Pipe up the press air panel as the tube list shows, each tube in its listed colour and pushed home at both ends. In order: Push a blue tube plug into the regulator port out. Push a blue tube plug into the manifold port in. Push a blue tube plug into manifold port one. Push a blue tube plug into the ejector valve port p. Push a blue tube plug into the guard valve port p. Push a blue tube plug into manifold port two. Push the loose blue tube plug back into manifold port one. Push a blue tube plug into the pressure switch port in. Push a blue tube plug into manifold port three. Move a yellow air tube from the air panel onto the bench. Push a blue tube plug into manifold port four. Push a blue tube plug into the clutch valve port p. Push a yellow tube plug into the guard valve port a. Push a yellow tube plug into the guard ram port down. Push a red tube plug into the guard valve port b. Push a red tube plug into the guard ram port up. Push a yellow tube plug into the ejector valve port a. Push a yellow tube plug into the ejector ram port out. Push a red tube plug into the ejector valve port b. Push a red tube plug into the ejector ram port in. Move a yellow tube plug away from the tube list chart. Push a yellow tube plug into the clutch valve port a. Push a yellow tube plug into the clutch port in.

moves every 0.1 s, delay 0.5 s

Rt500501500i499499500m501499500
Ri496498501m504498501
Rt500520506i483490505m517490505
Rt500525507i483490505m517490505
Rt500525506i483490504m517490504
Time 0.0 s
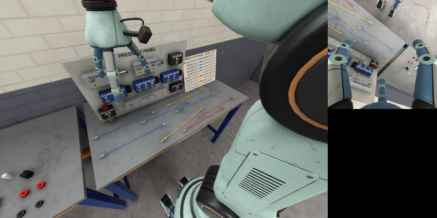C546 R467544322500600500420500440142t500419647i570540647m430540647e533510272 E463546

Rt500529501i483490502m517490502
Rt500532497i483490501m517490501
Rt500532494i483490500m517490500
Rt500531490i483490499m517490499
Rt500529487i486492498m514492498
Rt500527483i490494497m510495497
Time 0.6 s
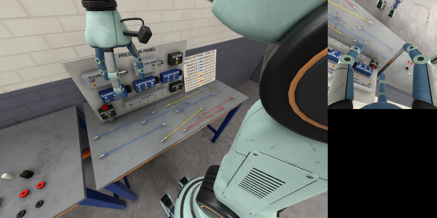C546 R467543322500600500420500440093t500450654i549528652m451528652e533510272 E463546

Rt500524480i494497497m506497497
Rt500521479i495497497m505497497
Rt500517482i496498497m504497497
Rt500514479 E510499
Rt500508489 E535495
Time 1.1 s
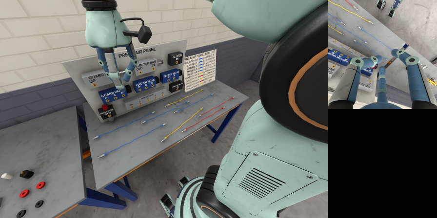C546 R467543322500600500420500440024t500500638i526515651m474515651e533510272 E463546

Rt500503493 E567491
Rt500500496 E590488
E595488
Rt500500496 E579490
Rt500500496
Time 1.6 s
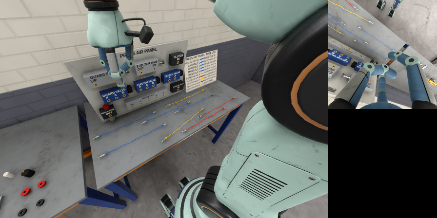C545 R471544323500600500417500444033t500527608i520512647m480511647e534510270 E466546

Rt500500496
hold
hold
hold
Rt500500501
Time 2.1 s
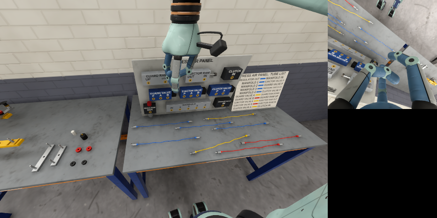C542 R513545325500600500401500484033t500527602i520512647m480511647e548511250 E490542

Rt500501501
Rt500501502 B499499499
Rt500501502 B495494494
B489485486
B483478479
B481475476
B481476477
B485481482
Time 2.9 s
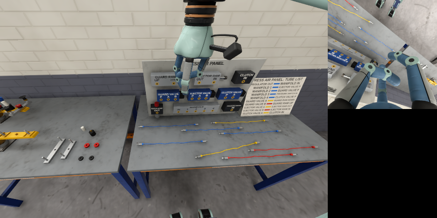C542 R515545324500600500401500486034t500528601i520512647m480511647e549511248 E492542

B492489489
hold
hold
hold
hold
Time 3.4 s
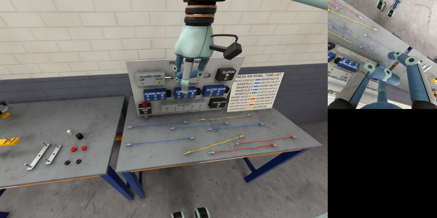C542 R515545325500600500401500486034t500529603i520512647m480511647e548511249 E492542

hold
hold
hold
hold
hold
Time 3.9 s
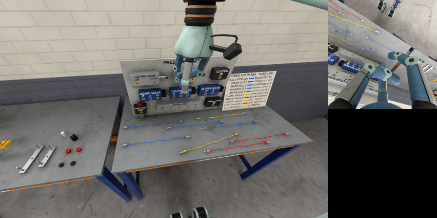C542 R515545324500600500401500486034t500529602i520512647m480511647e548511249 E492542

R500499500
Re499505502
Re498510504
Re498515506
Re497518507
Re496520508
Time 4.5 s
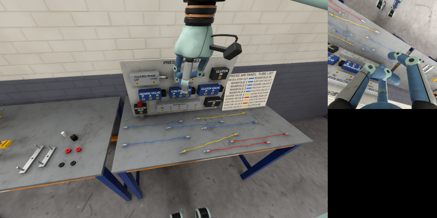C542 R515545324500600500401500486034t500529602i520512647m480511647e548511249 E492542

Re496520509
Re496519509
R500501500e496517508
Re497514507
R500501500
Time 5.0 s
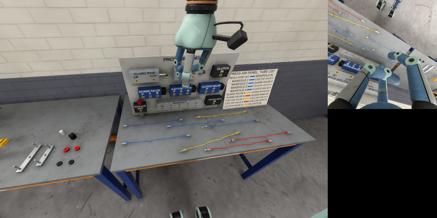C542 R515538324500600500401500486034t500529602i520512647m480511647e547513252 E492542

hold
hold
hold
hold
R497505502500500501500
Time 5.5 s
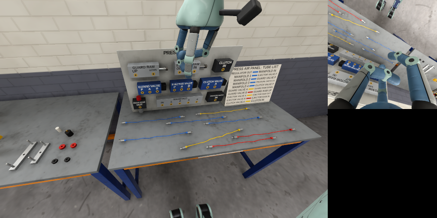C542 R515530324500600500401500486034t500529603i520512647m480511647e545513255 E492542

R491511505
R483522510500501503500
R475532515499502504500
R472536517499502505500
R470537518500501505500
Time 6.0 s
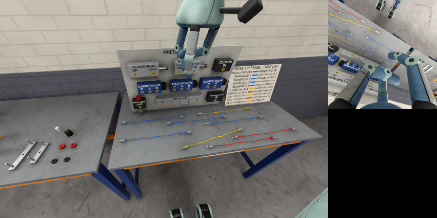C542 R514532324499600500401499486034t500529602i520512647m480511647e545513255 E492542

R470538518500501505500
R470538518500501506500
R470538518500502506500
R471537518500502506500
R471537518500501506500
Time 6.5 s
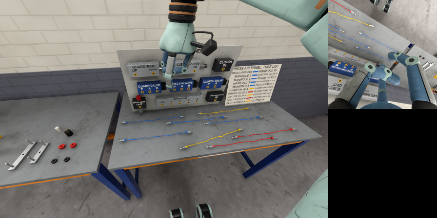C542 R499550333492600499401492489034t500529602i520512647m480511647e543514259 E492542

R470538518500501506500
R470538518500502505500
R470538518501502505500
R470537518501501506500
R470537518500501506500
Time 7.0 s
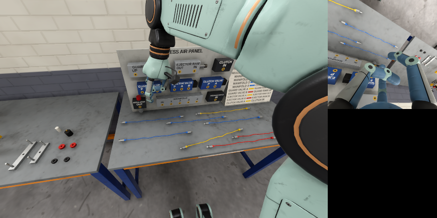C542 R485569341483599498402483491034t500529603i520512647m480511647e538517267 E492542

R470538518500502506500
R470538518501502506500
R470538518501502506500
R470538518500501506500
R470538518500501506500
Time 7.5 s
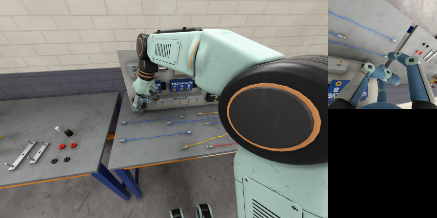C542 R468590351474597498404474494034t500529602i520512647m480511647e529524278 E492542

R470538518501502505500
R469538518501502505500
R470537518501502506500
R471537519501501506500
R474535518501501505500
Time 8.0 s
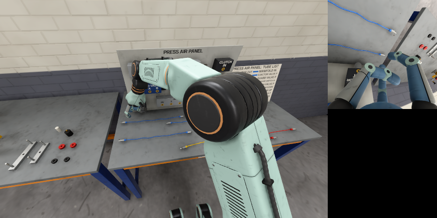C542 R451611361464593498407464497034t500529602i520512647m480511647e520535290 E492542

R481530518500501504500
R489523518
R496514514
R499507508
R499502503
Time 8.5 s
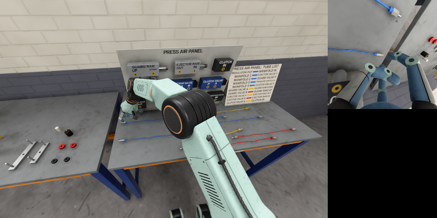C542 R435632370457590499410457499034t500529602i520512647m480511647e510552301 E492542

R499501501
hold
hold
hold
hold
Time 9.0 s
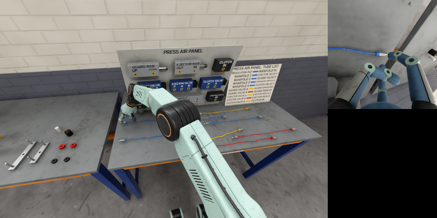C542 R432639376455589499411455500034t500529603i520512647m480511647e507562306 E492542

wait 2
R500500498
R499500496
R498501493500499501500
R498501491500499502500
R499500493
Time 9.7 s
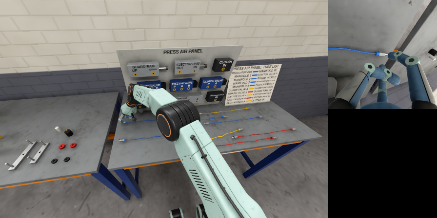C542 R432639376455589500411455500034t500529603i520512647m480511647e507562306 E492542

R499500496
hold
hold
hold
hold
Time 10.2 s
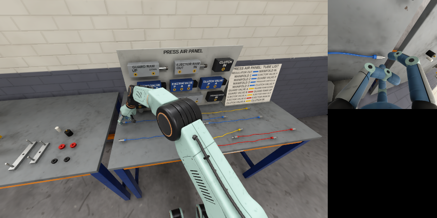C542 R431639373453588499412453499034t500529602i520512647m480511647e507558304 E492542

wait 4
R500501501
R501503503
R502507507500499500500
R502510510
R501510509
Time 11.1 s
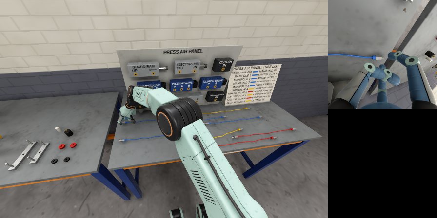C542 R431639373453588499412453499034t500529603i520512647m480511647e507558304 E492542

R501510507
R501509504
R500508502
R500506501
R500503500
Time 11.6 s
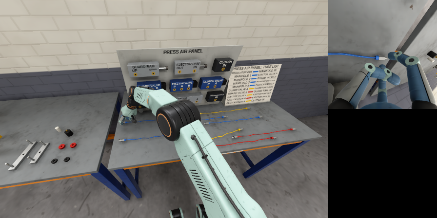C542 R432643376453588499412453498034t500529602i520512647m480511647e507563307 E492542

hold
hold
Ri492495500m508496500
Ri491495499m509495499
Ri491495499m510495499
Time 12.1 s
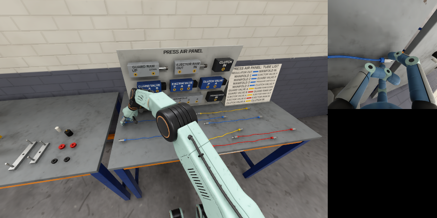C542 R432647377453588499412453498034t500529602i520512647m480511647e506566308 E492542

Ri489494497m511494497
Ri489494496m511494496
Ri488494495m512495495
Ri488496495
Rm512498496
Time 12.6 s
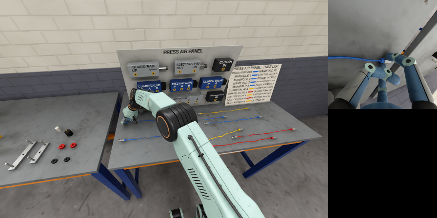C542 R432647377453588499412453498025t500529603i514508647m486508647e506566308 E492542

hold
hold
hold
hold
R500501500
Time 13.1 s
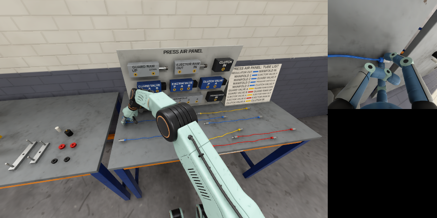C542 R432647377453588499412453498022t500529603i513505647m487505647e506566308 E492542

R500500500
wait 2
R500500500
R500499500
hold
R500499500
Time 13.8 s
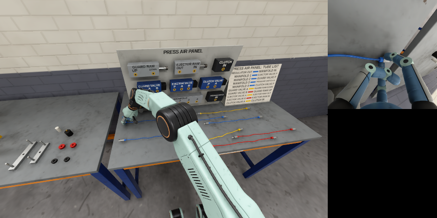C542 R432646377453588499412453498022t500529603i513505648m487505648e506566308 E492542

R500498500
R500497500
R500496500
R500495500
R500494500
R500494498
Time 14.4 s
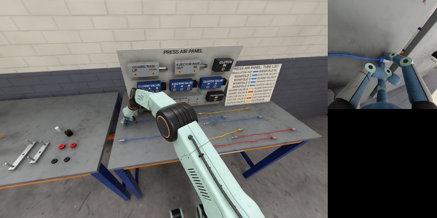C542 R432646377453588499412453498022t500529603i514505648m487504648e507565308 E492542

R500495495
R501493490
R500490485
R497493477500498500500
R493498471500497499500
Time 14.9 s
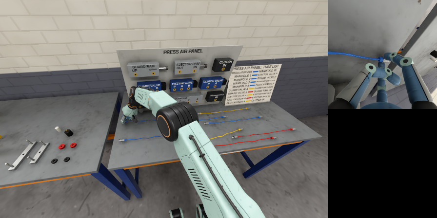C542 R432643377453588499412453498022t500529602i514505648m487504648e507564307 E492542

R491500468500497499500
R491501467500497499500
R492502469500497499500
R492503473500497499500
R495506483
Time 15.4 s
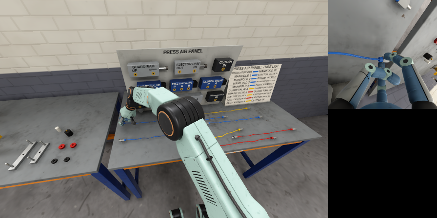C542 R430640365454589498411454496022t500529603i514505648m487504648e508554302 E492542

R498510493
R500511498
R500511500
R500508500
R500505500
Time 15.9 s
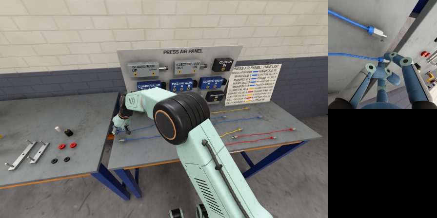C542 R427642352455589497411455492022t500529602i514505648m487504648e507547295 E492542

hold
hold
Rt500499498i507504499m493504499
Rt500499499
Ri507504499m493504499
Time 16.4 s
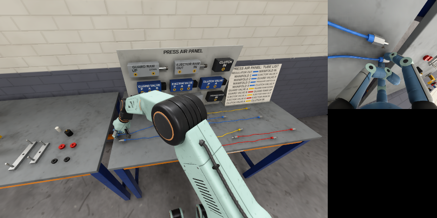C542 R426646351455589496411455492022t500529603i514505648m487504648e506549296 E492542

Rt500500501i506504500m493504500
Ri502503500m498503500
Ri500502500
Ri498501500
Rm501501500
hold
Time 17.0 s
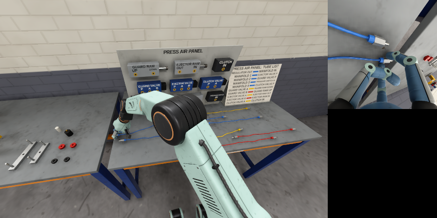C542 R426647351455589496411455492031t500528601i520508646m481508647e506549296 E492542

hold
R500498500
R500495500
R501489501500498500500
R502485501500496500500
R502486501500496500500
R502490501500497500500
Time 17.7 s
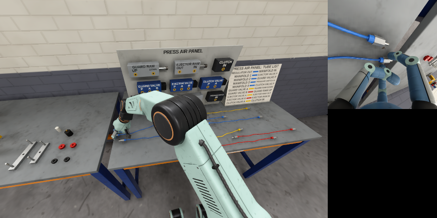C542 R426646351455589496411455492033t500528602i520511646m480511647e506549296 E492542

R501495500500498500500
hold
hold
hold
hold
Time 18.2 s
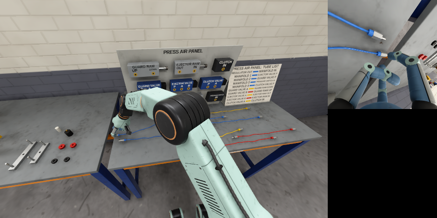C542 R427640352455589494412455487033t500528602i520511646m480511647e507547295 E492542

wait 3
R501502501
R502504501500499500500
R504507501500498500500
R505510501500498500500
R504511501500498500500
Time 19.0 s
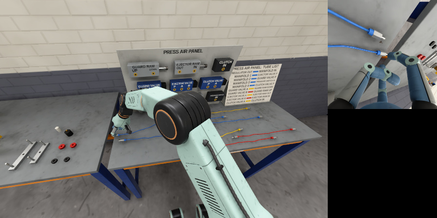C542 R427640352455589494412455487033t500528602i520511646m480511647e507547295 E492542

R503510500
R502509500
R500507500
R500505500
hold
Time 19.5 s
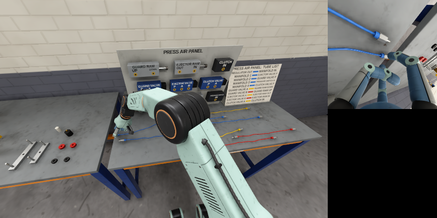C542 R429644352455589492412455484033t500528602i520511646m480511647e507549297 E492542

R500501500
hold
hold
hold
Ri490495499m509495500
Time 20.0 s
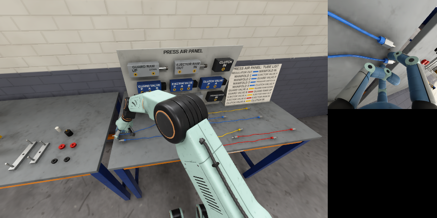C542 R430647352455589492412455484033t500528602i520511646m480511647e507550298 E492542

Ri489494498m511494498
Ri489494497m512494496
Ri488493495m513492493
Ri488494494m514492491
Ri488494494m515493491
Ri488496494
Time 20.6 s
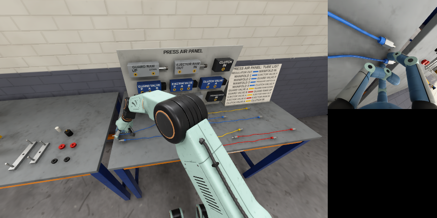C542 R430647352455589492412455484024t500528602i513508646m486508647e507550298 E492542

Rt500500499i488497495m514498493
Rt500500497
Rt500500498
hold
hold
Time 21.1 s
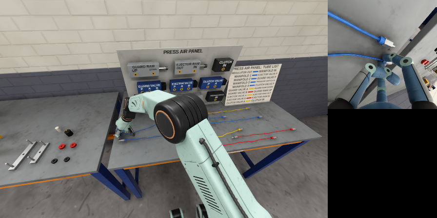C542 R430647352455589492412455484017t500528602i511503645m490502644e507550298 E492542

R500501500
hold
R500500500
hold
R500499500
hold
R500497500
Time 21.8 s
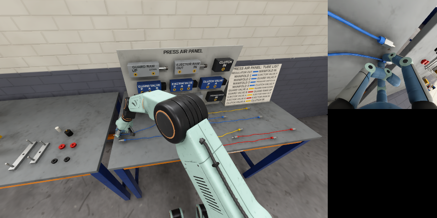C542 R430647352455589492412455484017t500528600i511503645m490502644e507550298 E492542

R500496500
R500495500
R500493501
R500492500
R500492500
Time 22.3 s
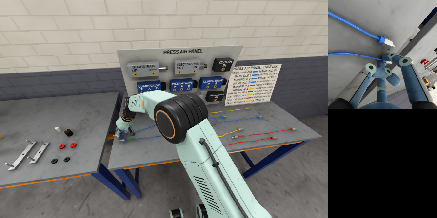C542 R430646352455589492412455484017t500528600i511502645m490502644e507550297 E492542

R501486499
R503481497499501500500
R512484489499506500500
R523490481500512500500
R530494476500515500500
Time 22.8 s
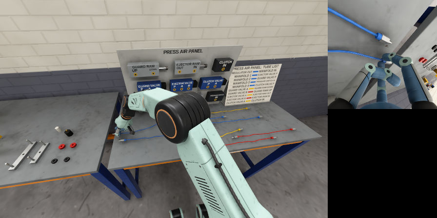C542 R430642352455589492412455484017t500528600i511502645m490502644e508548297 E492542

R533497473500517500500
R533499472500517500500
R533498472499517499500
R533498472499517499500
R532498472500517499500
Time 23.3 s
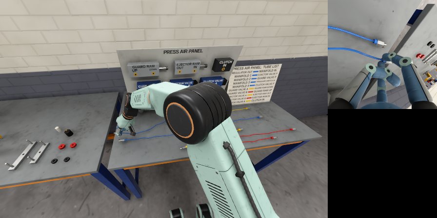C542 R439635345454589499411454498017t500528600i511502645m490502644e516535288 E492542

R532499473500518499500
R531498476499518500500
R522496491499517500500
R514494508500518499500
R505493524500518498500
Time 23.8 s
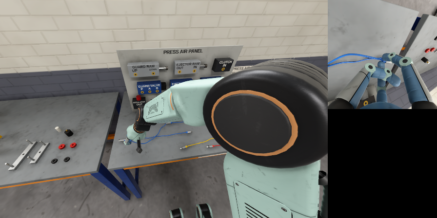C542 R457634330457589514415454527017t500528600i511502645m490502644e529521273 E492542

R499491534500518499500
R497491538500519500500
R496490538500519500500
R496490538500519500500
R497490537501518500500
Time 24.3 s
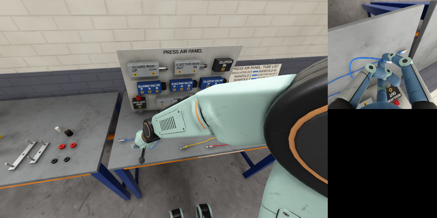C542 R467631331465589529431454556017t500528600i511502645m490502644e535517265 E492542

R497490538501518500500
R496490538500519500500
R495490538500519500500
R495490538501518500500
R495491537501517500500
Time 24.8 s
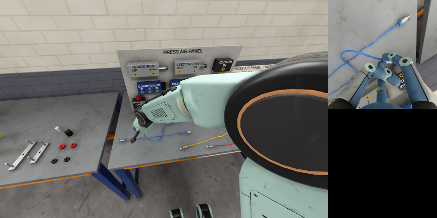C542 R465626352476589539454455576017t500528600i511502645m490502644e529521272 E492542

R496492534501514500500
R496495530501508500500
R497498524501503500500
R498500516
R498500509
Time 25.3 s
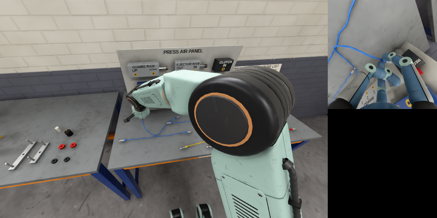C542 R463621371489589544480455587017t500528600i511502645m490502644e521529282 E492542

R499499504
hold
hold
hold
hold
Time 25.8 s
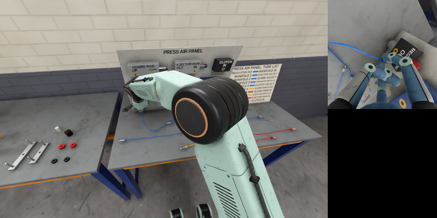C542 R462619383493589545486455588017t500528600i511502645m490502644e517535289 E492542

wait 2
R499502500
R498504501499500499500
R495508502498500499500
R493511502497499500500
R493513502496499500500
R493513502497499500500
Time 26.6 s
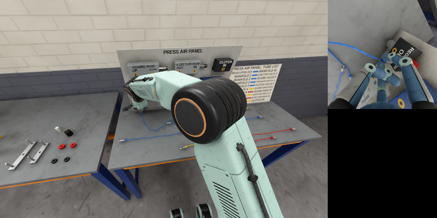C542 R462620383493589545486454588017t500528600i511502645m490502644e517536289 E492542

R494510503498499500500
R496506503
R498504503
R498503504
R499502504
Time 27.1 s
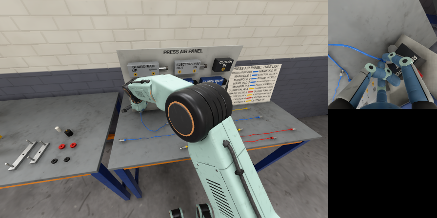C542 R459626384493591540485459590017t500528600i511502645m490502644e513541293 E492542

R499501503
R500500503
R500500503
R500500503
R499500503
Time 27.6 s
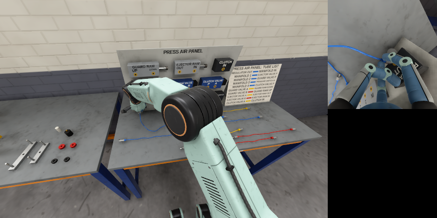C542 R457628386493592539484460590017t500528600i511502645m490502644e512544295 E492542

R499499502
hold
R500499501500500500500
hold
hold
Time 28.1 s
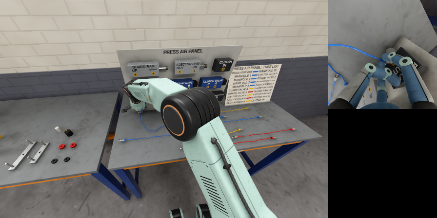C542 R457628387493592539484460590017t500528600i511501645m491501643e511545296 E492542

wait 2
R500500502
hold
R500500504
R500500505
R500500506
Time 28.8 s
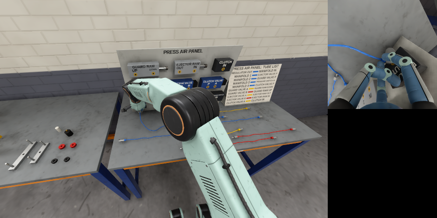C542 R457628388493592539484460590017t500528600i511501645m491501643e511545296 E492542

R500500506
R500501507
R500501507
R499500508
R499500509
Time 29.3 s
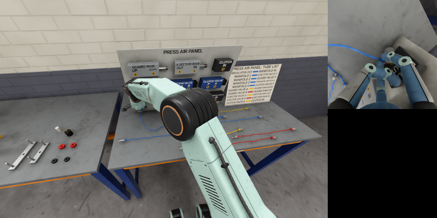C542 R457627389493592539484460590017t500528600i511498645m491499643e511546297 E492542

R499501510t500500502
R499501510i488506497
R499501510i488508498m512509498
R499501509t500500499
R500500509t500500498i488509498m511509498
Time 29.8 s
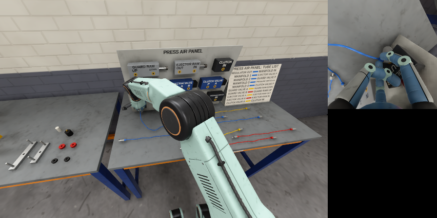C542 R456627392493592539484461591019t500528600i512494643m491494641e510548299 E492542

R500500509i487507497m512508497
R499500509
R500500509
R500500508
Rt500499500
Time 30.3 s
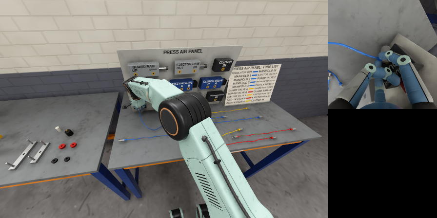C542 R456627394493592538484461591021t500528601i512492643m491492640e509551301 E492542

R500500506t500498499
R501500504t500497499
R501500500t500500501
R502501496t500501500
R502501494i486507496m512508496
R502501493
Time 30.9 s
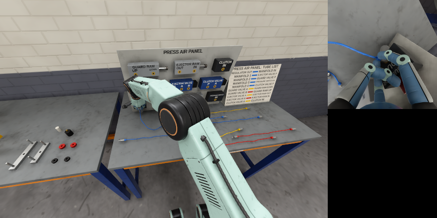C542 R456627394493592538484461591022t500527599i512490642m491489639e509551301 E492542

R502501494
R501500495
R501500497
hold
hold
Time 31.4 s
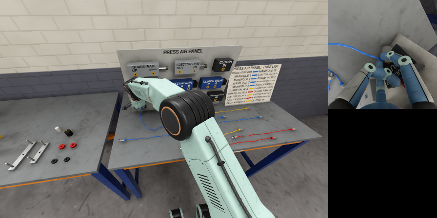C542 R457628391493592539485460590016t500527598i512499645m491499643e511547298 E492542

Rt500501503i507504499m493504499
hold
Rt500500501i507504499
Rt500500498i509506500m492505500
Rt500500499i504505502m493506503
Ri501504502m495505504
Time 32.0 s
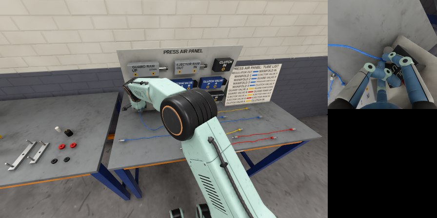C542 R457628390493592539485460590019t500528600i514503645m490503642e511546297 E492542

Ri499503502m498503504
Rt500500501i498501501
Rt500500502m501500501
Ri499500500m501500500
Rt500500502
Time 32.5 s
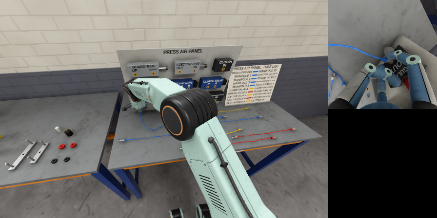C542 R457628389493592539484460590034t500528600i521510646m479511646e511546297 E492542

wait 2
R500498499
R500495498
R501491495
R502487491
R503485484
R507488478500501500500
R519492484501504500500
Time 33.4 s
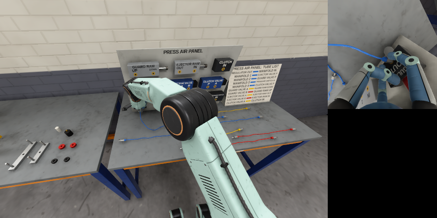C542 R457627389493592539484460590033t500528603i520511647m480511646e511546297 E492542

R531497496503508500500
R540501506504511500500
R547503512505512500500
R549503515505513500500
R549503515505513499500
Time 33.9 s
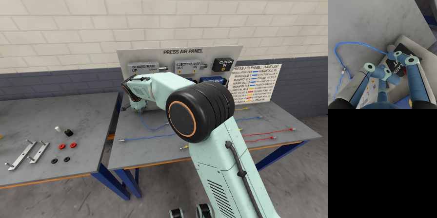C542 R462620381494591541487459590033t500528603i520511647m480511646e516536290 E492542

R549504515505513499500
R549503515506513499500
R548502515506513499500
R545503514505512498500
R533503511503509498500
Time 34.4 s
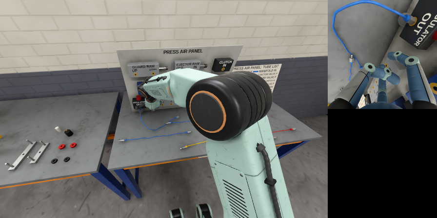C542 R487622387504587549507451587033t500528603i520511647m480511646e525531288 E492542

R520502506502505499500
R508500503
hold
R500500500
hold
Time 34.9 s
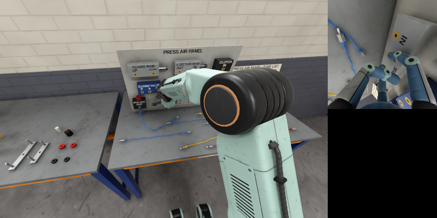C542 R512623395517583554525444579033t500528603i520511647m480511646e531531290 E492542

hold
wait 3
R499499499
R499496497
R499492494
R498489490500501500500
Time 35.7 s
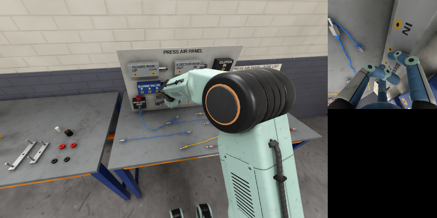C542 R513623396517582554525443578033t500528603i520511647m480511646e531531290 E492542

R500487484
R502489478
R503494479499504500500
R504501484498508500500
R504509492498513501500
R503513497497516501500
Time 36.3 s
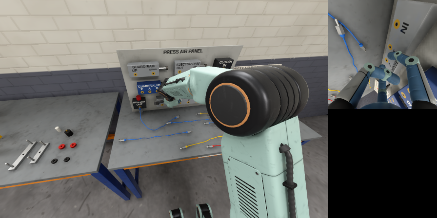C542 R513618390518582555526443578033t500528603i520511647m480511646e532527285 E492542

R503515500497517501500
R504515500497517502500
R504515500497517502500
R504515500498516502500
R504515501498516502500
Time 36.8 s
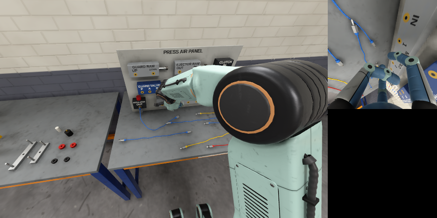C542 R515620383526584548540445574033t500528603i520511647m480511646e532526284 E492542

R504515501498517502500
R504516501498516503500
R503516503498514503500
R501516508499509501500
R500515512500504500500
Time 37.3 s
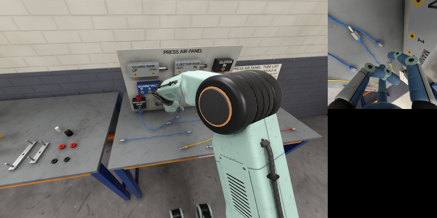C542 R518629383536587534564451559033t500528603i520511647m480511646e528533292 E492542

R499511511
R499507507
R499503503500500500500
hold
R500500500
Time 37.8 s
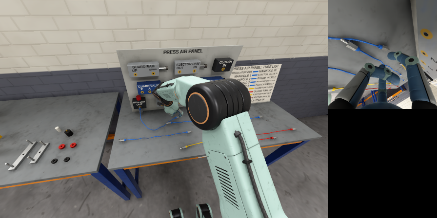C542 R519638386539589523577454545033t500528603i520511647m480511646e525542300 E492542

hold
hold
hold
hold
R500502499
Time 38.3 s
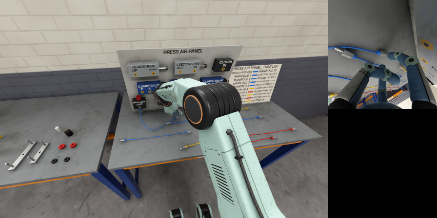C542 R519639388539589523577454545033t500528603i520511647m480511646e525544302 E492542

R499504499
R497508499
R497511499
R497511499
R498510499
R499509499
R500507500
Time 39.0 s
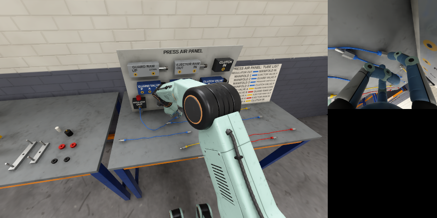C542 R518641388539589523577454545033t500528603i520511647m480511646e524545302 E492542

R500504500
R500503500
hold
hold
hold
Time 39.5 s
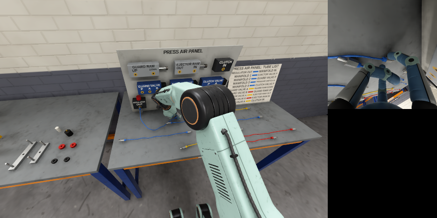C542 R517647387539589523577454545033t500528603i520511647m480511646e523547304 E492542

Ri490495499m509495500
Ri489494498m511494498
Ri489494497m511494497
Ri488493495m513492494
Ri487493493m514492492
Ri487494493
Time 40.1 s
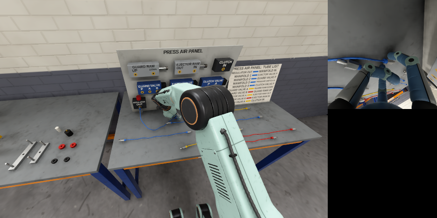C542 R517647387539589523577454545031t500528603i518510647m481510647e523547304 E492542

R500501500i488496494m513496493
Ri488498494m512498494
Ri488498494
Rt500500498
hold
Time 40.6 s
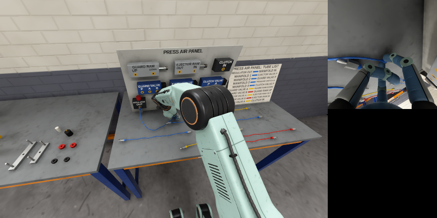C542 R517647387539589523577454545018t500528603i511503645m489503645e523547304 E492542

hold
hold
R500500500
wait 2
R500499500
R500498500
R500497500
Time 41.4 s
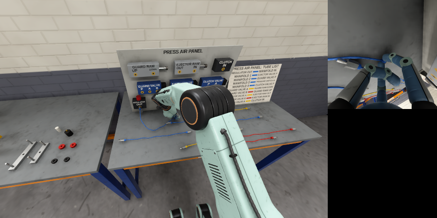C542 R517647387539589523577454545018t500528601i511503645m489503645e523547304 E492542

R500497500
R500495500
R500493500
R500492500
R500491500
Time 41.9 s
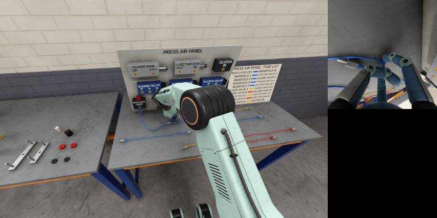C542 R517646387539589523577454545018t500528601i511503645m489503645e523547304 E492542

R500486500
R499480499500498500500
R497481498500493500500
R496486497500489500500
R494490497500485500500
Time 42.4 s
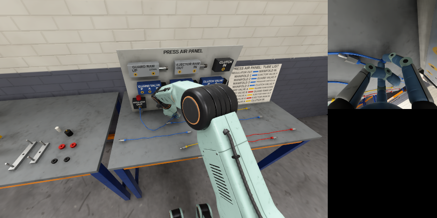C542 R517642387539589523577454545018t500528601i511503645m489503645e524545302 E492542

R493491497500483500500
R493491497500482500500
R493491497499482500500
R494492496499482500500
R494492497500482500500
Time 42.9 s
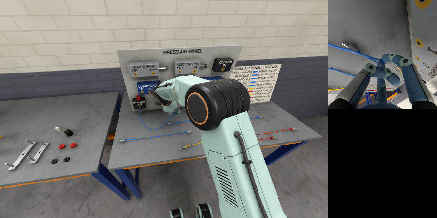C542 R515634386535589529569454557018t500528601i511503645m489503645e526539297 E492542

R494492497500482501500
R493492497500482501500
R494491497500482500500
R494492497500483500500
R494492498500483500500
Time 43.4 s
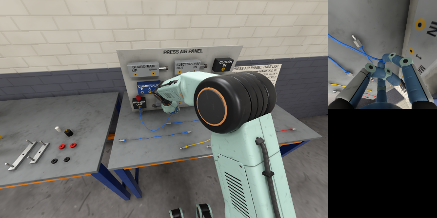C542 R511629385523589539545454577018t500528601i511503645m489503645e529532290 E492542

R494492498499482500500
R494492498499482500500
R494492499500482500500
R494492501500484501500
R494494504500486501500
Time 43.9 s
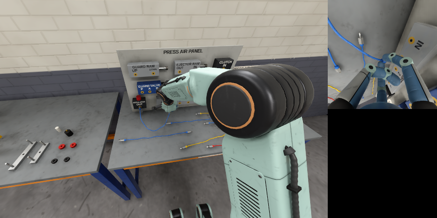C542 R507624383507589545514454588018t500528601i511503645m489503645e532527285 E492542

R495497511500491500500
R496499517
R498500515
R499500509
hold
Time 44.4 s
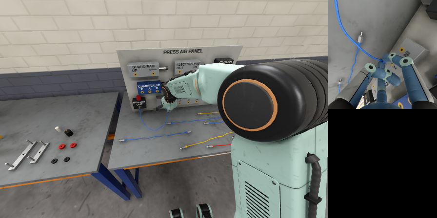C542 R503620385494589545488454588018t500528601i511503645m489503645e535525283 E492542

hold
hold
hold
hold
hold
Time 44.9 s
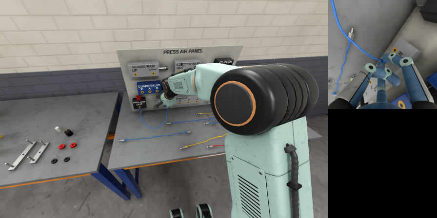C542 R502620390493589545487454588018t500528601i511503645m489503645e534528287 E492542

hold
R499501500
R497504500499499500500
R494508501
R491512501498499500500
R490514501498499499500
R491512501499498499500
R494509501
R496505503
R497503504
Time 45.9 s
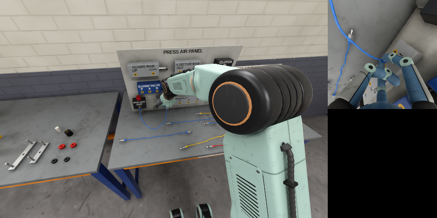C542 R501623390493590544486455588018t500528601i511503645m489503645e532530289 E492542

R498502504
R499501503
R500500503
R500499503
R500499503
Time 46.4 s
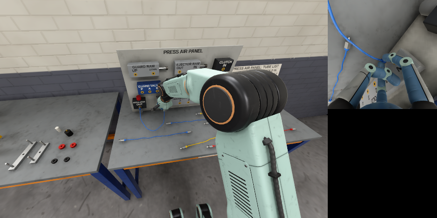C542 R497628391493590542484457589018t500528601i511503645m489503645e530533292 E492542

R500500503
hold
hold
R499500501
hold
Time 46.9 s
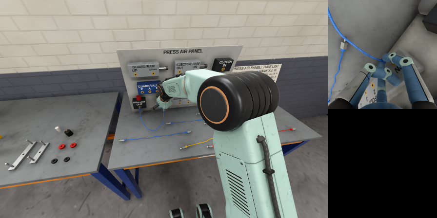C542 R496628393493590542484457589018t500528601i511503645m489502645e530534293 E492542

hold
hold
R500500501
R500500502
R500499504
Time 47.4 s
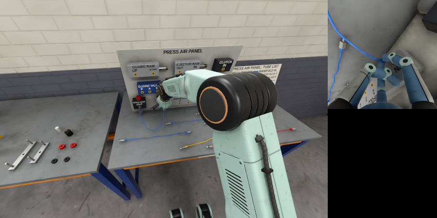C542 R496628393493590542484457589018t500528601i511501644m489501644e530534293 E492542

R500499505
R499499506
R499499507
R499500507
R499499507
R499499508
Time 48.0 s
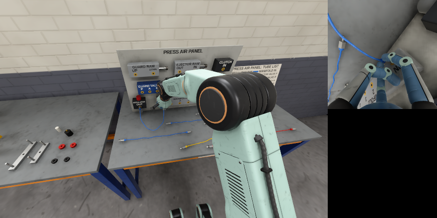C542 R496628394493590542484457589017t500528601i511500644m489500644e530535294 E492542

R499500509
R499500510
R498500511t500500502
R498499511m511508498
R498499511t500500499m512509498
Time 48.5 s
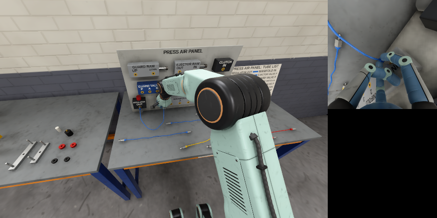C542 R496627397493591542484458589019t500528601i511496642m489496642e529536296 E492542

R499499510
R499499509
R499498509501500501500m511510498
R499498509
hold
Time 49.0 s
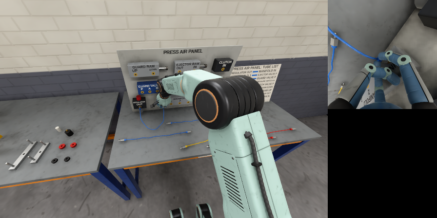C542 R496627399493591541484458589021t500528602i511492641m490492641e529538298 E492542

hold
R499499506
R499499504
R500499500
R501499497
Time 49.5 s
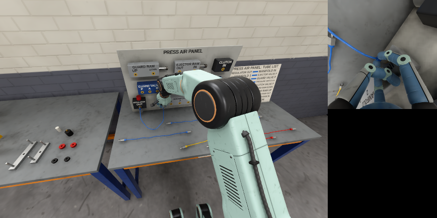C542 R496627400493591541484458589023t500528600i512490641m490490640e529539299 E492542

R501500495
R501500493
R501500494
R501500496i487500494m511501495
R501499497m511498494
Rt500500501i487497493
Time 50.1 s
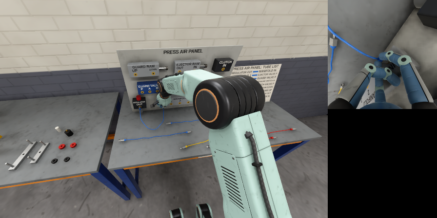C542 R496627398492591542484457589018t500528600i512495643m490495642e529536296 E492542

R500500499t500500502
hold
Ri506504499m494504499
Rt500500498i507504499m493504499
Ri507504499
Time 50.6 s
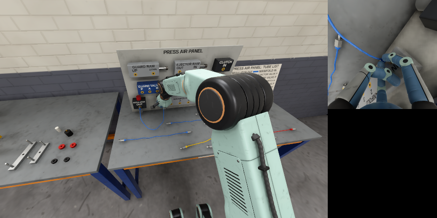C542 R496627395492590542484457589017t500528600i511502644m490502644e530535294 E492542

Ri508505500m492505500
Ri506506502m493506502
Ri503505503m496505503
Rt500500501m499503504
hold
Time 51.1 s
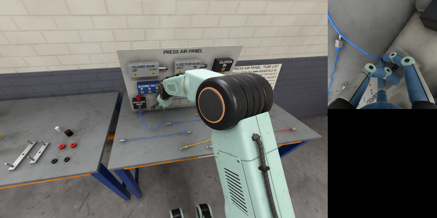C542 R496627395492590542484457589024t500528600i516505643m485505642e530535294 E492542

Rt500500502i499500501
hold
hold
R500498499
R500495498
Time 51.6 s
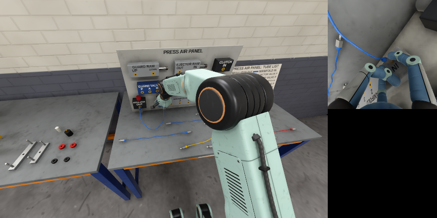C542 R496627395492590542484457589034t500528600i521511646m479511646e530535294 E492542

R501491495
R502488491
R503486483
R505487476500501500500
R508492475500506500500
R510499479500511499500
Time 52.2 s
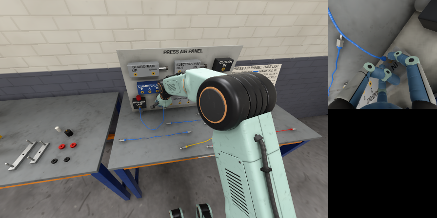C542 R497625393492590542484457589033t500528602i520511647m480511647e530534293 E492542

R511503484500515499500
R512505487500518500500
R513506488500519500500
R513506489500518500500
R513506489500518500500
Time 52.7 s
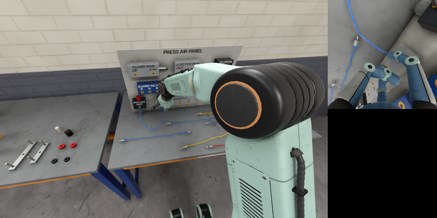C542 R500620383496590543492457590033t500528602i520511647m480511647e533526284 E492542

R513506489500518500500
R513506488500518499500
R513506489500519499500
R513506489500519500500
R513506489500518500500
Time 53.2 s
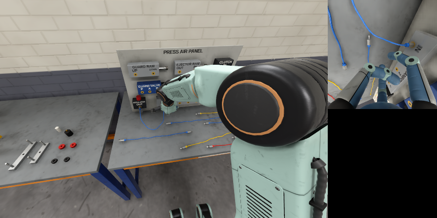C542 R507623376510590542523456587033t500528602i520511647m480511647e533524281 E492542

R513506489501518499500
R513506490501518499500
R514506490500518500500
R514506490500518500500
R514506489500519499500
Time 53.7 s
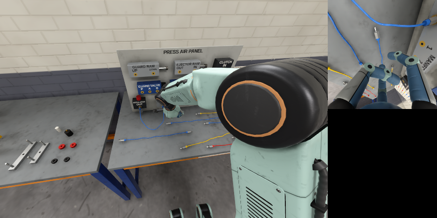C542 R516627369526590536554456572033t500528602i520511647m480511647e533524280 E492542

R513506490500518499500
R514507490500518500500
R514507490500518500500
R514506490500518499500
R514507491500517499500
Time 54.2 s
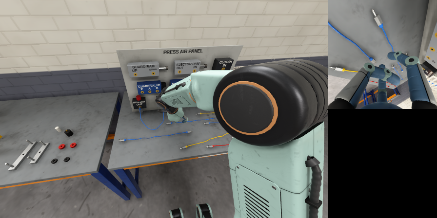C542 R524630363537589525575455549033t500528602i520511647m480511647e532525282 E492542

R511511493500514500500
R507515495499510500500
R504513497
R501508499
R500505500
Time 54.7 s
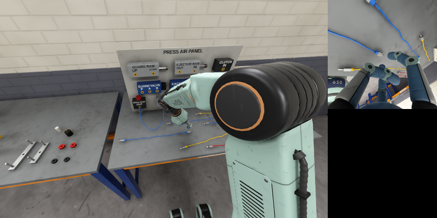C542 R532634357544589512586455522033t500528602i520511647m480511647e533527285 E492542

hold
R500500500
hold
hold
hold
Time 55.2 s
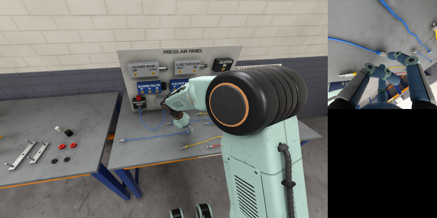C542 R533639356545589508588455517033t500528602i520511647m480511647e532529288 E492542

hold
R500502500500501500500
R499504500
R498508500500502500500
R497511499500503500500
R497511499
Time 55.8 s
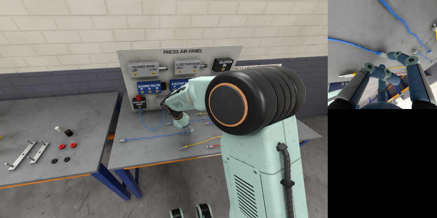C542 R533639356545589508588455517033t500528602i520511647m480511647e532529288 E492542

R498510500500501500500
R499508500
R500507500
R500505500
R500503500
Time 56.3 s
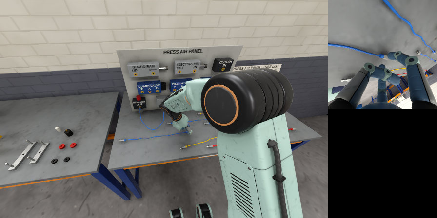C542 R532644355545589506588455513033t500528602i520511647m480511647e530531290 E492542

hold
hold
hold
hold
Ri490495498m509496499
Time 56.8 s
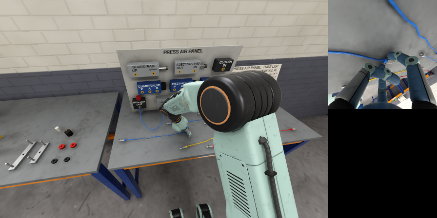C542 R532647356545589506588455513033t500528602i520511647m480511647e530533292 E492542

Ri489494497m511494497
Ri489494497m511494497
Ri489494496m512493495
Ri489495496m512494494
Ri488495495m512494494
Rm511496495
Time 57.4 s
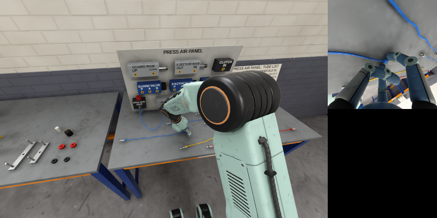C542 R532647356545589506588455513024t500528602i514508645m486508646e530533292 E492542

Rt500500498i489497495m511497495
Rm511498495
hold
hold
R500501500
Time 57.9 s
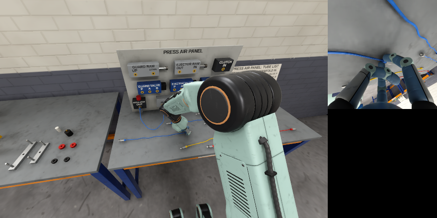C542 R532647356545589506588455513018t500528602i510504645m489504645e530533292 E492542

hold
R500500500
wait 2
R500500500
R500499500
R500498500
R500497500
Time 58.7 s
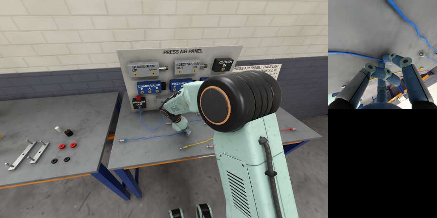C542 R532647356545589506588455513018t500528600i510503645m489504645e530533292 E492542

R500497500
R500495500
R500493500
R500493500
R500492500
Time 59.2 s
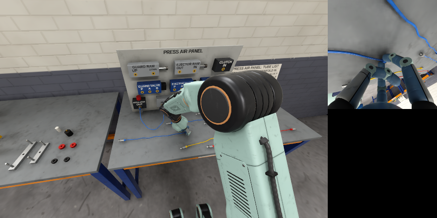C542 R532646356545589506588455513018t500528600i510503645m489503645e530532291 E492542

R500486500
R500480501500498500500
R498482503500493500500
R496487506500489500500
R495491509500486500500
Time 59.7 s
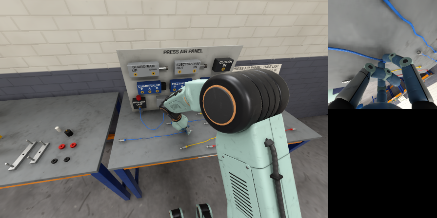C542 R532643356545589506588455513018t500528600i510503645m489503645e531531290 E492542

R495493510500483500500
R496494510500483500500
R496494510500482500500
R495494510500482500500
R495494510501482500500
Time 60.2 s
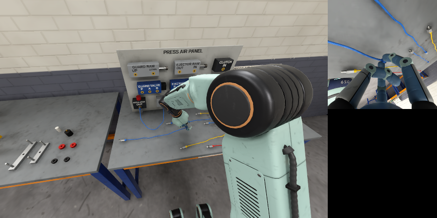C542 R530634358543589513585455527018t500528600i510503645m489503645e532527285 E492542

R496494510501483500500
R496493511500483500500
R496493511500482500500
R496494510500482500500
R496494510500483500500
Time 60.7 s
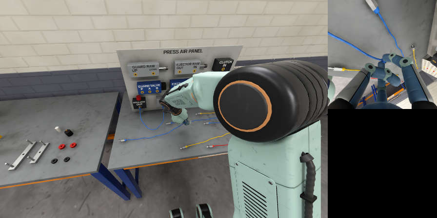C542 R528631364537589526573455551018t500528600i510503645m489503645e534525282 E492542

R496494511500483500500
R497494511500482500500
R497494511500482500500
R497494511500483500500
R496494511500483500500
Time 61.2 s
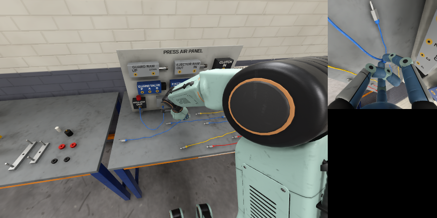C542 R525628370527589537552454572018t500528600i510503645m489503645e536523280 E492542

R496494512500482501500
R496494512500482501500
R496494512500482500500
R496494512500482500500
R496494513500484500500
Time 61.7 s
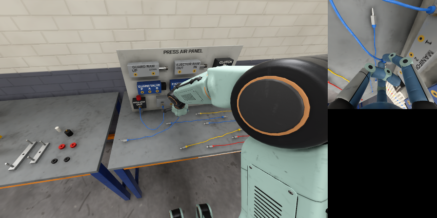C542 R523624376513589544525454585018t500528600i510503645m489503645e538522279 E492542

R497495515500486500500
R496497518500492500500
R497499519500497500500
R498500515
R499500508
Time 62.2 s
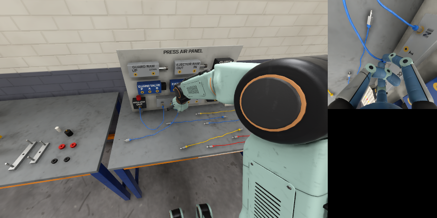C542 R520621384497589545493454589018t500528600i510503645m489503645e540523281 E492542

R499500503
R500500501
hold
R500500500
hold
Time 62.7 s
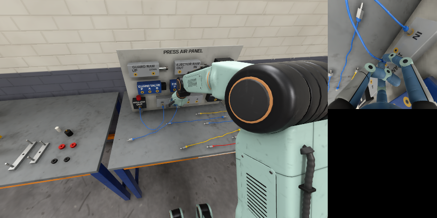C542 R519620392493589545487455588018t500528600i510503645m489503645e539527287 E492542

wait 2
R499502500
R497504500499500500500
R494508500
R492512500498500500500
R491513500
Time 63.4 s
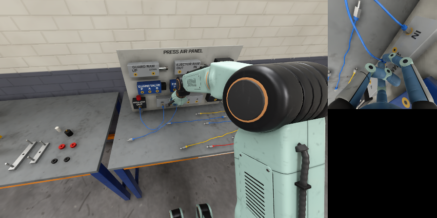C542 R519620393493589545487454588018t500528600i510503645m489503645e539527287 E492542

R491512501498500500500
R493509501
R496505502
R498503503
R498502504
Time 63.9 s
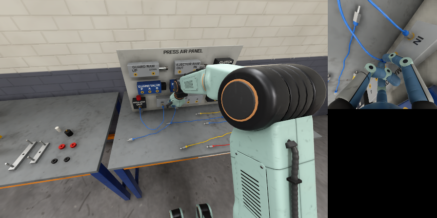C542 R515625392494590543487457589018t500528600i510503645m489503645e538529289 E492542

R499501504
R499500504
R500499503
R500499503
hold
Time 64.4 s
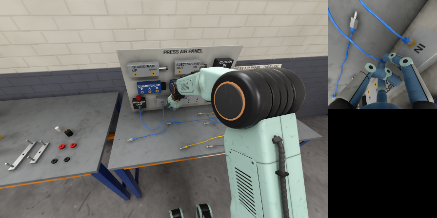C542 R513628394494591542487458590018t500528600i510503645m489503645e536532292 E492542

R500500502
hold
hold
hold
hold
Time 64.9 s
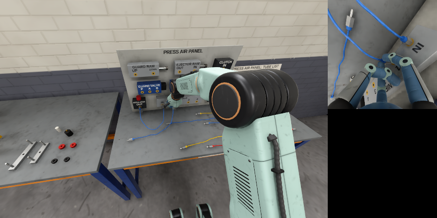C542 R513628395494591542487458590017t500528600i510502645m489502645e536532293 E492542

hold
R499500501
R499500502
R499500503
R499500504
R499500505
R499500506
R499499507
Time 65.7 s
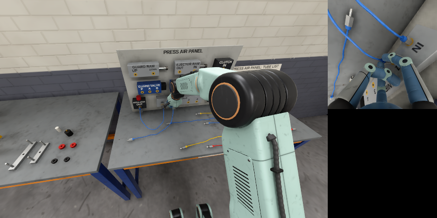C542 R512628396494591542487458590017t500528600i510501645m489501645e536533294 E492542

R499500507
R499500507
R499500508
R499500509
R498500509
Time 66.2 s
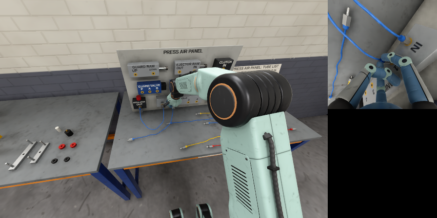C542 R512628397494591541487458590017t500528600i510499644m489499644e536534295 E492542

R498500510
R498500511t500500502
R499500509t500500499
R499500509i490509499m510509499
R499499510m510510499
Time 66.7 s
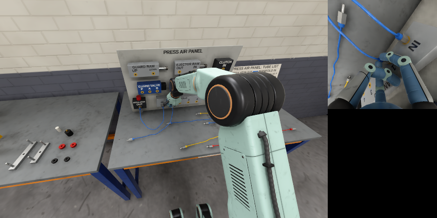C542 R512628400494591541487459590019t500528600i510494643m489495642e535536297 E492542

R499499510501500500500i489509499m511510499
Rt500500501
R498499509
hold
hold
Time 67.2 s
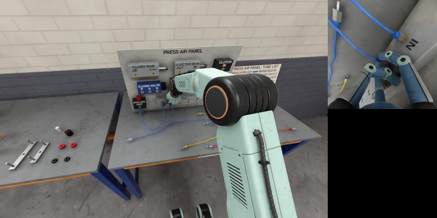C542 R511627402494591541487459590021t500528600i510491641m489492641e535537299 E492542

R499500507
R500500504
R500500501
R501501497
R501501495
R501501494
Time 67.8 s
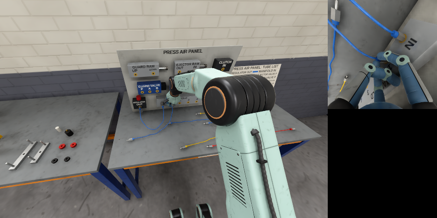C542 R511627402494591541486459590022t500528600i510490641m489490641e535537299 E492542

R501501495
R501501496
R500500497t500500501i489499495m511500495
Rt500500502i488497494m511498495
Rm511497494
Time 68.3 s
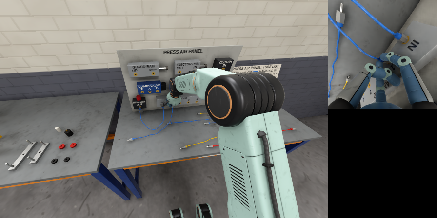C542 R512627399494591542487458590017t500528600i510499645m489499644e535535296 E492542

hold
Rt500500498i506504499m493504499
Ri507504499
Ri507504499m493504499
Ri508505500m492506500
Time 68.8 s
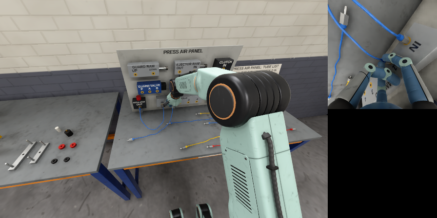C542 R512627398494591542487458590017t500528602i510503646m489503645e536534295 E492542

Ri506505502m494505502
Rt500500501i503504502m497504503
Rm500502502
Rt500500502
hold
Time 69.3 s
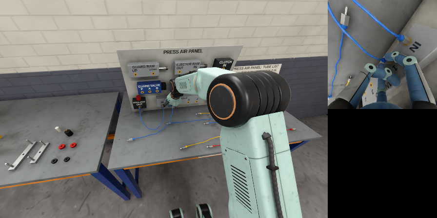C542 R512628397494591542487458590028t500528600i517507644m482507644e536534295 E492542

hold
R500498499
R501496498
R501491495
R501487491
R502486483
R502488476500498500500
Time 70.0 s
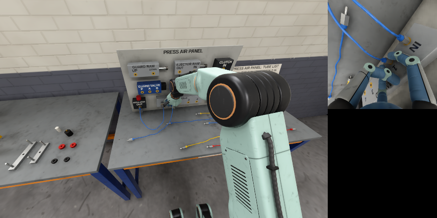C542 R512627397494591542487458590034t500528602i520511646m480511646e536534294 E492542

R496493474500494500500
R488498476500489500500
R481503479499485500500
R477506481500483500500
R476506483500482500500
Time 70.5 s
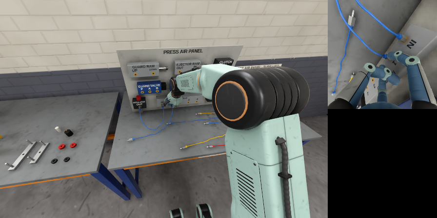C542 R513622392494591542486458589034t500528602i520511646m480511646e537528287 E492542

R476506483500482501500
R477506483500482501500
R476506482500481501500
R475506483500481501500
R475506483500482500500
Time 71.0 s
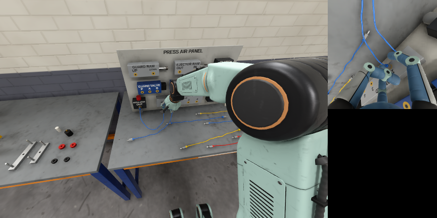C542 R502622378482590539461457582034t500528602i520511646m480511646e537524281 E492542

R476506483500482500500
R476506483500482501500
R476506483500482501500
R475506484500481501500
R475506484499481501500
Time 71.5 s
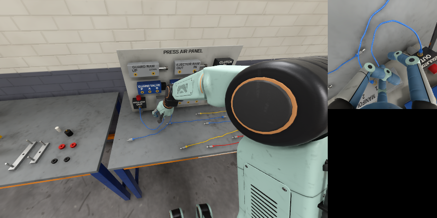C542 R490625370471590532438456565034t500528602i520511646m480511646e536523280 E492542

R475506484499482501500
R475506484500482501500
R474506483500482501500
R475506483500482501500
R475506484500482501500
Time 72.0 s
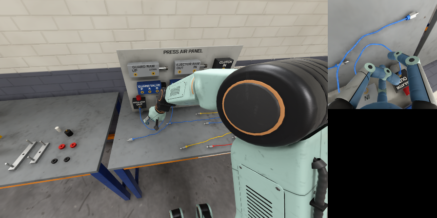C542 R476629360461590520420456540034t500528602i520511646m480511646e532525282 E492542

R475505485500482501500
R475507485500482500500
R481511488500486500500
R487514492500491501500
R493512496500496501500
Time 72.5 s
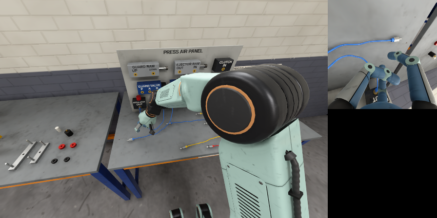C542 R461632350455589504411455507034t500528602i520511646m480511646e527528285 E492542

R498509499
R500505500
hold
hold
hold
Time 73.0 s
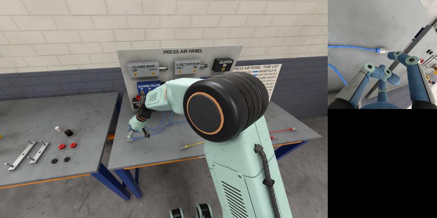C542 R452638344455589494412455488034t500528602i520511646m480511646e521533288 E492542

hold
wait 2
R501501500500498500500
R502503501500495500500
R503507503500492500500
R504511504500489500500
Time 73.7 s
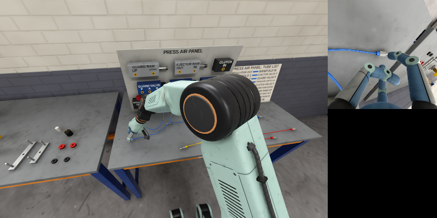C542 R451640344455589494412455488034t500528602i520511646m480511646e521534289 E492542

R504511504500490500500
R503510503500493500500
R501509501
R500507500
R500505500500500500500
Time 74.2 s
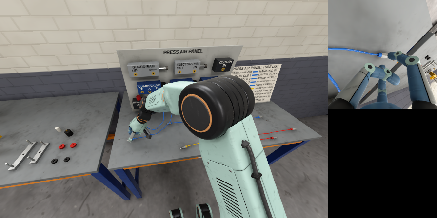C542 R453643345456589488414455476034t500528602i520511646m480511646e520536292 E492542

hold
hold
R500500500
hold
hold
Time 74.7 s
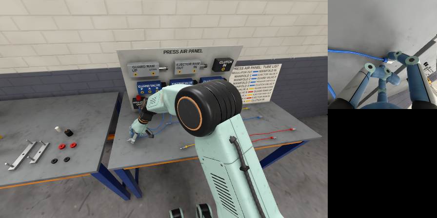C542 R453647345457589486415455472034t500528602i520511646m480511646e519539295 E492542

Ri493497501m507496501
Ri490495498m510495498
Ri489494497m511494497
Ri488493495m512493495
Ri489494495m511494496
Ri488495495m512495496
Ri488497495m511497496
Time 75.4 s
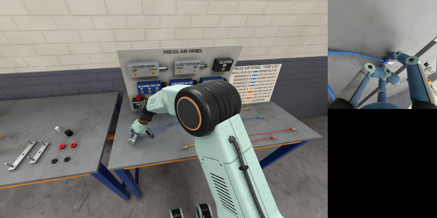C542 R453647345457589486415455472030t500528602i518510647m482510647e519539295 E492542

Rt500500498
Rm511498495
hold
hold
hold
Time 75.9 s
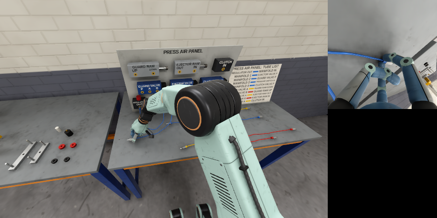C542 R453647345457589486415455472018t500528602i511503645m489504646e519539295 E492542

hold
hold
R500500500
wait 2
R500500500
R500499500
R500498500
R500498500
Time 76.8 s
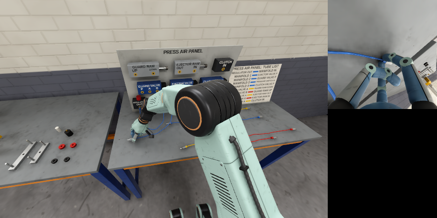C542 R453647345457589486415455472018t500528601i510503645m489504646e519539295 E492542

R500497500
R500495500
R500493500
R500492500t500500502
R500491500
R500486500t500500499
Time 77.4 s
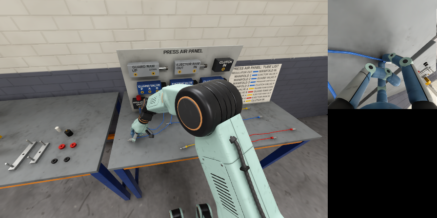C542 R454646345457589486415455472017t500528600i510503645m489503646e519539294 E492542

R502480501500502500500
R510478505500507500500
R518480509499511500500
R523482512499515500500
R525484513500517500500
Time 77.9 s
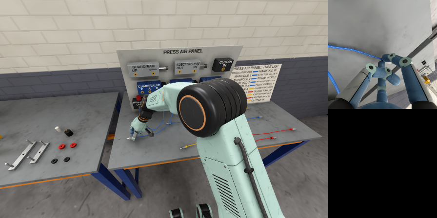C542 R454642345457589486415455472017t500528602i510503645m490503645e520537292 E492542

R526484513500518500500
R526484513500518499500
R526484513500518499500
R525484513500518500500
R525484513500517500500
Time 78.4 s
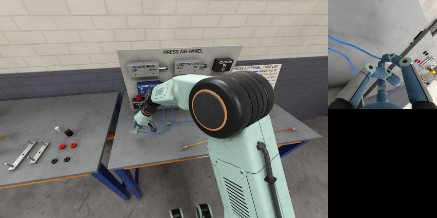C542 R462631350455589494412454489017t500528600i510503645m490503645e528530287 E492542

R525484514500517499500
R524484513500518499500
R524484513500518500500
R525484513500518500500
R525484514500518499500
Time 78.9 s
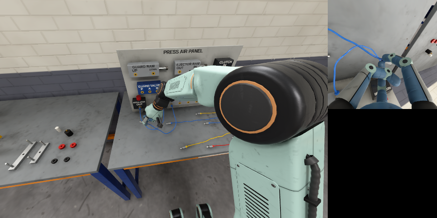C542 R477621358456589511414454522017t500528600i510503645m490503645e535524280 E492542

R524483514500518499500
R524483514500518500500
R524484513500518500500
R524484514501518499500
R524484514501518499500
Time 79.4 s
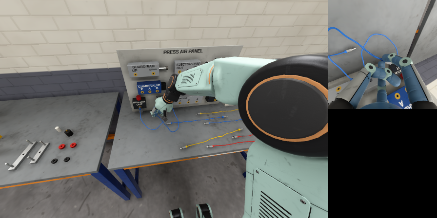C542 R490613365461589524425454548017t500528600i510503645m490503645e539520274 E492542

R524484514500518500500
R524484515500518500500
R523484515500518499500
R523484514500518499500
R523484515500518499500
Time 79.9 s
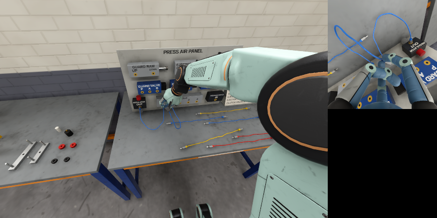C542 R505602374473589537448454572017t500528600i510503645m490503645e542518271 E492542

R521485516500516500500
R517488517500513500500
R509493519500508499500
R501497520501504499500
R498500515
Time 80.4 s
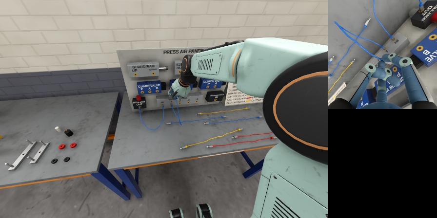C542 R519593382487589543475455586017t500528600i510503645m490503645e543518272 E492542

R499500509
R500499504
hold
hold
hold
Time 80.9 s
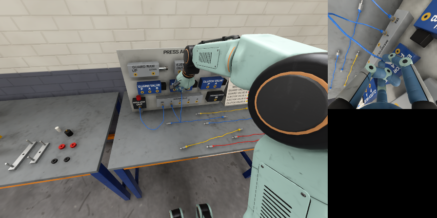C542 R523590392494589545487455588017t500528600i510503645m490503645e542522279 E492542

hold
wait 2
R499502500499500500500
R497504501497500500500
R494508502495500500500
R491511502493500499500
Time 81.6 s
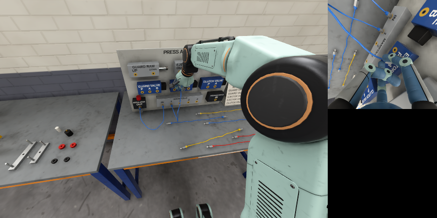C542 R523590393494589545487454588017t500528600i510503645m490503645e542522279 E492542

R491513502493500499500
R491512502493500499500
R493509503495500499500
R495506503
R498503503
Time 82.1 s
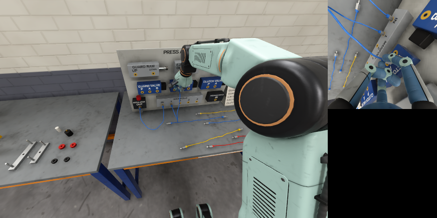C542 R520593393494592539486461591017t500528600i510503645m490503645e540525284 E492542

R499502503
R499501504
R499500504
R500500503
R500500503
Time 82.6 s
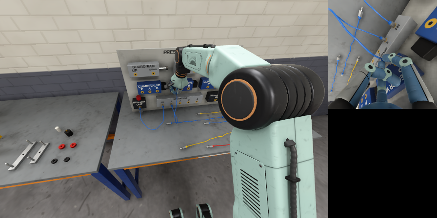C542 R517598395495595532486468594017t500528600i510503645m490503645e538529290 E492542

hold
R500500502
hold
hold
hold
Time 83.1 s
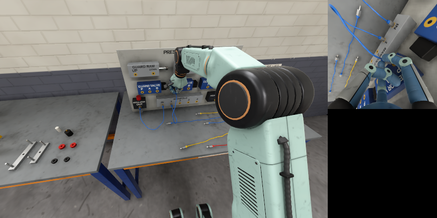C542 R517598396495595532486468594016t500528600i510501645m490502645e538531291 E492542

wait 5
R499499502
R499499504
R500499505
R500499505
R499499505500500500500
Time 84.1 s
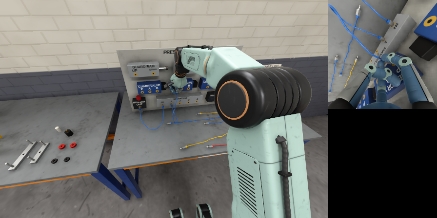C542 R517598397495595532486468594016t500528600i510501645m490501645e538531292 E492542

R499499505
R500500504
hold
hold
R499501503501500500500
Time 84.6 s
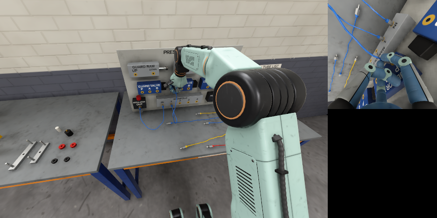C542 R516597398495595532486468594016t500528600i510499644m490499644e538532293 E492542

R499501504
R500500505502500500500
R500501506503500501500
R500501507504500501500t500500502
R499501507i489506497m510506497
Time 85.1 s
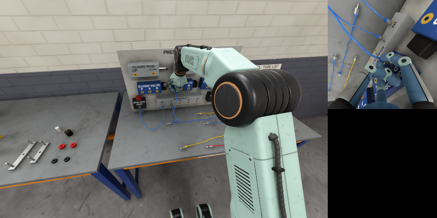C542 R516597399495595532486468594016t500528600i510498644m490499644e537533294 E492542

R499501509502500500500t500500502m509507498
R499501510502500500500i490508498
R499501510t500500498m508509500
R499501511i491511499m508511500
R499502510
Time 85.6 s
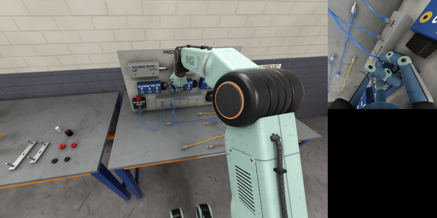C542 R516597400495593535486464592018t500528601i510495643m490496643e538532294 E492542

R499501510
R499501510
R499501511
hold
R500501510
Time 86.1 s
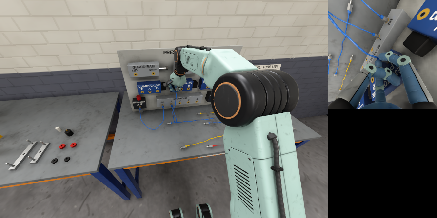C542 R516597402495593536486464592020t500528600i511493642m490493642e537533295 E492542

hold
hold
R500501507t500498498
R500501505t500496501
R501501502t500498498
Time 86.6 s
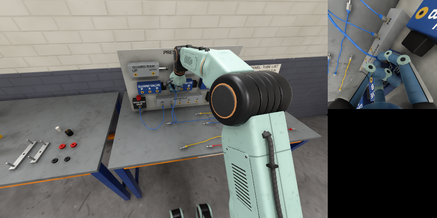C542 R516597403495593536486464592022t500528600i511490641m490490641e537534297 E492542

R501502498t500500499
R502502496t500502500i489511499
R502502495i489507497m509508498
R502502496
R501501497
R501501498
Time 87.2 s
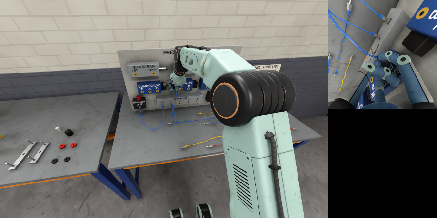C542 R516597401495593536486463592016t500526598i511495642m491495643e538532294 E492542

hold
hold
hold
Ri507504499m493504499
hold
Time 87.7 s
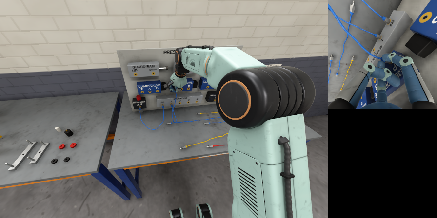C542 R517597399495593537486463592016t500527599i511503645m491503644e538530291 E492542

Rt500500501i507504499
Ri507504499m492504499
Rt500501502i506505502m493505502
Ri503504503m495504503
Rt500501502i500502503m498502503
Rm501501502
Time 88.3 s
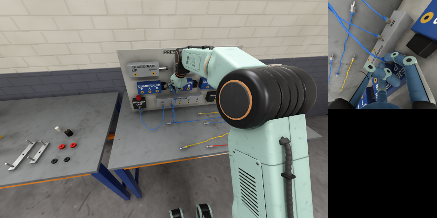C542 R517597399495593537486463592026t500527600i517507643m485507643e538530291 E492542

hold
hold
R500498499
R500495498
R501490495
R502487491
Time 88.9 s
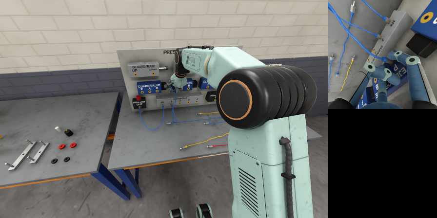C542 R517597399495593537486463592034t500529602i520511646m480512647e538530291 E492542

R503486483
R505489476500498500500
R511497478500493500500
R517506485500488500500
R521512491500485500500
R523516494501483501500
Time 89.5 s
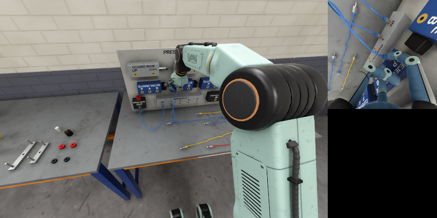C542 R517593395495593537486463592034t500529602i520511646m480512647e539526286 E492542

R523517495501481501500
R524517496500481500500
R523517497500481500500
R523516496501481501500
R523517496501481501500
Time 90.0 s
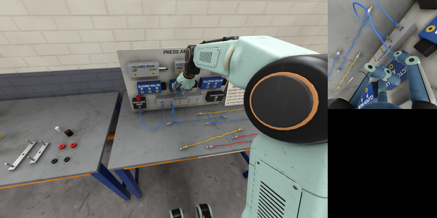C542 R525594386487592536469462587034t500529602i520511646m480512647e544521278 E492542

R523517496501481500500
R523517497500481500500
R523517497500481501500
R523517497501482501500
R523516497501482500500
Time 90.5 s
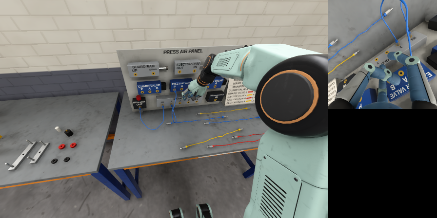C542 R538603384474591531441460570034t500529602i520511646m480512647e550523281 E492542

R522516497500481500500
R522517497500481501500
R523517497500482501500
R523517497500482501500
R522517497500481501500
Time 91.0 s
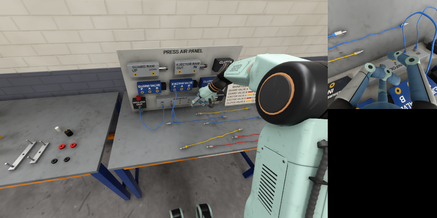C542 R550613382464591521421458544034t500529602i520511646m480512647e556528289 E492542

R522517497500481501500
R521517498500482501500
R522517497500482501500
R521517497500482500500
R520517498500483500500
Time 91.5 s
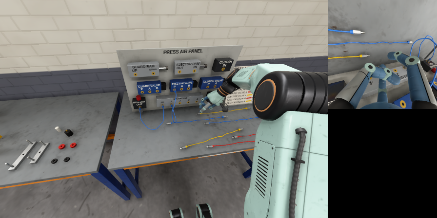C542 R564623379457590505411456510034t500529602i520511646m480512647e564537299 E492542

R516519498500486501500
R511520499500490501500
R505516499500495500500
R501510500
R500505500
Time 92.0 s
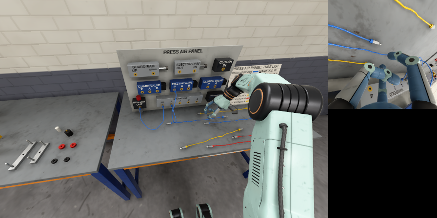C542 R576632377456589490413455480034t500529602i520511646m480512647e571549307 E492542

hold
hold
hold
hold
hold
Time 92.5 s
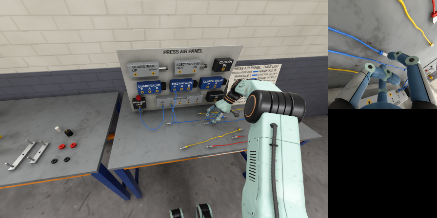C542 R579639377457589486416454471034t500529602i520511646m480512647e574555310 E492542

hold
R500501500500502500500
R500504499500504500500
R500508499500508500500
R500511499500511500500
R500511498500510500500
R500510499500507500500
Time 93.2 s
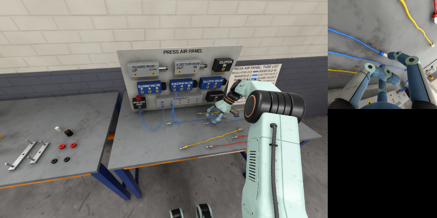C542 R579640377457589486416454472034t500529602i520511646m480512647e574554310 E492542

R500508500
R500507500
R500505500
R500503500
hold
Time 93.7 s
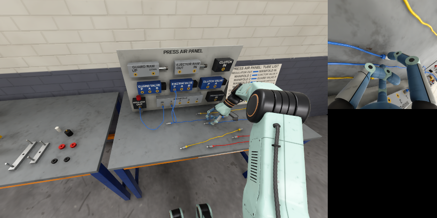C542 R578645376455589493412454486034t500529602i520511646m480512647e574552309 E492542

hold
hold
Ri491495499m509495499
Ri490495498m511493497
Ri489495497m511493496
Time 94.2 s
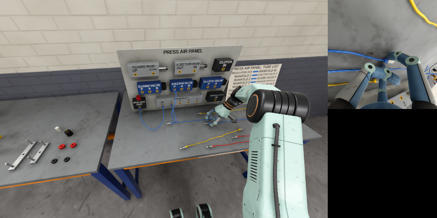C542 R579647376455589493412454487034t500529602i520511646m480512647e574553309 E492542

Ri489494496m512492495
Ri489495496m512493494
Ri489496496
hold
Rm511497495
Rt500499498m510498495
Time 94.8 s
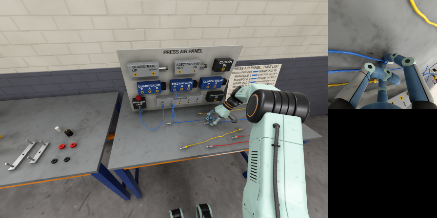C542 R578647376455589493412454487020t500529602i512505645m489505645e574553309 E492542

Rt500499497i489497495
hold
hold
R500501500
hold
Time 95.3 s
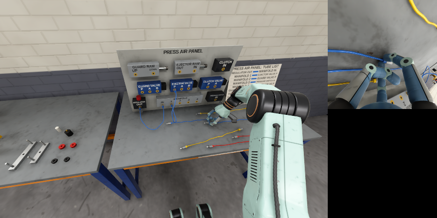C542 R579647376455589493412454487018t500528600i511505645m490503645e574553309 E492542

R500500500
hold
R500499500
hold
R500499500
R500498500
R500497500
R500496500
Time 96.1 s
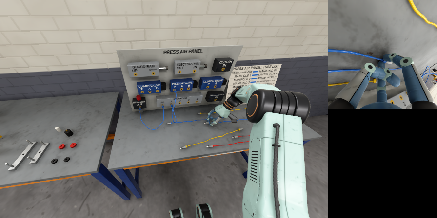C542 R578647376455589493412454487017t500527599i511504645m489503645e574553309 E492542

R500495500
R500493500
R500492500
R500491500
R499486499500501500500
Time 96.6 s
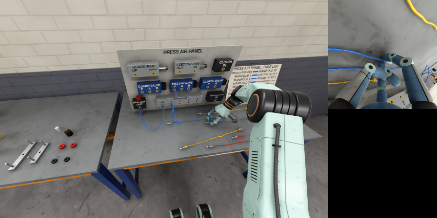C542 R578645376455589493412454487017t500528599i511503645m489503645e574552309 E492542

R495481497500502500500
R484485489500505500500
R474492481500508500500
R467496477500510500500
R464498476500511500500
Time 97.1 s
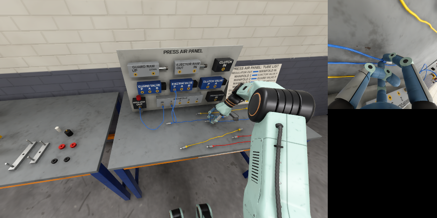C542 R578639376455589494412454488017t500527599i511503645m489503645e573550307 E492542

R463499474499511500500
R464499474499511500500
R464499475500511500500
R463498475500511500500
R463498474500511501500
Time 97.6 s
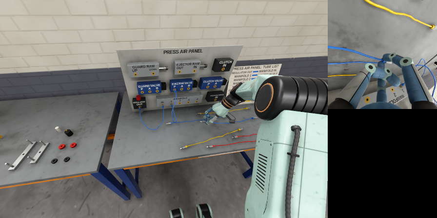C542 R562636365455589502411455503017t500528599i511503645m489503645e564535296 E492542

R463499474500511501500
R463499475499511500500
R463499475499511500500
R463499475500511500500
R463498475500511501500
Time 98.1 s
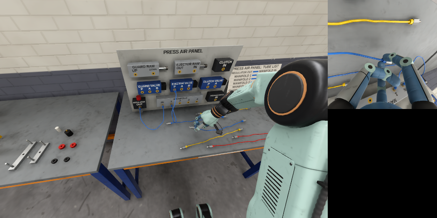C542 R544635352456589511413455520017t500527599i511503645m489503645e554523281 E492542

R463498475500511501500
R463499475500511500500
R463499474499511500500
R464498477499512501500
R466493488500512501500
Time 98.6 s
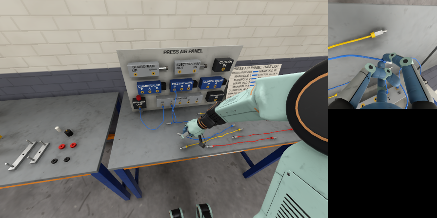C542 R523635339459589520420455539017t500528599i511503645m489503645e547516266 E492542

R470486502500512500500
R475477519499514500500
R479470532499515501500
R480469537500515501500
R479469538500516500500
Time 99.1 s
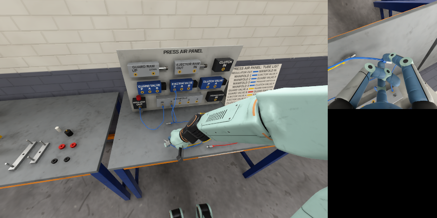C542 R502632328466589530432455557017t500527599i511503645m489503645e546512255 E492542

R479468538500516500500
R479468538501516500500
R479469538501516500500
R479469538501516500500
R479469538501515500500
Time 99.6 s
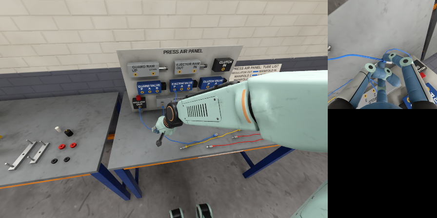C542 R489616346475589537450455574017t500528599i511503645m489503645e543513258 E492542

R479469538500515501500
R480471537500514501500
R483476535501512500500
R488484531501507500500
R493494525501502500500
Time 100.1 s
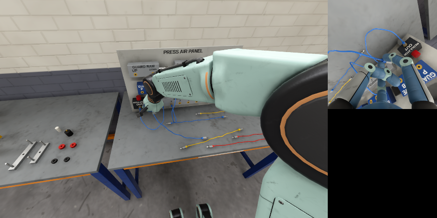C542 R478599367487589543474455585017t500527599i511503645m489503645e535518269 E492542

R497498518501501500500
R498500510
R499500504
hold
hold
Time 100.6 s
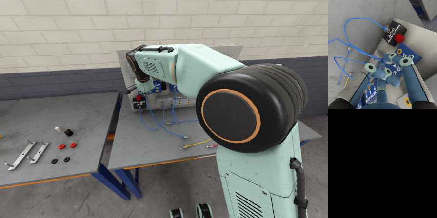C542 R471590383493589544486455588017t500528599i511503645m489503645e524528283 E492542

hold
hold
hold
hold
R499502500
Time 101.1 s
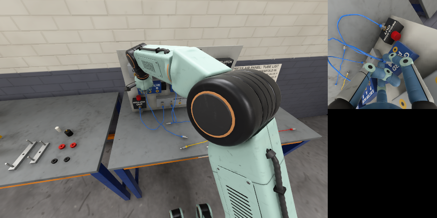C542 R471590385493589545487455588017t500527599i511503645m489503645e523530285 E492542

R497504500499500500500
R494508500498500500500
R491512501497500499500
R490514501497500499500
R490513501497500500500
R493508502
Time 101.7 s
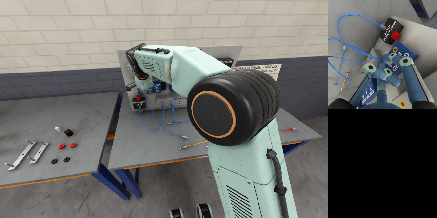C542 R470591385493589544487455588017t500528599i511503645m489503645e523530285 E492542

R496505503
R497503504
R498502504
R499501504
R500500503
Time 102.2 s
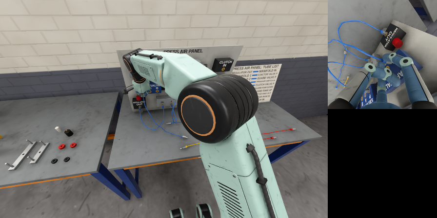C542 R466597386494592540487460591017t500527599i511503645m489503645e519535289 E492542

R500499503
R500499504
hold
hold
R499500502
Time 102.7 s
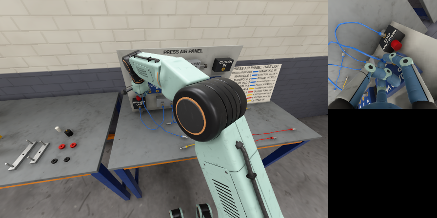C542 R465598388494592540486460591017t500528599i511503645m489502644e517536291 E492542

hold
hold
hold
hold
R500501501
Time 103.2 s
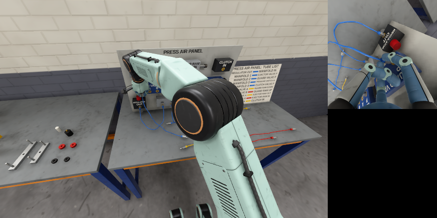C542 R465598389494592540486460591017t500527599i511501645m489500644e517537292 E492542

R501501500
R501500499
R501500497
R500500496
R499500496
R499499498
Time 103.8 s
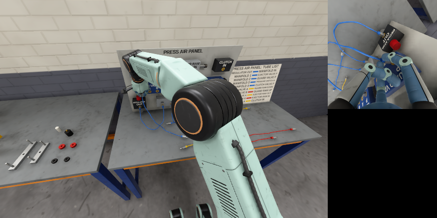C542 R465598388494591540486460590017t500528599i511501645m489500644e517537291 E492542

R499499501
R499500503
R499500503
R499500503
R500500503
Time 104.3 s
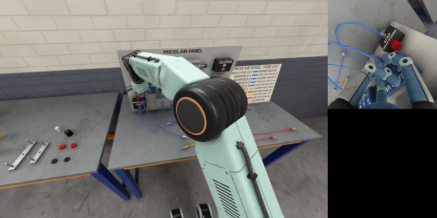C542 R465598387494591540487460590017t500527599i511502645m489501644e518536290 E492542

R500500503
hold
hold
hold
hold
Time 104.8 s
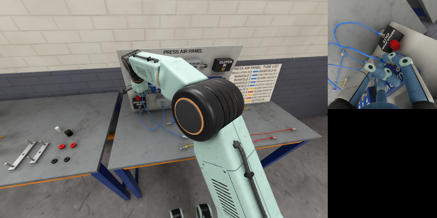C542 R464598388494592540486460590017t500528599i511502645m489501644e517537291 E492542

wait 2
R500500502
hold
R500500503
R500500505
R500501506
R500501506
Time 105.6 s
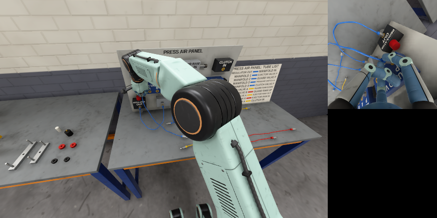C542 R464598389494591540487460590017t500528599i511501645m489501644e517538292 E492542

R500501506
R500500507
R500500508
R500501508
R500501509
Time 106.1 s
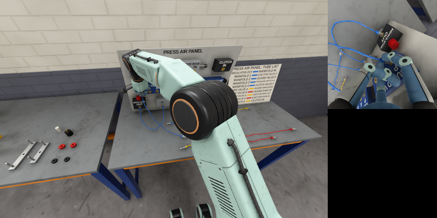C542 R464598391494592540487460591017t500527599i511499644m490499643e516539293 E492542

R500501510i490506498m510506498
R499501510t500500501i490508498m509508499
R499501511t500500502i491509499
R500501511i491510499m508510500
R500500509t500501502i489508498m510508498
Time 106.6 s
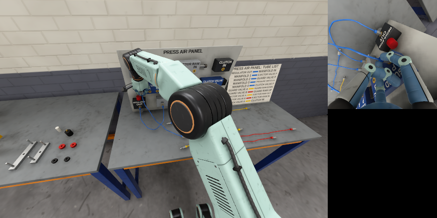C542 R464597393494592540486460591018t500528599i511495643m490495642e515542296 E492542

R500500509
R500499510
R500499510t500499497
R500499510t500497499
Rt500495501
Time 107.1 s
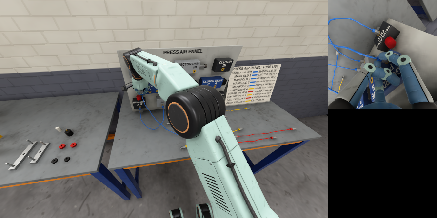C542 R463597395494592539486460591021t500528602i511492642m489491641e514544298 E492542

Rt500498498
R500500506t500502499
R501500504t500503500
R501500501
R502500498
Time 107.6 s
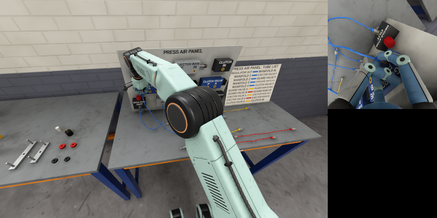C542 R463597396494592539486460591021t500524600i511490641m489489640e514545298 E492542

R502501495
R502501494
R502501495
R502500496t500500499i488501495m510501496
R501500497
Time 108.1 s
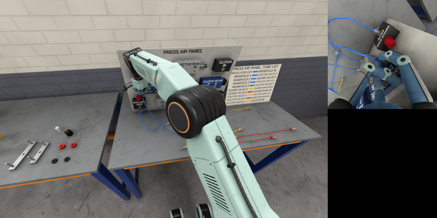C542 R464597394494592540486460591019t500527600i511494643m490494641e515543296 E492542

Ri487497493m509497495
Rt500501501
Rt500501502
Ri506504499m493504499
Rt500500502i507504499
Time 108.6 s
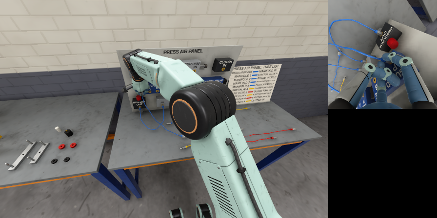C542 R464598391494591540487459590017t500527599i512502646m491502644e516539293 E492542

Rm493504499
Rt500500498i509506500m492506500
Ri505505502m493506503
Ri502504502m496505504
hold
Rt500500501i498501501m501501502
hold
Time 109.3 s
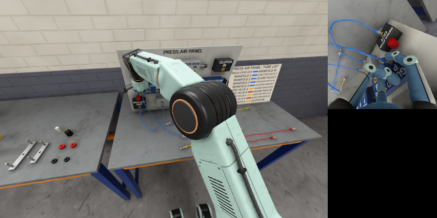C542 R464598391494591540487460590028t500528602i519506644m483506642e516539293 E492542

Rt500500501
Rt500500502
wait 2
R500498499
R500495498
R501490495
R502486491
R503486483
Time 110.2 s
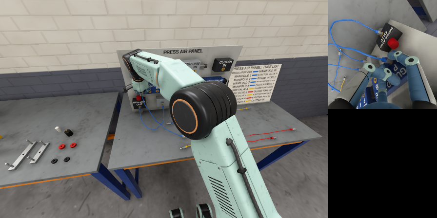C542 R464598391494591540487460590034t500528602i520511647m480511647e516539293 E492542

R506487476500501500500
R512489477500507500500
R519491482500512500500
R523492488500515500500
R525492491500518499500
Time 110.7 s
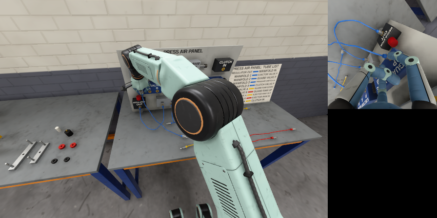C542 R465592386494591540486459590033t500528602i520511647m480511647e518535289 E492542

R526492492500519499500
R526493493500519500500
R527496493500519500500
R526499493500518499500
R525503493500519499500
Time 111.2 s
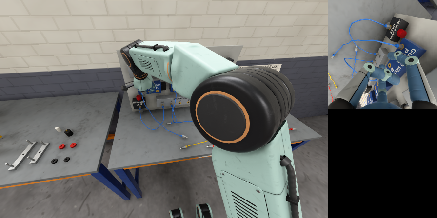C542 R476587377503591541507459591033t500528602i520511647m480511647e524526280 E492542

R526507493500519499500
R526509494500518499500
R526509494501518499500
R526509494501519500500
R526509494500519500500
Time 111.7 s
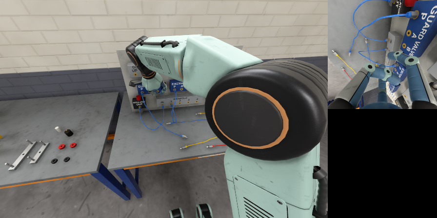C542 R492586373519591537542458581034t500528602i520511647m480511647e528523277 E492542

R527509494500518499500
R527510494500519499500
R527509494500519499500
R526509494500518499500
R527509495500518499500
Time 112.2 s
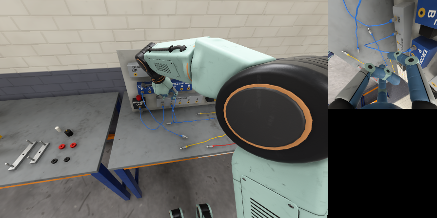C542 R506591370530591530565458563033t500528602i520511647m480511647e531522276 E492542

R527510495500519499500
R527514495500518499500
R528517494500518499500
R527520495500518499500
R527524495500518499500
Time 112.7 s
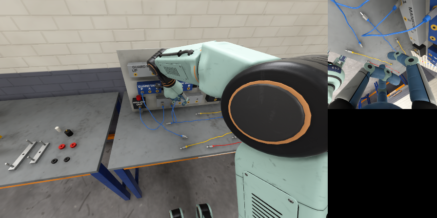C542 R521596366540590518582456536033t500528602i520511647m480511647e534522278 E492542

R528526495500519500500
R527525495500518500500
R523525496500516499500
R514523499500514499500
R497518503500509500500
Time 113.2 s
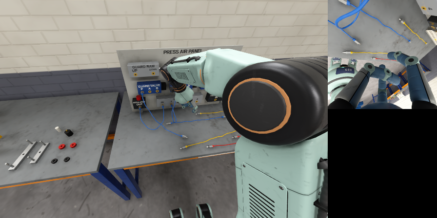C542 R537606362545589503589455506034t500528602i520511647m480511647e536524282 E492542

R483514506
R482510506
R488506504
hold
R499500500
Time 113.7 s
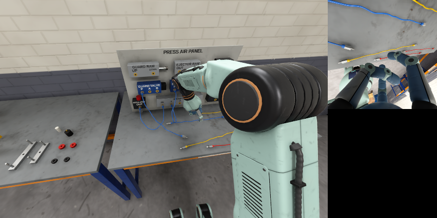C542 R545619361544589490587455481033t500528602i520511647m480511647e537529289 E492542

hold
hold
hold
hold
hold
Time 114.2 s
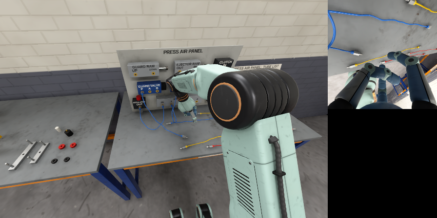C542 R540622363544589490587455481033t500528602i520511647m480511647e535532292 E492542

hold
R504498499
R508496497
R516493494
R521491489
R515496477
R503503465500501499500
R491510460500502499500
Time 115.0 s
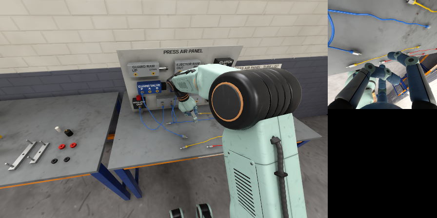C542 R541621362544589490587455481033t500528602i520511647m480511647e536531291 E492542

R482515461500502500500
R472521470500502500500
R465524484499503500500
R465523504
R468520521500502501500
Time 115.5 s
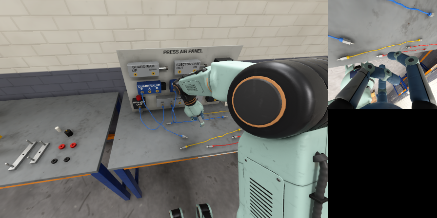C542 R546621348544589490587454479033t500528602i520511647m480511647e539523281 E492542

R477519525500502501500
R485519520
R492515511
R498510504
hold
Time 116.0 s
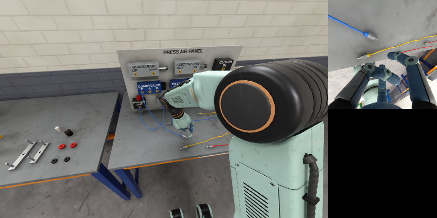C542 R529632344544589488586454476033t500528602i520511647m480511647e531528285 E492542

R500501500
hold
hold
hold
hold
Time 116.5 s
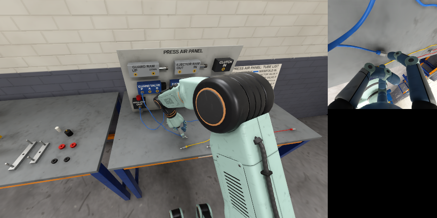C542 R524639349544589487586454475033t500528602i520511647m480511647e528534292 E492542

hold
R500502500
R499504500500501500500
R498508501500502500500
R497512502500502500500
R497512501
R498510501500501500500
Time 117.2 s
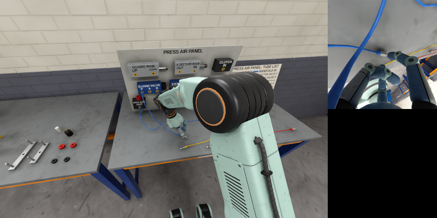C542 R524640349544589487586455475033t500528602i520511647m480511647e528534292 E492542

R499508500
R500507500
R500505500
hold
R500501500
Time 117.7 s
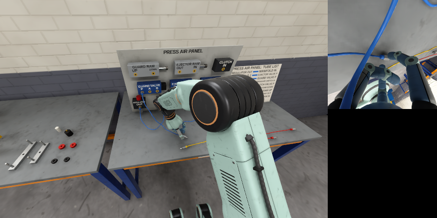C542 R523644349543589486585454473033t500528602i520511647m480511647e526537295 E492542

hold
hold
hold
Ri490495498m509495499
Ri489494497m511494497
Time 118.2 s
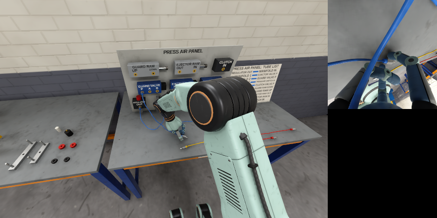C542 R523647350543589486585454473033t500528602i520511647m480511647e526538296 E492542

Ri489494497m512494497
Ri489494496m512493495
Ri488494495m512493494
Rm513494493
Rm512496494
Ri489497495
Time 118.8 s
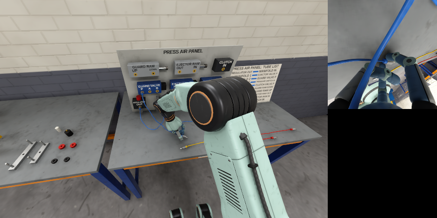C542 R523647350543589486585454473021t500528602i512506645m488507645e526538296 E492542

hold
Rt500500498m512497495
hold
hold
R500501500
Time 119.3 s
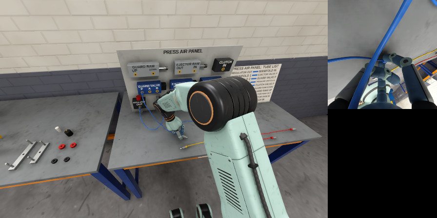C542 R523647350543589486585454473018t500528602i511504645m489504645e526538296 E492542

hold
R500500500
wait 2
R500500500
R500499500
R500498500
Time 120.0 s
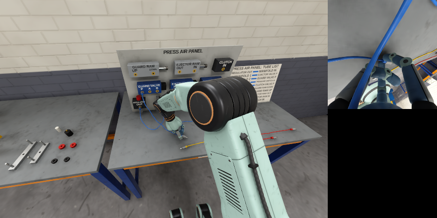C542 R523647350543589486585454473018t500528600i511503645m489503645e526538296 E492542

R500497500
R500496500
R500495500
R500494500
R500493500
R500491500
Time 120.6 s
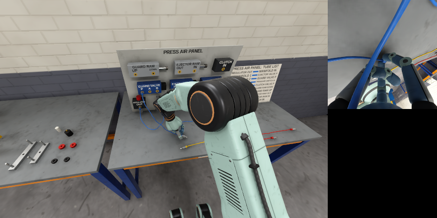C542 R523646350543589486585455473018t500528600i511503645m489503645e526537296 E492542

R499485499
R498479498
R491480494
R484483488
R479485485
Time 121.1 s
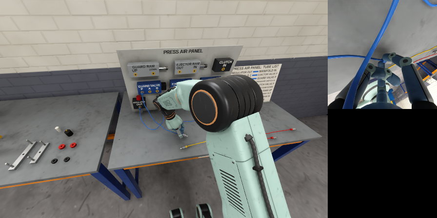C542 R523641350543589486585455473018t500528600i511503645m489503645e527536294 E492542

R477486484500500500500
R480485487501498500500
R486481492501494499500
R496476501502489499500
R504472508504485499500
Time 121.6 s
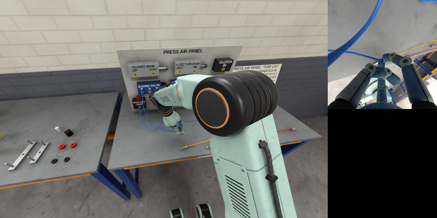C542 R515632344543589486585455473018t500528600i511503645m489503645e526531288 E492542

R507469511505483499500
R506467510506481500500
R506465510508479500500
R505465509510478500500
R503468507512476501500
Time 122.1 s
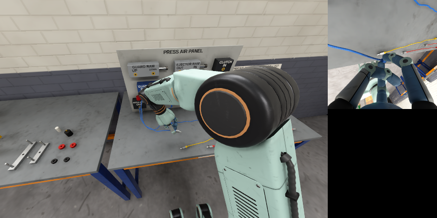C542 R512619344545589497588455486018t500528600i511503645m489503645e527526281 E492542

R502471506514473503500
R501477505516472504500
R500480505518471506500
R500481505519470508500
R503480503518469508500
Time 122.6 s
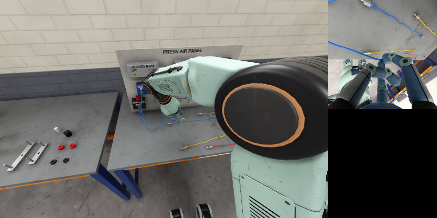C542 R518607351545589508588454509018t500528600i511503645m489503645e531522274 E492542

R505479500518469508500
R505479499517470508500
R506478497516470509500
R508478496516470510500
R509479494515471510500
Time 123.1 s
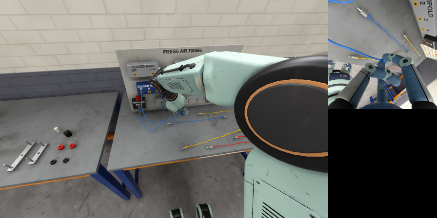C542 R522607360537589525584456531018t500528600i511503645m489503645e536519270 E492542

R509479493513470511500
R508480493511470513500
R505481493510472516500
R509477497513476516500
R516476499515479514500
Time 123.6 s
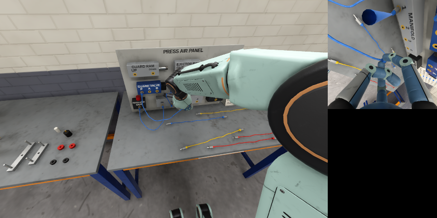C542 R527606370518587545571457556018t500528600i511503645m489503645e541516264 E492542

R523485498513481513500
R527505501508483511500
R515527518504481510500
R507529522505478509500
R509526517504479508500
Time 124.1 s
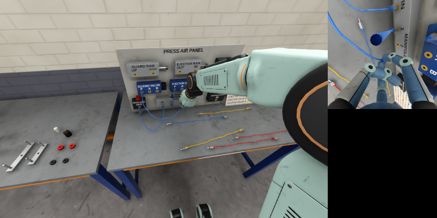C542 R527605376487586550548461579018t500528600i511503645m489503645e546516263 E492542

R510526516502480507500
R508526518501483505500
R506522519501486504500
R503513519500491503500
R499505519
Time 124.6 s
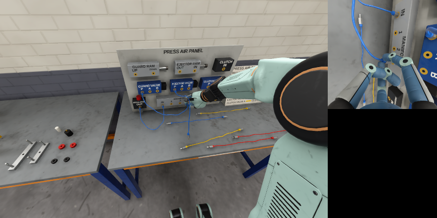C542 R537615383460578548527460588018t500528600i511503645m489503645e551521279 E492542

R498501515
R498500509501500500500
R499500504
hold
hold
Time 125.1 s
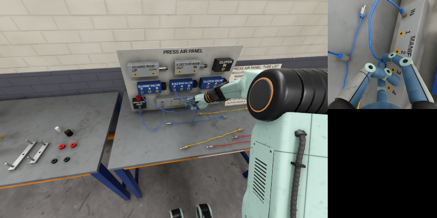C542 R539624394446575537510462592018t500528600i511503645m489503645e557534296 E492542

hold
R500499500500501499500
hold
R500500500499500500500
hold
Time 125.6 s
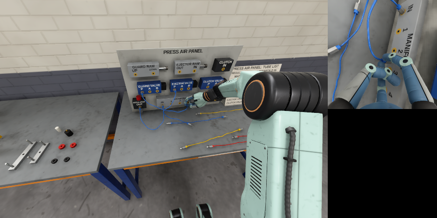C542 R539624396446575538510461591018t500528600i511503645m489503645e557535297 E492542

hold
hold
hold
hold
hold
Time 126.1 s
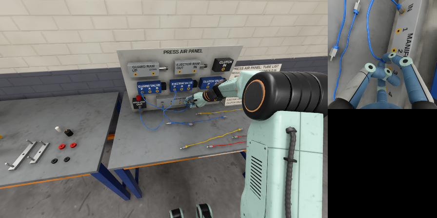C542 R539624396446576538511462592018t500528600i511503645m489503645e557535297 E492542

R498501500
R495502500500499500500
R491504499500498500500
R487506499500497500500
R486507499500497500500
R487506499500497500500
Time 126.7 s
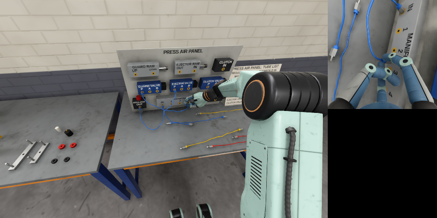C542 R539624396446575538511462592018t500528600i511503645m489503645e556535297 E492542

R491504501
R495502503
R497502504
R498501504
R499500503
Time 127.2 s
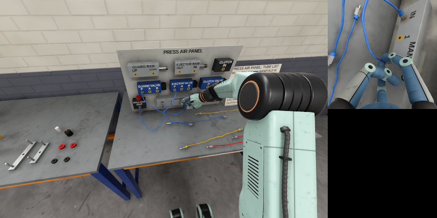C542 R532628395444576535506462592018t500528600i511503645m489503645e555536299 E492542

R499500503
R499500503
R500499503
R500499503
hold
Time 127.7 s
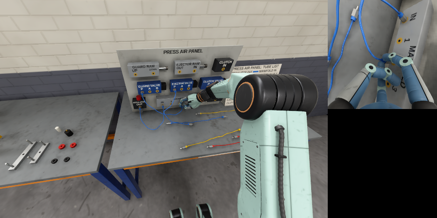C542 R530628397444576535506462592018t500528600i511503645m489503645e554537300 E492542

hold
hold
hold
hold
hold
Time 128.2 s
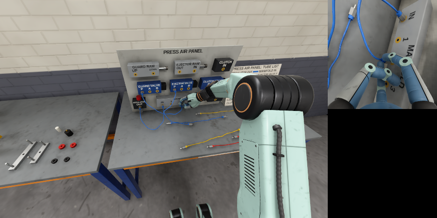C542 R530628398444576535506462592018t500528600i511502645m489501645e554538301 E492542

hold
R500500502
R499500504
R499500505
R499501505
R500500506
R499500507
R499500506
R499500507
R499500508500500500500
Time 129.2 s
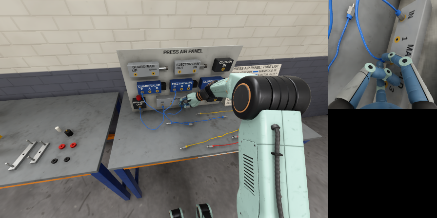C542 R530628400444576535506462592017t500528600i511500645m489499644e554539302 E492542

R499501509
R498501509
R498501510
R498501510t500500501
R499500509t500500502
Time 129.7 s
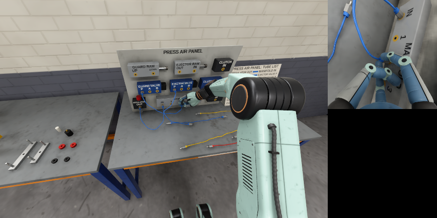C542 R530628402444576534505462592019t500528600i511496644m490495643e554541304 E492542

R499500509i488508498m509510500
R499500509t500500501i488508497m510509498
R499500510t500499497
R499500511
hold
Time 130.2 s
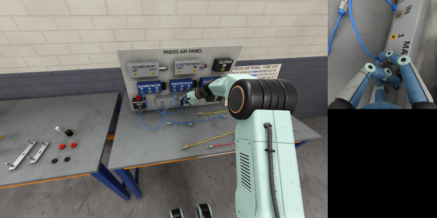C542 R529628404444576534505463593020t500528601i512493643m490492641e554543306 E492542

R500499509
hold
R500500507
R500500505
R501500501t500502501
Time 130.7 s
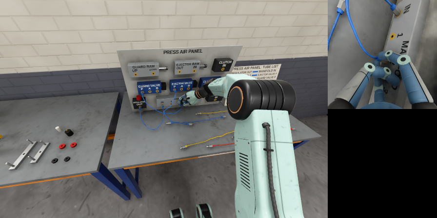C542 R529628405444576534505462592021t500526599i512491641m490489640e554543306 E492542

R501500497t500502502
R501501495i487508497
R501501494t500500499i487504495m511506497
R501500494i486500494m511502496
R501500495m511499494
R501500497
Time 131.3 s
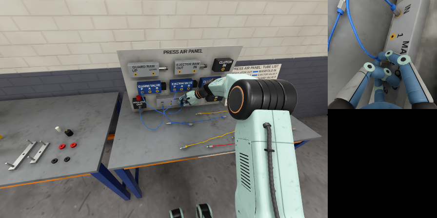C542 R530628403444576534505462592019t500528600i512495643m490493641e554542304 E492542

hold
hold
hold
Rt500500503i504503499m494504499
Ri507504499m493504499
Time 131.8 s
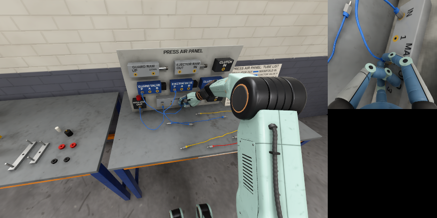C542 R530628401444575535506462592016t500528599i511502645m491500644e554540302 E492542

hold
Rt500500499i507504499m493505500
Rt500500498i507506502m493507503
Ri504505502m495507503
Ri501504502m498505503
Ri499502502m500502502
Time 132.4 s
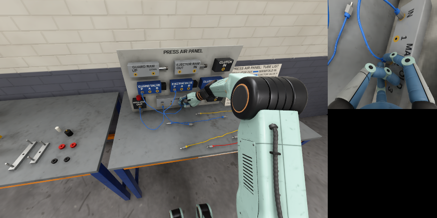C542 R530628400444576534505462592023t500528602i515505644m485503642e554540302 E492542

Rt500500501i499501501
hold
Rt500500502
hold
Rm501501500
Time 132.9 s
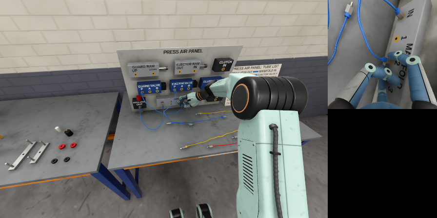C542 R530628400444576534505462592034t500528602i520512646m480511646e554540302 E492542

R501499499
R503496498
R506492496
R508489493
R508488484
R507489477500499499500
R505493478500495498500
R504498483501490496500
R505503489501487495500
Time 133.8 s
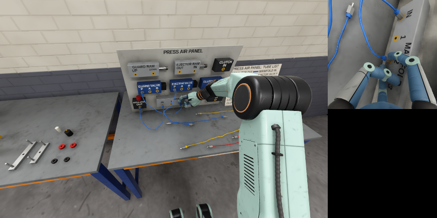C542 R532626399444576535505462592033t500528602i520512646m480512646e555537300 E492542

R505505492501485494500
R505505494502484494500
R504505494503483494500
R504505494504483494500
R504506494504484495500
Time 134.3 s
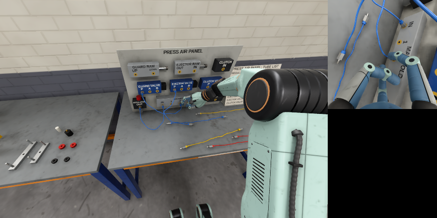C542 R535622389444577530494460592033t500528602i520512646m480512646e555532294 E492542

R504505495504484495500
R504505494504483495500
R503505494505483496500
R503505494505484496500
R504506494505484496500
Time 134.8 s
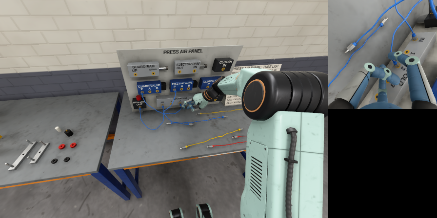C542 R538625384446583517460457581033t500528602i520512646m480512646e556535297 E492542

R504506494505484497500
R504506494506484497500
R503505494506484497500
R503505494506483497500
R503505494506483498500
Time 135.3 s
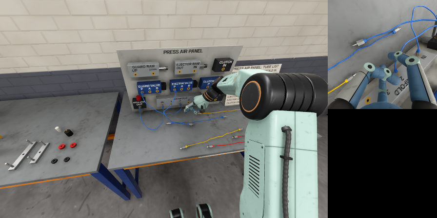C542 R540628381449586508433455560033t500528602i520512646m480512646e556536299 E492542

R503505494506484499500
R504505494506484499500
R503506494507484499500
R503507495506484499500
R502510496505488500500
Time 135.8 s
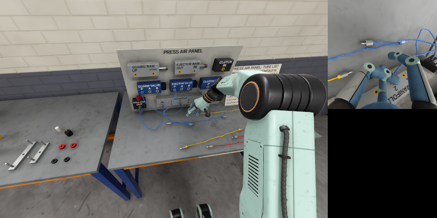C542 R542631378452588502418454533033t500528602i520512646m480512646e557537299 E492542

R501514497503492500500
R501513498501496500500
R500509500
R500504500
R500501500
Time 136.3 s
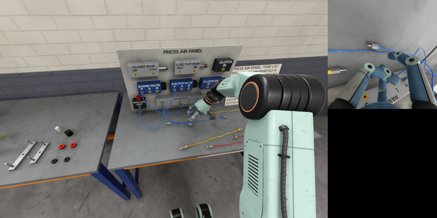C542 R543635374453588499412453500033t500528602i520512646m480512646e557538300 E492542

hold
hold
hold
hold
hold
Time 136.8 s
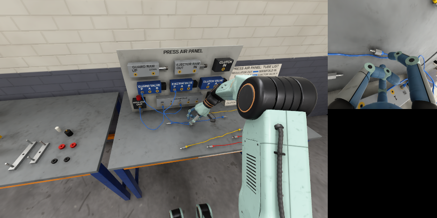C542 R544639374453588498412453496033t500528602i520512646m480512646e557539302 E492542

R500502500
R501504500
R503507500500501500500
R504510499500502500500
R503511499
R502510499500501500500
R501508500
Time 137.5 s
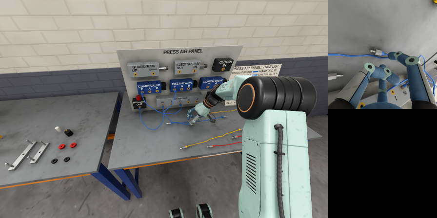C542 R544640374453588498412453496033t500528602i520512646m480512646e558540302 E492542

R500507500
R500505500
hold
R500501500
hold
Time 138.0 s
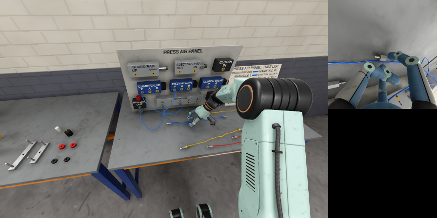C542 R545646373453588499412453499033t500528602i520512646m480512646e558541303 E492542

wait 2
Ri492495500m508495500
hold
Ri491495499m509494499
Ri489494497m510493497
Ri489494496m511492496
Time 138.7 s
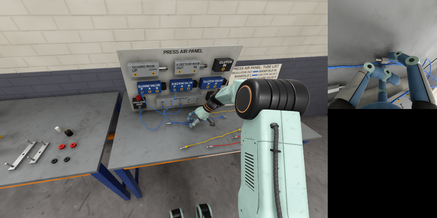C542 R545647373453588499412453498033t500528602i520512646m480512646e558542304 E492542

Ri489495496
Ri489497496
hold
Rm511494495
hold
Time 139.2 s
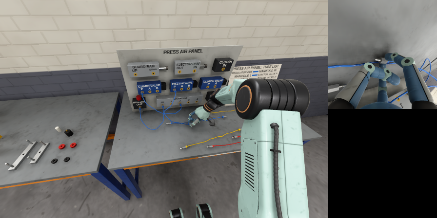C542 R545646373453588499412453498023t500528602i513506647m486508647e558542304 E492542

hold
R501501500
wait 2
R500500500
hold
R500500500
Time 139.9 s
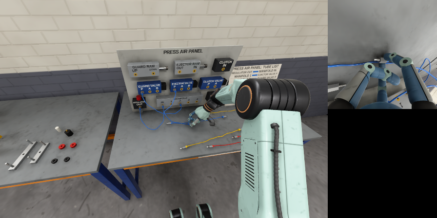C542 R545646373453588499412453498021t500528602i512505647m486506648e559542304 E492542

hold
R500499500
hold
R500499500
R500499500
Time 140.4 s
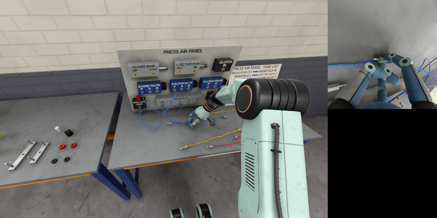C542 R545646373453588499412453498021t500528602i512504647m486505648e558542304 E492542

R500498501
R500497500
R500496500
R500495500
R500494500
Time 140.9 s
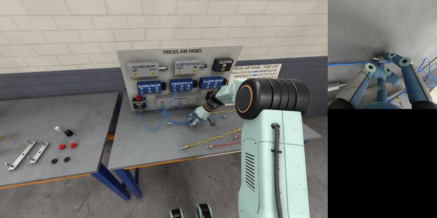C542 R545645373453588499412453498021t500528602i512504647m486504648e558541303 E492542

hold
hold
hold
hold
Rt500500498i490498496m510499497
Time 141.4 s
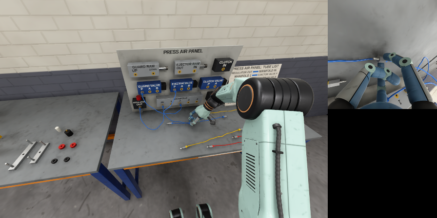C542 R545643373453588499412453498021t500528602i512504647m486504648e558540303 E492542

Ri484495491m517496491
hold
Ri484497492
Rt500500501i484499493
Ri484500493m516497492
Rt500500502
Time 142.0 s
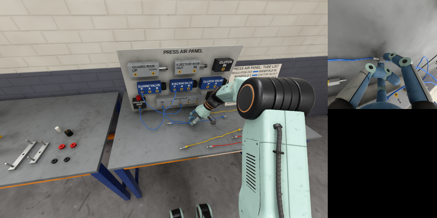C542 R545643373453588499412453498021t500528601i512503647m486504648e558540302 E492542

hold
hold
hold
hold
R501497498500501499500
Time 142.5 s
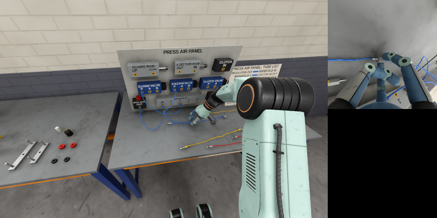C542 R545643373453588499412453498020t500528601i512501646m487502647e558540303 E492542

R502493495500502498500
R502489490500505497500
R502486486500509496500
R502489483500513496500
R500495482500516497500
R499498482499518497500
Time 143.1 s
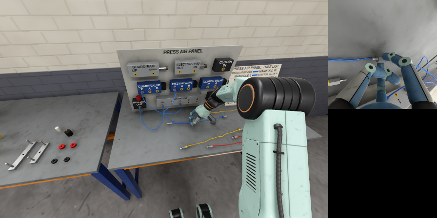C542 R545642373454589499411454499020t500528602i512501646m487502647e558539301 E492542

R499498482499518497500
R499498481499518498500
R499498481499518498500
R498498481498518498500
R498499482498517498500
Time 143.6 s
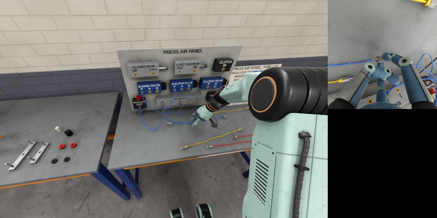C542 R546637364461592510411460523019t500528602i512501646m487502647e555528289 E492542

R497499483498518498500
R494499484498518498500
R489500486499518498500
R486500488499518499500
R485499489499518499500
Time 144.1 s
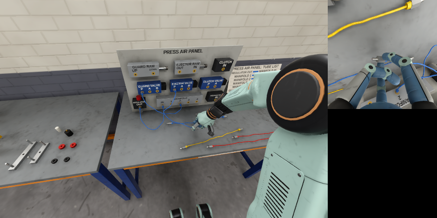C542 R546636355469593520422464551020t500528602i512501646m487502647e551520276 E492542

R485500489499518499500
R484500489498518500500
R484500489498519500500
R485500489499519499500
R485500489499518499500
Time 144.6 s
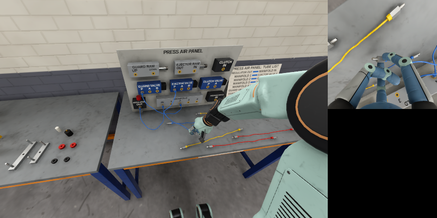C542 R541636347480594526443467575019t500528602i512501646m487502647e548516267 E492542

R484499490499519500500
R484500492499519500500
R484500495499519500500
R483501498500519501500
R483501499501519501500
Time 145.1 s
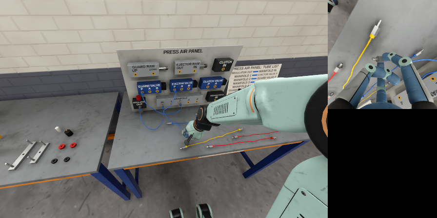C542 R533636341491595530472469591020t500528602i512501646m487502647e546514261 E492542

R483501500502519500500
R482501501502519500500
R482501501501519500500
R482501500501519500500
R482501501502519500500
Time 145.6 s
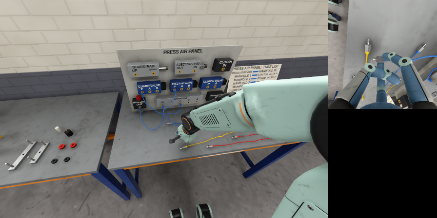C542 R523636338502595530508470595019t500528602i512501646m487502647e543514261 E492542

R482502501501518500500
R482501501501518500500
R483501502502518499500
R485502504502518499500
R486504506502518498500
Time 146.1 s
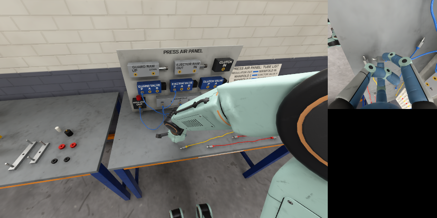C542 R514637338513595530538467587020t500528602i512501646m487502647e538517267 E492542

R487504507503518497500
R487504508503518497500
R487504509503517497500
R488505509503517497500
R488505508502516497500
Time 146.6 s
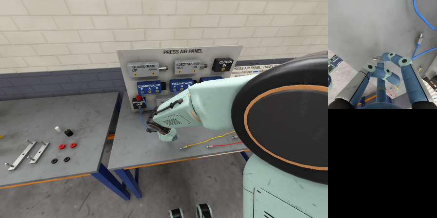C542 R505638339524593526564464568020t500528602i512501646m487502647e530521274 E492542

R491507506501513497500
R495509504501508498500
R498511502501504499500
R499512501
R500509501
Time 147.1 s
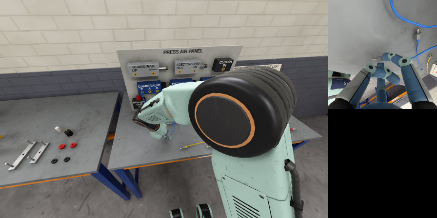C542 R499640344538590520581457541020t500528602i512501646m487502647e520529282 E492542

R500505500
hold
hold
Rt500500497i504503499m496503499
Rt500500498i507504499m493504499
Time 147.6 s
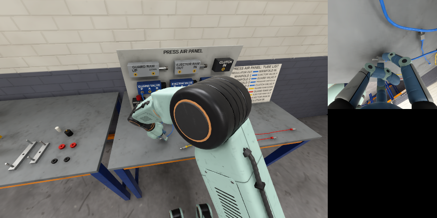C542 R497646345543589516583454531019t500528602i512501646m487502647e516534286 E492542

Ri507504499m493504499
Ri507504499m492504500
Rt500500501i506506501m496505501
R500500500t500500502i502505502m499504501
Ri500504502m502503501
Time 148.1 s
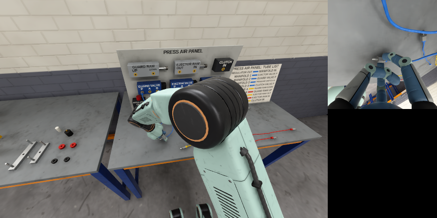C542 R496646345543589516583454531022t500528601i513502646m485503646e515534286 E492542

hold
Ri499501500
hold
hold
hold
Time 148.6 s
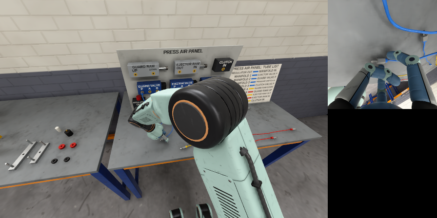C542 R497646345543589516583454531034t500528602i521510647m479511647e515534286 E492542

R500496500
R500490500
R500481500
R500474500500499500500
R501473499500495500500
R501478498499491500500
R501484498499487500500
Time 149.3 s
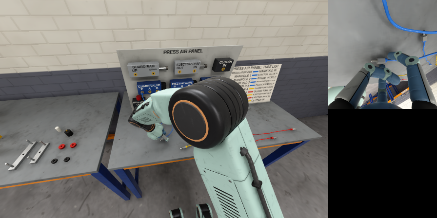C542 R497645345543589516583454531033t500528602i520511647m480511647e516533285 E492542

R501489498500483500500
R501490498500482500500
R502490498500482500500
R502490499500482499500
R502490499500482499500
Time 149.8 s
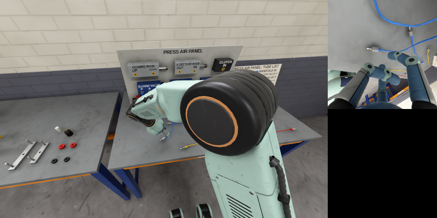C542 R497633345540589520580455540033t500528602i520511647m480511647e521527279 E492542

R502490498500481500500
R503490498500481500500
R503490499500482500500
R502492499500482500500
R502495499500482500500
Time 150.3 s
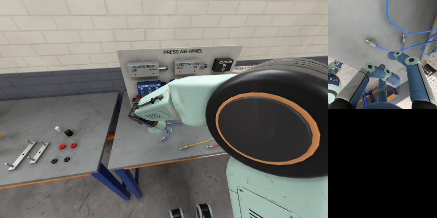C542 R497627344532589533561454564033t500528602i520511647m480511647e528521272 E492542

R503498499500482500500
R503499500500481500500
R503500499499481500500
R503500499499482500500
R502500500500482500500
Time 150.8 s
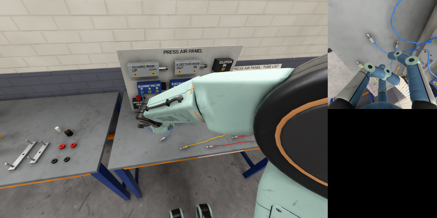C542 R498622344517589543532454583033t500528602i520511647m480511647e536516264 E492542

R502501500500482500500
R503501500500482500500
R503500500500481500500
R503500500500481500500
R502500501499481500500
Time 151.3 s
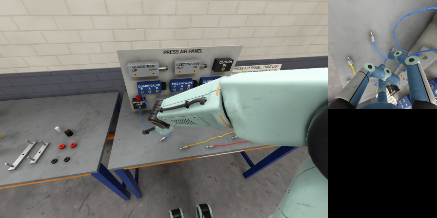C542 R499622343502589545504455589033t500528602i520511647m480511647e541514259 E492542

R501500501499481500500
R501500501500481500500
R502500501500481500500
R502500501500481501500
R501500501500480501500
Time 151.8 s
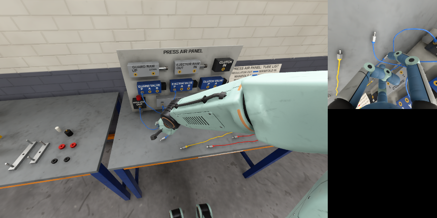C542 R500622344485589543470455584033t500528602i520511647m480511647e544513257 E492542

R501500501500481500500
R501500502500481500500
R502500502500481500500
R502501502500481500500
R501501502500481500500
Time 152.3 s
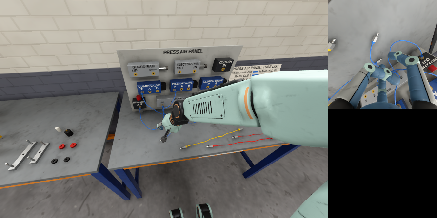C542 R501622344472589536445454570033t500528602i520511647m480511647e545513257 E492542

R501502502500481500500
R501505503500481500500
R501508503500481500500
R501509503500482500500
R501510502500482500500
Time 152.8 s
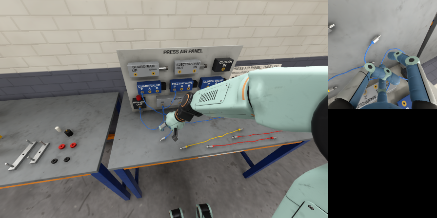C542 R502622345460589522422455544033t500528602i520511647m480511647e544515263 E492542

R501511502500482500500
R501511503500481500500
R500510503500481500500
R500510503500482500500
R500510502500482500500
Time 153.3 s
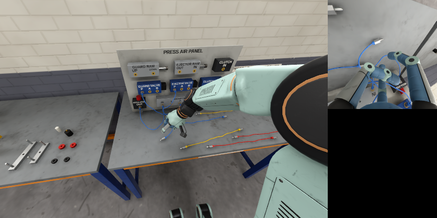C542 R502626346455589509413455517033t500528602i520511647m480511647e543518272 E492542

R500511502500483500500
R499514502500486500500
R499517501500490500500
R500514501
R500509500501499500500
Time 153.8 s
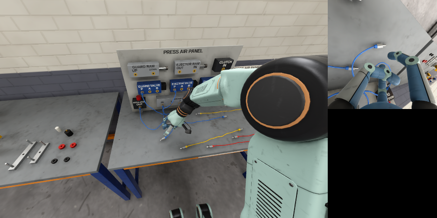C542 R502631347455589492412455485033t500528602i520511647m480511647e542524283 E492542

R500505500
R500502500500500500500
hold
hold
hold
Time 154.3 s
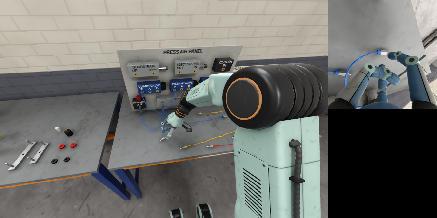C542 R502639347457589484417455469033t500528602i520511647m480511647e540529289 E492542

hold
hold
R500501500500498500500
R500504501500496500500
R500508502500492500500
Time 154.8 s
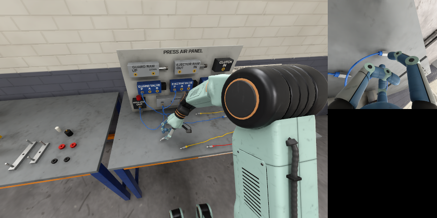C542 R502639347457589484417455469033t500528602i520511647m480511647e540529290 E492542

R501511503500489500500
R501511502500490500500
R500509501500494500500
R500508500500497500500
R500507500
R500505501
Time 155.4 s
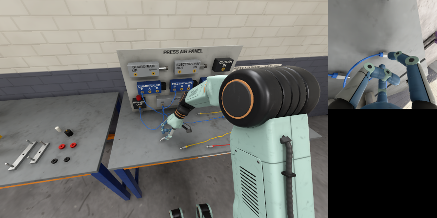C542 R502642348459589480420455461033t500528602i520511647m480511647e539532294 E492542

hold
R500501500
hold
hold
hold
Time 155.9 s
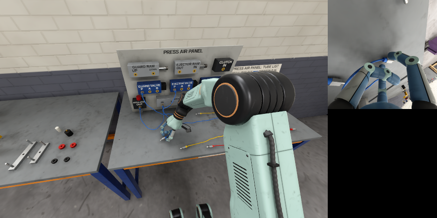C542 R502647348461589477424454454033t500528602i520511647m480511647e539535297 E492542

Ri491496499m509495499
Ri489494497m511494497
Ri489494497m512494496
Ri489494496m512493495
Ri489494496m512494495
Rm513495494
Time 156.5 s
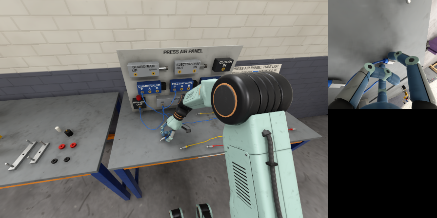C542 R502647348461589477423454455028t500528602i516509646m484509647e539535297 E492542

Rm512497494
Ri489497495
Rt500500498m511498495
Rt500500497
hold
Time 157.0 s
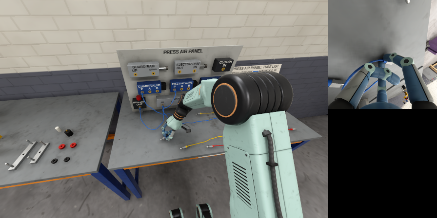C542 R502647348461589477423454455018t500528602i511504645m490503645e539535297 E492542

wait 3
R501500500
hold
R500500500
hold
R500499500
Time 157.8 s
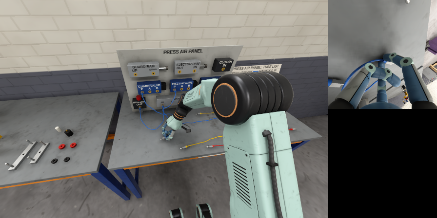C542 R502647348461589477423454455018t500528599i511504646m490503645e539535297 E492542

R500498500
R500498500
R500497500
R500495500
R500493500
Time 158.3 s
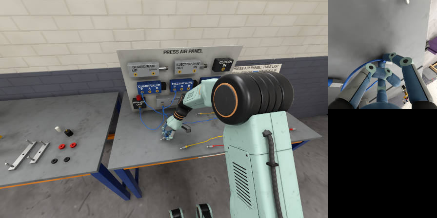C542 R502646348461589477423454455017t500528599i511503645m490503645e539535296 E492542

R500492500
R500491500
R500485500
R500479501500502500500
R501481502501508500500
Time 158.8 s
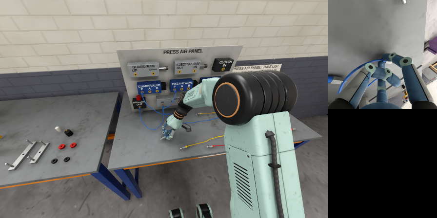C542 R502644348461589477423455455017t500528599i511503645m490503645e539534295 E492542

R503486503501513500500
R503489504501516500500
R503491505502518499500
R503491505502518499500
R503491504502518500500
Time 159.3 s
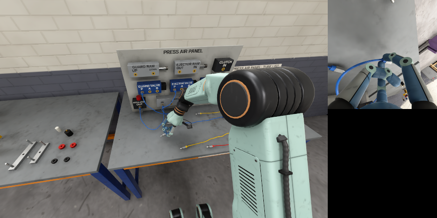C542 R503635349459589481420455460017t500528599i511503645m490503645e540530291 E492542

R502491504502518499500
R502491504502518499500
R502491505502519499500
R502492505502519499500
R502491505502518498500
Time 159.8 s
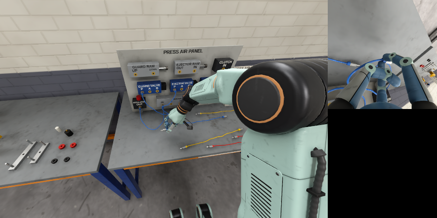C542 R504630351456590497411456485017t500528599i511503645m490503645e542524283 E492542

R502491505502518498500
R503492506502518499500
R504493508503518499500
R504494509503519499500
R504494510503519499500
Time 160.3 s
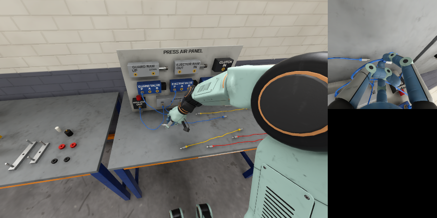C542 R506626355461591515410459516017t500528599i511503645m490503645e543519274 E492542

R505494511503518499500
R505495511503518499500
R505494511503519498500
R505494511503519498500
R505494511503519498500
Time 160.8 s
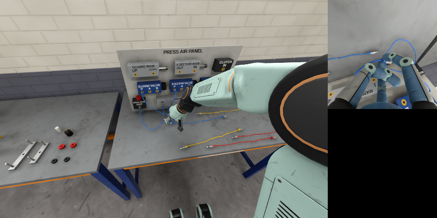C542 R508622360471590532420459544017t500528599i511503645m490503645e543517269 E492542

R505495512503519498500
R505496514502519498500
R506497518502519498500
R508500524503519497500
R509502529503518497500
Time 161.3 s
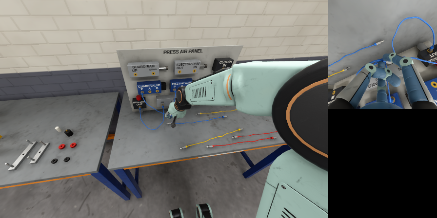C542 R511618367489589545441457569017t500528599i511503645m490503645e542517268 E492542

R508503530502517498500
R506503530502515498500
R502502527501509498500
R499501524501504499500
R498500516
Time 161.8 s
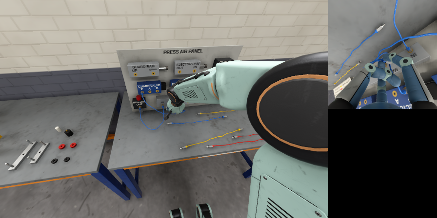C542 R515618378507587549463457582017t500528599i511503645m490503645e538521276 E492542

R499500509
R500500504
hold
hold
hold
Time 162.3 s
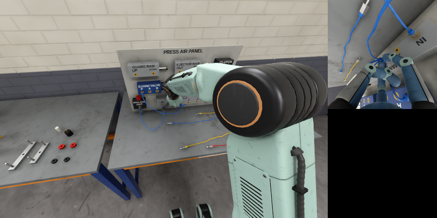C542 R516619391516586548475456586017t500528599i511503645m490503645e534528286 E492542

hold
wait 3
R499502500499501500500
R498504501497501500500
R496509502494500499500
R495514502492500499500
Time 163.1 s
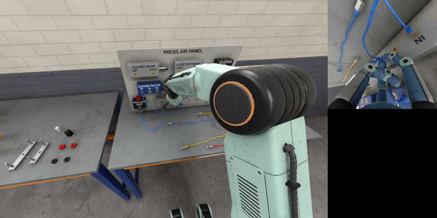C542 R516619392516586549475456586017t500528599i511503645m490503645e534528287 E492542

R495516502492500499500
R495515502492500498500
R496511503494500499500
R497508503
R498504503499500500500
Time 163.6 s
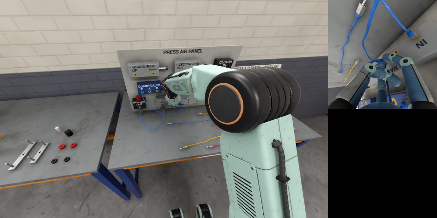C542 R515623392517589541475463590017t500528599i511503645m490503645e532532291 E492542

R498503503
R499502504
R500500504
R500499504
R499500504
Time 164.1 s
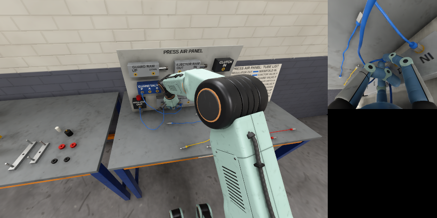C542 R513628394518592533475472593017t500528599i511503645m490503645e530537297 E492542

hold
R500500503
hold
hold
hold
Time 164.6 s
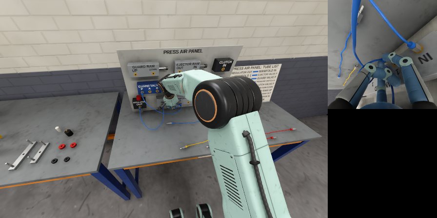C542 R513629395519592534475471592017t500528599i511501645m490500644e529539298 E492542

hold
hold
hold
hold
R500500501
hold
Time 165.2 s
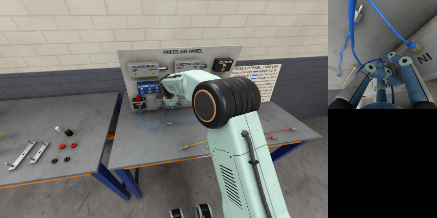C542 R513629396519592534475471592017t500528599i511500645m490500644e529539298 E492542

R500500499
R501501497
R501501496
R501500496
R499499497
hold
R499499501
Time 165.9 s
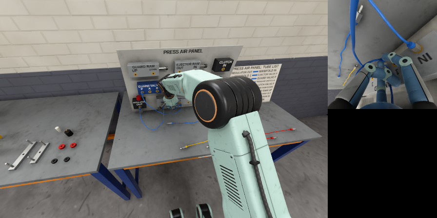C542 R513629394518592534475471592017t500528599i511502645m490501645e529538298 E492542

R499499502
R499500503
R499500503
R500500503
R500500503
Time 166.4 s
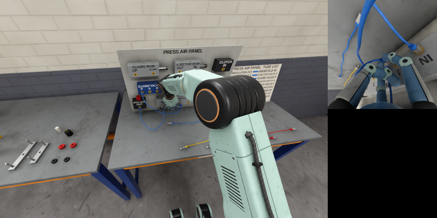C542 R513628394518592533475472593017t500528599i511502645m490501645e529537297 E492542

hold
R500500502
hold
hold
hold
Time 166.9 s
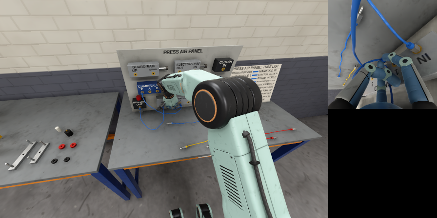C542 R512628395519592533475472593017t500528599i511501645m490501645e529538298 E492542

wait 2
R500500501
R500500500
R500500499
R501500497
R501501496
R501501496
R502501498
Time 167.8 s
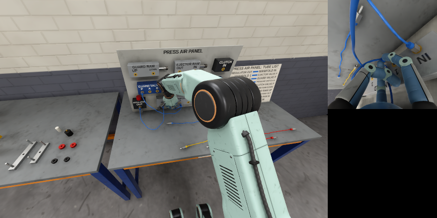C542 R512628395519592534475471592017t500528599i511501645m490501645e529538298 E492542

R502501500
R502501501
R501501502
R500500503
R500500503
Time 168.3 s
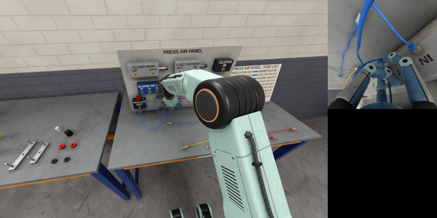C542 R513629393518592533475472592017t500528599i511502645m490501645e529537297 E492542

R500500503
R500500504
R499500503
hold
R500500502
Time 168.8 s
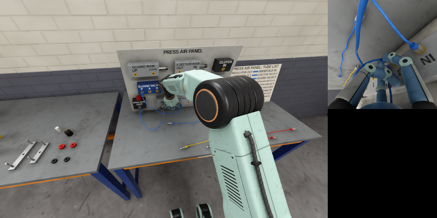C542 R513629395519592533475472593017t500528599i511502645m490501645e529538298 E492542

hold
hold
hold
hold
R500500501
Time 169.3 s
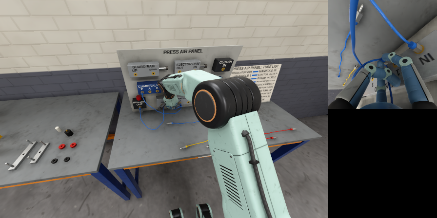C542 R513629396519592534475471592017t500528599i511501645m490500644e529539298 E492542

R500500500
R501500499
R501500497
R501500496
R500499496
hold
R500498499
R500498501
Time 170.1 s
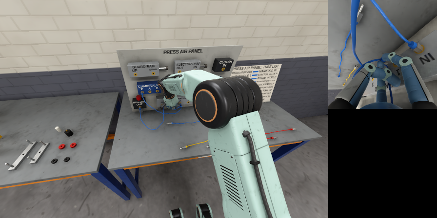C542 R513629395519592534475471592017t500528599i511502645m490501645e529538298 E492542

R499499502
R499500503
R499500503
R500500503
R500500503
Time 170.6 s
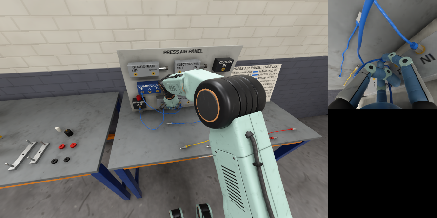C542 R513628394518592533475472593017t500528599i511502645m490501645e530537297 E492542

R500500502
R500499502
hold
R500500502
hold
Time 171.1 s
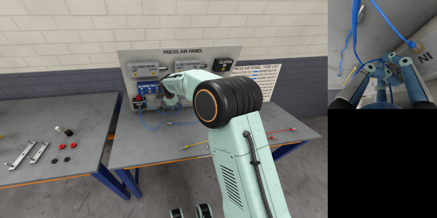C542 R513628395519592533475472593017t500528599i511501645m490501645e529538298 E492542

hold
R500500502500500500500
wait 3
R500500501
R500500500
R500500499
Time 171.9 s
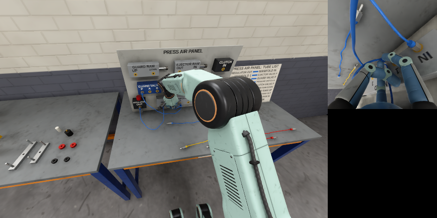C542 R513628396519592534475471592017t500528599i511500645m490500644e529538298 E492542

R501501497
R501501496
R501500495
R500499496
hold
R500500499
hold
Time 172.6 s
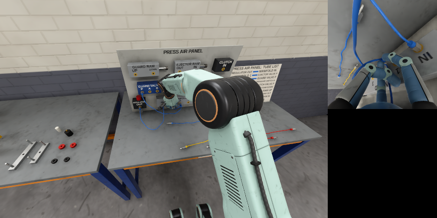C542 R513628394519592534475471592017t500528599i511502645m490501645e529538297 E492542

hold
hold
R501498499
R502494498
R504489497
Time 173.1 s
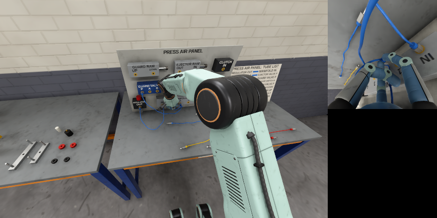C542 R513628393519592534475471592017t500528599i511502645m490501645e530537296 E492542

R505486496
R505484495
R505485495
R504488497
R503492498
hold
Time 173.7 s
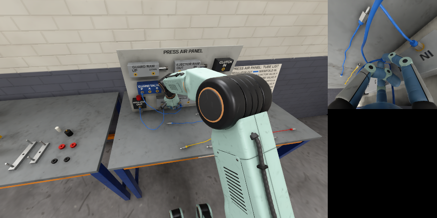C542 R515625392519592534475471592017t500528599i511502645m490501645e531534294 E492542

hold
hold
hold
hold
hold
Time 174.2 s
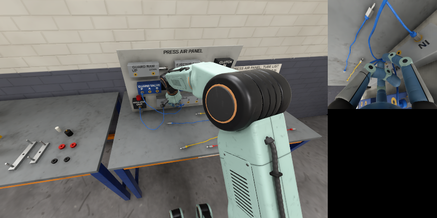C542 R517618390519592534475471592017t500528599i511502645m490501645e532532291 E492542

hold
R499501501
R498504501501500500500
R496508502502499500500
R494512503503499500500
R493514503503499501500
R494513503503499501500
R495510503502499501500
R496507504502499500500
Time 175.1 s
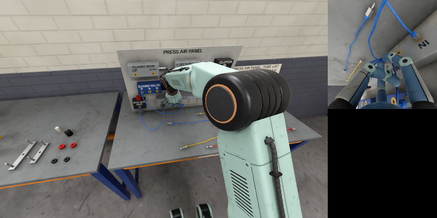C542 R516620390519592534475471592017t500528599i511502645m490501645e532532292 E492542

R497504504
R498503504
R499501504
R499501503
R499500503
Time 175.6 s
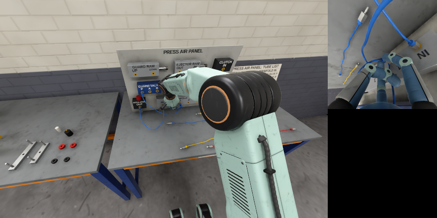C542 R513626393517590539473466590017t500528599i511502645m490501645e530534294 E492542

R499500503
R500500503
R500500503
hold
hold
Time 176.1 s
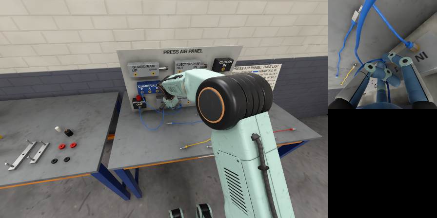C542 R512627394517590540473466590017t500528599i511502645m490501645e530536295 E492542

hold
hold
hold
hold
hold
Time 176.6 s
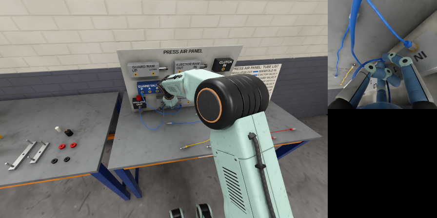C542 R512627396517590540473465590017t500528599i511502645m490501645e530536296 E492542

R500500502
R500500503
R499500504501500501500
R499500505
R499500506501499500500
R499500507501499500500
R499500507
R499500508
R499500509
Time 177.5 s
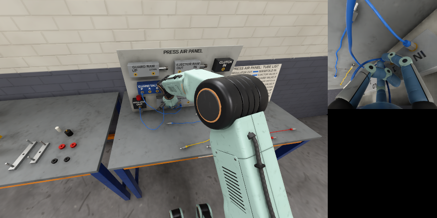C542 R512627397517590541473465590017t500528599i511500645m490499644e529537296 E492542

R499500510t500500503
R499500510m510507498
R499500511t500500499i490508498m509508499
R499500511i489507498m510508498
R499500510
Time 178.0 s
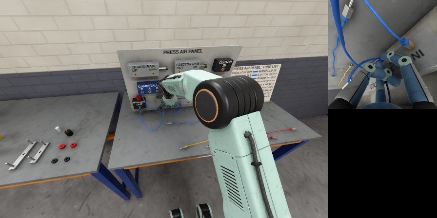C542 R511627399517590541473464589018t500528599i511496644m491495643e529538298 E492542

R498498510
R498498510
R498498510
hold
hold
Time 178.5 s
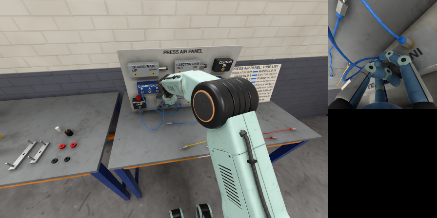C542 R511627401517589542473464589020t500528599i511493643m490492642e529539300 E492542

hold
R499498507
R499498505
R500499502
R500499498
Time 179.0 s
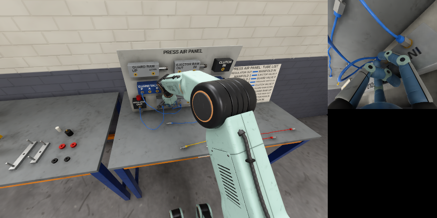C542 R511627402517589542473463589022t500528599i511491642m490490641e528540300 E492542

R501499495
R501500494
R501500494
R501499495
Rt500500503i490499496m511500495
R500500499i490497495m511498494
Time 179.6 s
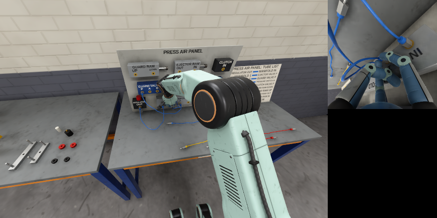C542 R511627399517589542472463589017t500528599i511498645m490498644e529538297 E492542

hold
Rt500500498
Ri507504499m493504499
hold
hold
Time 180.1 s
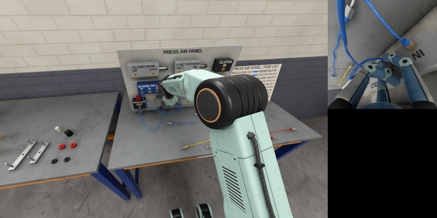C542 R511627397516589542472464589016t500528601i510503646m490502645e530537296 E492542

Rt500500501i508506501m492506501
Rm493506502
Rt500500502i503504502m496505503
Rt500500502
Rm501501501
Ri499500500
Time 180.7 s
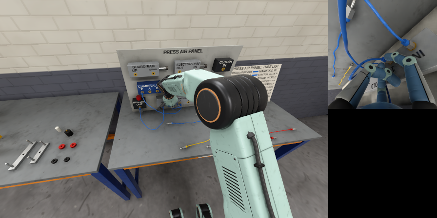C542 R511627397516590541472464589026t500528599i516507645m484506644e530537296 E492542

hold
hold
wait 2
R500498499
R499495498
R498489495
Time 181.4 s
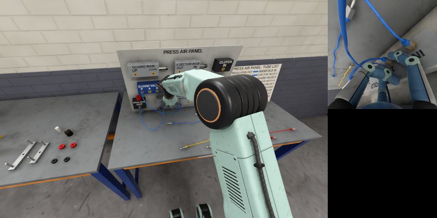C542 R511627397516590541472464589033t500528602i520511647m480511646e530537296 E492542

R497485492
R497483487
R497485482500501501500
R497486474500502502500
R496488466499502502500
R496489463499502502500
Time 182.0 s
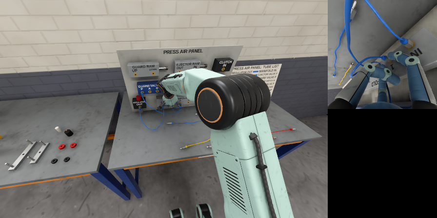C542 R511624396516590541472464589033t500528602i520511647m480511646e530534294 E492542

R497490466499502503500
R498493476499502502500
R499496485
R499499494
hold
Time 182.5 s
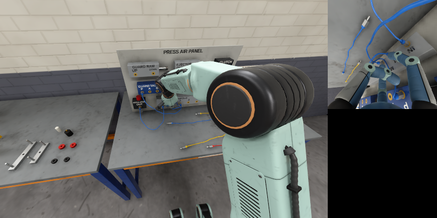C542 R509615380515590541476463590033t500528602i520511647m480511646e533525281 E492542

R500500500
hold
R500500499
R502500495499501502500
R505501487499503503500
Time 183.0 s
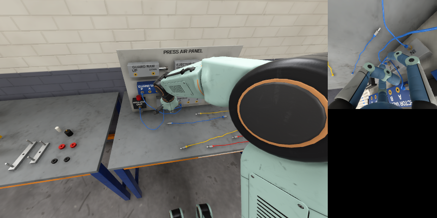C542 R508613372514590540478463590033t500528602i520511647m480511646e535521276 E492542

R511502473498505505500
R517502462496508508500
R522502460496510509500
R526503465496511508500
R533504477497513506500
R539504488498516504500
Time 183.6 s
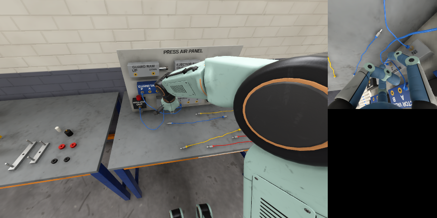C542 R510614366511592538484464592033t500528602i520511647m480511646e538518271 E492542

R542504495499517502500
R544504497499517501500
R543504499500517501500
R542505502500517501500
R539507510501518500500
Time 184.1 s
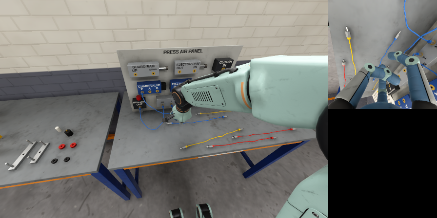C542 R524615351506594532508467594033t500528602i520511647m480511646e545513258 E492542

R537508519502518499500
R535510524502517498500
R535510526503517498500
R535510527503517497500
R534510527502518497500
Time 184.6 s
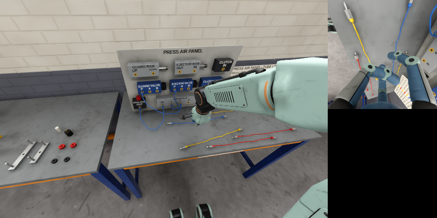C542 R548618350513595529539469587033t500528602i520511647m480511646e547513259 E492542

R534511527502518497500
R534511527503517497500
R535510527503517497500
R534510528502517497500
R534511528502517496500
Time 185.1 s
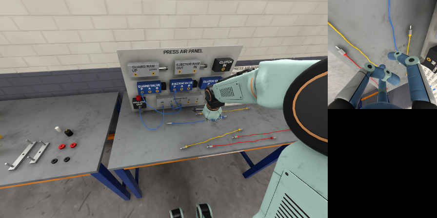C542 R568623363524594526564465568033t500528602i520511647m480511646e549519275 E492542

R535511527502517496500
R535510527501517497500
R533511526501516497500
R526515521501513497500
R517517514501508498500
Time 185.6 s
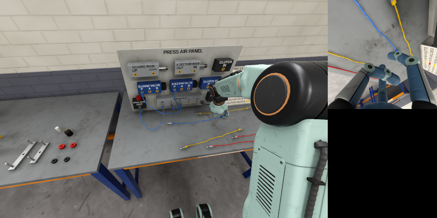C542 R590630379537591518582459539033t500528602i520511647m480511646e554531292 E492542

R508513506501504498500
R502508502501501499500
R499505500
hold
R500500500
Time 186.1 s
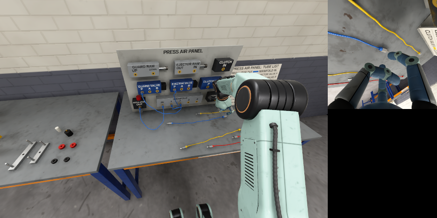C542 R605636390544590508588456517033t500528602i520511647m480511646e560546307 E492542

hold
hold
hold
hold
hold
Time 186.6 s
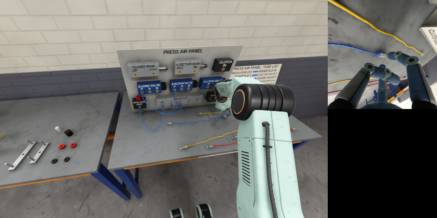C542 R606639391545589508588455515033t500528602i520511647m480511646e560548308 E492542

hold
R500501499
R499504499
R497508498500499500500
R496511497
R497511498500499500500
R498510499
R499508500
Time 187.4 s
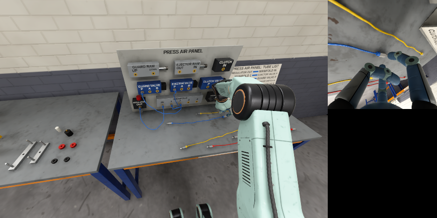C542 R606640391545589508588455515033t500528602i520511647m480511646e560548308 E492542

R500507500
R500505500
R500503500
hold
hold
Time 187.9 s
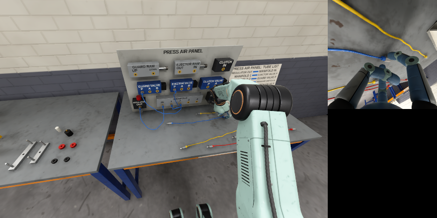C542 R604645390544589509588455517033t500528602i520511647m480511646e560549309 E492542

hold
hold
Ri491495500m510495499
Ri489494497m511494497
Ri489494497m511494497
Ri488493495m511493496
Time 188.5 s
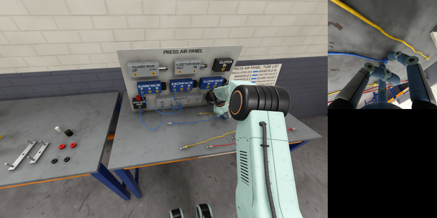C542 R604647390544589509588455517033t500528602i520511647m480511646e560549310 E492542

Ri488494494m511494495
Ri487495494m512495494
Ri489498495m511497495
Rt500500498m511498495
hold
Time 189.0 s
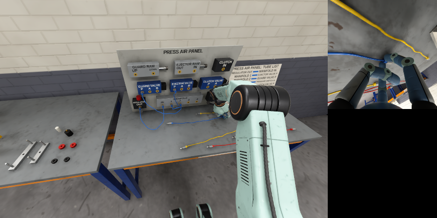C542 R604647390544589509588455517020t500528602i511505645m489505645e560549310 E492542

hold
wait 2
R500500500
R500499500
hold
R500498500
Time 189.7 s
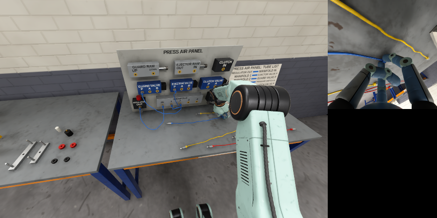C542 R604647390544589509588455517018t500528600i510503645m489503645e560549310 E492542

R500497500
R500496500
R500495500
R500493500
R500492500
R500491500
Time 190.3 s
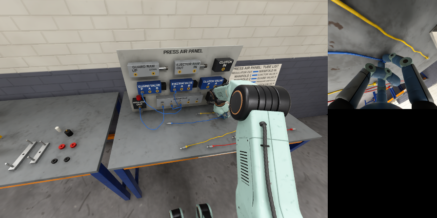C542 R604646390544589509588455517017t500528600i510503645m489503645e560549309 E492542

R501485499500499500500
R504481497500498500500
R514484491500493500500
R524490485500488500500
R530495481500484500500
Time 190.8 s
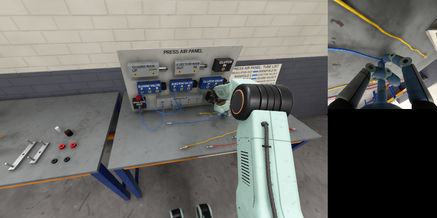C542 R604643390544589509588455517018t500528600i510503645m489503645e560547308 E492542

R533498479500482500500
R535498478500482500500
R535498478500482500500
R534499478499481500500
R533499479499481500500
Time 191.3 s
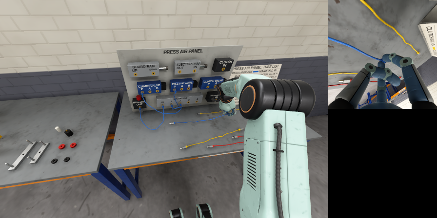C542 R614635384542589516583455531017t500528600i510503645m489503645e563539300 E492542

R528497483500481500500
R519495490500481500500
R501493503500481500500
R484491515500481500500
R476490520500481500500
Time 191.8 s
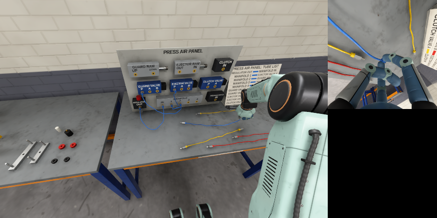C542 R631634374535589529569455556017t500528600i510503645m489503645e571533291 E492542

R475490521500482500500
R474490522500481500500
R474490522500481501500
R475489522500481501500
R475489522500481500500
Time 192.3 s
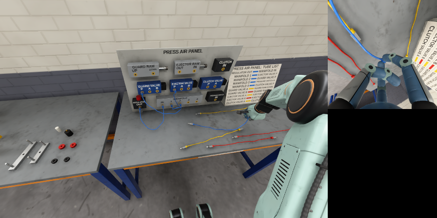C542 R631630375522589540542454578017t500528600i510503645m489503645e573531289 E492542

R475490522501481500500
R476490522501482501500
R477490522500484501500
R480491523500485500500
R486496523500490500500
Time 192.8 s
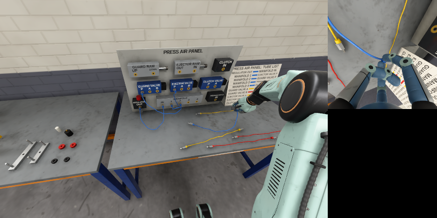C542 R618625387508589544515455588017t500528600i510503645m489503645e571533291 E492542

R492498522
R497499516
R499500509
R500500504501500500500
hold
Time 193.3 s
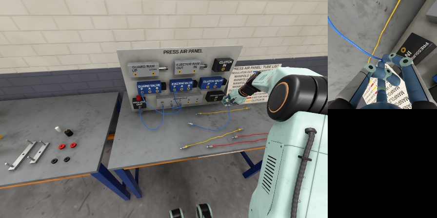C542 R606620399494589545488455588017t500528600i510503645m489503645e571539298 E492542

R500500500
R500500500
hold
hold
hold
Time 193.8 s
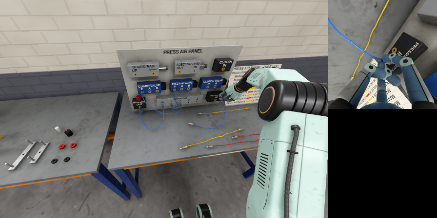C542 R604620405493589545487455588017t500528600i510503645m489503645e572542301 E492542

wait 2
R499502500499499500500
R497504500
R495508500498497500500
R493512499497496500500
R492514499497496499500
R492513500498497499500
R494509501499498500500
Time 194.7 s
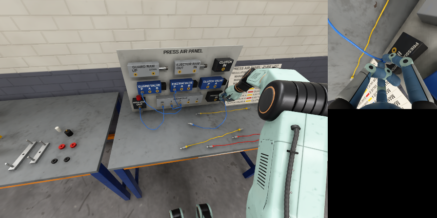C542 R604621405493589544486455588017t500528600i510503645m489503645e572542301 E492542

R496505503499499500500
R498502504
R498501504
R499501503
R499500503
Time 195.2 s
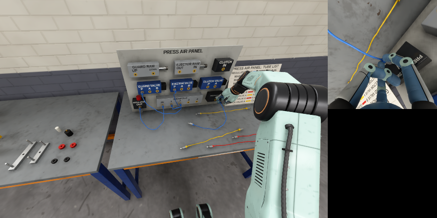C542 R600627405491591540480459589017t500528600i510503645m489503645e572545304 E492542

R499500503
R500500503
R500500503
hold
hold
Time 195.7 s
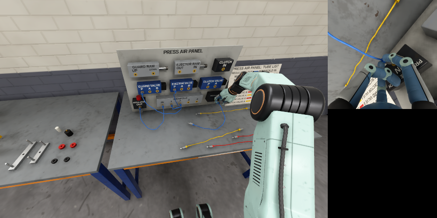C542 R599628407491592539480460589017t500528600i510503645m489503645e571547305 E492542

hold
hold
hold
hold
R500499501
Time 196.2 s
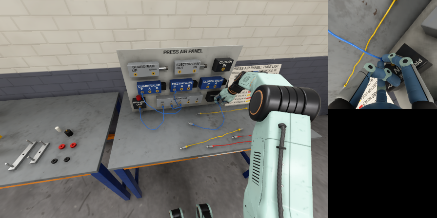C542 R599628408491592539480460589016t500528600i510502644m490501645e572548306 E492542

R500499502
R499499504
R499500505
R499500505
R499500505
R499500506
R499501506
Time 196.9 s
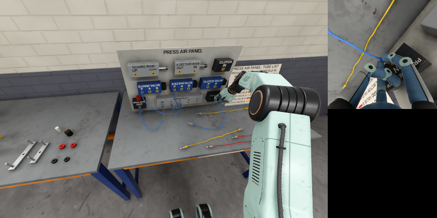C542 R598627409491592539480460589016t500528600i510500644m490499644e572548306 E492542

R499500507
R499500508
R498501509
R498501510m509506498
R498501510t500500501i489508498m508508499
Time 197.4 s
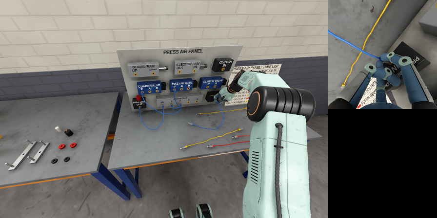C542 R598627411491592539480460589017t500528600i510498643m490497643e572550308 E492542

R498501510i490510499
R498501510t500500502i488509498m509509499
R498502509
R499501509
R499501509
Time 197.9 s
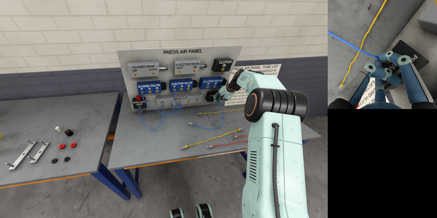C542 R598627413491592539480460590020t500528601i511492642m491492641e572552310 E492542

R499501509
hold
R499501508t500499497
Rt500497499
R499501506t500498498
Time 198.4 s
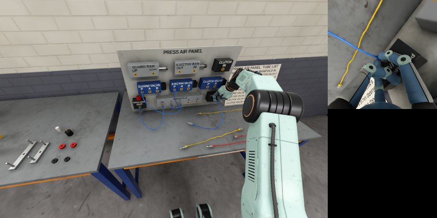C542 R598626415491592538480461590022t500528602i512491641m491490640e572554311 E492542

R499501504t500501500
R500502500t500502501
R501502496t500502502
R501502494
R501502494
R501502494
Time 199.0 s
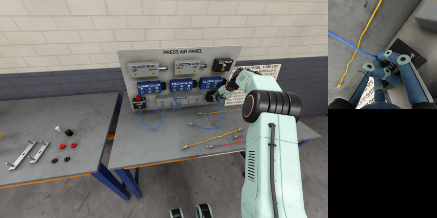C542 R598626415491592539480460590021t500526600i512491641m491490640e572554311 E492542

R501502496
hold
R500501499t500499499
hold
Rt500500501m510498495
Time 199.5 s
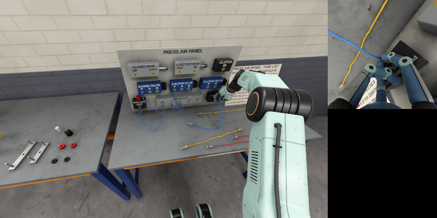C542 R598627411491591540480459589017t500529602i511502645m490501644e572550307 E492542

Ri506504499m493504499
Ri507504499
Rm493504499
Rt500500498i509505500m492505500
Rt500499497i506505502m493505502
Ri503503502m496504503
Ri500502502m499503503
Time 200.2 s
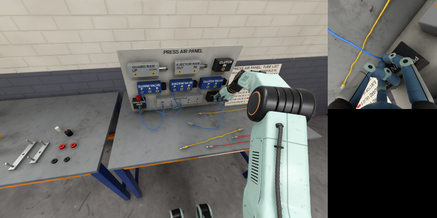C542 R598627410491591539480460589022t500528603i513506644m487505643e572549307 E492542

hold
Rt500500501
Rm501500500
Rt500501502
Rt500501502
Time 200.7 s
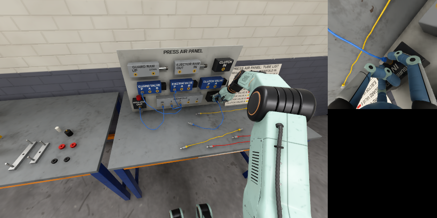C542 R598627410491591539480460589034t500527600i521511646m479511646e572549307 E492542

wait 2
R501498499
R501495497
R501491495
R501487491
R502486483
R501488475500498500500
R489495471500493500500
R475503472501488500500
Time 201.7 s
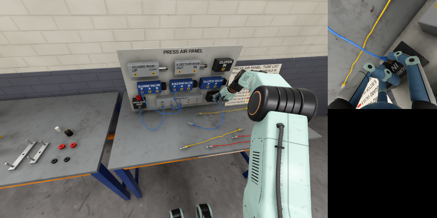C542 R598626409491591539480460589034t500528602i520512646m480512647e572548306 E492542

R464509474501485501500
R458512475500483501500
R456512476500481501500
R456513476501481501500
R456513476501481501500
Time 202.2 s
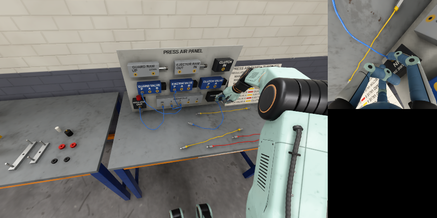C542 R594621396488591540471458586034t500529602i520512646m480512647e568536296 E492542

R456513477501481501500
R456513477500481502500
R458514478500483502500
R467516483500486501500
R478518488500490501500
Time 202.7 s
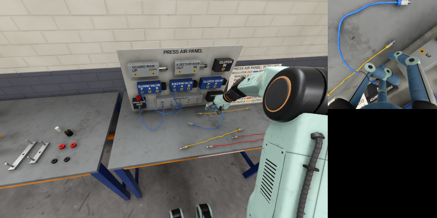C542 R570628383474590535444456571034t500529602i520512646m480512647e560529289 E492542

R489515494
R497509499
R500504500
hold
hold
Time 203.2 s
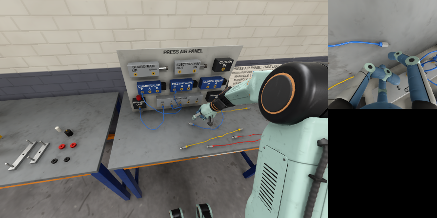C542 R550637372464589527427455552034t500528602i520512646m480512647e556527288 E492542

hold
hold
hold
hold
R501502500500498500500
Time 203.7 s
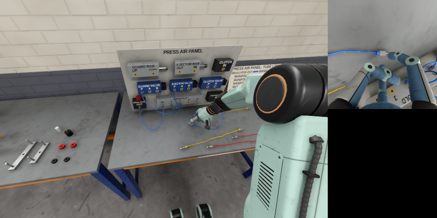C542 R549639372463589526427455552034t500529602i520512646m480512647e555528289 E492542

R502504500500496500500
R504508499500492500500
R506511499500489500500
R506511500500490500500
R504510500500494500500
R501508500500497500500
R500507499
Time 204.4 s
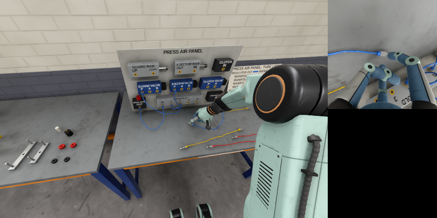C542 R549640371462589524425455548034t500529602i520512646m480512647e557530291 E492542

R500505500
R500503500
hold
hold
hold
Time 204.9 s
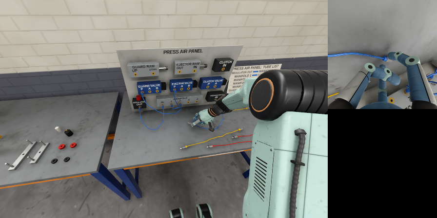C542 R551646371459589519419455538034t500529602i520512646m480512647e558533295 E492542

Ri492495500m509495500
Ri490494498m511494498
Ri489494497m511493497
Ri488493495m512493494
Ri488493494m513493493
Ri488495494m513494493
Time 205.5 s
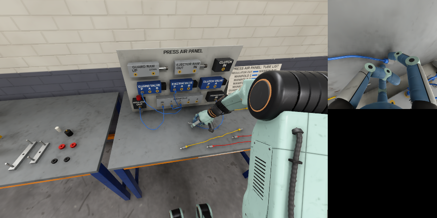C542 R551647371459589519419455538034t500529602i520512646m480512647e559534296 E492542

Ri488497495m512496494
Rm512498495
hold
Rt500499498
hold
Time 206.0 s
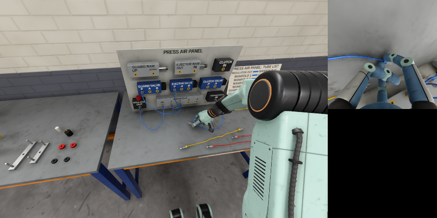C542 R551647371459589519419455538018t500528602i511503645m490503645e559534296 E492542

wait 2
R500500500
hold
R500499500
hold
R500499500
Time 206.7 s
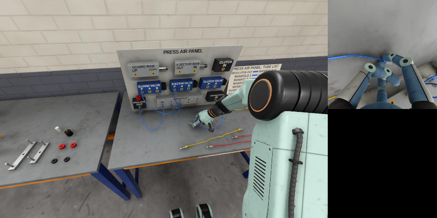C542 R551647371459589519419455538017t500528600i511503645m490503645e559534296 E492542

R500497500
R500496500
R500495500
R500493500
R500492500
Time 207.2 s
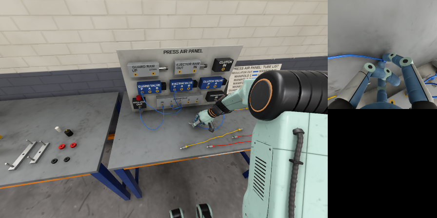C542 R551646371459589519419455538017t500527600i511503645m490503645e558533295 E492542

R500491500
R500486501
R500480501500502500500
R501480504500508500500
R501484508500513500500
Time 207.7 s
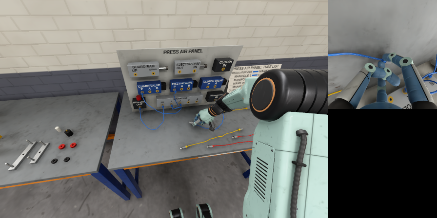C542 R551643371459589519419455538017t500527600i511503645m490503645e558532294 E492542

R500487511500516500500
R500490511500518500500
R500490511500519500500
R499489511500519500500
R499489512500519500500
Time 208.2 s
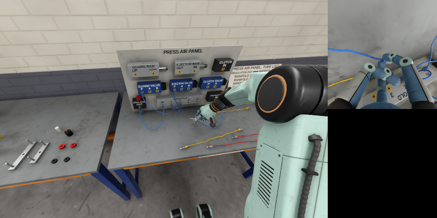C542 R552633374462589525426455549017t500527600i511503645m490503645e557528289 E492542

R500490512500519500500
R500490512501519500500
R500489512501519500500
R499489512500519500500
R499490513500518500500
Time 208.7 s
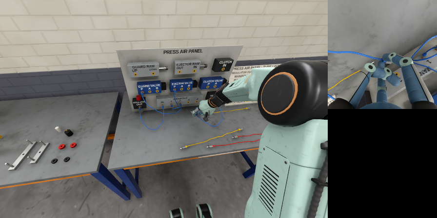C542 R552627380473589537448455572017t500527600i511503645m490503645e554525285 E492542

R499491514500517500500
R499492515500515499500
R498494518500510499500
R498498520500504500500
R498500515
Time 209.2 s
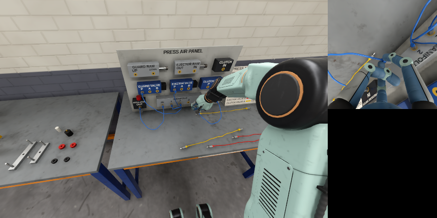C542 R552622387486589544474454585017t500527600i511503645m490503645e551524284 E492542

R499500509
hold
R499500501
hold
R500500500
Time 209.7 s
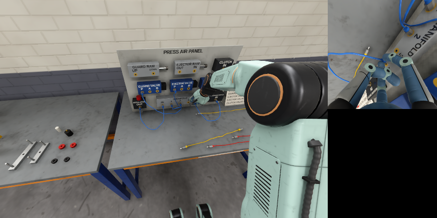C542 R551620396493589545486455588017t500527600i511503645m490503645e550528289 E492542

hold
hold
hold
R499502500
R497504500
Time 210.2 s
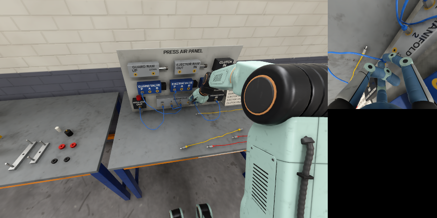C542 R551620397493589545486454588017t500527600i511503645m490503645e550528289 E492542

R494508500499500500500
R492512500
R491514501499500500500
R492512501
R494508502499499500500
R496505502
R498504503
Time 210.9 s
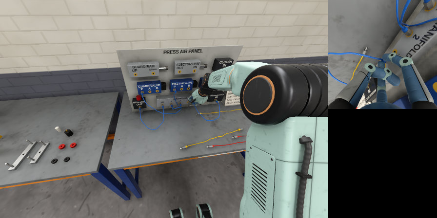C542 R549622397493589544486455588017t500527600i511503645m490503645e549529291 E492542

R499502504
R499500504
R499500503
R499500503
R500499503
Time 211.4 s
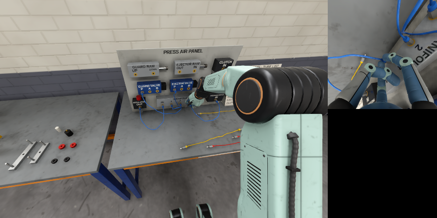C542 R546628398493590543486456589017t500527600i511503645m490503645e548531294 E492542

R500499503
hold
hold
hold
hold
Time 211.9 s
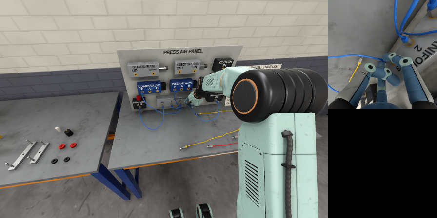C542 R545628400493590543486457589017t500527600i511502645m490502645e548533295 E492542

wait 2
R500500502
hold
R500500503
R500500504
R500500505
R500499506
hold
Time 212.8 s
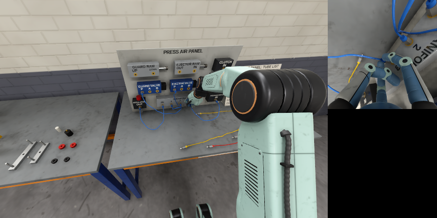C542 R545628401493590543486456589017t500527600i511501645m490501645e548533295 E492542

R499500503
hold
R500500503
hold
hold
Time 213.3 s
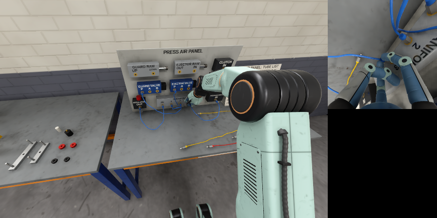C542 R545627402493590543486457589016t500527600i511499644m490499644e548534296 E492542

hold
R500500504
R499500505
R499500506
R499500507
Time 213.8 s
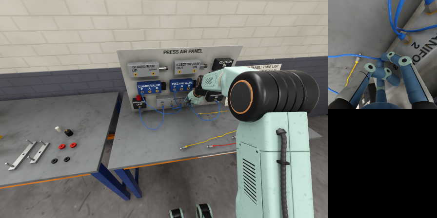C542 R545627403493590543486457589017t500527600i511498644m490499644e548534297 E492542

R500500508
R499500508
R499500509
R499500510
R499500511
R499499510m511509498
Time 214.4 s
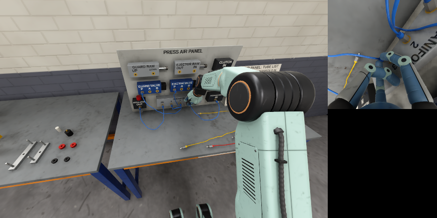C542 R545627404493590542486457589018t500527600i511495643m490495643e548535298 E492542

R500499508t500501501i488509498
R500499509
R499499510t500501502m511509498
Ri487510498
R500499509
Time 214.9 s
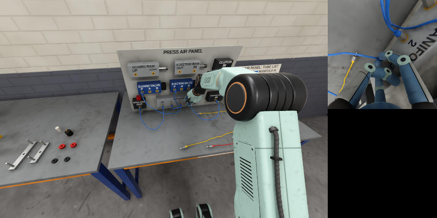C542 R545627406493590542486457589020t500527600i512492642m491492642e548537300 E492542

Rt500498498
Rt500496501
R500499507t500496501
R500499504t500500498
R501500500t500502498
R501500497t500503499
R501500495
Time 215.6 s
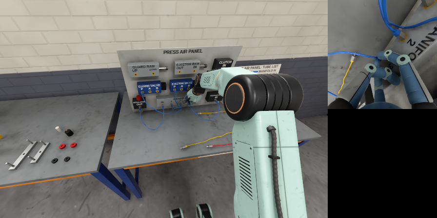C542 R545627407493590542486457589023t500528601i512489641m491490641e548537301 E492542

R502500494
R502500494
R501500496
R501500498
hold
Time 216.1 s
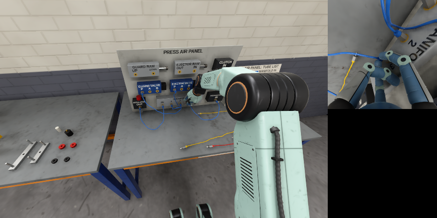C542 R545627404493590543486457589017t500528601i511496644m491497643e548535298 E492542

Rt500500499
hold
R500500499t500500501i506504499m494504499
Ri507504499m493504499
Rt500500502i507504499m493503499
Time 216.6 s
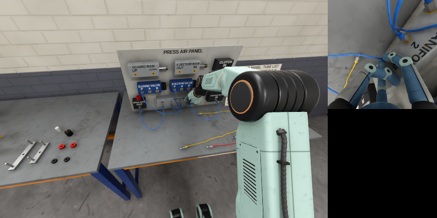C542 R545627403493590543486456589017t500528600i512502646m491502645e548534296 E492542

Ri509505501m492504500
R500500500i505505502m492506502
Rt500500498i501504502m495505503
hold
Rm500501501
Ri499501500
hold
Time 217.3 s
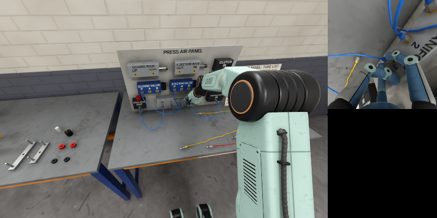C542 R545627402493590543486456589030t500528602i520508645m483507643e548534296 E492542

Rt500500501
hold
Rt500500502
hold
R500498499
R501495498
R501491495
R501487491
R503486482
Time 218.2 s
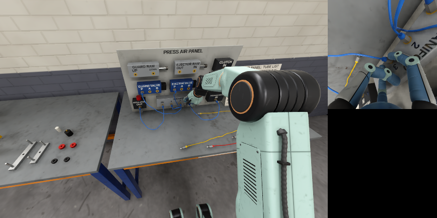C542 R545627402493590543486456589034t500528602i520511647m479511646e548534296 E492542

R503484474
R501477469499496500500
R499470467499492499500
R497464468498489499500
R495460468498488500500
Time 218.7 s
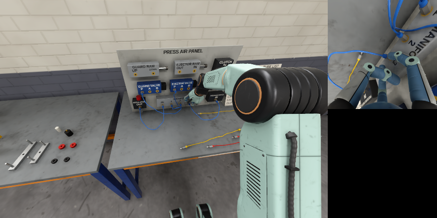C542 R546622398493590543486456589034t500528602i520511647m479511646e548529291 E492542

R495459468498487500500
R495459469497487499500
R494458469497487499500
R494458469498487499500
R495458468498487499500
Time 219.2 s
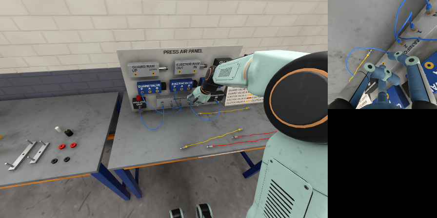C542 R545605380487590541472457586034t500528602i520512647m480511646e548518272 E492542

R495459468497487499500
R494458469497487499500
R494458469498487499500
R494458469498487499500
R494459469498487499500
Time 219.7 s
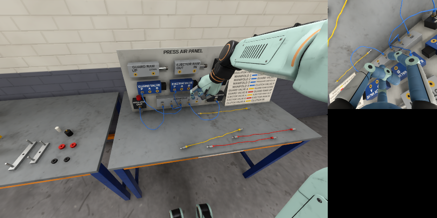C542 R542582363480592534452460578034t500528602i520512647m480511646e548512255 E492542

R494459469498487499500
R495462472498488499500
R496471479498491499500
R498483488498494500500
R499493496499497500500
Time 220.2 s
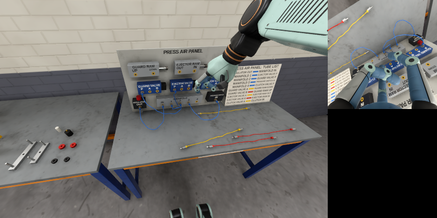C542 R538559345475593526433463565034t500528602i520512647m480511646e547510242 E492542

R500498500
hold
R500500500
hold
hold
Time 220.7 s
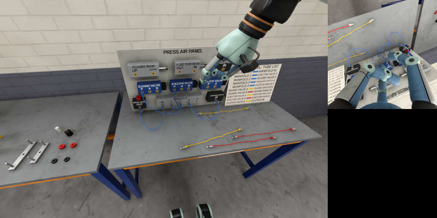C542 R536546335472594521424466556034t500528602i520512647m480511646e546510238 E492542

B499498500
B499496501
B498495501
B498494502
B497492502
B497491502
B496490502
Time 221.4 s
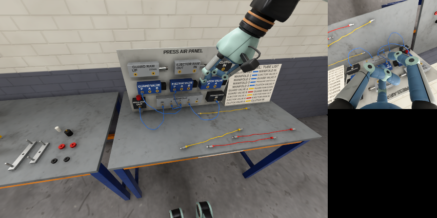C542 R536546335473594521424466556034t500528602i520512647m480511646e546510239 E492542

B496488503
B495487503
B495485503
B494484503
B494483504
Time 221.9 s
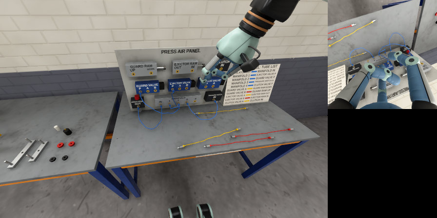C542 R536546335472594521424466556034t500528602i520512647m480511646e546510239 E492542

B494482504
B493480504
B492478505
B492477505
B492477505
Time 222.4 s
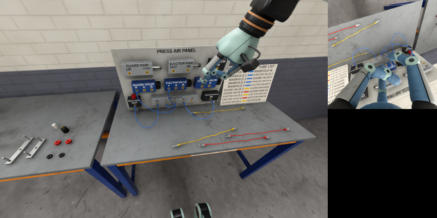C542 R536546335473594521424466556034t500528602i520512647m480511646e546510239 E492542

B491476506
B491474506
B491473506
B490472506
B490471506
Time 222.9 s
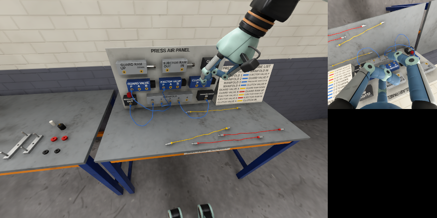C542 R536546335472594521424466556034t500528602i520512647m480511646e546510239 E492542

B489470507
B489469507
B489468507
B489467507
B488466508
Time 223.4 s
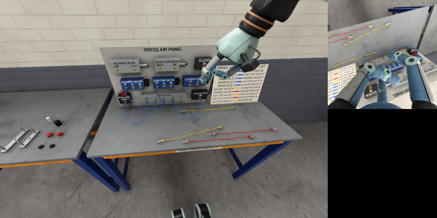C542 R536546335473594521424466556034t500528602i520512647m480511646e546510239 E492542

B487466508
B487465508
B488464508
B488463508
B487463508
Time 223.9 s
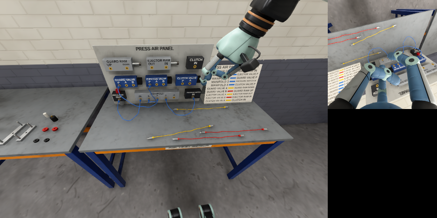C542 R536546335473594521424466556034t500528602i520512647m480511646e544510239 E492542

B487463508
B486462508
B486461508
B486460509
B486460509
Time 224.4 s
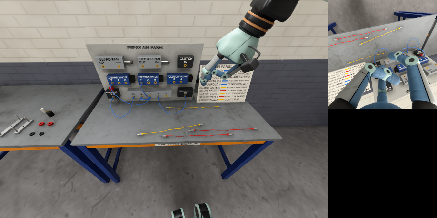C542 R536546335472594521424466556034t500528602i520512647m480511646e546510239 E492542

B486461509
B486460509
B486459509
B486459509
B486459509
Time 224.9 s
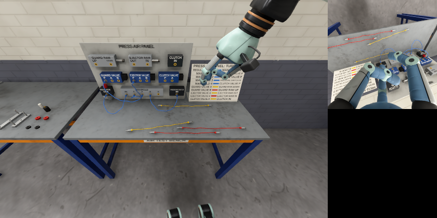C542 R536546335472594521424466556034t500528602i520512647m480511646e546510239 E492542

B486460509
B486460509
B486460509
B485459509
B485459509
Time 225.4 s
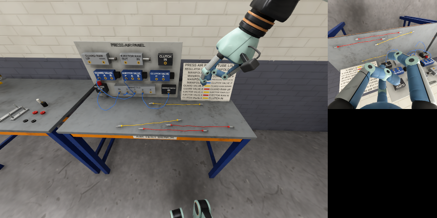C542 R536546335473594521424466556034t500528602i520512647m480511646e546510239 E492542

B486459509
B486459509
B486460509
B486461509
B486461509
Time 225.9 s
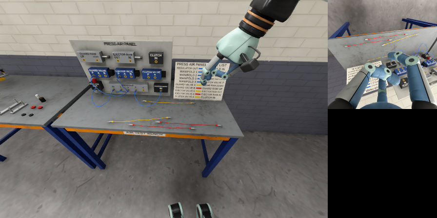C542 R536546335473594521424466556034t500528602i520512647m480511646e544510239 E492542

B487461508
B487461508
B487462508
B486462509
B487464508
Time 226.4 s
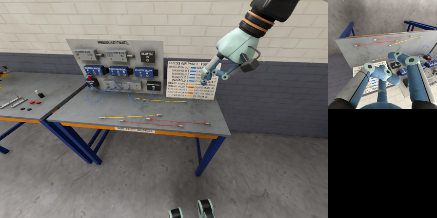C542 R536546335473594521424466556034t500528602i520512647m480511646e544510239 E492542

B487464508
B488465508
B488465508
B488466507
B488467507
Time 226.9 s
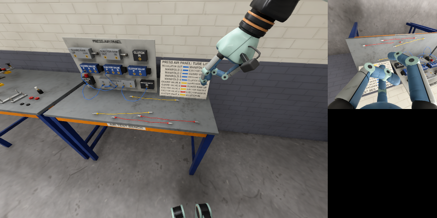C542 R536546335472594521424466556034t500528602i520512647m480511646e546510239 E492542

B488467507
B489468507
B490470507
B490471507
B490472506
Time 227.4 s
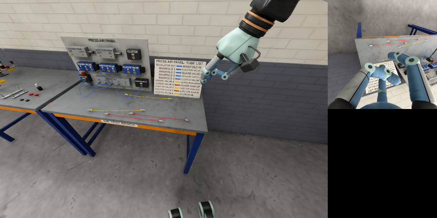C542 R536546335473594521424466556034t500528602i520512647m480511646e546510239 E492542

B490473506
B490473506
B491475506
B492476505
B492477505
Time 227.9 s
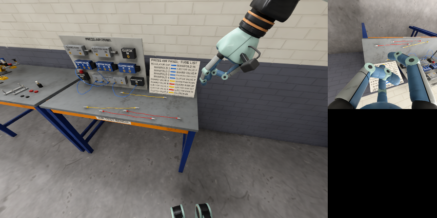C542 R536546335472594521424466556034t500528602i520512647m480511646e546510239 E492542

B492478505
B493479505
B493481504
B494483504
B494484503
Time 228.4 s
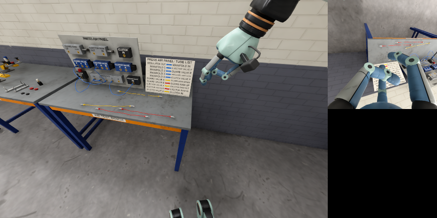C542 R536546335473594521424466556034t500528602i520512647m480511646e546510239 E492542

B495485503
B495486503
B495487503
B496488503
B497490502
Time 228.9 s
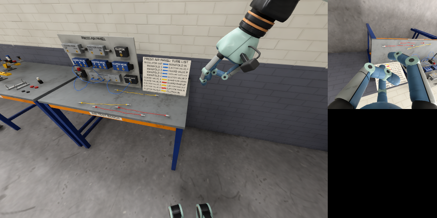C542 R536546335472594521424466556034t500528602i520512647m480511646e546510239 E492542

B497492502
B497493502
B498495501
B499496501
B499497501
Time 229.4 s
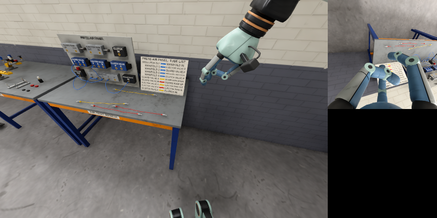C542 R536546335472594521424466556034t500528602i520512647m480511646e546510239 E492542

hold
hold
B501498501
B502496503
B502495504
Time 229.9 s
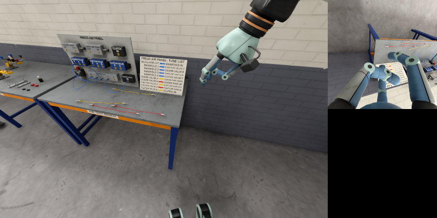C542 R536546335472594521424466556034t500528602i520512647m480511646e546510239 E492542

B502493505
B503491507
B504490509
B505488510
B505486511
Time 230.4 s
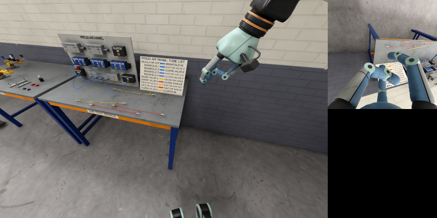C542 R536546335472594521424466556034t500528602i520512647m480511646e546510239 E492542

B505484512
B506483513
B507482515
B508480516
B508479517
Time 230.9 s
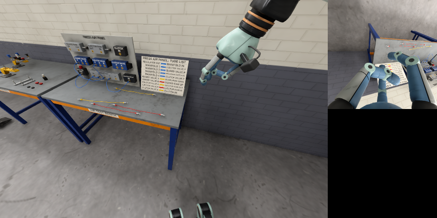C542 R536546335473594521424466556034t500528602i520512647m480511646e546510239 E492542

B509477518
B509476519
B510475520
B510474521
B511472523
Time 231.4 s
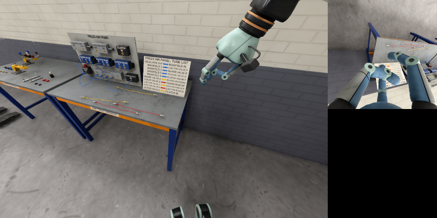C542 R536546335473594521424466556034t500528602i520512647m480511646e545510238 E492542

B511471524
B511469524
B512469525
B513468526
B513467526
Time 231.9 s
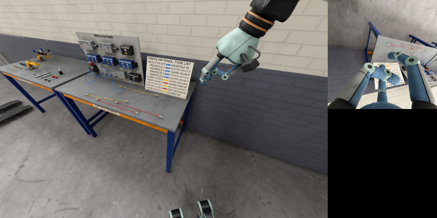C542 R536546335473594521424466556034t500528602i520512647m480511646e546510239 E492542

B513466527
B513465528
B514464529
B515463529
B515463530
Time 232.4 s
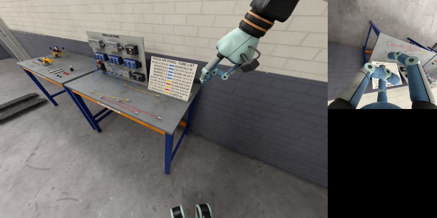C542 R536546335473594521424466556034t500528602i520512647m480511646e544510238 E492542

B515463531
B515462531
B515462530
B515461531
B515460532
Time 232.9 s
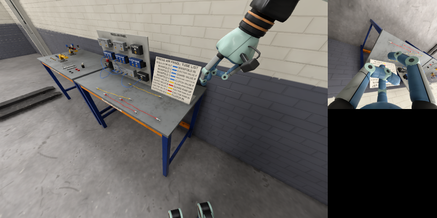C542 R536546335473594521424466556034t500528602i520512647m480511646e544510238 E492542

B515460532
B516461532
B516460532
B516460532
B516460532
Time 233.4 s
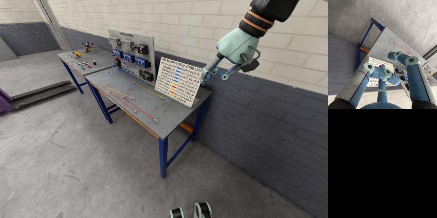C542 R536546335473594521424466556034t500528602i520512647m480511646e546510239 E492542

B515461532
B515460532
B516460532
B516461532
B515462531
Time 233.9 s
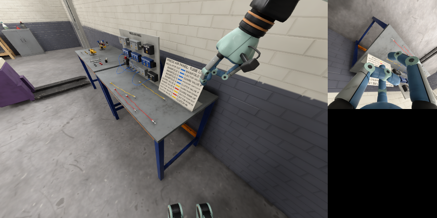C542 R536546335473594521424466556034t500528602i520512647m480511646e546510239 E492542

B515462530
B515462530
B514463530
B514464529
B514464529
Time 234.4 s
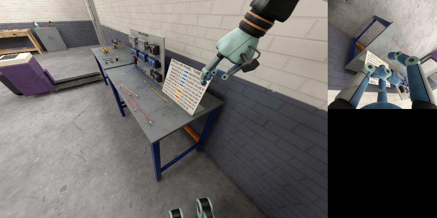C542 R536546335473594521424466556034t500528602i520512647m480511646e546510238 E492542

B514465528
B513466527
B512467526
B512468526
B512470525
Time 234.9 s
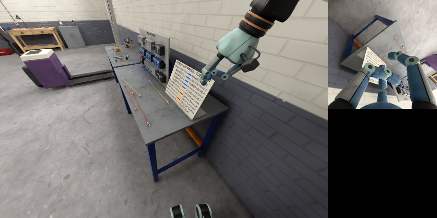C542 R536546335473594521424466556034t500528602i520512647m480511646e546510239 E492542

B512470524
B511471523
B511472523
B510473522
B510475520
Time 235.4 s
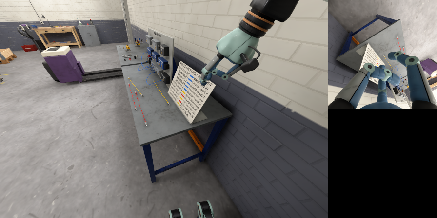C542 R536546335473594521424466556034t500528602i520512647m480511646e546510239 E492542

B509476519
B508477518
B508479517
B508481515
B507482514
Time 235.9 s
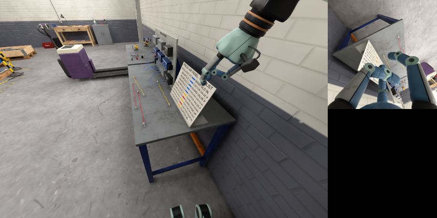C542 R536546335473594521424466556034t500528602i520512647m480511646e546510239 E492542

B506483513
B505485512
B505487511
B505488510
B504490508
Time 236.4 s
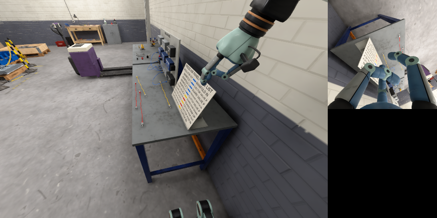C542 R536546335473594521424466556034t500528602i520512647m480511646e545510238 E492542

B503492507
B502493505
B502495504
B501497503
hold
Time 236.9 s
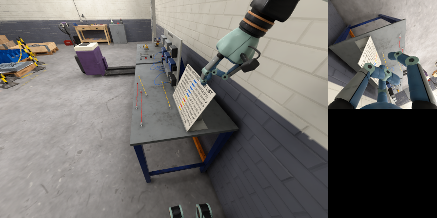C542 R536546335472594521424466556034t500528602i520512647m480511646e545510238 E492542

hold
hold
hold
hold
hold
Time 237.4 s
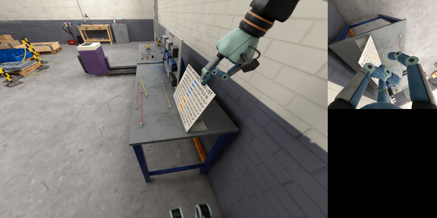C542 R536546335472594521424466556034t500528602i520512647m480511646e546510239 E492542

R505503501500502500500
R512508502501505501500
R522517505502509503500
R532524507503513503500
R538527508504515503500
R540528509504516503500
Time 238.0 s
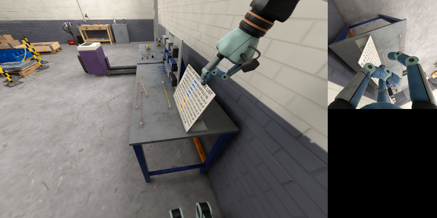C542 R537546336473594521425466556034t500528602i520512647m480511646e546510239 E492542

R539529509504516503500
R539529509504516502500
R539528508505516502500
R539528509505516502500
R539529509505516501500
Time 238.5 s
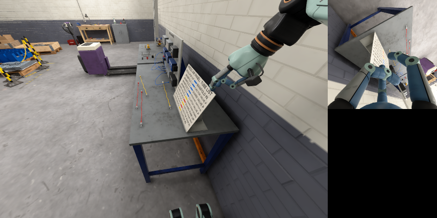C542 R555559340473591533443458570034t500528602i520512647m480511646e542510237 E492542

R538529510505516501500
R538528510505516501500
R536526509505515501500
R526519506504511500500
R515511504502507499500
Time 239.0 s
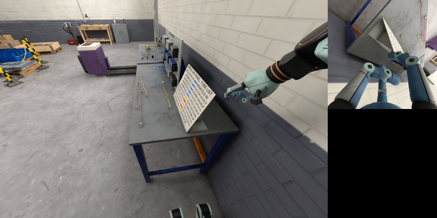C542 R577575345481586547468449580034t500528602i520512647m480511646e542511242 E492542

R505505502
hold
R500500500
hold
hold
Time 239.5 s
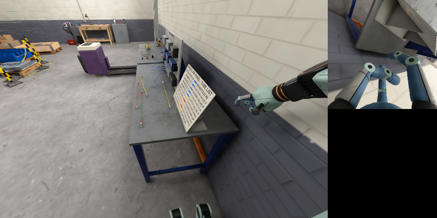C542 R593586349491582557488443581034t500528602i520512647m480511646e545511248 E492542

hold
hold
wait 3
R500501500
Re501496501
Re502492502
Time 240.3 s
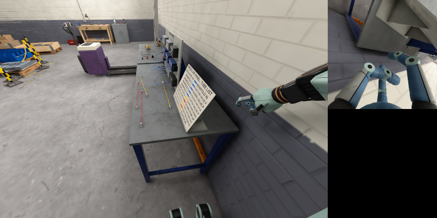C542 R593587349492582557488443581034t500528602i520512647m480511646e545511248 E492542

Re503489503
Re503488503
R500501500e504486504
Re505483505
Re506481506
Re506480507
R500501500e507480508
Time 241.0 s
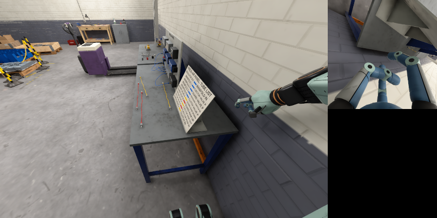C542 R593591349492582557488443581034t500528602i520512647m480511646e546511250 E492542

Re507480509
Re508479509
Re509478510
R500500501e509479510
R500500501500500500500e508482509
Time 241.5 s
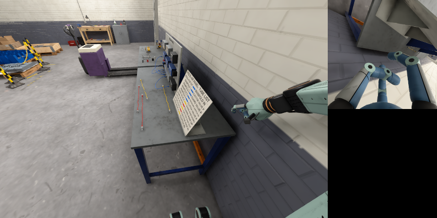C542 R593601350492582557488443581034t500528602i520512647m480511646e549511253 E492542

R500500500e508485508
Re506488506
R500499500e505490505
Re503494503
hold
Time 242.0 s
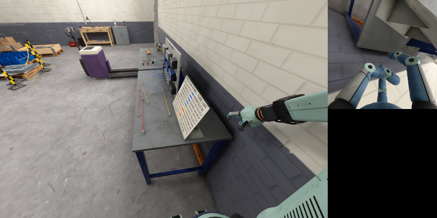C542 R593613350492582556488443581034t500528602i520512647m480511646e554511259 E492542

hold
R500498499501500500500
hold
hold
hold
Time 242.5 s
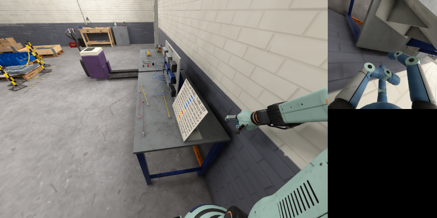C542 R593618351492582556488443581034t500528602i520512647m480511646e556512262 E492542

R498498500
R495496498
R489492497
R482488496500501501500
R479485495
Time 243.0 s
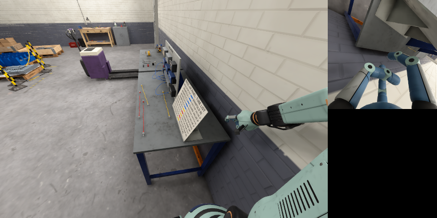C542 R593618351492582557488443581034t500528602i520512647m480511646e556512262 E492542

R481486494499501500500
R487490496
R493495499
hold
hold
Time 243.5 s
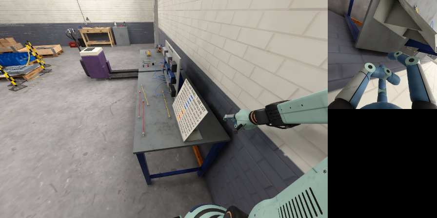C542 R586613349492582557489442581034t500528602i520512647m480511646e551511255 E492542

R500499500
hold
hold
B507495499
B518488499
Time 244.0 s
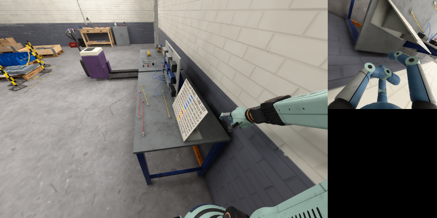C542 R582610348492582556489443582034t500528602i520512647m480511646e548510251 E492542

B530480498
B539474497
B542471497
B540472498
B535476498
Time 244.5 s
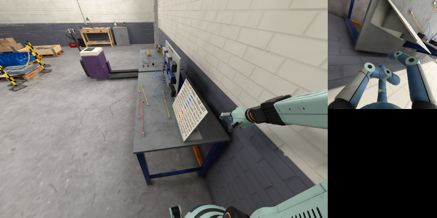C541 R582610349493582557489443581034t500528602i520512647m480511646e549510253 E492542

B525483498
B513491499
B507498500
B514501500
B529501500
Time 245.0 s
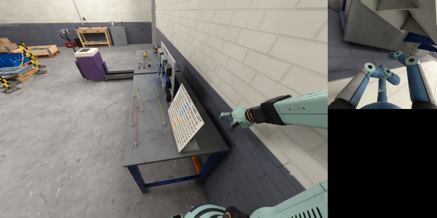C542 R582611348492582556489443582034t500528602i520512647m480511646e548510251 E492542

B544500500
B554500500
B557500500
B555500501
B549499501
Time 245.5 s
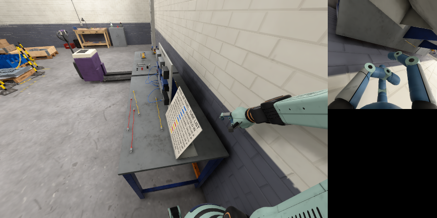C541 R582609349492582557489442581034t500528602i520512647m480511646e548510254 E492542

B537499500
B523500500
hold
hold
hold
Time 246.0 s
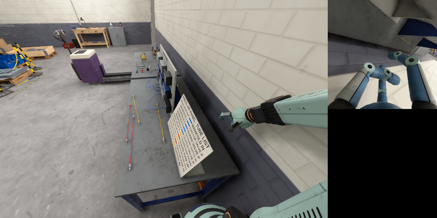C542 R582610348492582556489443582034t500528602i520512647m480511646e548510253 E492542

hold
hold
hold
hold
R500500499
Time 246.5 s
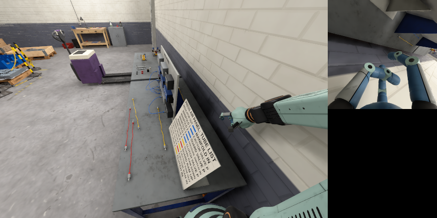C542 R582610348492582557489443581034t500528602i520512647m480511646e548510252 E492542

hold
hold
R499504505500499500500
R497510511501498500500
R494520523503496501500
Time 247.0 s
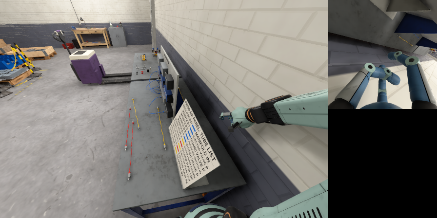C542 R582610348492582556489443581034t500528602i520512647m480511646e548510252 E492542

R492527532504494501500
R491532537504493501500
R491532538505492501500
R491533538505492501500
R491533539505493501500
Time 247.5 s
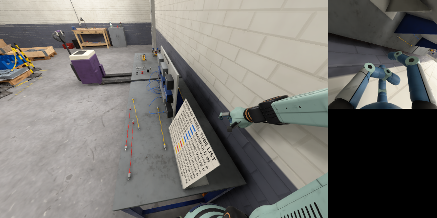C542 R581615354490581558487442580034t500528602i520512647m480511646e552511258 E492542

R490533539506493501500
R491533539506492501500
R491532538505492502500
R491531538504493502500
R492525539504495501500
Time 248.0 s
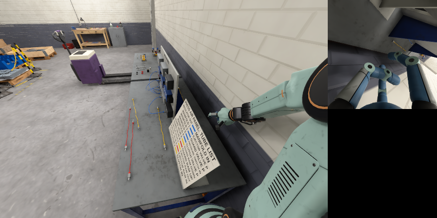C542 R576631372481577560478437574034t500528602i520512647m480511646e562520283 E492542

R493519541503497501500
R495513542
R496508542
R497506542
R496506542
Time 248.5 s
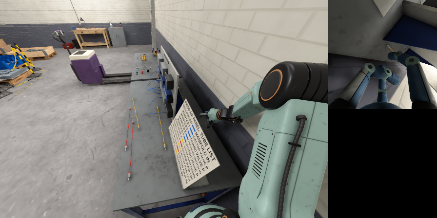C542 R570649393471572563470431566034t500528602i520512647m480511646e568537306 E492542

R494508542
R490512541500500500500
R484518540
R480522537
R482524528
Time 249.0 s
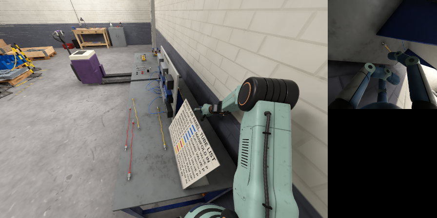C542 R568655416469571563469429564034t500528602i520512647m480511646e568551319 E492542

R487524520
R494517510
R498510503
R500504501
hold
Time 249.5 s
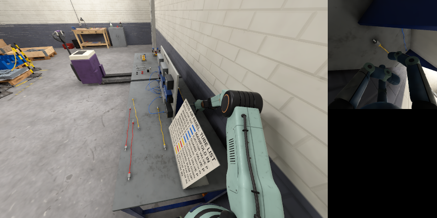C542 R560665437468571563469430564034t500528602i520512647m480511646e564571330 E492542

hold
hold
hold
hold
hold
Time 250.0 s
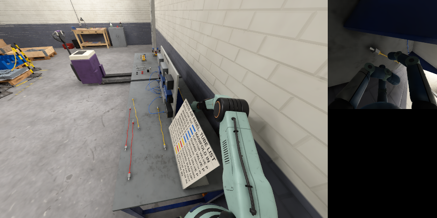C542 R558671441469571563469429564034t500528602i520512647m480511646e563577332 E492542

R500501499
R500503497499499499500
R500507495497499498500
R500510493496498498500
R500510494496498498500
R500509496
R499509498
R499508499499500500500
R500505500
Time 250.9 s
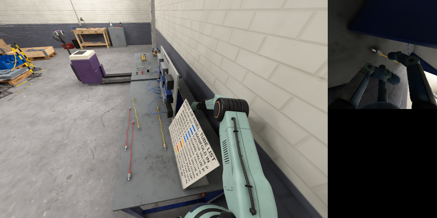C542 R558674439469574560466432565034t500528602i520512647m480511646e563577332 E492542

R500502500
R500501500
hold
hold
hold
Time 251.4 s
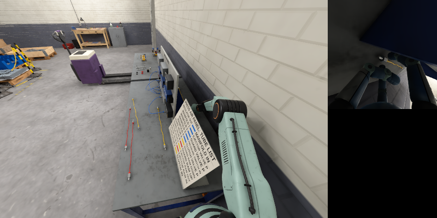C542 R558679438469576558465434567034t500528602i520512647m480511646e563580333 E492542

Ri492495499m508496500
hold
Ri491495499m508496500
Ri491495498m509495498
Ri491495499m510495498
Ri490496498m511495497
Ri489496496
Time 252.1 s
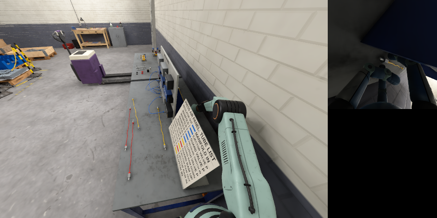C542 R558679438469575558465434567029t500528602i517510646m483510646e563580333 E492542

Ri488496496m511496496
hold
hold
R500502500
R500501500
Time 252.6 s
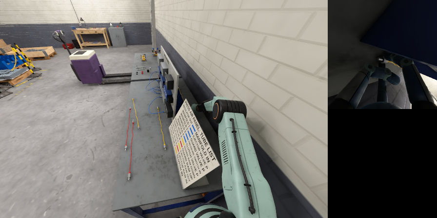C542 R558678438469575558465434567023t500528602i513506648m486507648e563579333 E492542

R500500500
hold
hold
R500500500
hold
hold
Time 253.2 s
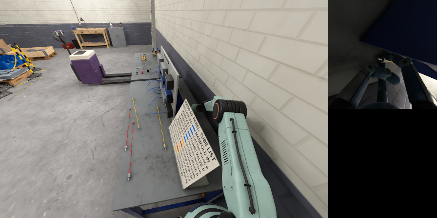C542 R558678438469575558465434567023t500528602i513505649m486506649e563579333 E492542

R500499500
hold
R500499500
R500498500
R500497500
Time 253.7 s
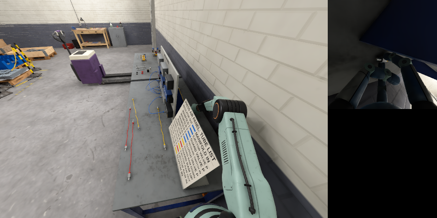C542 R558678438469575558465434567022t500528602i512504648m486506649e563579333 E492542

R500497500
R500495500
R500494500
R500496500
hold
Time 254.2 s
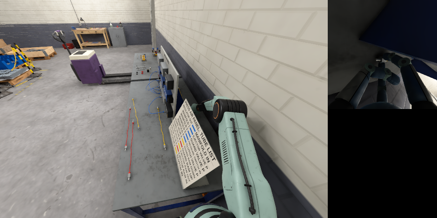C542 R558677438469575558465434567021t500528602i512503648m486506649e563578332 E492542

hold
hold
Ri491498495m509497497
Ri487498493m516494492
hold
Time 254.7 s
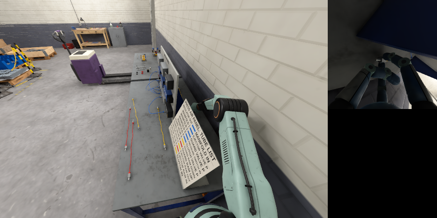C542 R558675438469576558465434567021t500528602i512503648m486506649e563577332 E492542

Rt500500499
Rt500500498
Rt500500499m508497495
hold
Rt500500501
Rt500500501
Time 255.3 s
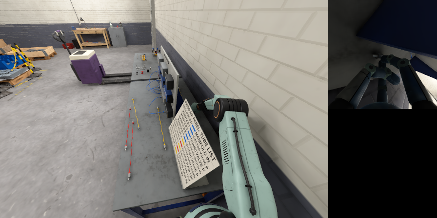C542 R558675438469575558465434567011t500528602i505501644m493503645e563577332 E492542

Rt500500501
Rt500500501
Rt500500498
Rt500499498i506507501m493506501
Ri506506500m494505500
Ri508506501m493506500
Ri510506502m490506501
Ri510505503
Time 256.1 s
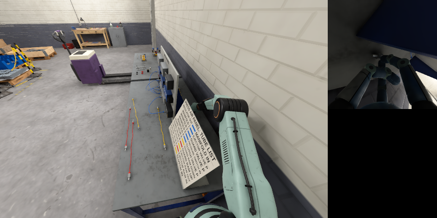C542 R558675438469575558465434567011t500528602i505501644m494502645e563577332 E492542

Rt500501501i507504502
Rt500501502m498501501
Rt500501502
hold
hold
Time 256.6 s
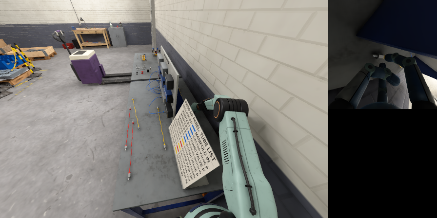C542 R558675438469575558465434567028t500527600i516509646m483510646e563577332 E492542

R500500499499499499500
R501500499497498498500
R502501498494496496500
R502502497492495495500
R502504497493496496500
R502506498495498497500
R501506500
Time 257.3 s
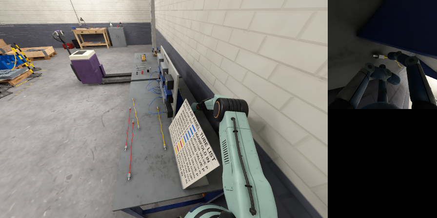C542 R558675438469576557464435567033t500529602i520511647m480511647e563577332 E492542

R500506500
R500504500
R500502500
hold
hold
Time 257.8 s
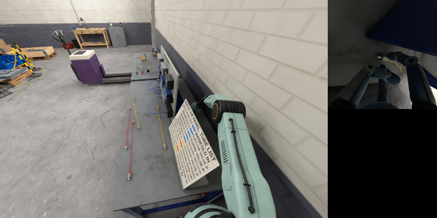C542 R559677436471584546456446571033t500529602i520511647m481511647e562581333 E492542

hold
R500500500i491495499m509495499
hold
Ri491495499m509495499
Ri490495497m510494497
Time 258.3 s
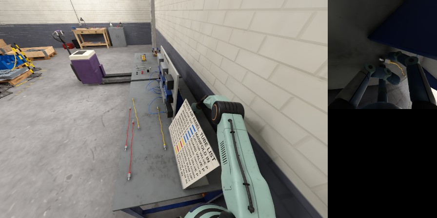C542 R559678436471584546456446571033t500529602i520511647m481511647e562582333 E492542

Ri489495497m511494497
Ri488495496m511494496
Rm511496496
hold
Rm512497495
hold
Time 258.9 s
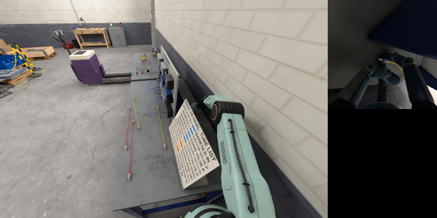C542 R559678437471584546456446571023t500529602i514506647m487506647e562582333 E492542

hold
hold
R500501500
R500500500
hold
R500500500
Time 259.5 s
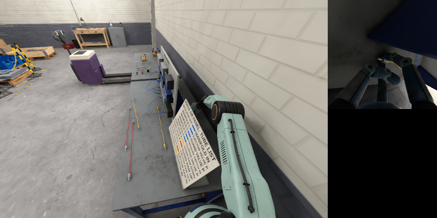C542 R559678437471584546456445571023t500529602i513506648m487506648e562582333 E492542

hold
R500499500
hold
R500499500
R500499500
R500498500
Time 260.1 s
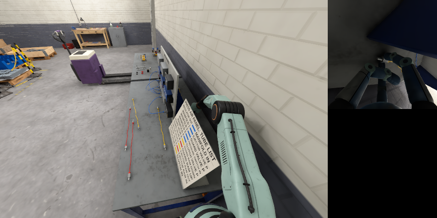C542 R559677437471584546456446571022t500529602i513505648m487506648e562581333 E492542

R500497500
R500497500
R500495499
R500494499
R500496500
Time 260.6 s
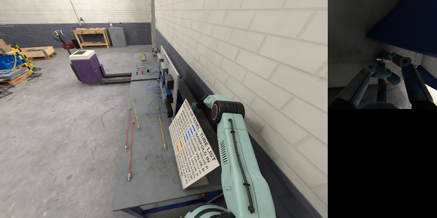C542 R559677437471584546456446571022t500529602i513504647m487505648e562581333 E492542

hold
hold
Rt500500499i491499496m509497496
Rt500499500i483496491m516494491
hold
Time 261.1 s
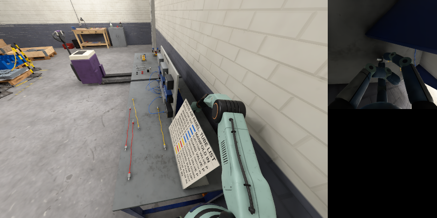C542 R558675436471584546456446571022t500529602i513504647m487505648e562579333 E492542

Rt500500501
Ri484498493
Rt500500498i484499493m517497492
hold
hold
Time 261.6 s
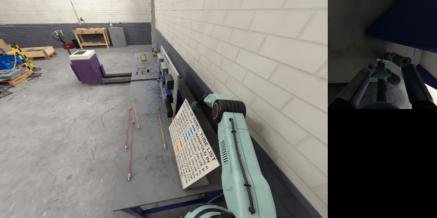C542 R558674436471584546456446571020t500528602i512501646m487503647e562579333 E492542

hold
R501499499
R502498499
R505496497
R507495495
R508493494
R508492493
R509492493
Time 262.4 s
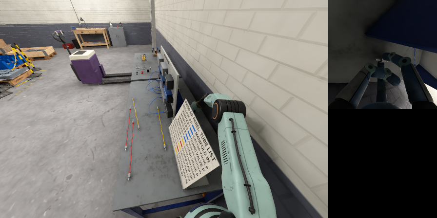C542 R559674436471584546456446571020t500528600i512501646m487503647e563579332 E492542

R510493493
R509492494
R507494494
R505496496
R503498498
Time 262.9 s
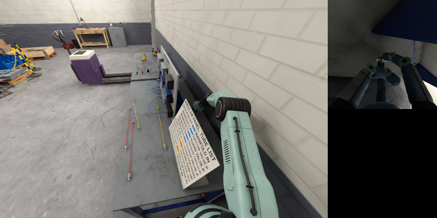C542 R563671433471584546456446571020t500528600i512501646m487503647e565573330 E492542

hold
hold
hold
hold
B499500500
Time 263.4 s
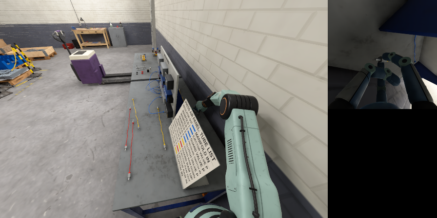C542 R567668430471584546456446571020t500528600i512501646m487503647e566570329 E492542

B493500500
B481500500
B468500499
B456500499
B447500499
B441501499
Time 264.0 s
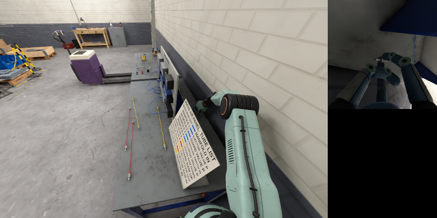C542 R567668430471584546456446571020t500528600i512501646m487503647e567570328 E492542

B439501498
B439500498
B443500499
B451500499
B459500499
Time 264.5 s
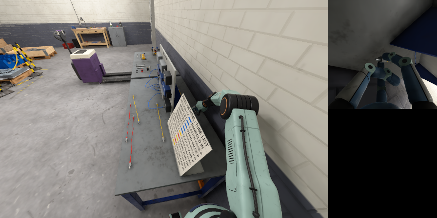C542 R567668430471584546456446571020t500528600i512501646m487503647e567570325 E492542

B470500499
B482500500
hold
hold
hold
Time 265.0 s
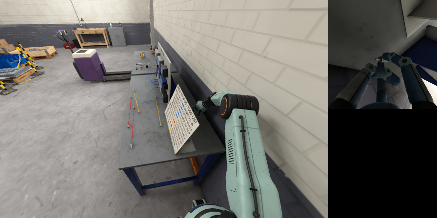C542 R567667431471584546456446571020t500528600i512501646m487503647e566570329 E492542

hold
hold
hold
hold
hold
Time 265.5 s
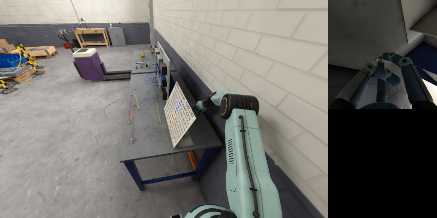C542 R567668430471584546456446571020t500528600i512501646m487503647e566570328 E492542

hold
R500499498500504500500
R499498496500507500500
R499494491500509500500
R500489485500510500500
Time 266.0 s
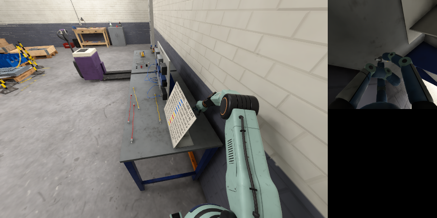C542 R567668430471584546456446571020t500528600i512501646m487503647e566570329 E492542

R500486478500510500500
R501484475500510500500
R501483474499507500500
R501483474499504500500
R502483475500503500500
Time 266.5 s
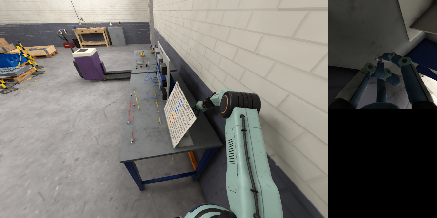C542 R567666427477584549464446576020t500528600i512501646m487503647e564562326 E492542

R503482476500502500500
R502479478499502500500
R502475482500502500500
R502472484
R502470486500501501500
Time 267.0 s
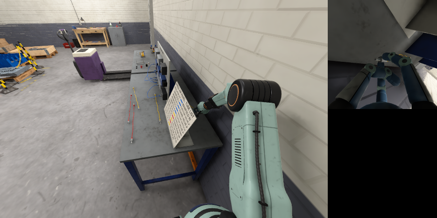C542 R568657414484584552475445580020t500528600i512501646m487503647e562546316 E492542

R502470487500501501500
R502470487501501500500
R502470487501502500500
R502469488
R502470487501501500500
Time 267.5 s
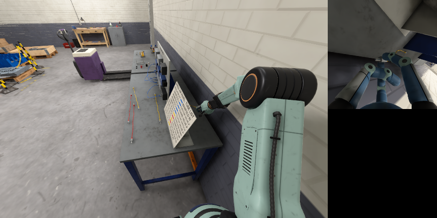C542 R569641402485583554478444580020t500528600i512501646m487503647e561533304 E492542

R502470487501501500500
R502469487501501501500
R502469488501502501500
R501469490500502500500
R501470492
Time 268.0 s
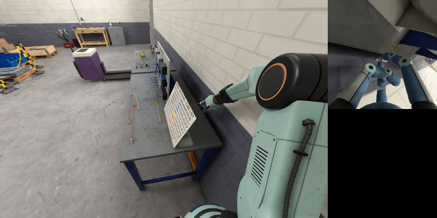C542 R570626396487582555480443580020t500528600i512501646m487503647e558524291 E492542

R501470493500501500500
R501469494
R501470495500501500500
R501470495
R501469495500501500500
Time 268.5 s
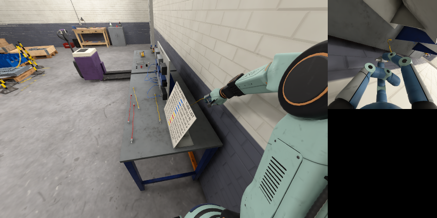C542 R571607389488581557483441579020t500528600i512501646m487503647e556517279 E492542

R501469495499502500500
R500469495
R500469495500501500500
R501469495
R501469495500501500500
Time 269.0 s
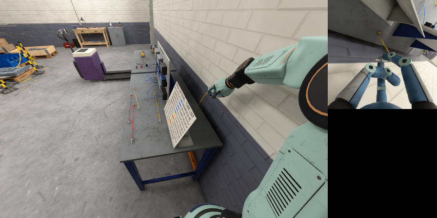C542 R571590386489581558485441579020t500528600i512501646m487503647e553514270 E492542

R501470495
R500472493500501500500
R499479488499501500500
R499487483497501499500
R498493478496501499500
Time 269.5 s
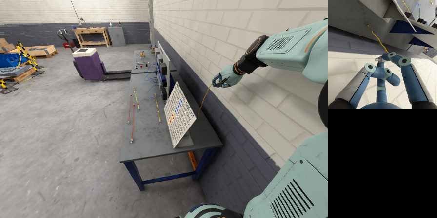C542 R572573384490581558486441580020t500528600i512501646m487503647e552513265 E492542

R497497474496500500500
R497499473496500500500
R498499473495500499500
R498499473495500499500
R498500473495500499500
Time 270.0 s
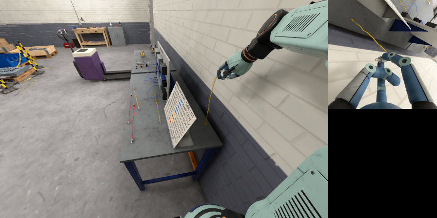C542 R571563376492583555487444582020t500528600i512501646m487503647e550511258 E492542

R497500472495500499500
R495499472495500499500
R491499474495500500500
R488500475495500500500
R484500476496500499500
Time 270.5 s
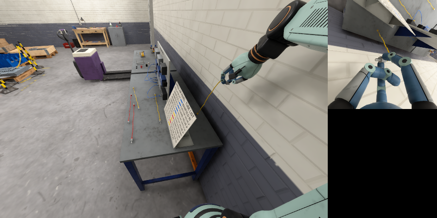C542 R570562361493587548487451586020t500528600i512501646m487503647e546510247 E492542

R481499476496500499500
R481499476496500500500
R481499476497500500500
R480500477497500500500
R480500478496500500500
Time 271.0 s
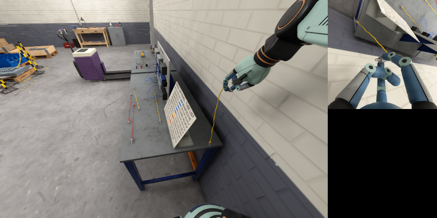C542 R565562347494591542486458590020t500528600i512501646m487503647e543510236 E492542

R478499481
R476499485498500500500
R474500489
R471500494
R470500497501500501500
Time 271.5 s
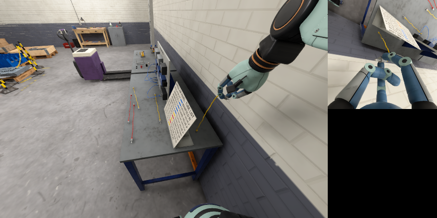C542 R554562334495593537486463592020t500528600i512501646m487503647e544512224 E492542

R469500498
R469500497
R469500497
R470500498501499501500
R470500498
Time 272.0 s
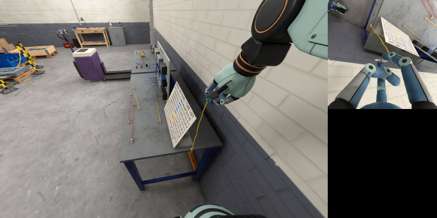C542 R540562327495594535486465593020t500528600i512501646m487503647e551513219 E492542

R469500499501500501500
R470500502502500501500
R473500508
R475500514502500501500
R476500518503500501500
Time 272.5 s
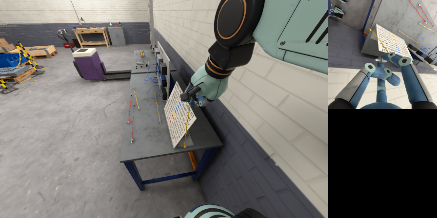C542 R522562326495593536486464592020t500528600i512501646m487503647e559513224 E492542

R476501520504500501500
R477501521504500501500
R479500519504499501500
R487500511
hold
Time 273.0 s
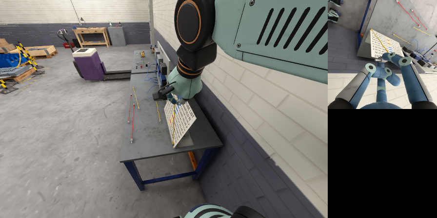C542 R507562330494592539487461591020t500528600i512501646m487503647e558511235 E492542

hold
R501500500
hold
hold
hold
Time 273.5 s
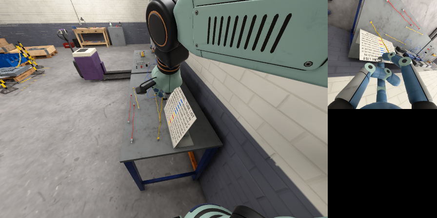C542 R497562339493590544486456589020t500528600i512501646m487503647e554510242 E492542

hold
hold
R490500509501500500500
R480500518503500500500
R476501522503500500500
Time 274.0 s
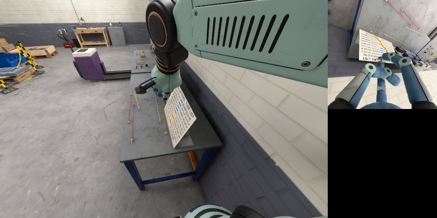C542 R497562339493590544486456589020t500528600i512501646m487503647e554510242 E492542

R476500521504500501500
R477500520504500501500
R477500520504500501500
R477500521504500501500
R477500521504500501500
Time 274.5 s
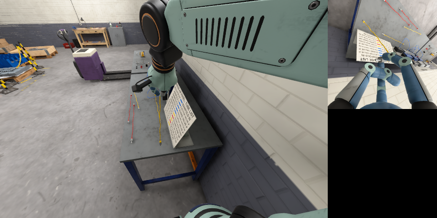C542 R490562345493588546486453587020t500528600i512501646m487503647e549510248 E492542

R477501520504500501500
R477501520504500501500
R477500521
R478500520503500501500
R481501518504500501500
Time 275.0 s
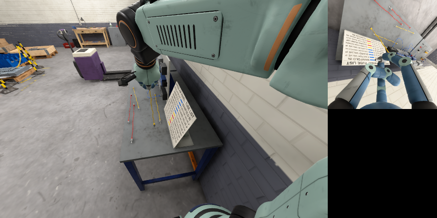C542 R479562356492585551487448584020t500528600i512501646m487503647e540512259 E492542

R485500514
R491500508502500500500
R495500504
hold
hold
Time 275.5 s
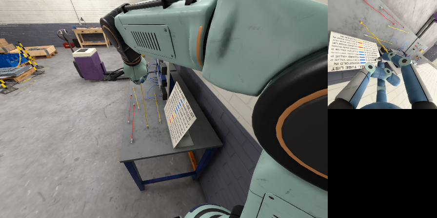C542 R466563367492582556488443582020t500528600i512501646m487503647e530515268 E492542

hold
hold
hold
hold
hold
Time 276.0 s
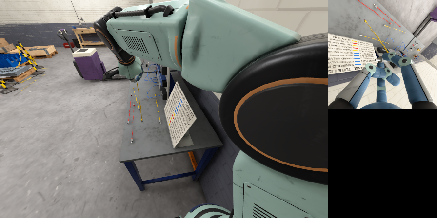C542 R462563371492581558488441580020t500528600i512501646m487503647e527517271 E492542

hold
hold
hold
hold
hold
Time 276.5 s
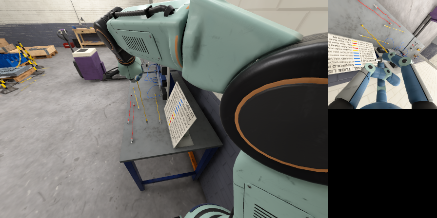C542 R462563371491581558488441580020t500528600i512501646m487503647e527517271 E492542

hold
hold
hold
hold
hold
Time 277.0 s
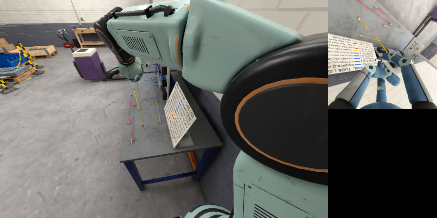C542 R462563371491581558488441580020t500528600i512501646m487503647e527517271 E492542

hold
hold
hold
hold
hold
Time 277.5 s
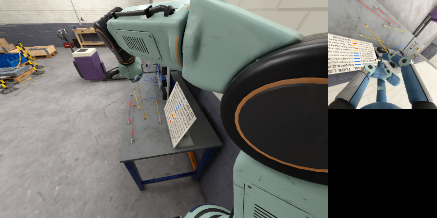C542 R462563371491581558488441580020t500528600i512501646m487503647e527517271 E492542

hold
hold
hold
hold
hold
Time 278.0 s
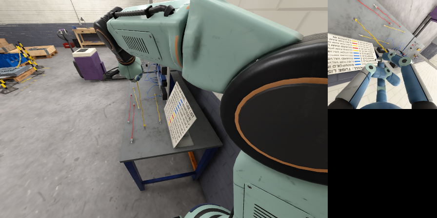C542 R462563371491581558488441580020t500528600i512501646m487503647e527517271 E492542

hold
hold
hold
hold
hold
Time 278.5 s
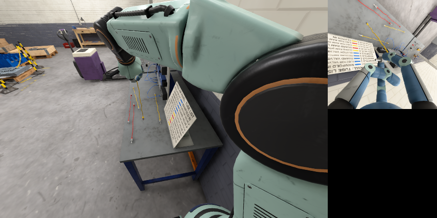C542 R462563371491581558488441580020t500528600i512501646m487503647e527517271 E492542

hold
hold
hold
hold
hold
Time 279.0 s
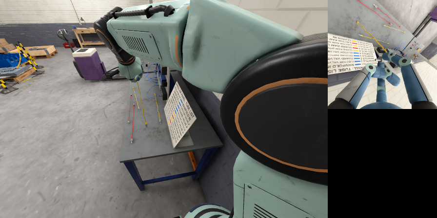C542 R462563371491581558488441580020t500528600i512501646m487503647e527517271 E492542

hold
hold
hold
hold
hold
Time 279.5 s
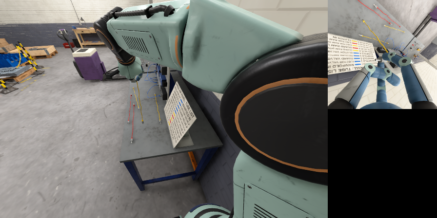C542 R462563371491581558488441580020t500528600i512501646m487503647e527517271 E492542

hold
hold
hold
hold
hold
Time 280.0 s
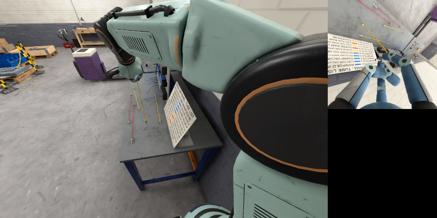C542 R462563371491581558488441580020t500528600i512501646m487503647e527517271 E492542

hold
hold
hold
hold
hold
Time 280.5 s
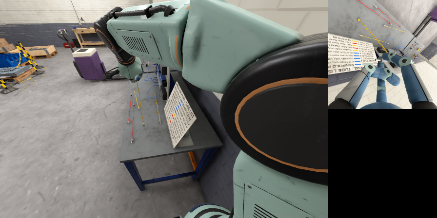C542 R462563371491581558488441580020t500528600i512501646m487503647e527517271 E492542

hold
hold
hold
hold
hold
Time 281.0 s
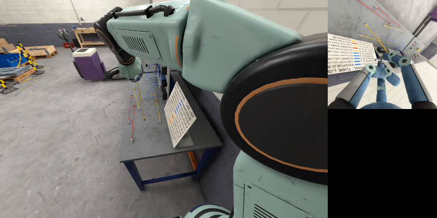C542 R462563371491581558488441580020t500528600i512501646m487503647e527517271 E492542

hold
hold
hold
hold
hold
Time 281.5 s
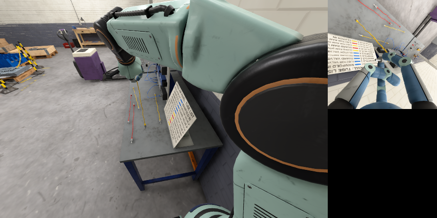C542 R462563371491581558488441580020t500528600i512501646m487503647e527517271 E492542

hold
hold
hold
hold
hold
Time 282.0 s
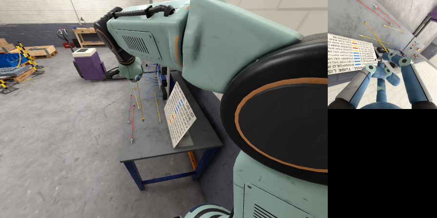C542 R462563371491581558488441580020t500528600i512501646m487503647e527517271 E492542

hold
hold
hold
hold
hold
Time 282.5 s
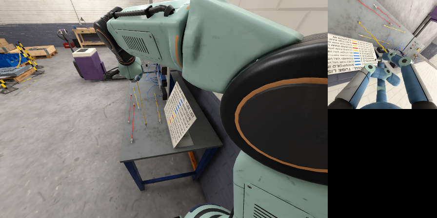C542 R462563371491581558488441580020t500528600i512501646m487503647e527517271 E492542

hold
hold
hold
hold
hold
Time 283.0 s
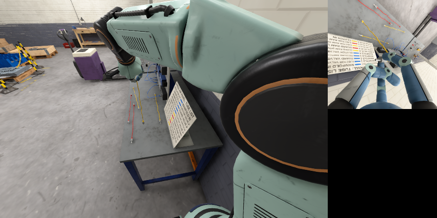C542 R462563371491581558488441580020t500528600i512501646m487503647e527517271 E492542

hold
hold
hold
hold
hold
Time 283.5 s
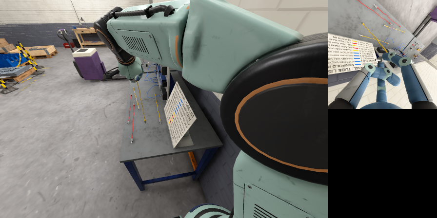C542 R462563371491581558488441580020t500528600i512501646m487503647e527517271 E492542

hold
hold
hold
hold
hold
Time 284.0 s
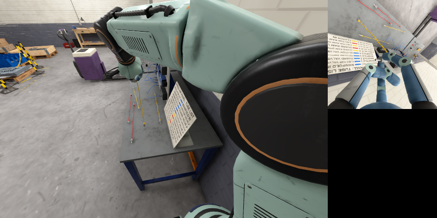C542 R462563371491581558488441580020t500528600i512501646m487503647e527517271 E492542

hold
hold
hold
hold
hold
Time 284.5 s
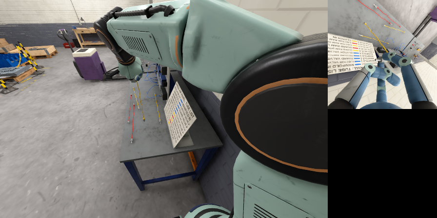C542 R462563371491581558488441580020t500528600i512501646m487503647e527517271 E492542

hold
hold
hold
hold
hold
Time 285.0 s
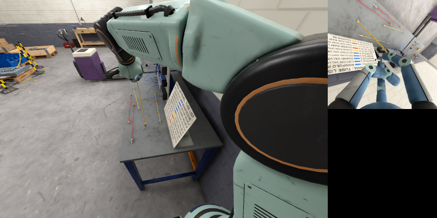C542 R462563371491581558488441580020t500528600i512501646m487503647e527517271 E492542

hold
hold
hold
hold
hold
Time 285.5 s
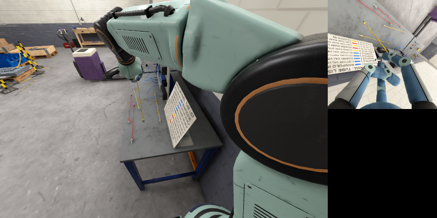C542 R462563371491581558488441580020t500528600i512501646m487503647e527517271 E492542

hold
hold
B502500500
B511500501
R500500501 B526499502
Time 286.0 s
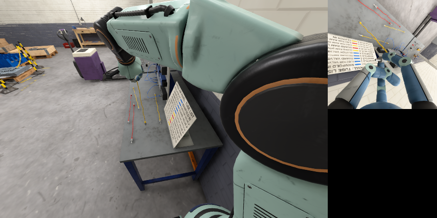C542 R462563371491581558488441580020t500528600i512501646m487503647e527517271 E492542

B537499503
B539499504
B528499503
B513499501
B510500500
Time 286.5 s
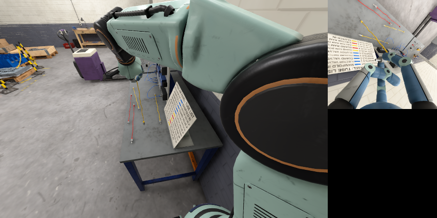C541 R462562371491581558488441580020t500528600i512501646m487503647e527517274 E492542

B520500500
B536500500
B549500500
B556500500
B556500500
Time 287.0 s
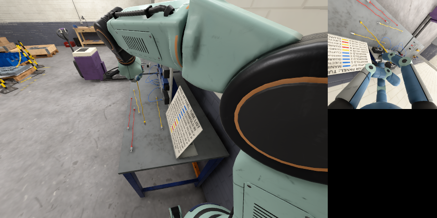C542 R463563371492581558488442580020t500528600i512501646m487503647e527517271 E492542

B552499500
B542499500
B529500500
B514500500
hold
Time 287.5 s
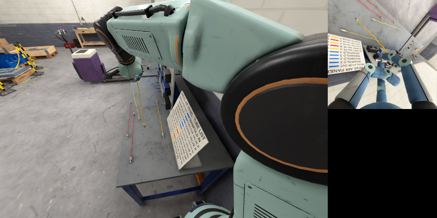C542 R462563371492581558488441580020t500528600i512501646m487503647e527517273 E492542

hold
hold
hold
hold
hold
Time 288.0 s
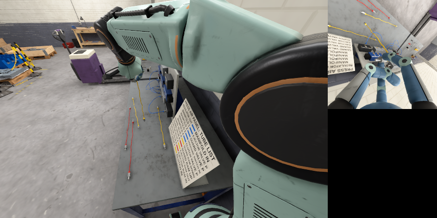C542 R463563370492581558488442580020t500528600i512501646m487503647e528517269 E492542

hold
hold
hold
hold
hold
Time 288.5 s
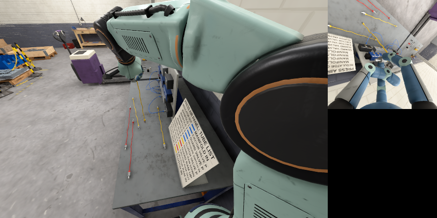C542 R462563371491581558488441580020t500528600i512501646m487503647e528517270 E492542

hold
hold
hold
hold
hold
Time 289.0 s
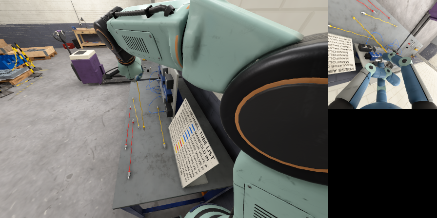C542 R462563371491581558488441580020t500528600i512501646m487503647e528517271 E492542

hold
hold
hold
hold
hold
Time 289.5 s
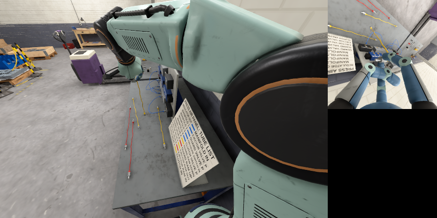C542 R462563371491581558488441580020t500528600i512501646m487503647e527517271 E492542

hold
hold
hold
hold
hold
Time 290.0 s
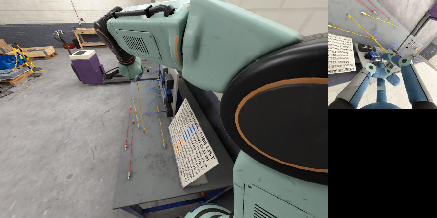C542 R462563371491581558488441580020t500528600i512501646m487503647e527517271 E492542

hold
hold
hold
hold
hold
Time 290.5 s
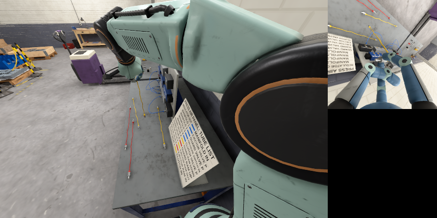C542 R462563371491581558488441580020t500528600i512501646m487503647e527517271 E492542

hold
hold
hold
hold
hold
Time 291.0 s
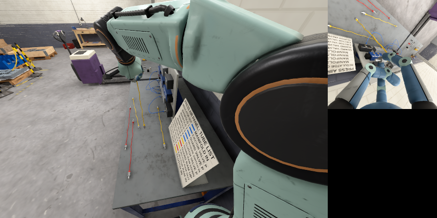C542 R462563371491581558488441580020t500528600i512501646m487503647e527517271 E492542

hold
hold
hold
hold
hold
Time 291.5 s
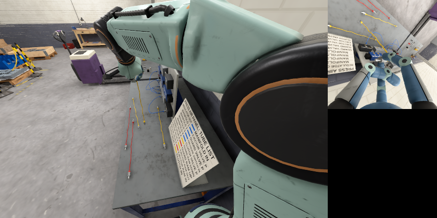C542 R462563371491581558488441580020t500528600i512501646m487503647e527517271 E492542

hold
hold
hold
hold
hold
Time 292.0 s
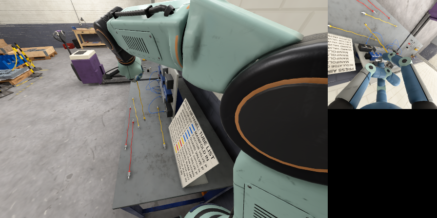C542 R462563371491581558488441580020t500528600i512501646m487503647e527517271 E492542

hold
hold
hold
hold
hold
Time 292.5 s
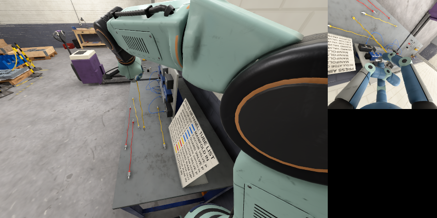C542 R462563371491581558488441580020t500528600i512501646m487503647e527517271 E492542

hold
hold
hold
hold
hold
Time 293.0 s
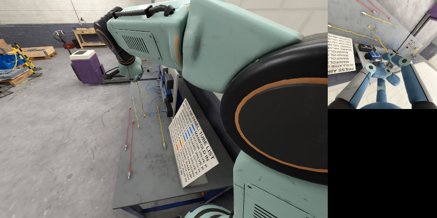C542 R462563371491581558488441580020t500528600i512501646m487503647e527517271 E492542

hold
hold
hold
hold
hold
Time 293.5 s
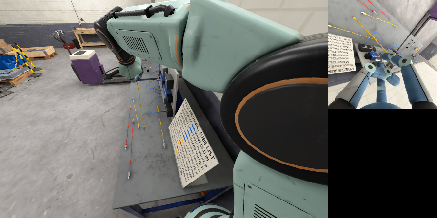C542 R462563371491581558488441580020t500528600i512501646m487503647e527517271 E492542

hold
hold
hold
hold
hold
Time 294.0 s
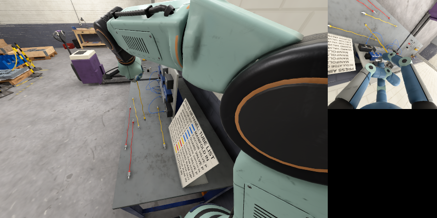C542 R462563371491581558488441580020t500528600i512501646m487503647e527517271 E492542

hold
R500500502
R499501506
R498502515502500500500
R498503523503500500500
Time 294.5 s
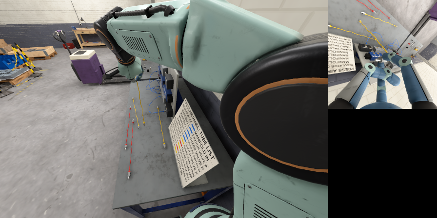C542 R462563371491581558488441580020t500528600i512501646m487503647e527517271 E492542

R497505529503500501500
R497505532503500501500
R497504532504500500500
R496504532504500501500
R496504532504500501500
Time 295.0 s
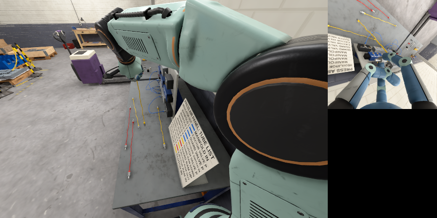C542 R462563377492580560488440579020t500528600i512501646m487503647e525518274 E492542

R497505532504500501500
R497505532504500501500
R497505531504500500500
R497507526503500500500
R497509520503500501500
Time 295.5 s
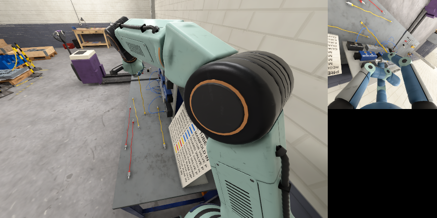C542 R460566393491577564489436576020t500528600i512501646m487503647e519526286 E492542

R499513510
R501517501
R501518497
R500519496
R500519496
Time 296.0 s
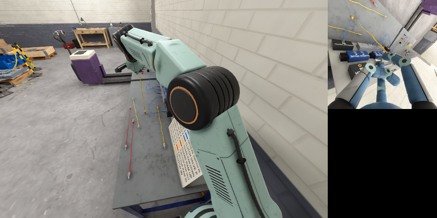C542 R458570410490573568490431572020t500528600i512501646m487503647e514534296 E492542

R500519497
R501520496
R501520494
R502521489498500499500
R502522483496500499500
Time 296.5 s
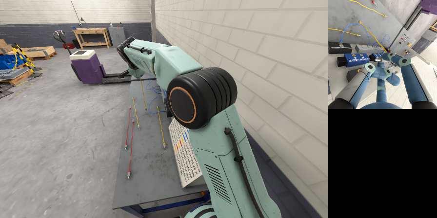C542 R459579409490572569490430571020t500528600i512501646m487503647e515533295 E492542

R503525478495500499500
R504526474494500499500
R504525473494500499500
R503525473494500499500
R504526473493500499500
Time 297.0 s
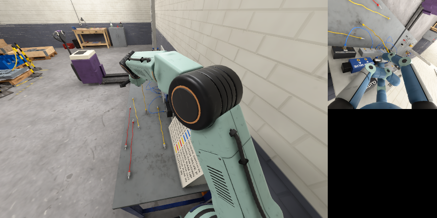C542 R459591404490574567489433573020t500528600i512501646m487503647e516531292 E492542

R504527473493500499500
R504526473494500499500
R504526473494500499500
R504526472494500499500
R504526471494500499500
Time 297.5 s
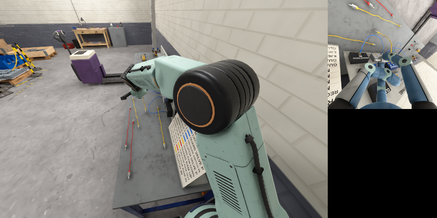C542 R461604391491580560488440579020t500528600i512501646m487503647e518527287 E492542

R504526469495500500500
R504526468496500500500
R505527467496500499500
R505527466496500499500
R505526466497500500500
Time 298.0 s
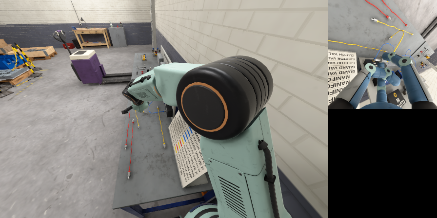C542 R464619375493586550487449585020t500528600i512501646m487503647e518525284 E492542

R505526467497501500500
R505527466496500499500
R504527466496500499500
R504527466497500500500
R505527466497500500500
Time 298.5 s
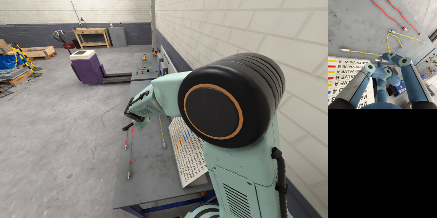C542 R466634356493589544487455588020t500528600i512501646m487503647e518523280 E492542

R505527466496500500500
R505527467496500499500
R505527466497500499500
R504527466497500500500
R504527467497500500500
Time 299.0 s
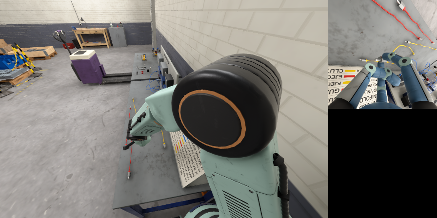C542 R469649337494592539487460591020t500528600i512501646m487503647e515523278 E492542

R505526469497500500500
R504522474
R502517481498500500500
R501513487
R501511491
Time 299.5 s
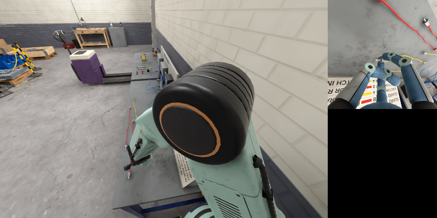C542 R472665317496594533487466593020t500528600i512501646m487503647e507527278 E492542

R501510492
R501508493500500501500
R501506496
hold
hold
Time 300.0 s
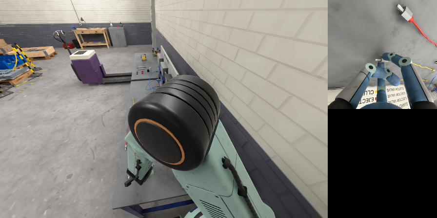C542 R473674307496595531487469594020t500528600i512501646m487503647e500531278 E492542

R500502500
hold
hold
Rt500500498i504503499m497503499
Rt500500499i507504499m493504499
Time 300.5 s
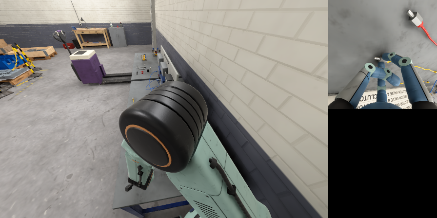C542 R474677304495595531487469594019t500528600i512501646m487504647e498533278 E492542

Ri507504499m493504499
Rt500500501i507504499m492504499
Rt500500501i506506501m495504501
Rt500500502i503505502m499503501
Ri500504502
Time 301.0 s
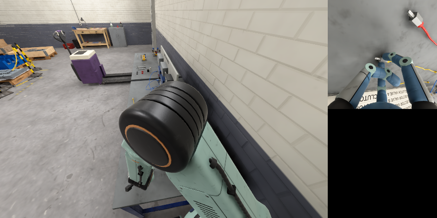C542 R474677304495595531487469594023t500528599i514503645m485506646e498533278 E492542

Rt500500502
hold
Rm501500500
hold
hold
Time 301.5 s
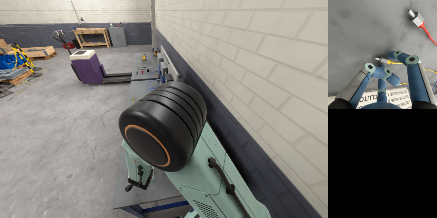C542 R474677304495595530487469594034t500528602i520511647m479511647e498533278 E492542

R500496500
R500492500
R501484500
R501475500500501499500
R502467504500503499500
R503461509501506500500
R504455515501508500500
R504452518501510499500
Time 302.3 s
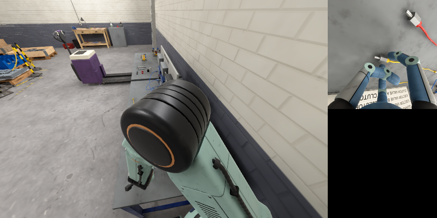C542 R474673304495595531487469594033t500528602i520511647m480511647e501530276 E492542

R504451518501511499500
R504450518501511499500
R504451519501511499500
R505453519501512500500
R508457518500514500500
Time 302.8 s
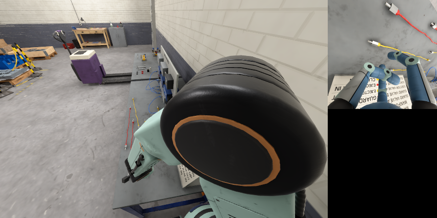C542 R475653310498594533496467594033t500528602i520511647m480511647e518518268 E492542

R511461517498516500500
R512465516496517500500
R514467516495518501500
R515469516495518502500
R515468516496518502500
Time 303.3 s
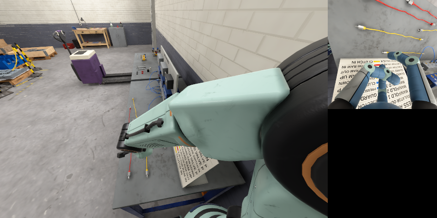C542 R477626320505594534517466592033t500528602i520511647m480511647e532513261 E492542

R514468516496518502500
R514468516496518502500
R515468516496518502500
R516469516496518503500
R516472515496517504500
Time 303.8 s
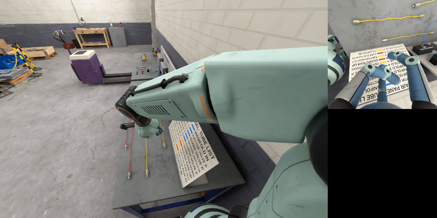C542 R486605330512597522550475583033t500528602i520511647m480511647e537512260 E492542

R517475515496518504500
R520484513496517505500
R522493511496516506500
R523497510497517507500
R523498509497517508500
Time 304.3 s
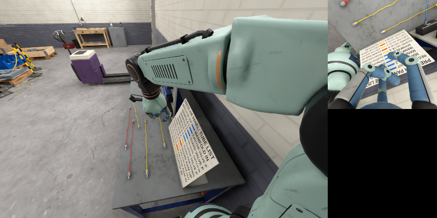C542 R494588338511599510577485563033t500528602i520511647m480511647e538513263 E492542

R524498509497516508500
R524498509497516508500
R524499509498516508500
R524499509499516508500
R525498509500517508500
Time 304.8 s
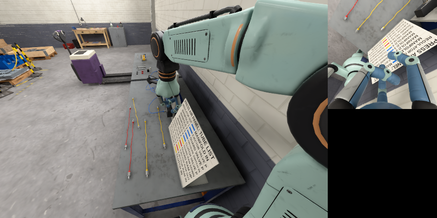C542 R506583344500600500594500534033t500528602i520511647m480511647e541513264 E492542

R524499509500516508500
R524499508500516509500
R524499508501517509500
R524499508502517508500
R524499508502516508500
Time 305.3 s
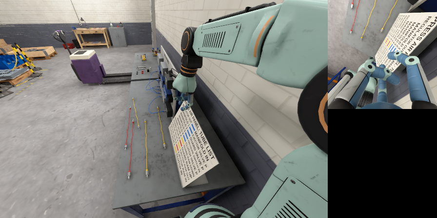C542 R518582349485599499599515507033t500528602i520511647m480511647e545512264 E492542

R524498508502516508500
R525499508503516508500
R524500507504516507500
R523500507504516507500
R522503508504517507500
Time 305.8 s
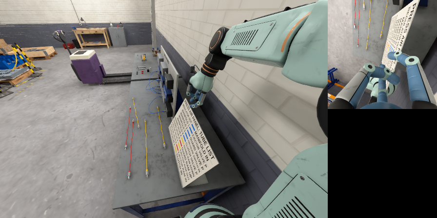C542 R531582353469595508592532476033t500528602i520511647m480511647e548512262 E492542

R522507509504517505500
R520515509504518504500
R518523509504518503500
R517526510503518502500
R517527511503519502500
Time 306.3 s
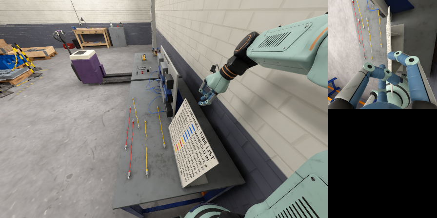C542 R545581359460588527572548450033t500528602i520511647m480511647e549511259 E492542

R517527510504519502500
R516526510504518502500
R516526510504518502500
R516526510504518501500
R516526510504518501500
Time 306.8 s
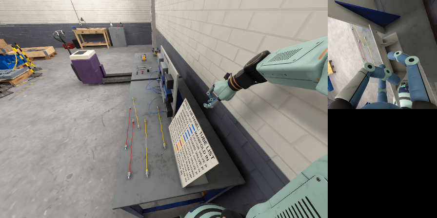C542 R556593365467583545548556432033t500528602i520511647m480511647e550511259 E492542

R514524510504517501500
R511518507503513500500
R506510504502508499500
R502504501
hold
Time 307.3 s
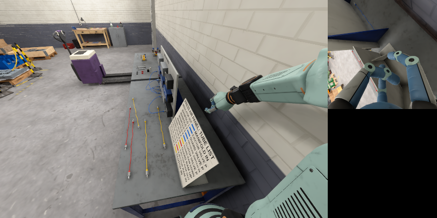C542 R565606370481579558524562425033t500528602i520511647m480511647e552512263 E492542

R500500500500500500500
hold
hold
Rt500490520m490506500
Rt500485525m484510504
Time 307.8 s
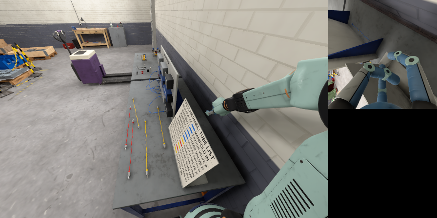C542 R569613372491577564511564424033t500528602i520511647m480511647e552513266 E492542

Rt500483524m484510503
Rt500484516m484510502
Rt500478517m483510500
Rt500475517m483510499
Rt500474514m483509498
Rt500473510m487507499
Rt500472506m491505499
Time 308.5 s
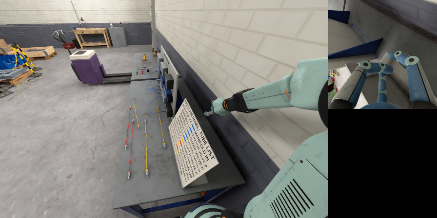C542 R569613372491577564511564424034t500512628i520511647m465520650e552513266 E492542

Rt500473503m493504499
Rt500475500m494504499
Rt500475498m494503499
R500501501t500475496m495503499
R499502505t500481497m495503499
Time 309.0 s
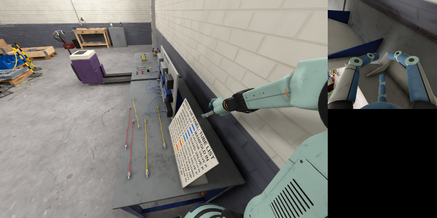C542 R569613372491577564511564424061t500474651i520511647m442533649e552513266 E492542

R498503512501498500500t500487498m496503499
R497505524502496499500t500492499m496502499
R496508534502495498500t500492498
R495510539503495498500t500492498
R495510541504495499500t500492497
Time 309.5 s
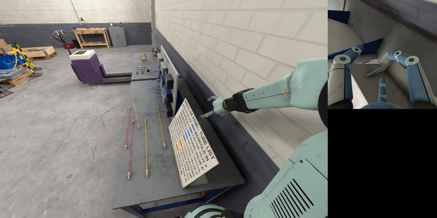C542 R569613373491577564511564424095t500433650i520511647m433538647e553513267 E492542

R495509541504494499500t500495498
R495509541503494498500t500498499
R495509540503494498500
R494509541504494499500t500501500
R495509540504495499500
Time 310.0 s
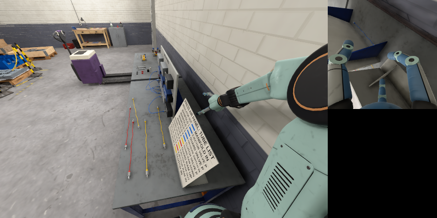C542 R567618391487574566519567428110t500417647i520511647m429541646e556519283 E492542

R495510541504495499500
R495509541504494499500t500501501
R495509540504494499500
R495510540504494499500
R495511538504494499500
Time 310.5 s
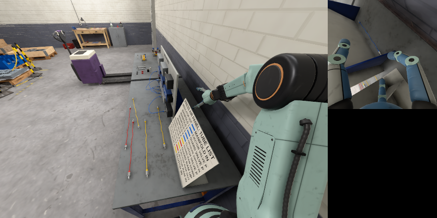C542 R564623414482571568529570434110t500416646i520511647m429541646e558530300 E492542

R494513530503495500500
R492515520502496501500
R492516514501496502500t500499500
R491518510501496503500
R491519509500497502500
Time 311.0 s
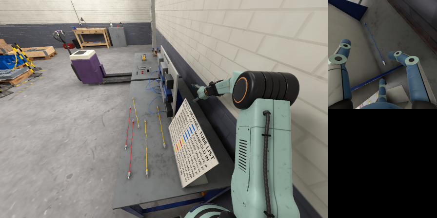C542 R561628434476568569537572441110t500416647i520511647m429541646e560546316 E492542

R491519509500497502500
R491519509500496502500
R492520508500496503500t500501500
R492519508500496503500
R492519509500497502500
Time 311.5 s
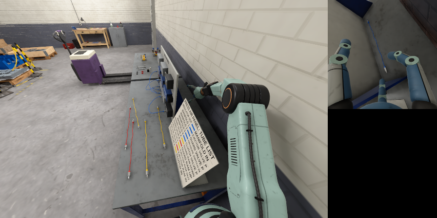C542 R556639444468567567540574446110t500415646i520511647m429541646e561559324 E492542

R491520509500497502500
R491520508500496502500
R491519508500496502500
R492518508500497502500
R494513506500498502500
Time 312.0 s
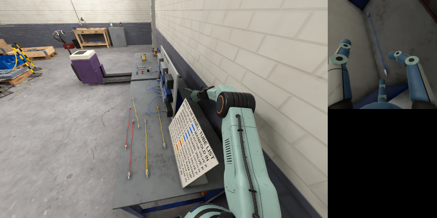C542 R551648448461565565540575448110t500416647i520511647m429541646e561571330 E492542

R496507504
hold
R500501500500500500500
hold
hold
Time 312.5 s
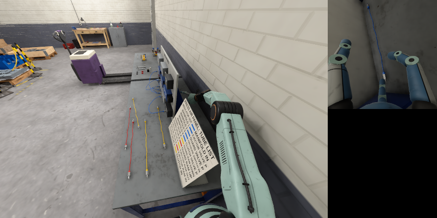C542 R546659452454564561541577450110t500416647i520511647m429541646e562586334 E492542

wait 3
R497501501
R494501501500500499500
R490502501499501497500
R486503501499502496500
R484504501499502496500
R485503501499502496500
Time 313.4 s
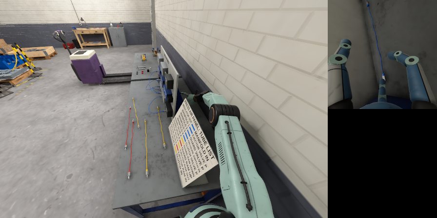C542 R545660453454564561540577450110t500416647i520511647m429541646e561587335 E492542

R487504500499502497500
R488505500
R491506501500501499500
R494506501
R496507500
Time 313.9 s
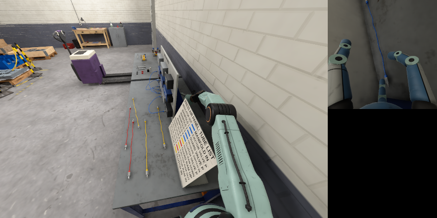C542 R539662453459568561544574448110t500416647i520511647m429541646e556585335 E492542

R498508500
R499508500
R500507500
R500506500
R500504500
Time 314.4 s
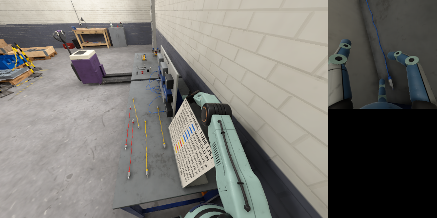C542 R534665454462569562544572447110t500416647i520511647m429541646e553586335 E492542

hold
hold
R502500500
R504500500
R506499501502500499500
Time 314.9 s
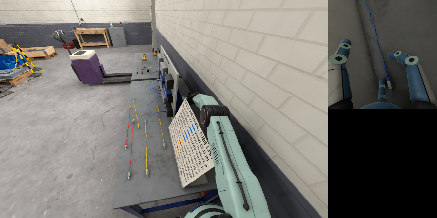C542 R534669454462569562544572447110t500416647i520511647m429541646e552589336 E492542

R507498501503501499500
R508498501503501499500
R509498501502501499500
R509499501502501499500
R509499501503501499500
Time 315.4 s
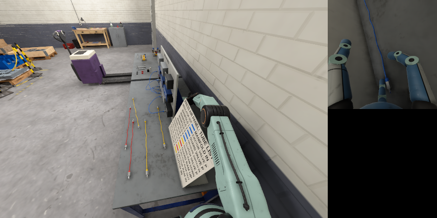C542 R535668454463568563545572448110t500416647i520511647m429541646e553589336 E492542

R510499501503502499500
R511499501502504500500
R511499501502505501500
R510499500502505501500
R511499500502504500500
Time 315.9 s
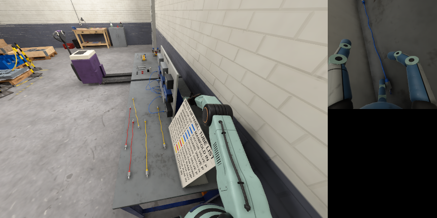C542 R541667454465566567545574451110t500416647i520511647m429540646e555587335 E492542

R511500500502504500500
R509500501502504500500
R506500500
R503500500500501500500
hold
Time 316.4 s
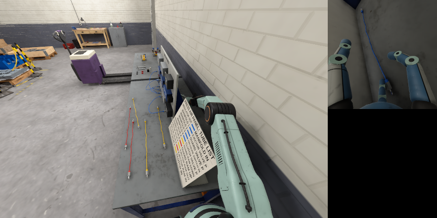C542 R546667455470563572541576450110t500416647i520511647m429540646e556584335 E492542

hold
R502499500502501500500
R504498500503502500500
R508498500504503500500
R511497499506504499500
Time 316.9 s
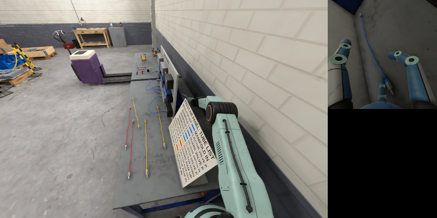C542 R549667455473562574539577449110t500416647i520511647m429540646e557583334 E492542

R512497499506504499500
R513498499506505498500
R513498500506505498500
R513498501505505498500
R513498502503504497500
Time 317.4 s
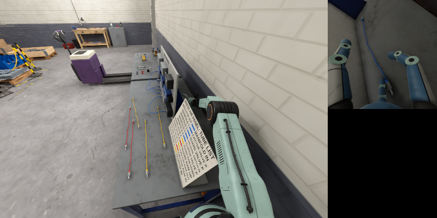C542 R553666455477557579537580453110t500416647i520511647m429541646e558581334 E492542

R514498503501504496500
R513498503501505497500
R512498503501504497500
R509499502500503497500
R506499502
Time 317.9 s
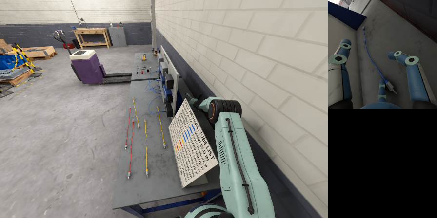C542 R560665455486551585536582457110t500416647i520511647m429541646e559579333 E492542

R503499501500501499500
hold
hold
hold
R500499501
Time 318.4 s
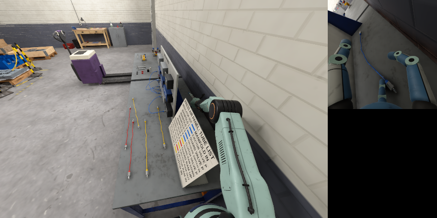C542 R566664456493551586538581455110t500416647i520511647m429541646e559580333 E492542

R499496501
R498491501
R497488501499500501500
R494488499496499503500
R494489497493498503500
R495489495491498503500
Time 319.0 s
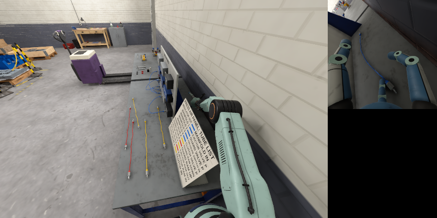C542 R566663456494551586538581455110t500416647i520511647m429541646e559579333 E492542

R495490494491498503500
R495489494491498503500
R495490494490497504500
R496491494489497504500
R496491494489497503500
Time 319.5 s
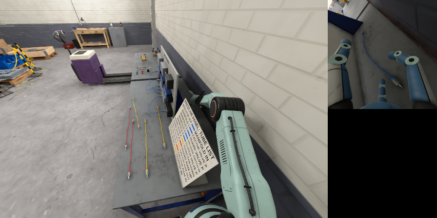C542 R563656455489559580535577448110t500416647i520511647m429541646e559574332 E492542

R495490494489497502500
R495489494490497502500
R495489495490496503500
R495490495490496503500
R497493496492497502500
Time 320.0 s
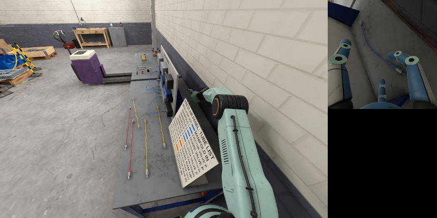C542 R560651452481571568534569436110t500416647i520511647m429541646e559571331 E492542

R498495498495498501500
R499498499
hold
hold
Rt500503500m503499500
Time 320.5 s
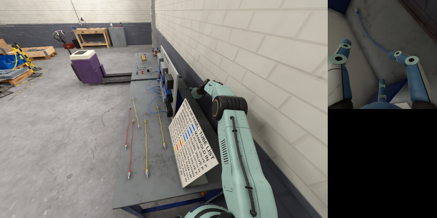C542 R557646449475580555535560428110t500416647i520511647m429541646e560575332 E492542

Rt500506501m508496502
Rt500527507m517490505
Rt500527506m517490504
Rt500532503m517490503
Rt500533498m517490502
Rt500532495m517490500
Rt500531491m517490499
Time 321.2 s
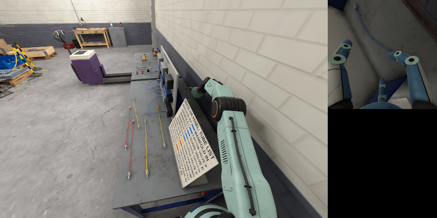C542 R557645449474581553535559427103t500421647i520511647m434538647e560576332 E492542

Rt500529487m517490498
Rt500527484m515491497
Rt500524481m512493496
Rt500520482
R500500500500499499500t500516484m504498498
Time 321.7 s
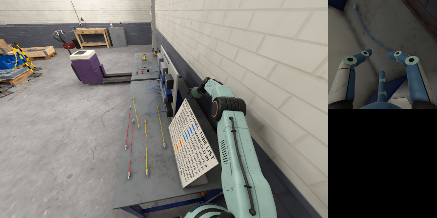C542 R557645449474581553535559427047t500474650i520511647m461522651e560576332 E492542

R499500500503491494500t500514486
R499500500507480487500t500512482
R500499500510469480500t500508488
R500500500513460474500t500503493
R500501500514456472500t500500496
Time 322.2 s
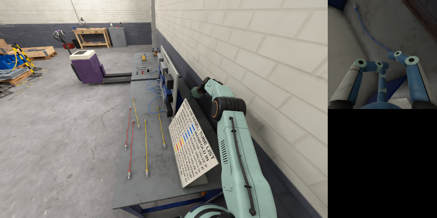C542 R557645449474581553536559428024t500513624i520511647m479512647e560576332 E492542

R500500500514456472500t500500497
R501500500515456471500t500500496
R501499500515455471500t500500496
R500500500514455471500
R500501500514456471500
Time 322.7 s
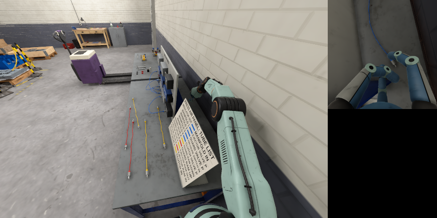C542 R557645449474581553583547470033t500528605i520511647m480511647e560576332 E492542

R499500500515455471500
R500499500515455471500
R500500500514456472500t500500501
R500500500514457472500
R500500500513461475500t500501502
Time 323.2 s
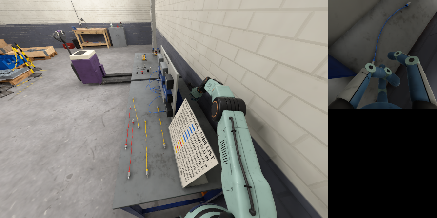C542 R557645449474581553579486560033t500527599i520511647m480511647e560576332 E492542

R500500500511467478500t500501502
R500501500508476484500t500501502
R500500500505485490500
R500500500502493496500
R500500500500498499500
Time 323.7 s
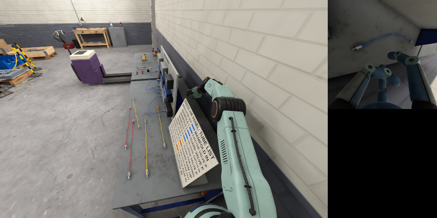C542 R557645449474581553503446584033t500528600i520511647m480511647e560576332 E492542

hold
hold
R500504499501500500500
R501511497502499501500
R501523495503498502500
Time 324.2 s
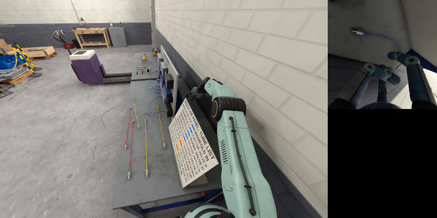C542 R557645449474581553464441572034t500529602i520511647m480511647e560576332 E492542

R502533493505497503500
R503538492506497503500
R504537492506498503500
R502533494504498502500
R501525497502499501500
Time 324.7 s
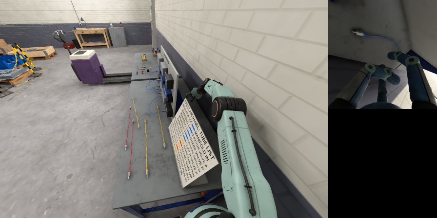C542 R557649448473580554464439571034t500529602i520511647m480511647e561575332 E492542

R500517499
R500508500
hold
R500501500
hold
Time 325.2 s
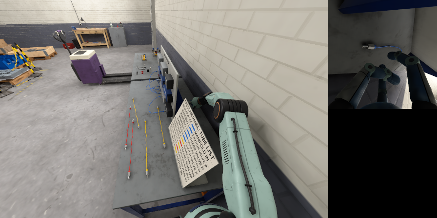C542 R558669444467573559464432564034t500529603i520511647m480511647e564580333 E492542

hold
hold
hold
hold
R500501499
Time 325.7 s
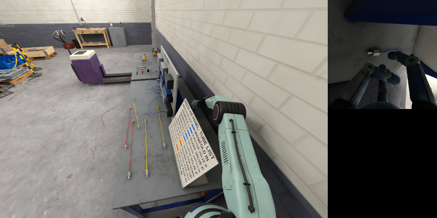C542 R559671444467573560464432564034t500529602i520511647m480511647e564582333 E492542

R500503498499500500500
R502507496498500499500
R502510494498500499500
R502510495
R502509496499501499500
R501509498
R500507499
R500505500
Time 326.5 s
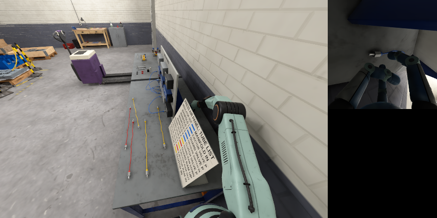C542 R559674443467574558464433565034t500529602i520511647m480511647e564582333 E492542

R500503500
hold
hold
hold
Ri492496500m508496500
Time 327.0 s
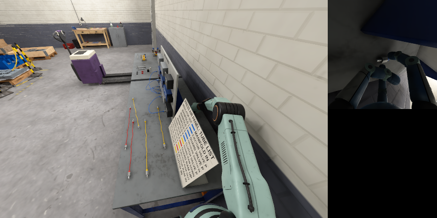C542 R560678442469575558464434566034t500529602i520511647m480511647e564584334 E492542

Ri491496500m509495500
Ri491495499m509495499
Ri489494497m511494497
R500501500i488494496m512493495
hold
Rm511496495
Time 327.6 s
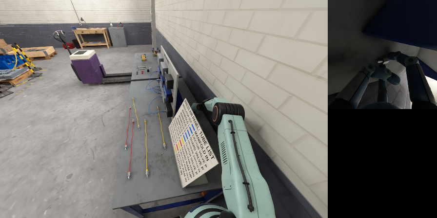C542 R560679442469575558464434566027t500529602i515509647m485509647e564584334 E492542

hold
Rm512497495
hold
hold
hold
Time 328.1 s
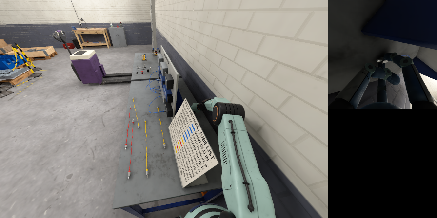C542 R560678442469575558464434566022t500529602i513506648m487505647e564584334 E492542

R500501500
hold
R500500500
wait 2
R500500500
hold
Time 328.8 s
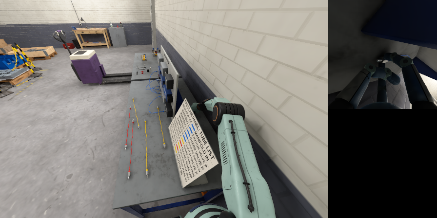C542 R559678442469575558464434566022t500529602i513505648m487505647e564584334 E492542

R500499500
hold
R500498500
R500497500
R500496500
R500495500
R500494500
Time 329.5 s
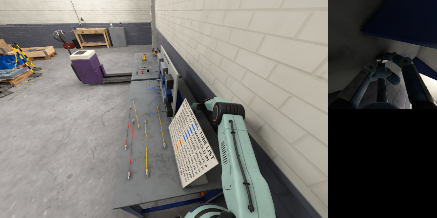C542 R559678442469575558464434566021t500529602i513504648m488504647e564583333 E492542

R500495500
hold
hold
hold
hold
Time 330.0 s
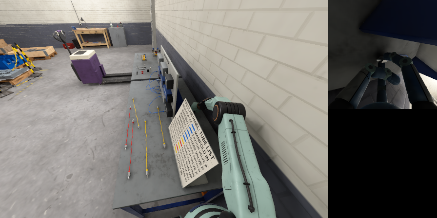C542 R559676442469575558464434566021t500529603i513504648m488504647e564582333 E492542

Rt500499499i484496492m516495491
Ri483495491
hold
Rt500500501i484497492m516497492
Ri484498493m516498493
hold
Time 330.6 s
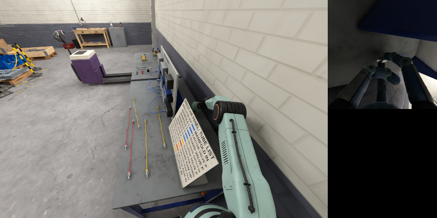C542 R559675442469575558464434566021t500529602i513504648m488504647e564581333 E492542

hold
hold
hold
hold
R501498499499501500500
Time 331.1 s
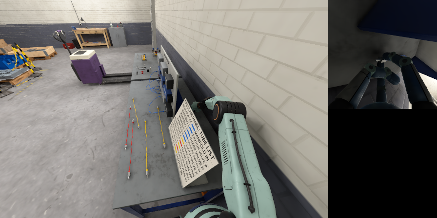C542 R559675442469575558464434566020t500528602i513502647m488502646e564581333 E492542

R504495498499504500500
R505492497498506499500
R506490496497507499500
R506489496497508499500
R507490496497509499500
R507489496497509498500
R506489496497508499500
R505491496498507499500
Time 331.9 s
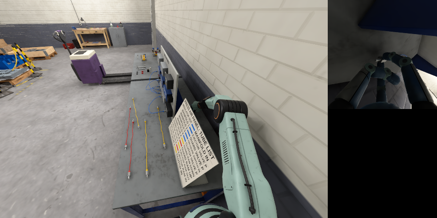C542 R561672441473577558468436570020t500528602i513502647m488502646e563577332 E492542

R504494498499504499500
R502498499499502500500
R502499500499501500500
R501499500
hold
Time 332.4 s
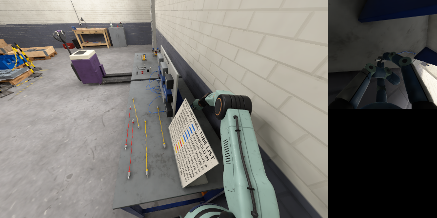C542 R565666439483580557478440577020t500528602i513502647m488502646e562569329 E492542

hold
hold
B499500500
B493500500
B481500500
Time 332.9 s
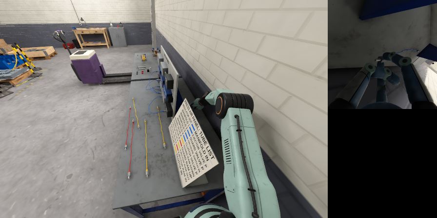C542 R566665438485581557480441578020t500528603i513502647m488502646e561569329 E492542

B467500500
B455500499
B447500499
B441500500
B439500500
B441500499
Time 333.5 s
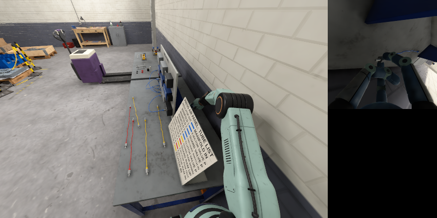C542 R566666437485581556480442579020t500528602i513502647m488502646e562569328 E492542

B446500499
B453500500
B463500500
B476501500
B489501500
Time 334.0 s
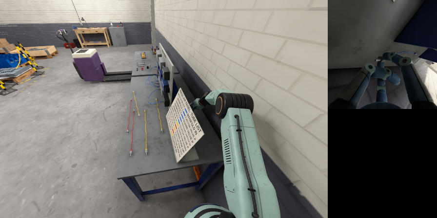C542 R566665438485581557480441578020t500528603i513502647m488502646e561569330 E492542

hold
hold
hold
hold
hold
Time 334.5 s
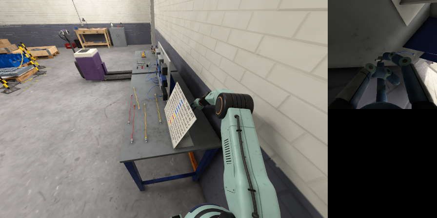C542 R566664439485581557480441578020t500528602i513502647m488502646e561569330 E492542

R500500500
hold
hold
hold
hold
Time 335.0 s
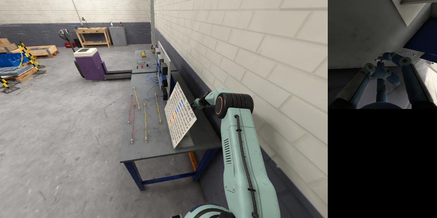C542 R566665438485581557480441578020t500528603i513502647m488502646e561569329 E492542

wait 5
R500499499
R500498496
R501496490
R502493483
R502491477
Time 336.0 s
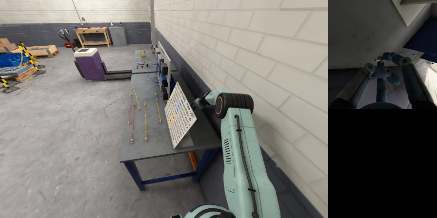C542 R566665438485581557480441578020t500528603i513502647m488502646e561569329 E492542

R502490473500501500500
R502489471
R502489471
R502489471
R503489471
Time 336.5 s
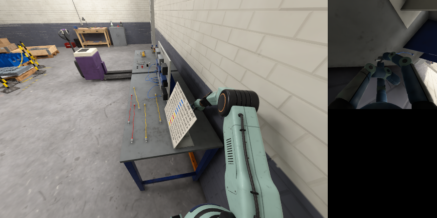C542 R567662429486581557480441578020t500528602i513502647m488502646e562561326 E492542

R503488472
R502487473500501500500
R502483476
R502478480
R502474484499501500500
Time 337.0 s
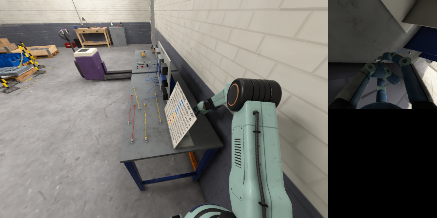C542 R568655413487581557481441579020t500528603i513502647m488502646e562546316 E492542

R502471486
R501470487
R502470487499501500500
R502470487
R502469487
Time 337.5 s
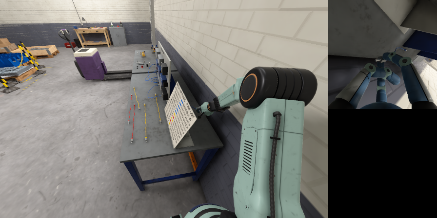C542 R569645403488581558482441579020t500528602i513502647m488502646e561535305 E492542

R502469487500501500500
R502469487
R502469487
R502469488499501500500
R501469490
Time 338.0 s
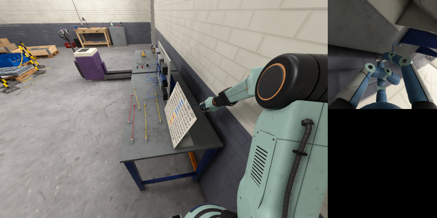C542 R570628396488581558483441579020t500528603i513502647m488502646e558525293 E492542

R501469491500501500500
R501469493
R501470494
R501470495499501500500
R501469495
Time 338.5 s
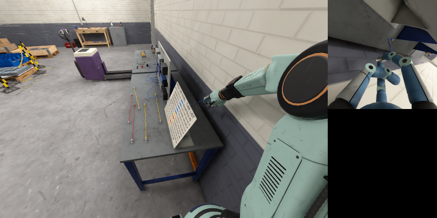C542 R571611389489581558485441580020t500528602i513502647m488502646e556518280 E492542

R500469495500501500500
R501469495
R501470495
R501470496500501500500
R500469496
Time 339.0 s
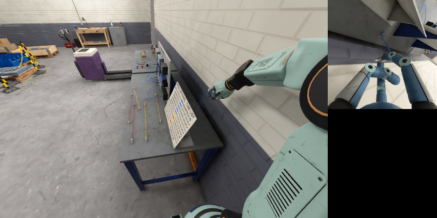C542 R572593386490581558486441580020t500528603i513502647m488502646e553514271 E492542

R500470495
R501471494499501500500
R500472492
R499478488499500500500
R499485483498500499500
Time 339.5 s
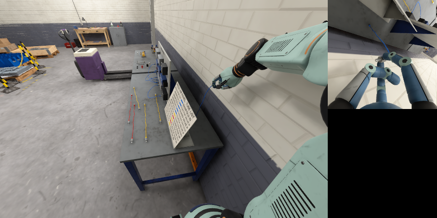C542 R572576383491581558487441580020t500528602i513502647m488502646e552512264 E492542

R498493478496500499500
R498497475496500500500
R498499473495500500500
R497500472495500499500
R497499472495500499500
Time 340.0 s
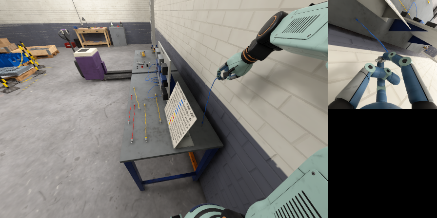C542 R572563377492582557488443581020t500528603i513502647m488502646e550511259 E492542

R497499473495500499500
R497500473495500499500
R496500474495500499500
R491499474495500500500
R487499474496500500500
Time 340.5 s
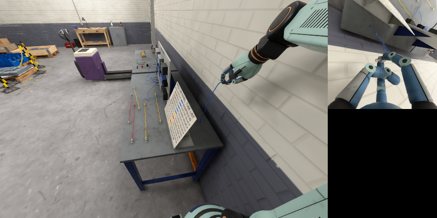C542 R570562362493586550487450585020t500528602i513502647m488502646e547510248 E492542

R484500475496500499500
R482500476496500500500
R481499477496500500500
R480499477496500500500
R480499477497500500500
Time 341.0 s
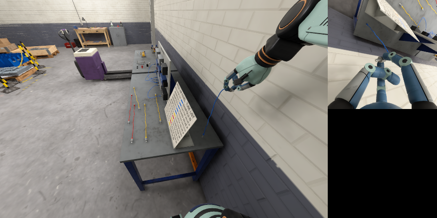C542 R566562347494590543487457589020t500528603i513502647m488502646e543510238 E492542

R480500477497500500500
R478500480497500500500
R476500484
R473499490499500500500
R471500494
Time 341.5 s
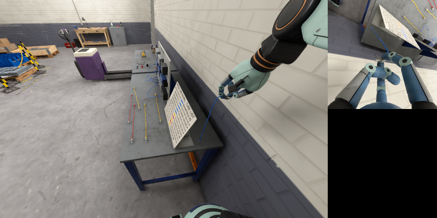C542 R556562334495593537487462592020t500528602i513502647m488502646e543512225 E492542

R470500497
R469500498501500501500
R469500498
R469500497
R470500497501499501500
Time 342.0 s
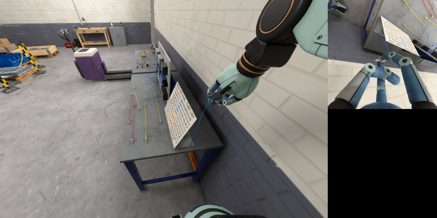C542 R540562326496594535487465593020t500528603i513502647m488502646e549513218 E492542

R470500498
R469500499501500501500
R470500502
R472500508502500501500
R475501514503500501500
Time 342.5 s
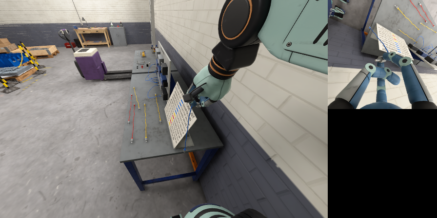C542 R524562325495593536486464592020t500528602i513502647m488502646e559513221 E492542

R476500518503499501500
R478500519503499501500
R487500512
R496500504
hold
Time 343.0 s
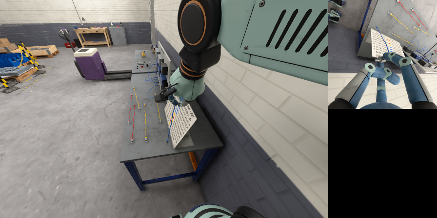C542 R507562329495592539487460591020t500528603i513502647m488502646e560511232 E492542

hold
hold
hold
hold
R499500501501500500500
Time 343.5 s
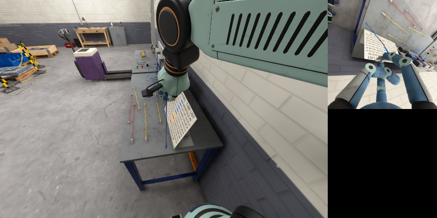C542 R502562334494591541487458590020t500528602i513502647m488502646e557511237 E492542

R490500509502500500500
R481501517503500500500
R476501522503500500500
R477500521503500501500
R477500520504500501500
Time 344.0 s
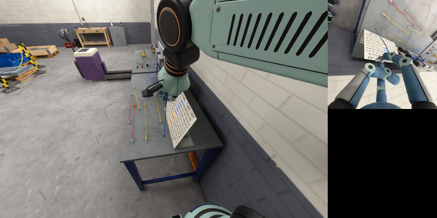C542 R502562334494591542487458590020t500528603i513502647m488502646e557511237 E492542

R478500520504500501500
R478501521504500501500
R477501521504500501500
R476500521504500501500
R477500521504500501500
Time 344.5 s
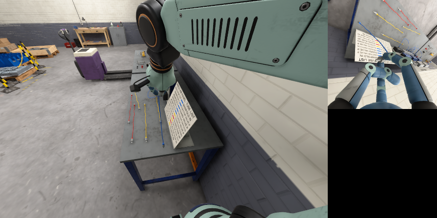C542 R490562344493588547487453587020t500528602i513502647m488502646e550510248 E492542

R477500521503500501500
R477500521503500500500
R477501521504500500500
R478501520504500501500
R481500517504499501500
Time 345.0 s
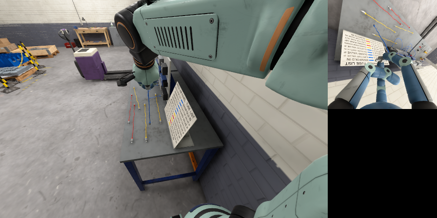C542 R478563356493585552488447584020t500528603i513502647m488502646e540512258 E492542

R485500514503499501500
R490500509
R495500504
R499500501501500500500
hold
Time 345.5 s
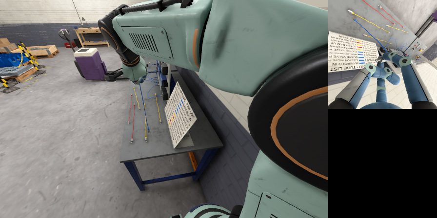C542 R466563367492582557488443581020t500528602i513502647m488502646e530515268 E492542

hold
hold
hold
hold
hold
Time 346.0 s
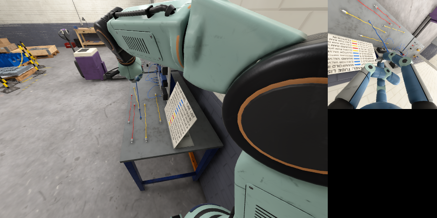C542 R463563370492581558488441580020t500528603i513502647m488502646e528516270 E492542

hold
hold
hold
hold
hold
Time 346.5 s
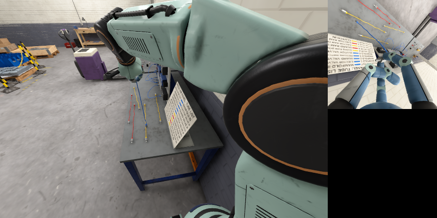C542 R463563370492581558488441580020t500528602i513502647m488502646e528516270 E492542

hold
hold
hold
hold
hold
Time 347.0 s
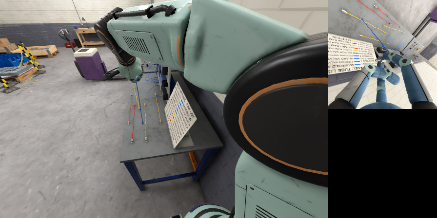C542 R463563370492581558488441580020t500528603i513502647m488502646e528516270 E492542

hold
hold
hold
hold
hold
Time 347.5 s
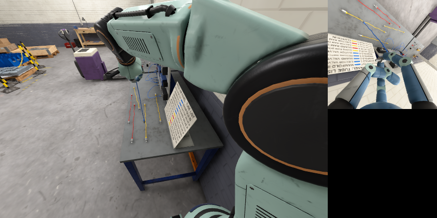C542 R463563370492581558488441580020t500528602i513502647m488502646e528516270 E492542

hold
hold
hold
hold
hold
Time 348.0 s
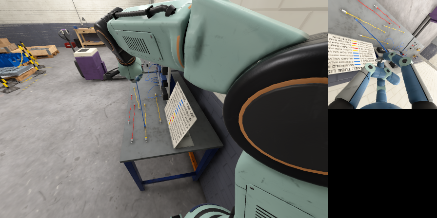C542 R463563370492581558488441580020t500528603i513502647m488502646e528516270 E492542

hold
hold
hold
B499502498
B498504496
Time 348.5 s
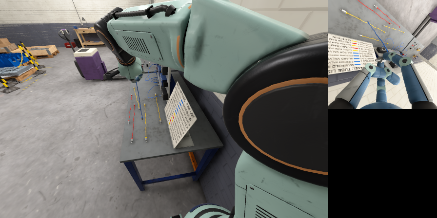C542 R463563370492581558488441580020t500528602i513502647m488502646e528516270 E492542

B498506494
B497507493
B496509491
B495510489
B494512488
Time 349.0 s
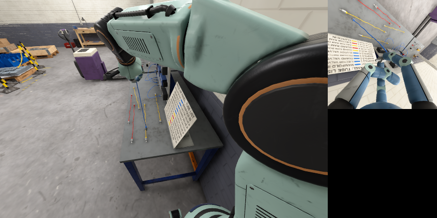C542 R463563370491581558488441580020t500528603i513502647m488502646e528516270 E492542

B494513487
B493515485
B492517483
B492518481
B492520480
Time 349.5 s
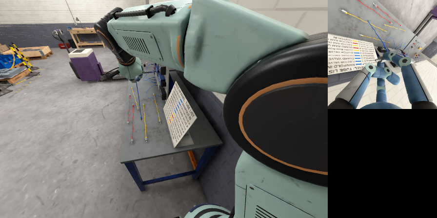C542 R463563370491581558488441580020t500528602i513502647m488502646e528516270 E492542

B491521478
R499500500 B490522477
B489524476
B488525475
B488527473
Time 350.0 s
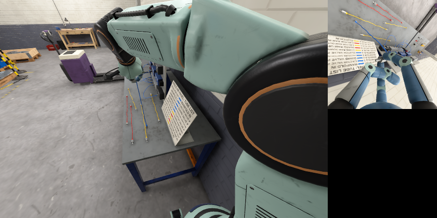C542 R463563370491581558488441580020t500528603i513502647m488502646e529516271 E492542

B488528471
B487529470
B486531469
B486531469
B486532468
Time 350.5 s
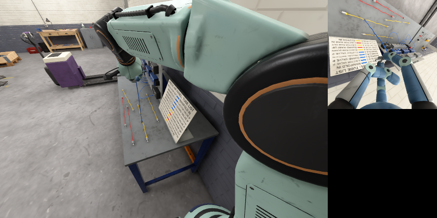C542 R463563370491581558488441580020t500528602i513502647m488502646e529516271 E492542

B486534466
B486534465
B485535464
B484536463
B483538462
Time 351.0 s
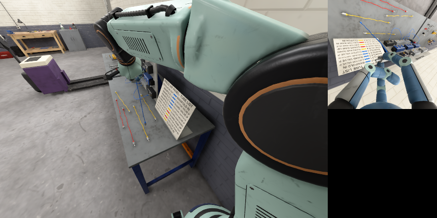C542 R463563370491581558488441580020t500528603i513502647m488502646e528516270 E492542

B483538462
B484538462
B484539461
B483540459
B483540459
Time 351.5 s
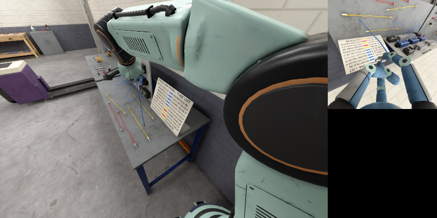C542 R463563370491581558488441580020t500528602i513502647m488502646e528516270 E492542

B483540459
B483540460
B482541459
B482541458
B482541459
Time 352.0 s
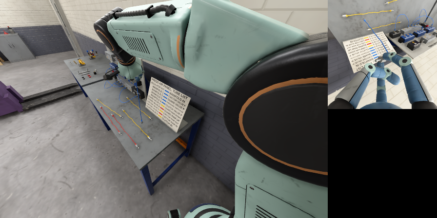C542 R463563370491581558488441580020t500528603i513502647m488502646e530516271 E492542

B482541459
B483541459
B483541459
B483540459
B483540459
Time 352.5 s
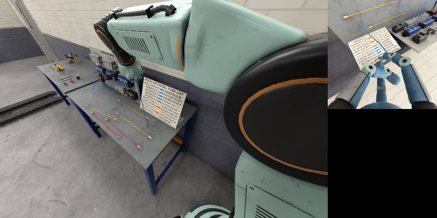C542 R463563370491581558488441580020t500528602i513502647m488502646e528516270 E492542

B483540459
B483540460
B483539461
B483539461
B483538461
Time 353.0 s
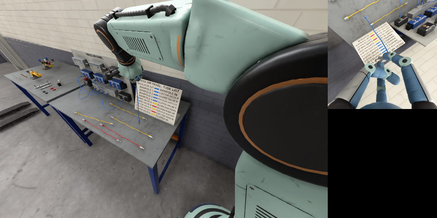C542 R463563370491581558488441580020t500528603i513502647m488502646e528516270 E492542

B484538461
B484537463
B484536464
B484535464
B485535464
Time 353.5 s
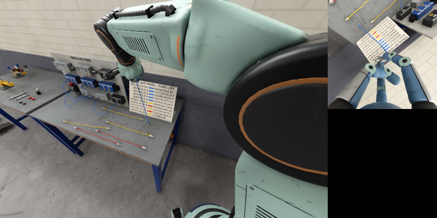C542 R463563370491581558488441580020t500528602i513502647m488502646e529516271 E492542

B486533466
B486532467
B486532468
B486531469
B487529471
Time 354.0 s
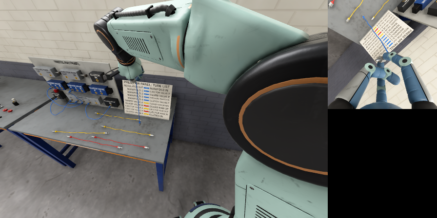C542 R463563370491581558488441580020t500528603i513502647m488502646e529516271 E492542

B488528472
B488527473
B489525474
B489524475
B490523477
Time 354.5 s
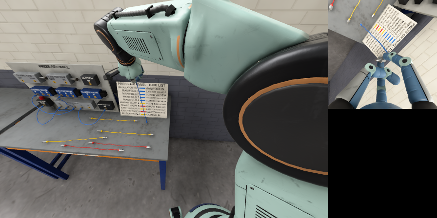C542 R463563370491581558488441580020t500528602i513502647m488502646e528516270 E492542

B491521479
B491520480
B491518481
B492516483
B493515485
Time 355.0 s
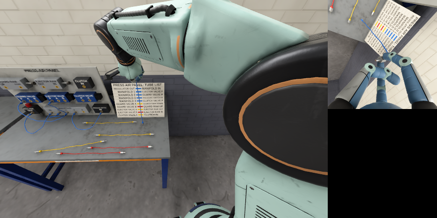C542 R463563370491581558488441580020t500528603i513502647m488502646e528516270 E492542

B494514486
B495512487
B496510489
B496509491
B496507493
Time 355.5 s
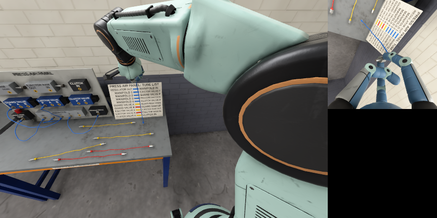C542 R463563370491581558488441580020t500528602i513502647m488502646e528516270 E492542

B497505495
B498504496
hold
hold
B500501500
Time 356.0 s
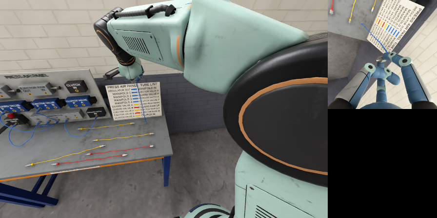C542 R463563370492581558488441580020t500528603i513502647m488502646e528516270 E492542

B500503500
B500505500
B500506500
B500508500
B500510500
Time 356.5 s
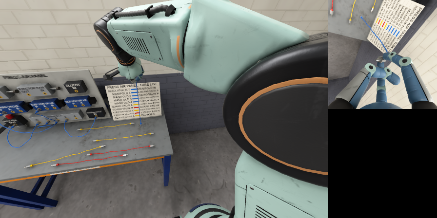C542 R463563370492581558488441580020t500528602i513502647m488502646e528516270 E492542

B500511500
B500512500
B500514499
B500516499
B500517500
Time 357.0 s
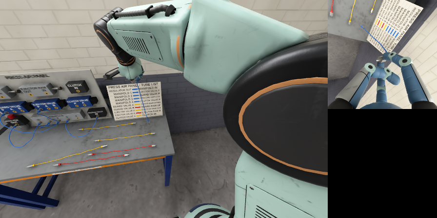C542 R463563370491581558488441580020t500528603i513502647m488502646e528516270 E492542

B500518500
B500520500
B500522500
B500523499
B500524499
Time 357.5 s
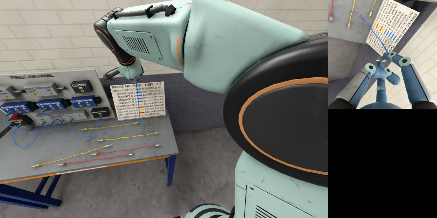C542 R463563370492581558488441580020t500528602i513502647m488502646e528516270 E492542

B500525500
B500526500
B500528499
B500529499
B500531500
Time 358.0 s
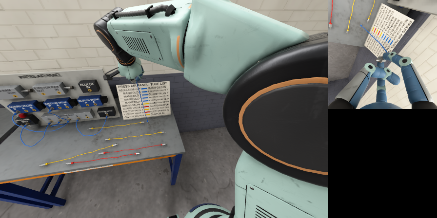C542 R463563370492581558488441580020t500528603i513502647m488502646e529516270 E492542

B500531500
B500532499
B500533499
B500534500
B500535500
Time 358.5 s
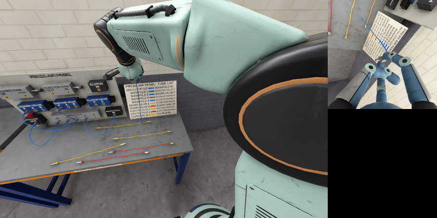C542 R463563370492581558488441580020t500528602i513502647m488502646e528516270 E492542

B500536499
B500537499
B500537500
B500538500
B500538499
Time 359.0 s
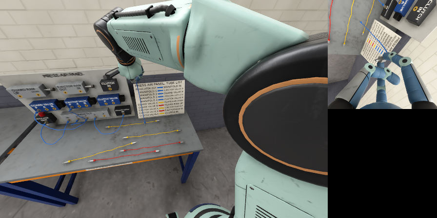C542 R463563370491581558488441580020t500528603i513502647m488502646e530516270 E492542

B500539499
B500539499
B500540499
B500540499
B500540500
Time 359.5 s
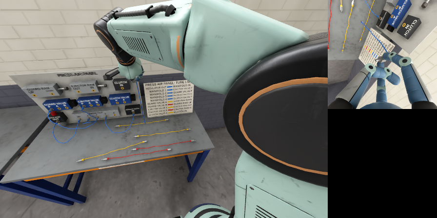C542 R463563370492581558488441580020t500528602i513502647m488502646e528516270 E492542

B500540500
B500540499
B500541499
B500541499
B500541500
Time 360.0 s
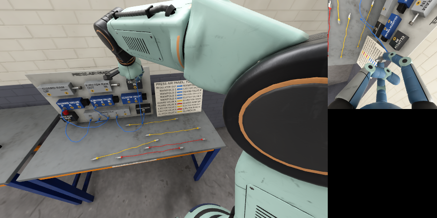C542 R463563370492581558488441580020t500528603i513502647m488502646e530516270 E492542

B500540500
B500540499
B500539499
B500539499
B500539499
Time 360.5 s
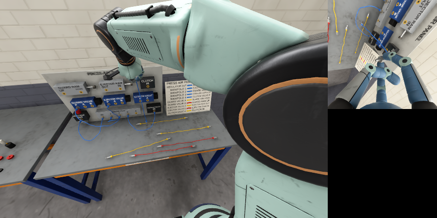C542 R463563370492581558488441580020t500528602i513502647m488502646e528516270 E492542

B500538500
B500538500
B500537499
B500536499
B500536500
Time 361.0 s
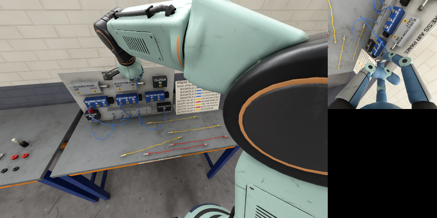C542 R463563370492581558488441580020t500528603i513502647m488502646e528516270 E492542

B500535500
B500534499
B500533499
B500532500
B500531500
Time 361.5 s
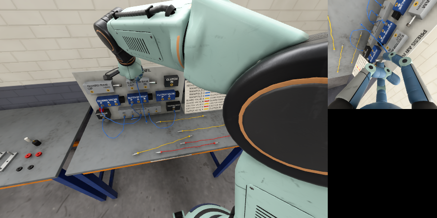C542 R463563370492581558488441580020t500528602i513502647m488502646e530516270 E492542

B500530499
B500528499
B500528500
B500527500
B500525499
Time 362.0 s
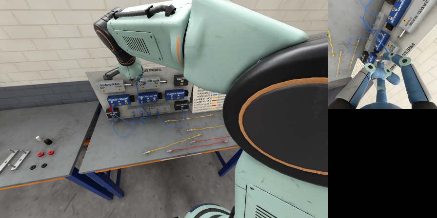C542 R463563370492581558488441580020t500528603i513502647m488502646e528516270 E492542

B500523499
B500522500
B500521500
B500520500
B500518500
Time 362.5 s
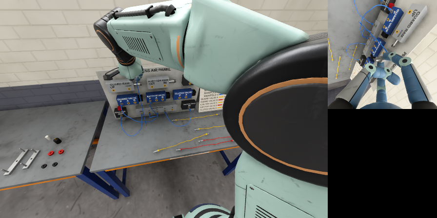C542 R463563370492581558488441580020t500528602i513502647m488502646e528516270 E492542

B500516500
B500515499
B500514499
B500512500
B500510500
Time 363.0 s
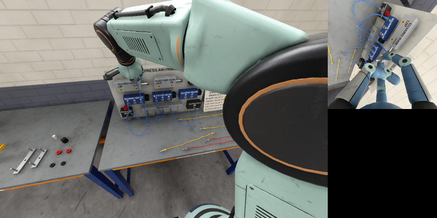C542 R463563370492581558488441580020t500528603i513502647m488502646e528516270 E492542

B500509500
B500507500
B500505500
B500504500
hold
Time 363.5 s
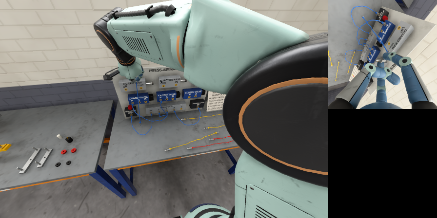C542 R463563370492581558488441580020t500528602i513502647m488502646e528516270 E492542

hold
hold
hold
hold
hold
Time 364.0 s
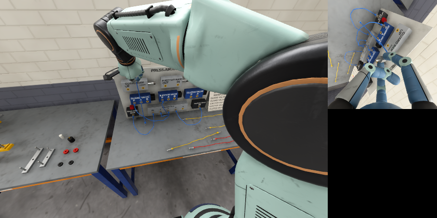C542 R463563370492581558488441580020t500528603i513502647m488502646e528516270 E492542

hold
hold
hold
hold
hold
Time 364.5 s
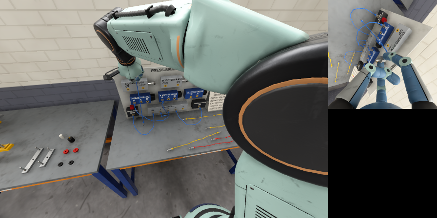C542 R463563370492581558488441580020t500528602i513502647m488502646e528516270 E492542

hold
hold
hold
hold
hold
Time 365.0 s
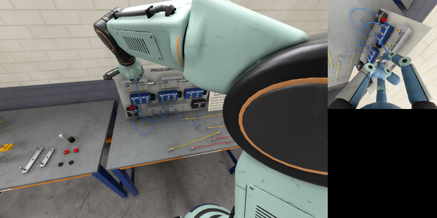C542 R463563370492581558488441580020t500528603i513502647m488502646e528516270 E492542

hold
hold
hold
hold
hold
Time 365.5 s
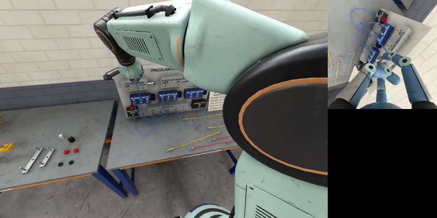C542 R463563370492581558488441580020t500528602i513502647m488502646e528516270 E492542

hold
hold
hold
hold
hold
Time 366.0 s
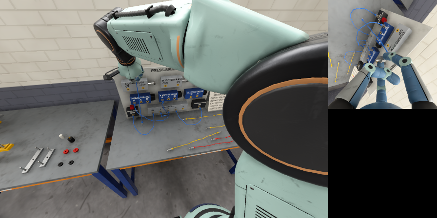C542 R463563370492581558488441580020t500528603i513502647m488502646e528516270 E492542

hold
hold
hold
hold
hold
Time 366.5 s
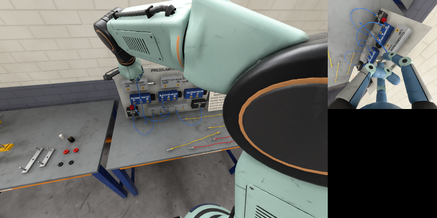C542 R463563370492581558488441580020t500528602i513502647m488502646e528516270 E492542

hold
hold
hold
hold
hold
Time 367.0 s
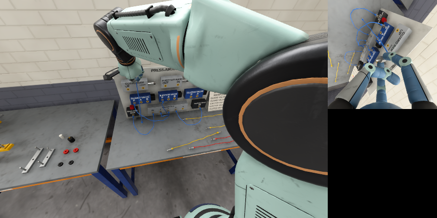C542 R463563370492581558488441580020t500528603i513502647m488502646e528516270 E492542

hold
hold
hold
hold
hold
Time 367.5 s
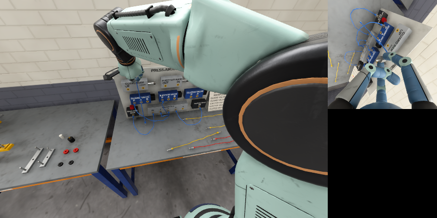C542 R463563370492581558488441580020t500528602i513502647m488502646e528516270 E492542

hold
hold
hold
hold
hold
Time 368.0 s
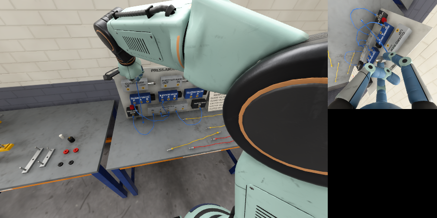C542 R463563370492581558488441580020t500528603i513502647m488502646e528516270 E492542

hold
hold
hold
hold
hold
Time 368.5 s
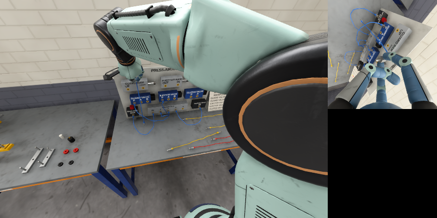C542 R463563370492581558488441580020t500528602i513502647m488502646e528516270 E492542

hold
hold
hold
hold
hold
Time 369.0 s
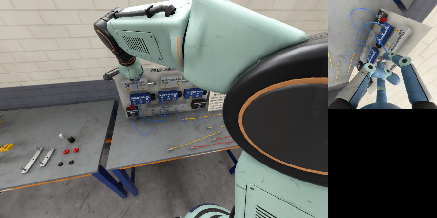C542 R463563370492581558488441580020t500528603i513502647m488502646e528516270 E492542

hold
hold
hold
hold
hold
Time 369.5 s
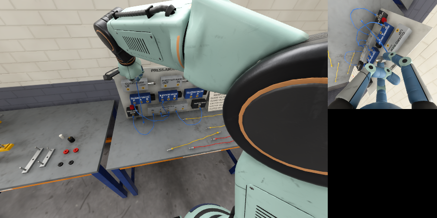C542 R463563370492581558488441580020t500528602i513502647m488502646e528516270 E492542

hold
hold
hold
hold
hold
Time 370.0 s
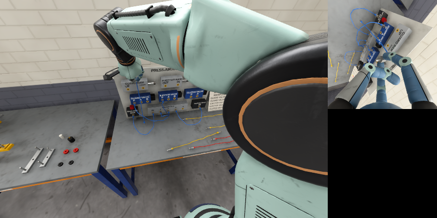C542 R463563370492581558488441580020t500528603i513502647m488502646e528516270 E492542

hold
hold
hold
hold
hold
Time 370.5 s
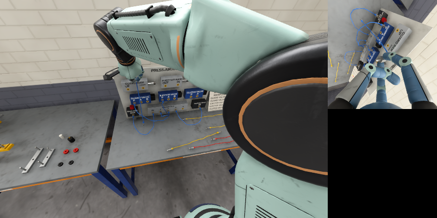C542 R463563370492581558488441580020t500528602i513502647m488502646e528516270 E492542

hold
hold
hold
hold
hold
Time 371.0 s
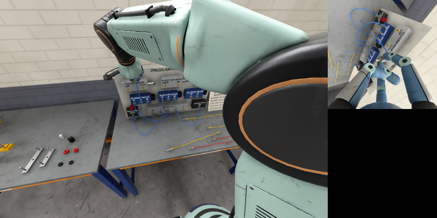C542 R463563370492581558488441580020t500528603i513502647m488502646e528516270 E492542

hold
hold
hold
hold
hold
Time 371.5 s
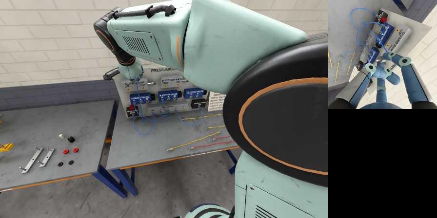C542 R463563370492581558488441580020t500528602i513502647m488502646e528516270 E492542

hold
hold
hold
hold
hold
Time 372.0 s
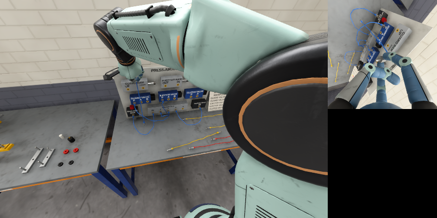C542 R463563370492581558488441580020t500528603i513502647m488502646e528516270 E492542

hold
hold
R500500499 B501500500
R501500497 B503500501
R502500495 B506499502
R503500494500501500500 B508499503
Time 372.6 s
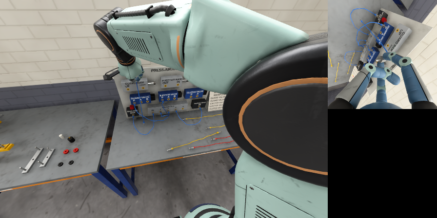C542 R463563370492581558488441580020t500528602i513502647m488502646e528516270 E492542

R504500493 B510499503
R503500490 B512498504
R503500489500501500500 B514498505
R505500489 B515498505
R504500490499501500500 B514498504
R503500489499501500500 B513498504
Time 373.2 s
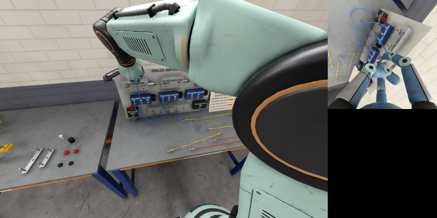C542 R464563366492581558489441580020t500528602i513502647m488502646e530515267 E492542

R504499488500501500500 B513499504
R504500490 B511499504
R502500494 B509499503
R501500495 B506499502
R501500497500501500500 B503500501
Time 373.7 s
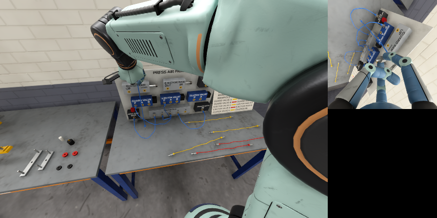C542 R466563361493581558490441580020t500528602i513502647m488502646e533513263 E492542

hold
hold
R500499499
hold
hold
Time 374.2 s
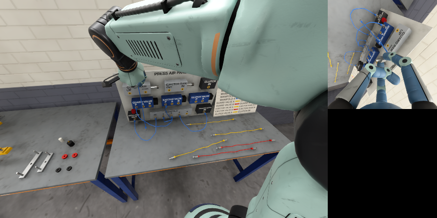C542 R467563357493581558491441580020t500528603i513502647m488502646e535513261 E492542

hold
hold
hold
hold
R501500499500498500500
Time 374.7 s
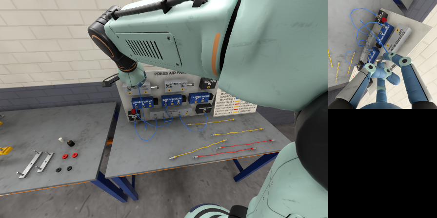C542 R467563357494581558491441580020t500528602i513502647m488502646e535513261 E492542

R501500498499495500500
R502499497498489500500
R503500496497484499500
R505500495496482499500
R504500494495482499500
R504500494496482498500
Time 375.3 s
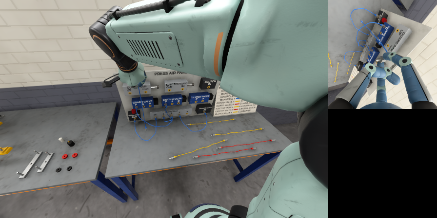C542 R468563357492581558488442580020t500528602i513502647m488502646e536512261 E492542

R503500495496482498500
R503500496496481498500
R503500496497481498500
R503500496497482498500
R503500495497482497500
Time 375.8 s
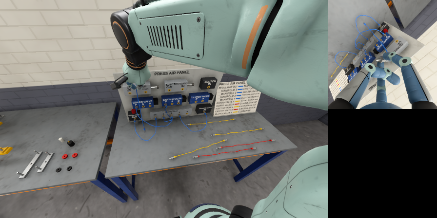C542 R469563354477585547461448576020t500528602i513502647m488502646e540512258 E492542

R503500496497482497500
R503500496497482497500
R503500496497482496500
R502500496498482496500
R502501496498482496500
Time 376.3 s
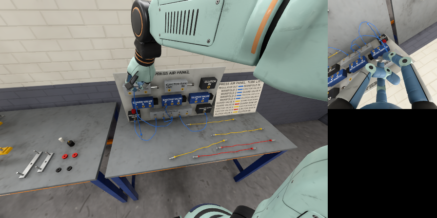C542 R471563351467589531435454560020t500528602i513502647m488502646e541512260 E492542

R502500496498482497500
R502500496499482497500
R501500496499482496500
R501499496499482496500
R501500497499482496500
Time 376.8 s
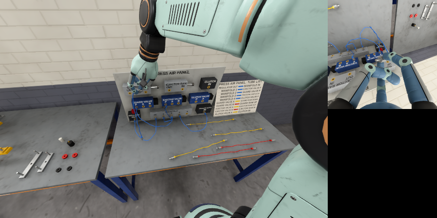C542 R472563348465592515415462536020t500528602i513502647m488502646e539513264 E492542

R502500497500482496500
R501501496500483496500
R501500497500488497500
R500500498500493498500
R500500499
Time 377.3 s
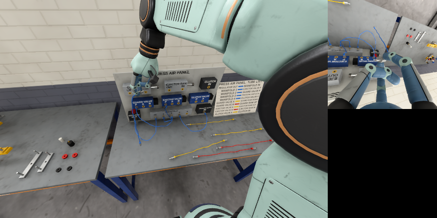C542 R473563346468595502405468505020t500528602i513502647m488502646e536515270 E492542

hold
hold
hold
hold
hold
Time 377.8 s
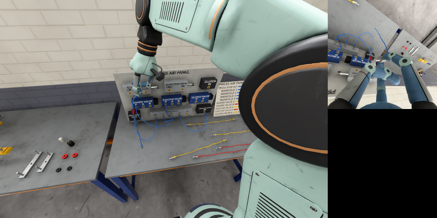C542 R473563344473596496405473486020t500528602i513502647m488502646e534516272 E492542

hold
hold
hold
hold
hold
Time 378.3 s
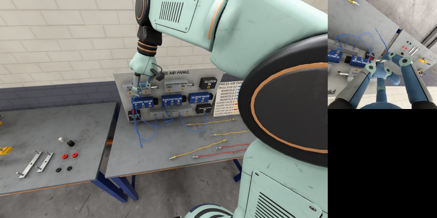C542 R473563344473596496405473486020t500528602i513502647m488502646e534516272 E492542

hold
hold
hold
hold
hold
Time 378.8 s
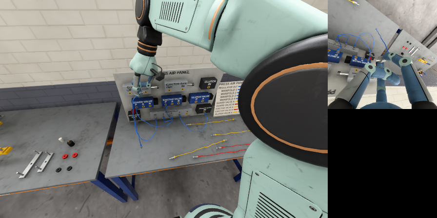C542 R473563344473596496405473486020t500528602i513502647m488502646e534516272 E492542

hold
R500502500
R501504500
R502510500
R502515500
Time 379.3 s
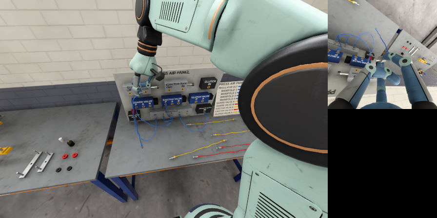C542 R473563344473596496405473486020t500528602i513502647m488502646e534516272 E492542

R503519501
R504521501
R504522501
R503522500
R503521500
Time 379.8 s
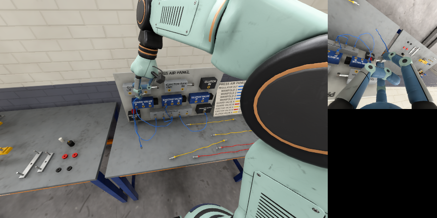C542 R474568344473596496405473486020t500528602i513502647m488502646e534516272 E492542

R504521501
R506522501500500501500
R508523502
R513526503500500503500
R518529504499500505500
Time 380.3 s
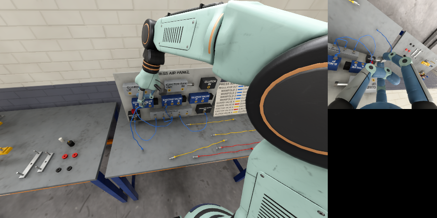C542 R476580345473596496405473486020t500528602i513502647m488502646e535515271 E492542

R522529505499500505500
R523530506499500505500
R523530505499500506500
R523531505500500506500
R524531506500500505500
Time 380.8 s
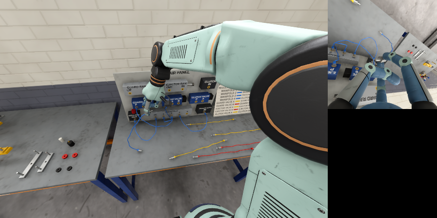C542 R483595346467594495407467487020t500528602i513502647m488502646e537515272 E492542

R524530506499500505500
R524530505499500505500
R526530505499500505500
R530529506500500504500
R533528506500500504500
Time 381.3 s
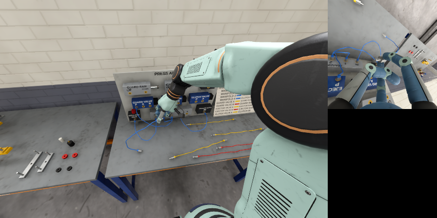C542 R494610349458591494410458487020t500528602i513502647m488502646e540516276 E492542

R534528505500500503500
R534527505500500503500
R534527505499500503500
R534527505499500503500
R535528506500500502500
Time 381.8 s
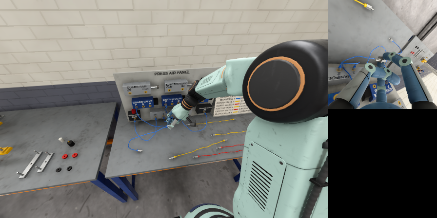C542 R510627352450586493415449487020t500528602i513502647m488502646e545521286 E492542

R535527506500500502500
R535528505500500503500
R535528505500500503500
R534527505499500503500
R534527506500500502500
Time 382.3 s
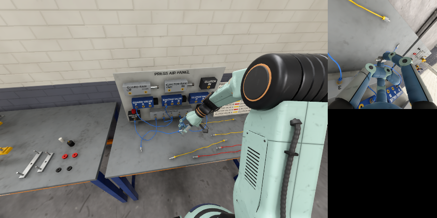C542 R529642355445583492418444488020t500528602i513502647m488502646e554528298 E492542

R534527506500501502500
R534527505500501503500
R534527505500500503500
R533526504499500502500
R526522504500500501500
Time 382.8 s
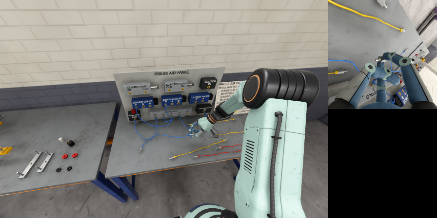C542 R550659358439579491422439488020t500528602i513502647m488502646e567541310 E492542

R519517503500500501500
R513514502
R509511501
R508509501
R507508501
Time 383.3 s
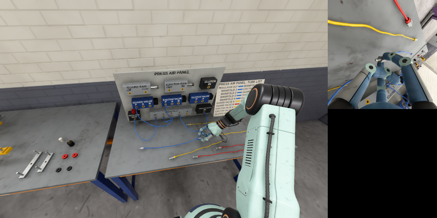C542 R565671360436576490425435489020t500528602i513502647m488502646e580556317 E492542

R504506501
R502503500
R501502500
hold
hold
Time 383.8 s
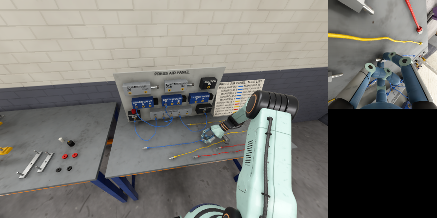C542 R571677361435575490425434489020t500528602i513502647m488502646e584562319 E492542

Rt500500497i508504499m493504499
Rt500500498i507504499
Ri507504499m493503499
Ri507504500m491505500
Rt500500501i502503501m496504501
Rt500500502m499503501
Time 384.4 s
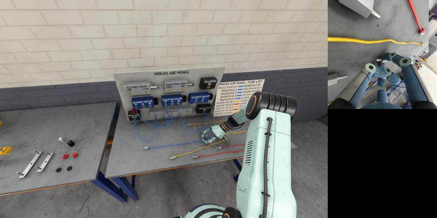C542 R572678361435576490425434489022t500528602i514505647m487504647e585563320 E492542

Ri498501500m502502501
hold
Ri499501499
hold
Ri500501500
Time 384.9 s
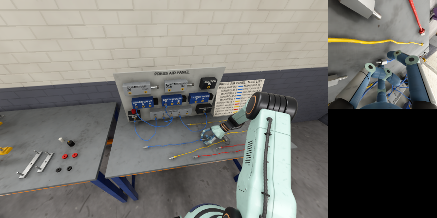C542 R572678361435576490425435489035t500528601i522510647m478510646e584563320 E492542

hold
hold
R500499501
Re498502497
Re497504495
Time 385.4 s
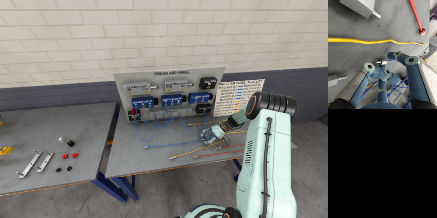C542 R572678361435576490425435489033t500528602i520511646m480511647e584563319 E492542

Re496506493
R500496500e495506492
Re494508491
Re494510490
Re494510490
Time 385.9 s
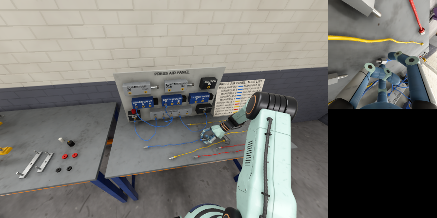C542 R572677360435576490425435489034t500528602i520512646m480511647e584562318 E492542

R500499500e495510490
Re495511491
R499500500e495511491
Re496511491
R500500500e496511492
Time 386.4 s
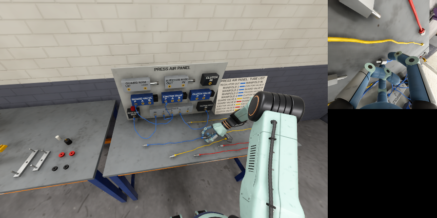C542 R572668360436576490425435489034t500528602i520512646m480511647e581558313 E492542

Re497511493
Re497510493
Re497509494
R500501499e498507496
Re499506497
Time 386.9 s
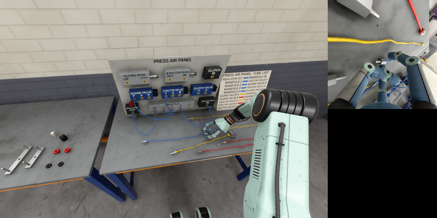C542 R572656359436576490425435489034t500528602i520512646m480511647e578552308 E492542

Re499505498
hold
hold
hold
hold
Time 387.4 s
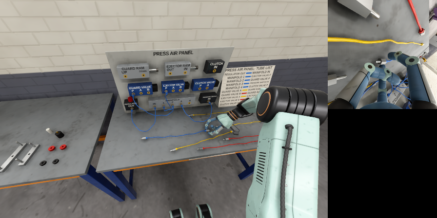C542 R572647359435576490425435489034t500528602i520512646m480511647e577548304 E492542

hold
R500497500
R500491500
R500481500
R500473499500501500500
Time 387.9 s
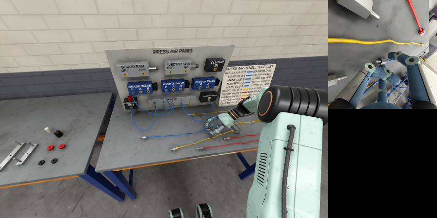C542 R572646359435576490425435489034t500528602i520512646m480511647e577547304 E492542

R500472499500505500500
R500474498500510499500
R500476498500514499500
R499478497500517499500
R499480497500518499500
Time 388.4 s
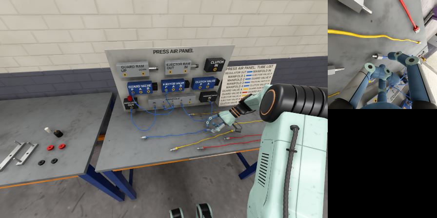C542 R572638359435576491425435489034t500528602i520512646m480511647e575543301 E492542

R499480497500519499500
R499480497499519499500
R499479497499518499500
R498480498500518499500
R498480498499518498500
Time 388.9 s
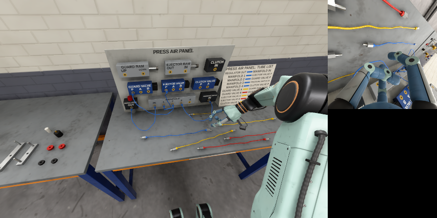C542 R572625358437577509424436510034t500528602i520512646m480511647e571532290 E492542

R498481497499518498500
R498484497499518499500
R498490498499518499500
R498496498499518499500
R497499498499518499500
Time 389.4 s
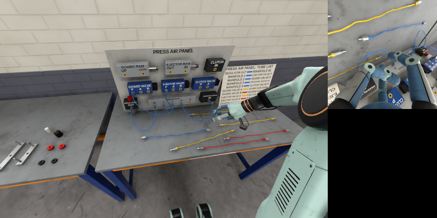C542 R571614357446579529431438537034t500528602i520512646m480511647e563521276 E492542

R497499499499519499500
R497499499499519499500
R497500499499518499500
R497500499499518499500
R497500499499518499500
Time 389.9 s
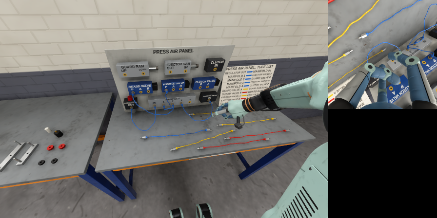C542 R571609356462580546449441562034t500528602i520512646m480511647e555515264 E492542

R497500499498519499500
R497500499498519500500
R497500499498518500500
R497501499498519499500
R498500500498519499500
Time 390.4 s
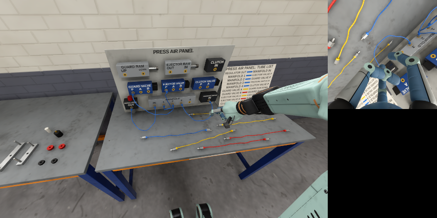C542 R570609356481582554473443577034t500528602i520512646m480511647e549513255 E492542

R498500500498519500500
R498500500499519500500
R497500500499519500500
R498500500498519500500
R499500501498519500500
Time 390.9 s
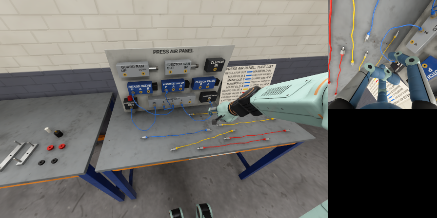C542 R569609356499584555498445584034t500528602i520512647m480511647e547511250 E492542

R498499502499519501500
R498499502499520501500
R498501501499520500500
R498504501499519500500
R498510502499519501500
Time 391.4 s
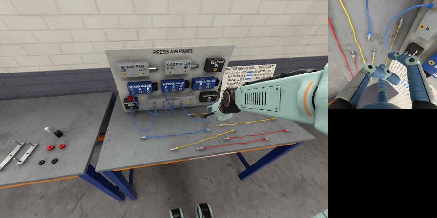C542 R567609356519585549531448580034t500528602i520512647m480511647e547511250 E492542

R498516502499519501500
R498519502499519501500
R498520502500519501500
R498520503500519501500
R498521503499518501500
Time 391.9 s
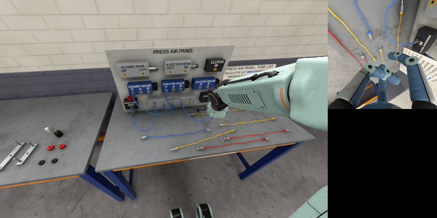C542 R567611356532587539556450566034t500528602i520512647m480511647e547513257 E492542

R498521503499518501500
R499520502500518501500
R499520502500518502500
R499521502500518502500
R499522502500514501500
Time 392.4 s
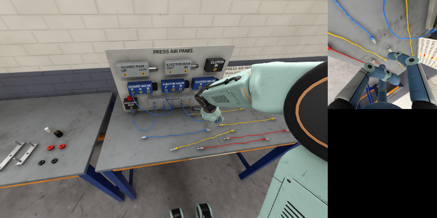C542 R566622357542588524576452543034t500528602i520512647m480511647e545518270 E492542

R499522501500509501500
R500516501500505500500
R500510500
R500505500
hold
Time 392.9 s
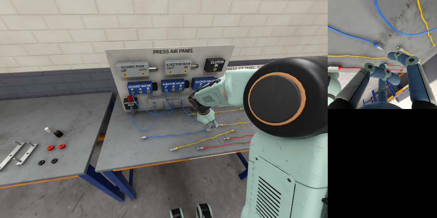C542 R565634358545589509587454516034t500528602i520512647m480511647e544524283 E492542

R500500500
hold
hold
hold
hold
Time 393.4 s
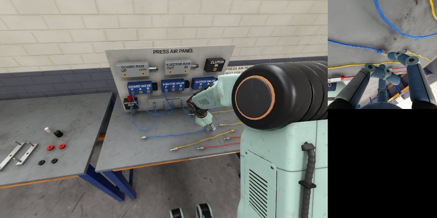C542 R565639358545589507588454513034t500528602i520512647m480511647e543527287 E492542

R499501501500501501500
R498503501500503501500
R497508503500506500500
R496511504499508500500
R496511504499507500500
R497510502500505500500
R499508501
R500507500
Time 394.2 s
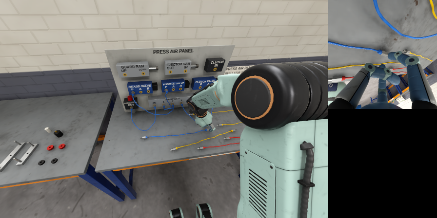C542 R565640359545589505589455508034t500528602i520512647m480511647e543528289 E492542

R500504500
R500502500
hold
hold
hold
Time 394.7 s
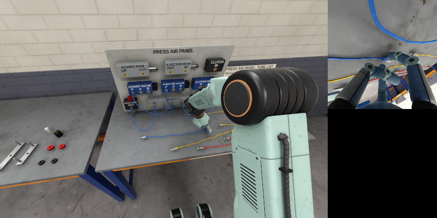C542 R563645359545589501589455502034t500528602i520512647m480511647e542532294 E492542

hold
Ri492495500m508496500
Ri490494498m511494497
Ri489493497m512493496
Ri488493495m512493495
Ri487493494m512494494
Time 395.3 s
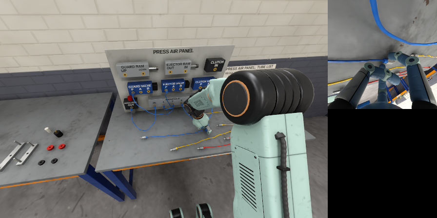C542 R563646359545589501589455502033t500528602i520512647m480511647e542532294 E492542

R500501500i487495494m513495494
hold
Rt500500498i488497494m512498494
hold
hold
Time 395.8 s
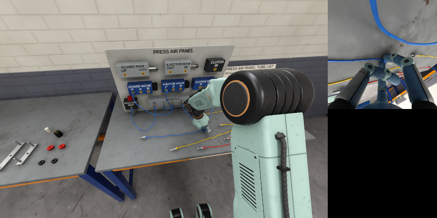C542 R563646360545589501589455502018t500528602i511504645m489503645e542532294 E492542

R500501500
R500500500
hold
R500500500
R500499500
R500498500
R500497500
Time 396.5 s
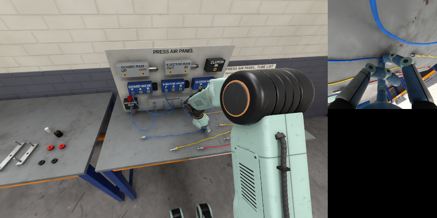C542 R563646360545589501589455502018t500528600i511503645m490503645e542532294 E492542

R500497500
R500495500
R500493500
R500492500
R500491500
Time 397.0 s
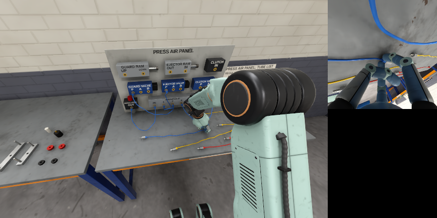C542 R563645359545589501589455502018t500528601i511503645m490503645e542532293 E492542

R500486500
R500480501500498500500
R498482504500493500500
R497487507500487500500
R496491509500483500500
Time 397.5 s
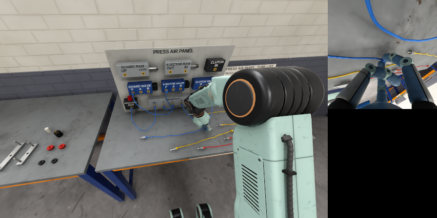C542 R563641359545589501589455502018t500528600i511503645m490503645e542530292 E492542

R496494509500482500500
R496494509500482500500
R496494510500481500500
R495494510500481500500
R496494510500482500500
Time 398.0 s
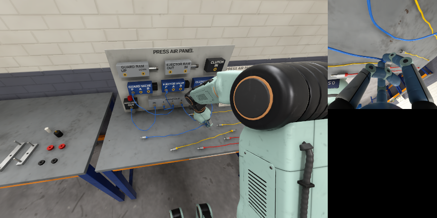C542 R562633362544589509588455517017t500528601i511503645m490503645e543526286 E492542

R497494510500481500500
R497494510500481500500
R496494510501482500500
R496494510501481501500
R497494510500481501500
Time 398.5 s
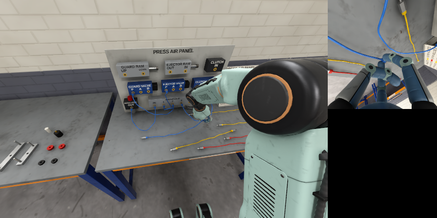C542 R560630368539589523576455547018t500528600i511503645m490502644e543524282 E492542

R498494510500481500500
R497494511500481500500
R497494511500482500500
R497493511500481500500
R497493511500481500500
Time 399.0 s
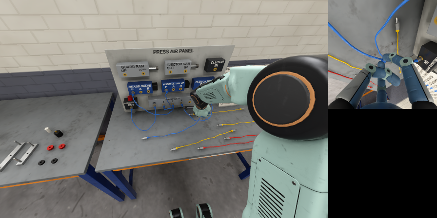C542 R557626374527589536554455571017t500528601i511503645m490502644e545522279 E492542

R497494511500481501500
R497495512500480501500
R497494512500481500500
R497494512500481500500
R497494513500482500500
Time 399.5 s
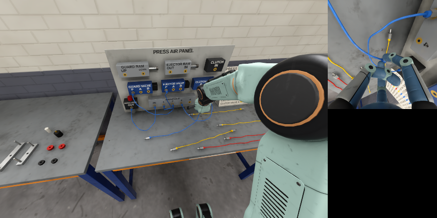C542 R556623381514589543526455585018t500528600i511503645m490502644e547522279 E492542

R497495515501484500500
R497497518500490500500
R497499520500496500500
R497500516
R499500509
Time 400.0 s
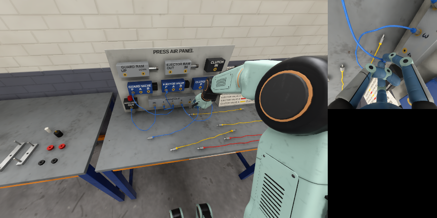C542 R554620388498589545495455589017t500528601i511503645m490502644e549523282 E492542

R500500504
hold
hold
hold
hold
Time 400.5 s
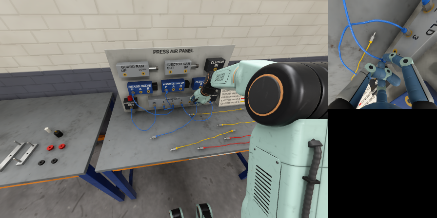C542 R552619396493589545487455588018t500528600i511503645m490502644e550528288 E492542

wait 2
R499501500
R497504500499499500500
R495509501497498500500
R493512501497498500500
R492513502497498499500
R493512502497498499500
R495509502
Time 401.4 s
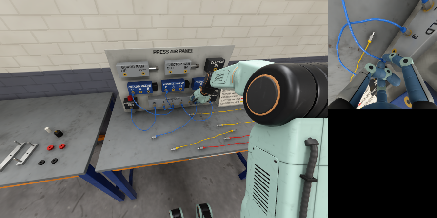C542 R551620396493590544486456589018t500528600i511503645m490502644e550528289 E492542

R497505503500499500500
R498502504
R499501504
R499501503
R500500503
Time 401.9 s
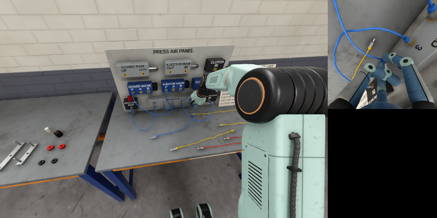C542 R548626397493592539483460590017t500528601i511503645m490502644e549531293 E492542

R500500503
R500500503
hold
R499499502
hold
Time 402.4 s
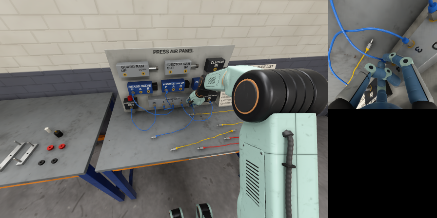C542 R547627399492591540483460590018t500528600i511503645m490502644e549533295 E492542

hold
R500500500
hold
hold
R500500501
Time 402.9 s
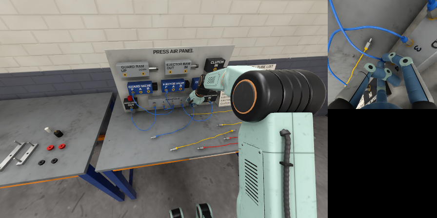C542 R547627400492591540483460590017t500528600i511502645m490501644e549533296 E492542

R500500502
R500500504
R500500505
R500499506
R500499507
R499500507
R499500507
R499500508
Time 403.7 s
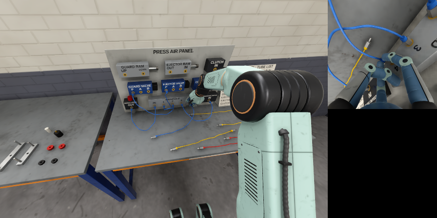C542 R547627401492592539482460590017t500528600i511499644m490499643e549534297 E492542

R499500509
R498500510
R498500511
R499500511
R499500511t500500501
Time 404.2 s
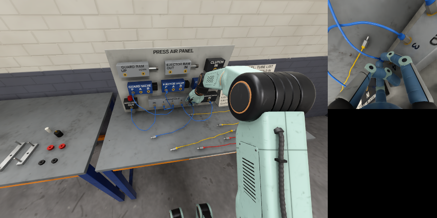C542 R547626404492592539482460590018t500528600i512495643m490495642e549536299 E492542

R499500509t500500502
R499499509
R499499509t500499500
R499499510t500498498
hold
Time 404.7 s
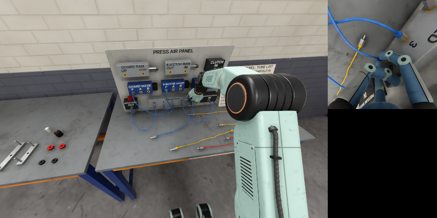C542 R547626406492592539482460590021t500528601i512492642m491492640e549538301 E492542

R500499508t500500497
R500499506
R500499504t500501500
R501500500t500501502
R501500497
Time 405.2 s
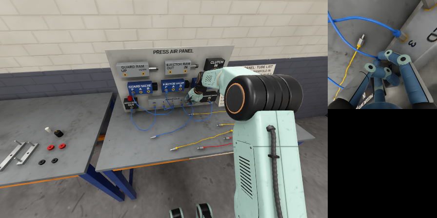C542 R547626407492592539483461590022t500526599i512490641m491489640e549538301 E492542

R501500495t500501502i486507496m511508497
R501500494
R502500494
R502500495
hold
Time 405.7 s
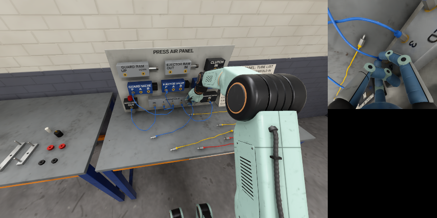C542 R547626405492592539482460590018t500528600i512495643m491494642e549536299 E492542

hold
hold
Ri507504499m493504499
hold
R500500499t500500501i507504499m493504499
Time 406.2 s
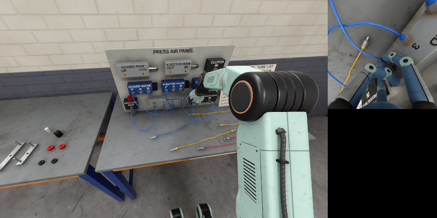C542 R547626402492591540483459590017t500528601i511502645m491502644e549535297 E492542

Ri508505500m492505500
Ri505505502m493506503
Rt500500501i502504503m496505504
Rt500499498
hold
Ri499501500
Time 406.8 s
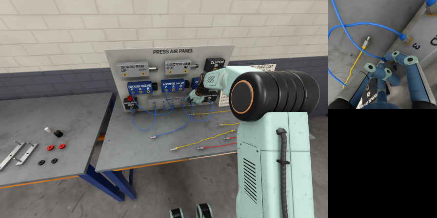C542 R547626402492591540483460590030t500528602i520508644m483507642e549534297 E492542

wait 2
R500498499
R501495498t500501501
R501491495t500501502
R502487491t500501502
R503486483
R502488476499499500500
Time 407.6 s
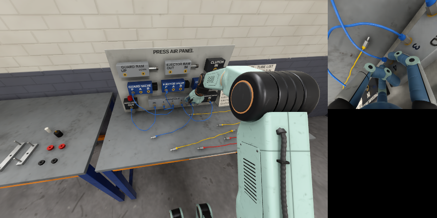C542 R547626402492591540483460590033t500528600i520511646m480511646e549534297 E492542

R496493474500494500500
R489498476500489500500
R483502480500485500500
R480505483500482501500
R478506484500481501500
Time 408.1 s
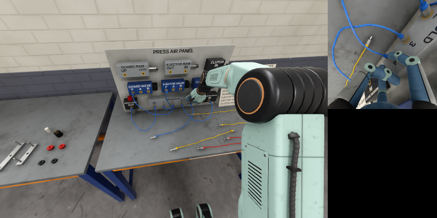C542 R548621396492591540482459590034t500529602i520512646m480511646e549528289 E492542

R478506484500481500500
R478505484500482501500
R478505484500482501500
R478506484500482501500
R478505484500481501500
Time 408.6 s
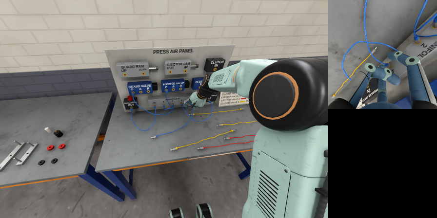C542 R540621384482591537460459582034t500529602i520512646m480511646e548524283 E492542

R478505484500481501500
R478506485501482501500
R478506485500482501500
R477505485500482501500
R478505485500482501500
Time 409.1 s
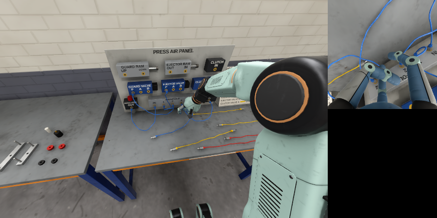C542 R527624375470591529435458563034t500529602i520512646m480511646e547523281 E492542

R478506485500482501500
R477506485500482501500
R477505485500482501500
R477505485500481501500
R477506485500481501500
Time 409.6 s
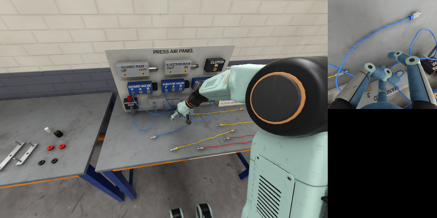C542 R515627366461590518418457537034t500529602i520512646m480511646e545523282 E492542

R477506485500482500500
R476505485500482500500
R476506485500482501500
R477507486499483501500
R482510489499486501500
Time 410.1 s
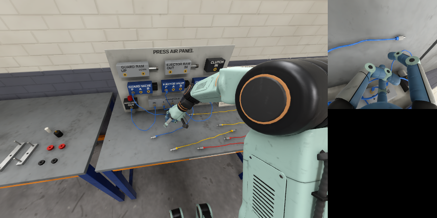C542 R502630357456590503411456506034t500529602i520512646m480511646e541525284 E492542

R487514492500490501500
R494513497
R499509499500499500500
R500504500
hold
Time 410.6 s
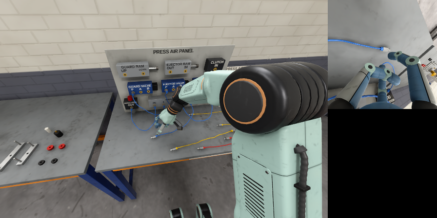C542 R488634348457589487414455475034t500529602i520512646m480511646e536528288 E492542

hold
hold
hold
hold
hold
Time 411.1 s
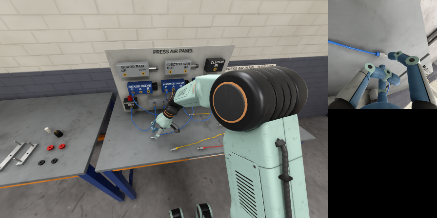C542 R487638347457589485416455471034t500529602i520512646m480511646e535530290 E492542

R501502501
R502504502500499500500
R503507503500498500500
R504510504500497500500
R503511504500497500500
R503510503
R502509502500499500500
R500507501
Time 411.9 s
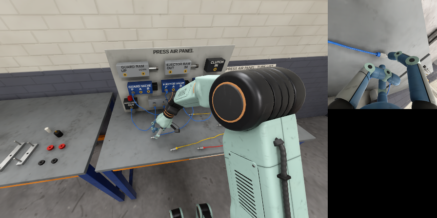C542 R487639348457589485416455470034t500529602i520512646m480511646e535531291 E492542

R500505500
R500503500
R500502500
hold
R500500500
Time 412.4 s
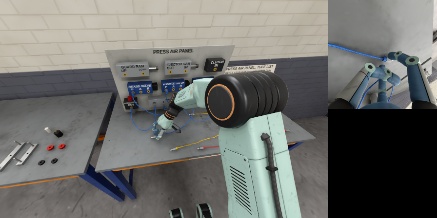C542 R489645350458589483417455467034t500529602i520512646m480511646e534534295 E492542

hold
Ri493496501m508496501
Ri490494498m510495498
Ri489494497m511494497
Ri487493494m513493494
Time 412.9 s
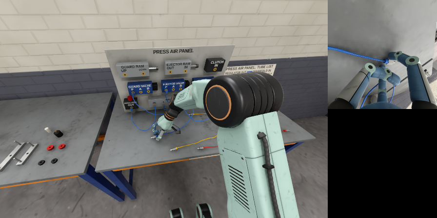C542 R489646350458589483417455467034t500529602i520512646m480511646e534535295 E492542

Ri488493495m512493495
Ri487494494m512494494
Ri488496495m512496495
Rt500499499i488498495m512498495
Rt500499498
hold
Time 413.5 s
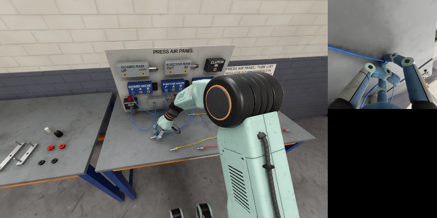C542 R489646350458589483417455467019t500529602i511505645m489505645e534535295 E492542

hold
hold
hold
R500500500
hold
hold
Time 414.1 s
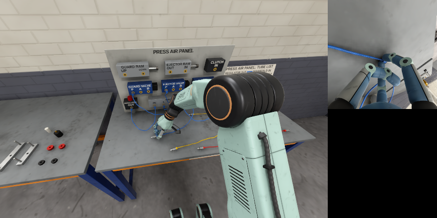C542 R489646350458589483417455467017t500528600i510503645m489503645e534535295 E492542

R500499500
R500498500
R500497500
R500497500
R500495500
R500493500
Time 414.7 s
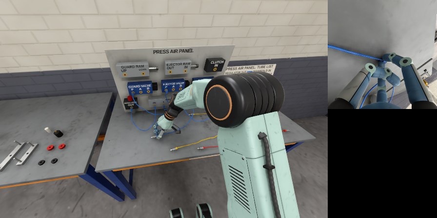C542 R489646350458589483417455467017t500528600i510503645m489503645e534535295 E492542

R500492500
R500491500
R501485500500501500500
R503479501500502500500
R511479505500507500500
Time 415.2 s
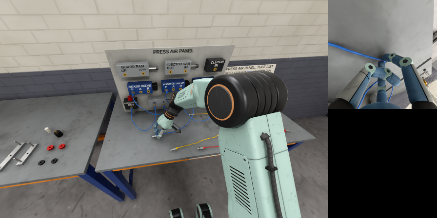C542 R489643350458589483417455467017t500528600i510503645m489503645e535534294 E492542

R520481509500512500500
R526482512499516500500
R528484513499518500500
R529484513500518500500
R528484513500518500500
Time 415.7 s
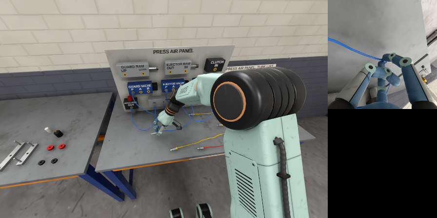C542 R491634351457589486416455471017t500528600i510503645m489503645e537530290 E492542

R528484513500518500500
R528484514500518499500
R527484513500518499500
R527483514500519500500
R527484513500519500500
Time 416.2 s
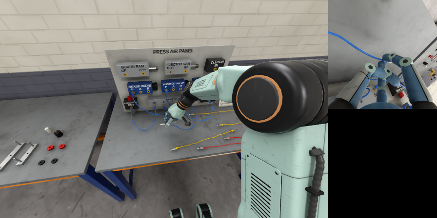C542 R506625358454589500411454501017t500528600i510503645m489503645e543525284 E492542

R527484513500518499500
R527484514500518499500
R527484514500518500500
R527484514500518500500
R527484514500519499500
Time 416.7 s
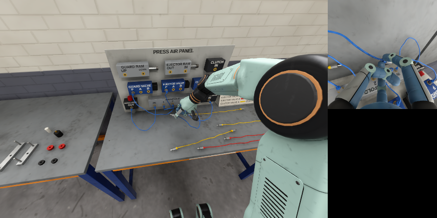C542 R522616366457589516417454532017t500528600i510503645m489503645e547521278 E492542

R526484514500519499500
R526484514500518500500
R526484514500518500500
R526484514500519499500
R526484515501519499500
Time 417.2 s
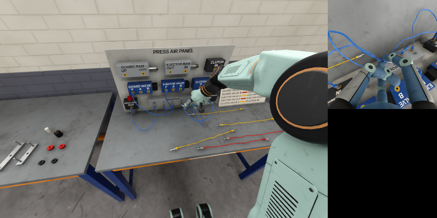C542 R538606375467589530435455561017t500528600i510503645m489503645e550519275 E492542

R526484515501518500500
R527484515500518500500
R525485514500518499500
R522486516500517499500
R519487517500514500500
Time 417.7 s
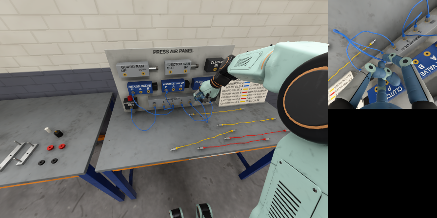C542 R553597383479589540460455580017t500528600i510503645m489503645e551519274 E492542

R511492520500509500500
R503497520500504499500
R499500516
R498500509501500500500
R499499504
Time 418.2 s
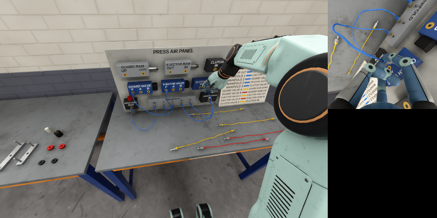C542 R565590391491589544484455588017t500528600i510503645m489503645e553522279 E492542

hold
hold
hold
hold
hold
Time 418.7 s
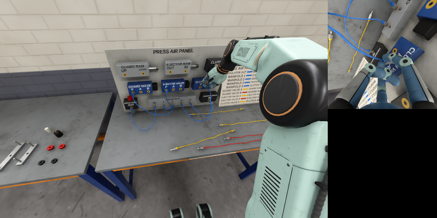C542 R566589398493589545487455588017t500528600i510503645m489503645e554525285 E492542

hold
R499502500
R497505500499500500500
R494509500498500500500
R492512501498500499500
R492513501497500499500
R493512501
R495509502499500500500
R497506503
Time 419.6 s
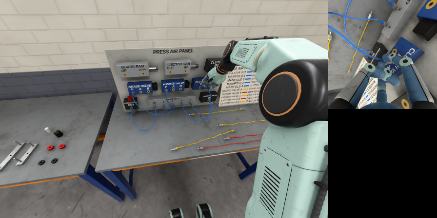C542 R564591398493590544487456589017t500528600i510503645m489503645e554526285 E492542

R498503504
R499501504
R499500504
R499500504
R500500503
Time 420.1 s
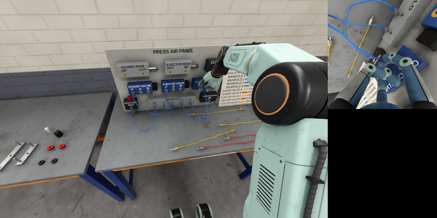C542 R561597399494591541487459590017t500528600i510503645m489503645e553527288 E492542

R500500503
R500500503
R499500503
hold
hold
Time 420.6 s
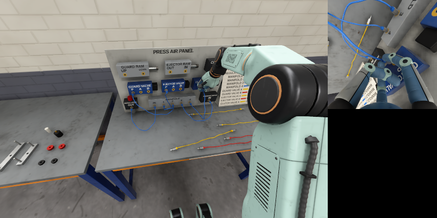C542 R561597401494591541487459590017t500528600i510502645m489502645e553529290 E492542

hold
hold
hold
R500501501
hold
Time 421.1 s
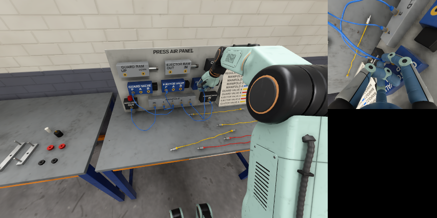C542 R560597402494591541487459590017t500528600i510501645m490500645e553529290 E492542

R501501499
R501501498
R500500497
R500500496
R500499496
R500498498
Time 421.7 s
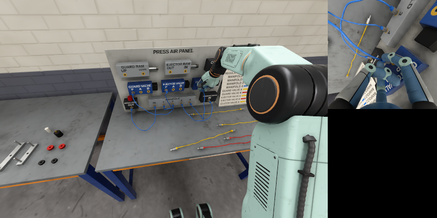C542 R561597401494591541487459590016t500528600i510501645m490501645e553529290 E492542

R499498501
R499499503
R500500503
R500500503
R500500503
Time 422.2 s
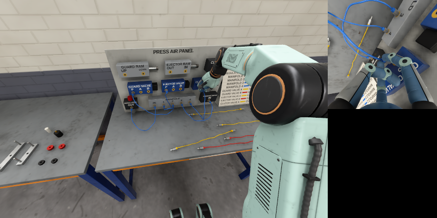C542 R561596400494591541487459590017t500528600i510502645m489501645e553528288 E492542

R499500503
hold
R500500501
R500500501
hold
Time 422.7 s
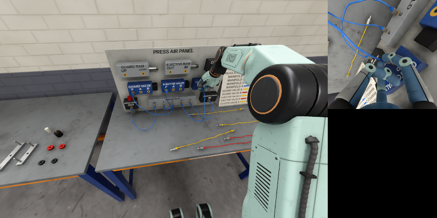C542 R560596401494591541487459590017t500528600i510502645m489501645e553529290 E492542

hold
hold
hold
hold
R500500501
R500500502
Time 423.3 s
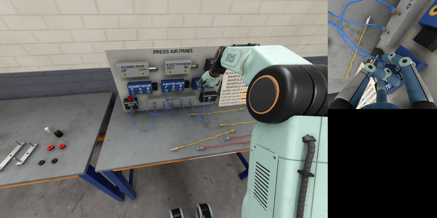C542 R560596402494591541487459590017t500528600i510502645m489501645e553529290 E492542

R500500503
R500500504
R500500505
R500500505
R500500505
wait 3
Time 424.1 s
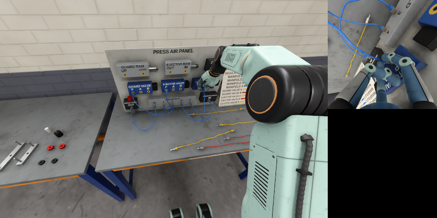C542 R560596403494591541487459590017t500528600i510500645m489500645e553530292 E492542

R499501503
hold
R499501505
R499501506
R499501507
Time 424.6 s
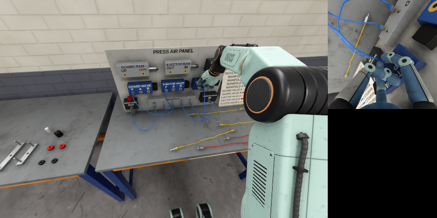C542 R560596404494591541487459590016t500528600i510499644m490499644e553530292 E492542

R499500507
R498500508
R498501509
R498501510
R498501510
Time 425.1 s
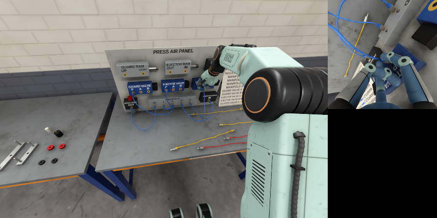C542 R560596405494591540487459590017t500528600i510496643m490497644e553531294 E492542

R499501509t500501502
R499499508t500500499
R499499509m511509498
R499499509m511509498
R499499509
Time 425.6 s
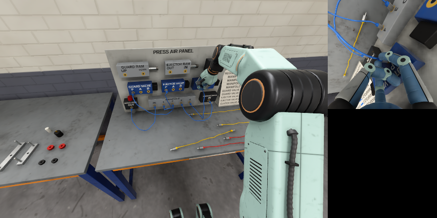C542 R560596407494591540487459590019t500528600i510493642m490493642e553533296 E492542

hold
hold
hold
R499499506
R500499503
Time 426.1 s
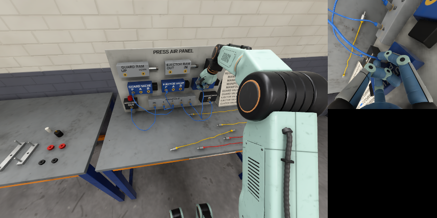C542 R560596409494592540487460591022t500528599i511490641m490490641e553535298 E492542

R500500500
R500500496
R501500494
R501501493
R501501494i488503495m511503496
R501500496i488499494m512499494
R501500497t500500501i488496493m512496493
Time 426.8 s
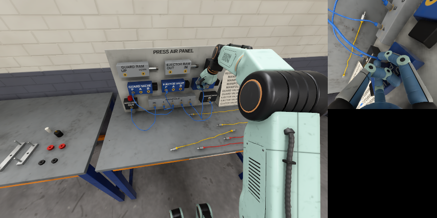C542 R560596407494591540487459590019t500528599i511493643m490493642e553533295 E492542

R500500498t500500502i487496493
hold
Rt500501502
Ri504503499m495503499
Rt500500498i507504499m493504499
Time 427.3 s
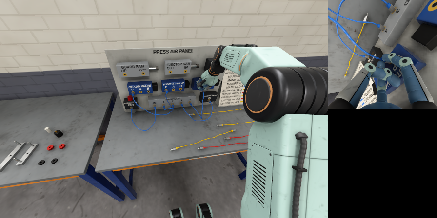C542 R560596404494591541487458590016t500528599i510502645m490502645e553530292 E492542

hold
Ri507505499m493505499
Ri507506502m493506502
Rt500500501i504505503m495505503
Rm498504503
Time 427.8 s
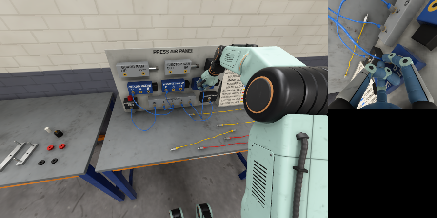C542 R560596404494591541487459590022t500528601i514504644m486504644e553530292 E492542

hold
Rt500500501i499501500
Rt500500502
hold
hold
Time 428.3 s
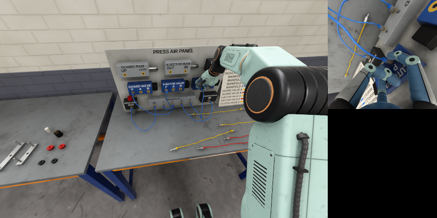C542 R560596404494591541487459590034t500528600i521511646m479511646e553530292 E492542

R500501500500501500500
R500502500
R500503499501501500500
R500503499501502500500
R500501500
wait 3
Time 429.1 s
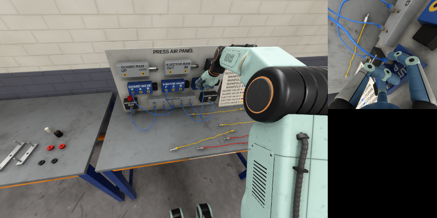C542 R560597404494591541488458590034t500528603i520512646m480511646e553530292 E492542

Ri493496501m508496500
Ri490494498m511494498
Ri489494497m511494497
Ri487493494m512493495
Ri486493493m512493494
Ri485494492m513493494
Rm512495494
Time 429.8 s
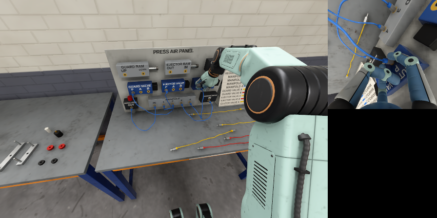C542 R560597404495591542489458590023t500528603i514508646m487508646e553530291 E492542

Rt500500498i486496493
hold
hold
hold
R501501501
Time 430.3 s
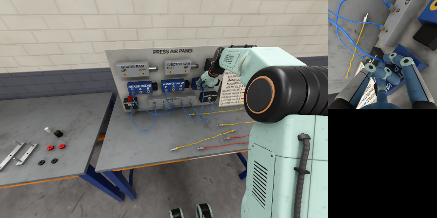C542 R560597404495591542489458590018t500528602i511504645m489504645e553530291 E492542

R500500502
R500500503
R500500505
R500500505
R500501506
R500501507
R500501508t500500499
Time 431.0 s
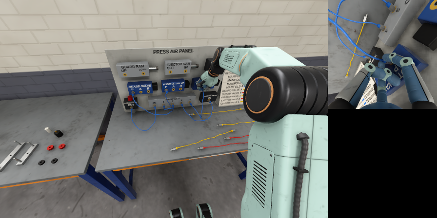C542 R560597404495591542489458590017t500528600i511502645m489503645e553531292 E492542

R499501509i487504495m511503496
R499501509i487506496m510505497
R499501509t500500501i488508498m510507498
R499501510i489509499m510509499
R500501510t500500502i486507497m512506497
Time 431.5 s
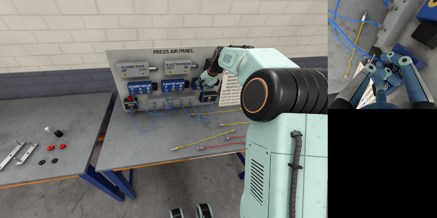C542 R560597407495591541489458590018t500528600i511496643m490496643e553532295 E492542

R500501510
hold
hold
Rt500498498
R500502507t500497500
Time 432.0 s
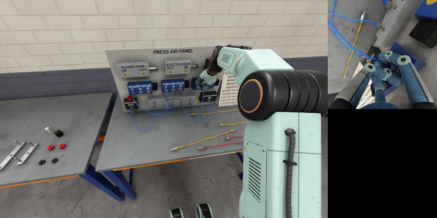C542 R560597408495591541489459590021t500528601i511491641m489493642e553534297 E492542

R500502504t500497499
R501502501t500500498
R501502497t500502499
R501502494t500503500i486507496m513506496
R502502493
R502502494
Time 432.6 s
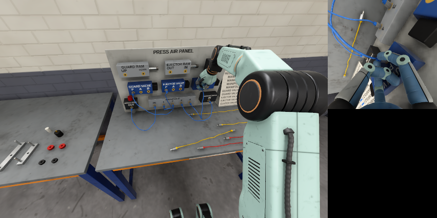C542 R560596408495591541489458590019t500525601i510490641m489492642e553534297 E492542

R501501496
R501501497
hold
hold
hold
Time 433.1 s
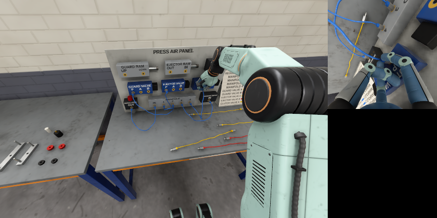C542 R560597404495591542489458590017t500528600i510500644m490502644e553530292 E492542

Ri507504499m493504499
Rt500500501
Ri507504499m493504499
Rt500500502i507504499m492505500
Rt500500502i506505502m494505502
Rt500500501i503505502m497504502
Rt500500498i500503503m500502502
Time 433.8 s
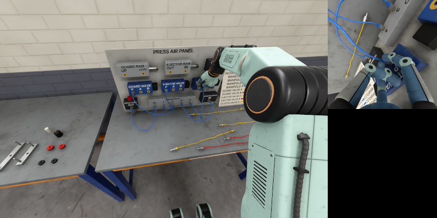C542 R560597404495591542489458590020t500528600i513503644m488504644e553530292 E492542

hold
Ri499501501m501500501
hold
hold
R500498499t500500501
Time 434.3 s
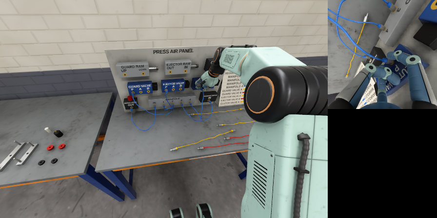C542 R560597404495591542489458590034t500528602i521510645m479511645e553530292 E492542

R500495498
R501490495t500500502
R501486491
R502486483
R504488476
R503491479
R502495487
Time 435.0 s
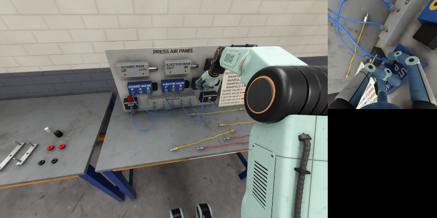C542 R561595403495591542489458590033t500528601i520512647m480511646e553529290 E492542

R501499495
hold
hold
R500499500
R500495500
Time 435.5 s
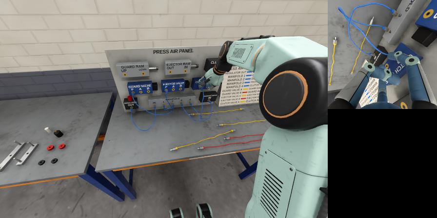C542 R562589393495591542489458590033t500528602i520512647m480511646e552523281 E492542

R500488500e500491499
R500481500e500482500
R500475501e500477500
R499474501e500478500
R499475500e500478500
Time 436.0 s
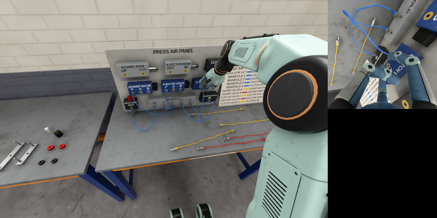C542 R562589393495591542489458590033t500528602i520512647m480511646e552523281 E492542

R500479500e500478500
R500479501501500500500e500477500
R500479501e500476500
R500481500e500476501
R500483500e500476501
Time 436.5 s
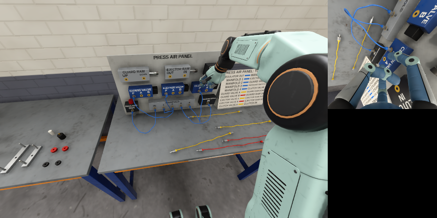C542 R562586394495591542489458590033t500528602i520512647m480511646e552522281 E492542

R500489500499500500500e500476502
R500497499e500485502
hold
R501502498
hold
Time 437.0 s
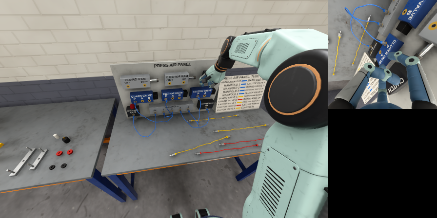C542 R562586394495590543489457590033t500528602i520512647m480511646e552520282 E492542

hold
R498503499500498500500
R495507494500495500500
R491513486500489500500
R488520479500484500500
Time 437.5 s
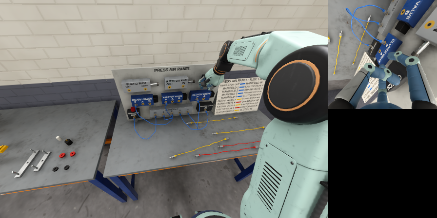C542 R562589394495591542489458590033t500528602i520512647m480511646e552521283 E492542

R486524477501482500500
R485525477501482501500
R485524477500482501500
R486524477500482500500
R486524478500482500500
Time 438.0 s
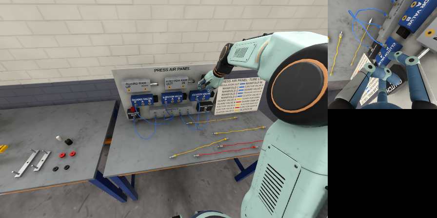C542 R558595389489591541475458587033t500528602i520512647m480511646e552519279 E492542

R485525477499482501500
R485525477500481501500
R485524478500481501500
R485524478500482500500
R485525478500482500500
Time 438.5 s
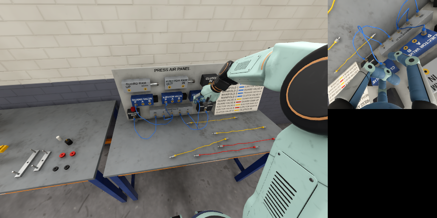C542 R550608377477590536450457575033t500528602i520512647m480511646e551517275 E492542

R484525478500482501500
R484524479500482501500
R485524479500482500500
R485525478500482500500
R484525477500481501500
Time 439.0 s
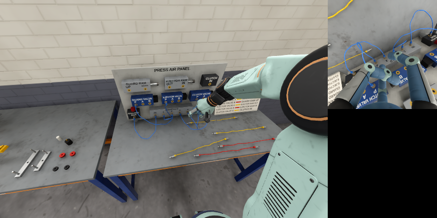C542 R541623362464590525426456551033t500528602i520512647m480511646e551517276 E492542

R484524478500482501500
R484524479500482500500
R483524479500482500500
R483525478499482501500
R483525478499482501500
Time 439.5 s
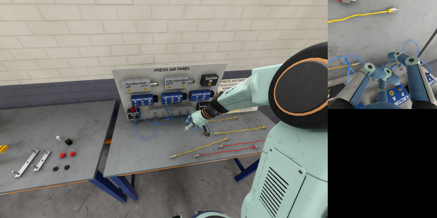C542 R532637350457590511413456522033t500528602i520512647m480511646e550520281 E492542

R484524479500482500500
R484525479500483500500
R487525484500487500500
R492523489500491500500
R496517494500495501500
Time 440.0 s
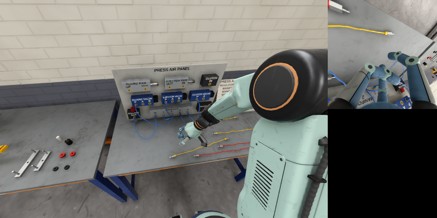C542 R523649338455589497411455494033t500528602i520512647m480511646e548524289 E492542

R499511498
hold
R500501501
hold
R500500500
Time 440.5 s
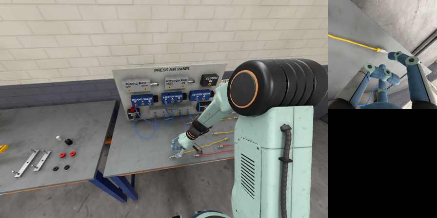C542 R517662329457589486415455472033t500528602i520512647m480511646e545530297 E492542

hold
hold
hold
hold
R500501501
R501504501
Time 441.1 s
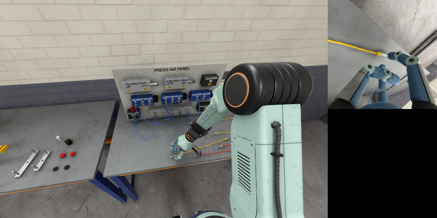C542 R516664329457589486416454472033t500528602i520512647m480511646e545531298 E492542

R503508502
R504511504
R503511503
R502510502500499499500
R501508501
R500507500500500500500
R500505500
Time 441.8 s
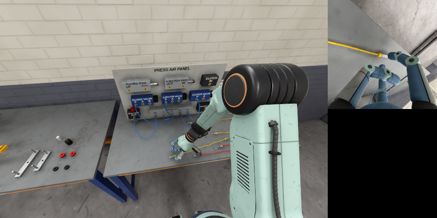C542 R517667330457589486416454472033t500528602i520512647m480511646e545533301 E492542

hold
R500501500
hold
hold
hold
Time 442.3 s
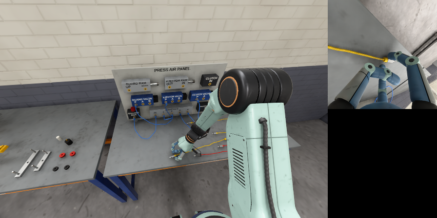C542 R518672331457589485416455471033t500528602i520512647m480511646e545536304 E492542

Ri492495500m510495499
Ri489494498m511494498
Ri489493497m511494497
Ri488492494m512493495
Ri487491492m512492493
Ri486491491m513493493
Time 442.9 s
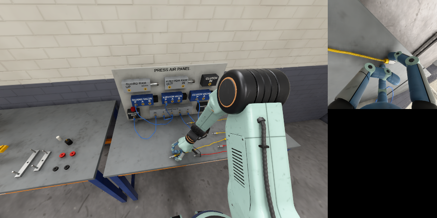C542 R518672331457589485416455471033t500528602i520512647m480511646e545536305 E492542

R500501500
Ri486495492m512497494
Ri487496493
Rt500500498i487497493
hold
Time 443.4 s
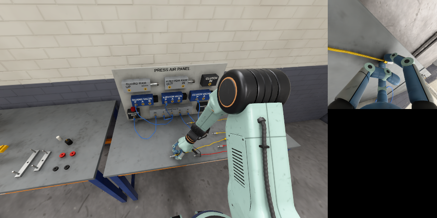C542 R518672331457589485416455471018t500528602i512504645m490504644e545536305 E492542

hold
R500501500
R500500500
hold
R500499500
hold
R500498500
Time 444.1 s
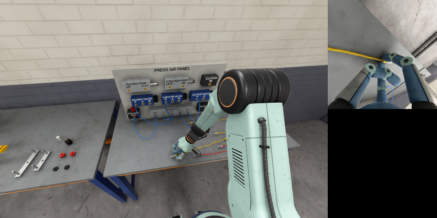C542 R518672331457589485416455471018t500528600i511503644m490502644e545536304 E492542

R500498500
R500497500
R500495500
R500493500
R500492500
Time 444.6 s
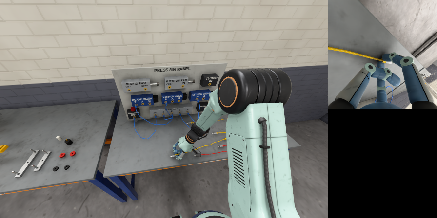C542 R518671331457589485416455471017t500528600i511502644m490502644e545536304 E492542

R500491500
R500486500
R499480501500502500500
R494479505500507500500
R489480510500512500500
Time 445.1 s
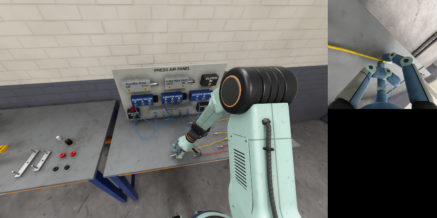C542 R518668331457589485416455471018t500528600i511502644m490502644e545534302 E492542

R485482514500515500500
R484484515500517500500
R484484515499518501500
R484483516500518501500
R483483516500518500500
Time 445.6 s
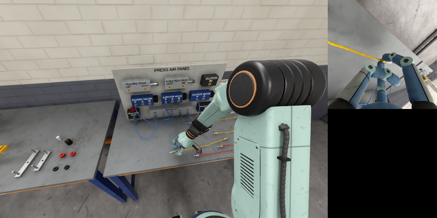C542 R515658333456589490413455480017t500528600i511502644m490502644e545528294 E492542

R483484515500517500500
R482484515500518500500
R483483516500518500500
R483483516500518501500
R483484515501518500500
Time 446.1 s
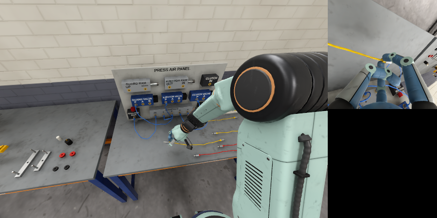C542 R505648343456589506412455513017t500528600i511502644m490502644e542523287 E492542

R482484516501518500500
R482484516500518500500
R482483516500518500500
R482483516500518500500
R482484516500518500500
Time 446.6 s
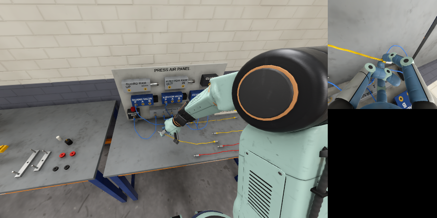C542 R497640352460589520420455540017t500528600i511502644m490502644e539521281 E492542

R482484516500519500500
R482484516500519500500
R482483517501519500500
R483483517501518500500
R482484517500518500500
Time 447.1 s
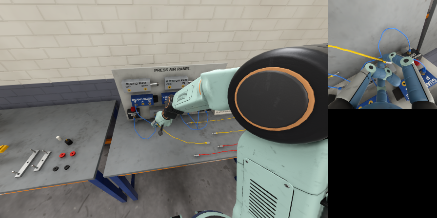C542 R487631361469589532438455564017t500528600i511502644m490501644e535520279 E492542

R481484517500519500500
R482484517501518500500
R483485518501517500500
R485488519500514501500
R489492521500509501500
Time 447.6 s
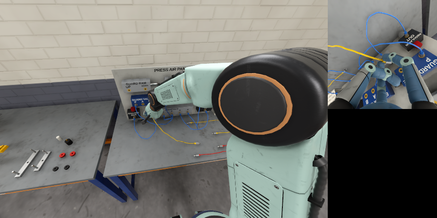C542 R477622370481589541463455581017t500528600i511502644m490501644e529522281 E492542

R494497521
R497500515
R499500508
R500499504
R500500501
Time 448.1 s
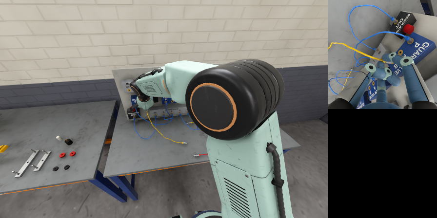C542 R469615381493589544486455588017t500528600i511502644m490501644e521528287 E492542

hold
hold
hold
hold
hold
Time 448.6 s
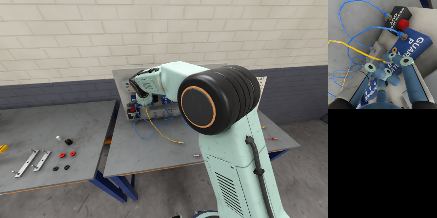C542 R468615386493589545487455588017t500528600i511502644m490501644e519530290 E492542

hold
hold
hold
hold
hold
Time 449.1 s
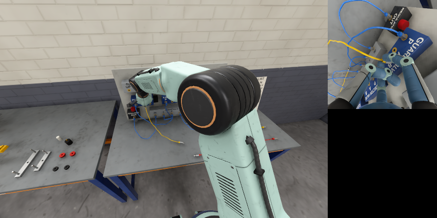C542 R468615386493589545487455588017t500528600i511502644m490501644e520530290 E492542

R499502500
R497504501499500499500
R494509501
R492513501498500500500
R491514501498499500500
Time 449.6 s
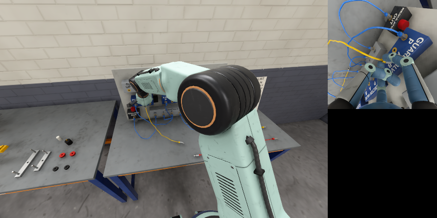C542 R468615386493589545487455588017t500528600i511502644m490501644e520530290 E492542

R492513502498499500500
R494509503
R496506503
R498502504500500500500
R499501504
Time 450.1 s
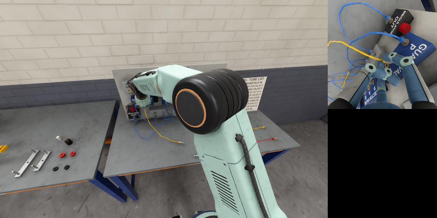C542 R465620386493590542486457589017t500528600i511502644m490501644e517534293 E492542

R499501503
R499501503
R499500504
R500499504
hold
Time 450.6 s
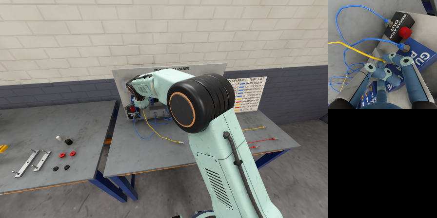C542 R463623388493591541486458590017t500528600i511502644m490501644e515537295 E492542

R500500502
hold
hold
hold
hold
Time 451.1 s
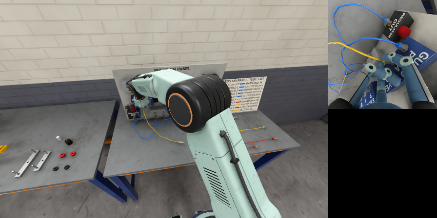C542 R463623389493591541486458590017t500528600i511501643m490501644e514538296 E492542

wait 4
R500500502
R500500504
R500500505
R499500506
R499500506
R500500507
R500499507
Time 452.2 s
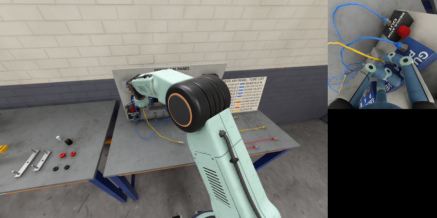C542 R462623390493591541486458590017t500528600i511499643m490499644e514538297 E492542

R499500508
R499501509
R499500510
R499500510
R500501510
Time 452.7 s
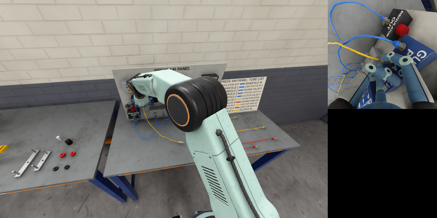C542 R462623392493591541486458590018t500528600i511496642m490497643e513539298 E492542

R500500510
R500500508t500500501
R500499508t500500502m511508498
R500499509i488508498m511509498
Ri488509498
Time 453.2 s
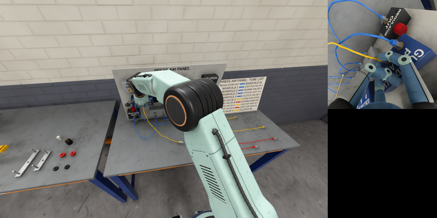C542 R462623395493591541485459590020t500528600i511492640m490493641e513541300 E492542

R500499508
hold
R500500506
R500500504
R501500501t500500499
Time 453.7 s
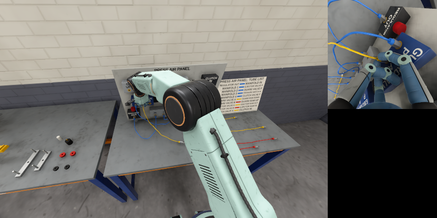C542 R462622396493591541486459590021t500528602i511491640m490491641e512542301 E492542

R502500497
R502500494i488507497m512507497
R502501493t500500501i487503495m512504496
R502501494i486499493m512500494
R501500495
hold
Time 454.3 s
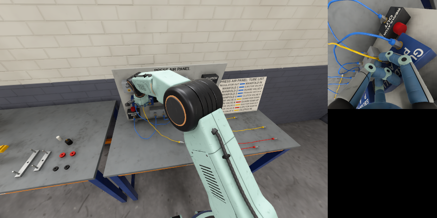C542 R462623394493591541485458590018t500528601i511495642m490495642e513541299 E492542

hold
hold
Rt500499498i507504499m493504499
hold
Rt500500499i507504499
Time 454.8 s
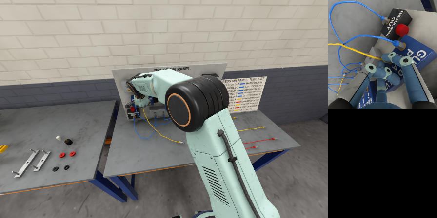C542 R462623391493591542486458590016t500528602i511501643m491501644e514538297 E492542

Rt500500501i508506501m492506501
Ri506507503m493507503
Rt500500502i503506504m496506503
hold
Rt500500498i499501501
Ri498500501m501500501
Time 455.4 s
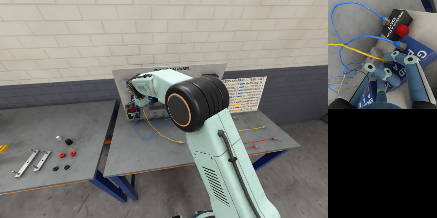C542 R462623391493591541486458590026t500528601i518505642m484505643e514538297 E492542

hold
hold
R500498499
R501496497t500500501
R501491495
R501487492t500500502
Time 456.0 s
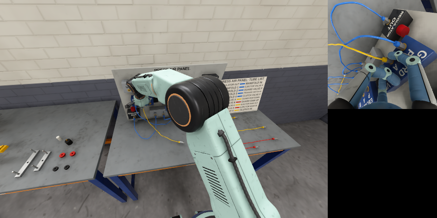C542 R462623391493591541486458590033t500528600i520511647m480511646e514538297 E492542

R503486484
R505488477500501500500
R508495477500505500500
R512503480499510500500
R516510485500514500500
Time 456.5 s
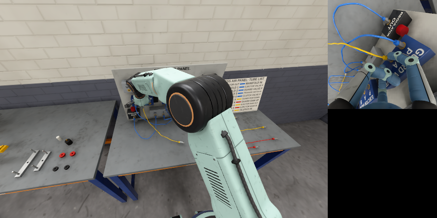C542 R463618388493591541486458590033t500528601i520511647m480511647e515536295 E492542

R518514489500517499500
R519515490500518499500
R519515490500518500500
R519515491500518500500
R519515491500518500500
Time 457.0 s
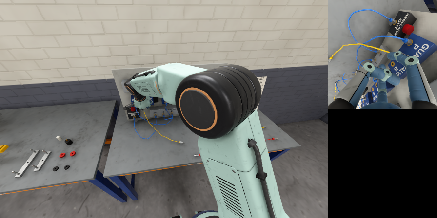C542 R470619377500591542501458591033t500528602i520511647m481511647e519529287 E492542

R519516491500518500500
R518515491500518499500
R519515491499518499500
R519515491500518500500
R519516491500518500500
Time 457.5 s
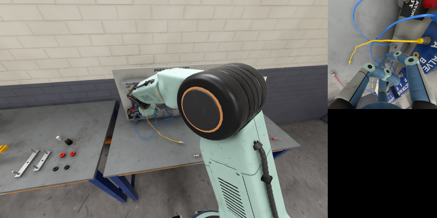C542 R480627372513591540529458586033t500528602i520511647m481511647e519528286 E492542

R519516492500518500500
R519515492500517500500
R520515492500517500500
R520515492500518500500
R519515491500518499500
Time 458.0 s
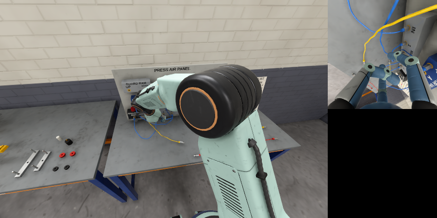C542 R490635367526591533556458571033t500528602i520511647m481511647e518530288 E492542

R519515492500517499500
R520515492500517500500
R520515492500518500500
R520516492500518500500
R520516493500518500500
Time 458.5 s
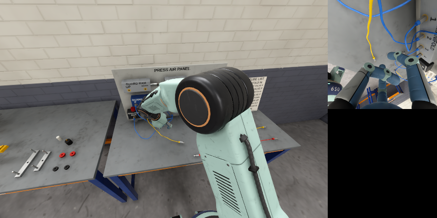C542 R503644361537591522578458546033t500528602i520511647m481511647e519532292 E492542

R520515493500518500500
R521515492499517500500
R520515493500516500500
R515518494500513500500
R511519496500509500500
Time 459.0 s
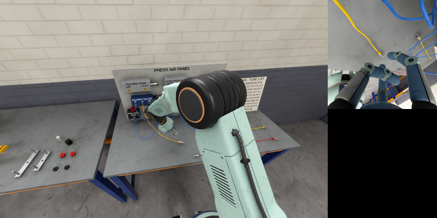C542 R514653357542591508589458516033t500528602i520511647m481511647e520535297 E492542

R505515498
R501509500500501500500
R500505500
hold
hold
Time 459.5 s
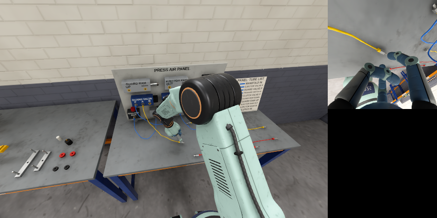C542 R522662353542591498590458495033t500528602i520511647m481511647e522540302 E492542

hold
hold
hold
hold
hold
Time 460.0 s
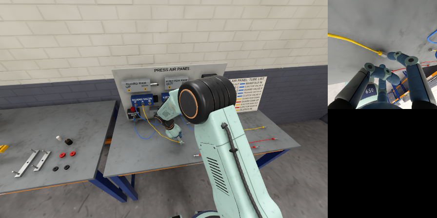C542 R522664353542591497590458495033t500528602i520511647m481511647e521541304 E492542

R500502500500501500500
R499504500500502500500
R499508501500504500500
R498511501500505500500
R498511501500504500500
R499509501500502500500
R500508500500501500500
R500507500
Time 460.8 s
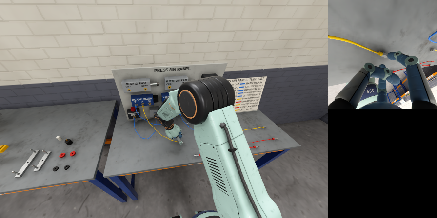C542 R522667353542591496590458491033t500528602i520511647m481511647e521543305 E492542

R500505501
hold
R500501500
hold
hold
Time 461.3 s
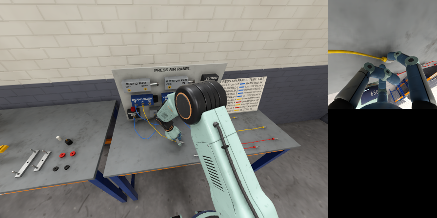C542 R522671353542591494590458488033t500528602i520511647m481511647e520547308 E492542

hold
Ri492496501m507496501
Ri489494497m511494497
Ri488493496m512493496
Ri486491492m513493494
Ri485492491m513493494
Ri485495491m514495493
Ri486497493m513497494
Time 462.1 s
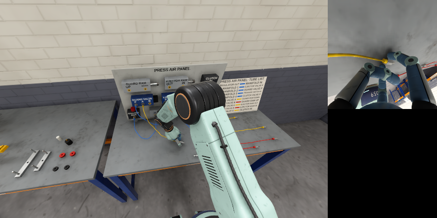C542 R522672354542591494590458488028t500528602i517509648m483510647e520547308 E492542

Rt500500499i487499494
Rt500500498
hold
hold
hold
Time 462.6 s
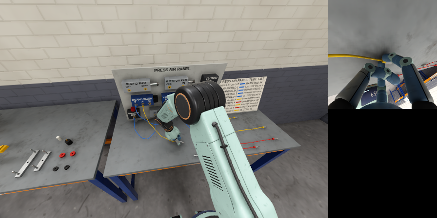C542 R522672354542591494590458488017t500528602i510502644m489503645e520547308 E492542

R500500500
hold
R500499500
R500498500
R500497500
R500496500
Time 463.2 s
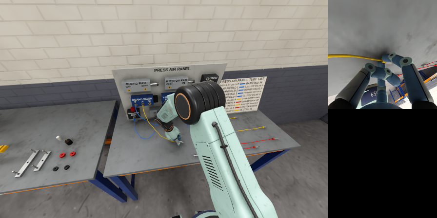C542 R522672354542591494590458488017t500528600i510502644m489503645e520547308 E492542

R500495500
R500494500
R500493500
R500491500
R499485500
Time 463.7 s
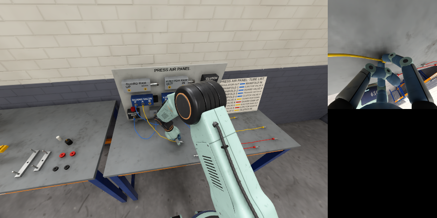C542 R522670354542591494590458488017t500528600i510502644m489503645e520546308 E492542

R498479500500498500500
R495475502500494500500
R490475504500489500500
R486475506500485500500
R485475507500483499500
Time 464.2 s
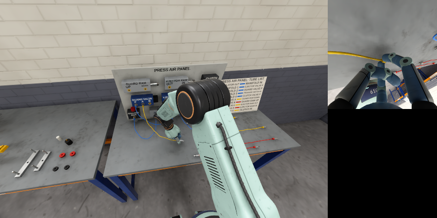C542 R522665354542591494590458488017t500528600i510502644m489503645e521543305 E492542

R485475507500483499500
R485476507499483500500
R485475507499482500500
R484475507500482500500
R485475507500483500500
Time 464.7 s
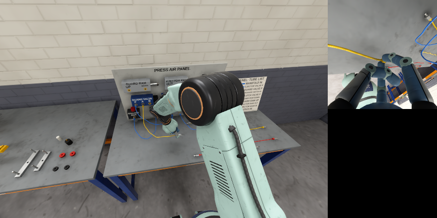C542 R515650357542590505590457511017t500528600i510502644m489503645e521536298 E492542

R485474508500483500500
R486475507500483500500
R486475507500482500500
R486476507500482500500
R485475508500482500500
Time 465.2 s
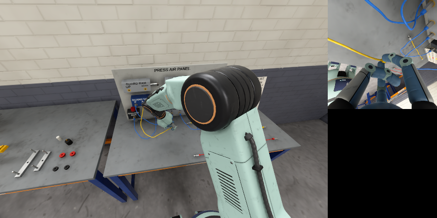C542 R507637361539591517582458538017t500528600i510502644m489503645e522530290 E492542

R486475508500483501500
R486475508500483501500
R486475508500483500500
R487475508500482500500
R487475508500482500500
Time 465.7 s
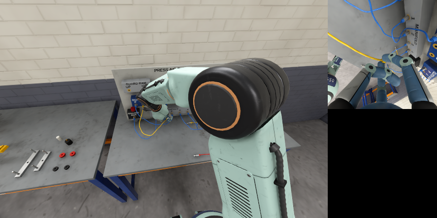C542 R498622366530591530563457565017t500528600i510502644m489503645e524525284 E492542

R486475508500483500500
R486475509500482500500
R487476509500482500500
R487475509500483500500
R486475509500483500500
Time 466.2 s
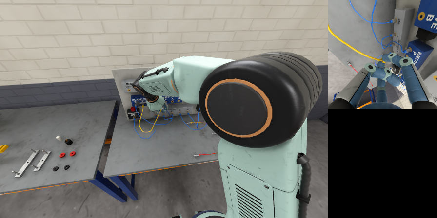C542 R490608371518591539537458583017t500528600i510502644m489503645e526522280 E492542

R486475509500482501500
R487475509500482501500
R488477511500484500500
R489482513500487500500
R492490517500492500500
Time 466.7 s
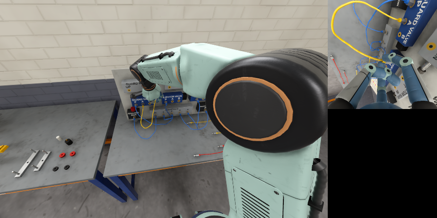C542 R482594376504591542508458590017t500528600i510502644m489503645e528521278 E492542

R495496519
R497499515
R499500509
R500500504
hold
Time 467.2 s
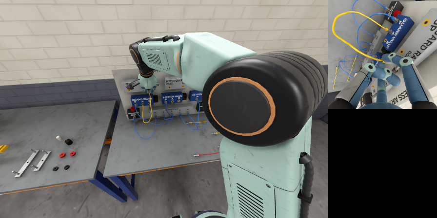C542 R476585382494591542487458590017t500528600i510502644m489503645e526523282 E492542

hold
hold
hold
hold
hold
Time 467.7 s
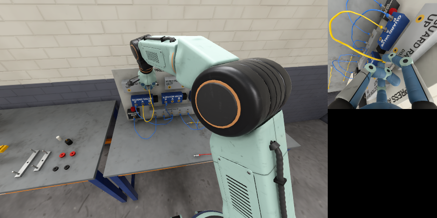C542 R476585387494591542487458590017t500528600i510502644m489503645e525526286 E492542

R499502500
R497504500499500500500
R494509501
R491513501498499500500
R490514501
R491512502499500500500
R494509503
R496505503
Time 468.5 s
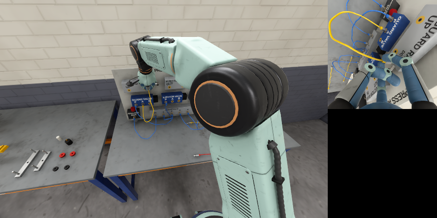C542 R474588387494591541487459590017t500528600i510502644m489503645e524527287 E492542

R497502503
R498502504
R499502504
R500500504
R500499503
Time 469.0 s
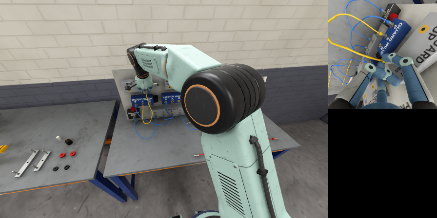C542 R470592388494592539486460591017t500528600i510502644m489503645e521530290 E492542

R500499503
R499500503
hold
hold
R500500502
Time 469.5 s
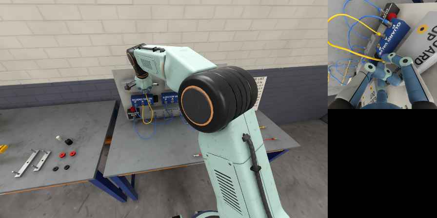C542 R470593390494592539486460591017t500528600i510501644m489502645e520531292 E492542

hold
hold
hold
R500501501
R500501500
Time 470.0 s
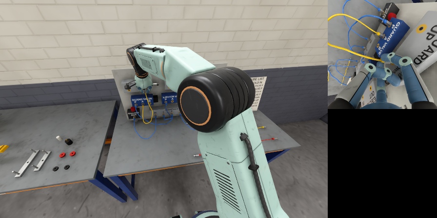C542 R469593390494592539486460591017t500528600i510499643m488501645e520532292 E492542

R500500499
R501500497
R501501496
R501501496
R501501499
R501501501499500500500
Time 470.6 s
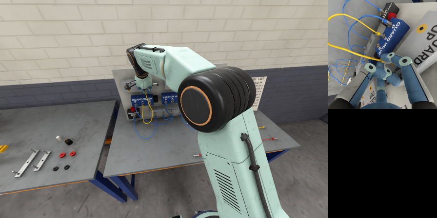C542 R469593390494592539486460591017t500528600i510500643m489501645e520531292 E492542

R500501503
R500500504
R500500503
R500500503
hold
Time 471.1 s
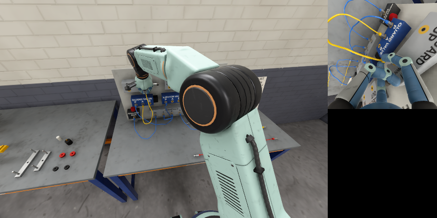C542 R470593389494592539486461591017t500528600i510501644m489501645e520531291 E492542

R499500503
hold
hold
hold
hold
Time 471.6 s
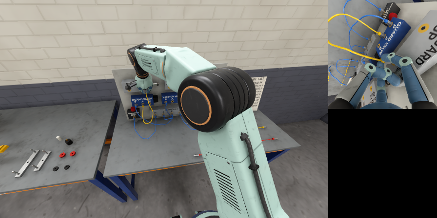C542 R470593390494592538486461591017t500528600i510500643m489501645e520532292 E492542

hold
R500500501
R500501500
R500501499
R501500497
R501500496
R500500496
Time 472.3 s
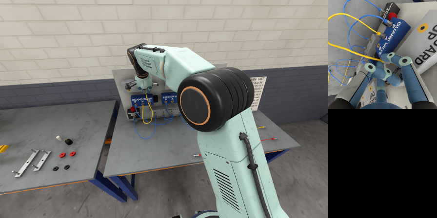C542 R470593390494592538486461591017t500528600i510499643m489500645e520532292 E492542

R499499497
R498498499
R498498501
R499499502
R499500503
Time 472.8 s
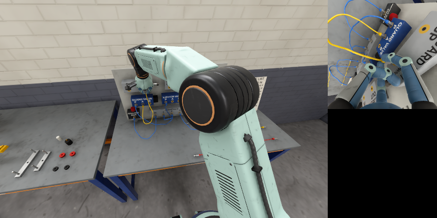C542 R470593389494592539486461591017t500528600i510501644m489501645e520531291 E492542

R499500503
R500500503
R500499503
R500499503
hold
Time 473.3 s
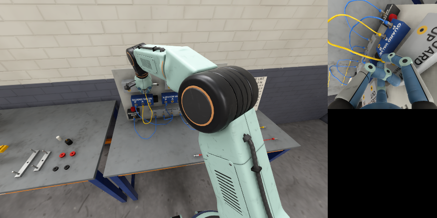C542 R469593389494592539486461591017t500528600i510501644m489501645e520531291 E492542

hold
R499501502
hold
hold
hold
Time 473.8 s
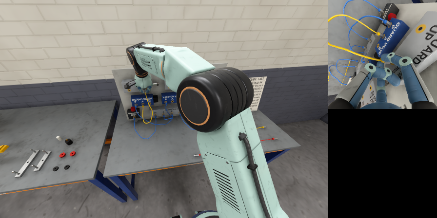C542 R469592390494592538486461591017t500528600i510499643m489500645e519532293 E492542

R500500501
hold
R500501499
R501501497
R501501496
R501500496
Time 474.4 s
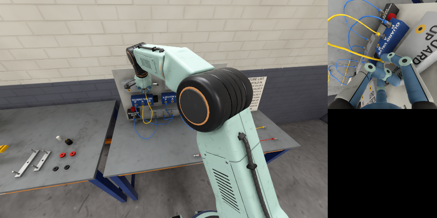C542 R469592390494592538486461591017t500528600i510499643m488500645e519532293 E492542

R502500498
hold
R501500501
R501500502
R500500503
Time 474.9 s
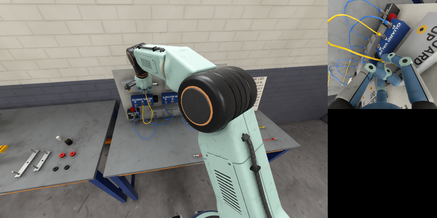C542 R470593389494592539486461591017t500528600i510501644m489501645e520531291 E492542

R500500503
R500500503
R499499503
hold
R500500502
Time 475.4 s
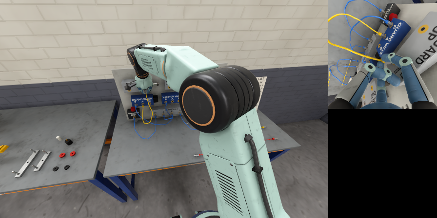C542 R470593389494592539486461591017t500528600i510501644m489501645e520531291 E492542

hold
hold
hold
hold
hold
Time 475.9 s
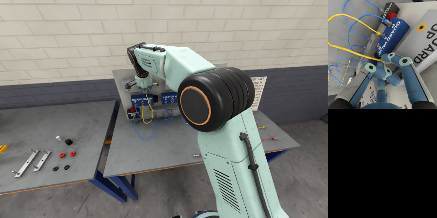C542 R470592391494592539486461591017t500528600i510501644m489501645e520532292 E492542

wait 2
R499500502
R499501504
R499501505
R499500506
R499500506
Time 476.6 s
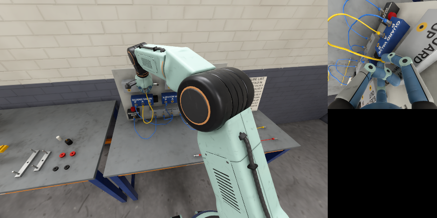C542 R470593391494592539486461591017t500528600i510500644m489501645e520532293 E492542

R499501507
R499501508
R499501508
R499501509
R499501510t500500502
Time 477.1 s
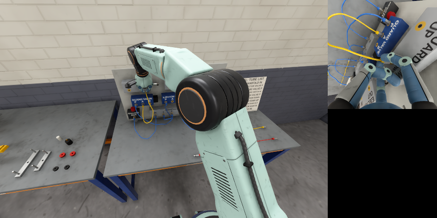C542 R469593393494592538486461591017t500528600i509498643m488499644e519534294 E492542

R499501510t500500499i488507497m513506496
R499501510m512508498
R499501511501500500500i489510498
R499501511i488509498m513508497
R499501511i487509497
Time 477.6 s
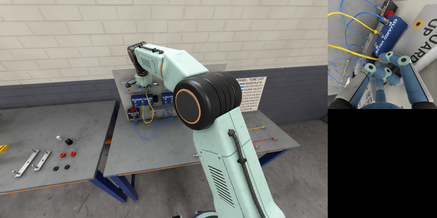C542 R469592395494592538486461591019t500528601i510493641m489494643e518536297 E492542

R499500509
hold
R500500508
hold
R500500506
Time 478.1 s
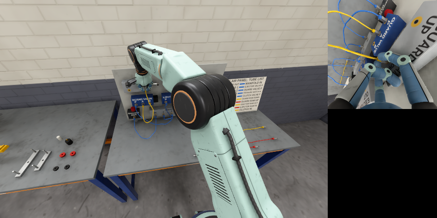C542 R469592397494592538486461591021t500528599i510490640m489491642e517538299 E492542

R500500504
R501501501
R502501497
R502501494
R502501493
R501500494
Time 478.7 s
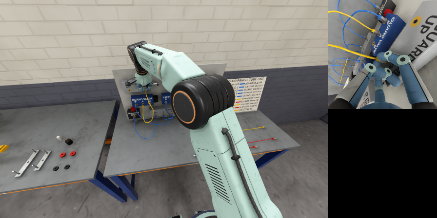C542 R469592397494592538486461591021t500528599i510491640m489492642e517538298 E492542

R501500496
R501500497
hold
hold
hold
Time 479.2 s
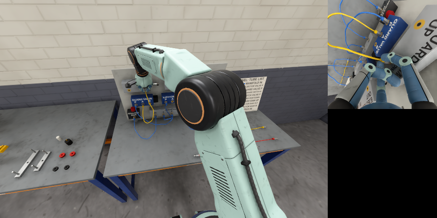C542 R469593393494592539486461591017t500528599i510502644m489502645e519534294 E492542

Ri505503499m495503499
Ri507504499m493504499
Ri507504499m493504499
Rt500500501i507504499m493505499
Ri507505502m494505501
Rt500500502i504504503m497504502
Ri501503503
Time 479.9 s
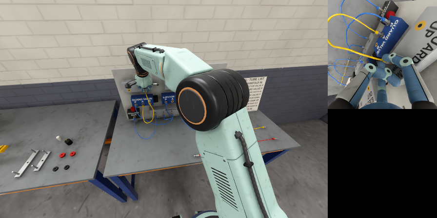C542 R470593392494592539486461591021t500528599i513505643m487505644e519533294 E492542

Rt500500502m500501502
Rm501500501
hold
hold
R500498499
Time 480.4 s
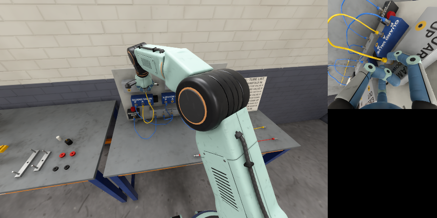C542 R470593392494592539486461591034t500528601i521511646m479511646e519533294 E492542

R501495498
R501490495i500500501
R501487491
R503486482
R507490474500498500500
R516501472500493500500
R525514474500488500500
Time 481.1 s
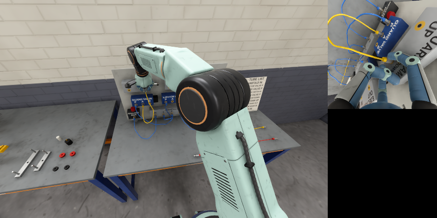C542 R470591392494592539486461591033t500528602i520511646m480511647e520532293 E492542

R531524477500485500500
R534528479500482500500
R535530479500481500500
R535530479500481500500
R535530479500481500500
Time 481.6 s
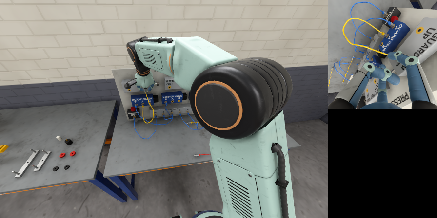C542 R476589379490592539477460589033t500528602i520511647m480511647e528522281 E492542

R534530480500481500500
R533530481500481501500
R534530481500481501500
R534529480500481500500
R534529481500481500500
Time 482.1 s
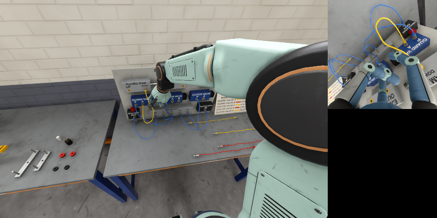C542 R495606367477591534449459575033t500528602i520511647m480511647e540516270 E492542

R534530481500481500500
R533530481501481500500
R533529481501481500500
R533529481500481500500
R534531481500481500500
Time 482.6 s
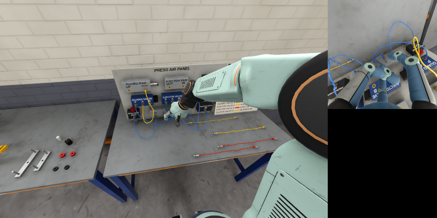C542 R512620356466590526428457555033t500528602i520511647m480511647e545515269 E492542

R534531481500480500500
R534530481500481500500
R533530481500481500500
R533530481500481500500
R531530483500482500500
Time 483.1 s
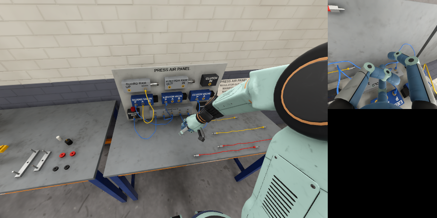C542 R531637345458590513414456526033t500528602i520511647m480511647e551518278 E492542

R525529486500486500500
R517527490499490500500
R508519495499495499500
R502511499
R500505500
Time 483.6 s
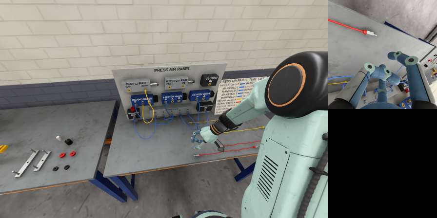C542 R549653334455589497411455494033t500528602i520511647m480511647e561526291 E492542

hold
hold
hold
hold
hold
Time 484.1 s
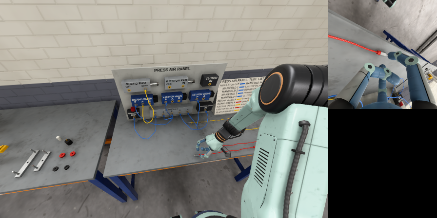C542 R555664330455589491413455483033t500528602i520511647m480511647e565532298 E492542

hold
R500501500
R501504500500501500500
R503508501500503500500
R504511501500504500500
R503511501501503500500
R502510500501502500500
R500508500
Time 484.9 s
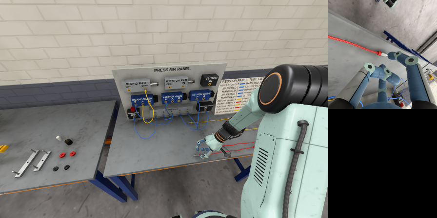C542 R555665330456589491412455483033t500528602i520511647m480511647e565532298 E492542

R500507500
R500505500
hold
hold
R500500500
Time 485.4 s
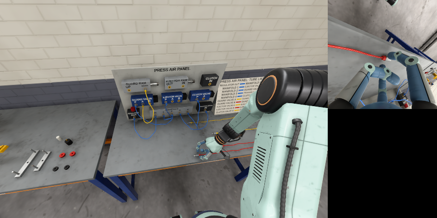C542 R557670331455589494412455488033t500528602i520511647m480511647e567536301 E492542

hold
hold
Ri492495500m507496501
Ri489494497m511494497
Ri488493496m512493496
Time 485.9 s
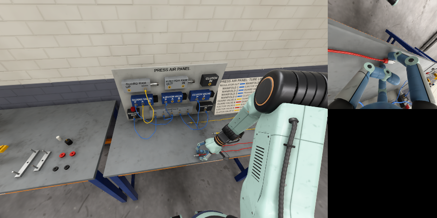C542 R557672331455589494412455488033t500528602i520511647m480511647e568537302 E492542

Ri486492493m513493494
Ri487493493m512493494
Ri486494492m513494494
Ri487496493m512497494
Rm512498495
Ri488498494
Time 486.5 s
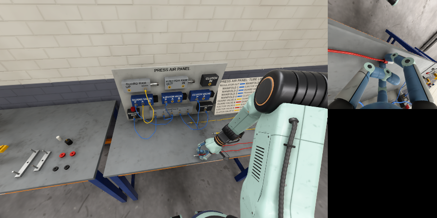C542 R557672331455589494412455488020t500528602i512506645m488506645e568537302 E492542

Rt500500498
hold
hold
hold
R500500500
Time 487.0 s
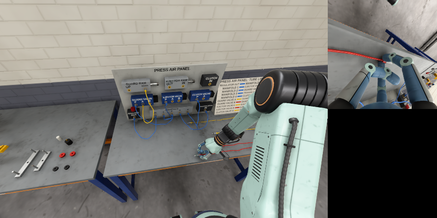C542 R557672331455589494412455488017t500528601i511503644m489503645e568536302 E492542

hold
R500499500
hold
R500499500
R500498500
R500496500
R500494500
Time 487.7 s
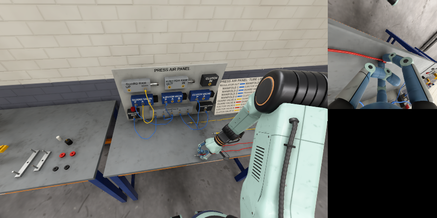C542 R557671331455589494412455488017t500528600i511503644m489503645e568536302 E492542

R500494500
R500493500
R500491500
R499485500
R497479502499502500500
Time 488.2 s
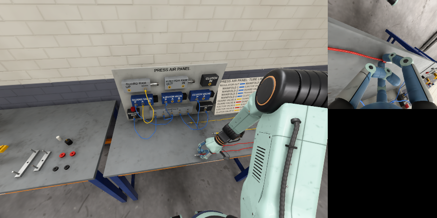C542 R557669331455589494412455488017t500528600i511503644m489503645e567535301 E492542

R490478507497507500500
R482481513495512500500
R476483517494515500500
R474484517494516501500
R473484518494517501500
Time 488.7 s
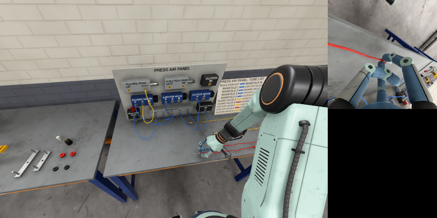C542 R556661332455589494411455491017t500528600i511503644m490503645e565531296 E492542

R473484519494517501500
R473484518494517502500
R473484518494518503500
R473484518495517503500
R473484518495517503500
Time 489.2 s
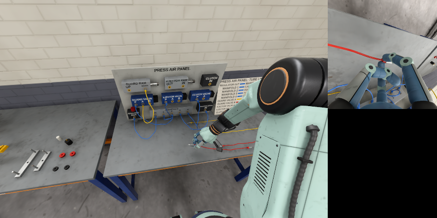C542 R542652341454589498413456522017t500528600i511503644m490503645e557527292 E492542

R473484519495518503500
R473484519495518504500
R473484518495517504500
R473484517495517504500
R473484518496517505500
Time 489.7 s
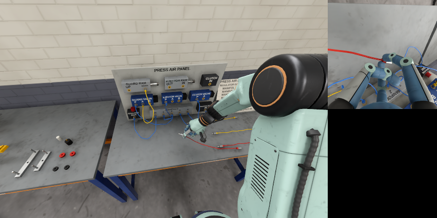C542 R529644350451587503426456550017t500528600i511503644m490503645e551525290 E492542

R473484518496517505500
R472484519497517505500
R472484518497517506500
R472484518497517506500
R472484519498517506500
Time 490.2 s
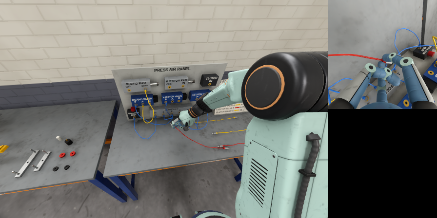C542 R513635361448584512450458576017t500528600i511503644m490503645e547524288 E492542

R473484518498517506500
R473485518498517506500
R474486519499516506500
R477488519499513505500
R485492521500508503500
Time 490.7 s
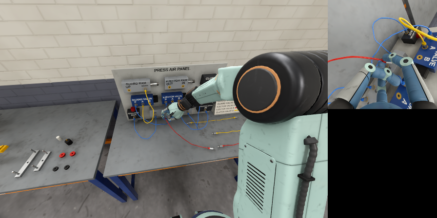C542 R496625373445580526486460591017t500528600i511503644m489503645e542523287 E492542

R493497521
R497499516
R499500510
hold
R500500500500501500500
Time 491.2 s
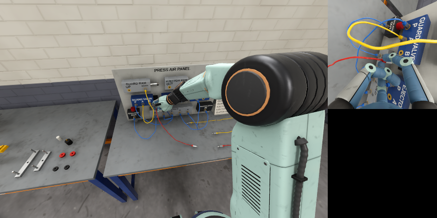C542 R485619383447576537509462592017t500528600i511503644m489503645e537525289 E492542

R500500500
hold
hold
hold
hold
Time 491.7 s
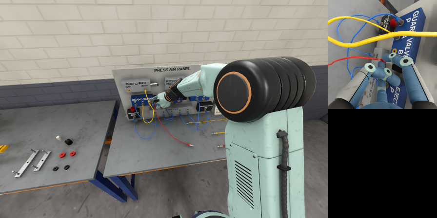C542 R484619388447576538511462592017t500528600i511503644m489503645e536527292 E492542

hold
hold
hold
R498501500
R496502500499500500500
R491505500498500500500
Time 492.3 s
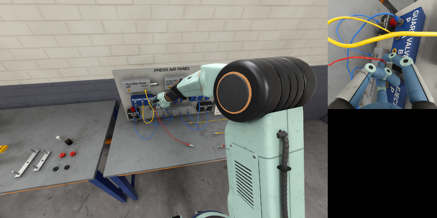C542 R484619388447576538511462592017t500528600i511503644m489503645e536527292 E492542

R487507500497500500500
R486507500497500500500
R488506501498500499500
R491504502
R495502503
R498501503
R498501504
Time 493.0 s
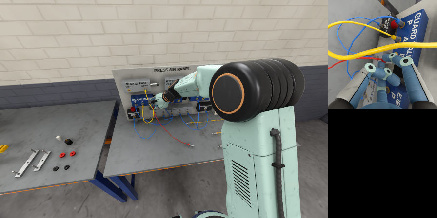C542 R480622388447577535511465593017t500528600i511503644m489503645e534529294 E492542

R499501504
R499500503
R500499503
R500500503
R500500503
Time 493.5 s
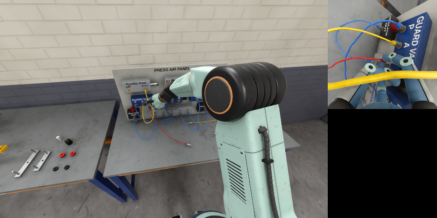C542 R476623390448578534510466593017t500528600i511503644m489503645e532531296 E492542

hold
hold
hold
hold
hold
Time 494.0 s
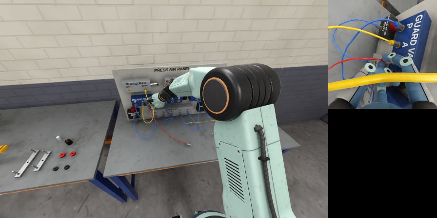C542 R476623391448578534510466593017t500528600i510501644m489502645e532532297 E492542

hold
R500500501
R500500502
R500500504
R499500505
R499500505
R500500506
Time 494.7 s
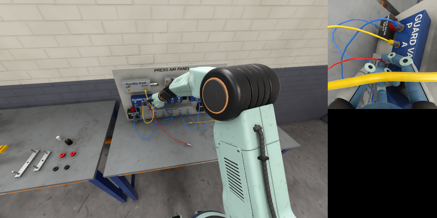C542 R476623391447578534510466593017t500528600i510501644m489502645e532532297 E492542

R500500507500500500500
R499501507
R499501507
R499501508
R499500509
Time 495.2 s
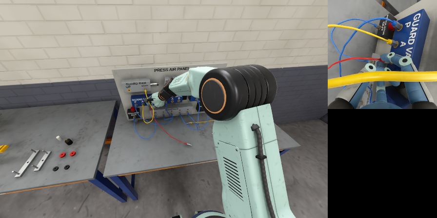C542 R476623393447578534510466594017t500528600i510498643m489499644e532533299 E492542

R499501509t500500502
R499501510i489507498m512506497
R498501511i490509498m511508497
R499501511t500500498i490510499m511509498
R499501509
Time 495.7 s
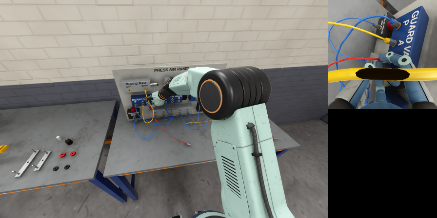C542 R475623395447578533510467594018t500528600i510494641m489496643e531534301 E492542

R500500510t500499497i488508498m512507497
R500500510
R500500510t500500501
hold
R500500509t500501501
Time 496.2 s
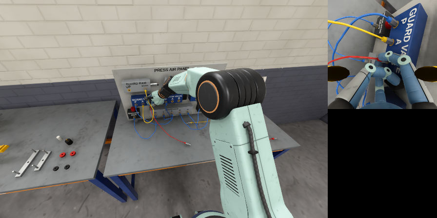C542 R475623397447578533510467594020t500528600i510492640m489494642e531536302 E492542

Rt500500499
R500501507
R500501505t500499499
R500501501t500500501
R501501497t500500501
R501501495m513507497
R501501494500500500500i487505496m513503495
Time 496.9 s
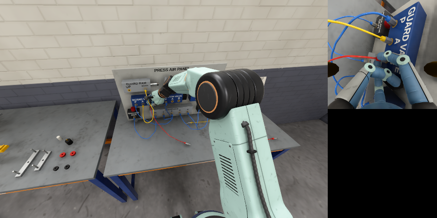C542 R475623398447578533510467594022t500528599i510489640m489491642e531536303 E492542

R501501494t500500501i486502494m514500493
R501501495i486499492
hold
hold
hold
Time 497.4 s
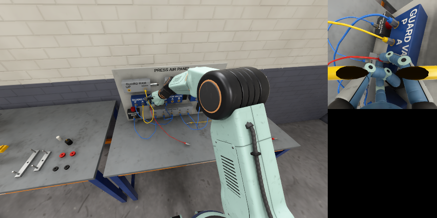C542 R476623395447578534510466594016t500527599i510498643m489499645e532534300 E492542

Rt500501501i507504499m493504499
Rt500500499
Ri507504499m493504499
R500500499i508506500m492506500
Ri506507503m494506502
Rt500500501i503506504m497505503
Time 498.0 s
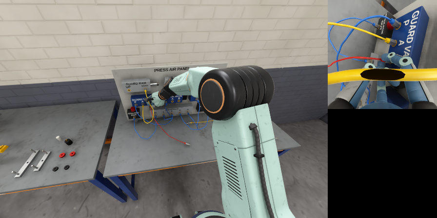C542 R476623394447578534511466594017t500527600i511500643m489502645e532533299 E492542

hold
Rt500501502i499502502m501501501
Rt500501502
Rt500501502
Ri499500500
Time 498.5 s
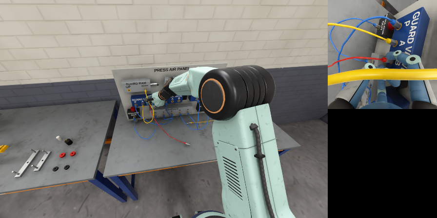C542 R476623393447578534510466594033t500527599i521509645m479510645e532533299 E492542

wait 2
R501498499
R503496498
R506492496
R508489493
R511488486
R514489479
R520490476501503498500
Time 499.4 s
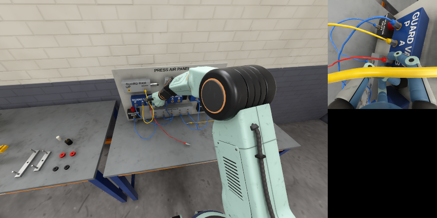C542 R476622393447578534510466594034t500529602i520511647m480511646e532532298 E492542

R527492475501507496500
R535494475501510493500
R539496477501513491500
R533501480500515492500
R526507482499517493500
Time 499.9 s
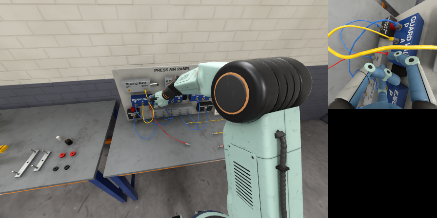C542 R484616384449578535512465593034t500529602i520511647m480511646e536525288 E492542

R521510484499518493500
R518512484499519494500
R517512485499519495500
R517512486498518495500
R517512486498518495500
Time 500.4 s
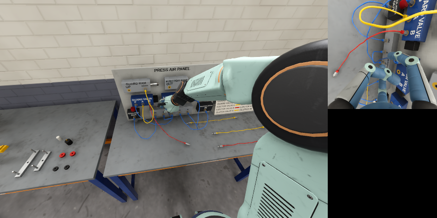C542 R502616372469583547530462587034t500529602i520511647m480511646e541516273 E492542

R518511487498519495500
R518511487498519495500
R517512487498519496500
R516512486497518496500
R517512486497518496500
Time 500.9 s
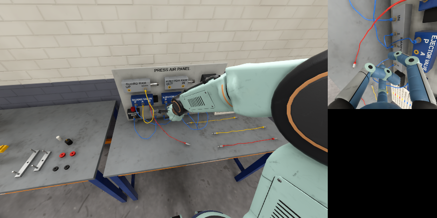C542 R513623363496586550556460573034t500529602i520511647m480511646e541515268 E492542

R517512487497518497500
R517512486496519497500
R515510481496519497500
R513509475496518498500
R510507468496518498500
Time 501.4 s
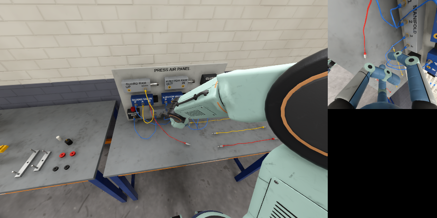C542 R522629356517588545573459554034t500529602i520511647m480511646e539515269 E492542

R507508466496518498500
R505517477496517499500
R505528490496518499500
R505534499495518499500
R505536502495518500500
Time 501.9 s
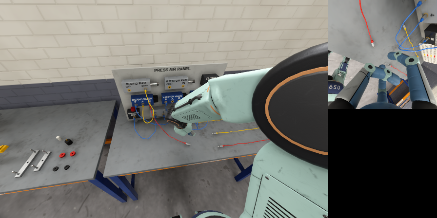C542 R530634343534590529586458528034t500529602i520511647m480511646e538516270 E492542

R505535504496518500500
R503530509497518500500
R500520523497518501500
R497512535496517501500
R496511534497513501500
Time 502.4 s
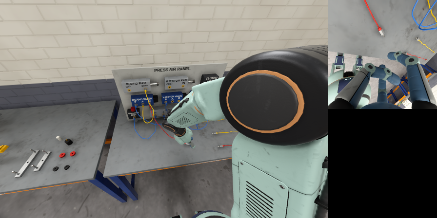C542 R534649336542590509591458501034t500529602i520511647m480511646e531523284 E492542

R497513524499509501500
R499512512
R500509504500501500500
R500504500
hold
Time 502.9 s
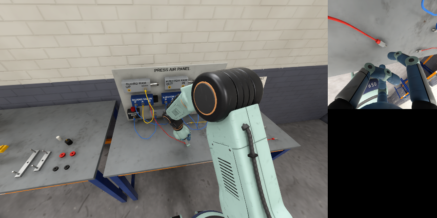C542 R533661349541591488587458474034t500529602i520511647m480511646e528537302 E492542

hold
R500500500
hold
hold
hold
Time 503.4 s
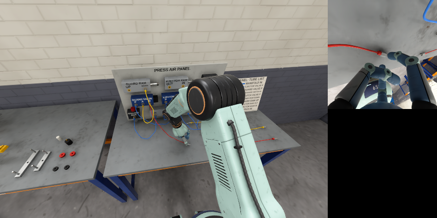C542 R533664352540591487586458472034t500529602i520511647m480511646e527541306 E492542

R499502500
R499504500
R498508501
R498511501
R498511501
R498510501
R499508500
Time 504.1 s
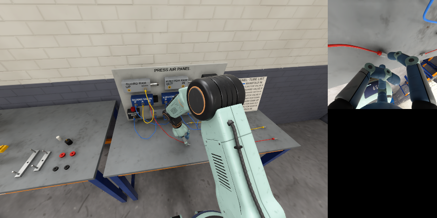C542 R533665352540591487586458472034t500529602i520511647m480511646e527542307 E492542

R500507500
R500505500
R500503500
hold
hold
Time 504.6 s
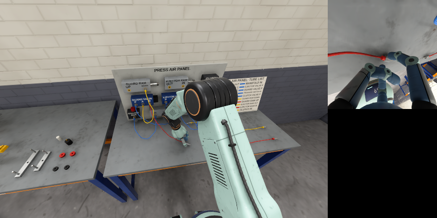C542 R532670352540591487586458472034t500529602i520511647m480511646e526545309 E492542

hold
Ri493496501m508496500
Ri489494498m511494498
Ri488494496m511494497
Ri486492493m512493495
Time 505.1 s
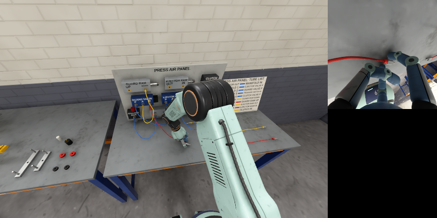C542 R532672352540591487586458472034t500529602i520511647m480511646e525546310 E492542

Ri486492491m512493494
Ri485493491m513494494
hold
Ri486497493m512497495
Ri487498493
Rt500499498m512497494
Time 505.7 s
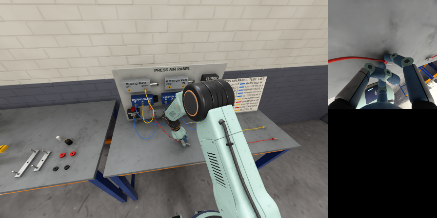C542 R532672352540591487586458472020t500529602i511505645m488505645e525546310 E492542

hold
hold
hold
R500500500
hold
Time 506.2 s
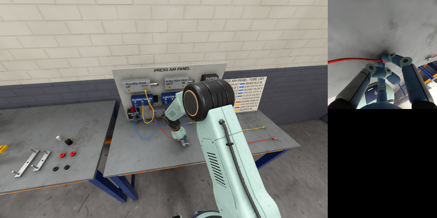C542 R532672352540591487586458472018t500529602i510502644m489504645e525546310 E492542

R500499500
hold
R500498500
R500498500
R500497500
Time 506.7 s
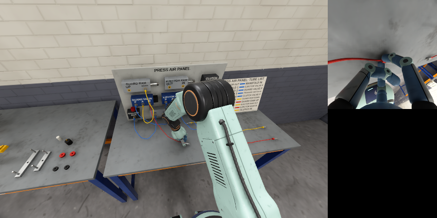C542 R532672352540591487586458472017t500528600i510501643m488503645e525546310 E492542

R500495500
R500493500
R500493500
R500491500
R500484499500499500500
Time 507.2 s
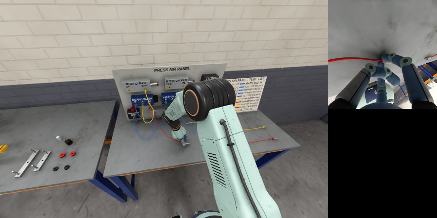C542 R532671352540591487586458472017t500528600i510501643m488503645e526545309 E492542

R498478496500498500500
R492476487500493500500
R486476479500487500500
R481476473500484500500
R480476469499483499500
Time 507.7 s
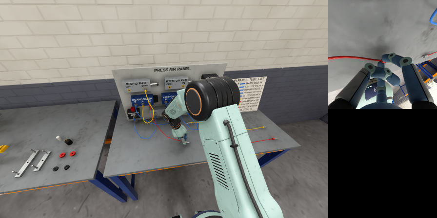C542 R532664352540591488587458473017t500528600i509501643m488503645e527542306 E492542

R480476468499482499500
R480476470499482500500
R479476475499482500500
R478476480499482500500
R477476491499482500500
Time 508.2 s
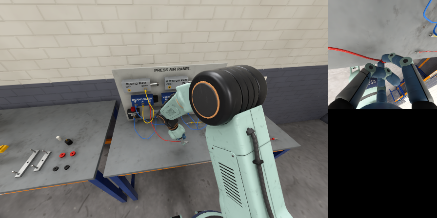C542 R523650339543590499590457497017t500528600i509501643m488503645e526529291 E492542

R476476501499482500500
R474476506500482500500
R474477507500482500500
R475477506499482500500
R476476506500482500500
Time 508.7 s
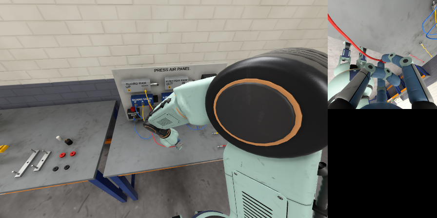C542 R512638329541590512587457526017t500528600i509501643m488503645e527520275 E492542

R477476507500482500500
R476476507500481500500
R476477507500481501500
R476476507500482501500
R476476507500482500500
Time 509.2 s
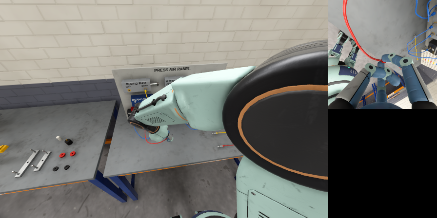C542 R498625333534590525572457554017t500528600i509501643m488503645e528517269 E492542

R476476508500482500500
R476477510500482500500
R476477515500482500500
R475478525500482500500
R475479534500483500500
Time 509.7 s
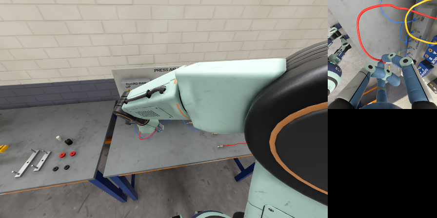C542 R484612337523591536549458576017t500528600i509501643m488503645e530516265 E492542

R475479538500484500500
R475479540500484501500
R474479541500483501500
R474479541501483500500
R476481539501485500500
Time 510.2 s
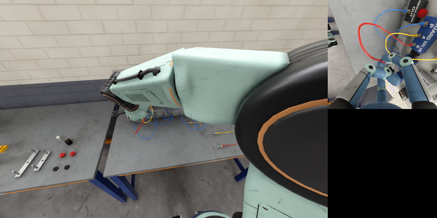C542 R469598351509591541518458589017t500528600i509501643m488503645e527517268 E492542

R479484537501487501500
R486490532501492501500
R493496525501497500500
R496499517
R498500510
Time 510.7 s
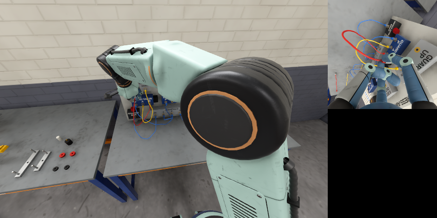C542 R454587373497591541491458591017t500528600i509501643m488503645e517526281 E492542

hold
hold
hold
hold
hold
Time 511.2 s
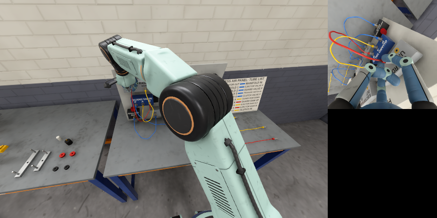C542 R451585383494591542486458590017t500528600i509501643m488503645e511535290 E492542

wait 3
R499501501
R497504501
R493509501
R491512501
R490513501500501500500
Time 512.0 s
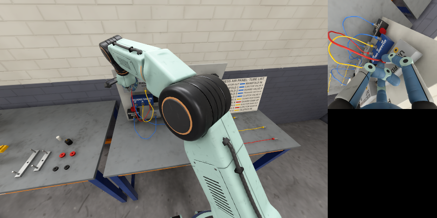C542 R451585383494591542487458590017t500528600i509501643m488503645e511535290 E492542

R491512502
R493509503
R495505504
R497502504
R498502503
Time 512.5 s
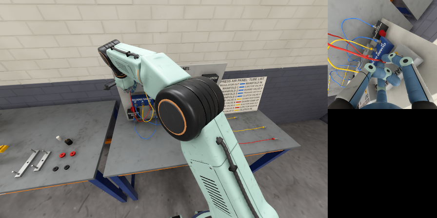C542 R448590384495591542487458590017t500528600i509501643m488503645e508537292 E492542

R499501503
R500500504
R500500504
R499500503
R499500503
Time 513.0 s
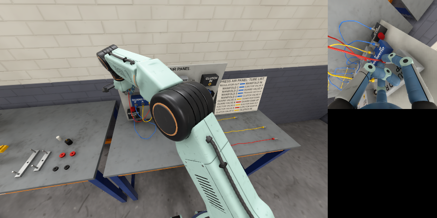C542 R445593385495591542488458590017t500528600i509501643m488503645e506540294 E492542

R500500503
hold
hold
hold
hold
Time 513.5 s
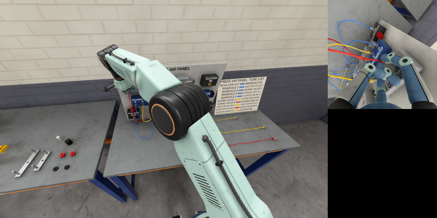C542 R445593387495591542488458590017t500528600i509499642m488500645e505542295 E492542

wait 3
R500501501
R500501500
R500501498
R501501497
R501500496
R501500496
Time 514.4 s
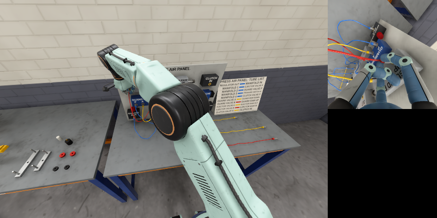C542 R445593387495591542488458590017t500528600i509498642m488500645e505542295 E492542

R501501499
hold
R500501503
R500500504
R500500504
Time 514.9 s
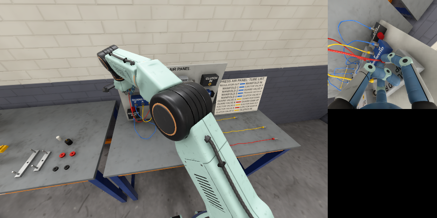C542 R445593385495591542488458590017t500528600i509500642m488501645e506540293 E492542

R500500503
R499500502
hold
R500500501
hold
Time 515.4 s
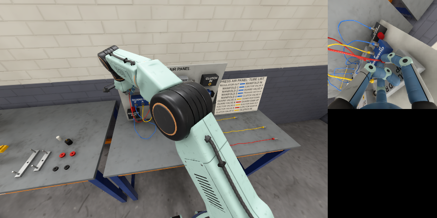C542 R445593387495591542488458590017t500528600i509500642m488501645e506541294 E492542

hold
hold
hold
hold
R500500501
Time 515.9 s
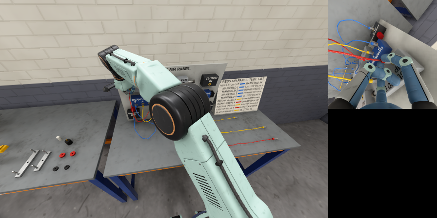C542 R445593387495591542488458590017t500528600i509500642m488501645e505542295 E492542

R499500502
R498500503
R498500505
R498499506
R498500506
R498500507
R499500507
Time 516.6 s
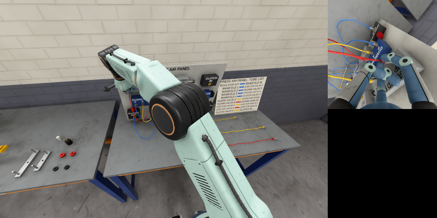C542 R445593388495591542488458590017t500528600i509499642m488501645e505543296 E492542

R499500508
R499501509
R499501510t500500499
R499501511i489506497m513506497
R499501511i489508498m512508498
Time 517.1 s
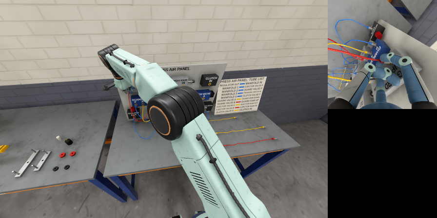C542 R444593390495591542487458590017t500528600i509496641m488497644e503546298 E492542

R499501511t500500501i488508497m513508497
R499501511
R499501511t500501502
R499500511
hold
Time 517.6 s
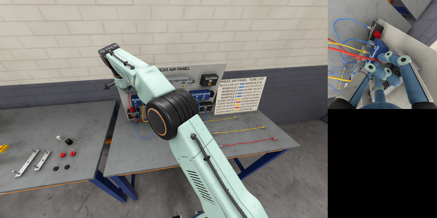C542 R444592392495591542488458590020t500528599i509491639m488492642e501550301 E492542

hold
R500501509501500501500
R500501507
R501501505
R501501502
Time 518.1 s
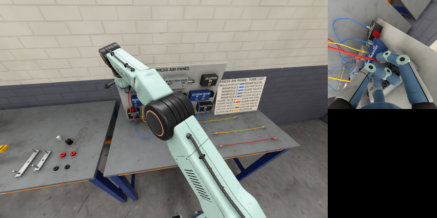C542 R443592394495591541487459590025t500528602i509488638m488488640e500553303 E492542

R501501498
R501501496
R501501495
R501501495
R501501496
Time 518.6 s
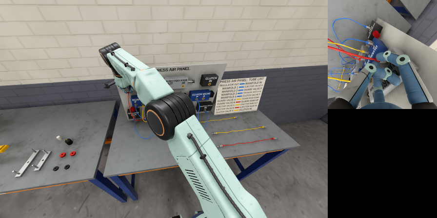C542 R444592393494591541488458590023t500529602i509490639m488490641e502550301 E492542

Rt500499499
Rt500499498i487500493m513499494
Ri487499493
hold
Ri506504500m494504499
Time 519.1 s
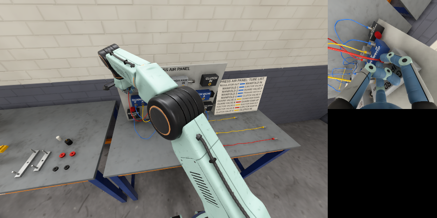C542 R444593389494591542488458590017t500529602i509499642m488500644e504544296 E492542

Rt500500501i507504499m493504499
Ri507504499m493504499
Rt500501502i507504499m493504499
Rt500501502i508507503m495506502
Ri505507504m498506503
Rt500499498i501505504
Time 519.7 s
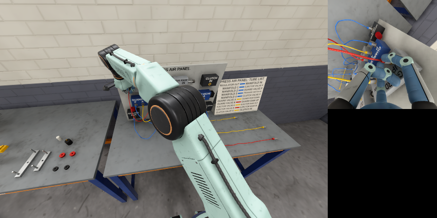C542 R444593389494591542488458590021t500528600i512502642m485503643e504544296 E492542

Ri499502503m501502502
Ri499501502
hold
Rm501500500
Rt500500501
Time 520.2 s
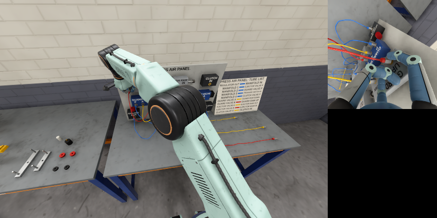C542 R444593389494591542488458590034t500528602i521510645m479510646e504544296 E492542

hold
Rt500501502
R500500499t500501502
R501500498
R501500497500499500500
hold
R500500499500499500500
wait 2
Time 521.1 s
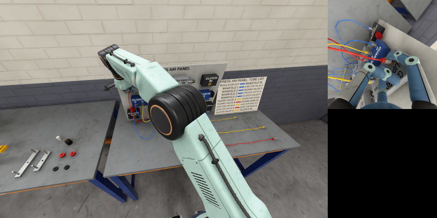C542 R444593388494591542488458590034t500528602i520511647m480511647e504543296 E492542

hold
Ri492495500m508496500
Ri489494497m511494497
Ri488493497m511494497
Ri488493495m512493495
Ri487494494m512494495
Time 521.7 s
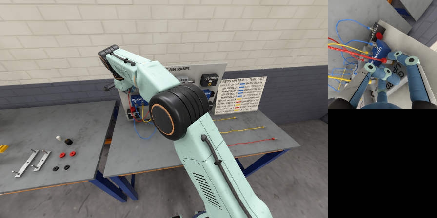C542 R445593388494591542487458590034t500529603i520511647m480511647e505543295 E492542

Ri485495492m513495494
hold
Rm513497494
hold
Rt500499498
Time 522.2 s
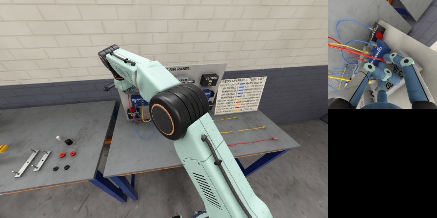C542 R445593388494591542487458590020t500529603i511504646m488504646e505543295 E492542

hold
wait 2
R500500501
R500500502
R500501504
R499501505
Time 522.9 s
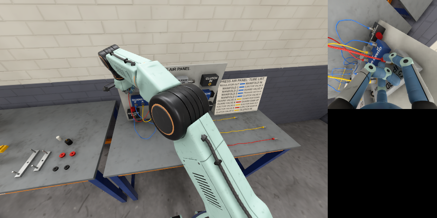C542 R445593388494591542487458590019t500528601i511504646m488504646e505543295 E492542

R499501506
R499501507
R500501508
R500501508
R499502509
R499502510t500500499
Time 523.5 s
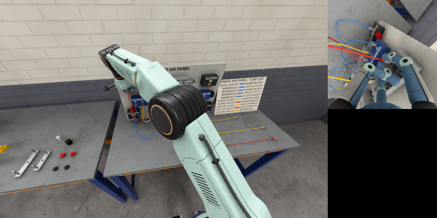C542 R444593389494591542487458590018t500527601i511500644m488500645e504545297 E492542

R499502511i486505495m513506497
R499502511t500501500m513508497
R499502511t500500501i487507496m512510498
R499502510t500500502m512513499
R499502510t500500502i487505496
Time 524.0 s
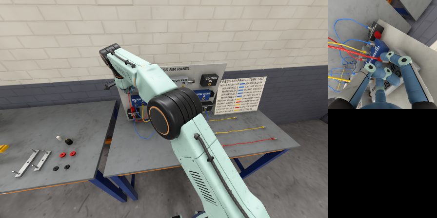C542 R444593392494591541487458590019t500528601i511495643m488495643e503548300 E492542

hold
R500503506t500498497m512505496
Rt500496500m512504496
Rt500495502
R500504504t500499499
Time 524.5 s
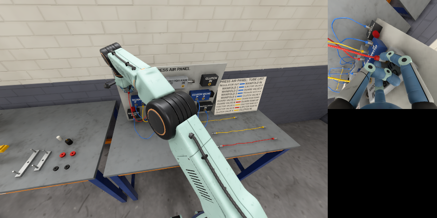C542 R444592394494591542487458590019t500528600i512497643m488499645e501552302 E492542

R500504501t500502499
R501504498t500503499
R502504494
R502503492
R502503491
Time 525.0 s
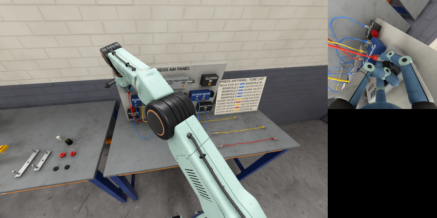C542 R444592395494591542487458590016t500524600i512497643m488498644e501552302 E492542

R501502492
R501502493
hold
hold
hold
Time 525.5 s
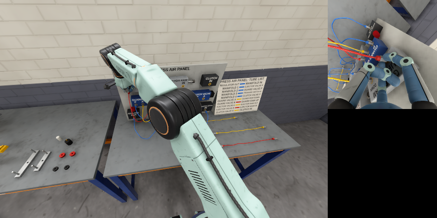C542 R444592391493590542487457589020t500527599i512505646m489507646e504545297 E492542

Rt500501500i507504499m493504499
Rt500501501
Rt500501502i507504499m493504499
Ri509505500m493504500
Rt500500502i504502501m497500501
Ri501501501
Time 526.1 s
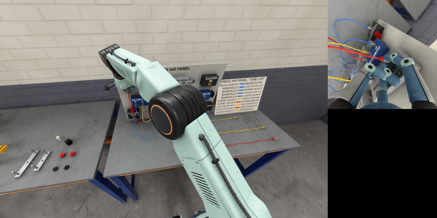C542 R444592389493590542487457589021t500527599i512506646m489509647e504544296 E492542

Rt500500501i499499501m500498501
hold
Ri499500501
hold
hold
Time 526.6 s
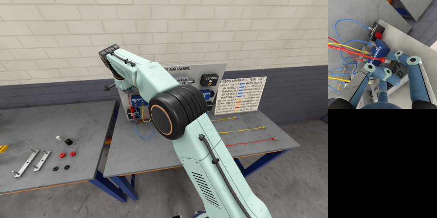C542 R444593389494591542487458590035t500528602i521512646m480513646e504544296 E492542

hold
R500500499
R500500498
R500500498
R500501497
R500501497
hold
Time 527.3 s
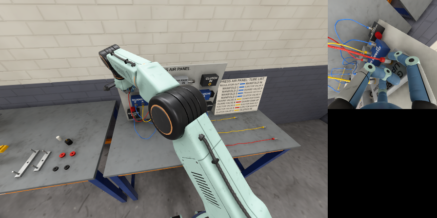C542 R444593389494591542487458590034t500528602i520512647m480512646e505544296 E492542

R500500499
hold
hold
Ri492495500m508495500
Ri489494497m510494498
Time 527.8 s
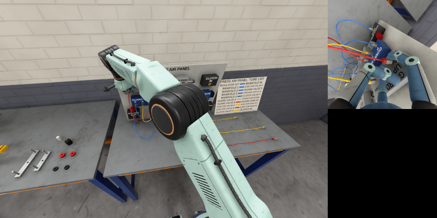C542 R444593388494591542487458590034t500528602i520512647m480512646e505543295 E492542

Ri489493496m511493497
Ri488493495m512493495
Ri488494495m513493494
Ri487495494m514494493
hold
Rt500500498m514496493
Rm512498494
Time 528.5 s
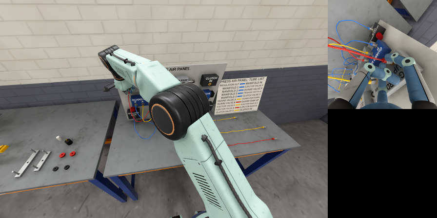C542 R444593388494591542487458590020t500528602i512506645m488506645e505542295 E492542

Ri488498494
hold
hold
R500500501
R500500502
R500500503
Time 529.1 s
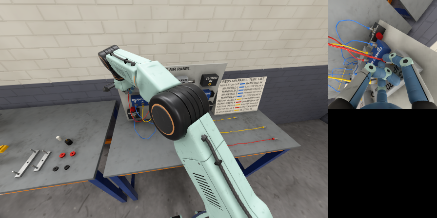C542 R444593388494591542487458590017t500528600i510504645m490503645e505542295 E492542

R500500504
R500500506
R499500507
R499500508
R499501509
R499501510i489504496
R499501510i489506497m511506497
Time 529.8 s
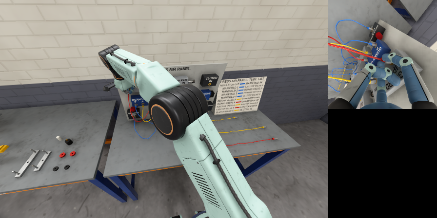C542 R444593389494591542486458590016t500528601i510501644m490501644e504544297 E492542

R499502511t500500501i490508498m510508498
R499502512i491510499m509510499
R499502512t500500502i488508498m512508498
R499502511
R499502512
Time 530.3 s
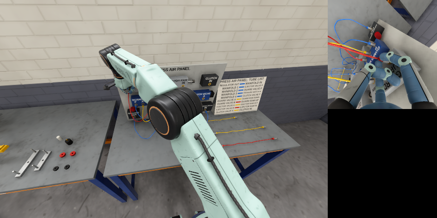C542 R444593391494591541486458590019t500528600i510495642m490494642e503548300 E492542

R499502512
R499502511
R499502511t500498498
Rt500497500
R500502510t500496500
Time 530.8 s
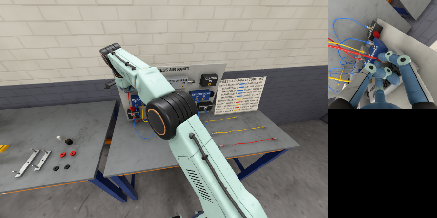C542 R444592394494591541486458590021t500528603i510491641m490490641e501552302 E492542

Rt500500499
R501503510t500502499
R500504510t500503501
R500505509
R499505509
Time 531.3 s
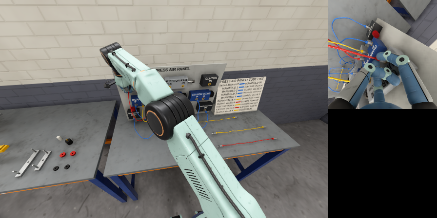C542 R443592394494591541486459590022t500525601i510488640m489488640e500553303 E492542

Rt500499496
R499504510t500497498
R499503510t500498498
Rt500500499
Rt500502501
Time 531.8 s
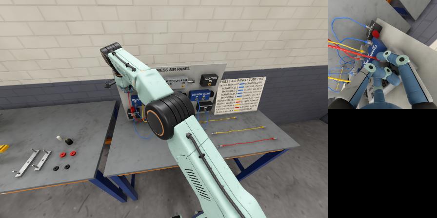C542 R443592394494591541486458590023t500528601i510489640m490488640e500553303 E492542

Rt500502502
R500503509
R500503508
R500503506
R500503503
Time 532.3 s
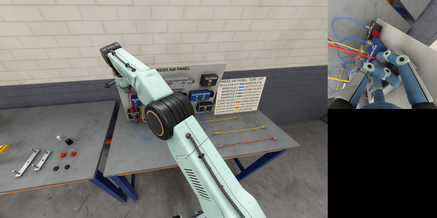C542 R443592394494591541486459590023t500527599i510488640m490488640e500553303 E492542

R501503501
R501503499
R501503497
R501503496
R501502495
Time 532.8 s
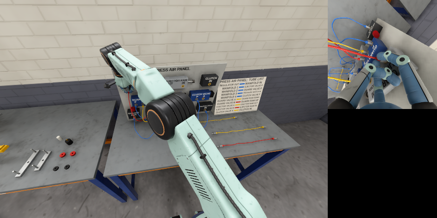C542 R444592393494591541487458590021t500528600i510491641m490490641e501551301 E492542

R501502496t500500501i488502495m512502495
R501501497t500500502i487499494m512498494
hold
Ri487496493
Rt500500498m512496493
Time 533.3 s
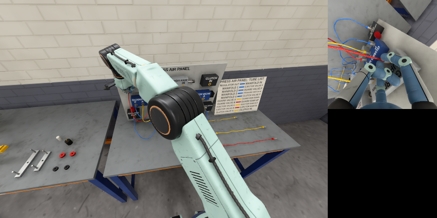C542 R444593390494591542487458590016t500528600i510501644m490501644e504545297 E492542

Rt500500497
Ri504503499m495503499
Ri507504499m493504499
hold
Rt500500501i507504499m493504499
R500500500t500500502i507505502m492506502
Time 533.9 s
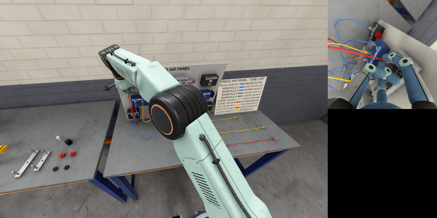C542 R445593389494591542487457590016t500528600i510502645m490502645e505544296 E492542

Rt500500502i504505502m495505502
Rt500500502i502503503m498503503
Ri499502502
hold
Ri499500500
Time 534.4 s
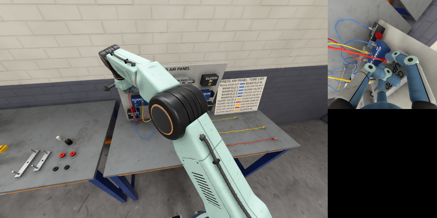C542 R445593389494591542487458590032t500528601i520509644m480509644e505543296 E492542

hold
Rm501501500
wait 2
R500498499
R500495498
R501490495
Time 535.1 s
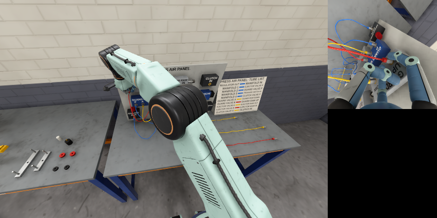C542 R445593389494591542487458590033t500528602i520511647m480511646e505543296 E492542

R502487490
R504486482
R508487476500499500500
R522488479500495500500
R537489486500490500500
R548490492499487500500
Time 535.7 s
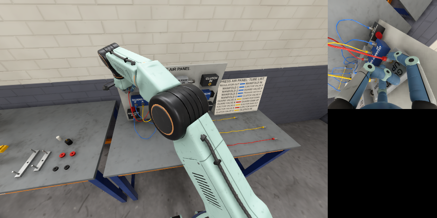C542 R445589386494591542487458590033t500528602i520511647m480512646e506541294 E492542

R552491496499486500500
R552491498500486500500
R553492498500485499500
R552499497499485499500
R551506498499486500500
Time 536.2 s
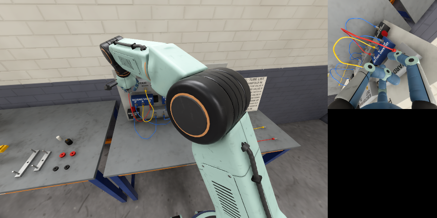C542 R457583377489590542477457587033t500528602i520511647m480512646e521525282 E492542

R550515499500486500500
R549521499500486500500
R548523499500487500500
R548523499500487499500
R548523499500486499500
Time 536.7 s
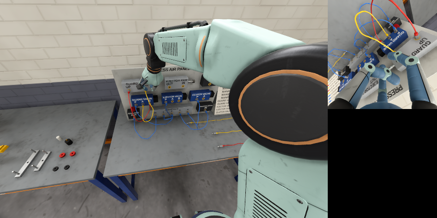C542 R485581376478590537454457578033t500528602i520511647m480512646e537517273 E492542

R548524499500486500500
R548524499500486500500
R549524499500486500500
R548523499500487500500
R548524499500487499500
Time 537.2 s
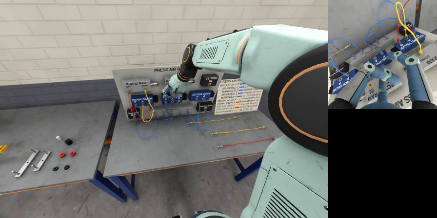C542 R513592375469590531437456564033t500528602i520511647m480512646e545516272 E492542

R548524499500486499500
R548524499500486500500
R546526500500487500500
R543530500501488499500
R539535500500489499500
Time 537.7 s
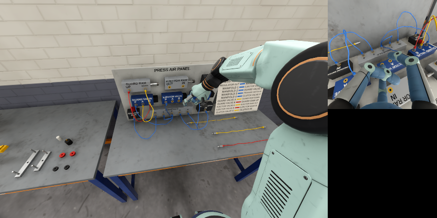C542 R539605374461589522423455545033t500528602i520511647m480512646e552519280 E492542

R537539499500490500500
R535540500500491500500
R535540500500491500500
R535541500500490500500
R535541500501490499500
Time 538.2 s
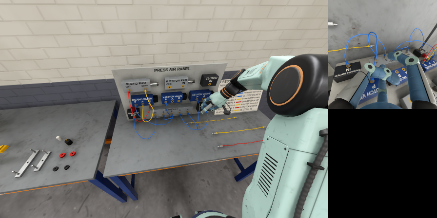C542 R566622373457589511414455523033t500528602i520511647m480512646e564528293 E492542

R534540499501491499500
R533540499500491500500
R527537500500493500500
R519533500500495499500
R509522500
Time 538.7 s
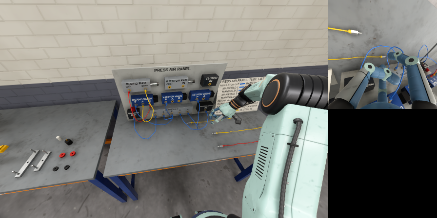C542 R584643372454589503411454508033t500528602i520511647m480512646e577544306 E492542

R502512500
hold
hold
R500500500
hold
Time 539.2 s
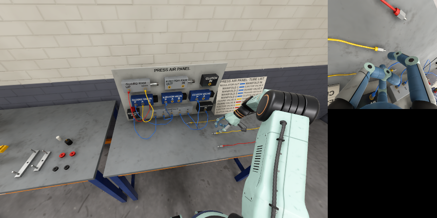C542 R598663372454589497411454496033t500528602i520511647m480512646e587559313 E492542

hold
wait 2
R500502500500499500500
R501504501500498500500
R502508502500496500500
R502511502500495500500
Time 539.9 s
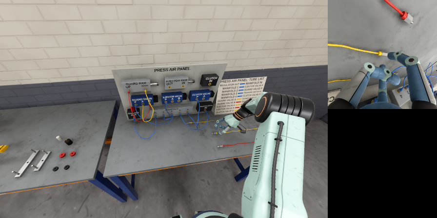C542 R598664372455589497411455496033t500528602i520511647m480512646e587559313 E492542

R501512501500496500500
R501510501500497500500
R501508501
R500507500
R500505500
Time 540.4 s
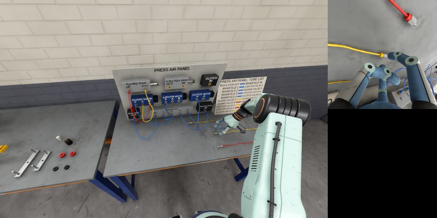C542 R599667372455589495411455491033t500528602i520511647m480512646e588563315 E492542

R500503500
hold
hold
hold
hold
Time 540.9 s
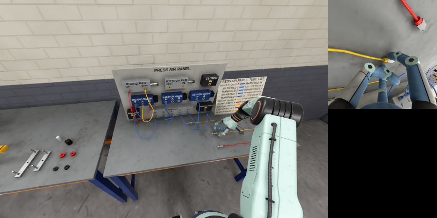C542 R599672373455589494412455488033t500528602i520511647m480512646e588566316 E492542

Ri490495498m509494499
Ri489494497m510494498
Ri489494497m511494497
Ri489494496m511493496
Ri489494496m512493495
Ri488495495
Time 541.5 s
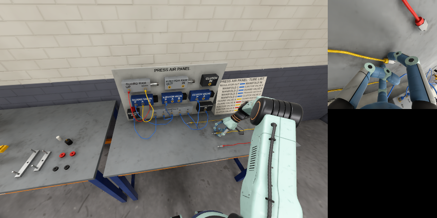C542 R599672373455589494412455489031t500528602i518510646m482511646e588566316 E492542

Ri489497495m511496495
Rt500500498m511497495
Ri489499495
Rt500500498
hold
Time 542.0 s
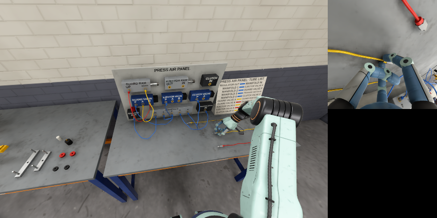C542 R599672373455589494412455488017t500528602i510503645m489504645e589566316 E492542

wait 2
R500500500
hold
R500500500
R500499500
hold
R500499500
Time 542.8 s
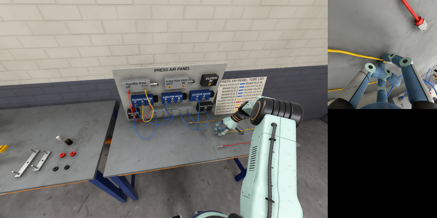C542 R599672373455589494412455489017t500528600i510503645m489503646e588566316 E492542

R500498500
R500497500
R500497500
R500495500
R500493500
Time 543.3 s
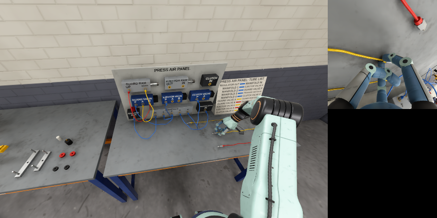C542 R599671373455589494412455489017t500528600i510503645m489503645e588566316 E492542

R500492500
R500491500
R498485499
R494479497500501500500
R482476491500503500500
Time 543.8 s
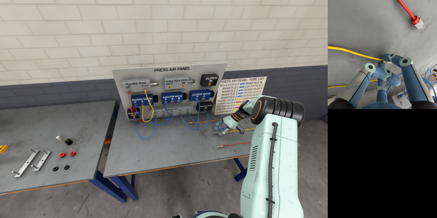C542 R599668373455589494412455489017t500528600i510503645m489503645e588564315 E492542

R470477486500504501500
R462478483500505501500
R458479481500506500500
R457479480500506500500
R458478480499506500500
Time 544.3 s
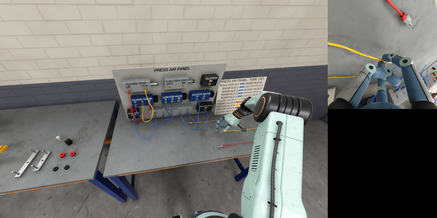C542 R595660371455589495411455490017t500528600i510503645m489503645e584556312 E492542

R458478480499506501500
R457479480500506501500
R457479480500506500500
R457479480499506500500
R457478480499506501500
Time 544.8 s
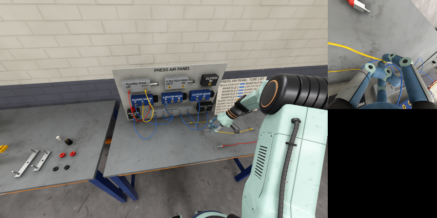C542 R573648361455589500411455500017t500528600i510503645m489503645e571536301 E492542

R458479480500506501500
R457479480500506501500
R457478480499506501500
R458479480499506501500
R457479480500506501500
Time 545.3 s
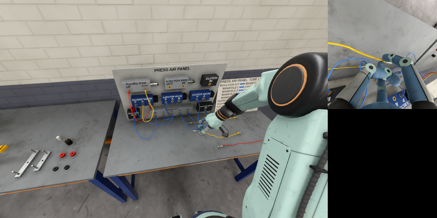C542 R549636350456589506411455511017t500528600i510503645m489503645e557522284 E492542

R457478480500506500500
R458478480500506500500
R457479480500506501500
R457479480499506501500
R458479481499506501500
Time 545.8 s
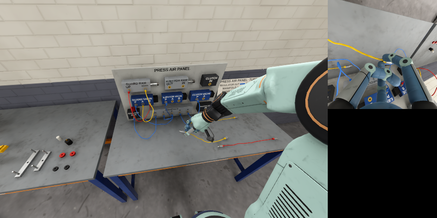C542 R525624339456589511414455522017t500528600i510503645m489503645e548513264 E492542

R458479481500506501500
R458479481500506501500
R463481486500507500500
R480488502499510500500
R499496520499514501500
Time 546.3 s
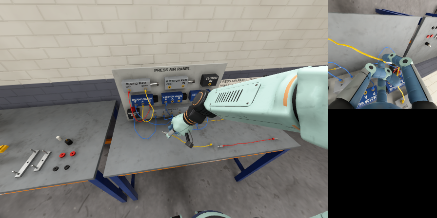C542 R502613328458589517417455533017t500528600i510503645m489503645e548510247 E492542

R514503535500517501500
R522506541500518500500
R525507543500518500500
R526508545501519500500
R526508545501519500500
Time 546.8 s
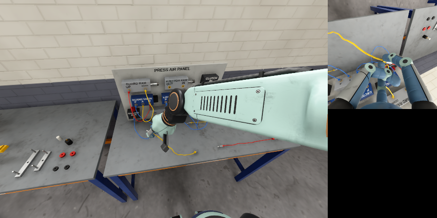C542 R488605327462589524424455547017t500528600i510503645m489503645e551510244 E492542

R526508545501520499500
R526508546501520499500
R525507545501519500500
R525507545500519500500
R525508545500519499500
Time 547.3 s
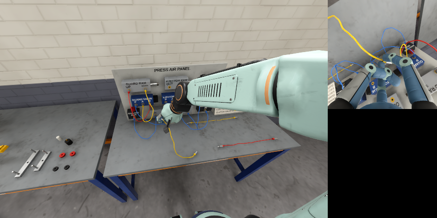C542 R501609350471589535445455570017t500528600i510503645m489503645e545512256 E492542

R523508544501518499500
R519506541501515499500
R511503535501510499500
R503502528
R499501517
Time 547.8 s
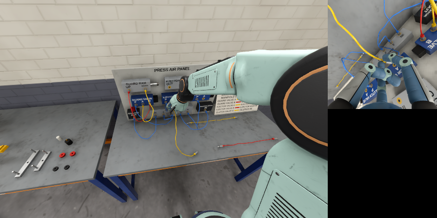C542 R515613375486590542474455586017t500528600i510503645m489503645e542517273 E492542

R499500510
hold
hold
hold
hold
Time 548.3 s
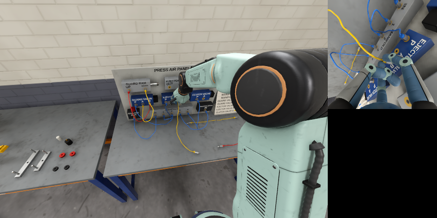C542 R520615392493589544487455588017t500528600i510503645m489503645e540523286 E492542

hold
hold
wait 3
R499501501
R497504501499501500500
R494508500498501500500
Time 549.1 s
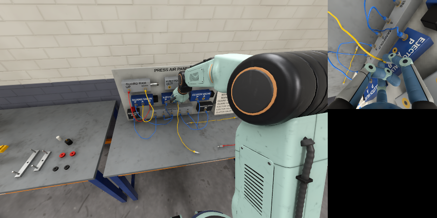C542 R520615393493589545486455588017t500528600i510503645m489503645e540523287 E492542

R491512500498500500500
R490513501498500499500
R492512502498500499500
R494509502498500500500
R496505503
R497502504
R498501504
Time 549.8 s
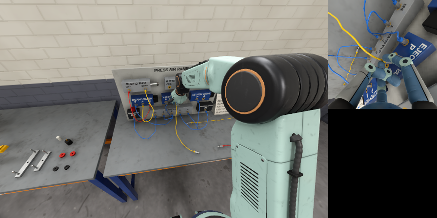C542 R516620394494591542487458590017t500528600i510503645m489503645e538526290 E492542

R499501503
R500500503
R500499504
hold
R500500503
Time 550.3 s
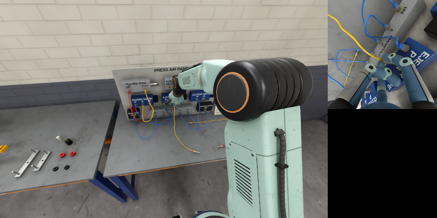C542 R515622395494591541487459590017t500528600i510503645m489503645e537528293 E492542

hold
hold
hold
hold
hold
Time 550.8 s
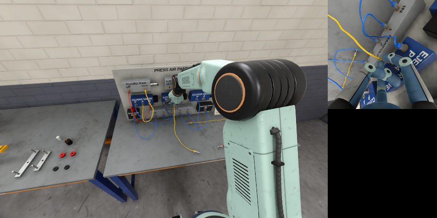C542 R514622397494591540487459590016t500528600i510501644m490501645e537529294 E492542

hold
R499500502
hold
R500499504
R500499505
R500499506
R500499506
hold
R499500504
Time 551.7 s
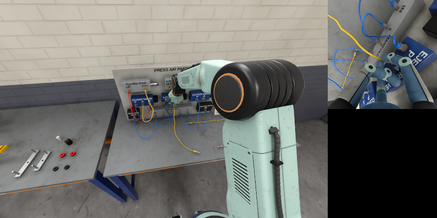C542 R514622397494591540487459590016t500528600i510500644m490500645e536529295 E492542

hold
hold
R500500504
R500500505
R500500506
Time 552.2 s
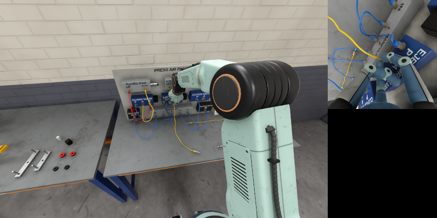C542 R514622399494591540487459590016t500528600i510498644m490498644e536530296 E492542

R500501507t500500502
R499501508
R499501510t500500502i489507498m510506498
R499501511i490509498m509507498
R499501512t500500498i491510499m508509499
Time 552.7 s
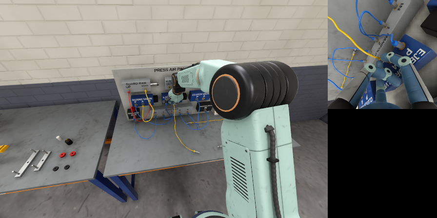C542 R514622400494591540487459590017t500528600i510496643m490497644e536530297 E492542

R499501512i489510498m510508498
R499500512
R499500512
R499500512
hold
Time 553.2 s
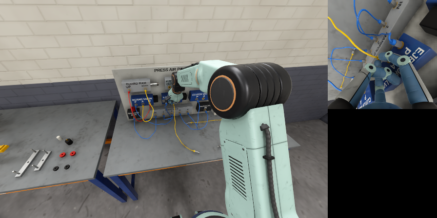C542 R514622402494592540487460591021t500528602i510491641m490492642e536532299 E492542

R499501509
hold
hold
R500502507
R500502505
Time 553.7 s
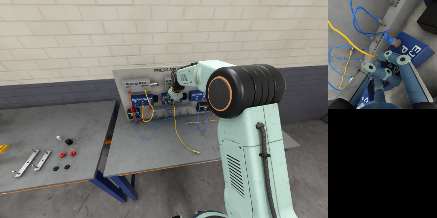C542 R514621403494592539487460591022t500528600i511490641m491490641e536533300 E492542

R501502501
R501502497
R501503495
R501503494
R501502495t500500501
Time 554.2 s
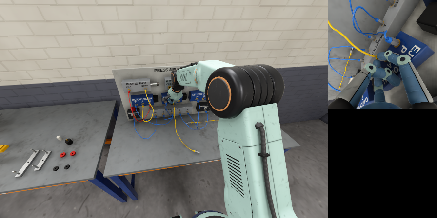C542 R514621403494592540487460591021t500528600i511490641m491491641e536532300 E492542

R501502496i488501495m510499496
Rt500500502i488498494m510497495
R501501499m510495494
hold
Rt500500498
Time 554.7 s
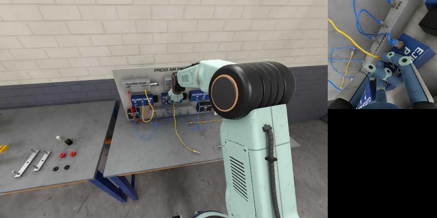C542 R514621400494591541487459590016t500528600i511500644m491501644e536530296 E492542

Ri506504499m493504499
Ri507504499
Ri507504499
Ri509506501m492506501
Rt500500501i506505502m493506502
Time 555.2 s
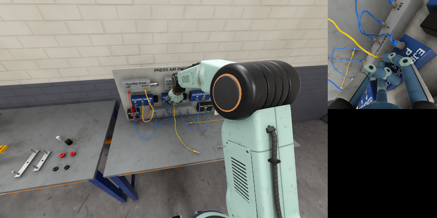C542 R514622399494591541487459590016t500528602i511502645m491502645e536529295 E492542

Ri503504502m495505502
Rt500500502i500502502m498503502
Rt500500502
hold
hold
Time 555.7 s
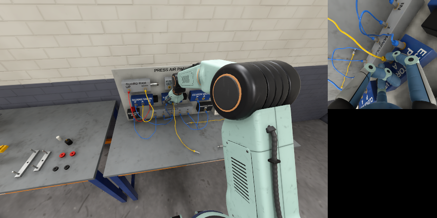C542 R515622399494591541487459590031t500528600i520509644m482508644e536529295 E492542

R500498499
R500495498
R501490495
R502487490
R503487481
R504489474500501500500
R506496474500507500500
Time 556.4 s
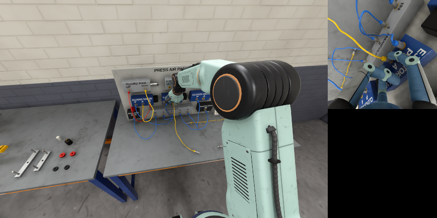C542 R515621398494591541487459590034t500528603i520511646m480511646e537529295 E492542

R507504477500512500500
R507511481500516500500
R508513483500518500500
R508514483500519499500
R508514484500519499500
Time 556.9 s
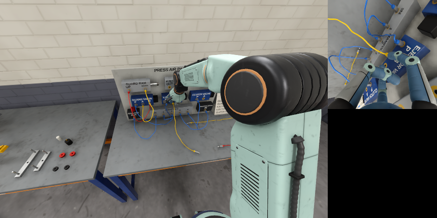C542 R516615389495591541489458590034t500528603i520511646m480511646e539522285 E492542

R508514484500519500500
R508514484500519500500
R508514484501519500500
R508515484501519499500
R508515484500519499500
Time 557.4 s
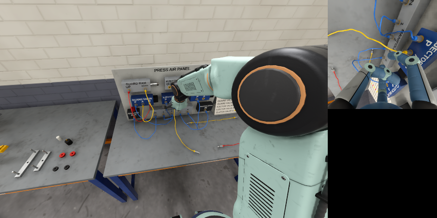C542 R521621379508591541518458589034t500528603i520511646m480511646e538520281 E492542

R508514485500519500500
R508514485500519500500
R508515484500519500500
R508515484500519499500
R509514485500519499500
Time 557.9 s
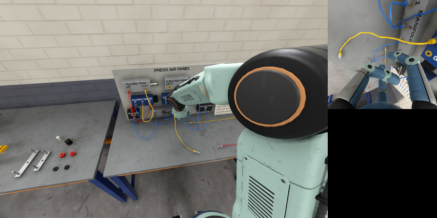C542 R526629369523590536547457577034t500528603i520511646m480511646e536521281 E492542

R509514485500519500500
R509514485500519500500
R509514486500519499500
R509515486500519499500
R509515486500518500500
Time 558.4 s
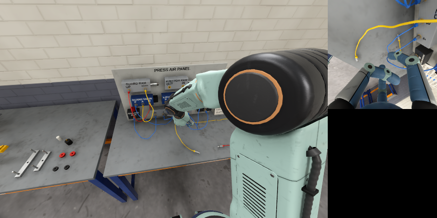C542 R531637361535590526572457555034t500528603i520511646m480511646e534523284 E492542

R509514485500518500500
R510514485500519499500
R510514485500519499500
R510515485500519500500
R510514486500518500500
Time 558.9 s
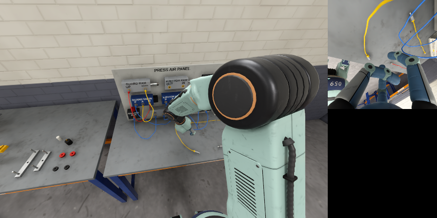C542 R536645352542590512586456526034t500528603i520511646m480511646e532526289 E492542

R510515486500518499500
R510515486500518499500
R508517489500514500500
R506518493500509500500
R503515496500505500500
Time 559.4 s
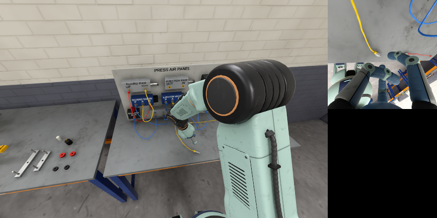C542 R541653343545589497589455493034t500528603i520511646m480511646e532530294 E492542

R501510499
R500504500
hold
R500500500
hold
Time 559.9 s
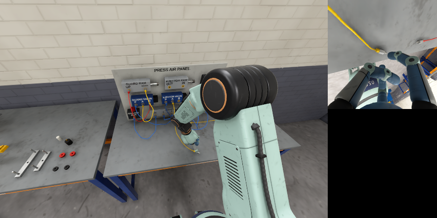C542 R546662337543589485584454471034t500528603i520511646m480511646e533534300 E492542

hold
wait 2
R499502500
R499504501
R498508502500501500500
R497511502500502500500
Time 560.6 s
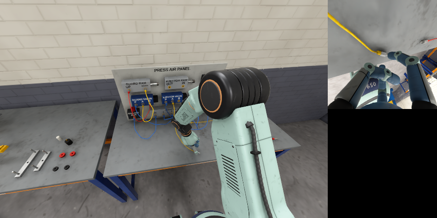C542 R546664337543589485584455470034t500528603i520511646m480511646e532535301 E492542

R498511501
R499510501
R499508501
R500507500
R500505500
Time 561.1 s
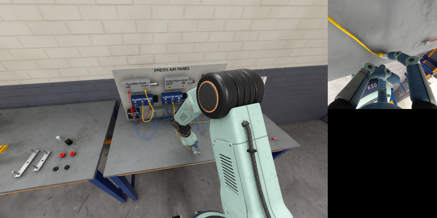C542 R545668337543589484583454469034t500528603i520511646m480511646e531537303 E492542

hold
R500501500
hold
hold
hold
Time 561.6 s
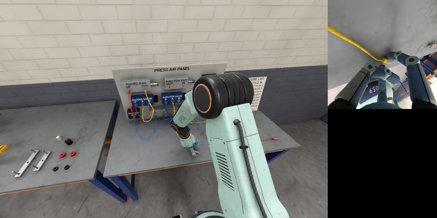C542 R545672338543589484583454469034t500528603i520511646m480511646e531540306 E492542

Ri492496501m508496501
Ri489495498m510495498
Ri488494497m511494497
Ri486492493m513493494
Ri487492493m512493495
Ri486493491m512494494
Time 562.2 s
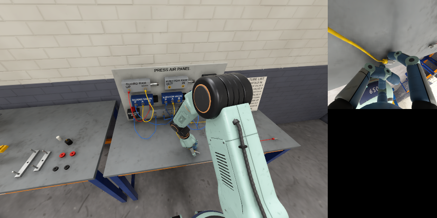C542 R545672338543589484583455469032t500528603i519510647m481511647e531540306 E492542

Ri487495492m512496495
Rt500500499i487497493
Rt500500498i488499495
hold
hold
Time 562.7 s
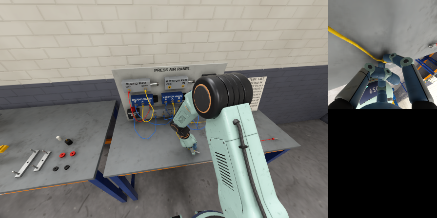C542 R545672338543589484583454469018t500528603i510502644m489504645e531540306 E492542

hold
R500500500
hold
hold
hold
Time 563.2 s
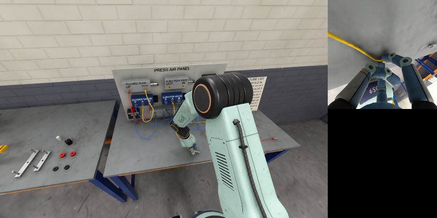C542 R545672338543589484583454469018t500528601i510502644m489504645e531540306 E492542

R500500500
R500499500
R500498500
R500497500
R500497500
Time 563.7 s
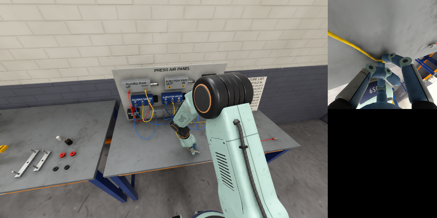C542 R545672338543589484583455469018t500528601i510502644m489503645e531540306 E492542

R500495500
R500493500
R500493500
R500492500
R499485500
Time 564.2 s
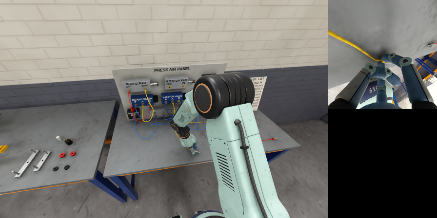C542 R545670338543589484583455469018t500528601i510502644m488503646e531539305 E492542

R499478501500498500500
R496475505499493500500
R493476509499488500500
R491477511500485500500
R490477513500482500500
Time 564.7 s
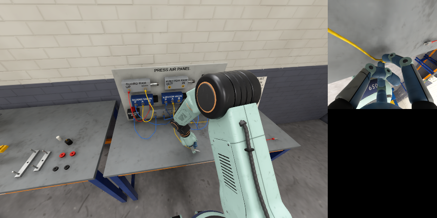C542 R544665338543589484583455469017t500528601i510502644m488503646e532536302 E492542

R490477513500482499500
R490476513500482499500
R490477513500482500500
R491477513500482500500
R491476513500481500500
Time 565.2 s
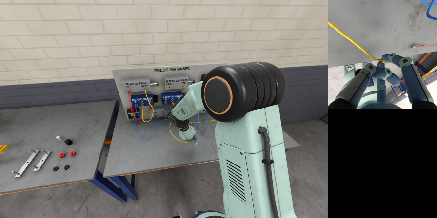C542 R540651344545589496589455493018t500528601i510502644m488503646e532529294 E492542

R491477513500482500500
R491477513500482500500
R491477513500482500500
R492477513500482500500
R492477513500482500500
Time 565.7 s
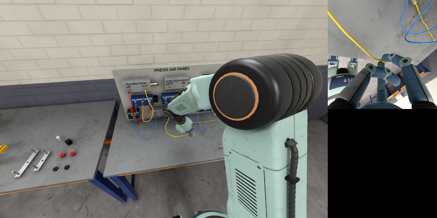C542 R535639351544589510587454521017t500528601i510502644m488503646e533524285 E492542

R492477513500482500500
R492477514500482500500
R492477514500482500500
R492478514500482500500
R493477514500482500500
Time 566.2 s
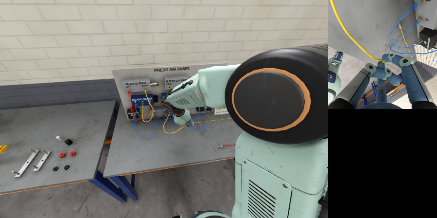C542 R530626358538589525574454549018t500528601i510502644m488503646e535519278 E492542

R492477514500481501500
R492477513500481501500
R493477514500482500500
R493477515500482500500
R492477515500481500500
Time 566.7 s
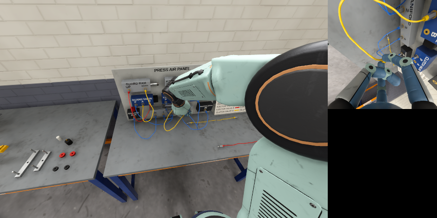C542 R526613367527589536553454572017t500528601i510502644m488503646e538517272 E492542

R492477514500482500500
R493477515500482500500
R493477515500481500500
R493478515500482500500
R493479516501483500500
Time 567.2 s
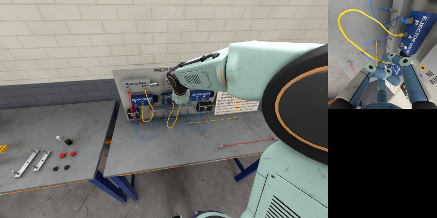C542 R520599376511589544521455587018t500528601i510502644m488503646e540516270 E492542

R493483517501485501500
R495490519500491501500
R496495521
R497499516500499500500
R499500510
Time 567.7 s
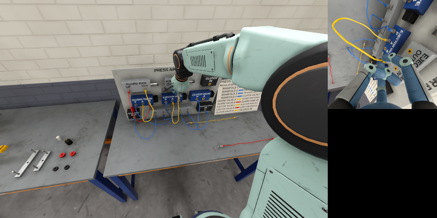C542 R516588383497589546494454589017t500528601i510502644m488503646e541516272 E492542

R500500504
hold
hold
hold
hold
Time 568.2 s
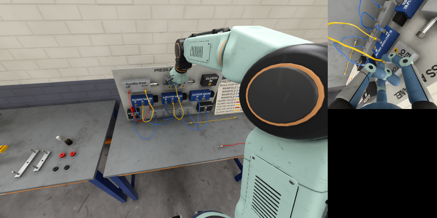C542 R514585393493589545487455588018t500528601i510502644m488503646e540520280 E492542

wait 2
R499501500
R497504500
R494508501499501499500
R491512502498501499500
R490513502
R491511502499500500500
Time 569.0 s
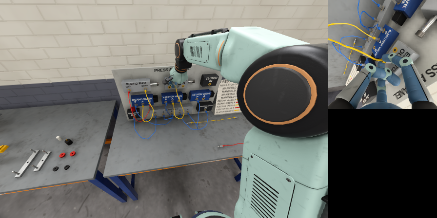C542 R514585393493589545487454588018t500528601i510502644m488503646e540520280 E492542

R494508502
R497505503
R498502504
R498501504
R499501504
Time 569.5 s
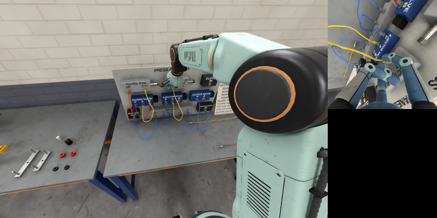C542 R510591393494590543487457589017t500528601i510502644m488503646e538522283 E492542

R500500504
R500499504
R499500504
R499500504
hold
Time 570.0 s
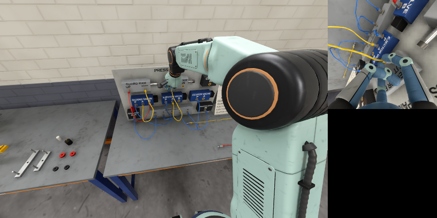C542 R509592395494590543487457589017t500528601i510501644m488502645e537523286 E492542

hold
hold
hold
hold
hold
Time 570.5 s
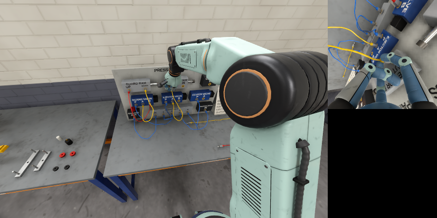C542 R508592396494590543487457589017t500528601i509498643m488500645e536524287 E492542

R500500502
R500500501
R500501500
R500501498
R500500497
R501500496
R500499497
R499498498
R499499500
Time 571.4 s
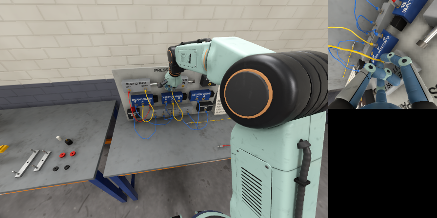C542 R509592396494590543487457589017t500528601i509500644m488501645e537523286 E492542

R500500502
R500500503
R499499503
R499499503
R500500503
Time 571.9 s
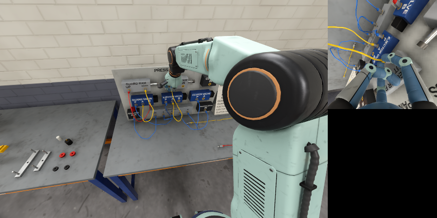C542 R508592394494590543487457589017t500528601i509501644m488502645e537522285 E492542

R500500503
R500500503
R499500503
hold
hold
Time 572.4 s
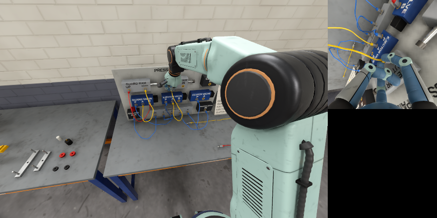C542 R508592396494590543487457589017t500528601i509500644m488501645e536523286 E492542

hold
hold
hold
R500501501
R501501499
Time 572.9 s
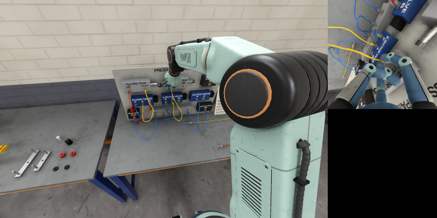C542 R508592396494590543487457589017t500528601i509499643m488500645e536524287 E492542

R501500498
R501500497
R501501496
R501502497
R501502499
R501502501
R500501502
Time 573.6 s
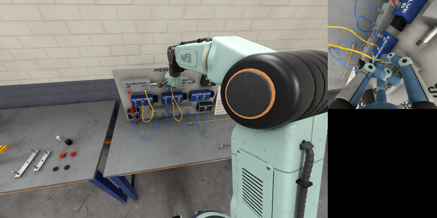C542 R509592395494590543487457589017t500528601i509501644m488501645e537523285 E492542

R500501503
R500500503
R500499503
R500499503
R499500504
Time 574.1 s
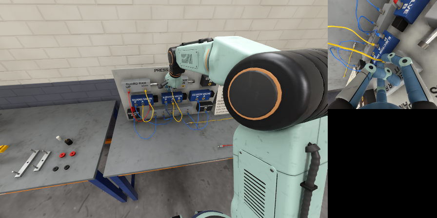C542 R509593395494590543487457589017t500528601i509501644m488502645e537523285 E492542

hold
hold
hold
hold
hold
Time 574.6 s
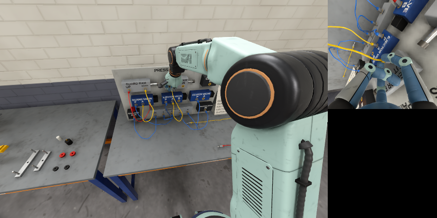C542 R509593396494590543487457589017t500528601i509499643m488501645e536523287 E492542

hold
R500500502
R500500501
R500501500
R500501498
R500500497
R500500496
R499499497
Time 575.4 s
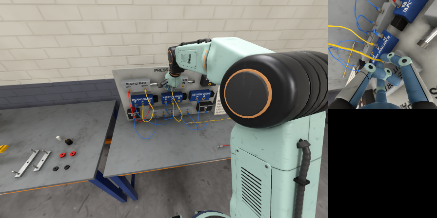C542 R509593396494590543487457589017t500528601i509499643m488500645e537523286 E492542

hold
R498500501
R498500502
R499500503
R500500503
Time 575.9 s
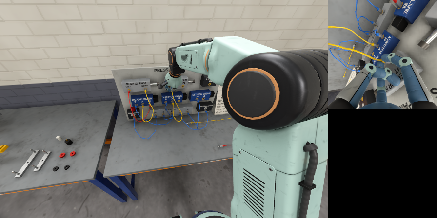C542 R509593394494590543487457589017t500528601i509501644m488501645e537523285 E492542

R500500503
R500499503
hold
R499500502
hold
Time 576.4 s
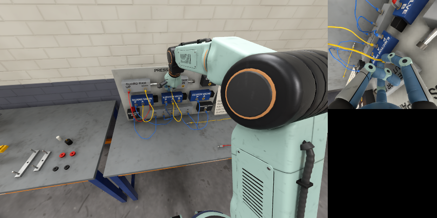C542 R508593396494590543487457589017t500528601i509501644m488501645e536523286 E492542

R500500501
hold
hold
hold
hold
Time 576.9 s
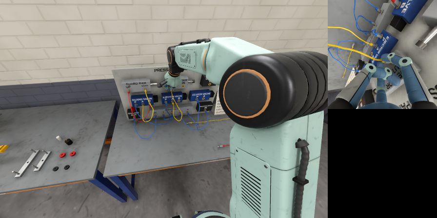C542 R508592396494590543487457589017t500528601i509500644m488501645e536524287 E492542

R499500502
hold
R499501504
R499501505
R499501506
R499500507
R499500507
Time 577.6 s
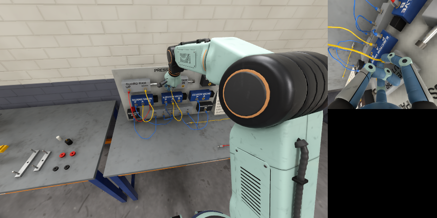C542 R508592397494590543487457589017t500528601i509500643m488501645e536524287 E492542

R499501507
R499501508
R499501510t500500501
R499501510i489506497
R499501510t500500502i490509499m511507498
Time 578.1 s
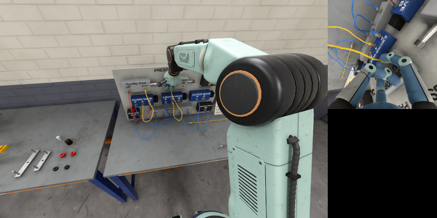C542 R508592399494590543487457589018t500528601i509497643m488498644e536525289 E492542

R499501511t500500501m511509498
R499501511t500500498i489509498m512507497
R499501511
R499500509
R499500509
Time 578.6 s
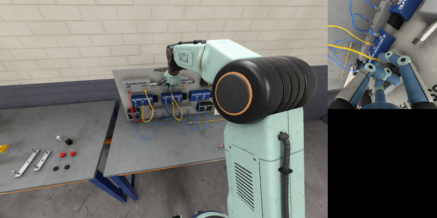C542 R507592401494590542487457589020t500528602i509492641m488493643e535527292 E492542

R499500509
hold
hold
R500500506
R500500504
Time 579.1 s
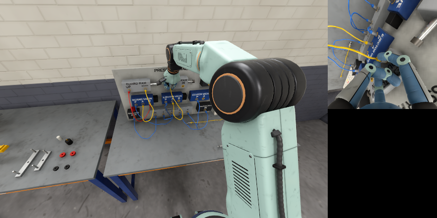C542 R507592403494591542487457590022t500528600i510490640m488491642e534528294 E492542

R501501501
R501501497
R501501494
R501501493
R501501494
R501500495
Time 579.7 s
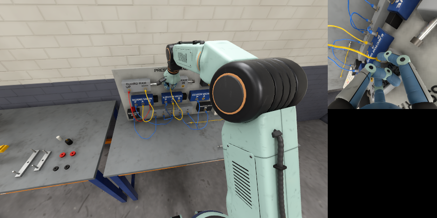C542 R507592401494590543487457589020t500528600i510493641m489493643e535527292 E492542

hold
Rt500500502m512497494
Ri489498494
Rt500500502
Ri506504499m494504499
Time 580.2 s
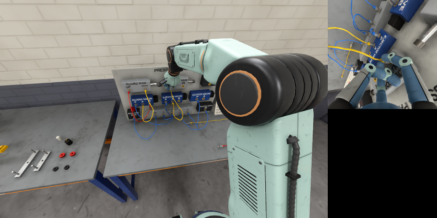C542 R508593398494590543487457589017t500528600i509502644m488503646e536525288 E492542

Rt500500498i507504499m493504499
Ri507504499m493504499
Rt500499498i508505500m491506500
Ri507506502m495505501
Ri504505503m498504502
Rt500500501m501502502
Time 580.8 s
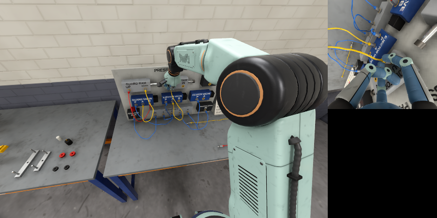C542 R508593398494590543487457589020t500528602i511504643m487504645e536525288 E492542

Ri500501502
Rt500501502i499500501
Rt500501502m501500500
hold
hold
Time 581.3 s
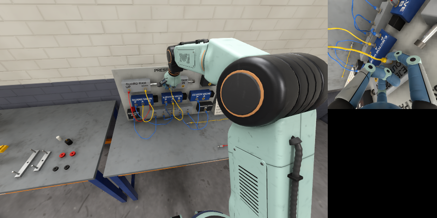C542 R508592398494590543487457589034t500527600i521512645m479511646e536525288 E492542

R500498499
R501495497
R501491494
R502487490
R503487482
R507490475500499500500
R516501474500494500500
R526514477499488500500
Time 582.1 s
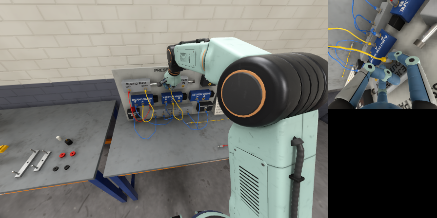C542 R508591397494590543487457589034t500529603i520511646m480512647e536524286 E492542

R533524481499484500500
R537529483500482500500
R537530483500481500500
R537530483500481500500
R537529484500481500500
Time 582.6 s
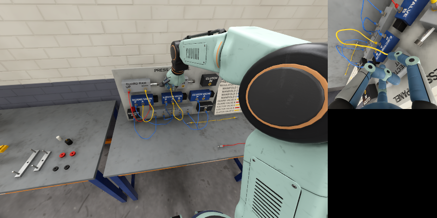C542 R513588386491590543482456588034t500529602i520512646m480512647e541517275 E492542

R538530485500481500500
R537530485500481500500
R537530485500481500500
R537530486500481500500
R537530485500481500500
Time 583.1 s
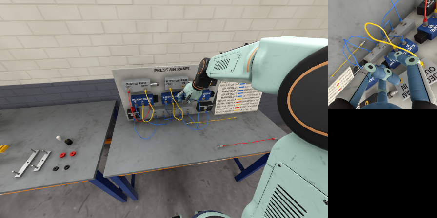C542 R535605375476590537451456575034t500529602i520511646m480512647e548516271 E492542

R536530485500481499500
R537530485500481499500
R536529486500481500500
R537530485500481500500
R536530485500482500500
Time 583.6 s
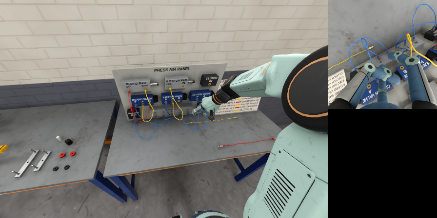C542 R553620367465589528430455555034t500529603i520511646m480512647e556519279 E492542

R536531485500481500500
R536530486500481499500
R536530486500482499500
R535529486500482500500
R534530486500482500500
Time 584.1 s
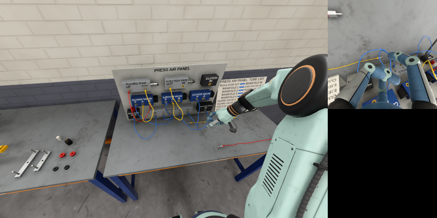C542 R576639357456589512414454524034t500529602i520512646m480512647e569528291 E492542

R526529489500486499500
R518527493500491499500
R509519496500496499500
R502511499
R500505500
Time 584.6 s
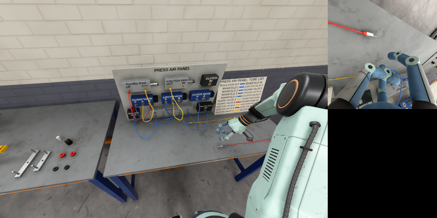C542 R593653350454589498411454495034t500529602i520512646m480512647e583541300 E492542

hold
hold
hold
hold
hold
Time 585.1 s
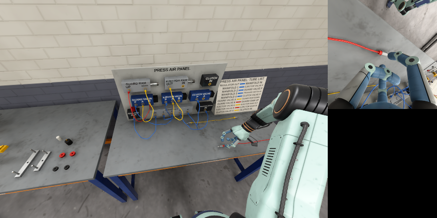C542 R600664347455589492412454484034t500529602i520512646m480512647e588547304 E492542

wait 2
R500501500
R500504500
R501508500500501500500
R501511501500502500500
R501511501
R500510500500501500500
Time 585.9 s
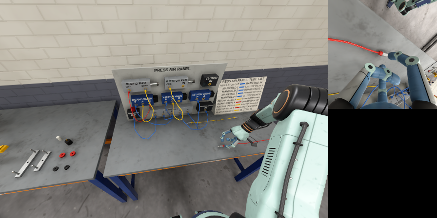C542 R600664346455589492412455485034t500529602i520512646m480512647e588547304 E492542

R500508500
R500507500
R500505500
hold
R500501500
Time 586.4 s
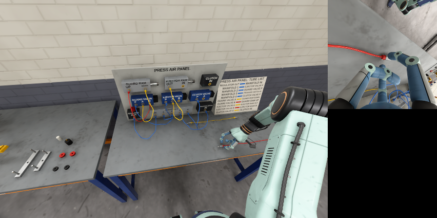C542 R600670347455589493412455486034t500529603i520512646m480512647e589550305 E492542

hold
hold
hold
Ri492496500m508495500
Ri490494498m511494498
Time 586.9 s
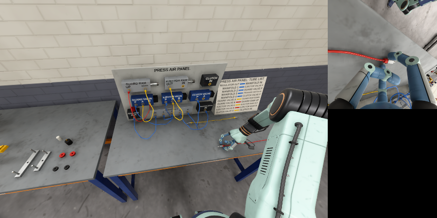C542 R600672347455589493412455487034t500529602i520512646m480512647e590552306 E492542

Ri489494497m511493497
Ri488493495m513492494
Ri488493495m514492492
Ri488494494m514493491
Ri489497495m513495492
Rm512498494
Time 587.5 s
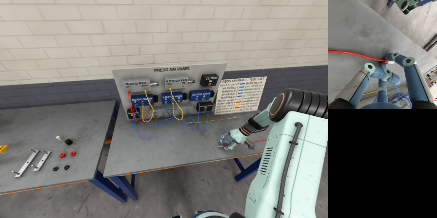C542 R600672347455589493412455487022t500529602i512507645m488507646e590552306 E492542

Rm511499495
Rt500499498i488497495
hold
hold
hold
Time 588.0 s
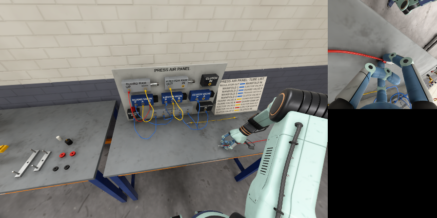C542 R600672347455589493412455487018t500529603i511504645m490502644e590552306 E492542

R500500501
hold
R500500500
R500499500
R500498500
R500498500
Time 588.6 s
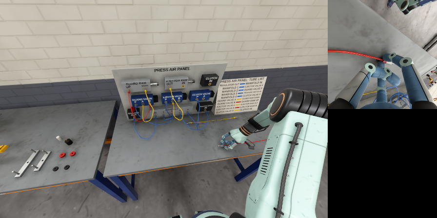C542 R600672347455589493412455487017t500528601i511503646m490502644e590552306 E492542

R500497500
R500495500
R500493500
R500492500
R500491499
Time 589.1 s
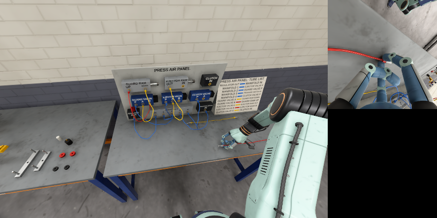C542 R600671347455589493412455487017t500527601i511503646m490502644e590551306 E492542

R499485499
R496479499500501500500
R485476496500503500500
R473474492500506501500
R465473490500508501500
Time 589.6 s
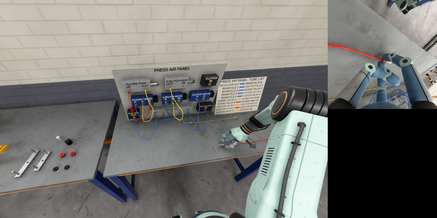C542 R600667347455589493412455487017t500528601i511503646m490502644e589549304 E492542

R462474489500509500500
R460474488499509500500
R460473488499509501500
R460473489500509501500
R460473488500509501500
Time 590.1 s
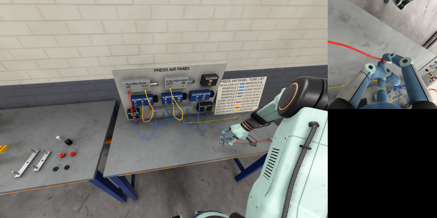C542 R590654344455589498411455494017t500527601i511503646m490502644e580536297 E492542

R460474488500509501500
R460474489499509501500
R465477495498510501500
R472481503497511501500
R482488513496513502500
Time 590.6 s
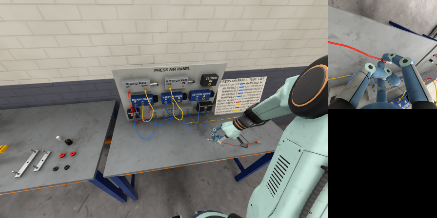C542 R565638337455589506412455512017t500528601i511503646m490502644e564521282 E492542

R490492522495515503500
R493495526494517503500
R494495527494517503500
R493495527495517504500
R493494527495517504500
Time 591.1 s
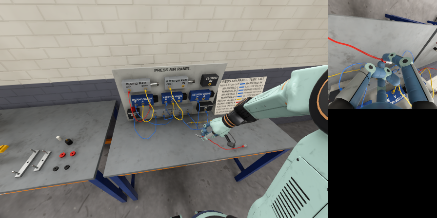C542 R551628338456589512416455530017t500527601i511503646m490502644e554515269 E492542

R493494526495516504500
R493495526496516504500
R493495527496517505500
R493495526496517505500
R493495526497517505500
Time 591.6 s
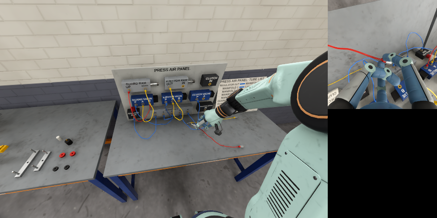C542 R546625354455588516436456562017t500528601i511503646m490502644e554517276 E492542

R493495526497517505500
R492494526497517506500
R492495526498516506500
R493495527498517506500
R493495527498517506500
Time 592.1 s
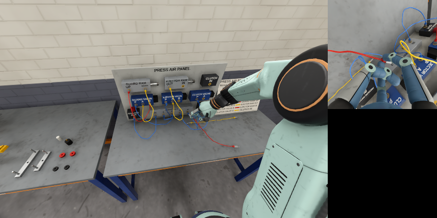C542 R542622369454585524463457583017t500527601i511503646m490502644e554520282 E492542

R492495526499515506500
R493496525500513505500
R495497524500508503500
R496499522
R498500516
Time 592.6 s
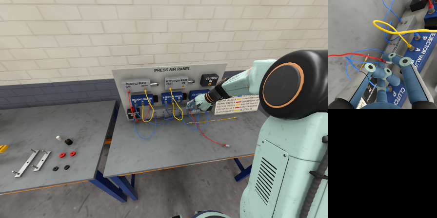C542 R539619382454582533493459591017t500528601i511503646m490502644e554523288 E492542

R499500509
R500500504
R500499501
hold
hold
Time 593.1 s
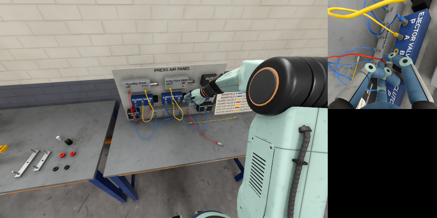C542 R536618395454580539506460591017t500527601i511503646m490502644e553527294 E492542

hold
R500500500
hold
hold
hold
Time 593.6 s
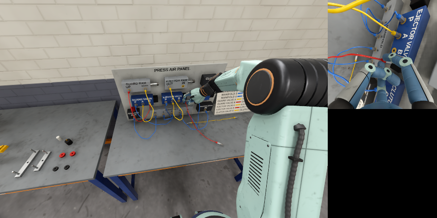C542 R536618396454580539507459591017t500528601i511503646m490502644e553528295 E492542

R498501500
R496503500
R492506500498500499500
R488508499
R486509500498500500500
R487508500497500500500
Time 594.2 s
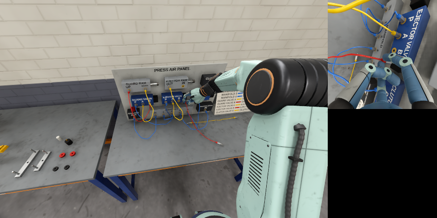C542 R536618396454580539506459591017t500528601i511503646m490502644e553528295 E492542

R491506501
R494504503
R497502503
R498501503
R499501504
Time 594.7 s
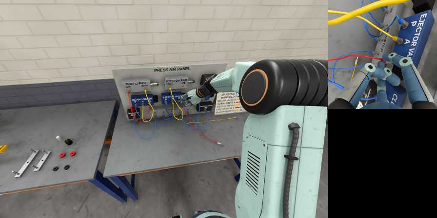C542 R530622396455582536506462592017t500528601i511503646m490502644e551529297 E492542

R499500504
R499499503
R500499503
R500500503
hold
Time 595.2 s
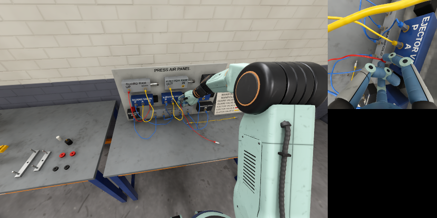C542 R528623397455582535506463593017t500527601i511503646m490502644e550531299 E492542

hold
R499500502
hold
hold
hold
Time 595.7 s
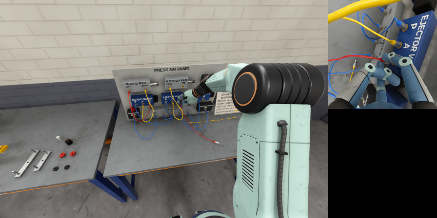C542 R528623398455582535506463593017t500528601i511500645m490499643e550531299 E492542

hold
R500500501
R500500500
R500501498
R500501497
R500500496
R500499496
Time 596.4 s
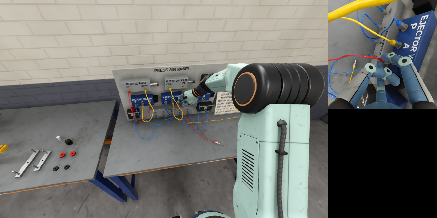C542 R528623398455582535506463593017t500528601i511500645m490499643e550531299 E492542

R500499498
R499499501
R499499503
R499500503
R500500503
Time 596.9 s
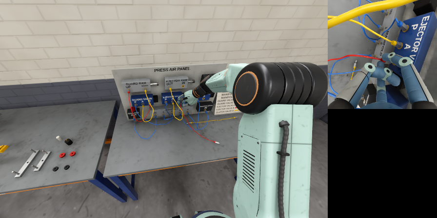C542 R528623397455582535506463593016t500528601i511501645m490501644e550530298 E492542

R500499503
R500499503
hold
hold
hold
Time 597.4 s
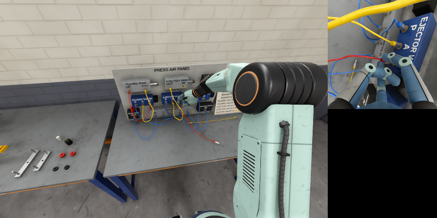C542 R527623398455582535506463593016t500528601i511501645m490501644e550531299 E492542

hold
hold
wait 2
R500500501
R500500502
R500501504
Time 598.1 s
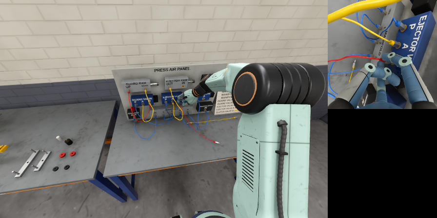C542 R527623399455582535506463593016t500528601i511501645m490501644e550531299 E492542

R501501505
R501500506
R500500507
R500501507
R500501507
R499500508
R499500510
R499501510
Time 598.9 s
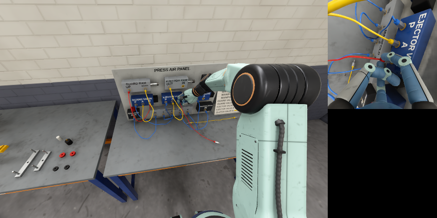C542 R528623401455582535506463593017t500528601i511498645m490499643e550533301 E492542

R499501510t500500499i488507497
R499501511i489509498m510508498
R499501511t500500501i489510499m509509499
R499500511i488510498m511509498
R500500509
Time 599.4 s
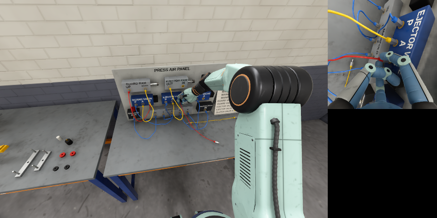C542 R527623403455582535506464593019t500528601i511493643m490494641e550534303 E492542

R500500510501501500500
hold
hold
Rt500500495
R500500508t500499496
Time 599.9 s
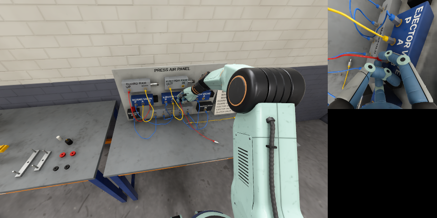C542 R527623405455582534506464593020t500527600i512491642m491492640e550536305 E492542

R500500505
R500500501t500500499
R501501497t500501501
R501501495t500502503i487509497m511508497
R501501494
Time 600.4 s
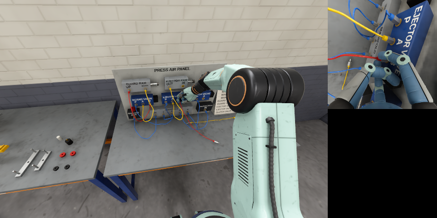C542 R527623405455582535506464593021t500526597i512490642m491491640e550535305 E492542

R501501494
R501501495
hold
hold
R501500499
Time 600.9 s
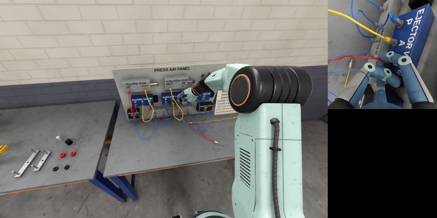C542 R527623402455582535506463593017t500528599i512499644m491500643e550533301 E492542

hold
Ri505503499m494504499
Rt500500501i507504499m493504499
Ri507504499
Rt500500502i508505500m492504500
Rt500500502i505505501m493505502
Ri502504502m495504503
Rt500500498m498503503
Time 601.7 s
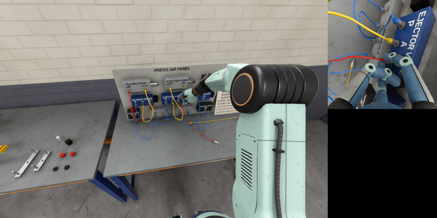C542 R528623401455582536506463593021t500528600i514504644m488505642e550532300 E492542

Ri499501501m500501502
Ri499501501
Rm501500501
hold
Rt500500501
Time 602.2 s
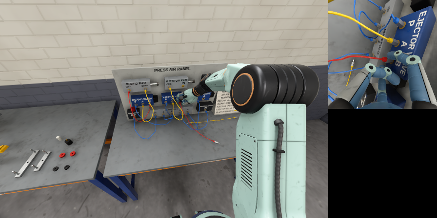C542 R528623401455582536506463593034t500528602i521510646m479511645e550532300 E492542

hold
Rt500500502
R501498499t500500502
R502496498
R505492496
R507488492
R507486484
R508487476500501500500
R513486473500505498500
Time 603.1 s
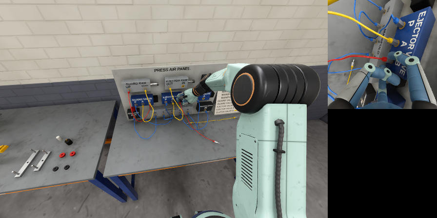C542 R528622400455582535506463593034t500528602i520511647m480512646e551532300 E492542

R519486474500510496500
R524486475500514495500
R527486478500516494500
R527489480500517494500
R525494483499517495500
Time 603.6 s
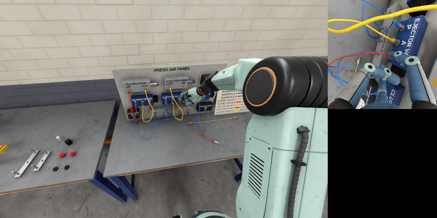C542 R533615390457582538509463592034t500528603i520511647m480512646e551524289 E492542

R522502486499517495500
R519509488499518495500
R518511489498518495500
R518511489498518496500
R517511490498518496500
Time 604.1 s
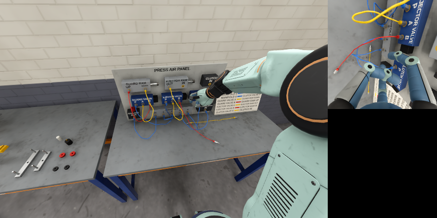C542 R548609379478585548532460586034t500528603i520511647m480512646e550516272 E492542

R518511490498518496500
R518511490498518496500
R518511490497518496500
R518511490497518496500
R518511491497518496500
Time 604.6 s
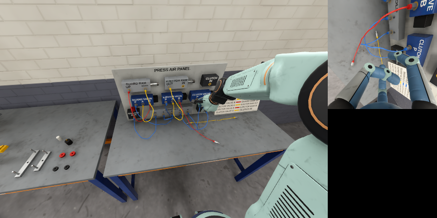C542 R558614372501587549556459572034t500528603i520511647m480512646e549514268 E492542

R519511491497518497500
R519510491497518497500
R519510491497518497500
R519511491497518497500
R518511491497518498500
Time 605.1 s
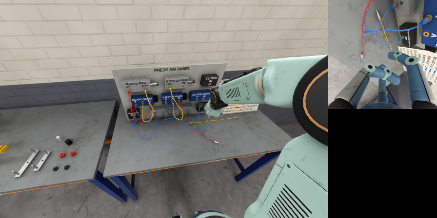C542 R570621366523589539576458550034t500528603i520511647m480512646e549515270 E492542

R517511492497518498500
R513516494497518498500
R507521496497518499500
R503524497497517499500
R501525498498517499500
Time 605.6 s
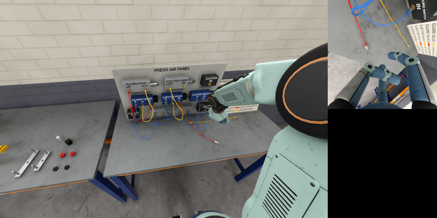C542 R579627361537589525586457527034t500528603i520511647m480512646e549517276 E492542

R500526498498518499500
R500527498498518499500
R500527499498518500500
R501527499498518500500
R501526498498517500500
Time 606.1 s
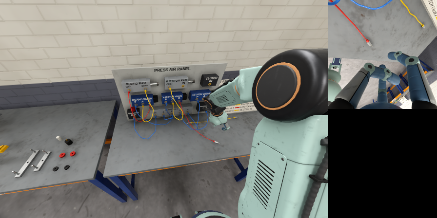C542 R584638358544590507590456500034t500528603i520511647m480512646e550524289 E492542

R501526498498516501500
R501527498498513501500
R501525499499509500500
R501517500
R500510500
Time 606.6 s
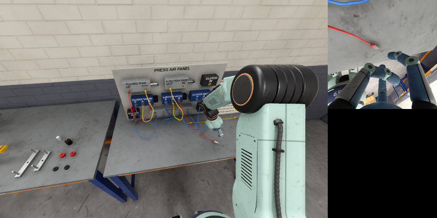C542 R584653357544589488584455471034t500528603i520511647m480512646e551535303 E492542

hold
R500502500
hold
R500500500
hold
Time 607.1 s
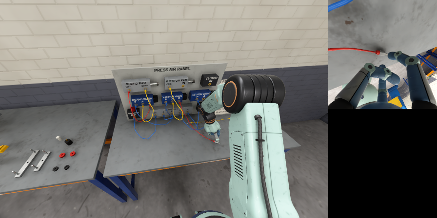C542 R584664356541589480579454460034t500528603i520511647m480512646e552543311 E492542

hold
hold
hold
R499502500
R499504500
R498508500
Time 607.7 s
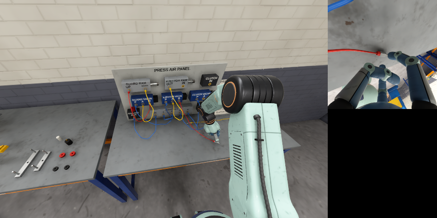C542 R584664356541589480580454460034t500528603i520511647m480512646e552543311 E492542

R496511501
R497511501500499500500
R498510500
R499508500
R500507500
R500505500
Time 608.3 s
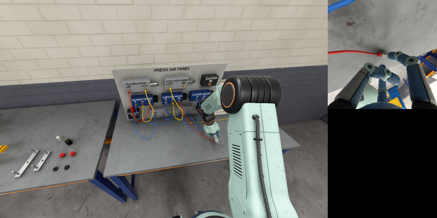C542 R583668356541589480580454460034t500528603i520511647m480512646e552545313 E492542

hold
R500501500
hold
hold
hold
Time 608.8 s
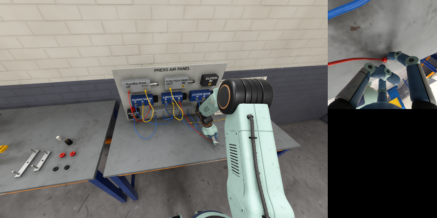C542 R583672356541589480580454461034t500528603i520511647m480512646e552547315 E492542

Ri491495500m508495500
Ri489494497m510494498
Ri488493496m511494497
Ri487492493m512493495
Ri487493494m513493494
Ri487495494m513494494
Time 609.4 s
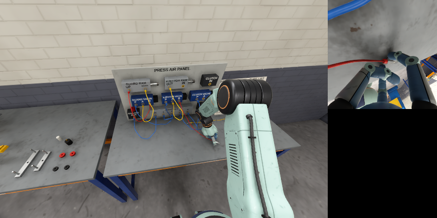C542 R583672356541589480580455461034t500528603i520511647m480511646e552548315 E492542

Rm512496494
Ri488498494
hold
Rt500500498
hold
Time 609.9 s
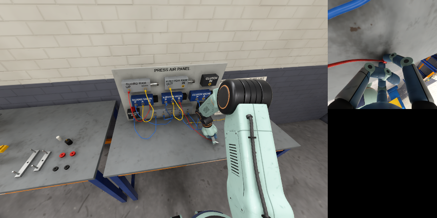C542 R583672356541589480580454461018t500528603i511503645m489504645e552547315 E492542

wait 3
R500500500
hold
hold
R500499500
hold
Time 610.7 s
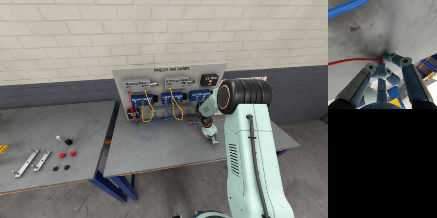C542 R583672356541589480580454461018t500528601i510503645m489504645e552547315 E492542

R500498500
R500497500
R500496500
R500495500
R500494500
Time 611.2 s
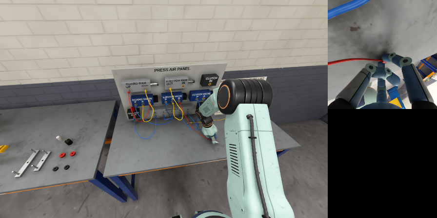C542 R583671356541589480580455461018t500528601i510502644m489503645e552547314 E492542

R500493500
R500491500
R499485499
R499479497500498500500
R497476490500493500500
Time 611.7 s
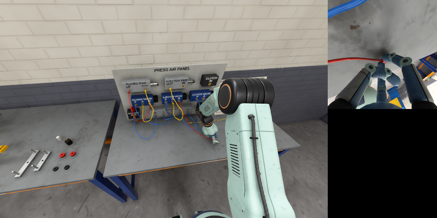C542 R583669356541589480580455461018t500528601i510502644m489503645e552546313 E492542

R494477482499488500500
R491478477499485500500
R491478475500483500500
R492478474500482500500
R491478474499482500500
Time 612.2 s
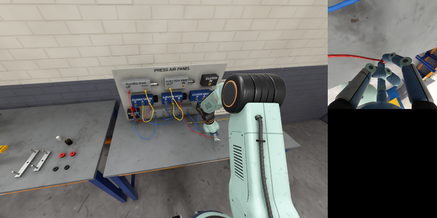C542 R582659353542589484583455467018t500528601i510502644m489503645e551539307 E492542

R491478475499482500500
R491479479500483500500
R490478488500483500500
R488478498499482500500
R487479505499482500500
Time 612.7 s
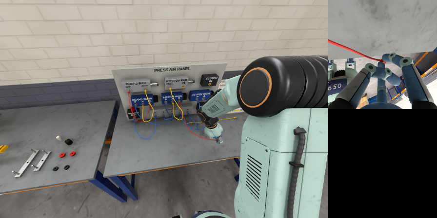C542 R577646340545589498589455496018t500528601i510502644m489503645e547524288 E492542

R487479508499483500500
R488478508500483500500
R488478508500482500500
R487478508500482500500
R488479509500482500500
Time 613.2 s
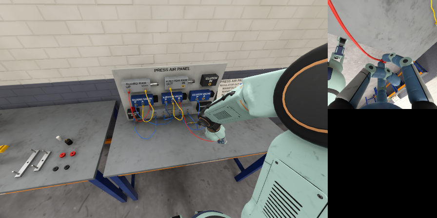C542 R570634337543589514585454527018t500528601i510502644m489503645e546515270 E492542

R488478509500482500500
R488478508499482501500
R488478508499482501500
R488479509500482500500
R488479509500482500500
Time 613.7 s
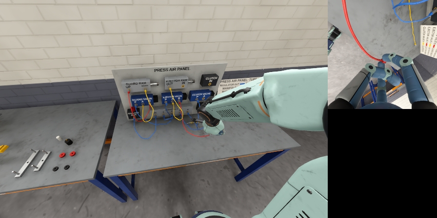C542 R564623342538589527572454551018t500528601i510502644m489503645e547512258 E492542

R488478510500482500500
R488478512500482501500
R488479516500482501500
R486479527500482500500
R484479537500482500500
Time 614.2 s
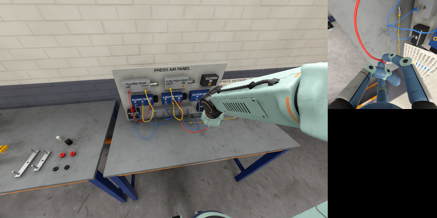C542 R557611347526589537551455573018t500528601i510502644m489503645e548511249 E492542

R483478543500481500500
R484479543500482500500
R484479542500482500500
R484479543501482501500
R485481542501484501500
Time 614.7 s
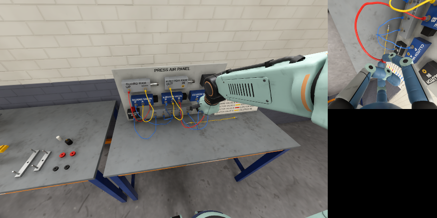C542 R549599360512589544524455586018t500528601i510502644m489503645e547511251 E492542

R487483539501486500500
R491490532501491500500
R495496525
R497499516
R498500510
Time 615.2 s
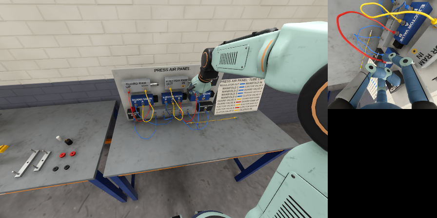C542 R539587385496589545492455589018t500528601i510502644m489503645e546515270 E492542

hold
hold
hold
hold
hold
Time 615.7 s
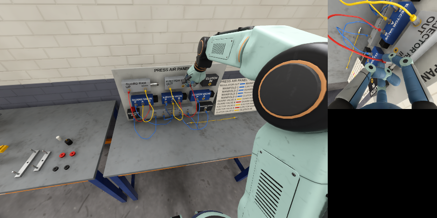C542 R537585396493589545487455588018t500528601i510502644m489503645e546520281 E492542

hold
hold
R499502500
R497504500
R494508501499500500500
R492512501498500500500
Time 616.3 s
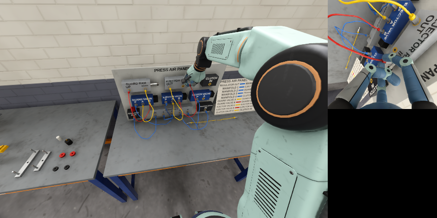C542 R537585396493589545487454588018t500528601i510502644m489503645e546520281 E492542

R491513501
R491512501499500500500
R493508501
R496505503
R498503504
R498502504
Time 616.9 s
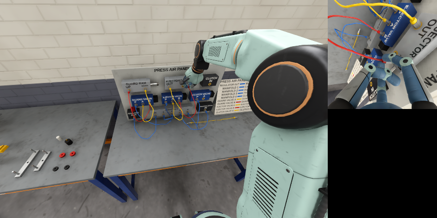C542 R534589396493590544487456589018t500528601i510502644m489503645e545521283 E492542

R498500504
R499500503
R500500503
R500500503
hold
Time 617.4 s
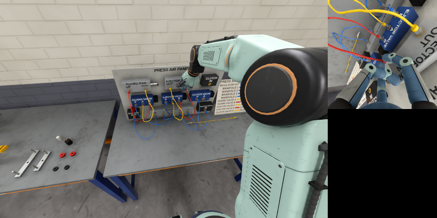C542 R531593397493590543487457589018t500528601i510502644m489503645e544522285 E492542

R500500502
hold
hold
hold
hold
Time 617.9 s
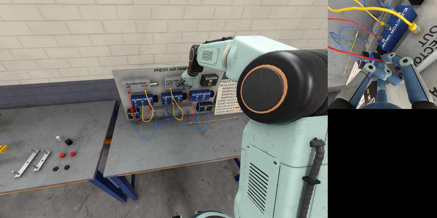C542 R531593399493590543487457589018t500528601i510501644m489503645e544523286 E492542

hold
R499500501
R499500502
R499500503
R499500505
R499501505
R499501506
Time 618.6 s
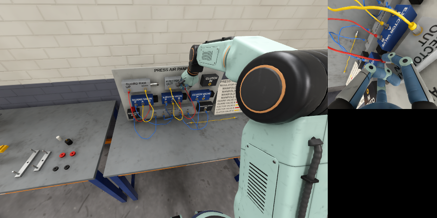C542 R531593400493590543487456589018t500528601i510501644m489502645e543523287 E492542

R499501507
R499501508
R499500508
R499501508
R498501509
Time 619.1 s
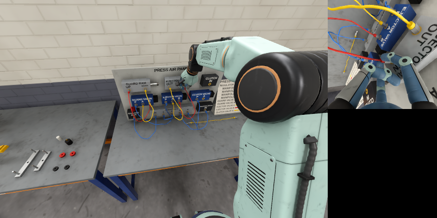C542 R531593401493590543487457589017t500528601i510498643m489500644e543524288 E492542

R498501510
R498501511m511506497
R499502512t500500501i489509498m511508498
R499502511i488509498m512508498
R499501511t500500502
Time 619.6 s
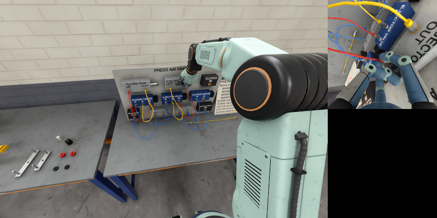C542 R530592403493590543487457589019t500528601i510494642m489495642e543525291 E492542

R498500512t500500501
R498501512
R499501511
R499501511
hold
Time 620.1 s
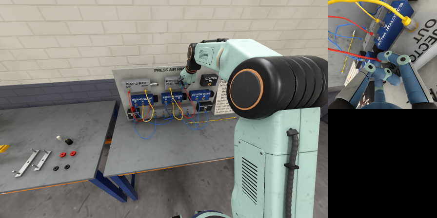C542 R530592405493590542487457589022t500528602i511489640m489491641e543527293 E492542

hold
R499501508
R499502506
R500502503
R500502499
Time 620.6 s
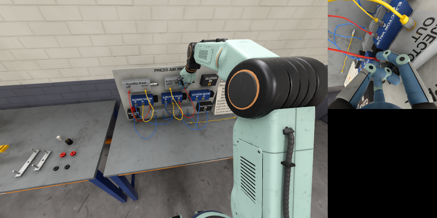C542 R530592406493590542487457590025t500528602i511487639m489488640e543527295 E492542

R501502497
R501502495
R501502496
R500501497
Rt500499498m512501495
Rt500500498i488501495
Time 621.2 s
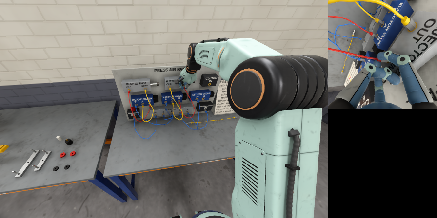C542 R530592404493590543487457589020t500528603i510492641m489494642e543525291 E492542

Rt500500499m513499494
hold
Rt500500501i508504500m494504499
Ri507504499m493504499
Rt500500501i507504499
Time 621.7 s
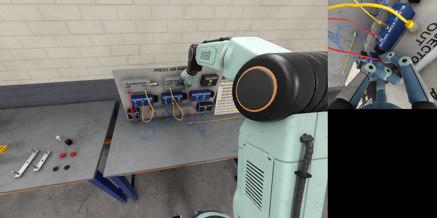C542 R530593402493590543487457589017t500528601i510499643m489500645e543524289 E492542

Rt500500499i507505500m493505500
Rt500499498i507508503m494507502
Ri504507504m497506503
Rt500500499i501505503m500504502
Rm501502501
Rt500500501i499501501
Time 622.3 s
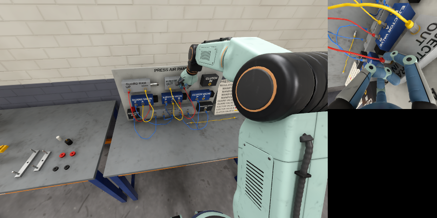C542 R530593402493590543487456589027t500528602i517503642m482504644e543524289 E492542

hold
Rt500500502
Rt500501502
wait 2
R501501499
R502502498
R502502498
hold
R500501499
hold
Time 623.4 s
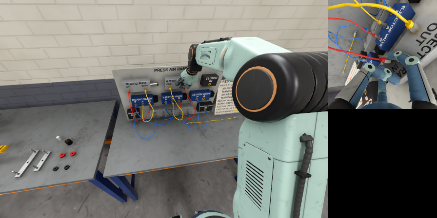C542 R530593401493590543487457589034t500529602i520511647m479511646e543524288 E492542

hold
hold
Ri491496499m508496500
Ri489494497m510495498
Ri489494497m511494498
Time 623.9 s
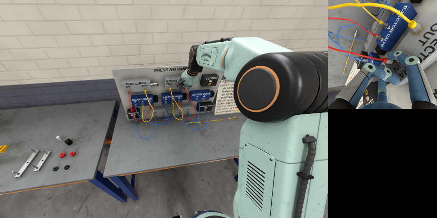C542 R531594401493590543487456589034t500529602i520511647m479511646e543524288 E492542

Ri488493495m512494496
R501500500i486494494m512494495
Rm512495495
Ri488498495m509499496
Ri490501496m508499497
hold
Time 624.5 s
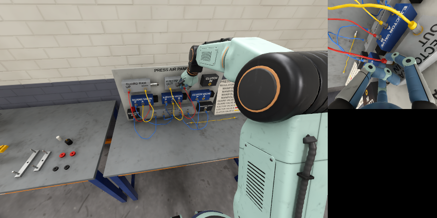C542 R531593401493590543487456589024t500529602i515507646m487507646e543524288 E492542

Ri491501497
hold
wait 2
R500500502
R500500504
R500500505
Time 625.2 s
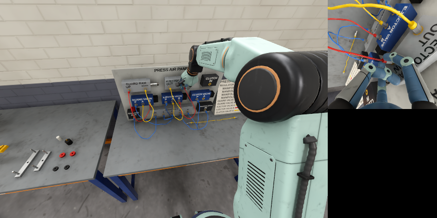C542 R531593401493590543487456589019t500529602i513504645m490504645e543524288 E492542

R499499506
R499499508
R499500509
R499500509
R499500510
R498501511m507506499
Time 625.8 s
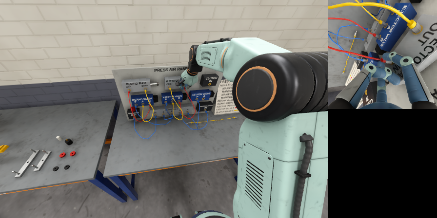C542 R531593402493590543487457589019t500529602i513501645m490501645e543524289 E492542

R498501512i492510500m507508500
R499501512m506509500
R499501510t500499498i491510499m508508499
R499501511t500499497
hold
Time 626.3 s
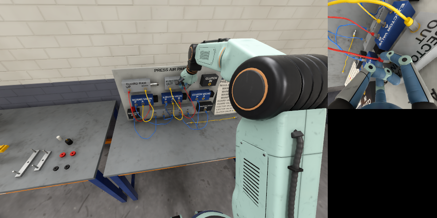C542 R530593405493590542487457589020t500529602i512495643m490495643e543526292 E492542

R499501510
hold
hold
R500501507
R500501505
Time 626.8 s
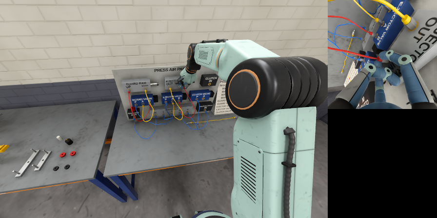C542 R530593406493590542487457589021t500528600i513492642m490492641e543527294 E492542

R500501502
R501501498
R501501496
R501501495
R501500495
R501500496i490502496m508500496
Ri489499496m509498496
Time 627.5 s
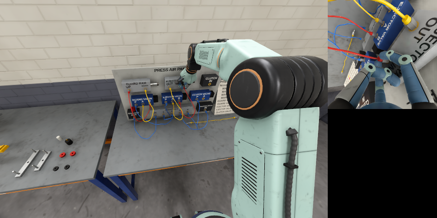C542 R530593405493590543487457589019t500527600i513495643m490495642e543526292 E492542

Rt500500501i489498495
Rt500500502i489497495
hold
Rt500501502i508505500m493504499
Ri507504499
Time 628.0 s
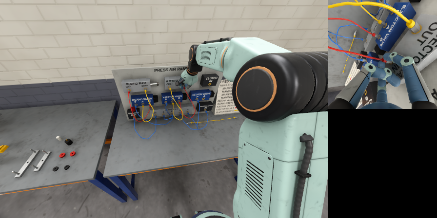C542 R531593401493590543487456589018t500528599i513504645m491504645e543524288 E492542

Rt500500498i507504499m493504499
Ri507505500m492505500
Ri503503501m494504502
Ri500502502
Rm499502502
Rt500500501i498501501
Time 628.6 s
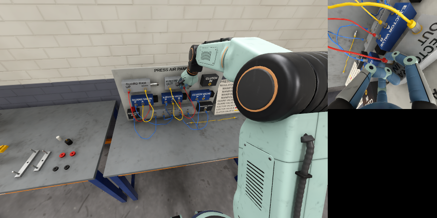C542 R531593401493590543487457589028t500528602i519508645m485507644e543524288 E492542

hold
Rt500500502
Rt500500502
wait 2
R500498499
R500495498
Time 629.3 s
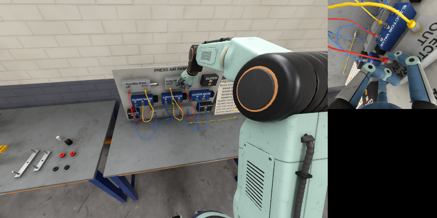C542 R531593401493590543487456589034t500528602i520512647m480512646e543524288 E492542

R501491495
R502488492
R503486484
R505487476
R512489470500496500500
R520491467500492500500
R527493467500489500500
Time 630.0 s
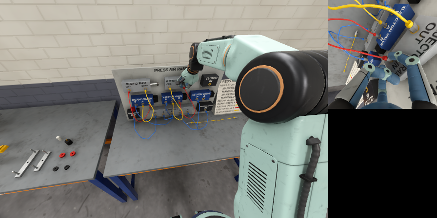C542 R531589398493590543487456589034t500528602i520512647m480512646e544522286 E492542

R529494470499487500500
R522496479499490500500
R513498488500494500500
R505500495
R502500498
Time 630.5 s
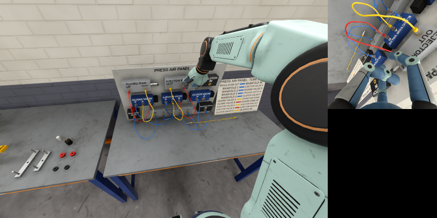C542 R541583382488590543476455586034t500528602i520512647m480512646e547515270 E492542

hold
hold
hold
B500498500
B500495500
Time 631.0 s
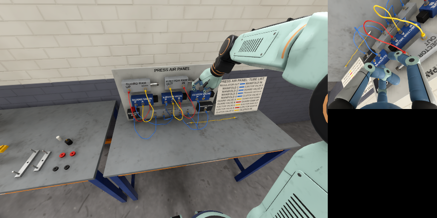C542 R546583376484590542469455584034t500528602i520512647m480512646e549513264 E492542

B500492500
B500488500
B500484500
B500481500
B500479500
B500476500
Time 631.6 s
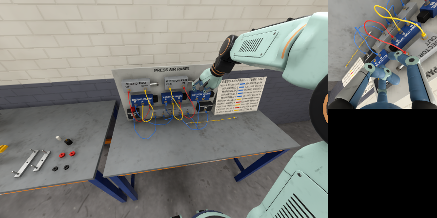C542 R546583376485590542469456584034t500528602i520512647m480512646e549513264 E492542

B500473500
B500471500
B500469500
B500466500
B501465500
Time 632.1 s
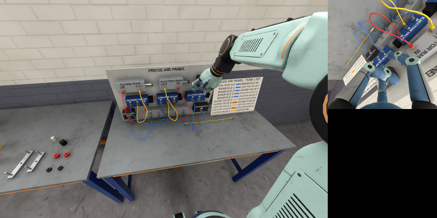C542 R546583376484590542469456584034t500528602i520512647m480512646e550513265 E492542

B501464500
R500500501 B500463500
B500462500
B500461500
B500462499
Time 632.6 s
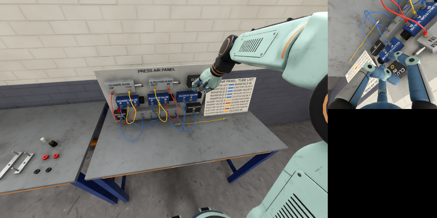C542 R546583376485590542469456584034t500528602i520512647m480512646e549513264 E492542

B500462499
B500463500
B500463500
B500464500
B501466500
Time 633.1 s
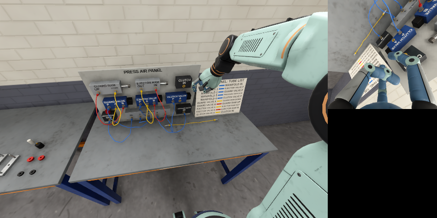C542 R546583377484590542469456584034t500528602i520512647m480512646e548513264 E492542

B501468500
B500470500
B500473500
B500475500
B500478500
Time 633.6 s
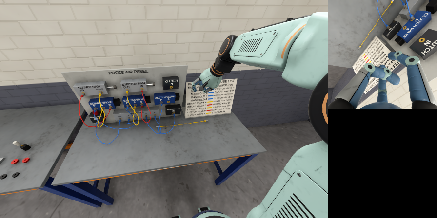C542 R546583377484590542469456584034t500528602i520512647m480512646e550513265 E492542

B500481500
B500484500
B500487500
B500491500
B500494500
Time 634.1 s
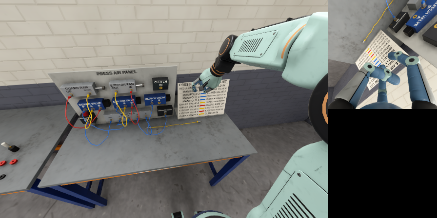C542 R546583377484590542469456584034t500528602i520512647m480512646e549513265 E492542

hold
hold
hold
hold
hold
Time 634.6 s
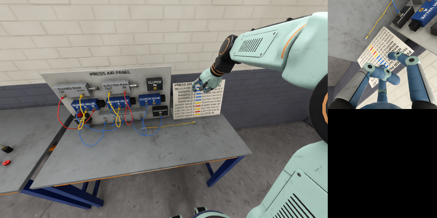C542 R546583377484590542469456584034t500528602i520512647m480512646e548514264 E492542

R501505501500498500500
R502511502500495500500
R505522505501490501500
R508531508501485501500
R509536509501483501500
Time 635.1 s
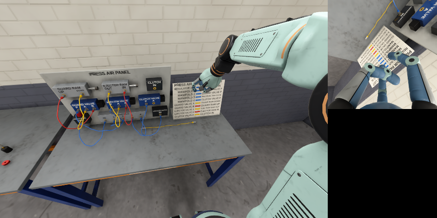C542 R546583377484590542469456584034t500528602i520512647m480512646e548513264 E492542

R509537509502482501500
R508538509502482501500
R508538509501482501500
R508537509501482501500
R508536510502483501500
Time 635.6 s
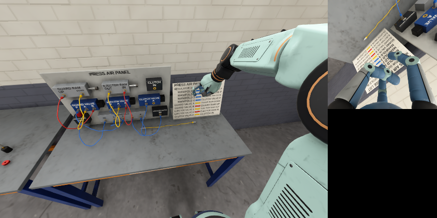C542 R548593379477589539455455577034t500528602i520512647m480512646e551516273 E492542

R508538509502483501500
R509538509501483501500
R508537509501483501500
R508537510501482501500
R508537510501482501500
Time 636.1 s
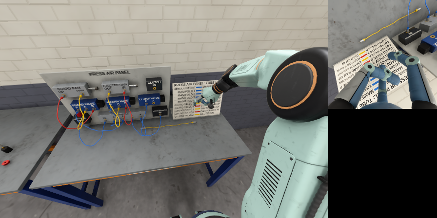C542 R553614384463588530433452557034t500528602i520512647m480512646e557525289 E492542

R508537510501483501500
R507537510501483501500
R507537510500483501500
R507536510500484501500
R506534511501486501500
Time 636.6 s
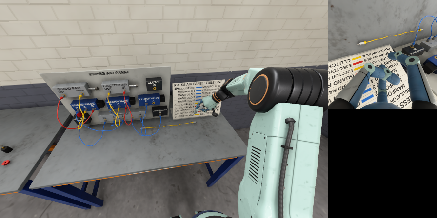C542 R557637389452586516418449527034t500528602i520512647m480512646e564540307 E492542

R502529513501491501500
R499523515500496501500
R499514512
R499508507
hold
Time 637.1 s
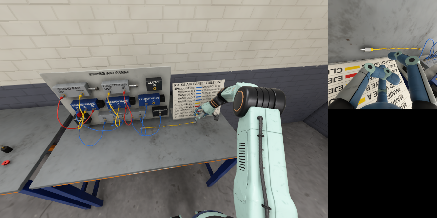C542 R561657394447585500415447500034t500528602i520512647m480512646e570562321 E492542

hold
hold
hold
hold
hold
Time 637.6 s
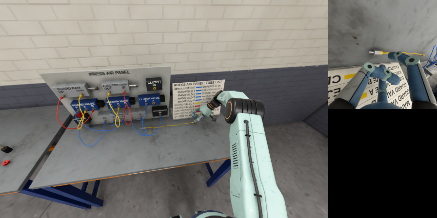C542 R560664399447585498415447497034t500528602i520512647m480512646e571573326 E492542

R500500500500499500500
hold
hold
hold
R501502501
R502504501
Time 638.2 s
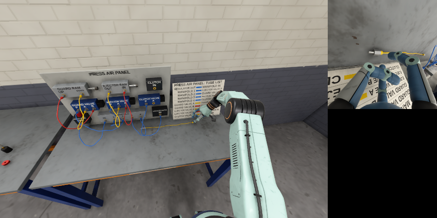C542 R561664399447585498415447497034t500528602i520512647m480512646e571573326 E492542

R504508500500498500500
R506510500500497500500
R505511501500498500500
R503510501
R502508500
R501507500
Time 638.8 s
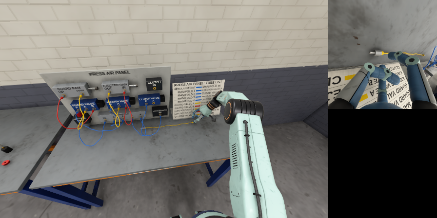C542 R561666399447585498415447496034t500528602i520512647m480512646e571575326 E492542

R500505500
R500503500
hold
hold
hold
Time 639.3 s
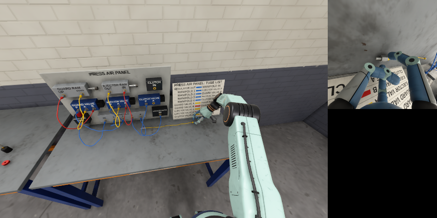C542 R563671399447585496416447494034t500528602i520512647m480512646e573580327 E492542

hold
R500500500500499500500i492495500m507496501
Rm508496500
Ri491495499m509495499
Ri489494497m511494497
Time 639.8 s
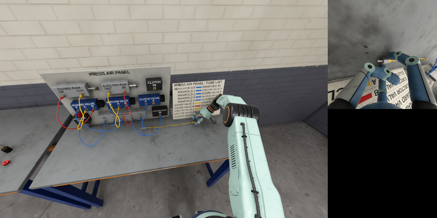C542 R563672399447585496416447494034t500528602i520512647m480512646e572580327 E492542

Ri488494496m511494497
Rm511494496
Rm512495495
hold
hold
R500501500
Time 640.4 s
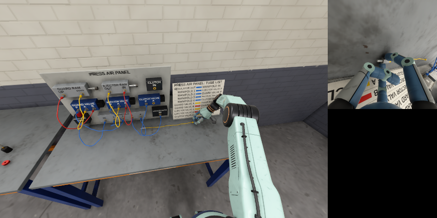C542 R563672399447585496416447493023t500528602i513506647m486507647e573581328 E492542

hold
R500500500
hold
hold
R500500500
R500499500
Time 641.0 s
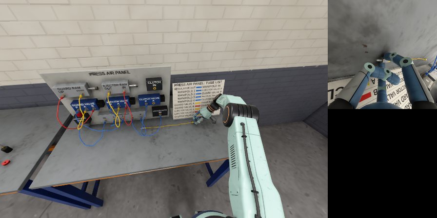C542 R563671399447585496416447493022t500528602i513505648m487505648e572580328 E492542

hold
R500499500
R500498500
R500497500
R500497500
R500495500
R501493500
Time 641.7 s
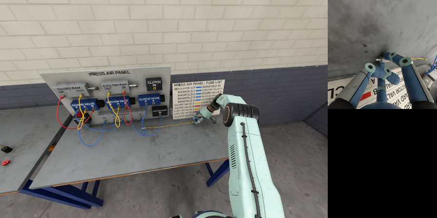C542 R563671399447585496416447493021t500528602i513504648m487504647e572580327 E492542

R503495500
R506497499
R513496498500501500500
R520495496500502500500
R527496494500503500500
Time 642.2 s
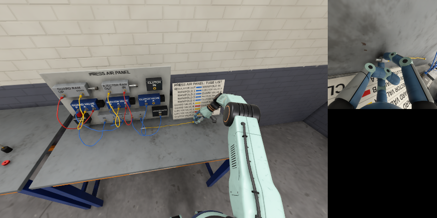C542 R563669399447585496416447493021t500528602i513503648m487504647e572578327 E492542

R532498493500505500500
R536499492500507500500
R537500491500508500500
R535500490500508500500
R533500487500508500500
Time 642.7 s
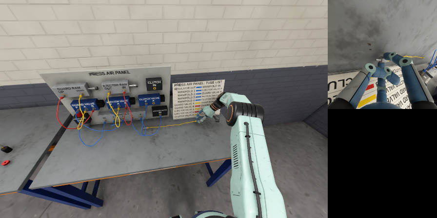C542 R572666398447585497415447496021t500528602i513503648m487504647e577577325 E492542

R529500481500508499500
R526500475500509499500
R524500471500509500500
R523501471500509500500
R524501470499509500500
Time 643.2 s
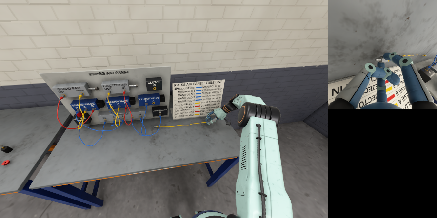C542 R589666393447584504416446507021t500528602i513503648m487504647e587575321 E492542

R523501470499509500500
R522501472500509500500
R521501473500509500500
R515504479499506500500
R508507487499503500500
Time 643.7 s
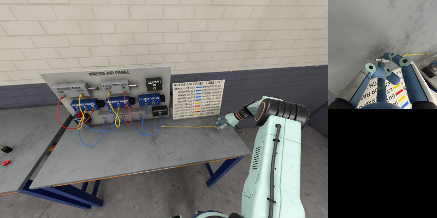C542 R603667379449585514418447521021t500528602i513503648m487504647e593563312 E492542

R504509493
R502508496
R500506498
R500504499
R500502499
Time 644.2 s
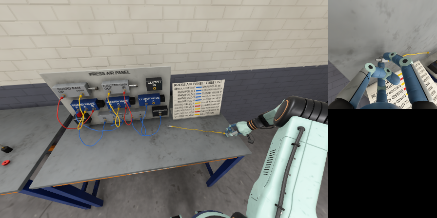C542 R614669365451585521422447534021t500528602i513503648m487504647e598558305 E492542

hold
hold
Rt500500498i507504500m493504500
Ri507504499m493504499
Rt500500499i507504499m493504499
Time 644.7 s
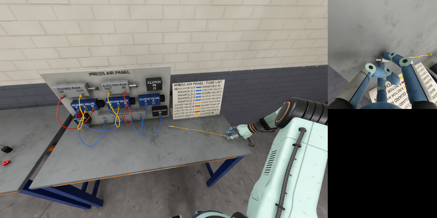C542 R615671364451585521422447534021t500528602i513504648m487504647e599559305 E492542

Rt500500501i506505500m494505500
Rt500500502i502504500m498503500
Ri500503500m500503500
hold
Ri499501500
hold
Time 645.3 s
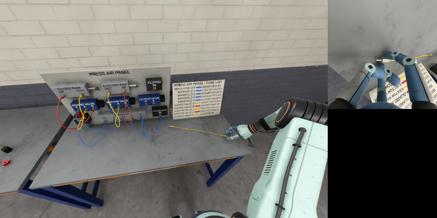C542 R615671363451585521422447534031t500528601i520507647m481508646e599560305 E492542

hold
R500496500
R500491500
R499481500
R497474500
R488477502
R475483505500498499500
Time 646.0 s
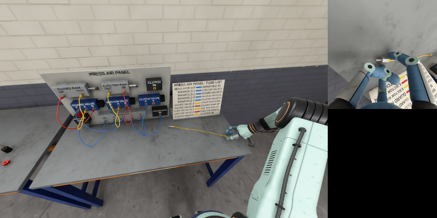C542 R615671363451585521422447534033t500528603i520511647m480511646e599559305 E492542

R462491508500497499500
R453497509500497499500
R449500510499497499500
R449500510499497499500
R448500510500497499500
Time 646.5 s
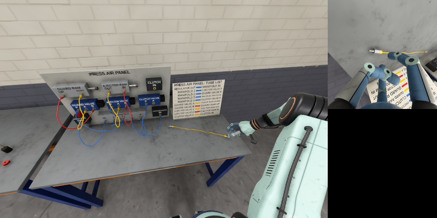C542 R611661364451585521422447533034t500528602i520511647m480511646e593551303 E492542

R449500509500497499500
R449499509499496499500
R450499510499497499500
R448500510500497499500
R448500509500497499500
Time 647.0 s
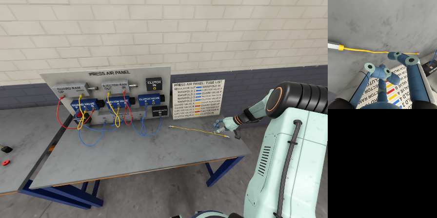C542 R584659369453586517419449529034t500528602i520511647m480511646e578544306 E492542

R449500509500497499500
R449499510500497500500
R450499510500497500500
R450500510500497499500
R451501510500497499500
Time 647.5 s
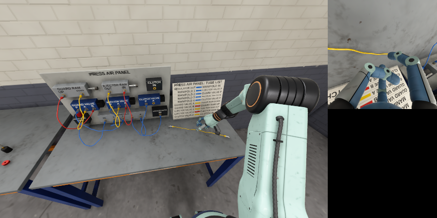C542 R556659375454588514416452525033t500528603i520511647m480511646e563542309 E492542

R455502510500497499500
R469507513
R483512515500499500500
R493511512
R498506507
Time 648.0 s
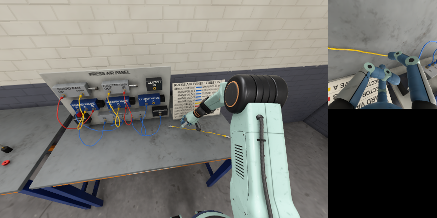C542 R528659380455589510413454520034t500528603i520511647m480511646e550543311 E492542

R500503503
hold
hold
hold
hold
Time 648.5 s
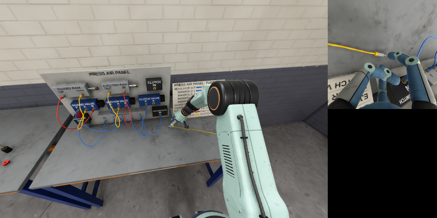C542 R516664386456589509413455518034t500528602i520511647m480511646e545550316 E492542

hold
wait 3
R501501500
R502503500500499500500
R505507501500498500500
R507511502500497500500
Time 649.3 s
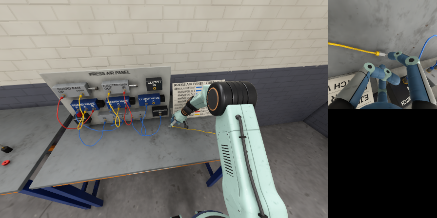C542 R516664387456589509413455518034t500528602i520511647m480511646e545550316 E492542

R506511502
R505510501500498500500
R502508500
R500507500
R500505500
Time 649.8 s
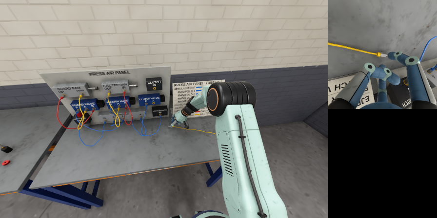C542 R517667387455589508412455516034t500528602i520511647m480511646e546552318 E492542

R500503500
hold
hold
hold
hold
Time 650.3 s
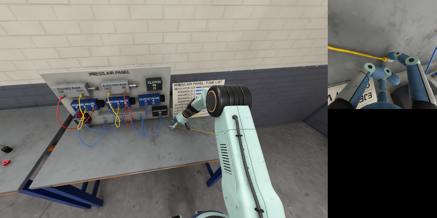C542 R519672387455589507412455514034t500528602i520511647m480511646e547555320 E492542

Ri492495500m507496501
Ri489494498m511494498
Ri489494497m511494497
Ri488493495m513493495
Ri487493494m513493494
Ri486494493m514494493
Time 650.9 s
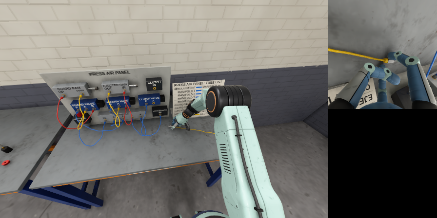C542 R519672387455589507412455514033t500528603i520511647m480511646e547556320 E492542

Ri487497493m513497493
Rt500500499
Rt500500497m512499494
Ri488499494
hold
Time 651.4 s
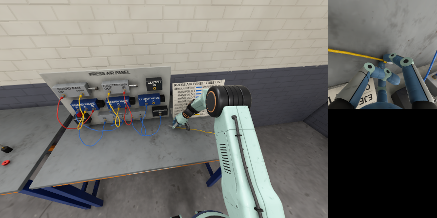C542 R519672388455589507412455514017t500528603i511503645m490503645e547555320 E492542

hold
hold
R500500500
R500499500
R500498500
R500497500
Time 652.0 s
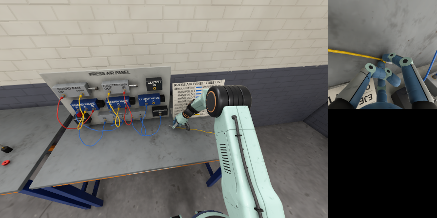C542 R519672388455589507412455514017t500528599i510502645m490502645e547555320 E492542

R500497500
R500495499
R500493499
R500492500
R500491500
R500484500500501500500
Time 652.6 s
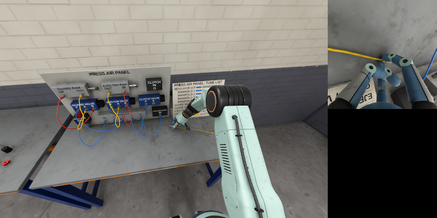C542 R519671388455589507412455514017t500528600i510502645m490502645e547555320 E492542

R499478498500502500500
R497474492500507500500
R495473487500513500500
R494472483500516500500
R493472481499518500500
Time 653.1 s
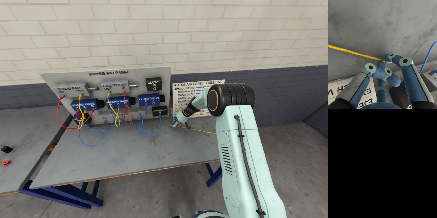C542 R519665387455589507412455514017t500528599i510502645m490502645e547551317 E492542

R492473483499518500500
R490474486500518500500
R486476492500519500500
R483477498499519500500
R481478502499518500500
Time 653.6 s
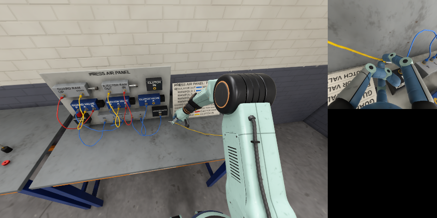C542 R517652382458589517417455532017t500528600i510502645m490502645e545536304 E492542

R481479503500518500500
R481478503500519500500
R481478503500520500500
R482479503500519500500
R482479504500519500500
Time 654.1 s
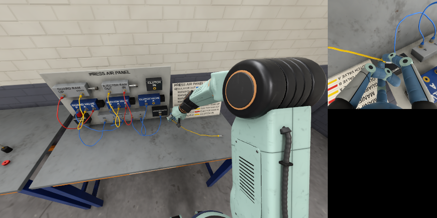C542 R510638377466589530434455559017t500528599i510502645m490502645e540526291 E492542

R481478504500520500500
R481479504500520500500
R482481505500518500500
R484483508500515500500
R489489514500510500500
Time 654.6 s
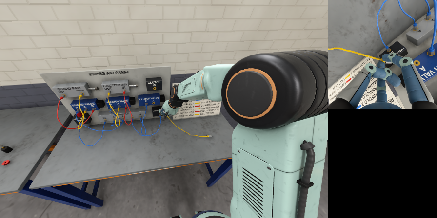C542 R499626379478589540458454578017t500528600i510502645m490502645e536522284 E492542

R494496519
R497499516500501500500
R498500510
hold
hold
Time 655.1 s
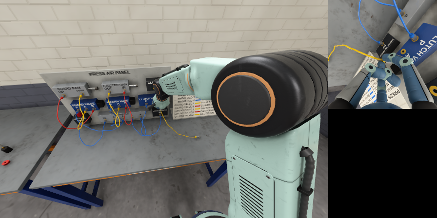C542 R490615383492589545485454588017t500528599i510502645m490502645e530524285 E492542

hold
hold
hold
hold
hold
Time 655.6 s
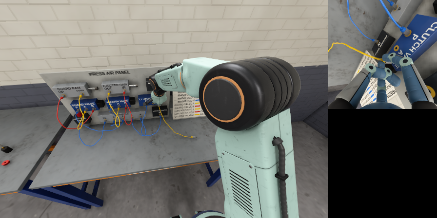C542 R489615389493589545487455588017t500528600i510502645m490502645e529526288 E492542

hold
hold
R499501500
R497503500499500500500
R494506500498500500500
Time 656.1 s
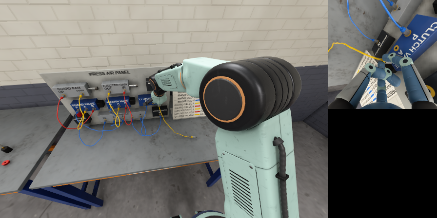C542 R489615389493589545487455588017t500528599i510502645m490502645e529526288 E492542

R491509500498500500500
R489511500498500499500
R489511501497500499500
R491510501
R493508501499500500500
R495505502
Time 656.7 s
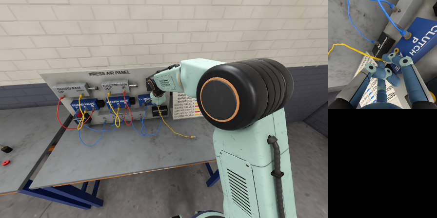C542 R486618389493590543487457589017t500528600i510502645m490502645e527528290 E492542

R497503503
R498501503
R499500503
R500500503
R500500503
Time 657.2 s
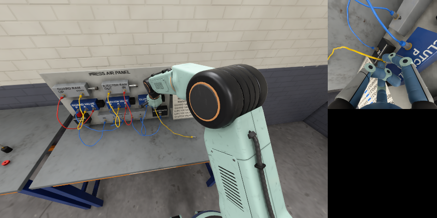C542 R482623389494591540486460590017t500528599i510502645m490502645e524531293 E492542

R499500503
R499500503
hold
R500500502
hold
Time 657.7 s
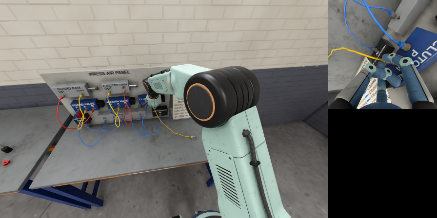C542 R481623391494591540486459590017t500528600i510502645m490502645e523532295 E492542

R500500501
hold
hold
hold
hold
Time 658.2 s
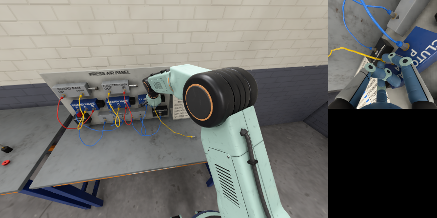C542 R481623392494591540486459590017t500528600i510501644m490502644e523533295 E492542

R500500502
hold
R500499504
R499499505
R499499506
R499500507
R499500507
R499500508
R499500509
R499500510
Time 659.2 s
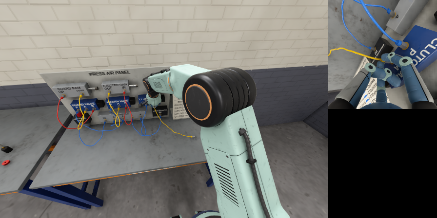C542 R481622393494591540486459590017t500528599i510499644m490500644e523534296 E492542

R499500510
R499500510
R499500511t500500501
R499500511i489510498m511509498
R499500510t500500501
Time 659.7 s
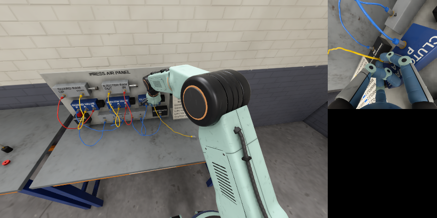C542 R481622396494592540486460591018t500528600i510495642m490496643e522536298 E492542

R499499510t500500502i488509498m512509498
hold
R500499509
R500499509t500499496
Rt500497499
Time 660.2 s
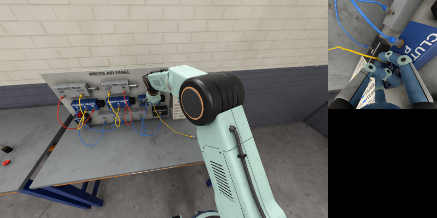C542 R480622398494592539486460591020t500528600i511492641m490492641e521537300 E492542

R500499507t500497499
R500499505t500500499
R501500501t500502499
R501500497t500502500
R501500495
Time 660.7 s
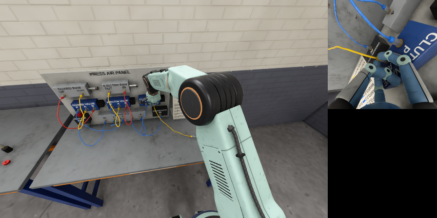C542 R480622398494592539486460591021t500526600i511490641m490490641e521537301 E492542

R502501494
R502501495
R501500496
hold
hold
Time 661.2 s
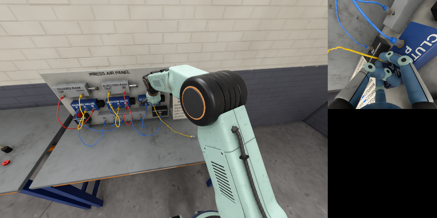C542 R480622396494591540486460590016t500528599i511497643m491497643e522535298 E492542

hold
Ri507504499m493504499
hold
R500500499t500500501i507503499m493503499
Ri508505500m492505500
R500500500t500501502i505505502m493505502
Rt500501502i503505502m496505502
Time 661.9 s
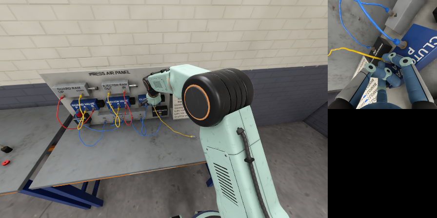C542 R481622394494591540486459590017t500528599i511503645m491503644e523534296 E492542

Ri500503503m499503503
Rt500500501
Ri499500501
hold
hold
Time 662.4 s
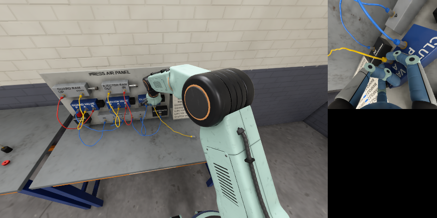C542 R481622394494591540486459590033t500528601i521509645m480510644e523534296 E492542

R500498499
R500495498
R501491495
R502487492
R503486484
R504489477500501500500
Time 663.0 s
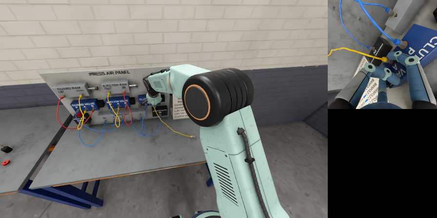C542 R481622393494591540486459590034t500528603i520511647m480512647e523534296 E492542

R509496477500505500500
R514503482500510500500
R518510488500515500500
R520514492500517500500
R521516493500518500500
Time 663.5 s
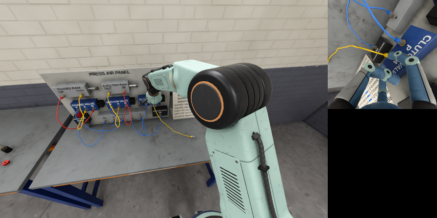C542 R482616386494591541487459590034t500528603i520511647m480512647e525528289 E492542

R521516494500518499500
R521515494500518499500
R521515494501518500500
R521515494501518500500
R520515494500518499500
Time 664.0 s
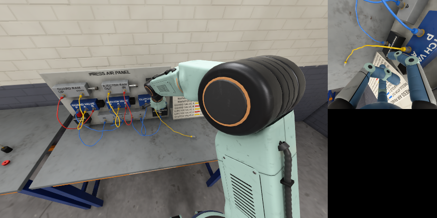C542 R493622379506591541515459590034t500528603i520511647m480512647e527525286 E492542

R520516494500518499500
R520516494501518500500
R521515494501518499500
R522515495500518499500
R521515495500518500500
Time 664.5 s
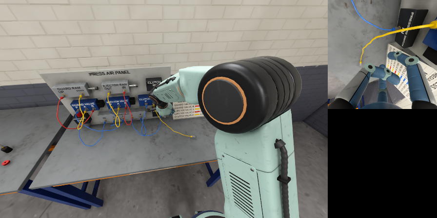C542 R504630376519591537541458581034t500528603i520511647m480512647e527526288 E492542

R521515495500518499500
R521516495500518499500
R521516495501518499500
R521515495501517499500
R522515495500517500500
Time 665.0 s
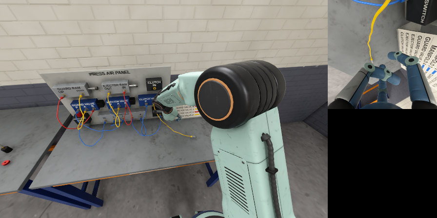C542 R516638373531590529566457562034t500528603i520511647m480512647e527529292 E492542

R522515495500518500500
R522515496500518499500
R522516496500518499500
R522516495500518499500
R522515495500517499500
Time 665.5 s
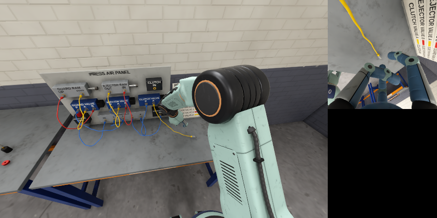C542 R530648369541590516584456533034t500529603i520511647m480512647e528533298 E492542

R521516495500517500500
R517518497500513500500
R512519498500508499500
R505515499500504499500
R501509500
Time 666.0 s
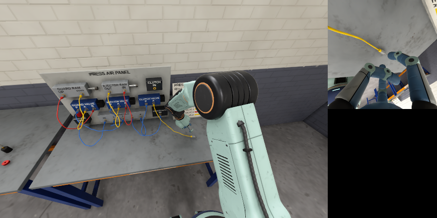C542 R541656366545589503589455506034t500528603i520511647m480512647e531539305 E492542

R500505500
hold
hold
hold
hold
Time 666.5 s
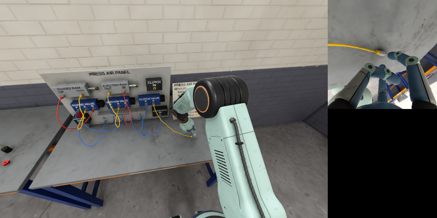C542 R546664365545589496589454493034t500528603i520511647m480512647e532544310 E492542

hold
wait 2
R499501500500501500500
R499504500500502500500
R498508500500503500500
R497511500500504500500
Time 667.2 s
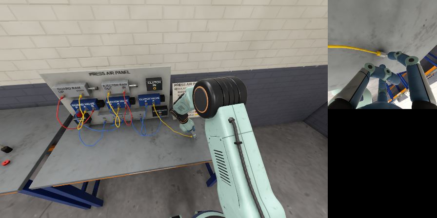C542 R546664365545589496589454493034t500528603i520511647m480512647e532544310 E492542

R497511500500503501500
R498510500
R499508499500501500500
R500507500
R500505500
R500503500
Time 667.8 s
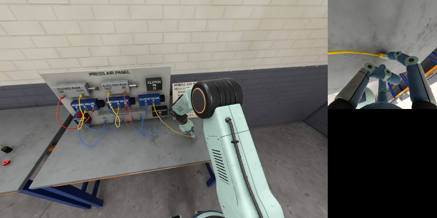C542 R545669365545589494588455488034t500528603i520511647m480512647e531547312 E492542

hold
hold
hold
hold
Ri492496500m508495500
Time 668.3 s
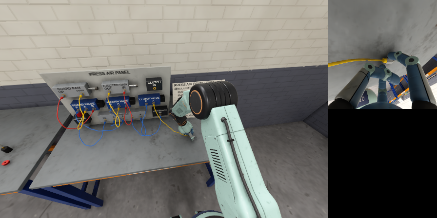C542 R545672365545589493588455487034t500529603i520511647m480512647e531550314 E492542

Ri489494497m511494497
Ri488494497m511493497
Ri487493494m512493495
Ri487493493m512493494
Ri487494493m513494494
Ri487496493m512496494
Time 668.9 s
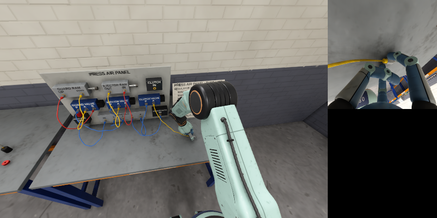C542 R545672365545589493588455487026t500528603i515509647m486508647e531550314 E492542

Ri488498494
hold
Rt500500497
hold
hold
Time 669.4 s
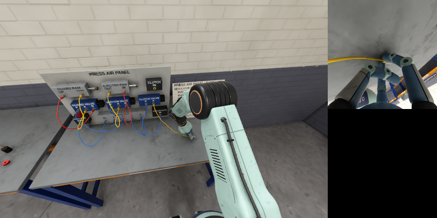C542 R545672365545589493588455487018t500528603i511503645m489503645e531550314 E492542

R500500500
hold
R500499500
hold
R500498500
R500496500
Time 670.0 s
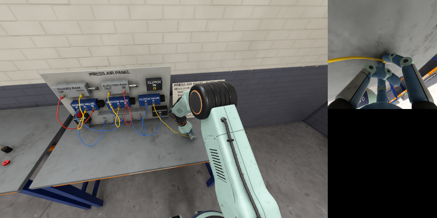C542 R545672365545589493588455487018t500528600i511503645m489503645e531549314 E492542

R500494500
R500493500
R500493500
R500492500
R500485500
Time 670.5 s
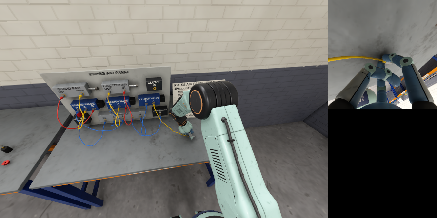C542 R545671365545589493588455487018t500528600i511503645m489503645e531549313 E492542

R499478500500498500500
R494475501500494500500
R488475502500489500500
R484475503500485500500
R482475504500483500500
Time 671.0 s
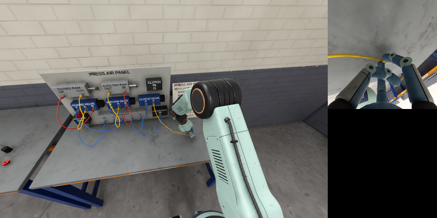C542 R545665365545589493588455488018t500528600i511503645m489503645e532546311 E492542

R482475504500483499500
R483475504500483499500
R482474505499482500500
R483475504499482500500
R483475504500482500500
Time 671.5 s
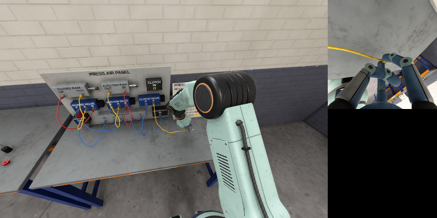C542 R537650367545589505589455510018t500528600i511503645m489502645e530537303 E492542

R483475504500483500500
R483476504500483501500
R483476505500483501500
R484475505500483500500
R484474505500482500500
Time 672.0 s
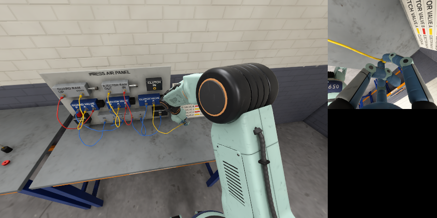C542 R528637369542589519581454537018t500528600i511503645m489502645e529529293 E492542

R484475504500482500500
R484476504500483500500
R484475505500482500500
R484475506500482500500
R484475506500482500500
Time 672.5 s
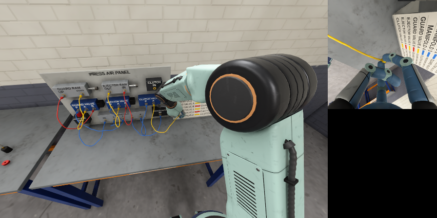C542 R519623372532589531564455562018t500528600i511503645m489502645e531524285 E492542

R484476505500483500500
R484474505500482501500
R484475505500482501500
R485475506500483500500
R484475506500482500500
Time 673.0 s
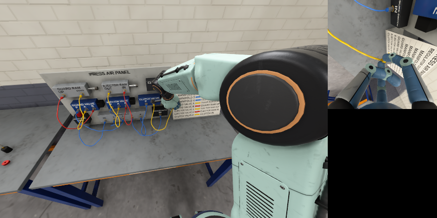C542 R509610376520589541540454580018t500528600i511503645m489502645e533520278 E492542

R484476506499482500500
R485476507500483500500
R486478509500484501500
R487481510500486501500
R491489515500492500500
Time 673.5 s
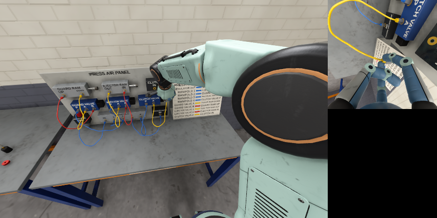C542 R500596379505589545511454588018t500528600i511503645m489502645e535518275 E492542

R494496519500497500500
R497500516
R499500509
R500499503
hold
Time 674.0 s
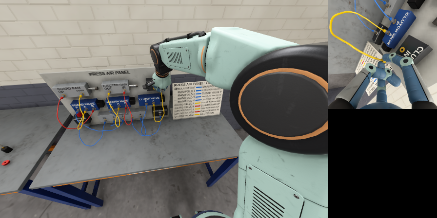C542 R492585386493589545487455588018t500528600i511503645m489502645e534520278 E492542

hold
hold
hold
R500500500
hold
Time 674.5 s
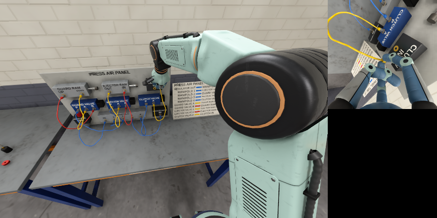C542 R492585389493589545487455588018t500528600i511503645m489502645e532522282 E492542

hold
R499501500
R497503500499499500500
R493507500498499499500
R490510500497499499500
R489511500497499500500
R490510500497499500500
R491509500
R493506502499500500500
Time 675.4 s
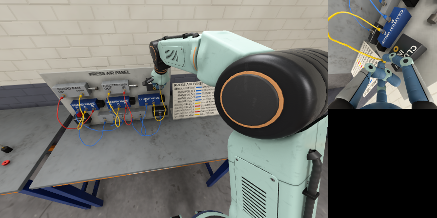C542 R491586389493590544486455588018t500528600i511503645m489502645e531523283 E492542

R496504503
R497503503
R498501503
R499500503
R500500503
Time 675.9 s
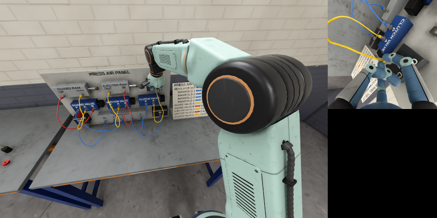C542 R485591389493592539485460590018t500528600i511503645m489502645e528525287 E492542

R500500503
R500500503
R500500503
hold
R500500502
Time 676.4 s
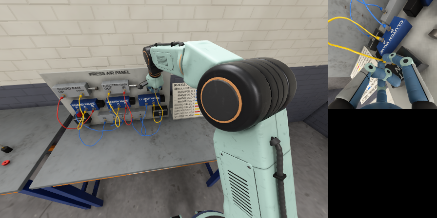C542 R484592391493592539485460590018t500528600i511503645m489502645e527527289 E492542

hold
hold
hold
hold
hold
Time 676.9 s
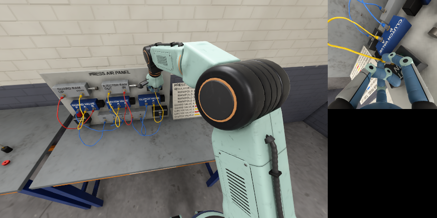C542 R484592392493592539485460590017t500528600i511501644m489501644e527527290 E492542

hold
R499500502
hold
R500500504
R500500505
R500500506
R499500506
R499500506
hold
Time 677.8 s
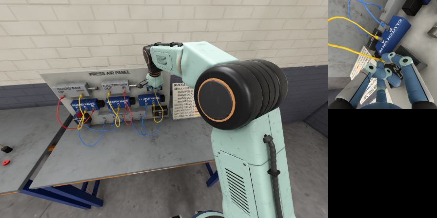C542 R484592393493592539485460591017t500528600i511499643m489499644e527528290 E492542

R500501505t500500502
Rt500500503
Rt500500502
Rt500499499
Rt500499498
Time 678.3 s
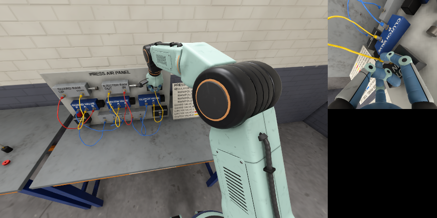C542 R484592394493592539485460591018t500528600i511496643m489496643e526529292 E492542

Ri488506497
R500501503
R500501501
R500502499
R500502498
R500501498
R500500497
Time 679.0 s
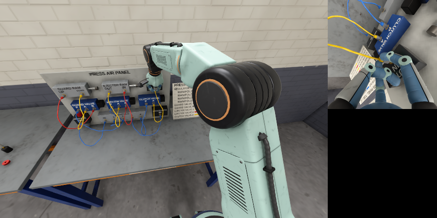C542 R484592394493592539485460591018t500527600i511496643m490496643e527529291 E492542

R500500496
R501501496
R501501496
R501501498
R500501501
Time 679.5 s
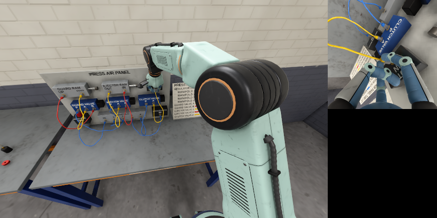C542 R484592392493592539485460590016t500527600i510501644m489500644e527527289 E492542

R500501503
R500501504
R500500503
R499500503
hold
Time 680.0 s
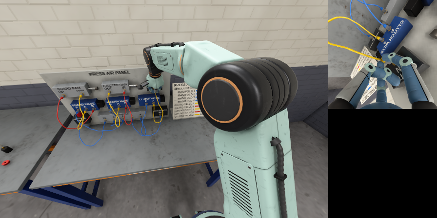C542 R484593391493592539485460590017t500527600i510501644m489501645e528527288 E492542

R500499502
Rt500500499
hold
hold
hold
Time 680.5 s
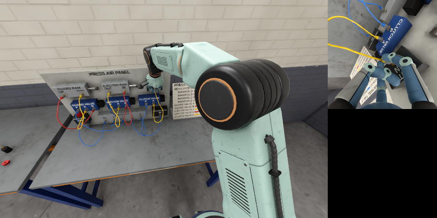C542 R484593392493592539485460591015t500527600i510502644m490501644e527528290 E492542

hold
Rt500501501
hold
hold
R500500501
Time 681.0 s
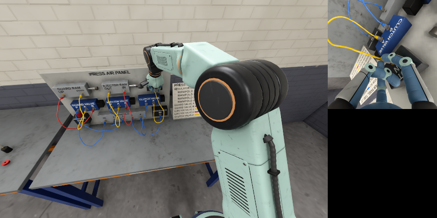C542 R484593392493592539485460590016t500527599i510501644m490501644e527528290 E492542

R499500502
R499500504
R499499505
R500499506
R499499507
R499500507
R499500507
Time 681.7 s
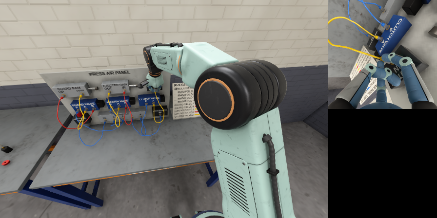C542 R484593393493592539485460591016t500528600i510501644m490500644e527528291 E492542

R499500508
R499501509
R498501510t500500502
R498501510i489507497m510506497
R498502510t500499499i490509498
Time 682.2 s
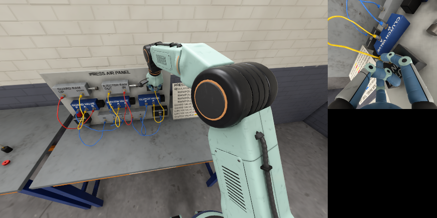C542 R484592395493592539485460591017t500528600i510497643m490497643e526530293 E492542

R499501511i490510499m510509499
R499501509
R499501509m509509499
R498501510
R498501510501500500500
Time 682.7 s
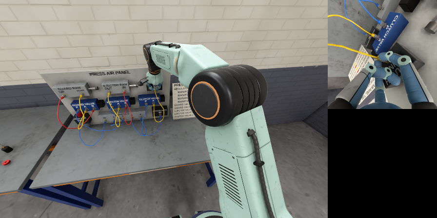C542 R483592398493592539485461591019t500528601i511494642m490493641e525532295 E492542

hold
R499501508
R500501506
R500501504
R500502501
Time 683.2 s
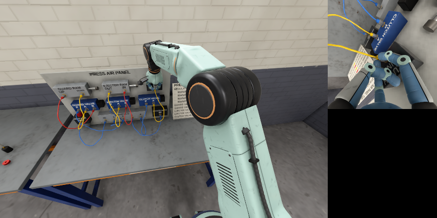C542 R483591399493592538485461591021t500527600i510491641m490491641e524533297 E492542

R501502497
R501502495
R501502494
R501502495i489504496m510503496
R501501496i489500495m510499495
Rt500501501m510497494
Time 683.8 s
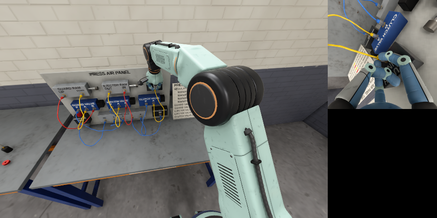C542 R483591398493592539485461591018t500527600i510495642m490494642e525531294 E492542

Rt500501502i489496494m510495494
Rt500501502
Rm510496495
Rt500499498i505503499m495503499
Ri507504499m493504499
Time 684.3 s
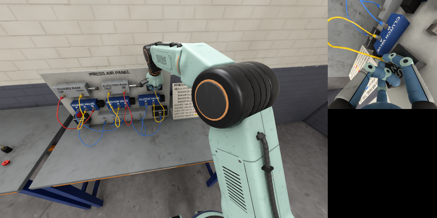C542 R484592394493592539485460590017t500528600i510504645m490503644e526529291 E492542

Rm493505499
Ri508506500m492506500
Ri506505502m493506502
Rt500501501i503504502m496505503
Ri501502502
Rt500501502m500501502
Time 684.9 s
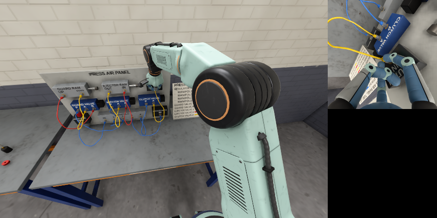C542 R484592394493592539485460590022t500528600i514506644m487504643e526529291 E492542

Rm501500501
hold
Rt500500501
hold
hold
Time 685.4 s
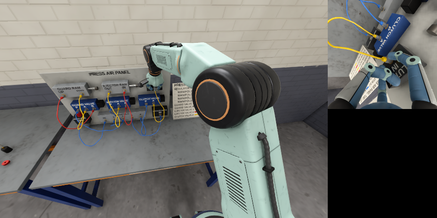C542 R484592394493592539485460590034t500529602i520512646m480511646e526529291 E492542

R500499499
R500496497
R501491495
R502487492
R503486484
R506487476
R516488473
R527490472
R537492473
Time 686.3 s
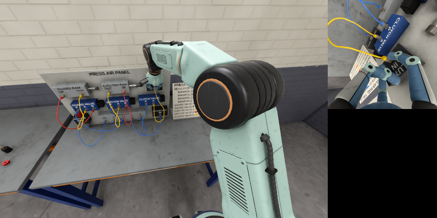C542 R484589393493592539485460590034t500529603i520512646m480511646e527527289 E492542

R542492475
R544492476499501500500
R545493476
R545493476
R543493476499501499500
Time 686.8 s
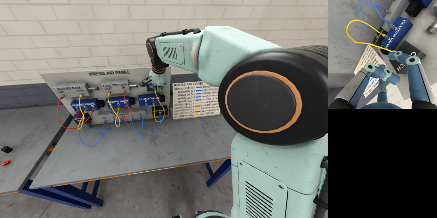C542 R496582378493591540485460590034t500529603i520512646m480511646e536518274 E492542

R543493476
R540493478
R529495484
R517498491
R507499497
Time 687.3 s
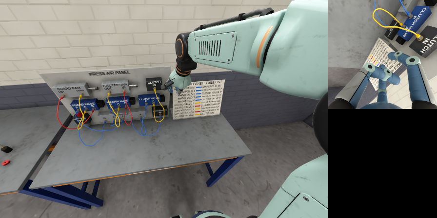C542 R518579366493592540486460590034t500529603i520512646m480511646e546512256 E492542

hold
R501500500
hold
hold
hold
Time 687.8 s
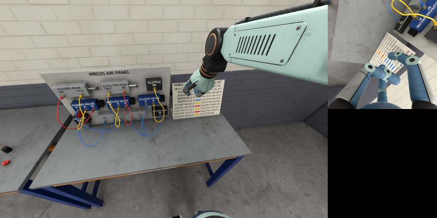C542 R534576357494592539486460591034t500529603i520512646m480511646e548510246 E492542

hold
hold
hold
hold
hold
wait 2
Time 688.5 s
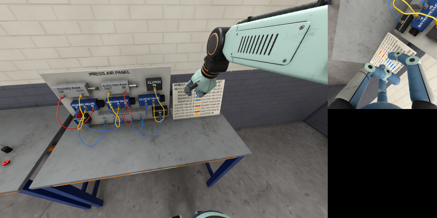C542 R534576357494592539486461591034t500529603i520512646m480511646e548510246 E492542

hold
hold
hold
hold
hold
hold
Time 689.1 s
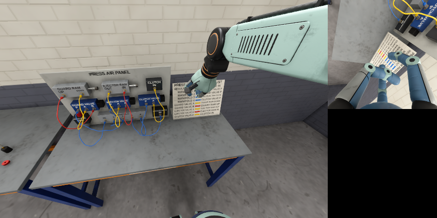C542 R534576357494592539486461591034t500529603i520512646m480511646e548510246 E492542

hold
hold
hold
hold
hold
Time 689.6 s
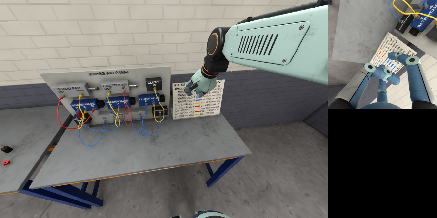C542 R534576357494592539486461591034t500529603i520512646m480511646e548510246 E492542

done
